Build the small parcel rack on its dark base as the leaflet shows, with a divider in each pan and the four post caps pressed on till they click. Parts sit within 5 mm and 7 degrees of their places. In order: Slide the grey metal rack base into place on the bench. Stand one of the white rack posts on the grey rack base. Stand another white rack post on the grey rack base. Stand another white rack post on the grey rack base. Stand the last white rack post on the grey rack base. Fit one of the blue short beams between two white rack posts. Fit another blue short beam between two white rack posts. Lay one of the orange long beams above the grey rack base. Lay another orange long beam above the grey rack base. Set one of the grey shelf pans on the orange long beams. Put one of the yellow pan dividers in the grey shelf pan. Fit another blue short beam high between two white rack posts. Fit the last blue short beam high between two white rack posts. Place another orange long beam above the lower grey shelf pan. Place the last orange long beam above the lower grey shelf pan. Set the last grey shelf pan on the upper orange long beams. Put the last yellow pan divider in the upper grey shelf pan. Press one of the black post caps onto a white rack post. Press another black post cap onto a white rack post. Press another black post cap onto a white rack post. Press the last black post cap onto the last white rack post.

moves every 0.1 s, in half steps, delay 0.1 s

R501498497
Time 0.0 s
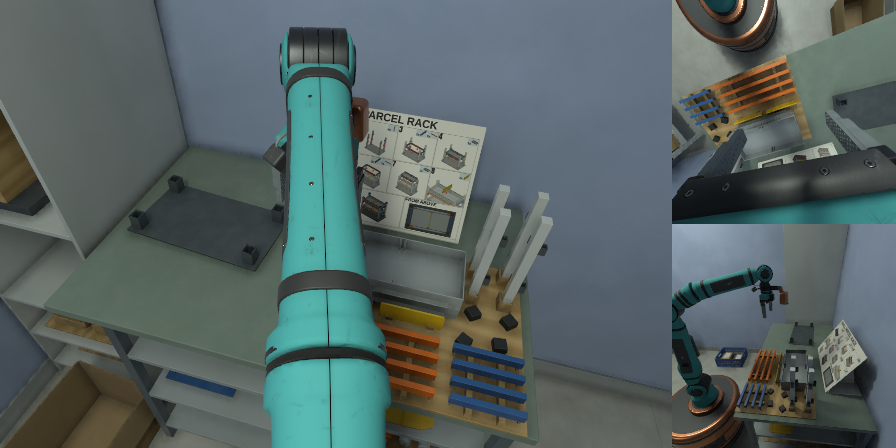C543 R496614380500600500407500537110

B501503501
B505510502
B510520504
B515530507
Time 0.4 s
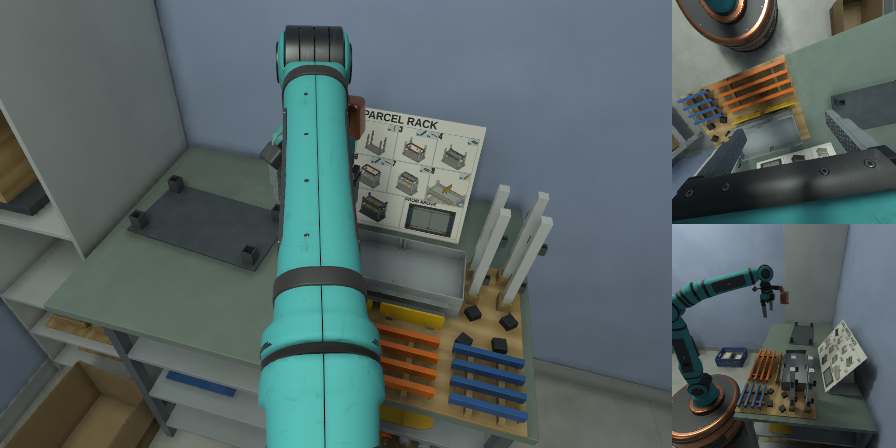C543 R494613382500600500407500536110

B519539509
B522547511
B525553512
B527558513
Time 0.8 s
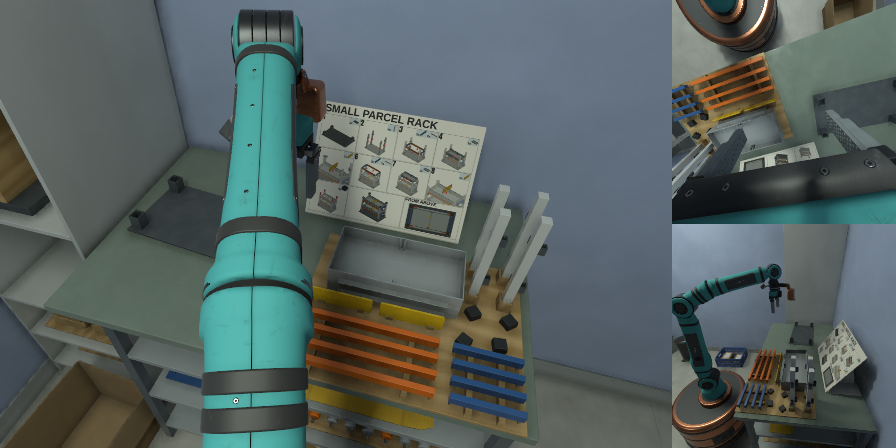C543 R476614396500600500406500534110

B529561514
B530562514
B529562514
B528560514
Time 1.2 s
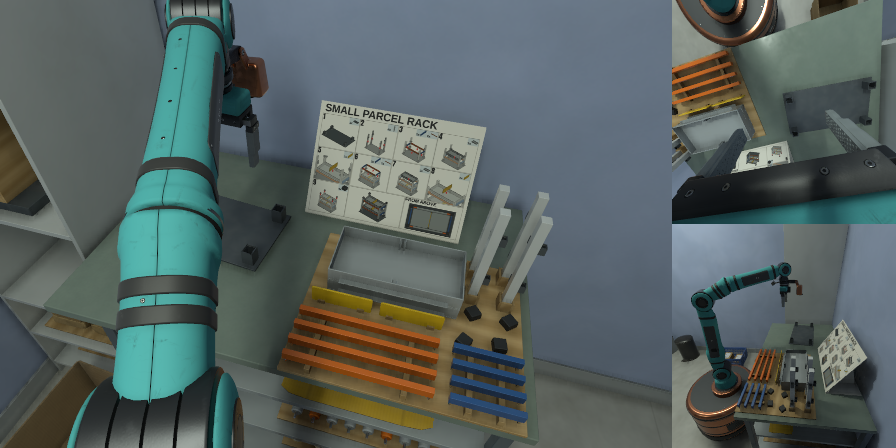C543 R450614416500600500405500530110

B526556513
B524550512
B521543510
B517534508
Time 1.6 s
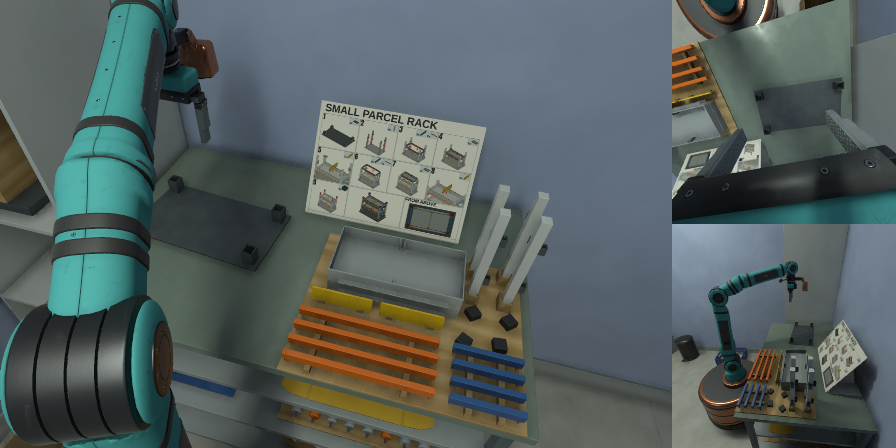C543 R425614432500600500404500526110

B512525506
B507515504
hold
hold
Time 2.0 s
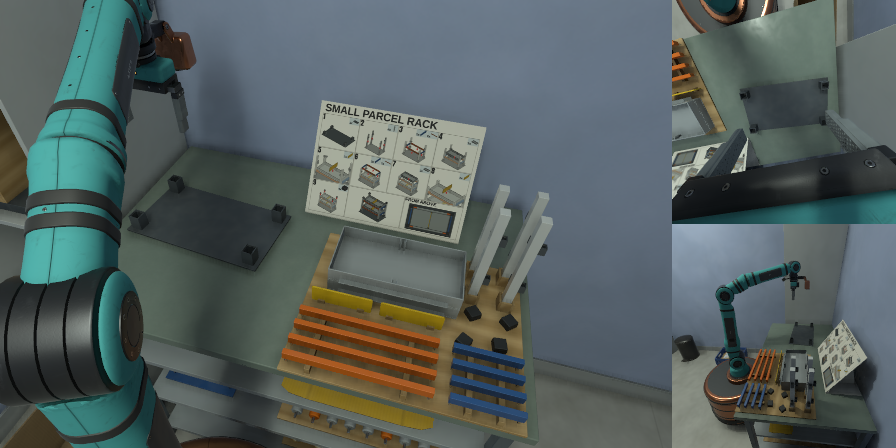C543 R415614438500600500403500525110

hold
hold
R500498498
E490512
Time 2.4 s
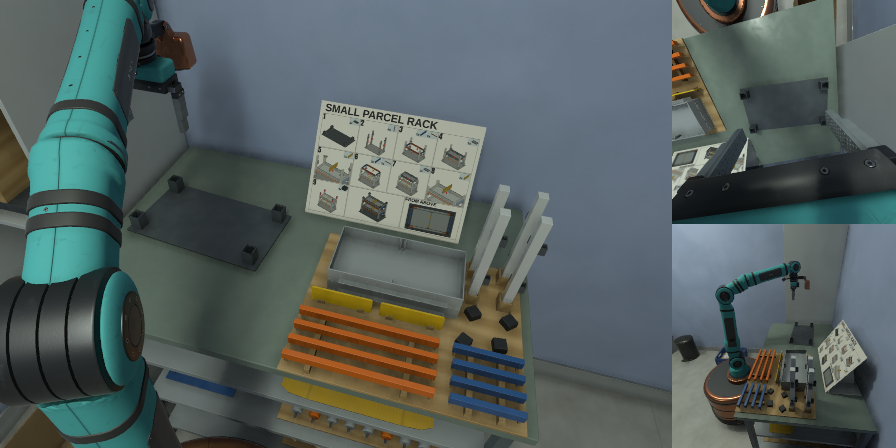C543 R415614438500600500403500525110

E469535
E448559
E440568
E452554
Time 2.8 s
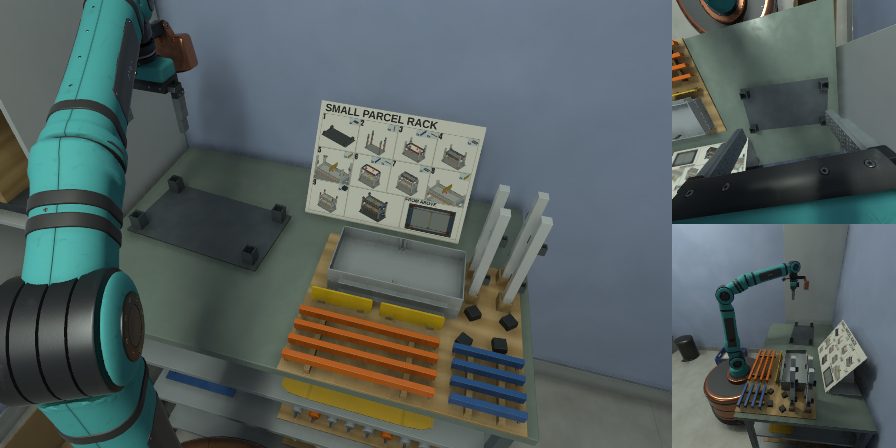C543 R415613438500600500403500525110

hold
hold
hold
hold
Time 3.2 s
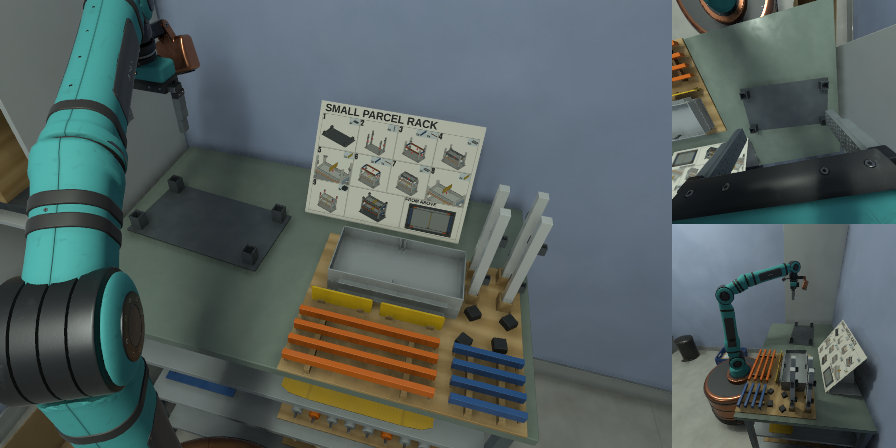C543 R416613438500600500403500525110

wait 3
E512504
E537513
E564522
E577527
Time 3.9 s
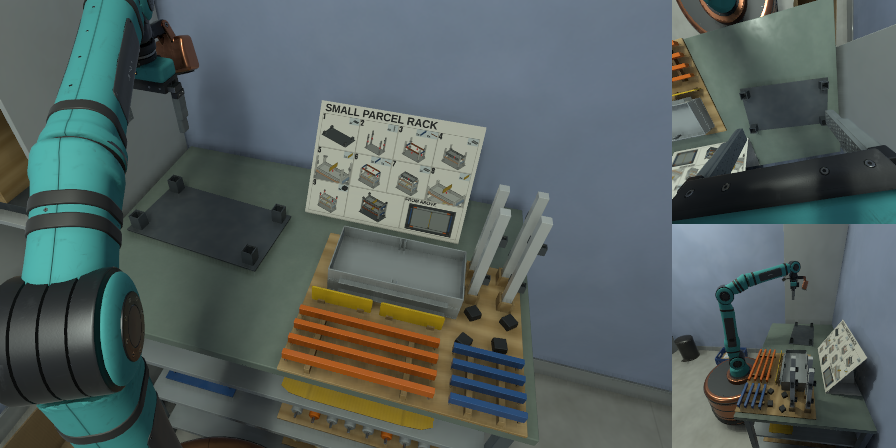C543 R416613438500600500403500525110

E567523
hold
hold
hold
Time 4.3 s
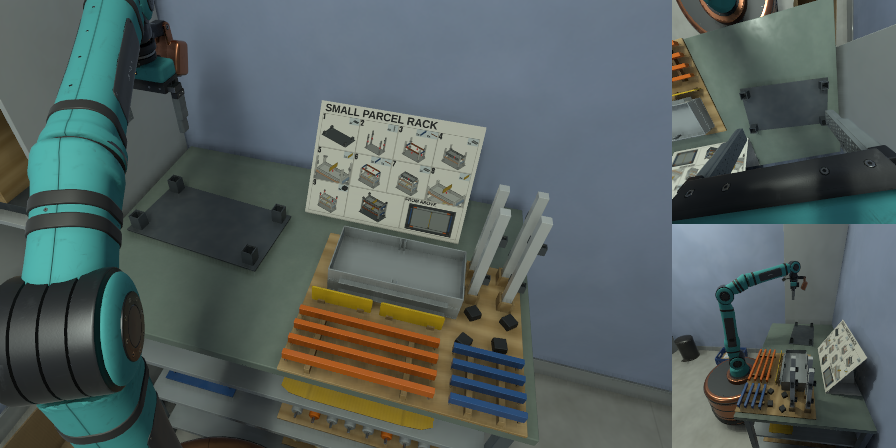C543 R416613438500600500403500525110

hold
hold
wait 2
R511514495500500500460
R523534494500502500460
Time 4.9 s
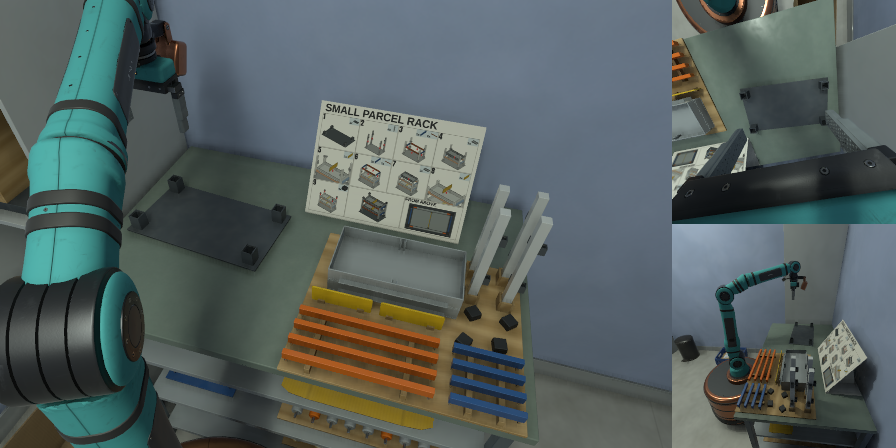C543 R416613438500600500403500525110

R541562490500504500460
R555584488
R564600483500504500460
R567606480502504499470
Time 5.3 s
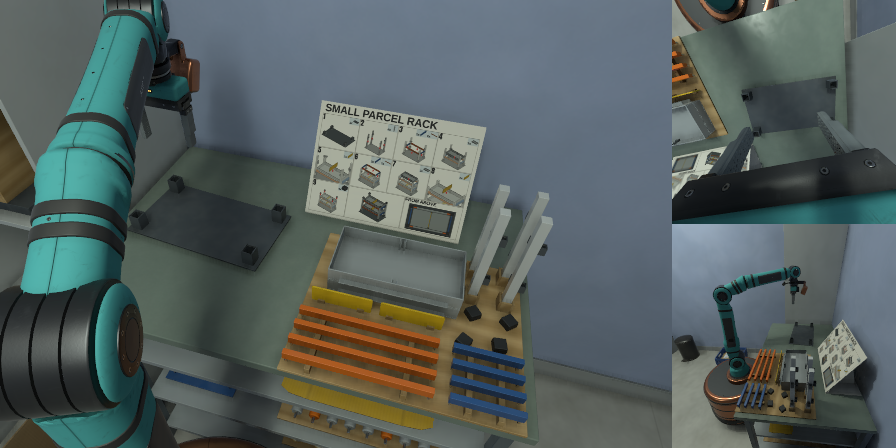C543 R422624437500600499404500527078

R566606477502504499500
R566606477502504499500
R567606480500506500500
R566608482
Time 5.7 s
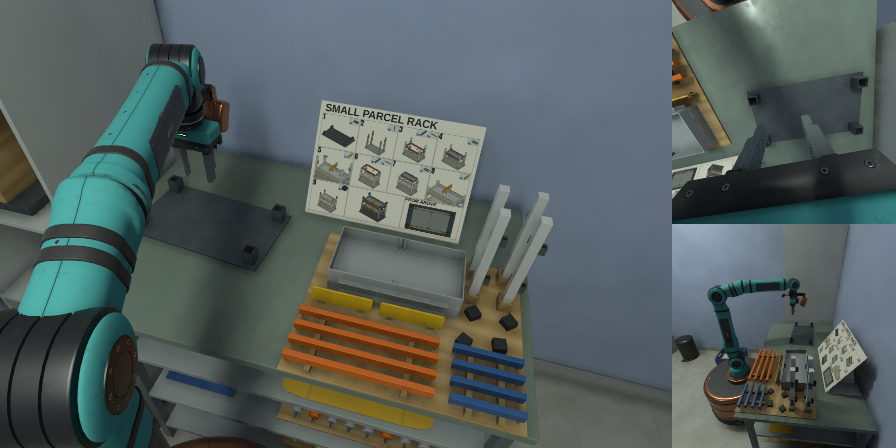C543 R434644434500600500404500529048

R564608484499504498500
R563604482501504497500
R560598478502506499500
R556588477
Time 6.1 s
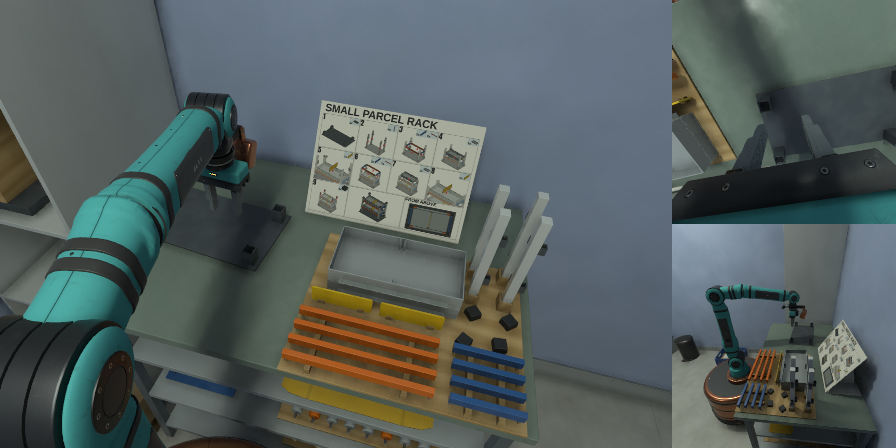C543 R446665431500600499405500532048

R543566483
R530544489501502497500
R514522493
R505508496
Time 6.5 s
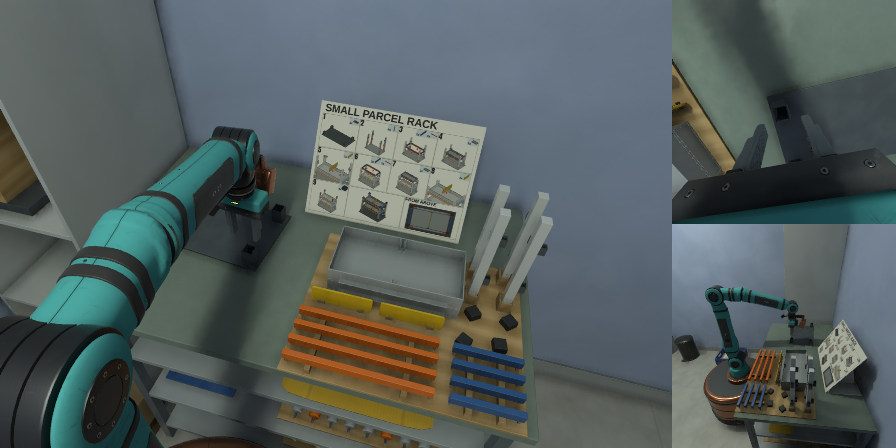C543 R455679428499600500406499534048

R499500498500500500500
hold
hold
hold
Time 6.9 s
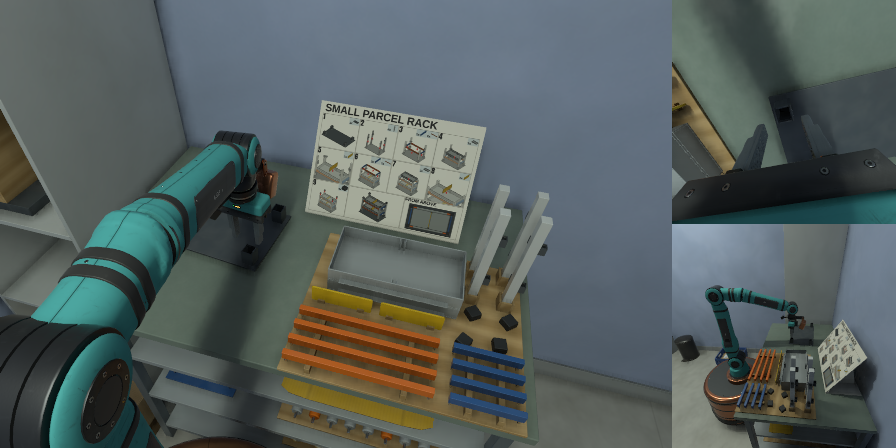C543 R455680427500600500406500535048

hold
R499496496
hold
hold
R501496497
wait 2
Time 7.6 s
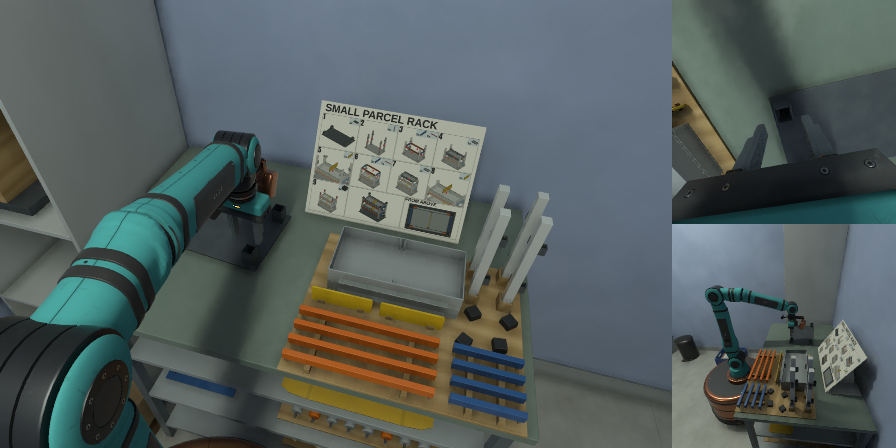C543 R455680427500600500406500535048

R499498498
R499508498
R499524498
R501544497
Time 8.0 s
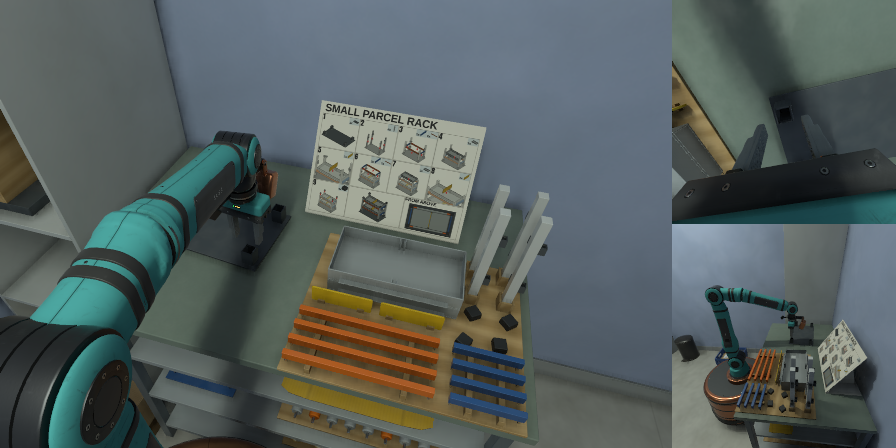C543 R455681427500600500406500535048

R501558497
R500560496
R501552497
R501536497
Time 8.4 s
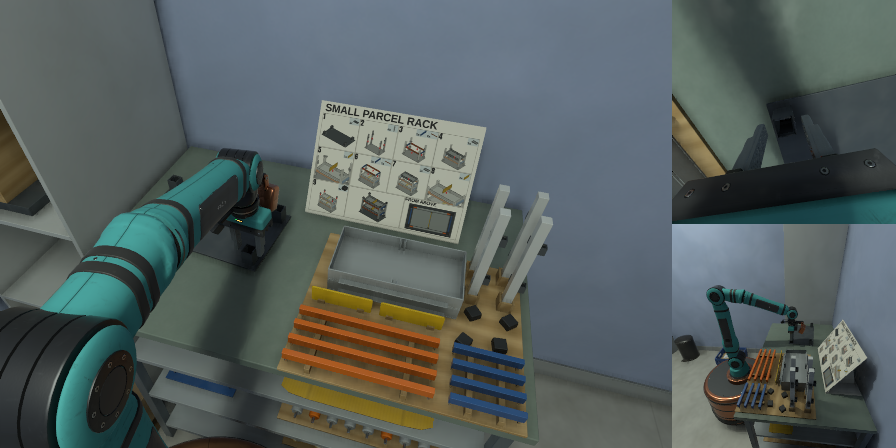C543 R455691427500600500406500535048

hold
hold
hold
R499498498500500500460
R499498498500500500460
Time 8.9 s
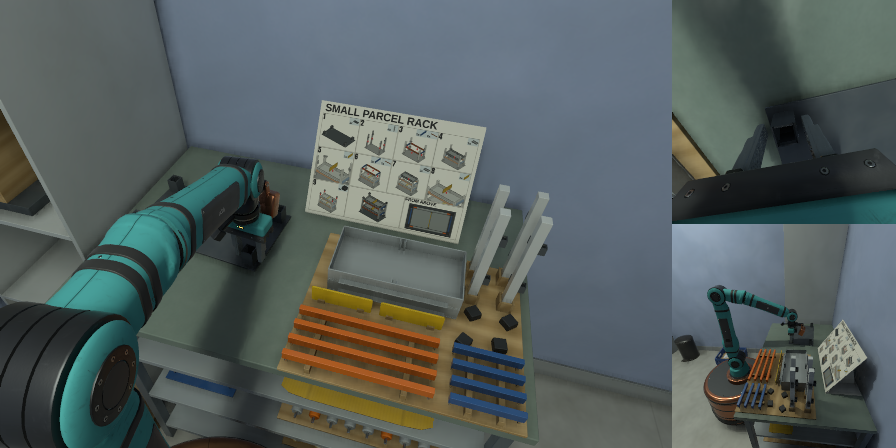C543 R456694427500600500406500535048

R501498497500500500462
R503498497
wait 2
R513496502
R525496504
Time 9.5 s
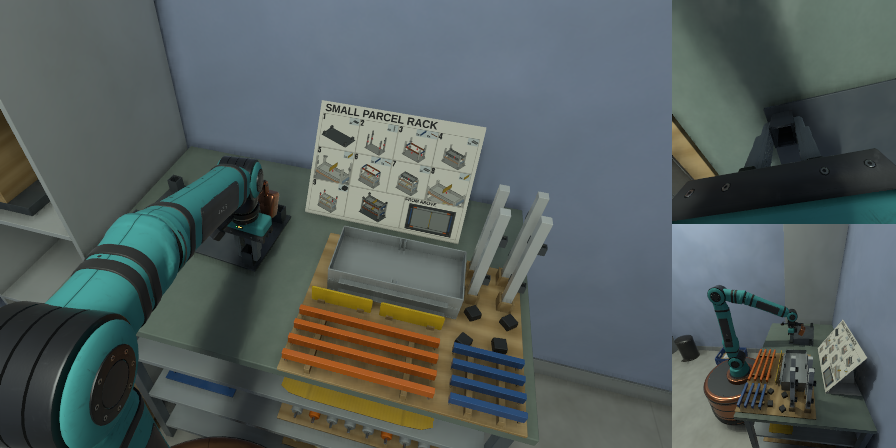C543 R455695427500600500406500535029

R535496508
R541496509
R544494510
R543494509
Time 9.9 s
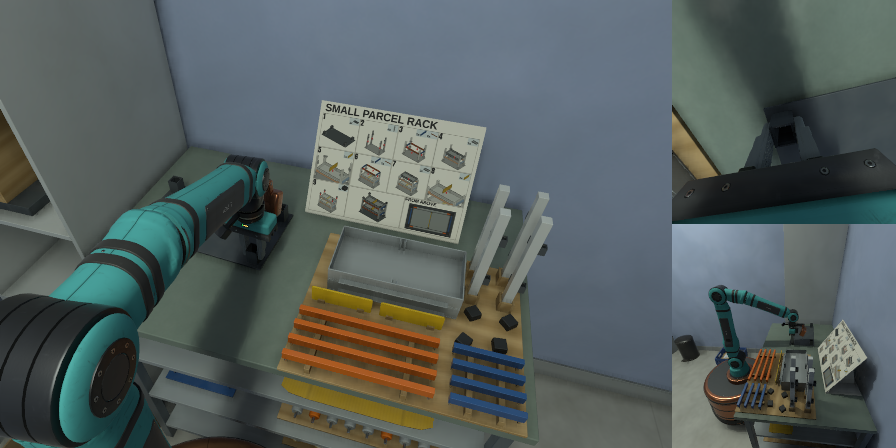C543 R459695428500600499405500532029

R527494504
R510492499
R503492497
hold
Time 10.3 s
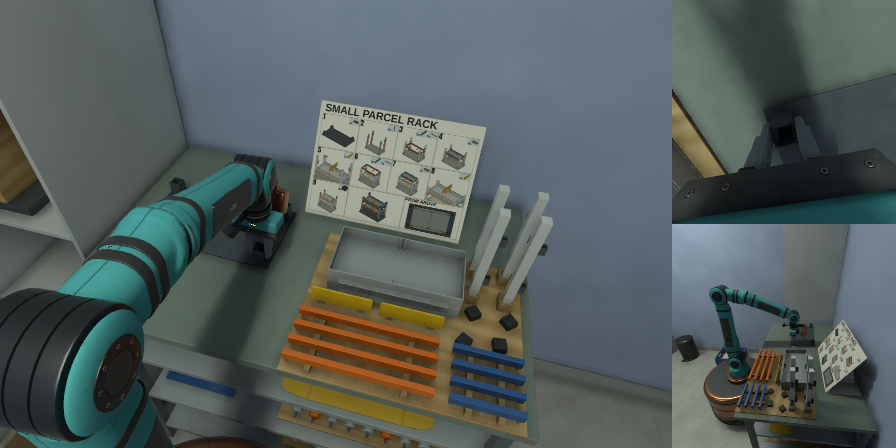C543 R461695429500600499405500532030

hold
R501498497500500500500
hold
hold
hold
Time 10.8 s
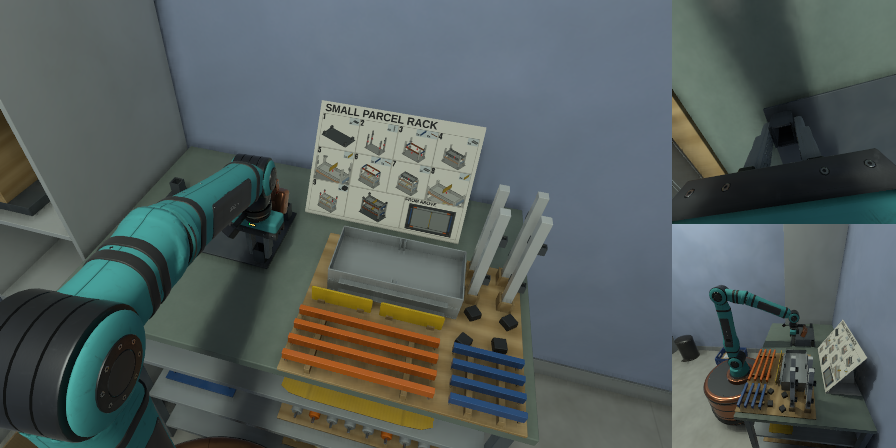C543 R461695429500600499405500531029

R499498498500500500500
hold
R499498498
hold
R499498498500500500500
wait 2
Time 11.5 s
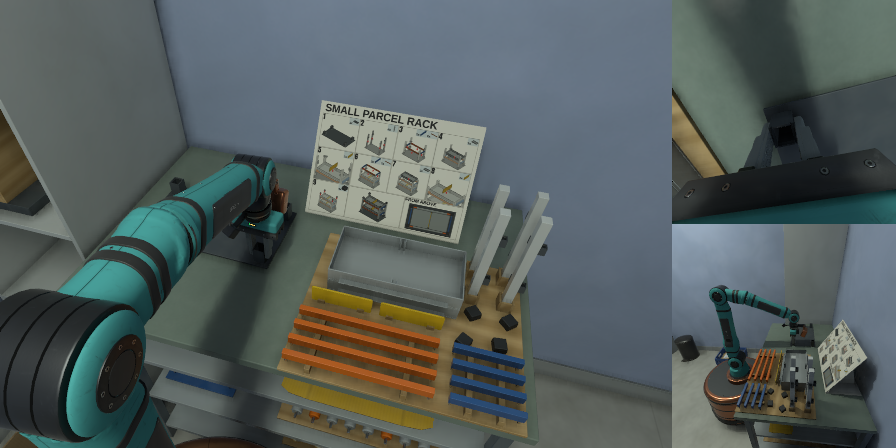C543 R461695429500600499405500530029

hold
R499498498500502500519
hold
hold
hold
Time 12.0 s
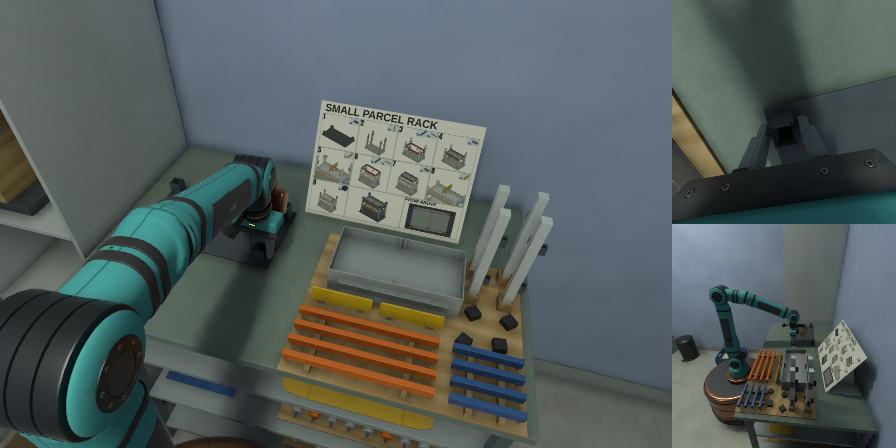C543 R461695429500600499405500530048

R499496498
R501476497502508499500
R504454499
R511430496
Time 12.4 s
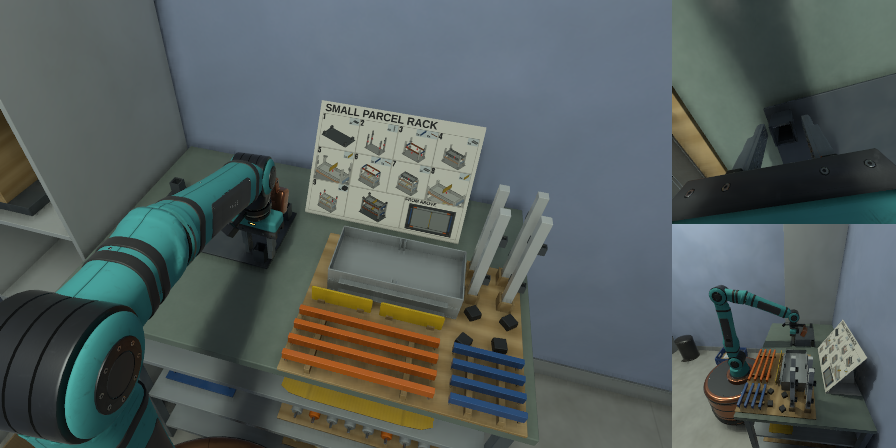C543 R462691429500600500406500534048

R524420496500502500500
R545418495
R568422493500500500500
R587428494
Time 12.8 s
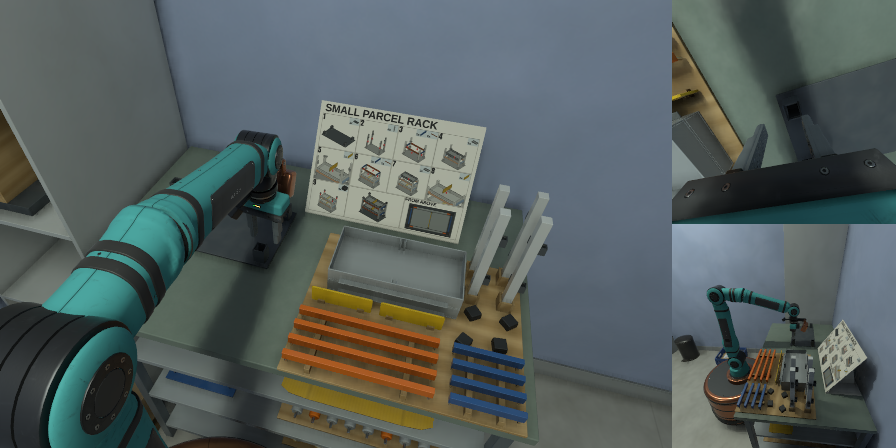C543 R467678428500600500406500534048

R602432495500498500503
R610436492
R615438488499496498497
R615440484
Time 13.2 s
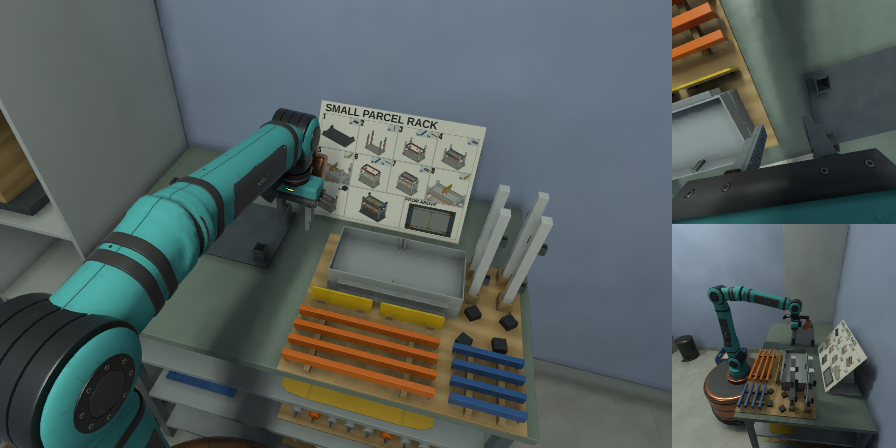C543 R486666428499600501406499534051

R617444482
R617448483499498498500
R619450485
R620448487
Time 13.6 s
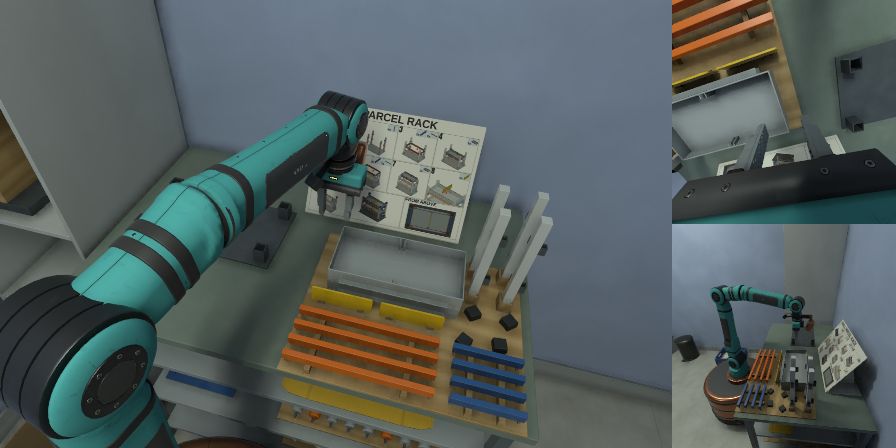C543 R508656425500600500405499532046

R620448487499498498500
R618446488
R616444487499496498500
R614442488
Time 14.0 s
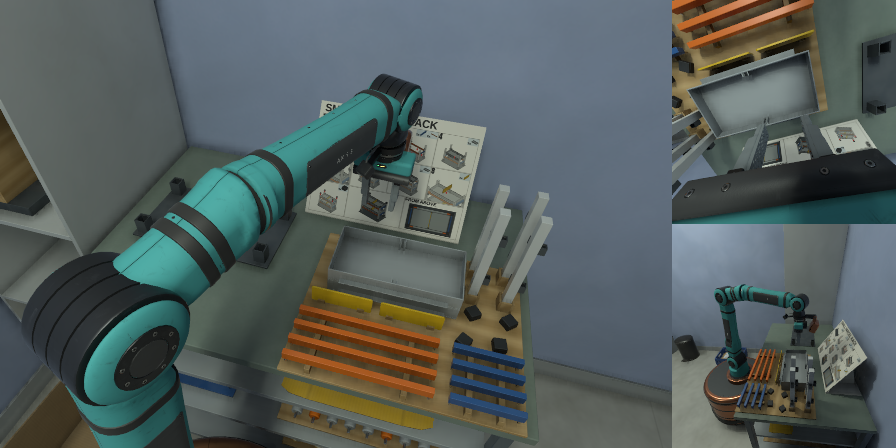C543 R530646423500600500405499531046

R615442491
R617446491499498498500
R617448491
R615448492498496501500
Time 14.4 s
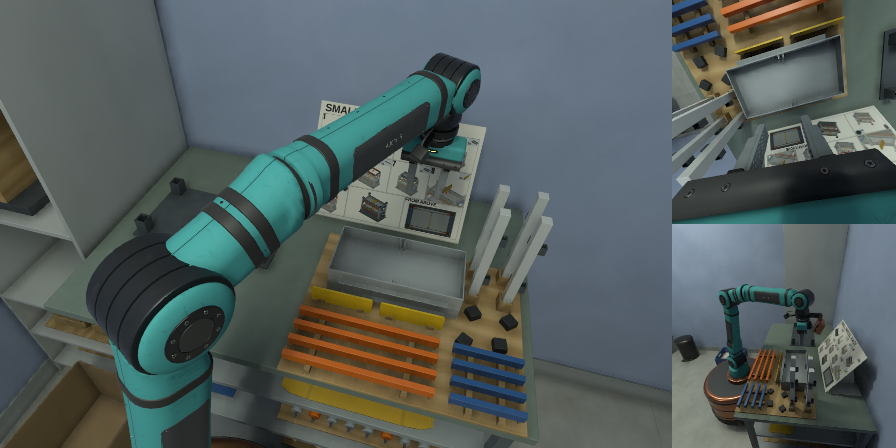C543 R555635421500600500404500529046

R612444491
R614442489499498498500
R614442484499498498500
R614444484
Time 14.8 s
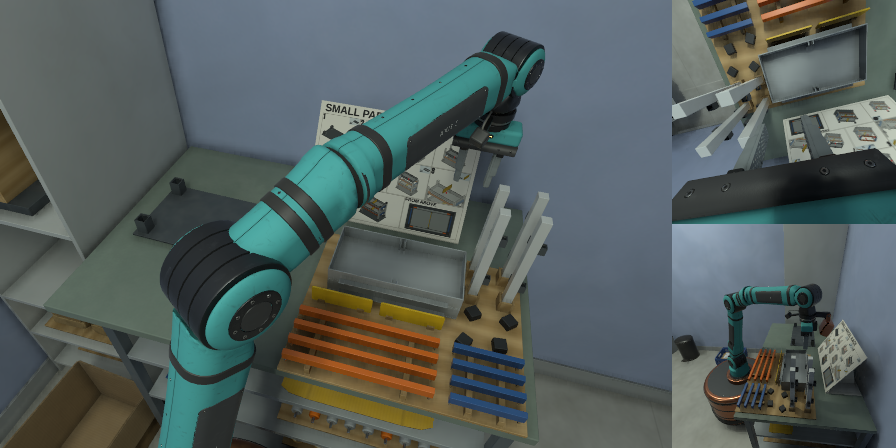C543 R576625419500600500404500527046

R615450486499498498500
R613462487499498498500
R606476487
R589508490500498500500
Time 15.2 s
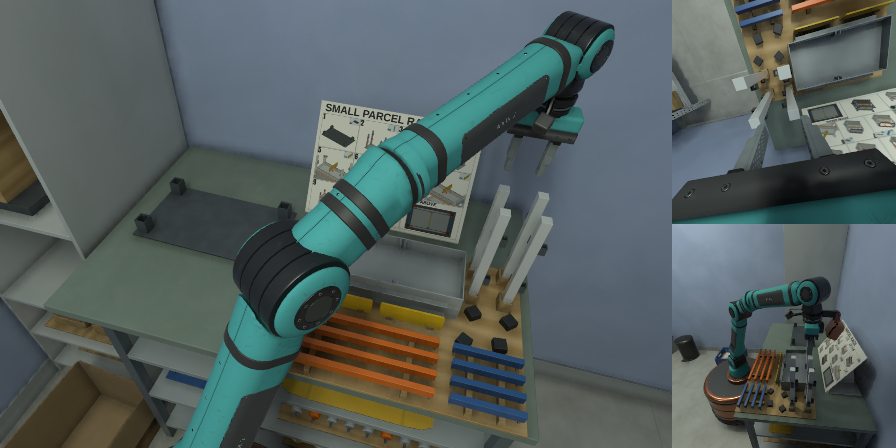C543 R595618417500600500404500526046

R567538496
R539550500
R518546499
R506526498
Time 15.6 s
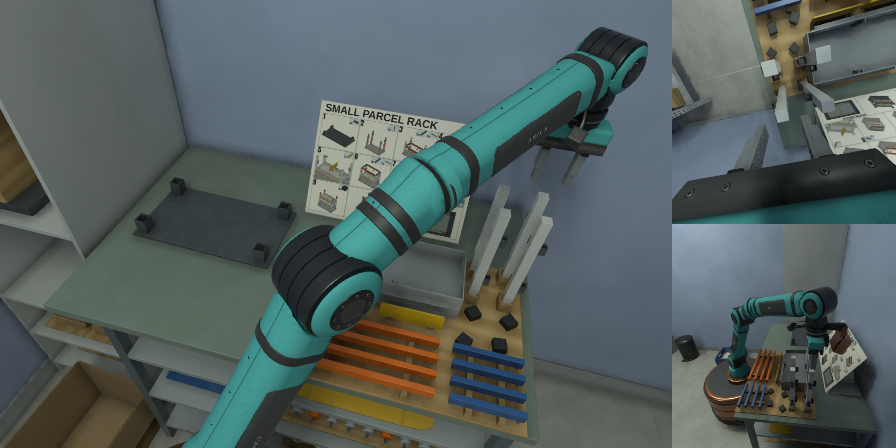C543 R607624416499600500403499526046

hold
R498500499
hold
hold
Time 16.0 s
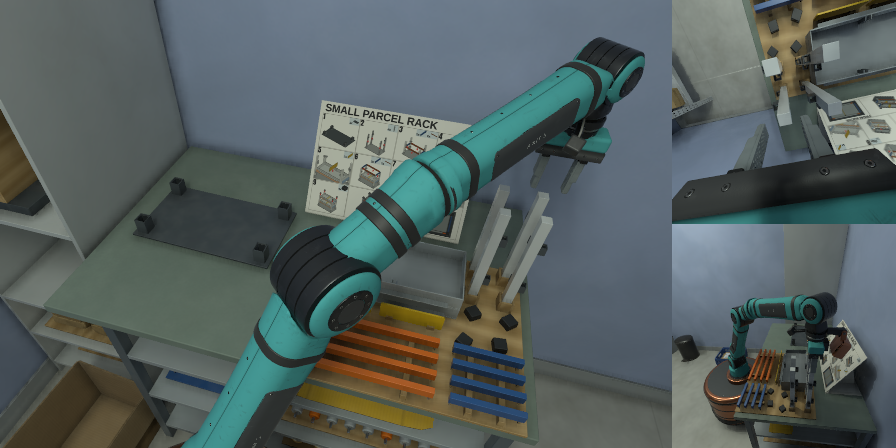C543 R608627416500600500403500526046

hold
hold
R496516499
R495534497
R495554497
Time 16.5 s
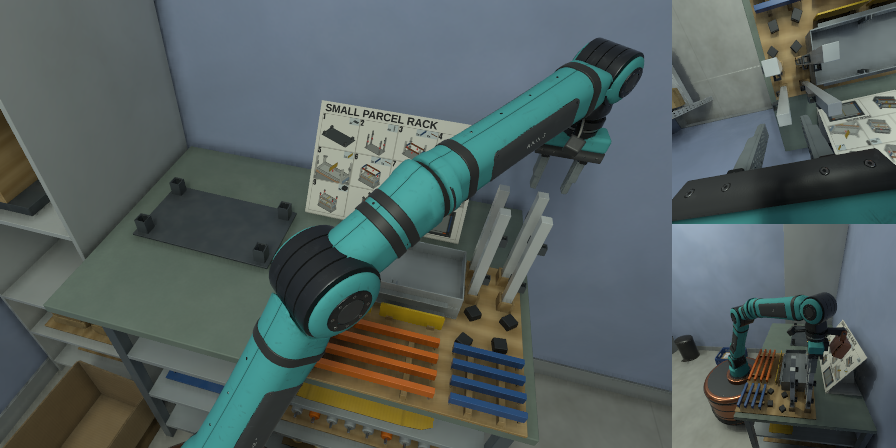C543 R607628416500600500403500526046

R495560497
R495556497
R495542497
R497524497
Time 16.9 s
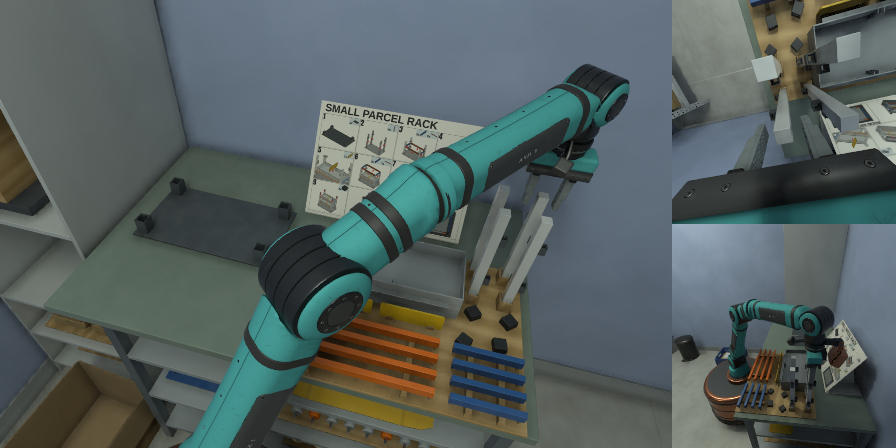C543 R607639416500600500403500526046

hold
hold
hold
R498496499499500498460
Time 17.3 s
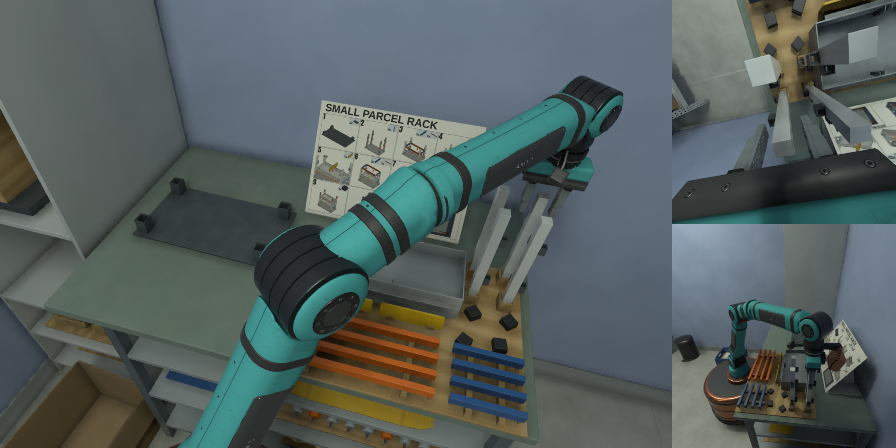C543 R607642416500600500403500526046

R498496499499500498460
R498496499500500500464
R498496499
hold
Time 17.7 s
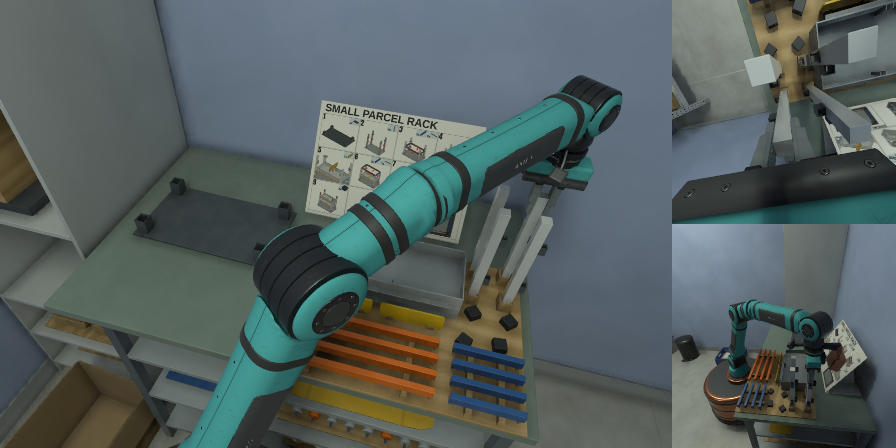C543 R607642416500600500403500526020

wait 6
R496494499
hold
hold
hold
R498478499
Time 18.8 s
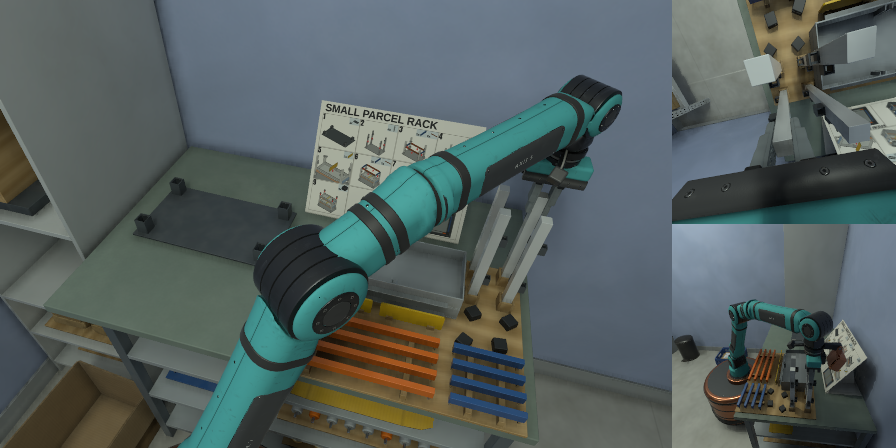C543 R607642416500600500403500526020

R498458499
R499432498
R501416502
R500410516
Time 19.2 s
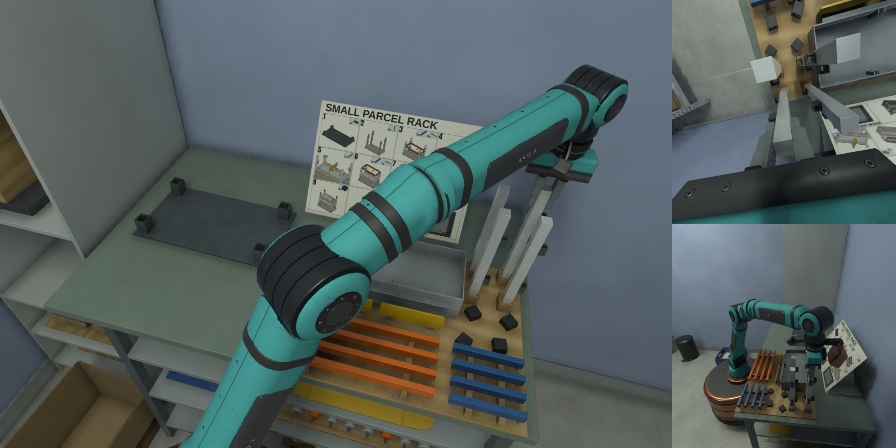C543 R607636416500600500403500526020

R500418537
R501440566
R493462584
R465480588
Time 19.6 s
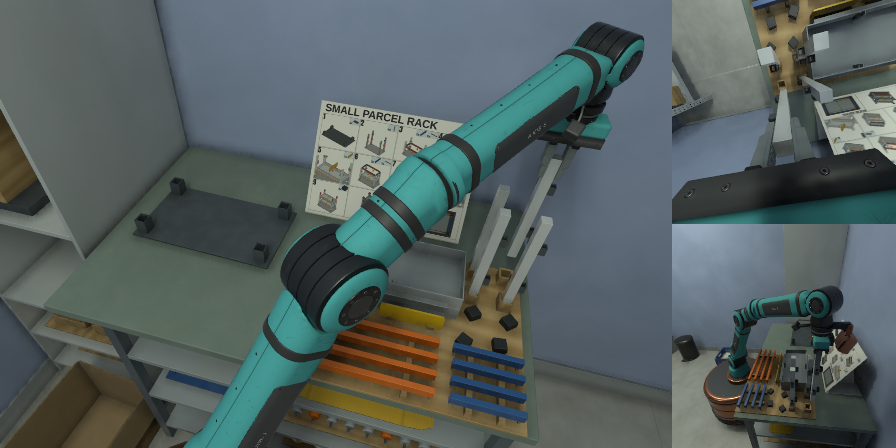C543 R607621422500600500403500526020

R429486575
R399486556
R384486539
R377492528
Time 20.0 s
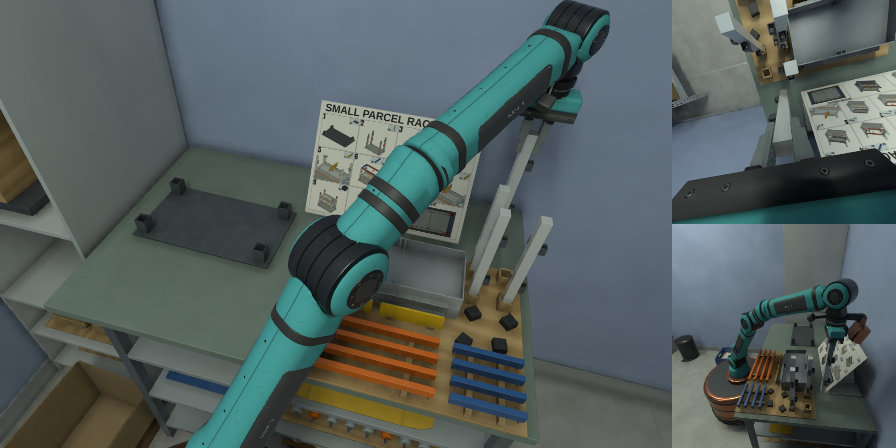C543 R597619437500600500403500526020

R373494521
R370496518
R372496515
R373498513
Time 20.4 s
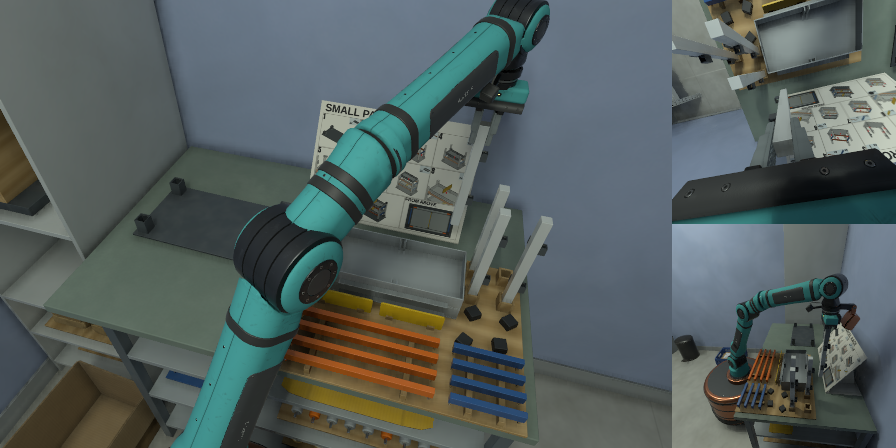C543 R575618442500600500403500526020

R374498510
R374498509
R373498507
R373496505
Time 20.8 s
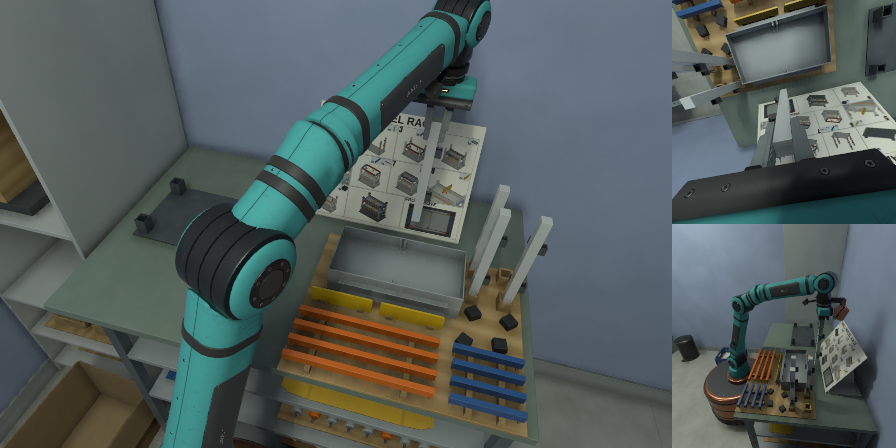C543 R548619444500600500403500526020

R375494504
R374494502
R371496499
R369494499
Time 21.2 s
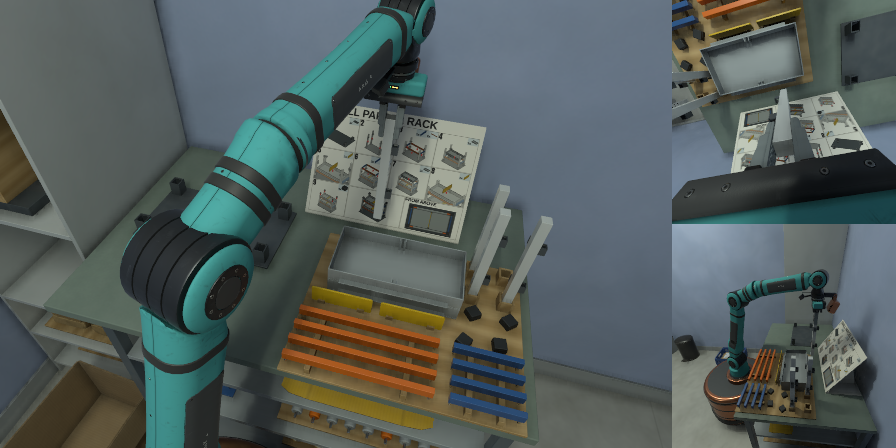C543 R528619445500600500403500526020

R370492501
R373494505500502500500
R373498505
R373498505
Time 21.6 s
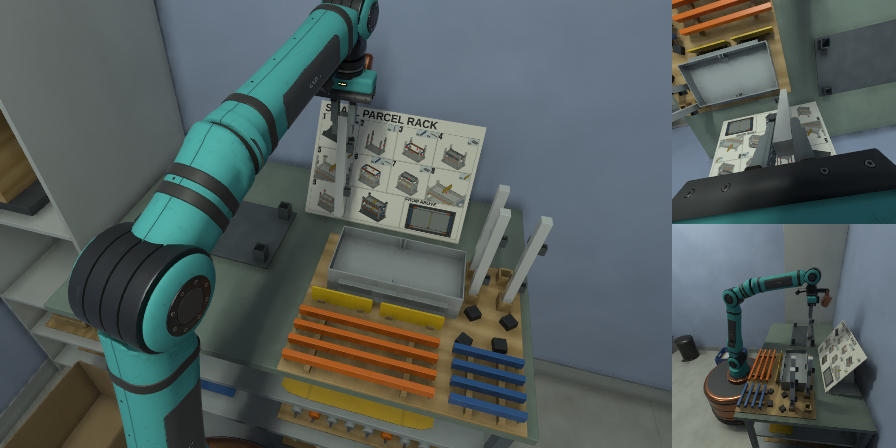C543 R504619446501600500403501526020

R372498504
R372498504
R372498504
R374498508
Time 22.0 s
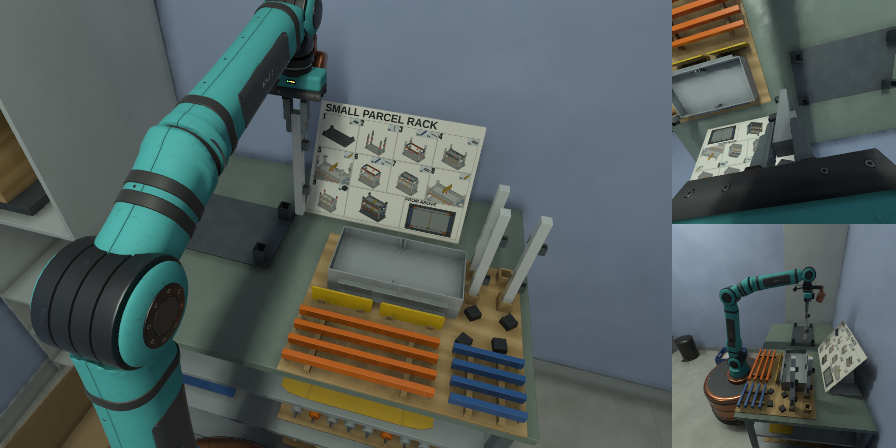C543 R478619447501600500404501526020

R375496507
R377494505
R374494501
R371494504
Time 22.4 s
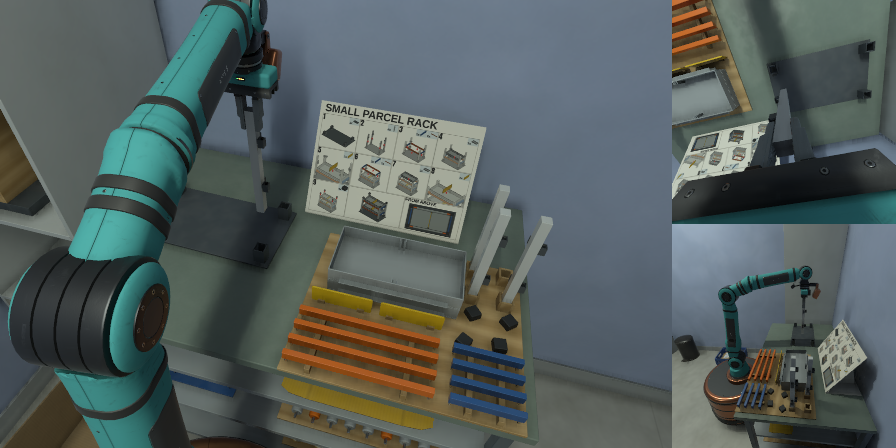C543 R458619448501600500404501526020

R370496509501502502500
R372496508
R375498505
R374496502
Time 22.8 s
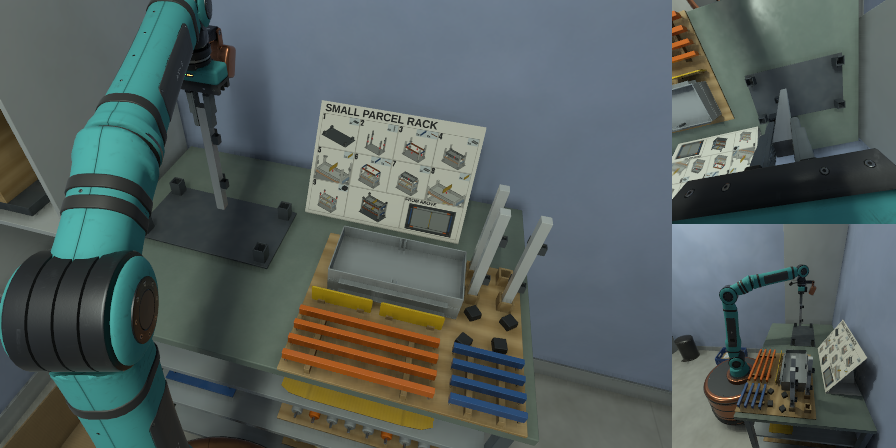C543 R434619449501600500404501527020

R373496500
R376496502
R378498503
R385502503
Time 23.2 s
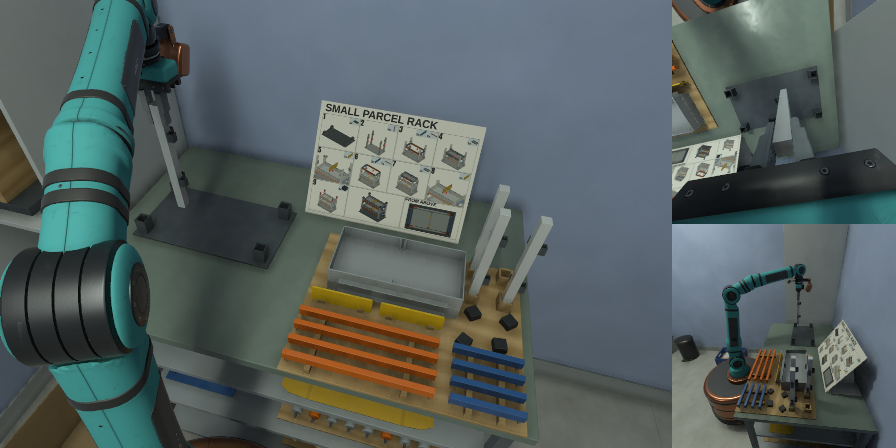C543 R410619450501600500404501527020

R393510503
R414522504
R433534504
R459540503
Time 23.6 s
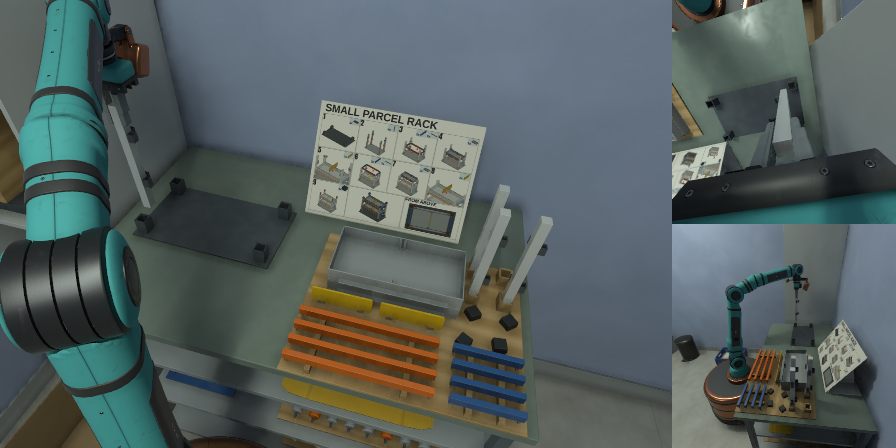C543 R390621450501600500404501527020

R482536501
R498522499
hold
R501498498
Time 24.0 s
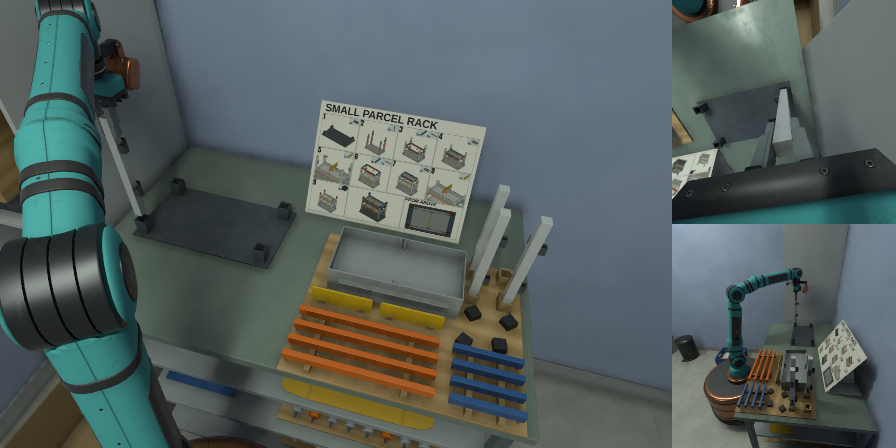C543 R384628451500600500404500527020

hold
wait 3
R506496498
hold
hold
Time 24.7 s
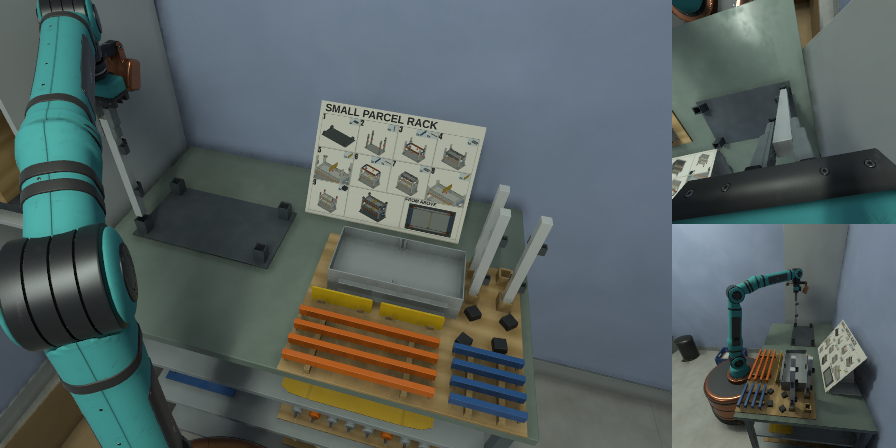C543 R385629451500600500404500527020

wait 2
R501500496
R500506494
R500510494
R500508494500502500500
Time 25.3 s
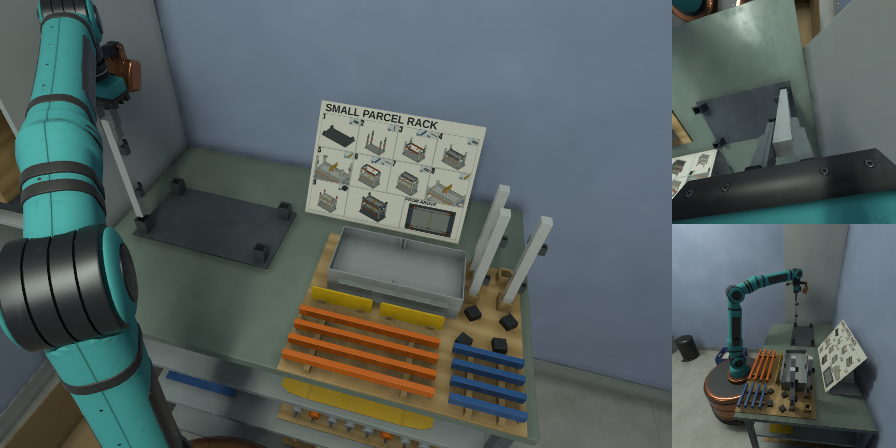C543 R385630451500600500404500527020

R501508496
R501508498
R501510498
R501508498
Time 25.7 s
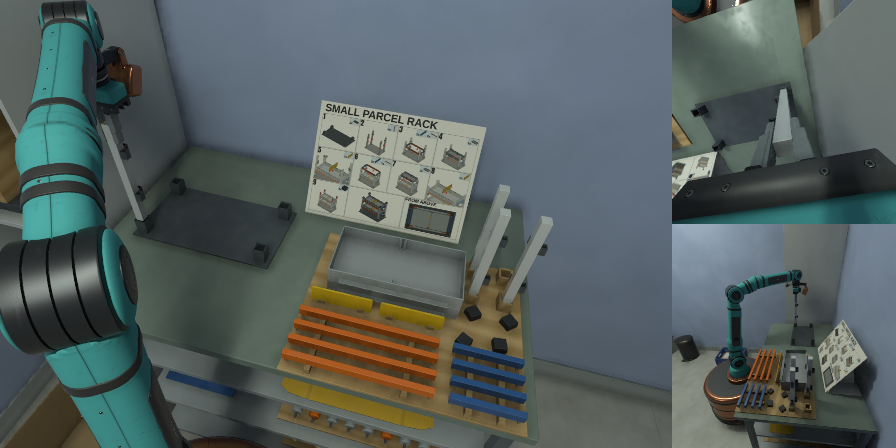C543 R385632451500600500404500528020

R501508498
R501508498
R501510498
R501508498
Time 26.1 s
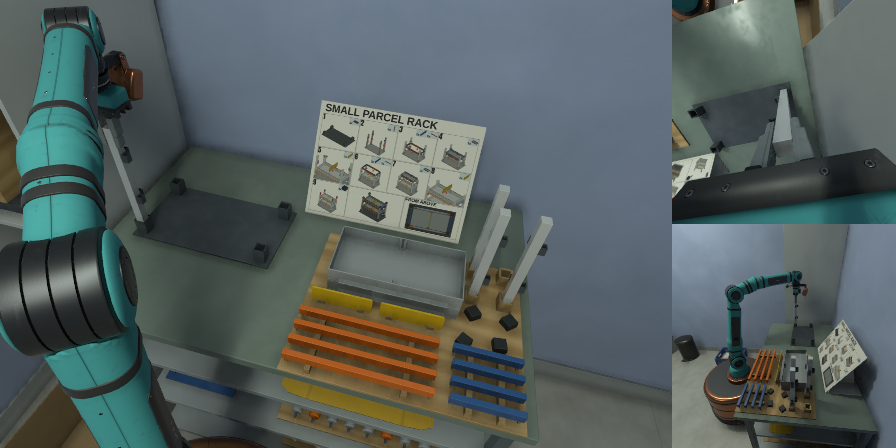C543 R385635451500600500404500528020

R501508498
R501508498
R501508498
R501508498
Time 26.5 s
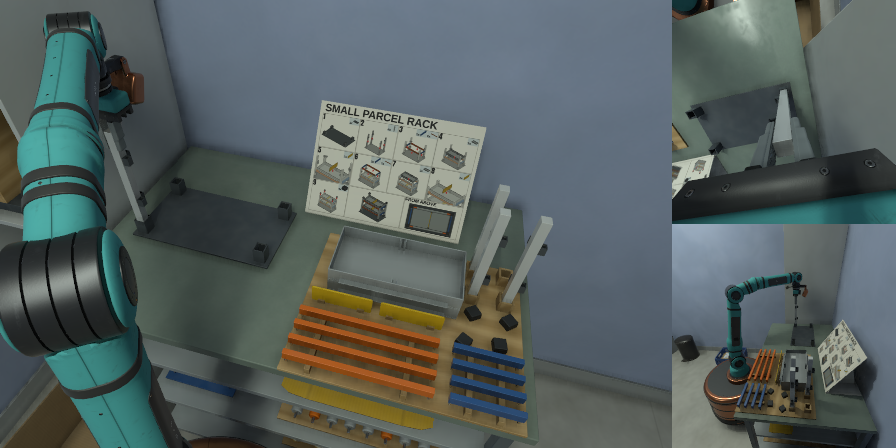C543 R385637451500600500404500528020

R503508497
R503508497
R501508498
R499508498
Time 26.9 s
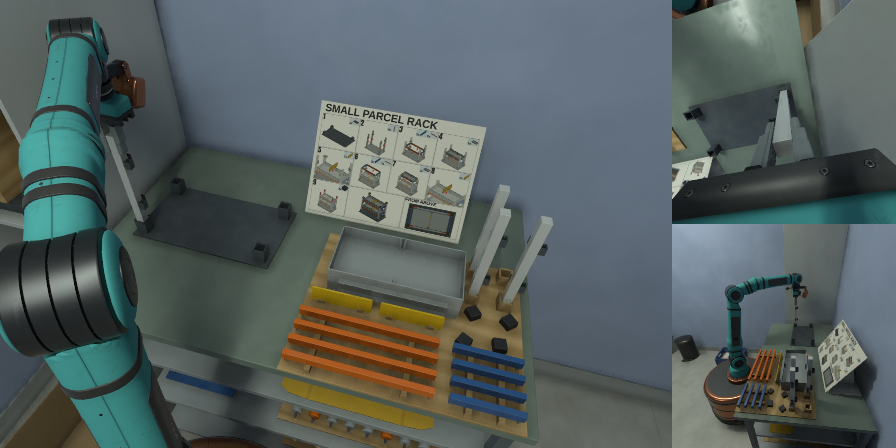C543 R385639451500600500404500528020

R499510498
R501510498
R501508498
hold
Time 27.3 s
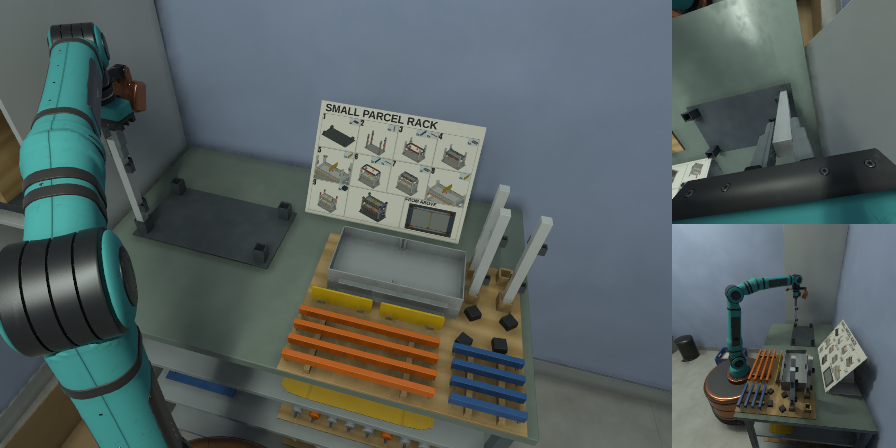C543 R384642451500600500404500528020

R501498498
hold
hold
R501498498501500502526
hold
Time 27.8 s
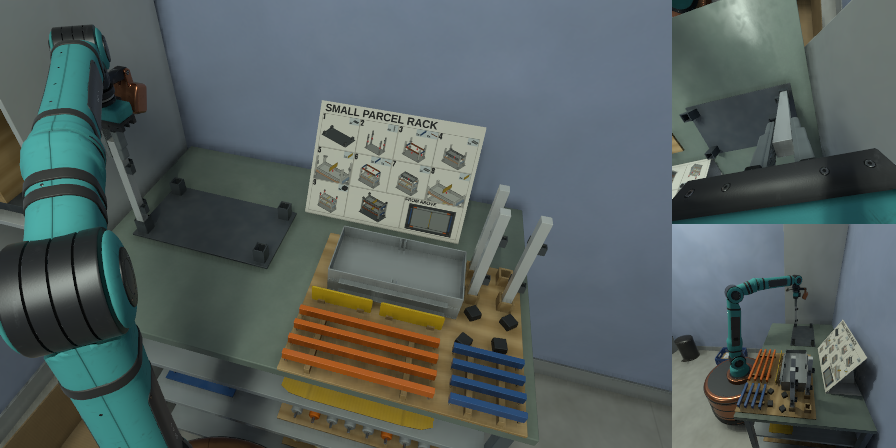C543 R384642451500600500404500528020

hold
hold
R503492497
R503476497
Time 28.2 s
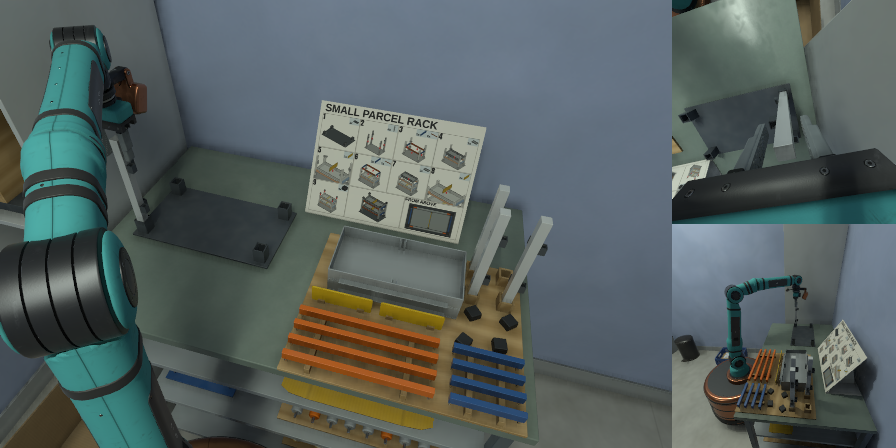C543 R384642451499600500404499528046

R503452497
R501420498
R507396496
R524386495500506500500
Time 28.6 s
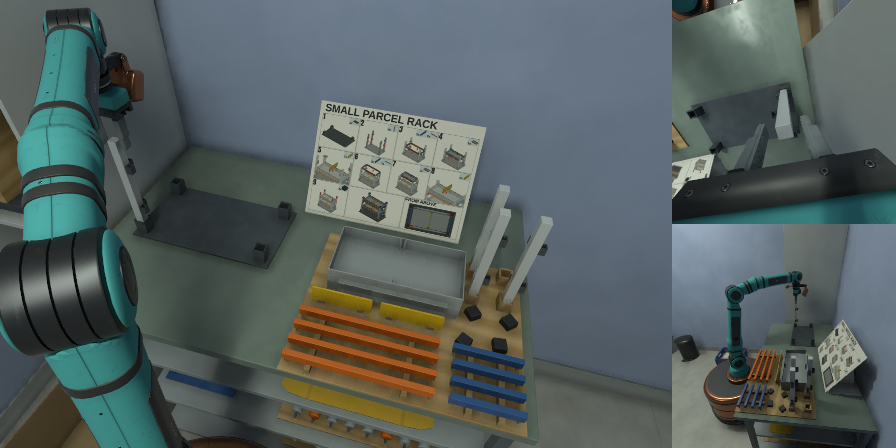C543 R385632451499600500404499528046

R550392492500512500500
R582418488500518500500
R608446482499522498500
R626476478499526498500
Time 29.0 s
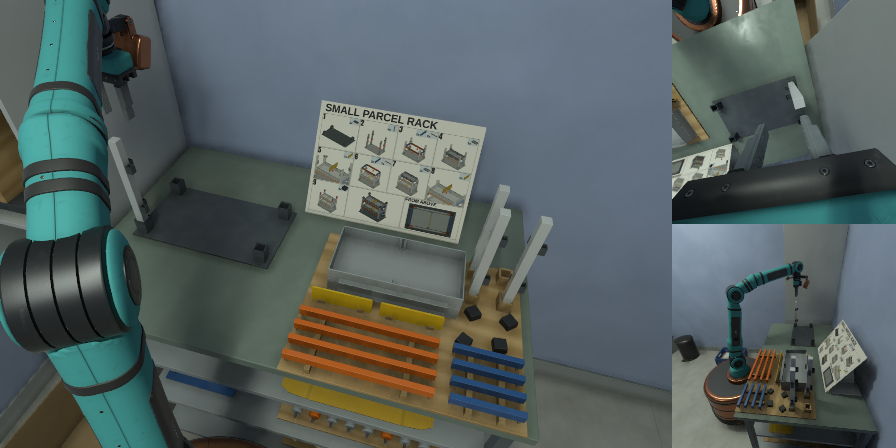C543 R398614449499600500407499538046

R631492477499526498500
R634502476500528500500
R630506479500528500500
R628510478502528499500
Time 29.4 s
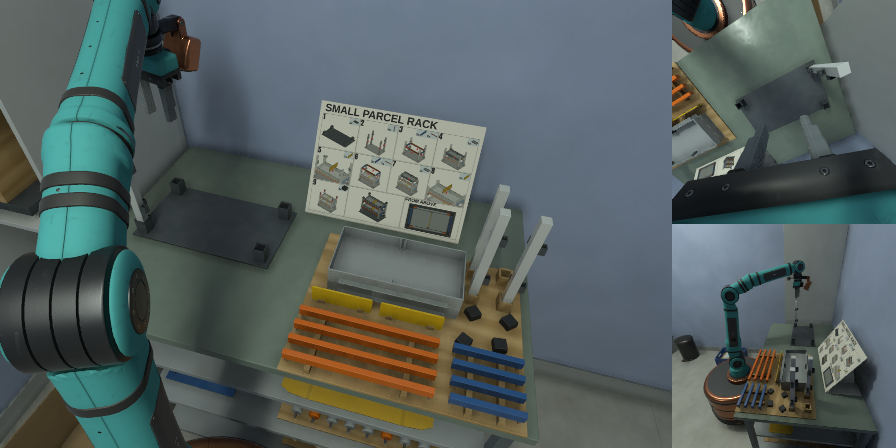C543 R419613446499600500414499551046

R625510478501528497500
R623506478501528497500
R624504478499528498500
R628506484499526498500
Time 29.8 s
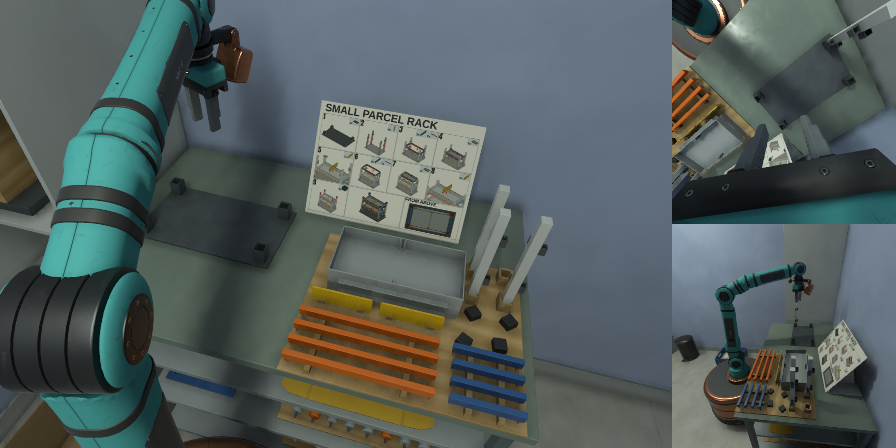C543 R442615442499600500425499566046

R630508484500526497500
R632510482500528497500
R631510477501528499500
R630510476501528498500
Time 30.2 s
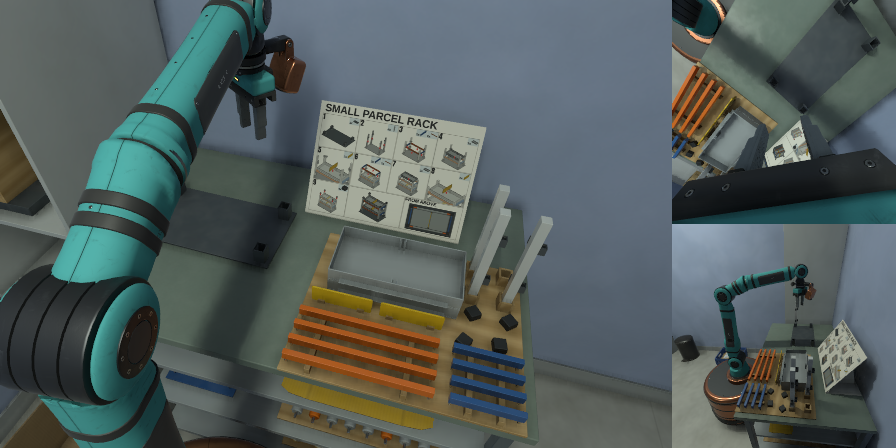C543 R465617439499600500437500578046

R628508477500528497500
R630508479500528497500
R630510478499528497500
R630510478499528497500
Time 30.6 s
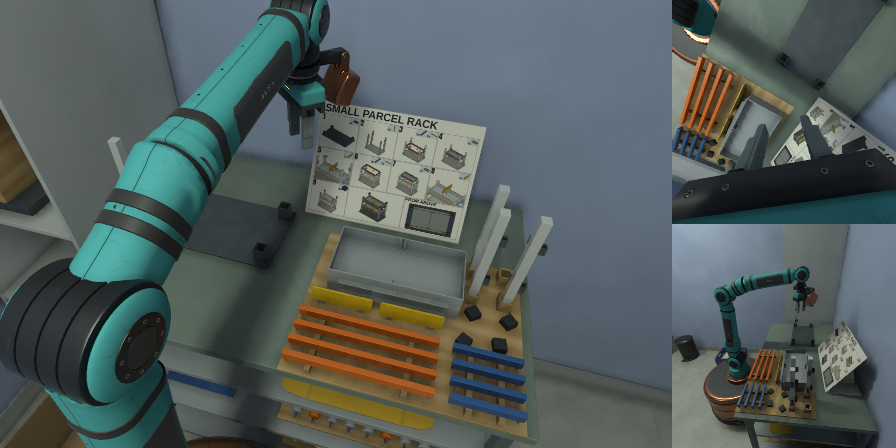C543 R489618436499600500452499588046

R628510478498528499500
R628510479500528500500
R627512480501528498500
R629512484499528497500
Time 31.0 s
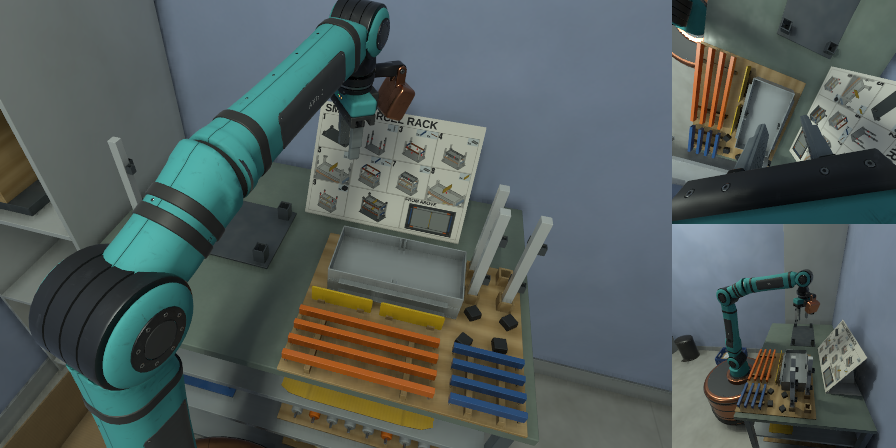C543 R513620432499600500469499595046

R629510487499526498500
R630508483499526498500
R627506478500528498500
R626506474500528498500
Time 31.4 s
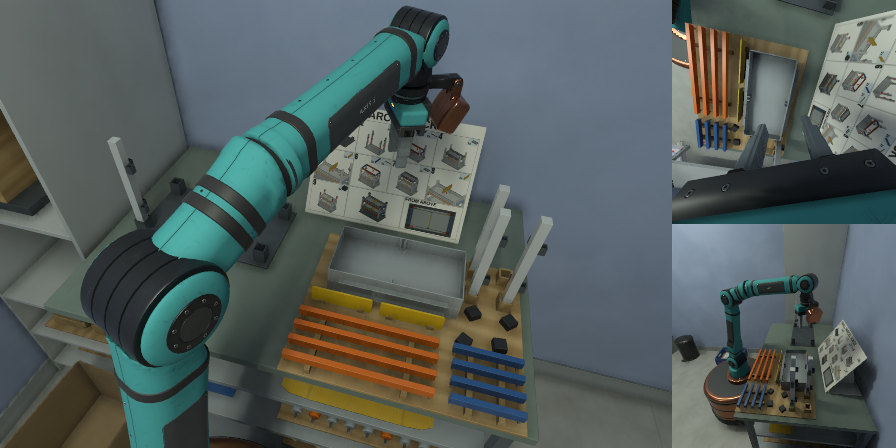C543 R537622429499600500486500599046

R627510479500528498500
R626514479498528498500
R625514480498528498500
R622510478500528498500
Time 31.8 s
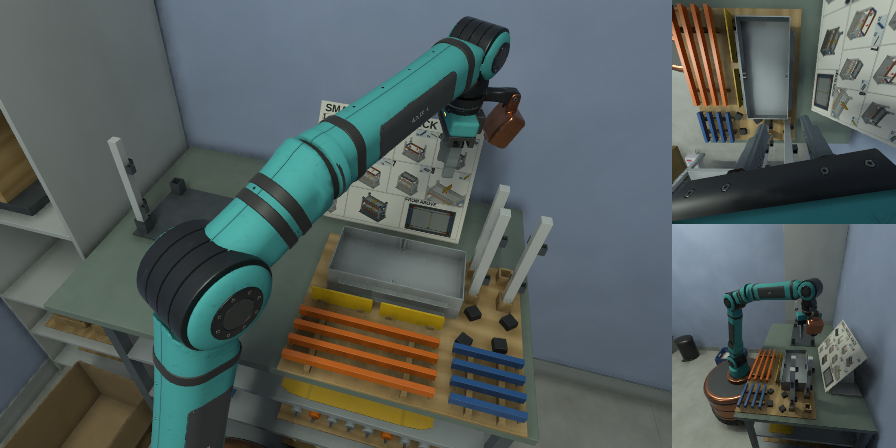C543 R561624425500600500504500600046

R619506480500526498500
R605504483500524500500
R587504485500518500500
R561502488500514498500
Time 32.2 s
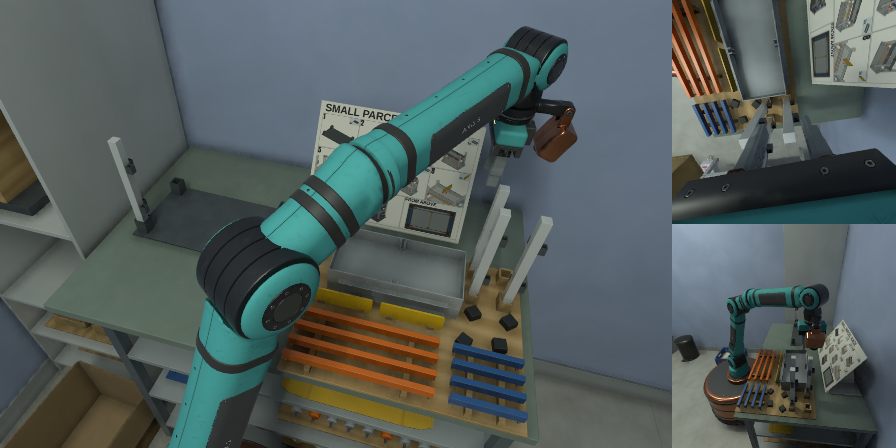C543 R582626422499600500520500598046

R539500491500508498500
hold
R506498499
hold
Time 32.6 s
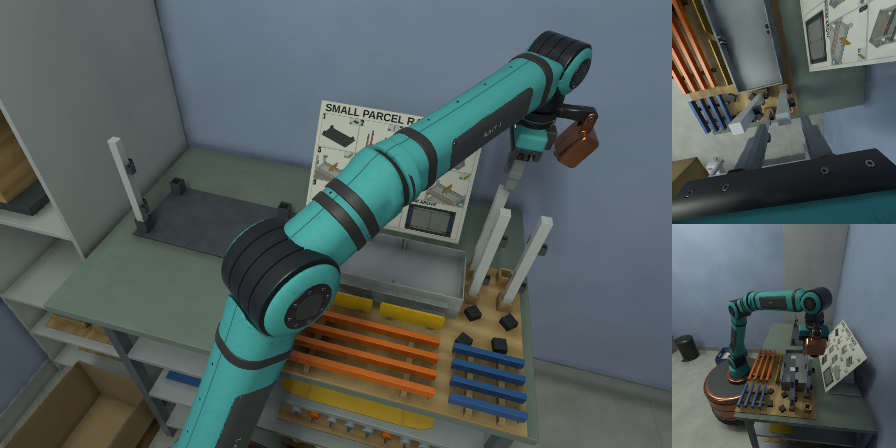C543 R589627421500600500525500597046

hold
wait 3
R494496500
R491496498
hold
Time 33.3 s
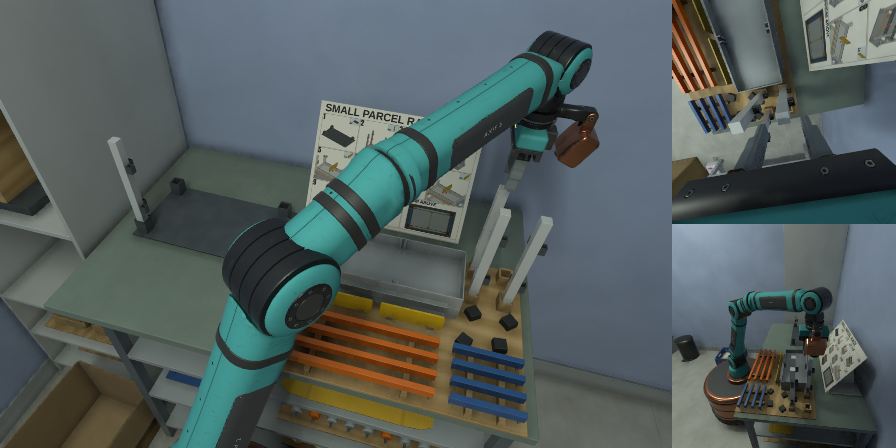C543 R590627421500600500525500597046

hold
hold
R498516499500502500500
R498534499
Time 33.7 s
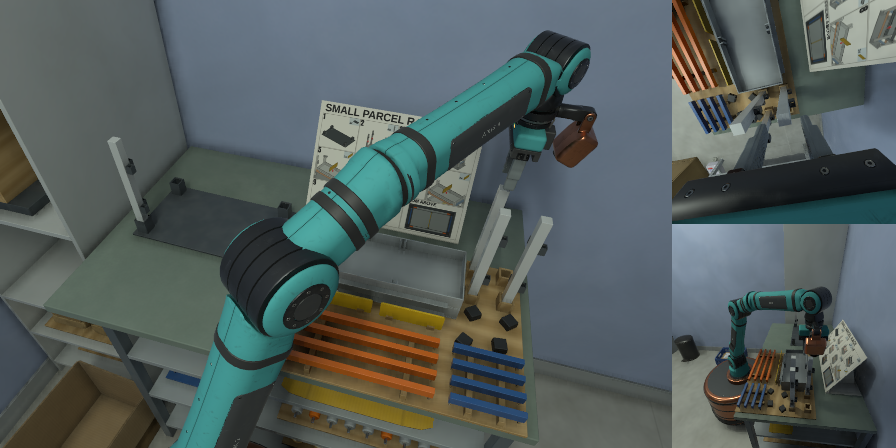C543 R589627421500600500525500597046

R498552499
R498556499
R498552499
R498542499
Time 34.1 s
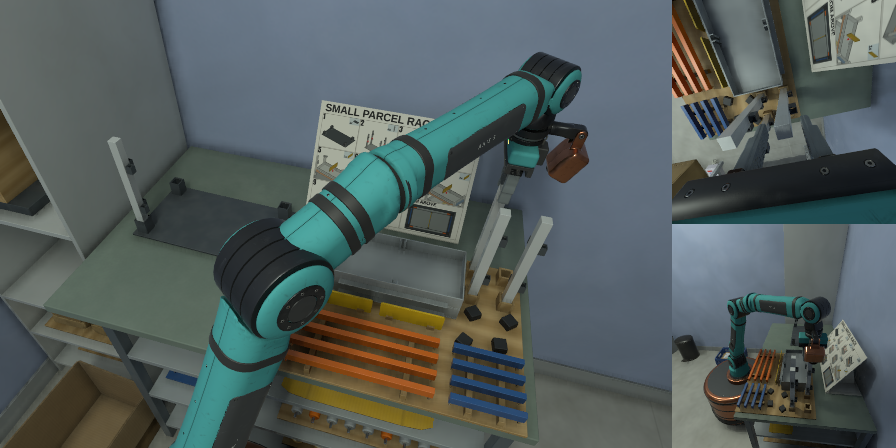C543 R589637421500600500526500597046

R500524500
hold
R498500499
R498498499500500500460
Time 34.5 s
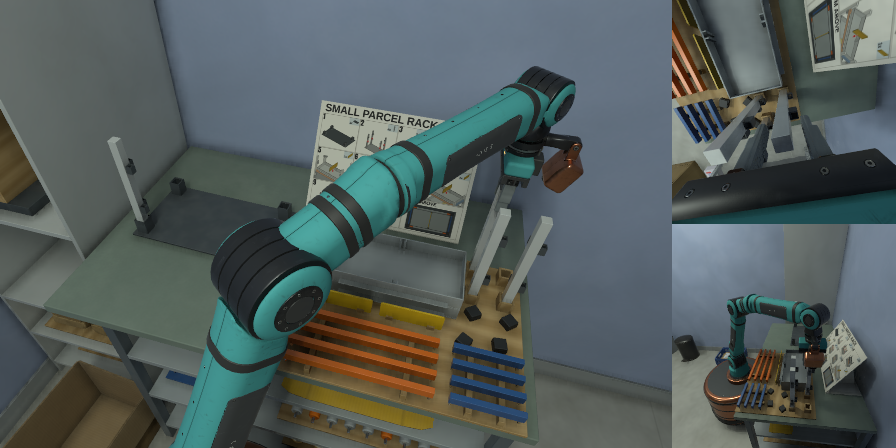C543 R589641421500600500526500597046

R498498499500500500460
R498496499500500500469
hold
hold
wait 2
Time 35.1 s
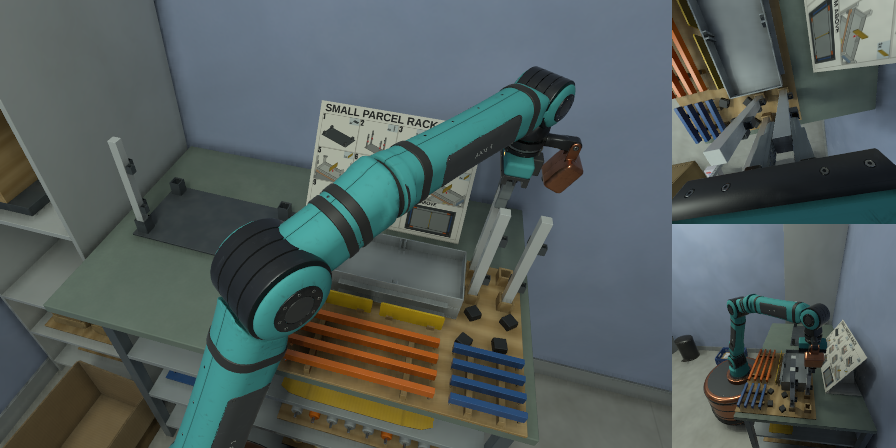C543 R589641421500600500526500597020

hold
R497480497
R495458495
R495422495
R493394496
R487378497500496500500
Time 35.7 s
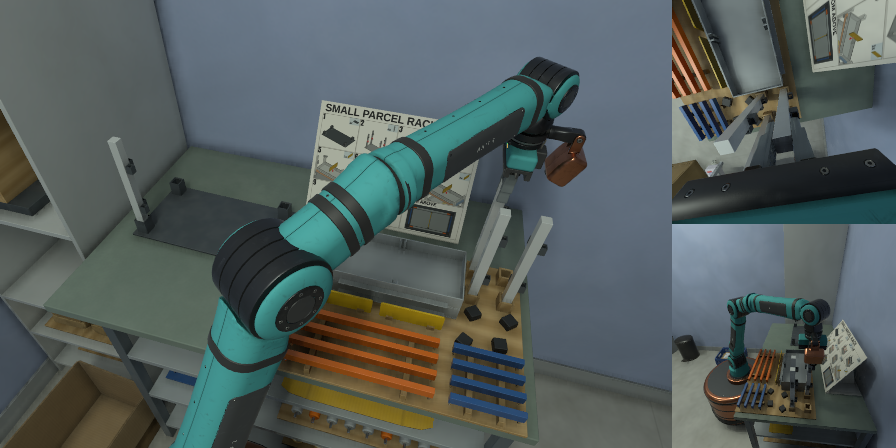C543 R589635421500600500526500597020

R475376500500492500500
R451390502502484499500
R425410504500476500500
R399440506500466500500
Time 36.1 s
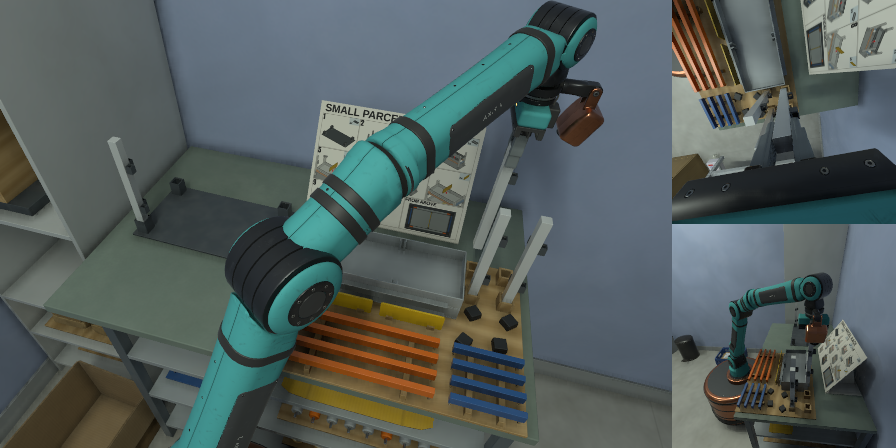C543 R583612421500600500519500598020

R384468508500460500500
R378492508502458500500
R376504503502458500500
R376512505500458500500
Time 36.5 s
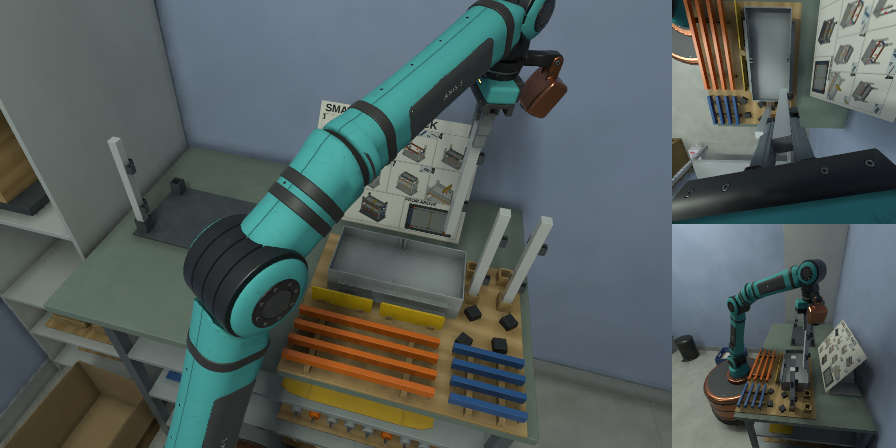C543 R565607422500600500498500600020

R373516506500456500500
R371516509500456500500
R371512508502456500500
R372510507502456501500
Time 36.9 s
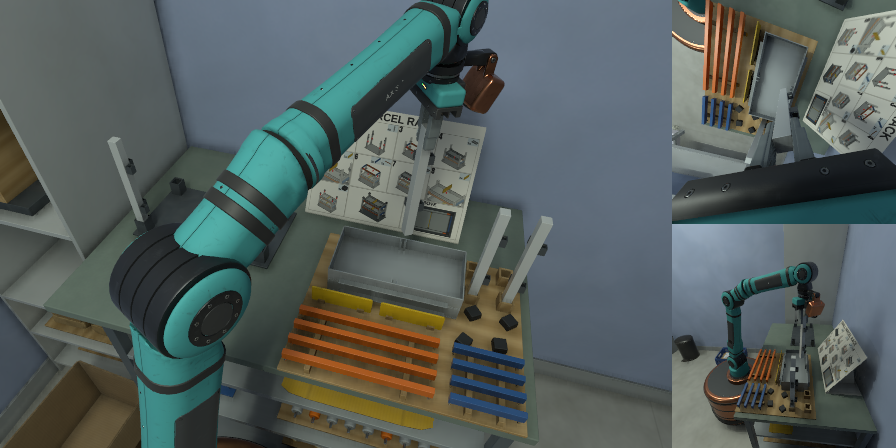C543 R542610424500600500470500595020

R372510507500456500500
R371512504500456500500
R371510504500458500500
R371512505501458503500
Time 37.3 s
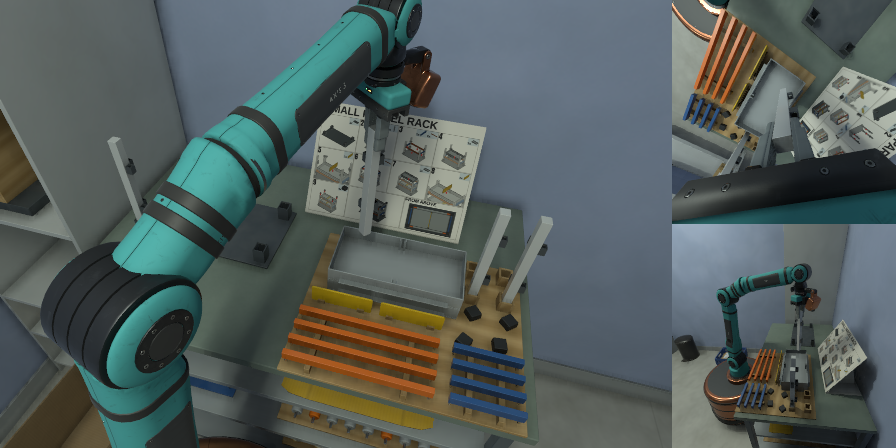C543 R516613426501600500441501581020

R373514507500456503500
R372516508500456503500
R371514507501456501500
R371514511501458502500
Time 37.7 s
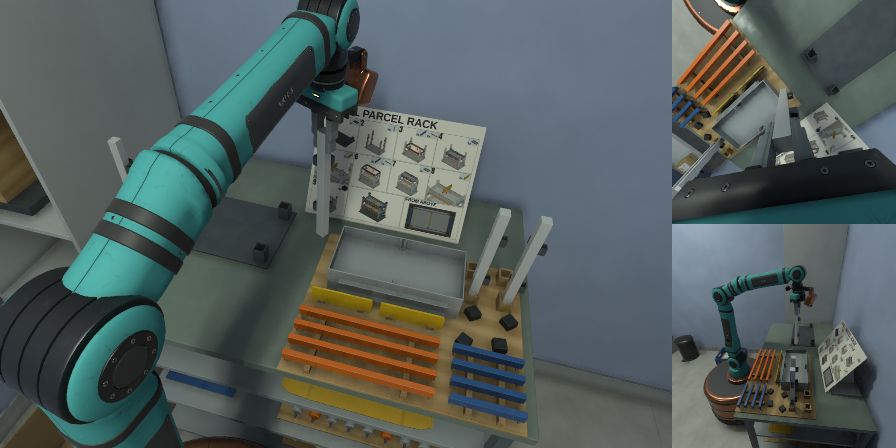C543 R495616427500600500423500564020

R376516513500458500500
R389520510500462500500
R403524506501466502500
R424528501501474502500
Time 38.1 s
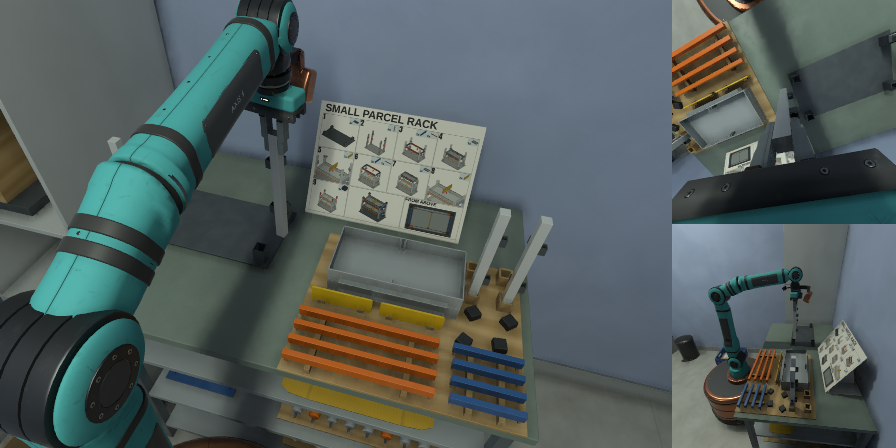C543 R472620429501600500409501541020

R445530502501482502500
R471530501
R489526499501496502500
hold
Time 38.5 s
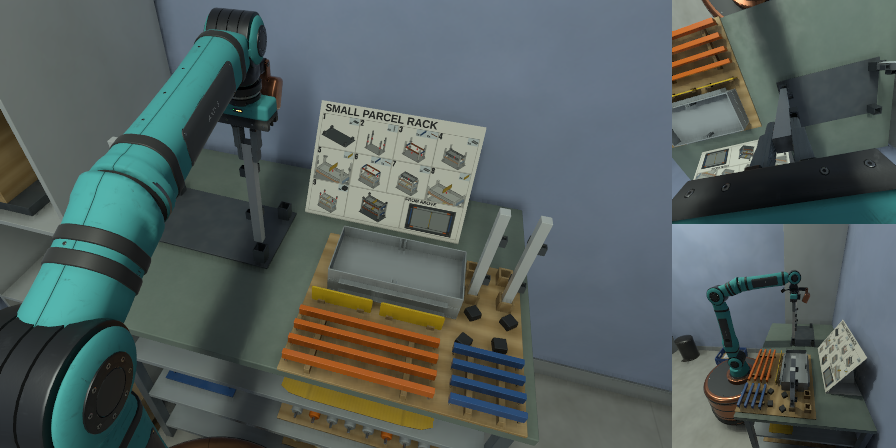C543 R461626430500600500404500529020

R499504496
hold
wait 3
R502496499
R504498499
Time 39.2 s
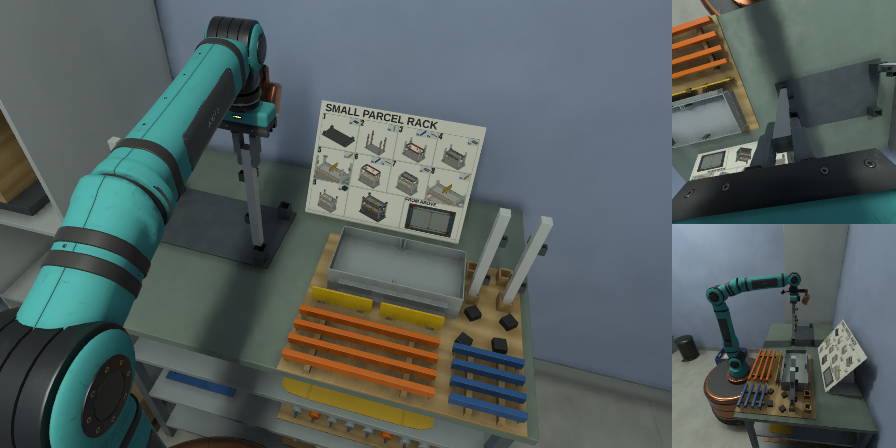C543 R461628429500600500404500528020

hold
hold
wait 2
R501502496
R501506496
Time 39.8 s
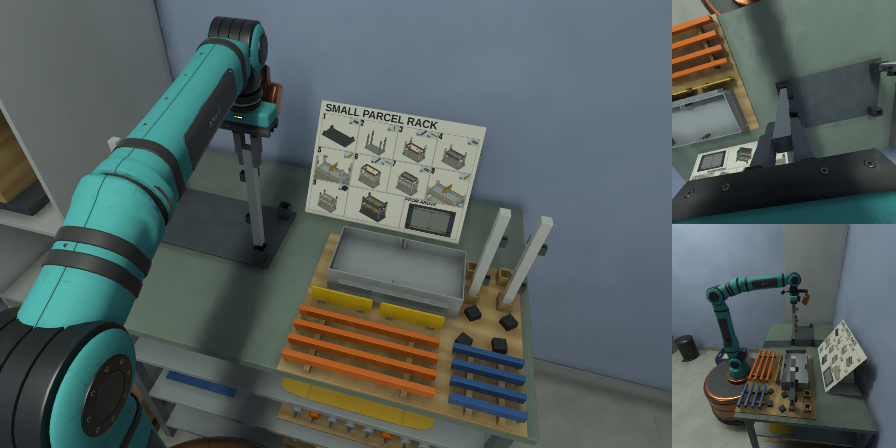C543 R461628430500600500404500528020

R501510496499500498500
R501510498
R501510498
R501508498
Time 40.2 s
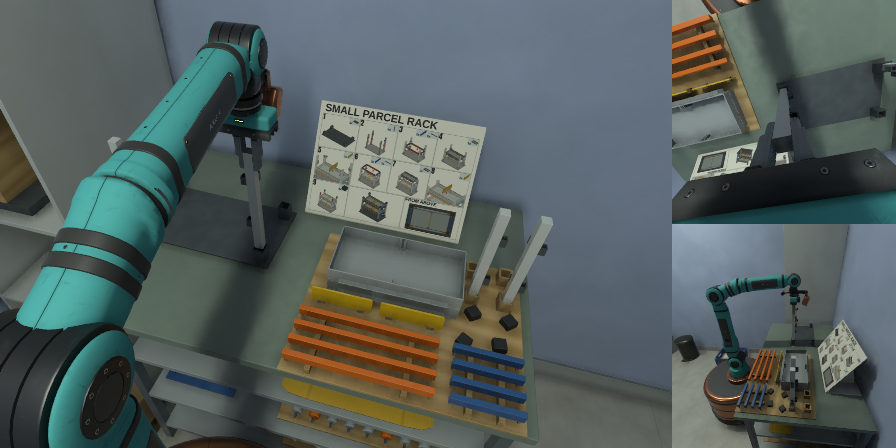C543 R462631429500600500404500528020

R501508498
R499508498
R499510498
R499510498
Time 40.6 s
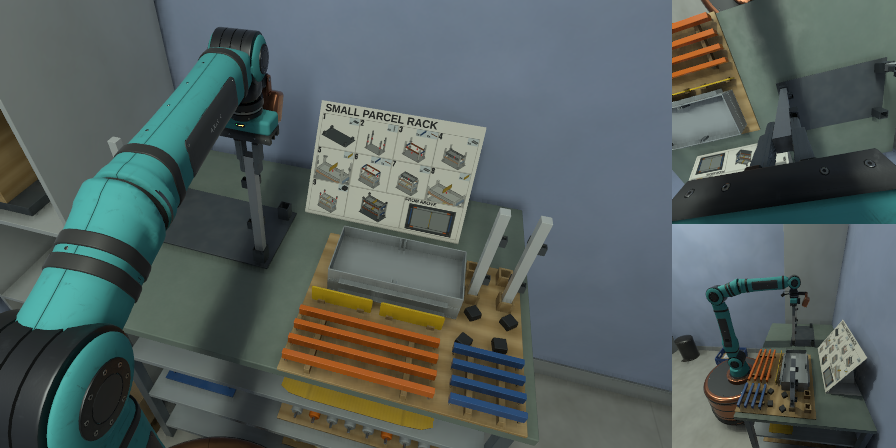C543 R462633429500600500404500528020

R499510498
R499510498
R499510498
R499510498
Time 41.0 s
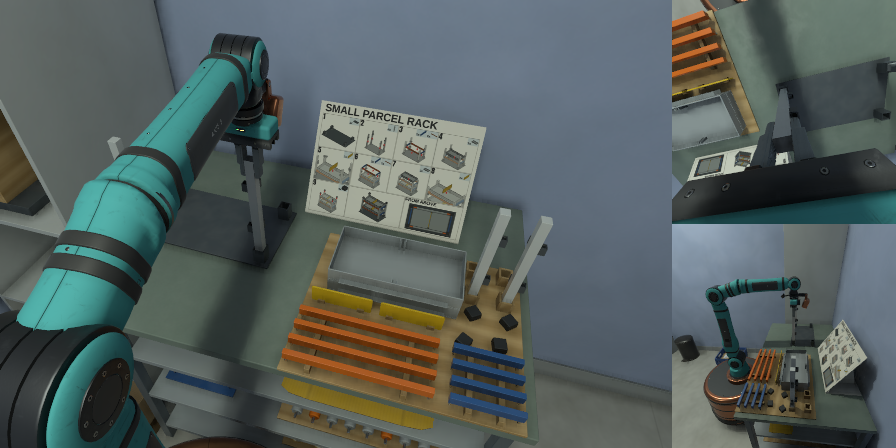C543 R462635429500600500404500528020

R499510498
R501510498
R501510498
R501508498
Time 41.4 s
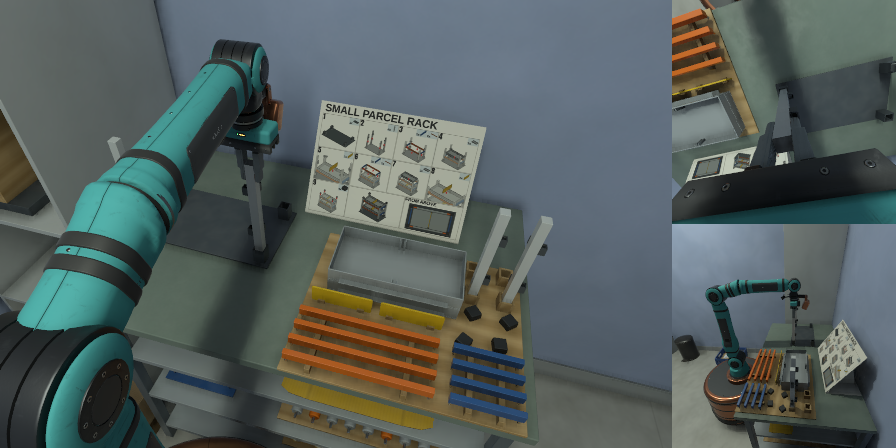C543 R462638429500600500404500528020

R501508498
R501508498
R501510498
R501510498
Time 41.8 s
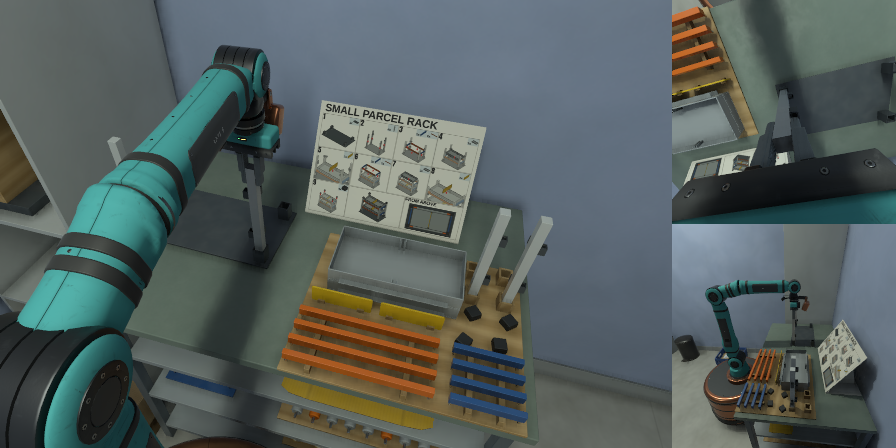C543 R462640429500600500404500528020

hold
hold
R499496498
hold
hold
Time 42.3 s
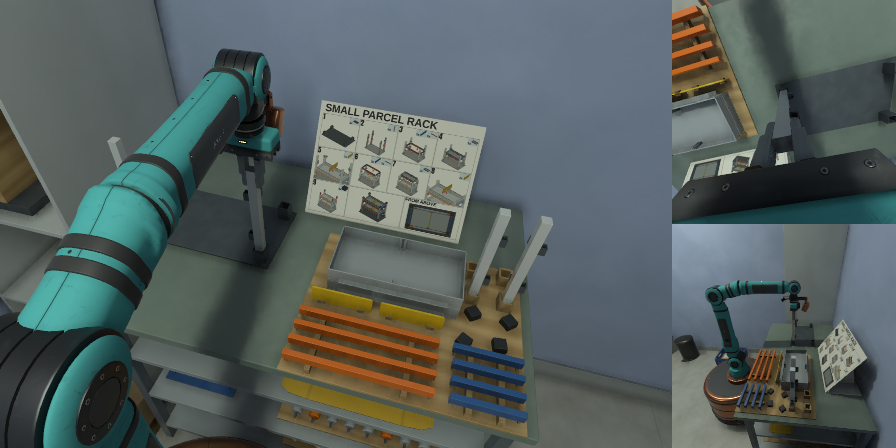C543 R462641429500600500404500528020

hold
R501498498500500500526
hold
hold
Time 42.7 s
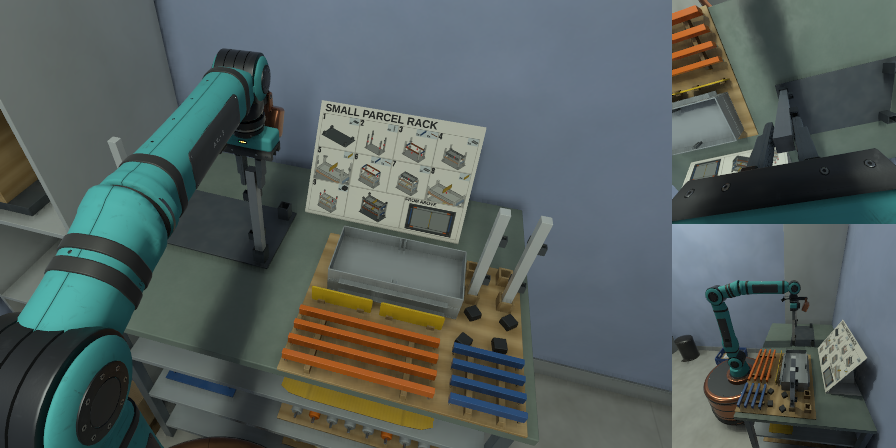C543 R462641429500600500404500528036

R499498498
hold
R499488498
R501472498
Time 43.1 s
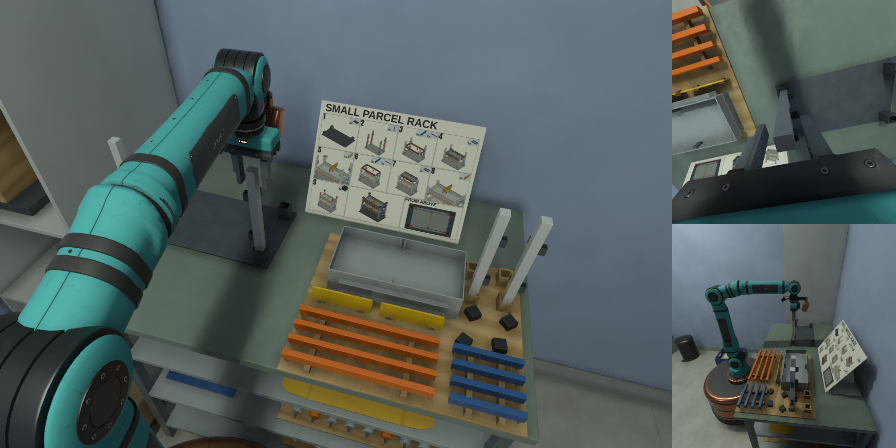C543 R462641429500600500404500528046

R499444498
R497414497
R501392496500502500500
R512380492500504500500
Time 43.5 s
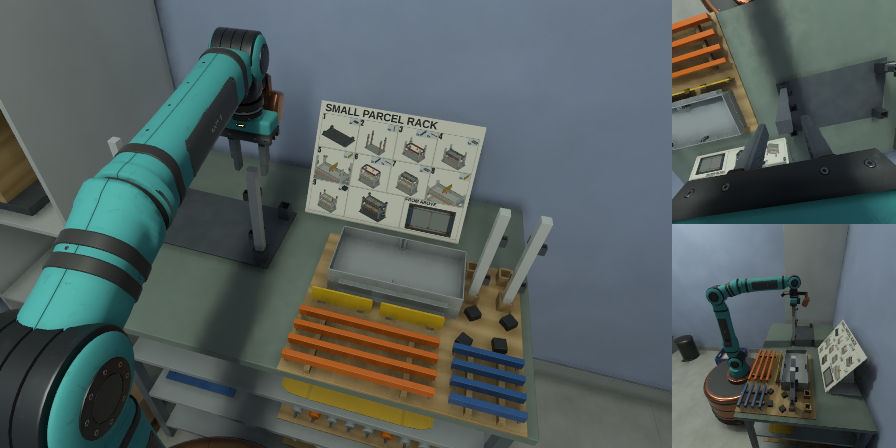C543 R462630429500600500404500528046

R533388486500510500500
R555402481500516500500
R581432476500526500500
R604460476500532500500
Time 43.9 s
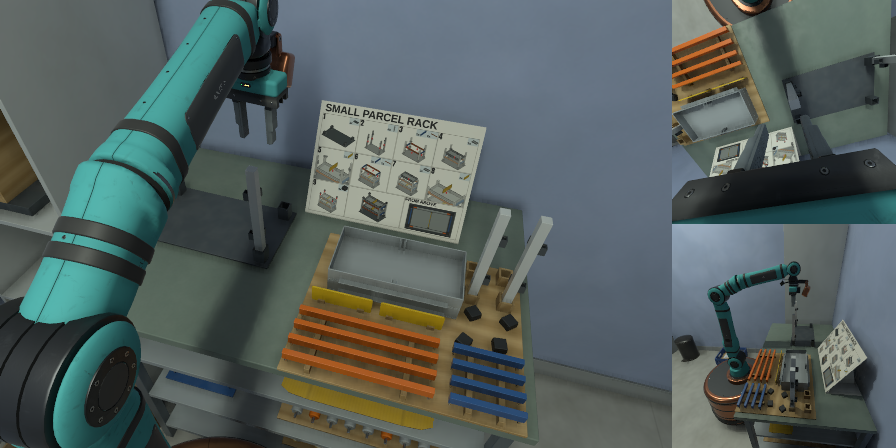C543 R468610427500600500406500535046

R617486475500536500500
R622502472499538498500
R618514470499538498500
R618520469499538498500
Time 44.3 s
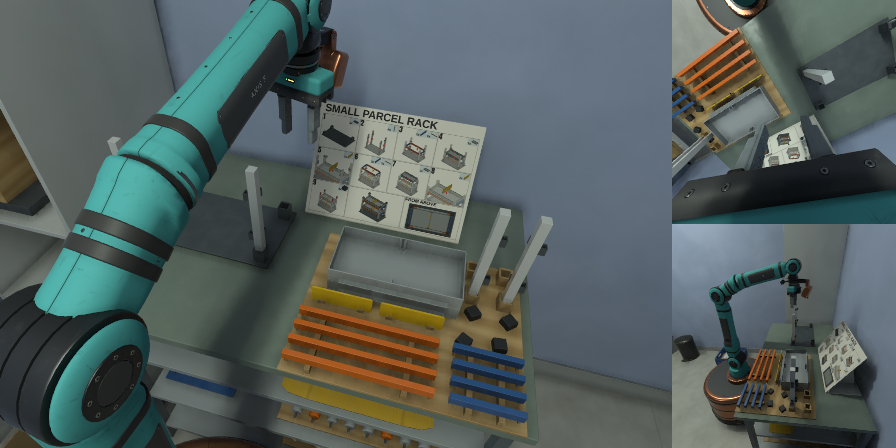C543 R489608422499600500417499556046

R618524473499538498500
R622522473499538498500
R623522475499540499500
R624522473499540499500
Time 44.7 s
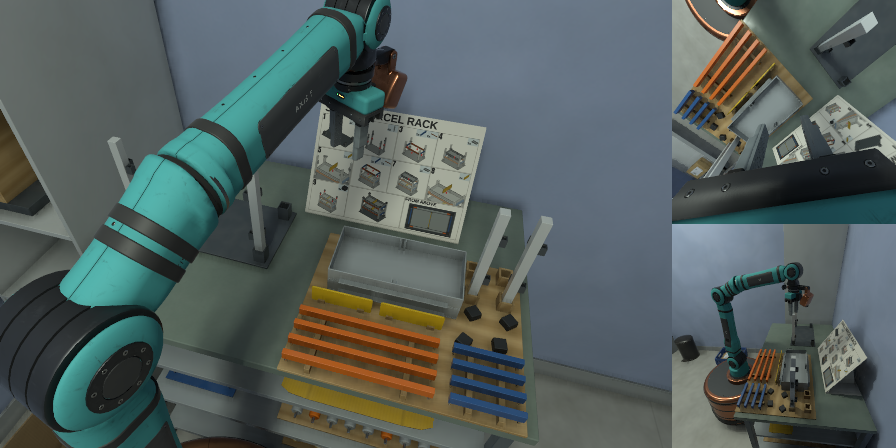C543 R511612418499600500433499574046

R626522473500538497500
R626520474500538497500
R625520474499538497500
R623520471499538497500
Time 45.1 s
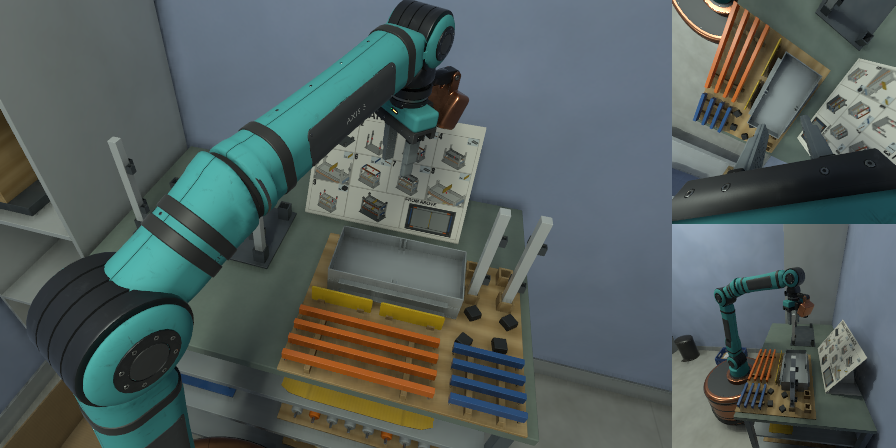C543 R537616413499600500456500590046

R621520468499538497500
R617518469499538497500
R618516471500538500500
R616514470500538500500
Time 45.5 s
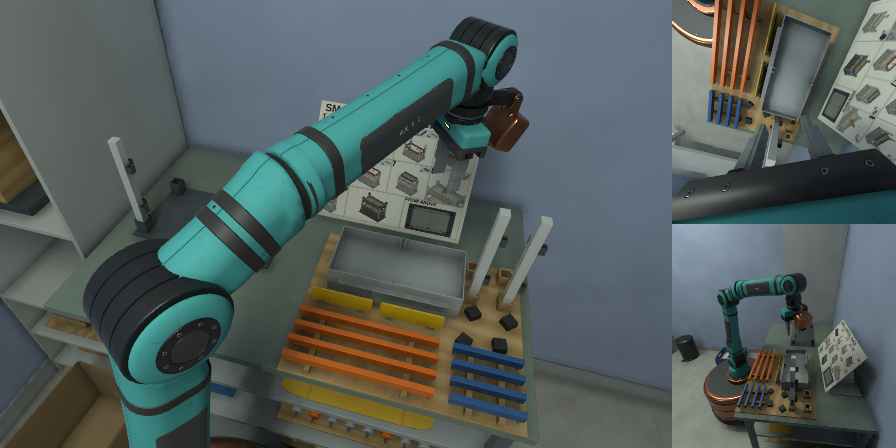C543 R557619408500600500476500597046

R619516469500538498500
R621518466498538498500
R619520469498538498500
R617518471498536498500
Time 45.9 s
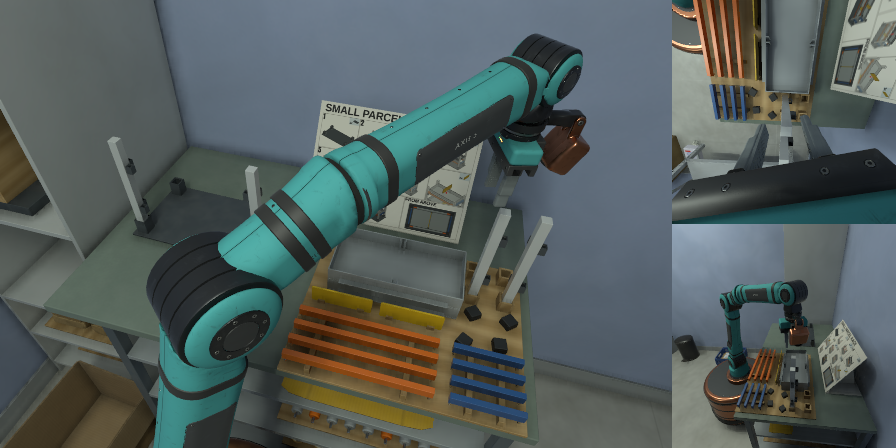C543 R579623402500600500500500600046

R605514476500532498500
R589512480500528498500
R564508485500522498500
R543504490500514500500
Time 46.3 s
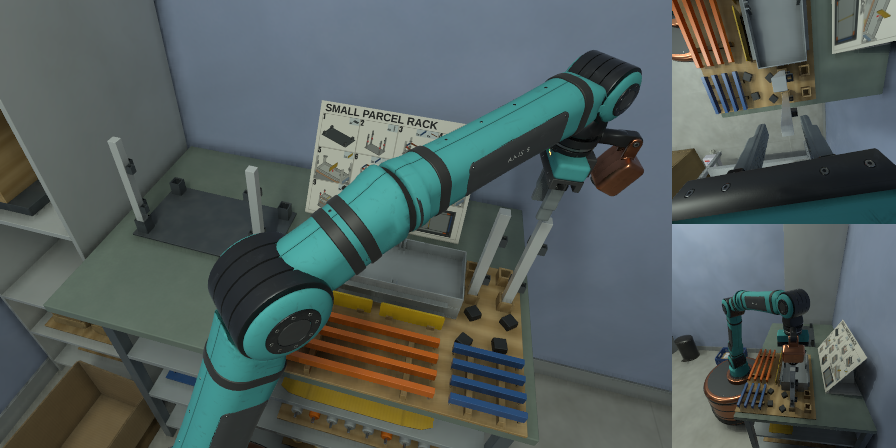C543 R598626398500600500521500598046

R521500493500508500500
R509500496
R499498498
hold
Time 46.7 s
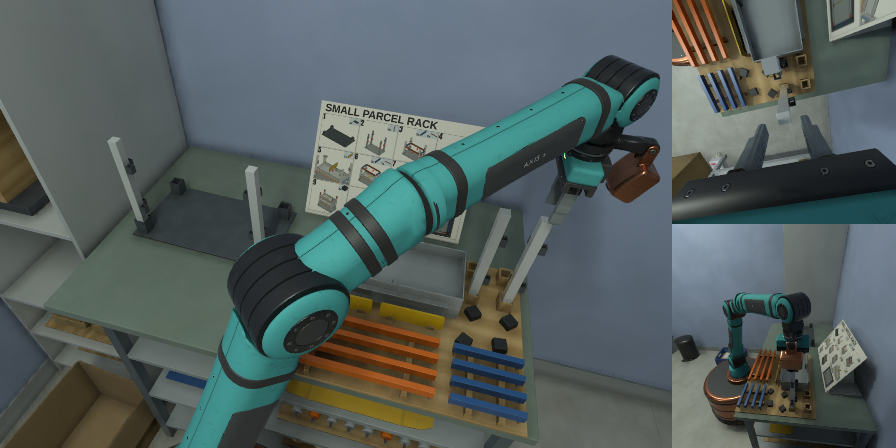C543 R603627397500600500526500597046

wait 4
R494496500
hold
hold
hold
R498500499
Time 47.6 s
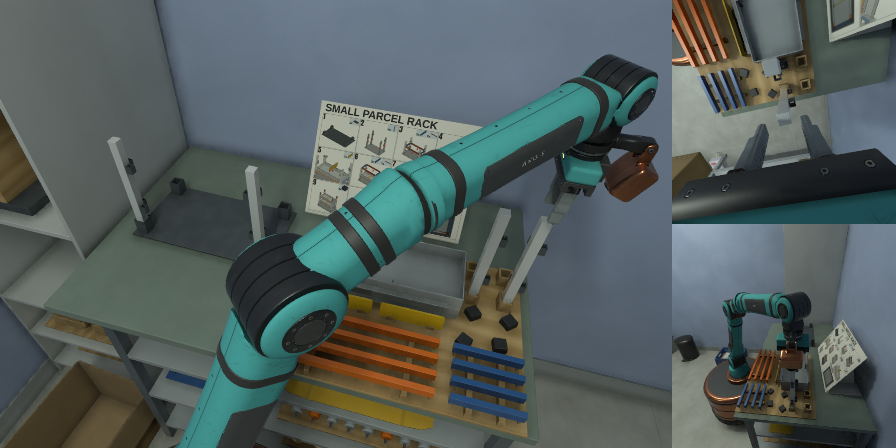C543 R602627398500600500526500597046

R495510497
R495524497
R495536497
R498546499
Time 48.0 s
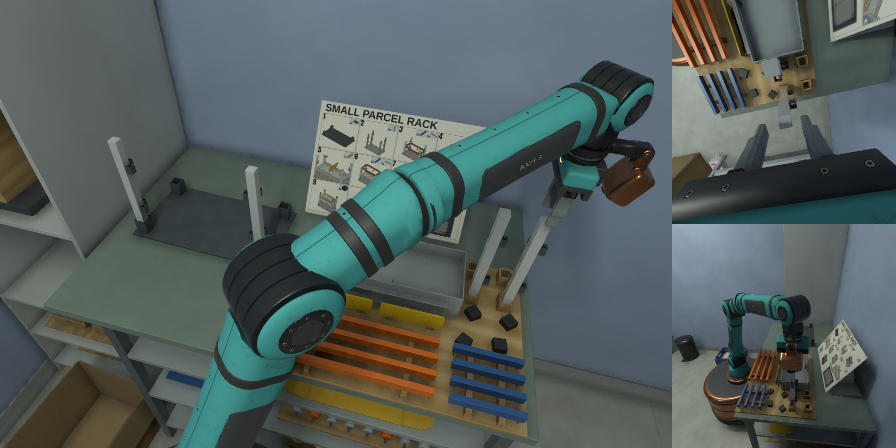C543 R602630398500600500526500597046

R498550499
R498548501
R498538501
R498526501
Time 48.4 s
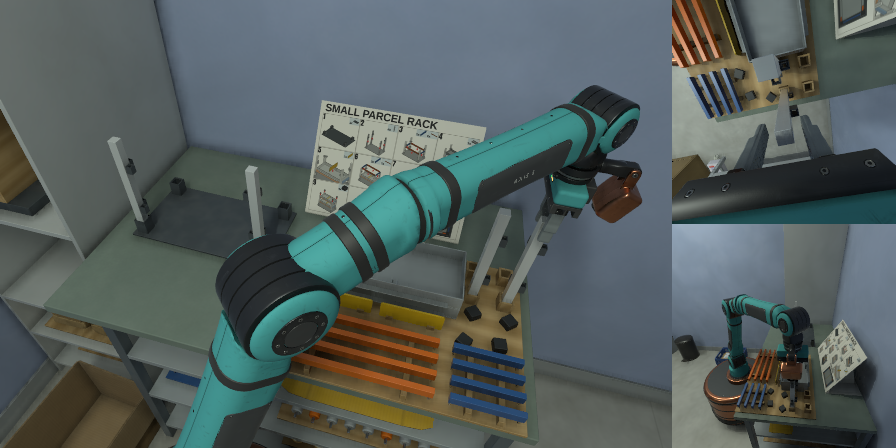C543 R602639398500600500526500597046

R498514499
hold
hold
hold
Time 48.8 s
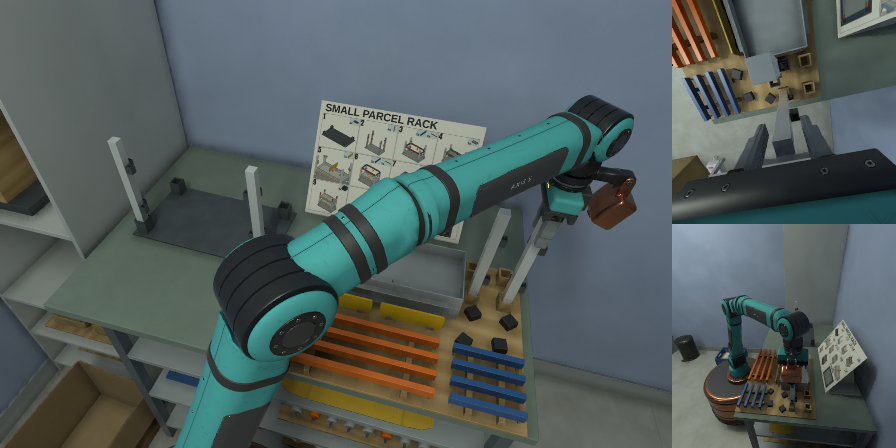C543 R602642398500600500526500597046

R498496499499500498460
R498496499499500498460
R498496499500500500467
hold
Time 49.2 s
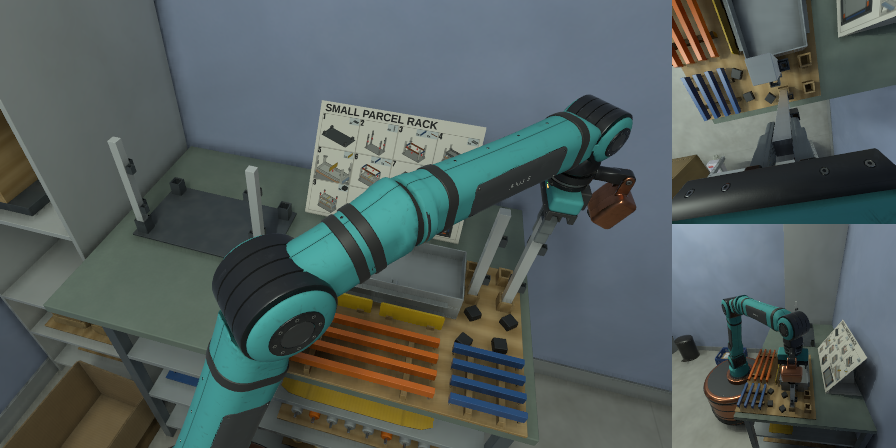C543 R602642398500600499526500597020

hold
hold
R498478499
R497458497
R498436499
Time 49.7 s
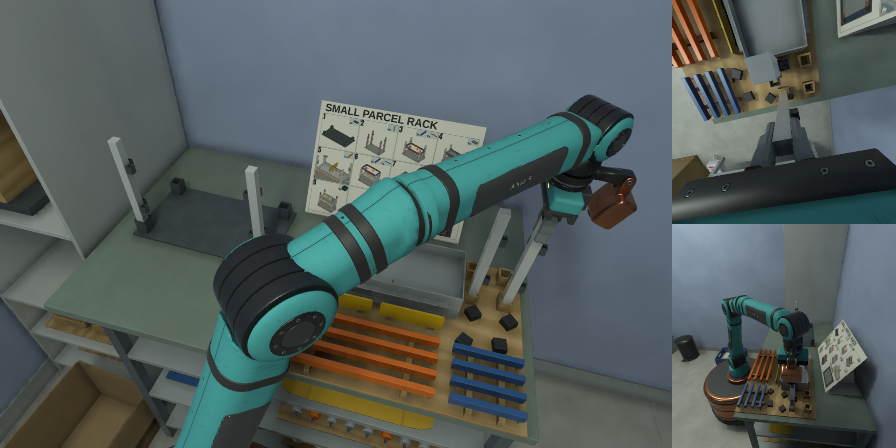C543 R602642398500600500526500597020

R498426501
R495434514502494499500
R489450528502486499500
R478466551500476500500
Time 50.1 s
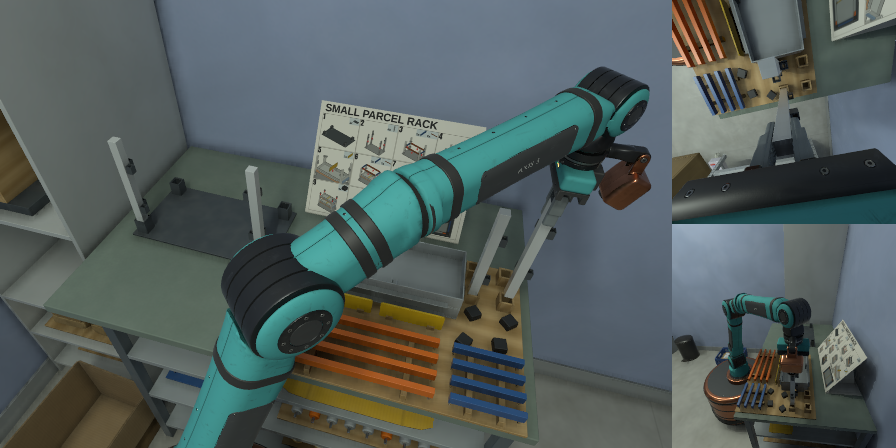C543 R602630398500600500525500597020

R469474571500466498500
R465482586500460500500
R466488589500456500500
R467494590500456500500
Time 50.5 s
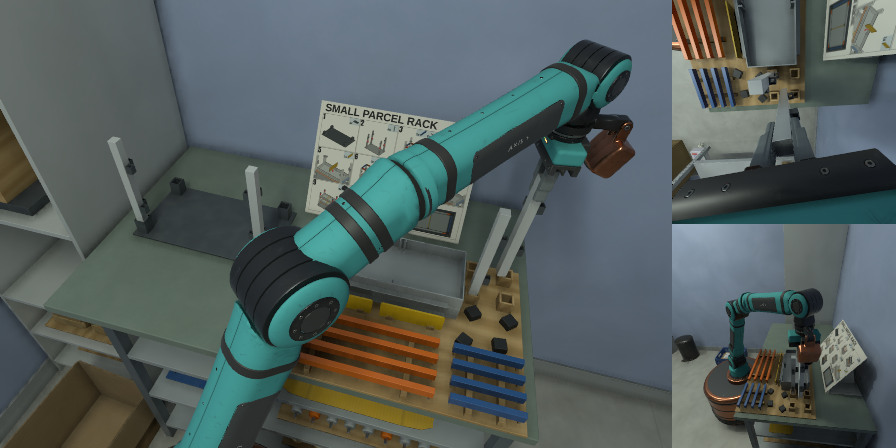C543 R598625410501600500505500600020

R464496587502456500500
R458494580502456500500
R453494573502456500500
R447492565500456500500
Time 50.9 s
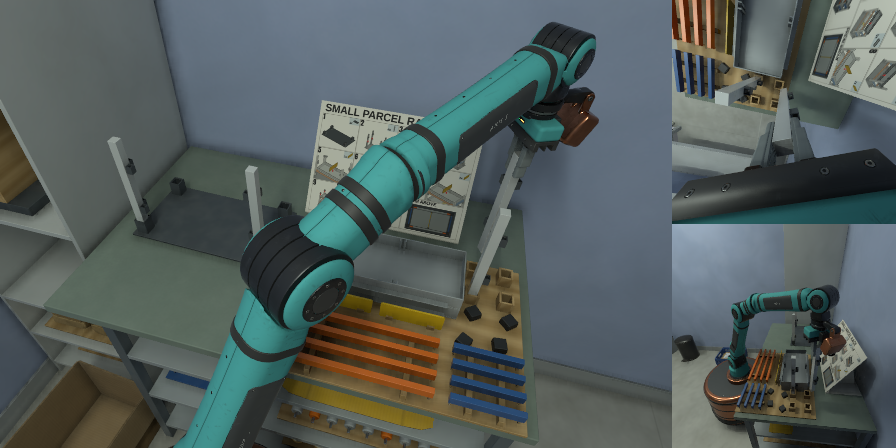C543 R592625427500600500477500597020

R446494558500456500500
R445496551500456500500
R444498546502456501500
R438496538502456501500
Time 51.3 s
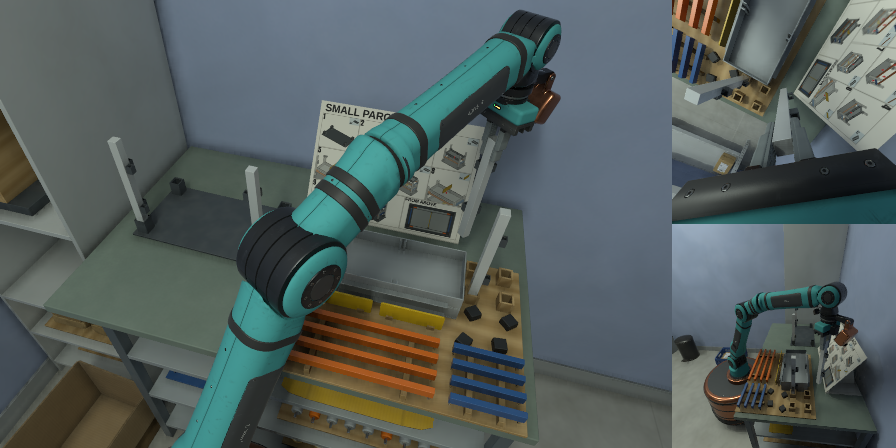C543 R582625439500600500450501587020

R435494535502456501500
R431490532500456500500
R428490531500456500500
R427492528500456500500
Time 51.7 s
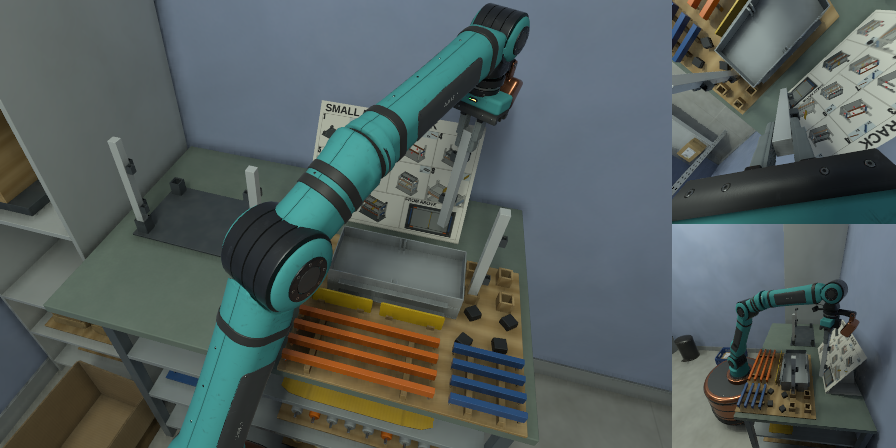C543 R571624446500600500427500569020

R426492524500456500500
R428490519500456500500
R426492516501456502500
R426494513501456502500
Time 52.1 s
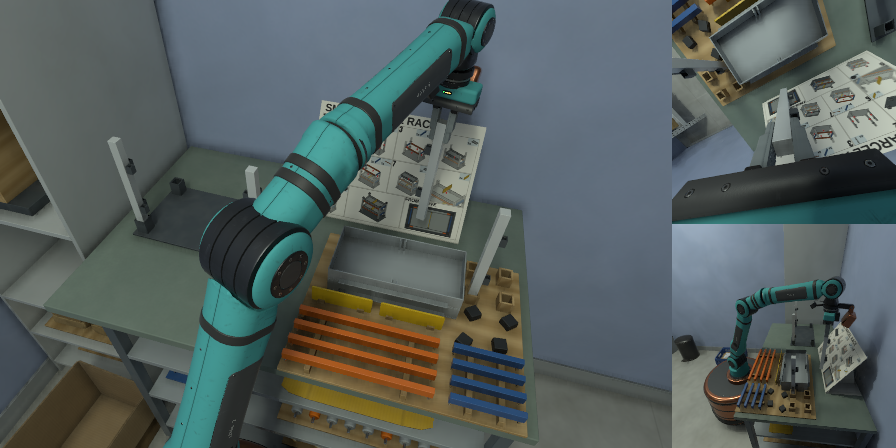C543 R558623451500600500411501545020

R425496512502456499500
R422496511502456499500
R420498512500456500500
R421496514500456502500
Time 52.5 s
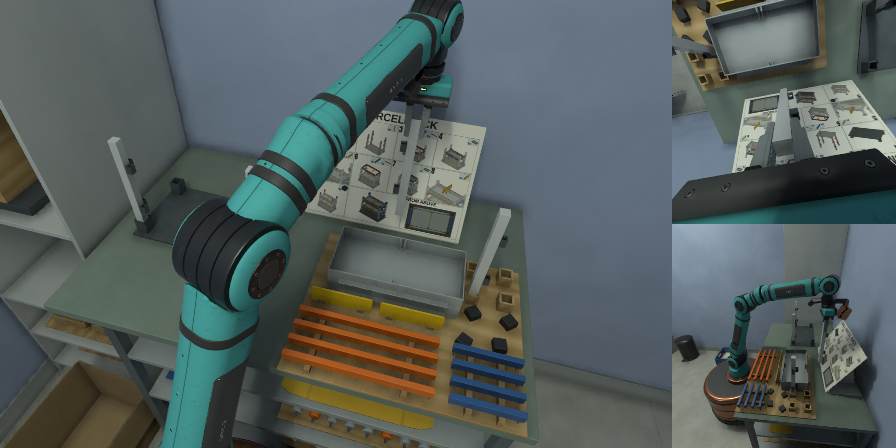C543 R544623454501600500402500518020

R423496514500456500500
R422492512500456500500
R422490509500456500500
R422492511500456502500
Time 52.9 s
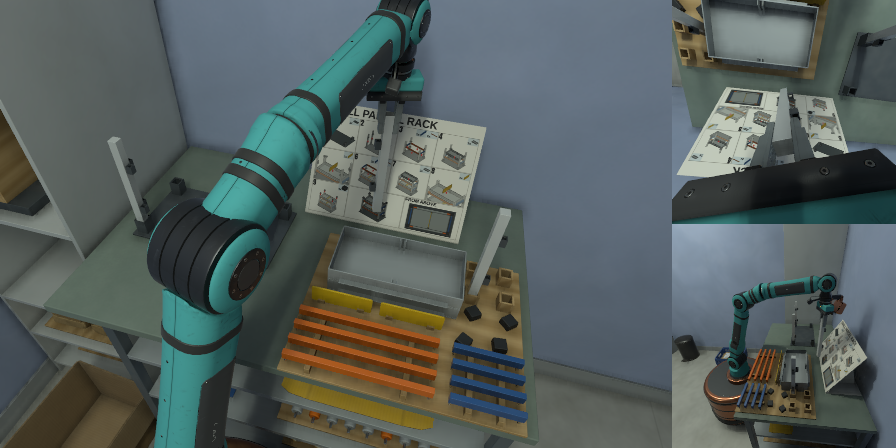C543 R530623457500600500401500489020

R422494514500456502500
R419494516500456500500
R419492515502456501500
R420494514502456501500
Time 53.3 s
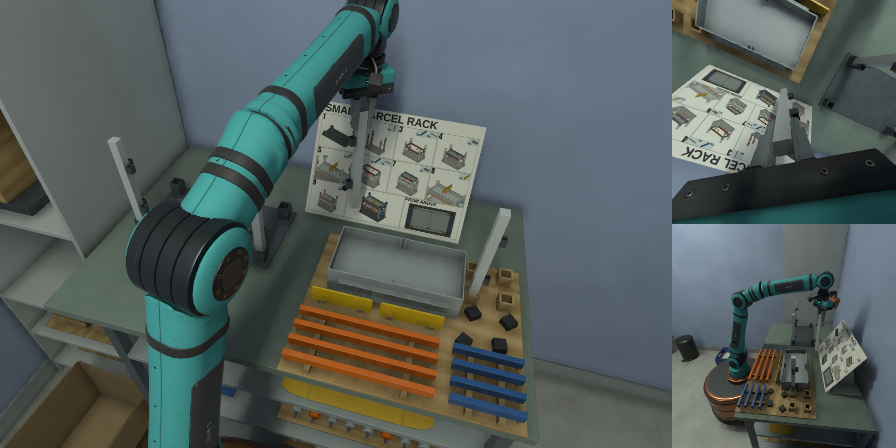C543 R514623460500600500409500458020

R423496514500456500500
R423496514500456500500
R423494511500456500500
R424492510502456501500
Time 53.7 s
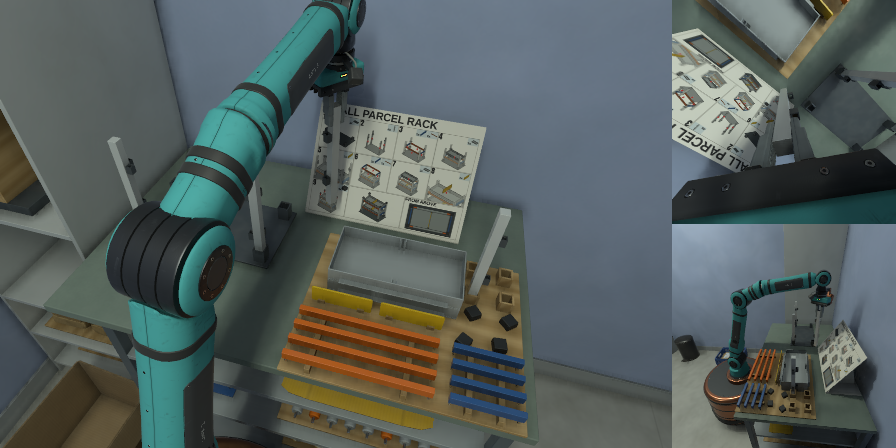C543 R501622463500600500423500436020

R421494510500456500500
R423496510499456501500
R423500509498456501500
R429502509501458502500
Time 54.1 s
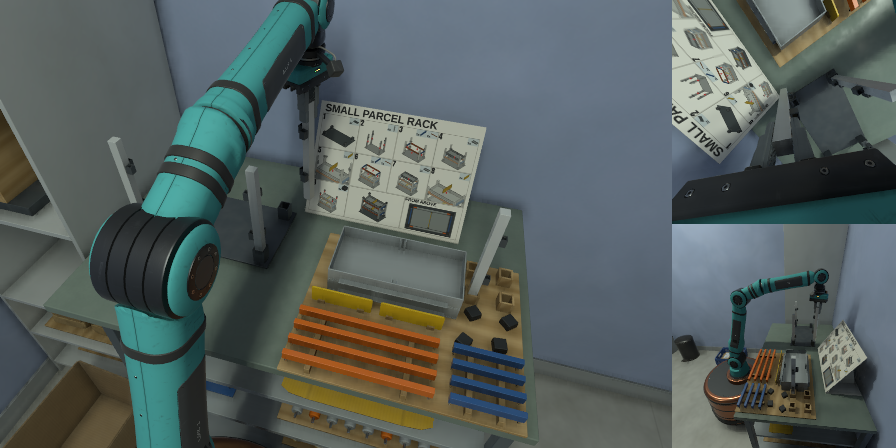C543 R487622465500600500444500417020

R434506510501462502500
R448514507500468500500
R463522504500478500500
R481526500500488500500
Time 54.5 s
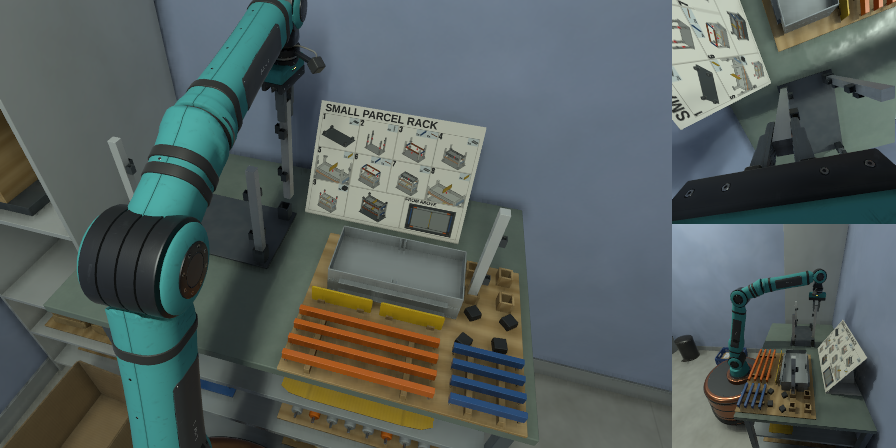C543 R475624467500600500467500406020

R494524500
R499516498
hold
hold
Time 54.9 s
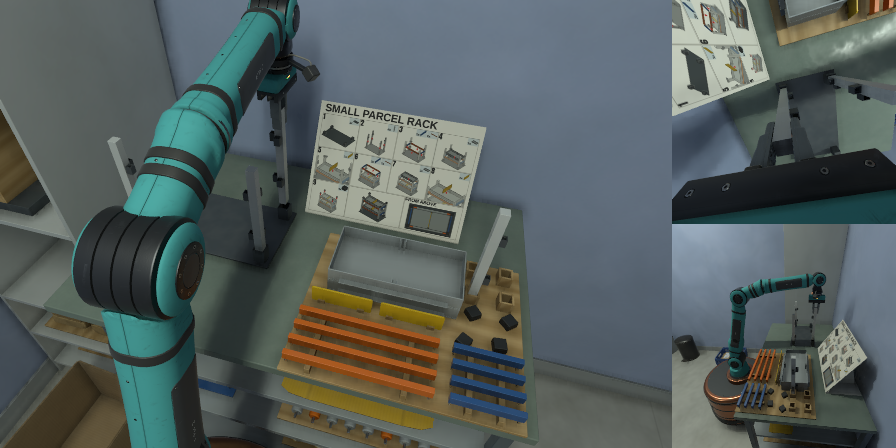C543 R472629467500600500472500404020

hold
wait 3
R501496498
hold
hold
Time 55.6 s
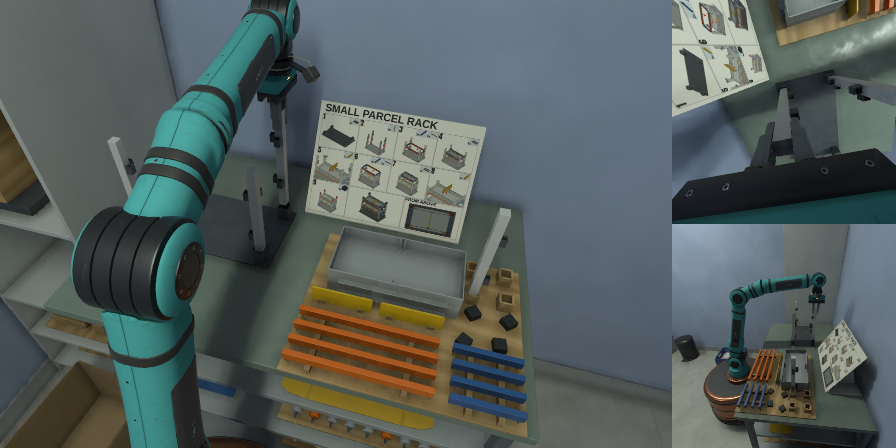C543 R472629467500600500472500404020

R501498498
hold
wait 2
R499498498
R500502500
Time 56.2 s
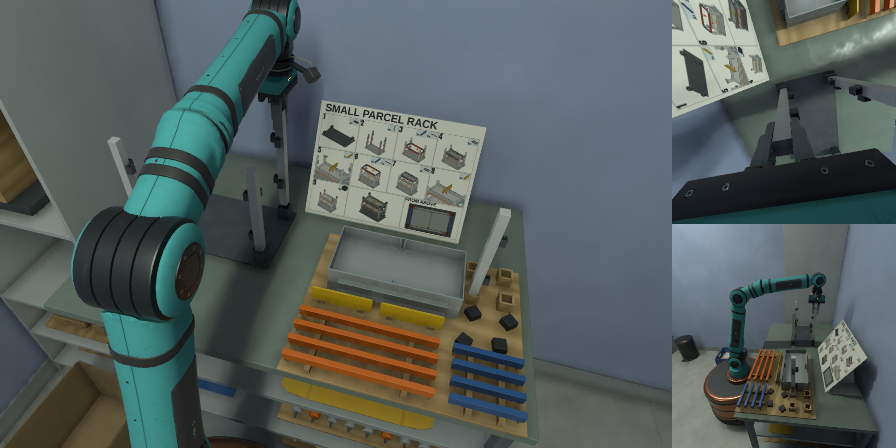C543 R473629467500600500472500404020

R498506501
R498510501
R499510498
R501510496
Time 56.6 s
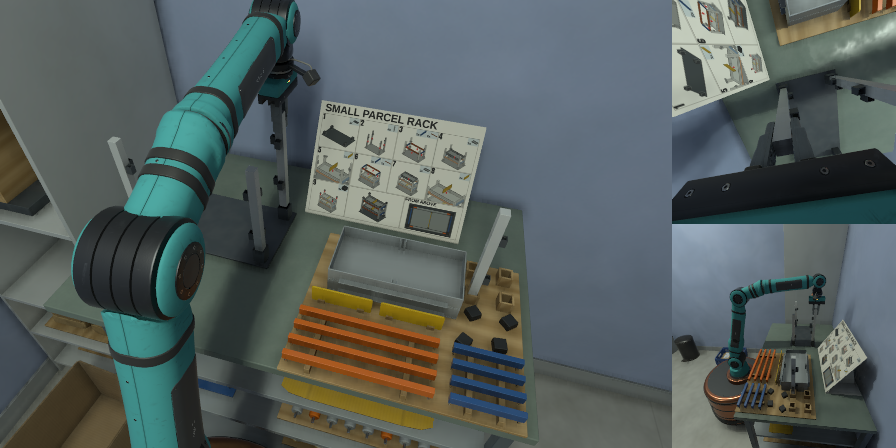C543 R472631468500600500472500404020

R501508496
R501508498
R502508499
R501510498
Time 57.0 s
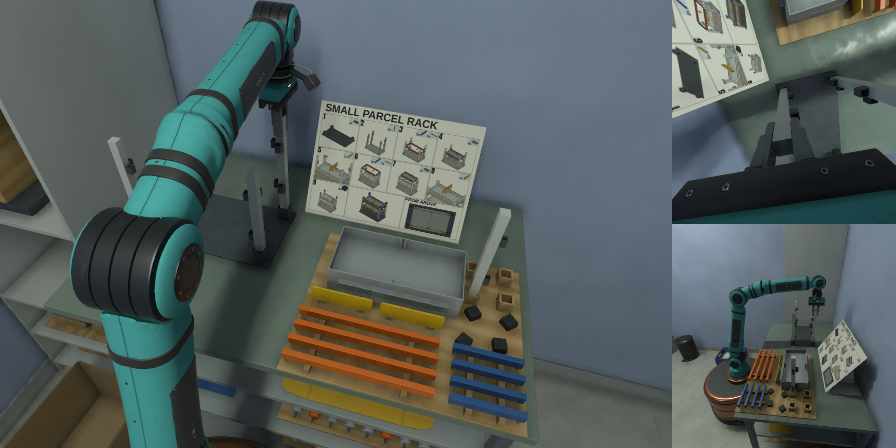C543 R473634468499600500472500404020

R501510498
R501510496
R499510498
R499510498
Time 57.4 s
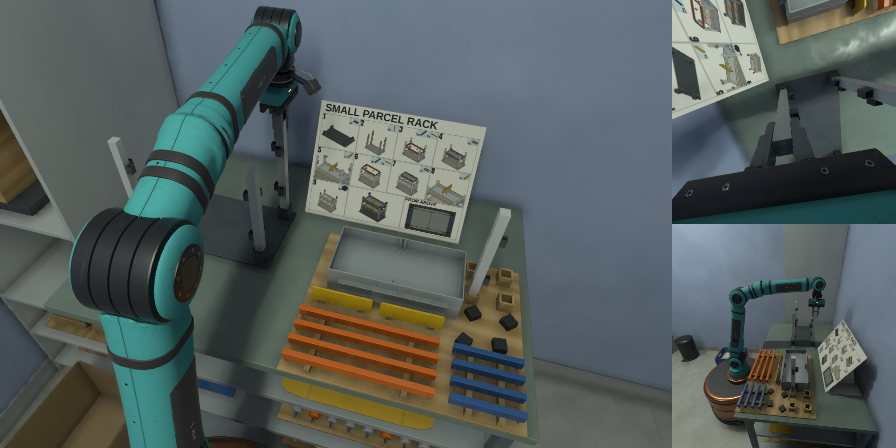C543 R473636468499600500472500404020

R499508498
R499510498
R499508498
R501510498
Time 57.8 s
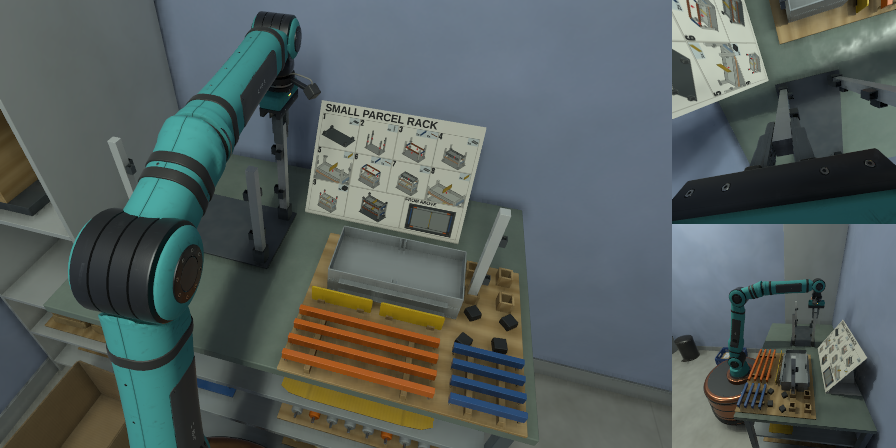C543 R473638468500600500472500404020

R501510498
R499510498
R498508499
R498508499
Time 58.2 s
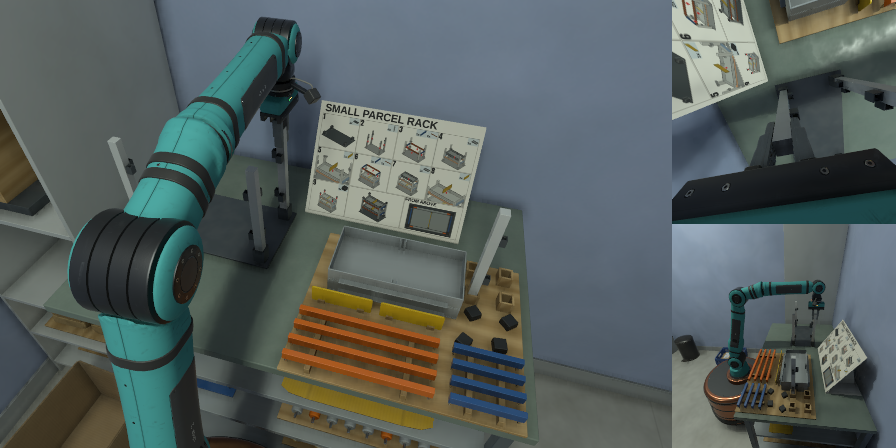C543 R473641468500600500472500404020

R499508498
hold
hold
R499500498
hold
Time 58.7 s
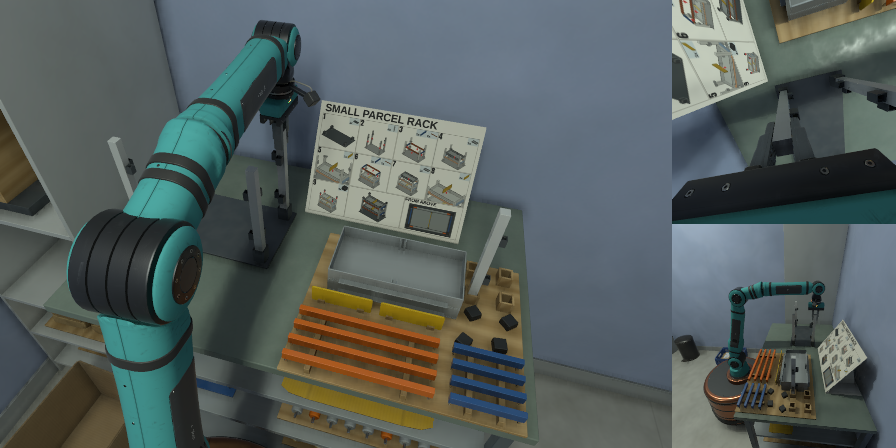C543 R473642468500600500472500404020

hold
R499496498
hold
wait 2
R499498498500500500526
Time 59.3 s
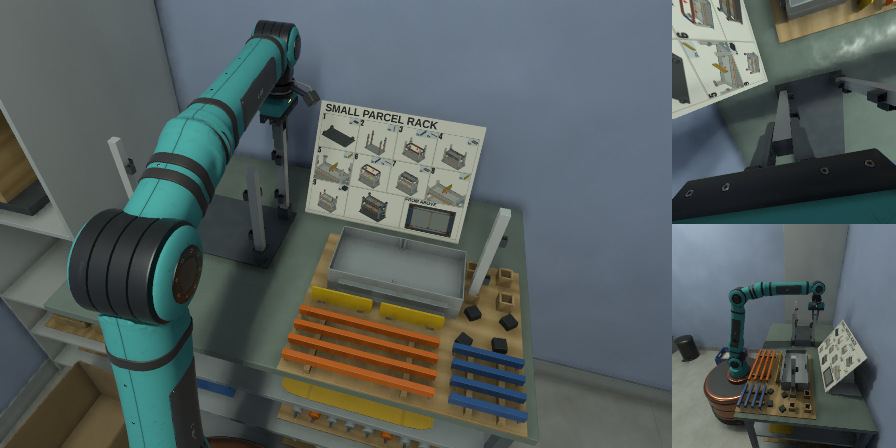C543 R473642468500600500472500404020

hold
hold
hold
R501494498
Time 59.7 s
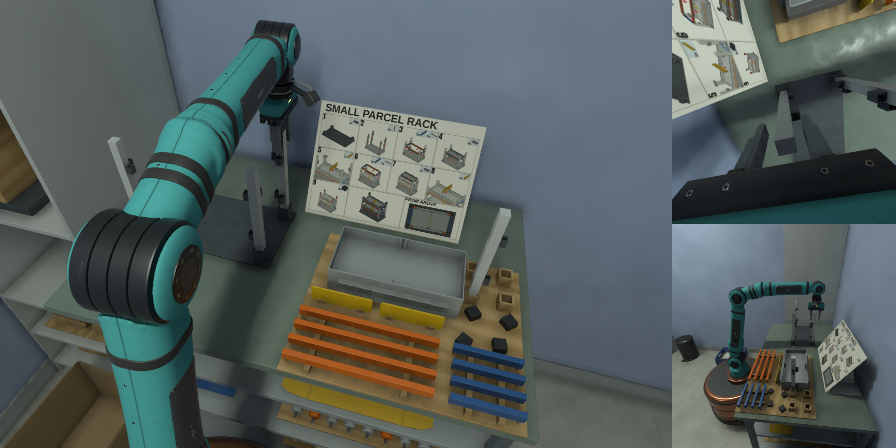C543 R472642468500600500472500404046

R501478498
R503456495
R504426493
R511406488
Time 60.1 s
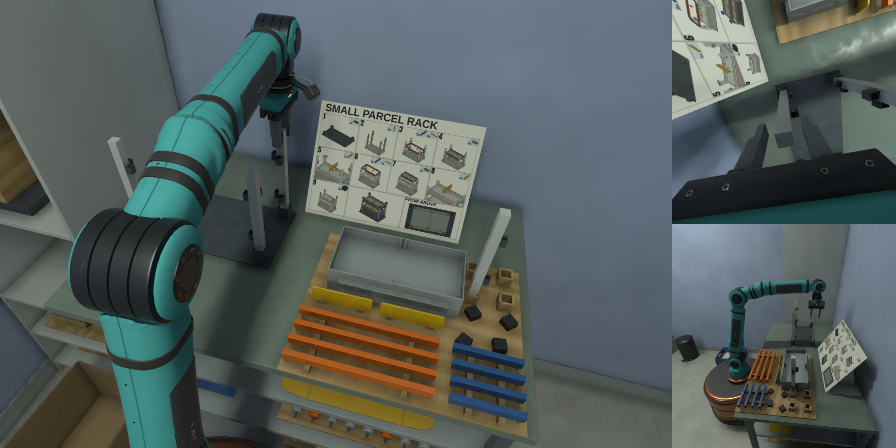C543 R473637467500600500472500404046

R534404480
R561420466
R587448450500498500500
R601474439
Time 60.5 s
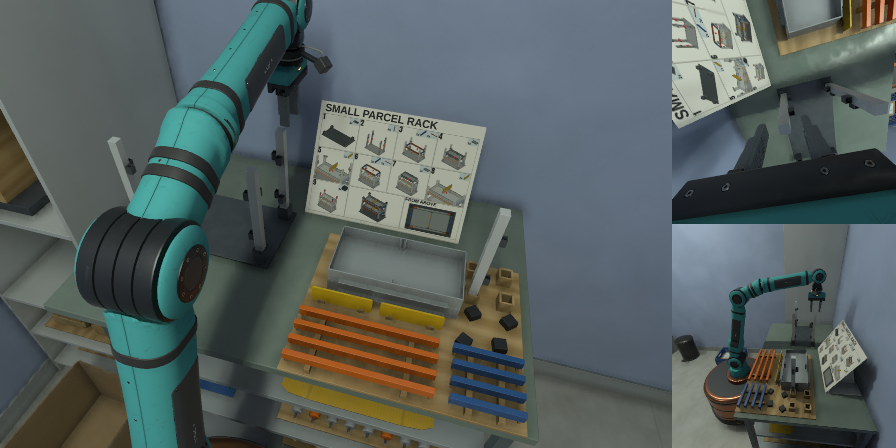C543 R480621463500600500472500404046

R606496436
R605506437
R605510437
R606508435
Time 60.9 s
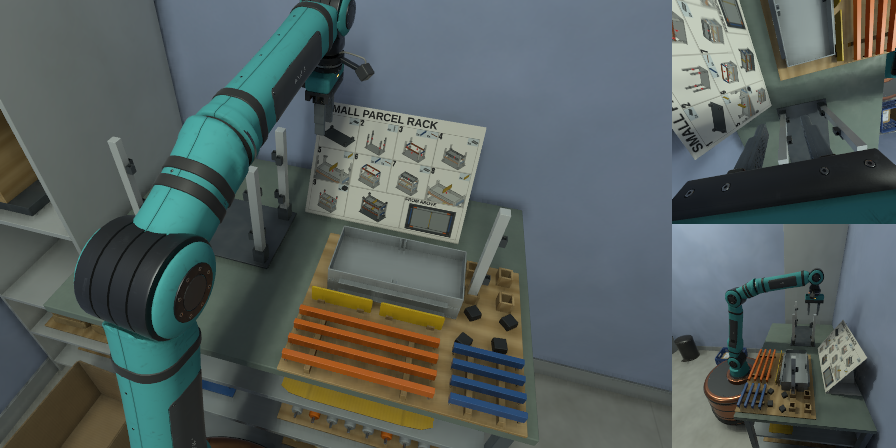C543 R500621452499600500473500404046

R608508434
R610506434
R610504434
R610502434
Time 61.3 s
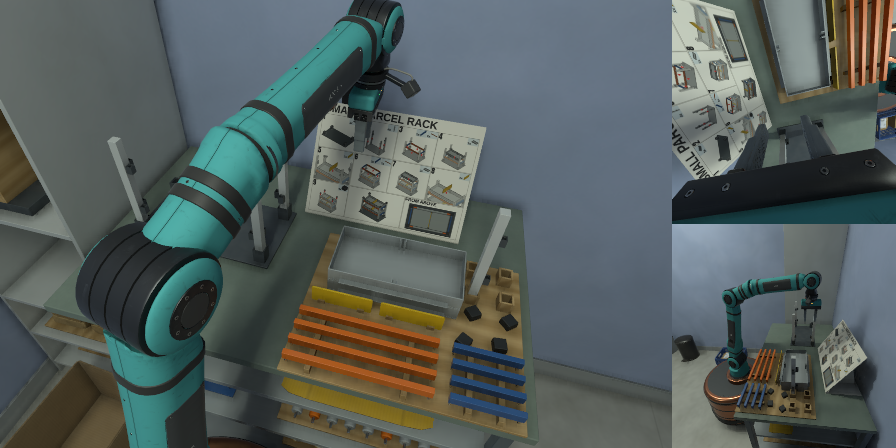C543 R523622439499600500473500404046

R612502433499498498500
R612504433
R616506433
R617506435
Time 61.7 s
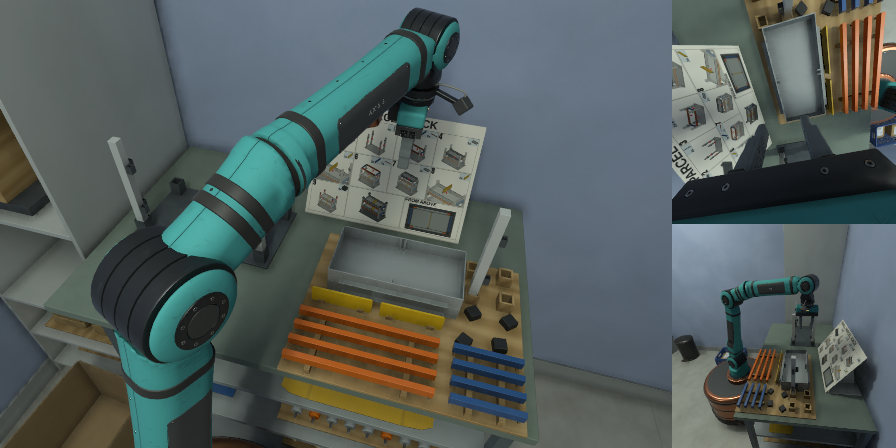C543 R544623427499600500474500403046

R615508436
R611510437
R609510435
R609508437
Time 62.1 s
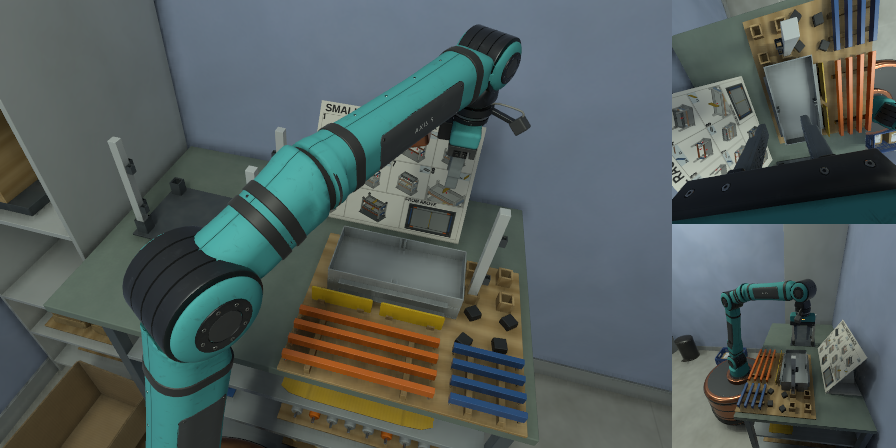C543 R565625415499600500474500403046

R602506439
R588506443
R565504456499498498500
R541500468
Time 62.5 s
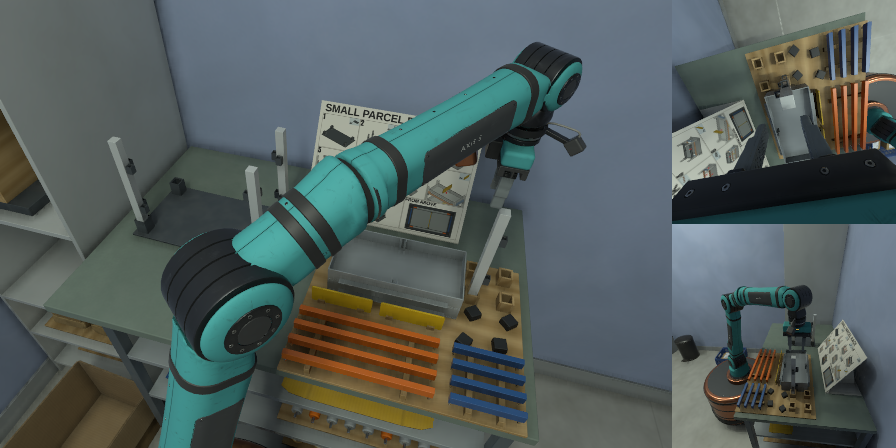C543 R581626406499600500474500403046

R518498483
R504498493
hold
hold
hold
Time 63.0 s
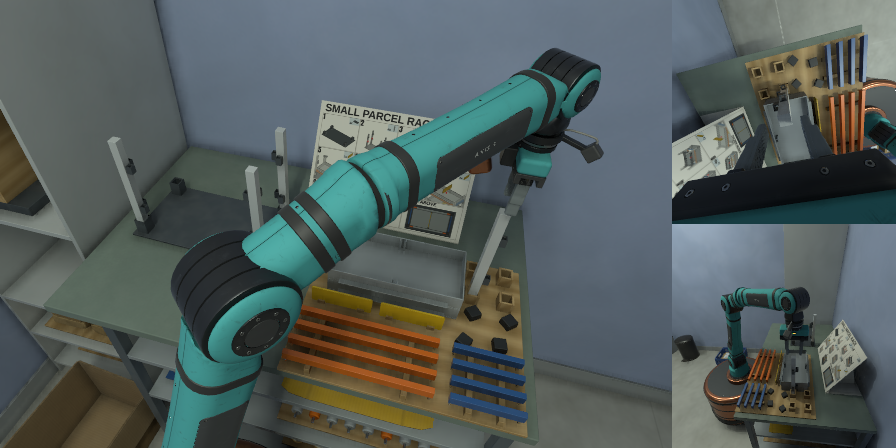C543 R585627403500600500475500403046

hold
hold
R496496499
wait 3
R498514499
R497534497
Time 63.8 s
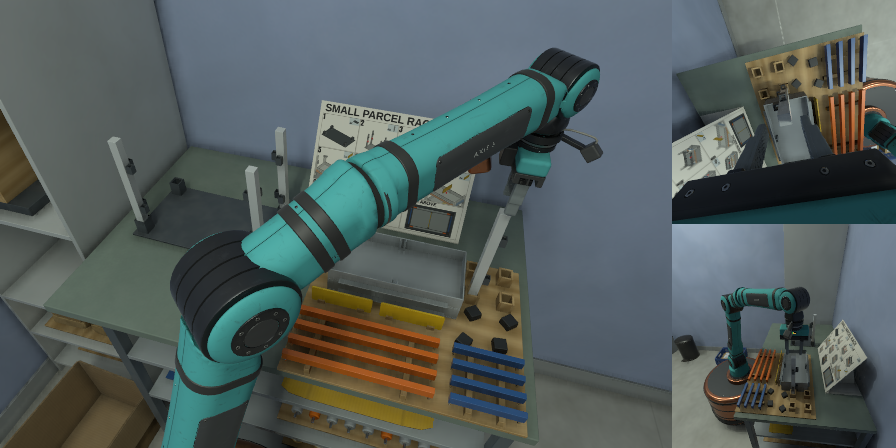C543 R584627403500600500475500403046

R497554497
R495560495
R495554495
R495542497
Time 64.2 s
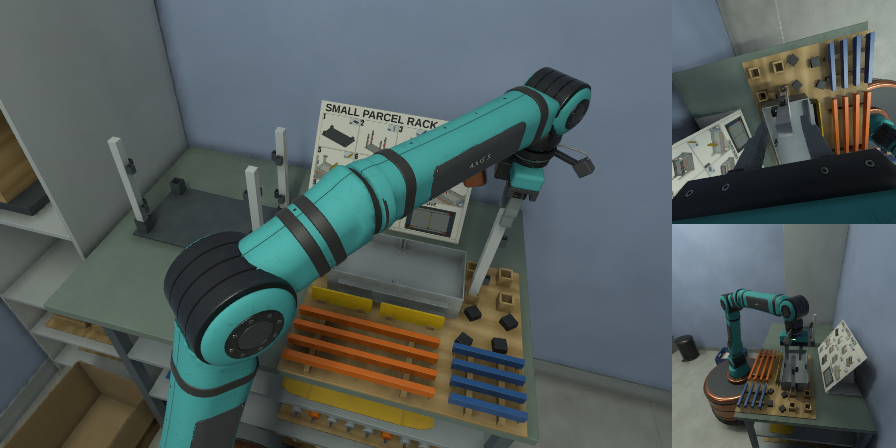C543 R584637403500600500475500403046

R495524497
hold
hold
hold
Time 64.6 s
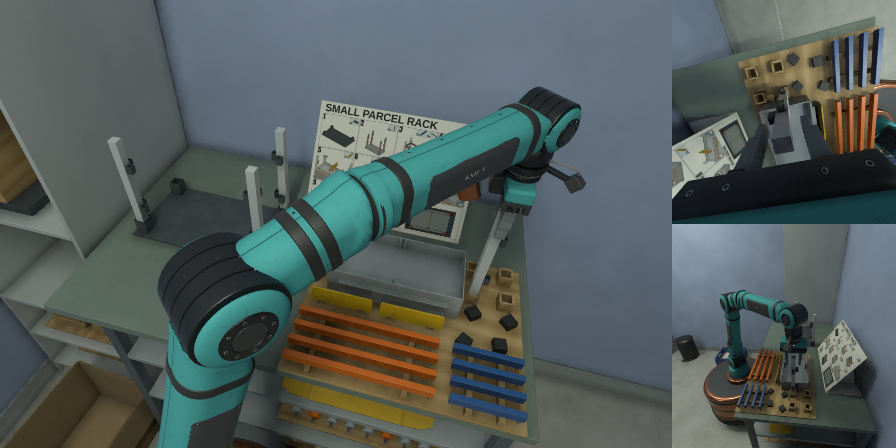C543 R584642402500600500475500403046

R498496499500498500460
R498496499500498500460
R498496499500500500464
hold
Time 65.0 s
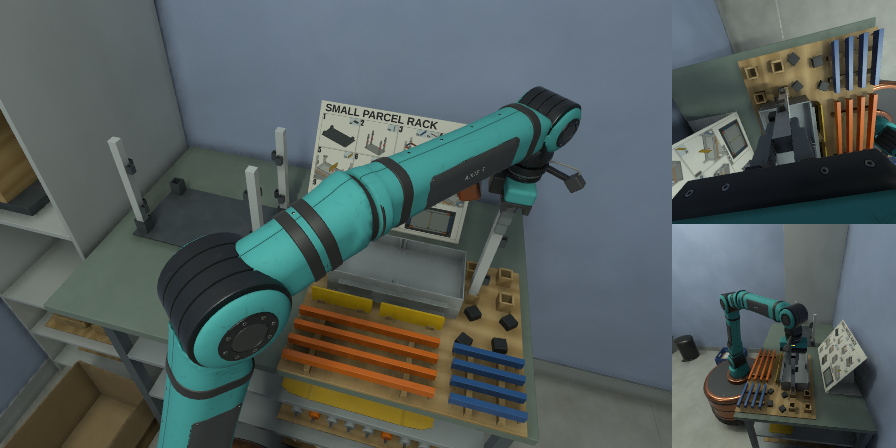C543 R584642403500600500475500403020

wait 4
R497476495
R496452493
R496416493
R495390495
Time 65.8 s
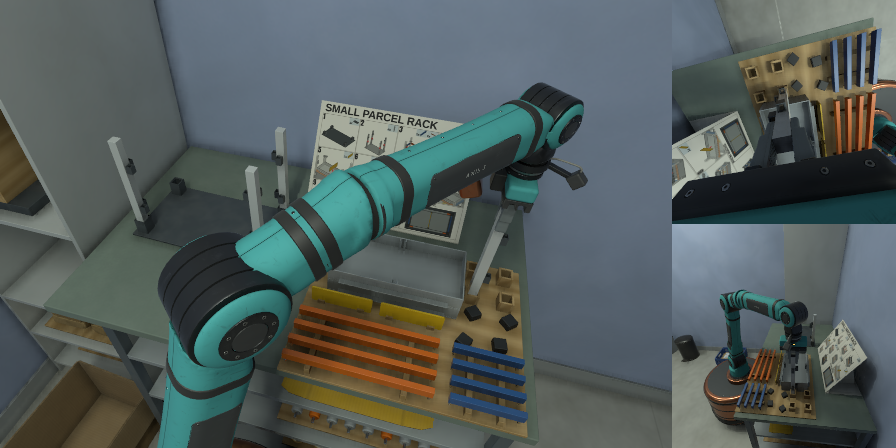C543 R584638402500600500475500403020

R489374499498502500500
R478376504500504500500
R450390505500510500500
R419410507500516500500
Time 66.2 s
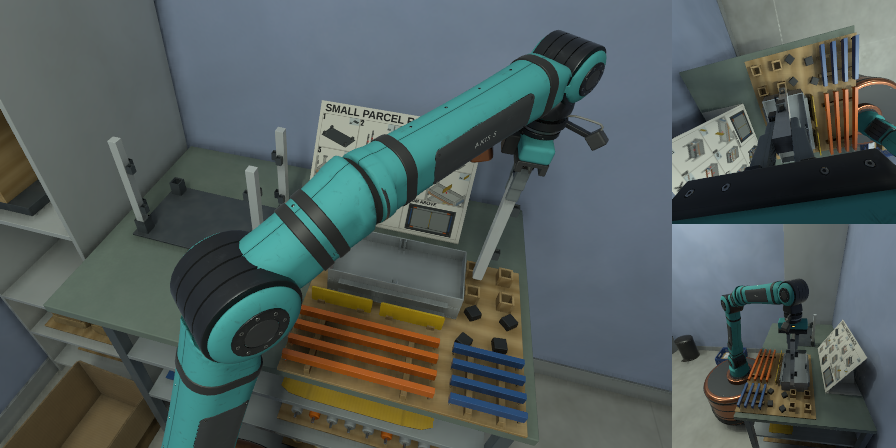C543 R582615402499600500473500404020

R391440513499522498500
R377472516500526500500
R368496522502528499500
R365504524502528499500
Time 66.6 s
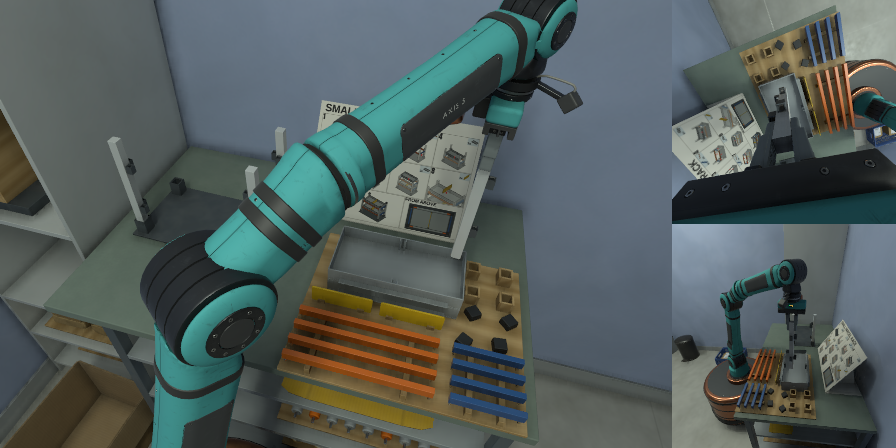C543 R565606404500600499462499408020

R365508528500528500500
R369508531501528502500
R375508536501528502500
R378504539501528502500
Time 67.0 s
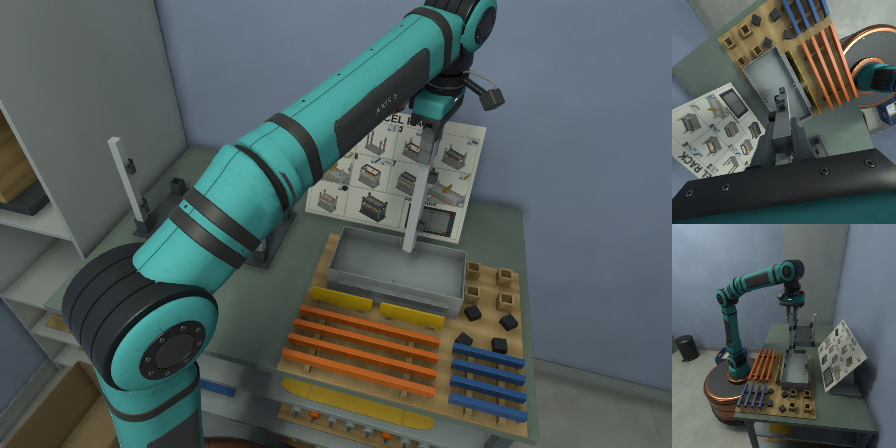C543 R541607410500600499445500416020

R378504543501528502500
R378508548501530502500
R379514552501530502500
R380516557500528500500
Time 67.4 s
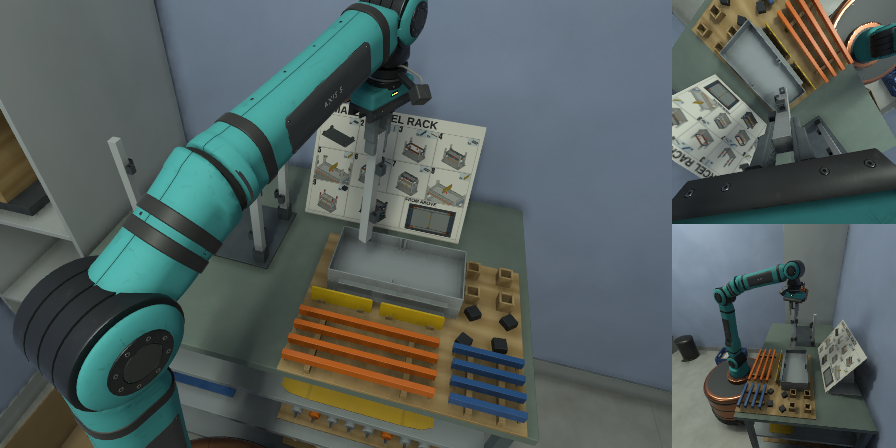C543 R518609417500600500431500428020

R383516560500528500500
R384510561502528501500
R385506565502530501500
R387504569502528501500
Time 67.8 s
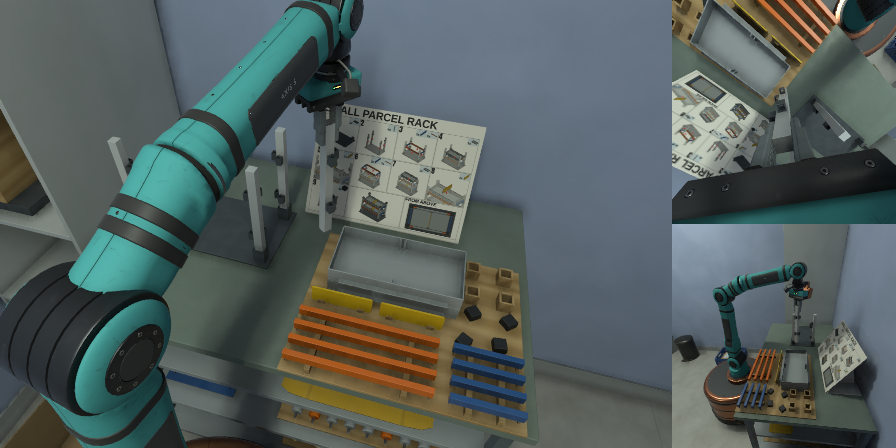C543 R494612430500600500417500444020

R387506572502528501500
R387506571502528501500
R385508568502530501500
R384508569500530500500
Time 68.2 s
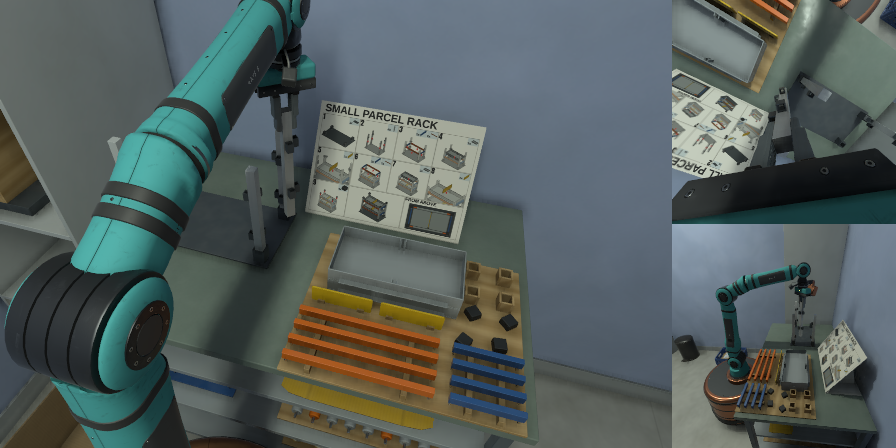C543 R476613441500600500409500458020

R382510573500528500500
R385510574500528500500
R387510570501528502500
R388508566501530502500
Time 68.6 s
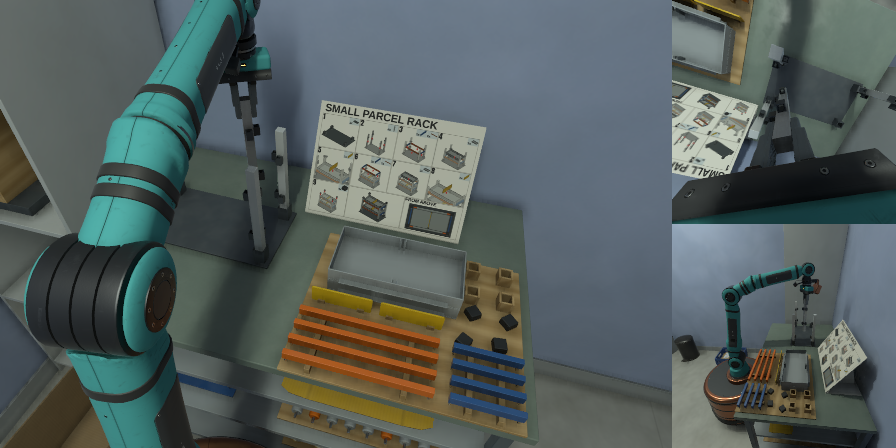C543 R454615454501600500403501475020

R389508565502530502500
R389506564500528500500
R389510567500528500500
R388512570500528500500
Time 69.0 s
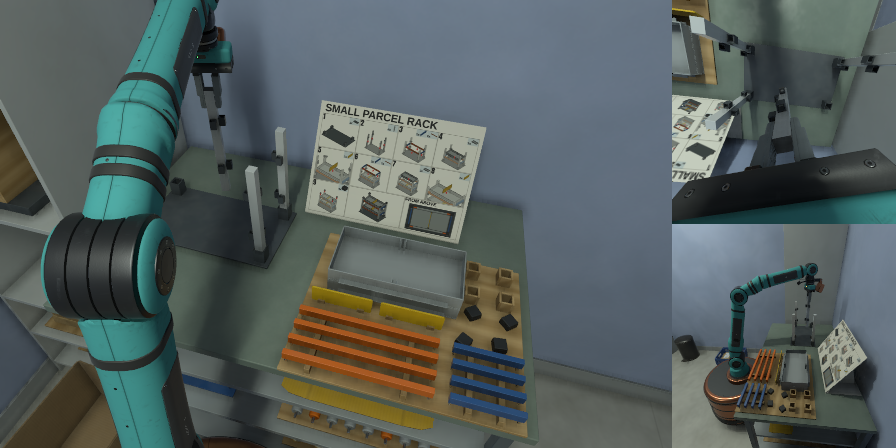C543 R434617467500600500400500494020

R389514570502528502500
R390512568502528502500
R394514560500528502500
R402516553500526500500
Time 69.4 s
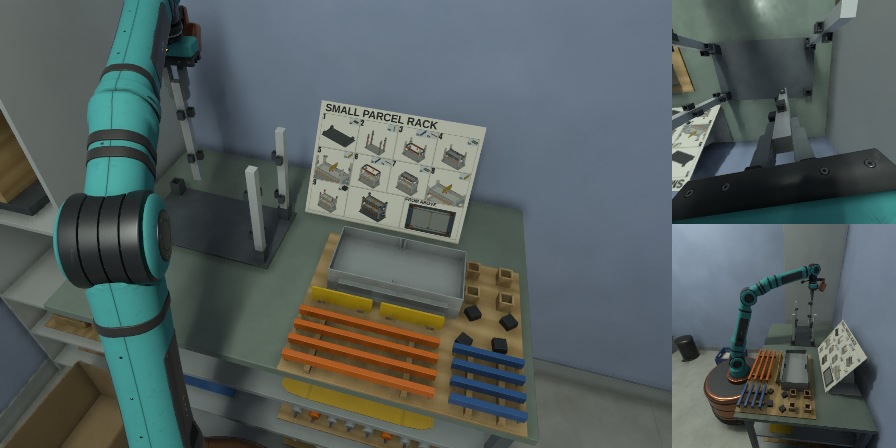C543 R410620481500600500401500515020

R420526542500520500500
R439530532500514500500
R467532516500508502500
R488530508
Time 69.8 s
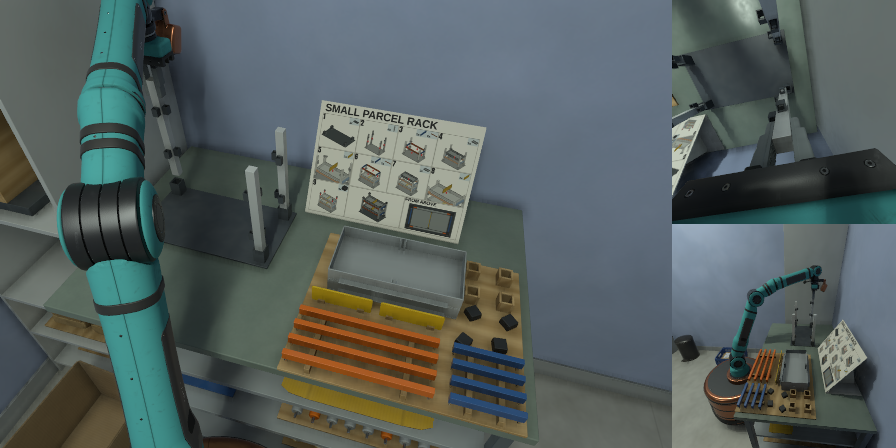C543 R397625489500600500403500526020

R499516498
R503504497
R501498498
hold
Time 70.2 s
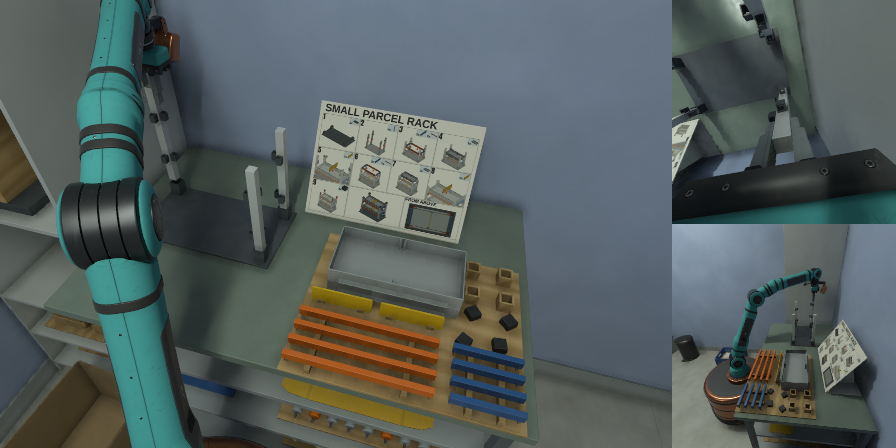C543 R395629490500600500404500528020

hold
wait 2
R503494497
R505494496
hold
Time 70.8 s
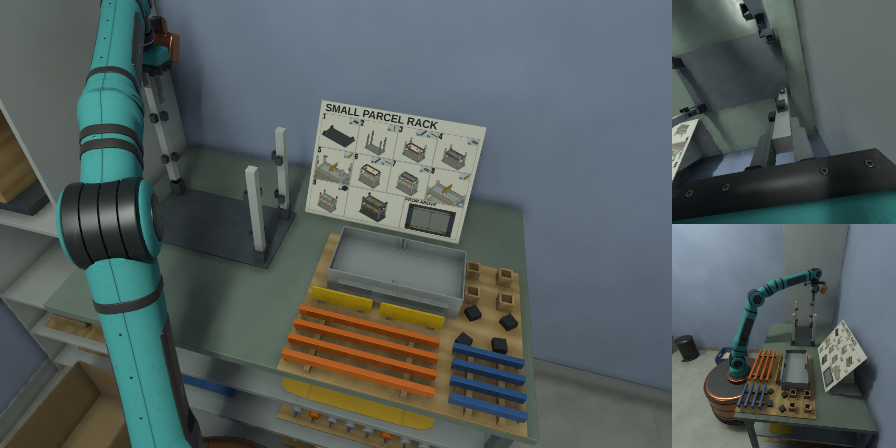C543 R395629490500600500404500528020

R505496495
hold
hold
hold
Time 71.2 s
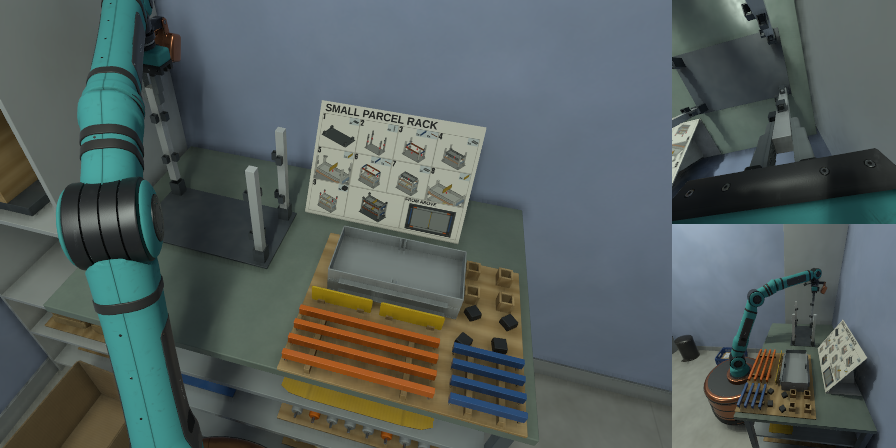C543 R396629490500600500404500528020

R502498499
R502502499
R502506499
R503508497
R503506497
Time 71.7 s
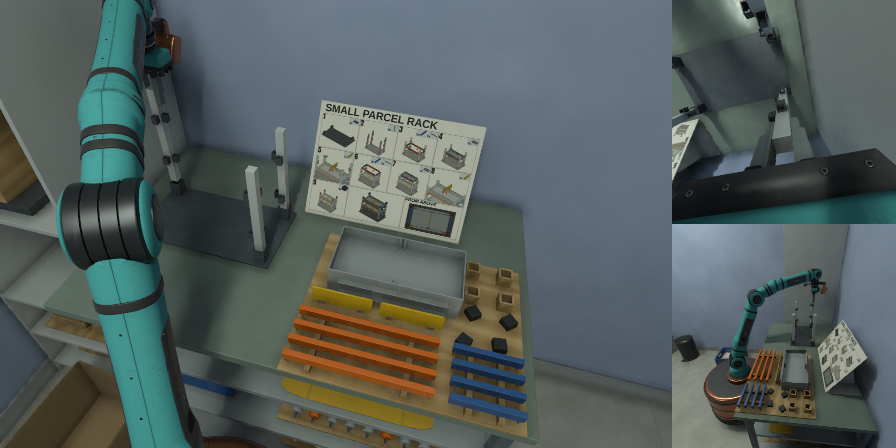C543 R396630490500600500404500528020

R503506495
R501506496
R501508498
R501508498
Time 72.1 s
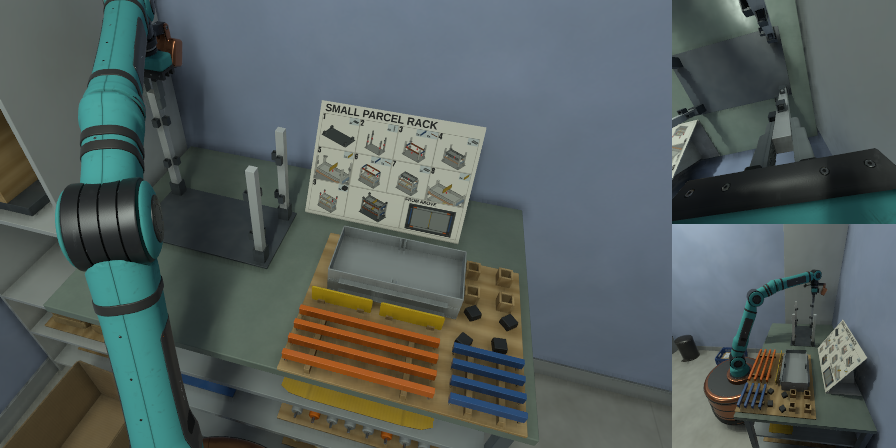C543 R396632490500600500404500528020

R501510498
R501510498
R501508498
R503508497
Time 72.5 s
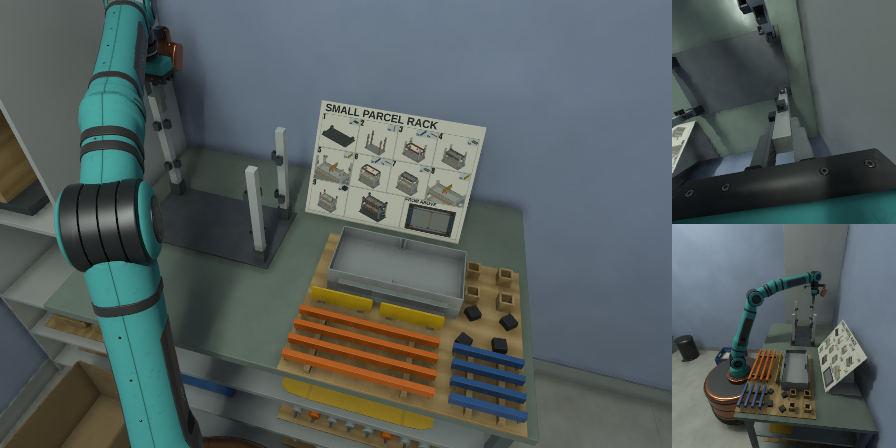C543 R396635490500600500404500528020

R501506498
R501506498
R501506498
R501508498
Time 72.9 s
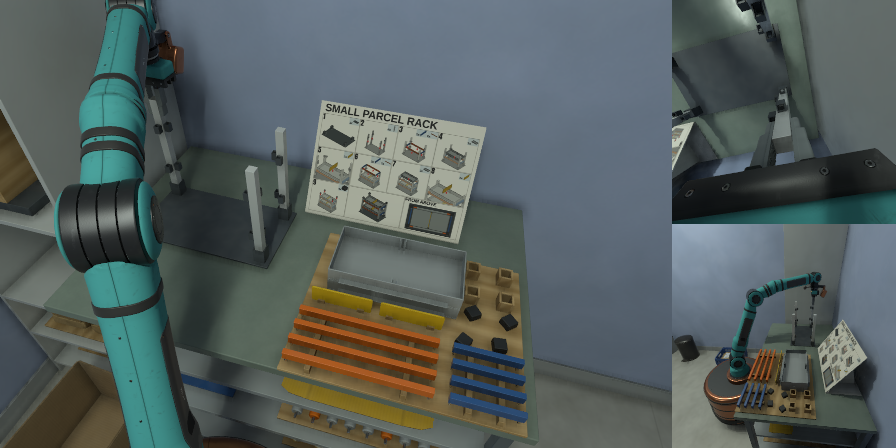C543 R396637490500600500404500528020

R501510496
R503510495
R503508497
R503506497
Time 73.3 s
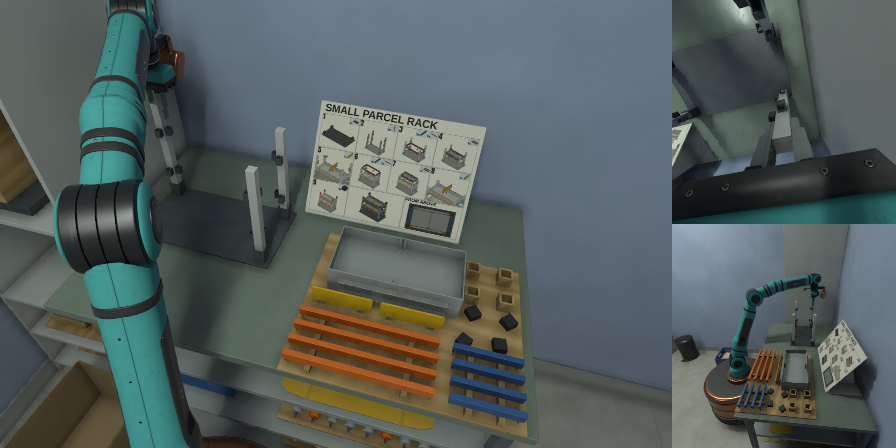C543 R396640490500600500404500528020

R504508499
R502508499
hold
R501498498499500498500
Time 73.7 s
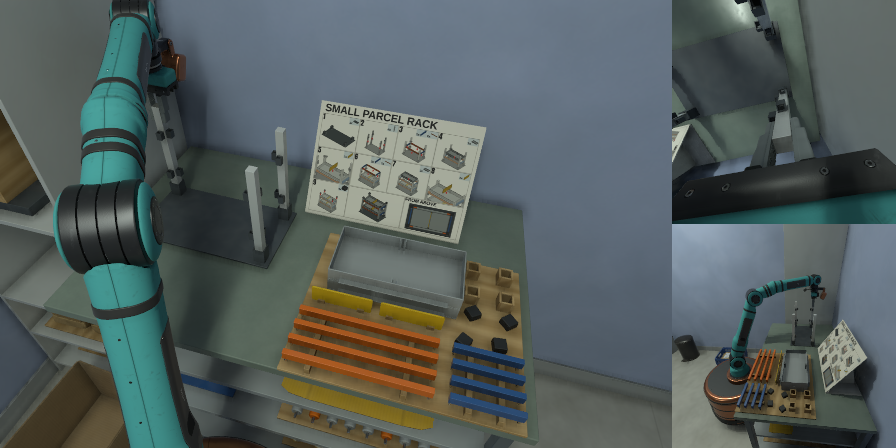C543 R396641490499600500404499528020

hold
hold
R501500498500500500526
hold
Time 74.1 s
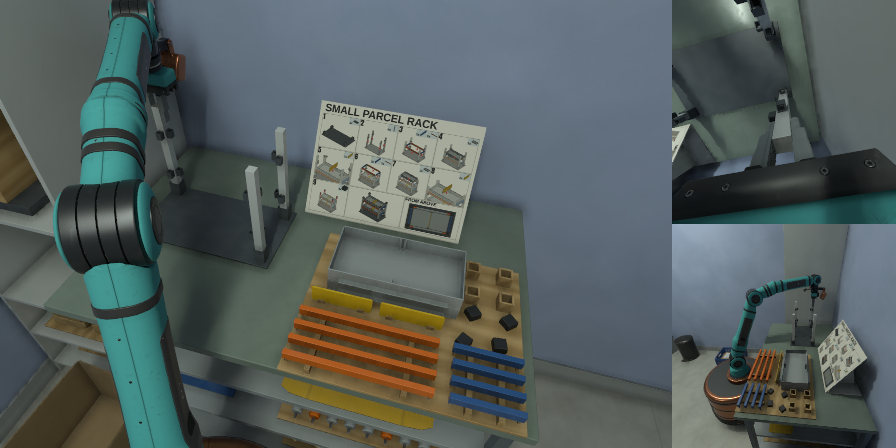C543 R396641490500600500404500528020

hold
hold
hold
R503482497
R503462497
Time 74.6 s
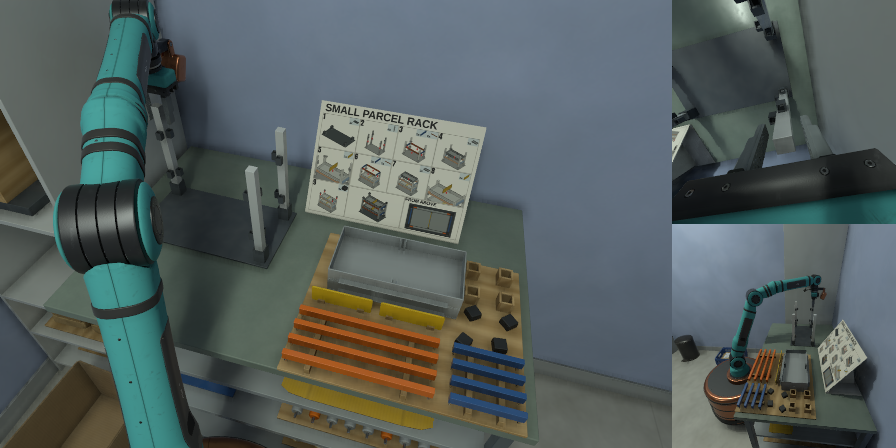C543 R396642490500600500404500528046

R503432495
R504410491
R514410475500496500500
R528426452500492500500
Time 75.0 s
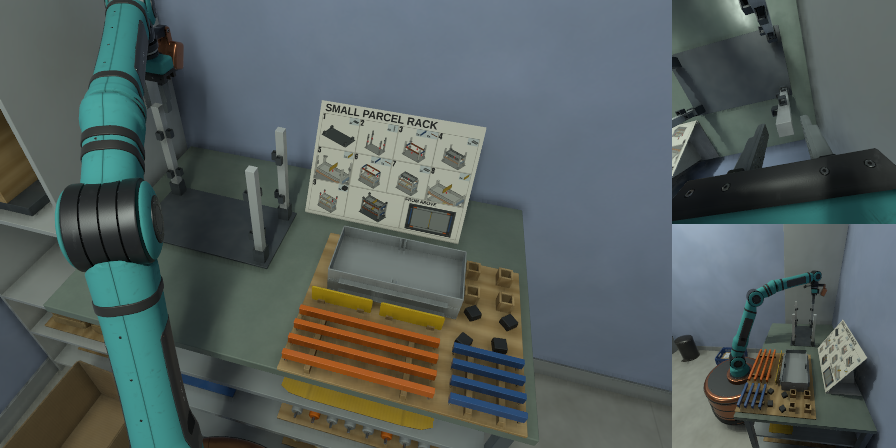C543 R396632490500600500404500528046

R547454429500486500500
R561480410500480500482
R569504399500478500500
R570520394500476500500
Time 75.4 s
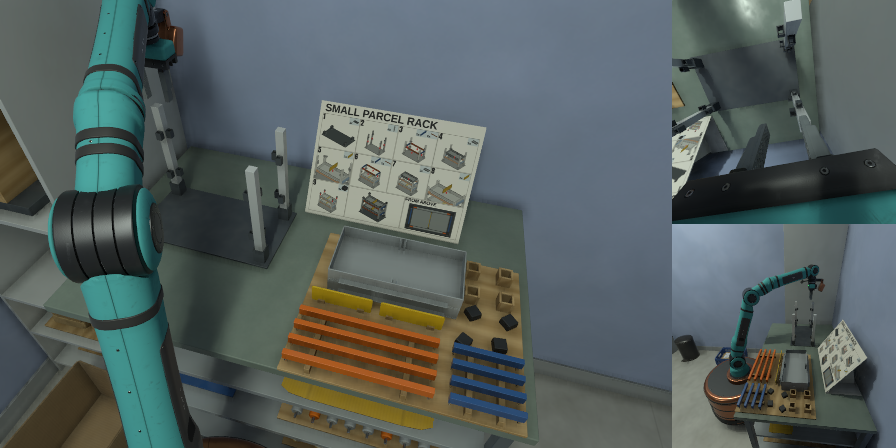C543 R403622479500600500402500520031

R570524393500476500500
R569524393500476500500
R572524394500478500500
R571524393500478498500
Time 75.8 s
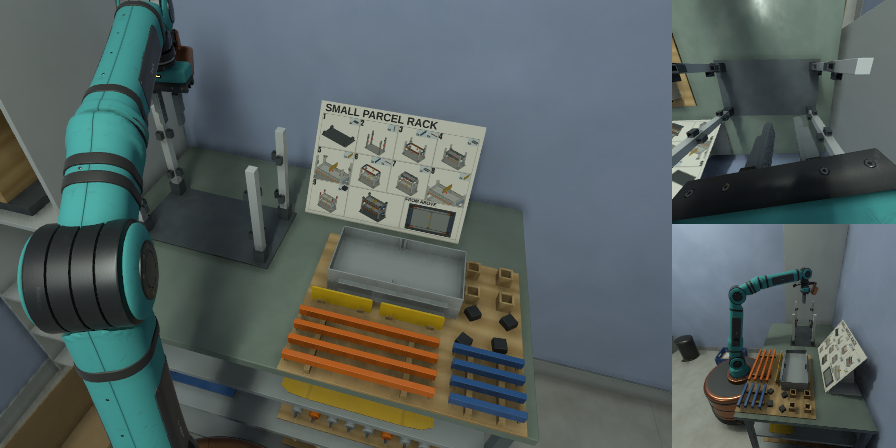C543 R416627459499600500400499504028

R571524393500478498500
R573520392500478500500
R573520393500478500500
R573520395500476500500
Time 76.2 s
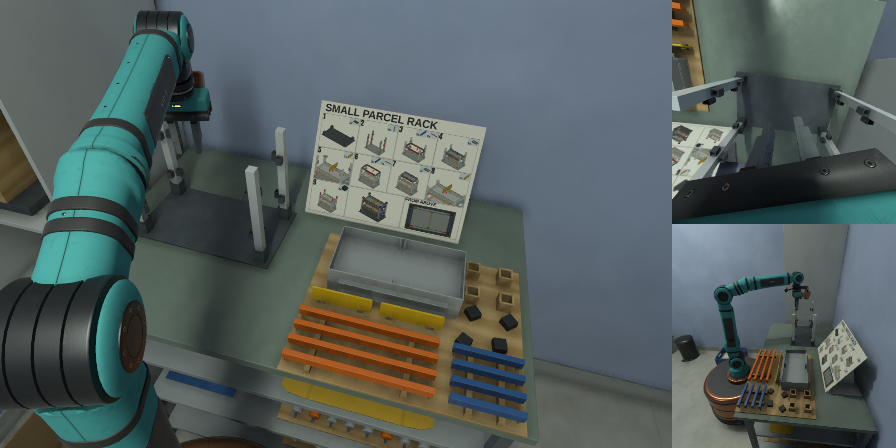C543 R431632437499600500401499488028

R569520396500476498500
R567520400500478498500
R569522399500478498500
R573524395498478500500
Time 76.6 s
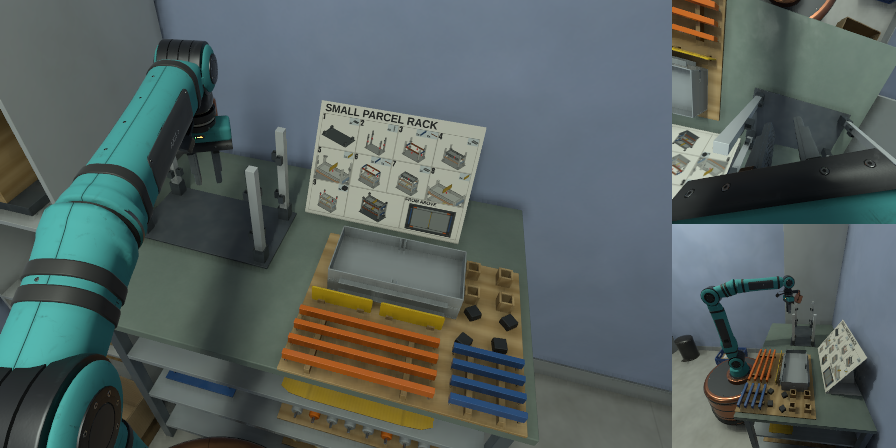C543 R442636421500600501403500475028

R579524396498476499500
R583524399500476500500
R586526404501476498500
R588526407499478497500
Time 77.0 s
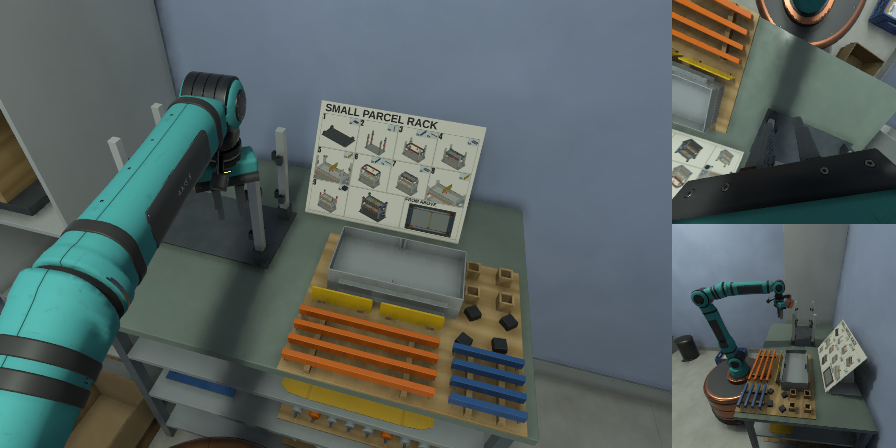C543 R457641402499600500408499461028

R590526414499478497500
R593524420498476499500
R599522427498476499500
R606520432499476497500
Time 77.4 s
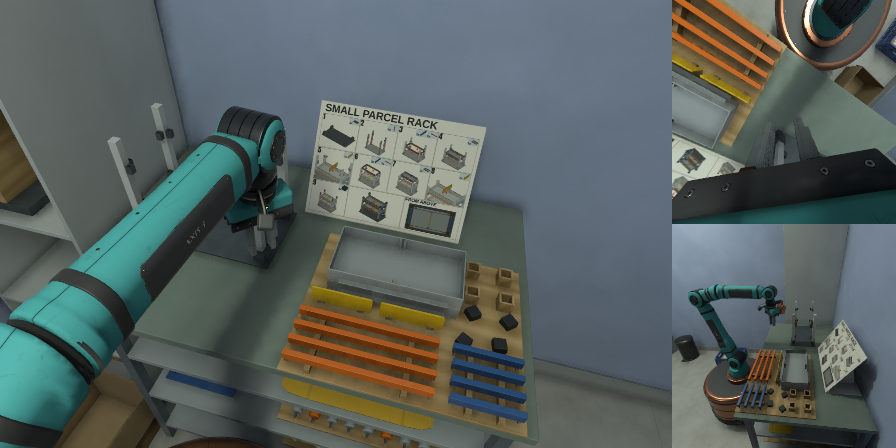C543 R476647384499600500416499446028

R611522440499478497500
R613524444500478497500
R612526449498478499500
R612526451498476499500
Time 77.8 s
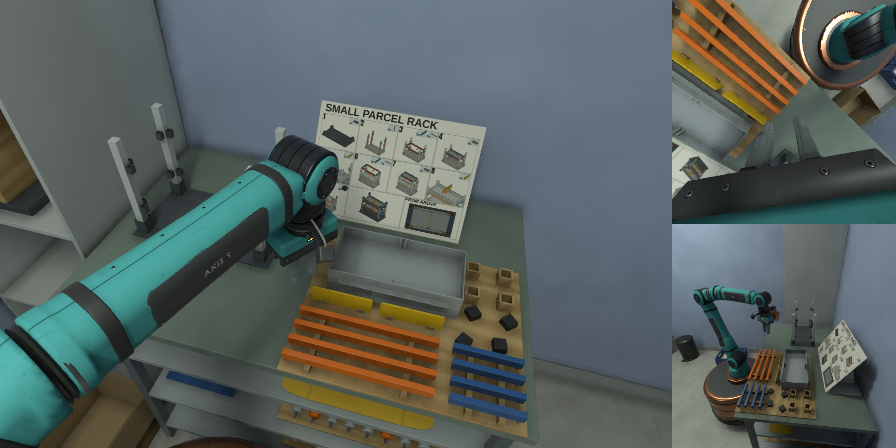C543 R496651373499600501425500434028

R613524451499476499500
R614520447500476497500
R614522446499478496500
R613524445499478496500
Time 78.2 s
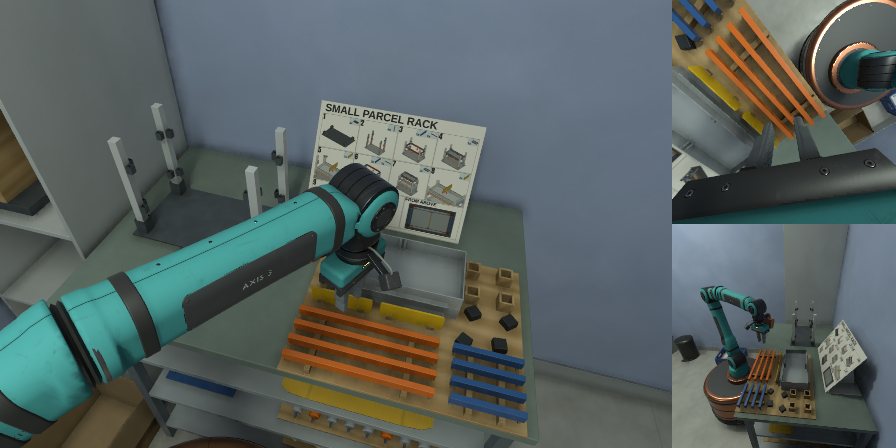C543 R514656365499600501435500424028

R614528448498478497500
R615528450499478498500
R616530450499478498500
R615528446499478498500
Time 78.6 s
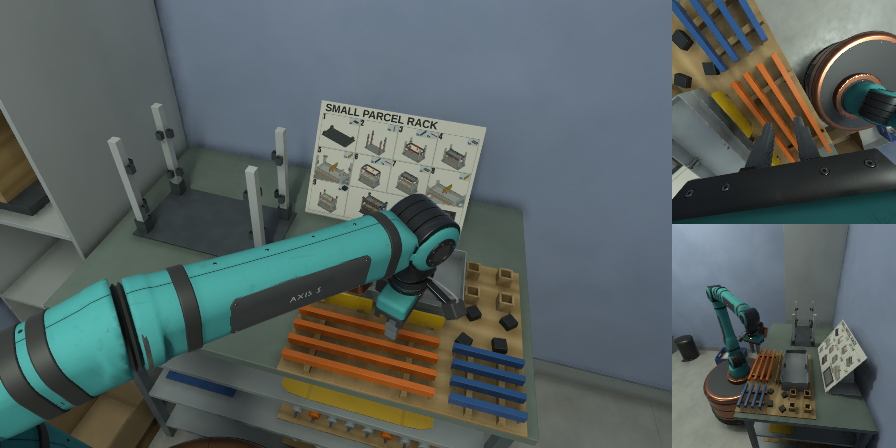C543 R537661354499600501448500415028

R616526444499476498500
R615524443499478498500
R612524446499478498500
R605526450499480498500
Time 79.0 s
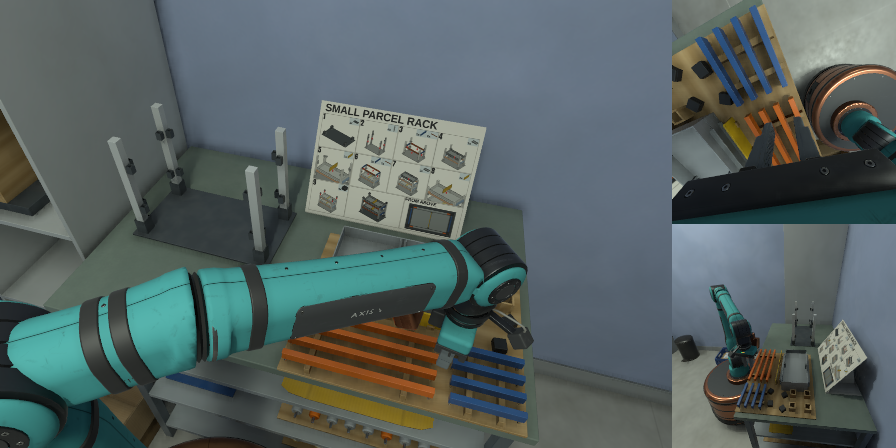C543 R558667344499600501461501408028

R593530459497482499500
R581536465497484499500
R560536476499488498500
R537532485
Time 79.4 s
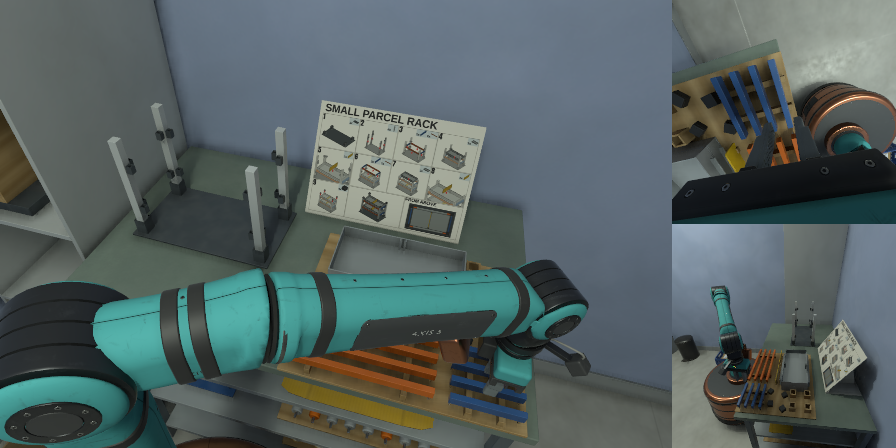C543 R573672337499600500471500404028

R517520493499498498500
hold
R500500500
hold
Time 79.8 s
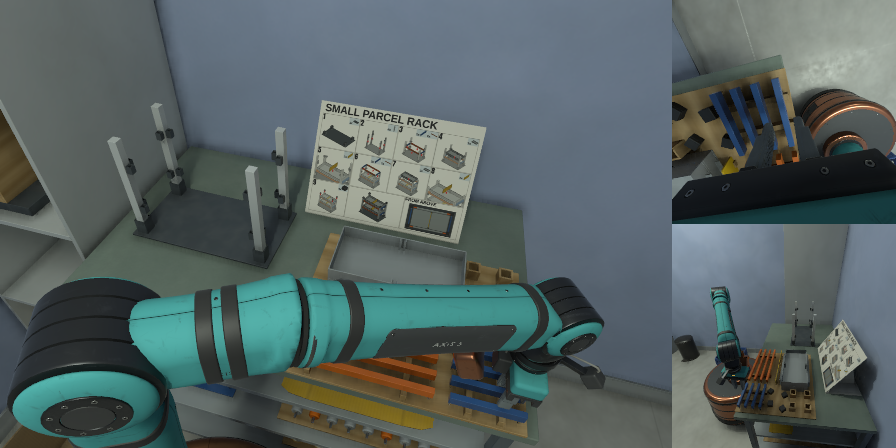C543 R578677335499600500474500403028

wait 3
R496498501
R494498502
hold
hold
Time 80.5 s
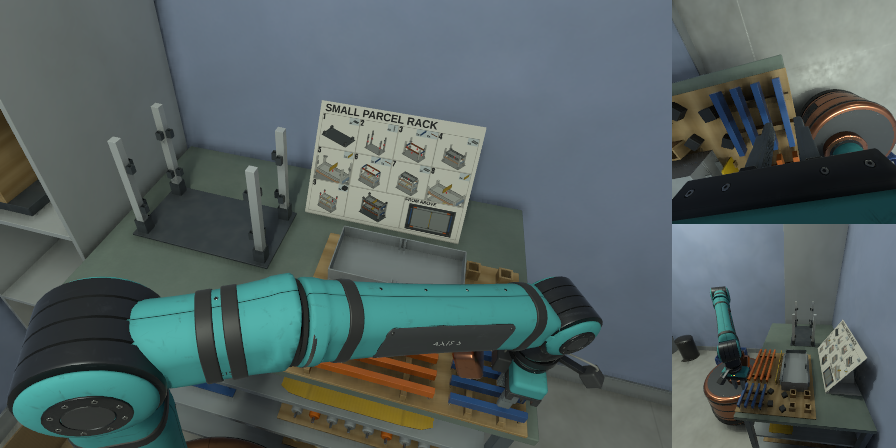C543 R578677336499600500474500403028

hold
E503499
E518495
E545488
E578479
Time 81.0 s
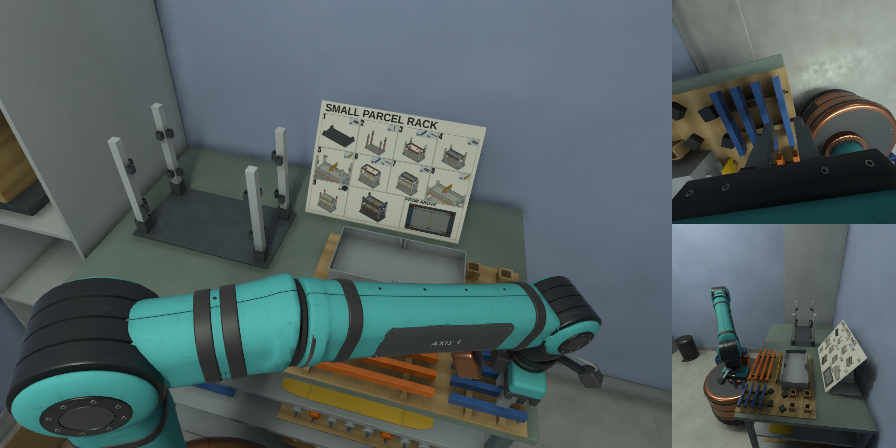C543 R578677336500600500474500403028

E609470
E635463
E652458
E659456
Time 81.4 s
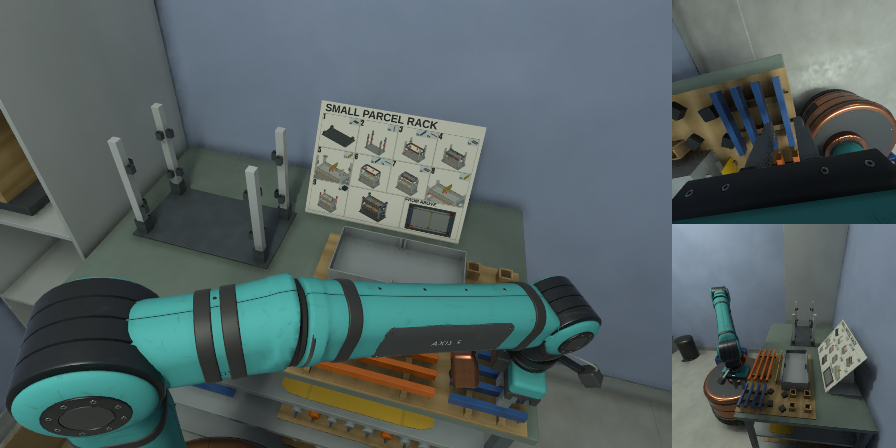C543 R578677336500600500474500403028

E656457
E643461
E621467
E591475
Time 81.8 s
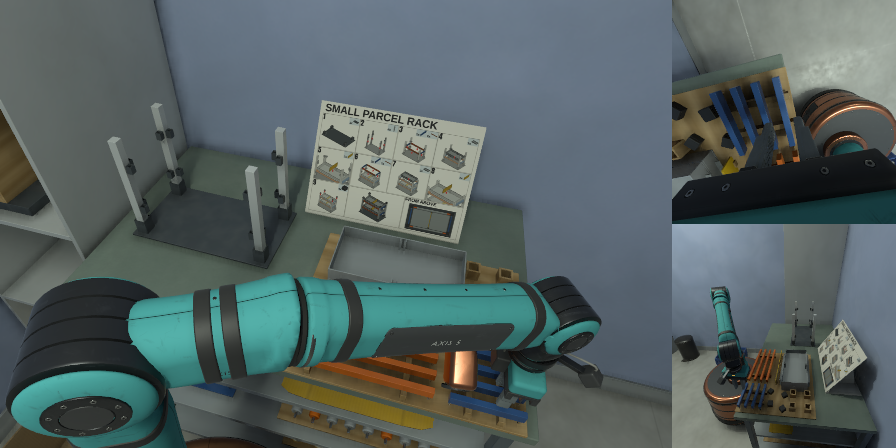C543 R578677336500600500474500403028

E556485
hold
hold
hold
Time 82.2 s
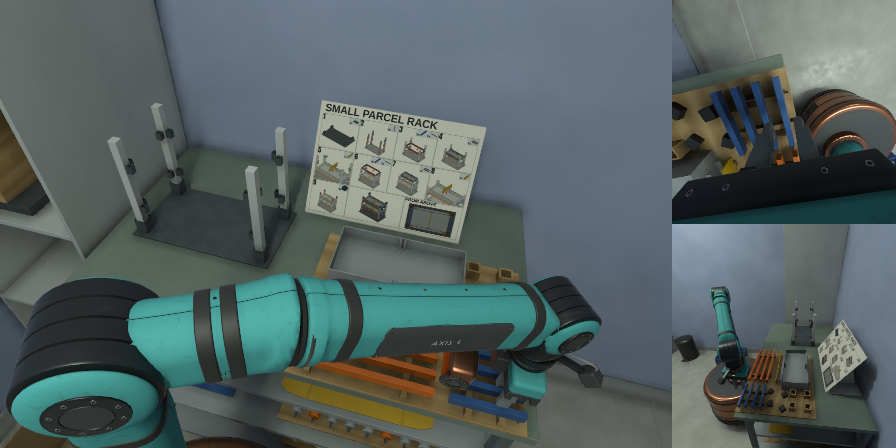C543 R578677336500600500474500403028

hold
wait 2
R498510499
R498524499
R498540499
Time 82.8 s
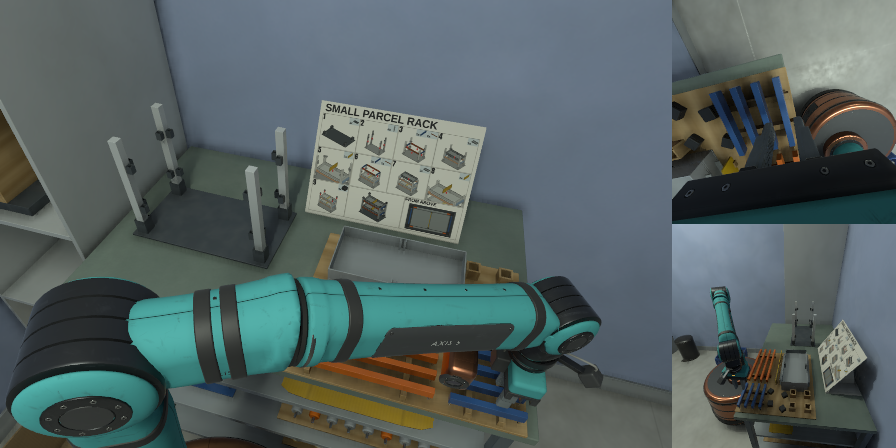C543 R578678336500600500474500403028

R498546499500498498500
R500550498
R500548500
R500542500
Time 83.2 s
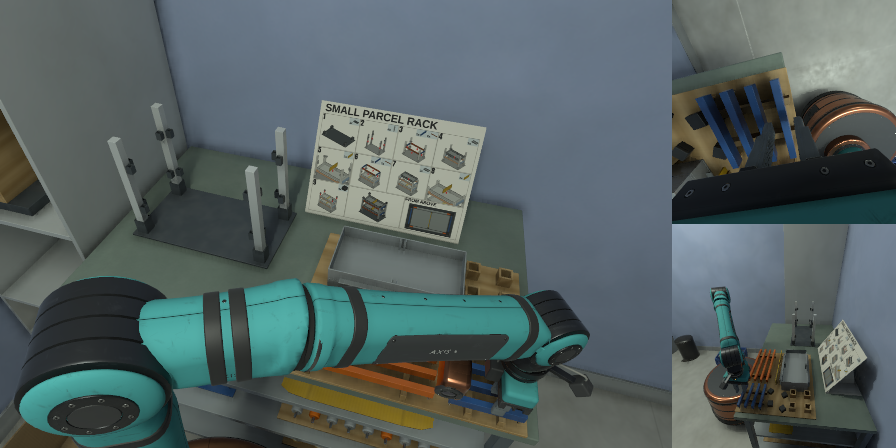C543 R578687336500600500475500403028

R500530500
R498514501
hold
R498498499
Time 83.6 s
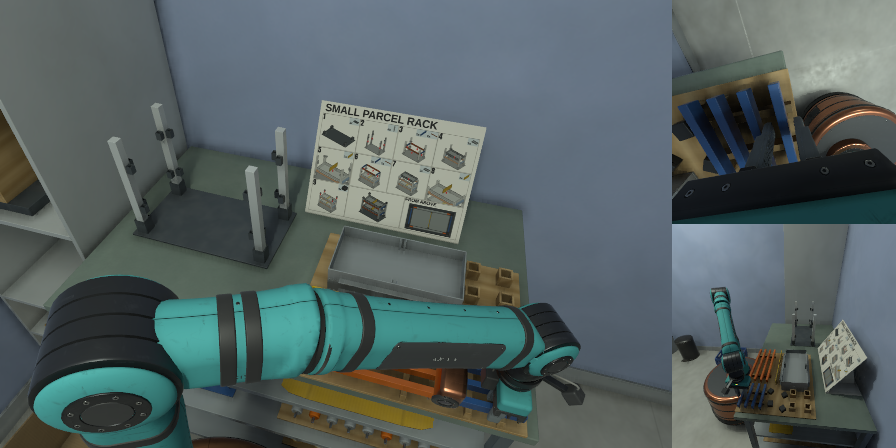C543 R578693336500600500475500403028

R498498499500500500472
hold
hold
hold
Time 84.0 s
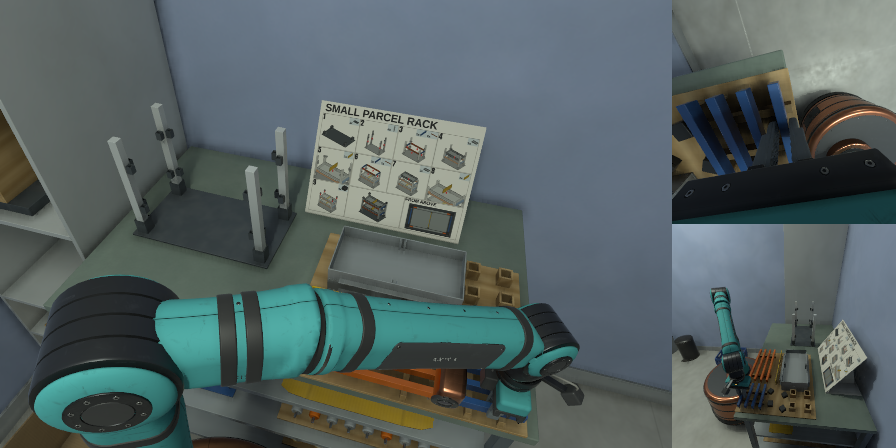C543 R578693336500600500475500403011

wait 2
R498478499
R497458497
R496430499
R491418505
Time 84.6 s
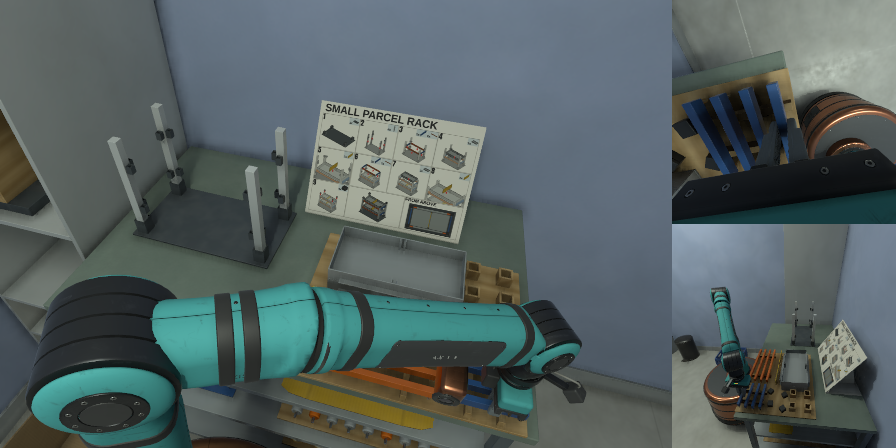C543 R578688336500600500475500403011

R472414510500496500500
R448422516502490499500
R421436523502484499500
R403452531502480500500
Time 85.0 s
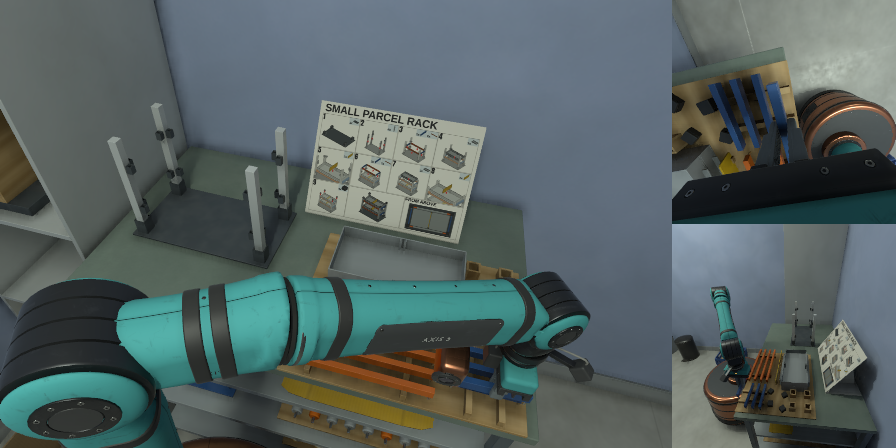C543 R574675338500600500478500403011

R387470537500478502500
R381480539502476502500
R377488541502476502500
R376488540502476500500
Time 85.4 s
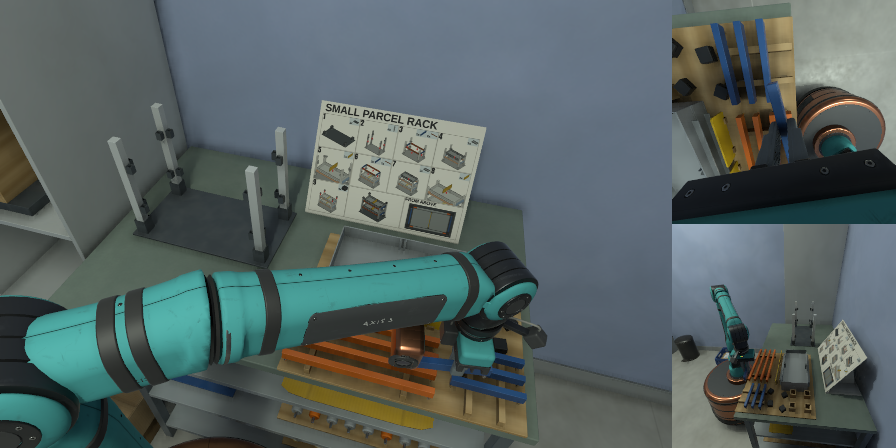C543 R555669344500600500491500400011

R375486540502474500500
R374484537502474502500
R373484540502474502500
R373486544502476502500
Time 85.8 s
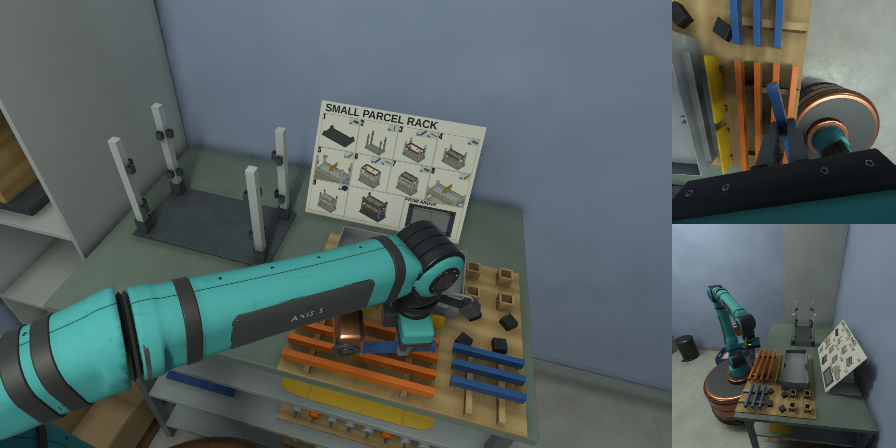C543 R529666353501600501509501400011

R373486548504476502500
R373484548504476502500
R374484549504474503500
R376484549502474502500
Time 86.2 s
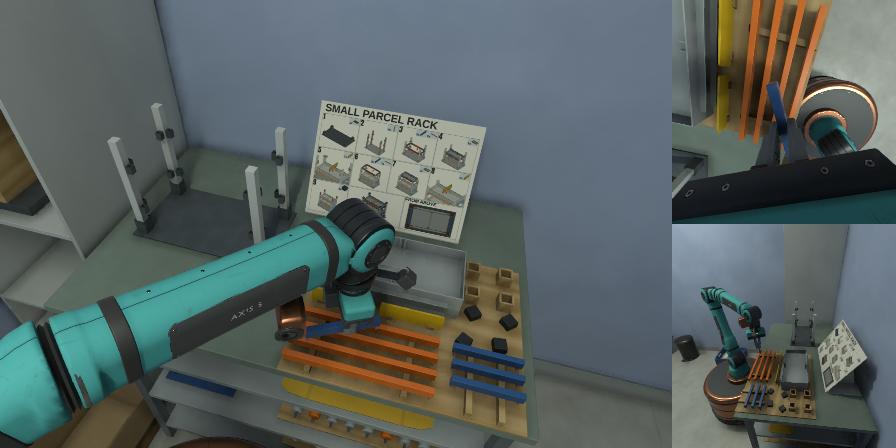C543 R505664362501600502524502403011

R379486550502474502500
R383488553503474503500
R388486561503474503500
R391484569503474505500
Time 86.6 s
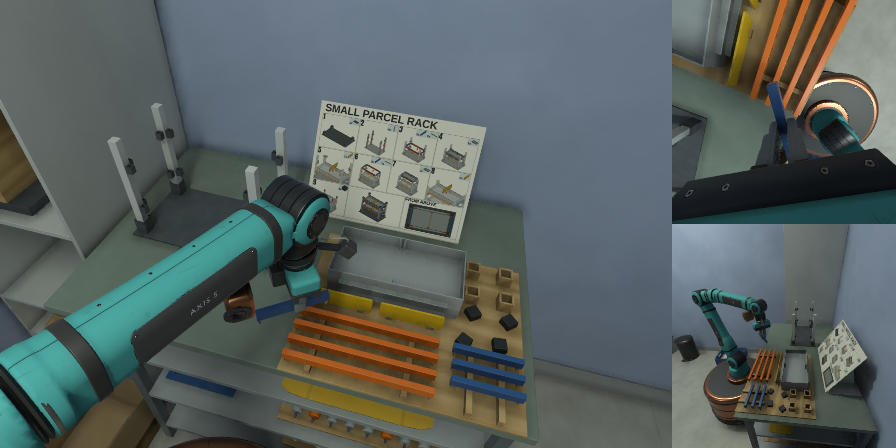C543 R486662370500600503538502408011

R393484579502474505500
R395486585503474503500
R400484590503474504500
R404484593503474504500
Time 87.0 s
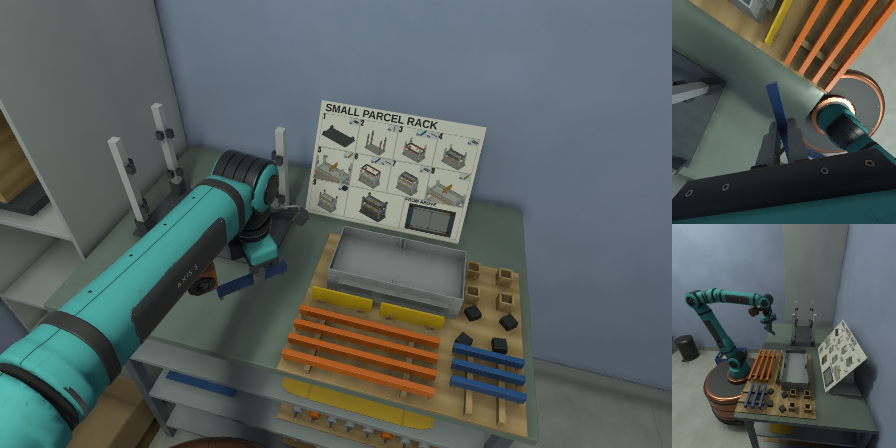C543 R464659386499600503554503416011

R408486596502474504500
R412490600502474504500
R414486606503474502500
R416482610503474503500
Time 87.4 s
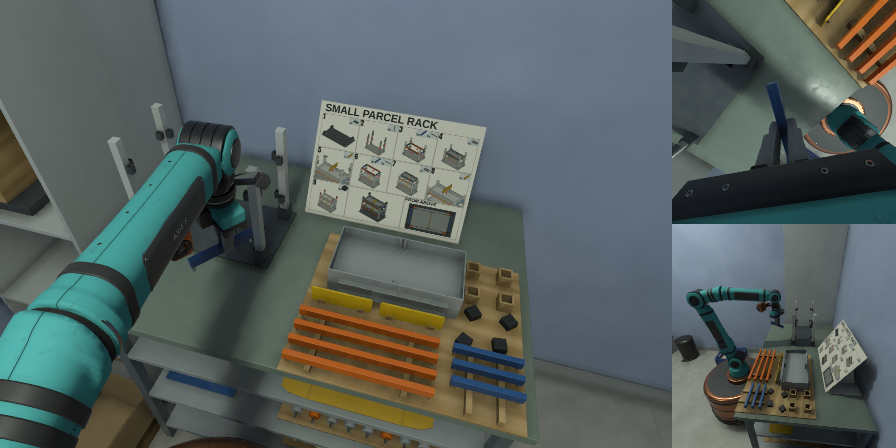C543 R449657401497600504566504425011

R419482607501474501500
R421486602500476503500
R421488602500476503500
R423488607503476503500
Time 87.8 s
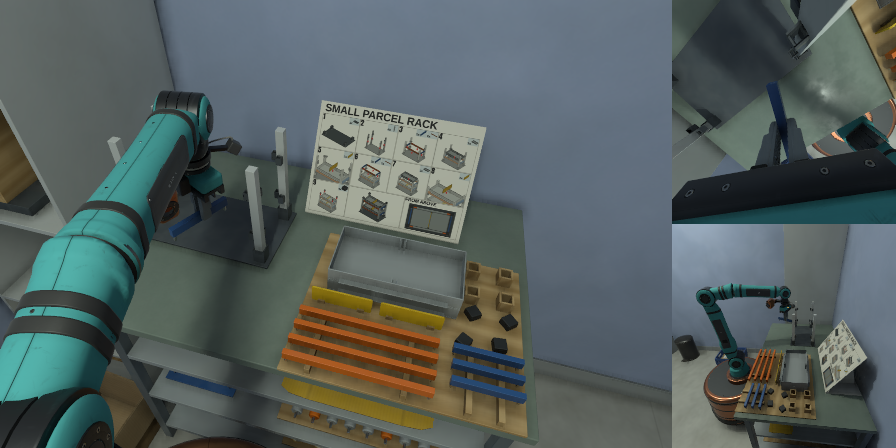C543 R434654421496600503577505437011

R423486611502474503500
R425484613502474503500
R422484612501476502500
R420488610501476502500
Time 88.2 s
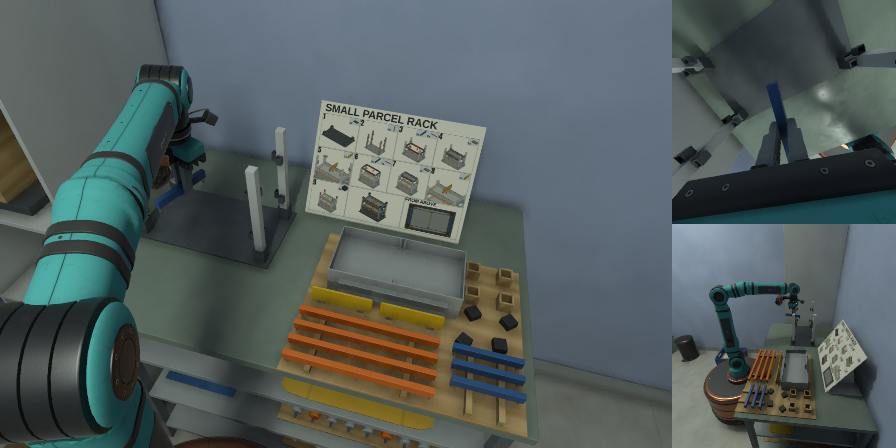C543 R420652441494600503586506450011

R423492605503476501500
R428496597503478503500
R441510581503480503500
R453526566501484502500
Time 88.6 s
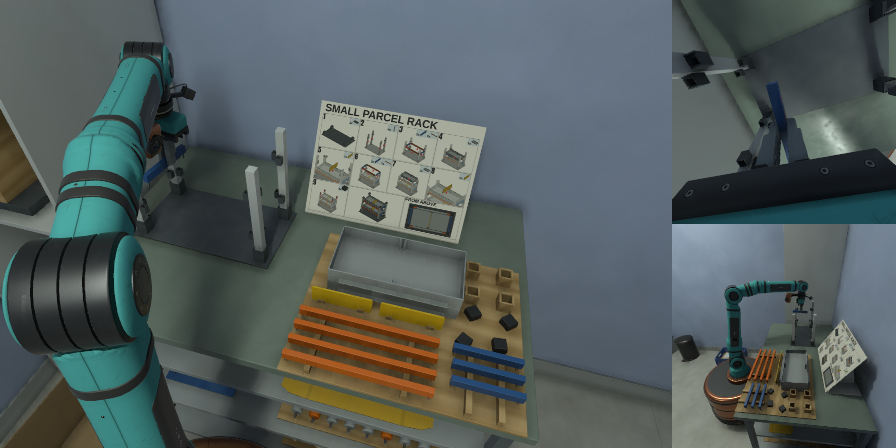C543 R405650461494600503593507464011

R475546543501490502500
R493560523
R497566509502502501500
R493562506502504499500
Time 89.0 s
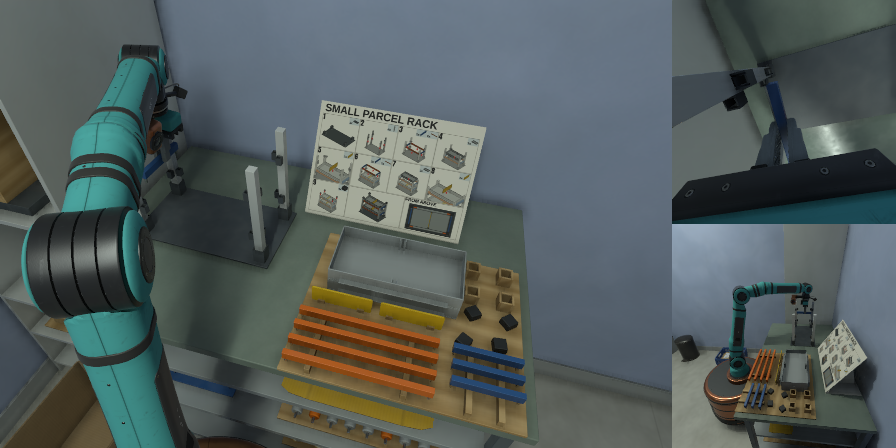C543 R399658471492600502595508471011

R487552504500506500500
R488538502500506500500
R494520500
hold
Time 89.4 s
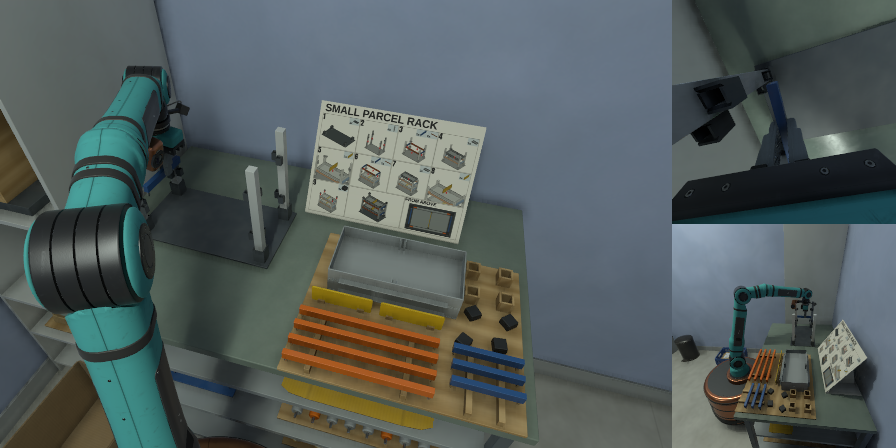C543 R397669472493600503594508467011

hold
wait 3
R503496497
hold
hold
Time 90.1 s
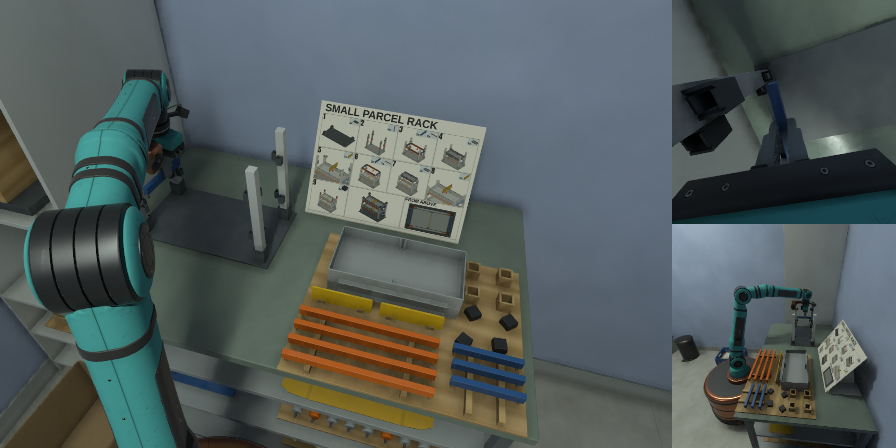C543 R397670472493600503594508467011

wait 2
R497498499
R493498498
R489498498
R490496495
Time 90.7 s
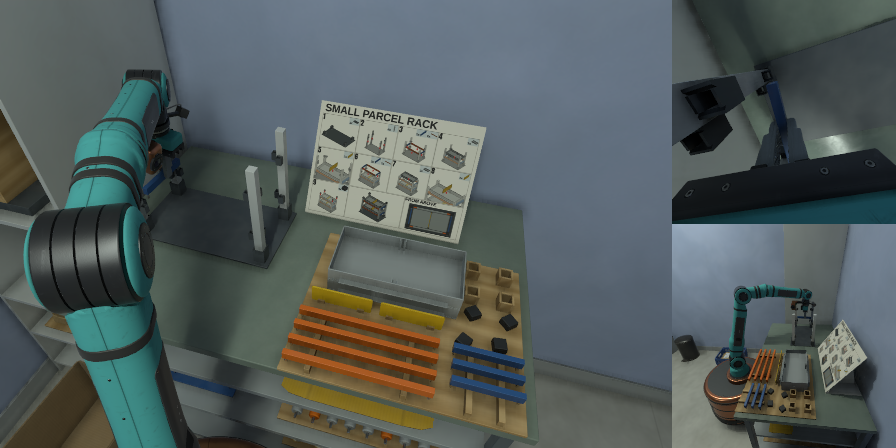C543 R396670472493600503594508467011

R489496493
R489498493
R488498496
R489498500
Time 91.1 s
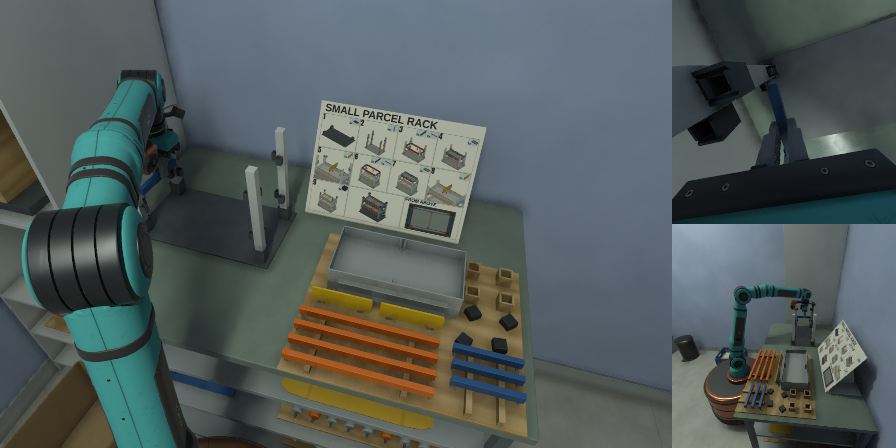C543 R394670471493600503594508467011

R490498502498496501500
R493500503498494501500
R492502503500492500500
R492502501500492500500
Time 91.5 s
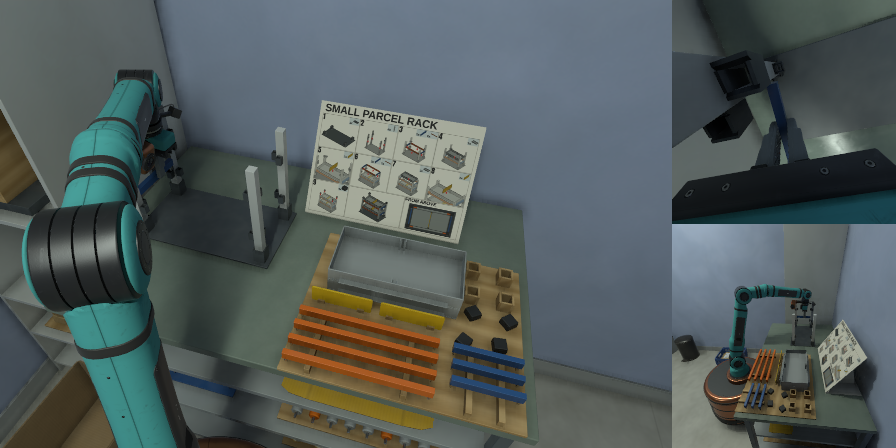C543 R392671472492600502595508469011

R494504500
R498508499
R501510498
R503508497
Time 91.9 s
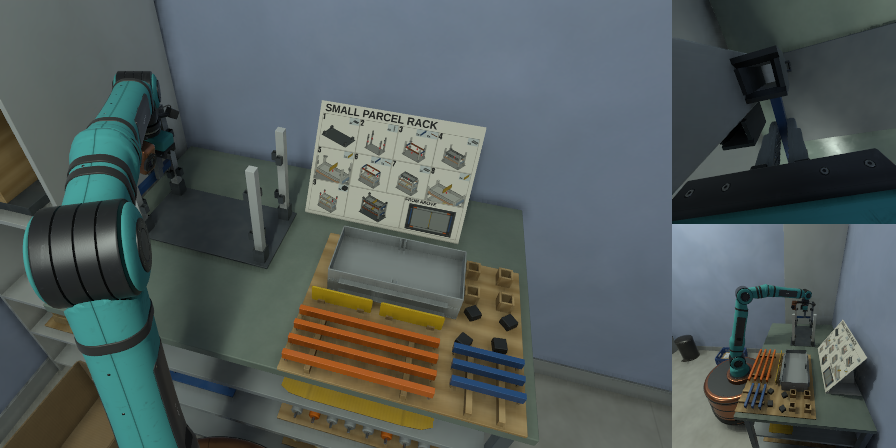C543 R391672473493600502596508472011

R502506499
R502508501
R502510499
R501510498
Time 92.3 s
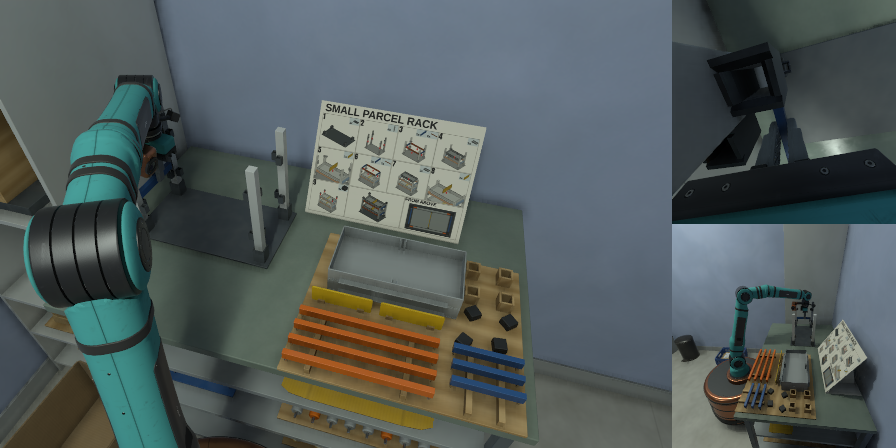C543 R391675473493600502596508472011

R501506496
hold
hold
hold
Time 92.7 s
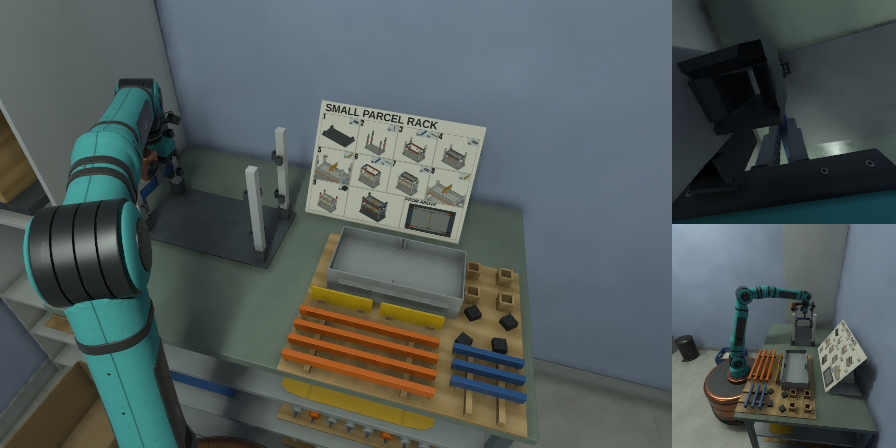C543 R391676473493600502596508472011

R501500498500500500517
hold
hold
hold
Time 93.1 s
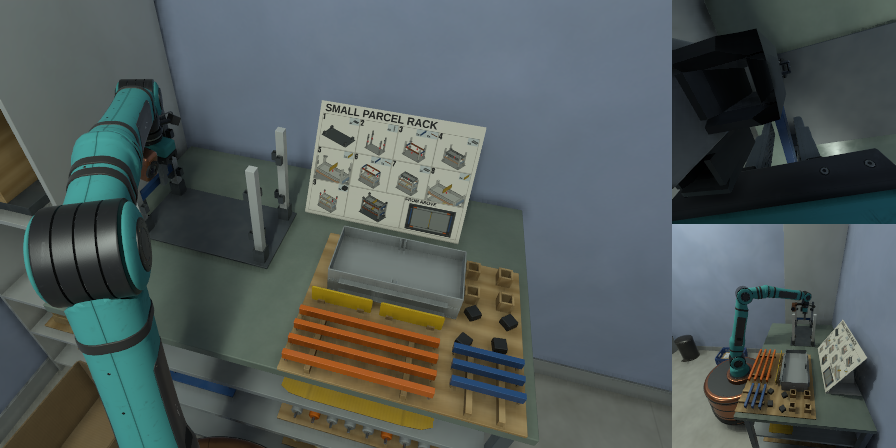C543 R391676473493600502596508472028

R501492498
R503478497
R511460495
R524440491
R534426488
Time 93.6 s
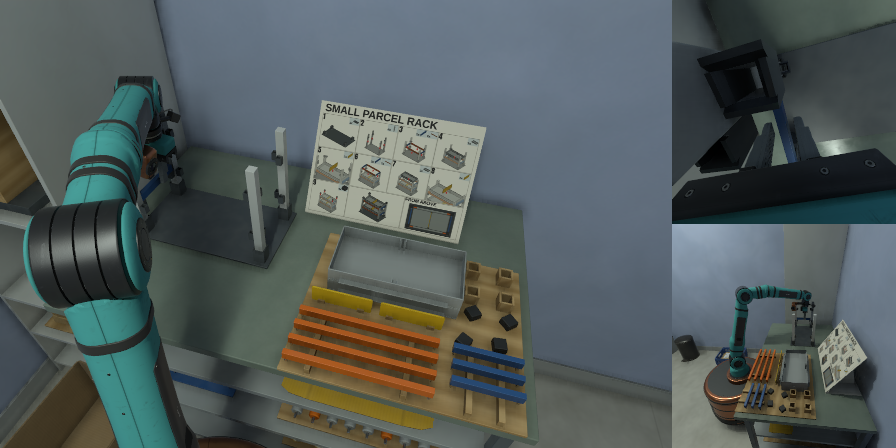C543 R391673472493600502596508472028

R534418488
R530416487
R526420482500504500500
R530430466500508500500
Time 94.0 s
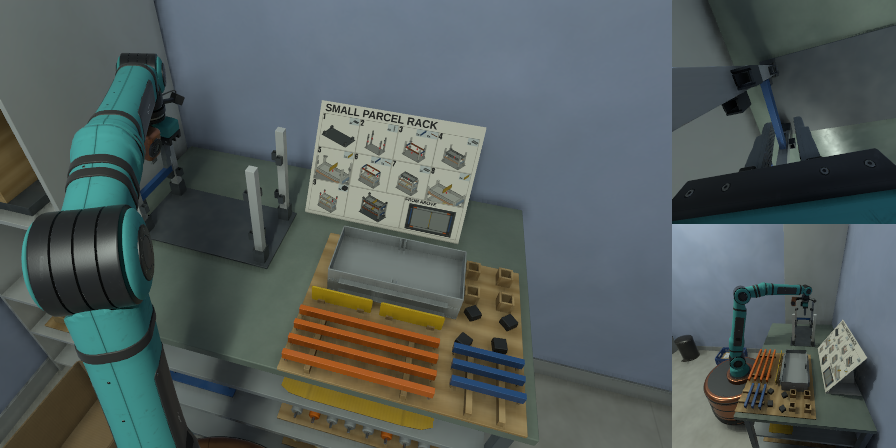C543 R397659471493600502596508472028

R544452439500514500500
R562476416500518500500
R577494402499522498500
R582504401499524498500
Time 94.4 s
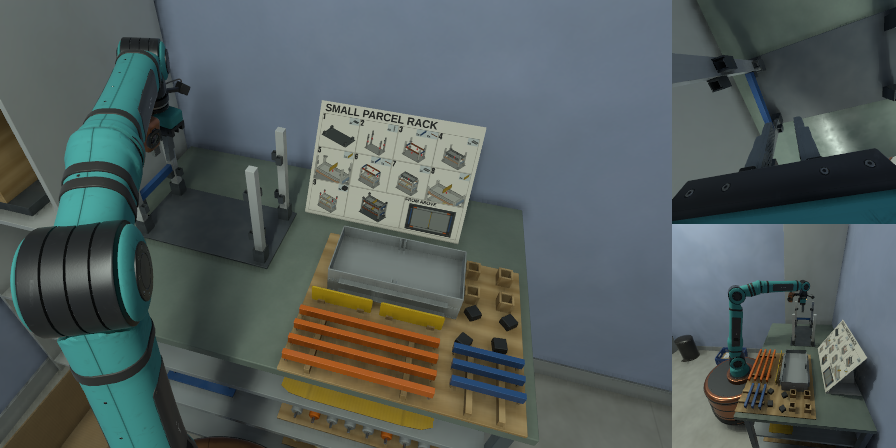C543 R406650459493600503593508463028

R582508400499524498500
R583506399499524498500
R584508397499524498500
R584512398499526498500
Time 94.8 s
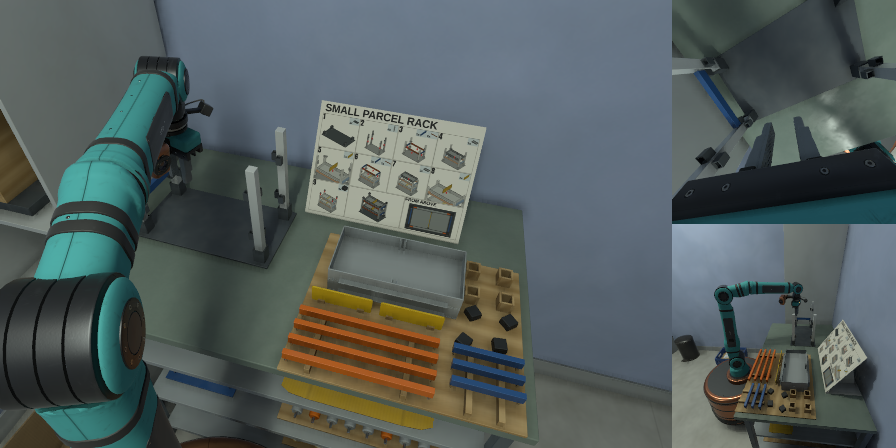C543 R422651441494600504586507449028

R583514395499526498500
R580514394499526498500
R578512391499524498500
R579512391497524497500
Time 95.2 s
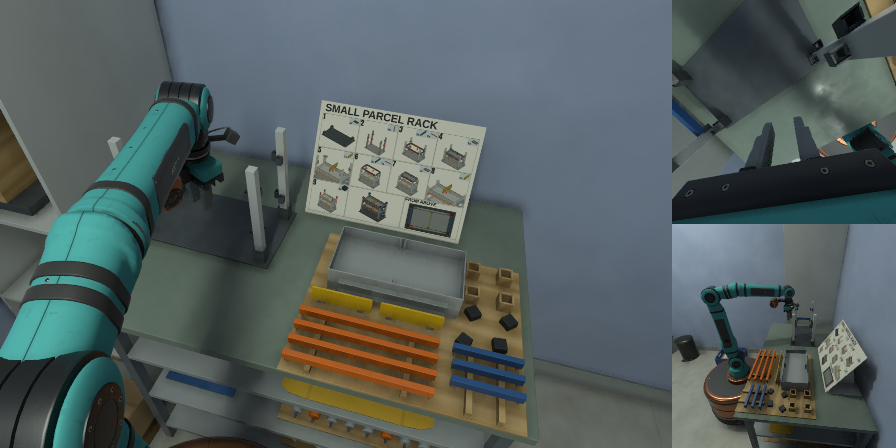C543 R437654421495600505576507436028

R579514393497524497500
R583516396497526497500
R591514401499526499500
R598512406499526499500
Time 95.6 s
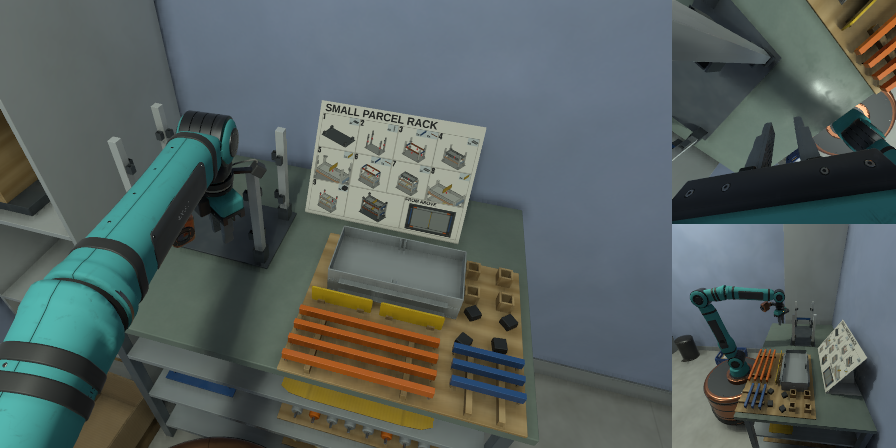C543 R450657404496600504567506426028

R601510410497526497500
R603510416497526498500
R606508421497528498500
R610508427498528496500
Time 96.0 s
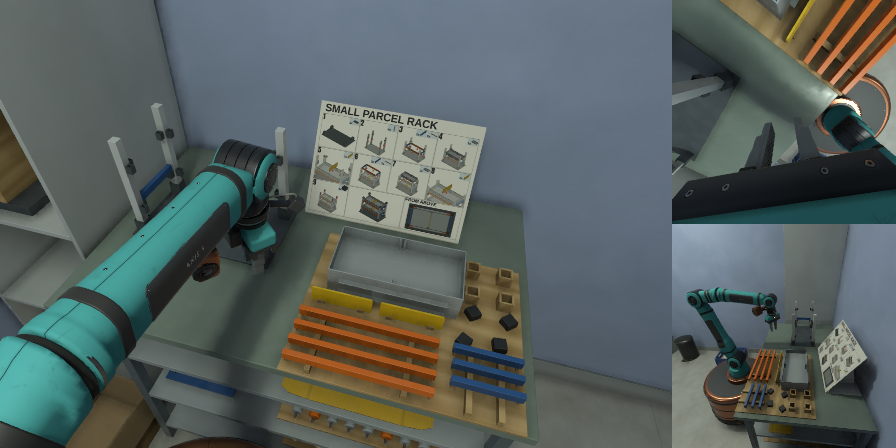C543 R471660386496600504552505415028

R612508431498526496500
R616510437497526496500
R623510443496526498500
R627512448497526497500
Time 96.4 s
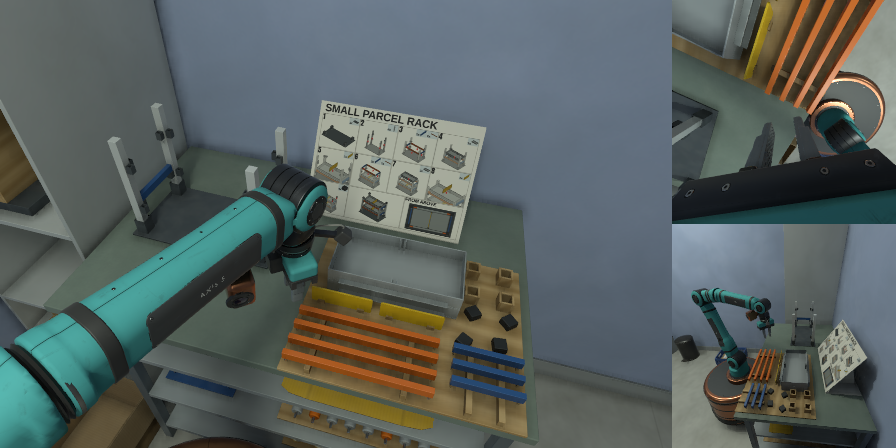C543 R491662373498600504536505407028

R628514454497526497500
R624516459497526497500
R625514462497526497500
R625510462497524497500
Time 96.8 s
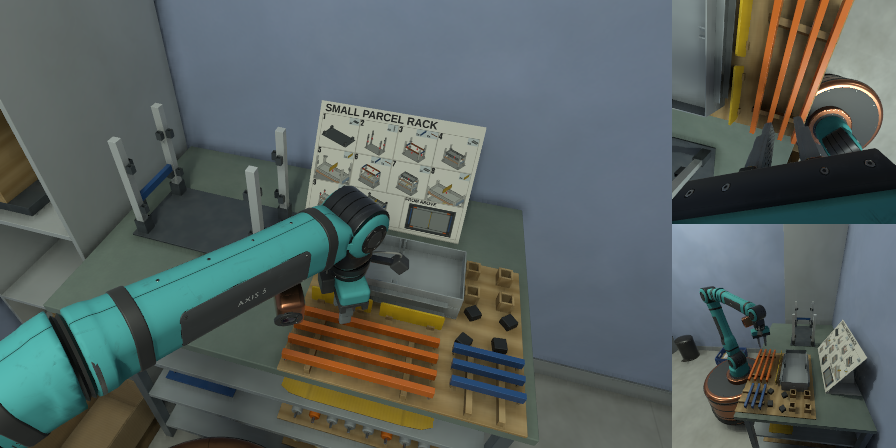C543 R511665366498600504522504403028

R625508463497524497500
R626508464496526499500
R631508463498526498500
R632506459498526498500
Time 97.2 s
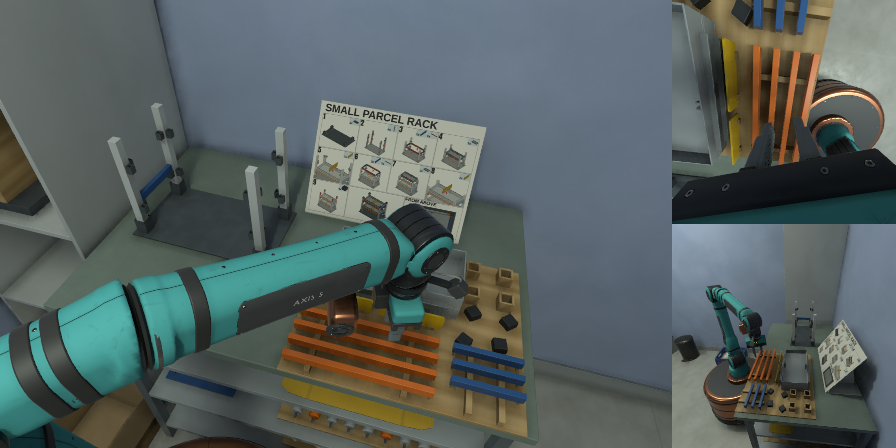C543 R537667358499600502504502400028

R630506460498524498500
R625508461498524498500
R620512463498524498500
R612516461498524498500
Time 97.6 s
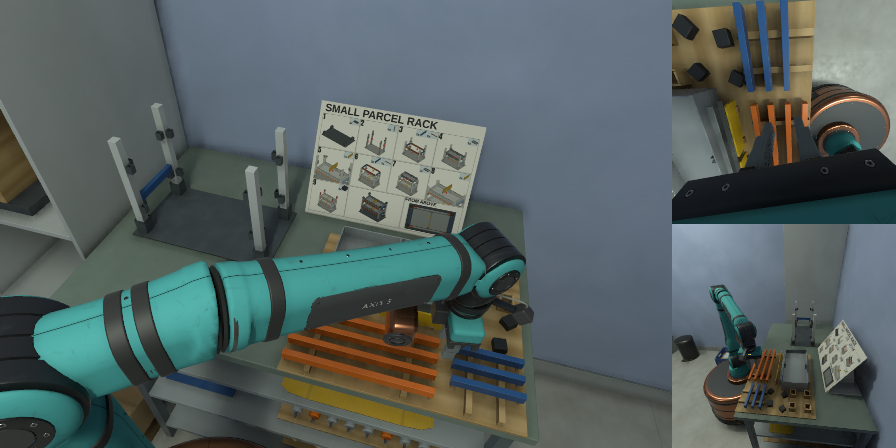C543 R558668352499600502491502400028

R603524465498520498500
R589532471498516498500
R560534480498512498500
R530530488
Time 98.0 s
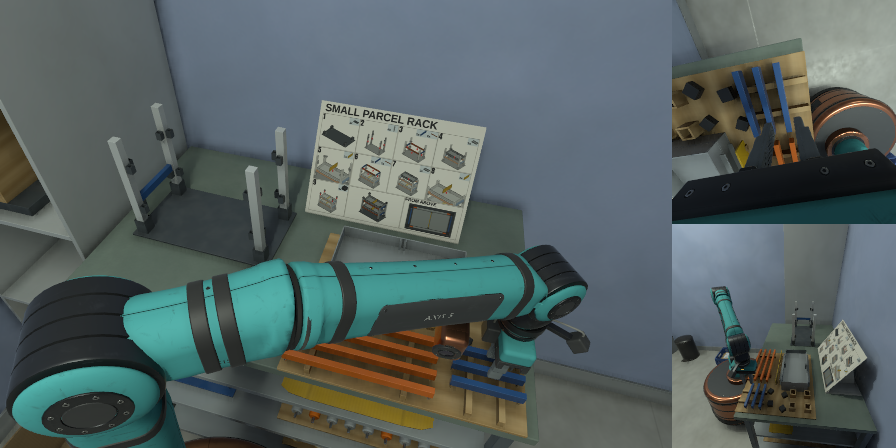C543 R579674345499600501476501403028

R509516494
hold
R500498500
hold
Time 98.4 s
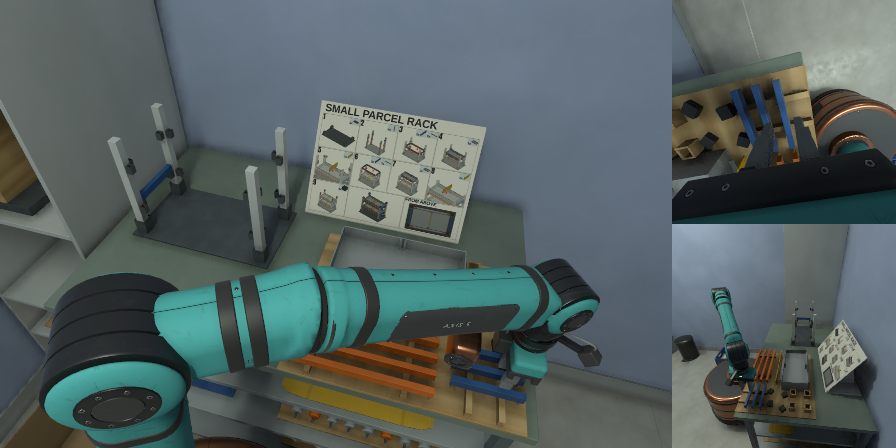C543 R581677344500600500474500403028

hold
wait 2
R496498499
hold
hold
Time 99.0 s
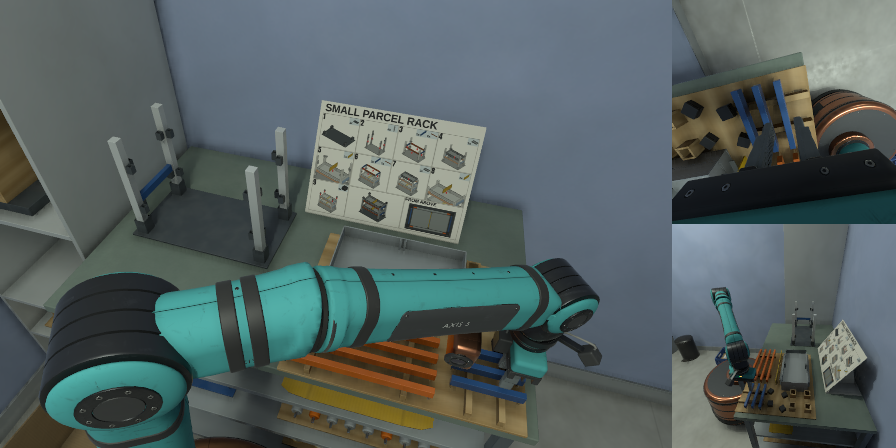C543 R581677344500600500474500403028

hold
R496510499
R494524500
R496540499
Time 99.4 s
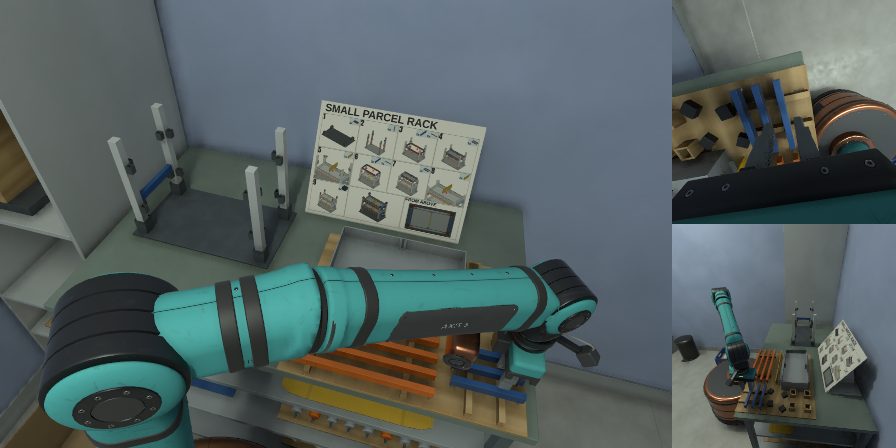C543 R581680344500600500474500403028

R497546497
R499550496
R499548496
R498542499
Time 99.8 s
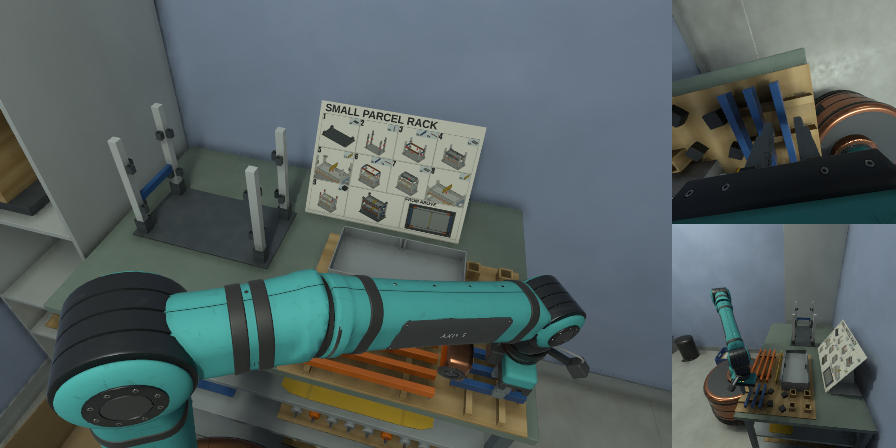C543 R581688344500600500474500403028

R498530501
R496514501
hold
R498498499
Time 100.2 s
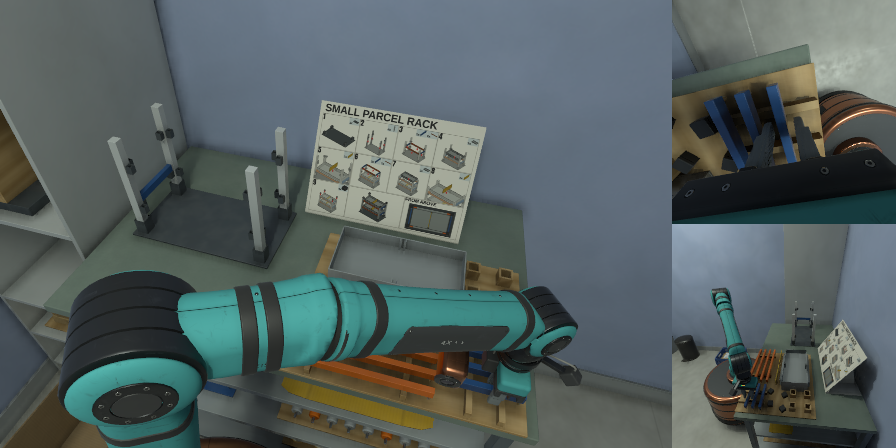C543 R581693344500600500474500403028

R498498499500500500472
hold
hold
hold
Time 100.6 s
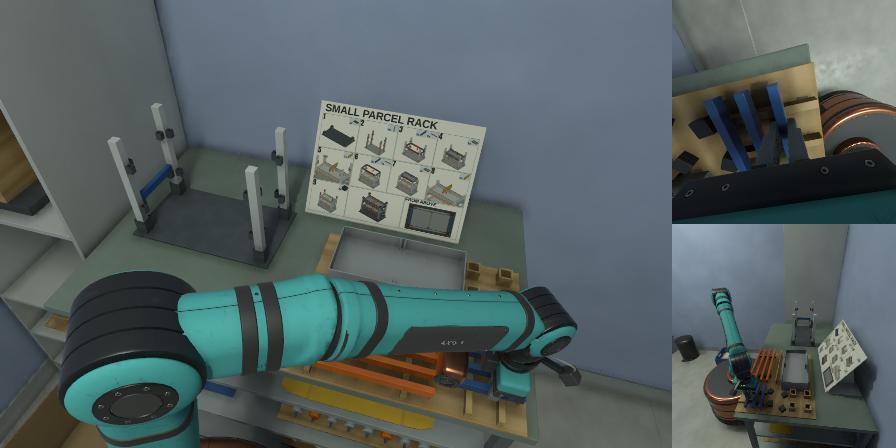C543 R581693344500600500474500403011

R500496500
hold
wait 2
R496476499
R496456499
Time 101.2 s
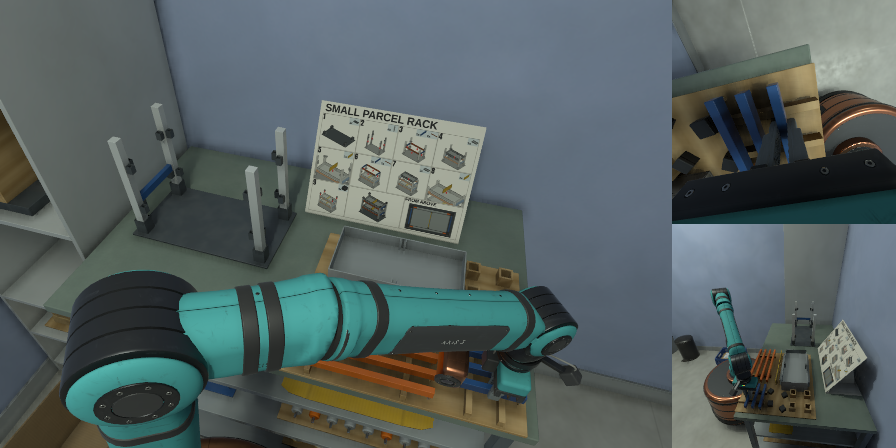C543 R581693344500600500474500403011

R494438500
R491434504500502500500
R476432519500508500500
R456436536502514499500
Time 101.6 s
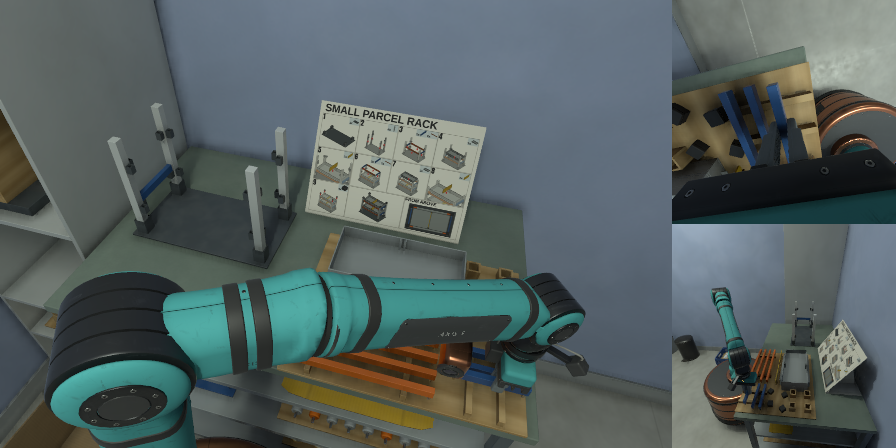C543 R580683345500600500473500404011

R436436555502522499500
R422440565502528499500
R414442572502532499500
R408444574504532500500
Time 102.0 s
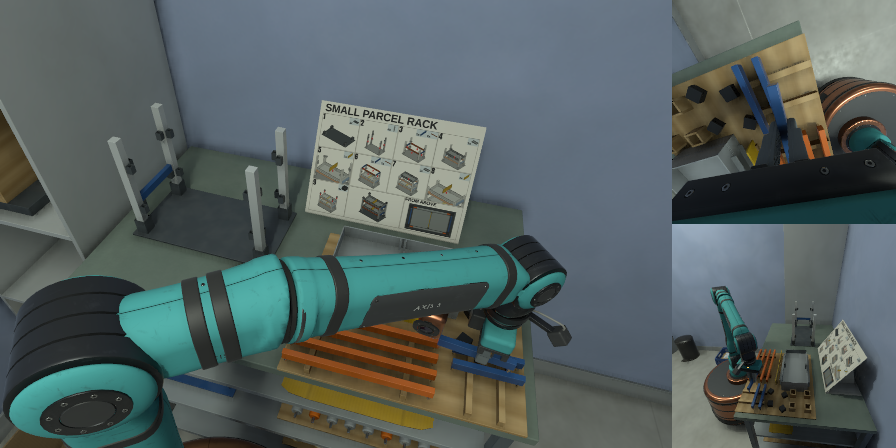C543 R570673354501600500462500408011

R405446573504532500500
R404448570504534500500
R403450571503534501500
R403450571503534500500
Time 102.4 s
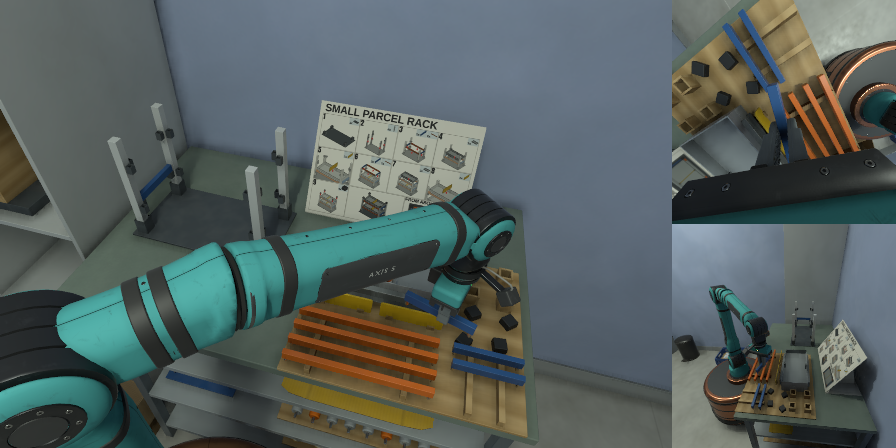C543 R553663367502600501443502418011

R406450575503534500500
R410448577503534500500
R412448577503534500500
R412448578503534500500
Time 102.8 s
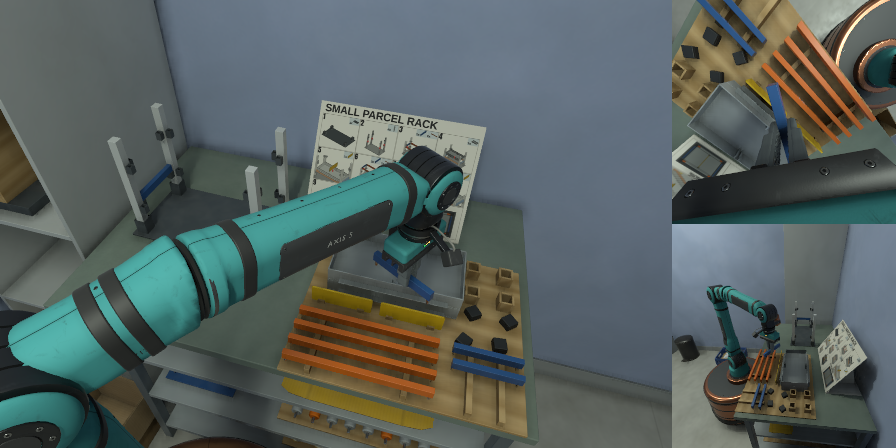C543 R536654381503600501426503433011

R410448575503534500500
R406448575503534499500
R404448574504534500500
R404450575504534500500
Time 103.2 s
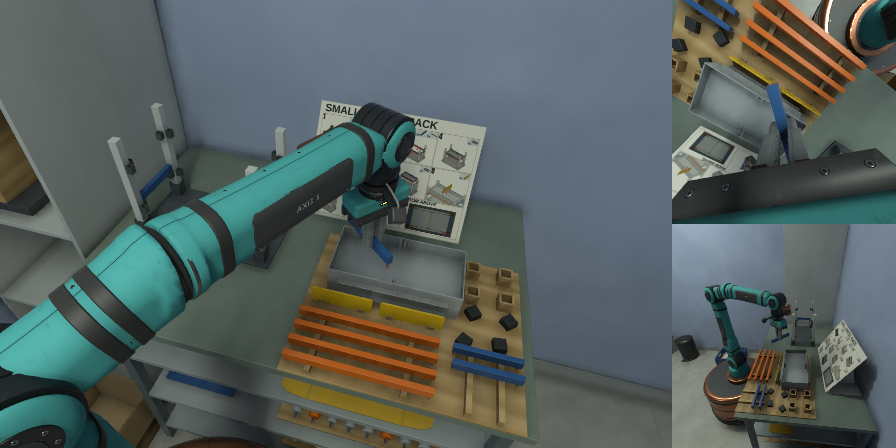C543 R520645395504600501413504451011

R406450574503534499500
R406450576503534499500
R408448578503534499500
R407448580502534501500
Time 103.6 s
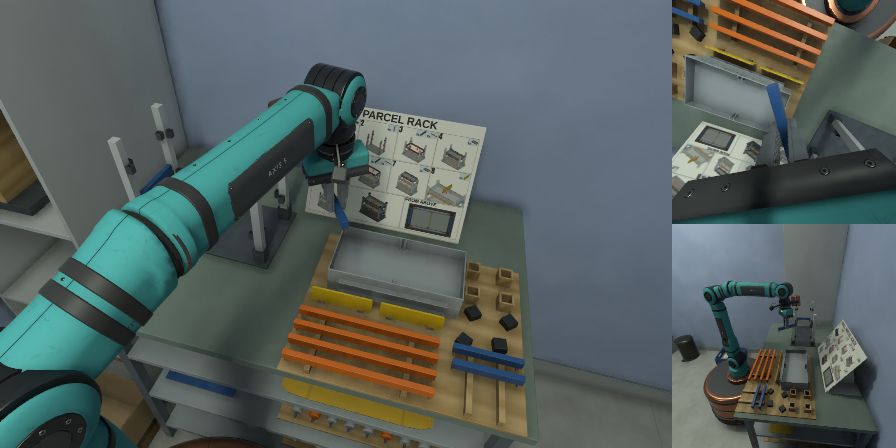C543 R500634411506600501404506474011

R408448579502534500500
R405448578500534500500
R404446577500534498500
R401448576502534498500
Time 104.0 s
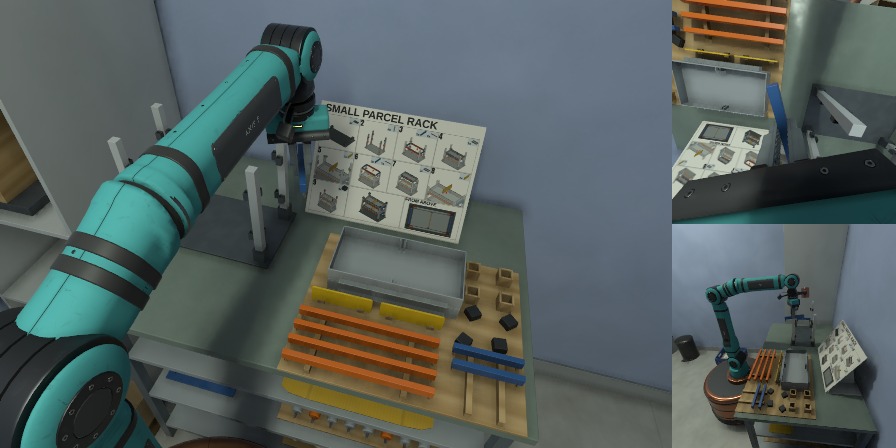C543 R483625426507600500400507496011

R404454576502536500500
R407466576502534500500
R418498569500530500500
R431536558500526500500
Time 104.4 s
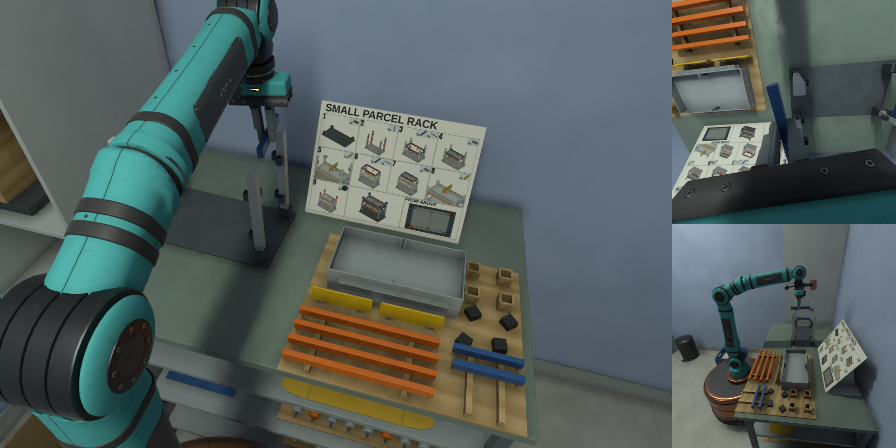C543 R466617440508600499402508518011

R455578539500518500500
R476606527500512500500
R489622512
R495624504
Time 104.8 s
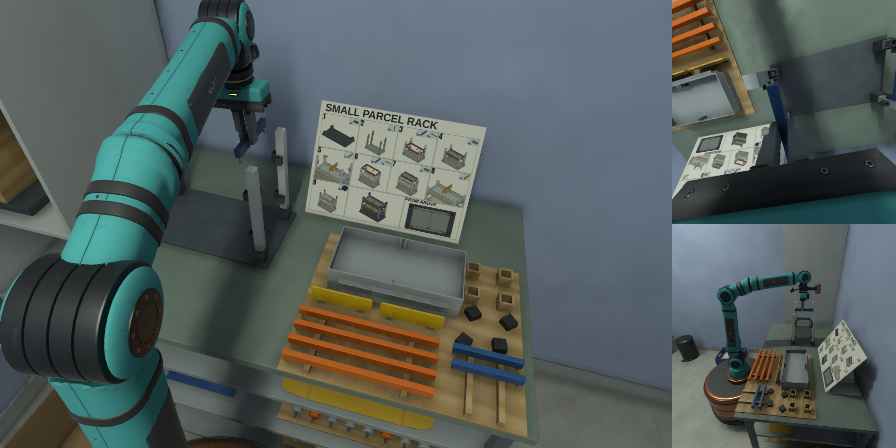C543 R458633448508600497405508529011

R496626495
R499626492
R505616490502502499500
R512600490502504499500
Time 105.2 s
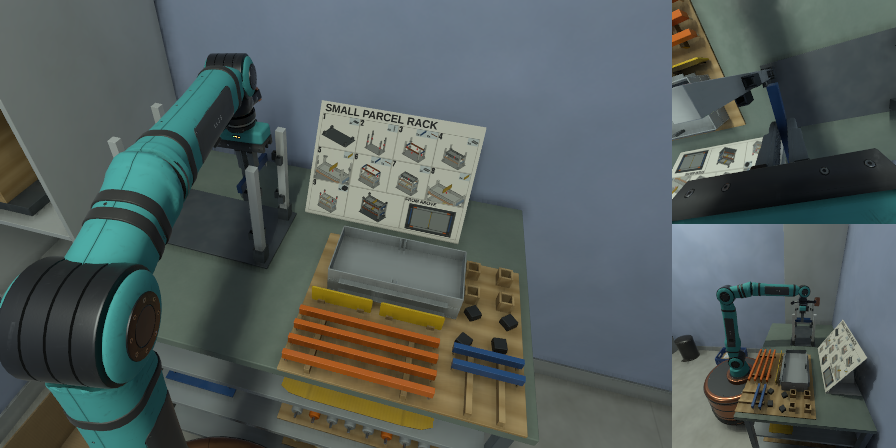C543 R457654447508600497405508529011

R514572491502506499500
R512546492501506502500
R509520495
R505506496500502500500
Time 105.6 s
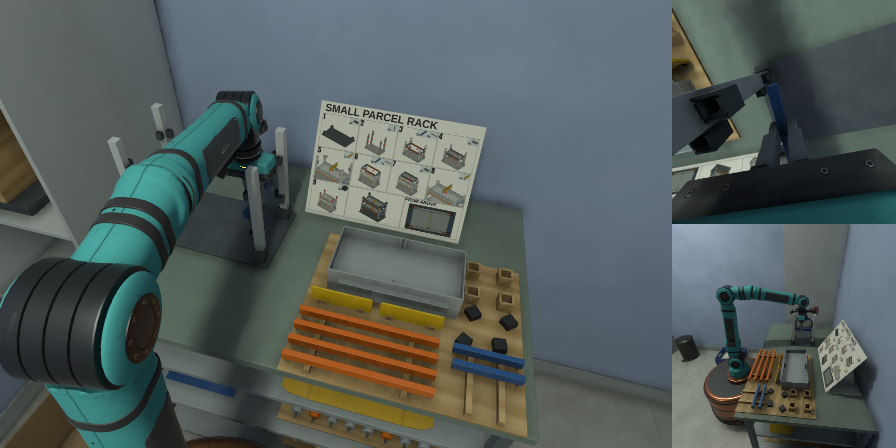C543 R459669446508600498406508533011

hold
R499498498
hold
hold
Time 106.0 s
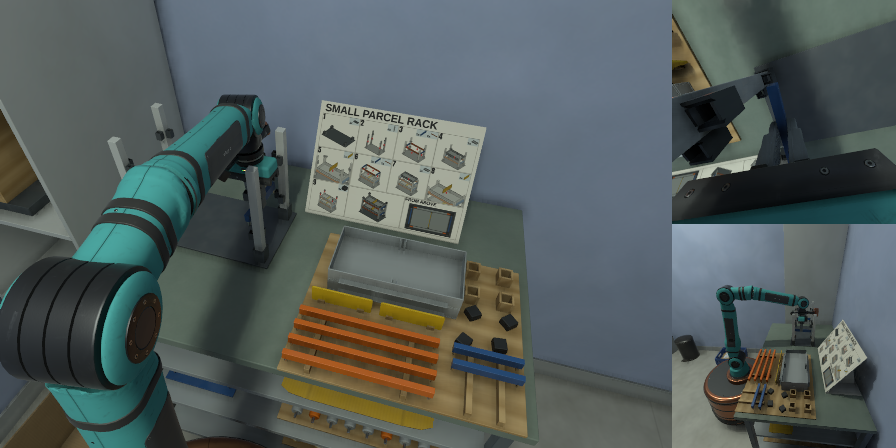C543 R460671446508600497406508533011

R506496500
R511496501
R513498502
R511498502
R511498502
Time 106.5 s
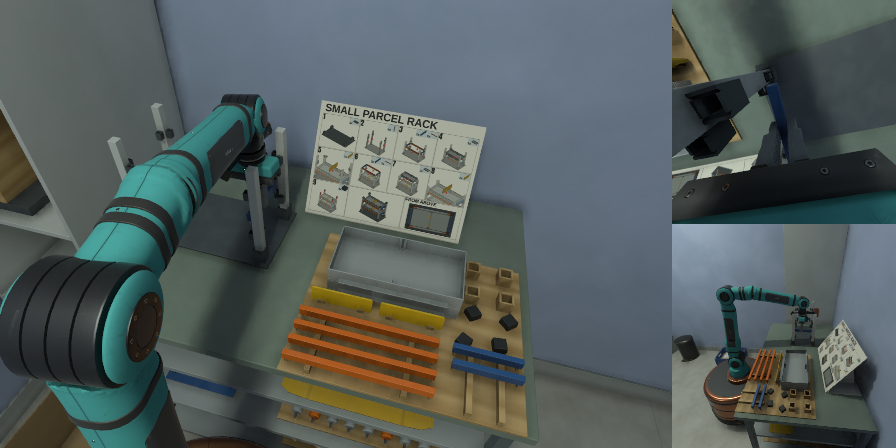C543 R461670446508600497406508533011

R511498502
R511500500
R509500497500498500500
R511500494500496500500
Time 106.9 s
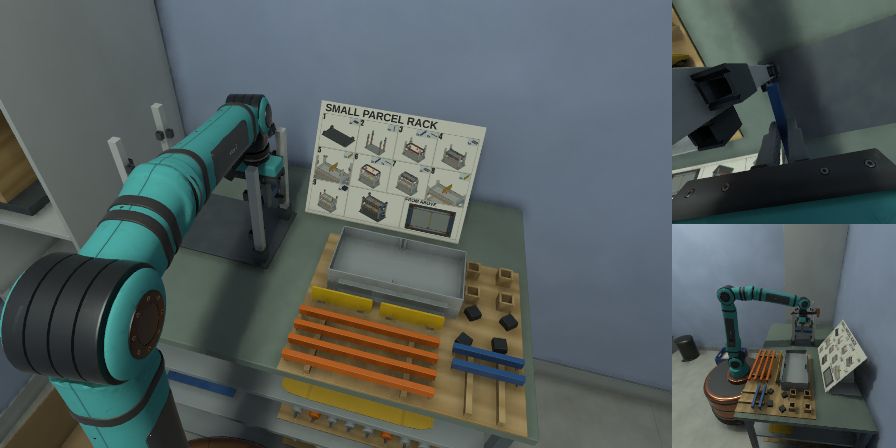C543 R464671447508600497406508533011

R510498492500492500500
R510500492500492500500
R508502493500492500500
R507506496
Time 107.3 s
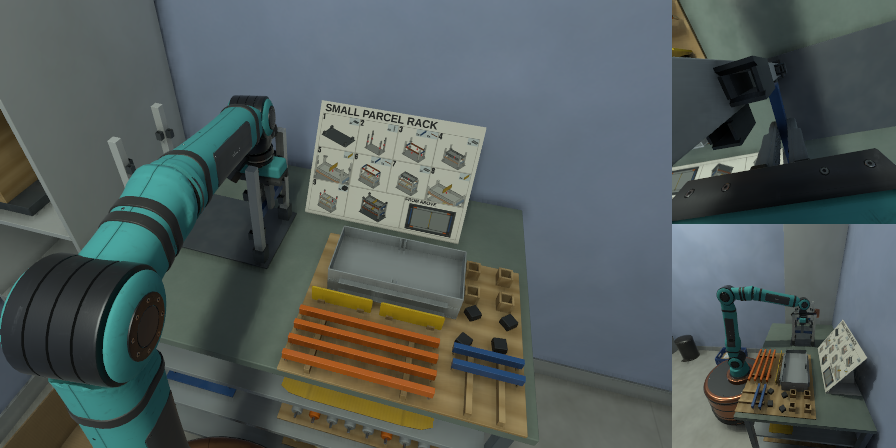C543 R465671446508600498405508529011

R503510497
R501510498
R499510498
R500508500
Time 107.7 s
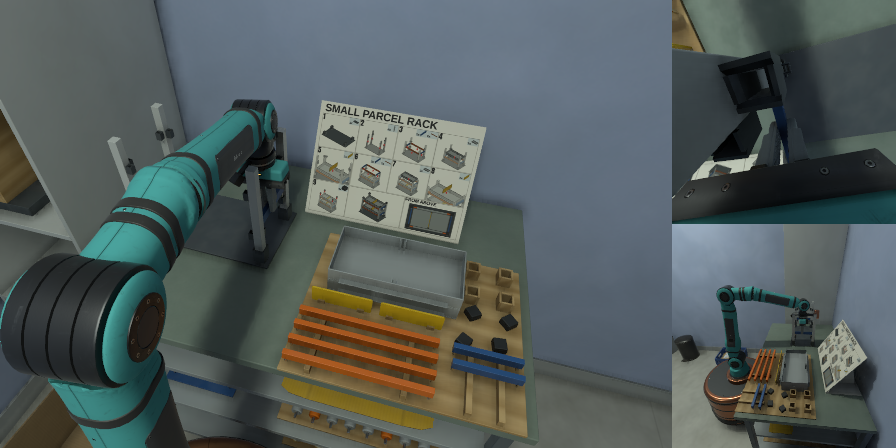C543 R466673446508600498404508528011

R499510498
R499510498
R499512498
hold
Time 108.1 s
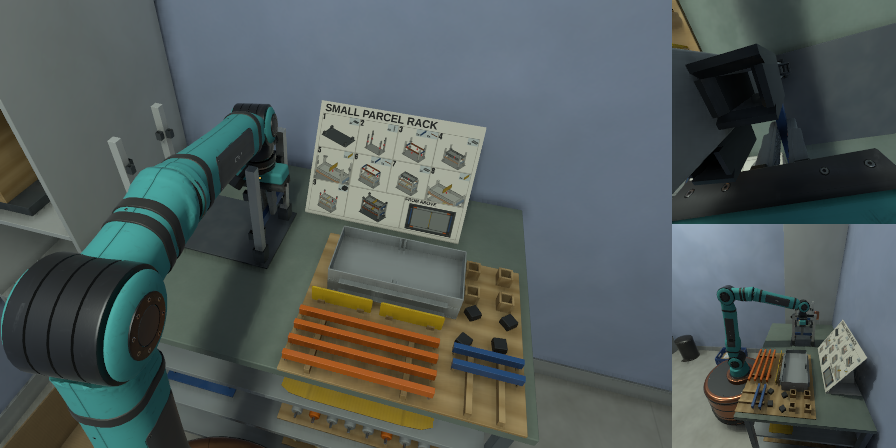C543 R466676446508600498404508528011

hold
hold
R499498498
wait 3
R499498498500500500517
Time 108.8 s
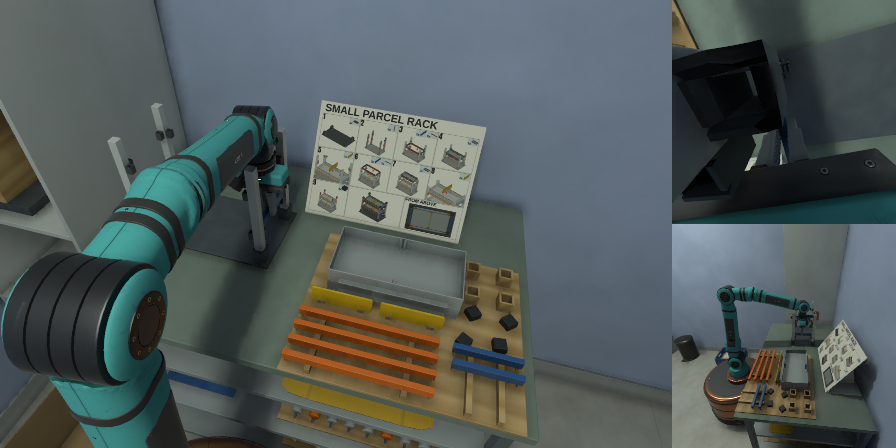C543 R466676446508600498404508528011

hold
hold
hold
hold
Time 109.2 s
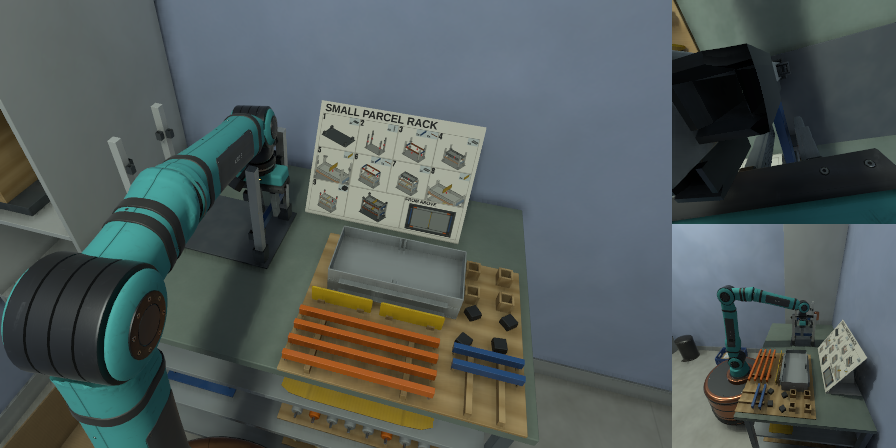C543 R466676446508600498404508528028

R499486498
R498470499
R486450502
R471434507
R465422510
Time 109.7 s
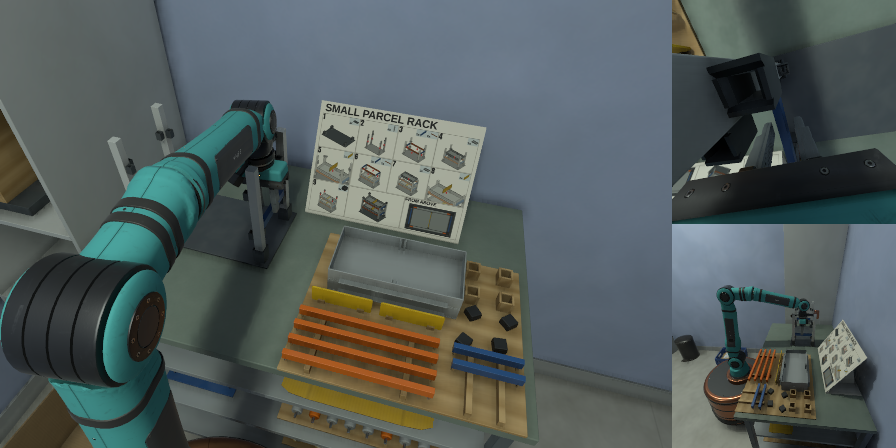C543 R465672446508600498404508528028

R467414510
R488418501501502502500
R510424491501506502500
R543444477501516502500
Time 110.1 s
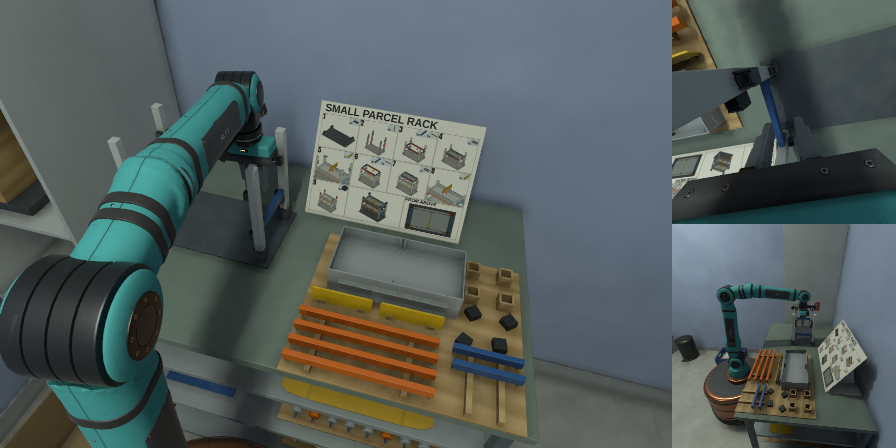C543 R460657448508600498404508528028

R573464464500528500500
R593488449501536502500
R599502440501542502500
R592510427501544502500
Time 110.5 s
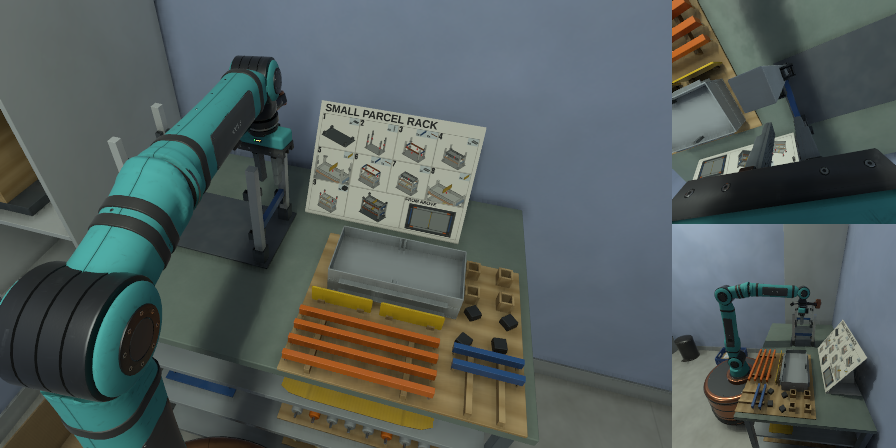C543 R473650441506600497411506545028

R580514417500544500500
R566516408502544499500
R558518403502544499500
R552518400501544499500
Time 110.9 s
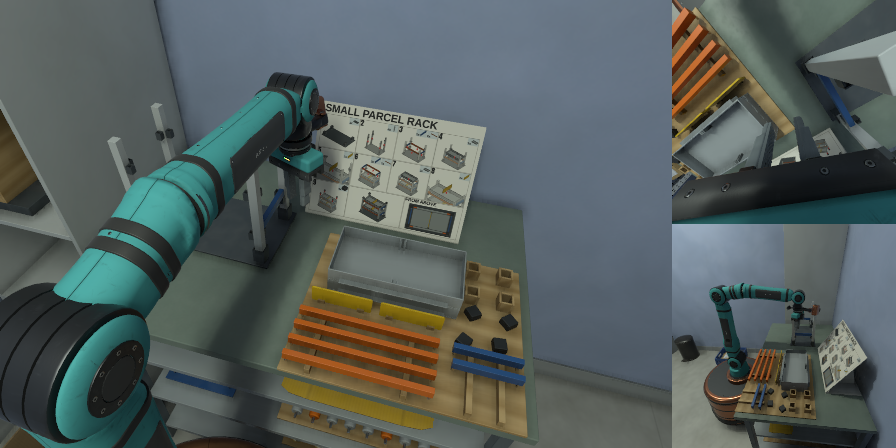C543 R488653426503600497427505569028

R549516396500544500500
R544512393502544501500
R541508388502546501500
R535508388503546499500
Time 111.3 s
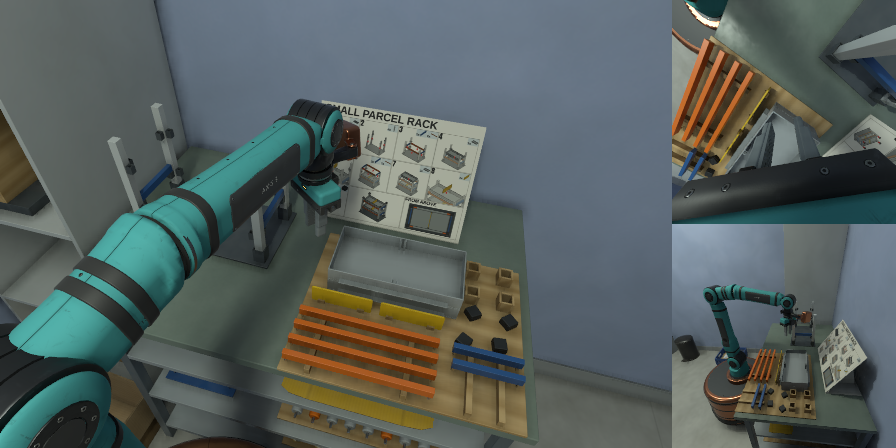C543 R496656409502600497447504585028

R533512389501544498500
R532514392500544500500
R532514390500544500500
R533514389500546500500
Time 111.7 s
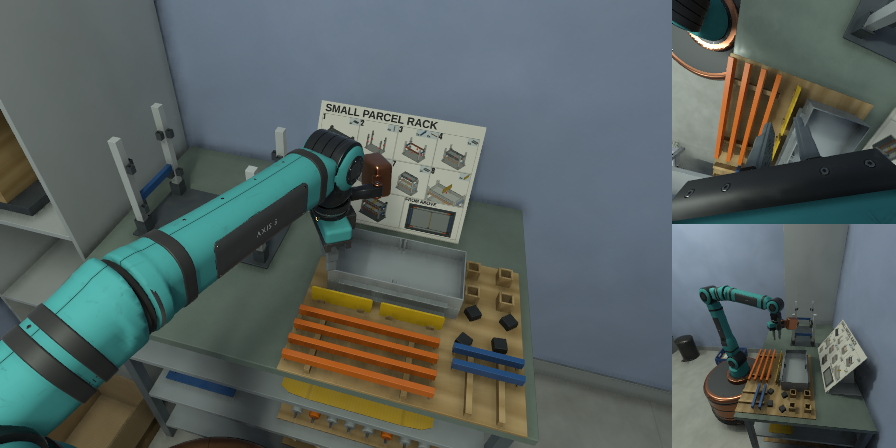C543 R503658389500600498473502596028

R536516386500544498500
R537522391500544498500
R535526394500542498500
R531534406500538498500
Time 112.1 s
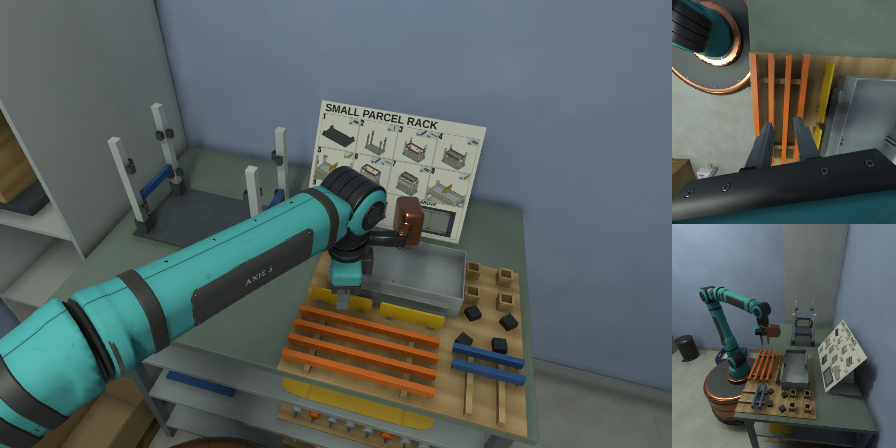C543 R509661369499600500502500600028

R528540420500532498500
R520544445500522498500
R511542468500512498500
R503532487
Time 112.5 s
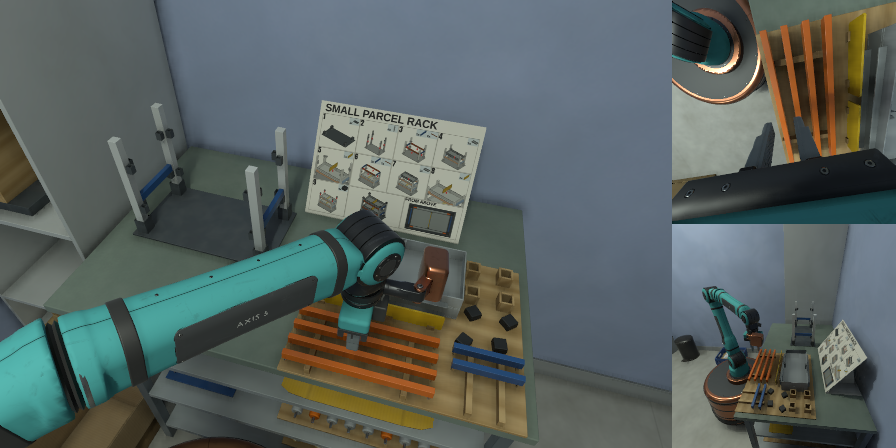C543 R515668354499600501524500597028

hold
hold
hold
hold
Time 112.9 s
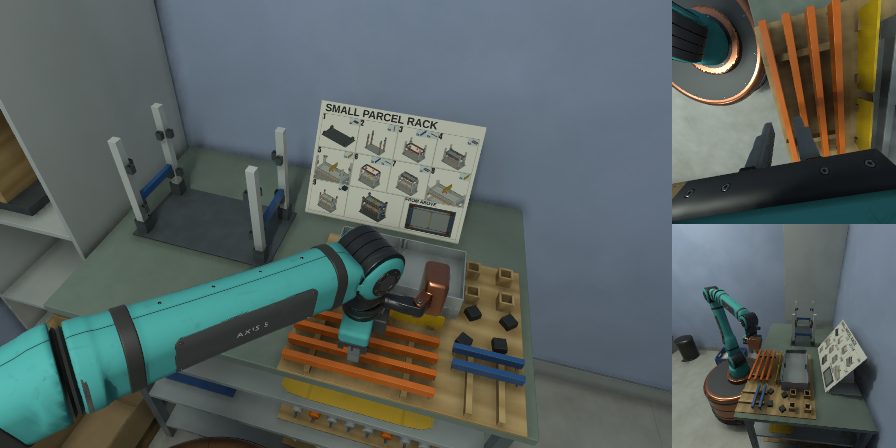C543 R515672353500600500525500597028

hold
hold
R501500498
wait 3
E497501
E481505
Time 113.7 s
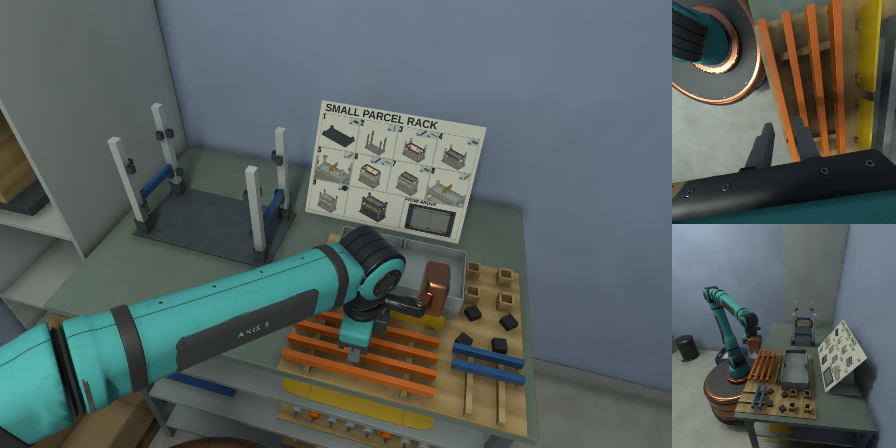C543 R515673353500600500525500597028

E455512
E422521
E391530
E365537
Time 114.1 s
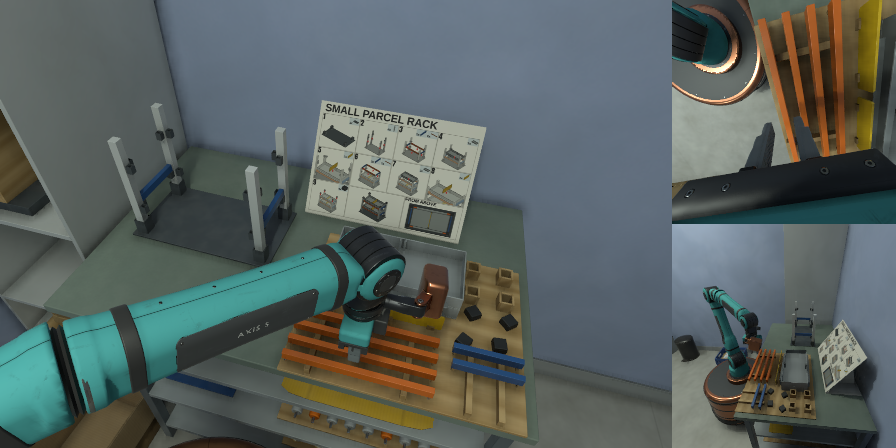C543 R515672353500600500525500597028

E348542
E341544
E344543
E357539
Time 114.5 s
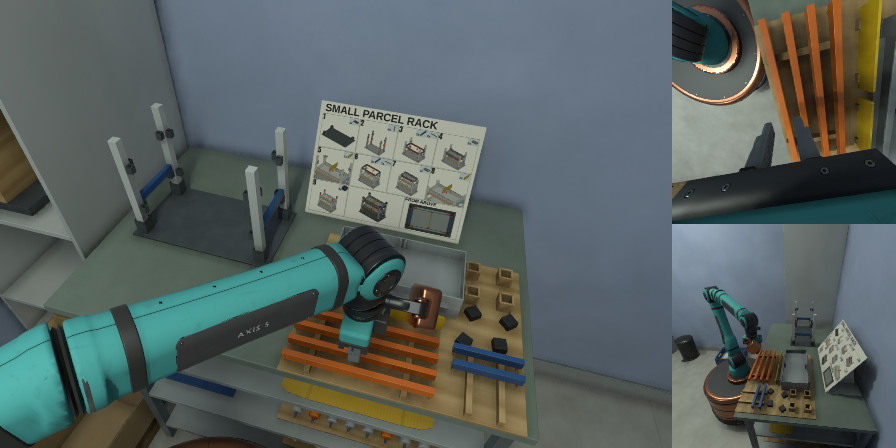C543 R515672353500600500525500597028

E379533
E409525
E444515
hold
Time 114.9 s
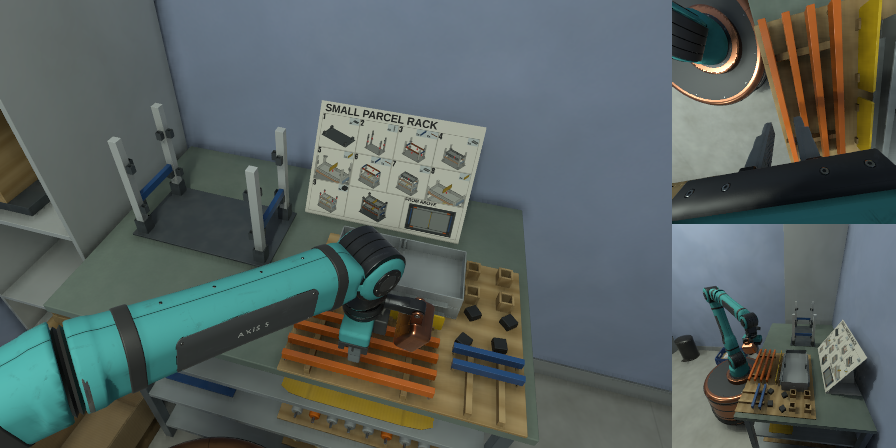C543 R515672353500600500525500597028

hold
hold
hold
hold
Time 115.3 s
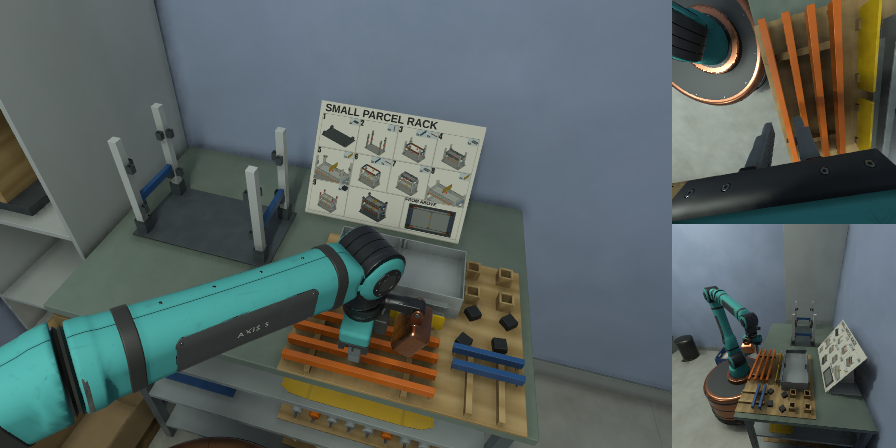C543 R515672353500600500525500597028

hold
R499514496
R498532494
R500552494
R501562496
R499568498
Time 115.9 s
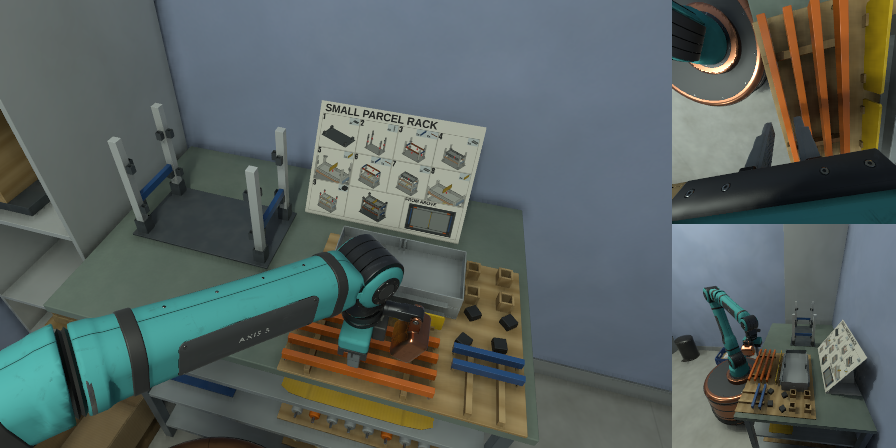C543 R515678352500600500525500597028

R499566498500500500500
R500556500
R500542500
R498524501
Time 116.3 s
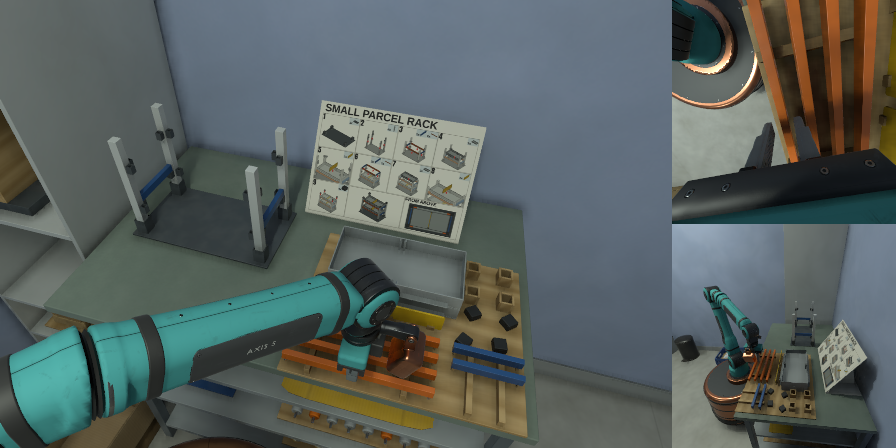C543 R515690352500600500525500597028

hold
hold
hold
R499498498500500500472
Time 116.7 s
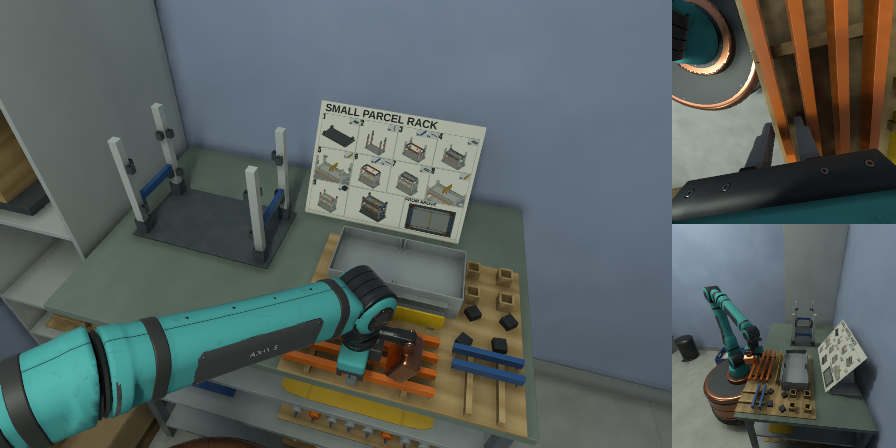C543 R515693352500600500525500597028

hold
hold
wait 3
R499480498
R501456498
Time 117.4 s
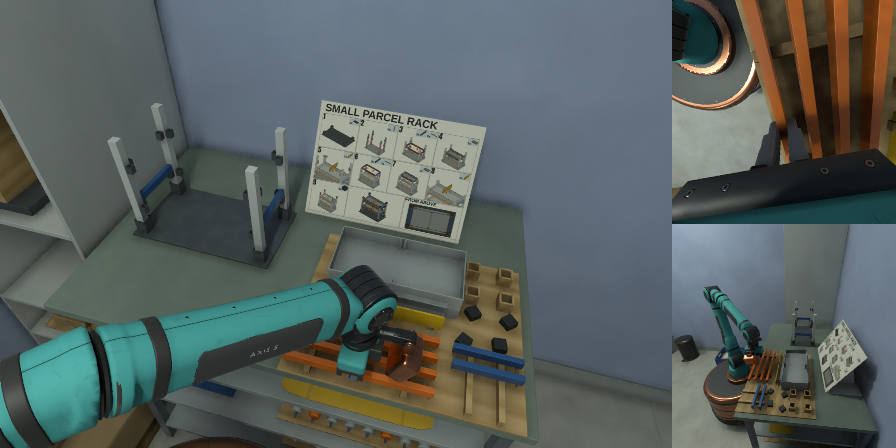C543 R515693352500600500525500597011

R503420497
R503394497
R500376500
R498368501
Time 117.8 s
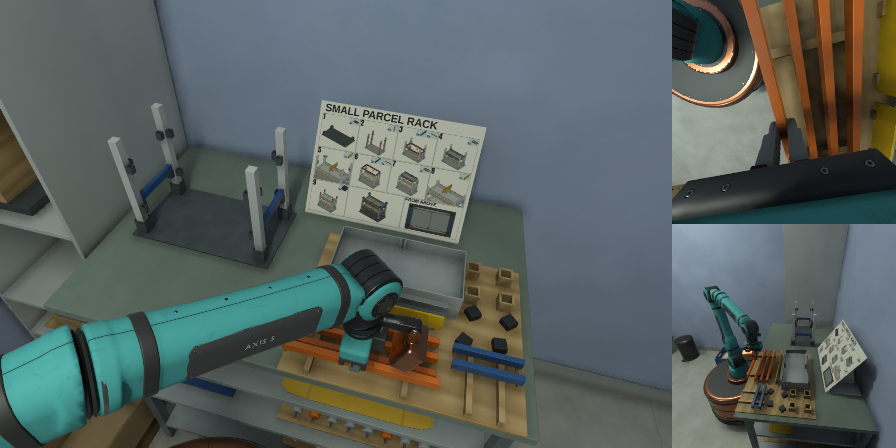C543 R516681352500600500525500597011

R498368501
R499370502
R491374506
R482378517
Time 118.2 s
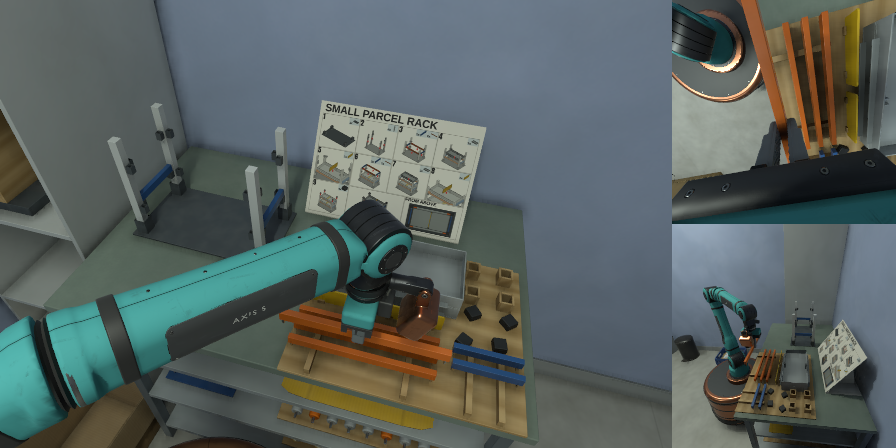C543 R516657352500600500525500597011

R469388539
R456402561
R445428581
R437452591
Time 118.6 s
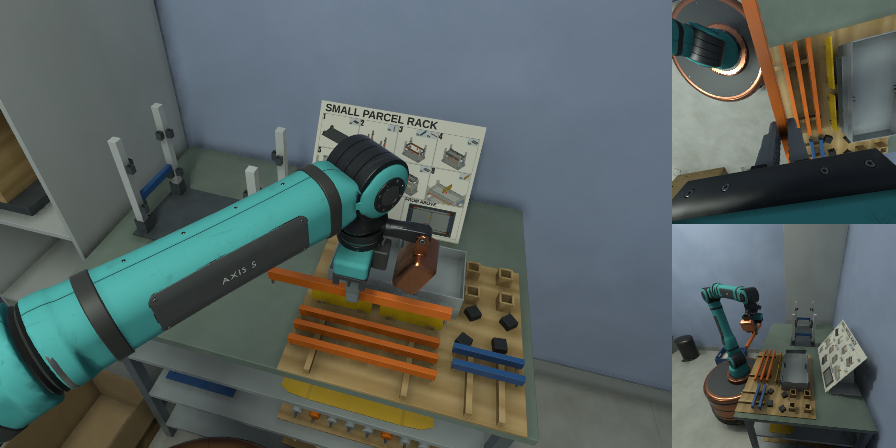C543 R511636359501600500526500597011

R428474597
R425486600
R421490601502502501500
R419490602
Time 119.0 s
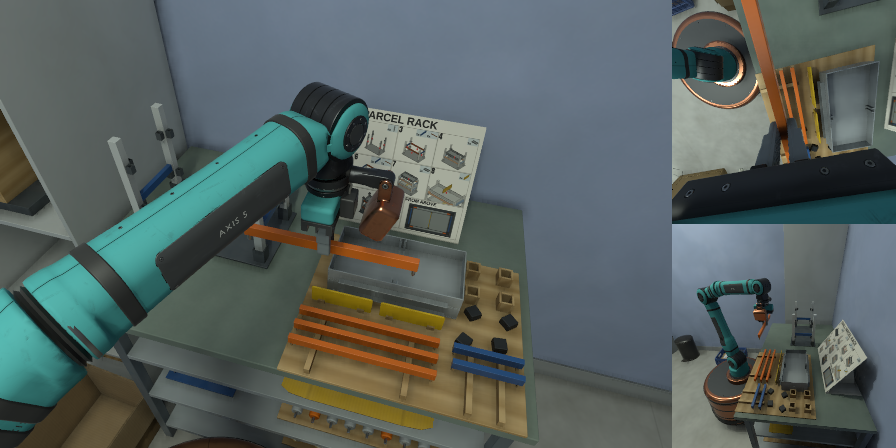C543 R498630377501600499525501597011

R419490602
R422490602
R425488603
R425486605
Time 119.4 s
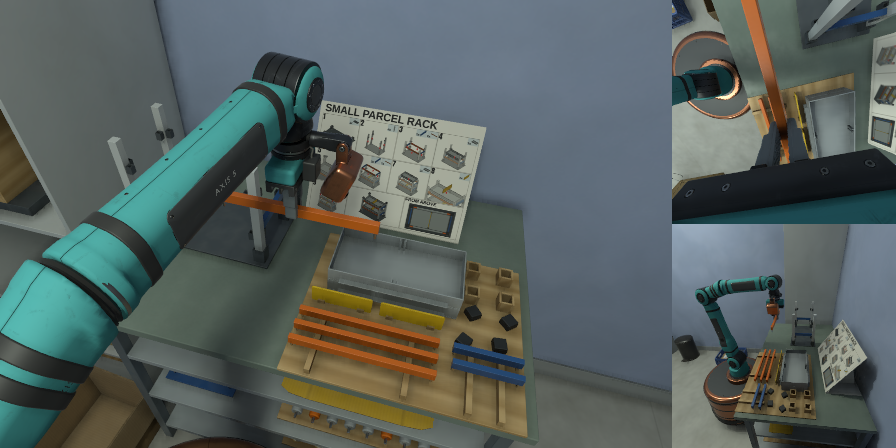C543 R482627398501600500526500596011

R425486605
R425488603
R424488602
R423486598
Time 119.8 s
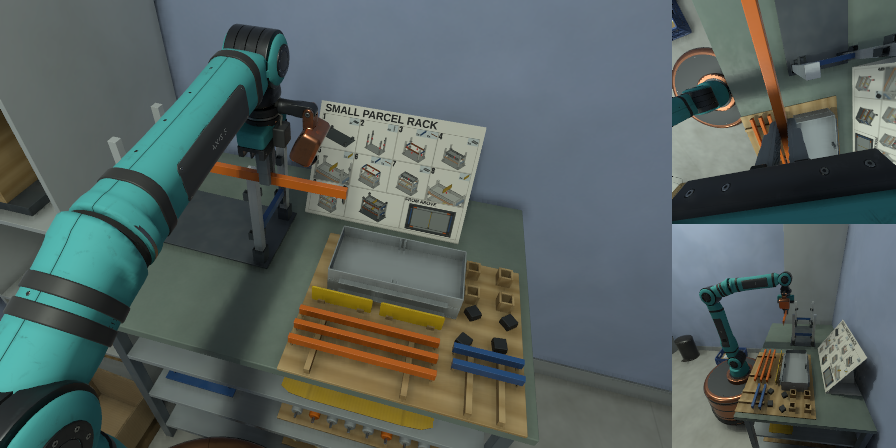C543 R470625415501600500526500596011

R425486597
R425488599
R424488603501502502500
R421488606
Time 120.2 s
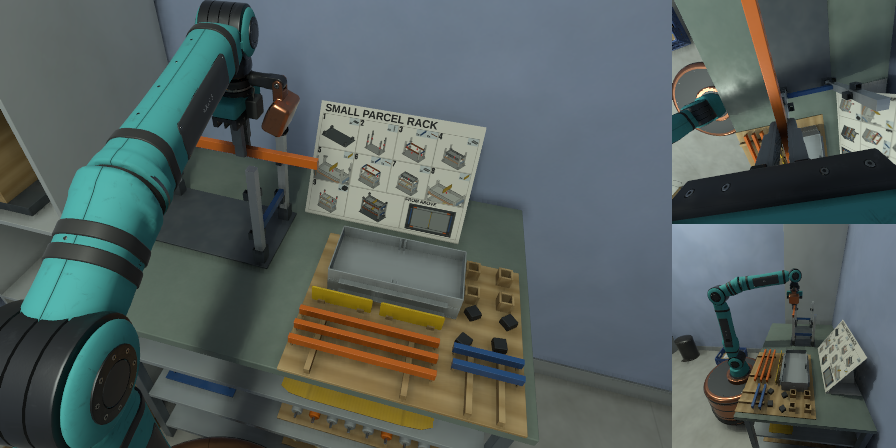C543 R457623433501600500526500596011

R420490607
R422496605
R426512600
R433532594
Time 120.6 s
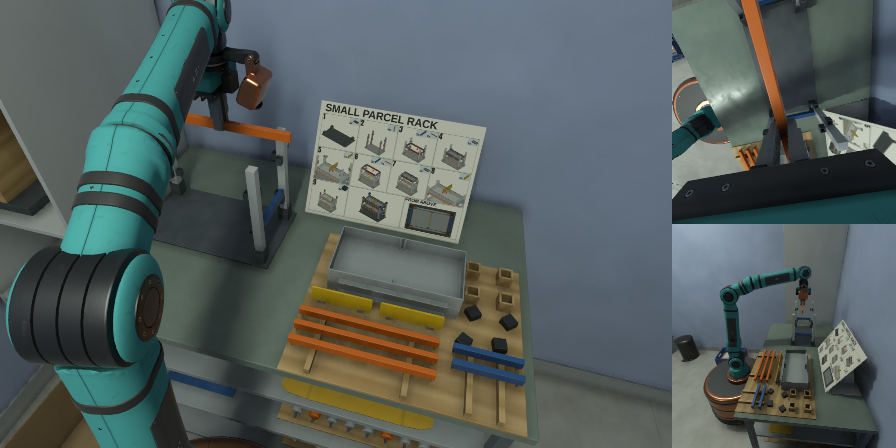C543 R442621453500600500527500596011

R446562575
R462590556
R477610529
R489622511
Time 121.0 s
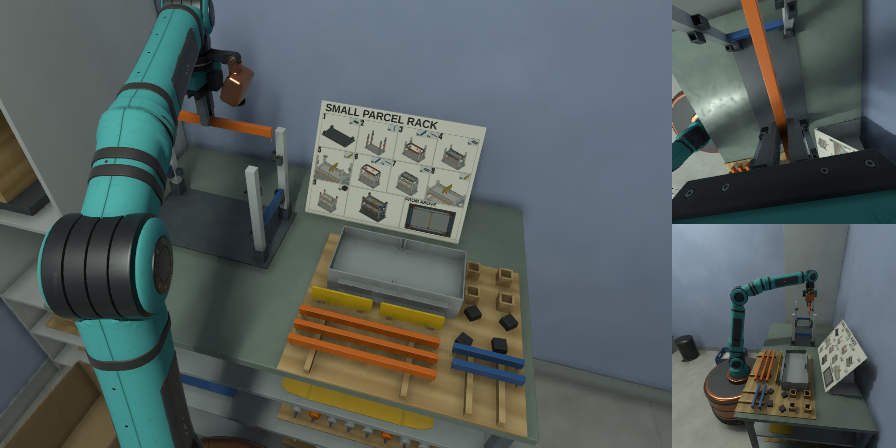C543 R431631468500600499527501596011

R494628502
R499628502
R500614508
R504594513500498500500
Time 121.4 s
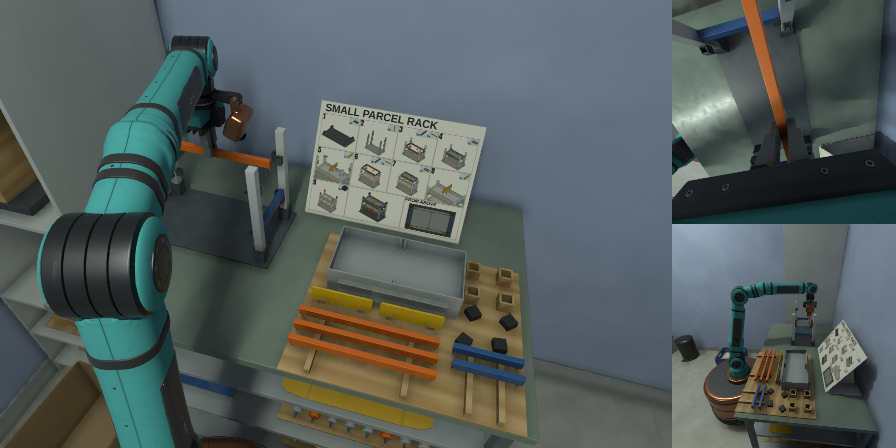C543 R429658471500600500527500596011

R506566515
R506542515502496499500
R504520507
hold
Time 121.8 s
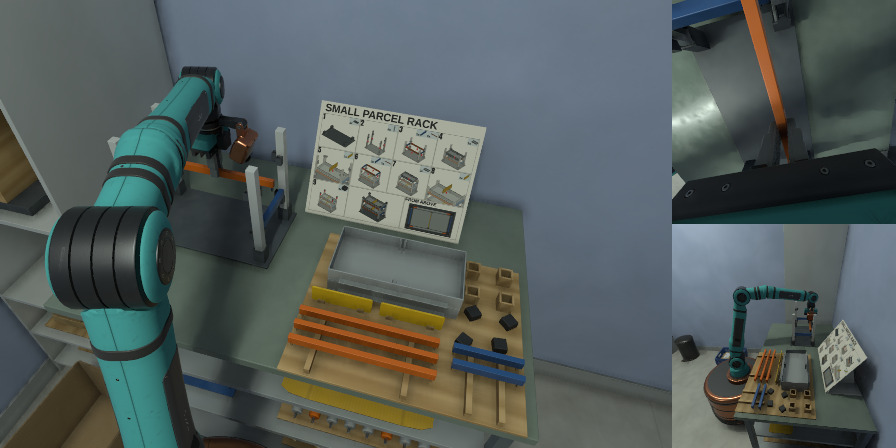C543 R430670474500600500525500597011

R502498499
hold
hold
hold
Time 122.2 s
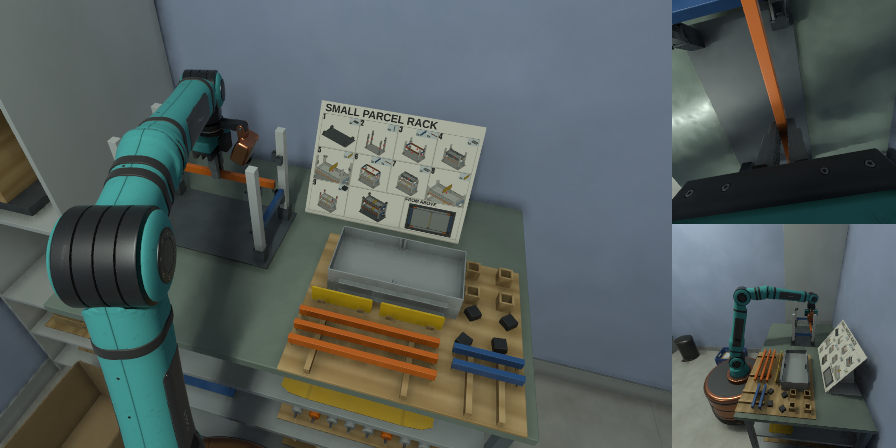C543 R430671474500600500525500597011

hold
hold
R503494497
hold
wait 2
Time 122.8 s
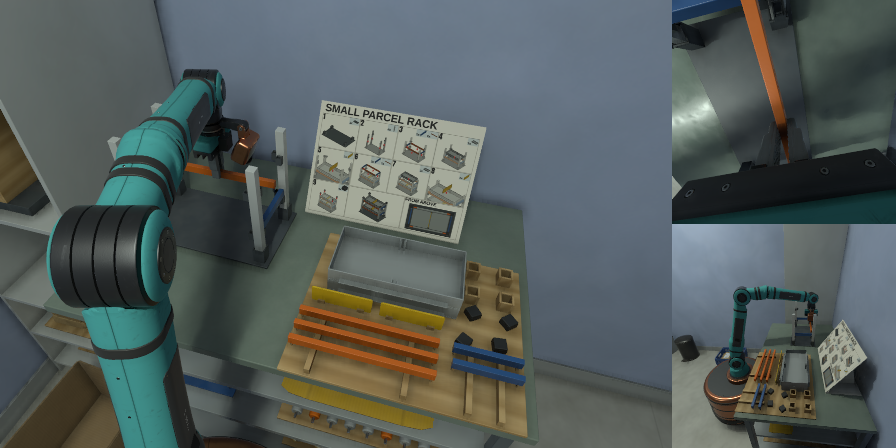C543 R431671474500600500525500597011

hold
R502498499
R502498501
R505498503
R509496502
R511496503
R509496504
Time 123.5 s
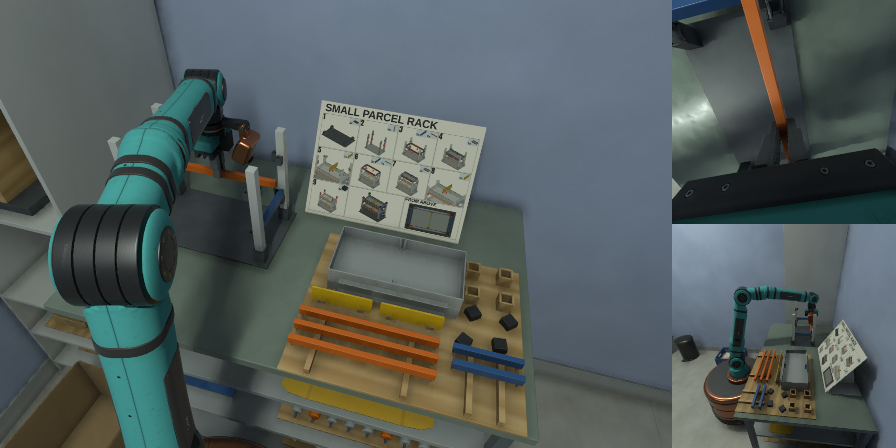C543 R431671475500600500525500597011

R508498506
R506498507500502500500
R504500509
R503500510500504500500
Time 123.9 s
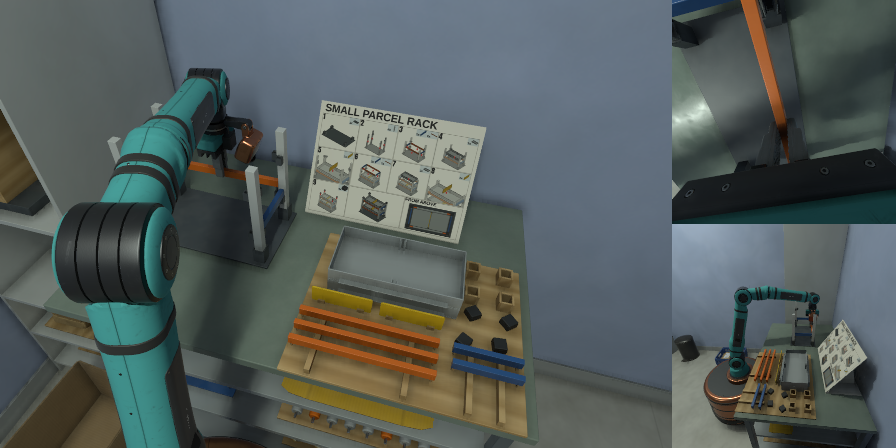C543 R433671476500600500525500597011

R503502510
R502502508500504500500
R503504503
R502506499
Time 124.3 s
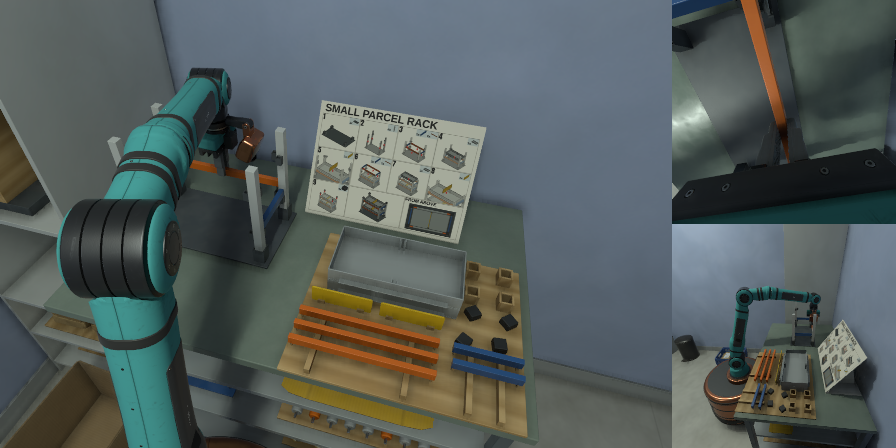C543 R433672478500600500527500596011

R501508498
R502510499
R502510499
R501510498
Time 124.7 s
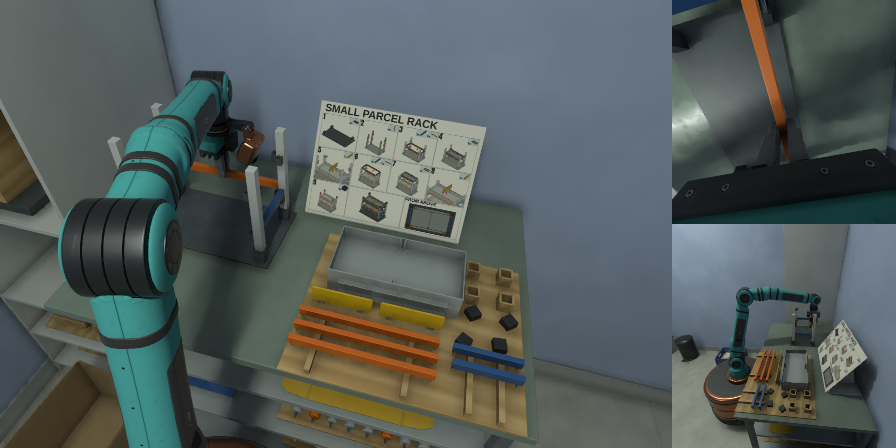C543 R433674479500600500528500596011

R499510498
R499510498
hold
hold
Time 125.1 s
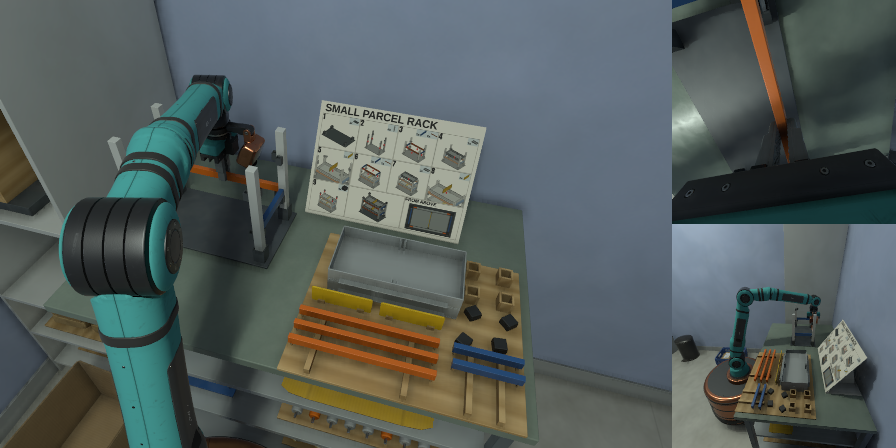C543 R433676479500600500528500596011

hold
hold
R501498498500500500517
hold
hold
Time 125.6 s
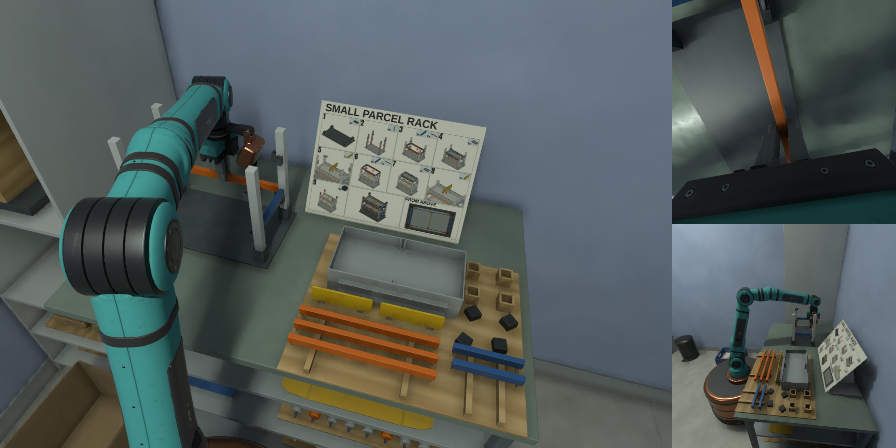C543 R433677479500600500528500596024

hold
R501488498
R502472499
R502444499
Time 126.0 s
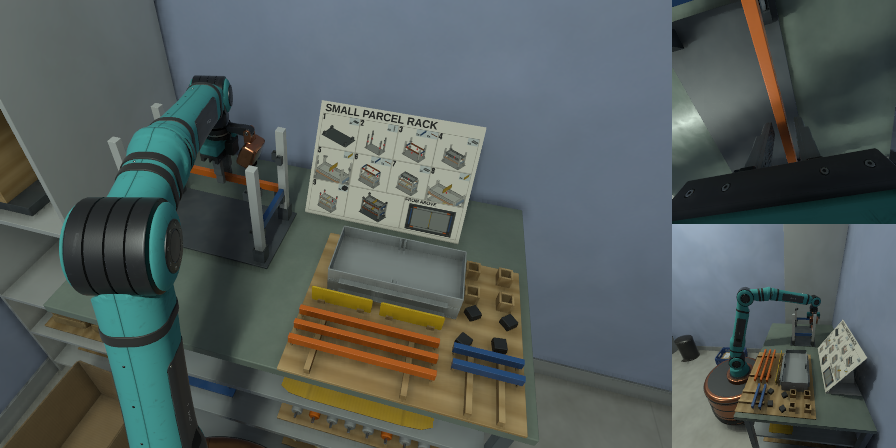C543 R433676479500600500528500596028

R499414498
R501390496
R504378493
R516378483
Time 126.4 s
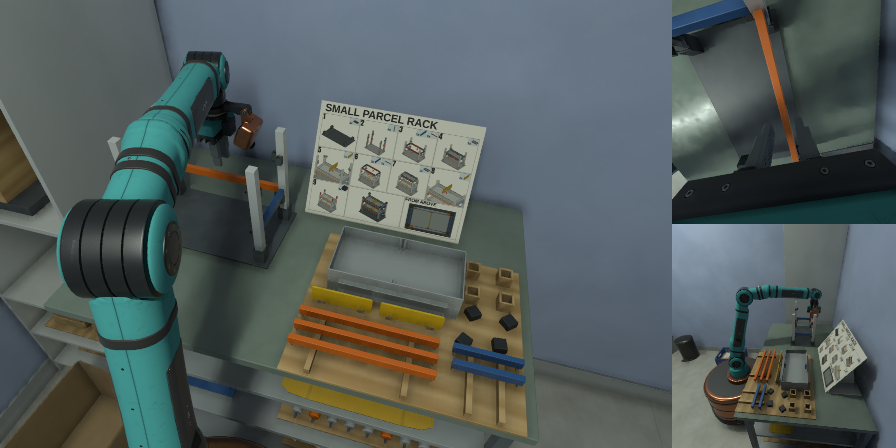C543 R433660479500600500528500596028

R528382469
R549400452
R569430436
R585466427
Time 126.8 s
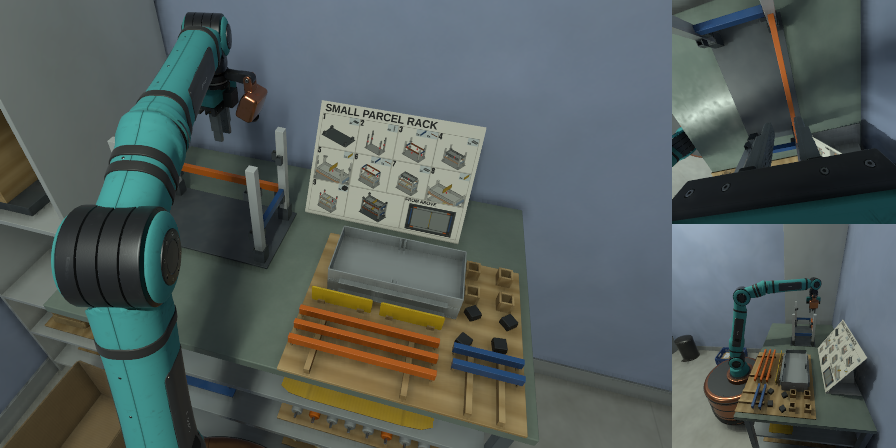C543 R439640473500600500528500596028

R592494423
R594510421500498500500
R595516418
R594516413
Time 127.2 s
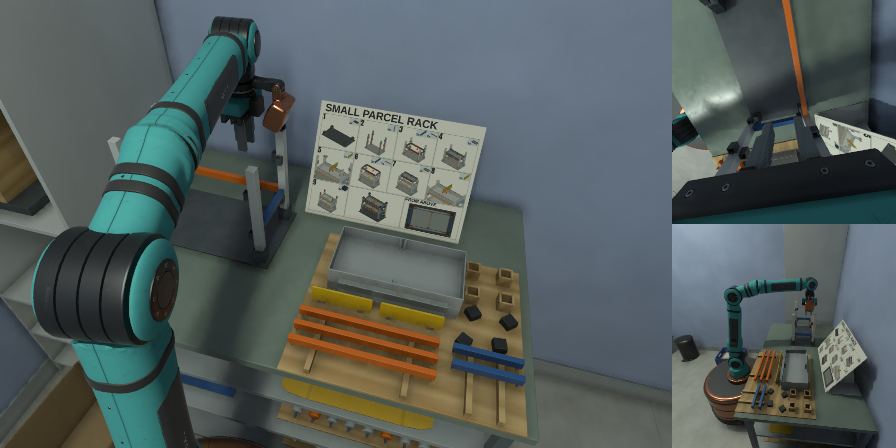C543 R456639459499600500527500596028

R591518412
R587522411
R585526412
R583526410
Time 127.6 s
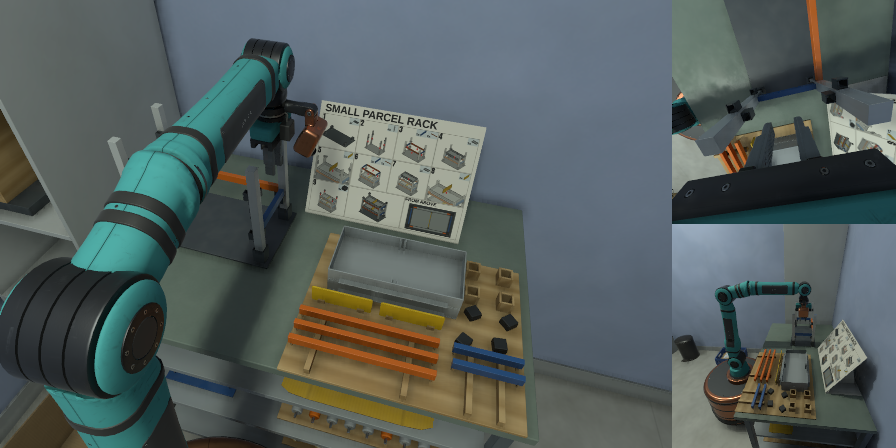C543 R473643443499600500527500596028

R581524411
R577520406
R570522401
R564524395499498498500
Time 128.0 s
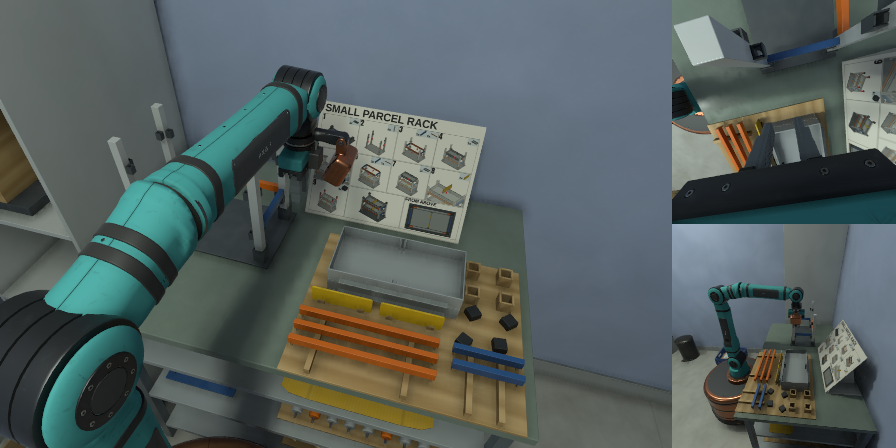C543 R487648426499600500527500596028

R559526392
R558524388
R558524387
R557524383
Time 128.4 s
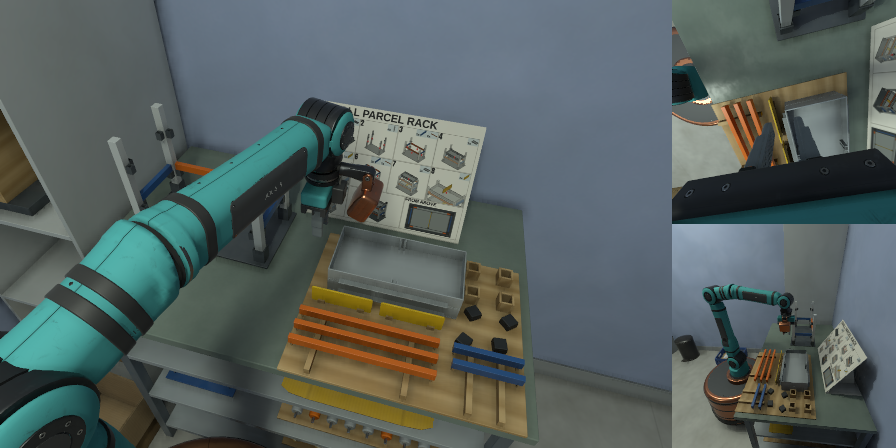C543 R500654404499600501526500596028

R553524382
R547524382
R540524381
R539526386
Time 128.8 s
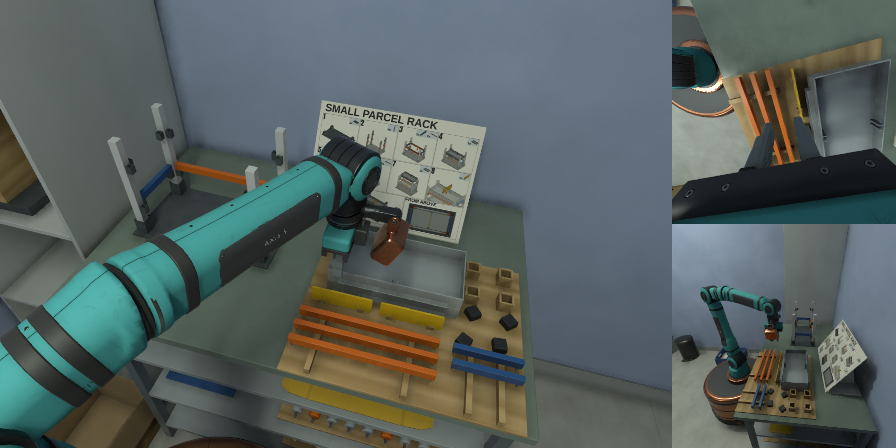C543 R508658385499600501526500596028

R540530394
R537538407
R532546421498498499500
R525548439
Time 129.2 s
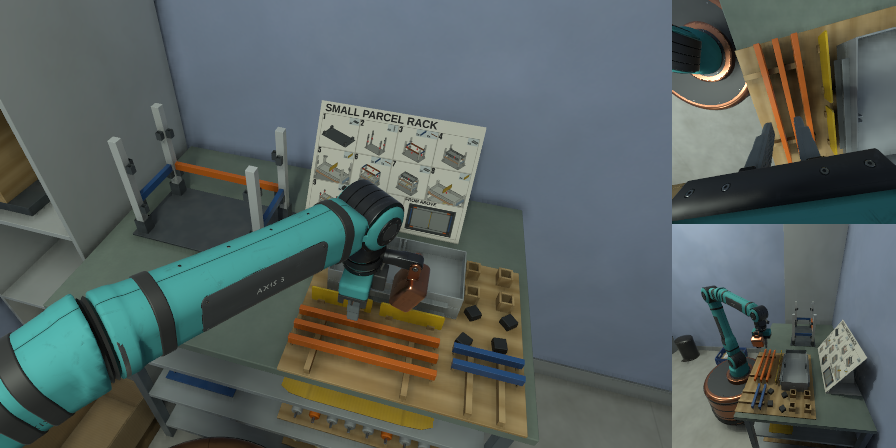C543 R515664366499600501526499596028

R517544464
R508530483
R503514495
R499504498
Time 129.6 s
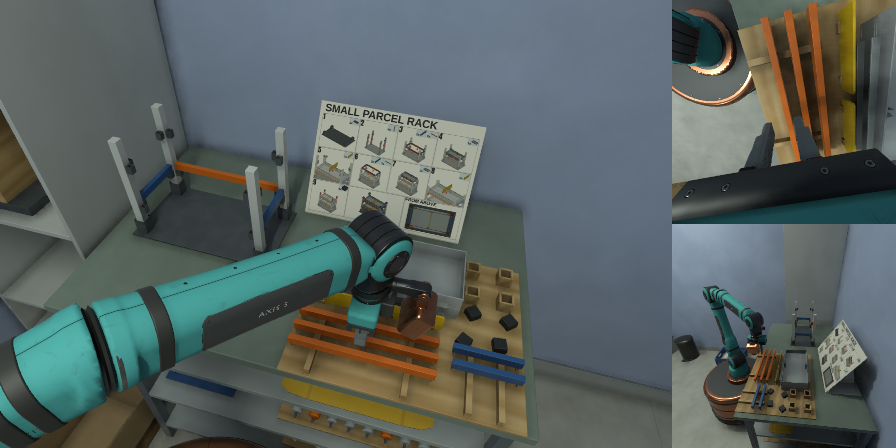C543 R518672360499600500525500597028

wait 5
R498498499
hold
hold
R498500499
hold
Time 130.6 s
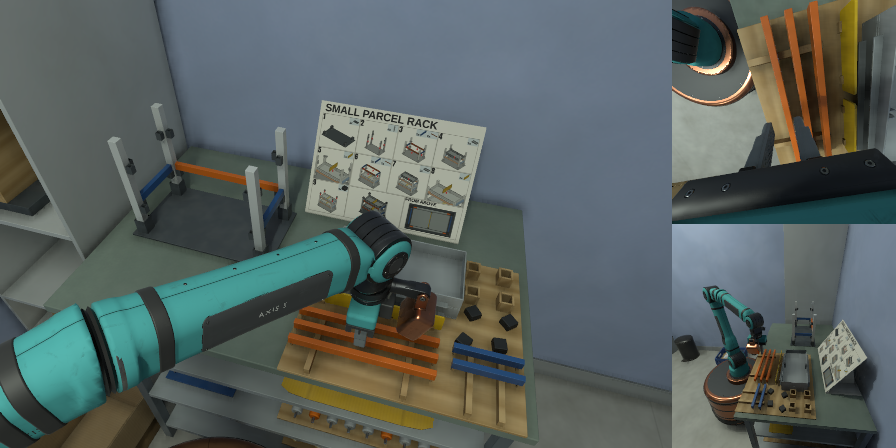C543 R518672360500600500526500597028

hold
R499514502
R499534504
R501554502
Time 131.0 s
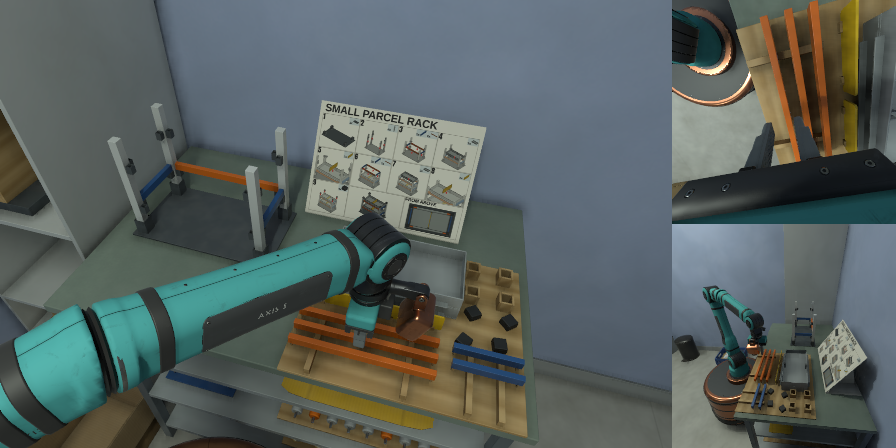C543 R518674360500600500526500597028

R499564498501500498500
R499570496
R497568497
R499558498
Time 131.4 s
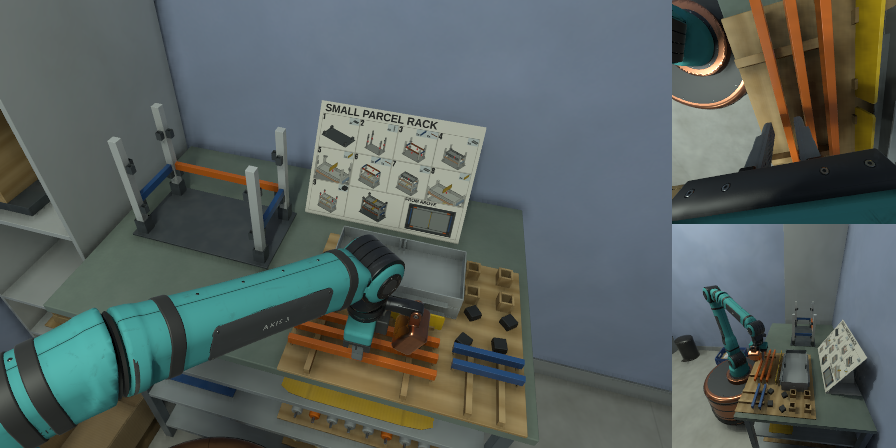C543 R518688360500600500526500597028

R498542501
R500522500
hold
R499500498
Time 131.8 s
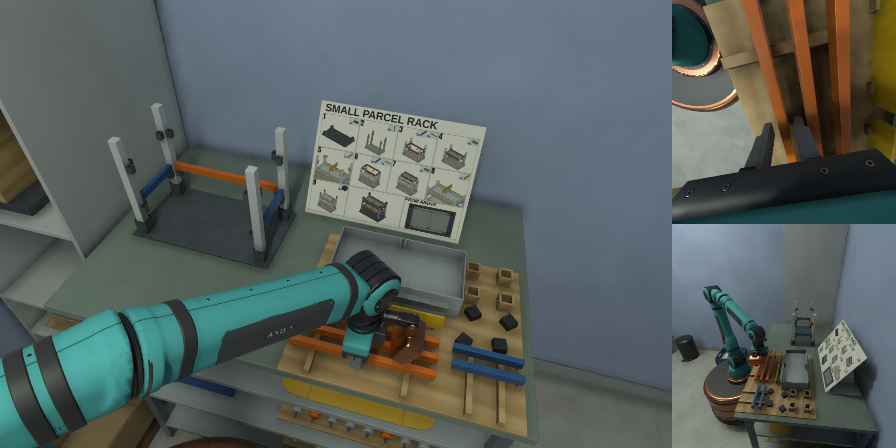C543 R518694361500600500526500597028

hold
R498498499500500500472
hold
hold
hold
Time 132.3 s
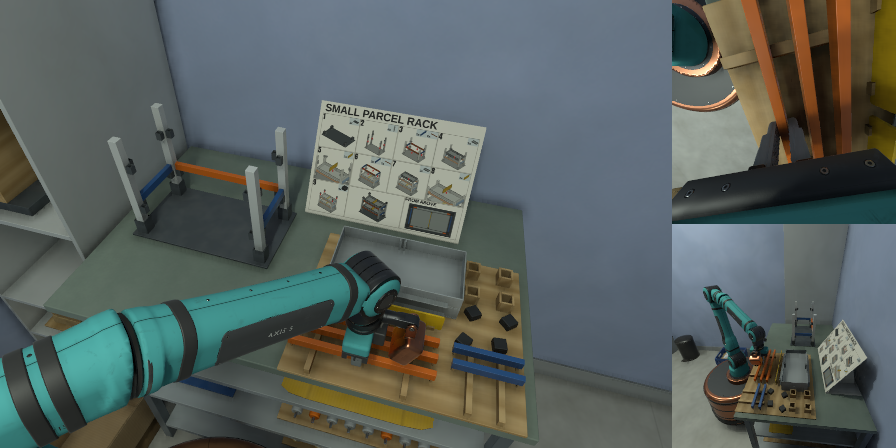C543 R518694361500600500526500597012

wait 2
R500480500
R498460501
R496440499
R488434501
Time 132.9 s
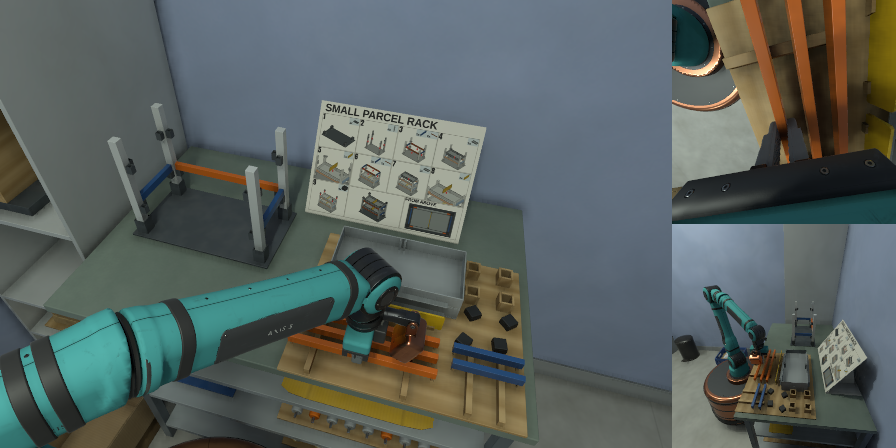C543 R518691361500600500526500597011

R467436509
R439446518
R415456529
R400462537
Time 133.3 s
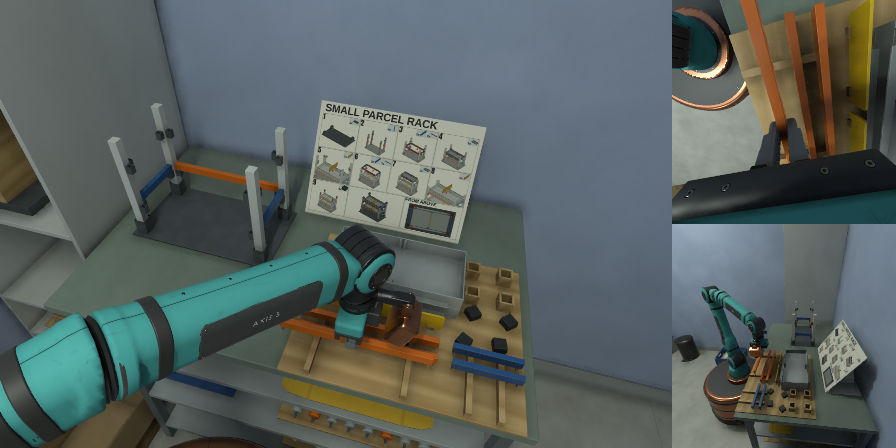C543 R510679363501600500526500597011

R389470542
R381476544
R378480547
R378480549501502504500
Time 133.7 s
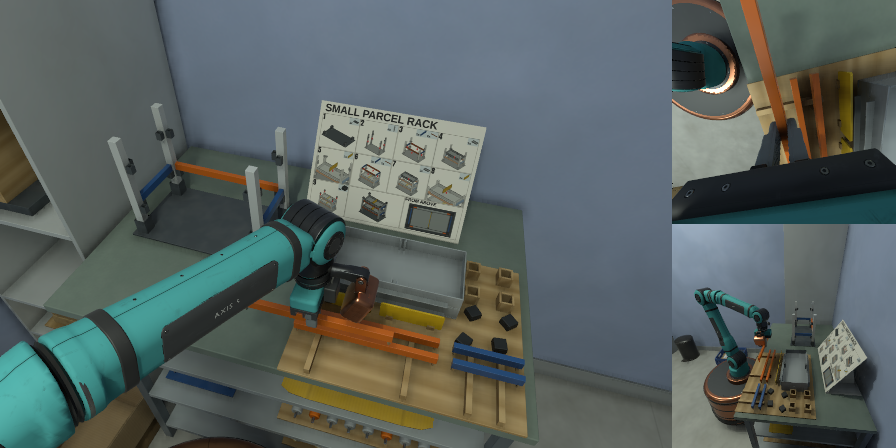C543 R490674371502600500526500597011

R384480554
R387480557
R391478563
R395476570
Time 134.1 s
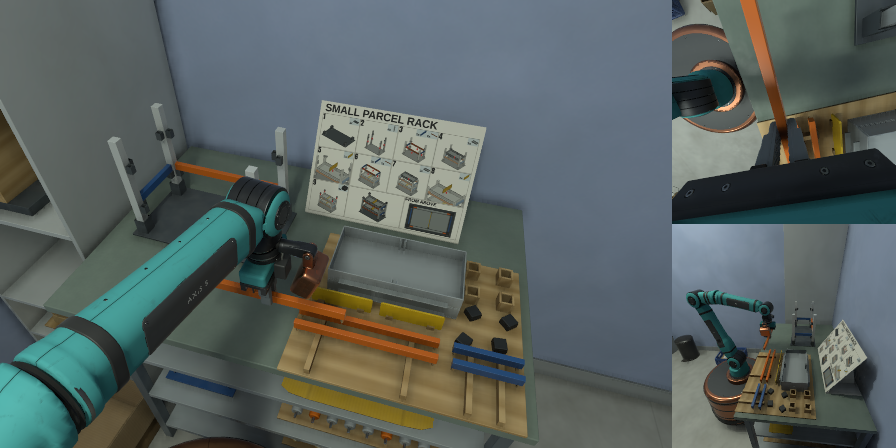C543 R471671380501600500527500596011

R400472575
R403468578501500502500
R407468584
R408470588
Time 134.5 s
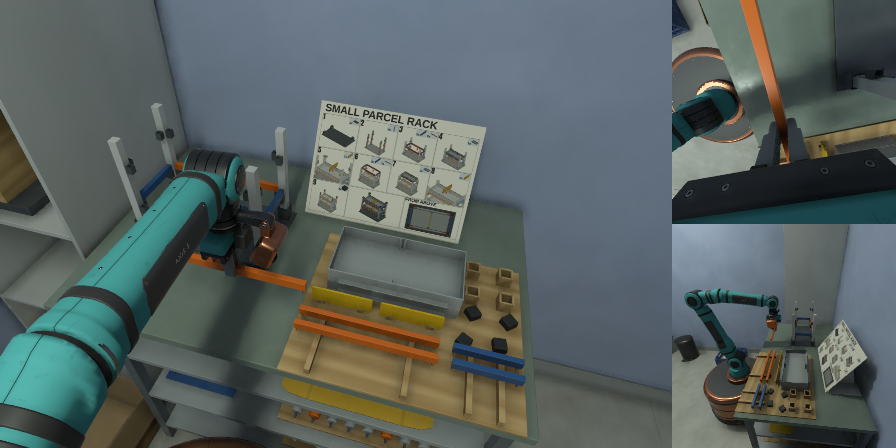C543 R452666393501600500527500596011

R414476594
R418478595
R423480596
R422484592
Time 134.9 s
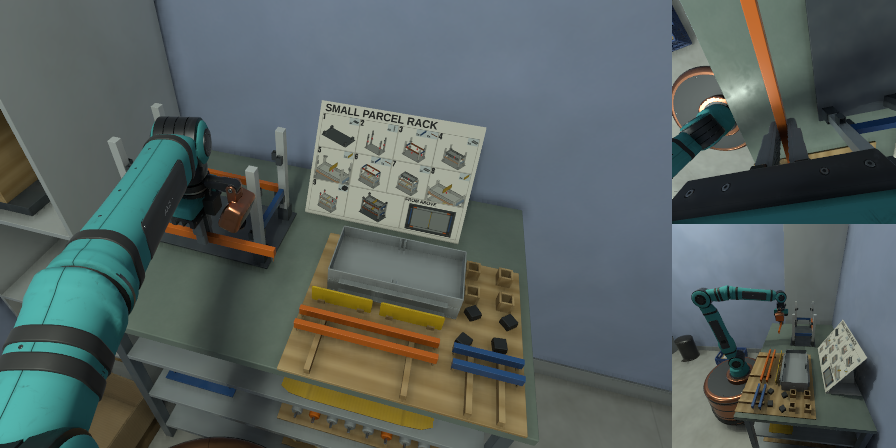C543 R436661410501600500527500596011

R426490587
R432498579501502502500
R452510561
R472522541
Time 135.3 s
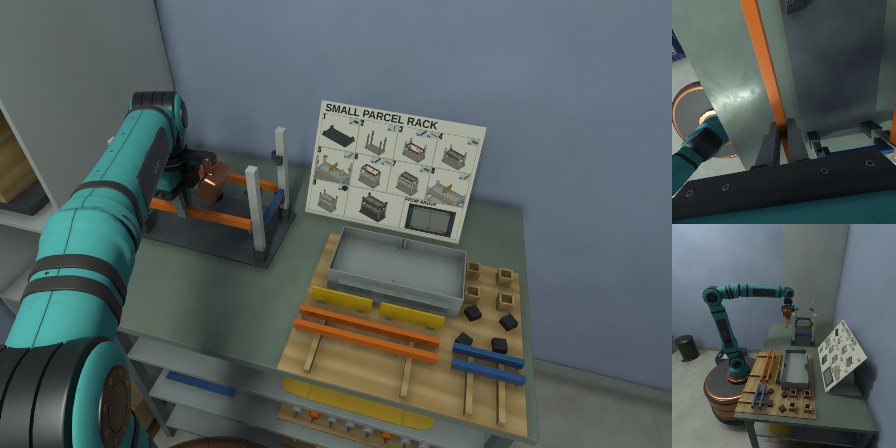C543 R423659427501600500527500596011

R490538524502498501500
R499548517
R504546513500498500500
R503536512500498500500
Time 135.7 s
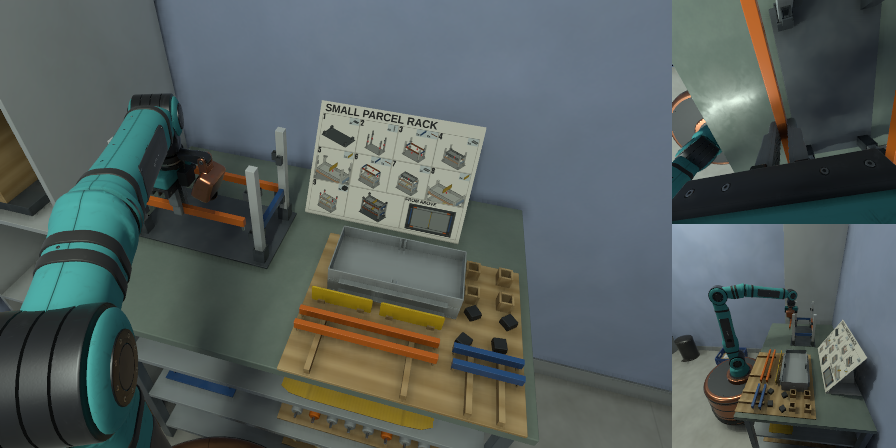C543 R419666433500600500526500596011

R502518508
R501506502
hold
hold
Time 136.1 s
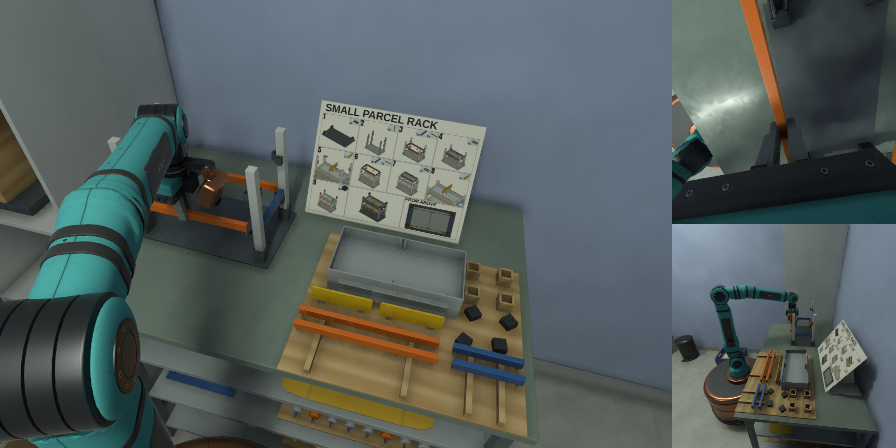C543 R419671435500600500526500597011

hold
hold
hold
R503496497
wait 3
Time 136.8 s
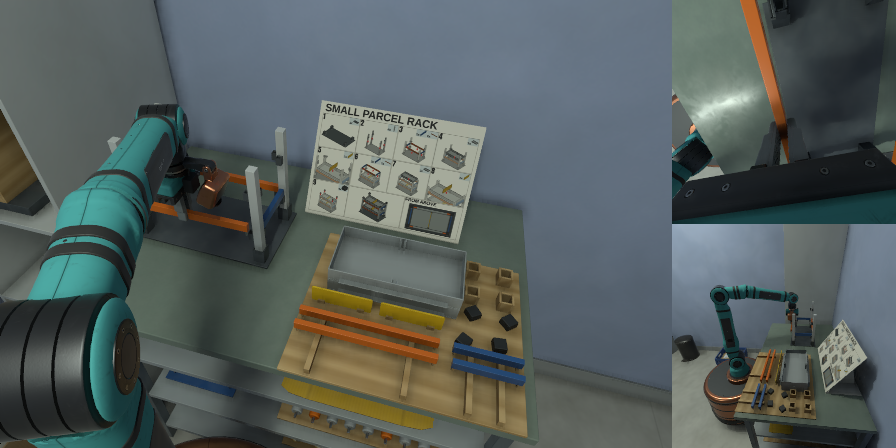C543 R420671435500600500526500597011

hold
R501498504
R502498508
R505498511499498498500
R506498509
R508498506
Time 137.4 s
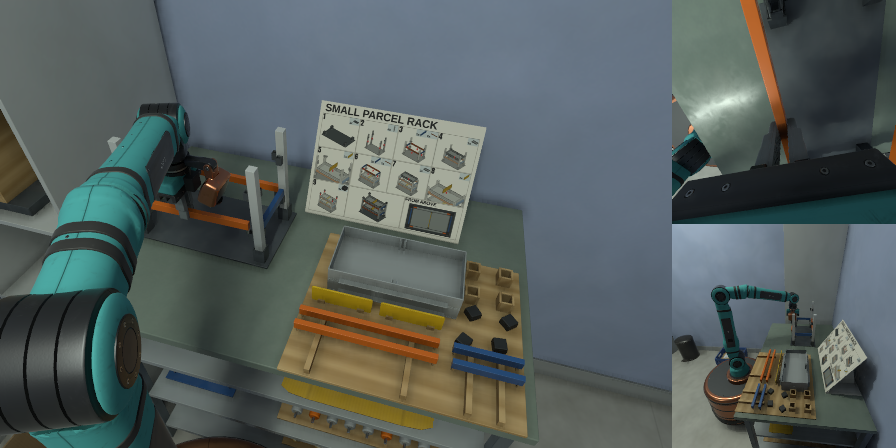C543 R420671436501600500525500597011

R509498504
R507498504
R506498507500502500500
R504498509
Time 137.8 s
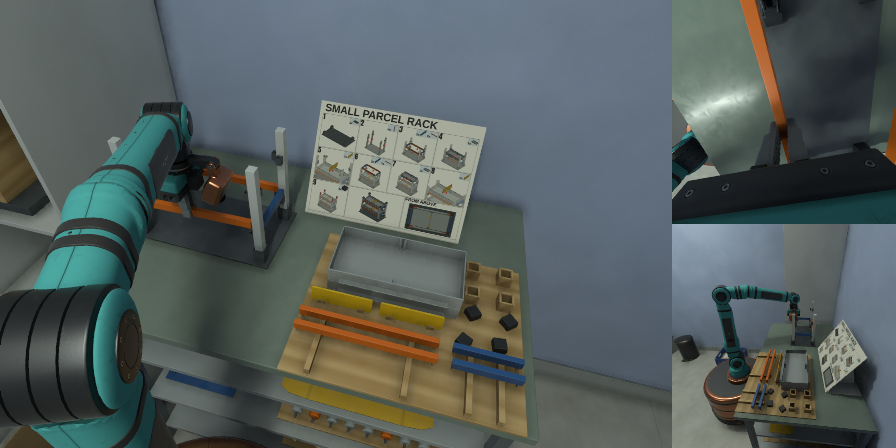C543 R421671438501600500525500597011

R502500510500504500500
R500500508
R500502508500504500500
R502504506
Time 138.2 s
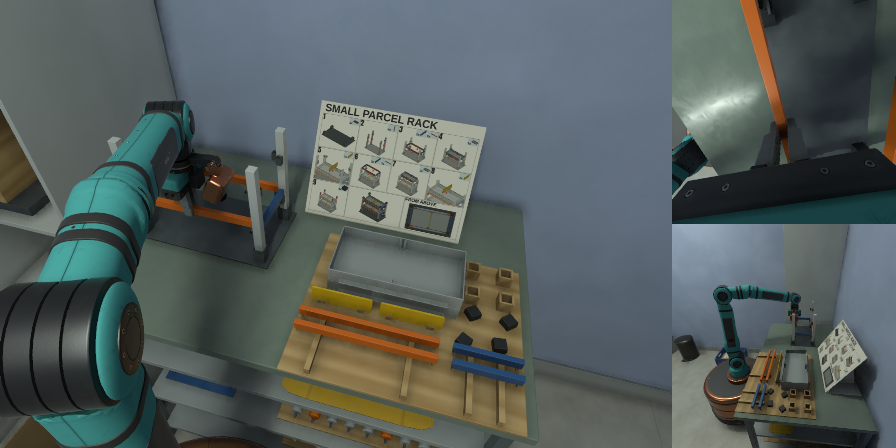C543 R422672440501600500527500596011

R503510503
R502510499
R501510498
R501510498
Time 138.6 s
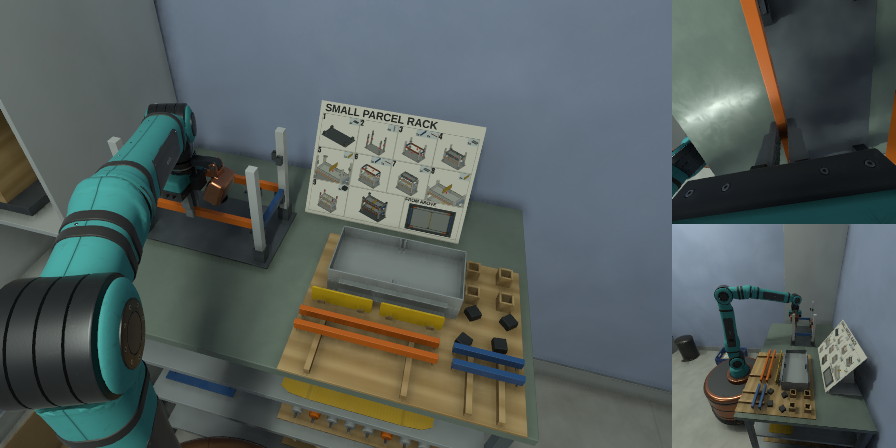C543 R422674441501600499528500596011

R501510498
R501510498
R501510498
R501506498
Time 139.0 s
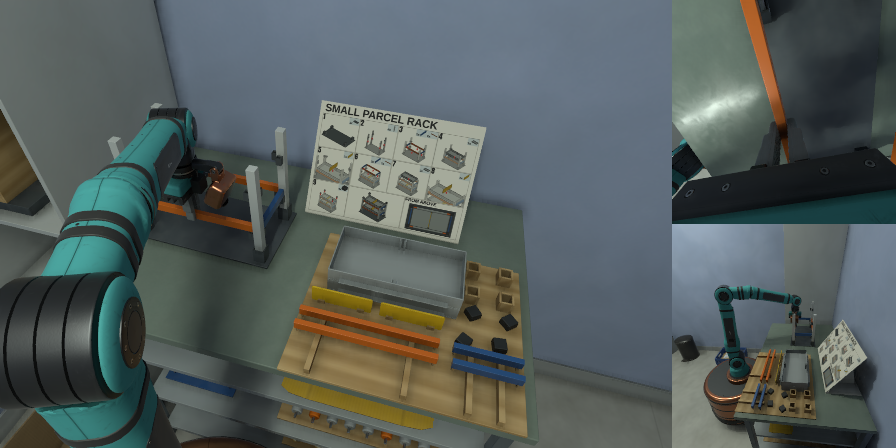C543 R422676441501600499528500596011

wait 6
R501496498
hold
hold
hold
hold
R499498498500500500517
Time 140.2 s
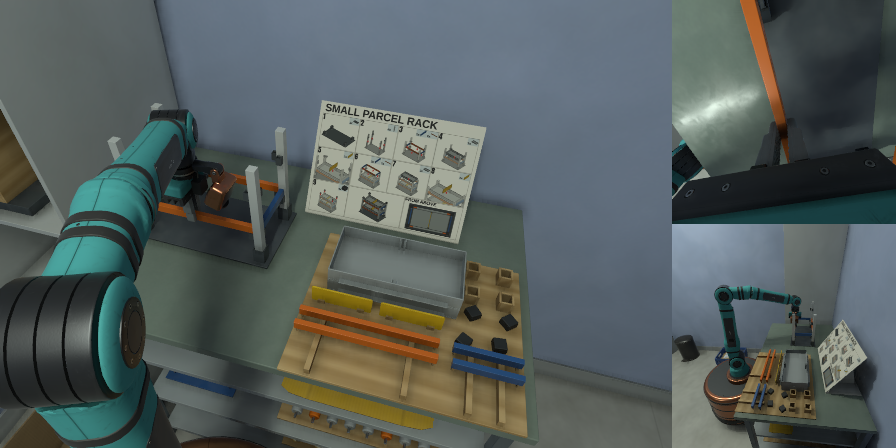C543 R422677441501600499528500596011

hold
hold
hold
R501490498
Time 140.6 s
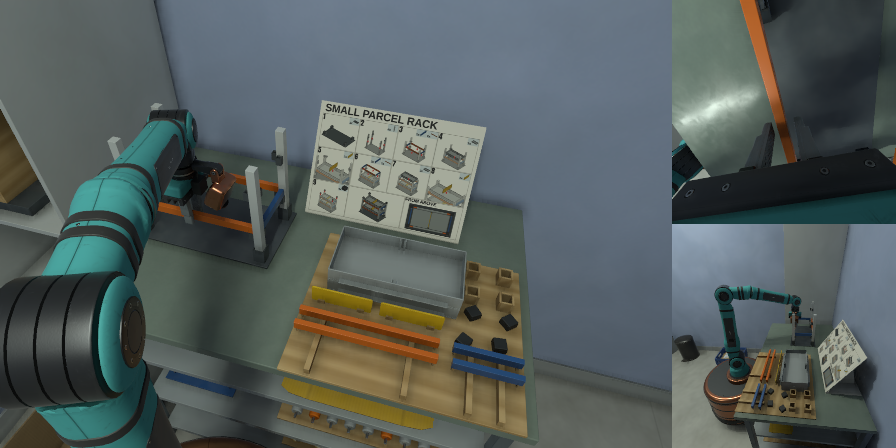C543 R422677441501600499528500596028

R501476498
R502450499
R502418499
R503394497
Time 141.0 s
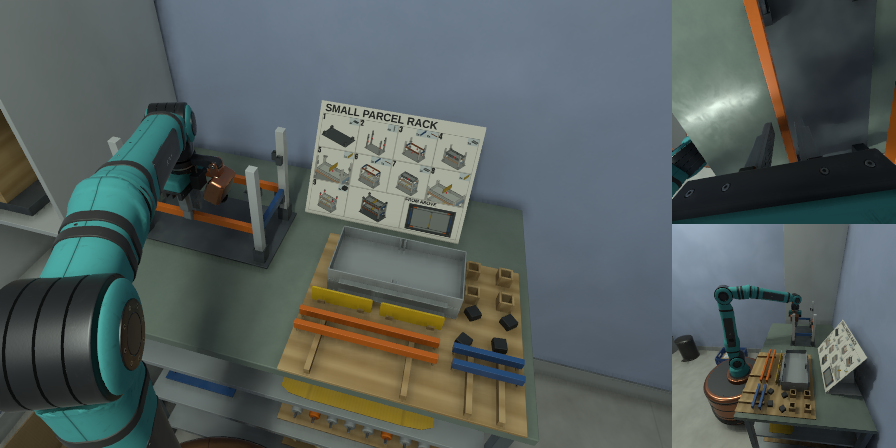C543 R422671441501600499528500596028

R505382488
R512388469
R525402443
R538428416
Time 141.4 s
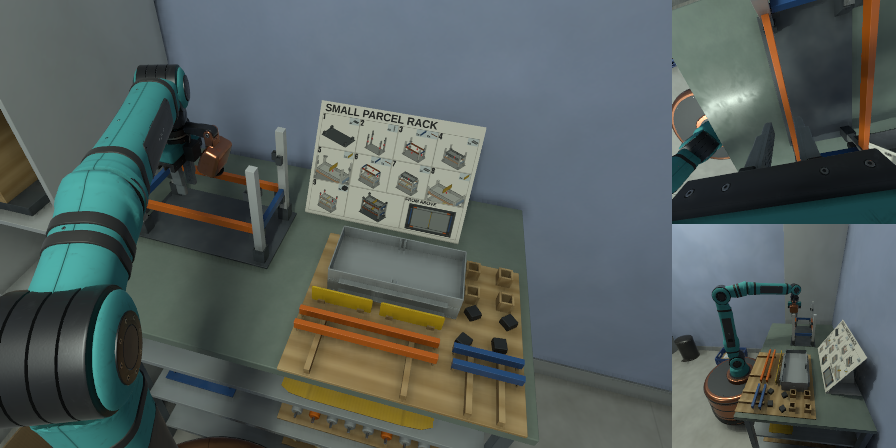C543 R423651438501600500528500596028

R545458396
R549486388500500500504
R553504389
R564512398
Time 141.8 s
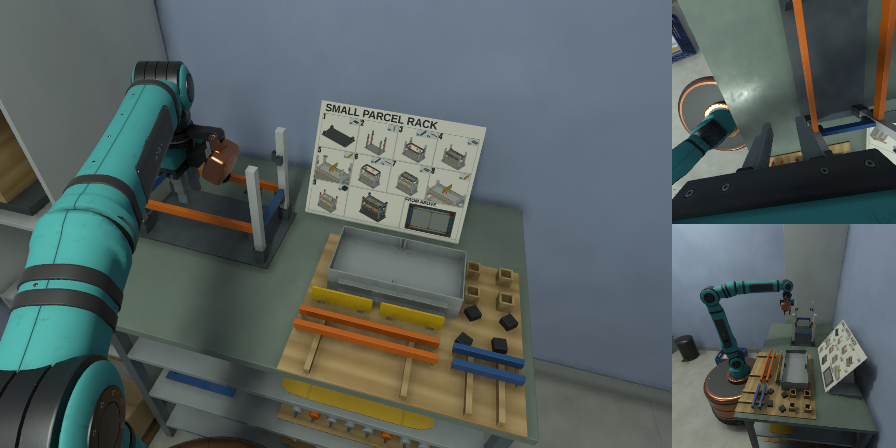C543 R432644419500600500528500596032

R581514412
R596516429500498500500
R607518444
R615522457
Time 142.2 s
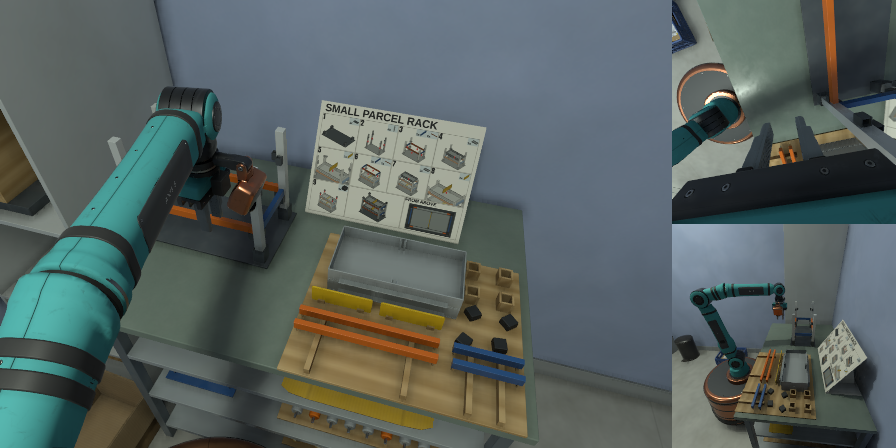C543 R447647404500600500527500596032

R618522469
R621520479
R623516489
R626512496
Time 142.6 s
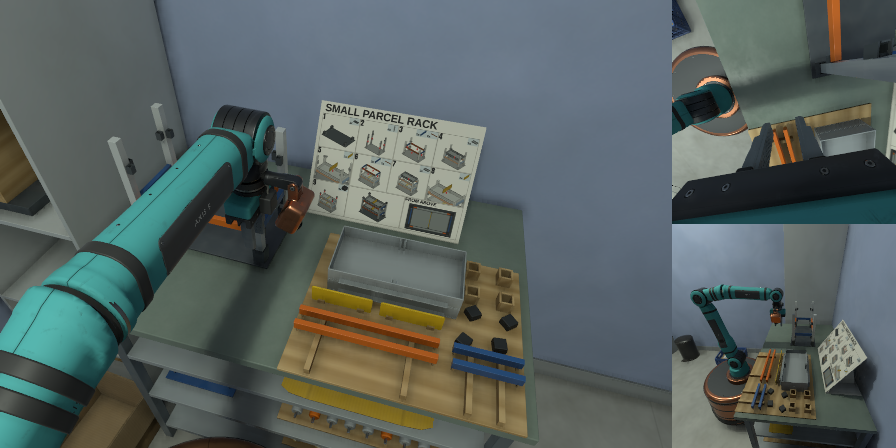C543 R472652398499600500527500596032

R629512500
R629514500
R627518500499498498500
R624520499
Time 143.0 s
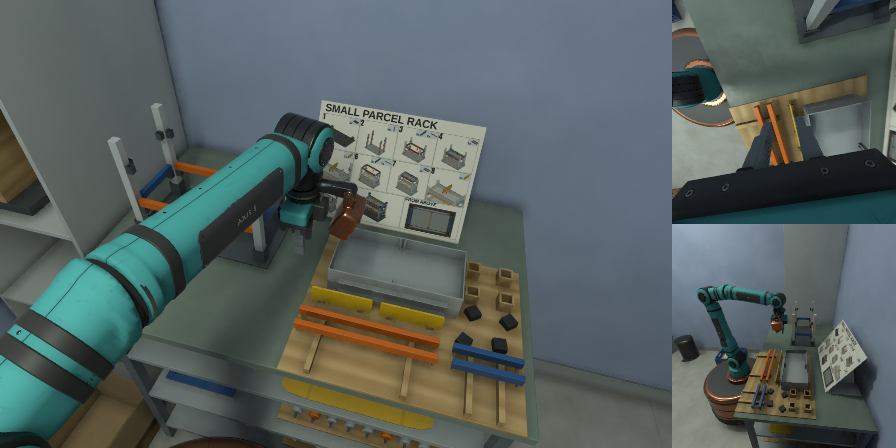C543 R492654398499600500527500596032

R624522499
R624522500
R625520502
R619518505
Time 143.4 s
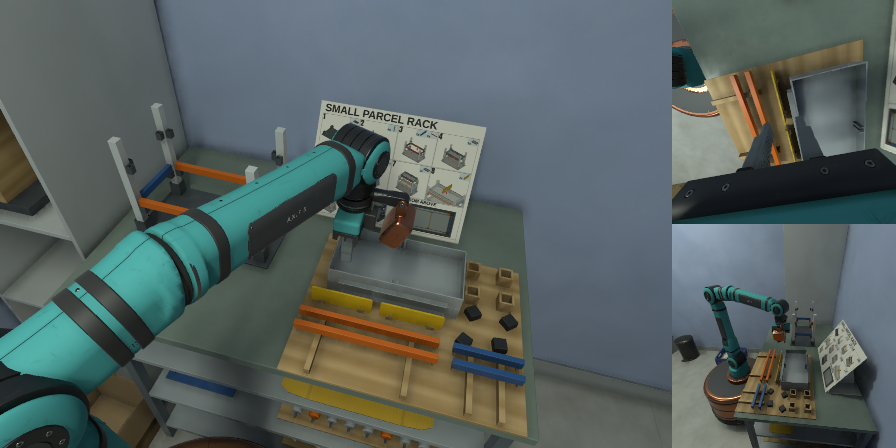C543 R515659398499600500526500597032

R609516506
R590514505
R567508503
R543504499
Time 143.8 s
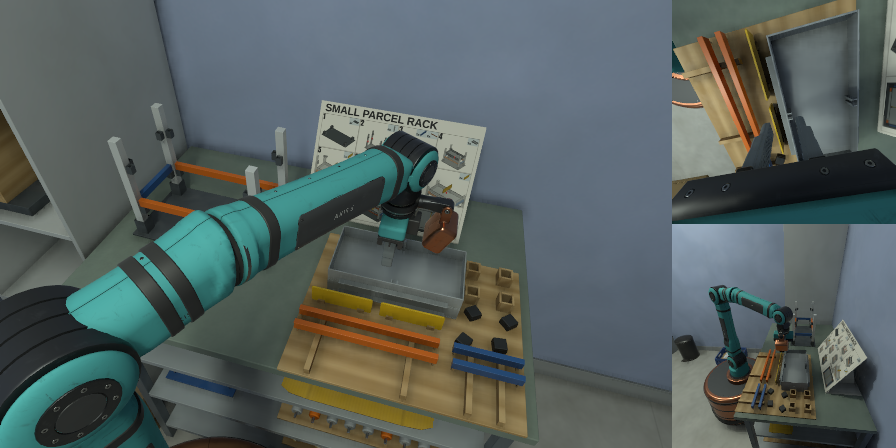C543 R535662399499600500526500597032

R520500499
hold
hold
hold
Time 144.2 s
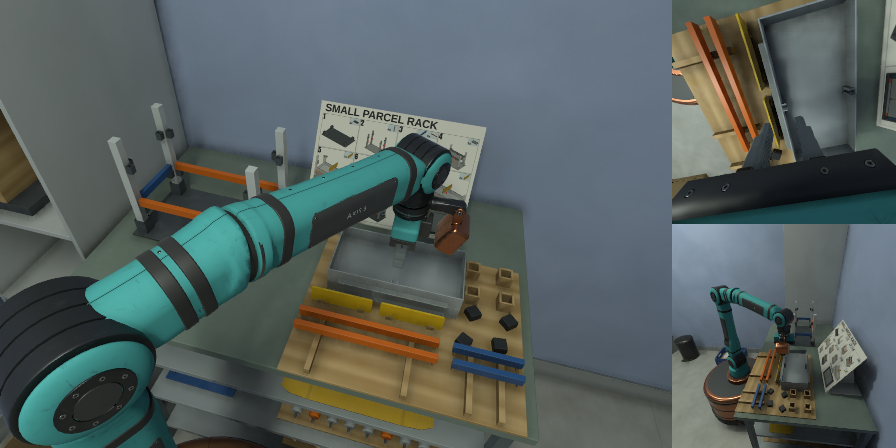C543 R538662399500600500526500597032

hold
hold
R496498499
R494498500
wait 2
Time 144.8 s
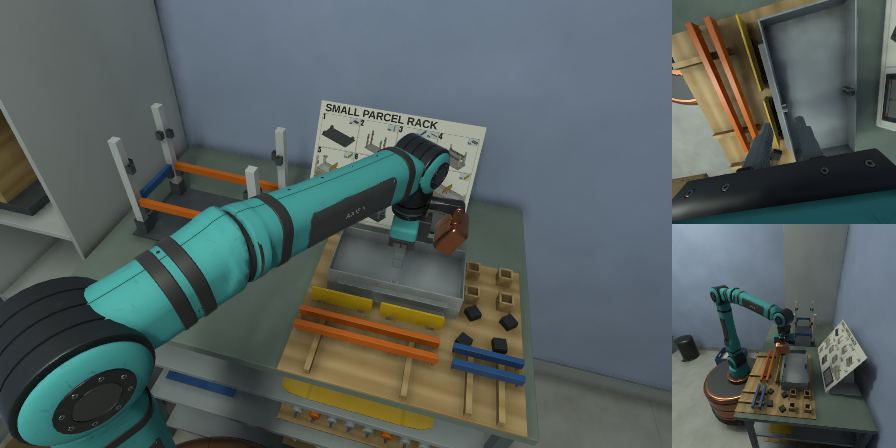C543 R538662399500600500526500597032

hold
R499510498
R499526498
R499544496
R498552494
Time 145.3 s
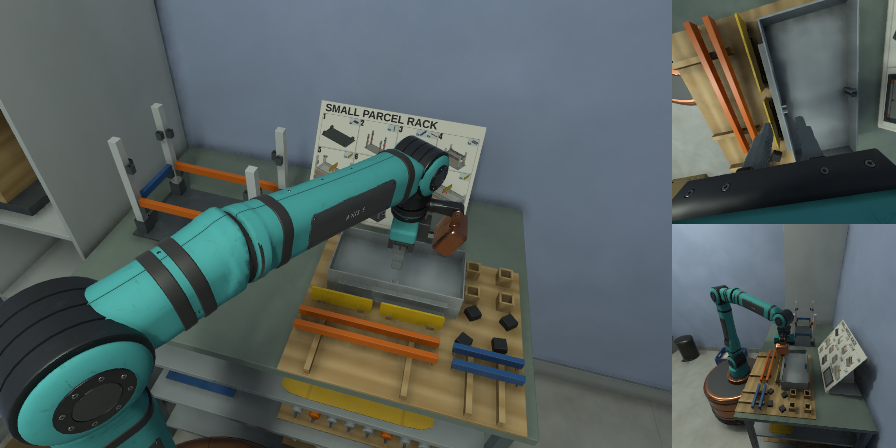C543 R538665399500600500526500597032

R498558494
R499558498501498498500
R499558498
R498554499
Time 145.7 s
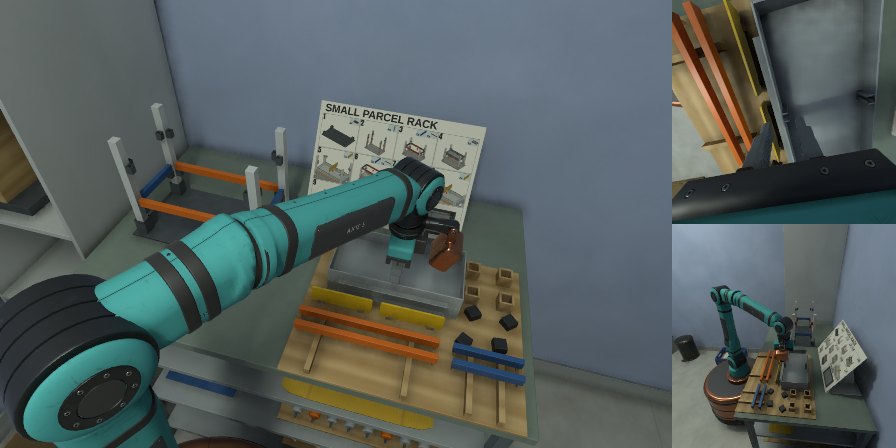C543 R538675399500600500526500597032

R499544498500500500500
R500532500
R500518498
hold
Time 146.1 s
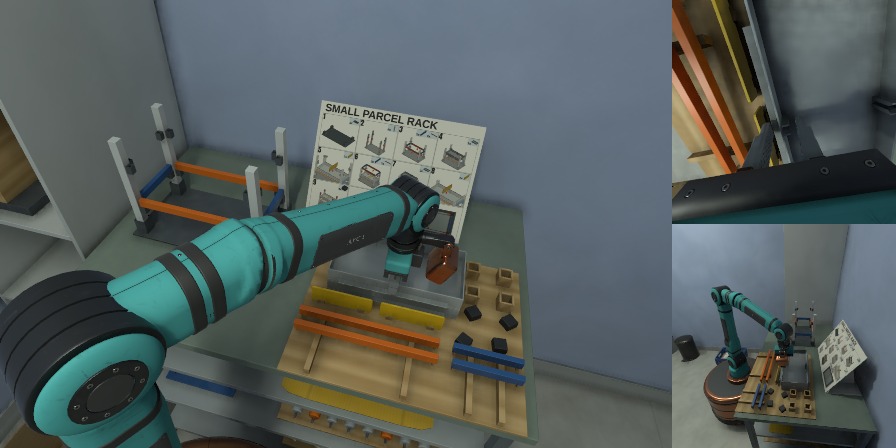C543 R538684399500600500525500597032

hold
hold
R498496501500500500468
hold
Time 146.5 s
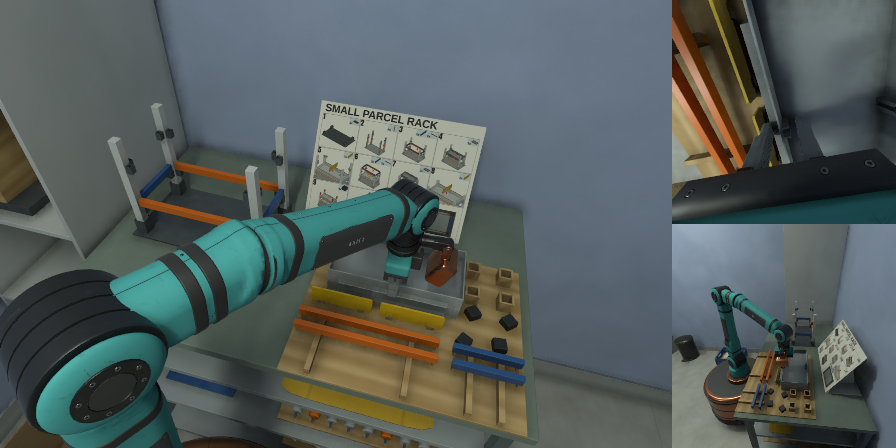C543 R538686398500600500525500597031

hold
R498498499
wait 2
R499480498
R499456498
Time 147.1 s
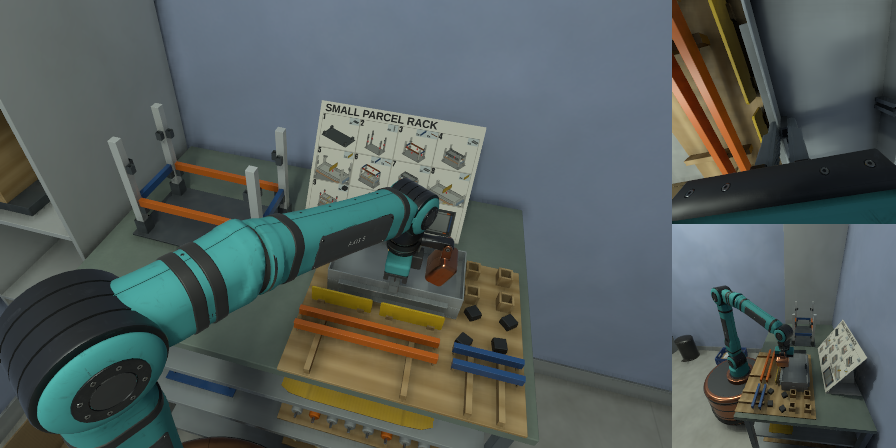C543 R538685399500600500525500597012

R498422501
R494394501
R494376501
R496368501
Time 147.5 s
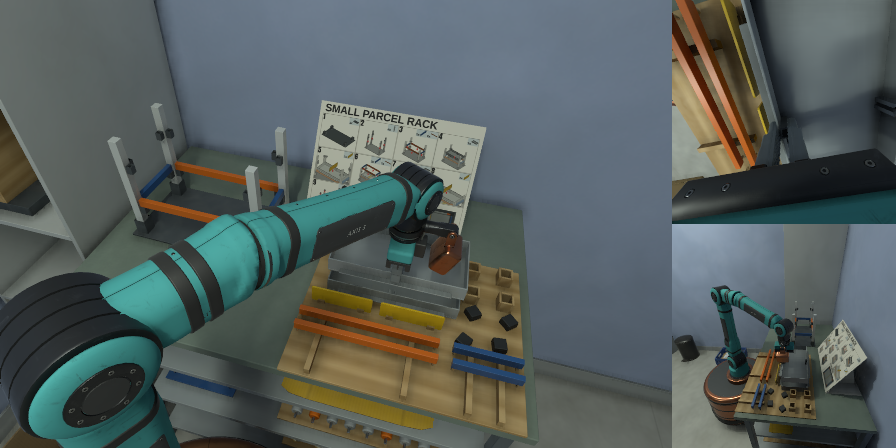C543 R538674399500600500525500597012

R498366500
R497366503
R488370503
R478378504
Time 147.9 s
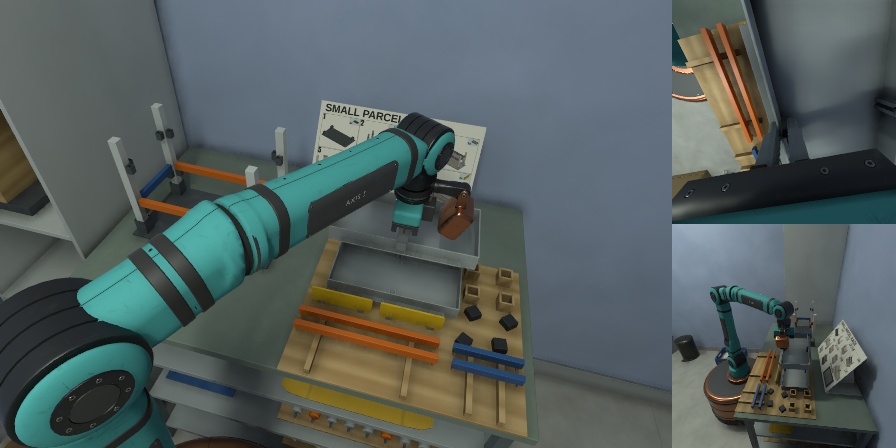C543 R538650399500600500525500597012

R454390512
R430404526
R406426537502500501500
R395446542
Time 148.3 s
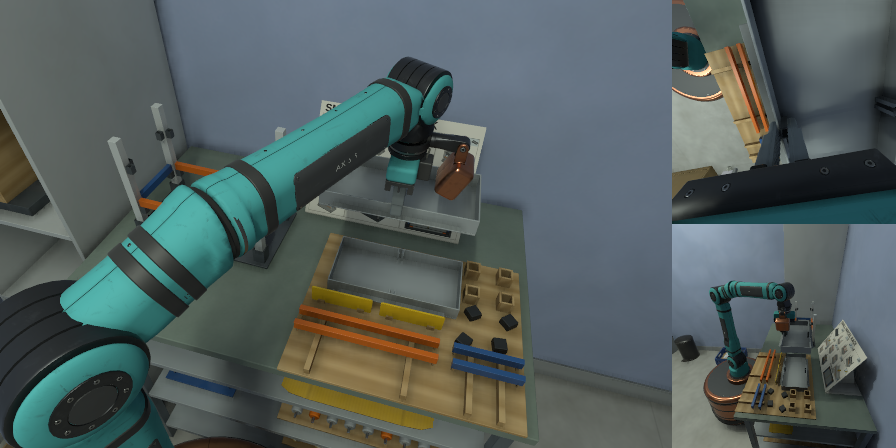C543 R531629402500600500525500597012

R389468541
R385482542501502502500
R383490543
R379490544503502503500
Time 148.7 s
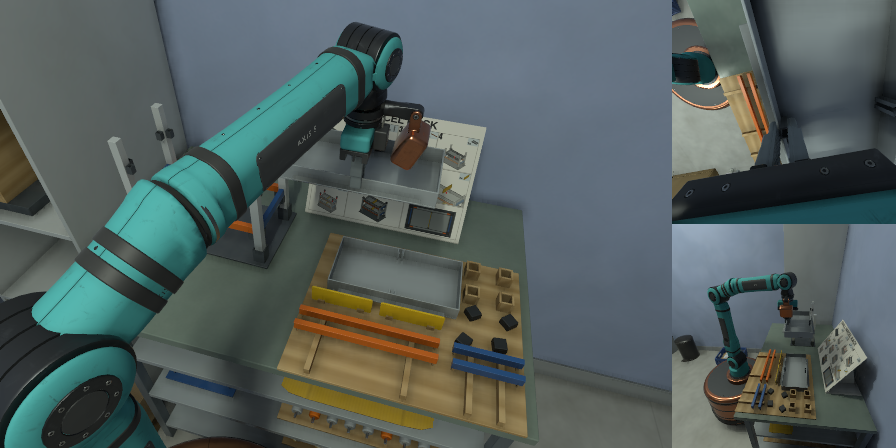C543 R511622409500600500526500597012

R379490543
R377490542503500503500
R377490544
R376490548
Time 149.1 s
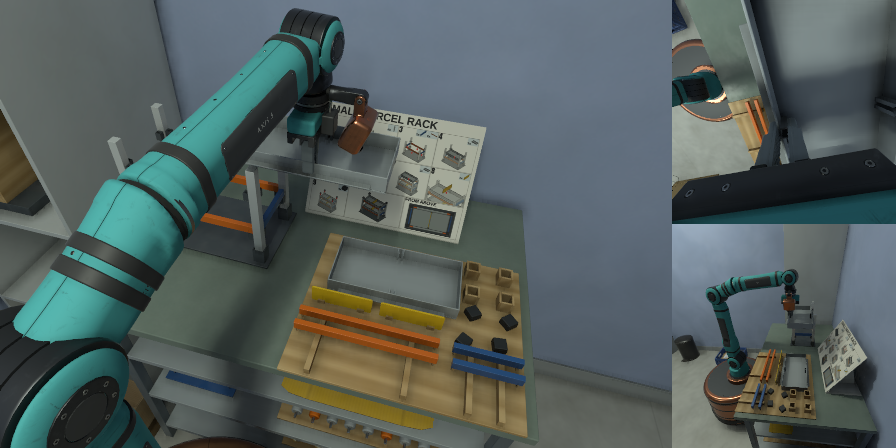C543 R489621418499600500526500596012

R382490546503502503500
R385490544
R387490543
R382492547
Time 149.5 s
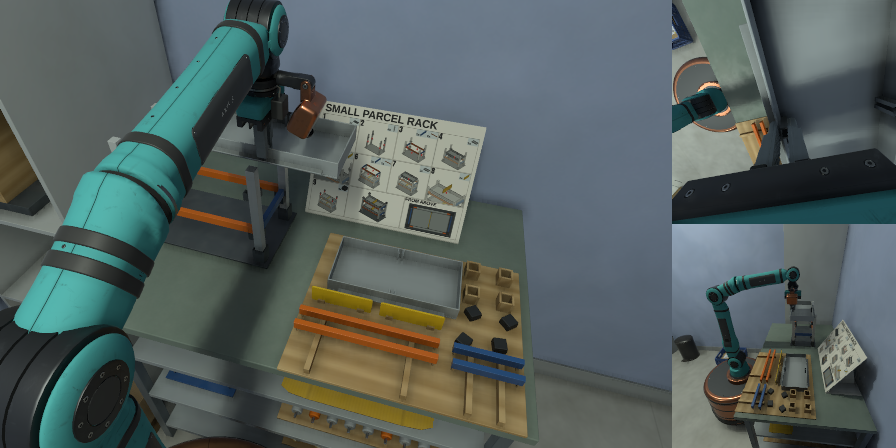C543 R464619427498600500527500596012

R381494550501500504500
R381492548
R381492544
R385496541
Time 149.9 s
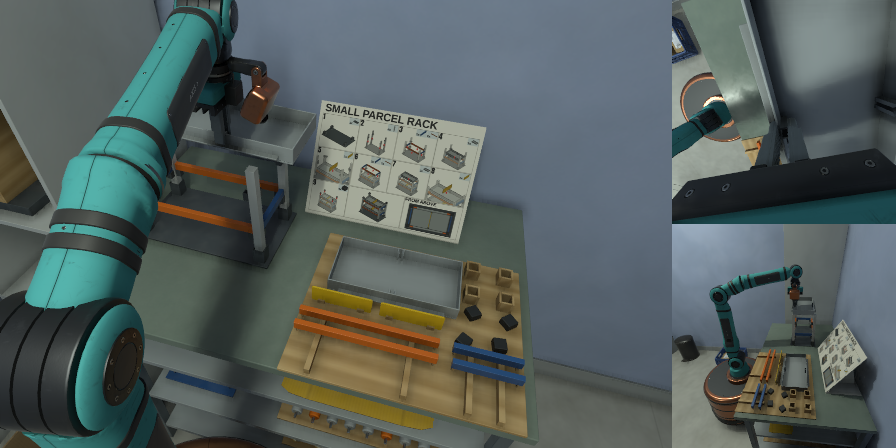C543 R445618435497600500527500596012

R396504538503500503500
R414514533
R444522522
R474524510
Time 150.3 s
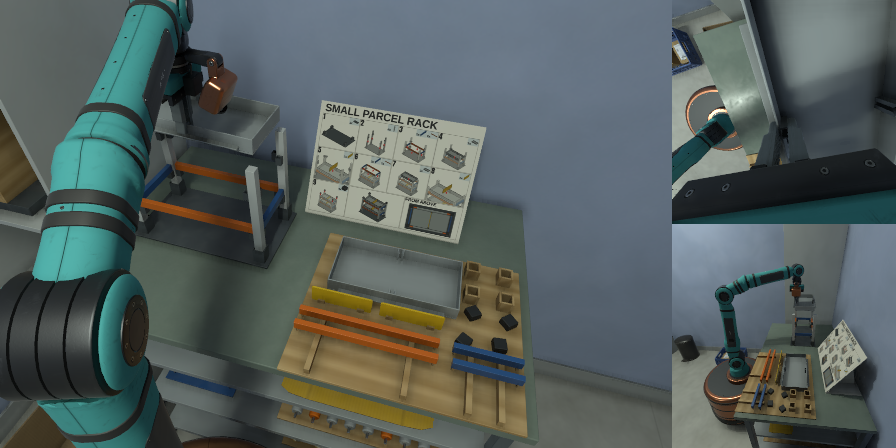C543 R426618443496600501527500596012

R494518502
hold
hold
hold
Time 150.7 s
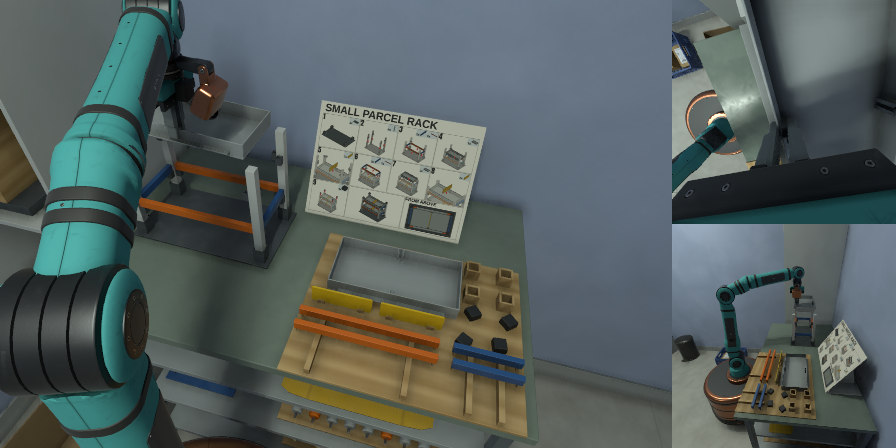C543 R422622444495600501527500596012

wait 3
R503496497
hold
R503496497
hold
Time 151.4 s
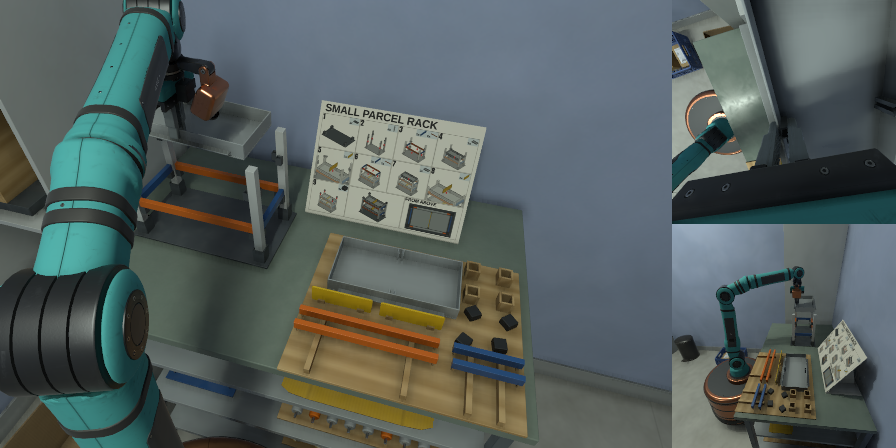C543 R423622444495600501527500596012

hold
R503498497502502499500
R505502496
R505506495
R503508495
R501508498
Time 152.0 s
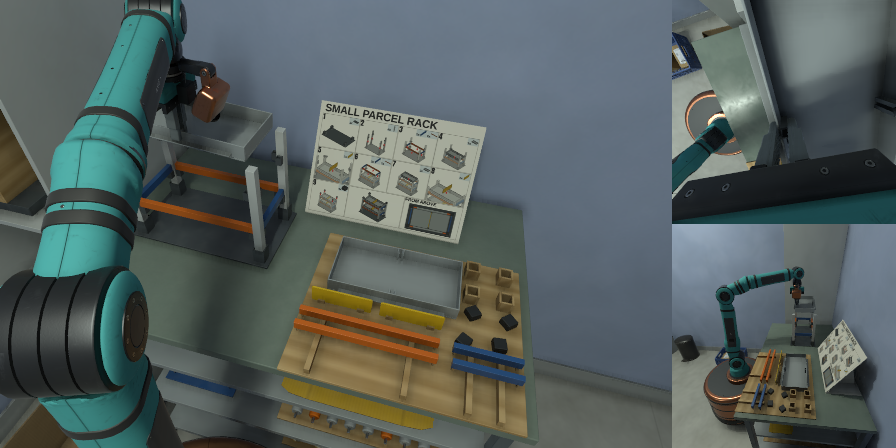C543 R423623444496600501528500596012

R501508498
R501506498
R505504496
R507502496
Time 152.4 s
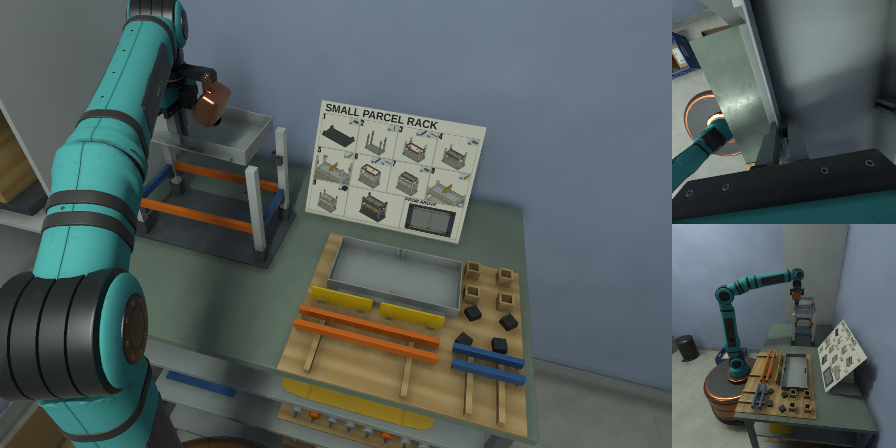C543 R423626444496600501528500596012

R511502495
R509502495501500498500
R505504496500500494500
R499506498500500492500
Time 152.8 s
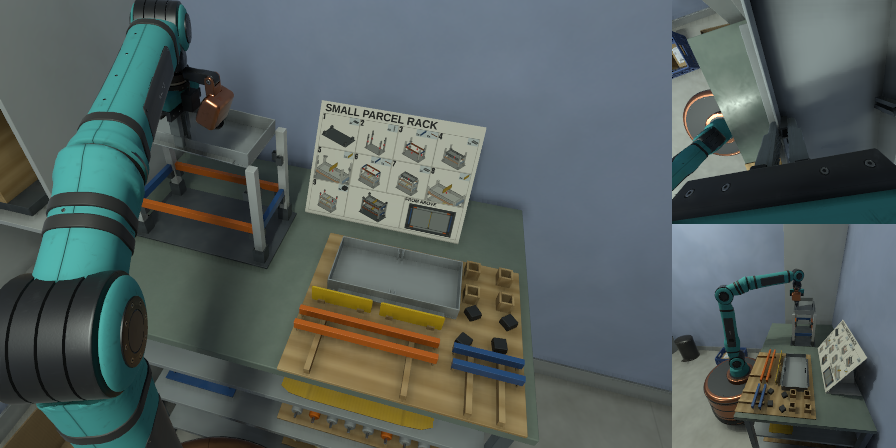C543 R425627443496600501528500596012

R498508499500500494500
R498506499501500496500
R498506499
R498508499500500500500
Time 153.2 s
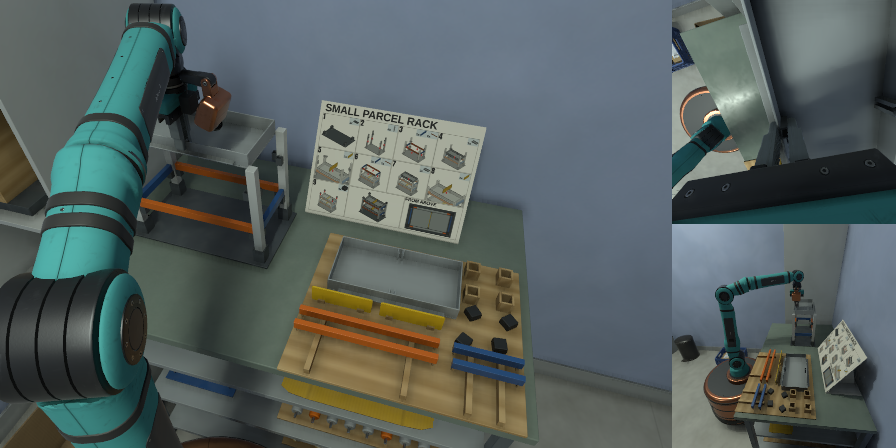C543 R425629443500600500528500596012

R498510499498500501500
R499510498496500501500
R501508498494500502500
R501508498494500502500
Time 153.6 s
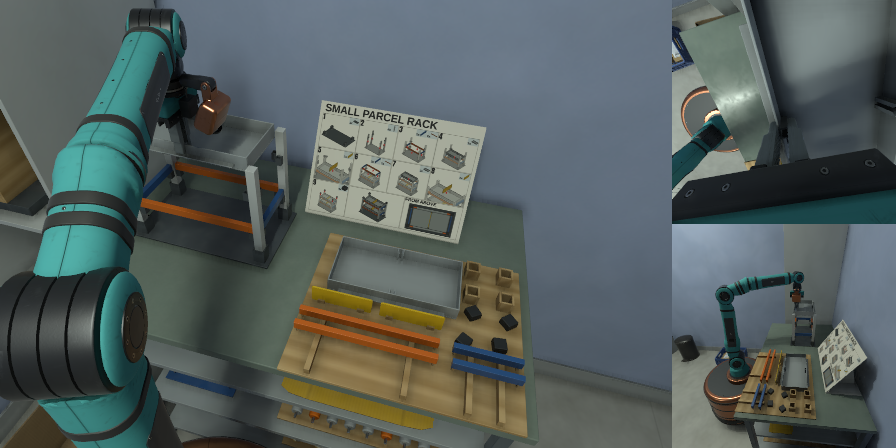C543 R424631443500600499528501596012

R501508498496500501500
R501508498496500501500
R501508498496500501500
R501510498494500502500
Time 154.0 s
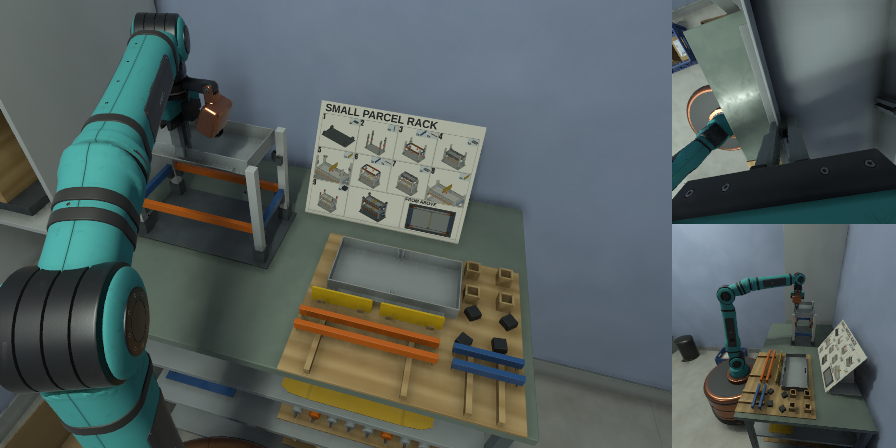C543 R424634443499600494528506596012

R501510496
R501508496496500501500
R501508498496500501500
R502508499496500501500
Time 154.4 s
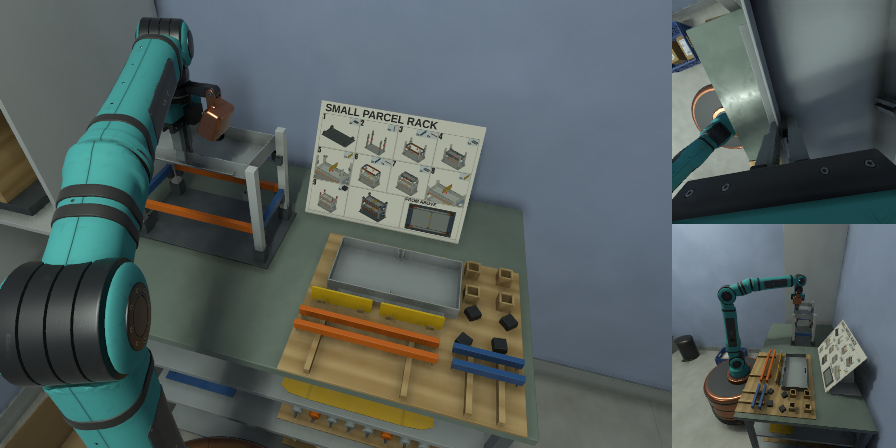C543 R424636443498600491528509596012

R502508499
R501506498
R501508498500500500500
R501508498
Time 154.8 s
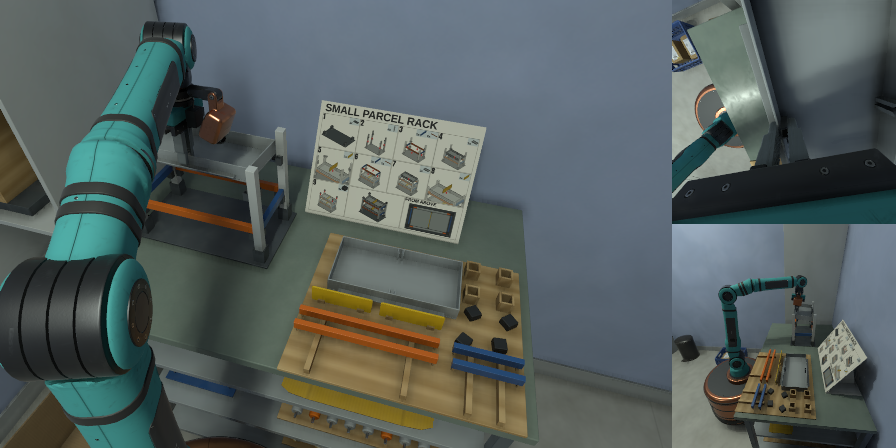C543 R424638443497599489528511595012

R501510498
R502506499
R503504503
R502502508
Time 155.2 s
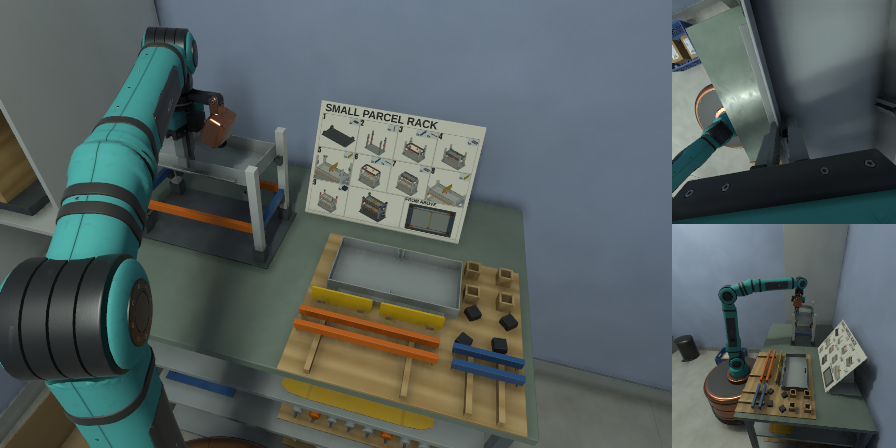C543 R424641443497599488528512595012

R502502506506500498500
R501502502508500498500
R501504498512500497500
R503506495512500497500
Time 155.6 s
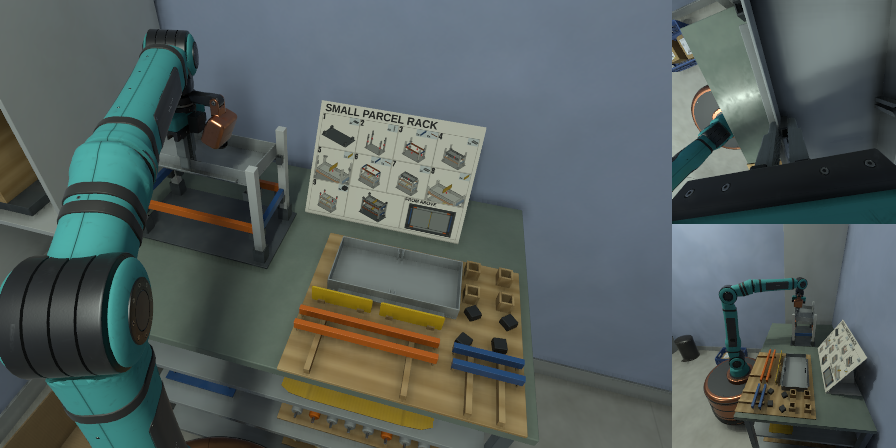C543 R424642444498600491528509596012

R503508495512500497500
R501508496510500497500
R501508496510500497500
R501508496510500497500
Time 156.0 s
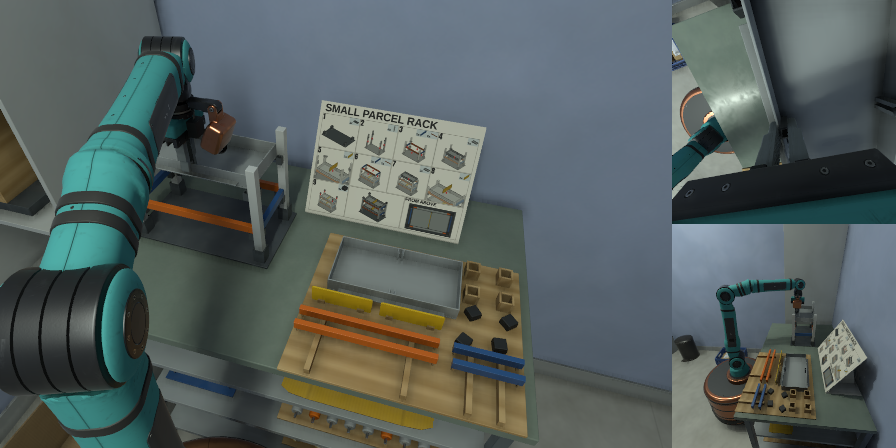C543 R424644444500600496528504596012

R500506494
R498504494
hold
hold
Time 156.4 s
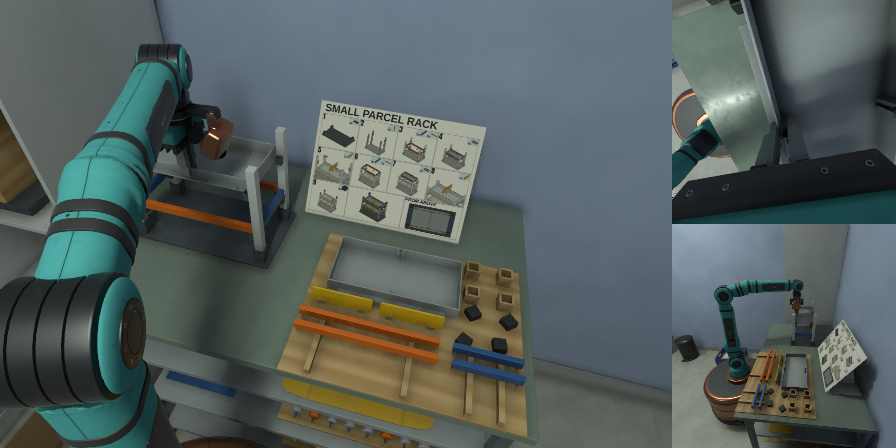C543 R424646443501600500528500596012

hold
R501498498
R501502498
R502506499
R502508499
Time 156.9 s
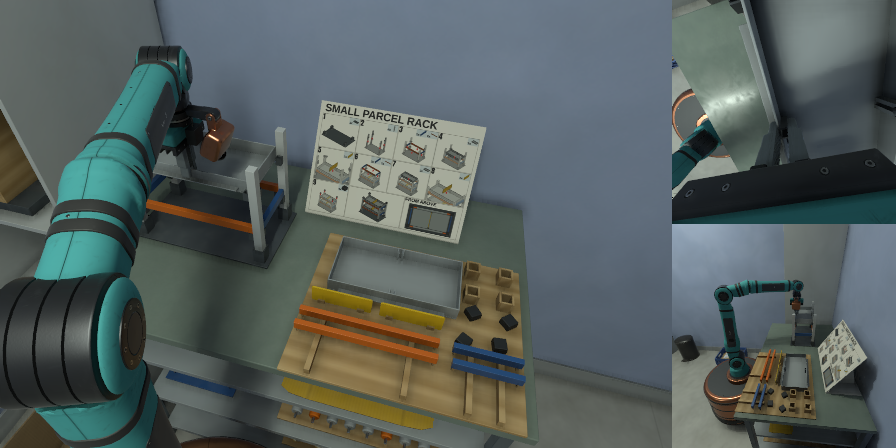C543 R424647443501600500528500596012

R500510500
R500510500
R499510498
R501510498
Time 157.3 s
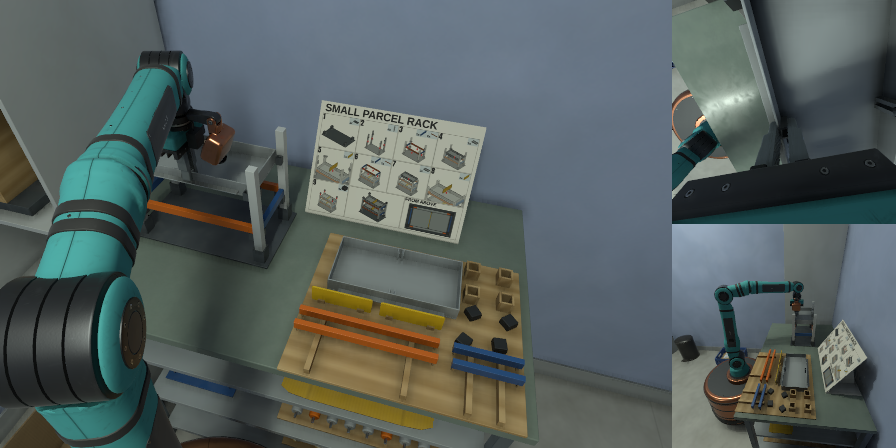C543 R424649444501600500528500596012

R501510496502500501500
R501510498
R501510498
R501510498
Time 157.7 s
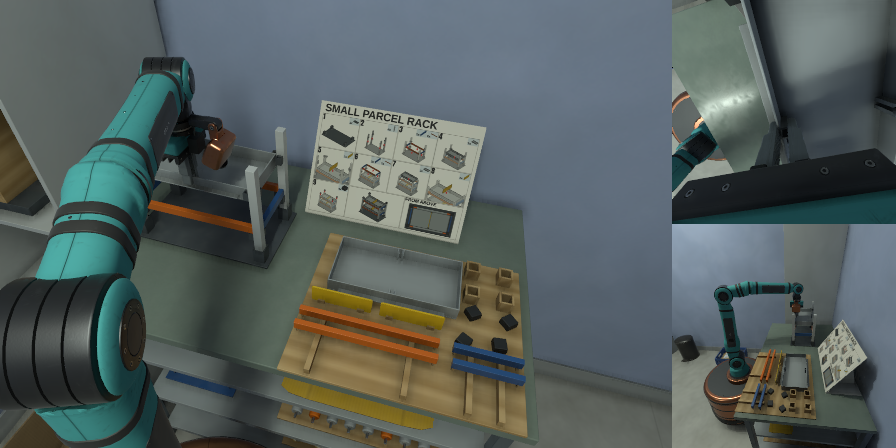C543 R424652444500600500528500596012

R501510498
R501510498
R502510499
R502510499
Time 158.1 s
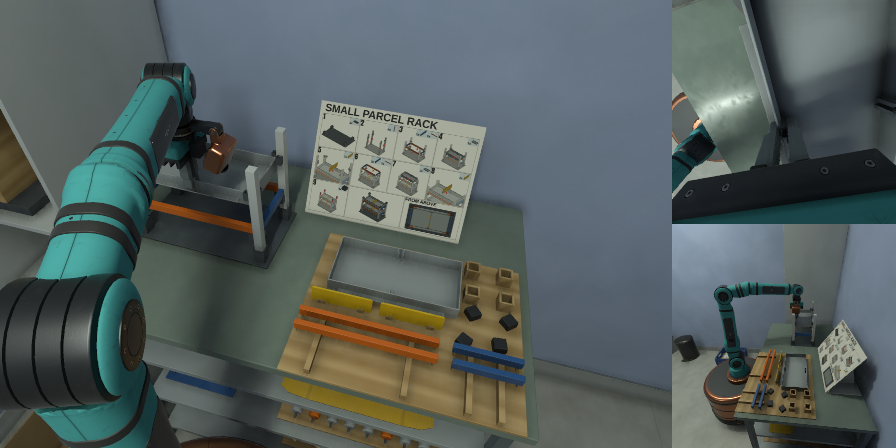C543 R424655443500600500528500596012

R500508500
R499508498
R499508498
R501508498500500500500
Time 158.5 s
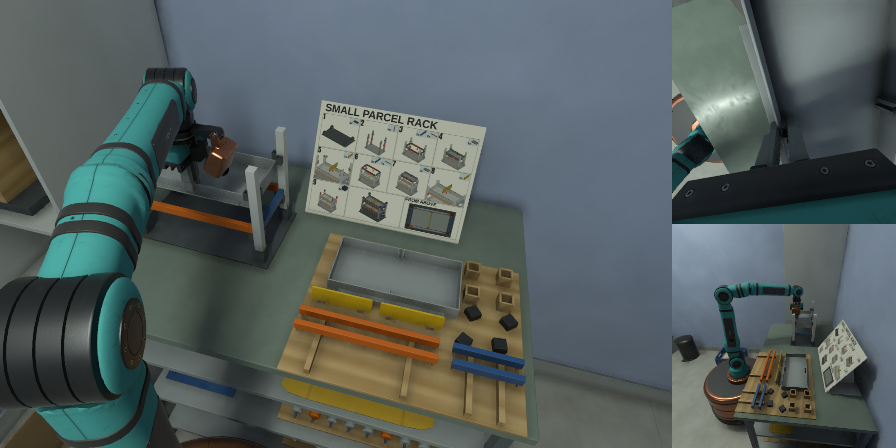C543 R424657444500600500528500596012

R501508498498500501500
R501508496496500501500
R501508496496500501500
R501508496
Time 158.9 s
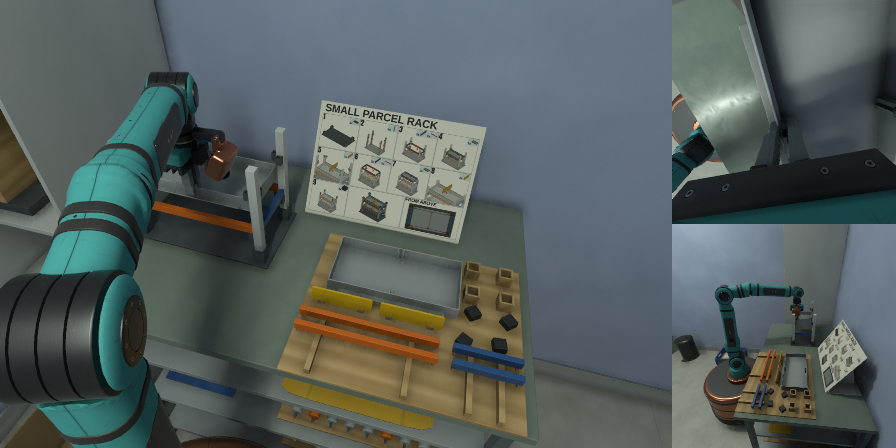C543 R424659443499600498528502596012

R501510498498500501500
R501510498498500501500
R501510498496500501500
R501508498496500501500
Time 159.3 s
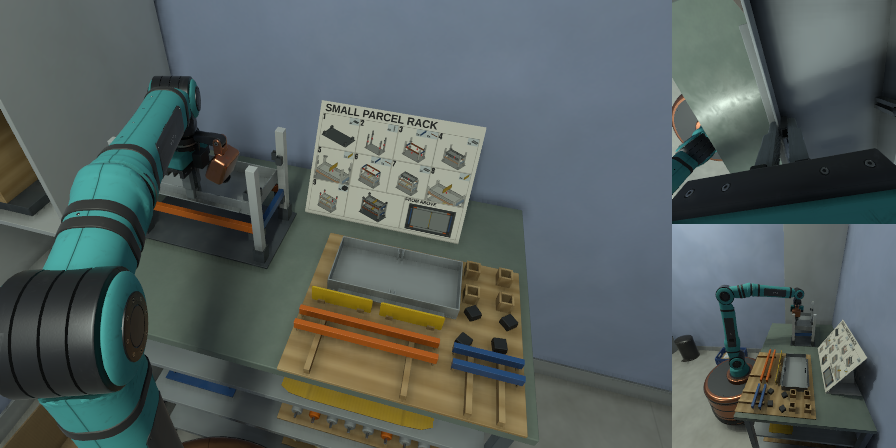C543 R424662443499600495528505596012

R501508498
R501508498498500501500
R501508496
R501510498
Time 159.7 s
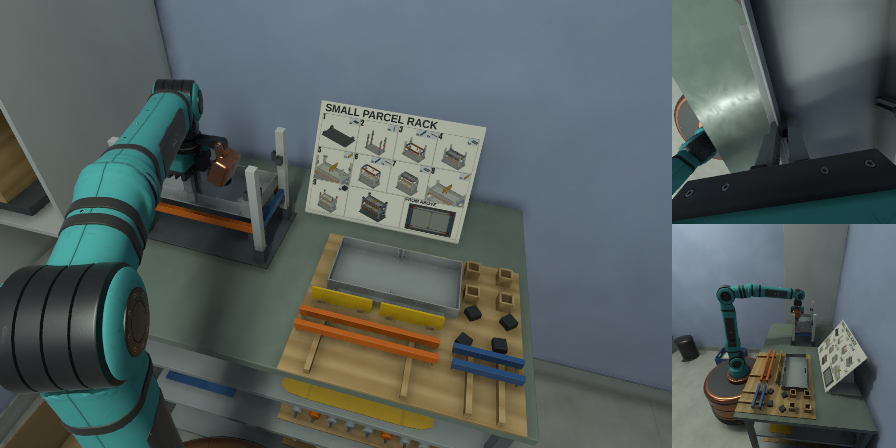C543 R424664443498600493528507596012

R501508498
R501508502
R501506504504500499500
R501508504506500498500
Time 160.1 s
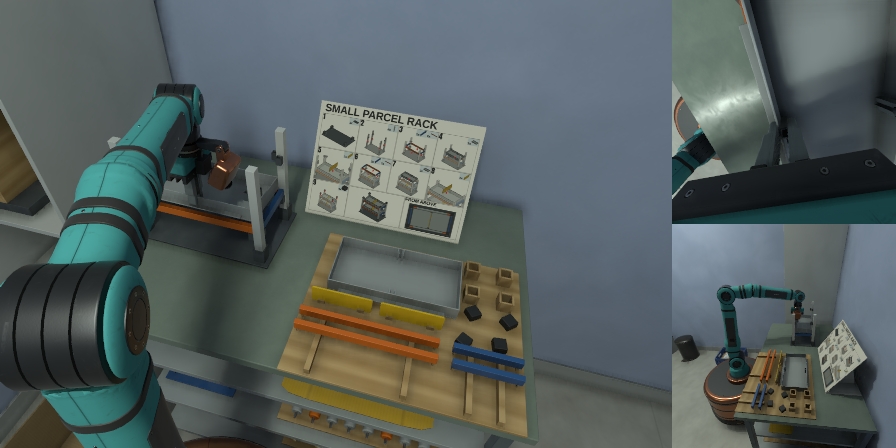C543 R424666443498600493528507596012

R502506499510500497500
R501506498512500497500
R501506496510500497500
R501508496508500498500
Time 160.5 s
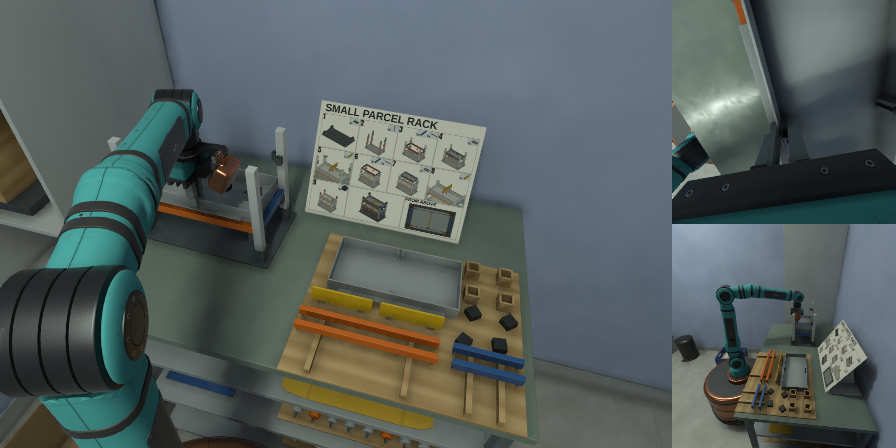C543 R424668444500600498528502596012

R501508496
R501508496
hold
R501502498
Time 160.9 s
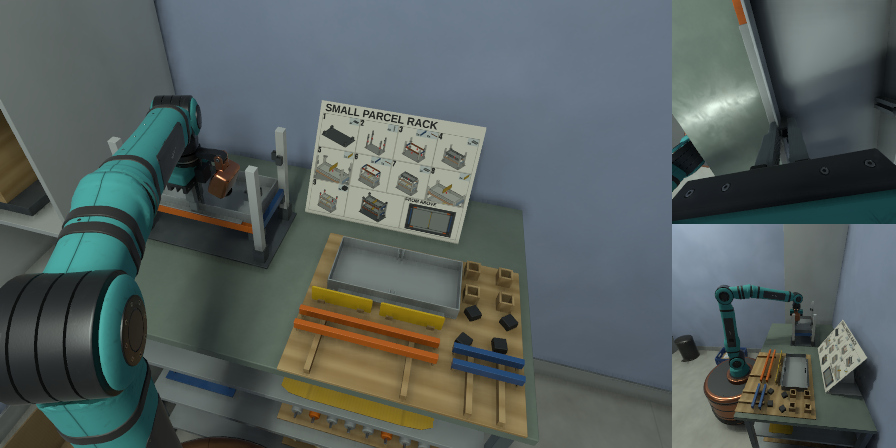C543 R424671443500600500528500596012

hold
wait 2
R499498498500500500520
hold
hold
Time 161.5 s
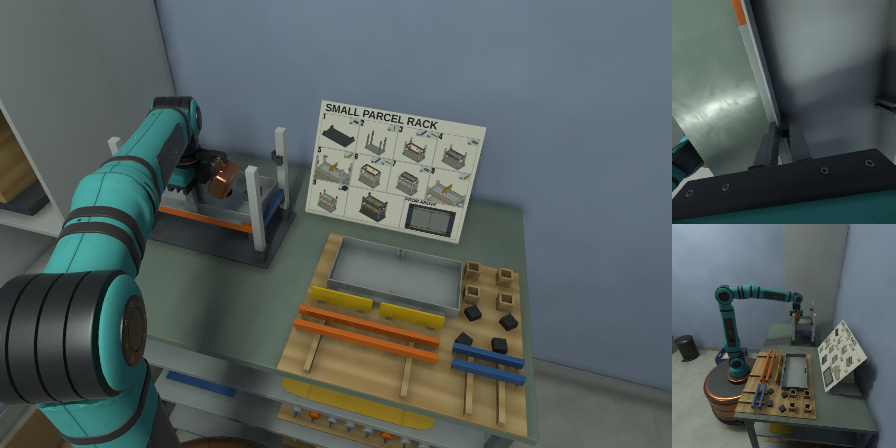C543 R424671443500600500528500596026

R501498498
R501490498
R501474498
R501448498
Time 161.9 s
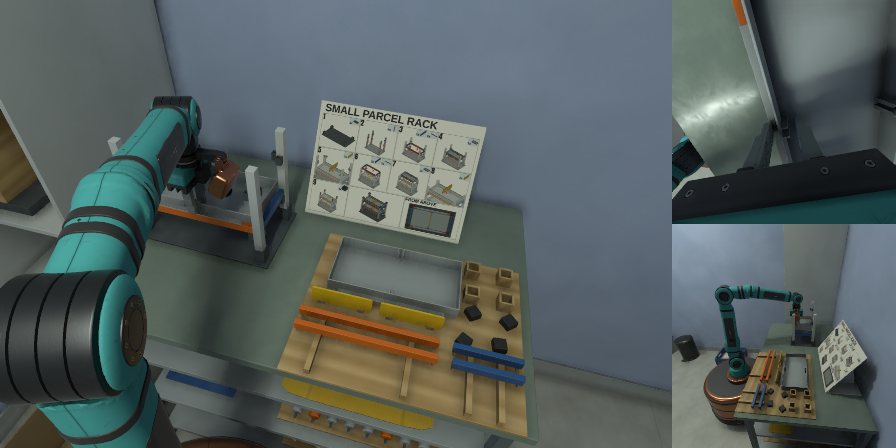C543 R424670443500600500528500596032

R499418498
R501400489
R505394467
R509408439
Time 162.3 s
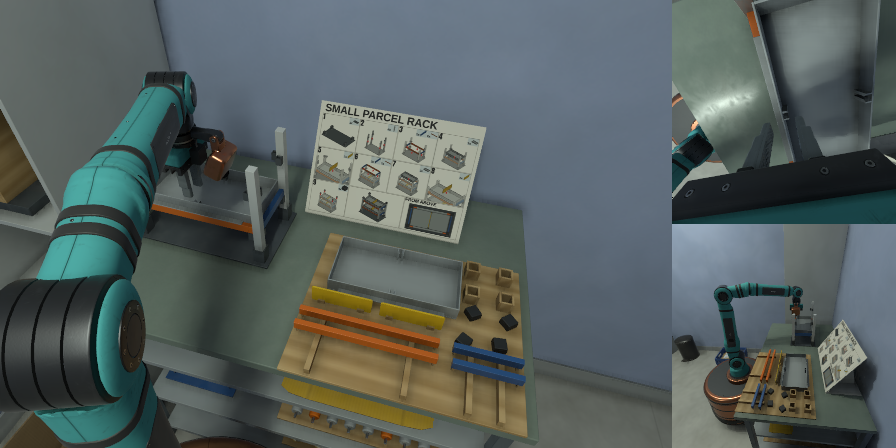C543 R424656442500600500528500596032

R512432411
R515464392500500500490
R520498382
R533522382
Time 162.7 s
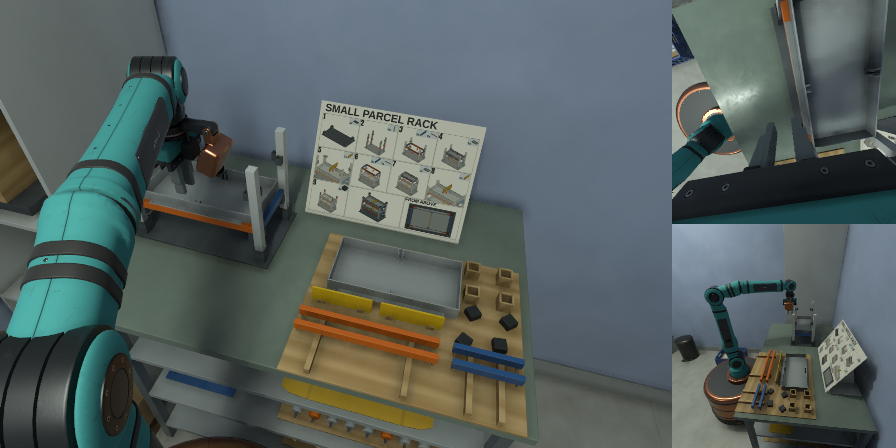C543 R426645426500600501528499596022

R552534391
R571536407
R589536425500498500500
R599536440
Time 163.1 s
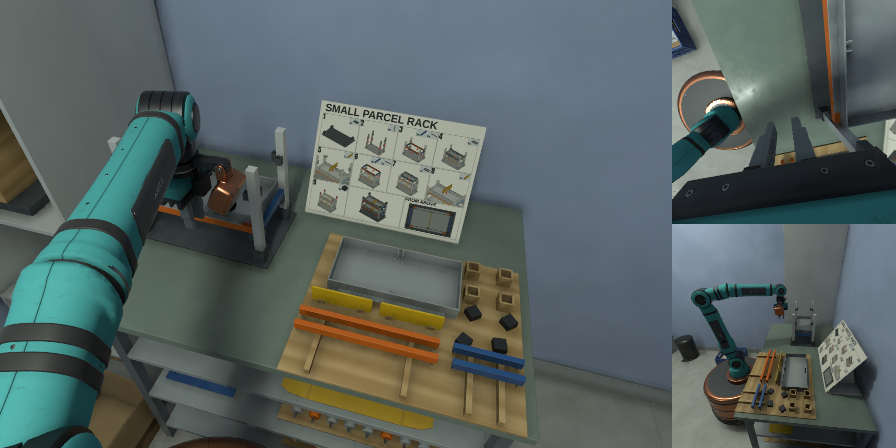C543 R439652405500600501527499596022

R608538455
R614538468
R616540482
R618538490
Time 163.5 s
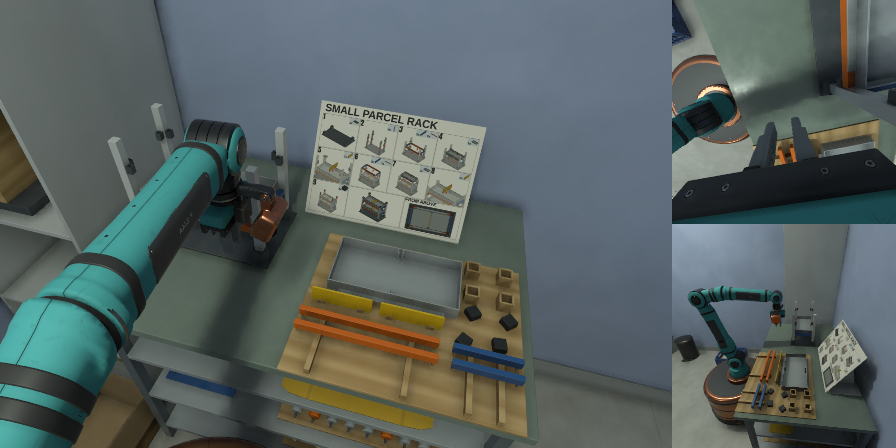C543 R459659399499600501527499596022

R622538491
R624536490
R622532491499498498500
R618532492
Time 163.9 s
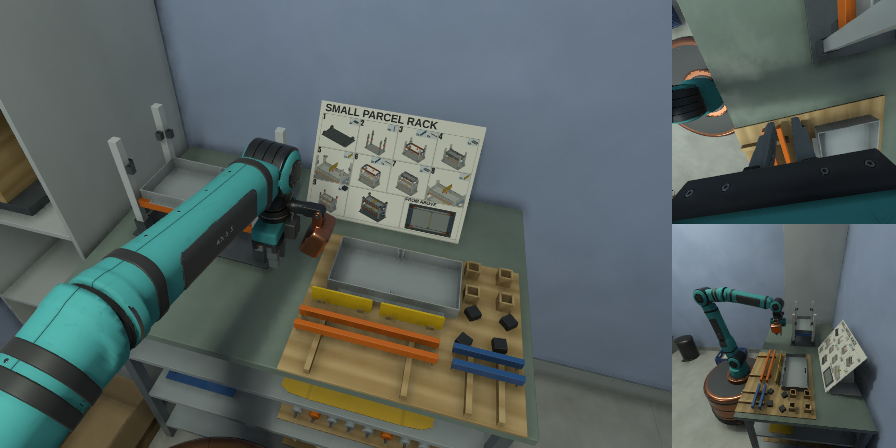C543 R479666397499600501527500596022

R616534493
R612534493
R604532493499500496500
R587524493
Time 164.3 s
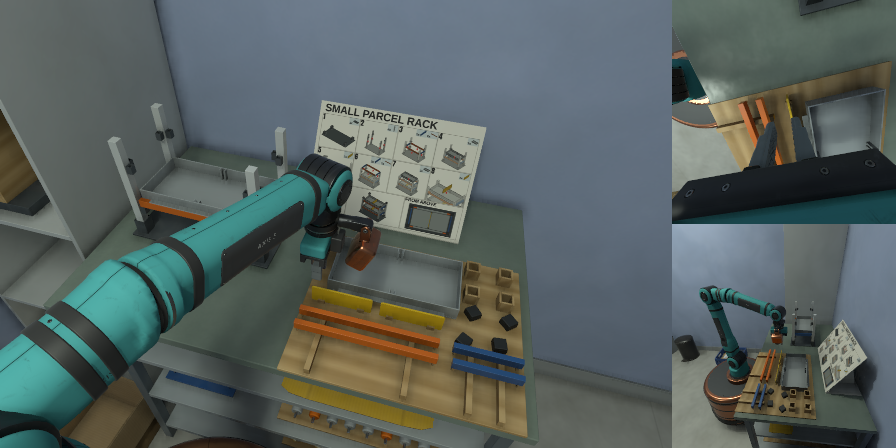C543 R500672396499600500526500597022

R563518496
R539510498
R518506499
hold
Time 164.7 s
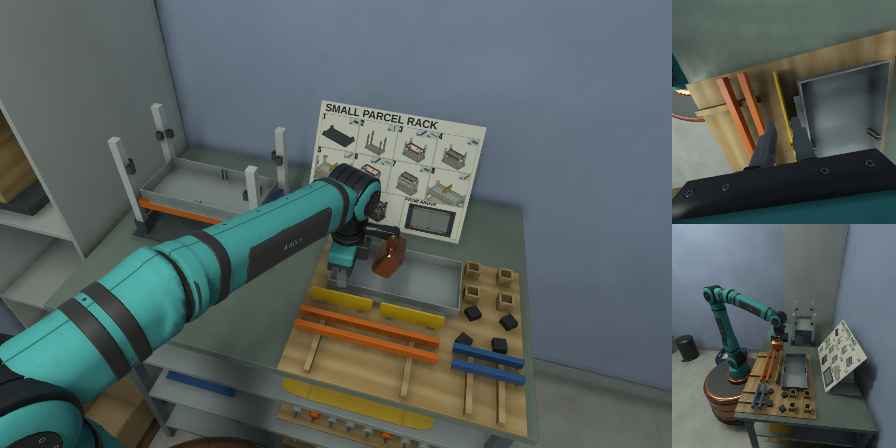C543 R511676395500600500526500597022

hold
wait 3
R496498501
hold
hold
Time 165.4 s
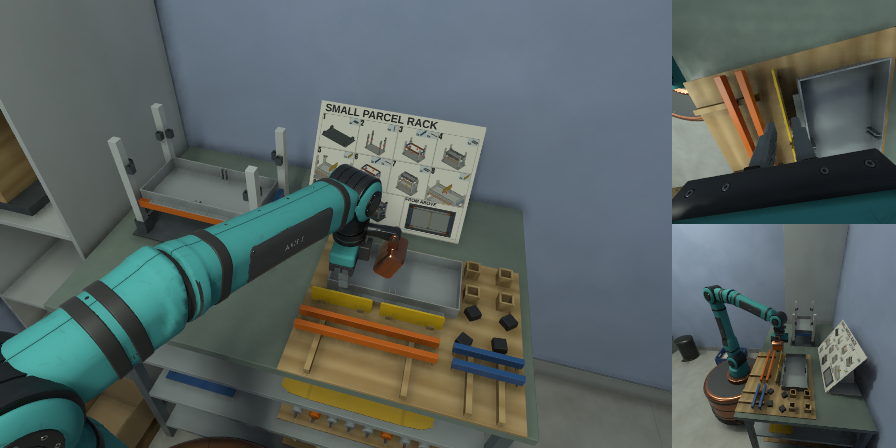C543 R511676395500600500526500597022

hold
R498510499
R497524497
R497540497500498500500
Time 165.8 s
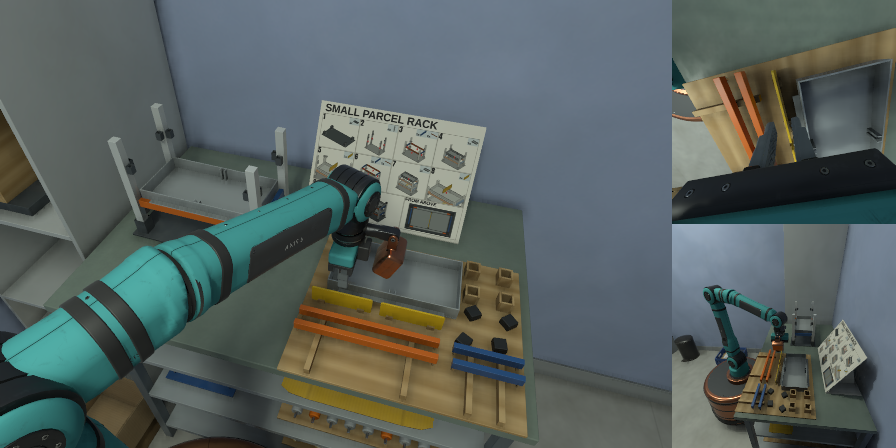C543 R511678396500600500526500597022

R499548498
R498554501
R499554502
R498544501
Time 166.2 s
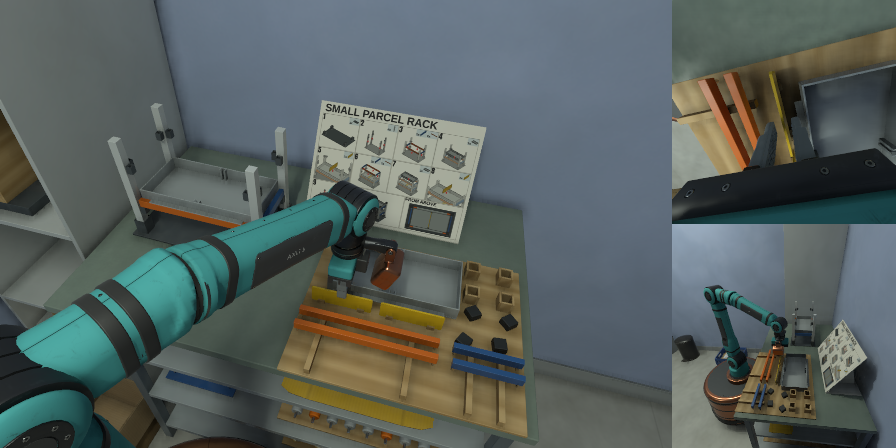C543 R511687396500600500525500597022

R499532498
R499516498
hold
hold
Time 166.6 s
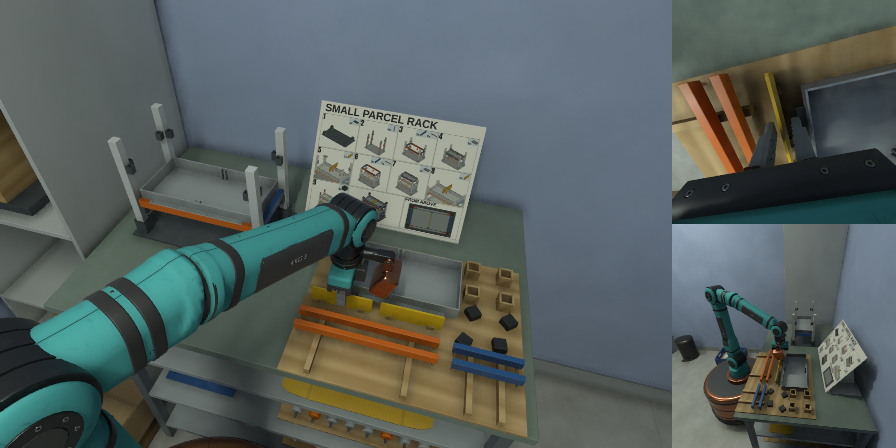C543 R511693396500600500525500597022

R499498498500500500478
hold
hold
hold
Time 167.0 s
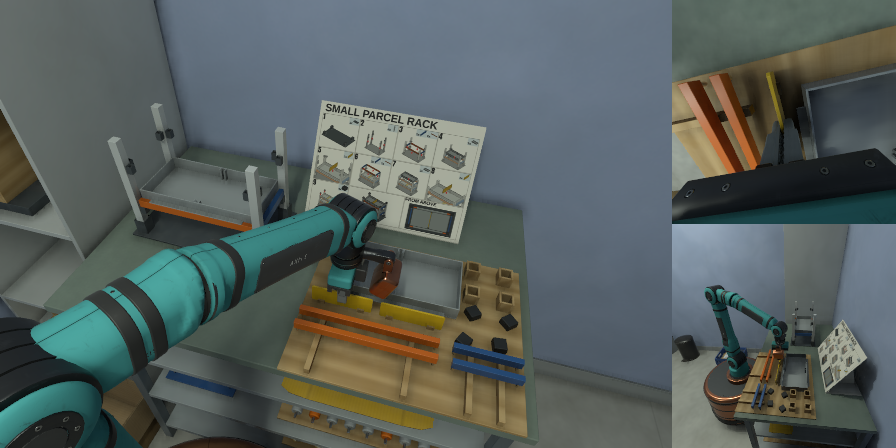C543 R511693396500600500525500597003

hold
R500498500502500499500
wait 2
R500478500
R498456501
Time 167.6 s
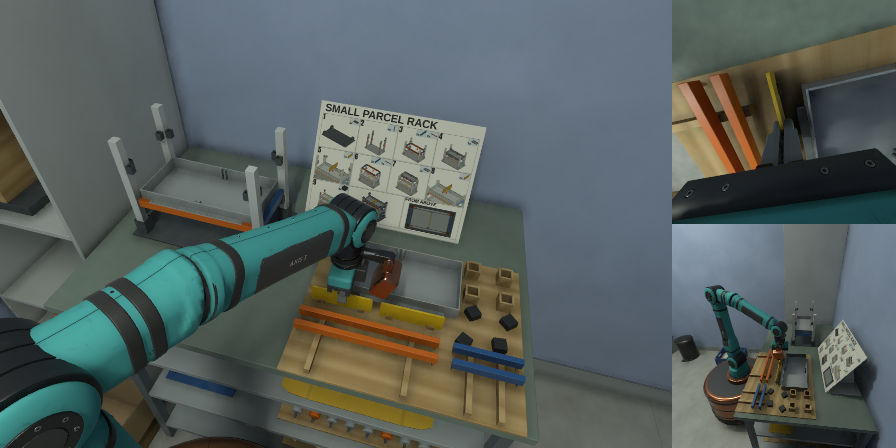C543 R511693396500600500525500597003

R496422501
R496398501
R499376498
R501368496
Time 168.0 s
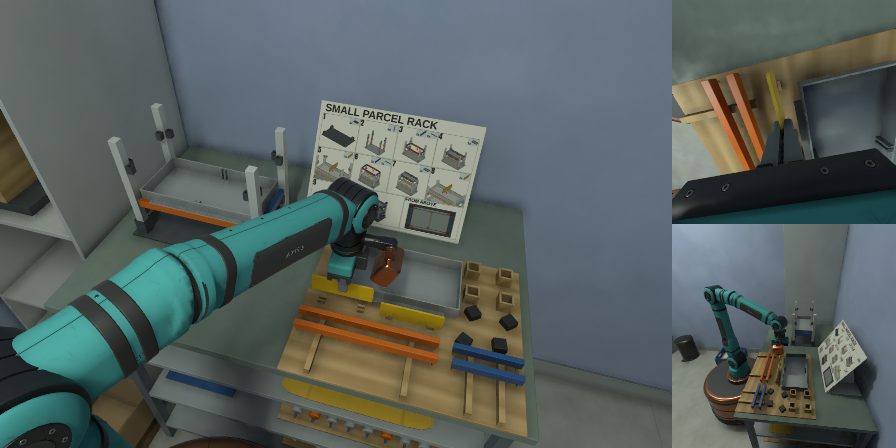C543 R510681396500600500525499597003

R498368494
R496370493
R497372495
R498370499
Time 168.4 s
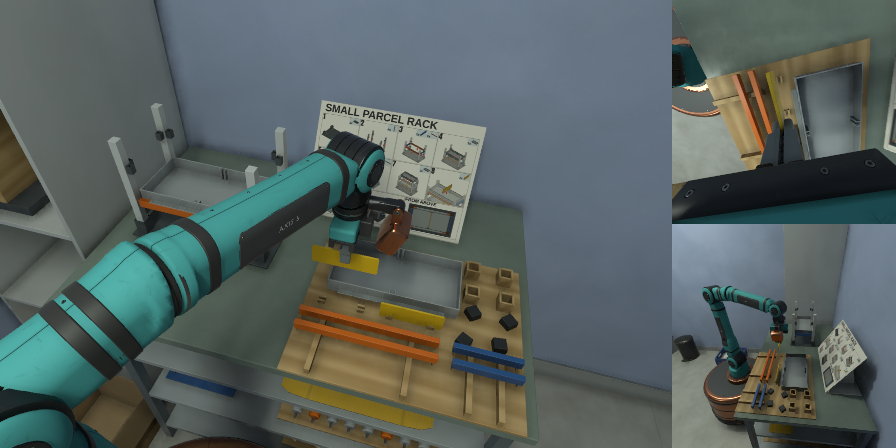C543 R510657395501600501525499597003

R493372506500496500500
R483376515498490501500
R466390529498480500500
R448406543500472502500
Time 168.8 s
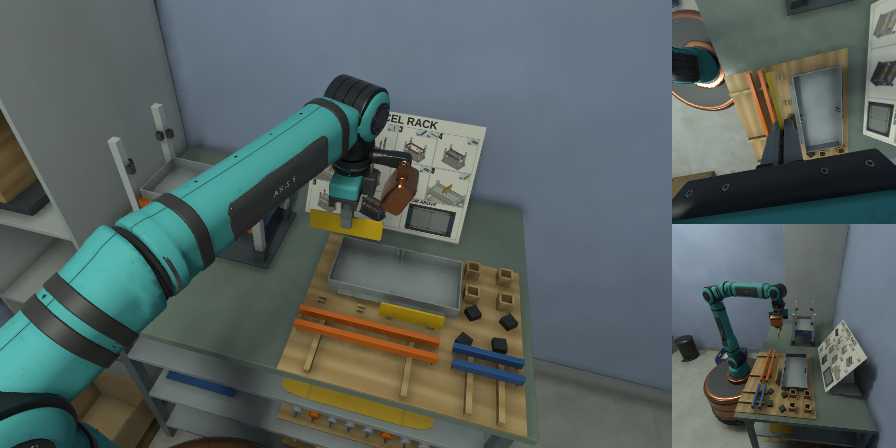C543 R509633396501600501523499597003

R433434552500462502500
R421458556500458502500
R417480561500456500500
R415490565500456502500
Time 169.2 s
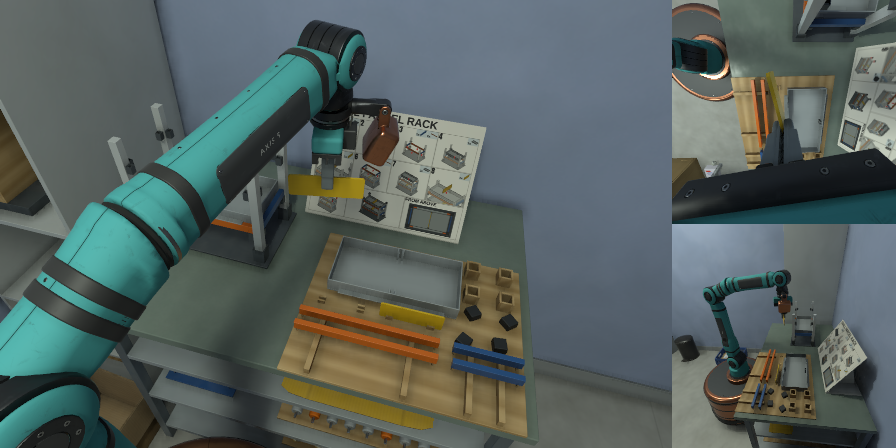C543 R498620405500600500502500600003

R416494565500456502500
R415496566502454502500
R416498563502454500500
R416500562502456501500
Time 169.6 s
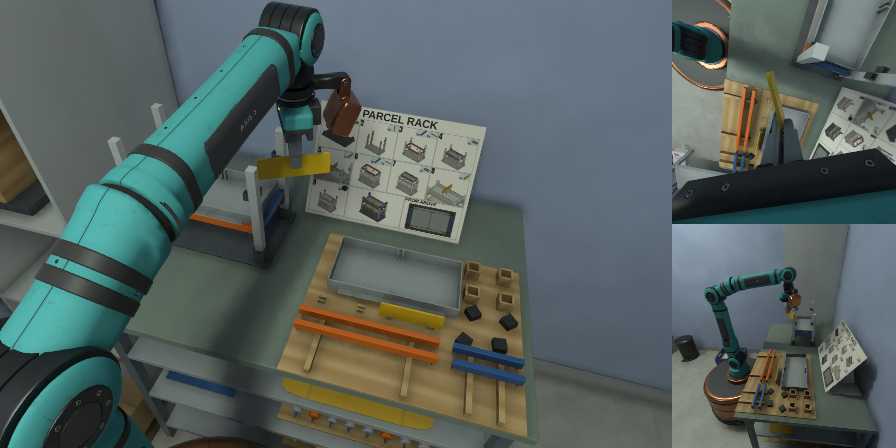C543 R483618417500600500473500596003

R416500561499456502500
R413500562501456503500
R414500565501454503500
R415498565502454501500
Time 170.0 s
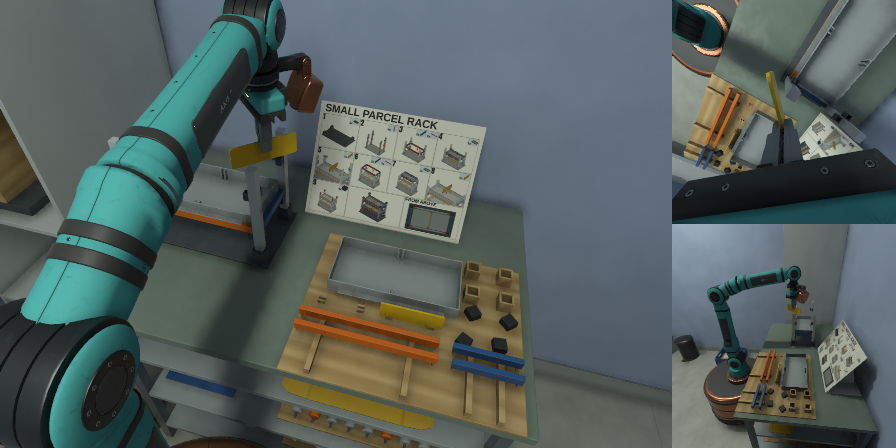C543 R466618431500600500444500583003

R416498565500456500500
R416502562500456500500
R416504563501456501500
R416508562501456501500
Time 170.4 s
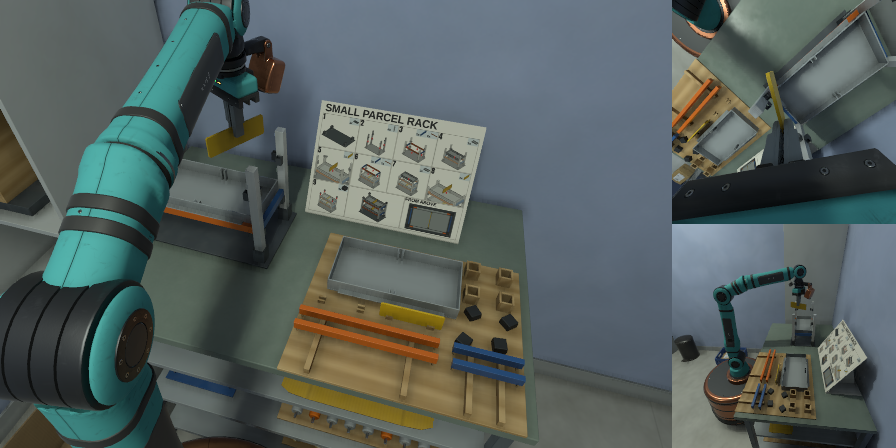C543 R452618441501600500425501566003

R418520560501456502500
R419538558499456503500
R429566554499460503500
R441590548501468502500
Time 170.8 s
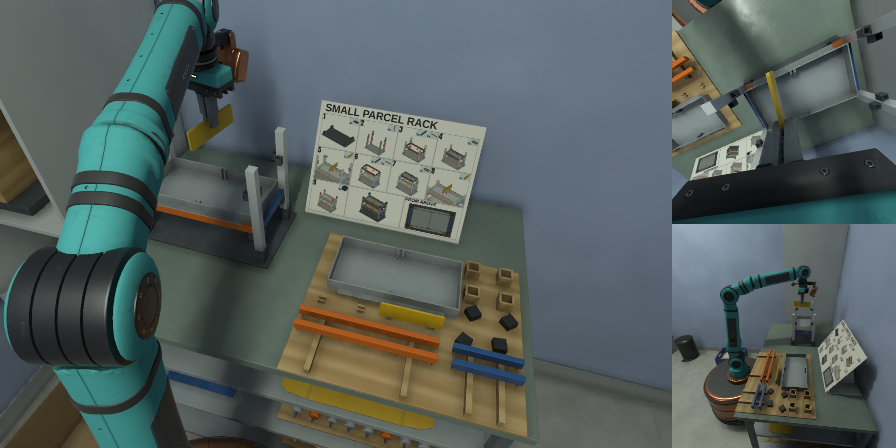C543 R435623454500600500408500540003

R463606532500480500500
R482608517502490499500
R495608506
R501602502
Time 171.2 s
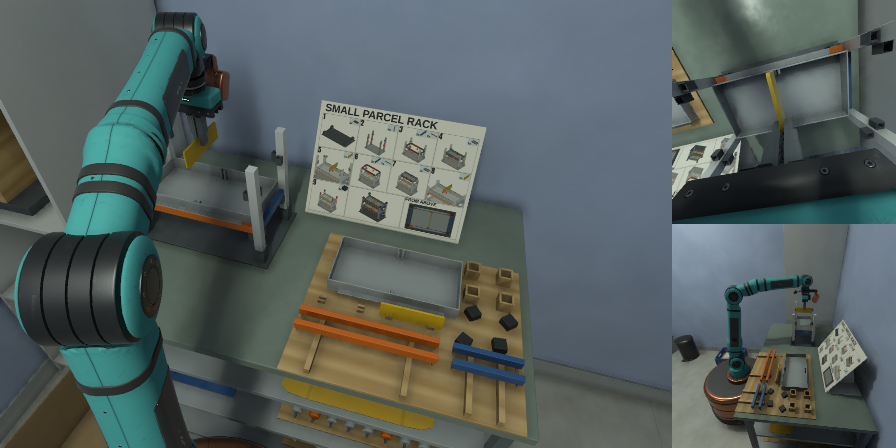C543 R429640460500600500404500528003

R502582499
R503556497
R503528495
hold
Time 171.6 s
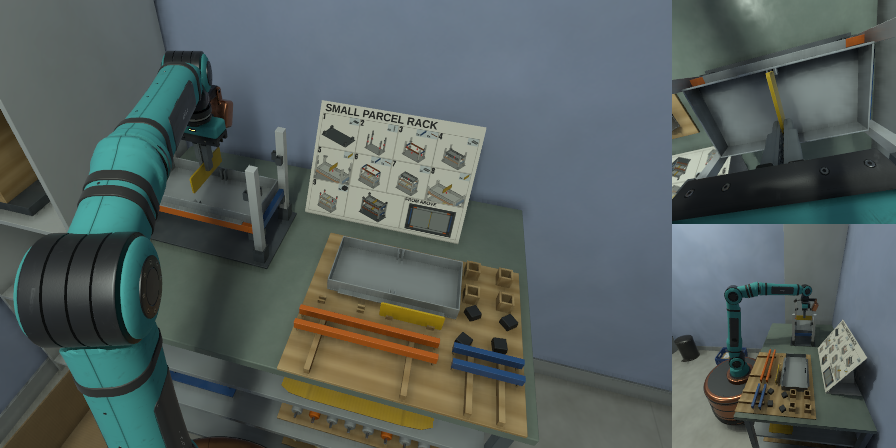C543 R429656460500600500404500528003

hold
hold
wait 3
R503496497
hold
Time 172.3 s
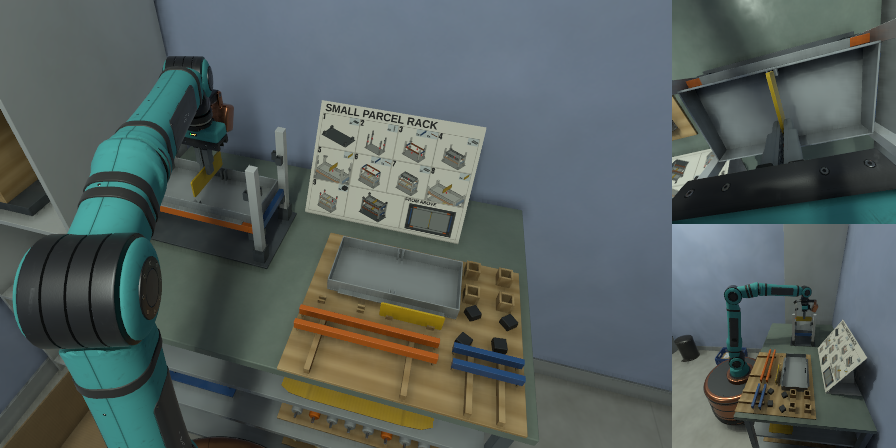C543 R429658460500600500404500528003

hold
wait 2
R501502498
R501508498499500502500
R501512498
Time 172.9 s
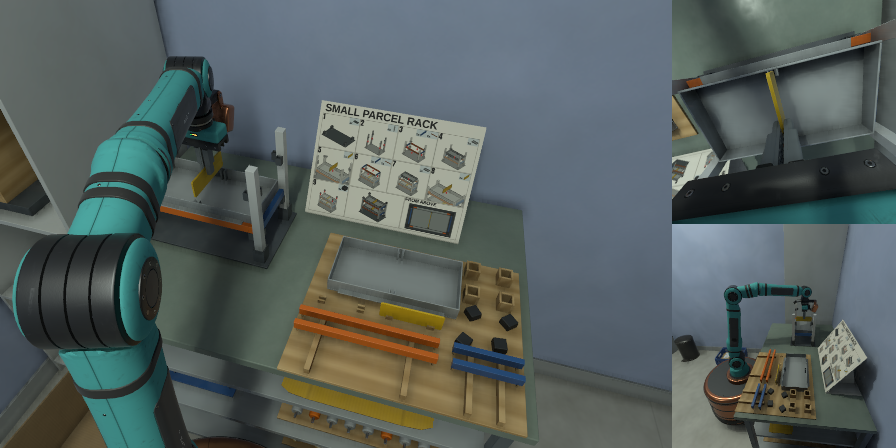C543 R429658460500600500404500528003

R501512498
R501512498
R502510499
R502510499
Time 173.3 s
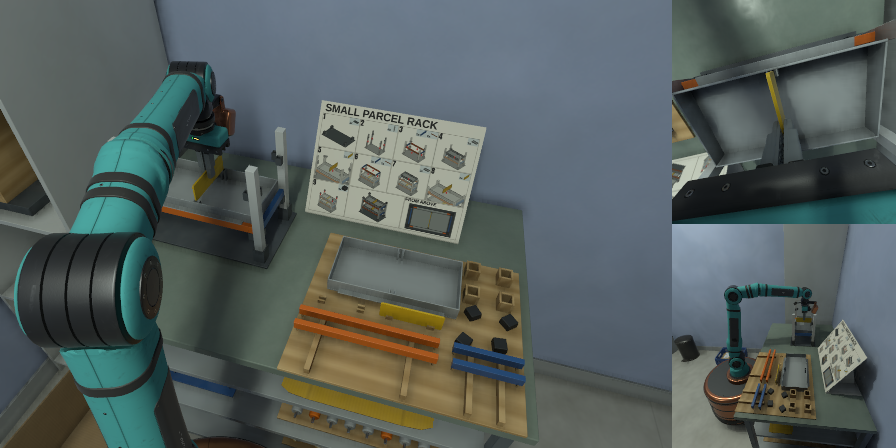C543 R429661460499600500404499528003

R502510499
R502510499
R504510499
R503510497
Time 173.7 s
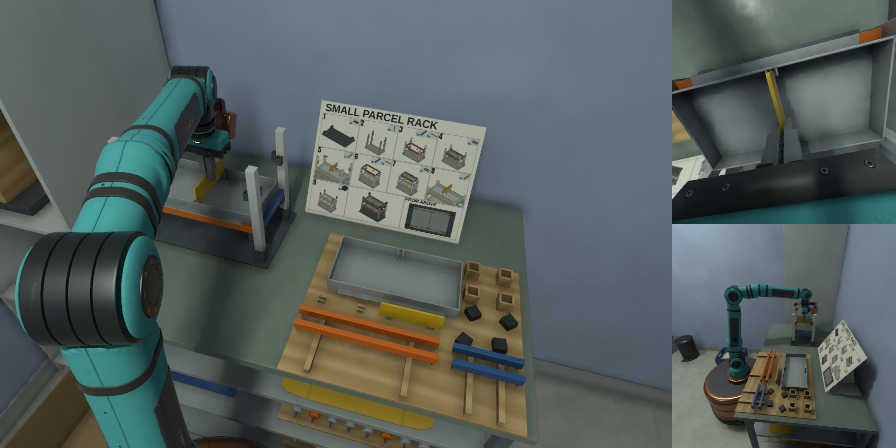C543 R429663460499600500404499528003

R501510498
R501508496
R501508498
R501510496
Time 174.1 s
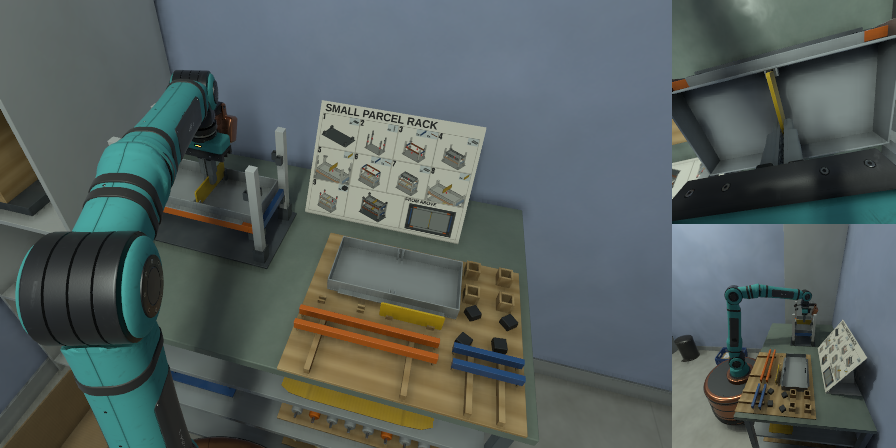C543 R429665460499600500404499528003

R499510498
R499512496
R499510498
R501508496
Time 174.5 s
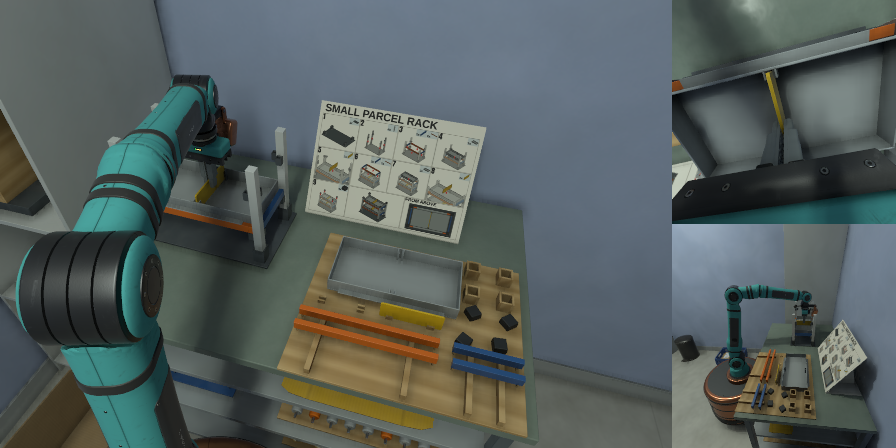C543 R429668460499600500404499528003

R501502498
hold
hold
hold
R501498498500500500500
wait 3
R501498498500500500519
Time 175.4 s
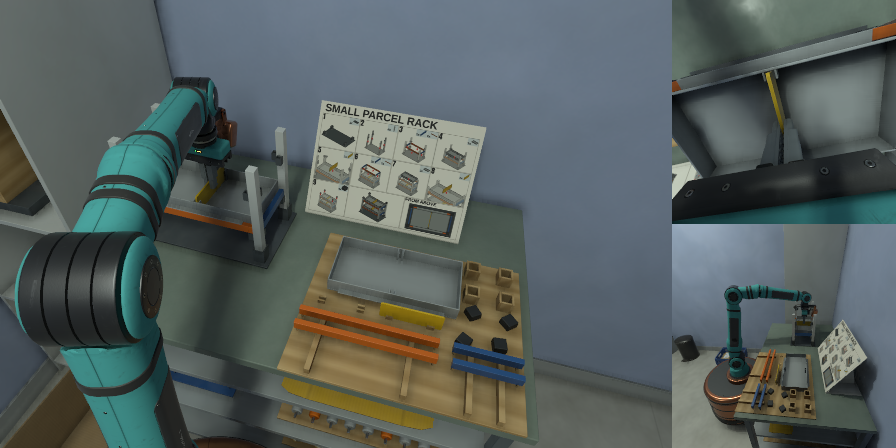C543 R429668460499600500404499528003

hold
hold
hold
R499492498
R499474498
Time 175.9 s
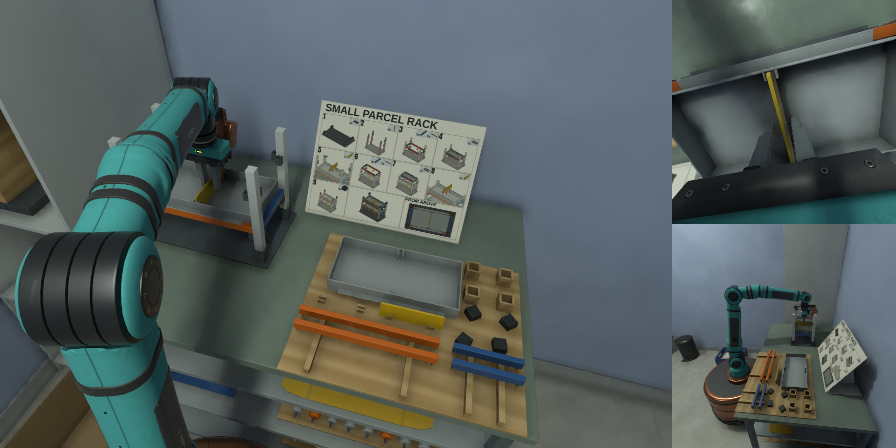C543 R429668460499600500404499528022

R499450496
R499416496
R505392494
R518380491500504500500
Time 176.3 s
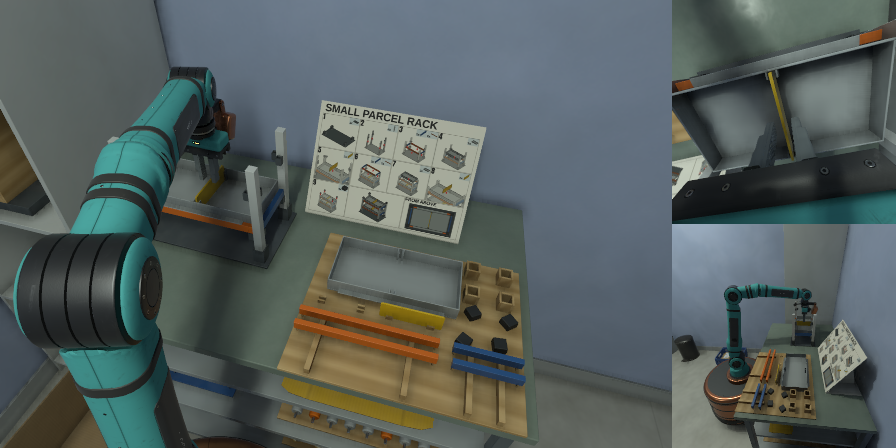C543 R429661460499600500404499528022

R539388483500510500500
R568414469500518500500
R594444458502522499506
R609480449502526499500
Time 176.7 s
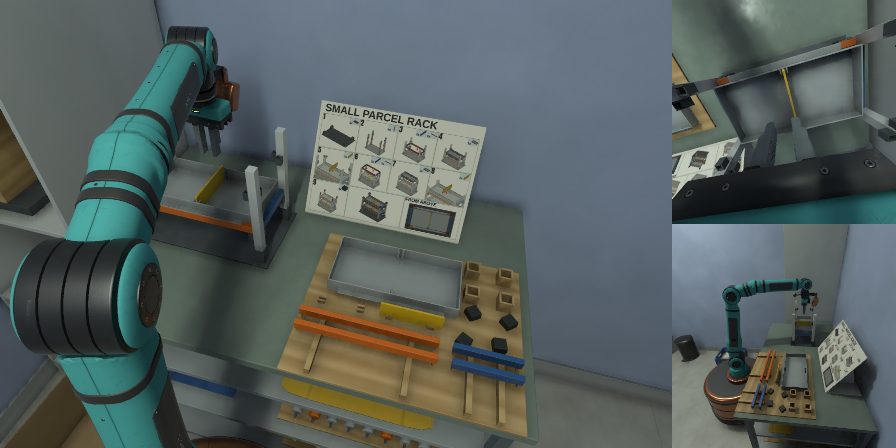C543 R437640456499600501406499535022

R612506447502530499500
R613518450501530497500
R614520451501530497500
R616520450502530496500
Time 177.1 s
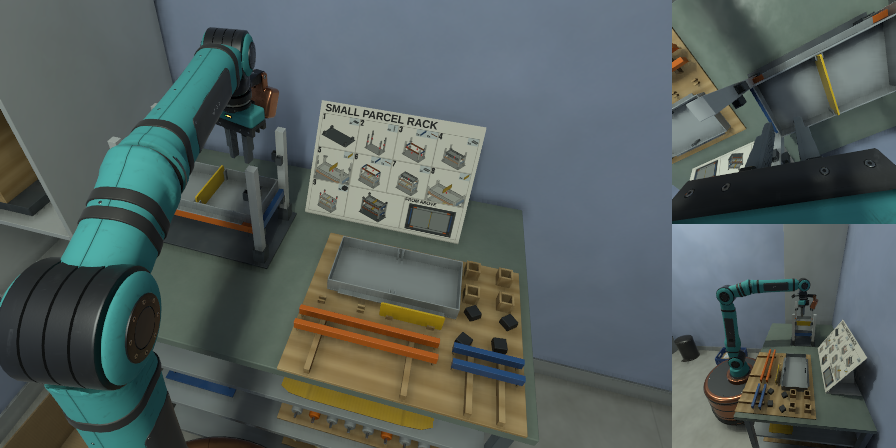C543 R455640448500600502413499550028

R618520447502530496500
R620522445502530496500
R621524443500530497500
R618528441500530497500
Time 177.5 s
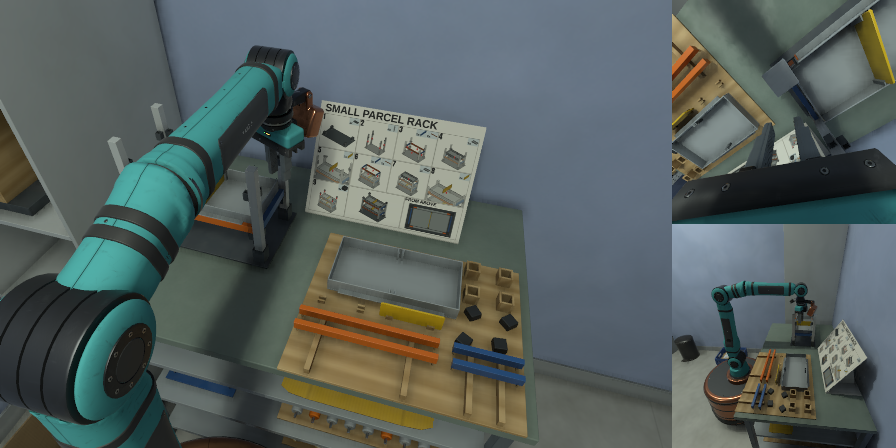C543 R477644439501600503424499565028

R613526436500530497500
R612526432501530496500
R610526431501530496500
R608526430501530496500
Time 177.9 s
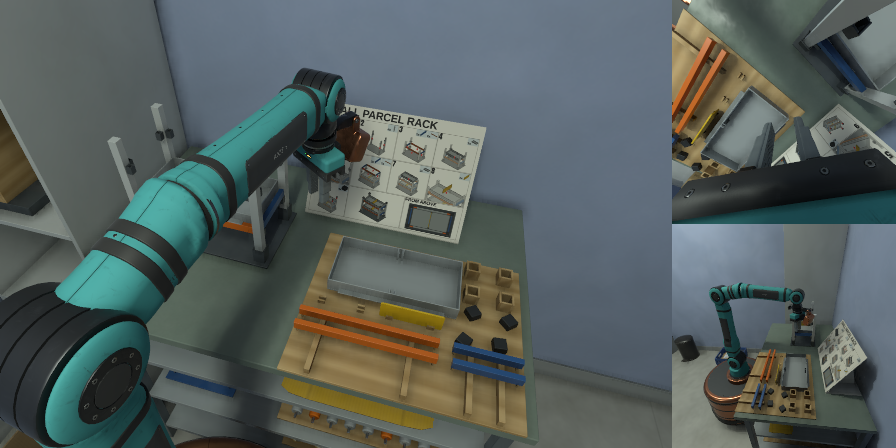C543 R499649428502600503438499579028

R606524430501532496500
R603524428500532496500
R601522426500530496500
R597524421500530496500
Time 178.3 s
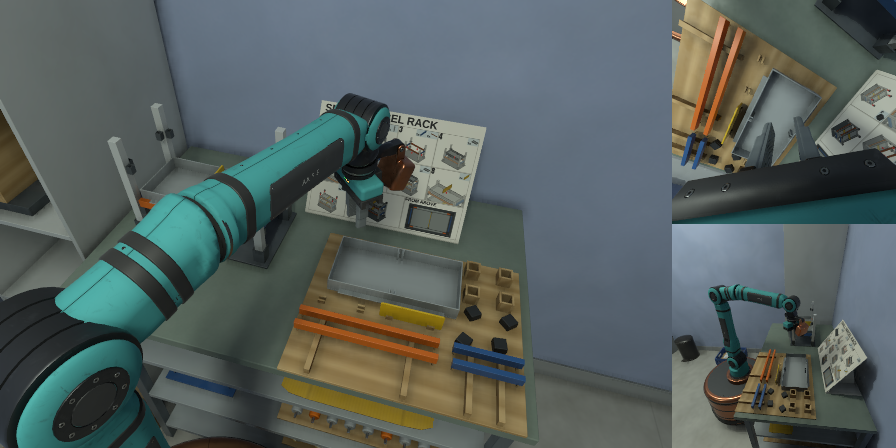C543 R518653415504600503456499590028

R594524415500530496500
R591526409500530496500
R591526403499530496500
R594524401499530496500
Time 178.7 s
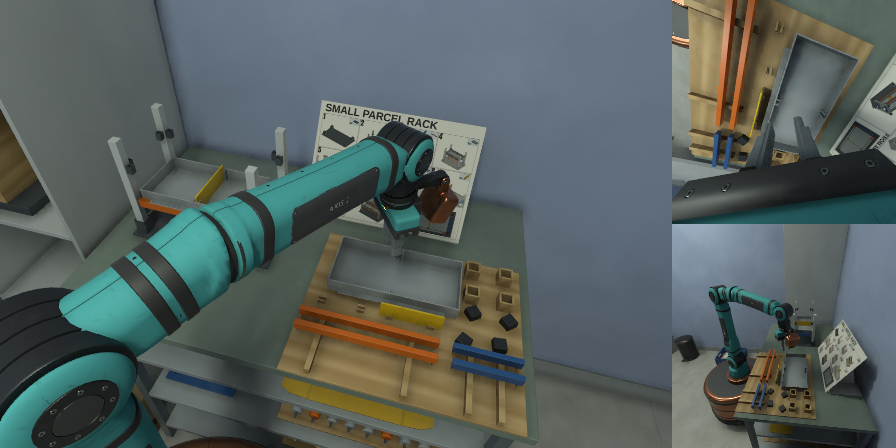C543 R536658400507600503473499596028

R596520403499530496500
R594520405499530496500
R590522408499530496500
R587524410498530496500
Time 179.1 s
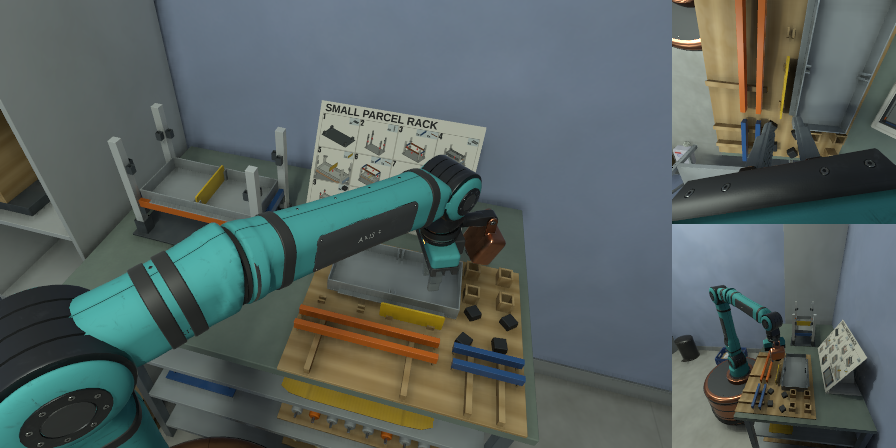C543 R554662382508600501493499600028

R584526410498530496500
R584528412498530496500
R580530418498526496500
R570540427500522496500
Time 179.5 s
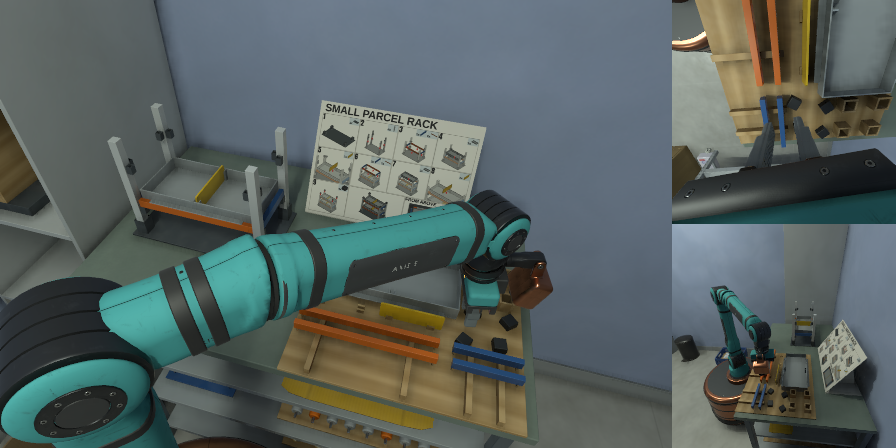C543 R570667366510599500512499599028

R553546441499518496500
R533546459500512498500
R516536478498506498500
R506522490
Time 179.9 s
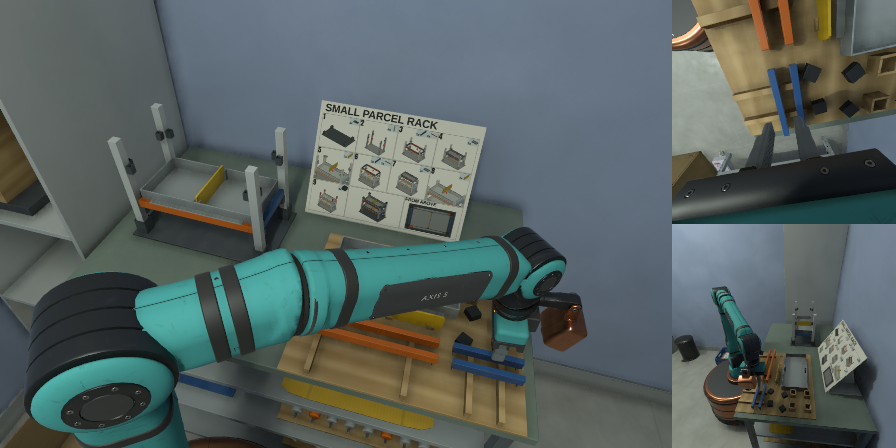C543 R581675355511599498524499597028

hold
hold
hold
hold
hold
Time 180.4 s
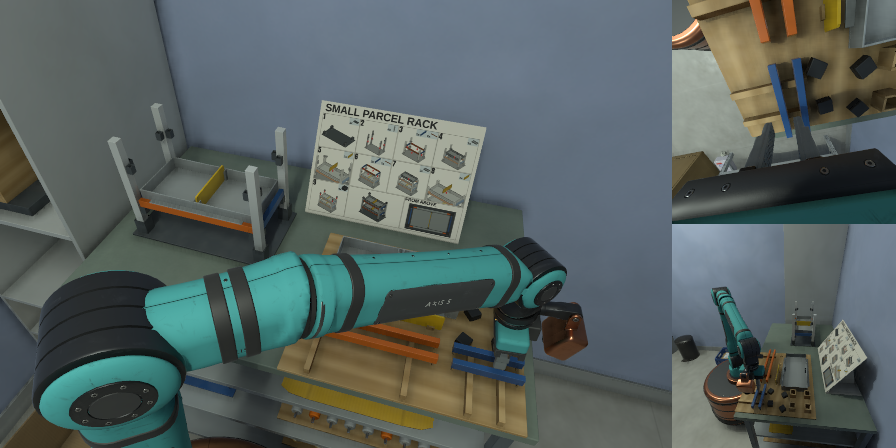C543 R582678354511599497525500597028

R496498499
hold
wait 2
R498510499
R500524498500502500500
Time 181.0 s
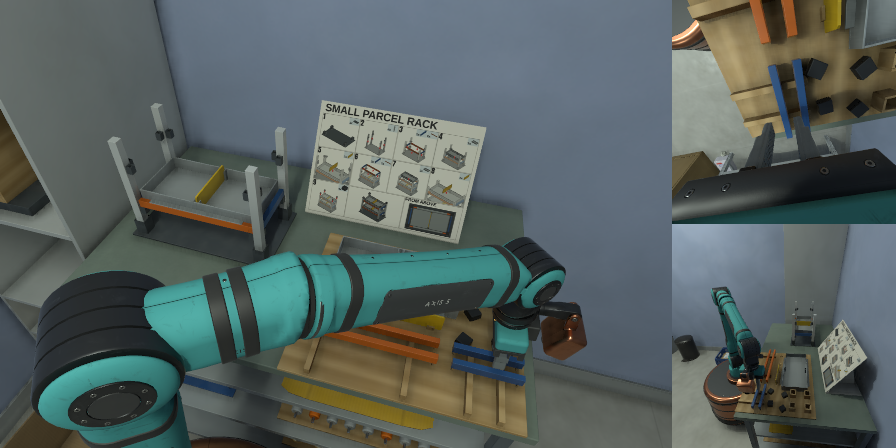C543 R582678354511599497525500597028

R498540499
R498546500
R498550499
R499550498
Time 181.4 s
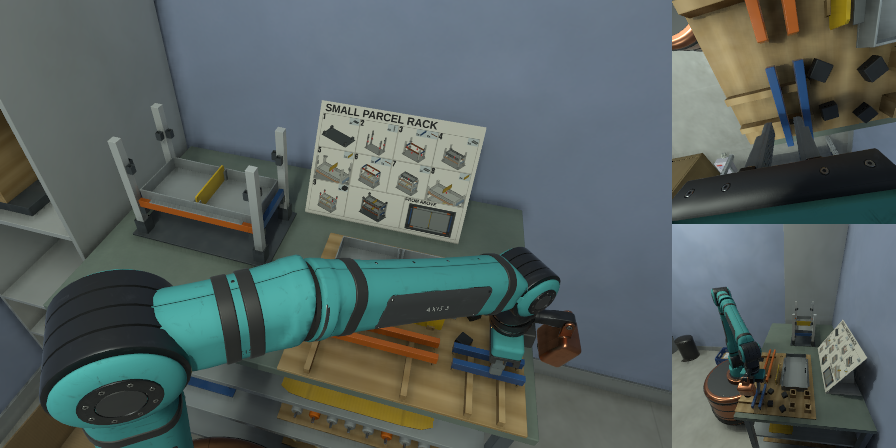C543 R582685354511599497526500597028

R501542496
R499530498
R498514499
hold
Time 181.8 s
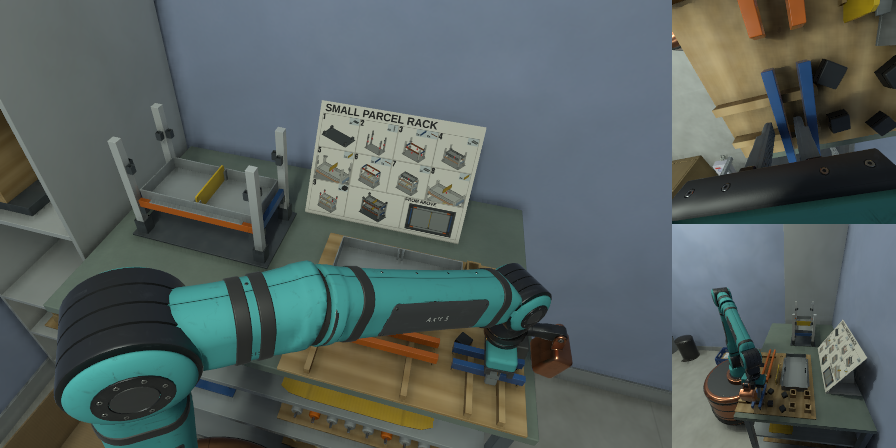C543 R582693353511599497526500597028

hold
R499498498501500498472
hold
hold
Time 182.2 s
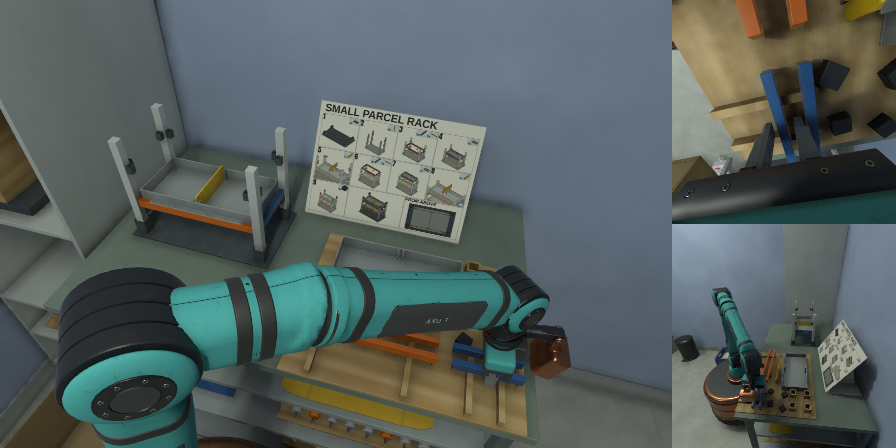C543 R582694353512599497526499597012

hold
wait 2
R498480501
R498458501
R495424503
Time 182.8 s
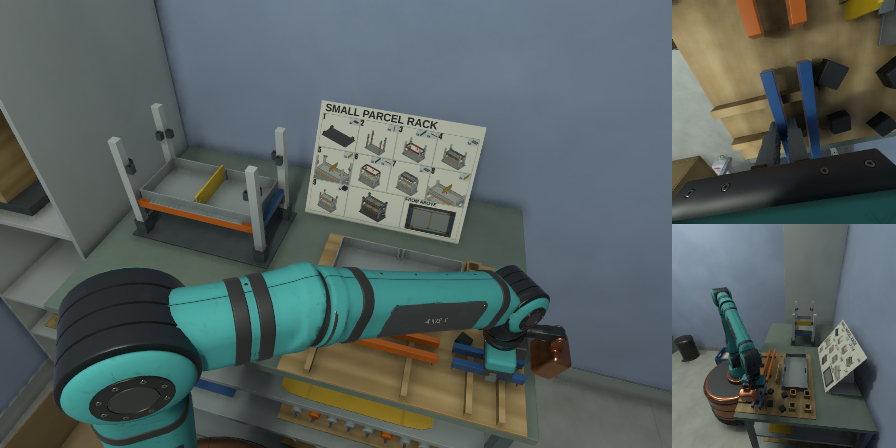C543 R582693354512599497526499597011

R487402507500498500500
R462398520500492500500
R431408530500486500500
R402428538500480500500
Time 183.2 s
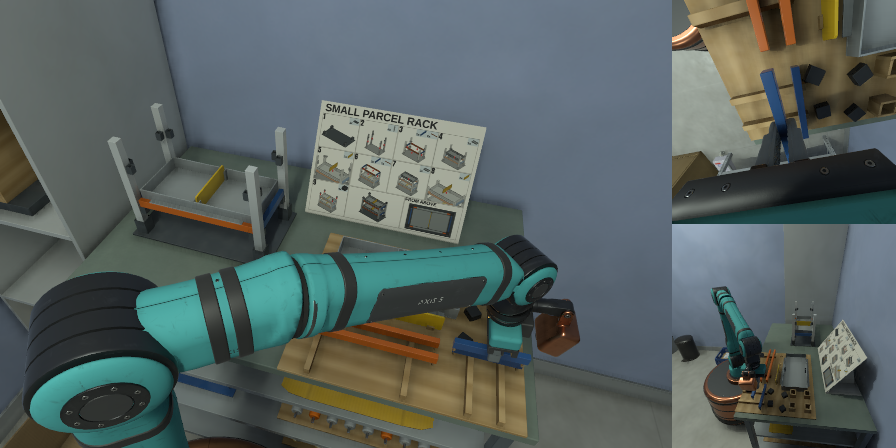C543 R578676356512599498523499597011

R386442539500476500500
R380458542500474502500
R379466543500474502500
R380472542500474502500
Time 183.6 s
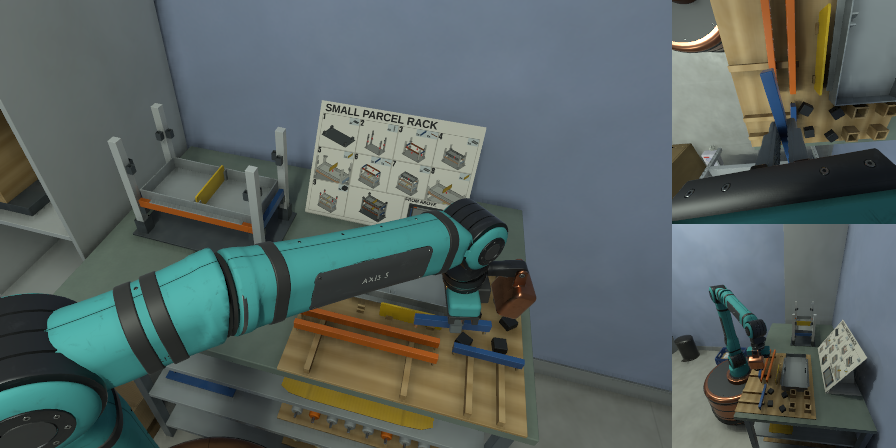C543 R558666364513599499508500600011

R378472539502474502500
R377474540502474502500
R377476543502474502500
R379476544500474502500
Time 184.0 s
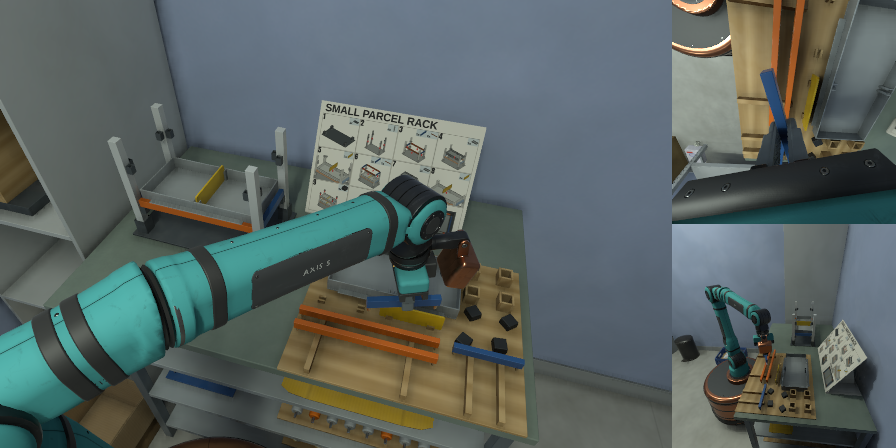C543 R533661373513599501489500599011

R379476543500472502500
R378474542502472502500
R376474540502474502500
R379476540502474500500
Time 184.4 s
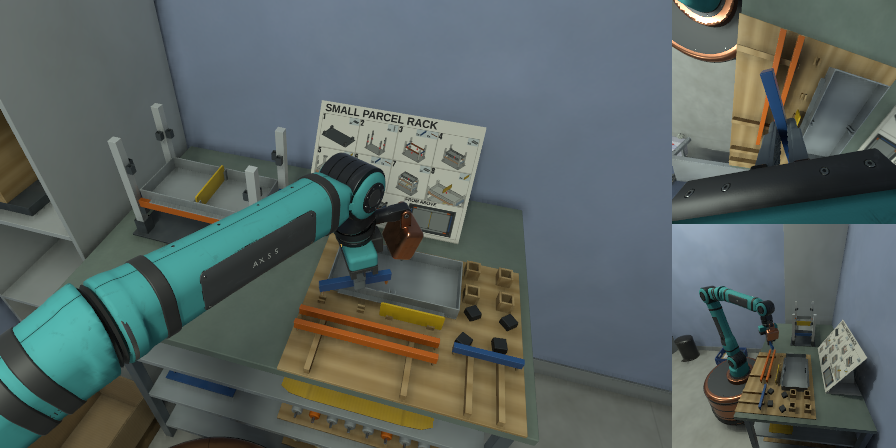C543 R513657380512599503474500597011

R380478540502474501500
R380478542501474503500
R376474542501474503500
R374474544501474503500
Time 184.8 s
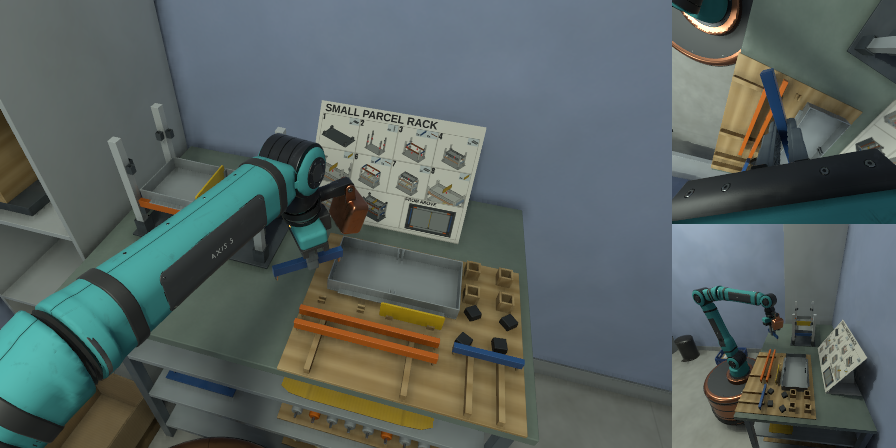C543 R491653387512599505459500591011

R374472541501474503500
R374476541501474503500
R373478541501474503500
R375480543501472503500
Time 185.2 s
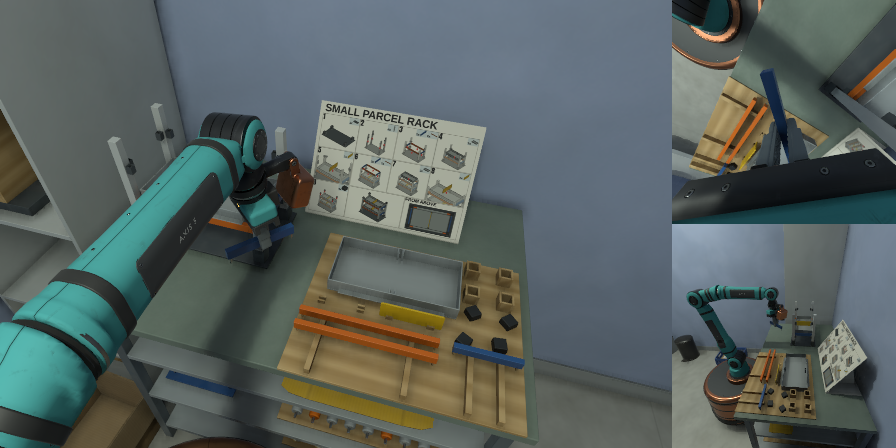C543 R468648395511599507444501583011

R378478544500472503500
R384478551500474503500
R388476560500474503500
R392476569500474503500
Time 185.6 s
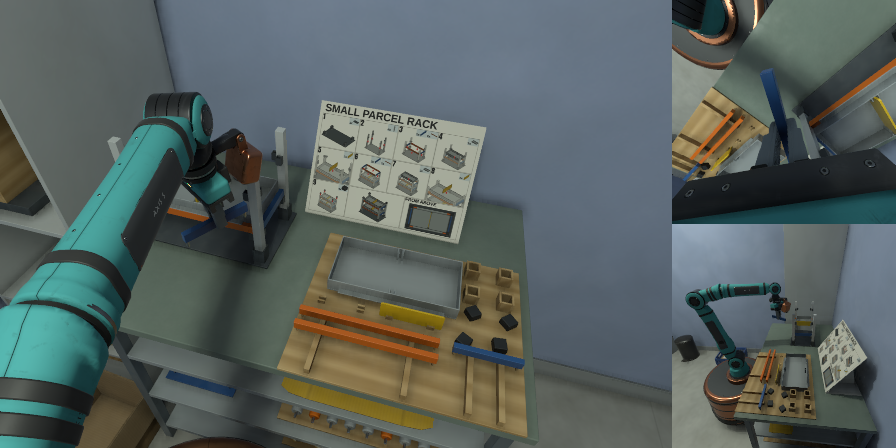C543 R446644404510599509431501572011

R394474574500472503500
R398474581500474503500
R405474589500474503500
R413476597501474502500
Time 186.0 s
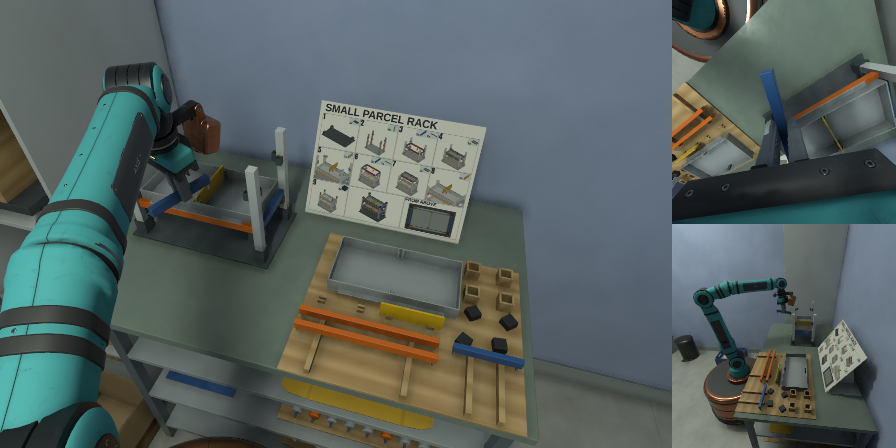C543 R427640418508599510419501559011

R420476602501474502500
R429476609501476502500
R437474615501478502500
R444476616500478500500
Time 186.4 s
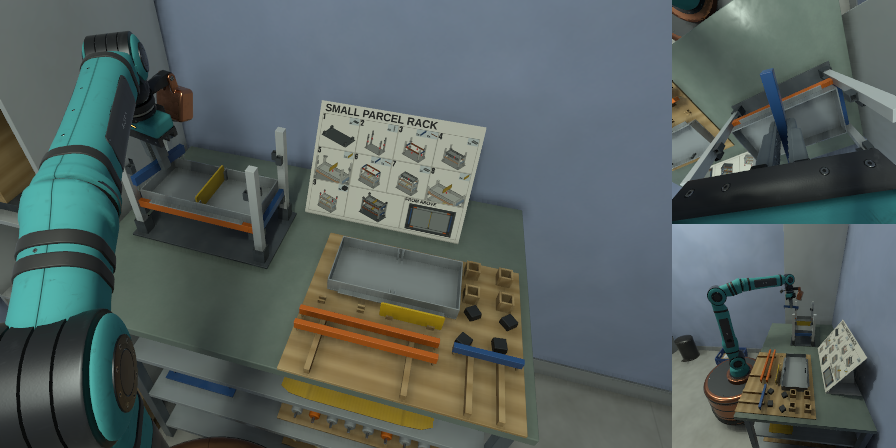C543 R413635437506599511411500545011

R446476613500478500500
R449482608501478502500
R453488598501480502500
R461500580503484501500
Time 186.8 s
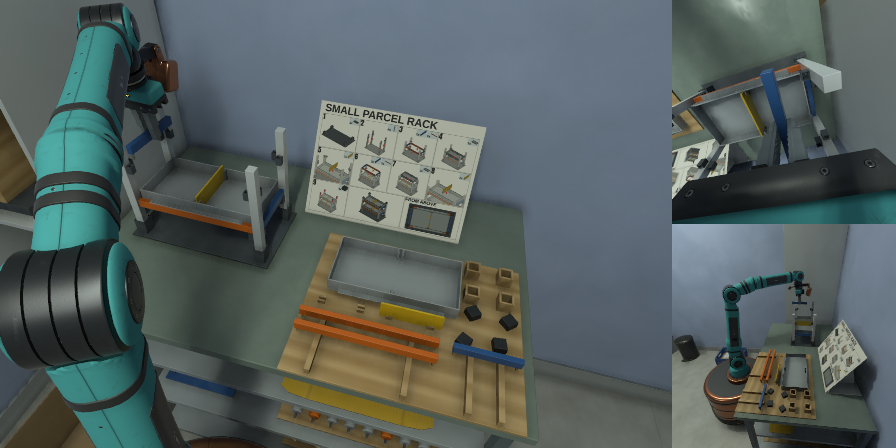C543 R403631459504599511405500532011

R470510562502488499500
R481528535502492499500
R490542515500494500500
R492544500501496502500
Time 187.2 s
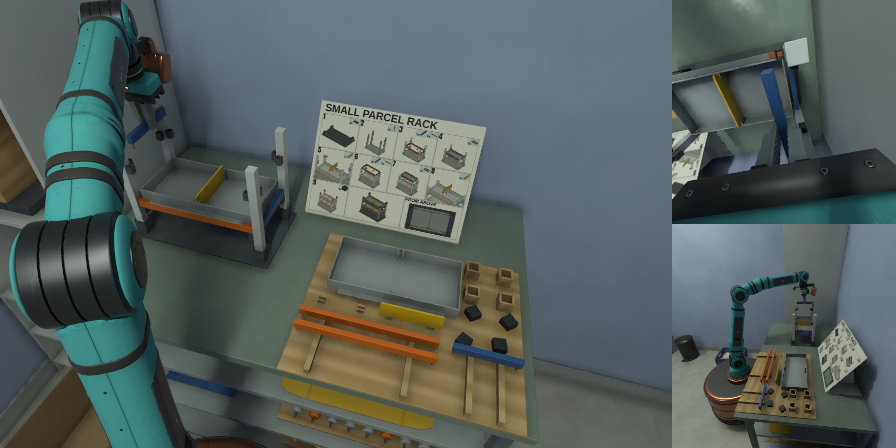C543 R397636470504599512403501525011

R491534498500496502500
R493520498
R498506499500498500500
hold
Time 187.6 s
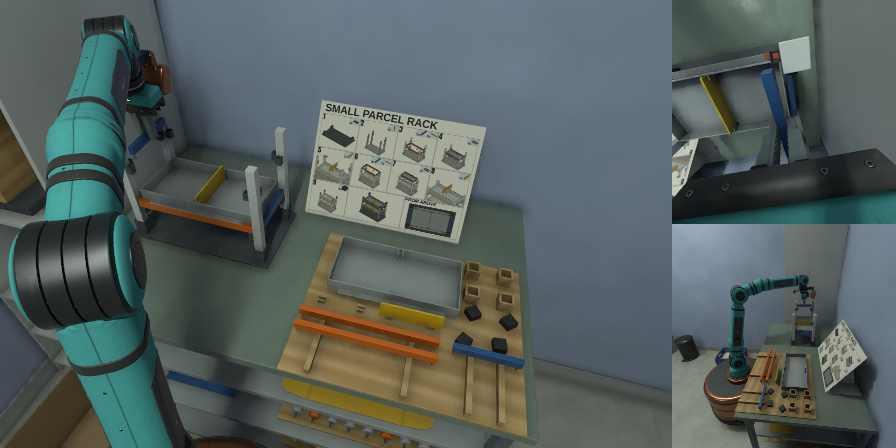C543 R396641470503599512403500523011

R501496498
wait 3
R503496497
R505496497
hold
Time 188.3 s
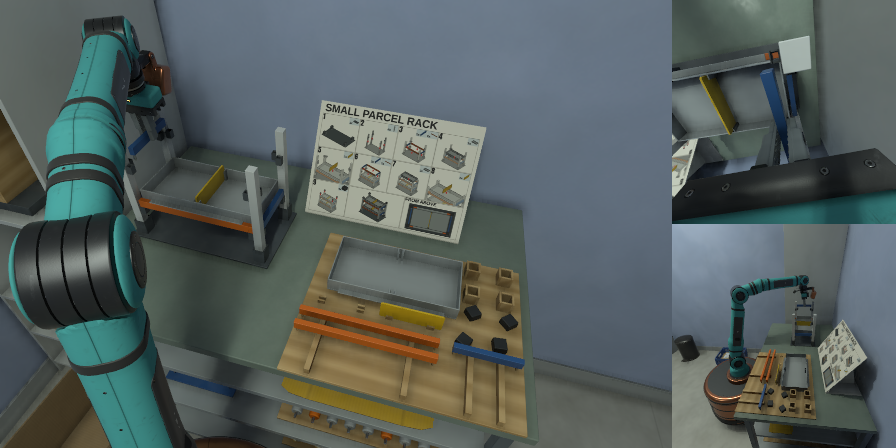C543 R396641470503599512403500523011

hold
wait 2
R497496497
R491496498
R490496500
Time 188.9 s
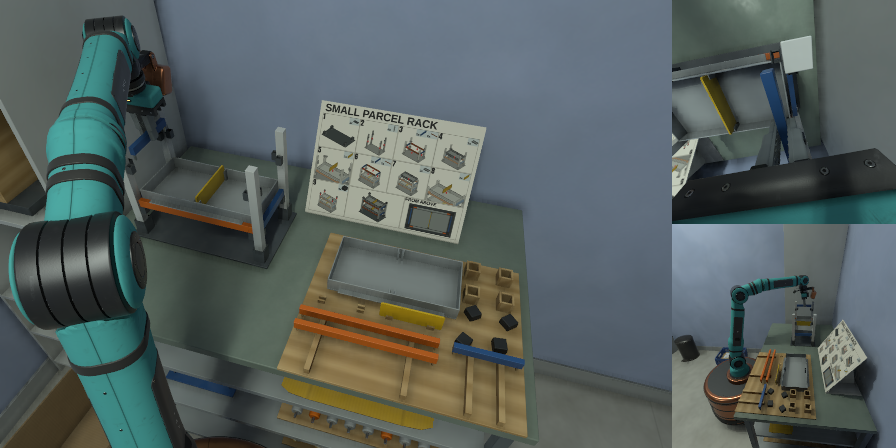C543 R396641470503599512403500523011

R493496506502498500500
R496498507
R495500507
R493502506500502500500
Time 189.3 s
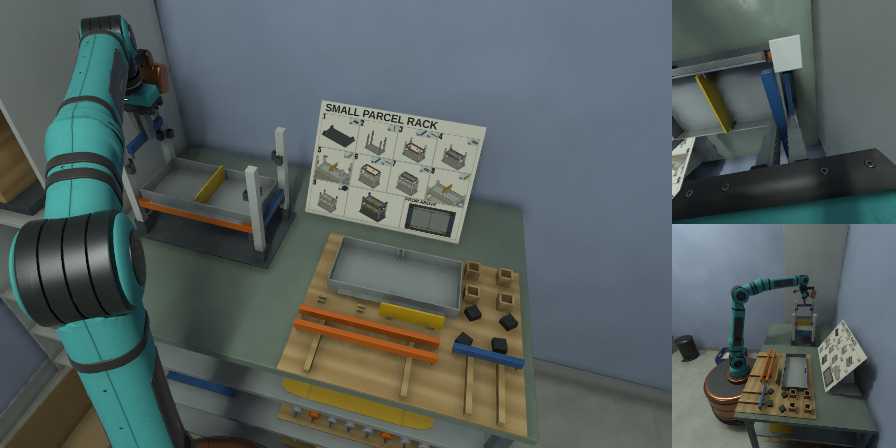C543 R394641471503599512402500522011

R493500504
R492500502500504502500
R492500500500506502500
R491502498500508500500
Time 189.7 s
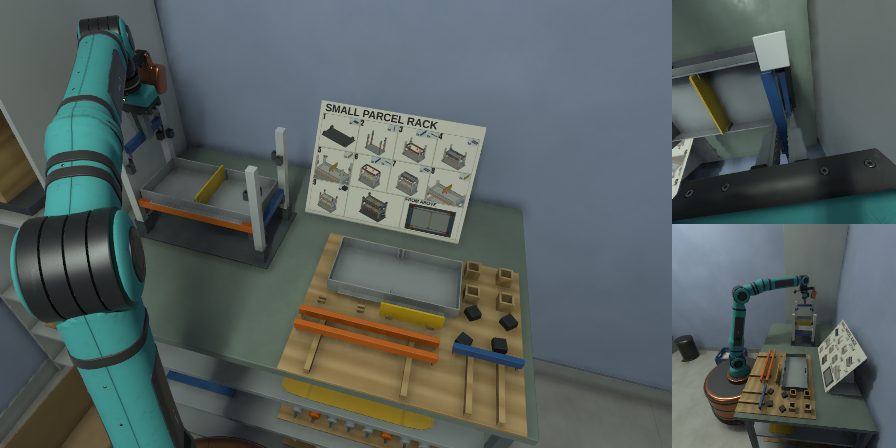C543 R392642472503599512403500524011

R493502498500508500500
R495504497
R499506496
R501508496
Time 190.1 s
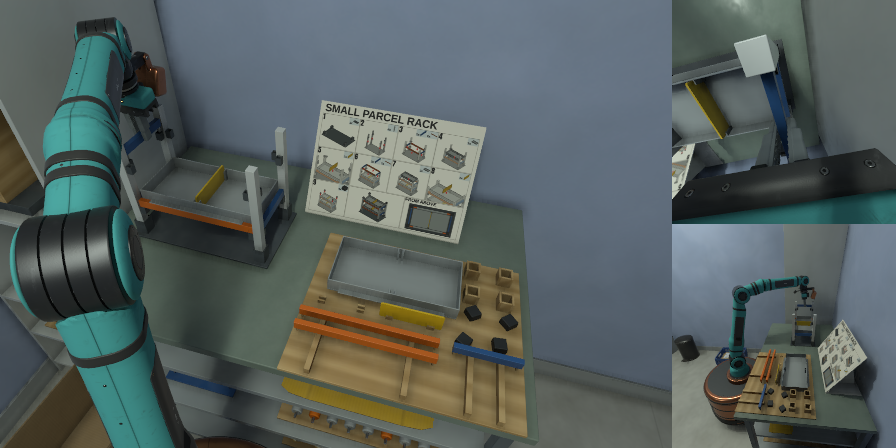C543 R391644472503599512404500528011

R501508498
R501508498
R501508498
R501508498
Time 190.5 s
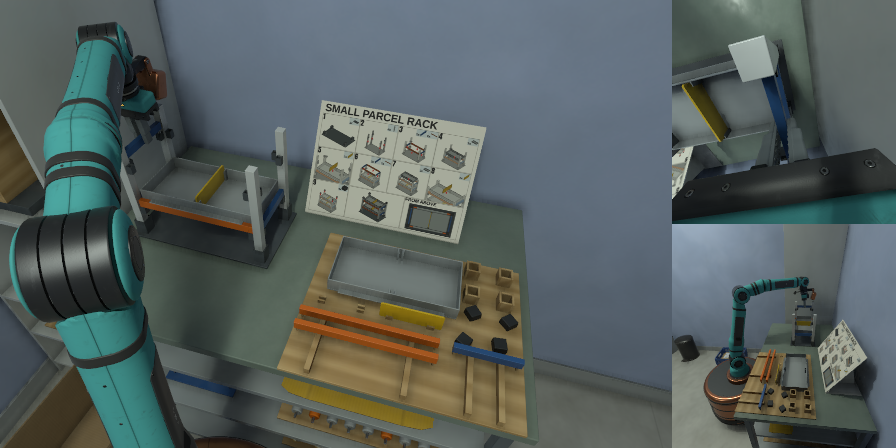C543 R391646472503599512404500528011

R501508498
hold
R501502498
hold
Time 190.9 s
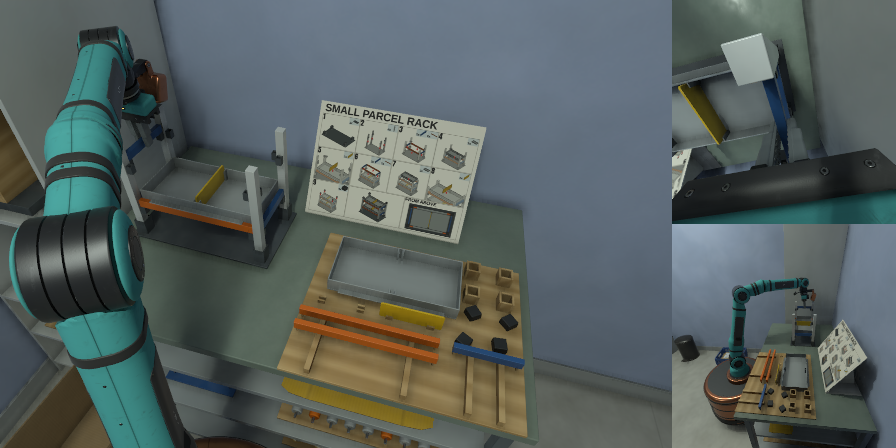C543 R391647472503599512404500528011

hold
R501500498500500500517
hold
R501498498
hold
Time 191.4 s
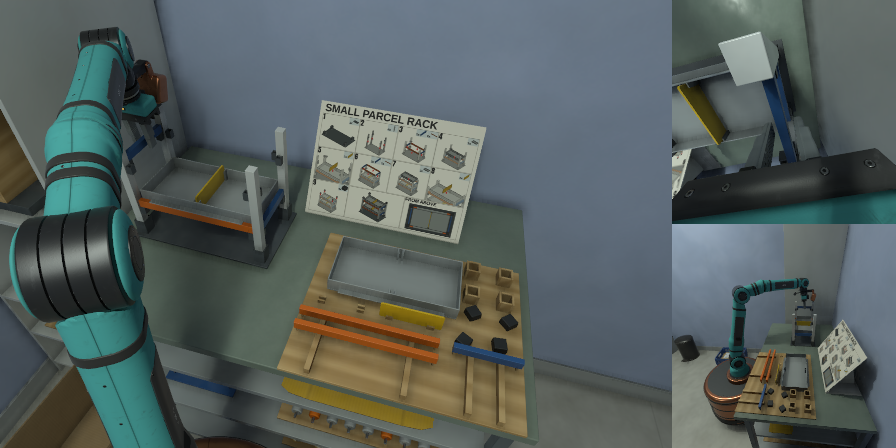C543 R391648472503599512404500528028

R501488498
R501470496
R505448495
R510424493502502499500
R528418488500506500500
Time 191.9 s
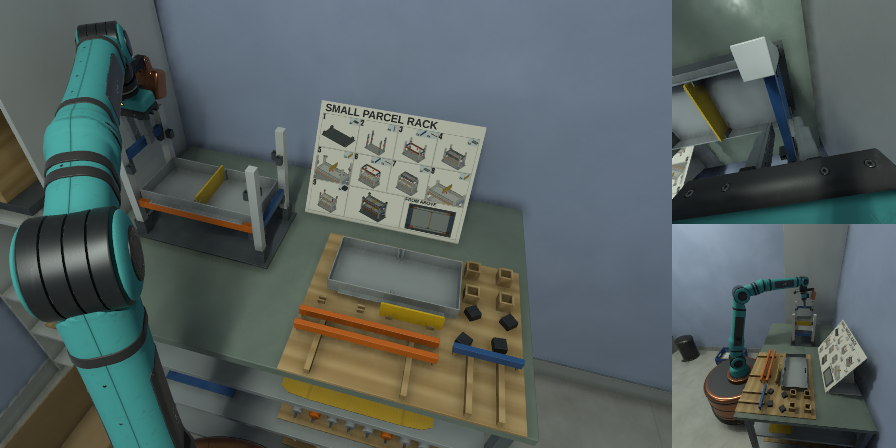C543 R391643472503599512404500528028

R552426479500512500500
R580452468500518500500
R601482461500522500500
R612506457500524500500
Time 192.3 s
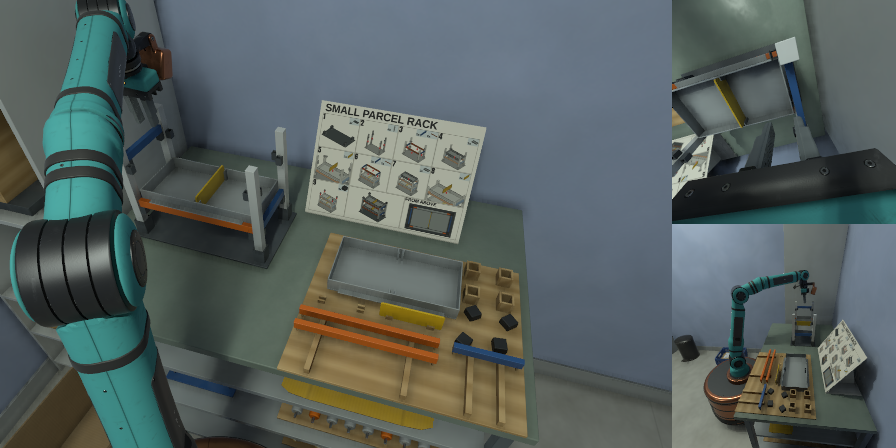C543 R399631469504599512406500534028

R620520456500524500500
R624524455500524500500
R626526453499524498500
R624526453501526497500
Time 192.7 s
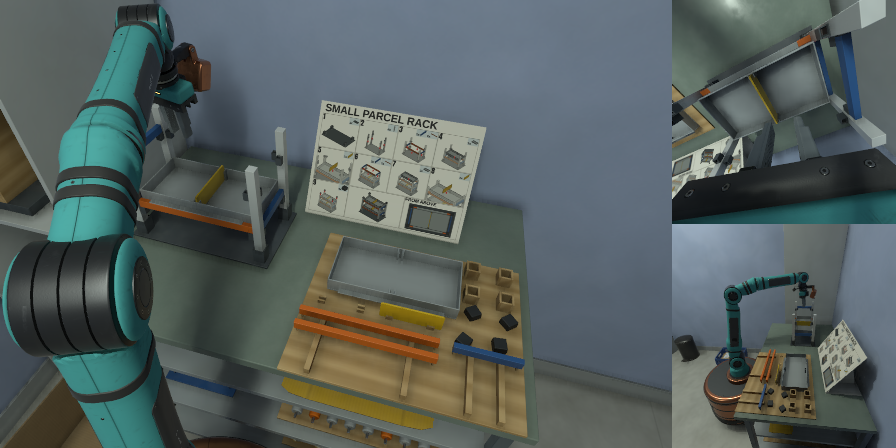C543 R421633461505599511412499548028

R619526454501526497500
R616526455500526500500
R616526456500524500500
R618530453499526498500
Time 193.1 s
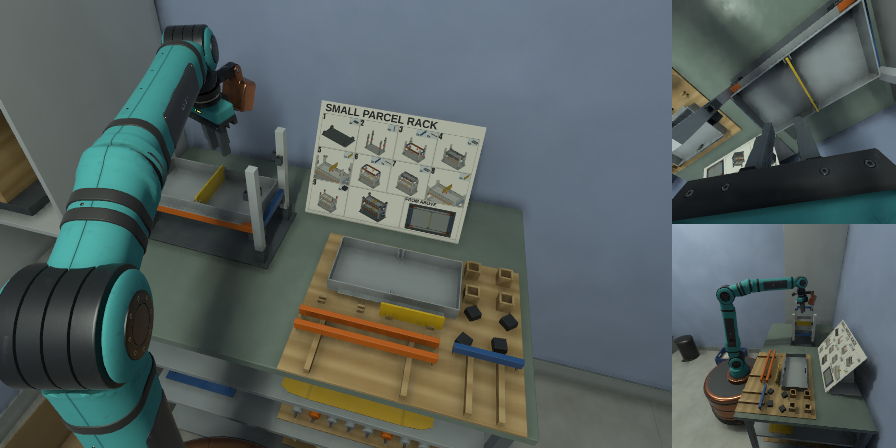C543 R443638453507599510421499562028

R620530453500526497500
R621532451500526497500
R620532450500524497500
R618530448499524499500
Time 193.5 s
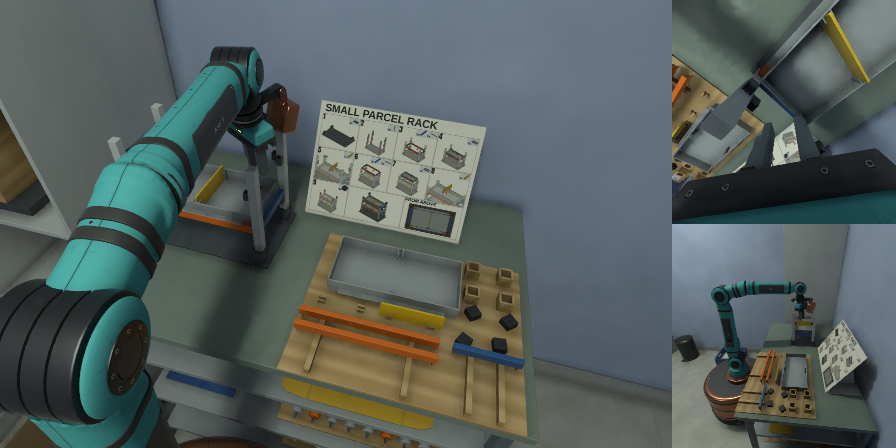C543 R468645443509599509434499575028

R619526449498526499500
R621526445498526499500
R622526439500526497500
R617530433501524498500
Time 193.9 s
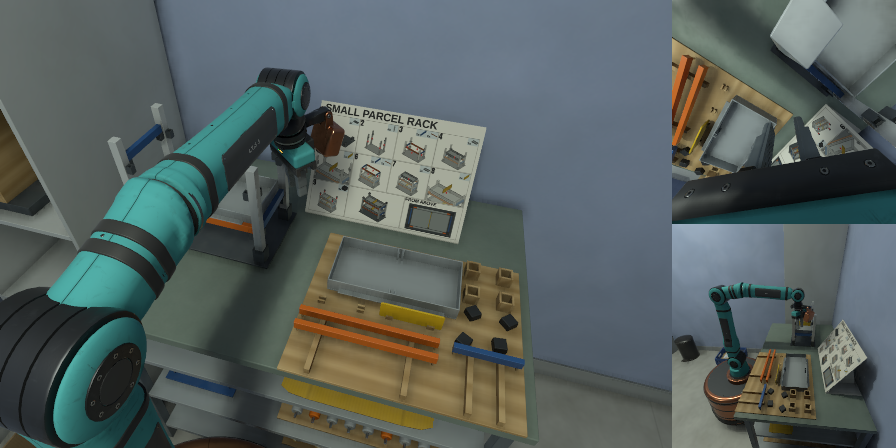C543 R487650435509599507446500584028

R612530432501524498500
R607532428499526497500
R604530424499526497500
R603530420499526497500
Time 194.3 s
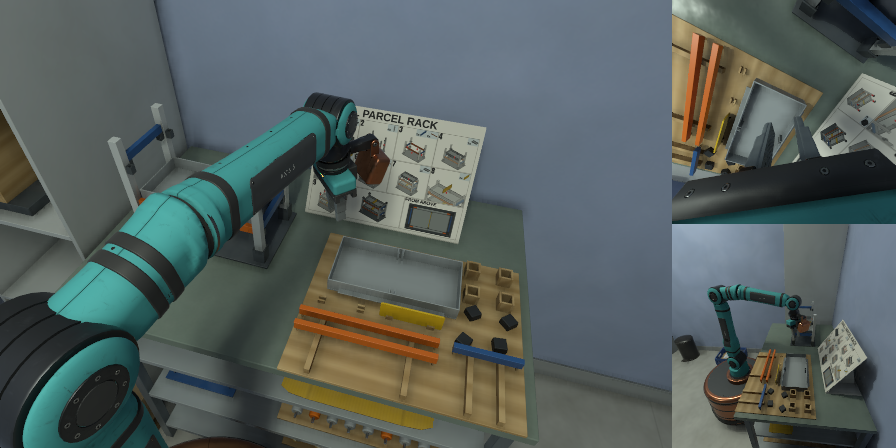C543 R508656423510599505460499592028

R601530421499524497500
R600530424499526497500
R598528423498526499500
R598526422498526500500
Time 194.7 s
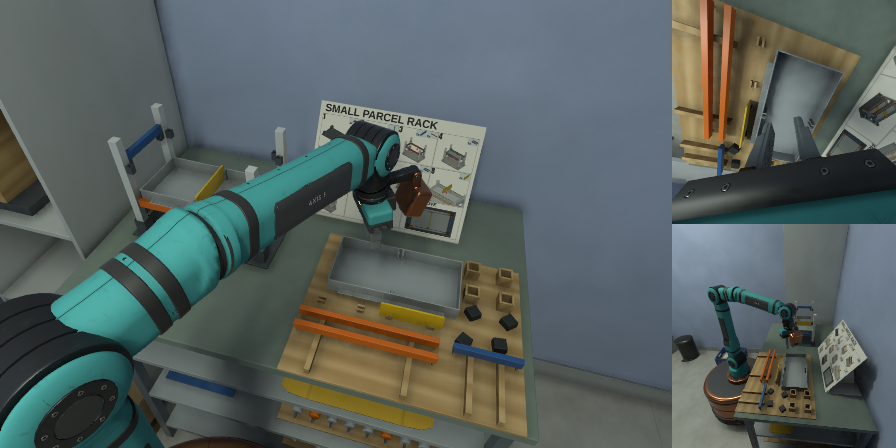C543 R527662408512599503476499597028

R600526420500524498500
R602526419500524498500
R601526418498524498500
R599526418498526498500
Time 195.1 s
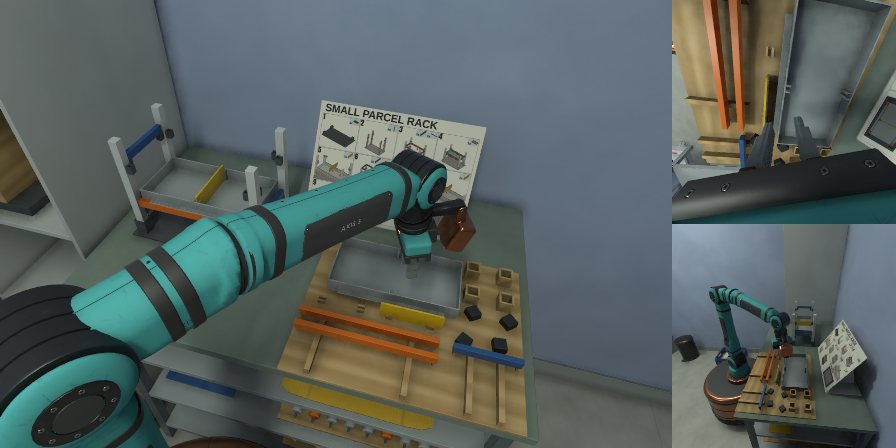C543 R546667394511599502492499600028

R598526418498526498500
R598524418498526498500
R601526420498524498500
R596526426500524498500
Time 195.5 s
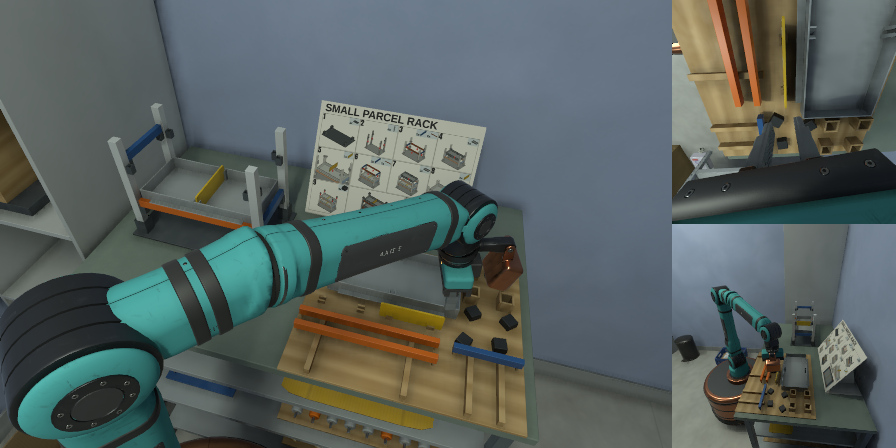C543 R564672379512599499508500600028

R584524431500522498500
R566516443498518498500
R548510456498512498500
R531506472
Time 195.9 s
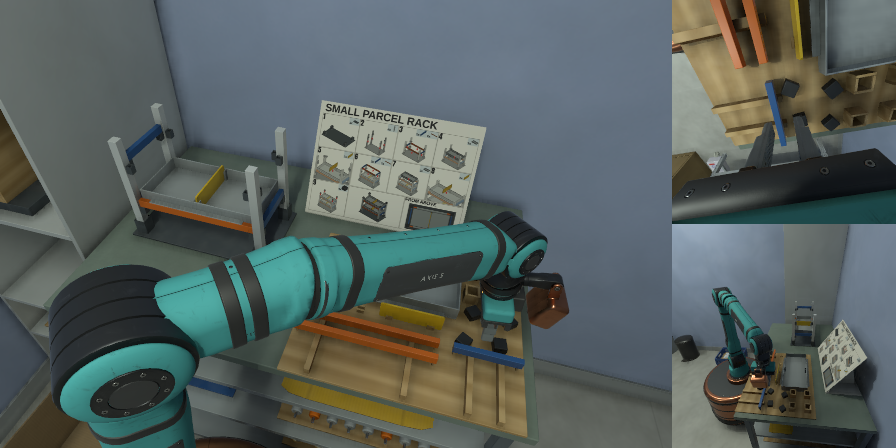C543 R580677366511599498522500597028

R515502486500504498500
hold
hold
hold
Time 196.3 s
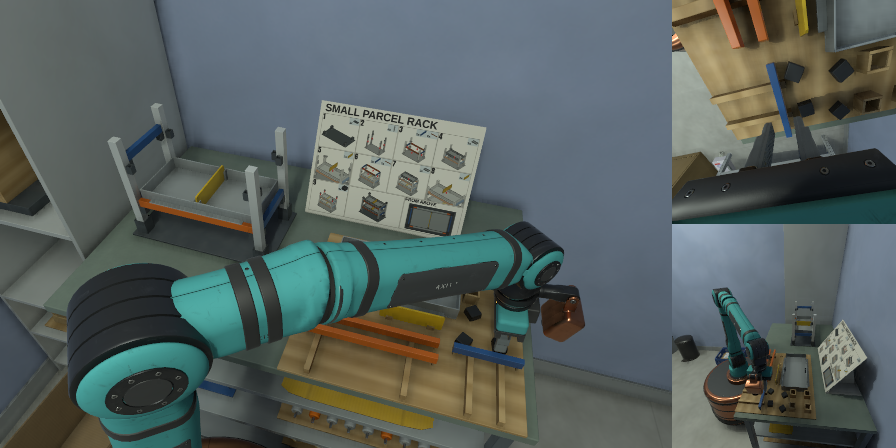C543 R585678362512599497526500597028

hold
hold
R496498501
R494498502
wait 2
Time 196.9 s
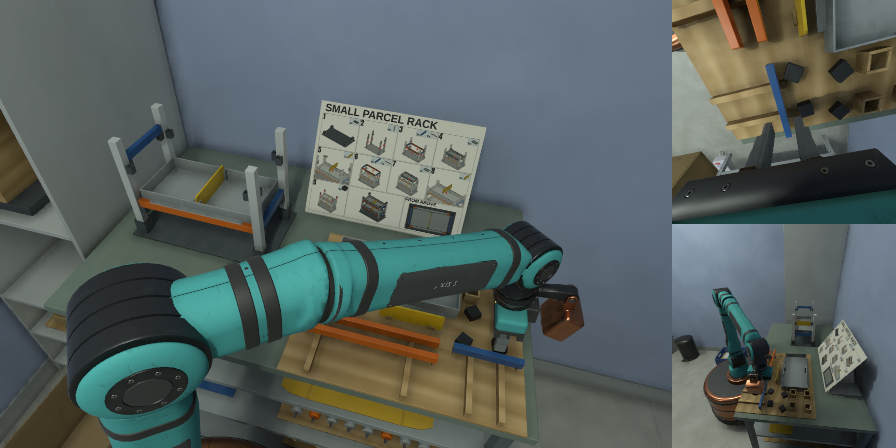C543 R584678363512599497526500597028

hold
R498508499
R497520497
R497536497
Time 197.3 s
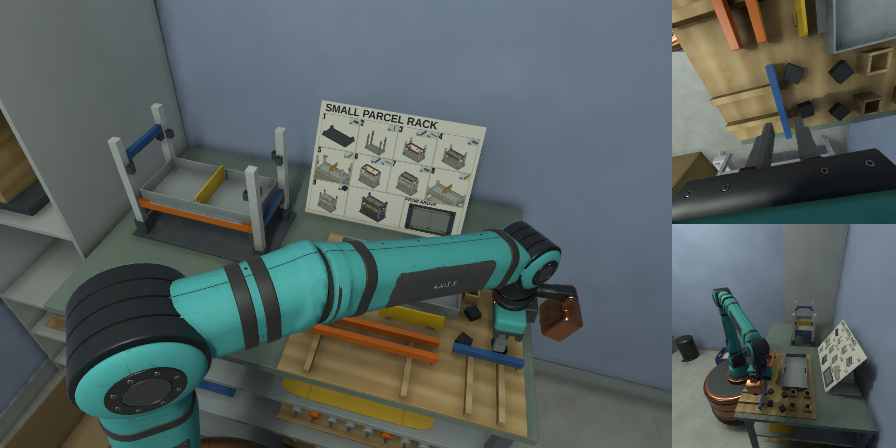C543 R584679363512599497526500597028

R497544497
R498550499
R496550499
R496542499
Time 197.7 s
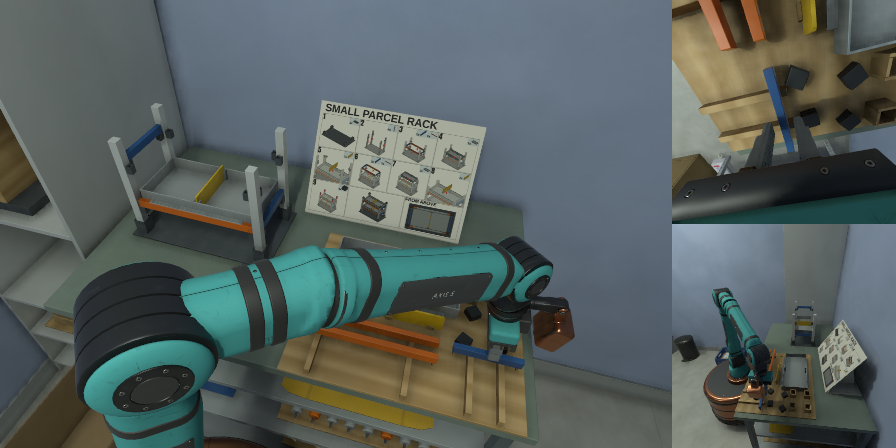C543 R584689363512599497526500597028

R496530499
R495516497
hold
R498498499
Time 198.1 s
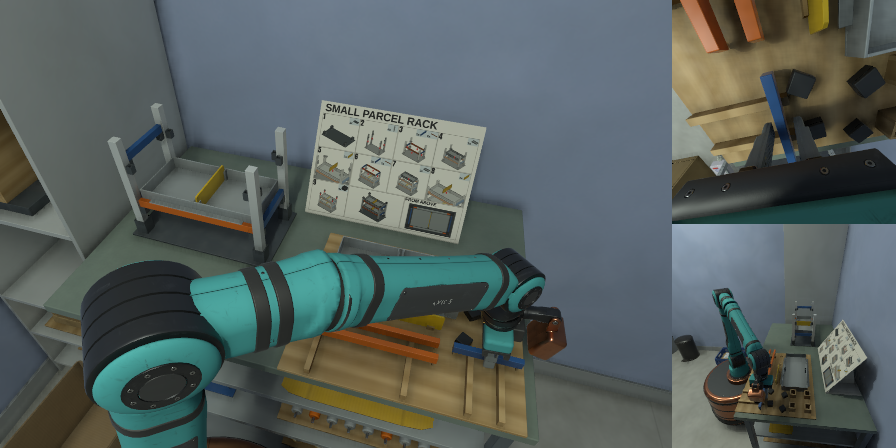C543 R584694362512599497526500597028

hold
R500496500500500500472
hold
hold
R498498499
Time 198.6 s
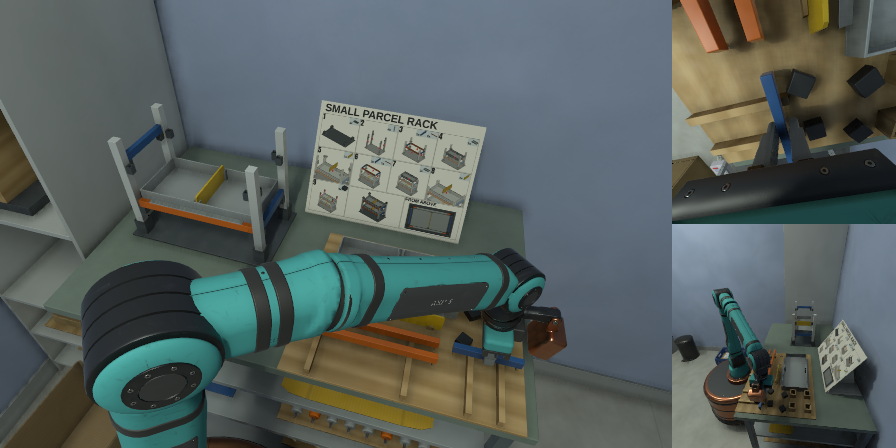C543 R584694362512599497526500597012

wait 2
R498480499
R495460497
R495440497
R494434500500498500500
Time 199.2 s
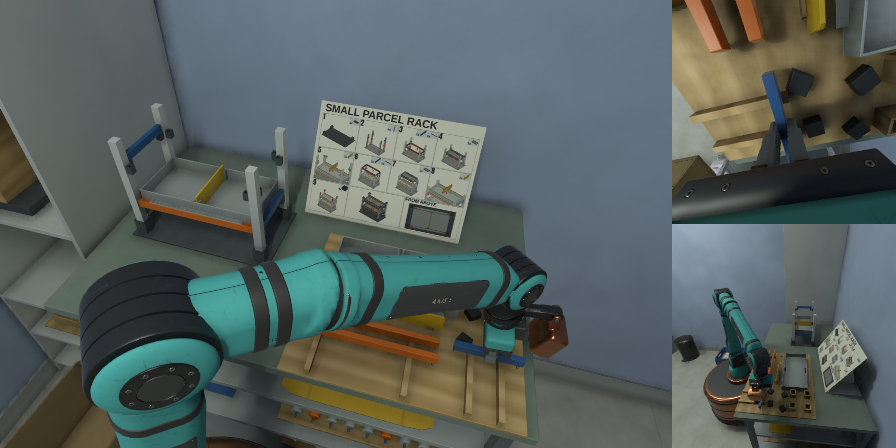C543 R584691362512599497526500597011

R482438511501492502500
R465442526500484500500
R443446543500476500500
R426448555500470500500
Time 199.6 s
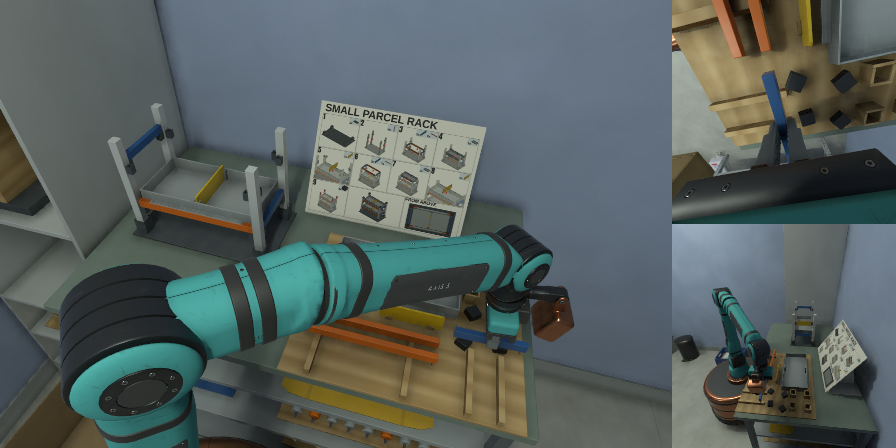C543 R581680364512599497521500598011

R412450564502466500500
R405450568502464500500
R402450570502462502500
R400452571500460502500
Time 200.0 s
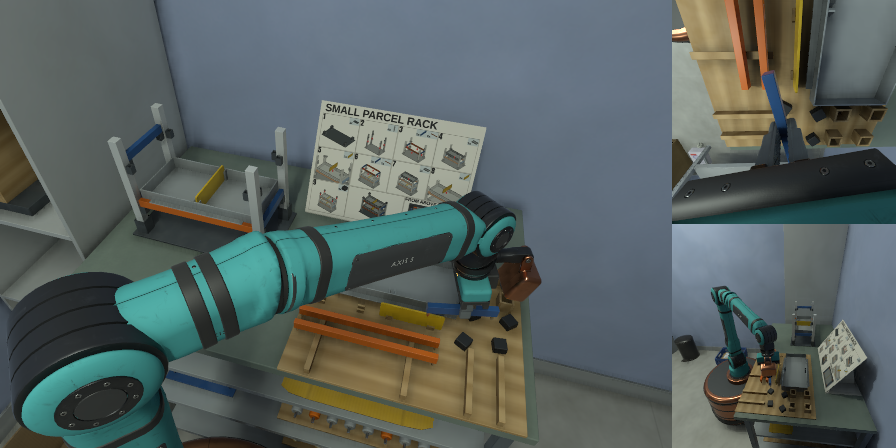C543 R566671376513599500501500600011

R400452568500460502500
R401452569502460500500
R403452569502460500500
R406454571502460500500
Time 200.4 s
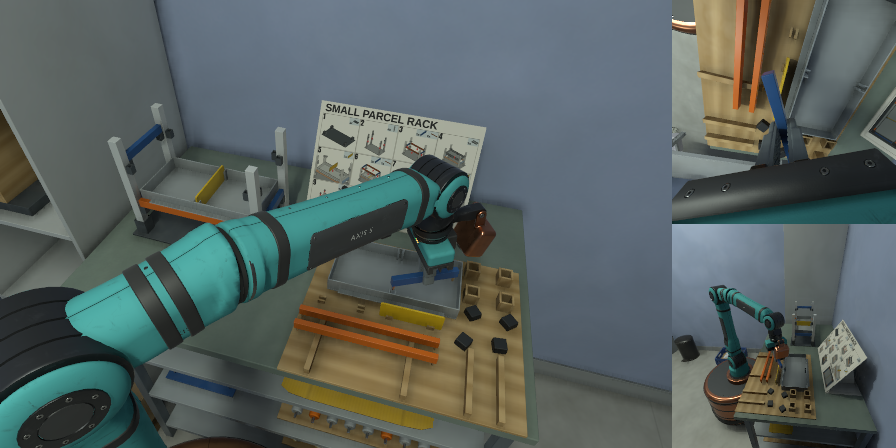C543 R546661390512599503472501596011

R404454574501460503500
R402454577501462503500
R399454578501462503500
R398454576502460501500
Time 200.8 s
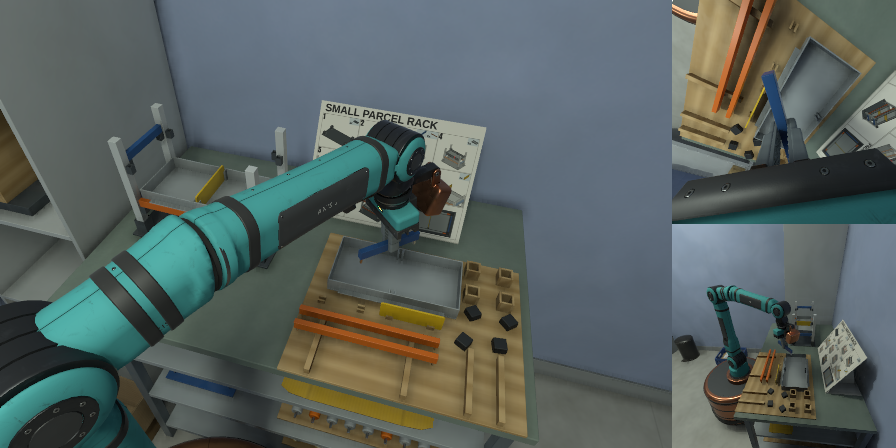C543 R528653404511599506449501586011

R401454574502460501500
R405454572502460501500
R406454572502462501500
R404454572501460501500
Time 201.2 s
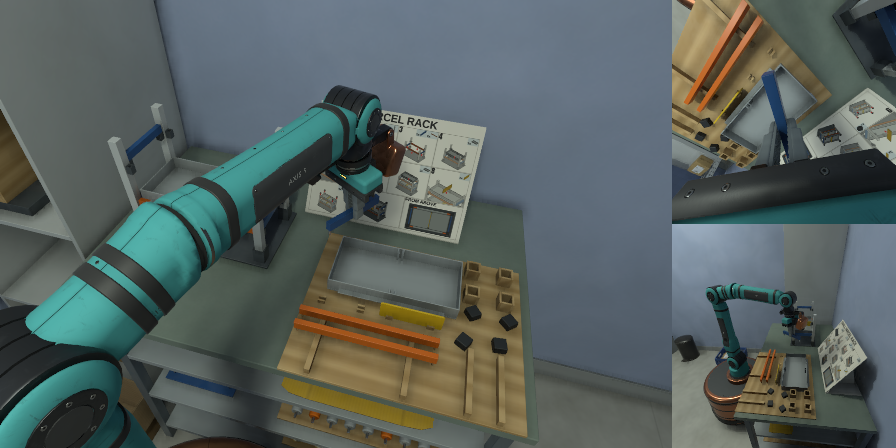C543 R513646417510599508431501572011

R402454571501460501500
R403456571501460502500
R405458570500462503500
R407460567501462502500
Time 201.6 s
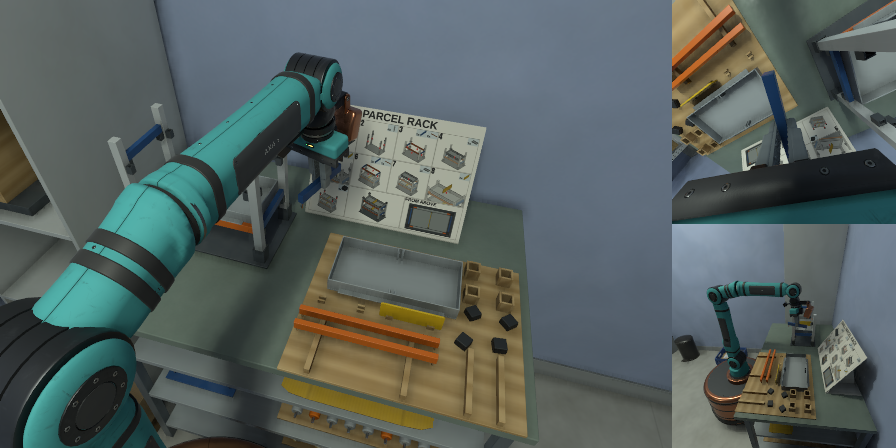C543 R495638430507599510415501553011

R415468562501466502500
R424478555501470502500
R442492544501476502500
R460504531501482502500
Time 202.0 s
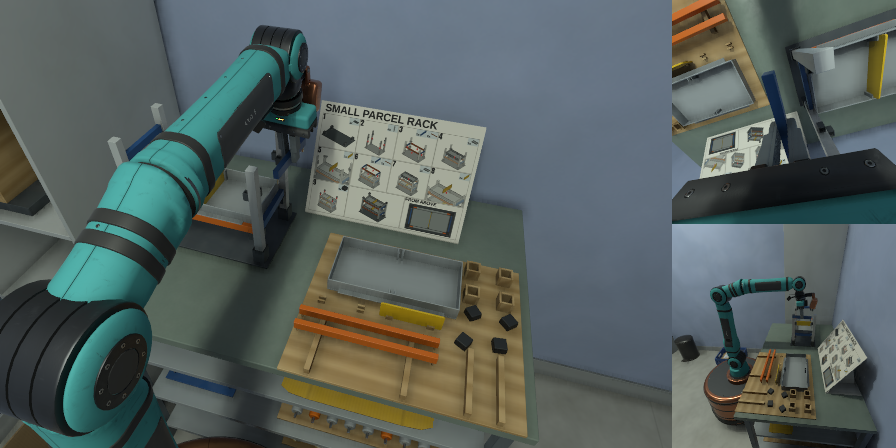C543 R479632442505599511405501533011

R476524518501490502500
R488540508501494502500
R490544502500496500500
R490534500500496500500
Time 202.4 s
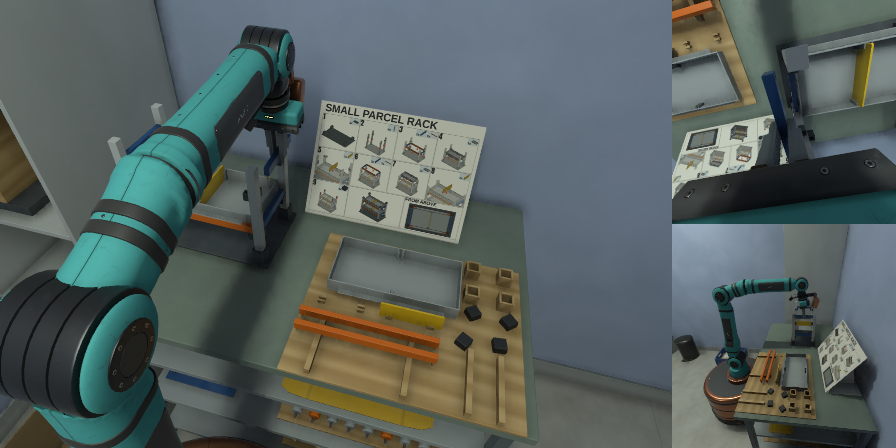C543 R473636446503599512403500524011

R492518500
hold
hold
hold
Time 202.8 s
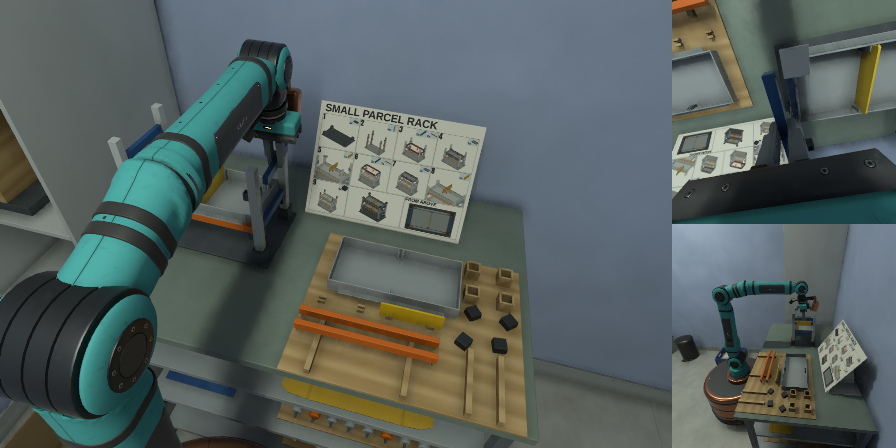C543 R472641447502599512403500522011

hold
R500498498
hold
R501500496
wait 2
R500496498
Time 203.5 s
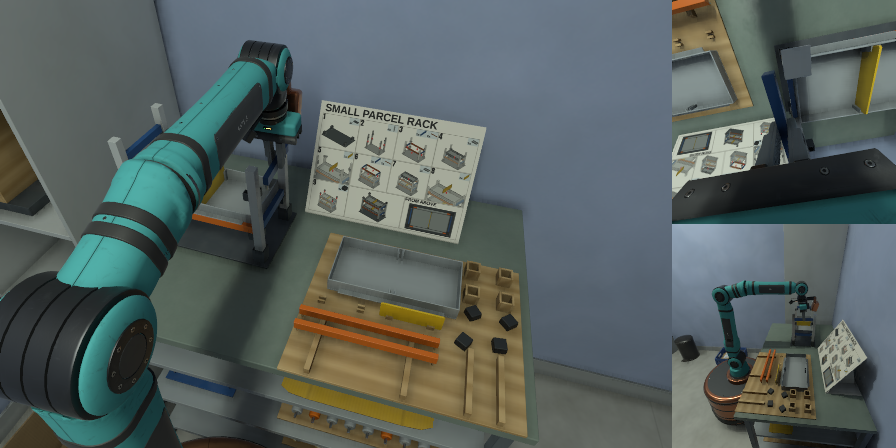C543 R472641446502599512403500522011

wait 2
R498498500502498500500
R495498503
R493498506
R493498508
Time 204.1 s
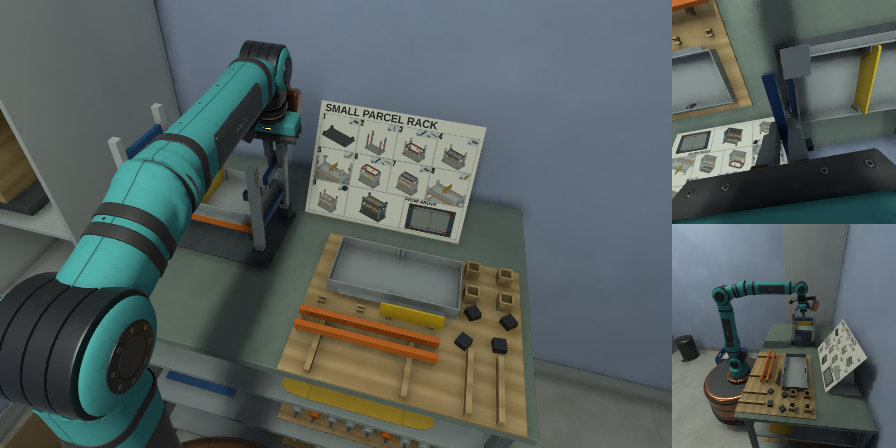C543 R472641447502599512402500522011

R496498509
R493498508
R491498506
R488498503500502500500
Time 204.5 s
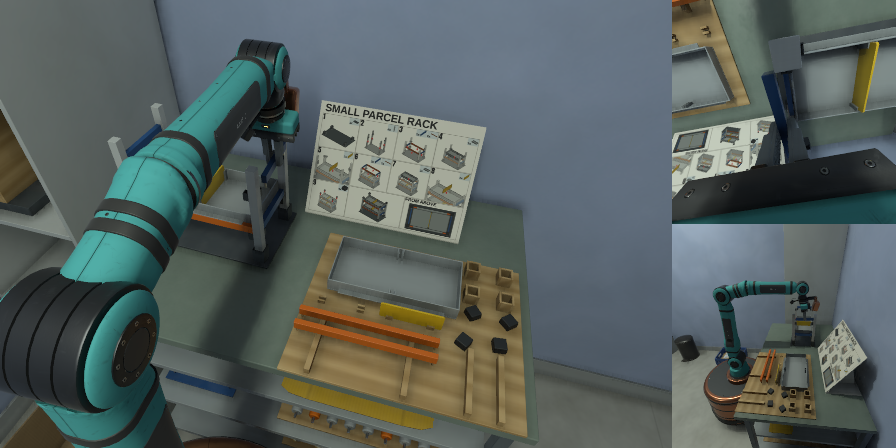C543 R471641449502599512402500522011

R488500501500504500500
R487500499500506500500
R489502498500506500500
R491502496502508500500
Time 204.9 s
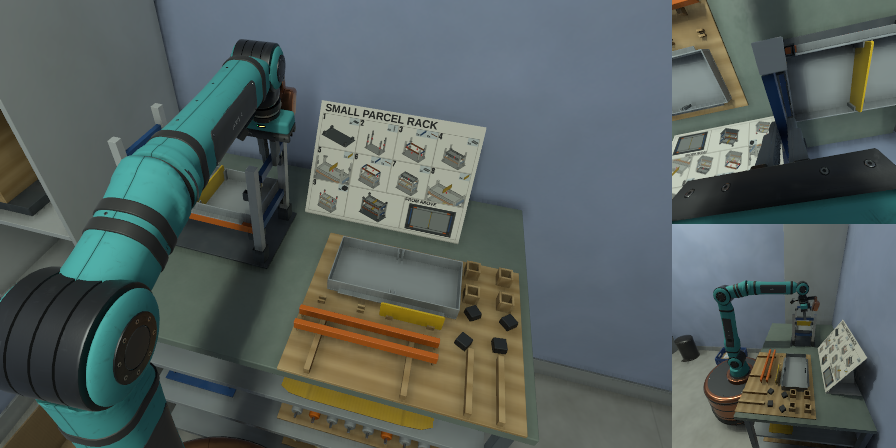C543 R468642449503599512403500524011

R493504496
R497506495
R499508498
R501510498
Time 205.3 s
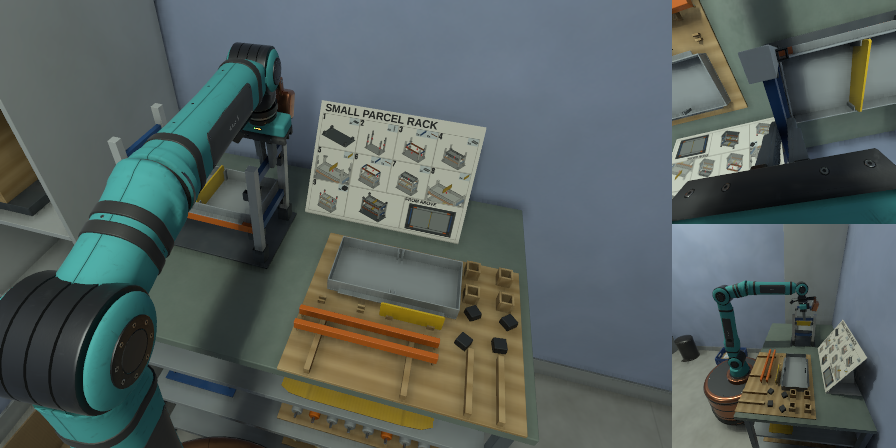C543 R467643449503599513404500527011

R499510498
R499510498
R500512500
R500512500
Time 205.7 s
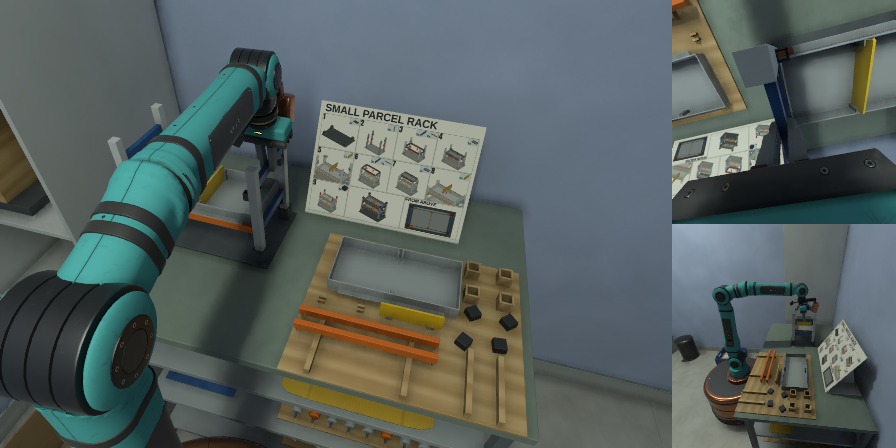C543 R467645449503599513404500527011

R499508498
hold
R499502498
hold
hold
R499498498500500500500
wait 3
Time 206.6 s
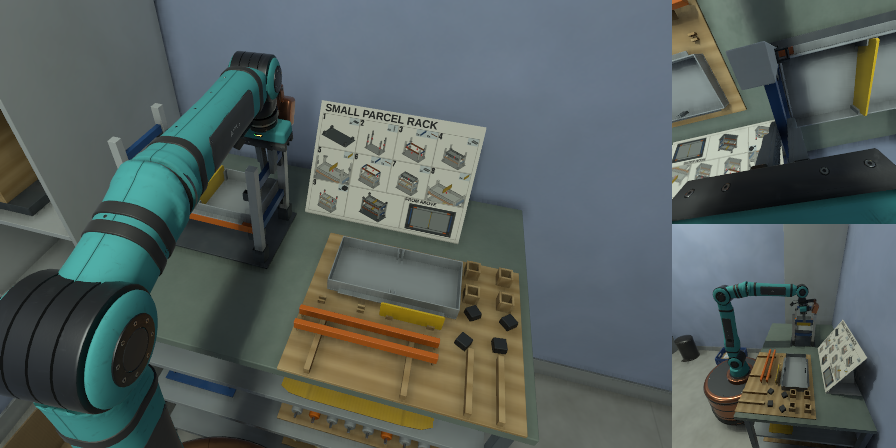C543 R467647449503599512404500527011

R499498498500500500517
hold
hold
hold
R501492498
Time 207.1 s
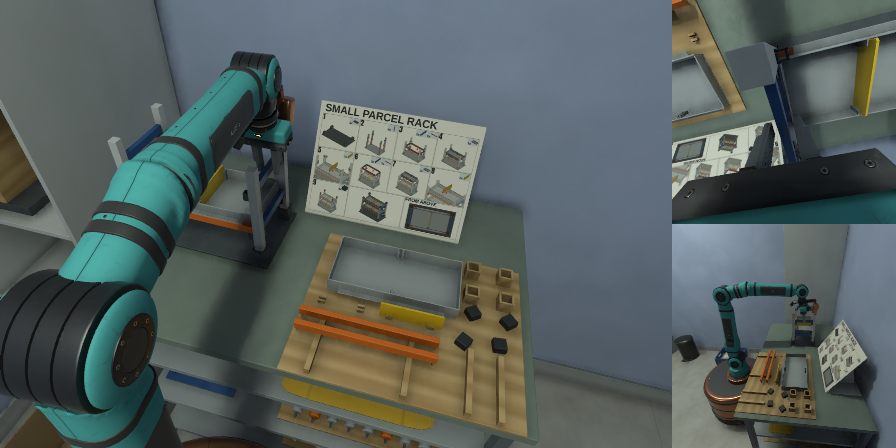C543 R467647449503599512404500527028

R501476498
R505456495500502500500
R506436490500504500500
R513430480500510500500
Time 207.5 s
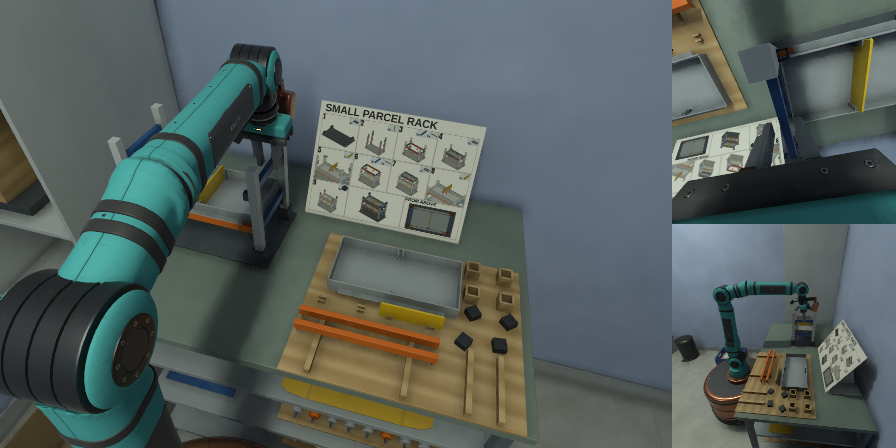C543 R468642449503599512404500528028

R524442462498520501500
R539468442498532501500
R547496428496540501500
R550516423496542502500
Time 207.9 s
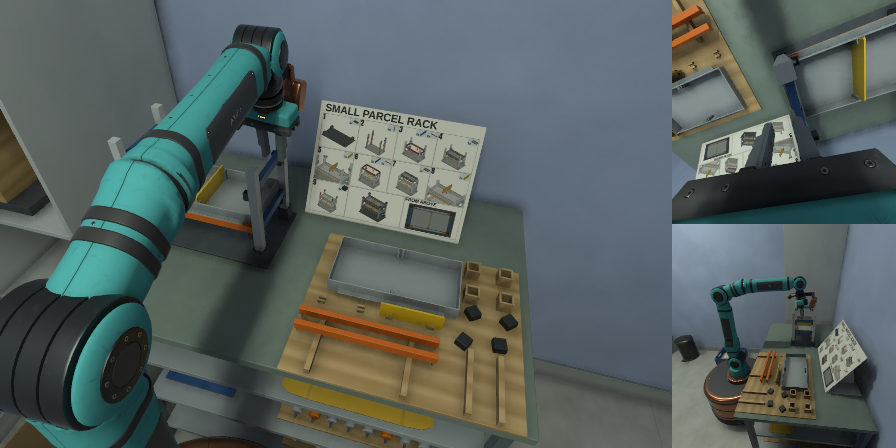C543 R473633442505599511409500541028

R552532425496544502500
R553540425497544502500
R553540422497544502500
R551540420498544501500
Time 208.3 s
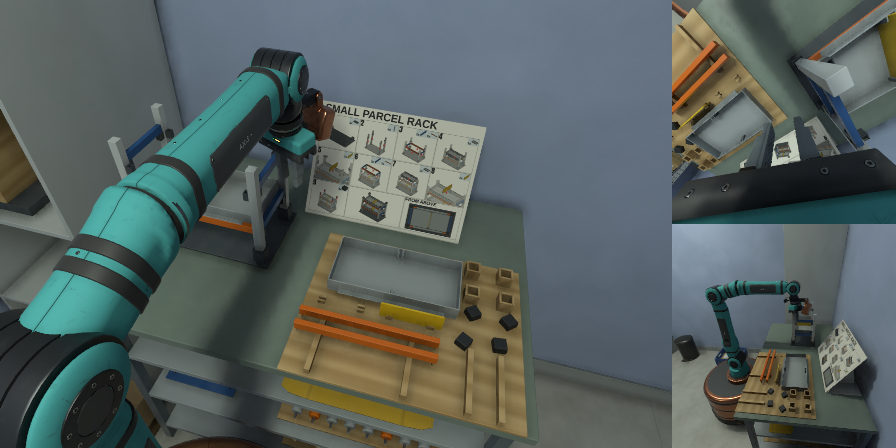C543 R483639428505600507424499565028

R548540420497544500500
R548542419497544500500
R551542418496544502500
R553542417498544503500
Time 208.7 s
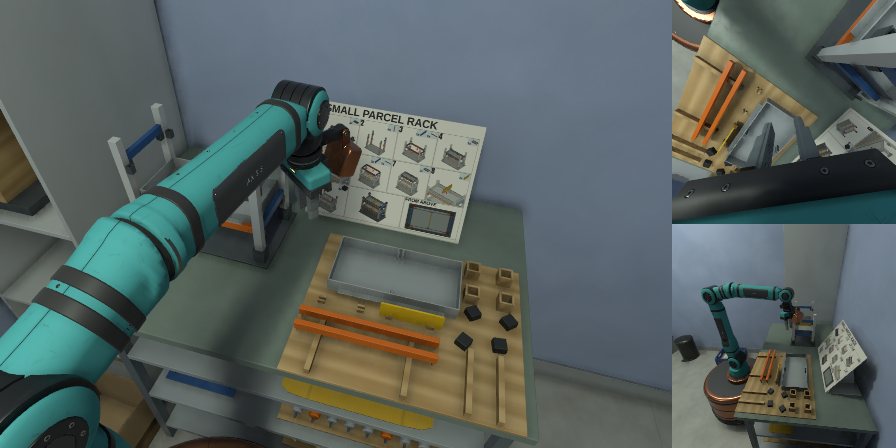C543 R492647413506600504446499584028

R553542418498544503500
R552544419499542502500
R553544418497542501500
R555542417497544501500
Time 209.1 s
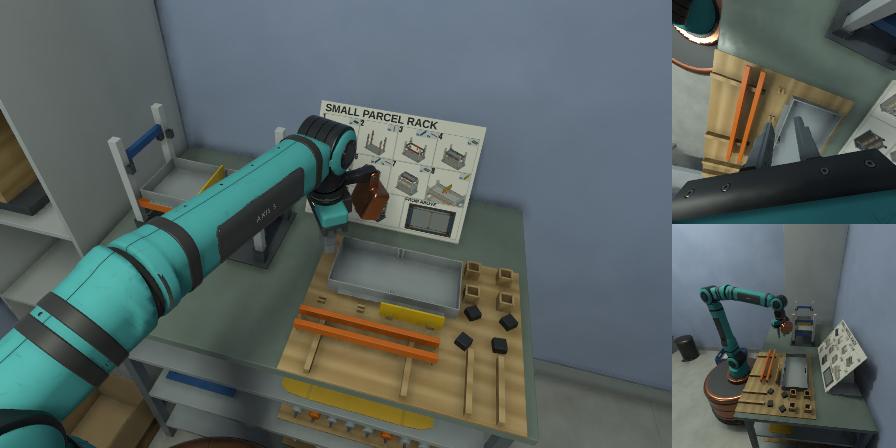C543 R502656398504600502472499596028

R555542417498544501500
R554540418500544502500
R549542421498542502500
R545540428498540502500
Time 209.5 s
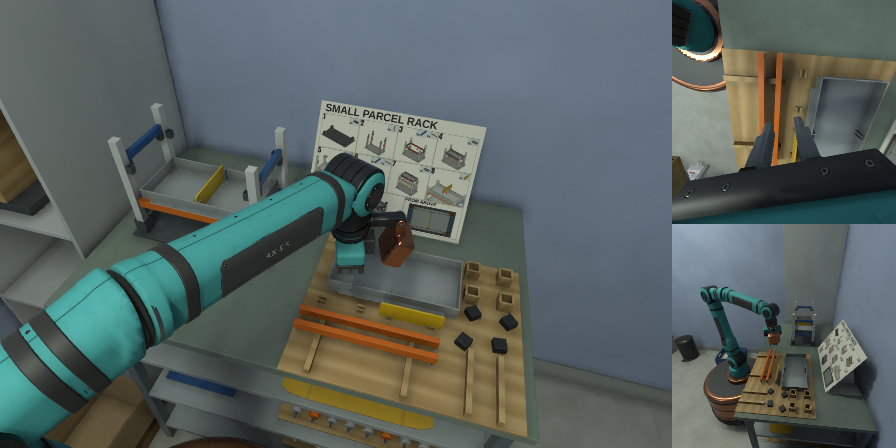C543 R512664383502600501500499600028

R538534439498536502500
R531526451500528502500
R523518464500520500500
R514512477500512500500
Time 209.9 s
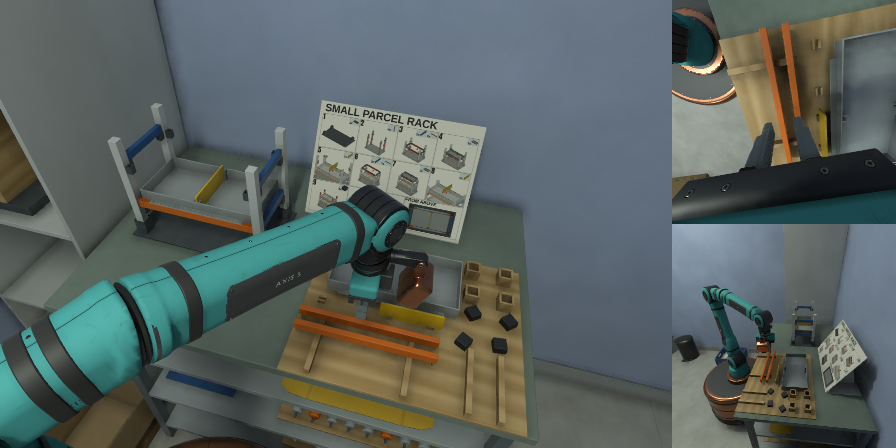C543 R520671371500600500523500597028

R506506488
hold
hold
hold
hold
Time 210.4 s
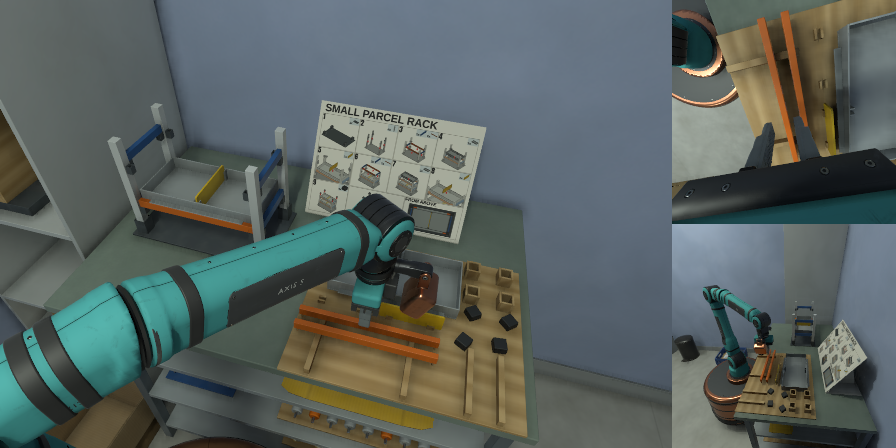C543 R521672370500600500525500597028

R498516499
R498536499
R500556500
R502566499
R499570498
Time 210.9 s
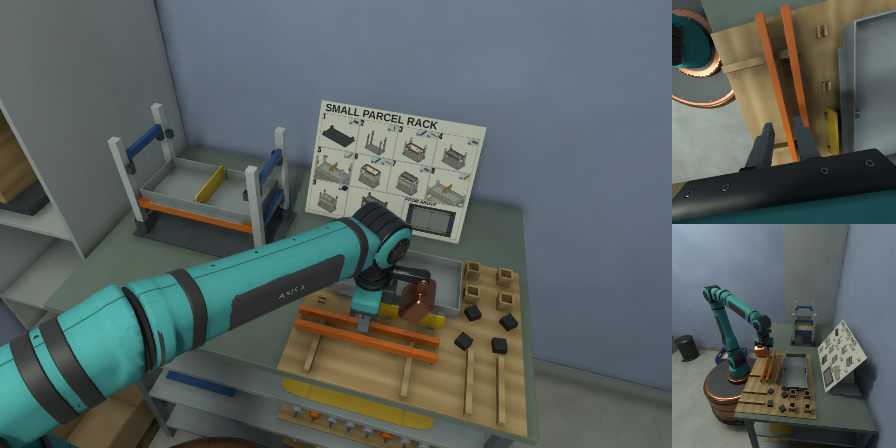C543 R521679370500600500525500597028

R498568499
R496558499
R496546499
R495526497
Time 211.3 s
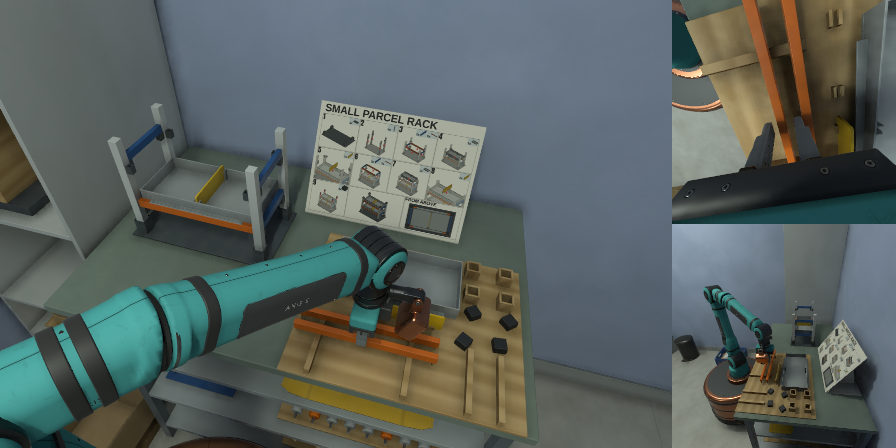C543 R521690370500600500525500597028

hold
hold
R499498498499500498472
hold
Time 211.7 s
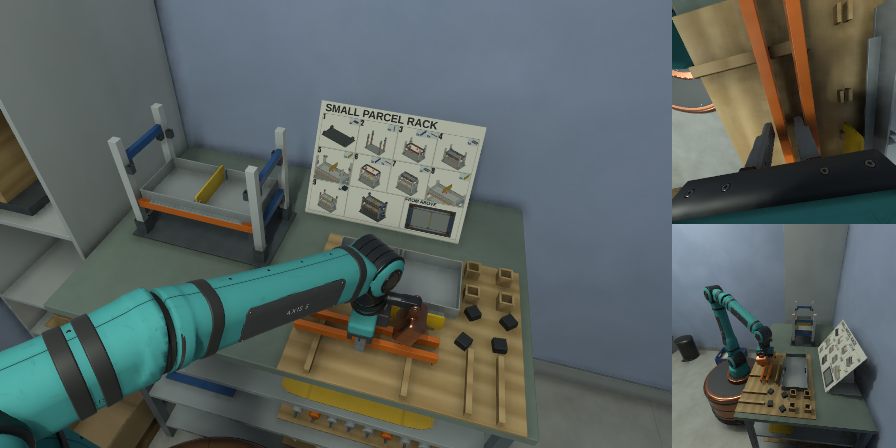C543 R520694370500600500525500597028

hold
hold
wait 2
R499480498
R499456498
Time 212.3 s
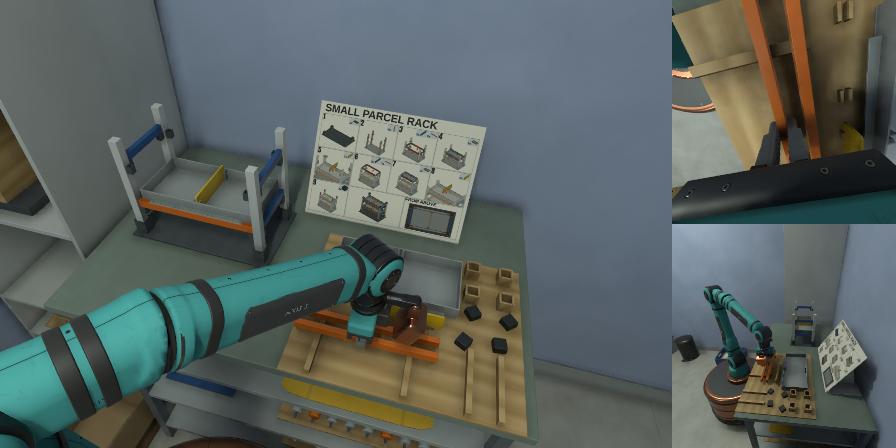C543 R520694370501600500525500597011

R501420496
R502394493
R502376493
R501372498
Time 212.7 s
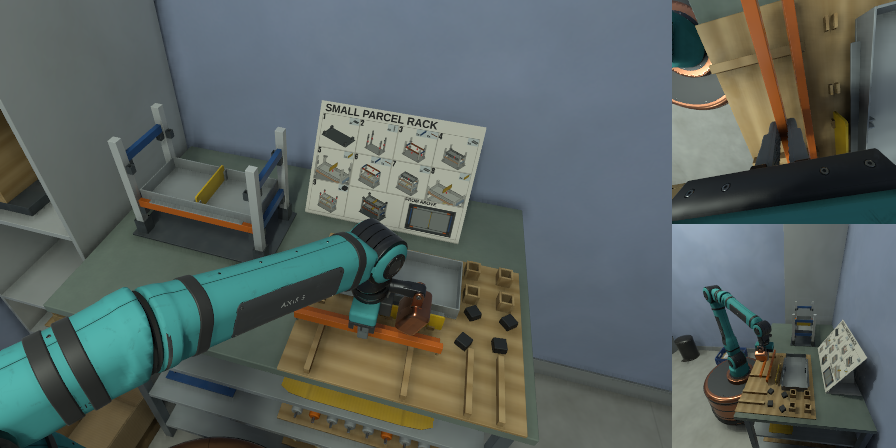C543 R521682370501600500525500597011

R499372498
R498372501
R498370499
R496368499
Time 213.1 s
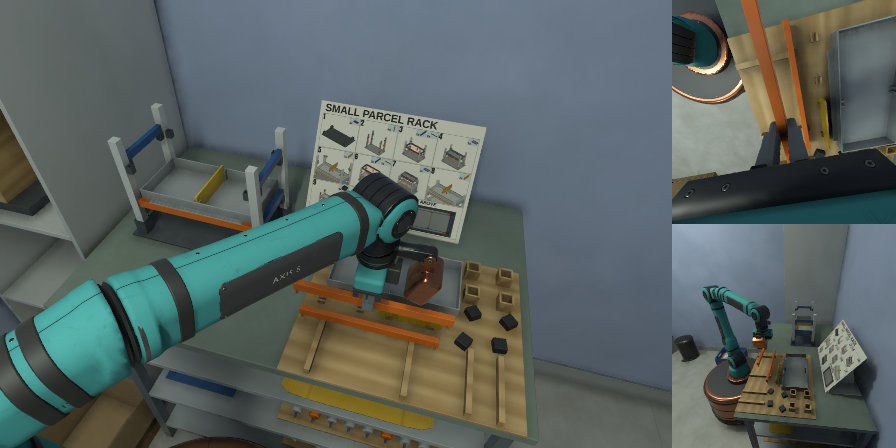C543 R521658369501600500525500597011

R491368506
R484372517
R470384535
R453402551
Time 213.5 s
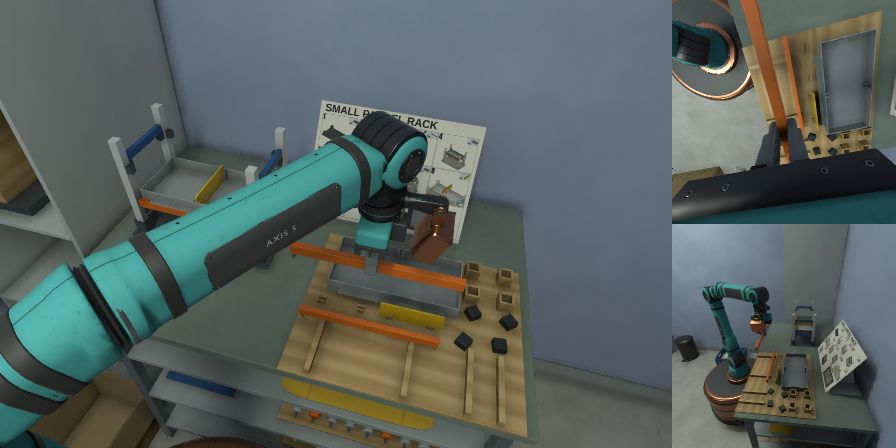C543 R519631372501600500525500597011

R432432571
R419462585501500502500
R411490594
R409504594
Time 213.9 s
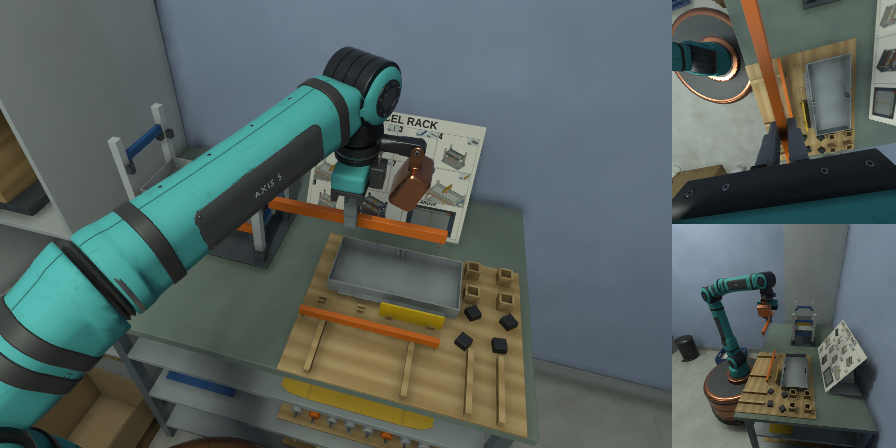C543 R509620383501600499525500597011

R409510596
R410510598
R412510599
R414508599
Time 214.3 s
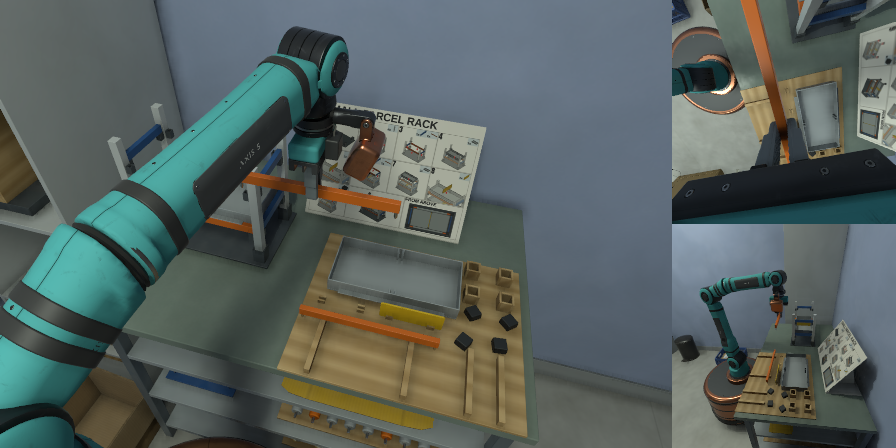C543 R490621403501600499525500597011

R414506599502502501500
R415506601
R413510602
R414512602
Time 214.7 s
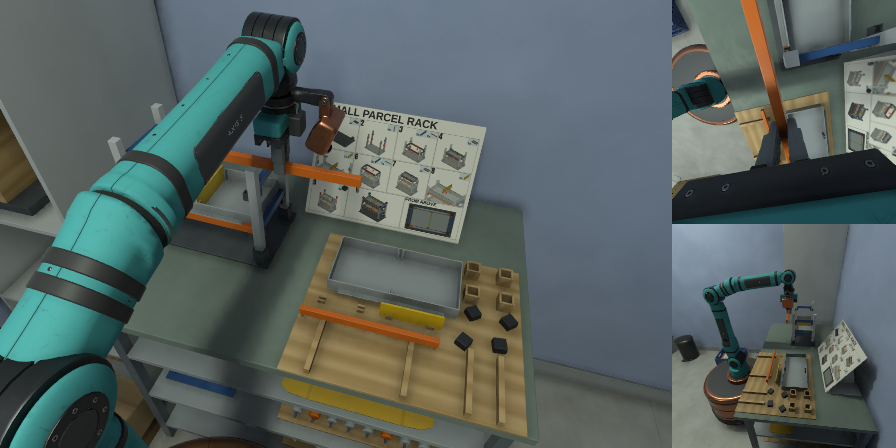C543 R477623419501600500526500597011

R413512600
R411510599
R412508596
R415510593
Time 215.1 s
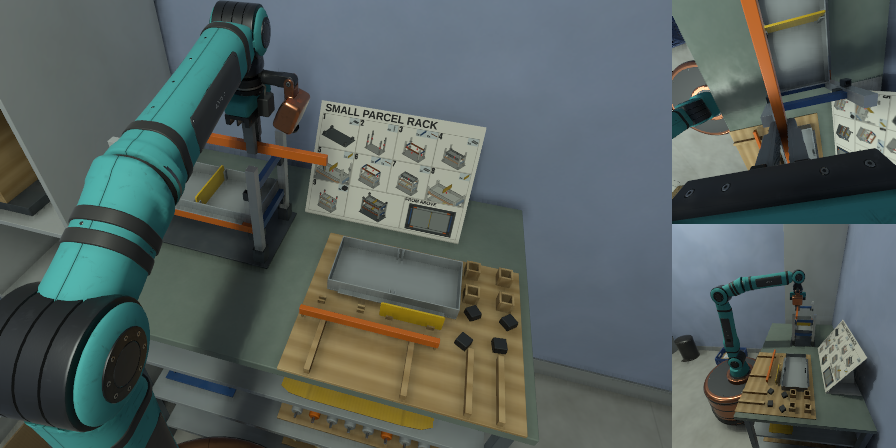C543 R461624438501600500526500596011

R417510593
R415514593
R415516591
R419520584
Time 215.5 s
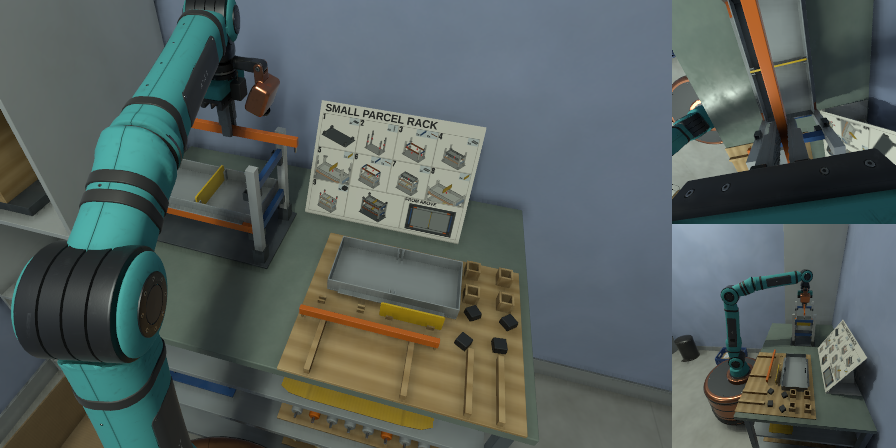C543 R443627458501600500526500597011

R433524572
R448530560
R469540537
R488550518
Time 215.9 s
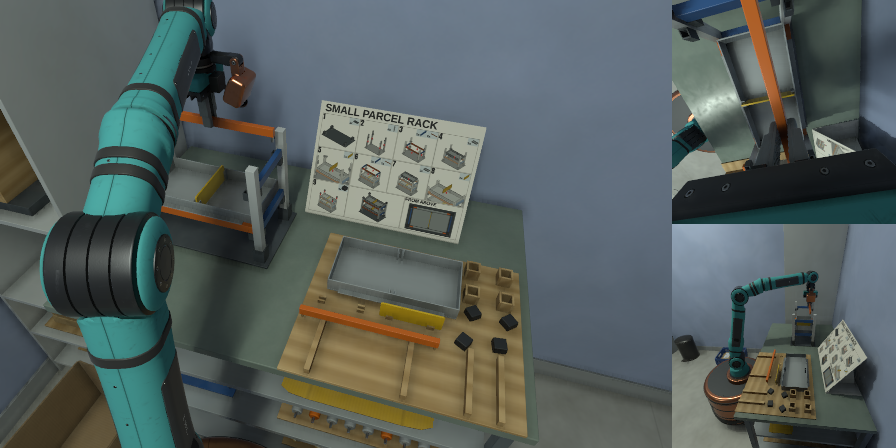C543 R432631470501600500526500597011

R500546506500498500500
R501536504
R501522504
hold
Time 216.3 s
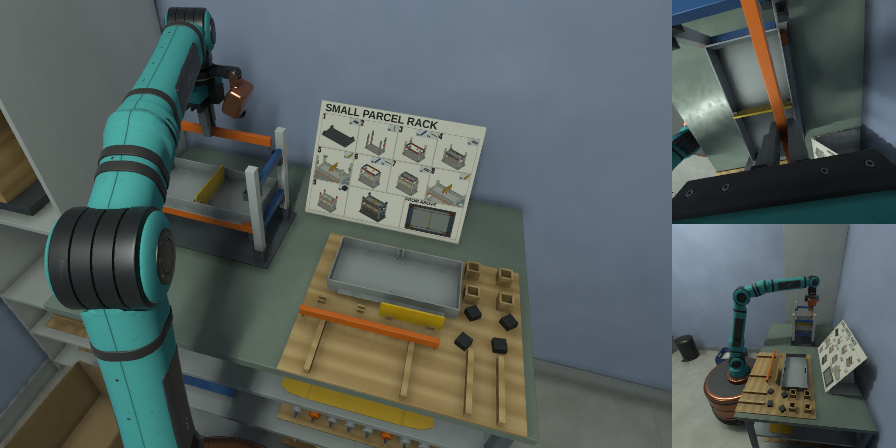C543 R430640473501600500525500597011

hold
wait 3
R503496497
hold
hold
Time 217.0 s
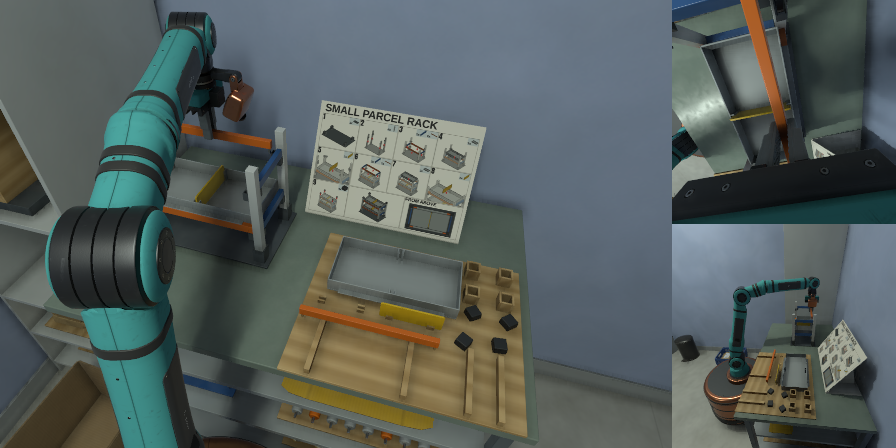C543 R430641473501600500525500597011

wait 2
R502496501
R503496505
R506496509
R508496508
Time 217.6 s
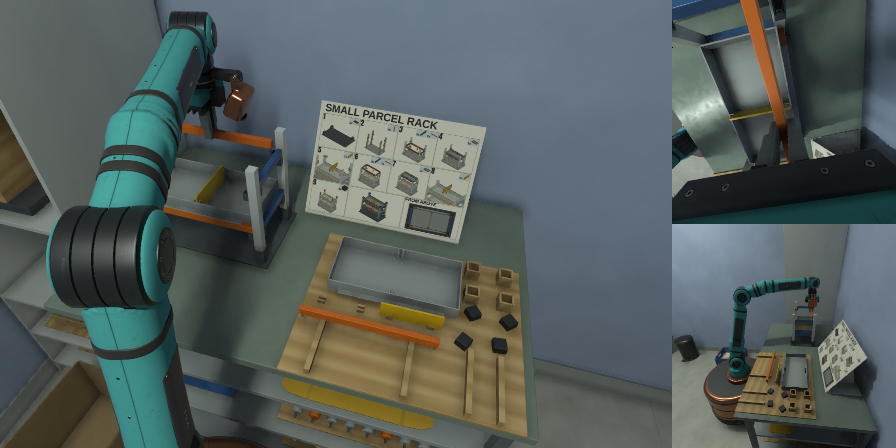C543 R431641474501600500525500597011

R510498506
R512498505
R510500506
R506498507
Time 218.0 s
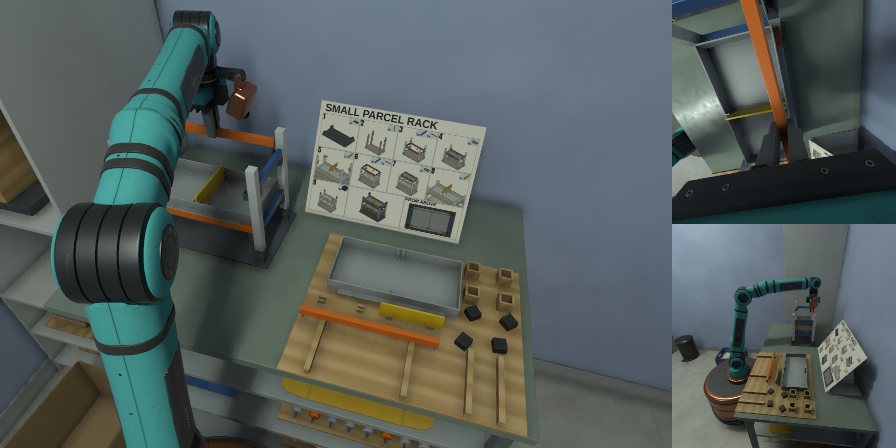C543 R432641476501600500525500597011

R502500508500502500500
R502500508
R502502508501504502500
R502504506
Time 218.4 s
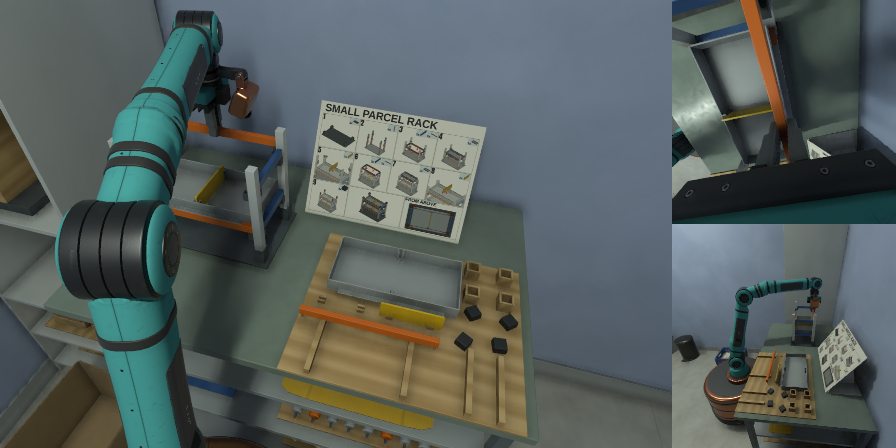C543 R433642478501600500526500597011

R501506504
R500506500
R501508498
R501510498
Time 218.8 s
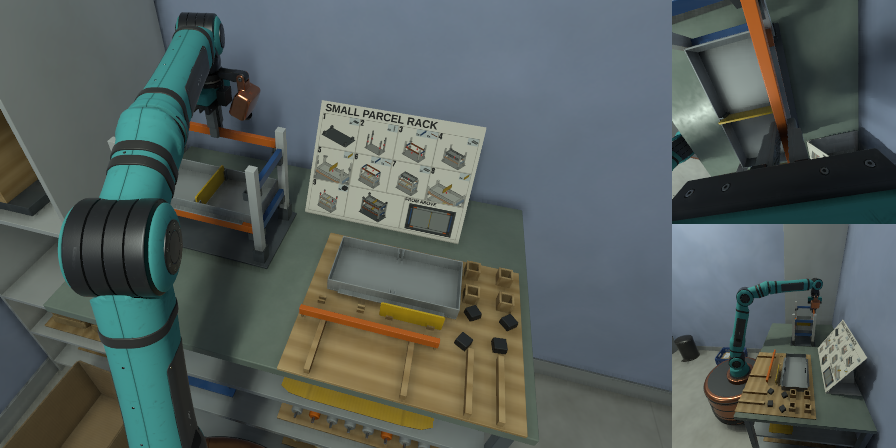C543 R433643479500600500527500596011

R502510499
R502510499
R501510498
R501508498
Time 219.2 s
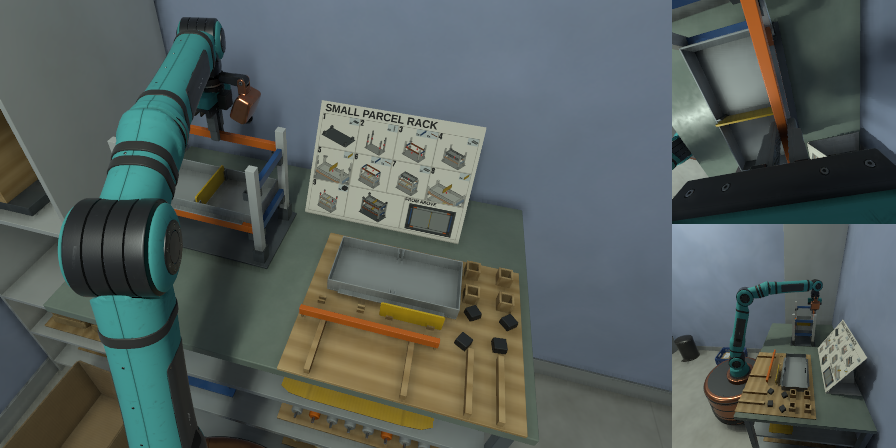C543 R433646479500600500527500596011

R501504498
hold
hold
R501496498500500500500
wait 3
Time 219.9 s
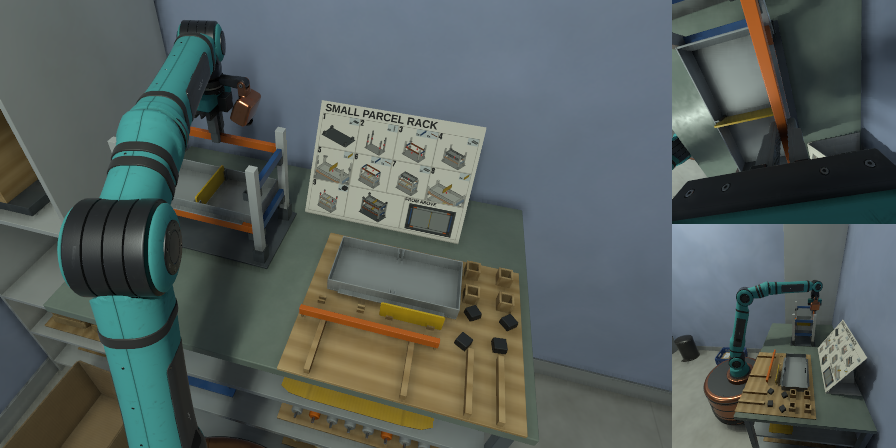C543 R433647479500600500528500596011

R501498498500500500517
hold
hold
hold
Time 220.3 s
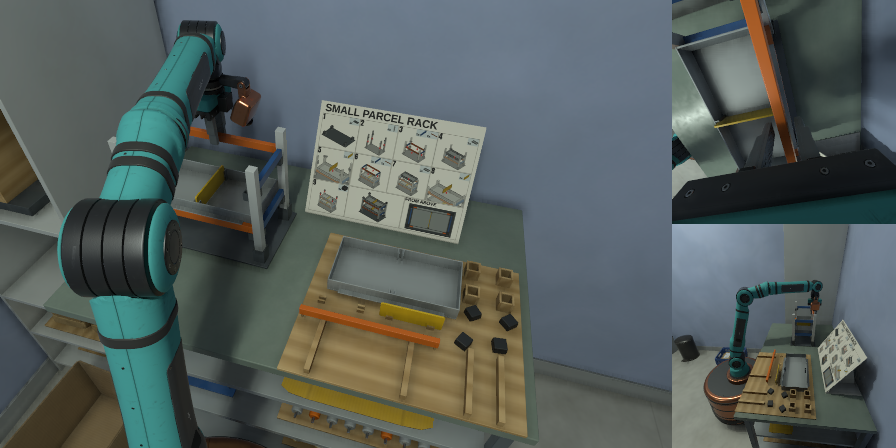C543 R433647479500600500528500596028

R501490498
R499474498
R501452498
R507430494
R524422483
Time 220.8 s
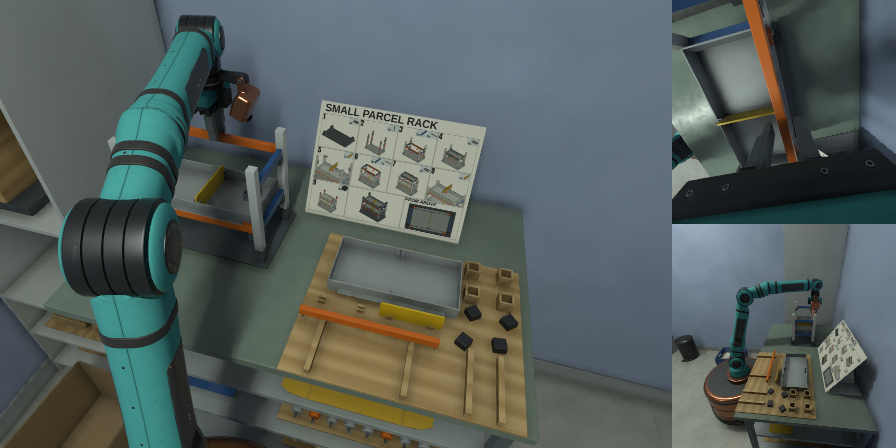C543 R433643479500600500528500596028

R548430463
R571450444
R586476430
R595498423
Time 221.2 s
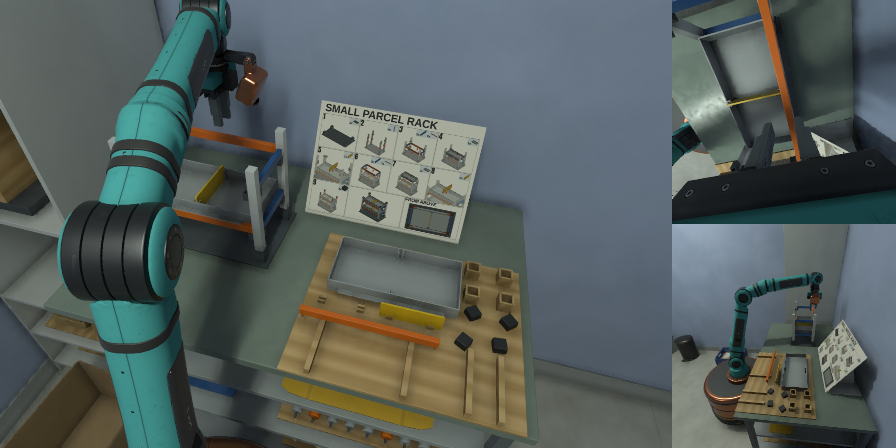C543 R440631474500600500527500596028

R597514418
R599522416
R596524412
R596526414
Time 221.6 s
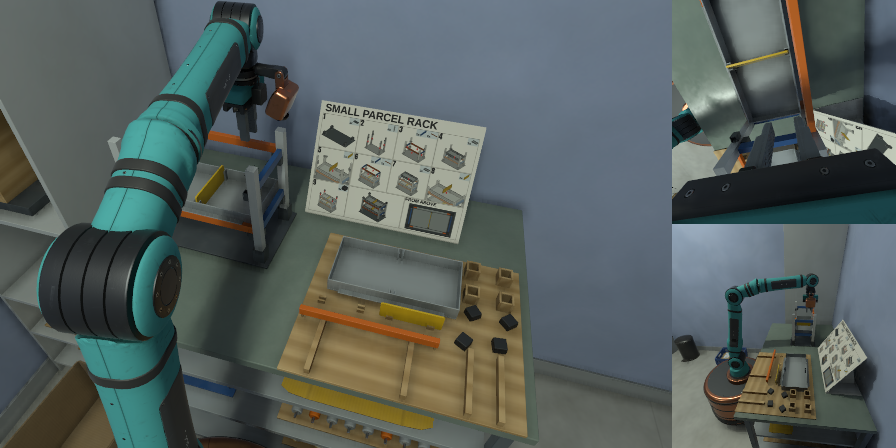C543 R460633457500600500527500596028

R597524416500498500500
R598526420
R598526420
R596528420
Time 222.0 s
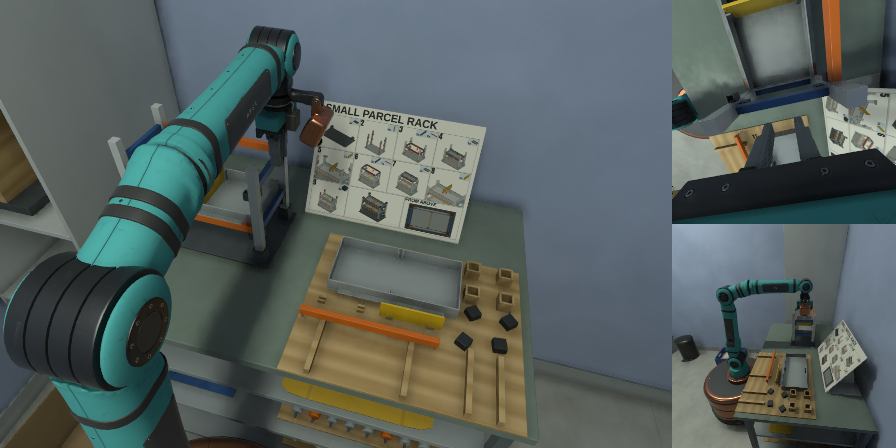C543 R476638444499600500527500596028

R598528419
R598526417
R597526415
R594524412
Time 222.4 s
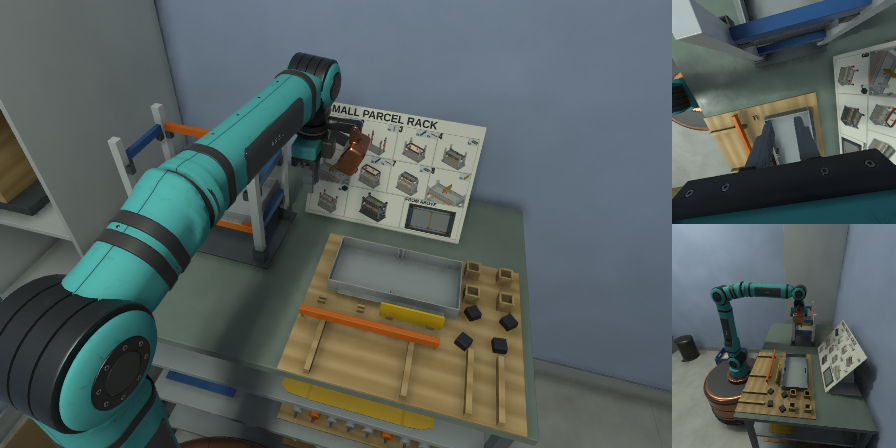C543 R494644429499600500527500596028

R586524406499498498500
R578522400
R568522392
R557524388
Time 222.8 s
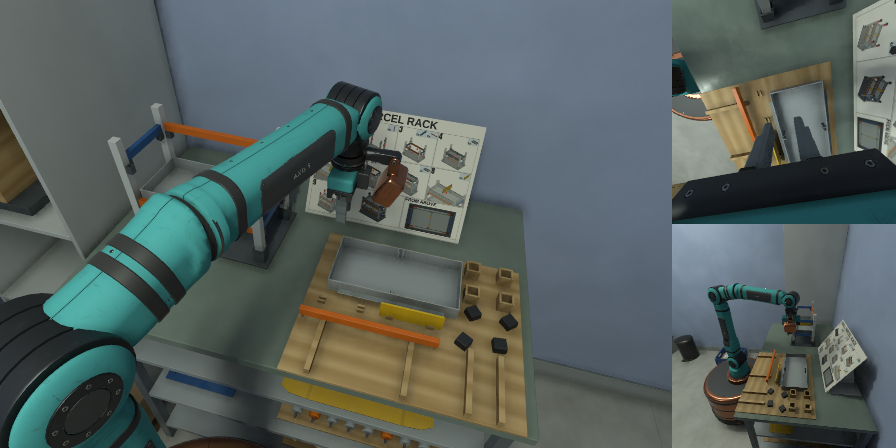C543 R510648412499600500526500597028

R546526384
R534532387
R527542398
R521556414
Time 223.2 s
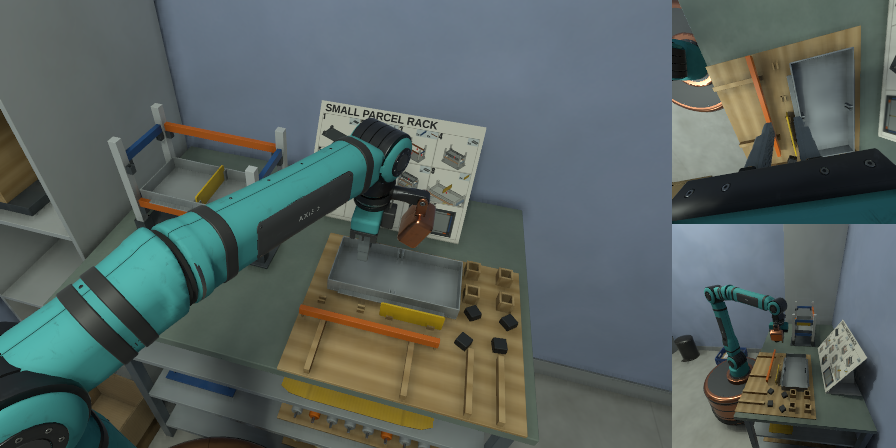C543 R520655389499600501526500597028

R515572438
R508578461
R503566481
R500544492
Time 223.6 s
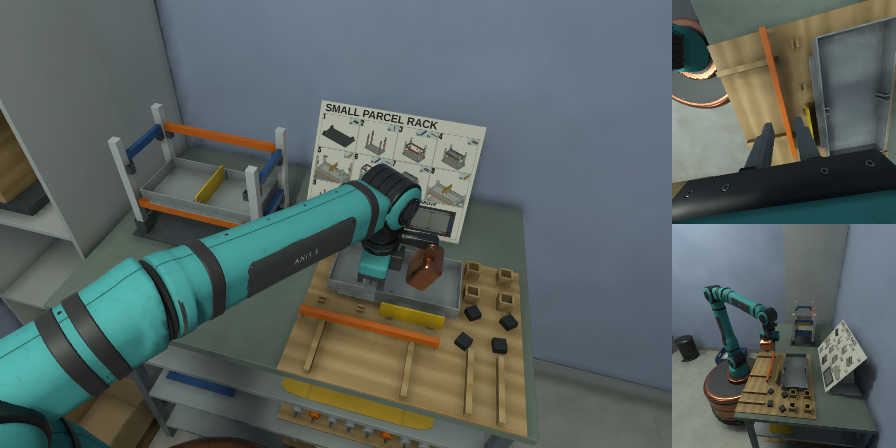C543 R523668379499600500526500597028

R497520497
R498506499
hold
hold
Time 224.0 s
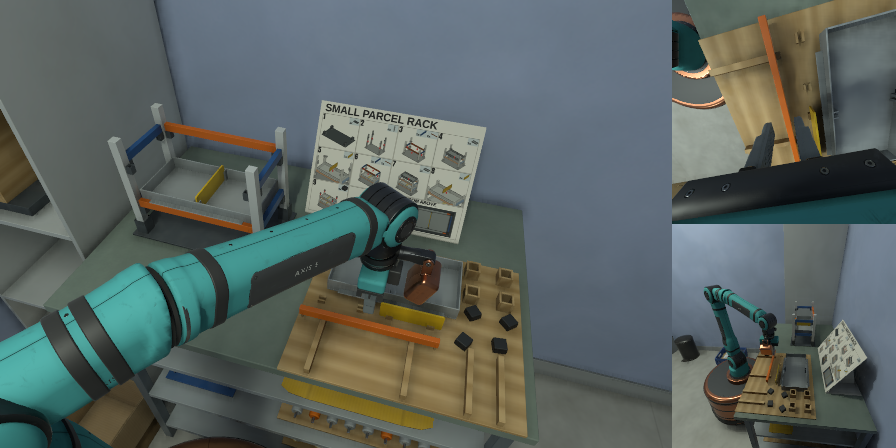C543 R523673378500600500526500597028

hold
hold
R496498499
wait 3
R498516501
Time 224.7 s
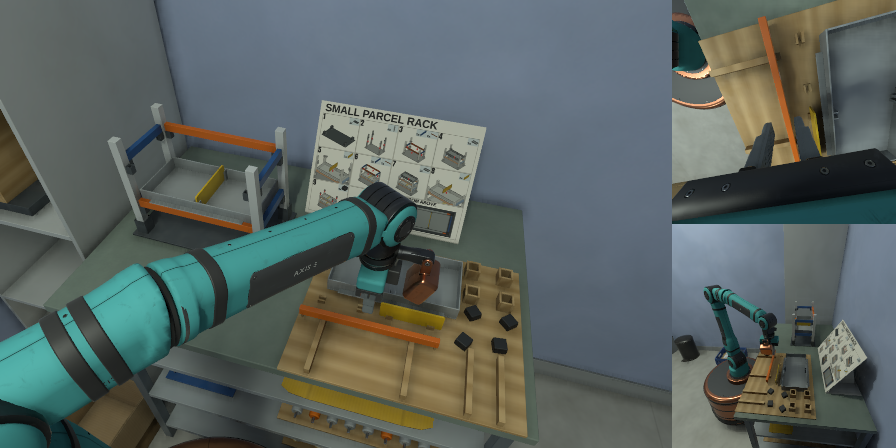C543 R523673378500600500526500597028

R500536500
R499556498
R499564496
R495568497
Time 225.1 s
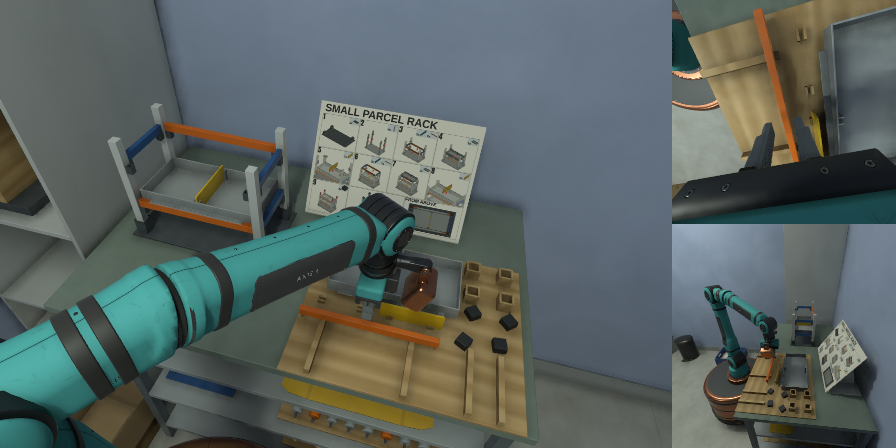C543 R523680378499600500526500597028

R494566500
R496556501
R498542499
R499524498
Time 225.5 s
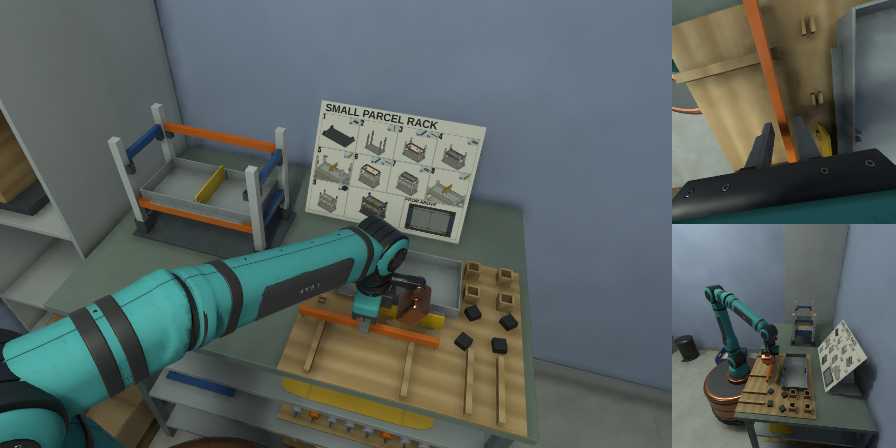C543 R522693378500600500526500597028

hold
hold
R499496498501500498472
hold
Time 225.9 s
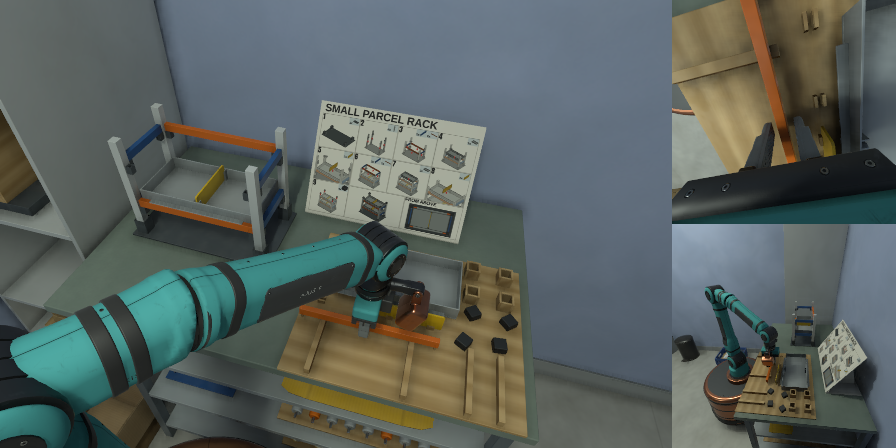C543 R522694378500600500526500597027

hold
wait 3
R498478499500500500500
R496456499
R490420503
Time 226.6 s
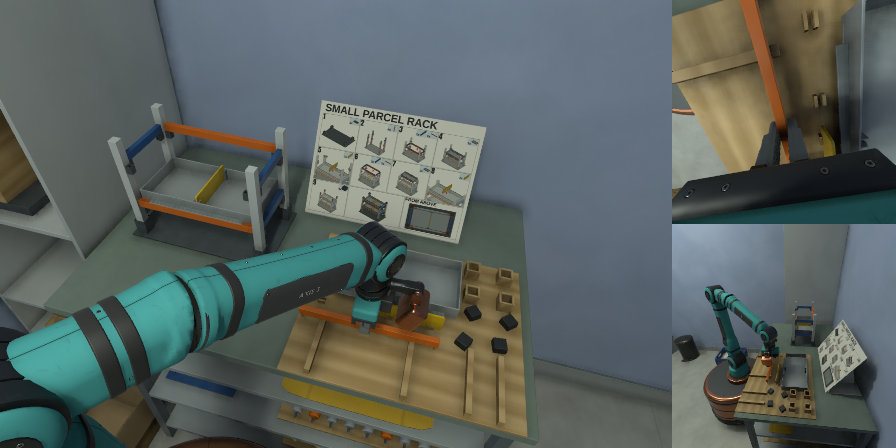C543 R522693378500600500526500597011

R482398511
R461388523
R437398535
R416416543
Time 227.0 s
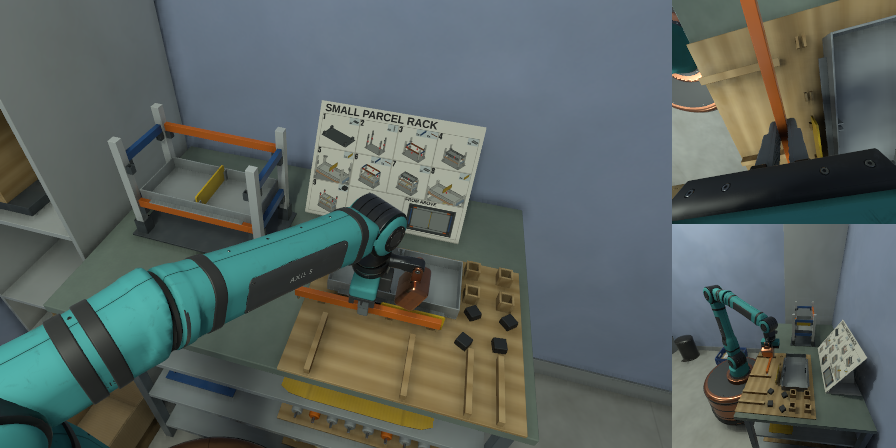C543 R519677380501600500526499597011

R405432548
R400442551
R396450552
R394452553
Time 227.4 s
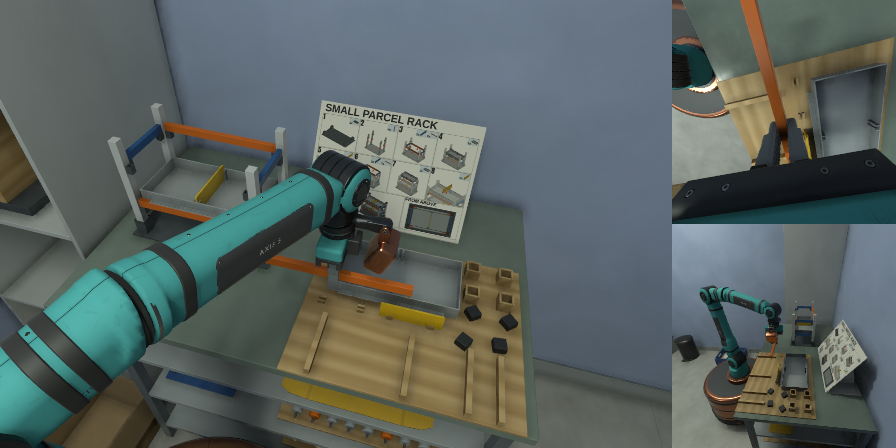C543 R503663389501600500526500597011

R392452553
R389450558
R388452561
R390454562
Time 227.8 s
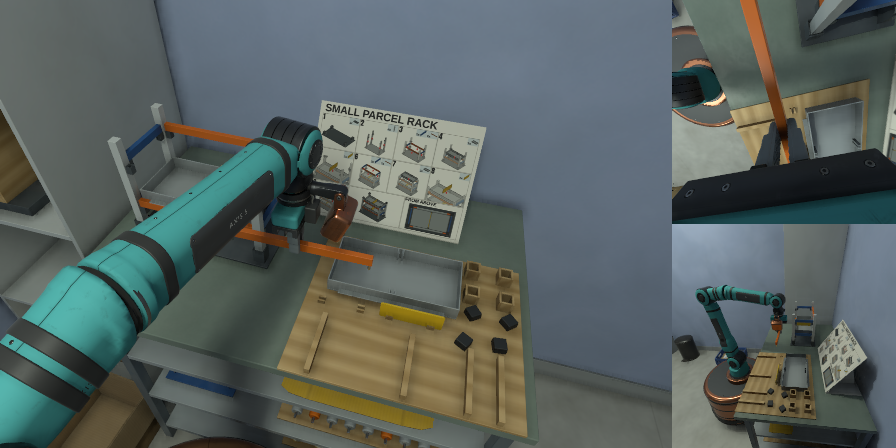C543 R483654399501600500526500597011

R394454559
R391452558
R389450556
R389454556
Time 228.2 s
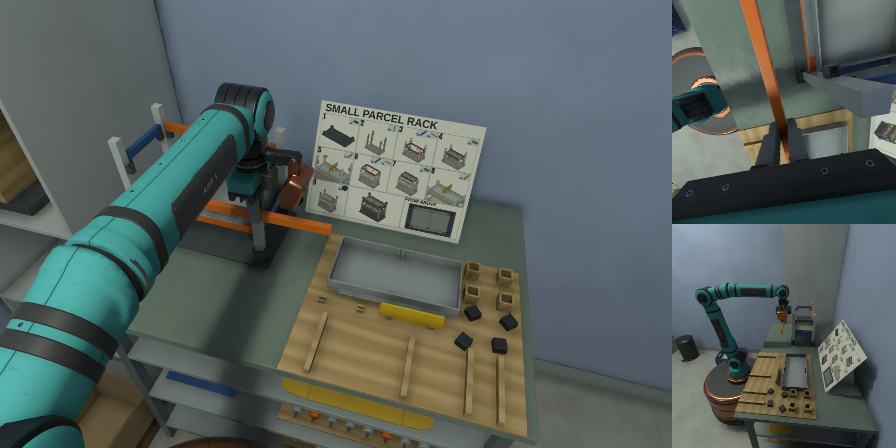C543 R461645412501600500526500597011

R393460555
R393460555
R390458554
R392460554
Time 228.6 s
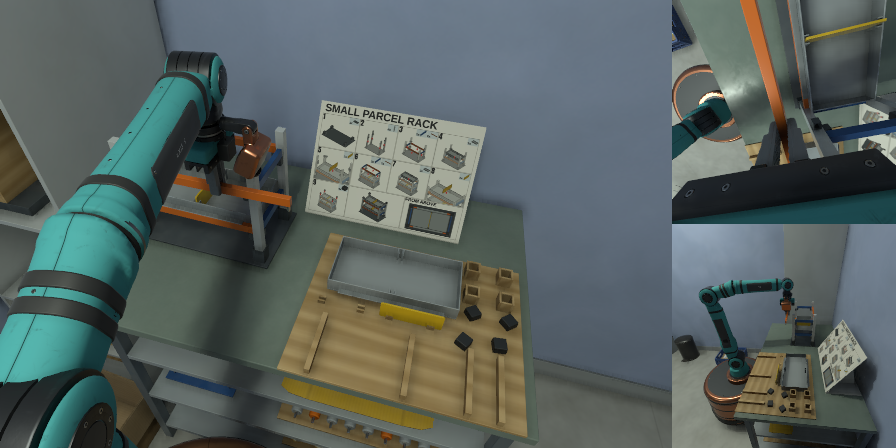C543 R443638421501600500526500597011

R400470551499502502500
R414482543
R432496533
R460518519501498502500
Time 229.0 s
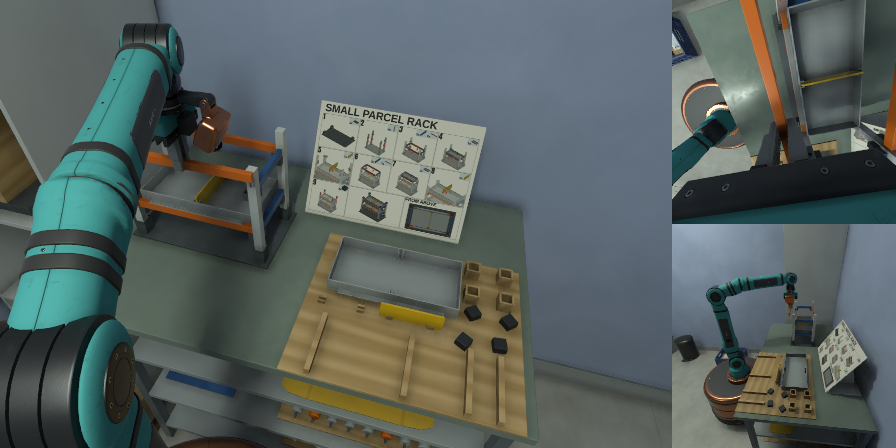C543 R425632431501600500527500596011

R484538511
R498544509
R500538508
R500522506500498500500
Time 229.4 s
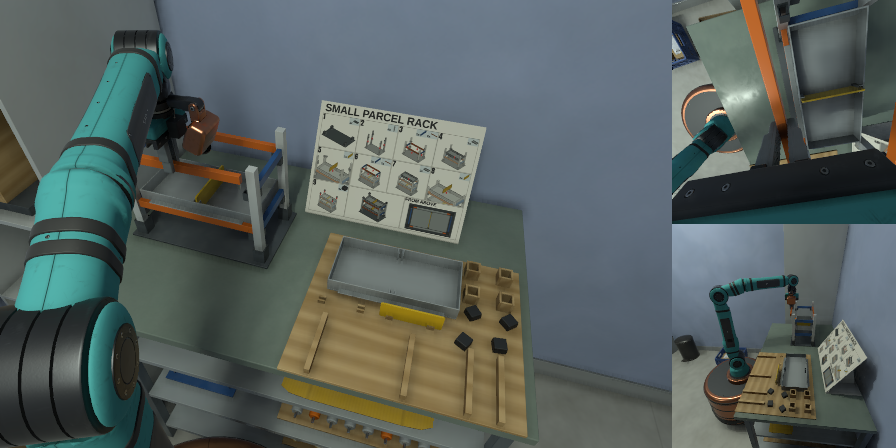C543 R420637434500600500526500597011

R501508502
hold
hold
hold
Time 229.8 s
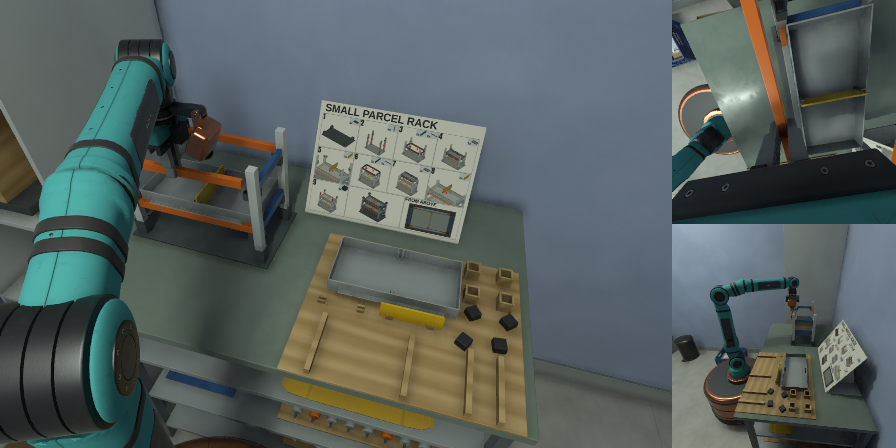C543 R420641435500600499525500597011

hold
R503498497
hold
hold
R501496496
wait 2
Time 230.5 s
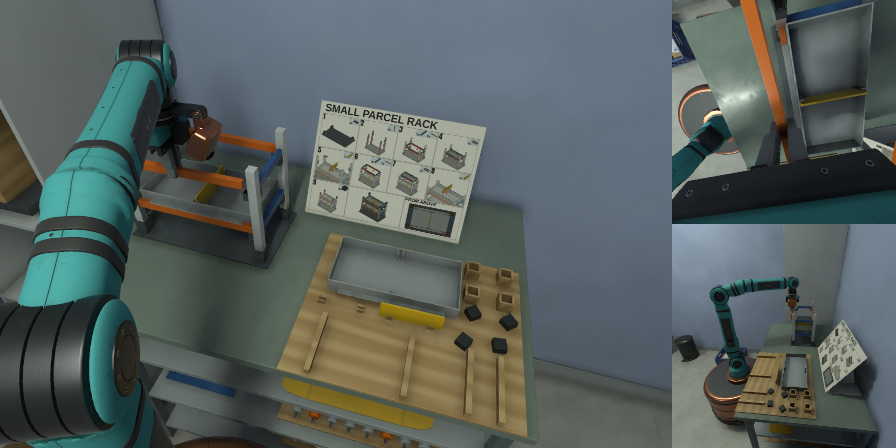C543 R420641435500600499525501597011

hold
R500498502
R500500506502500500500
R504500507
R508500506
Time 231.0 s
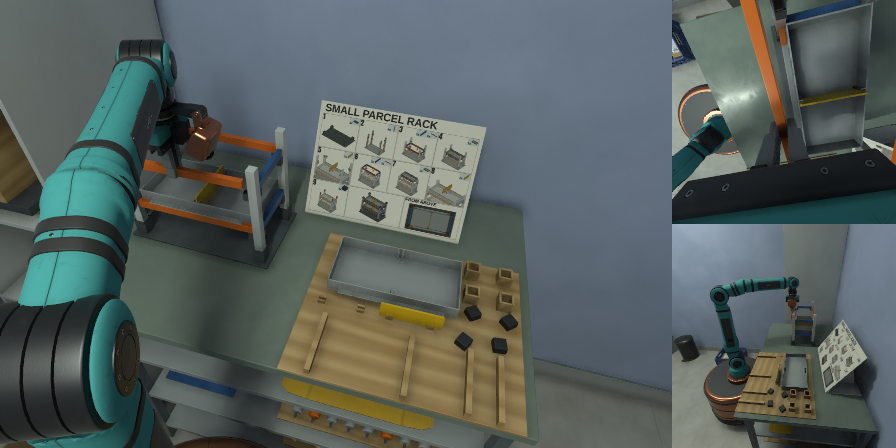C543 R420641436500600500525500597011

R510498506
R510498506
R508498508
R509500510500502500500
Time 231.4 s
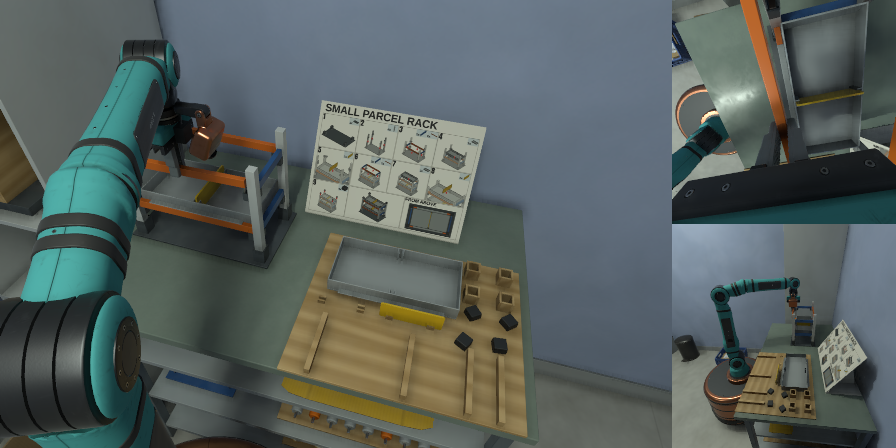C543 R421641437500600500525500597011

R505500511
R503502510500504500500
R500500508
R502502506502504499500
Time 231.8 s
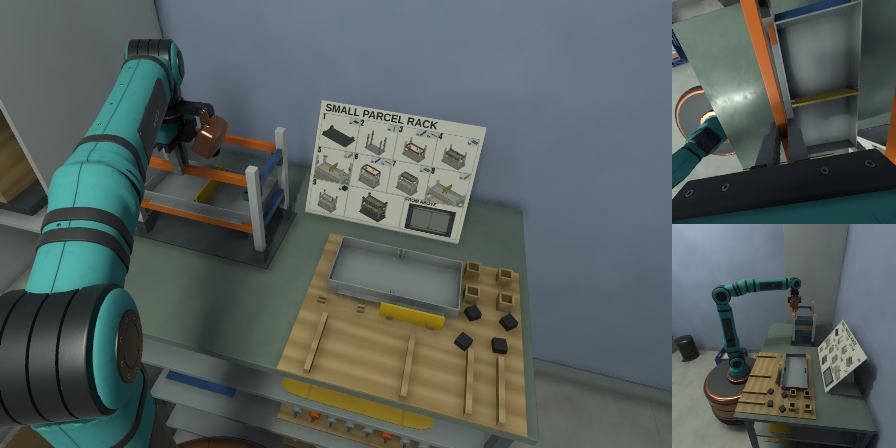C543 R422642439500600500526500597011

R501504504
R502508499
R501510498
R501510498
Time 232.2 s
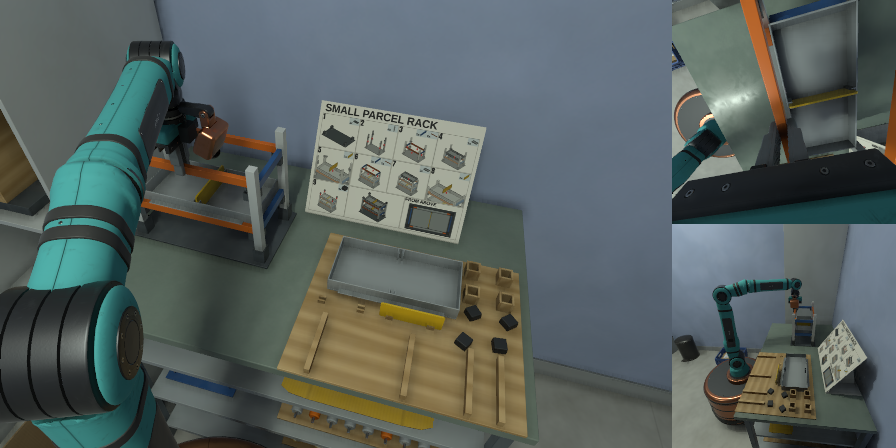C543 R422643441500600501528499596011

R501508496
R499508498
R499508498
R499508498
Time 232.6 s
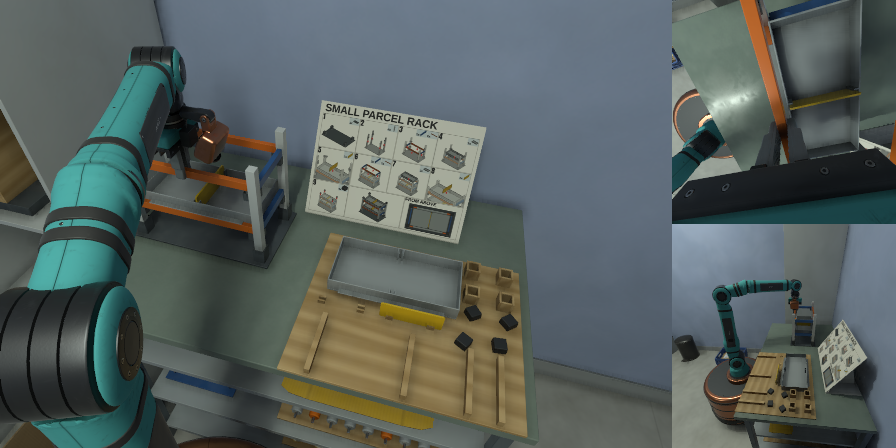C543 R422646440500600501528499596011

hold
R501500498
R501498498
hold
hold
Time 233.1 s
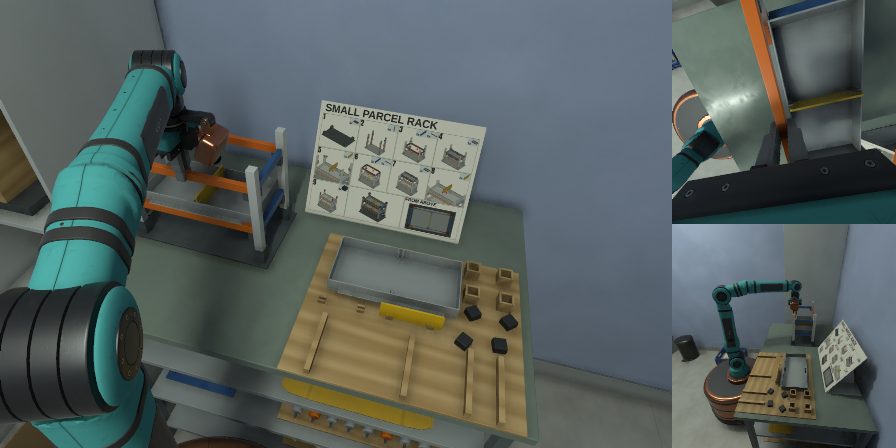C543 R422647440500600501528499596011

R501500498500500500517
hold
hold
hold
R499488498
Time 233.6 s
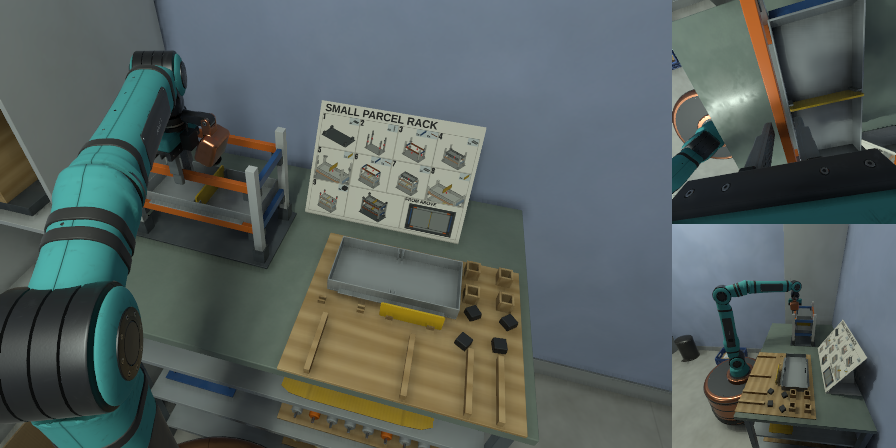C543 R422647440500600500528499596028

R499470498
R503448497
R509428495
R518420482
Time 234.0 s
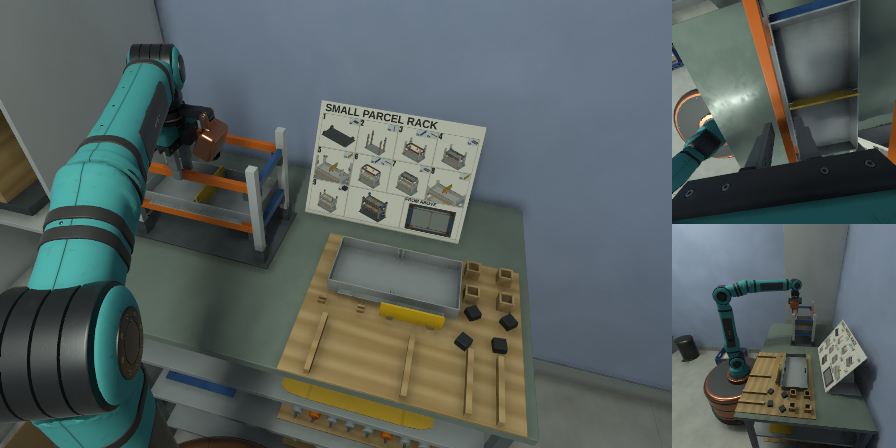C543 R422643441500600501528499596028

R531424462
R549446438
R565478421
R579510415500498500504
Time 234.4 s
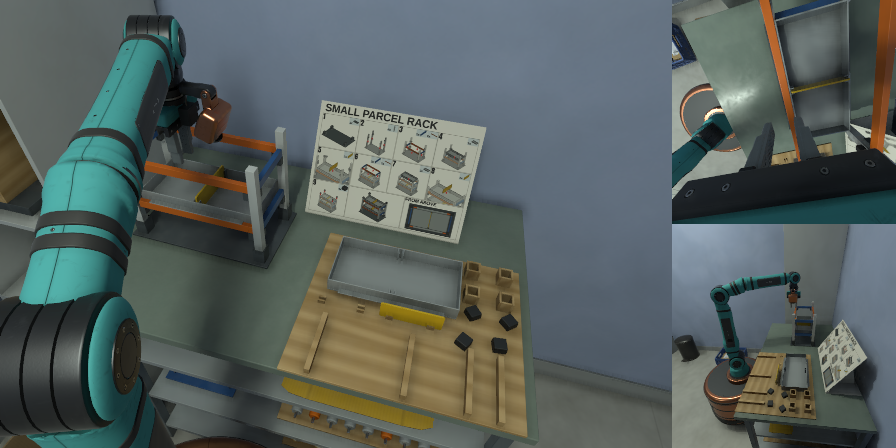C543 R427630435500600501528499596028

R592528415
R601534425
R607540439
R611542452
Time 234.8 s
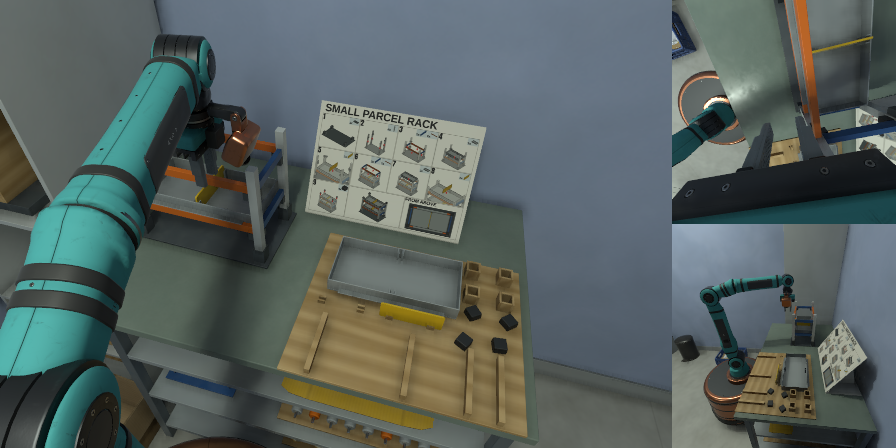C543 R446634418499600501527499596032

R613538458
R614534462
R618534467
R619538471
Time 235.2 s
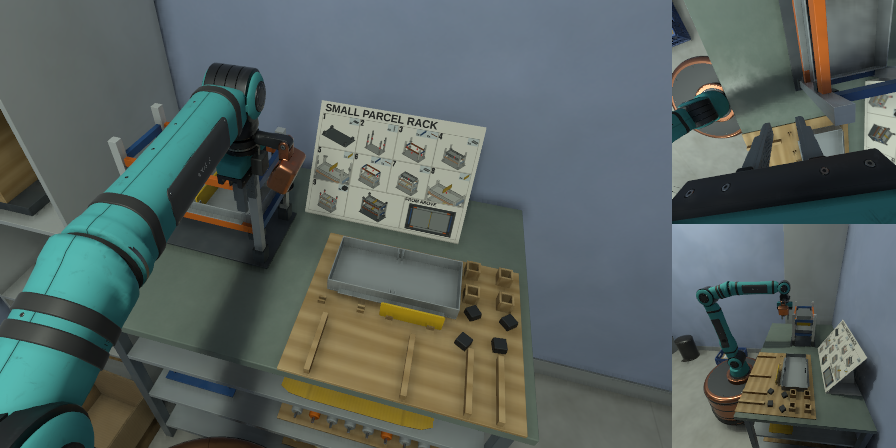C543 R464641412499600501527499596032

R617538474
R617536474499498498500
R621534479
R623530481
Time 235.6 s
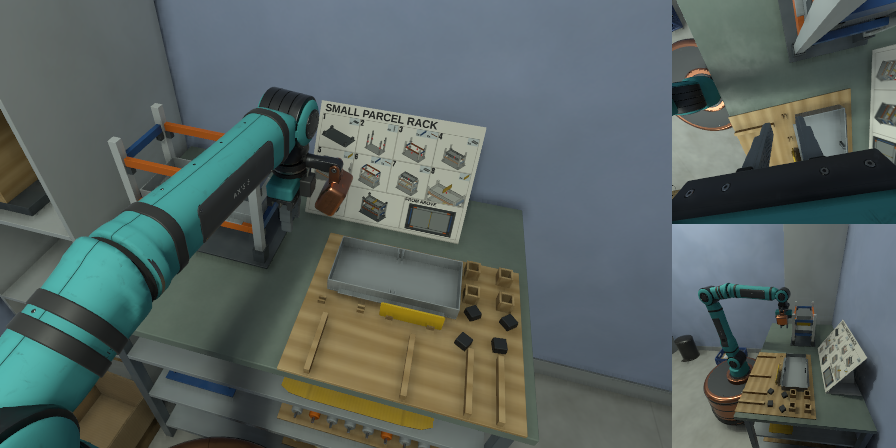C543 R485648407499600501527499596032

R620528482
R617528481
R616530485
R619534487
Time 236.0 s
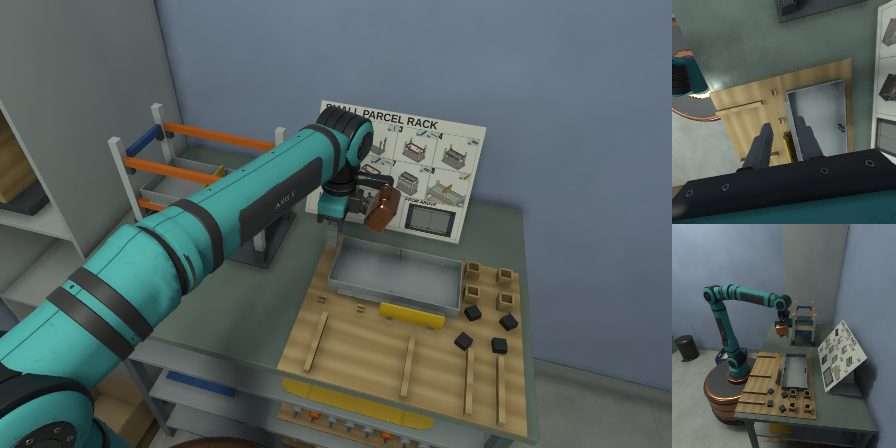C543 R510655403499600501526499597032

R617540489
R609546489
R592552488
R569552488
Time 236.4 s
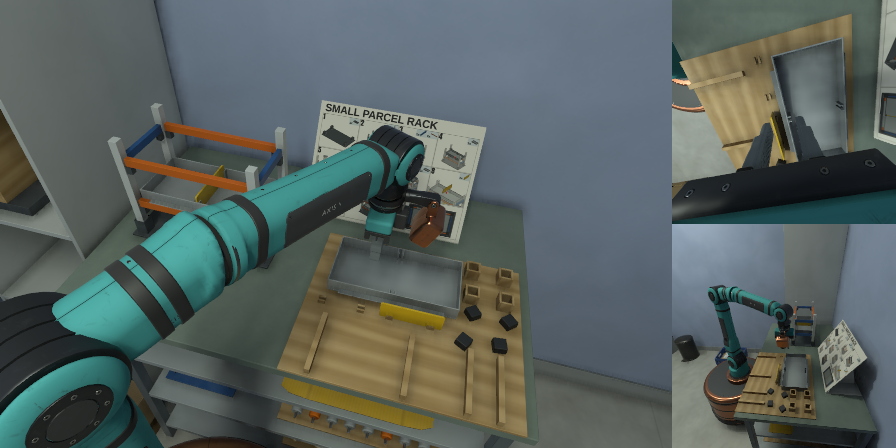C543 R529661401499600501526499597032

R541544491
R520532497
R506514498499498498500
hold
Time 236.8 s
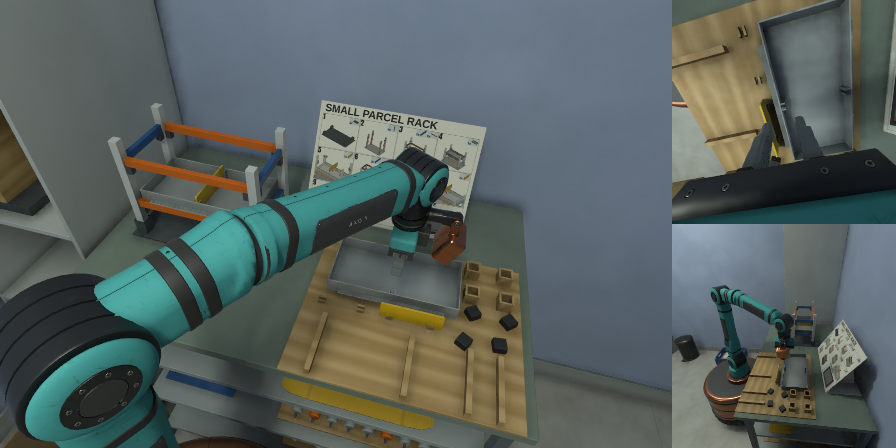C543 R539670400499600501526500597032

hold
R498498501
hold
hold
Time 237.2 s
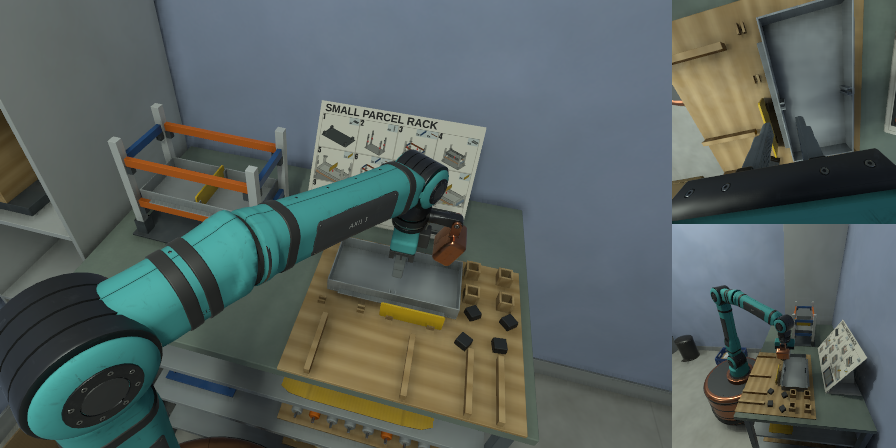C543 R539671400500600500525500597032

hold
R496498499
hold
hold
hold
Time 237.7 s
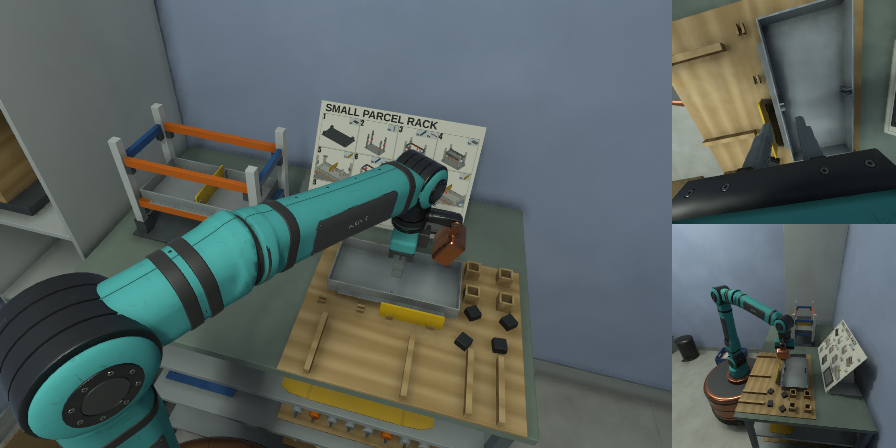C543 R539671400500600500525500597032

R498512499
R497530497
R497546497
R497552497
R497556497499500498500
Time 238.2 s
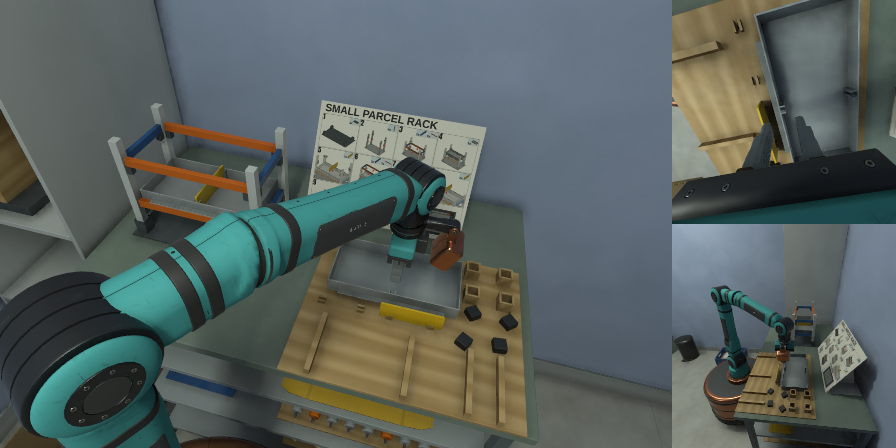C543 R538676400500600500525500597032

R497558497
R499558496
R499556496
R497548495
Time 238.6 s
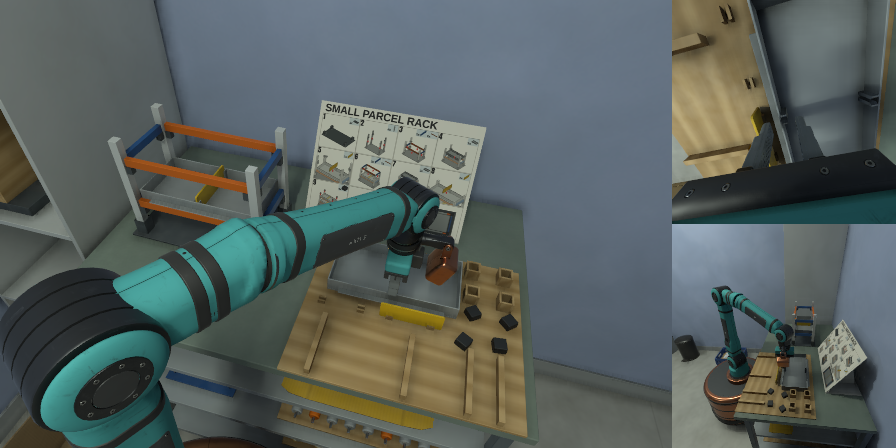C543 R538687399500600500525500597032

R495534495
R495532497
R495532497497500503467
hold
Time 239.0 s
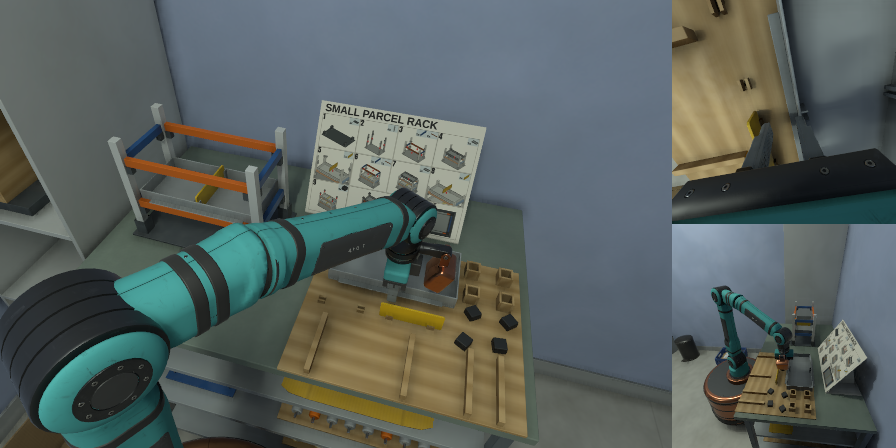C543 R538690399502600503525497597033

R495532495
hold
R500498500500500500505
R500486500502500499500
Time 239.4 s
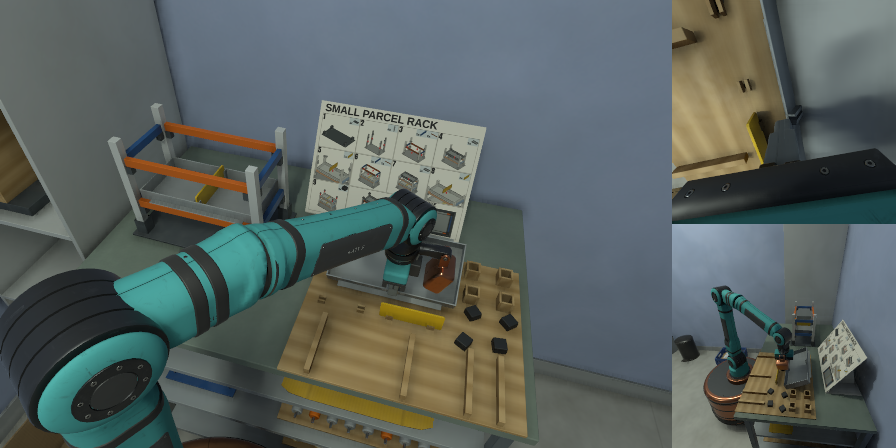C543 R538692399501600502525497597000

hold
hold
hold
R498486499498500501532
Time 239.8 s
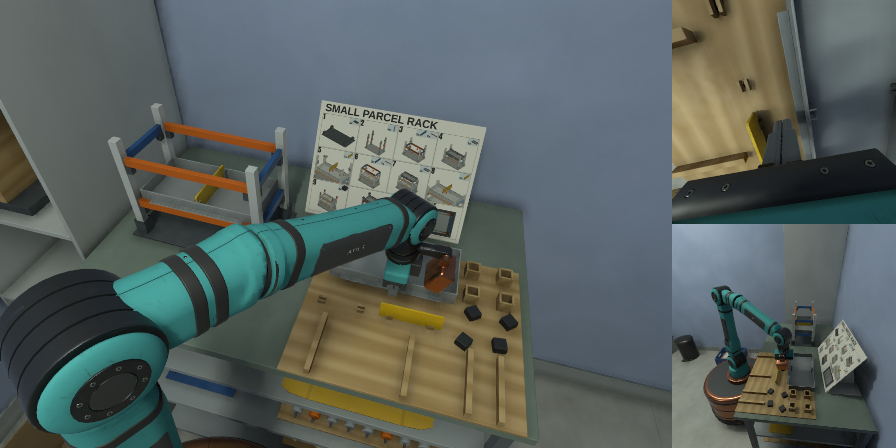C543 R538690399501600504525496597000

R498474499496500499500
R498468509496500499500
R499468521494500500500
R502482539496502501500
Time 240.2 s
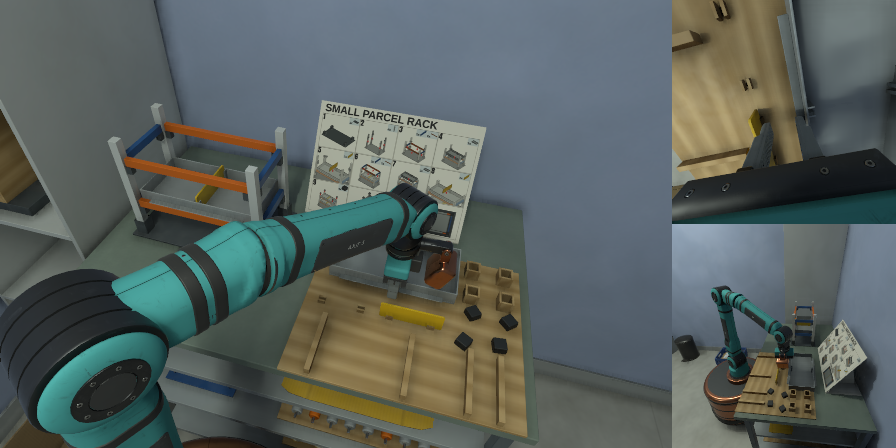C543 R538686400501600501525498597032

R502494549
R503500545
R503500532
R500496515
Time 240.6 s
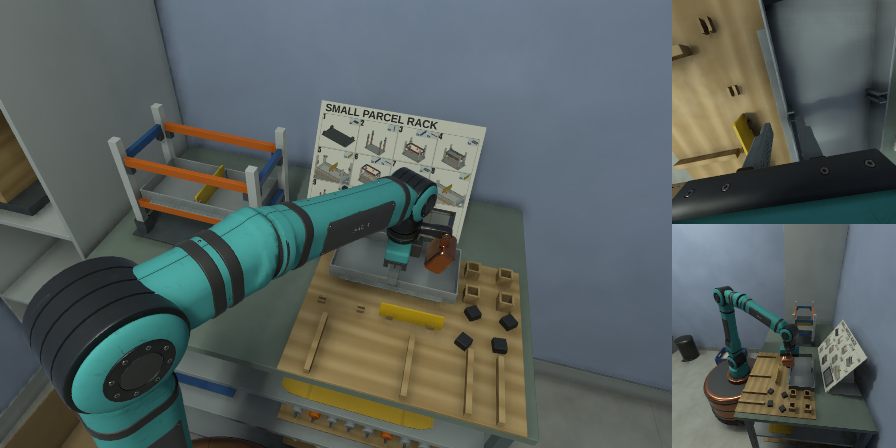C543 R539685408501600500526500597032

R497498505
hold
R498498499500502500500
hold
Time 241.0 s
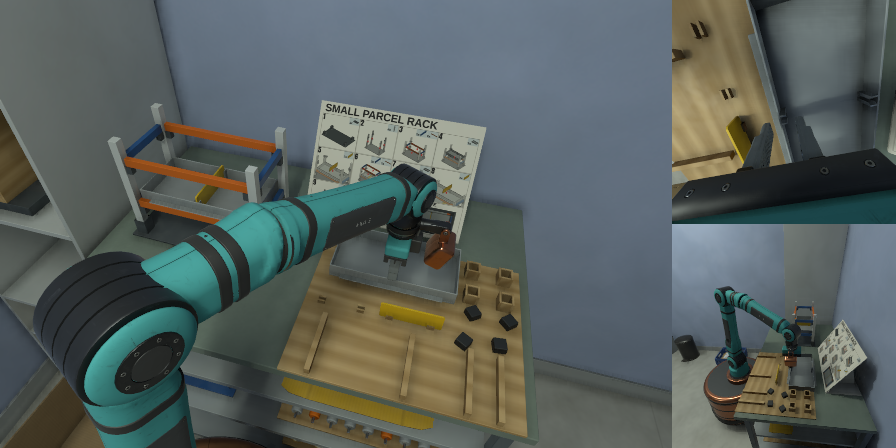C543 R539685410501600500526500596032

hold
R498506499
R497516497
R497530497
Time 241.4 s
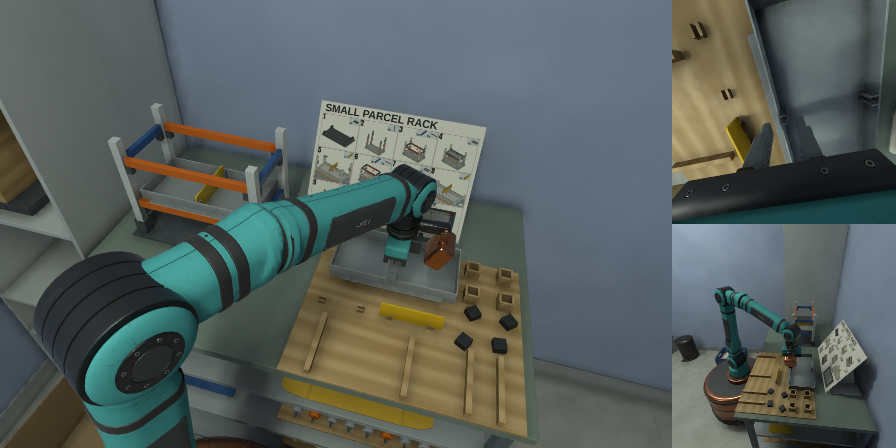C543 R539686410501600500527500596032

R497538497
R497536497
R497526497
R495512497
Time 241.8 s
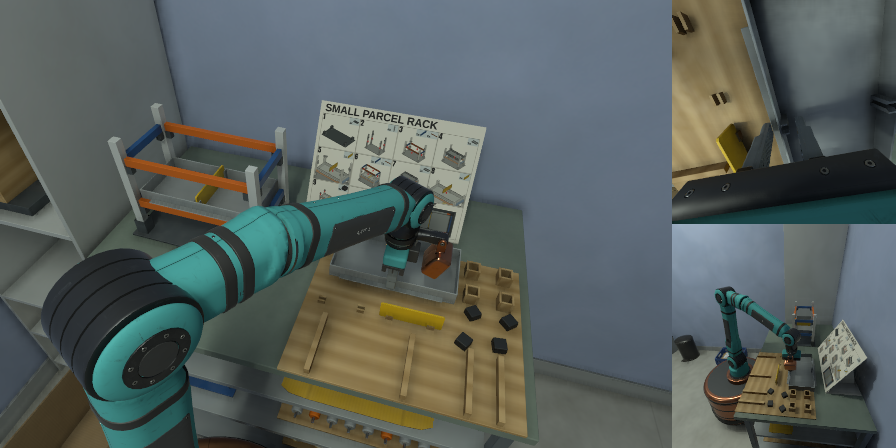C543 R539693409500600500527500596032

R498502499502500499500
R498498499
hold
hold
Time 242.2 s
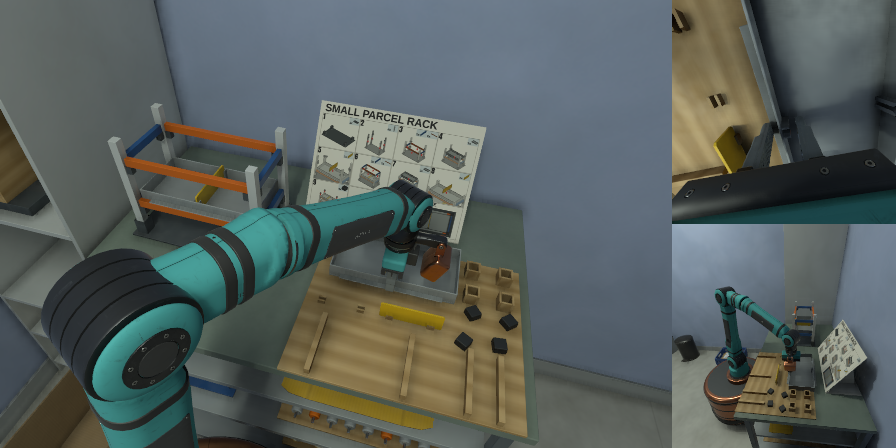C543 R539694409501600500527499596032

R498498499500500500468
hold
hold
hold
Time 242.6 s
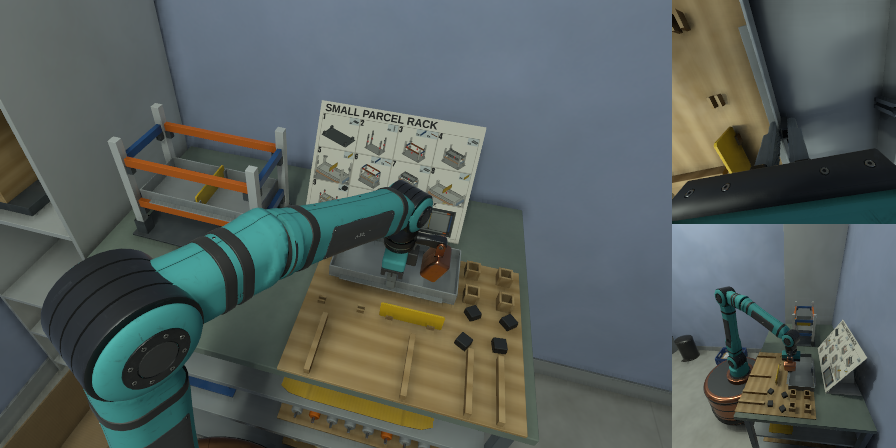C543 R539694409500600500527500596012

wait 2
R498480501
R498458501
R498424499
R498398494
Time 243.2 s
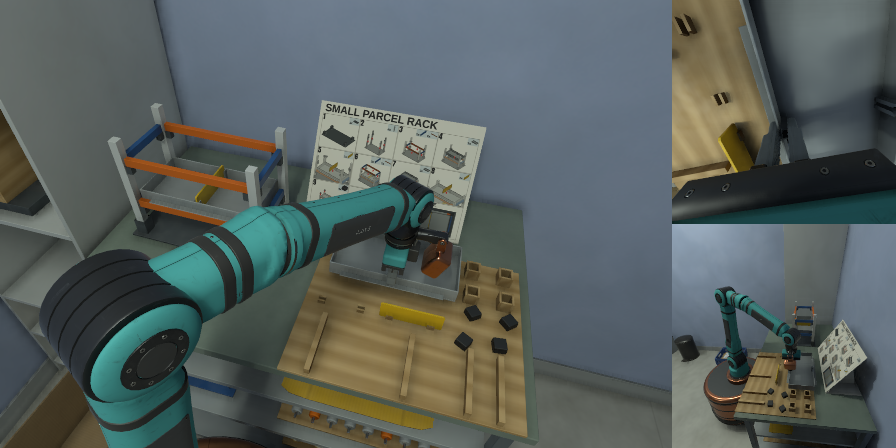C543 R539690409500600500527500596012

R500380494
R501372496
R498372499
R496372499
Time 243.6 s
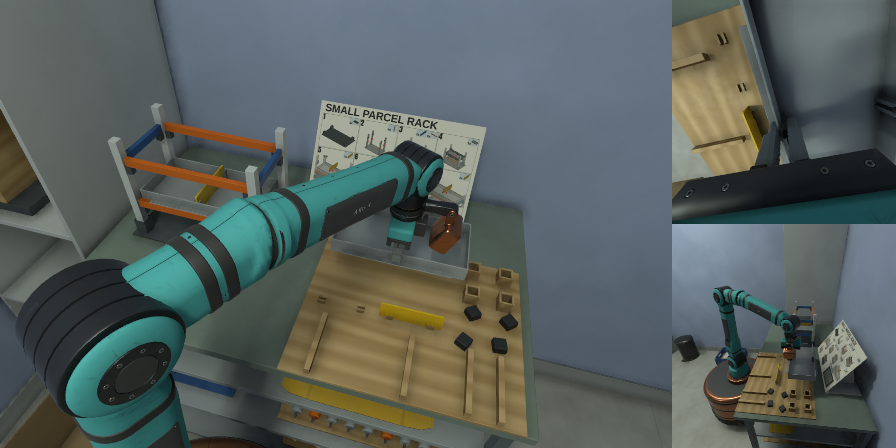C543 R539669408500600500527500596012

R494370500
R494368500
R482372503
R467382507
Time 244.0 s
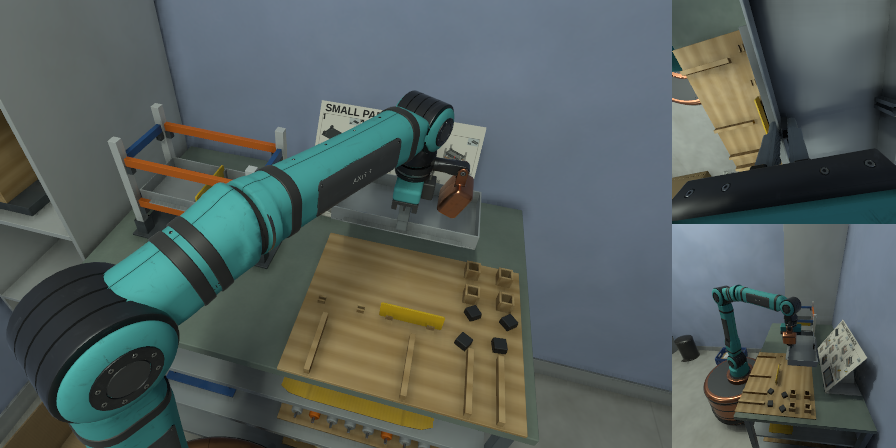C543 R538645409500600500527500596012

R444396516
R423414523
R404434527502500501500
R389452527
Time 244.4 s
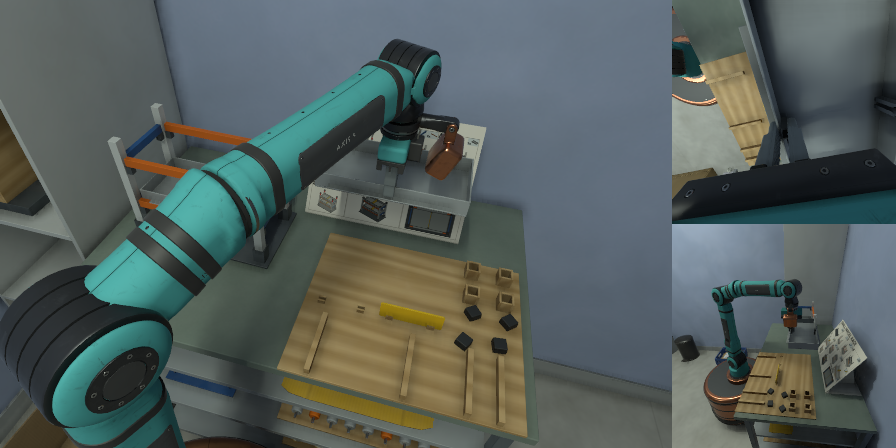C543 R528627412501600500527500596012

R380470530503500503500
R377482535
R377484537
R381484534
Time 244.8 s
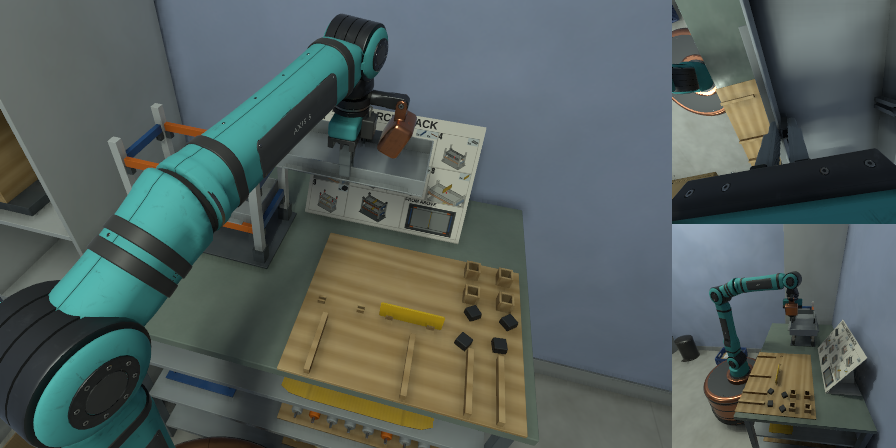C543 R503622419500600500527500596012

R381484534501500504500
R379484534
R378482538
R378480538
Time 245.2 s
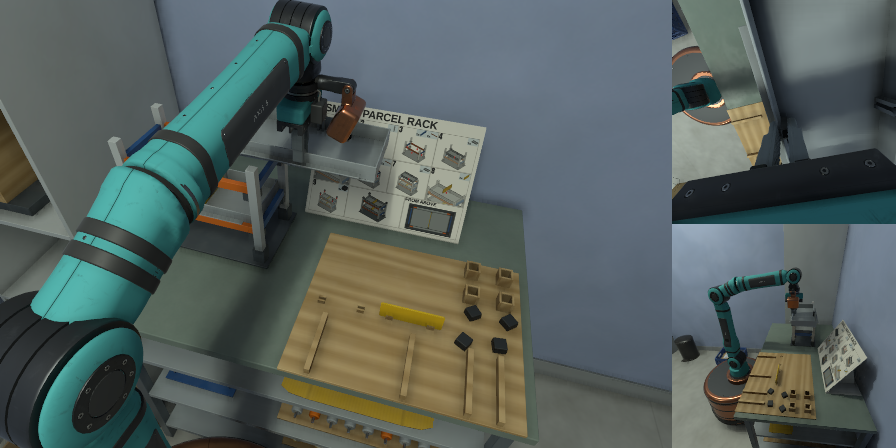C543 R484619424499600500527500596012

R378480539503500503500
R377480537
R381482534
R384482531
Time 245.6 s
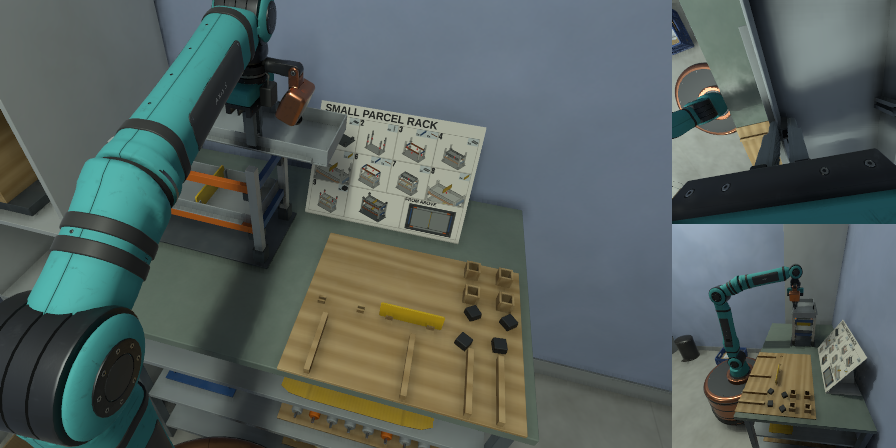C543 R459615432498600501527500596012

R386482532501500504500
R388484536
R389490535
R395500532503500503500
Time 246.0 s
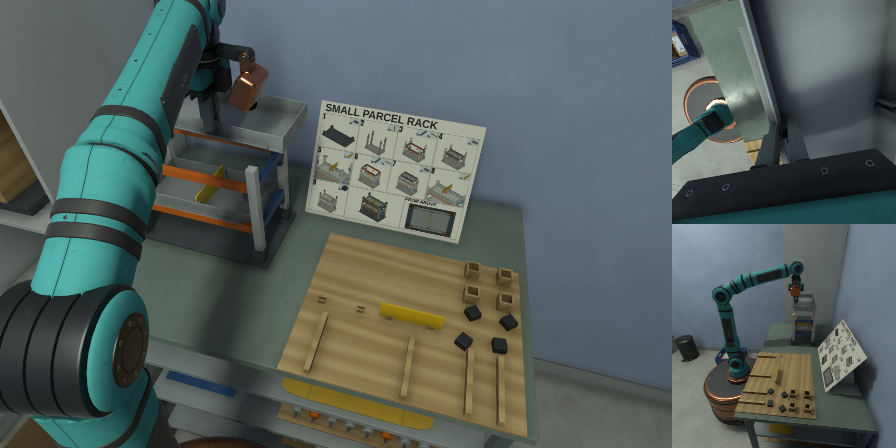C543 R438613439497600500527500596012

R406520527
R425538521
R452544514
R479538506
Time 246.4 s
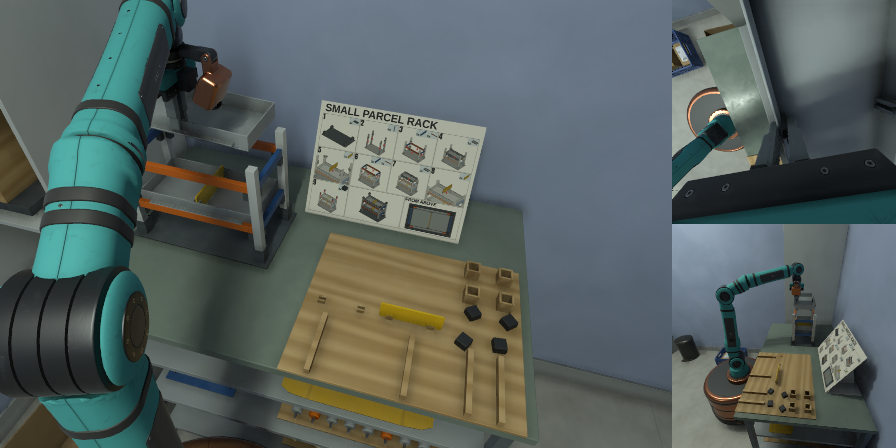C543 R423618443496600501527500596012

R496522499
R501508498
hold
hold
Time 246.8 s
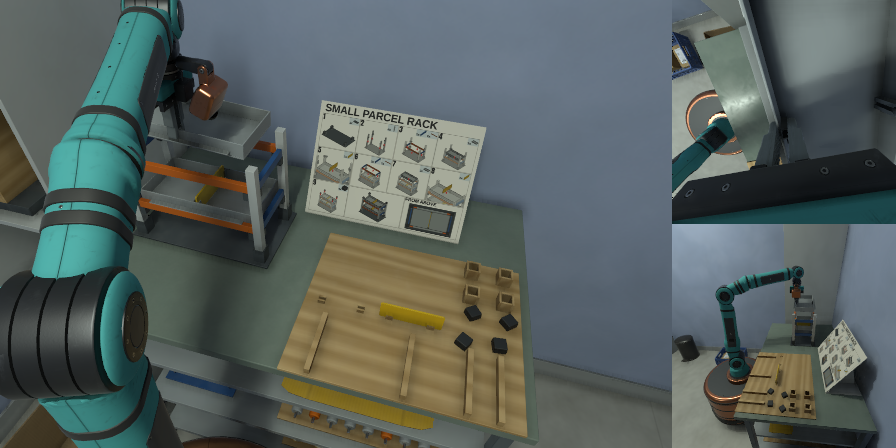C543 R422622443495600501527500596012

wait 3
R503496497
R505496496
hold
hold
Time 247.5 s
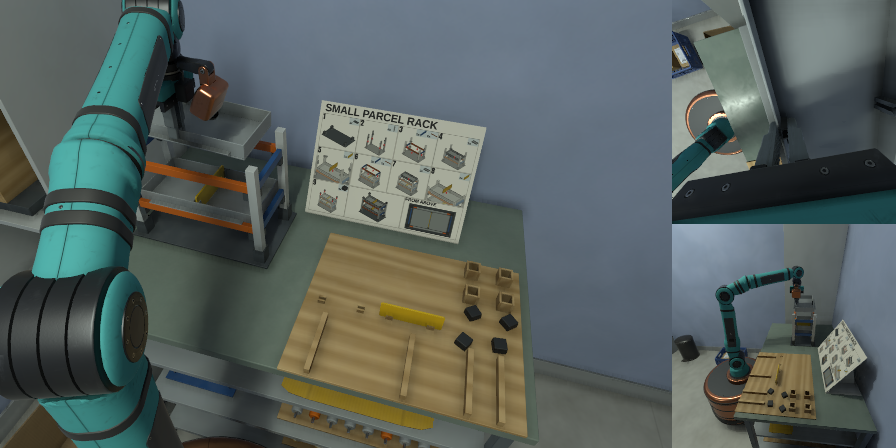C543 R423622443495600501527500596012

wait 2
R500500500502502499500
R500506500
R502510499
R501510498
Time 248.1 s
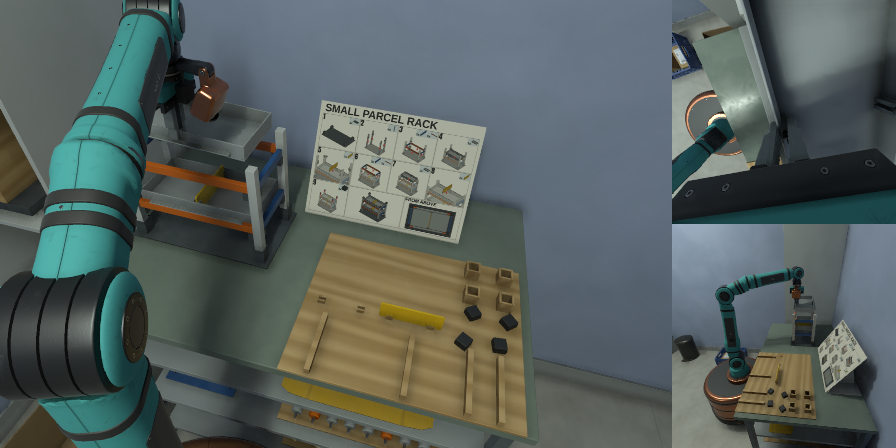C543 R423623444496600501528500596012

R501508498
R499510498
R501510498502500499500
R505508496
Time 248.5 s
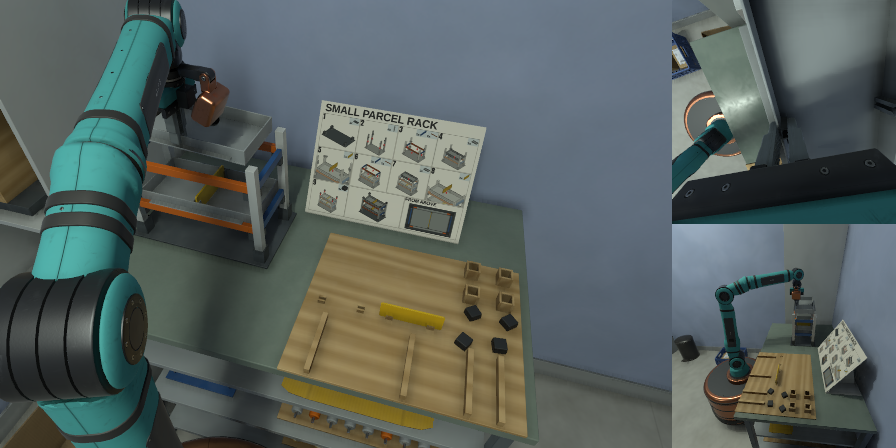C543 R423626444496600501528500596012

R509502495
R512498497501500498500
R507500496501500496500
R503504497500500492500
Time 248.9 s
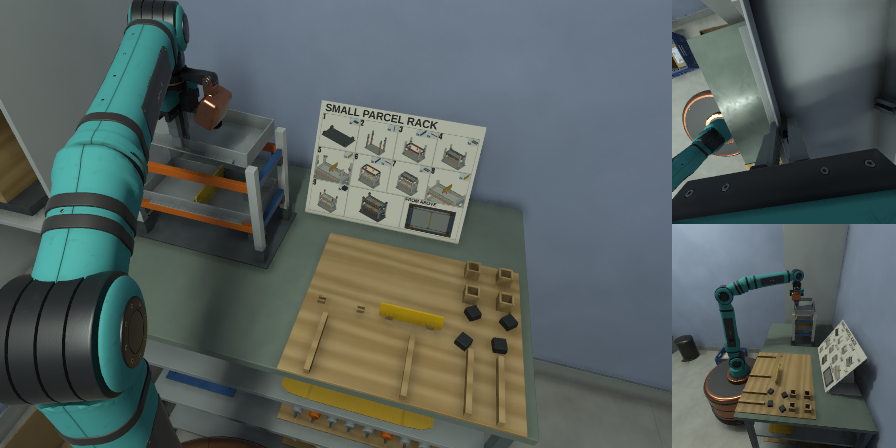C543 R424627443496600502528500596012

R501506496
R501508498500500494500
R499508496499500498500
R499508496
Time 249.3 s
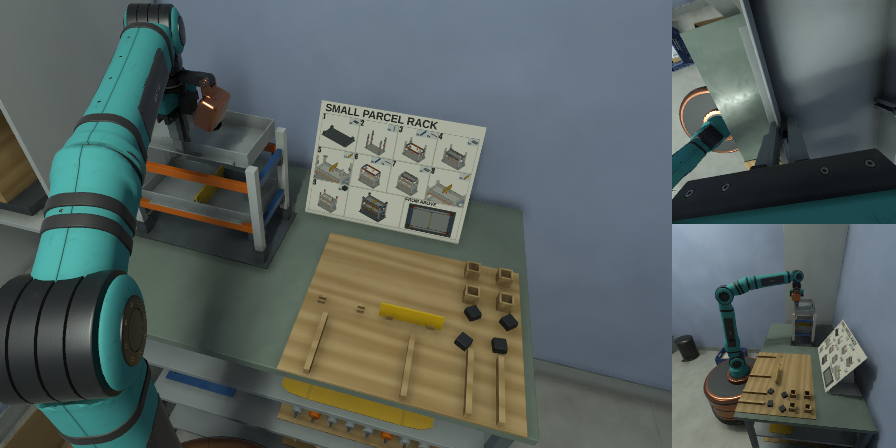C543 R424629443500600501528499596012

R499508498498500501500
R499508498496500501500
R499508498496500501500
R499508496494500502500
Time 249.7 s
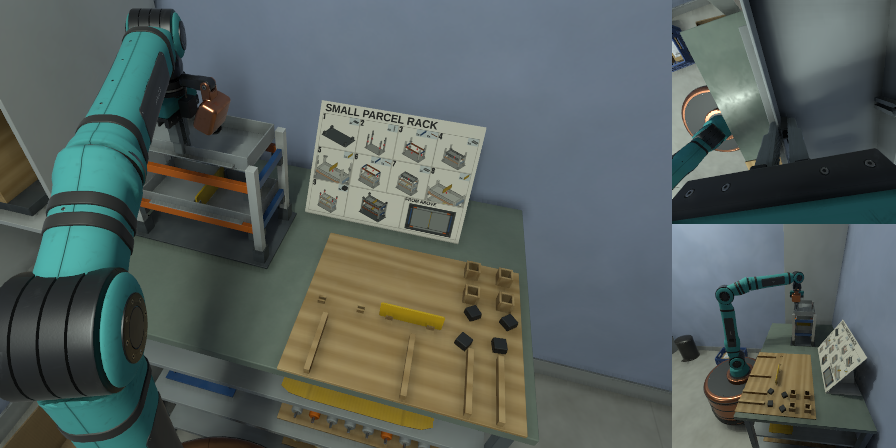C543 R424631443500600498528502596012

R501508496494500502500
R501508496494500502500
R501510498
R502508499498500501500
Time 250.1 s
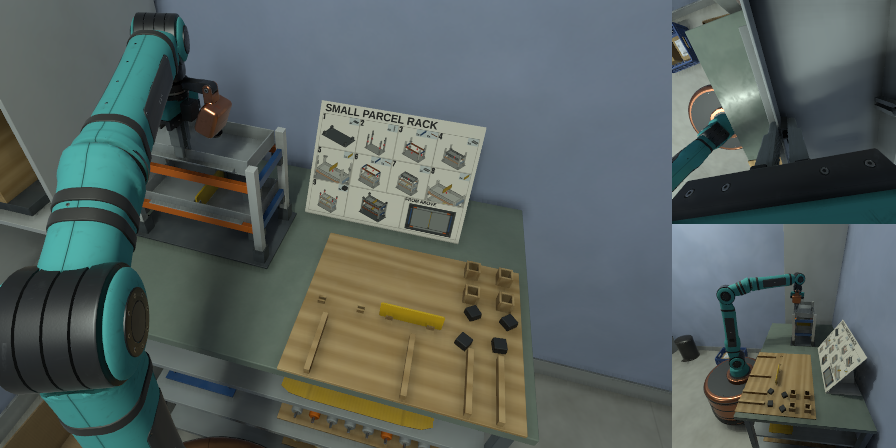C543 R424633443499600494528506596012

R504510501
R504510501
R504508501
R503504503504500499500
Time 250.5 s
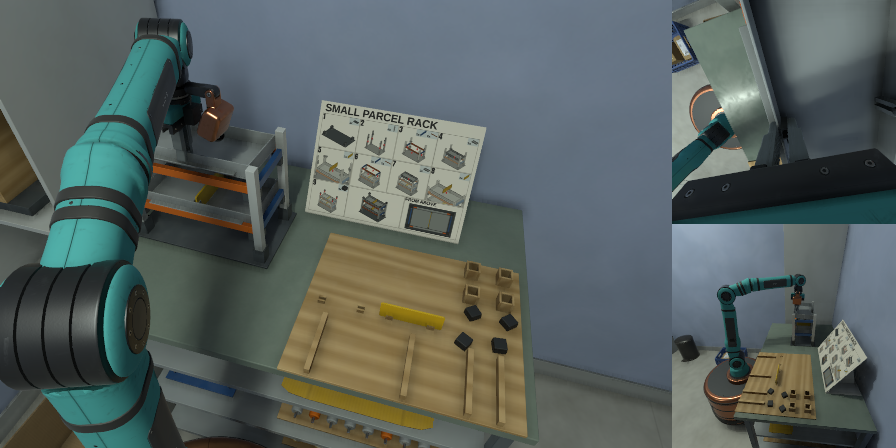C543 R424636443498600493528507596012

R503504503506500498500
R501506502508500498500
R501506498510500497500
R501508498512500497500
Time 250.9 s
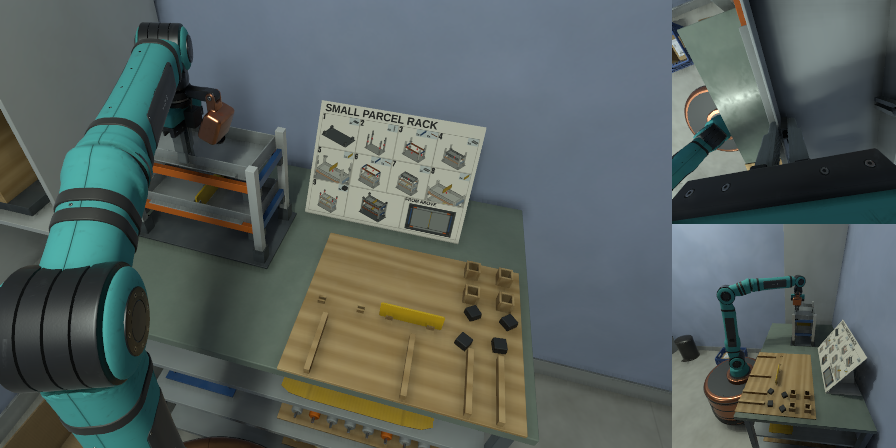C543 R424638444499600496528504596012

R501508496
R499508496506500498500
R499506498
R499506498
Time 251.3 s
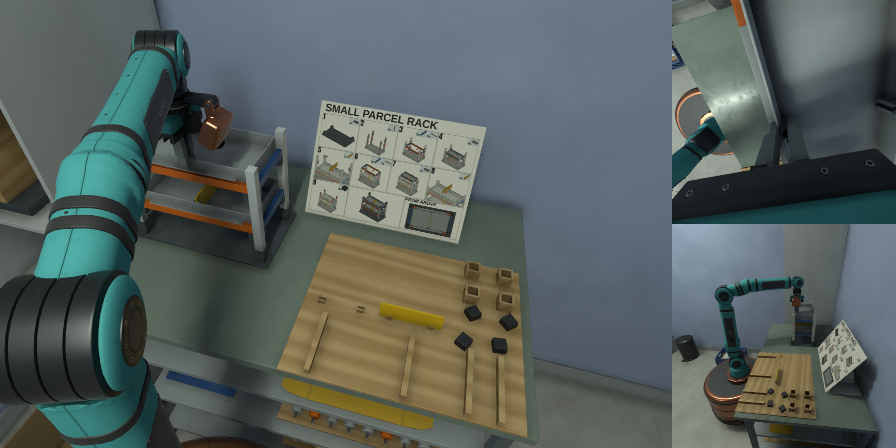C543 R424640444501600500528500596012

R499504498
hold
hold
R501500498500500500520
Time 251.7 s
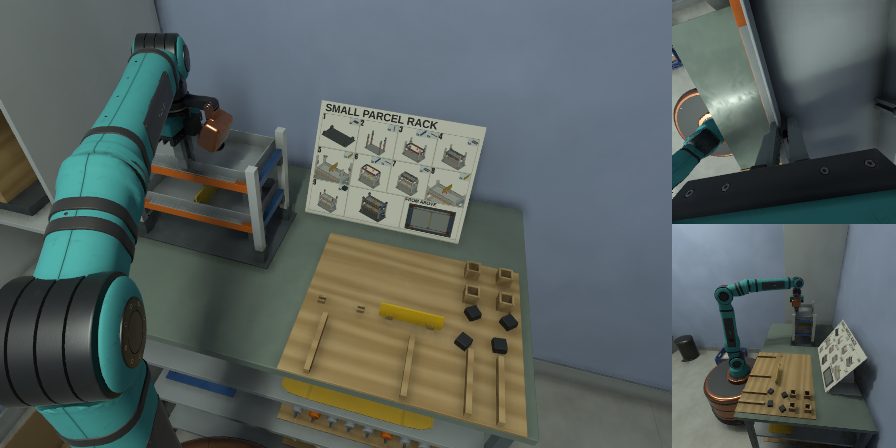C543 R424641444500600500528500596012

hold
hold
hold
R499496498
R499480498
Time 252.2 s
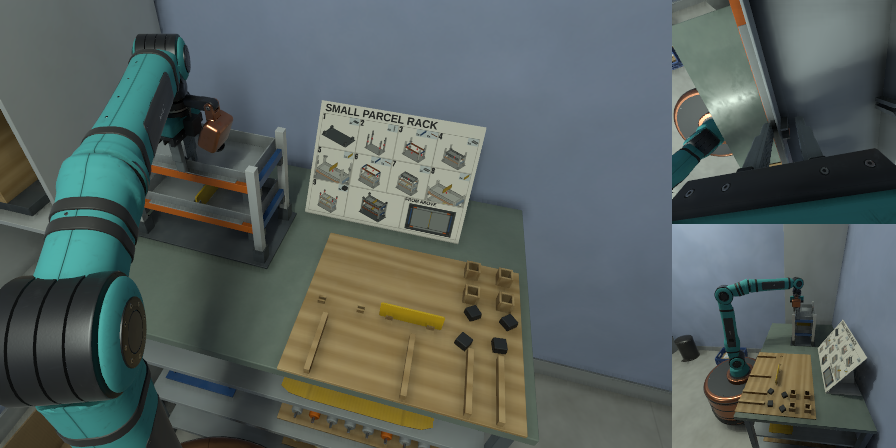C543 R424641444500600500528500596032

R501462498
R507444488
R514438475
R535454448
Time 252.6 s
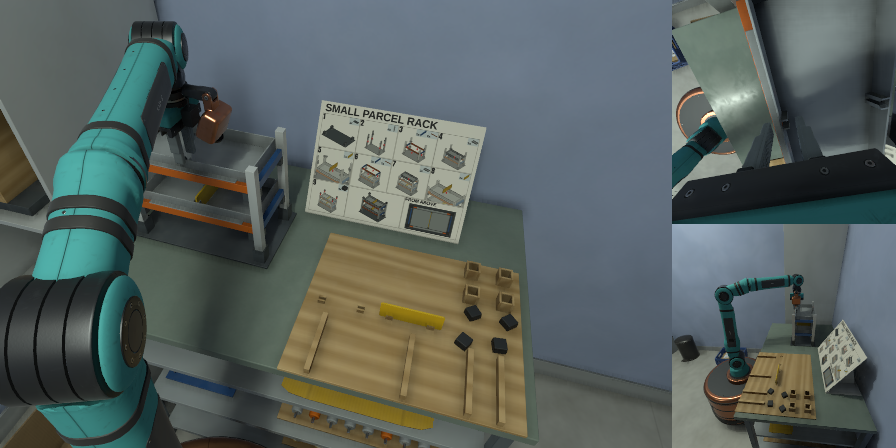C543 R425633442500600500528500596032

R555478426500500500490
R571508408
R576526405
R582538409
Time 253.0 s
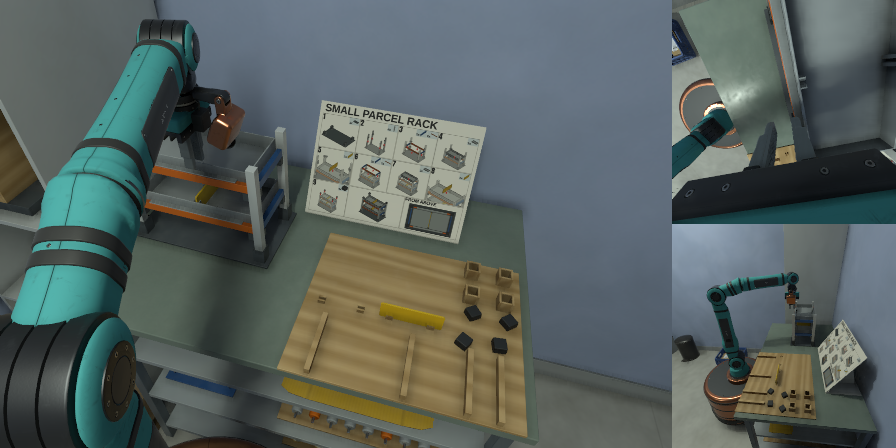C543 R435632429500600500528500596022

R589540418
R596542428
R604544436
R614544446499498498500
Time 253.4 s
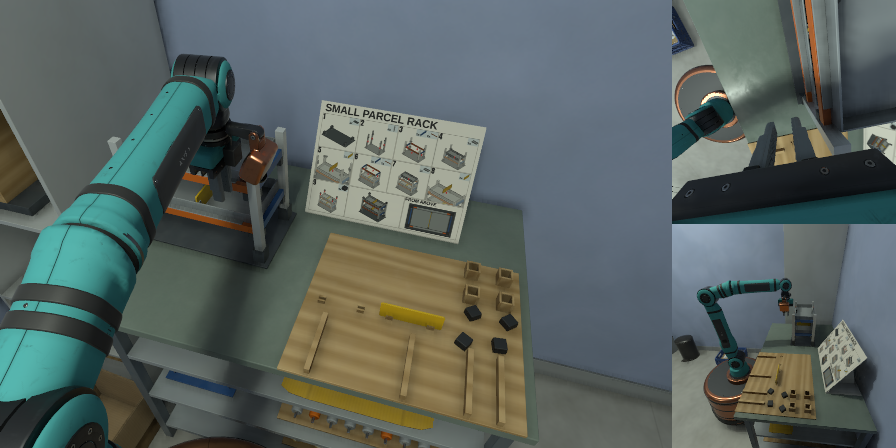C543 R454641414500600500528500596022

R619542451
R623542457
R622544460
R620544462
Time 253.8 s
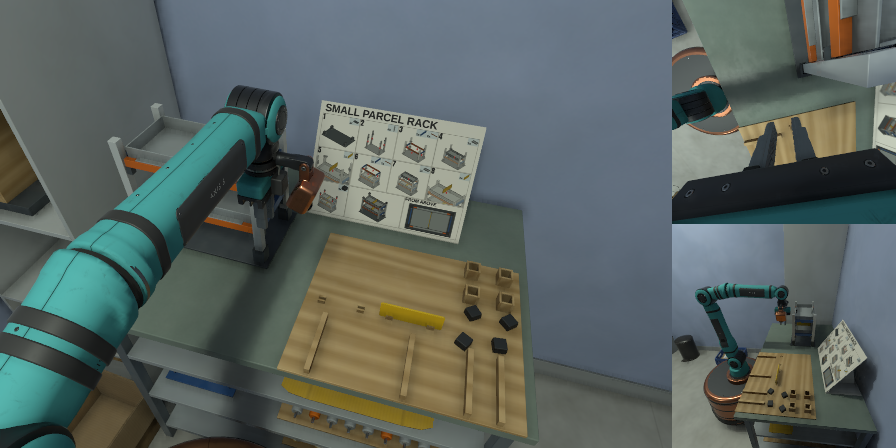C543 R476649405499600500527500596022

R617542467
R617542467
R618544469
R622544468499498498500
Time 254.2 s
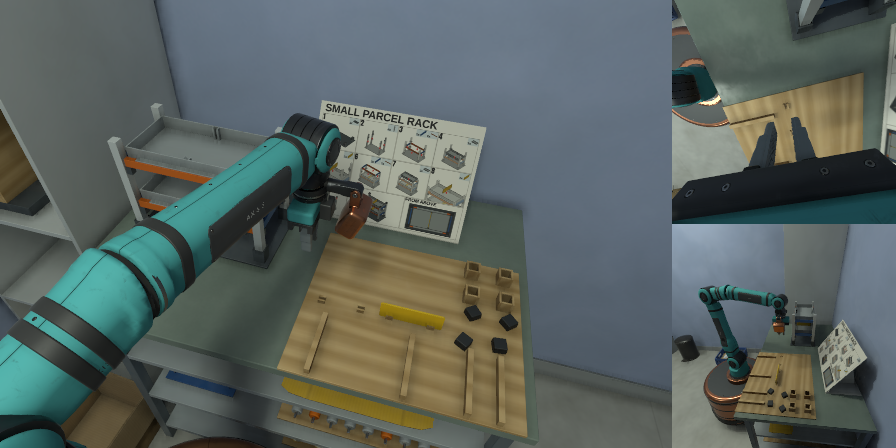C543 R495656400499600500527500596022

R624542469
R623542470
R621546471
R618546468
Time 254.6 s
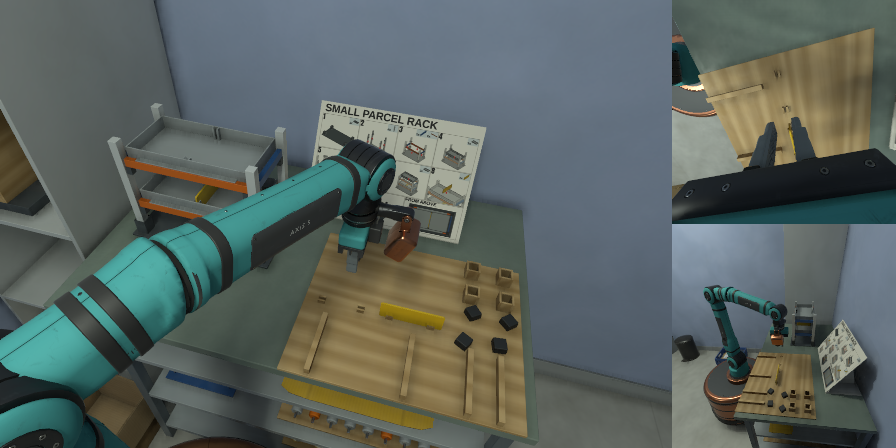C543 R517665394499600500526500597022

R617544466
R611540466
R604540472
R581530478
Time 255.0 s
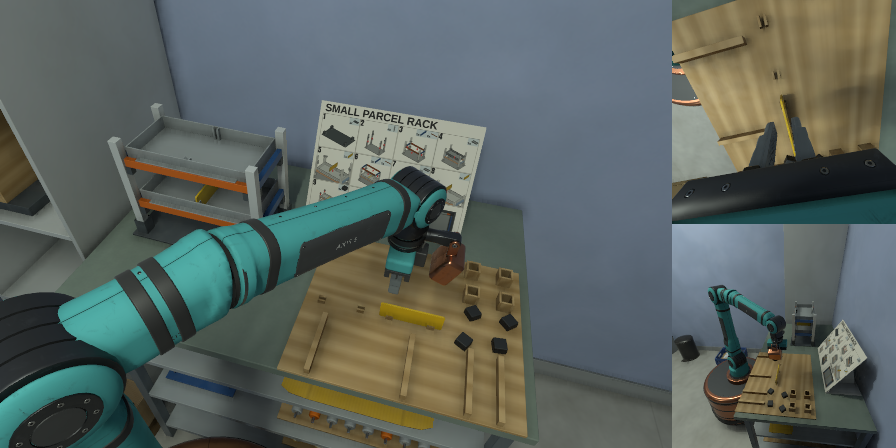C543 R538673388499600500526500597022

R558518484
R531506492
hold
hold
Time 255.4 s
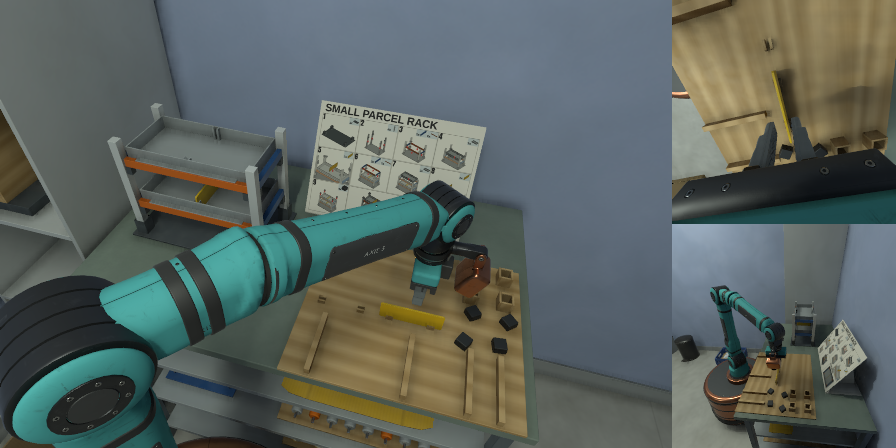C543 R549677386500600500526500597022

hold
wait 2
R496498499
hold
hold
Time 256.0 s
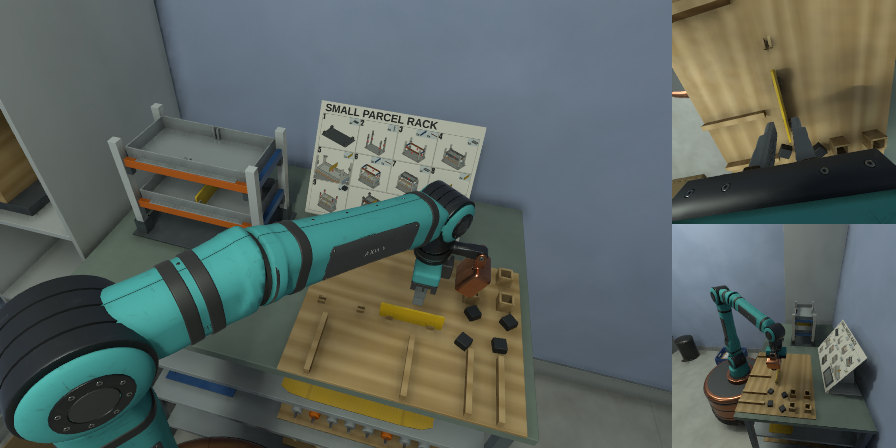C543 R548677386500600500526500597022

R496496499
hold
hold
hold
R498512499500498500500
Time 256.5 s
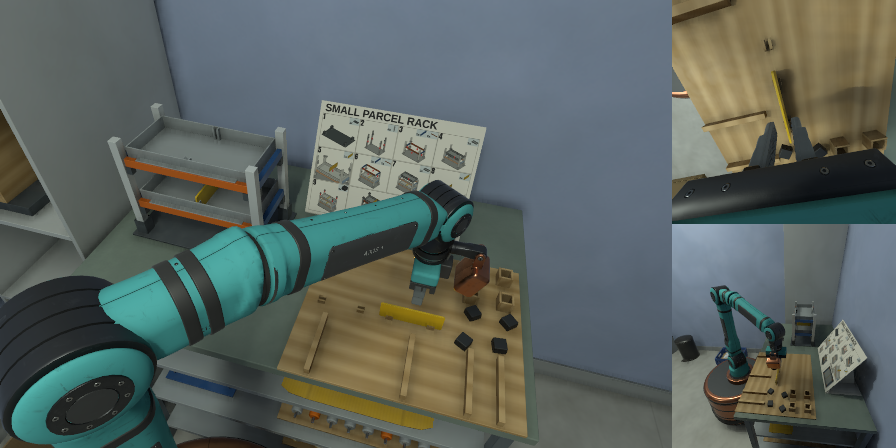C543 R548677386500600500526500597022

R498528499
R495542497
R495546497
R495546497
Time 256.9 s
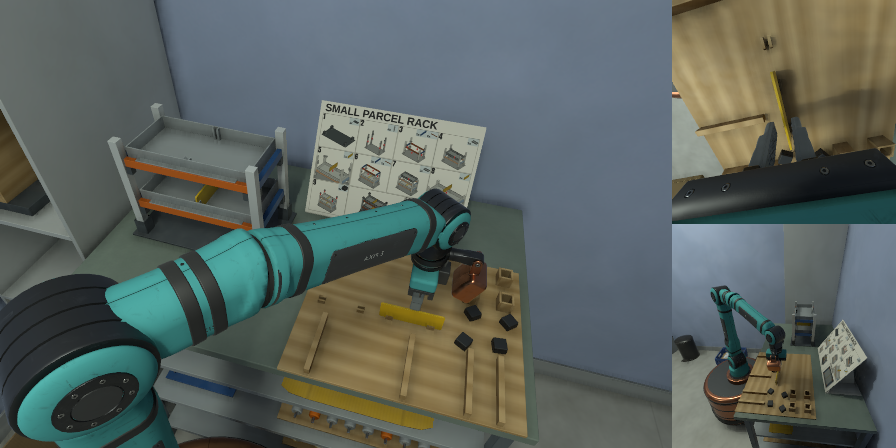C543 R548684386500600500525500597022

R498544499
R498540499
R498532499
R498520499
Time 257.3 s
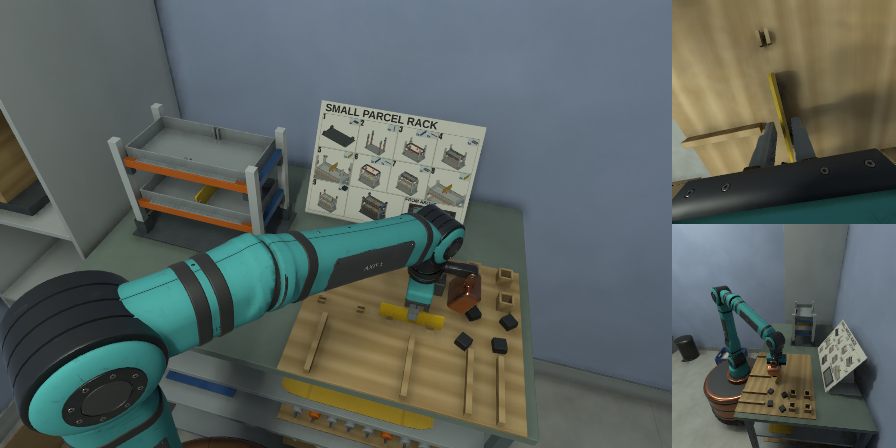C543 R548691386500600500525500597022

hold
hold
hold
R498496499500500500478
hold
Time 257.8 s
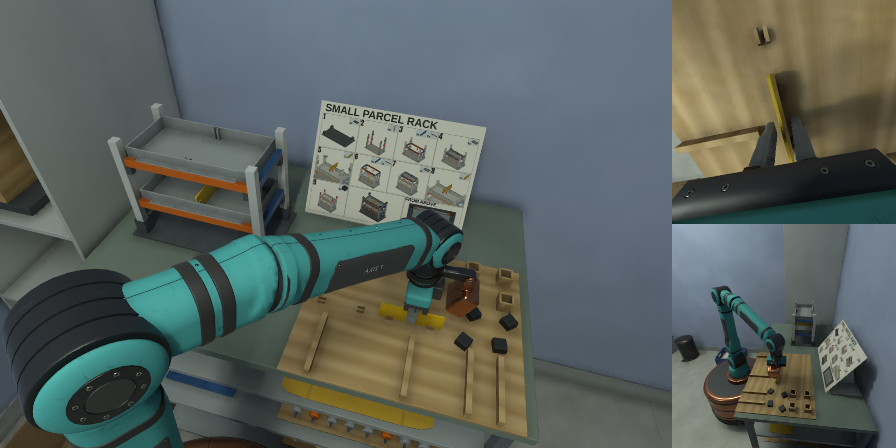C543 R548693386500600500525500597022

hold
hold
hold
hold
R499478498
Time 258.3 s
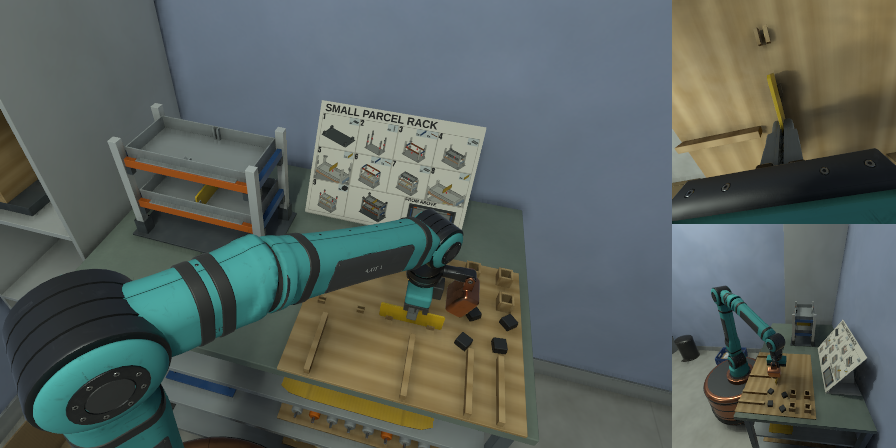C543 R548693386500600500525500597003

R499456498
R499420498
R498394501
R496374501
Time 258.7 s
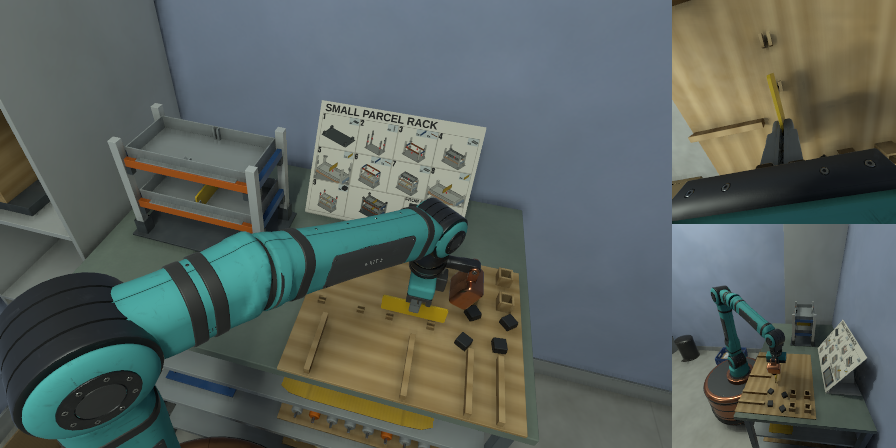C543 R548683386500600500525500597003

R490368503500498500500
R477370508500494500500
R463376516500488500500
R443390528500480500500
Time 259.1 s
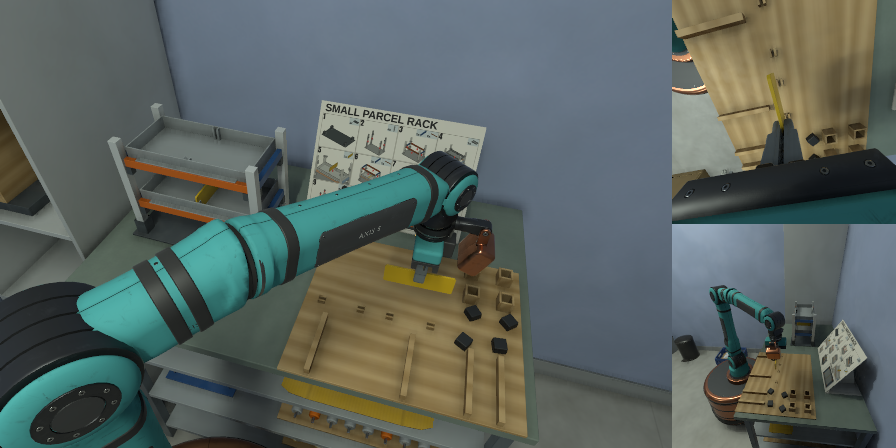C543 R546660387500600500523500597003

R425406540500472500500
R410424550500466502500
R403438554500464502500
R399448560500462502500
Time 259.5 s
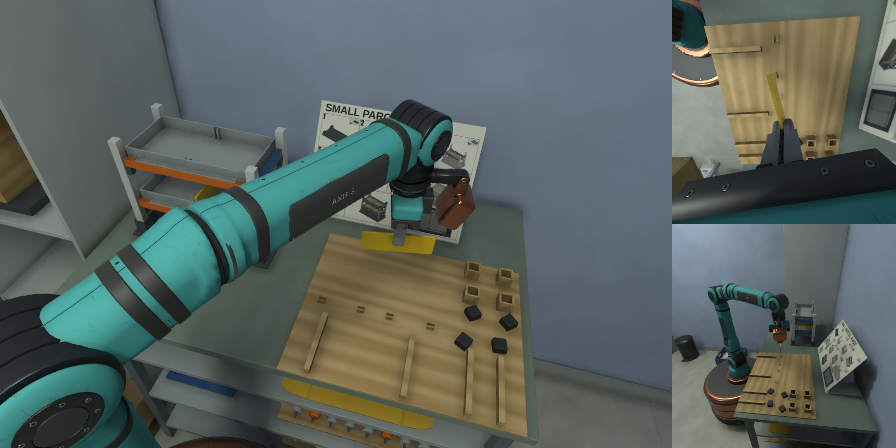C543 R532643395501600500505500600003

R395452564500460502500
R393456568502460502500
R392458571502460502500
R390464570502460500500
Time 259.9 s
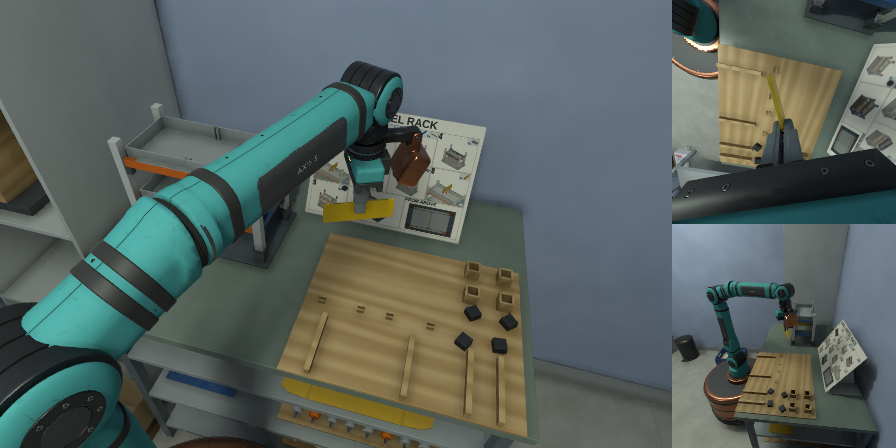C543 R513634407500600500480500598003

R389466570500460500500
R388464564501460503500
R387460560501460503500
R389456559501460503500
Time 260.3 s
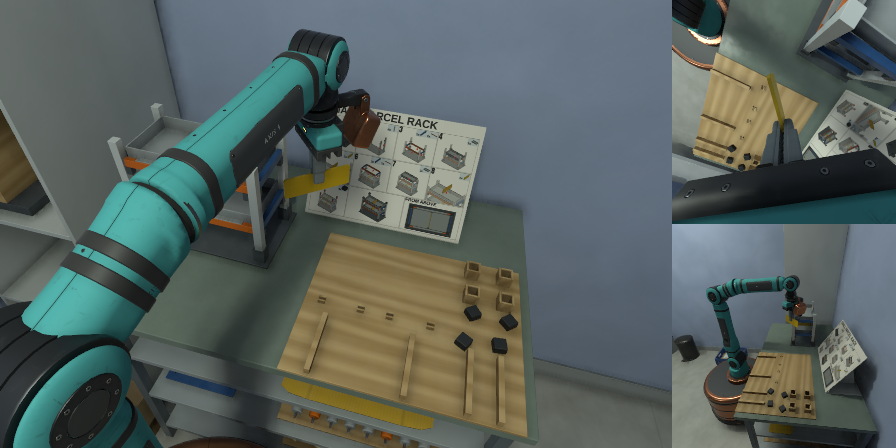C543 R493628419501600500456501590003

R390456561501460503500
R392456567501460503500
R392458568500462503500
R391458566500462500500
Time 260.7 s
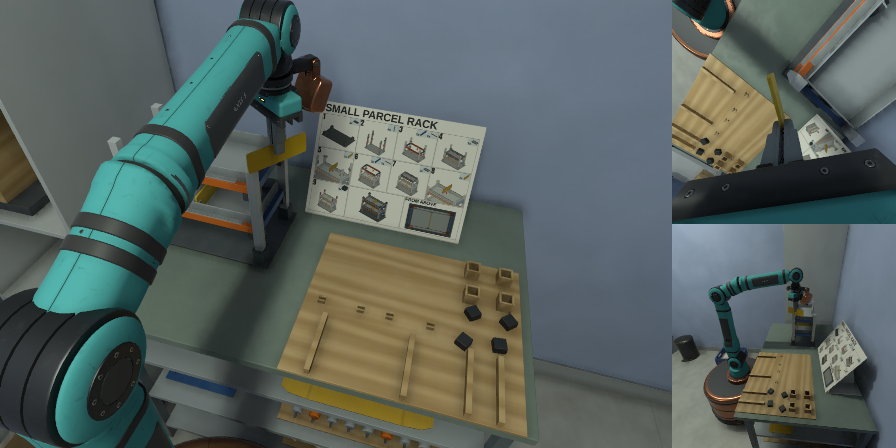C543 R473619431500600500434500575003

R391460562500460500500
R388460563501460501500
R389462567500460503500
R390468573500460503500
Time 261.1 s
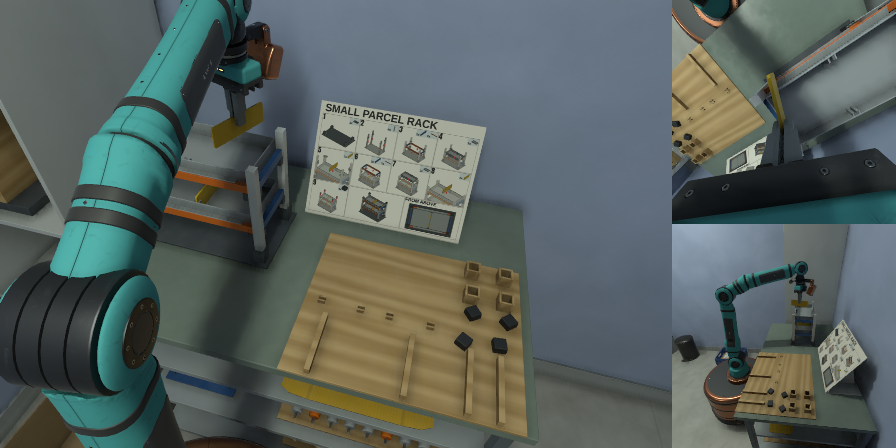C543 R453612443501600500418501557003

R394482572499460503500
R407510563501464502500
R423542547501470502500
R448574532501480502500
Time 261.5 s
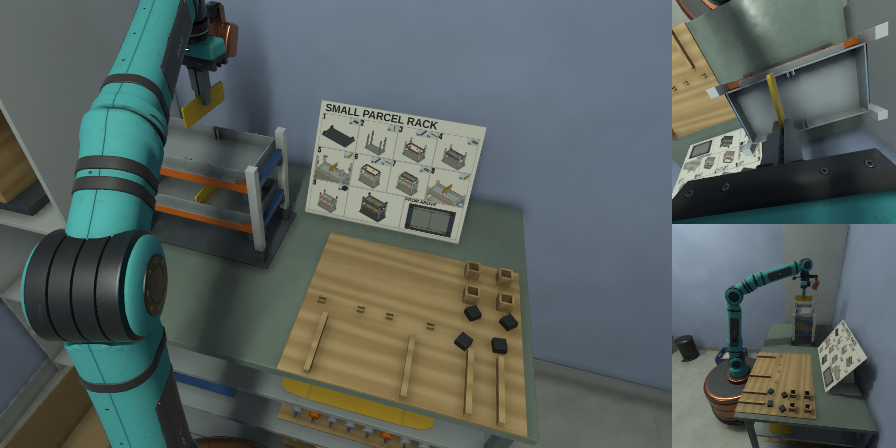C543 R434610456501600500406501535003

R472590518501488502500
R492578507
R500554500
R501526498
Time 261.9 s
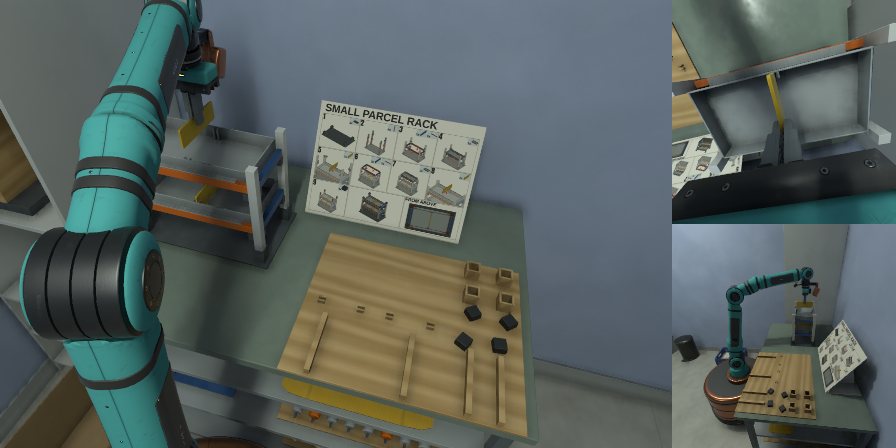C543 R429625459500600500404500528003

hold
hold
R502498499
hold
hold
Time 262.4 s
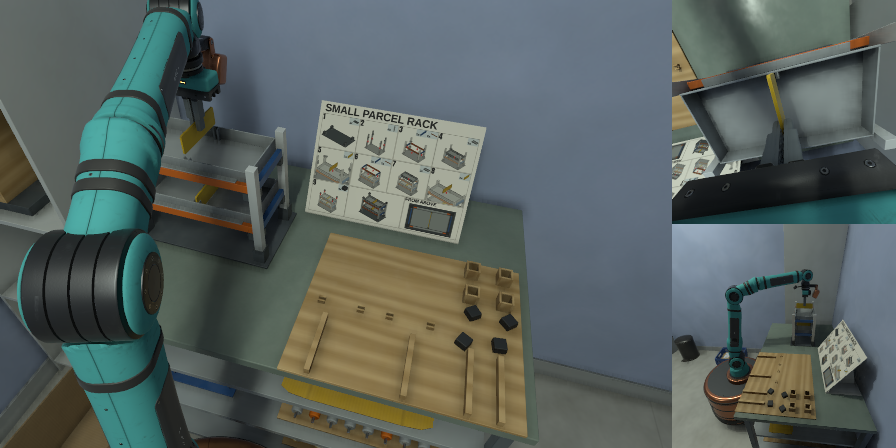C543 R429628459500600500404500528003

hold
R503498495
hold
hold
R501496498
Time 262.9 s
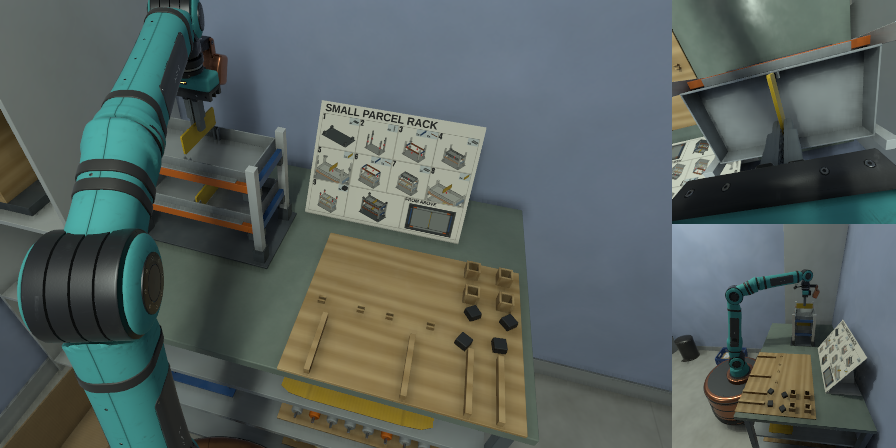C543 R429628459500600500404500528003

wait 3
R501500498
R499506498
R500510500
R500510500
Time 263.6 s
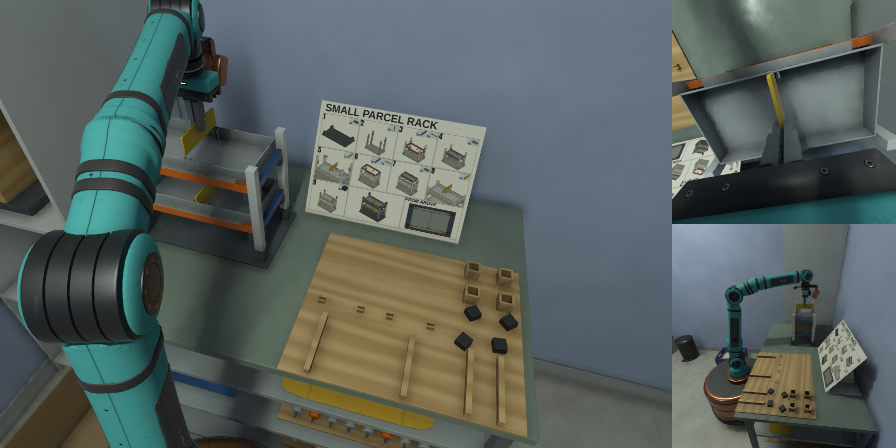C543 R429628459500600500404500528003

R502510501
R502510499
R502510499
R501510498
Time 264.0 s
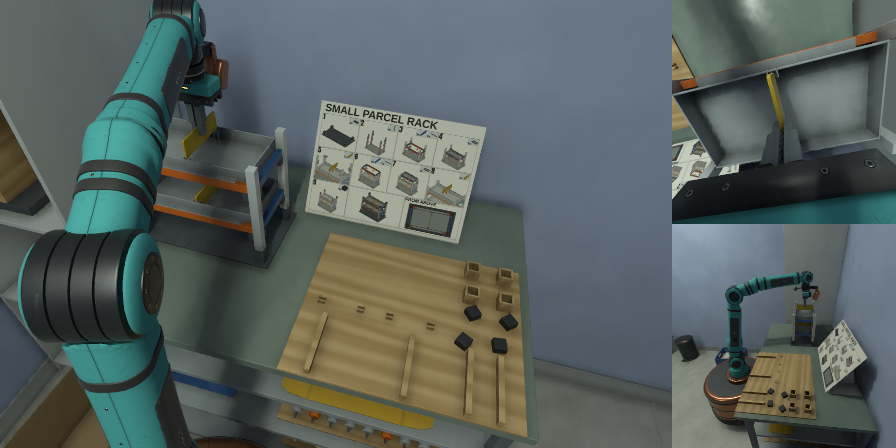C543 R429631460500600500404500528003

R501510498
R501510498
R501510498
R501510498
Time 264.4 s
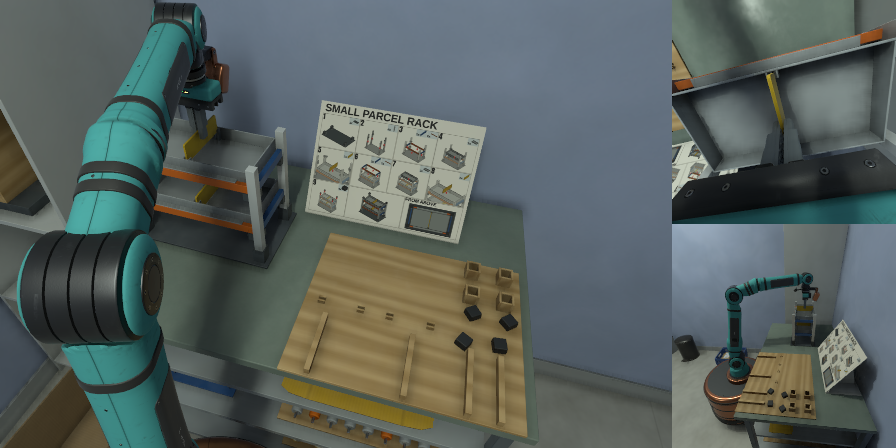C543 R429633460500600500404500528003

R501510498
R501510498
R501512498
R501512496
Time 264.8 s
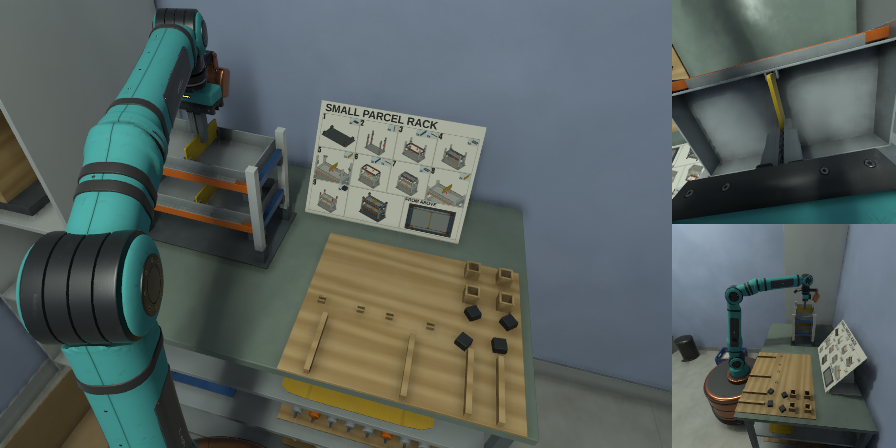C543 R429636460500600500404500528003

R499512496
R499510496
R499508498
hold
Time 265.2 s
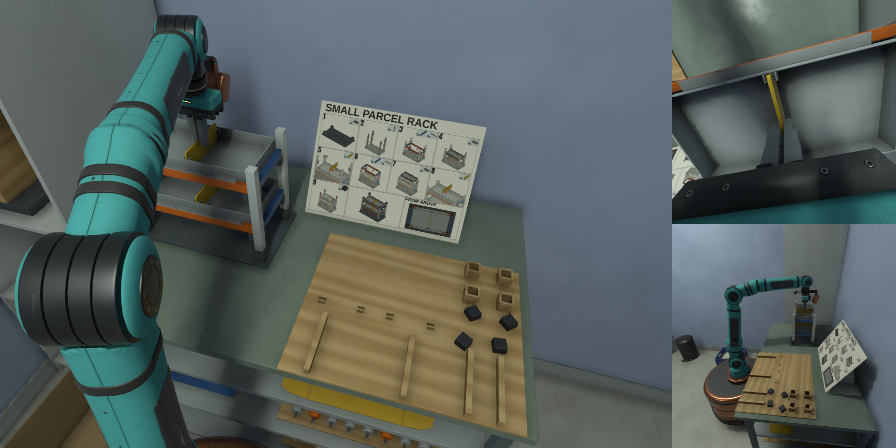C543 R429638460500600500404500528003

hold
hold
R501498498
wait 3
R501498498500500500519
hold
hold
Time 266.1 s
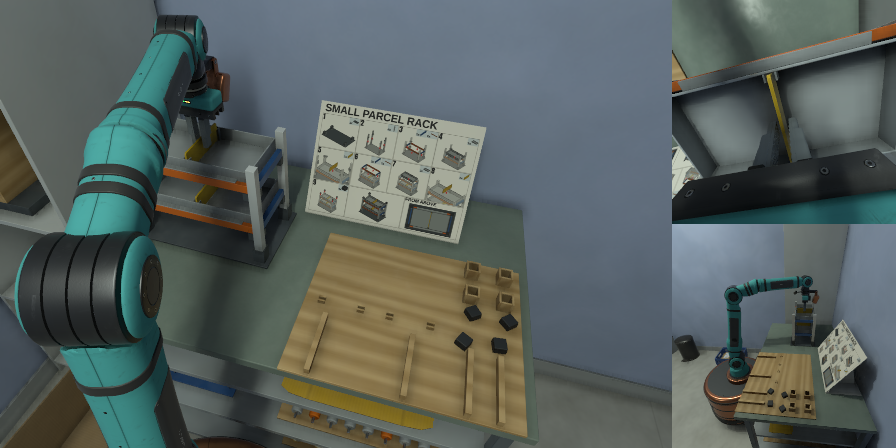C543 R429638460500600500404500528022

hold
R501494498
R501480496
R505460494
R507424496
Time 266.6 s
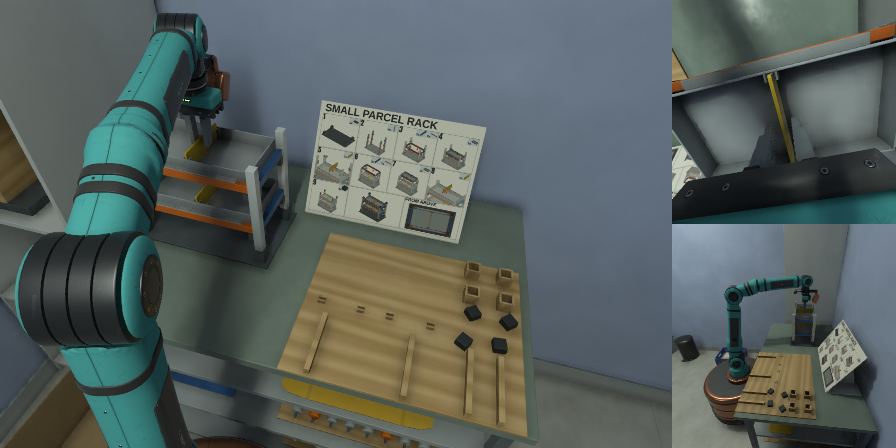C543 R429635460500600500404500528022

R515396494500498500500
R537400483500496500500
R562426470500492500500
R591472454500490500500
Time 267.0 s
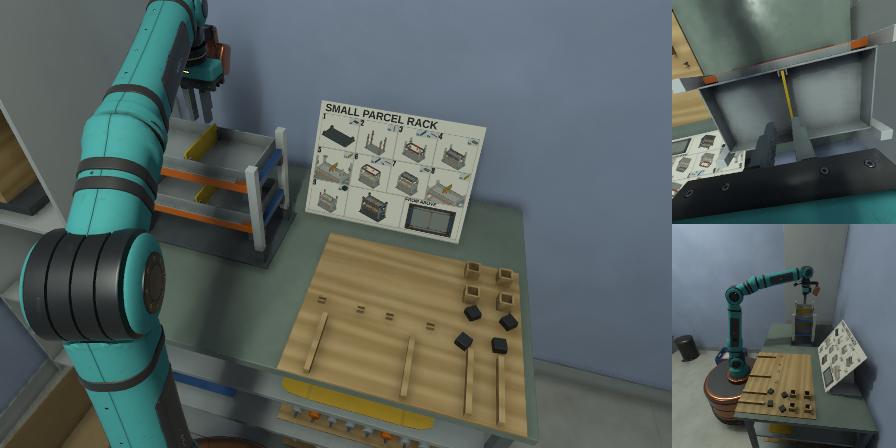C543 R433620458500600500404500526022

R610508446500488500516
R616536445500488500500
R615546448500486498500
R610550449500486498500
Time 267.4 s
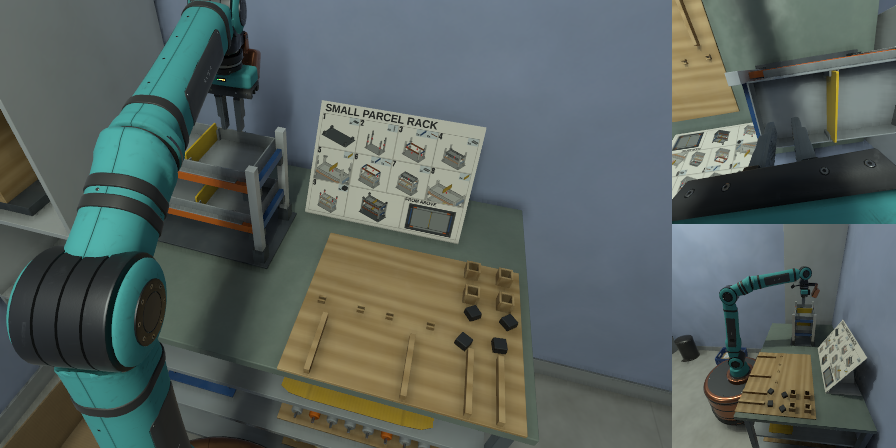C543 R453622449499600500402499519022

R609550450500486498500
R610548449500488498500
R610548449500488498500
R609550452502488498500
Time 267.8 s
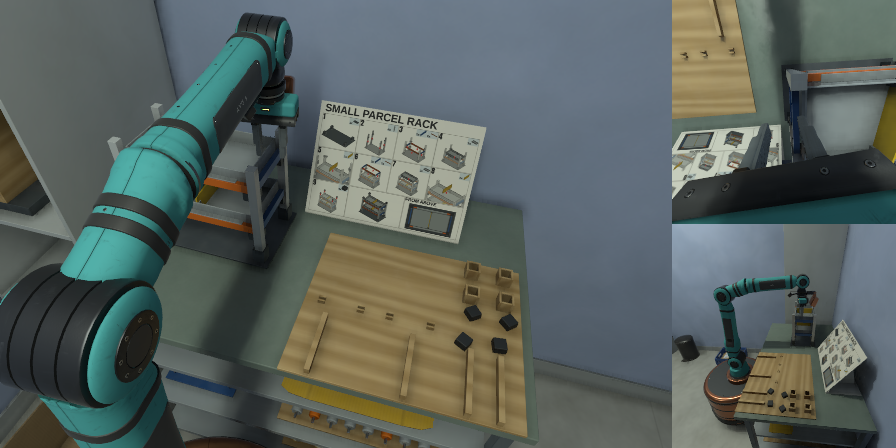C543 R473632440500600500401500510038

R610552452502486498500
R609552450500486498500
R610552450500486498500
R609550449500488500500
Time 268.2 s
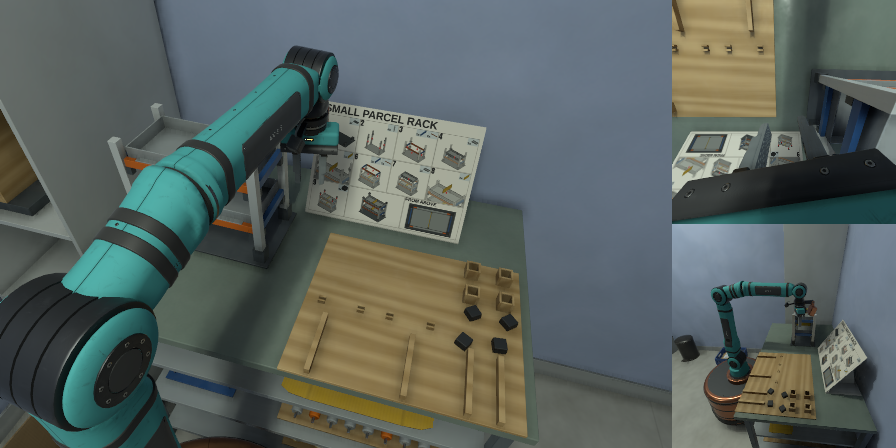C543 R493642431500600500400500502038

R610548449500488498500
R611548450500488498500
R612550452500486498500
R611552452500486498500
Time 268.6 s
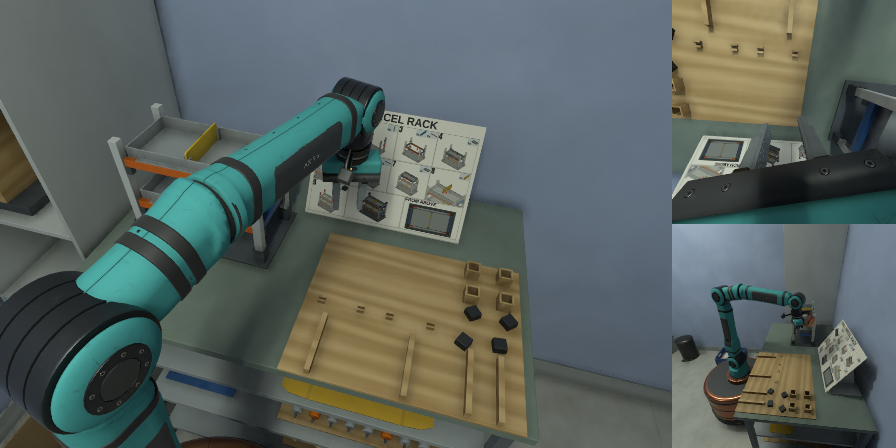C543 R514651422499600501400499494038

R610552452498486498500
R609552451498488498500
R611550449500488498500
R615550448500488498500
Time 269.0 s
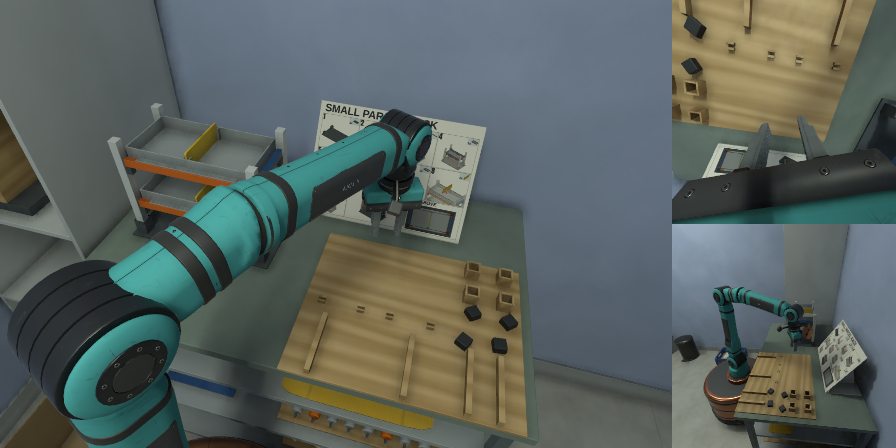C543 R535661413499600500401499485038

R616548448500486498500
R613548447498486498500
R609550447498486498500
R610554449499488498500
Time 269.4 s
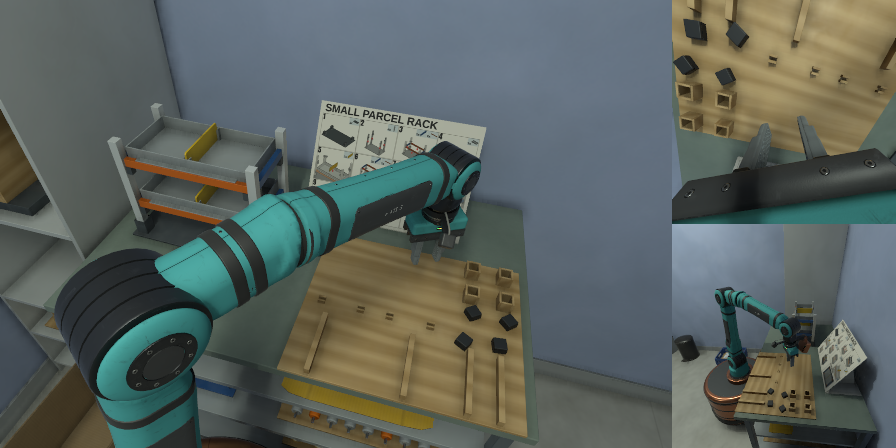C543 R556670404499600500403500477038

R612556450500488498500
R602550453501488498500
R586540456500488500500
R562526469
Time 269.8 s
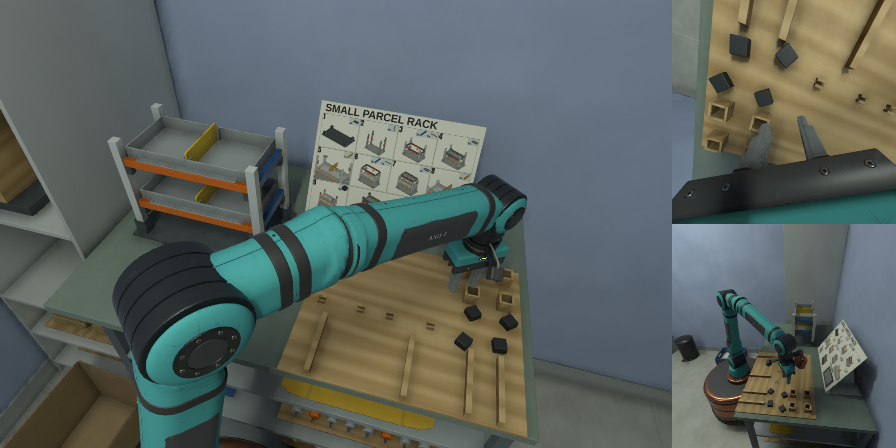C543 R576680395499600501405500469038

R543518479499494497500
R523508489
hold
hold
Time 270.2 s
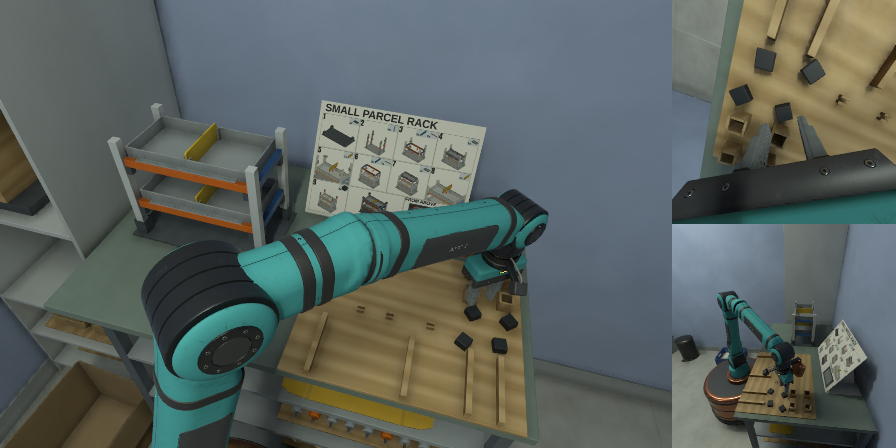C543 R584684391500600500406500466038

hold
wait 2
R496498500
R494498500
hold
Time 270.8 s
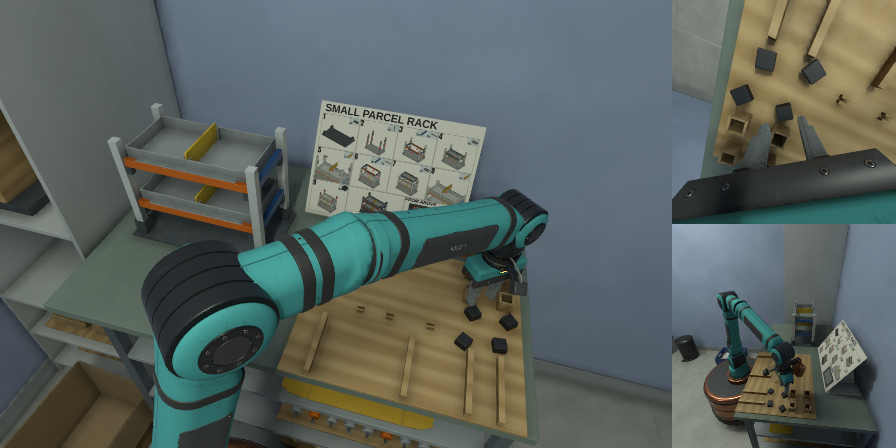C543 R583684391500600500406500466038

hold
hold
R498510499
R498524499
R500536500
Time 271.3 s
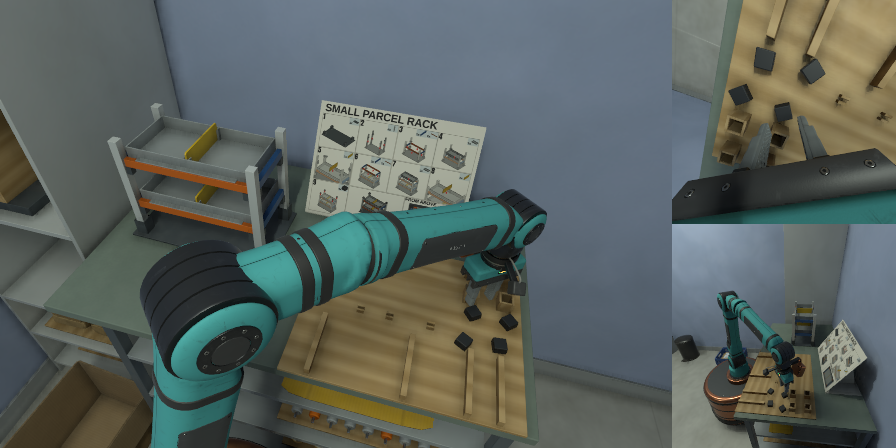C543 R583684391500600500406500466038

R500538500
R498540499
R498538499500502500500
R498534499
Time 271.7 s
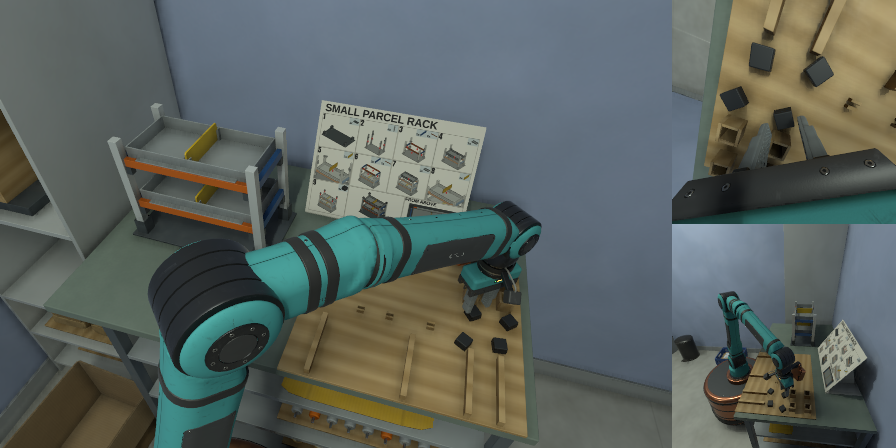C543 R583693391500600500406500466038

R499528497
R497516497
hold
hold
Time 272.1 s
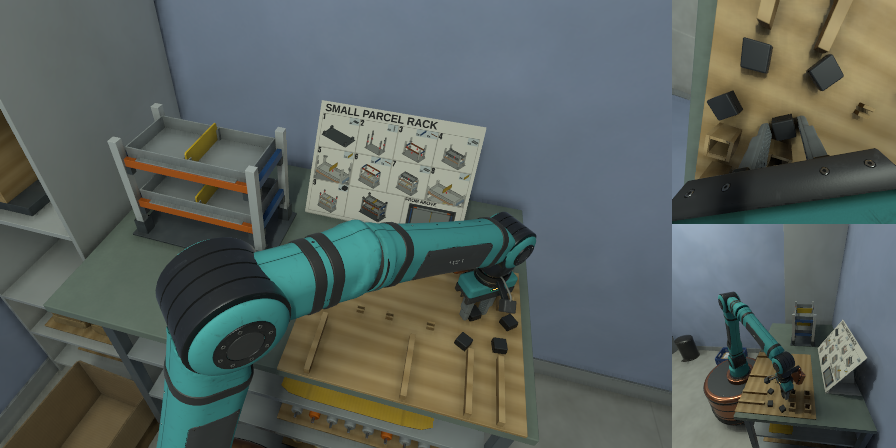C543 R583698391500600500406500467038

R498496499500500500462
hold
R498498499
hold
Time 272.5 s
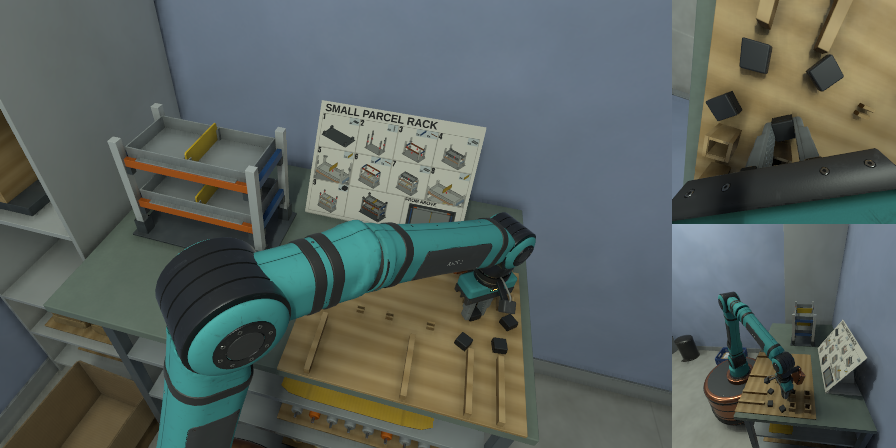C543 R583698391500600500406500467026

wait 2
R498480499
R500458500
R496422501
R486398504
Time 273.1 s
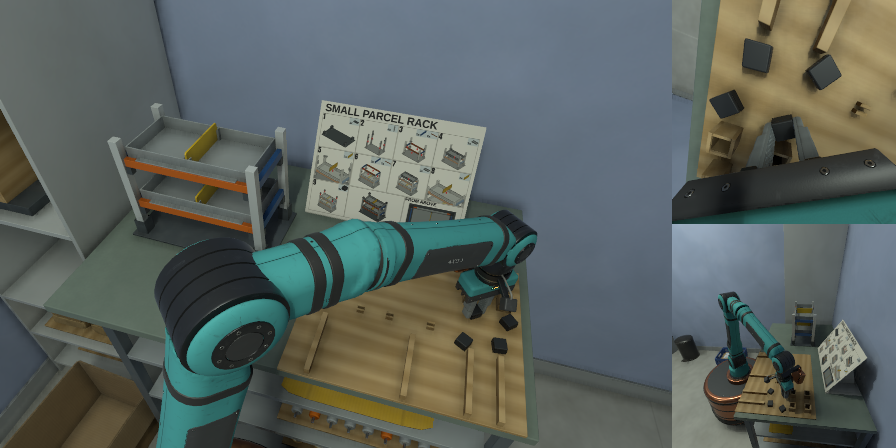C543 R583693391500600500406500467026

R467384514500502500500
R447386524500504500500
R427404532500506500500
R414422540500508500500
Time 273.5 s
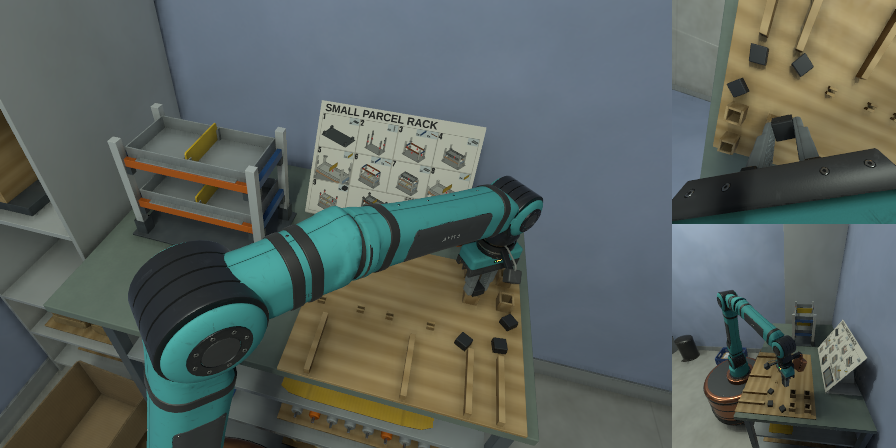C543 R578676394500600500405500468026

R402440547499510502500
R393450554499510502500
R391456557502510501500
R392460559502510501500
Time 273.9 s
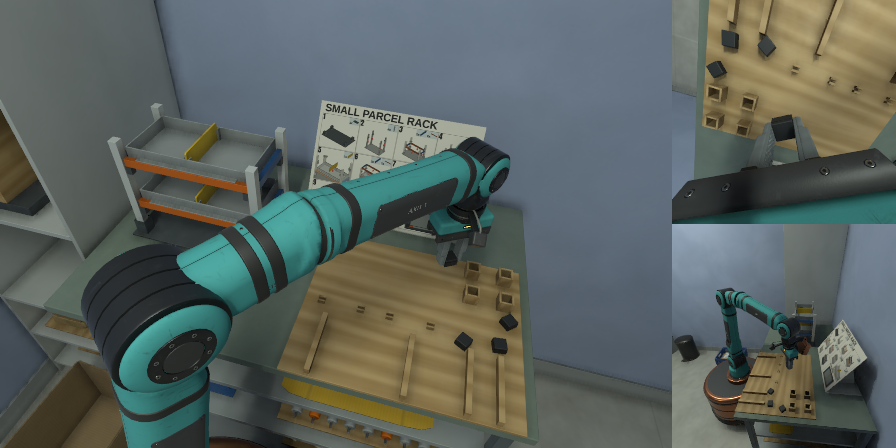C543 R562664402500600499404500473026

R392460558502510501500
R389460559501510502500
R387458556502510502500
R388458556500512502500
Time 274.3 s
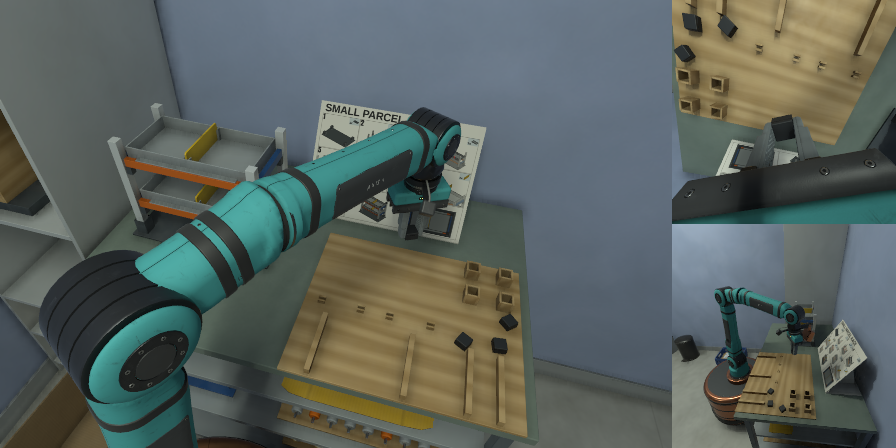C543 R542656413500600500402500479026

R387460555500512500500
R386458557500510500500
R384458557502510500500
R383458558502510502500
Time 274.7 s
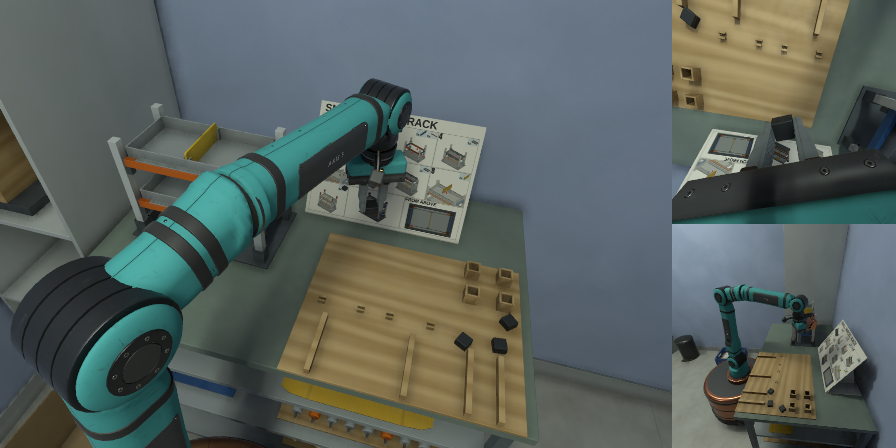C543 R521649424501600499401501486026

R386458558502510502500
R389454559502510502500
R392454559500510502500
R392456556500512502500
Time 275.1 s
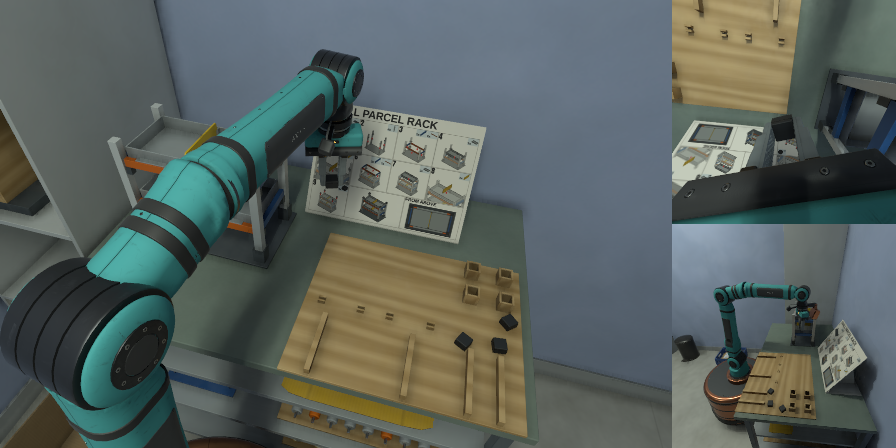C543 R500641435500600500400500493026

R392460560500512502500
R392460562502510502500
R393462560502510500500
R394464554500510500500
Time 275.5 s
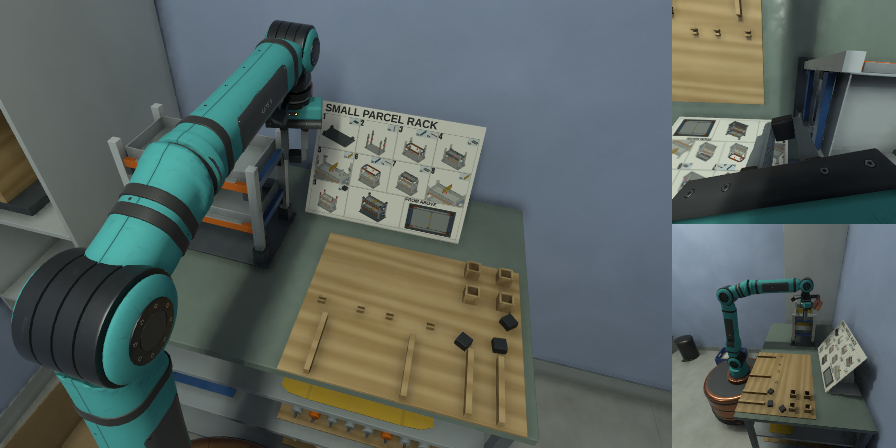C543 R480633446500600500400500500026

R391464551500510502500
R390460553500510502500
R388460555500510502500
R389458555500512502500
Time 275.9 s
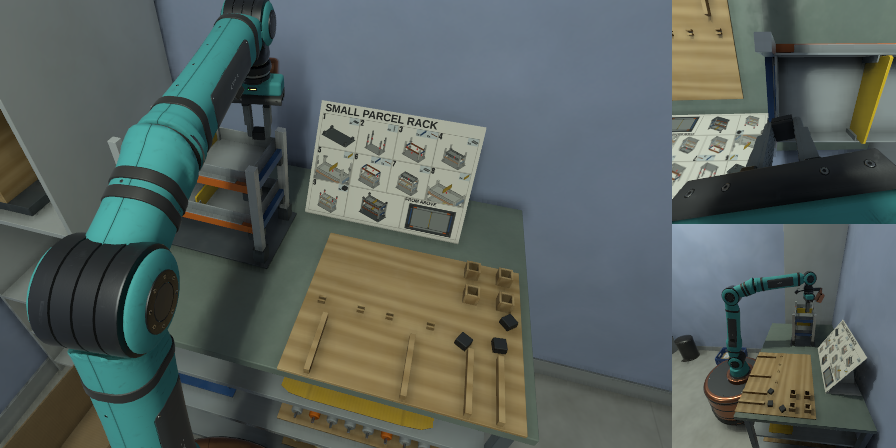C543 R460627456500600500400500506026

R390460557500510502500
R389462557502510502500
R390462557500510500500
R388458555500512500500
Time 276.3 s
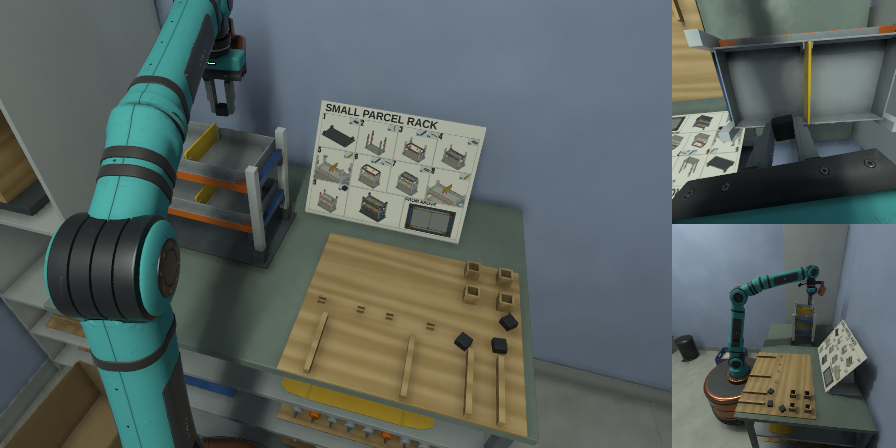C543 R440619467500600500401500513026

R391456555500510502500
R392458555500510502500
R390464553500510502500
R390478551500510500500
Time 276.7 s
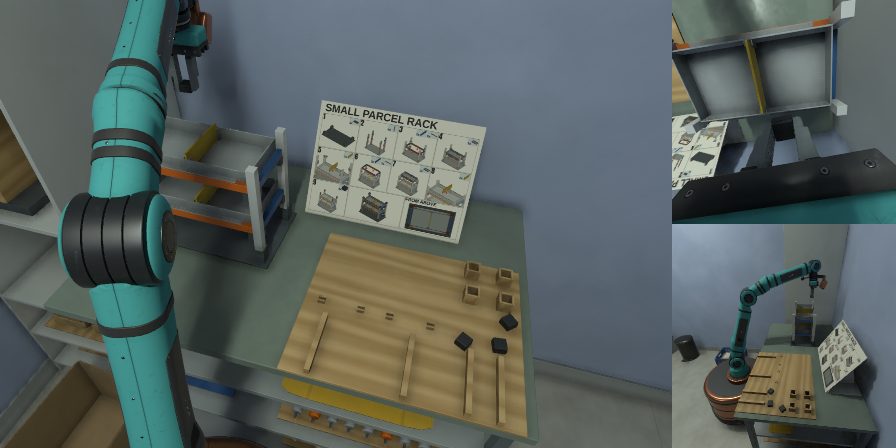C543 R419612478500600500402500520026

R399510545500510502500
R417542538500508502500
R444572524500506502500
R468586513
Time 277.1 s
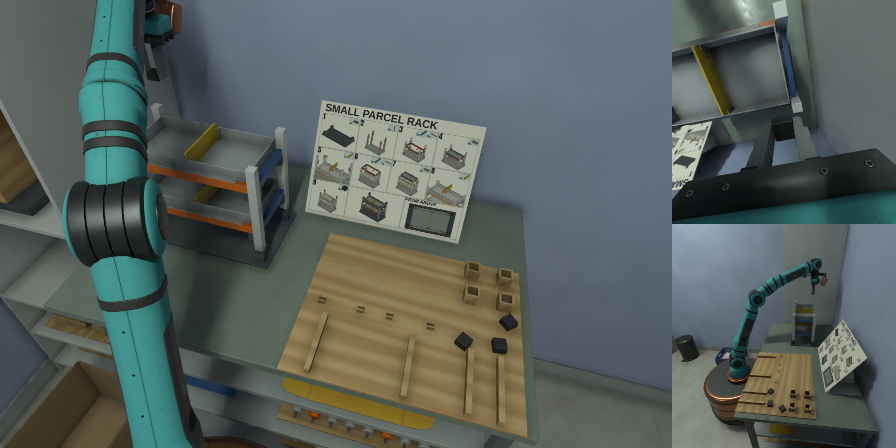C543 R400613487500600500403500526026

R488576503
R498552501
R502524499
hold
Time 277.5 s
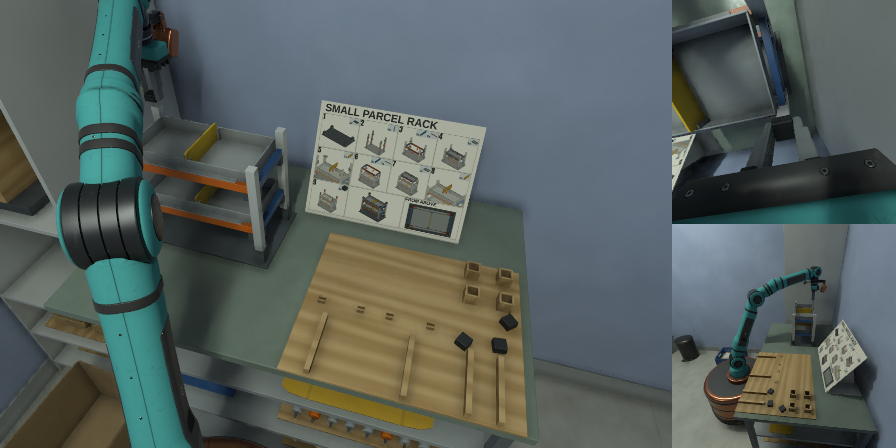C543 R395627489500600500404500527026

hold
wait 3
R503498497
R505498495
R505496495
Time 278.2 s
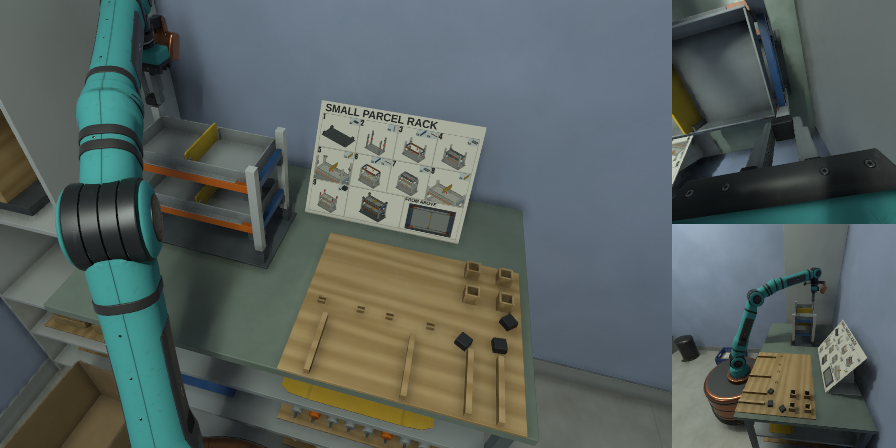C543 R396628489500600500404500527026

hold
hold
hold
R502498499
R502500501500502500500
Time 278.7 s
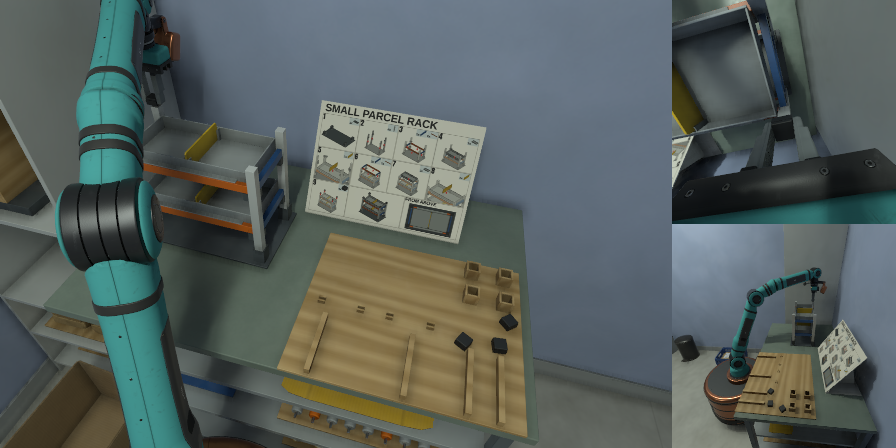C543 R396628489500600500404500527026

R502504506
R501506504
R502508501
R503508497
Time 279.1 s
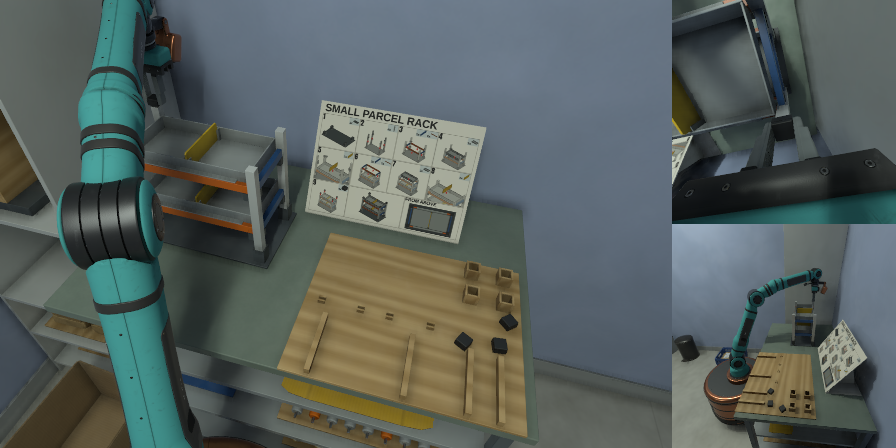C543 R396630490500600500404500528026

R503508497
R501508498
R502510499
R502510499
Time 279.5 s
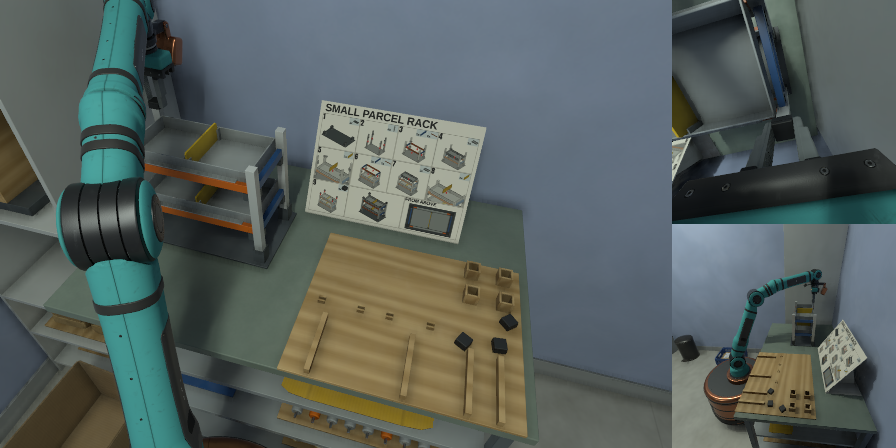C543 R396631490500600500404500528026

R502510499
R501510498
R503510495
hold
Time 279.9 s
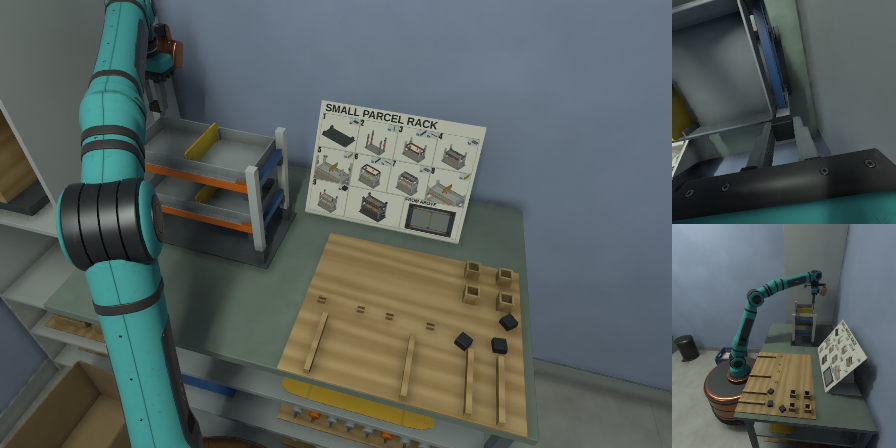C543 R396633490500600500404500528026

hold
hold
R501498498500500500500
hold
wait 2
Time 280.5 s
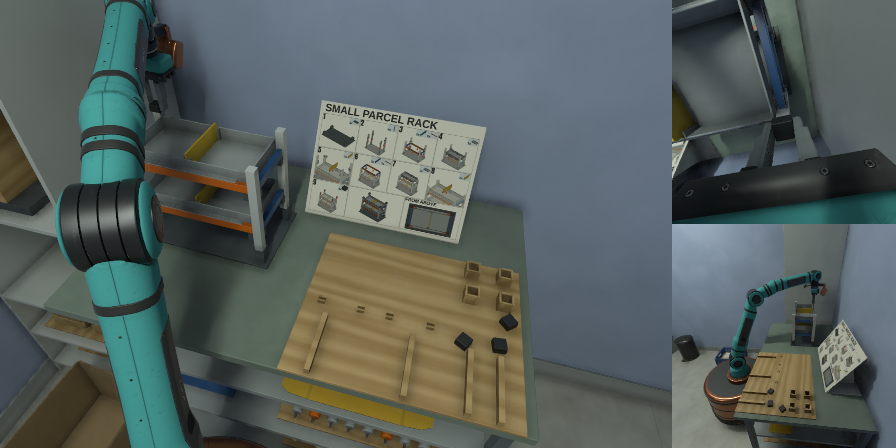C543 R396633490499600500404499528026

R501496498
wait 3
R501496498500500500514
hold
hold
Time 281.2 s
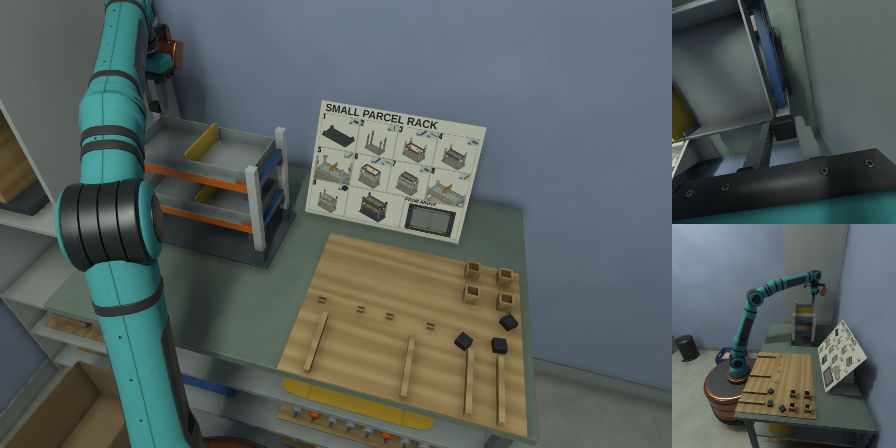C543 R396633490500600500404500528040

hold
R501494498
R501484498
R501468498
R512448490500498500500
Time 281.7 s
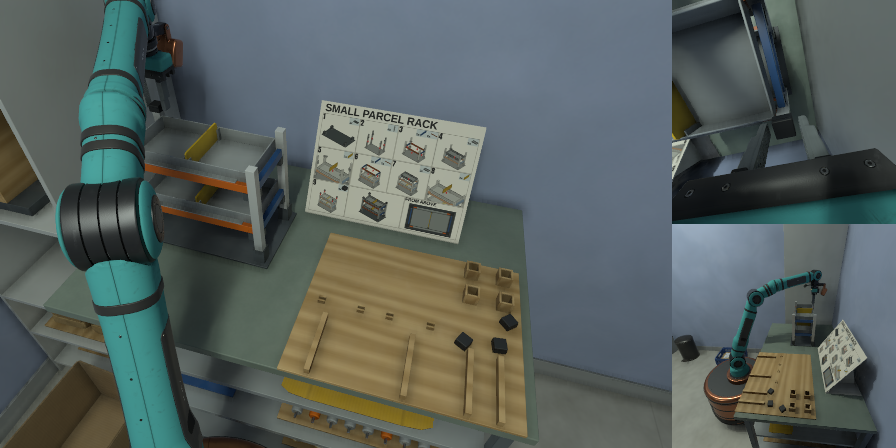C543 R396632490500600500404500528040

R527436480500496500500
R555442461500490500500
R580462445500486500500
R598488431500484500500
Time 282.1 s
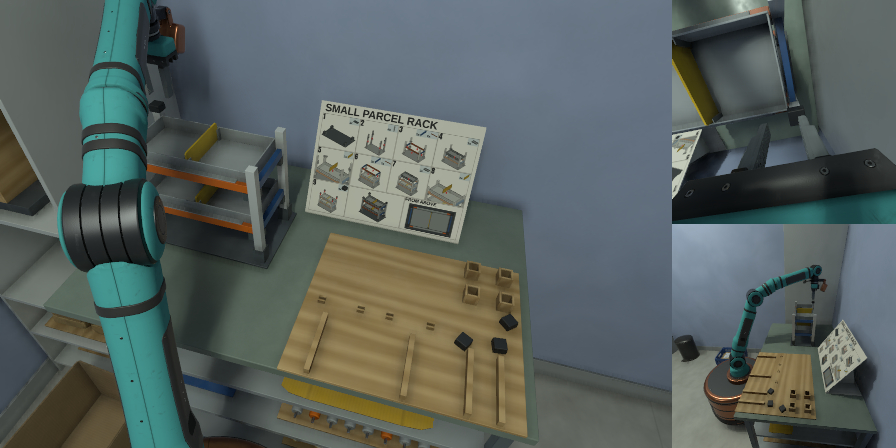C543 R404621484500600500403500523040

R604504427500484500503
R606510427500482500500
R607510430500482500495
R613510431502482498500
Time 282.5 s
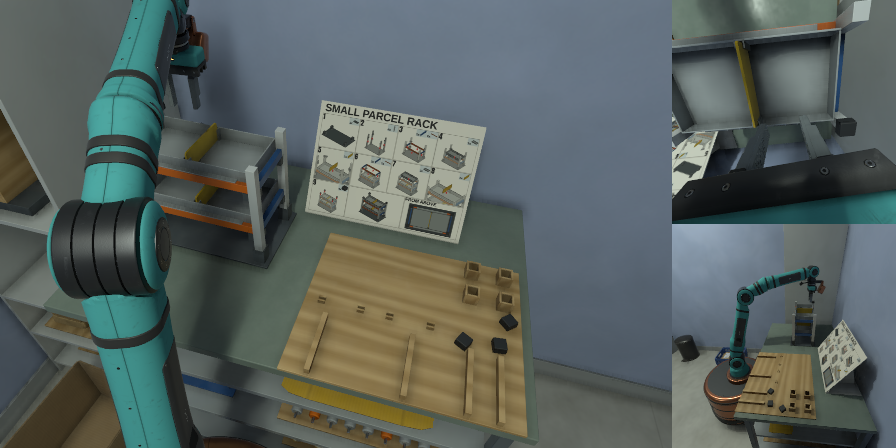C543 R424623471499600500401499512042

R615512430502482498500
R614512430500482498500
R610510431500482500500
R610512431500482500500
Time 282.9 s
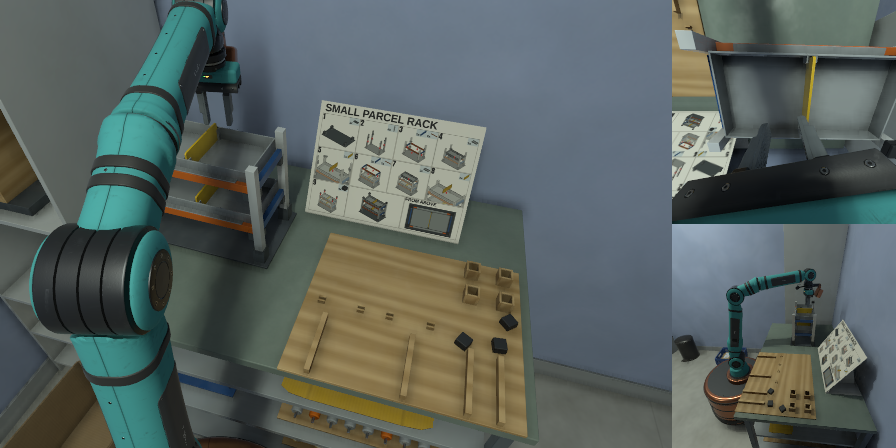C543 R442626460500600500400500502038

R608514430500480500500
R608518429500480498500
R607520429500482498500
R606520426500482498500
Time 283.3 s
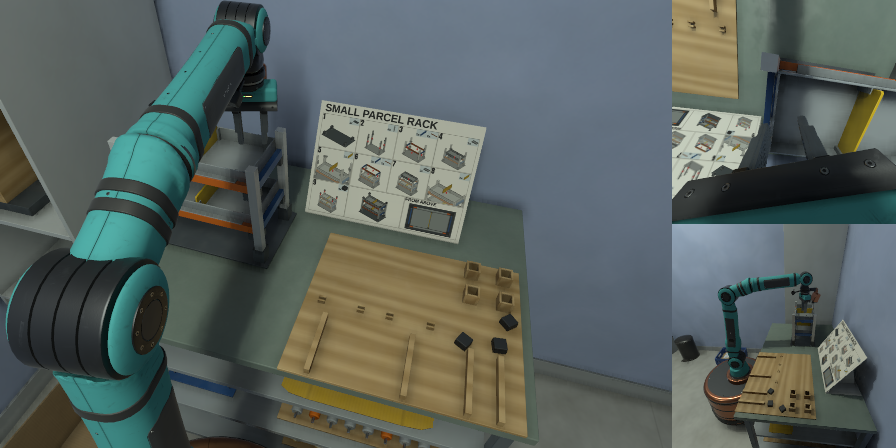C543 R465629446499600500401499488038

R608518425500482498500
R609514426500482498500
R611510427498482498500
R608512427498482498500
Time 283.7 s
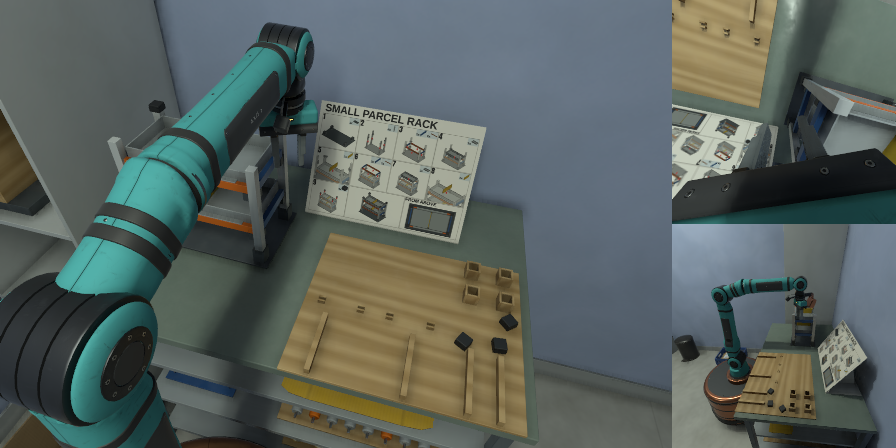C543 R482632434499600501403499477038

R604516429499482498500
R600518431501482498500
R601520433500482500500
R601520433500482500500
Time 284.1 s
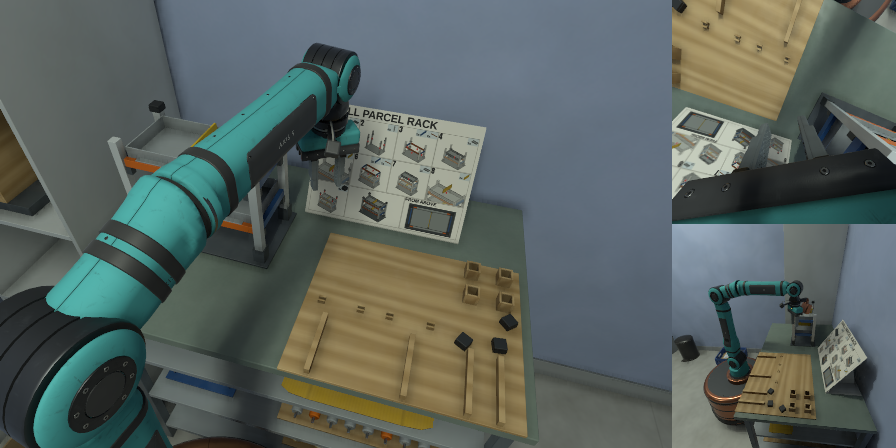C543 R504636420499600500406499465038

R605518433499482497500
R606514431499482497500
R608512430499482497500
R606512429498482499500
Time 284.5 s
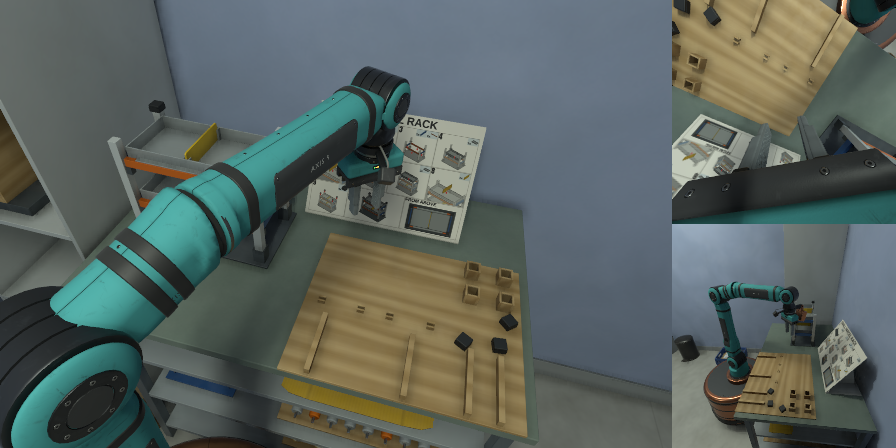C543 R524640407499600500411499454038

R605512428499482497500
R607514427499480497500
R611514427499480497500
R610518428498482499500
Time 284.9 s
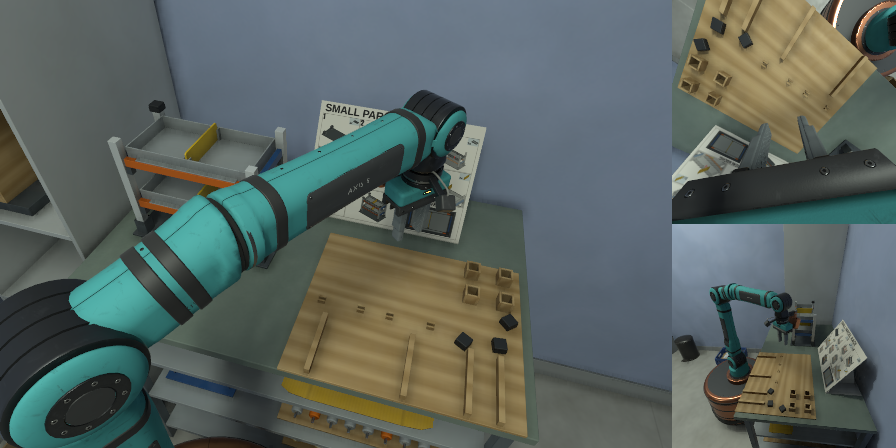C543 R544643394499600500418500443038

R607522430498482499500
R603530432498482499500
R598540437498484499500
R586564444498486499500
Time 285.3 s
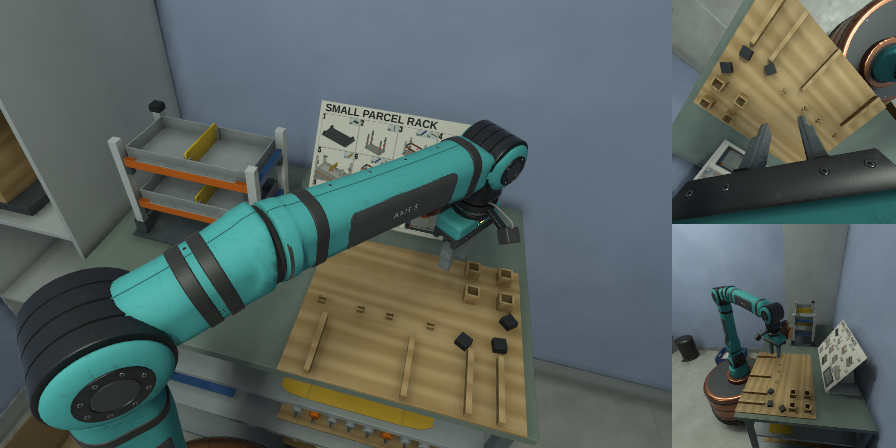C543 R561648383499600500424499435038

R572588454500488497500
R551608465500492497500
R531614477500494500500
R511612489500498500500
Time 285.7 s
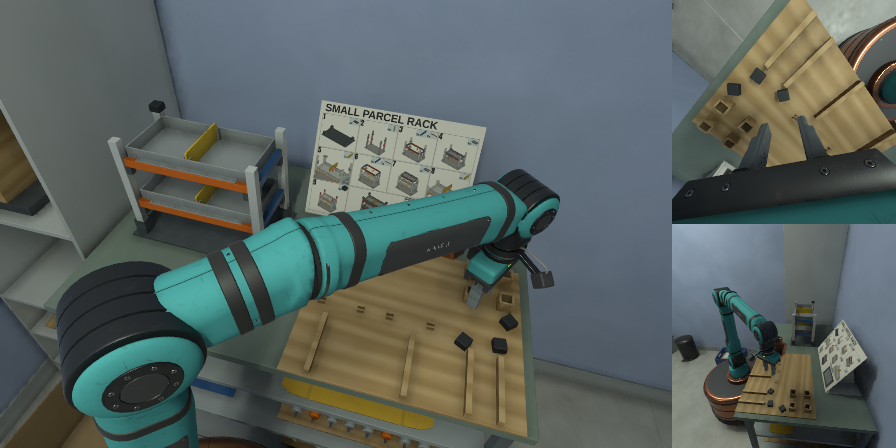C543 R574664374500600500429500430038

R499600496
R493576499
R496552499
R499526499
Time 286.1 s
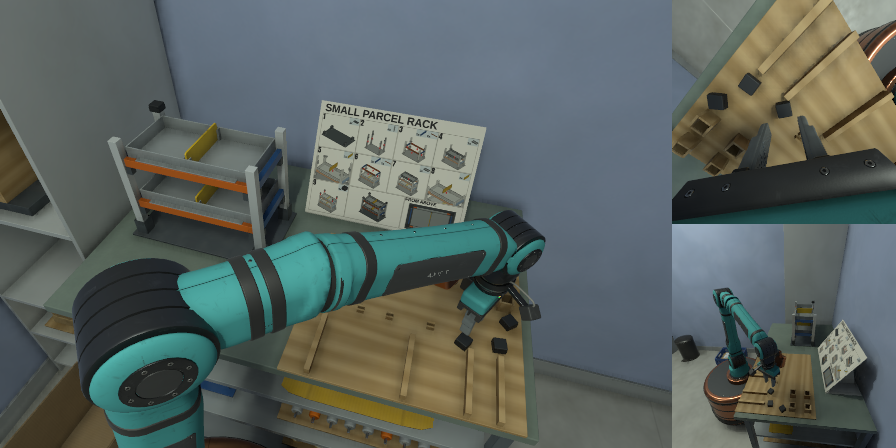C543 R574683373499600500429500429038

R499508499
hold
hold
hold
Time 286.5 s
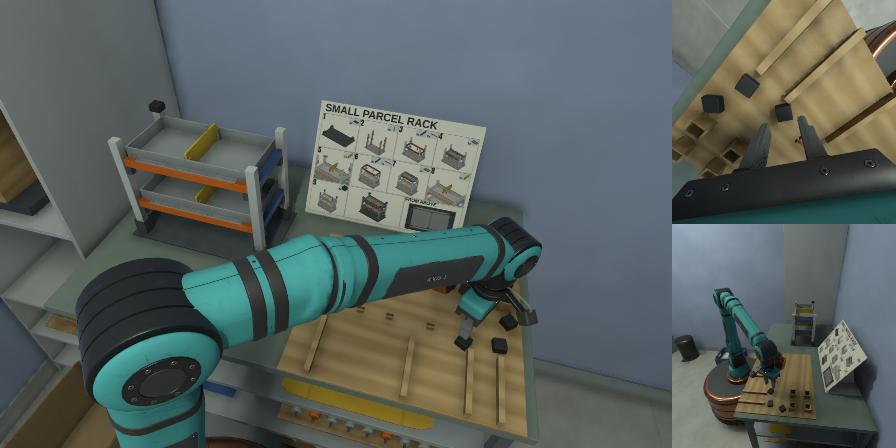C543 R574685373499600500429500429038

R497498500
R494498500
hold
R494496500
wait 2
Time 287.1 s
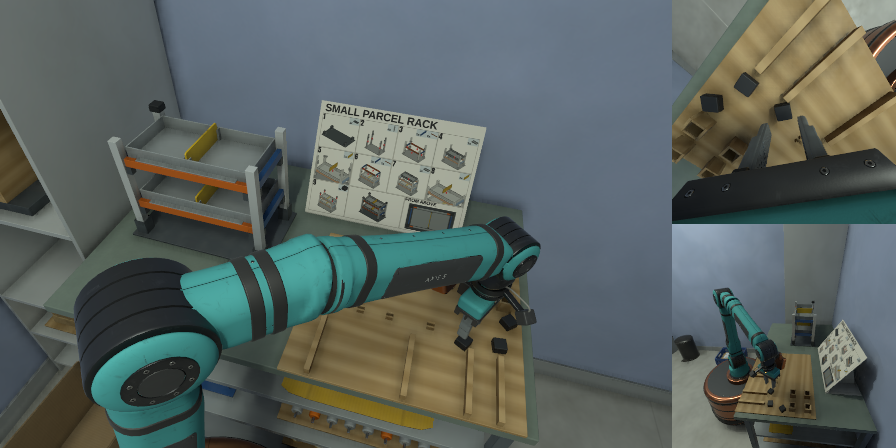C543 R574685374499600500429500429038

hold
R499510499
R500524500499502499500
R501536499
R501540499
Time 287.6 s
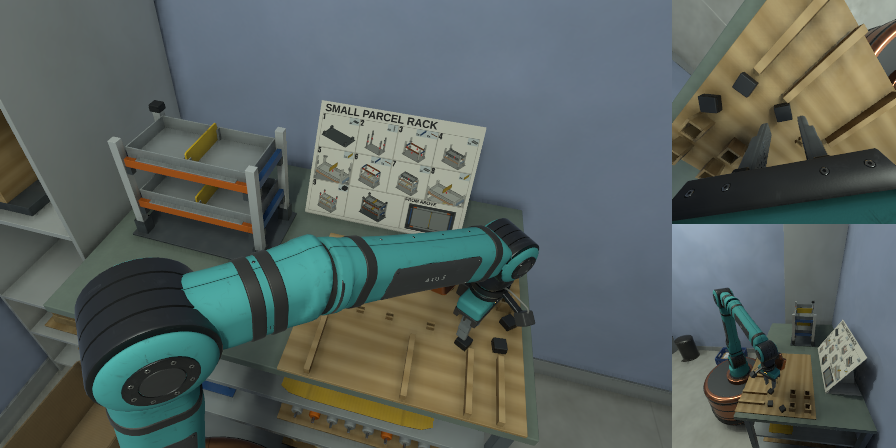C543 R574687374500600500429500430038

R500540497501502499500
R501538499
R500534497
R500528497500500500500
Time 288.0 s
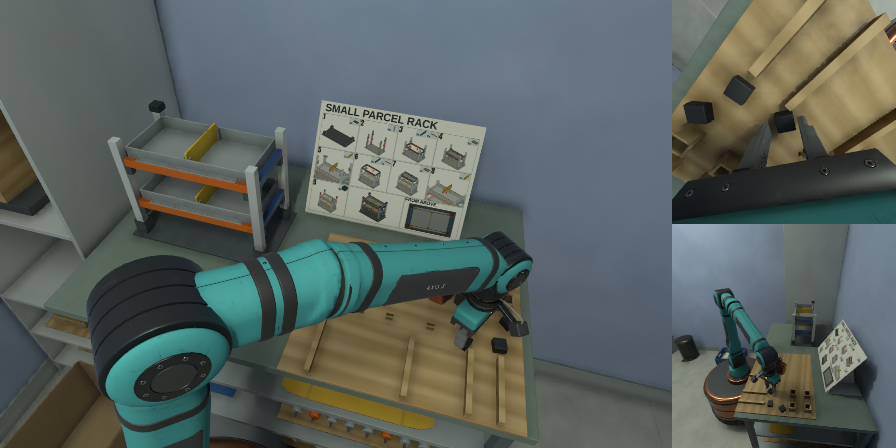C543 R574695374500600500428500431038

R497516497
hold
hold
hold
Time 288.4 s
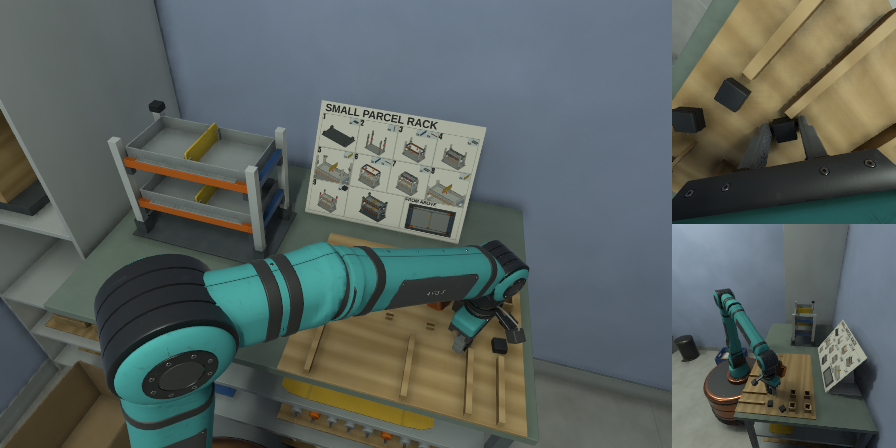C543 R574699373500600500428500431038

R499498499500500500462
hold
hold
hold
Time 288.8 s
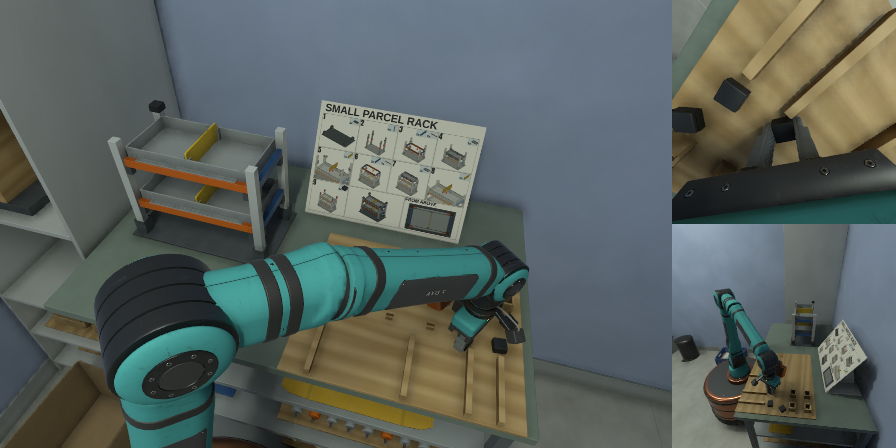C543 R574699373500600500428500431026

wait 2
R499478499
R497460500
R486444500
R469442503500504500500
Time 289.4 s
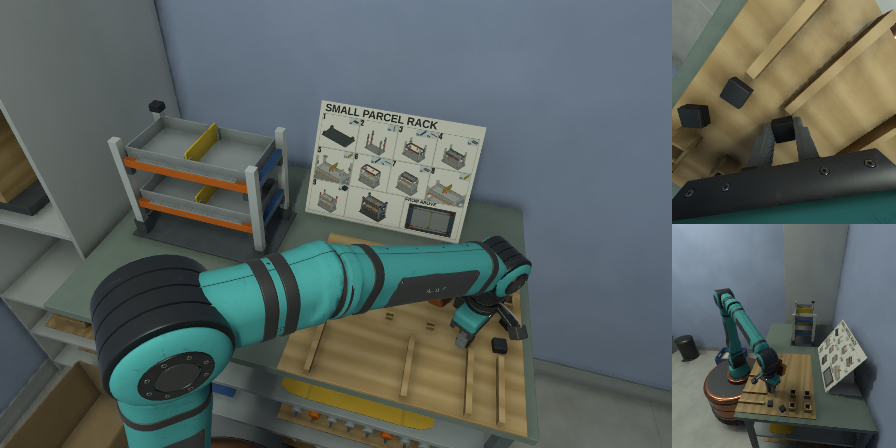C543 R574695373500600500428500431026

R441444504500508500500
R414448503500512500500
R388450503500514500500
R377452506500516500500
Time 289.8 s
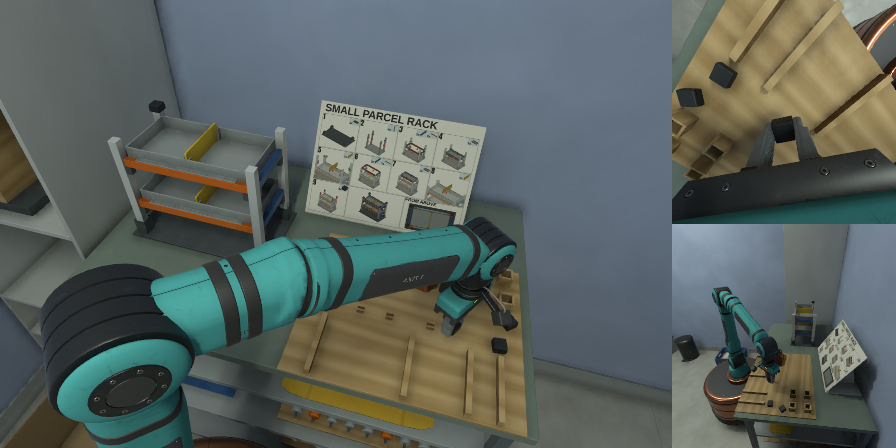C543 R563685374500600499424500435026

R374454506502516501500
R376458508502518501500
R377460510502518501500
R379460512500518500500
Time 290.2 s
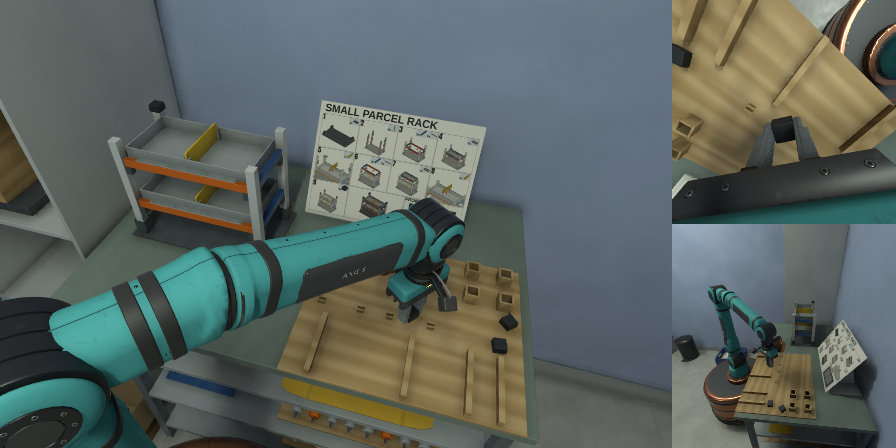C543 R540677376501600500418501443026

R378460510502516501500
R375460507501516503500
R372460503501516503500
R373460502499518502500
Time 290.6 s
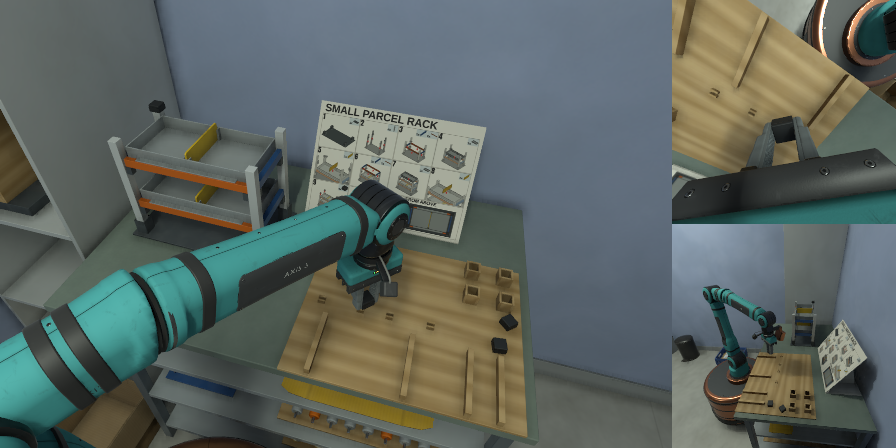C543 R517670378501600500412501453026

R371462505502518501500
R373462509502518501500
R375458514501518503500
R381454520501518503500
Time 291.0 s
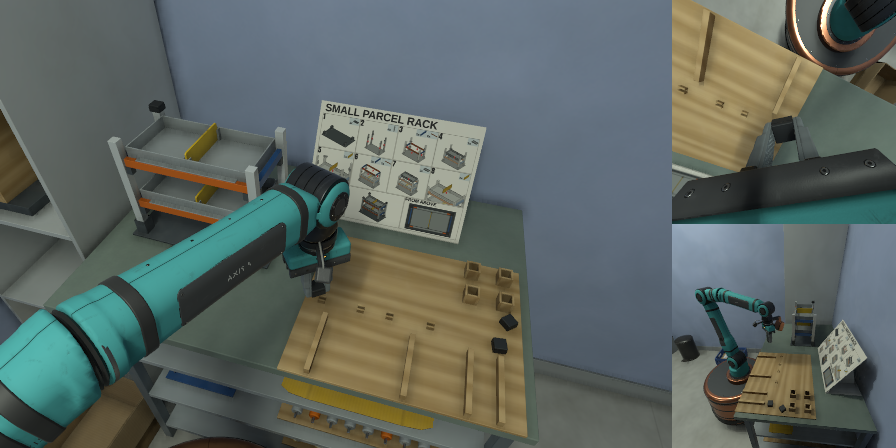C543 R494663379501600500407501463026

R382456528501518503500
R382458533501518503500
R384462541499518502500
R385462546499518502500
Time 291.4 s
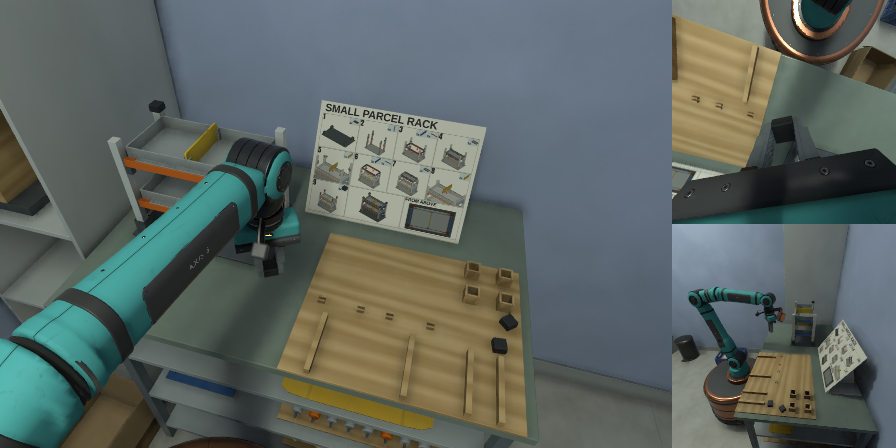C543 R472655384501600500403501474026

R389462554501518502500
R391462558502518502500
R394462565502518502500
R395462570500518502500
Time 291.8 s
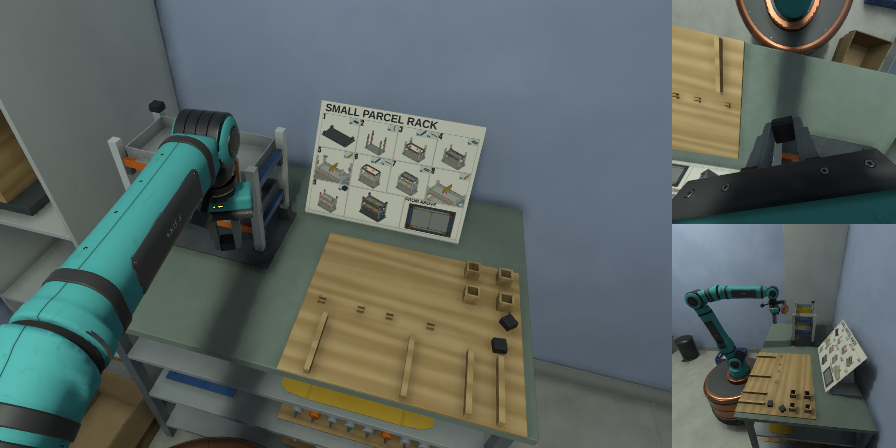C543 R452649394501600500401501485026

R399462577500518502500
R399462582500518502500
R399460585502516502500
R400456584502516502500
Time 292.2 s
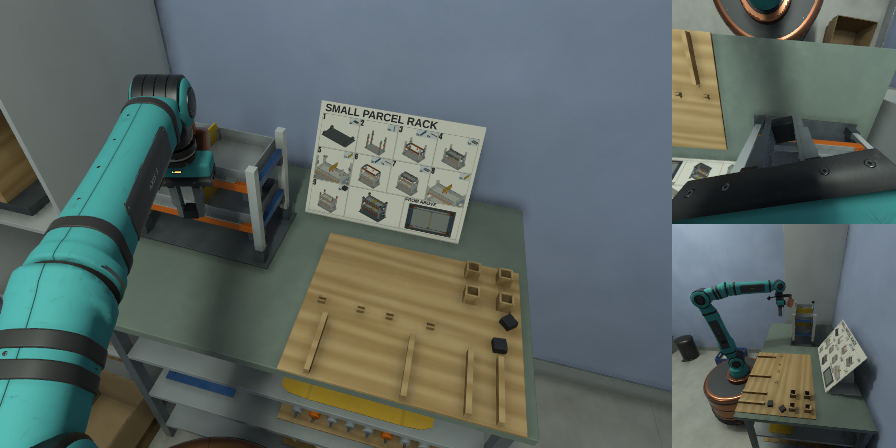C543 R431641410501600499400501498026

R404454584500518502500
R404458584500518502500
R407462585500518502500
R407464584500516502500
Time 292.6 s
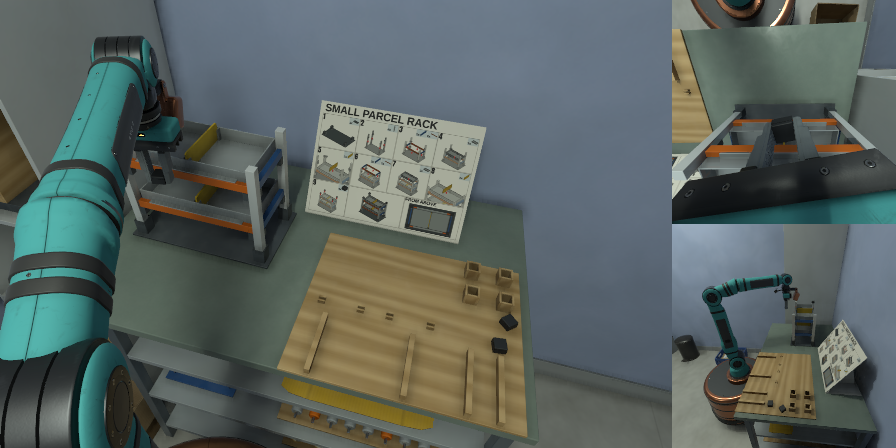C543 R415634424501600499400501508026

R407462585500518502500
R408462588500518500500
R411468582500516500500
R418476574500514500500
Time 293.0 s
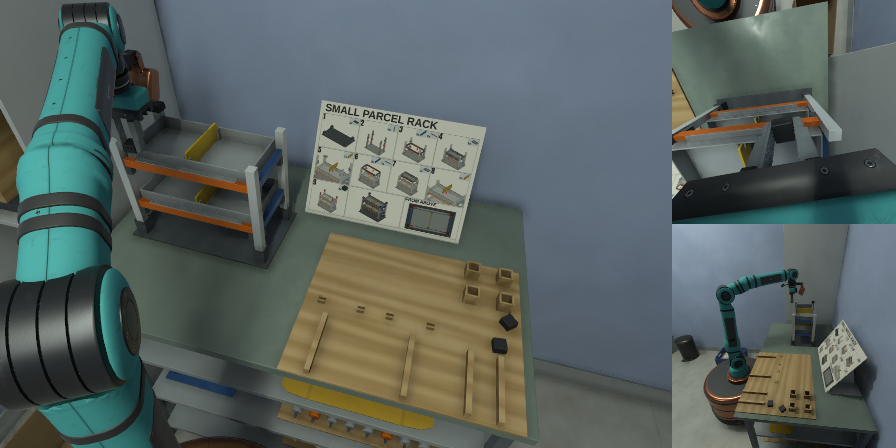C543 R398627440501600499402501519026

R429490562500514502500
R443502548500512502500
R464516528
R484522511
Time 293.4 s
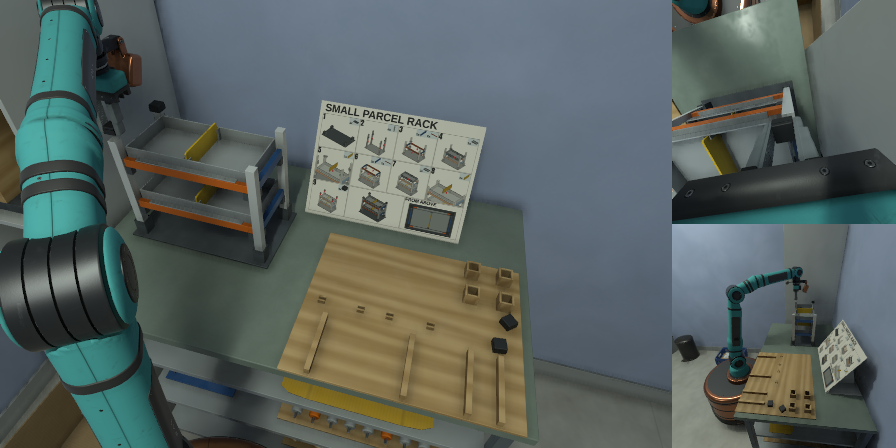C543 R385626451500600499404501527026

R498516501
hold
hold
hold
hold
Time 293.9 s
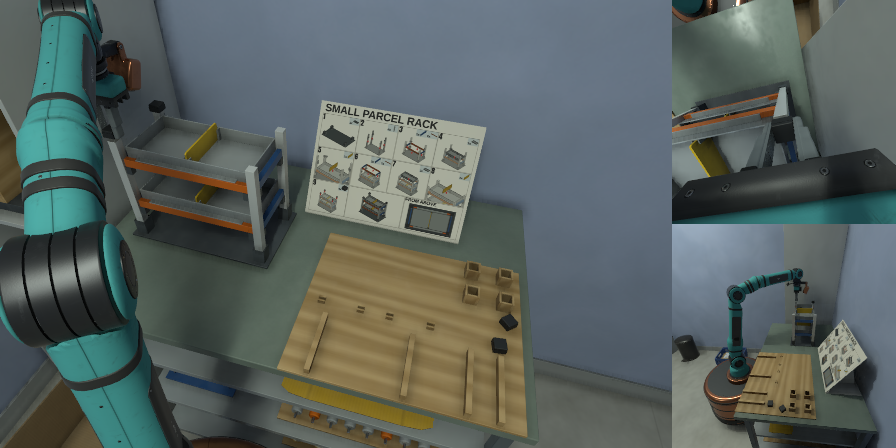C543 R384629452500600499404500527026

hold
R503498497
R505498495
hold
hold
R501496498
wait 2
R501498496
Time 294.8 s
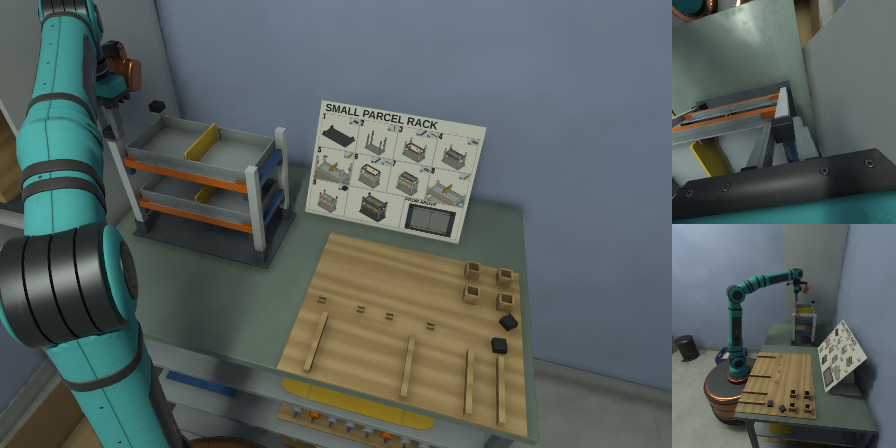C543 R385629452500600499404500527026

R503500495
R504504493
R505506495
R503508495
R501508498
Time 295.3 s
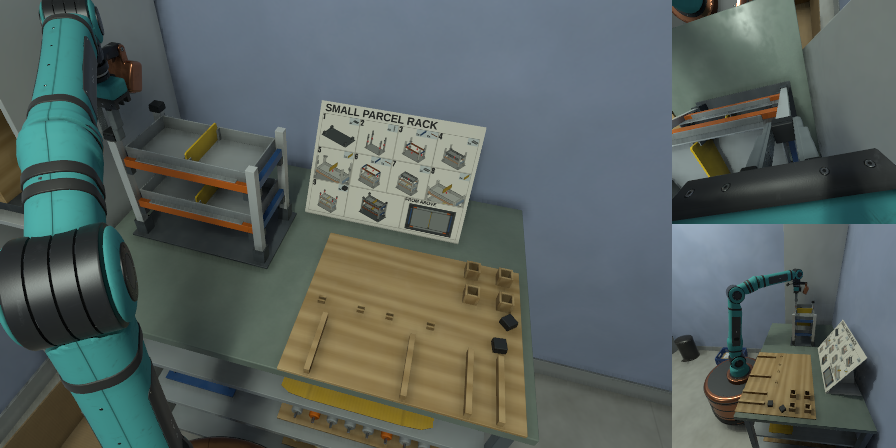C543 R385630451500600499404500527026

R501508498
R501508498
R503510495
R503510495
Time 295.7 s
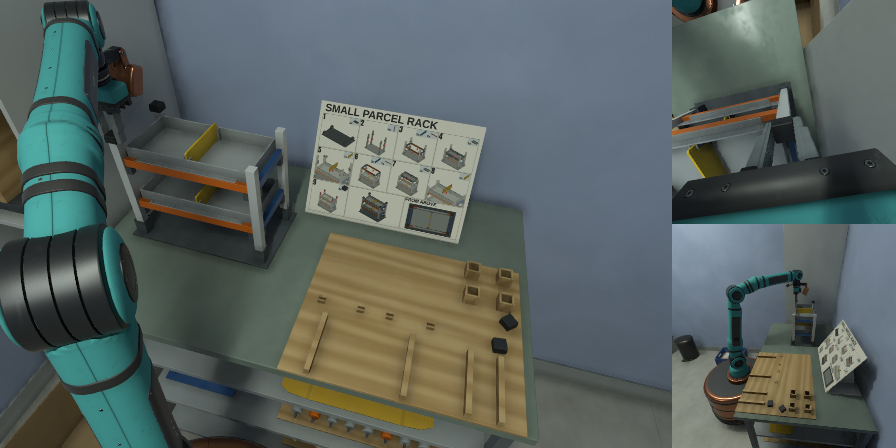C543 R385632451500600499404500527026

R503508497
R502510499
R502508499
hold
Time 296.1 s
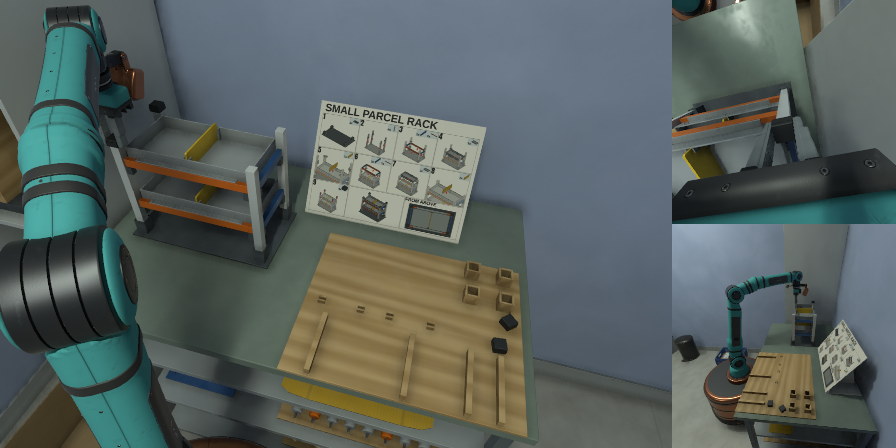C543 R385634451500600499404500527026

hold
R501498498500500500500
hold
R501498498
hold
R501496498
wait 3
R501496498500500500515
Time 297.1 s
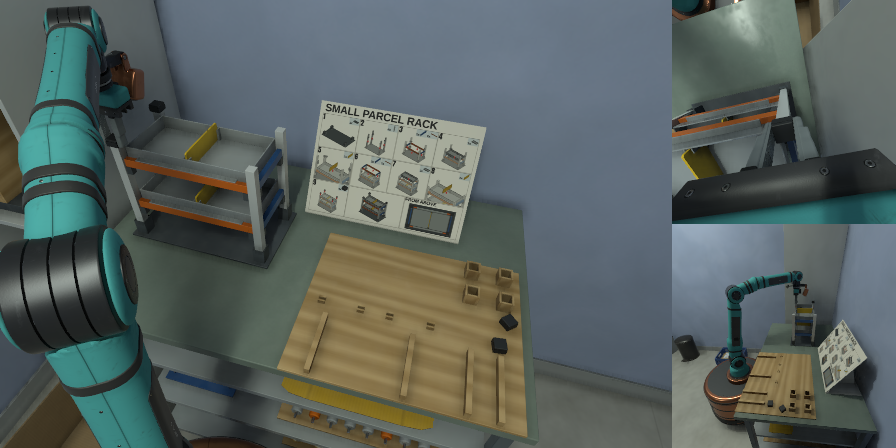C543 R385634451499600500404500527026

R501496498500500500514
hold
hold
R501494498
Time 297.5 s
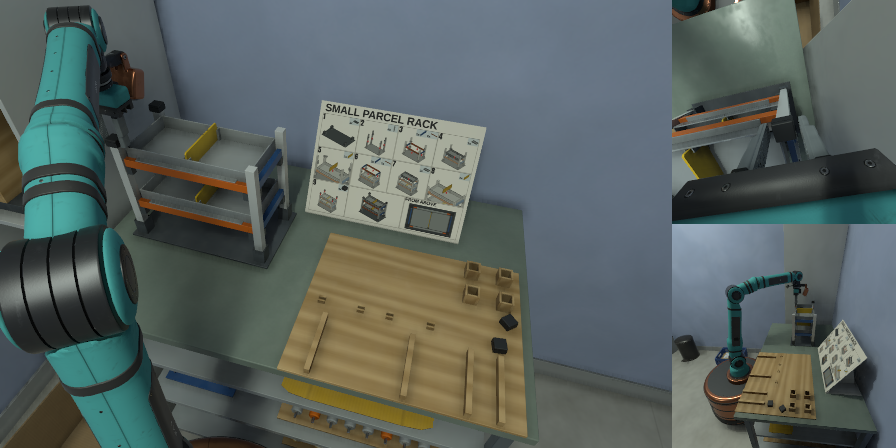C543 R385634451499600499404500527040

R501482498
R503462495499502498500
R512430490
R524410483502500499500
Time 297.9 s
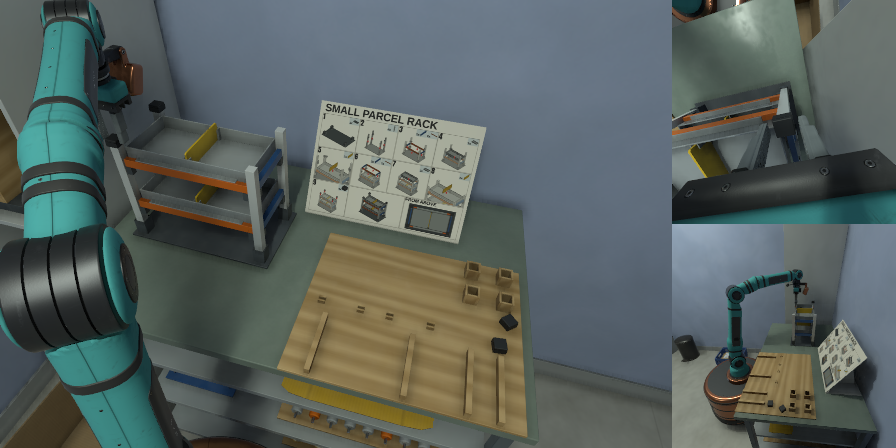C543 R385630451500600499404500528040

R549416469
R570444455500498500500
R590480445
R603508437500498500503
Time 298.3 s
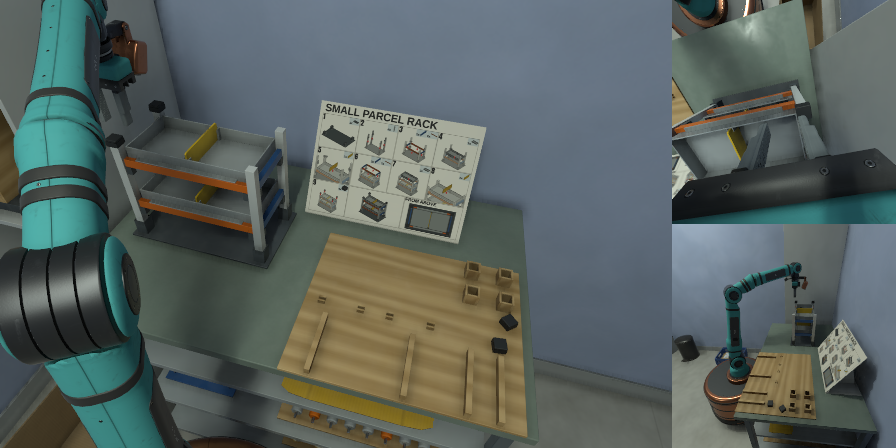C543 R397617444500600500404500527040

R608520434500496500500
R608524434500496500497
R611530436
R612536439
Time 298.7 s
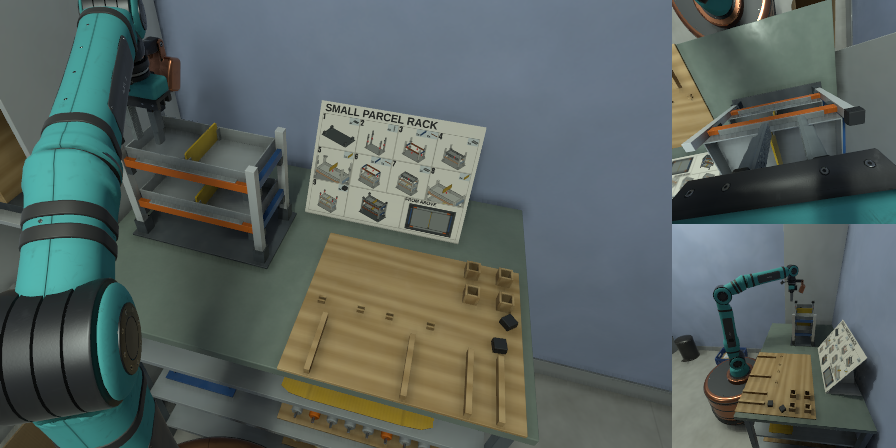C543 R414621434499600500403500526038

R612536440501498498500
R607536441
R606536439
R604534438500498498500
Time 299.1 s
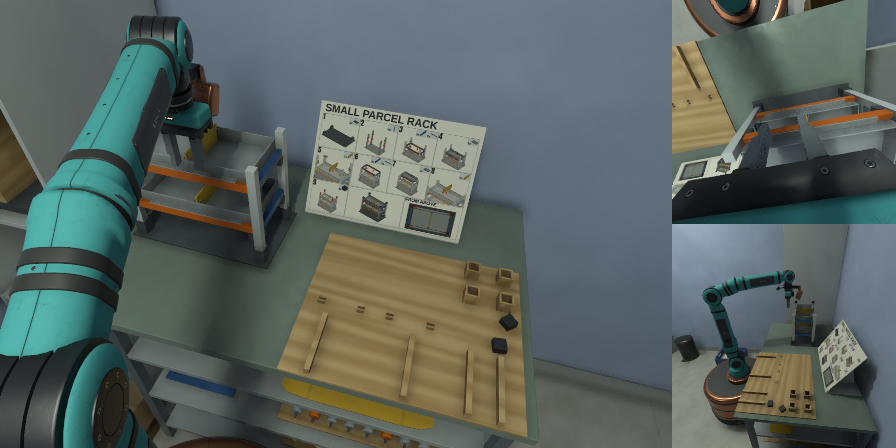C543 R434628423500600500403500525038

R604530439500496498500
R604528439
R605530440
R605530438500498500500
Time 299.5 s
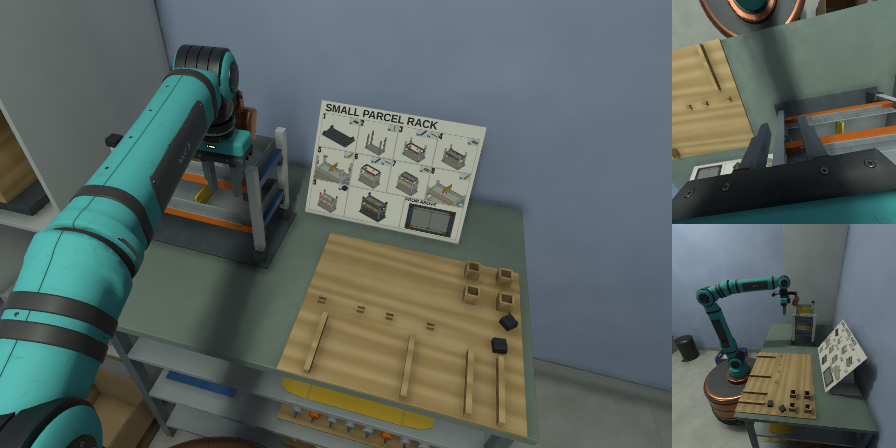C543 R454634412500600500403500523038

R608532442
R613532447500498498500
R618536451499498496500
R620540450500496498500
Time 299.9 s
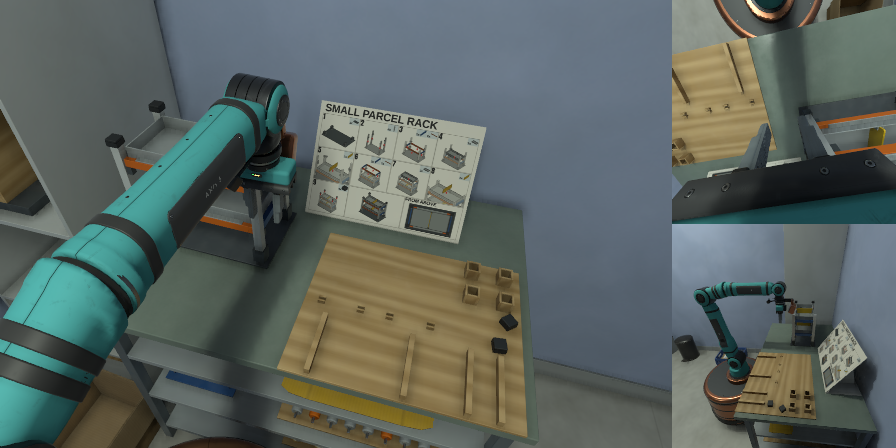C543 R477642400499600500402499522038

R619538453
R616536457
R615534462501498496500
R615536466
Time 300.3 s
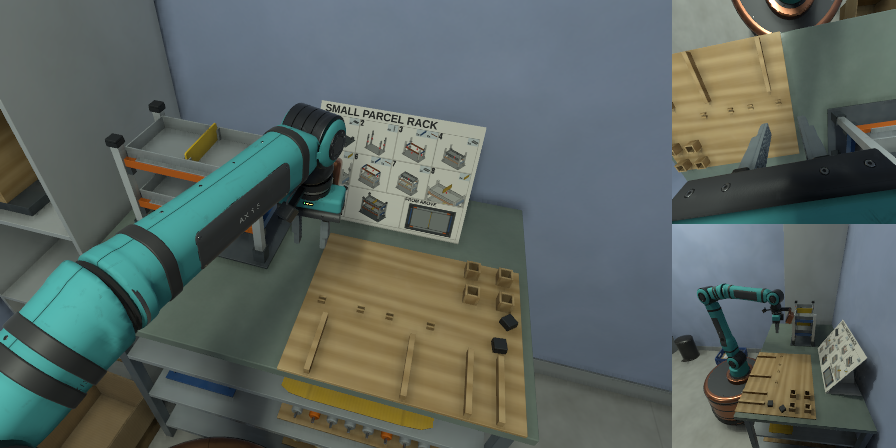C543 R498649392499600500402499520038

R616536470500498498500
R618536476498498498500
R622536476500496498500
R624538476
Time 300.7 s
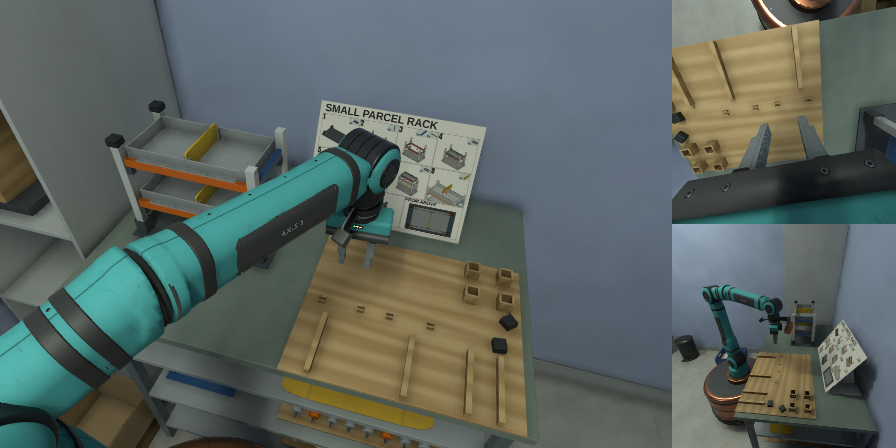C543 R517655388499600500402499519038

R625536474
R624534477500498498500
R622534476
R617534471
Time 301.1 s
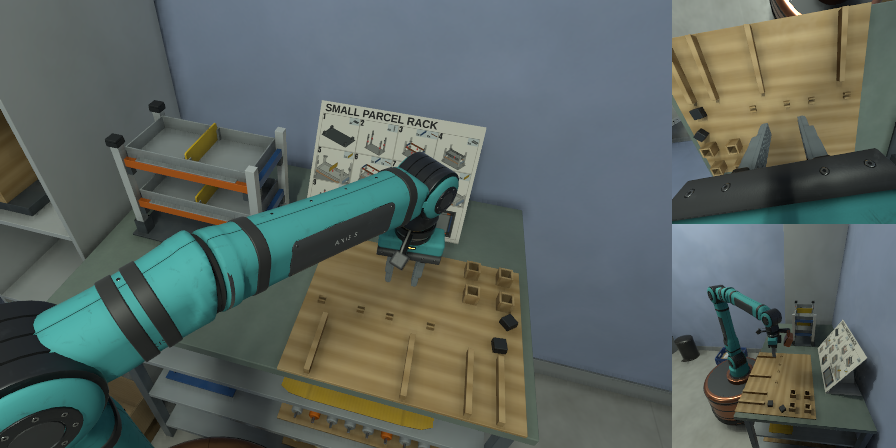C543 R540662384499600501402499517038

R615536470498498498500
R615536470
R619536474500496498500
R620534476
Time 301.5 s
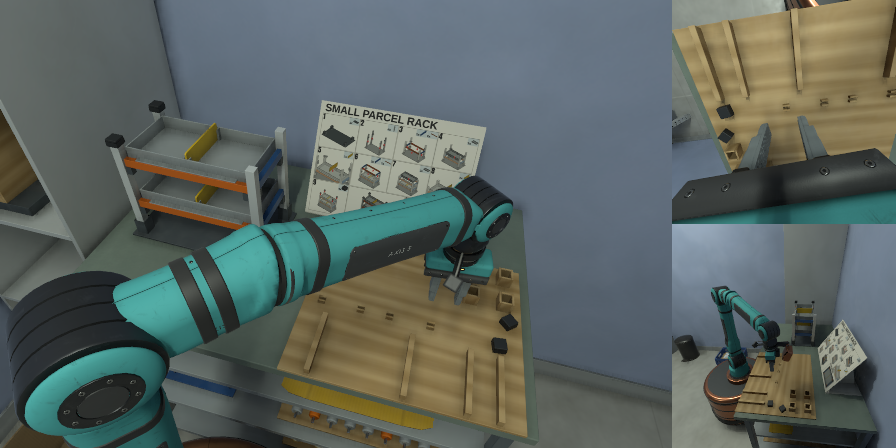C543 R561669378499600500401499516038

R618532475
R609534475500498498500
R600540477
R584544483
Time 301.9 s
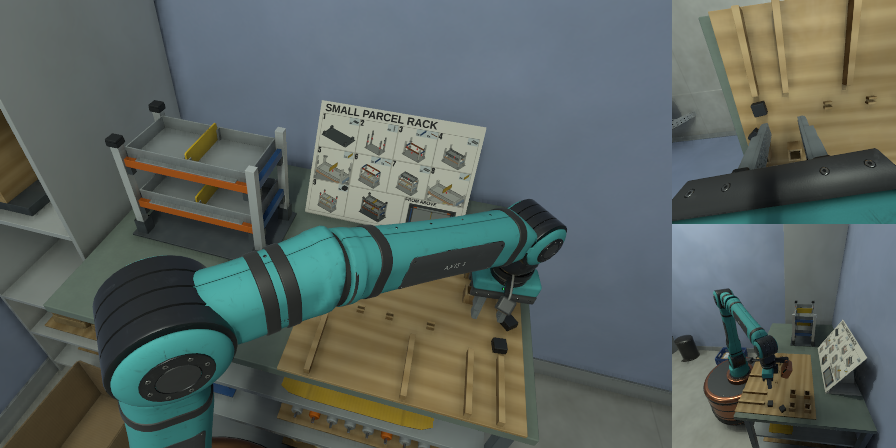C543 R585677373499600501401499515038

R557544488
R531534491
R511518494500498498500
hold
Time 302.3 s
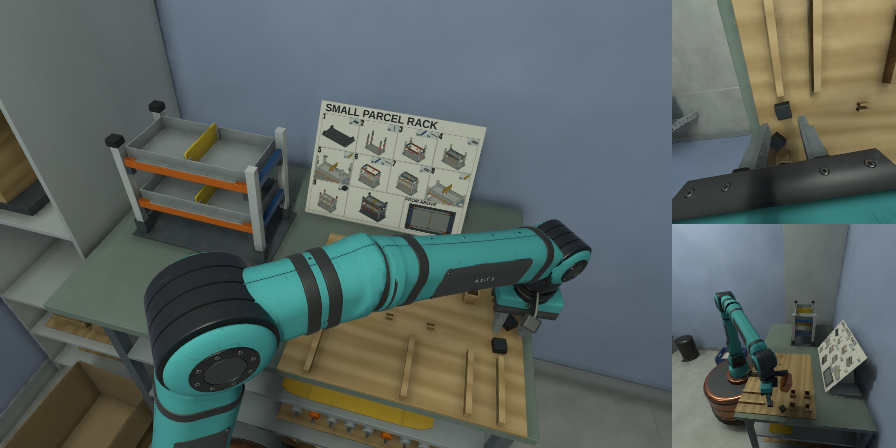C543 R593684371499600501401499514038

hold
R498498500
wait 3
R496496501
R494496501
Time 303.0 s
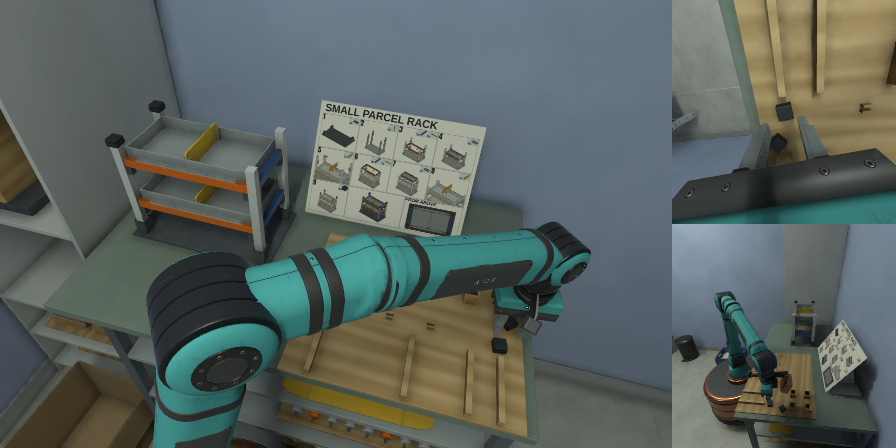C543 R593684371500600501401500514038

hold
hold
hold
R498510498
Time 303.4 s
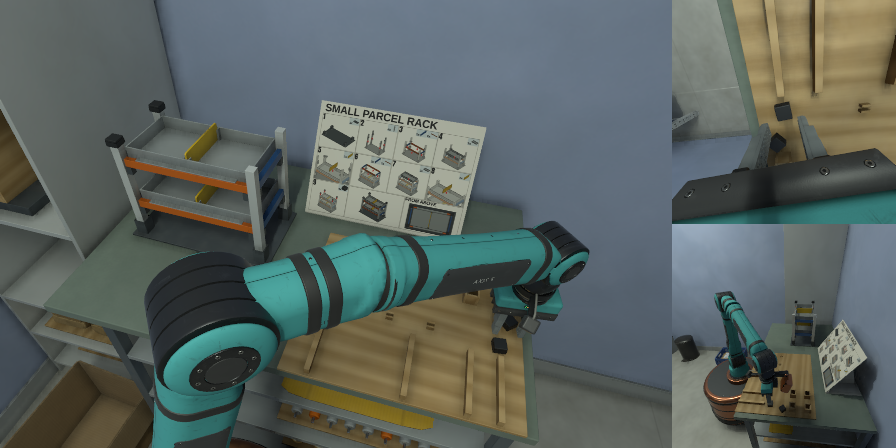C543 R593684372500600501401500514038

R498522498
R498534498
R498538498
R498540498
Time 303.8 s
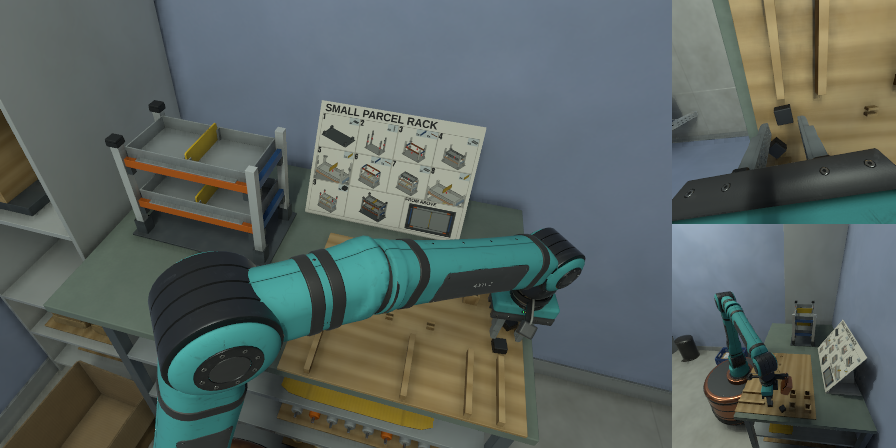C543 R593689372500600501401500514038

R500538498500500498500
R500534498
R500528500
R498516500
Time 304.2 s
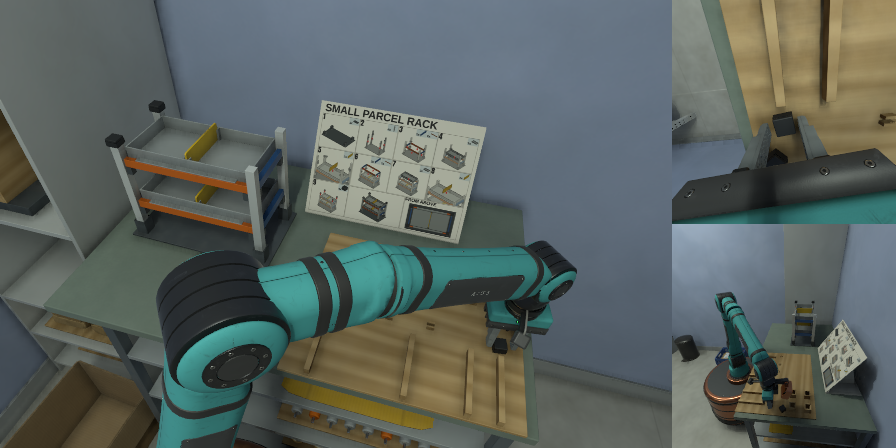C543 R593697371500600500401500514038

hold
hold
hold
R498498498500500500462
hold
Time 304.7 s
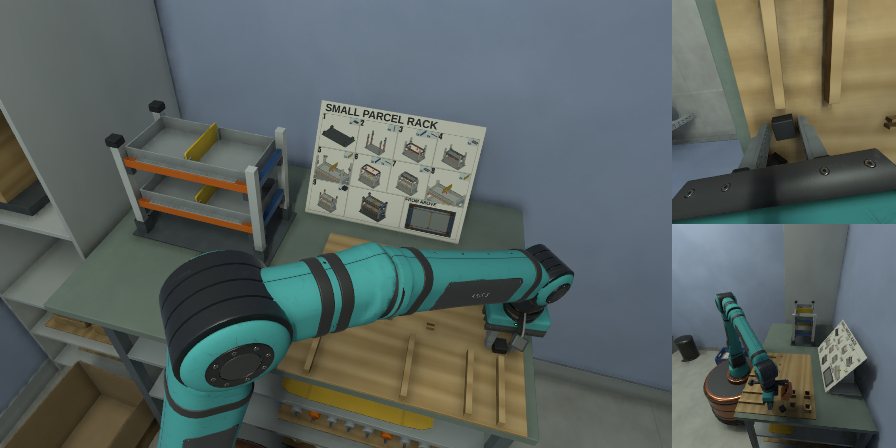C543 R593698372500600500401500514038

hold
hold
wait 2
R500478500
R498460500
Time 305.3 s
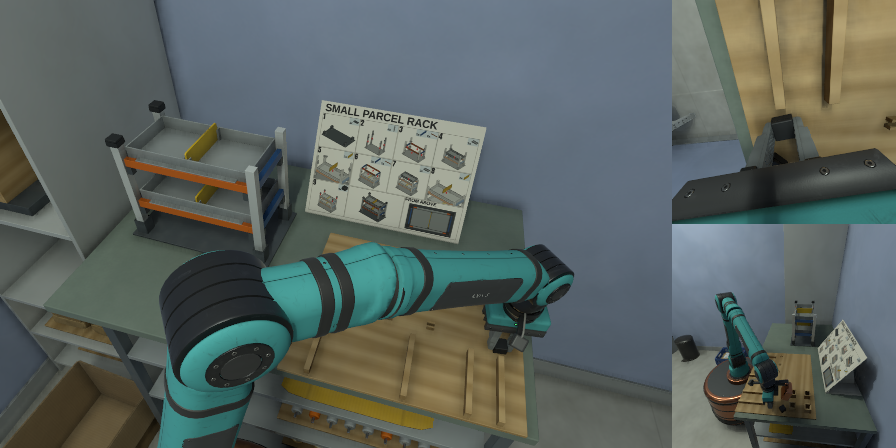C543 R593698372500600500401500514026

R487444508
R472440516
R452436535500502500500
R434436551
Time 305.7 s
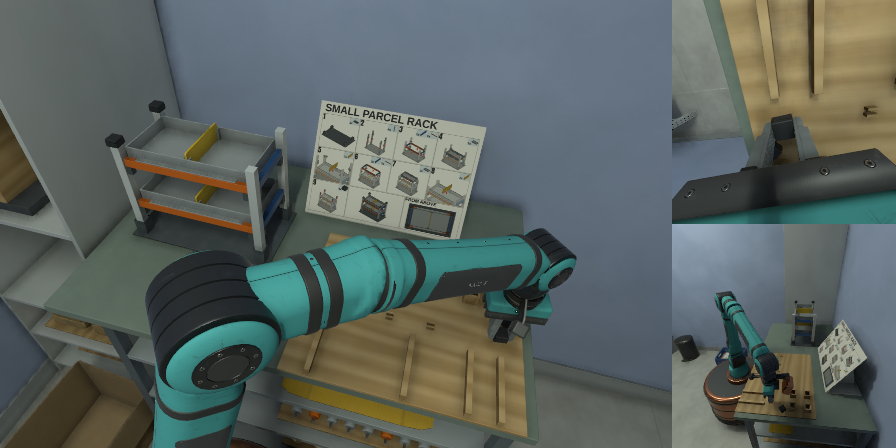C543 R590689374500600500401500514026

R422440565500504500500
R415442571
R408446573500504502500
R404446572
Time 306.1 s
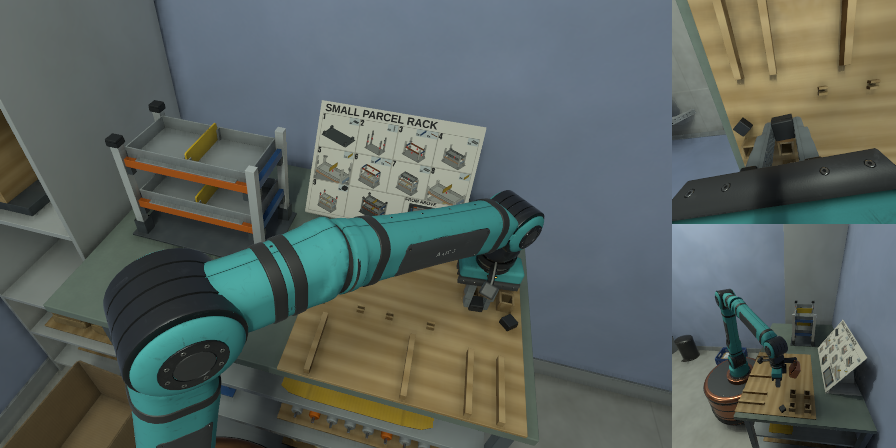C543 R576678386501600500401501516026

R400448571500504502500
R400448571
R398444570502504500500
R401442571
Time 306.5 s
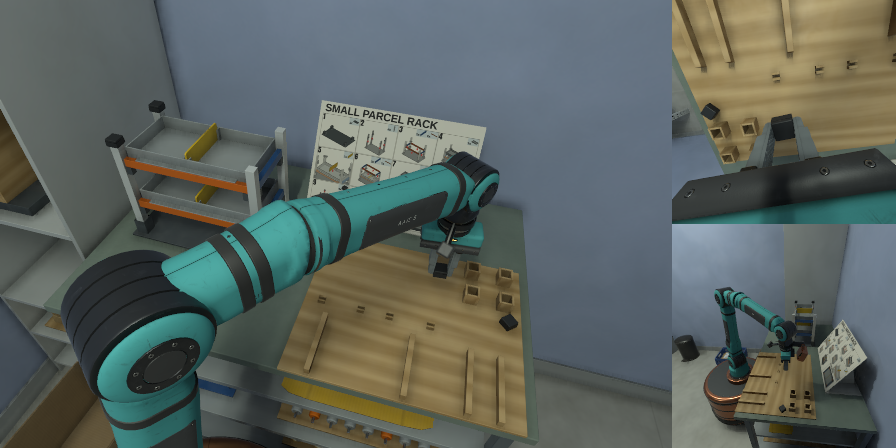C543 R556667401500600499402501518026

R403442571502504502500
R404446575500504502500
R407448577
R405446576500502502500
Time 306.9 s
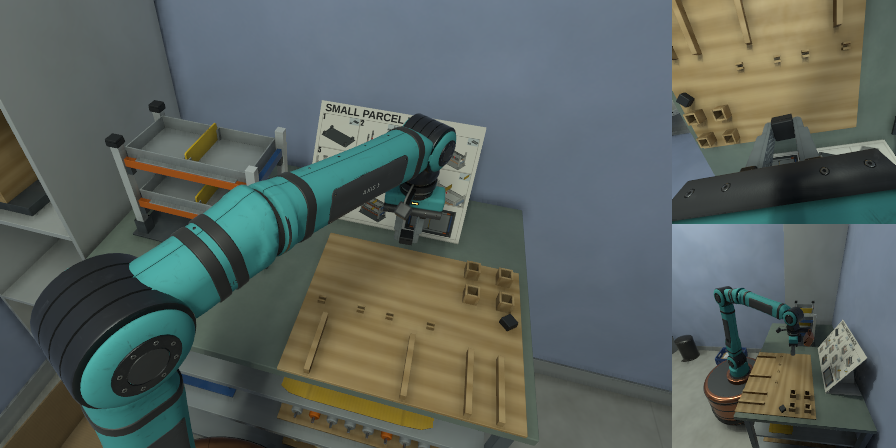C543 R540659413500600500402501520026

R405446573502504502500
R403444573
R403442572500504500500
R403438573
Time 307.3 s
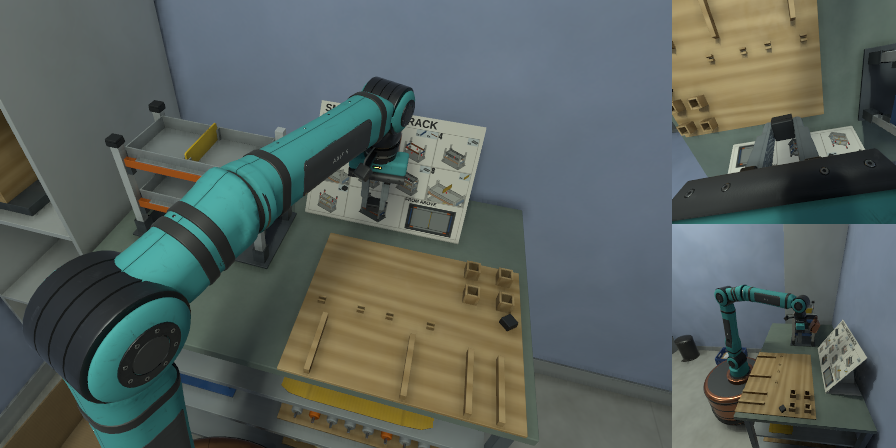C543 R523649427500600500402500522026

R404442573500504502500
R404446574
R407450576502504501500
R409448576
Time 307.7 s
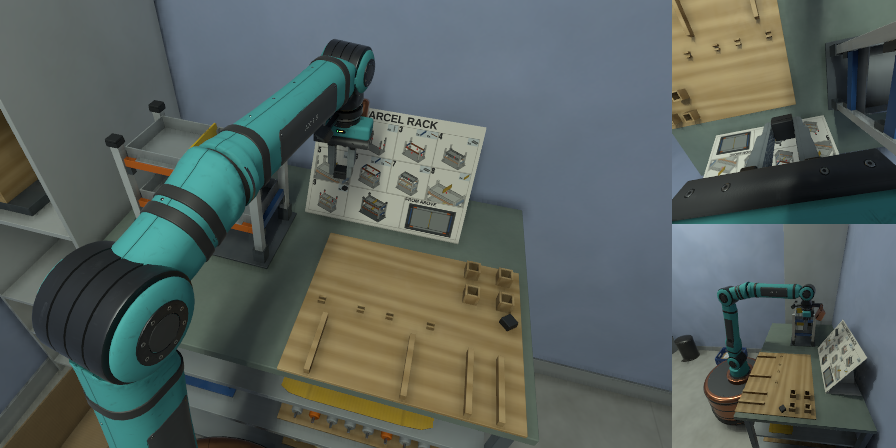C543 R505638441500600500403500524026

R410448578500504502500
R409448579
R407452580501504502500
R409456576
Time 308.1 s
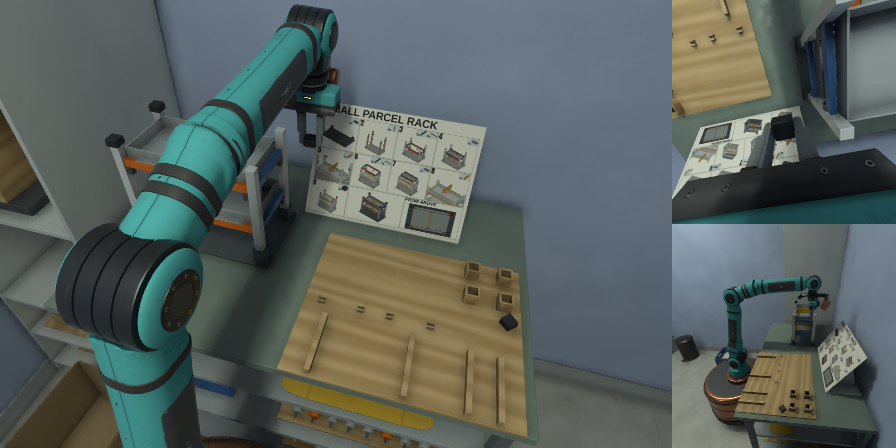C543 R486628457500600500404500526026

R416472566500502500500
R431492550500502500500
R457512531
R480520512
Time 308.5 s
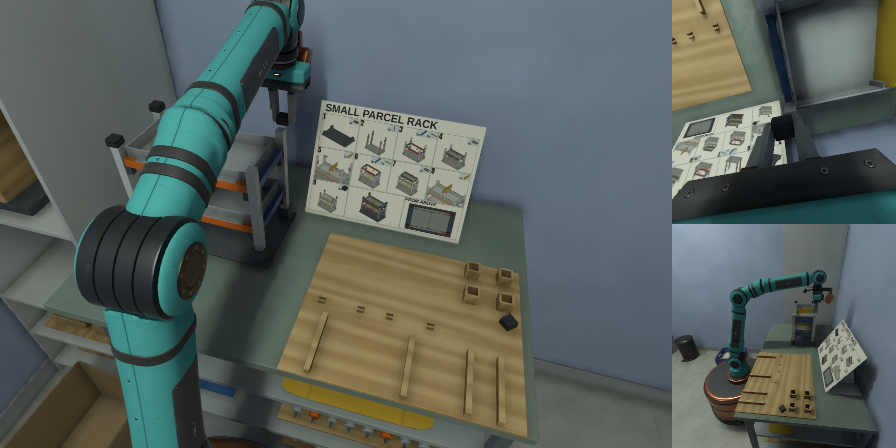C543 R474625467501600500404501528026

R496516501
R499508498
hold
hold
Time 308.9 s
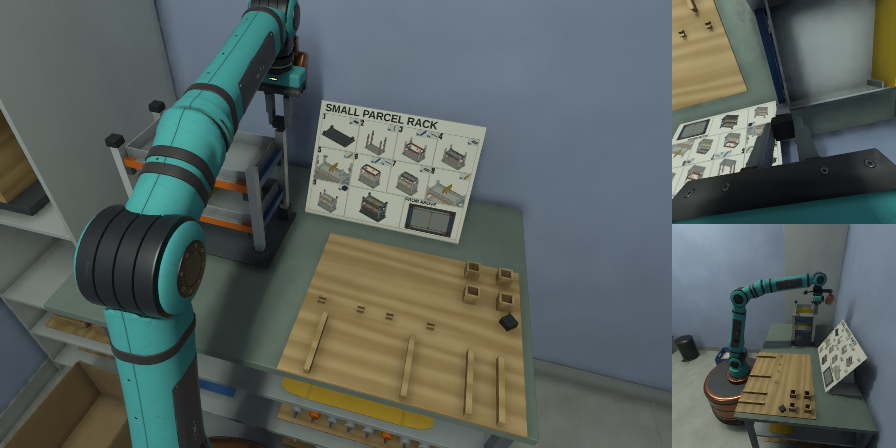C543 R473628468500600500404500528026

hold
hold
hold
R503498497
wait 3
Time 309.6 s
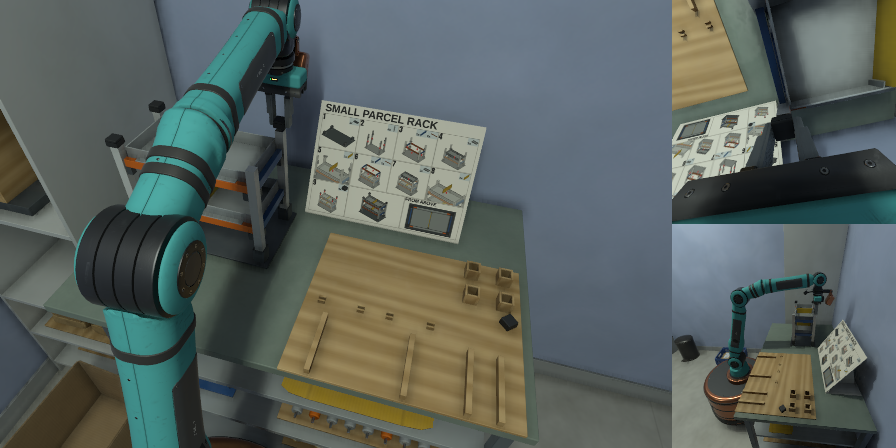C543 R473628468500600500404500528026

R499498496
R499500496
R496504495
R497508497
R499510496
R499508498
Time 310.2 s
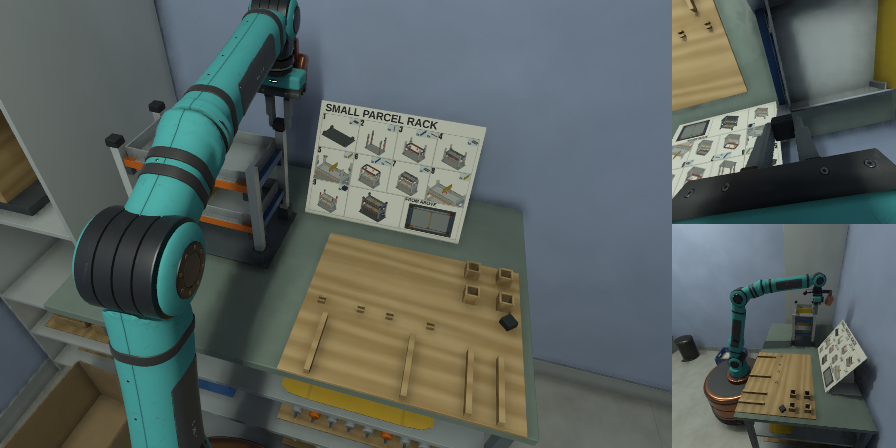C543 R473629468500600500404500528026

R501508498
R499508498
R499510498
R499510498
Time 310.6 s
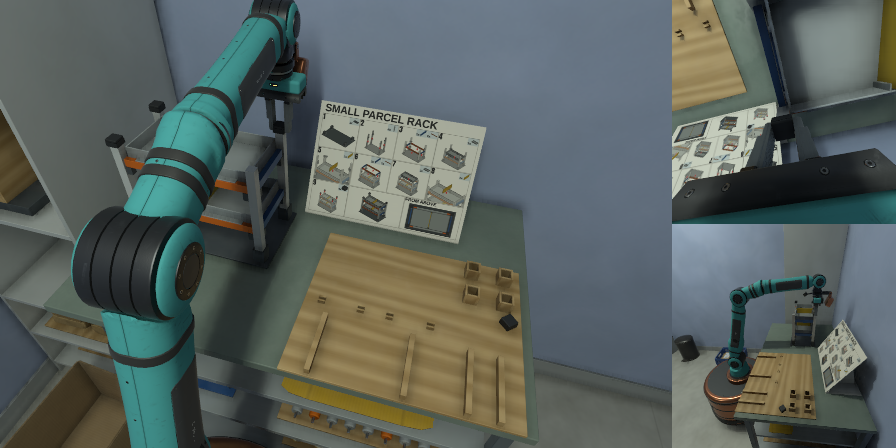C543 R473632468500600500404500528026

R499508498
R501508498
R502508499
hold
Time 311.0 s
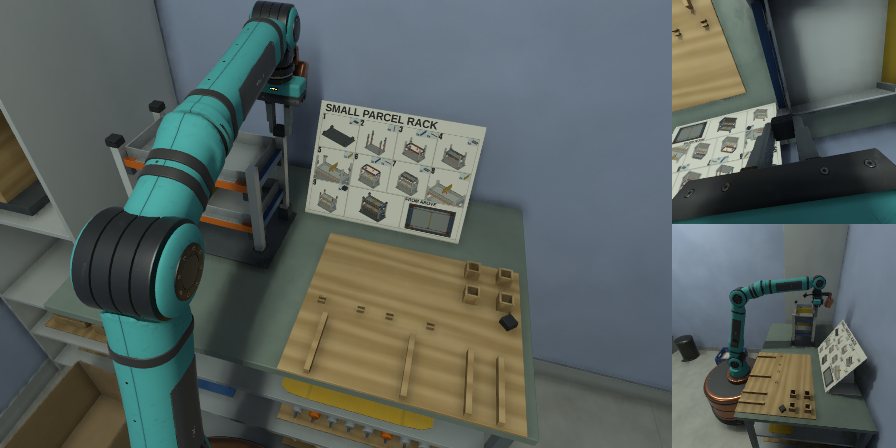C543 R473633468500600500404500528026

R500508500
hold
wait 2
R499498498
hold
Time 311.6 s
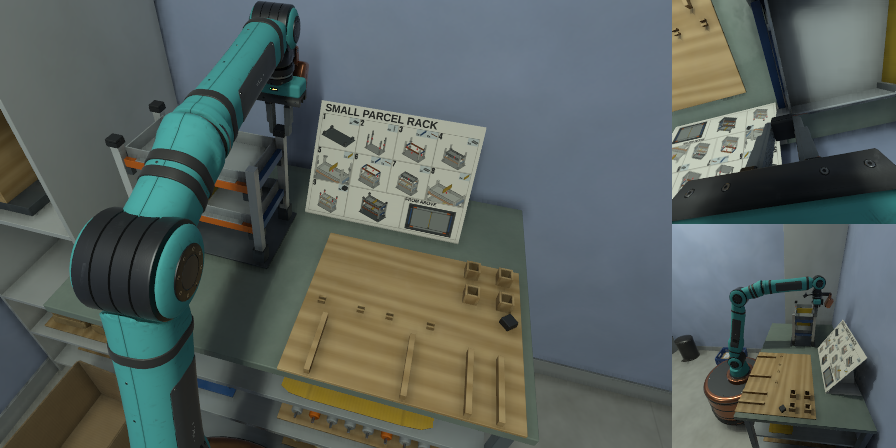C543 R473633468500600500404500528026

hold
hold
hold
hold
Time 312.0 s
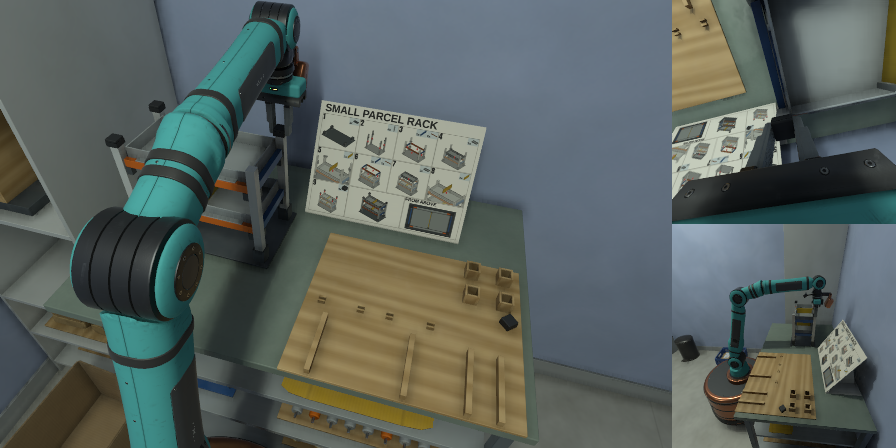C543 R473633468500600500404500528026

hold
hold
R499496498500500500514
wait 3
R499496498
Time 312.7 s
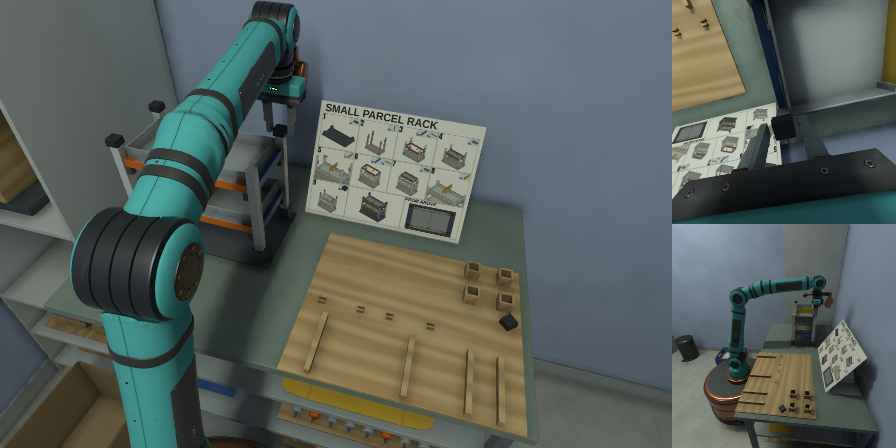C543 R473633468500600500404500528040

R502484499
R504470499
R510452491
R523448479500496500500
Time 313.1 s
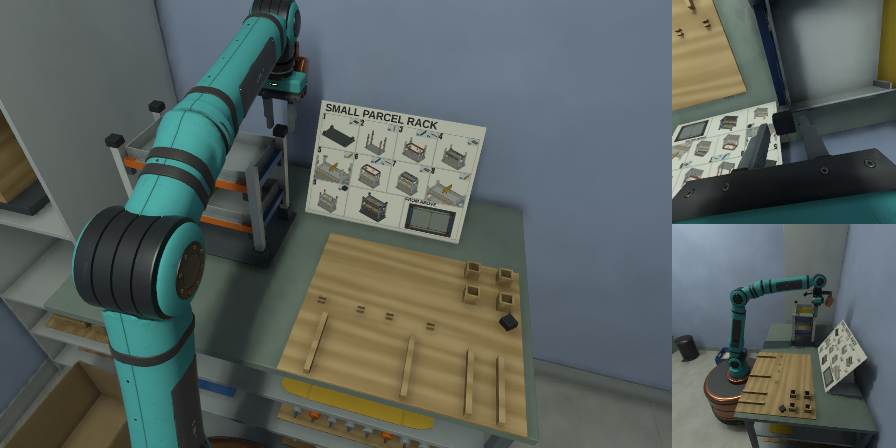C543 R473630468500600500404500528040

R549464461500492500500
R575492448500488500500
R592520441500486500500
R599536441500486500503
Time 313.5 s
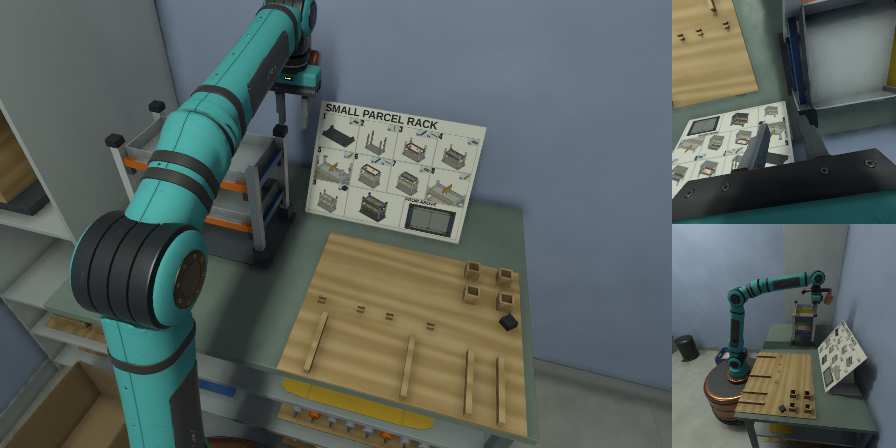C543 R483625461500600500403500522040

R599542440500484500500
R598540438500484500495
R595540436500484500500
R594542435500486498500
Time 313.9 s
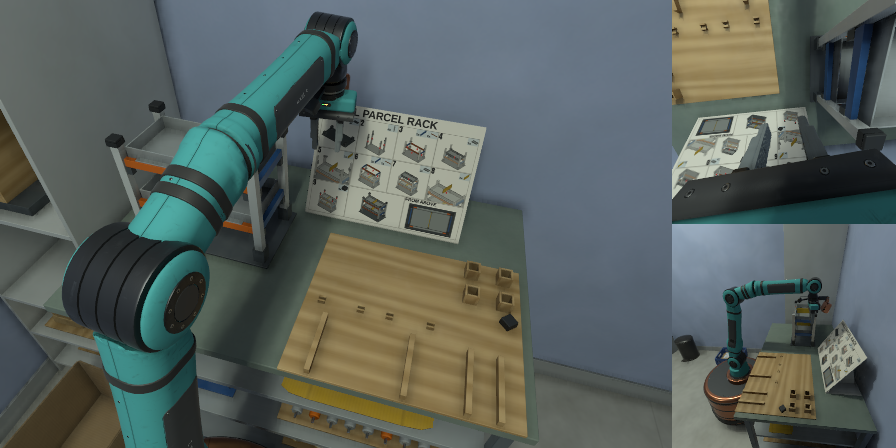C543 R501633450499600500401499512038

R593542433500486498500
R595544435500484498500
R596544438500484498500
R596546438500484498500
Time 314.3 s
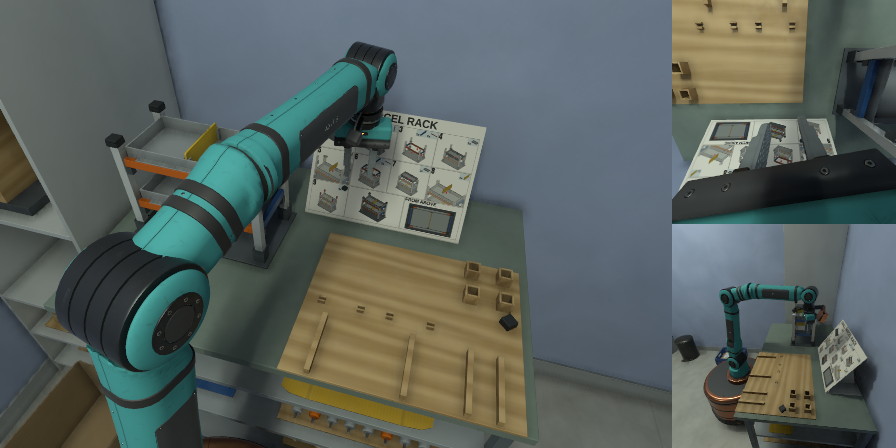C543 R519642438499600500400499503038

R591548437500484498500
R591548437500484498500
R595548436500484498500
R601548434498484500500
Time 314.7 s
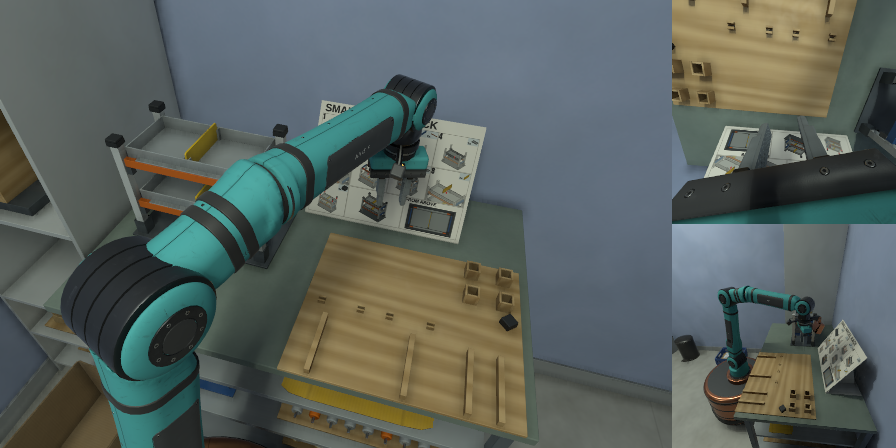C543 R539652425500600501400500491038

R601550433498484500500
R599552433498486500500
R597550433500486498500
R598546435500484498500
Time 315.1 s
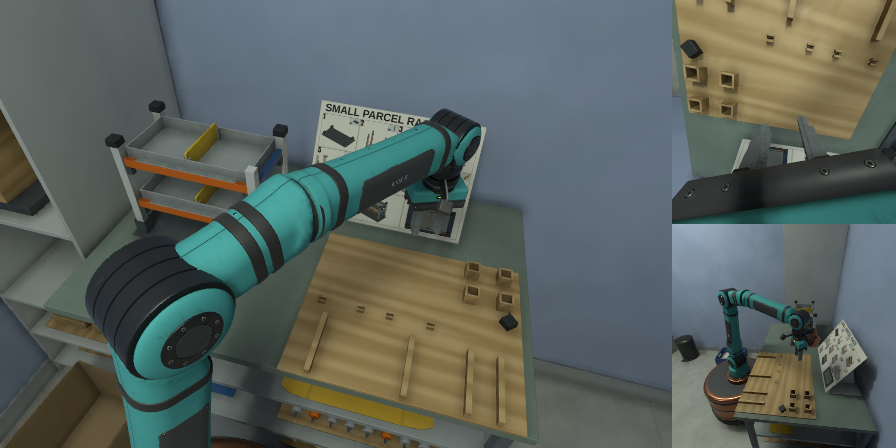C543 R556661415499600500402499482038

R600544438500484498500
R599544440498484498500
R597546440499486498500
R596544439501484498500
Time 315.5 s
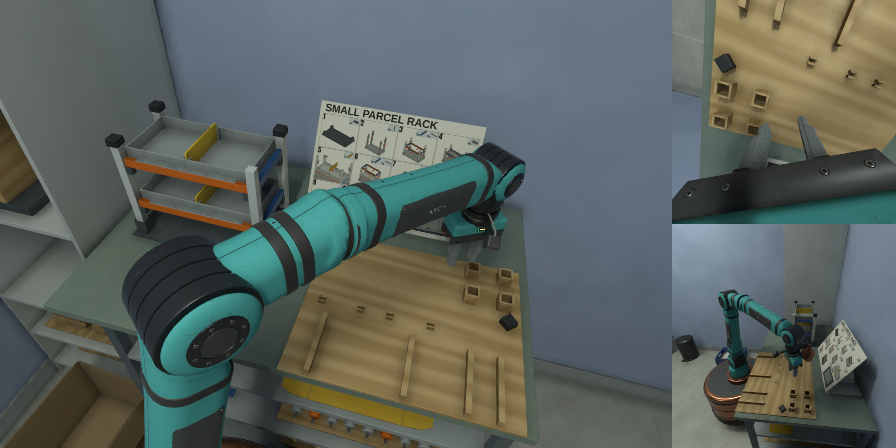C543 R575670403499600500404499472038

R594546438500484500500
R593544440500484500500
R585542446498486499500
R572536453499488497500
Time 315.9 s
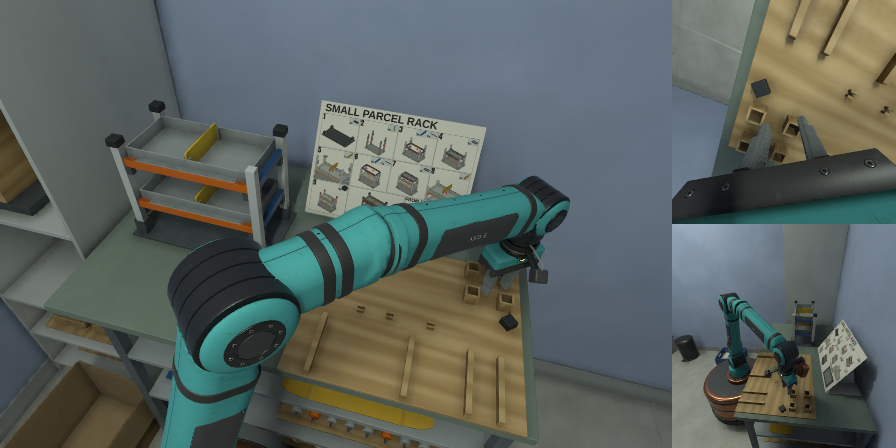C543 R592679392499600501407499463038

R551528465499492497500
R532516477
R514506489
R504500495500498500500
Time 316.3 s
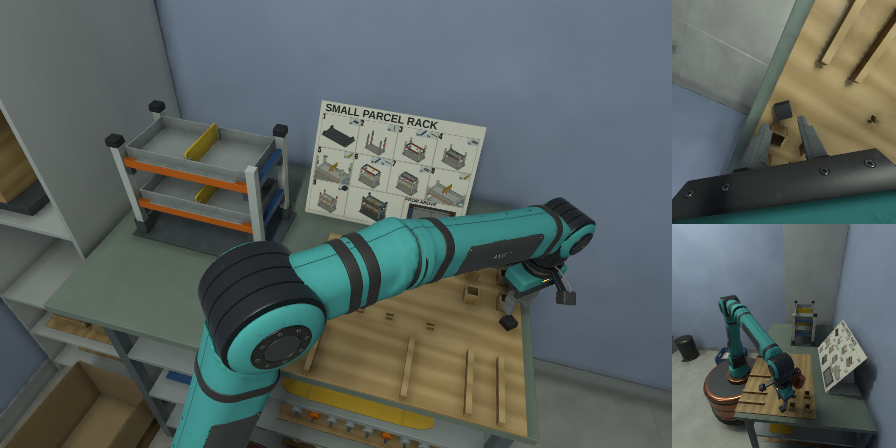C543 R602684386499600500409499458038

hold
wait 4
R496496498
R496496500
hold
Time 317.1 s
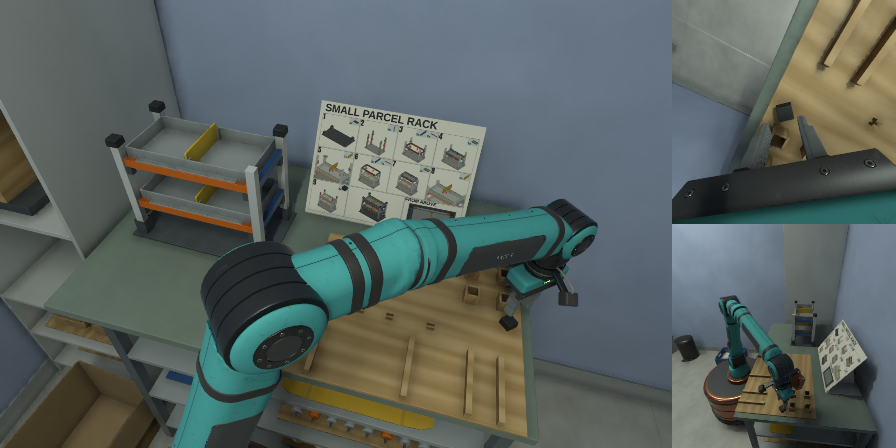C543 R602684386499600500409499458038

hold
hold
R497510496501500498500
R497522496
R497536496
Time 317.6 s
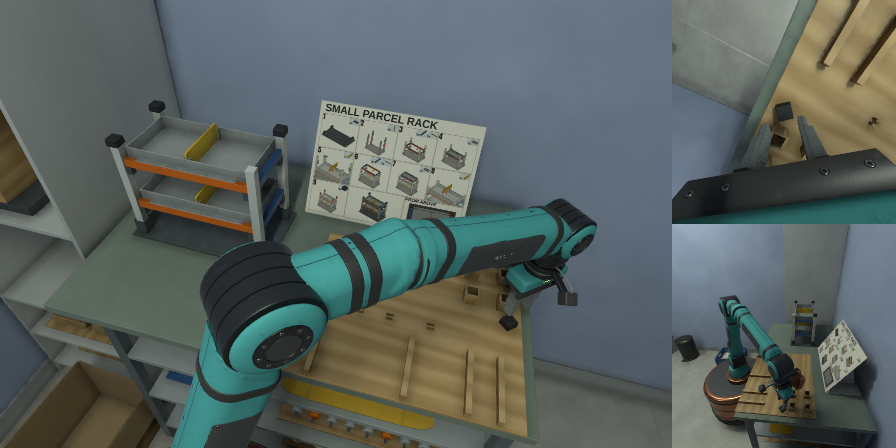C543 R602685386499600500409499458038

R496540498500498500500
R496542498
R498538499
R498536499
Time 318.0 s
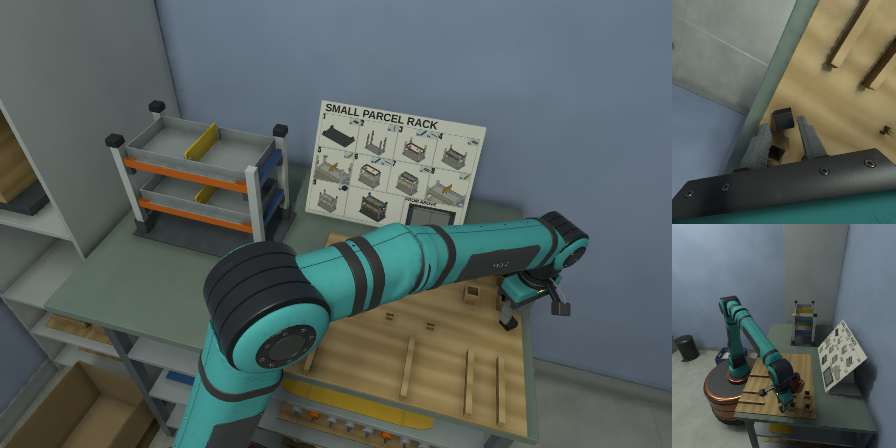C543 R602692386500600500410500457038

R498530499
R496518498
hold
hold
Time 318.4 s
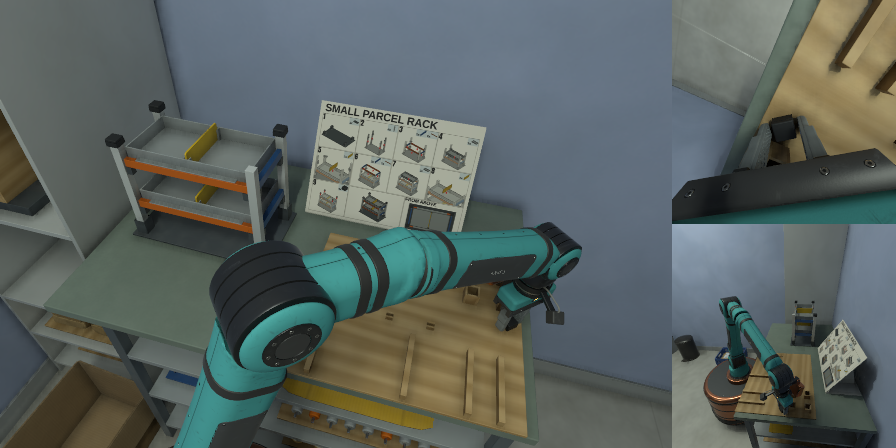C543 R602699386500600500410500457038

hold
R498498499501500498462
hold
hold
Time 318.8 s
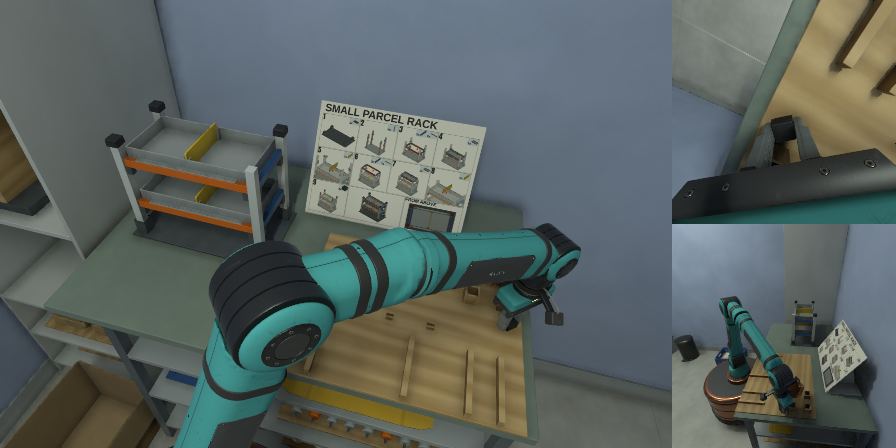C543 R602699386500600500410500457027

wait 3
R498480499
R496460498
R487440498500502500500
R472432502500504500500
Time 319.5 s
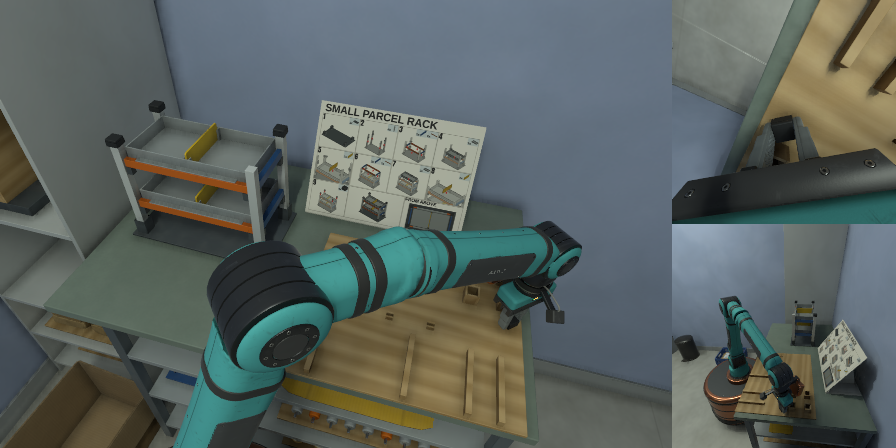C543 R602696386500600500410500457026

R449430513500508500500
R425432524500510500500
R407438531500512500500
R400442531500514500500
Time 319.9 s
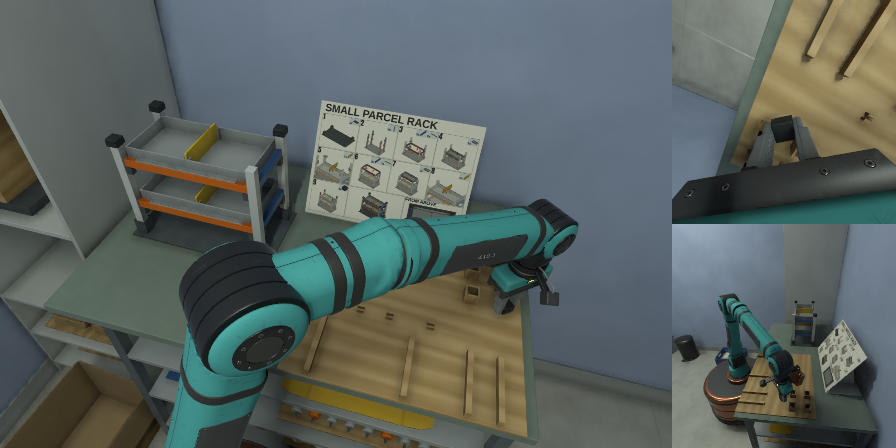C543 R594684388500600500408500461026

R395444531500516500500
R392446530499518502500
R388444531499518502500
R385444533502516501500
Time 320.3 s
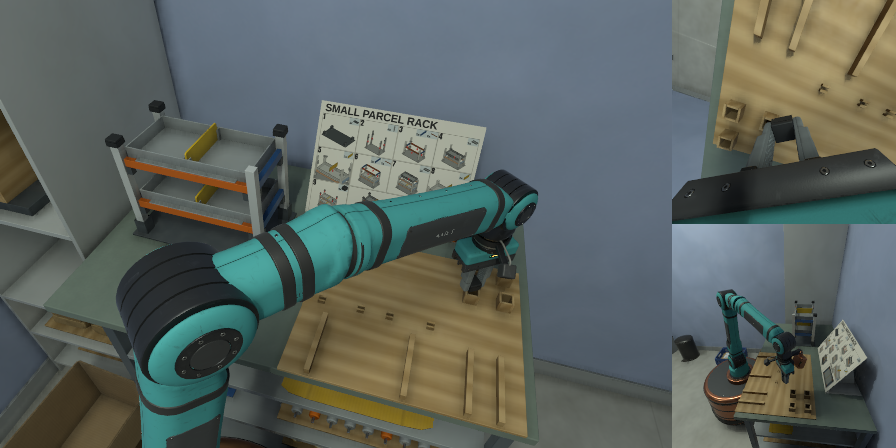C543 R575674394501600500405501470026

R383442533502516501500
R383442530502516500500
R384444531500516502500
R385448532500516502500
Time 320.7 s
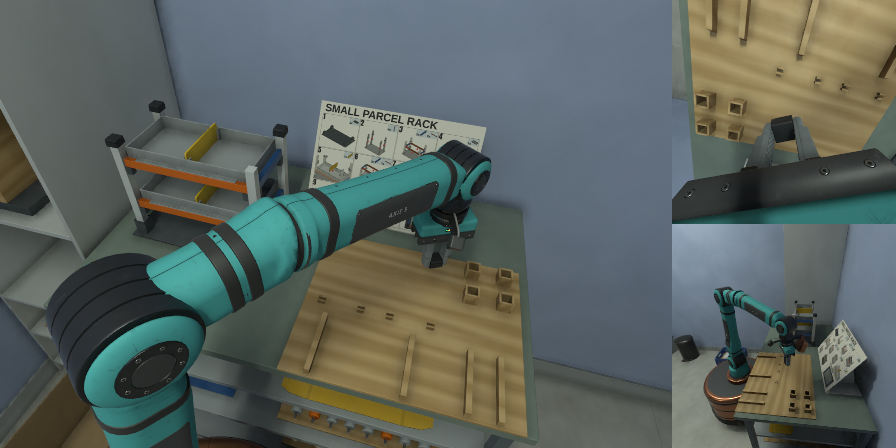C543 R554664400501600500402501481026

R389450534500518502500
R388450532502518500500
R385446533502516500500
R381444534502516500500
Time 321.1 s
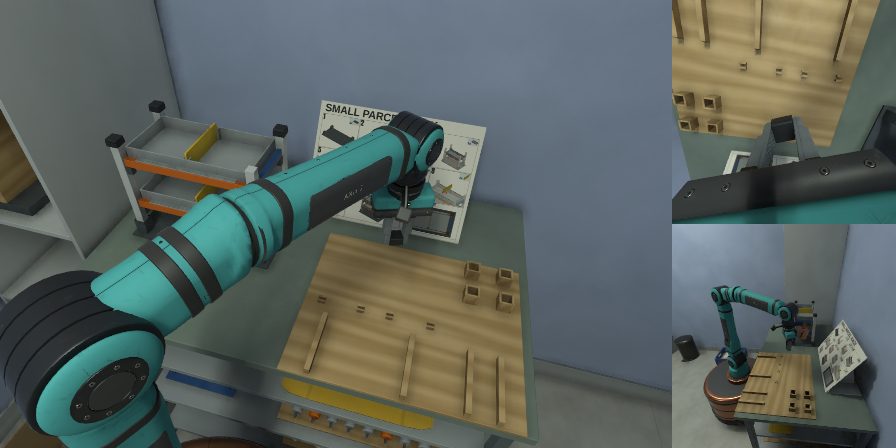C543 R533655406501600499400501492026

R384444537500516502500
R387446538500516502500
R386448537500516502500
R383450538502518502500
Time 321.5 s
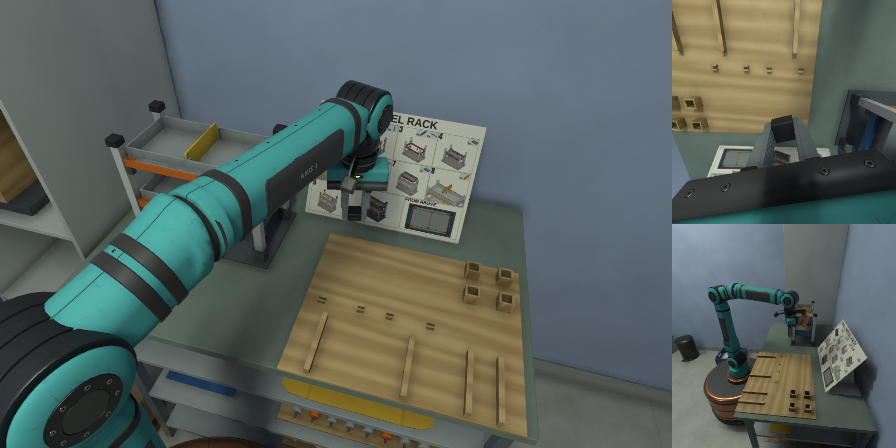C543 R512645413501600500400501502026

R384448537502518502500
R384446535500516502500
R387446534500516502500
R390448535500516502500
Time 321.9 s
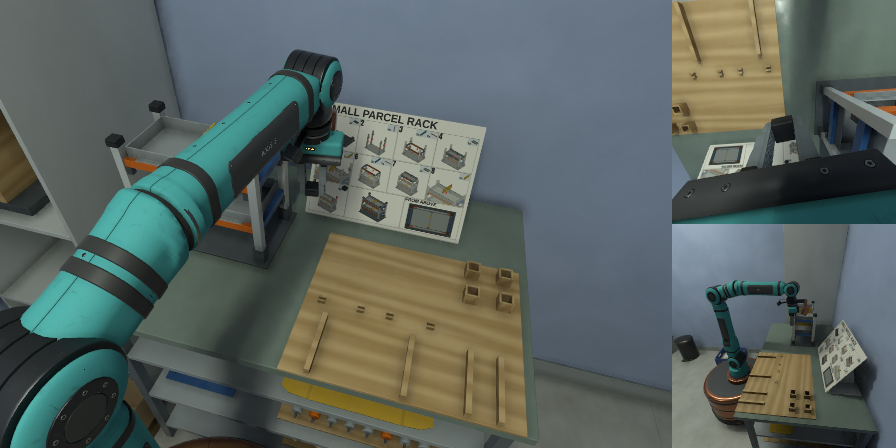C543 R490636420501600500401501513026

R394454535502516502500
R398462533500516502500
R414476528500514502500
R433492522500510502500
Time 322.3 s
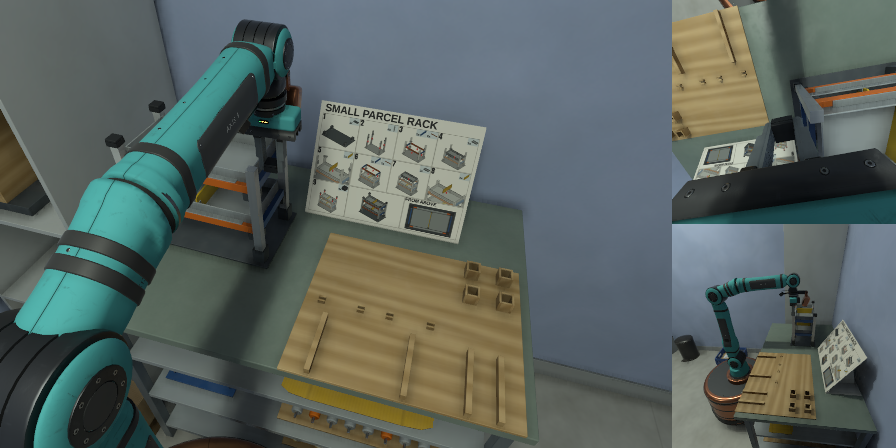C543 R471627426501600500403501523026

R462510512
R483520505500502500500
R496516499
hold
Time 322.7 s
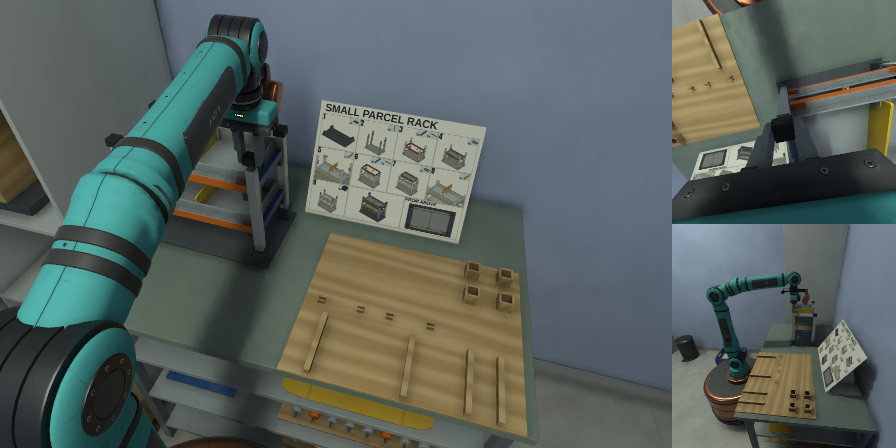C543 R462628430500600500404500528026

R499500498
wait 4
R501498498
hold
R501500498
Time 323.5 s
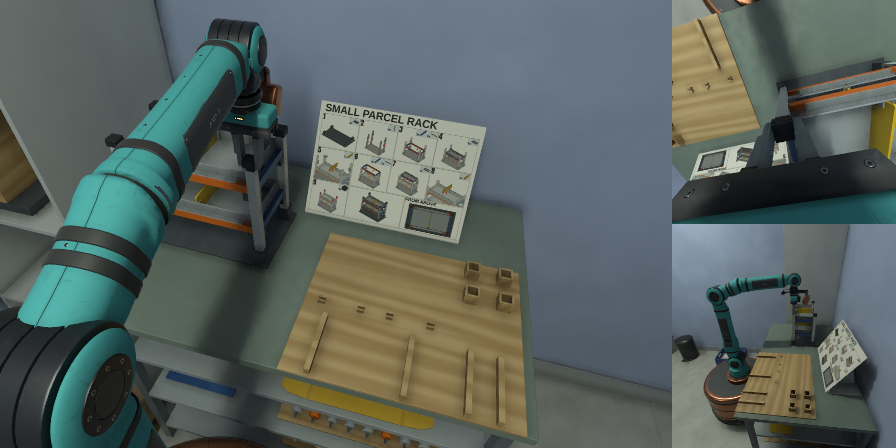C543 R461629430500600500404501528026

hold
R501498498
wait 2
R499498496
R497500497
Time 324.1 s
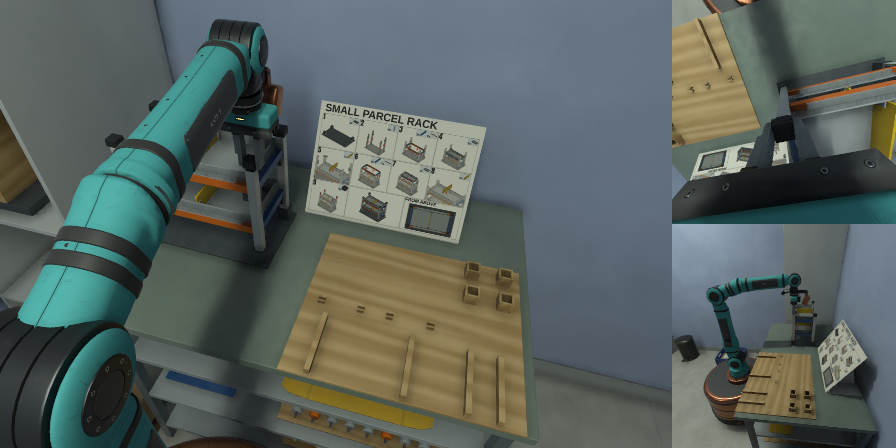C543 R462629429500600500404501528026

R497504497
R499508496
R499510496
R499510496
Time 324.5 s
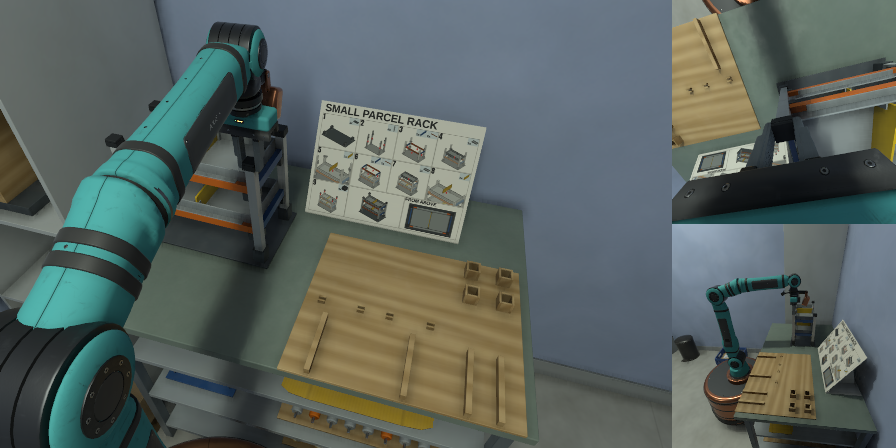C543 R462631429500600500404501528026

R499508498
R499508498
R499508498
R499510498
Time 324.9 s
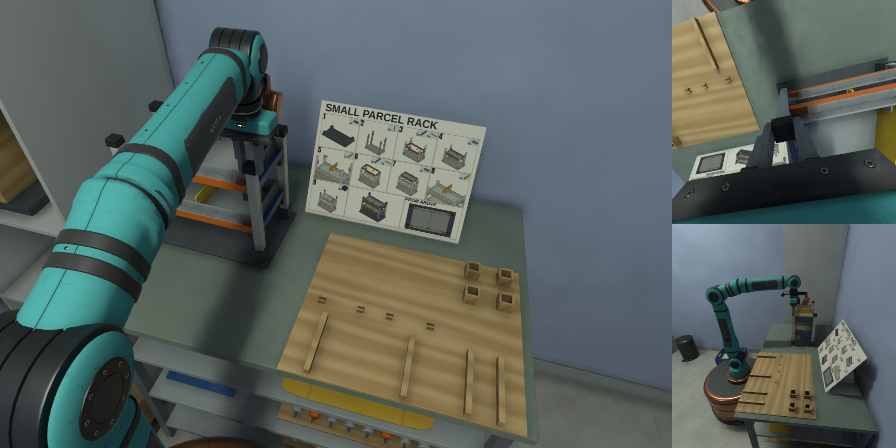C543 R461633429500600500404501528026

R501510498
R501510498
hold
hold
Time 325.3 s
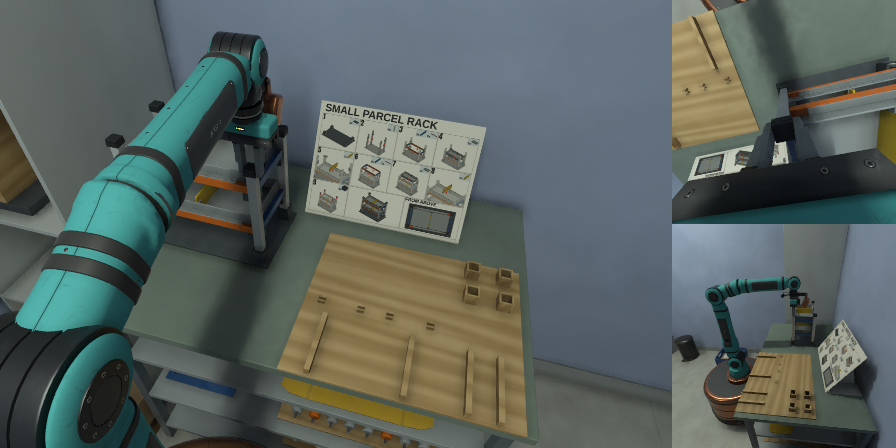C543 R462634429500600500404500528026

hold
R499498498500500500500
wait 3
R499498498500500500514
hold
hold
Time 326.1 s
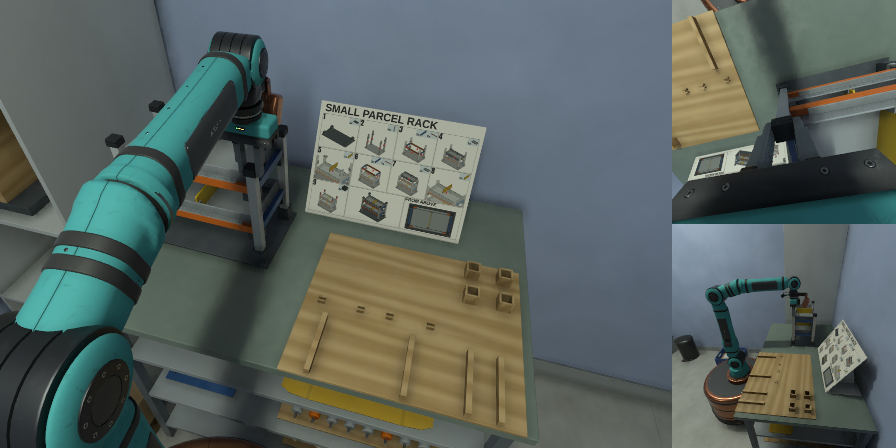C543 R461634429500600500404500528032

hold
R501492498
R499478496
R499456496
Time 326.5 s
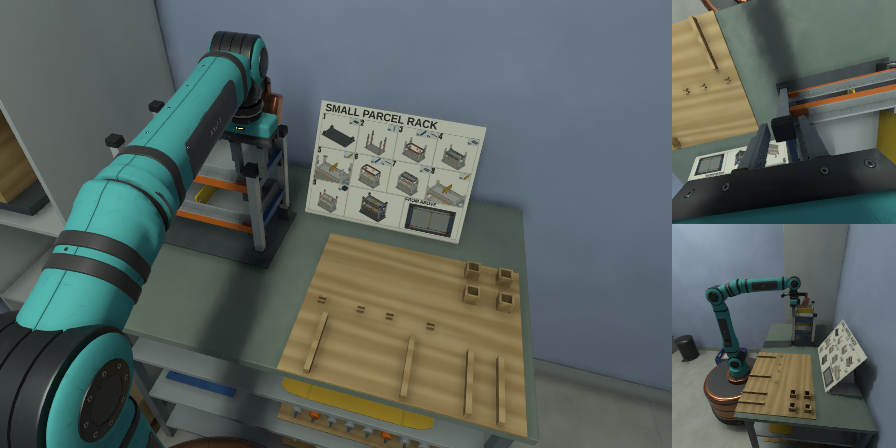C543 R462633429500600500404500528040

R501428496
R503406495
R501398496
R499406498
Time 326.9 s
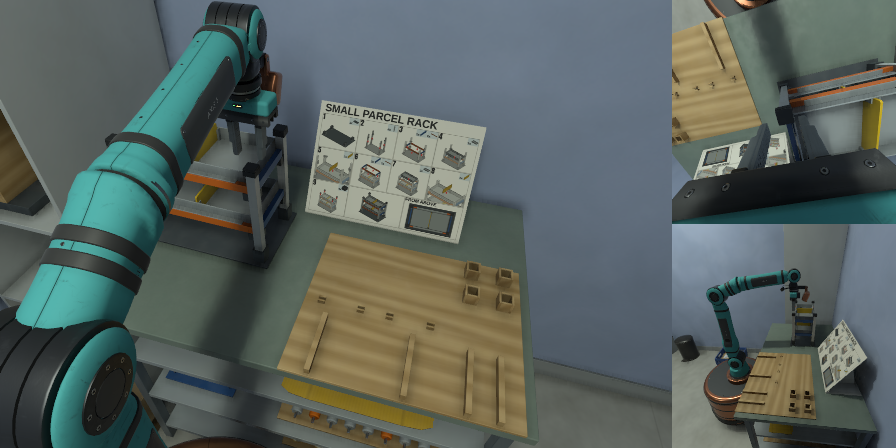C543 R462620429500600500404500528040

R499428498
R499452498
R499476498
hold
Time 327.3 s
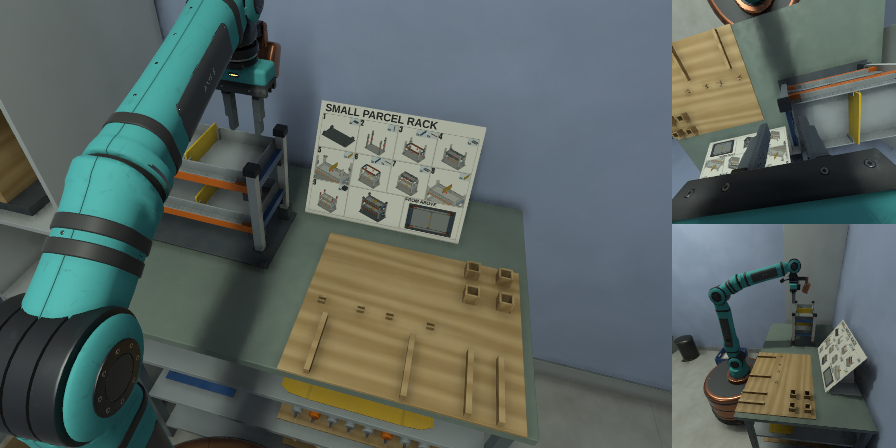C543 R462607429500600500404500528040

hold
hold
hold
hold
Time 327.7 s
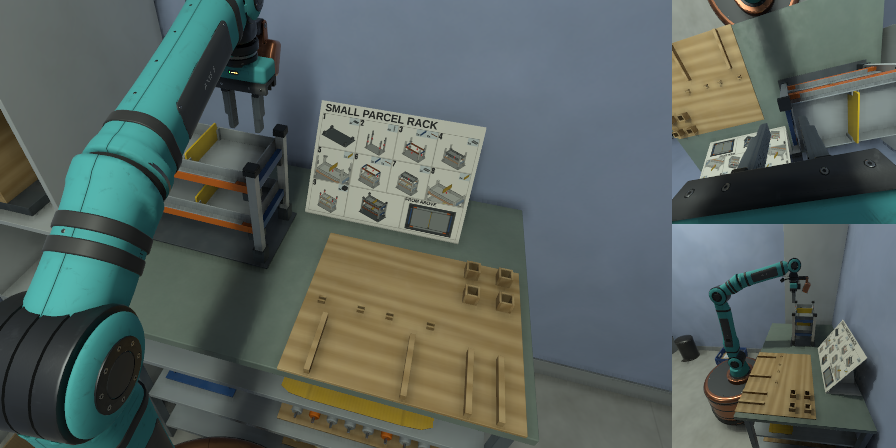C543 R462607429500600500404500528040

hold
hold
hold
hold
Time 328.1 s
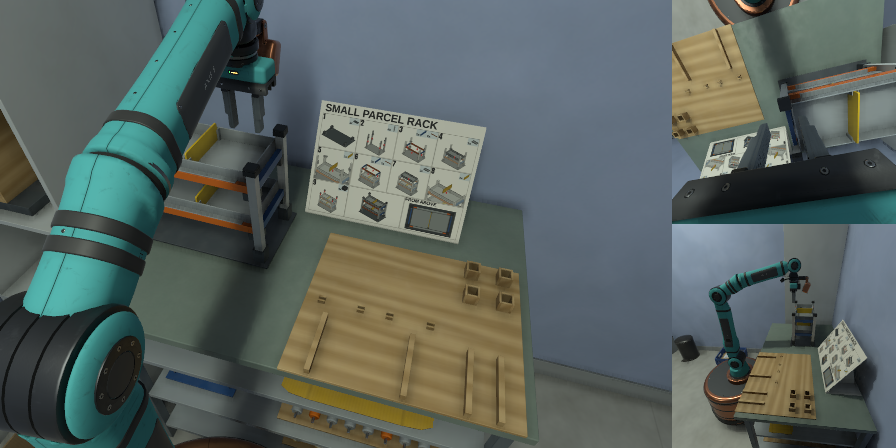C543 R462608429500600500404500528040

done
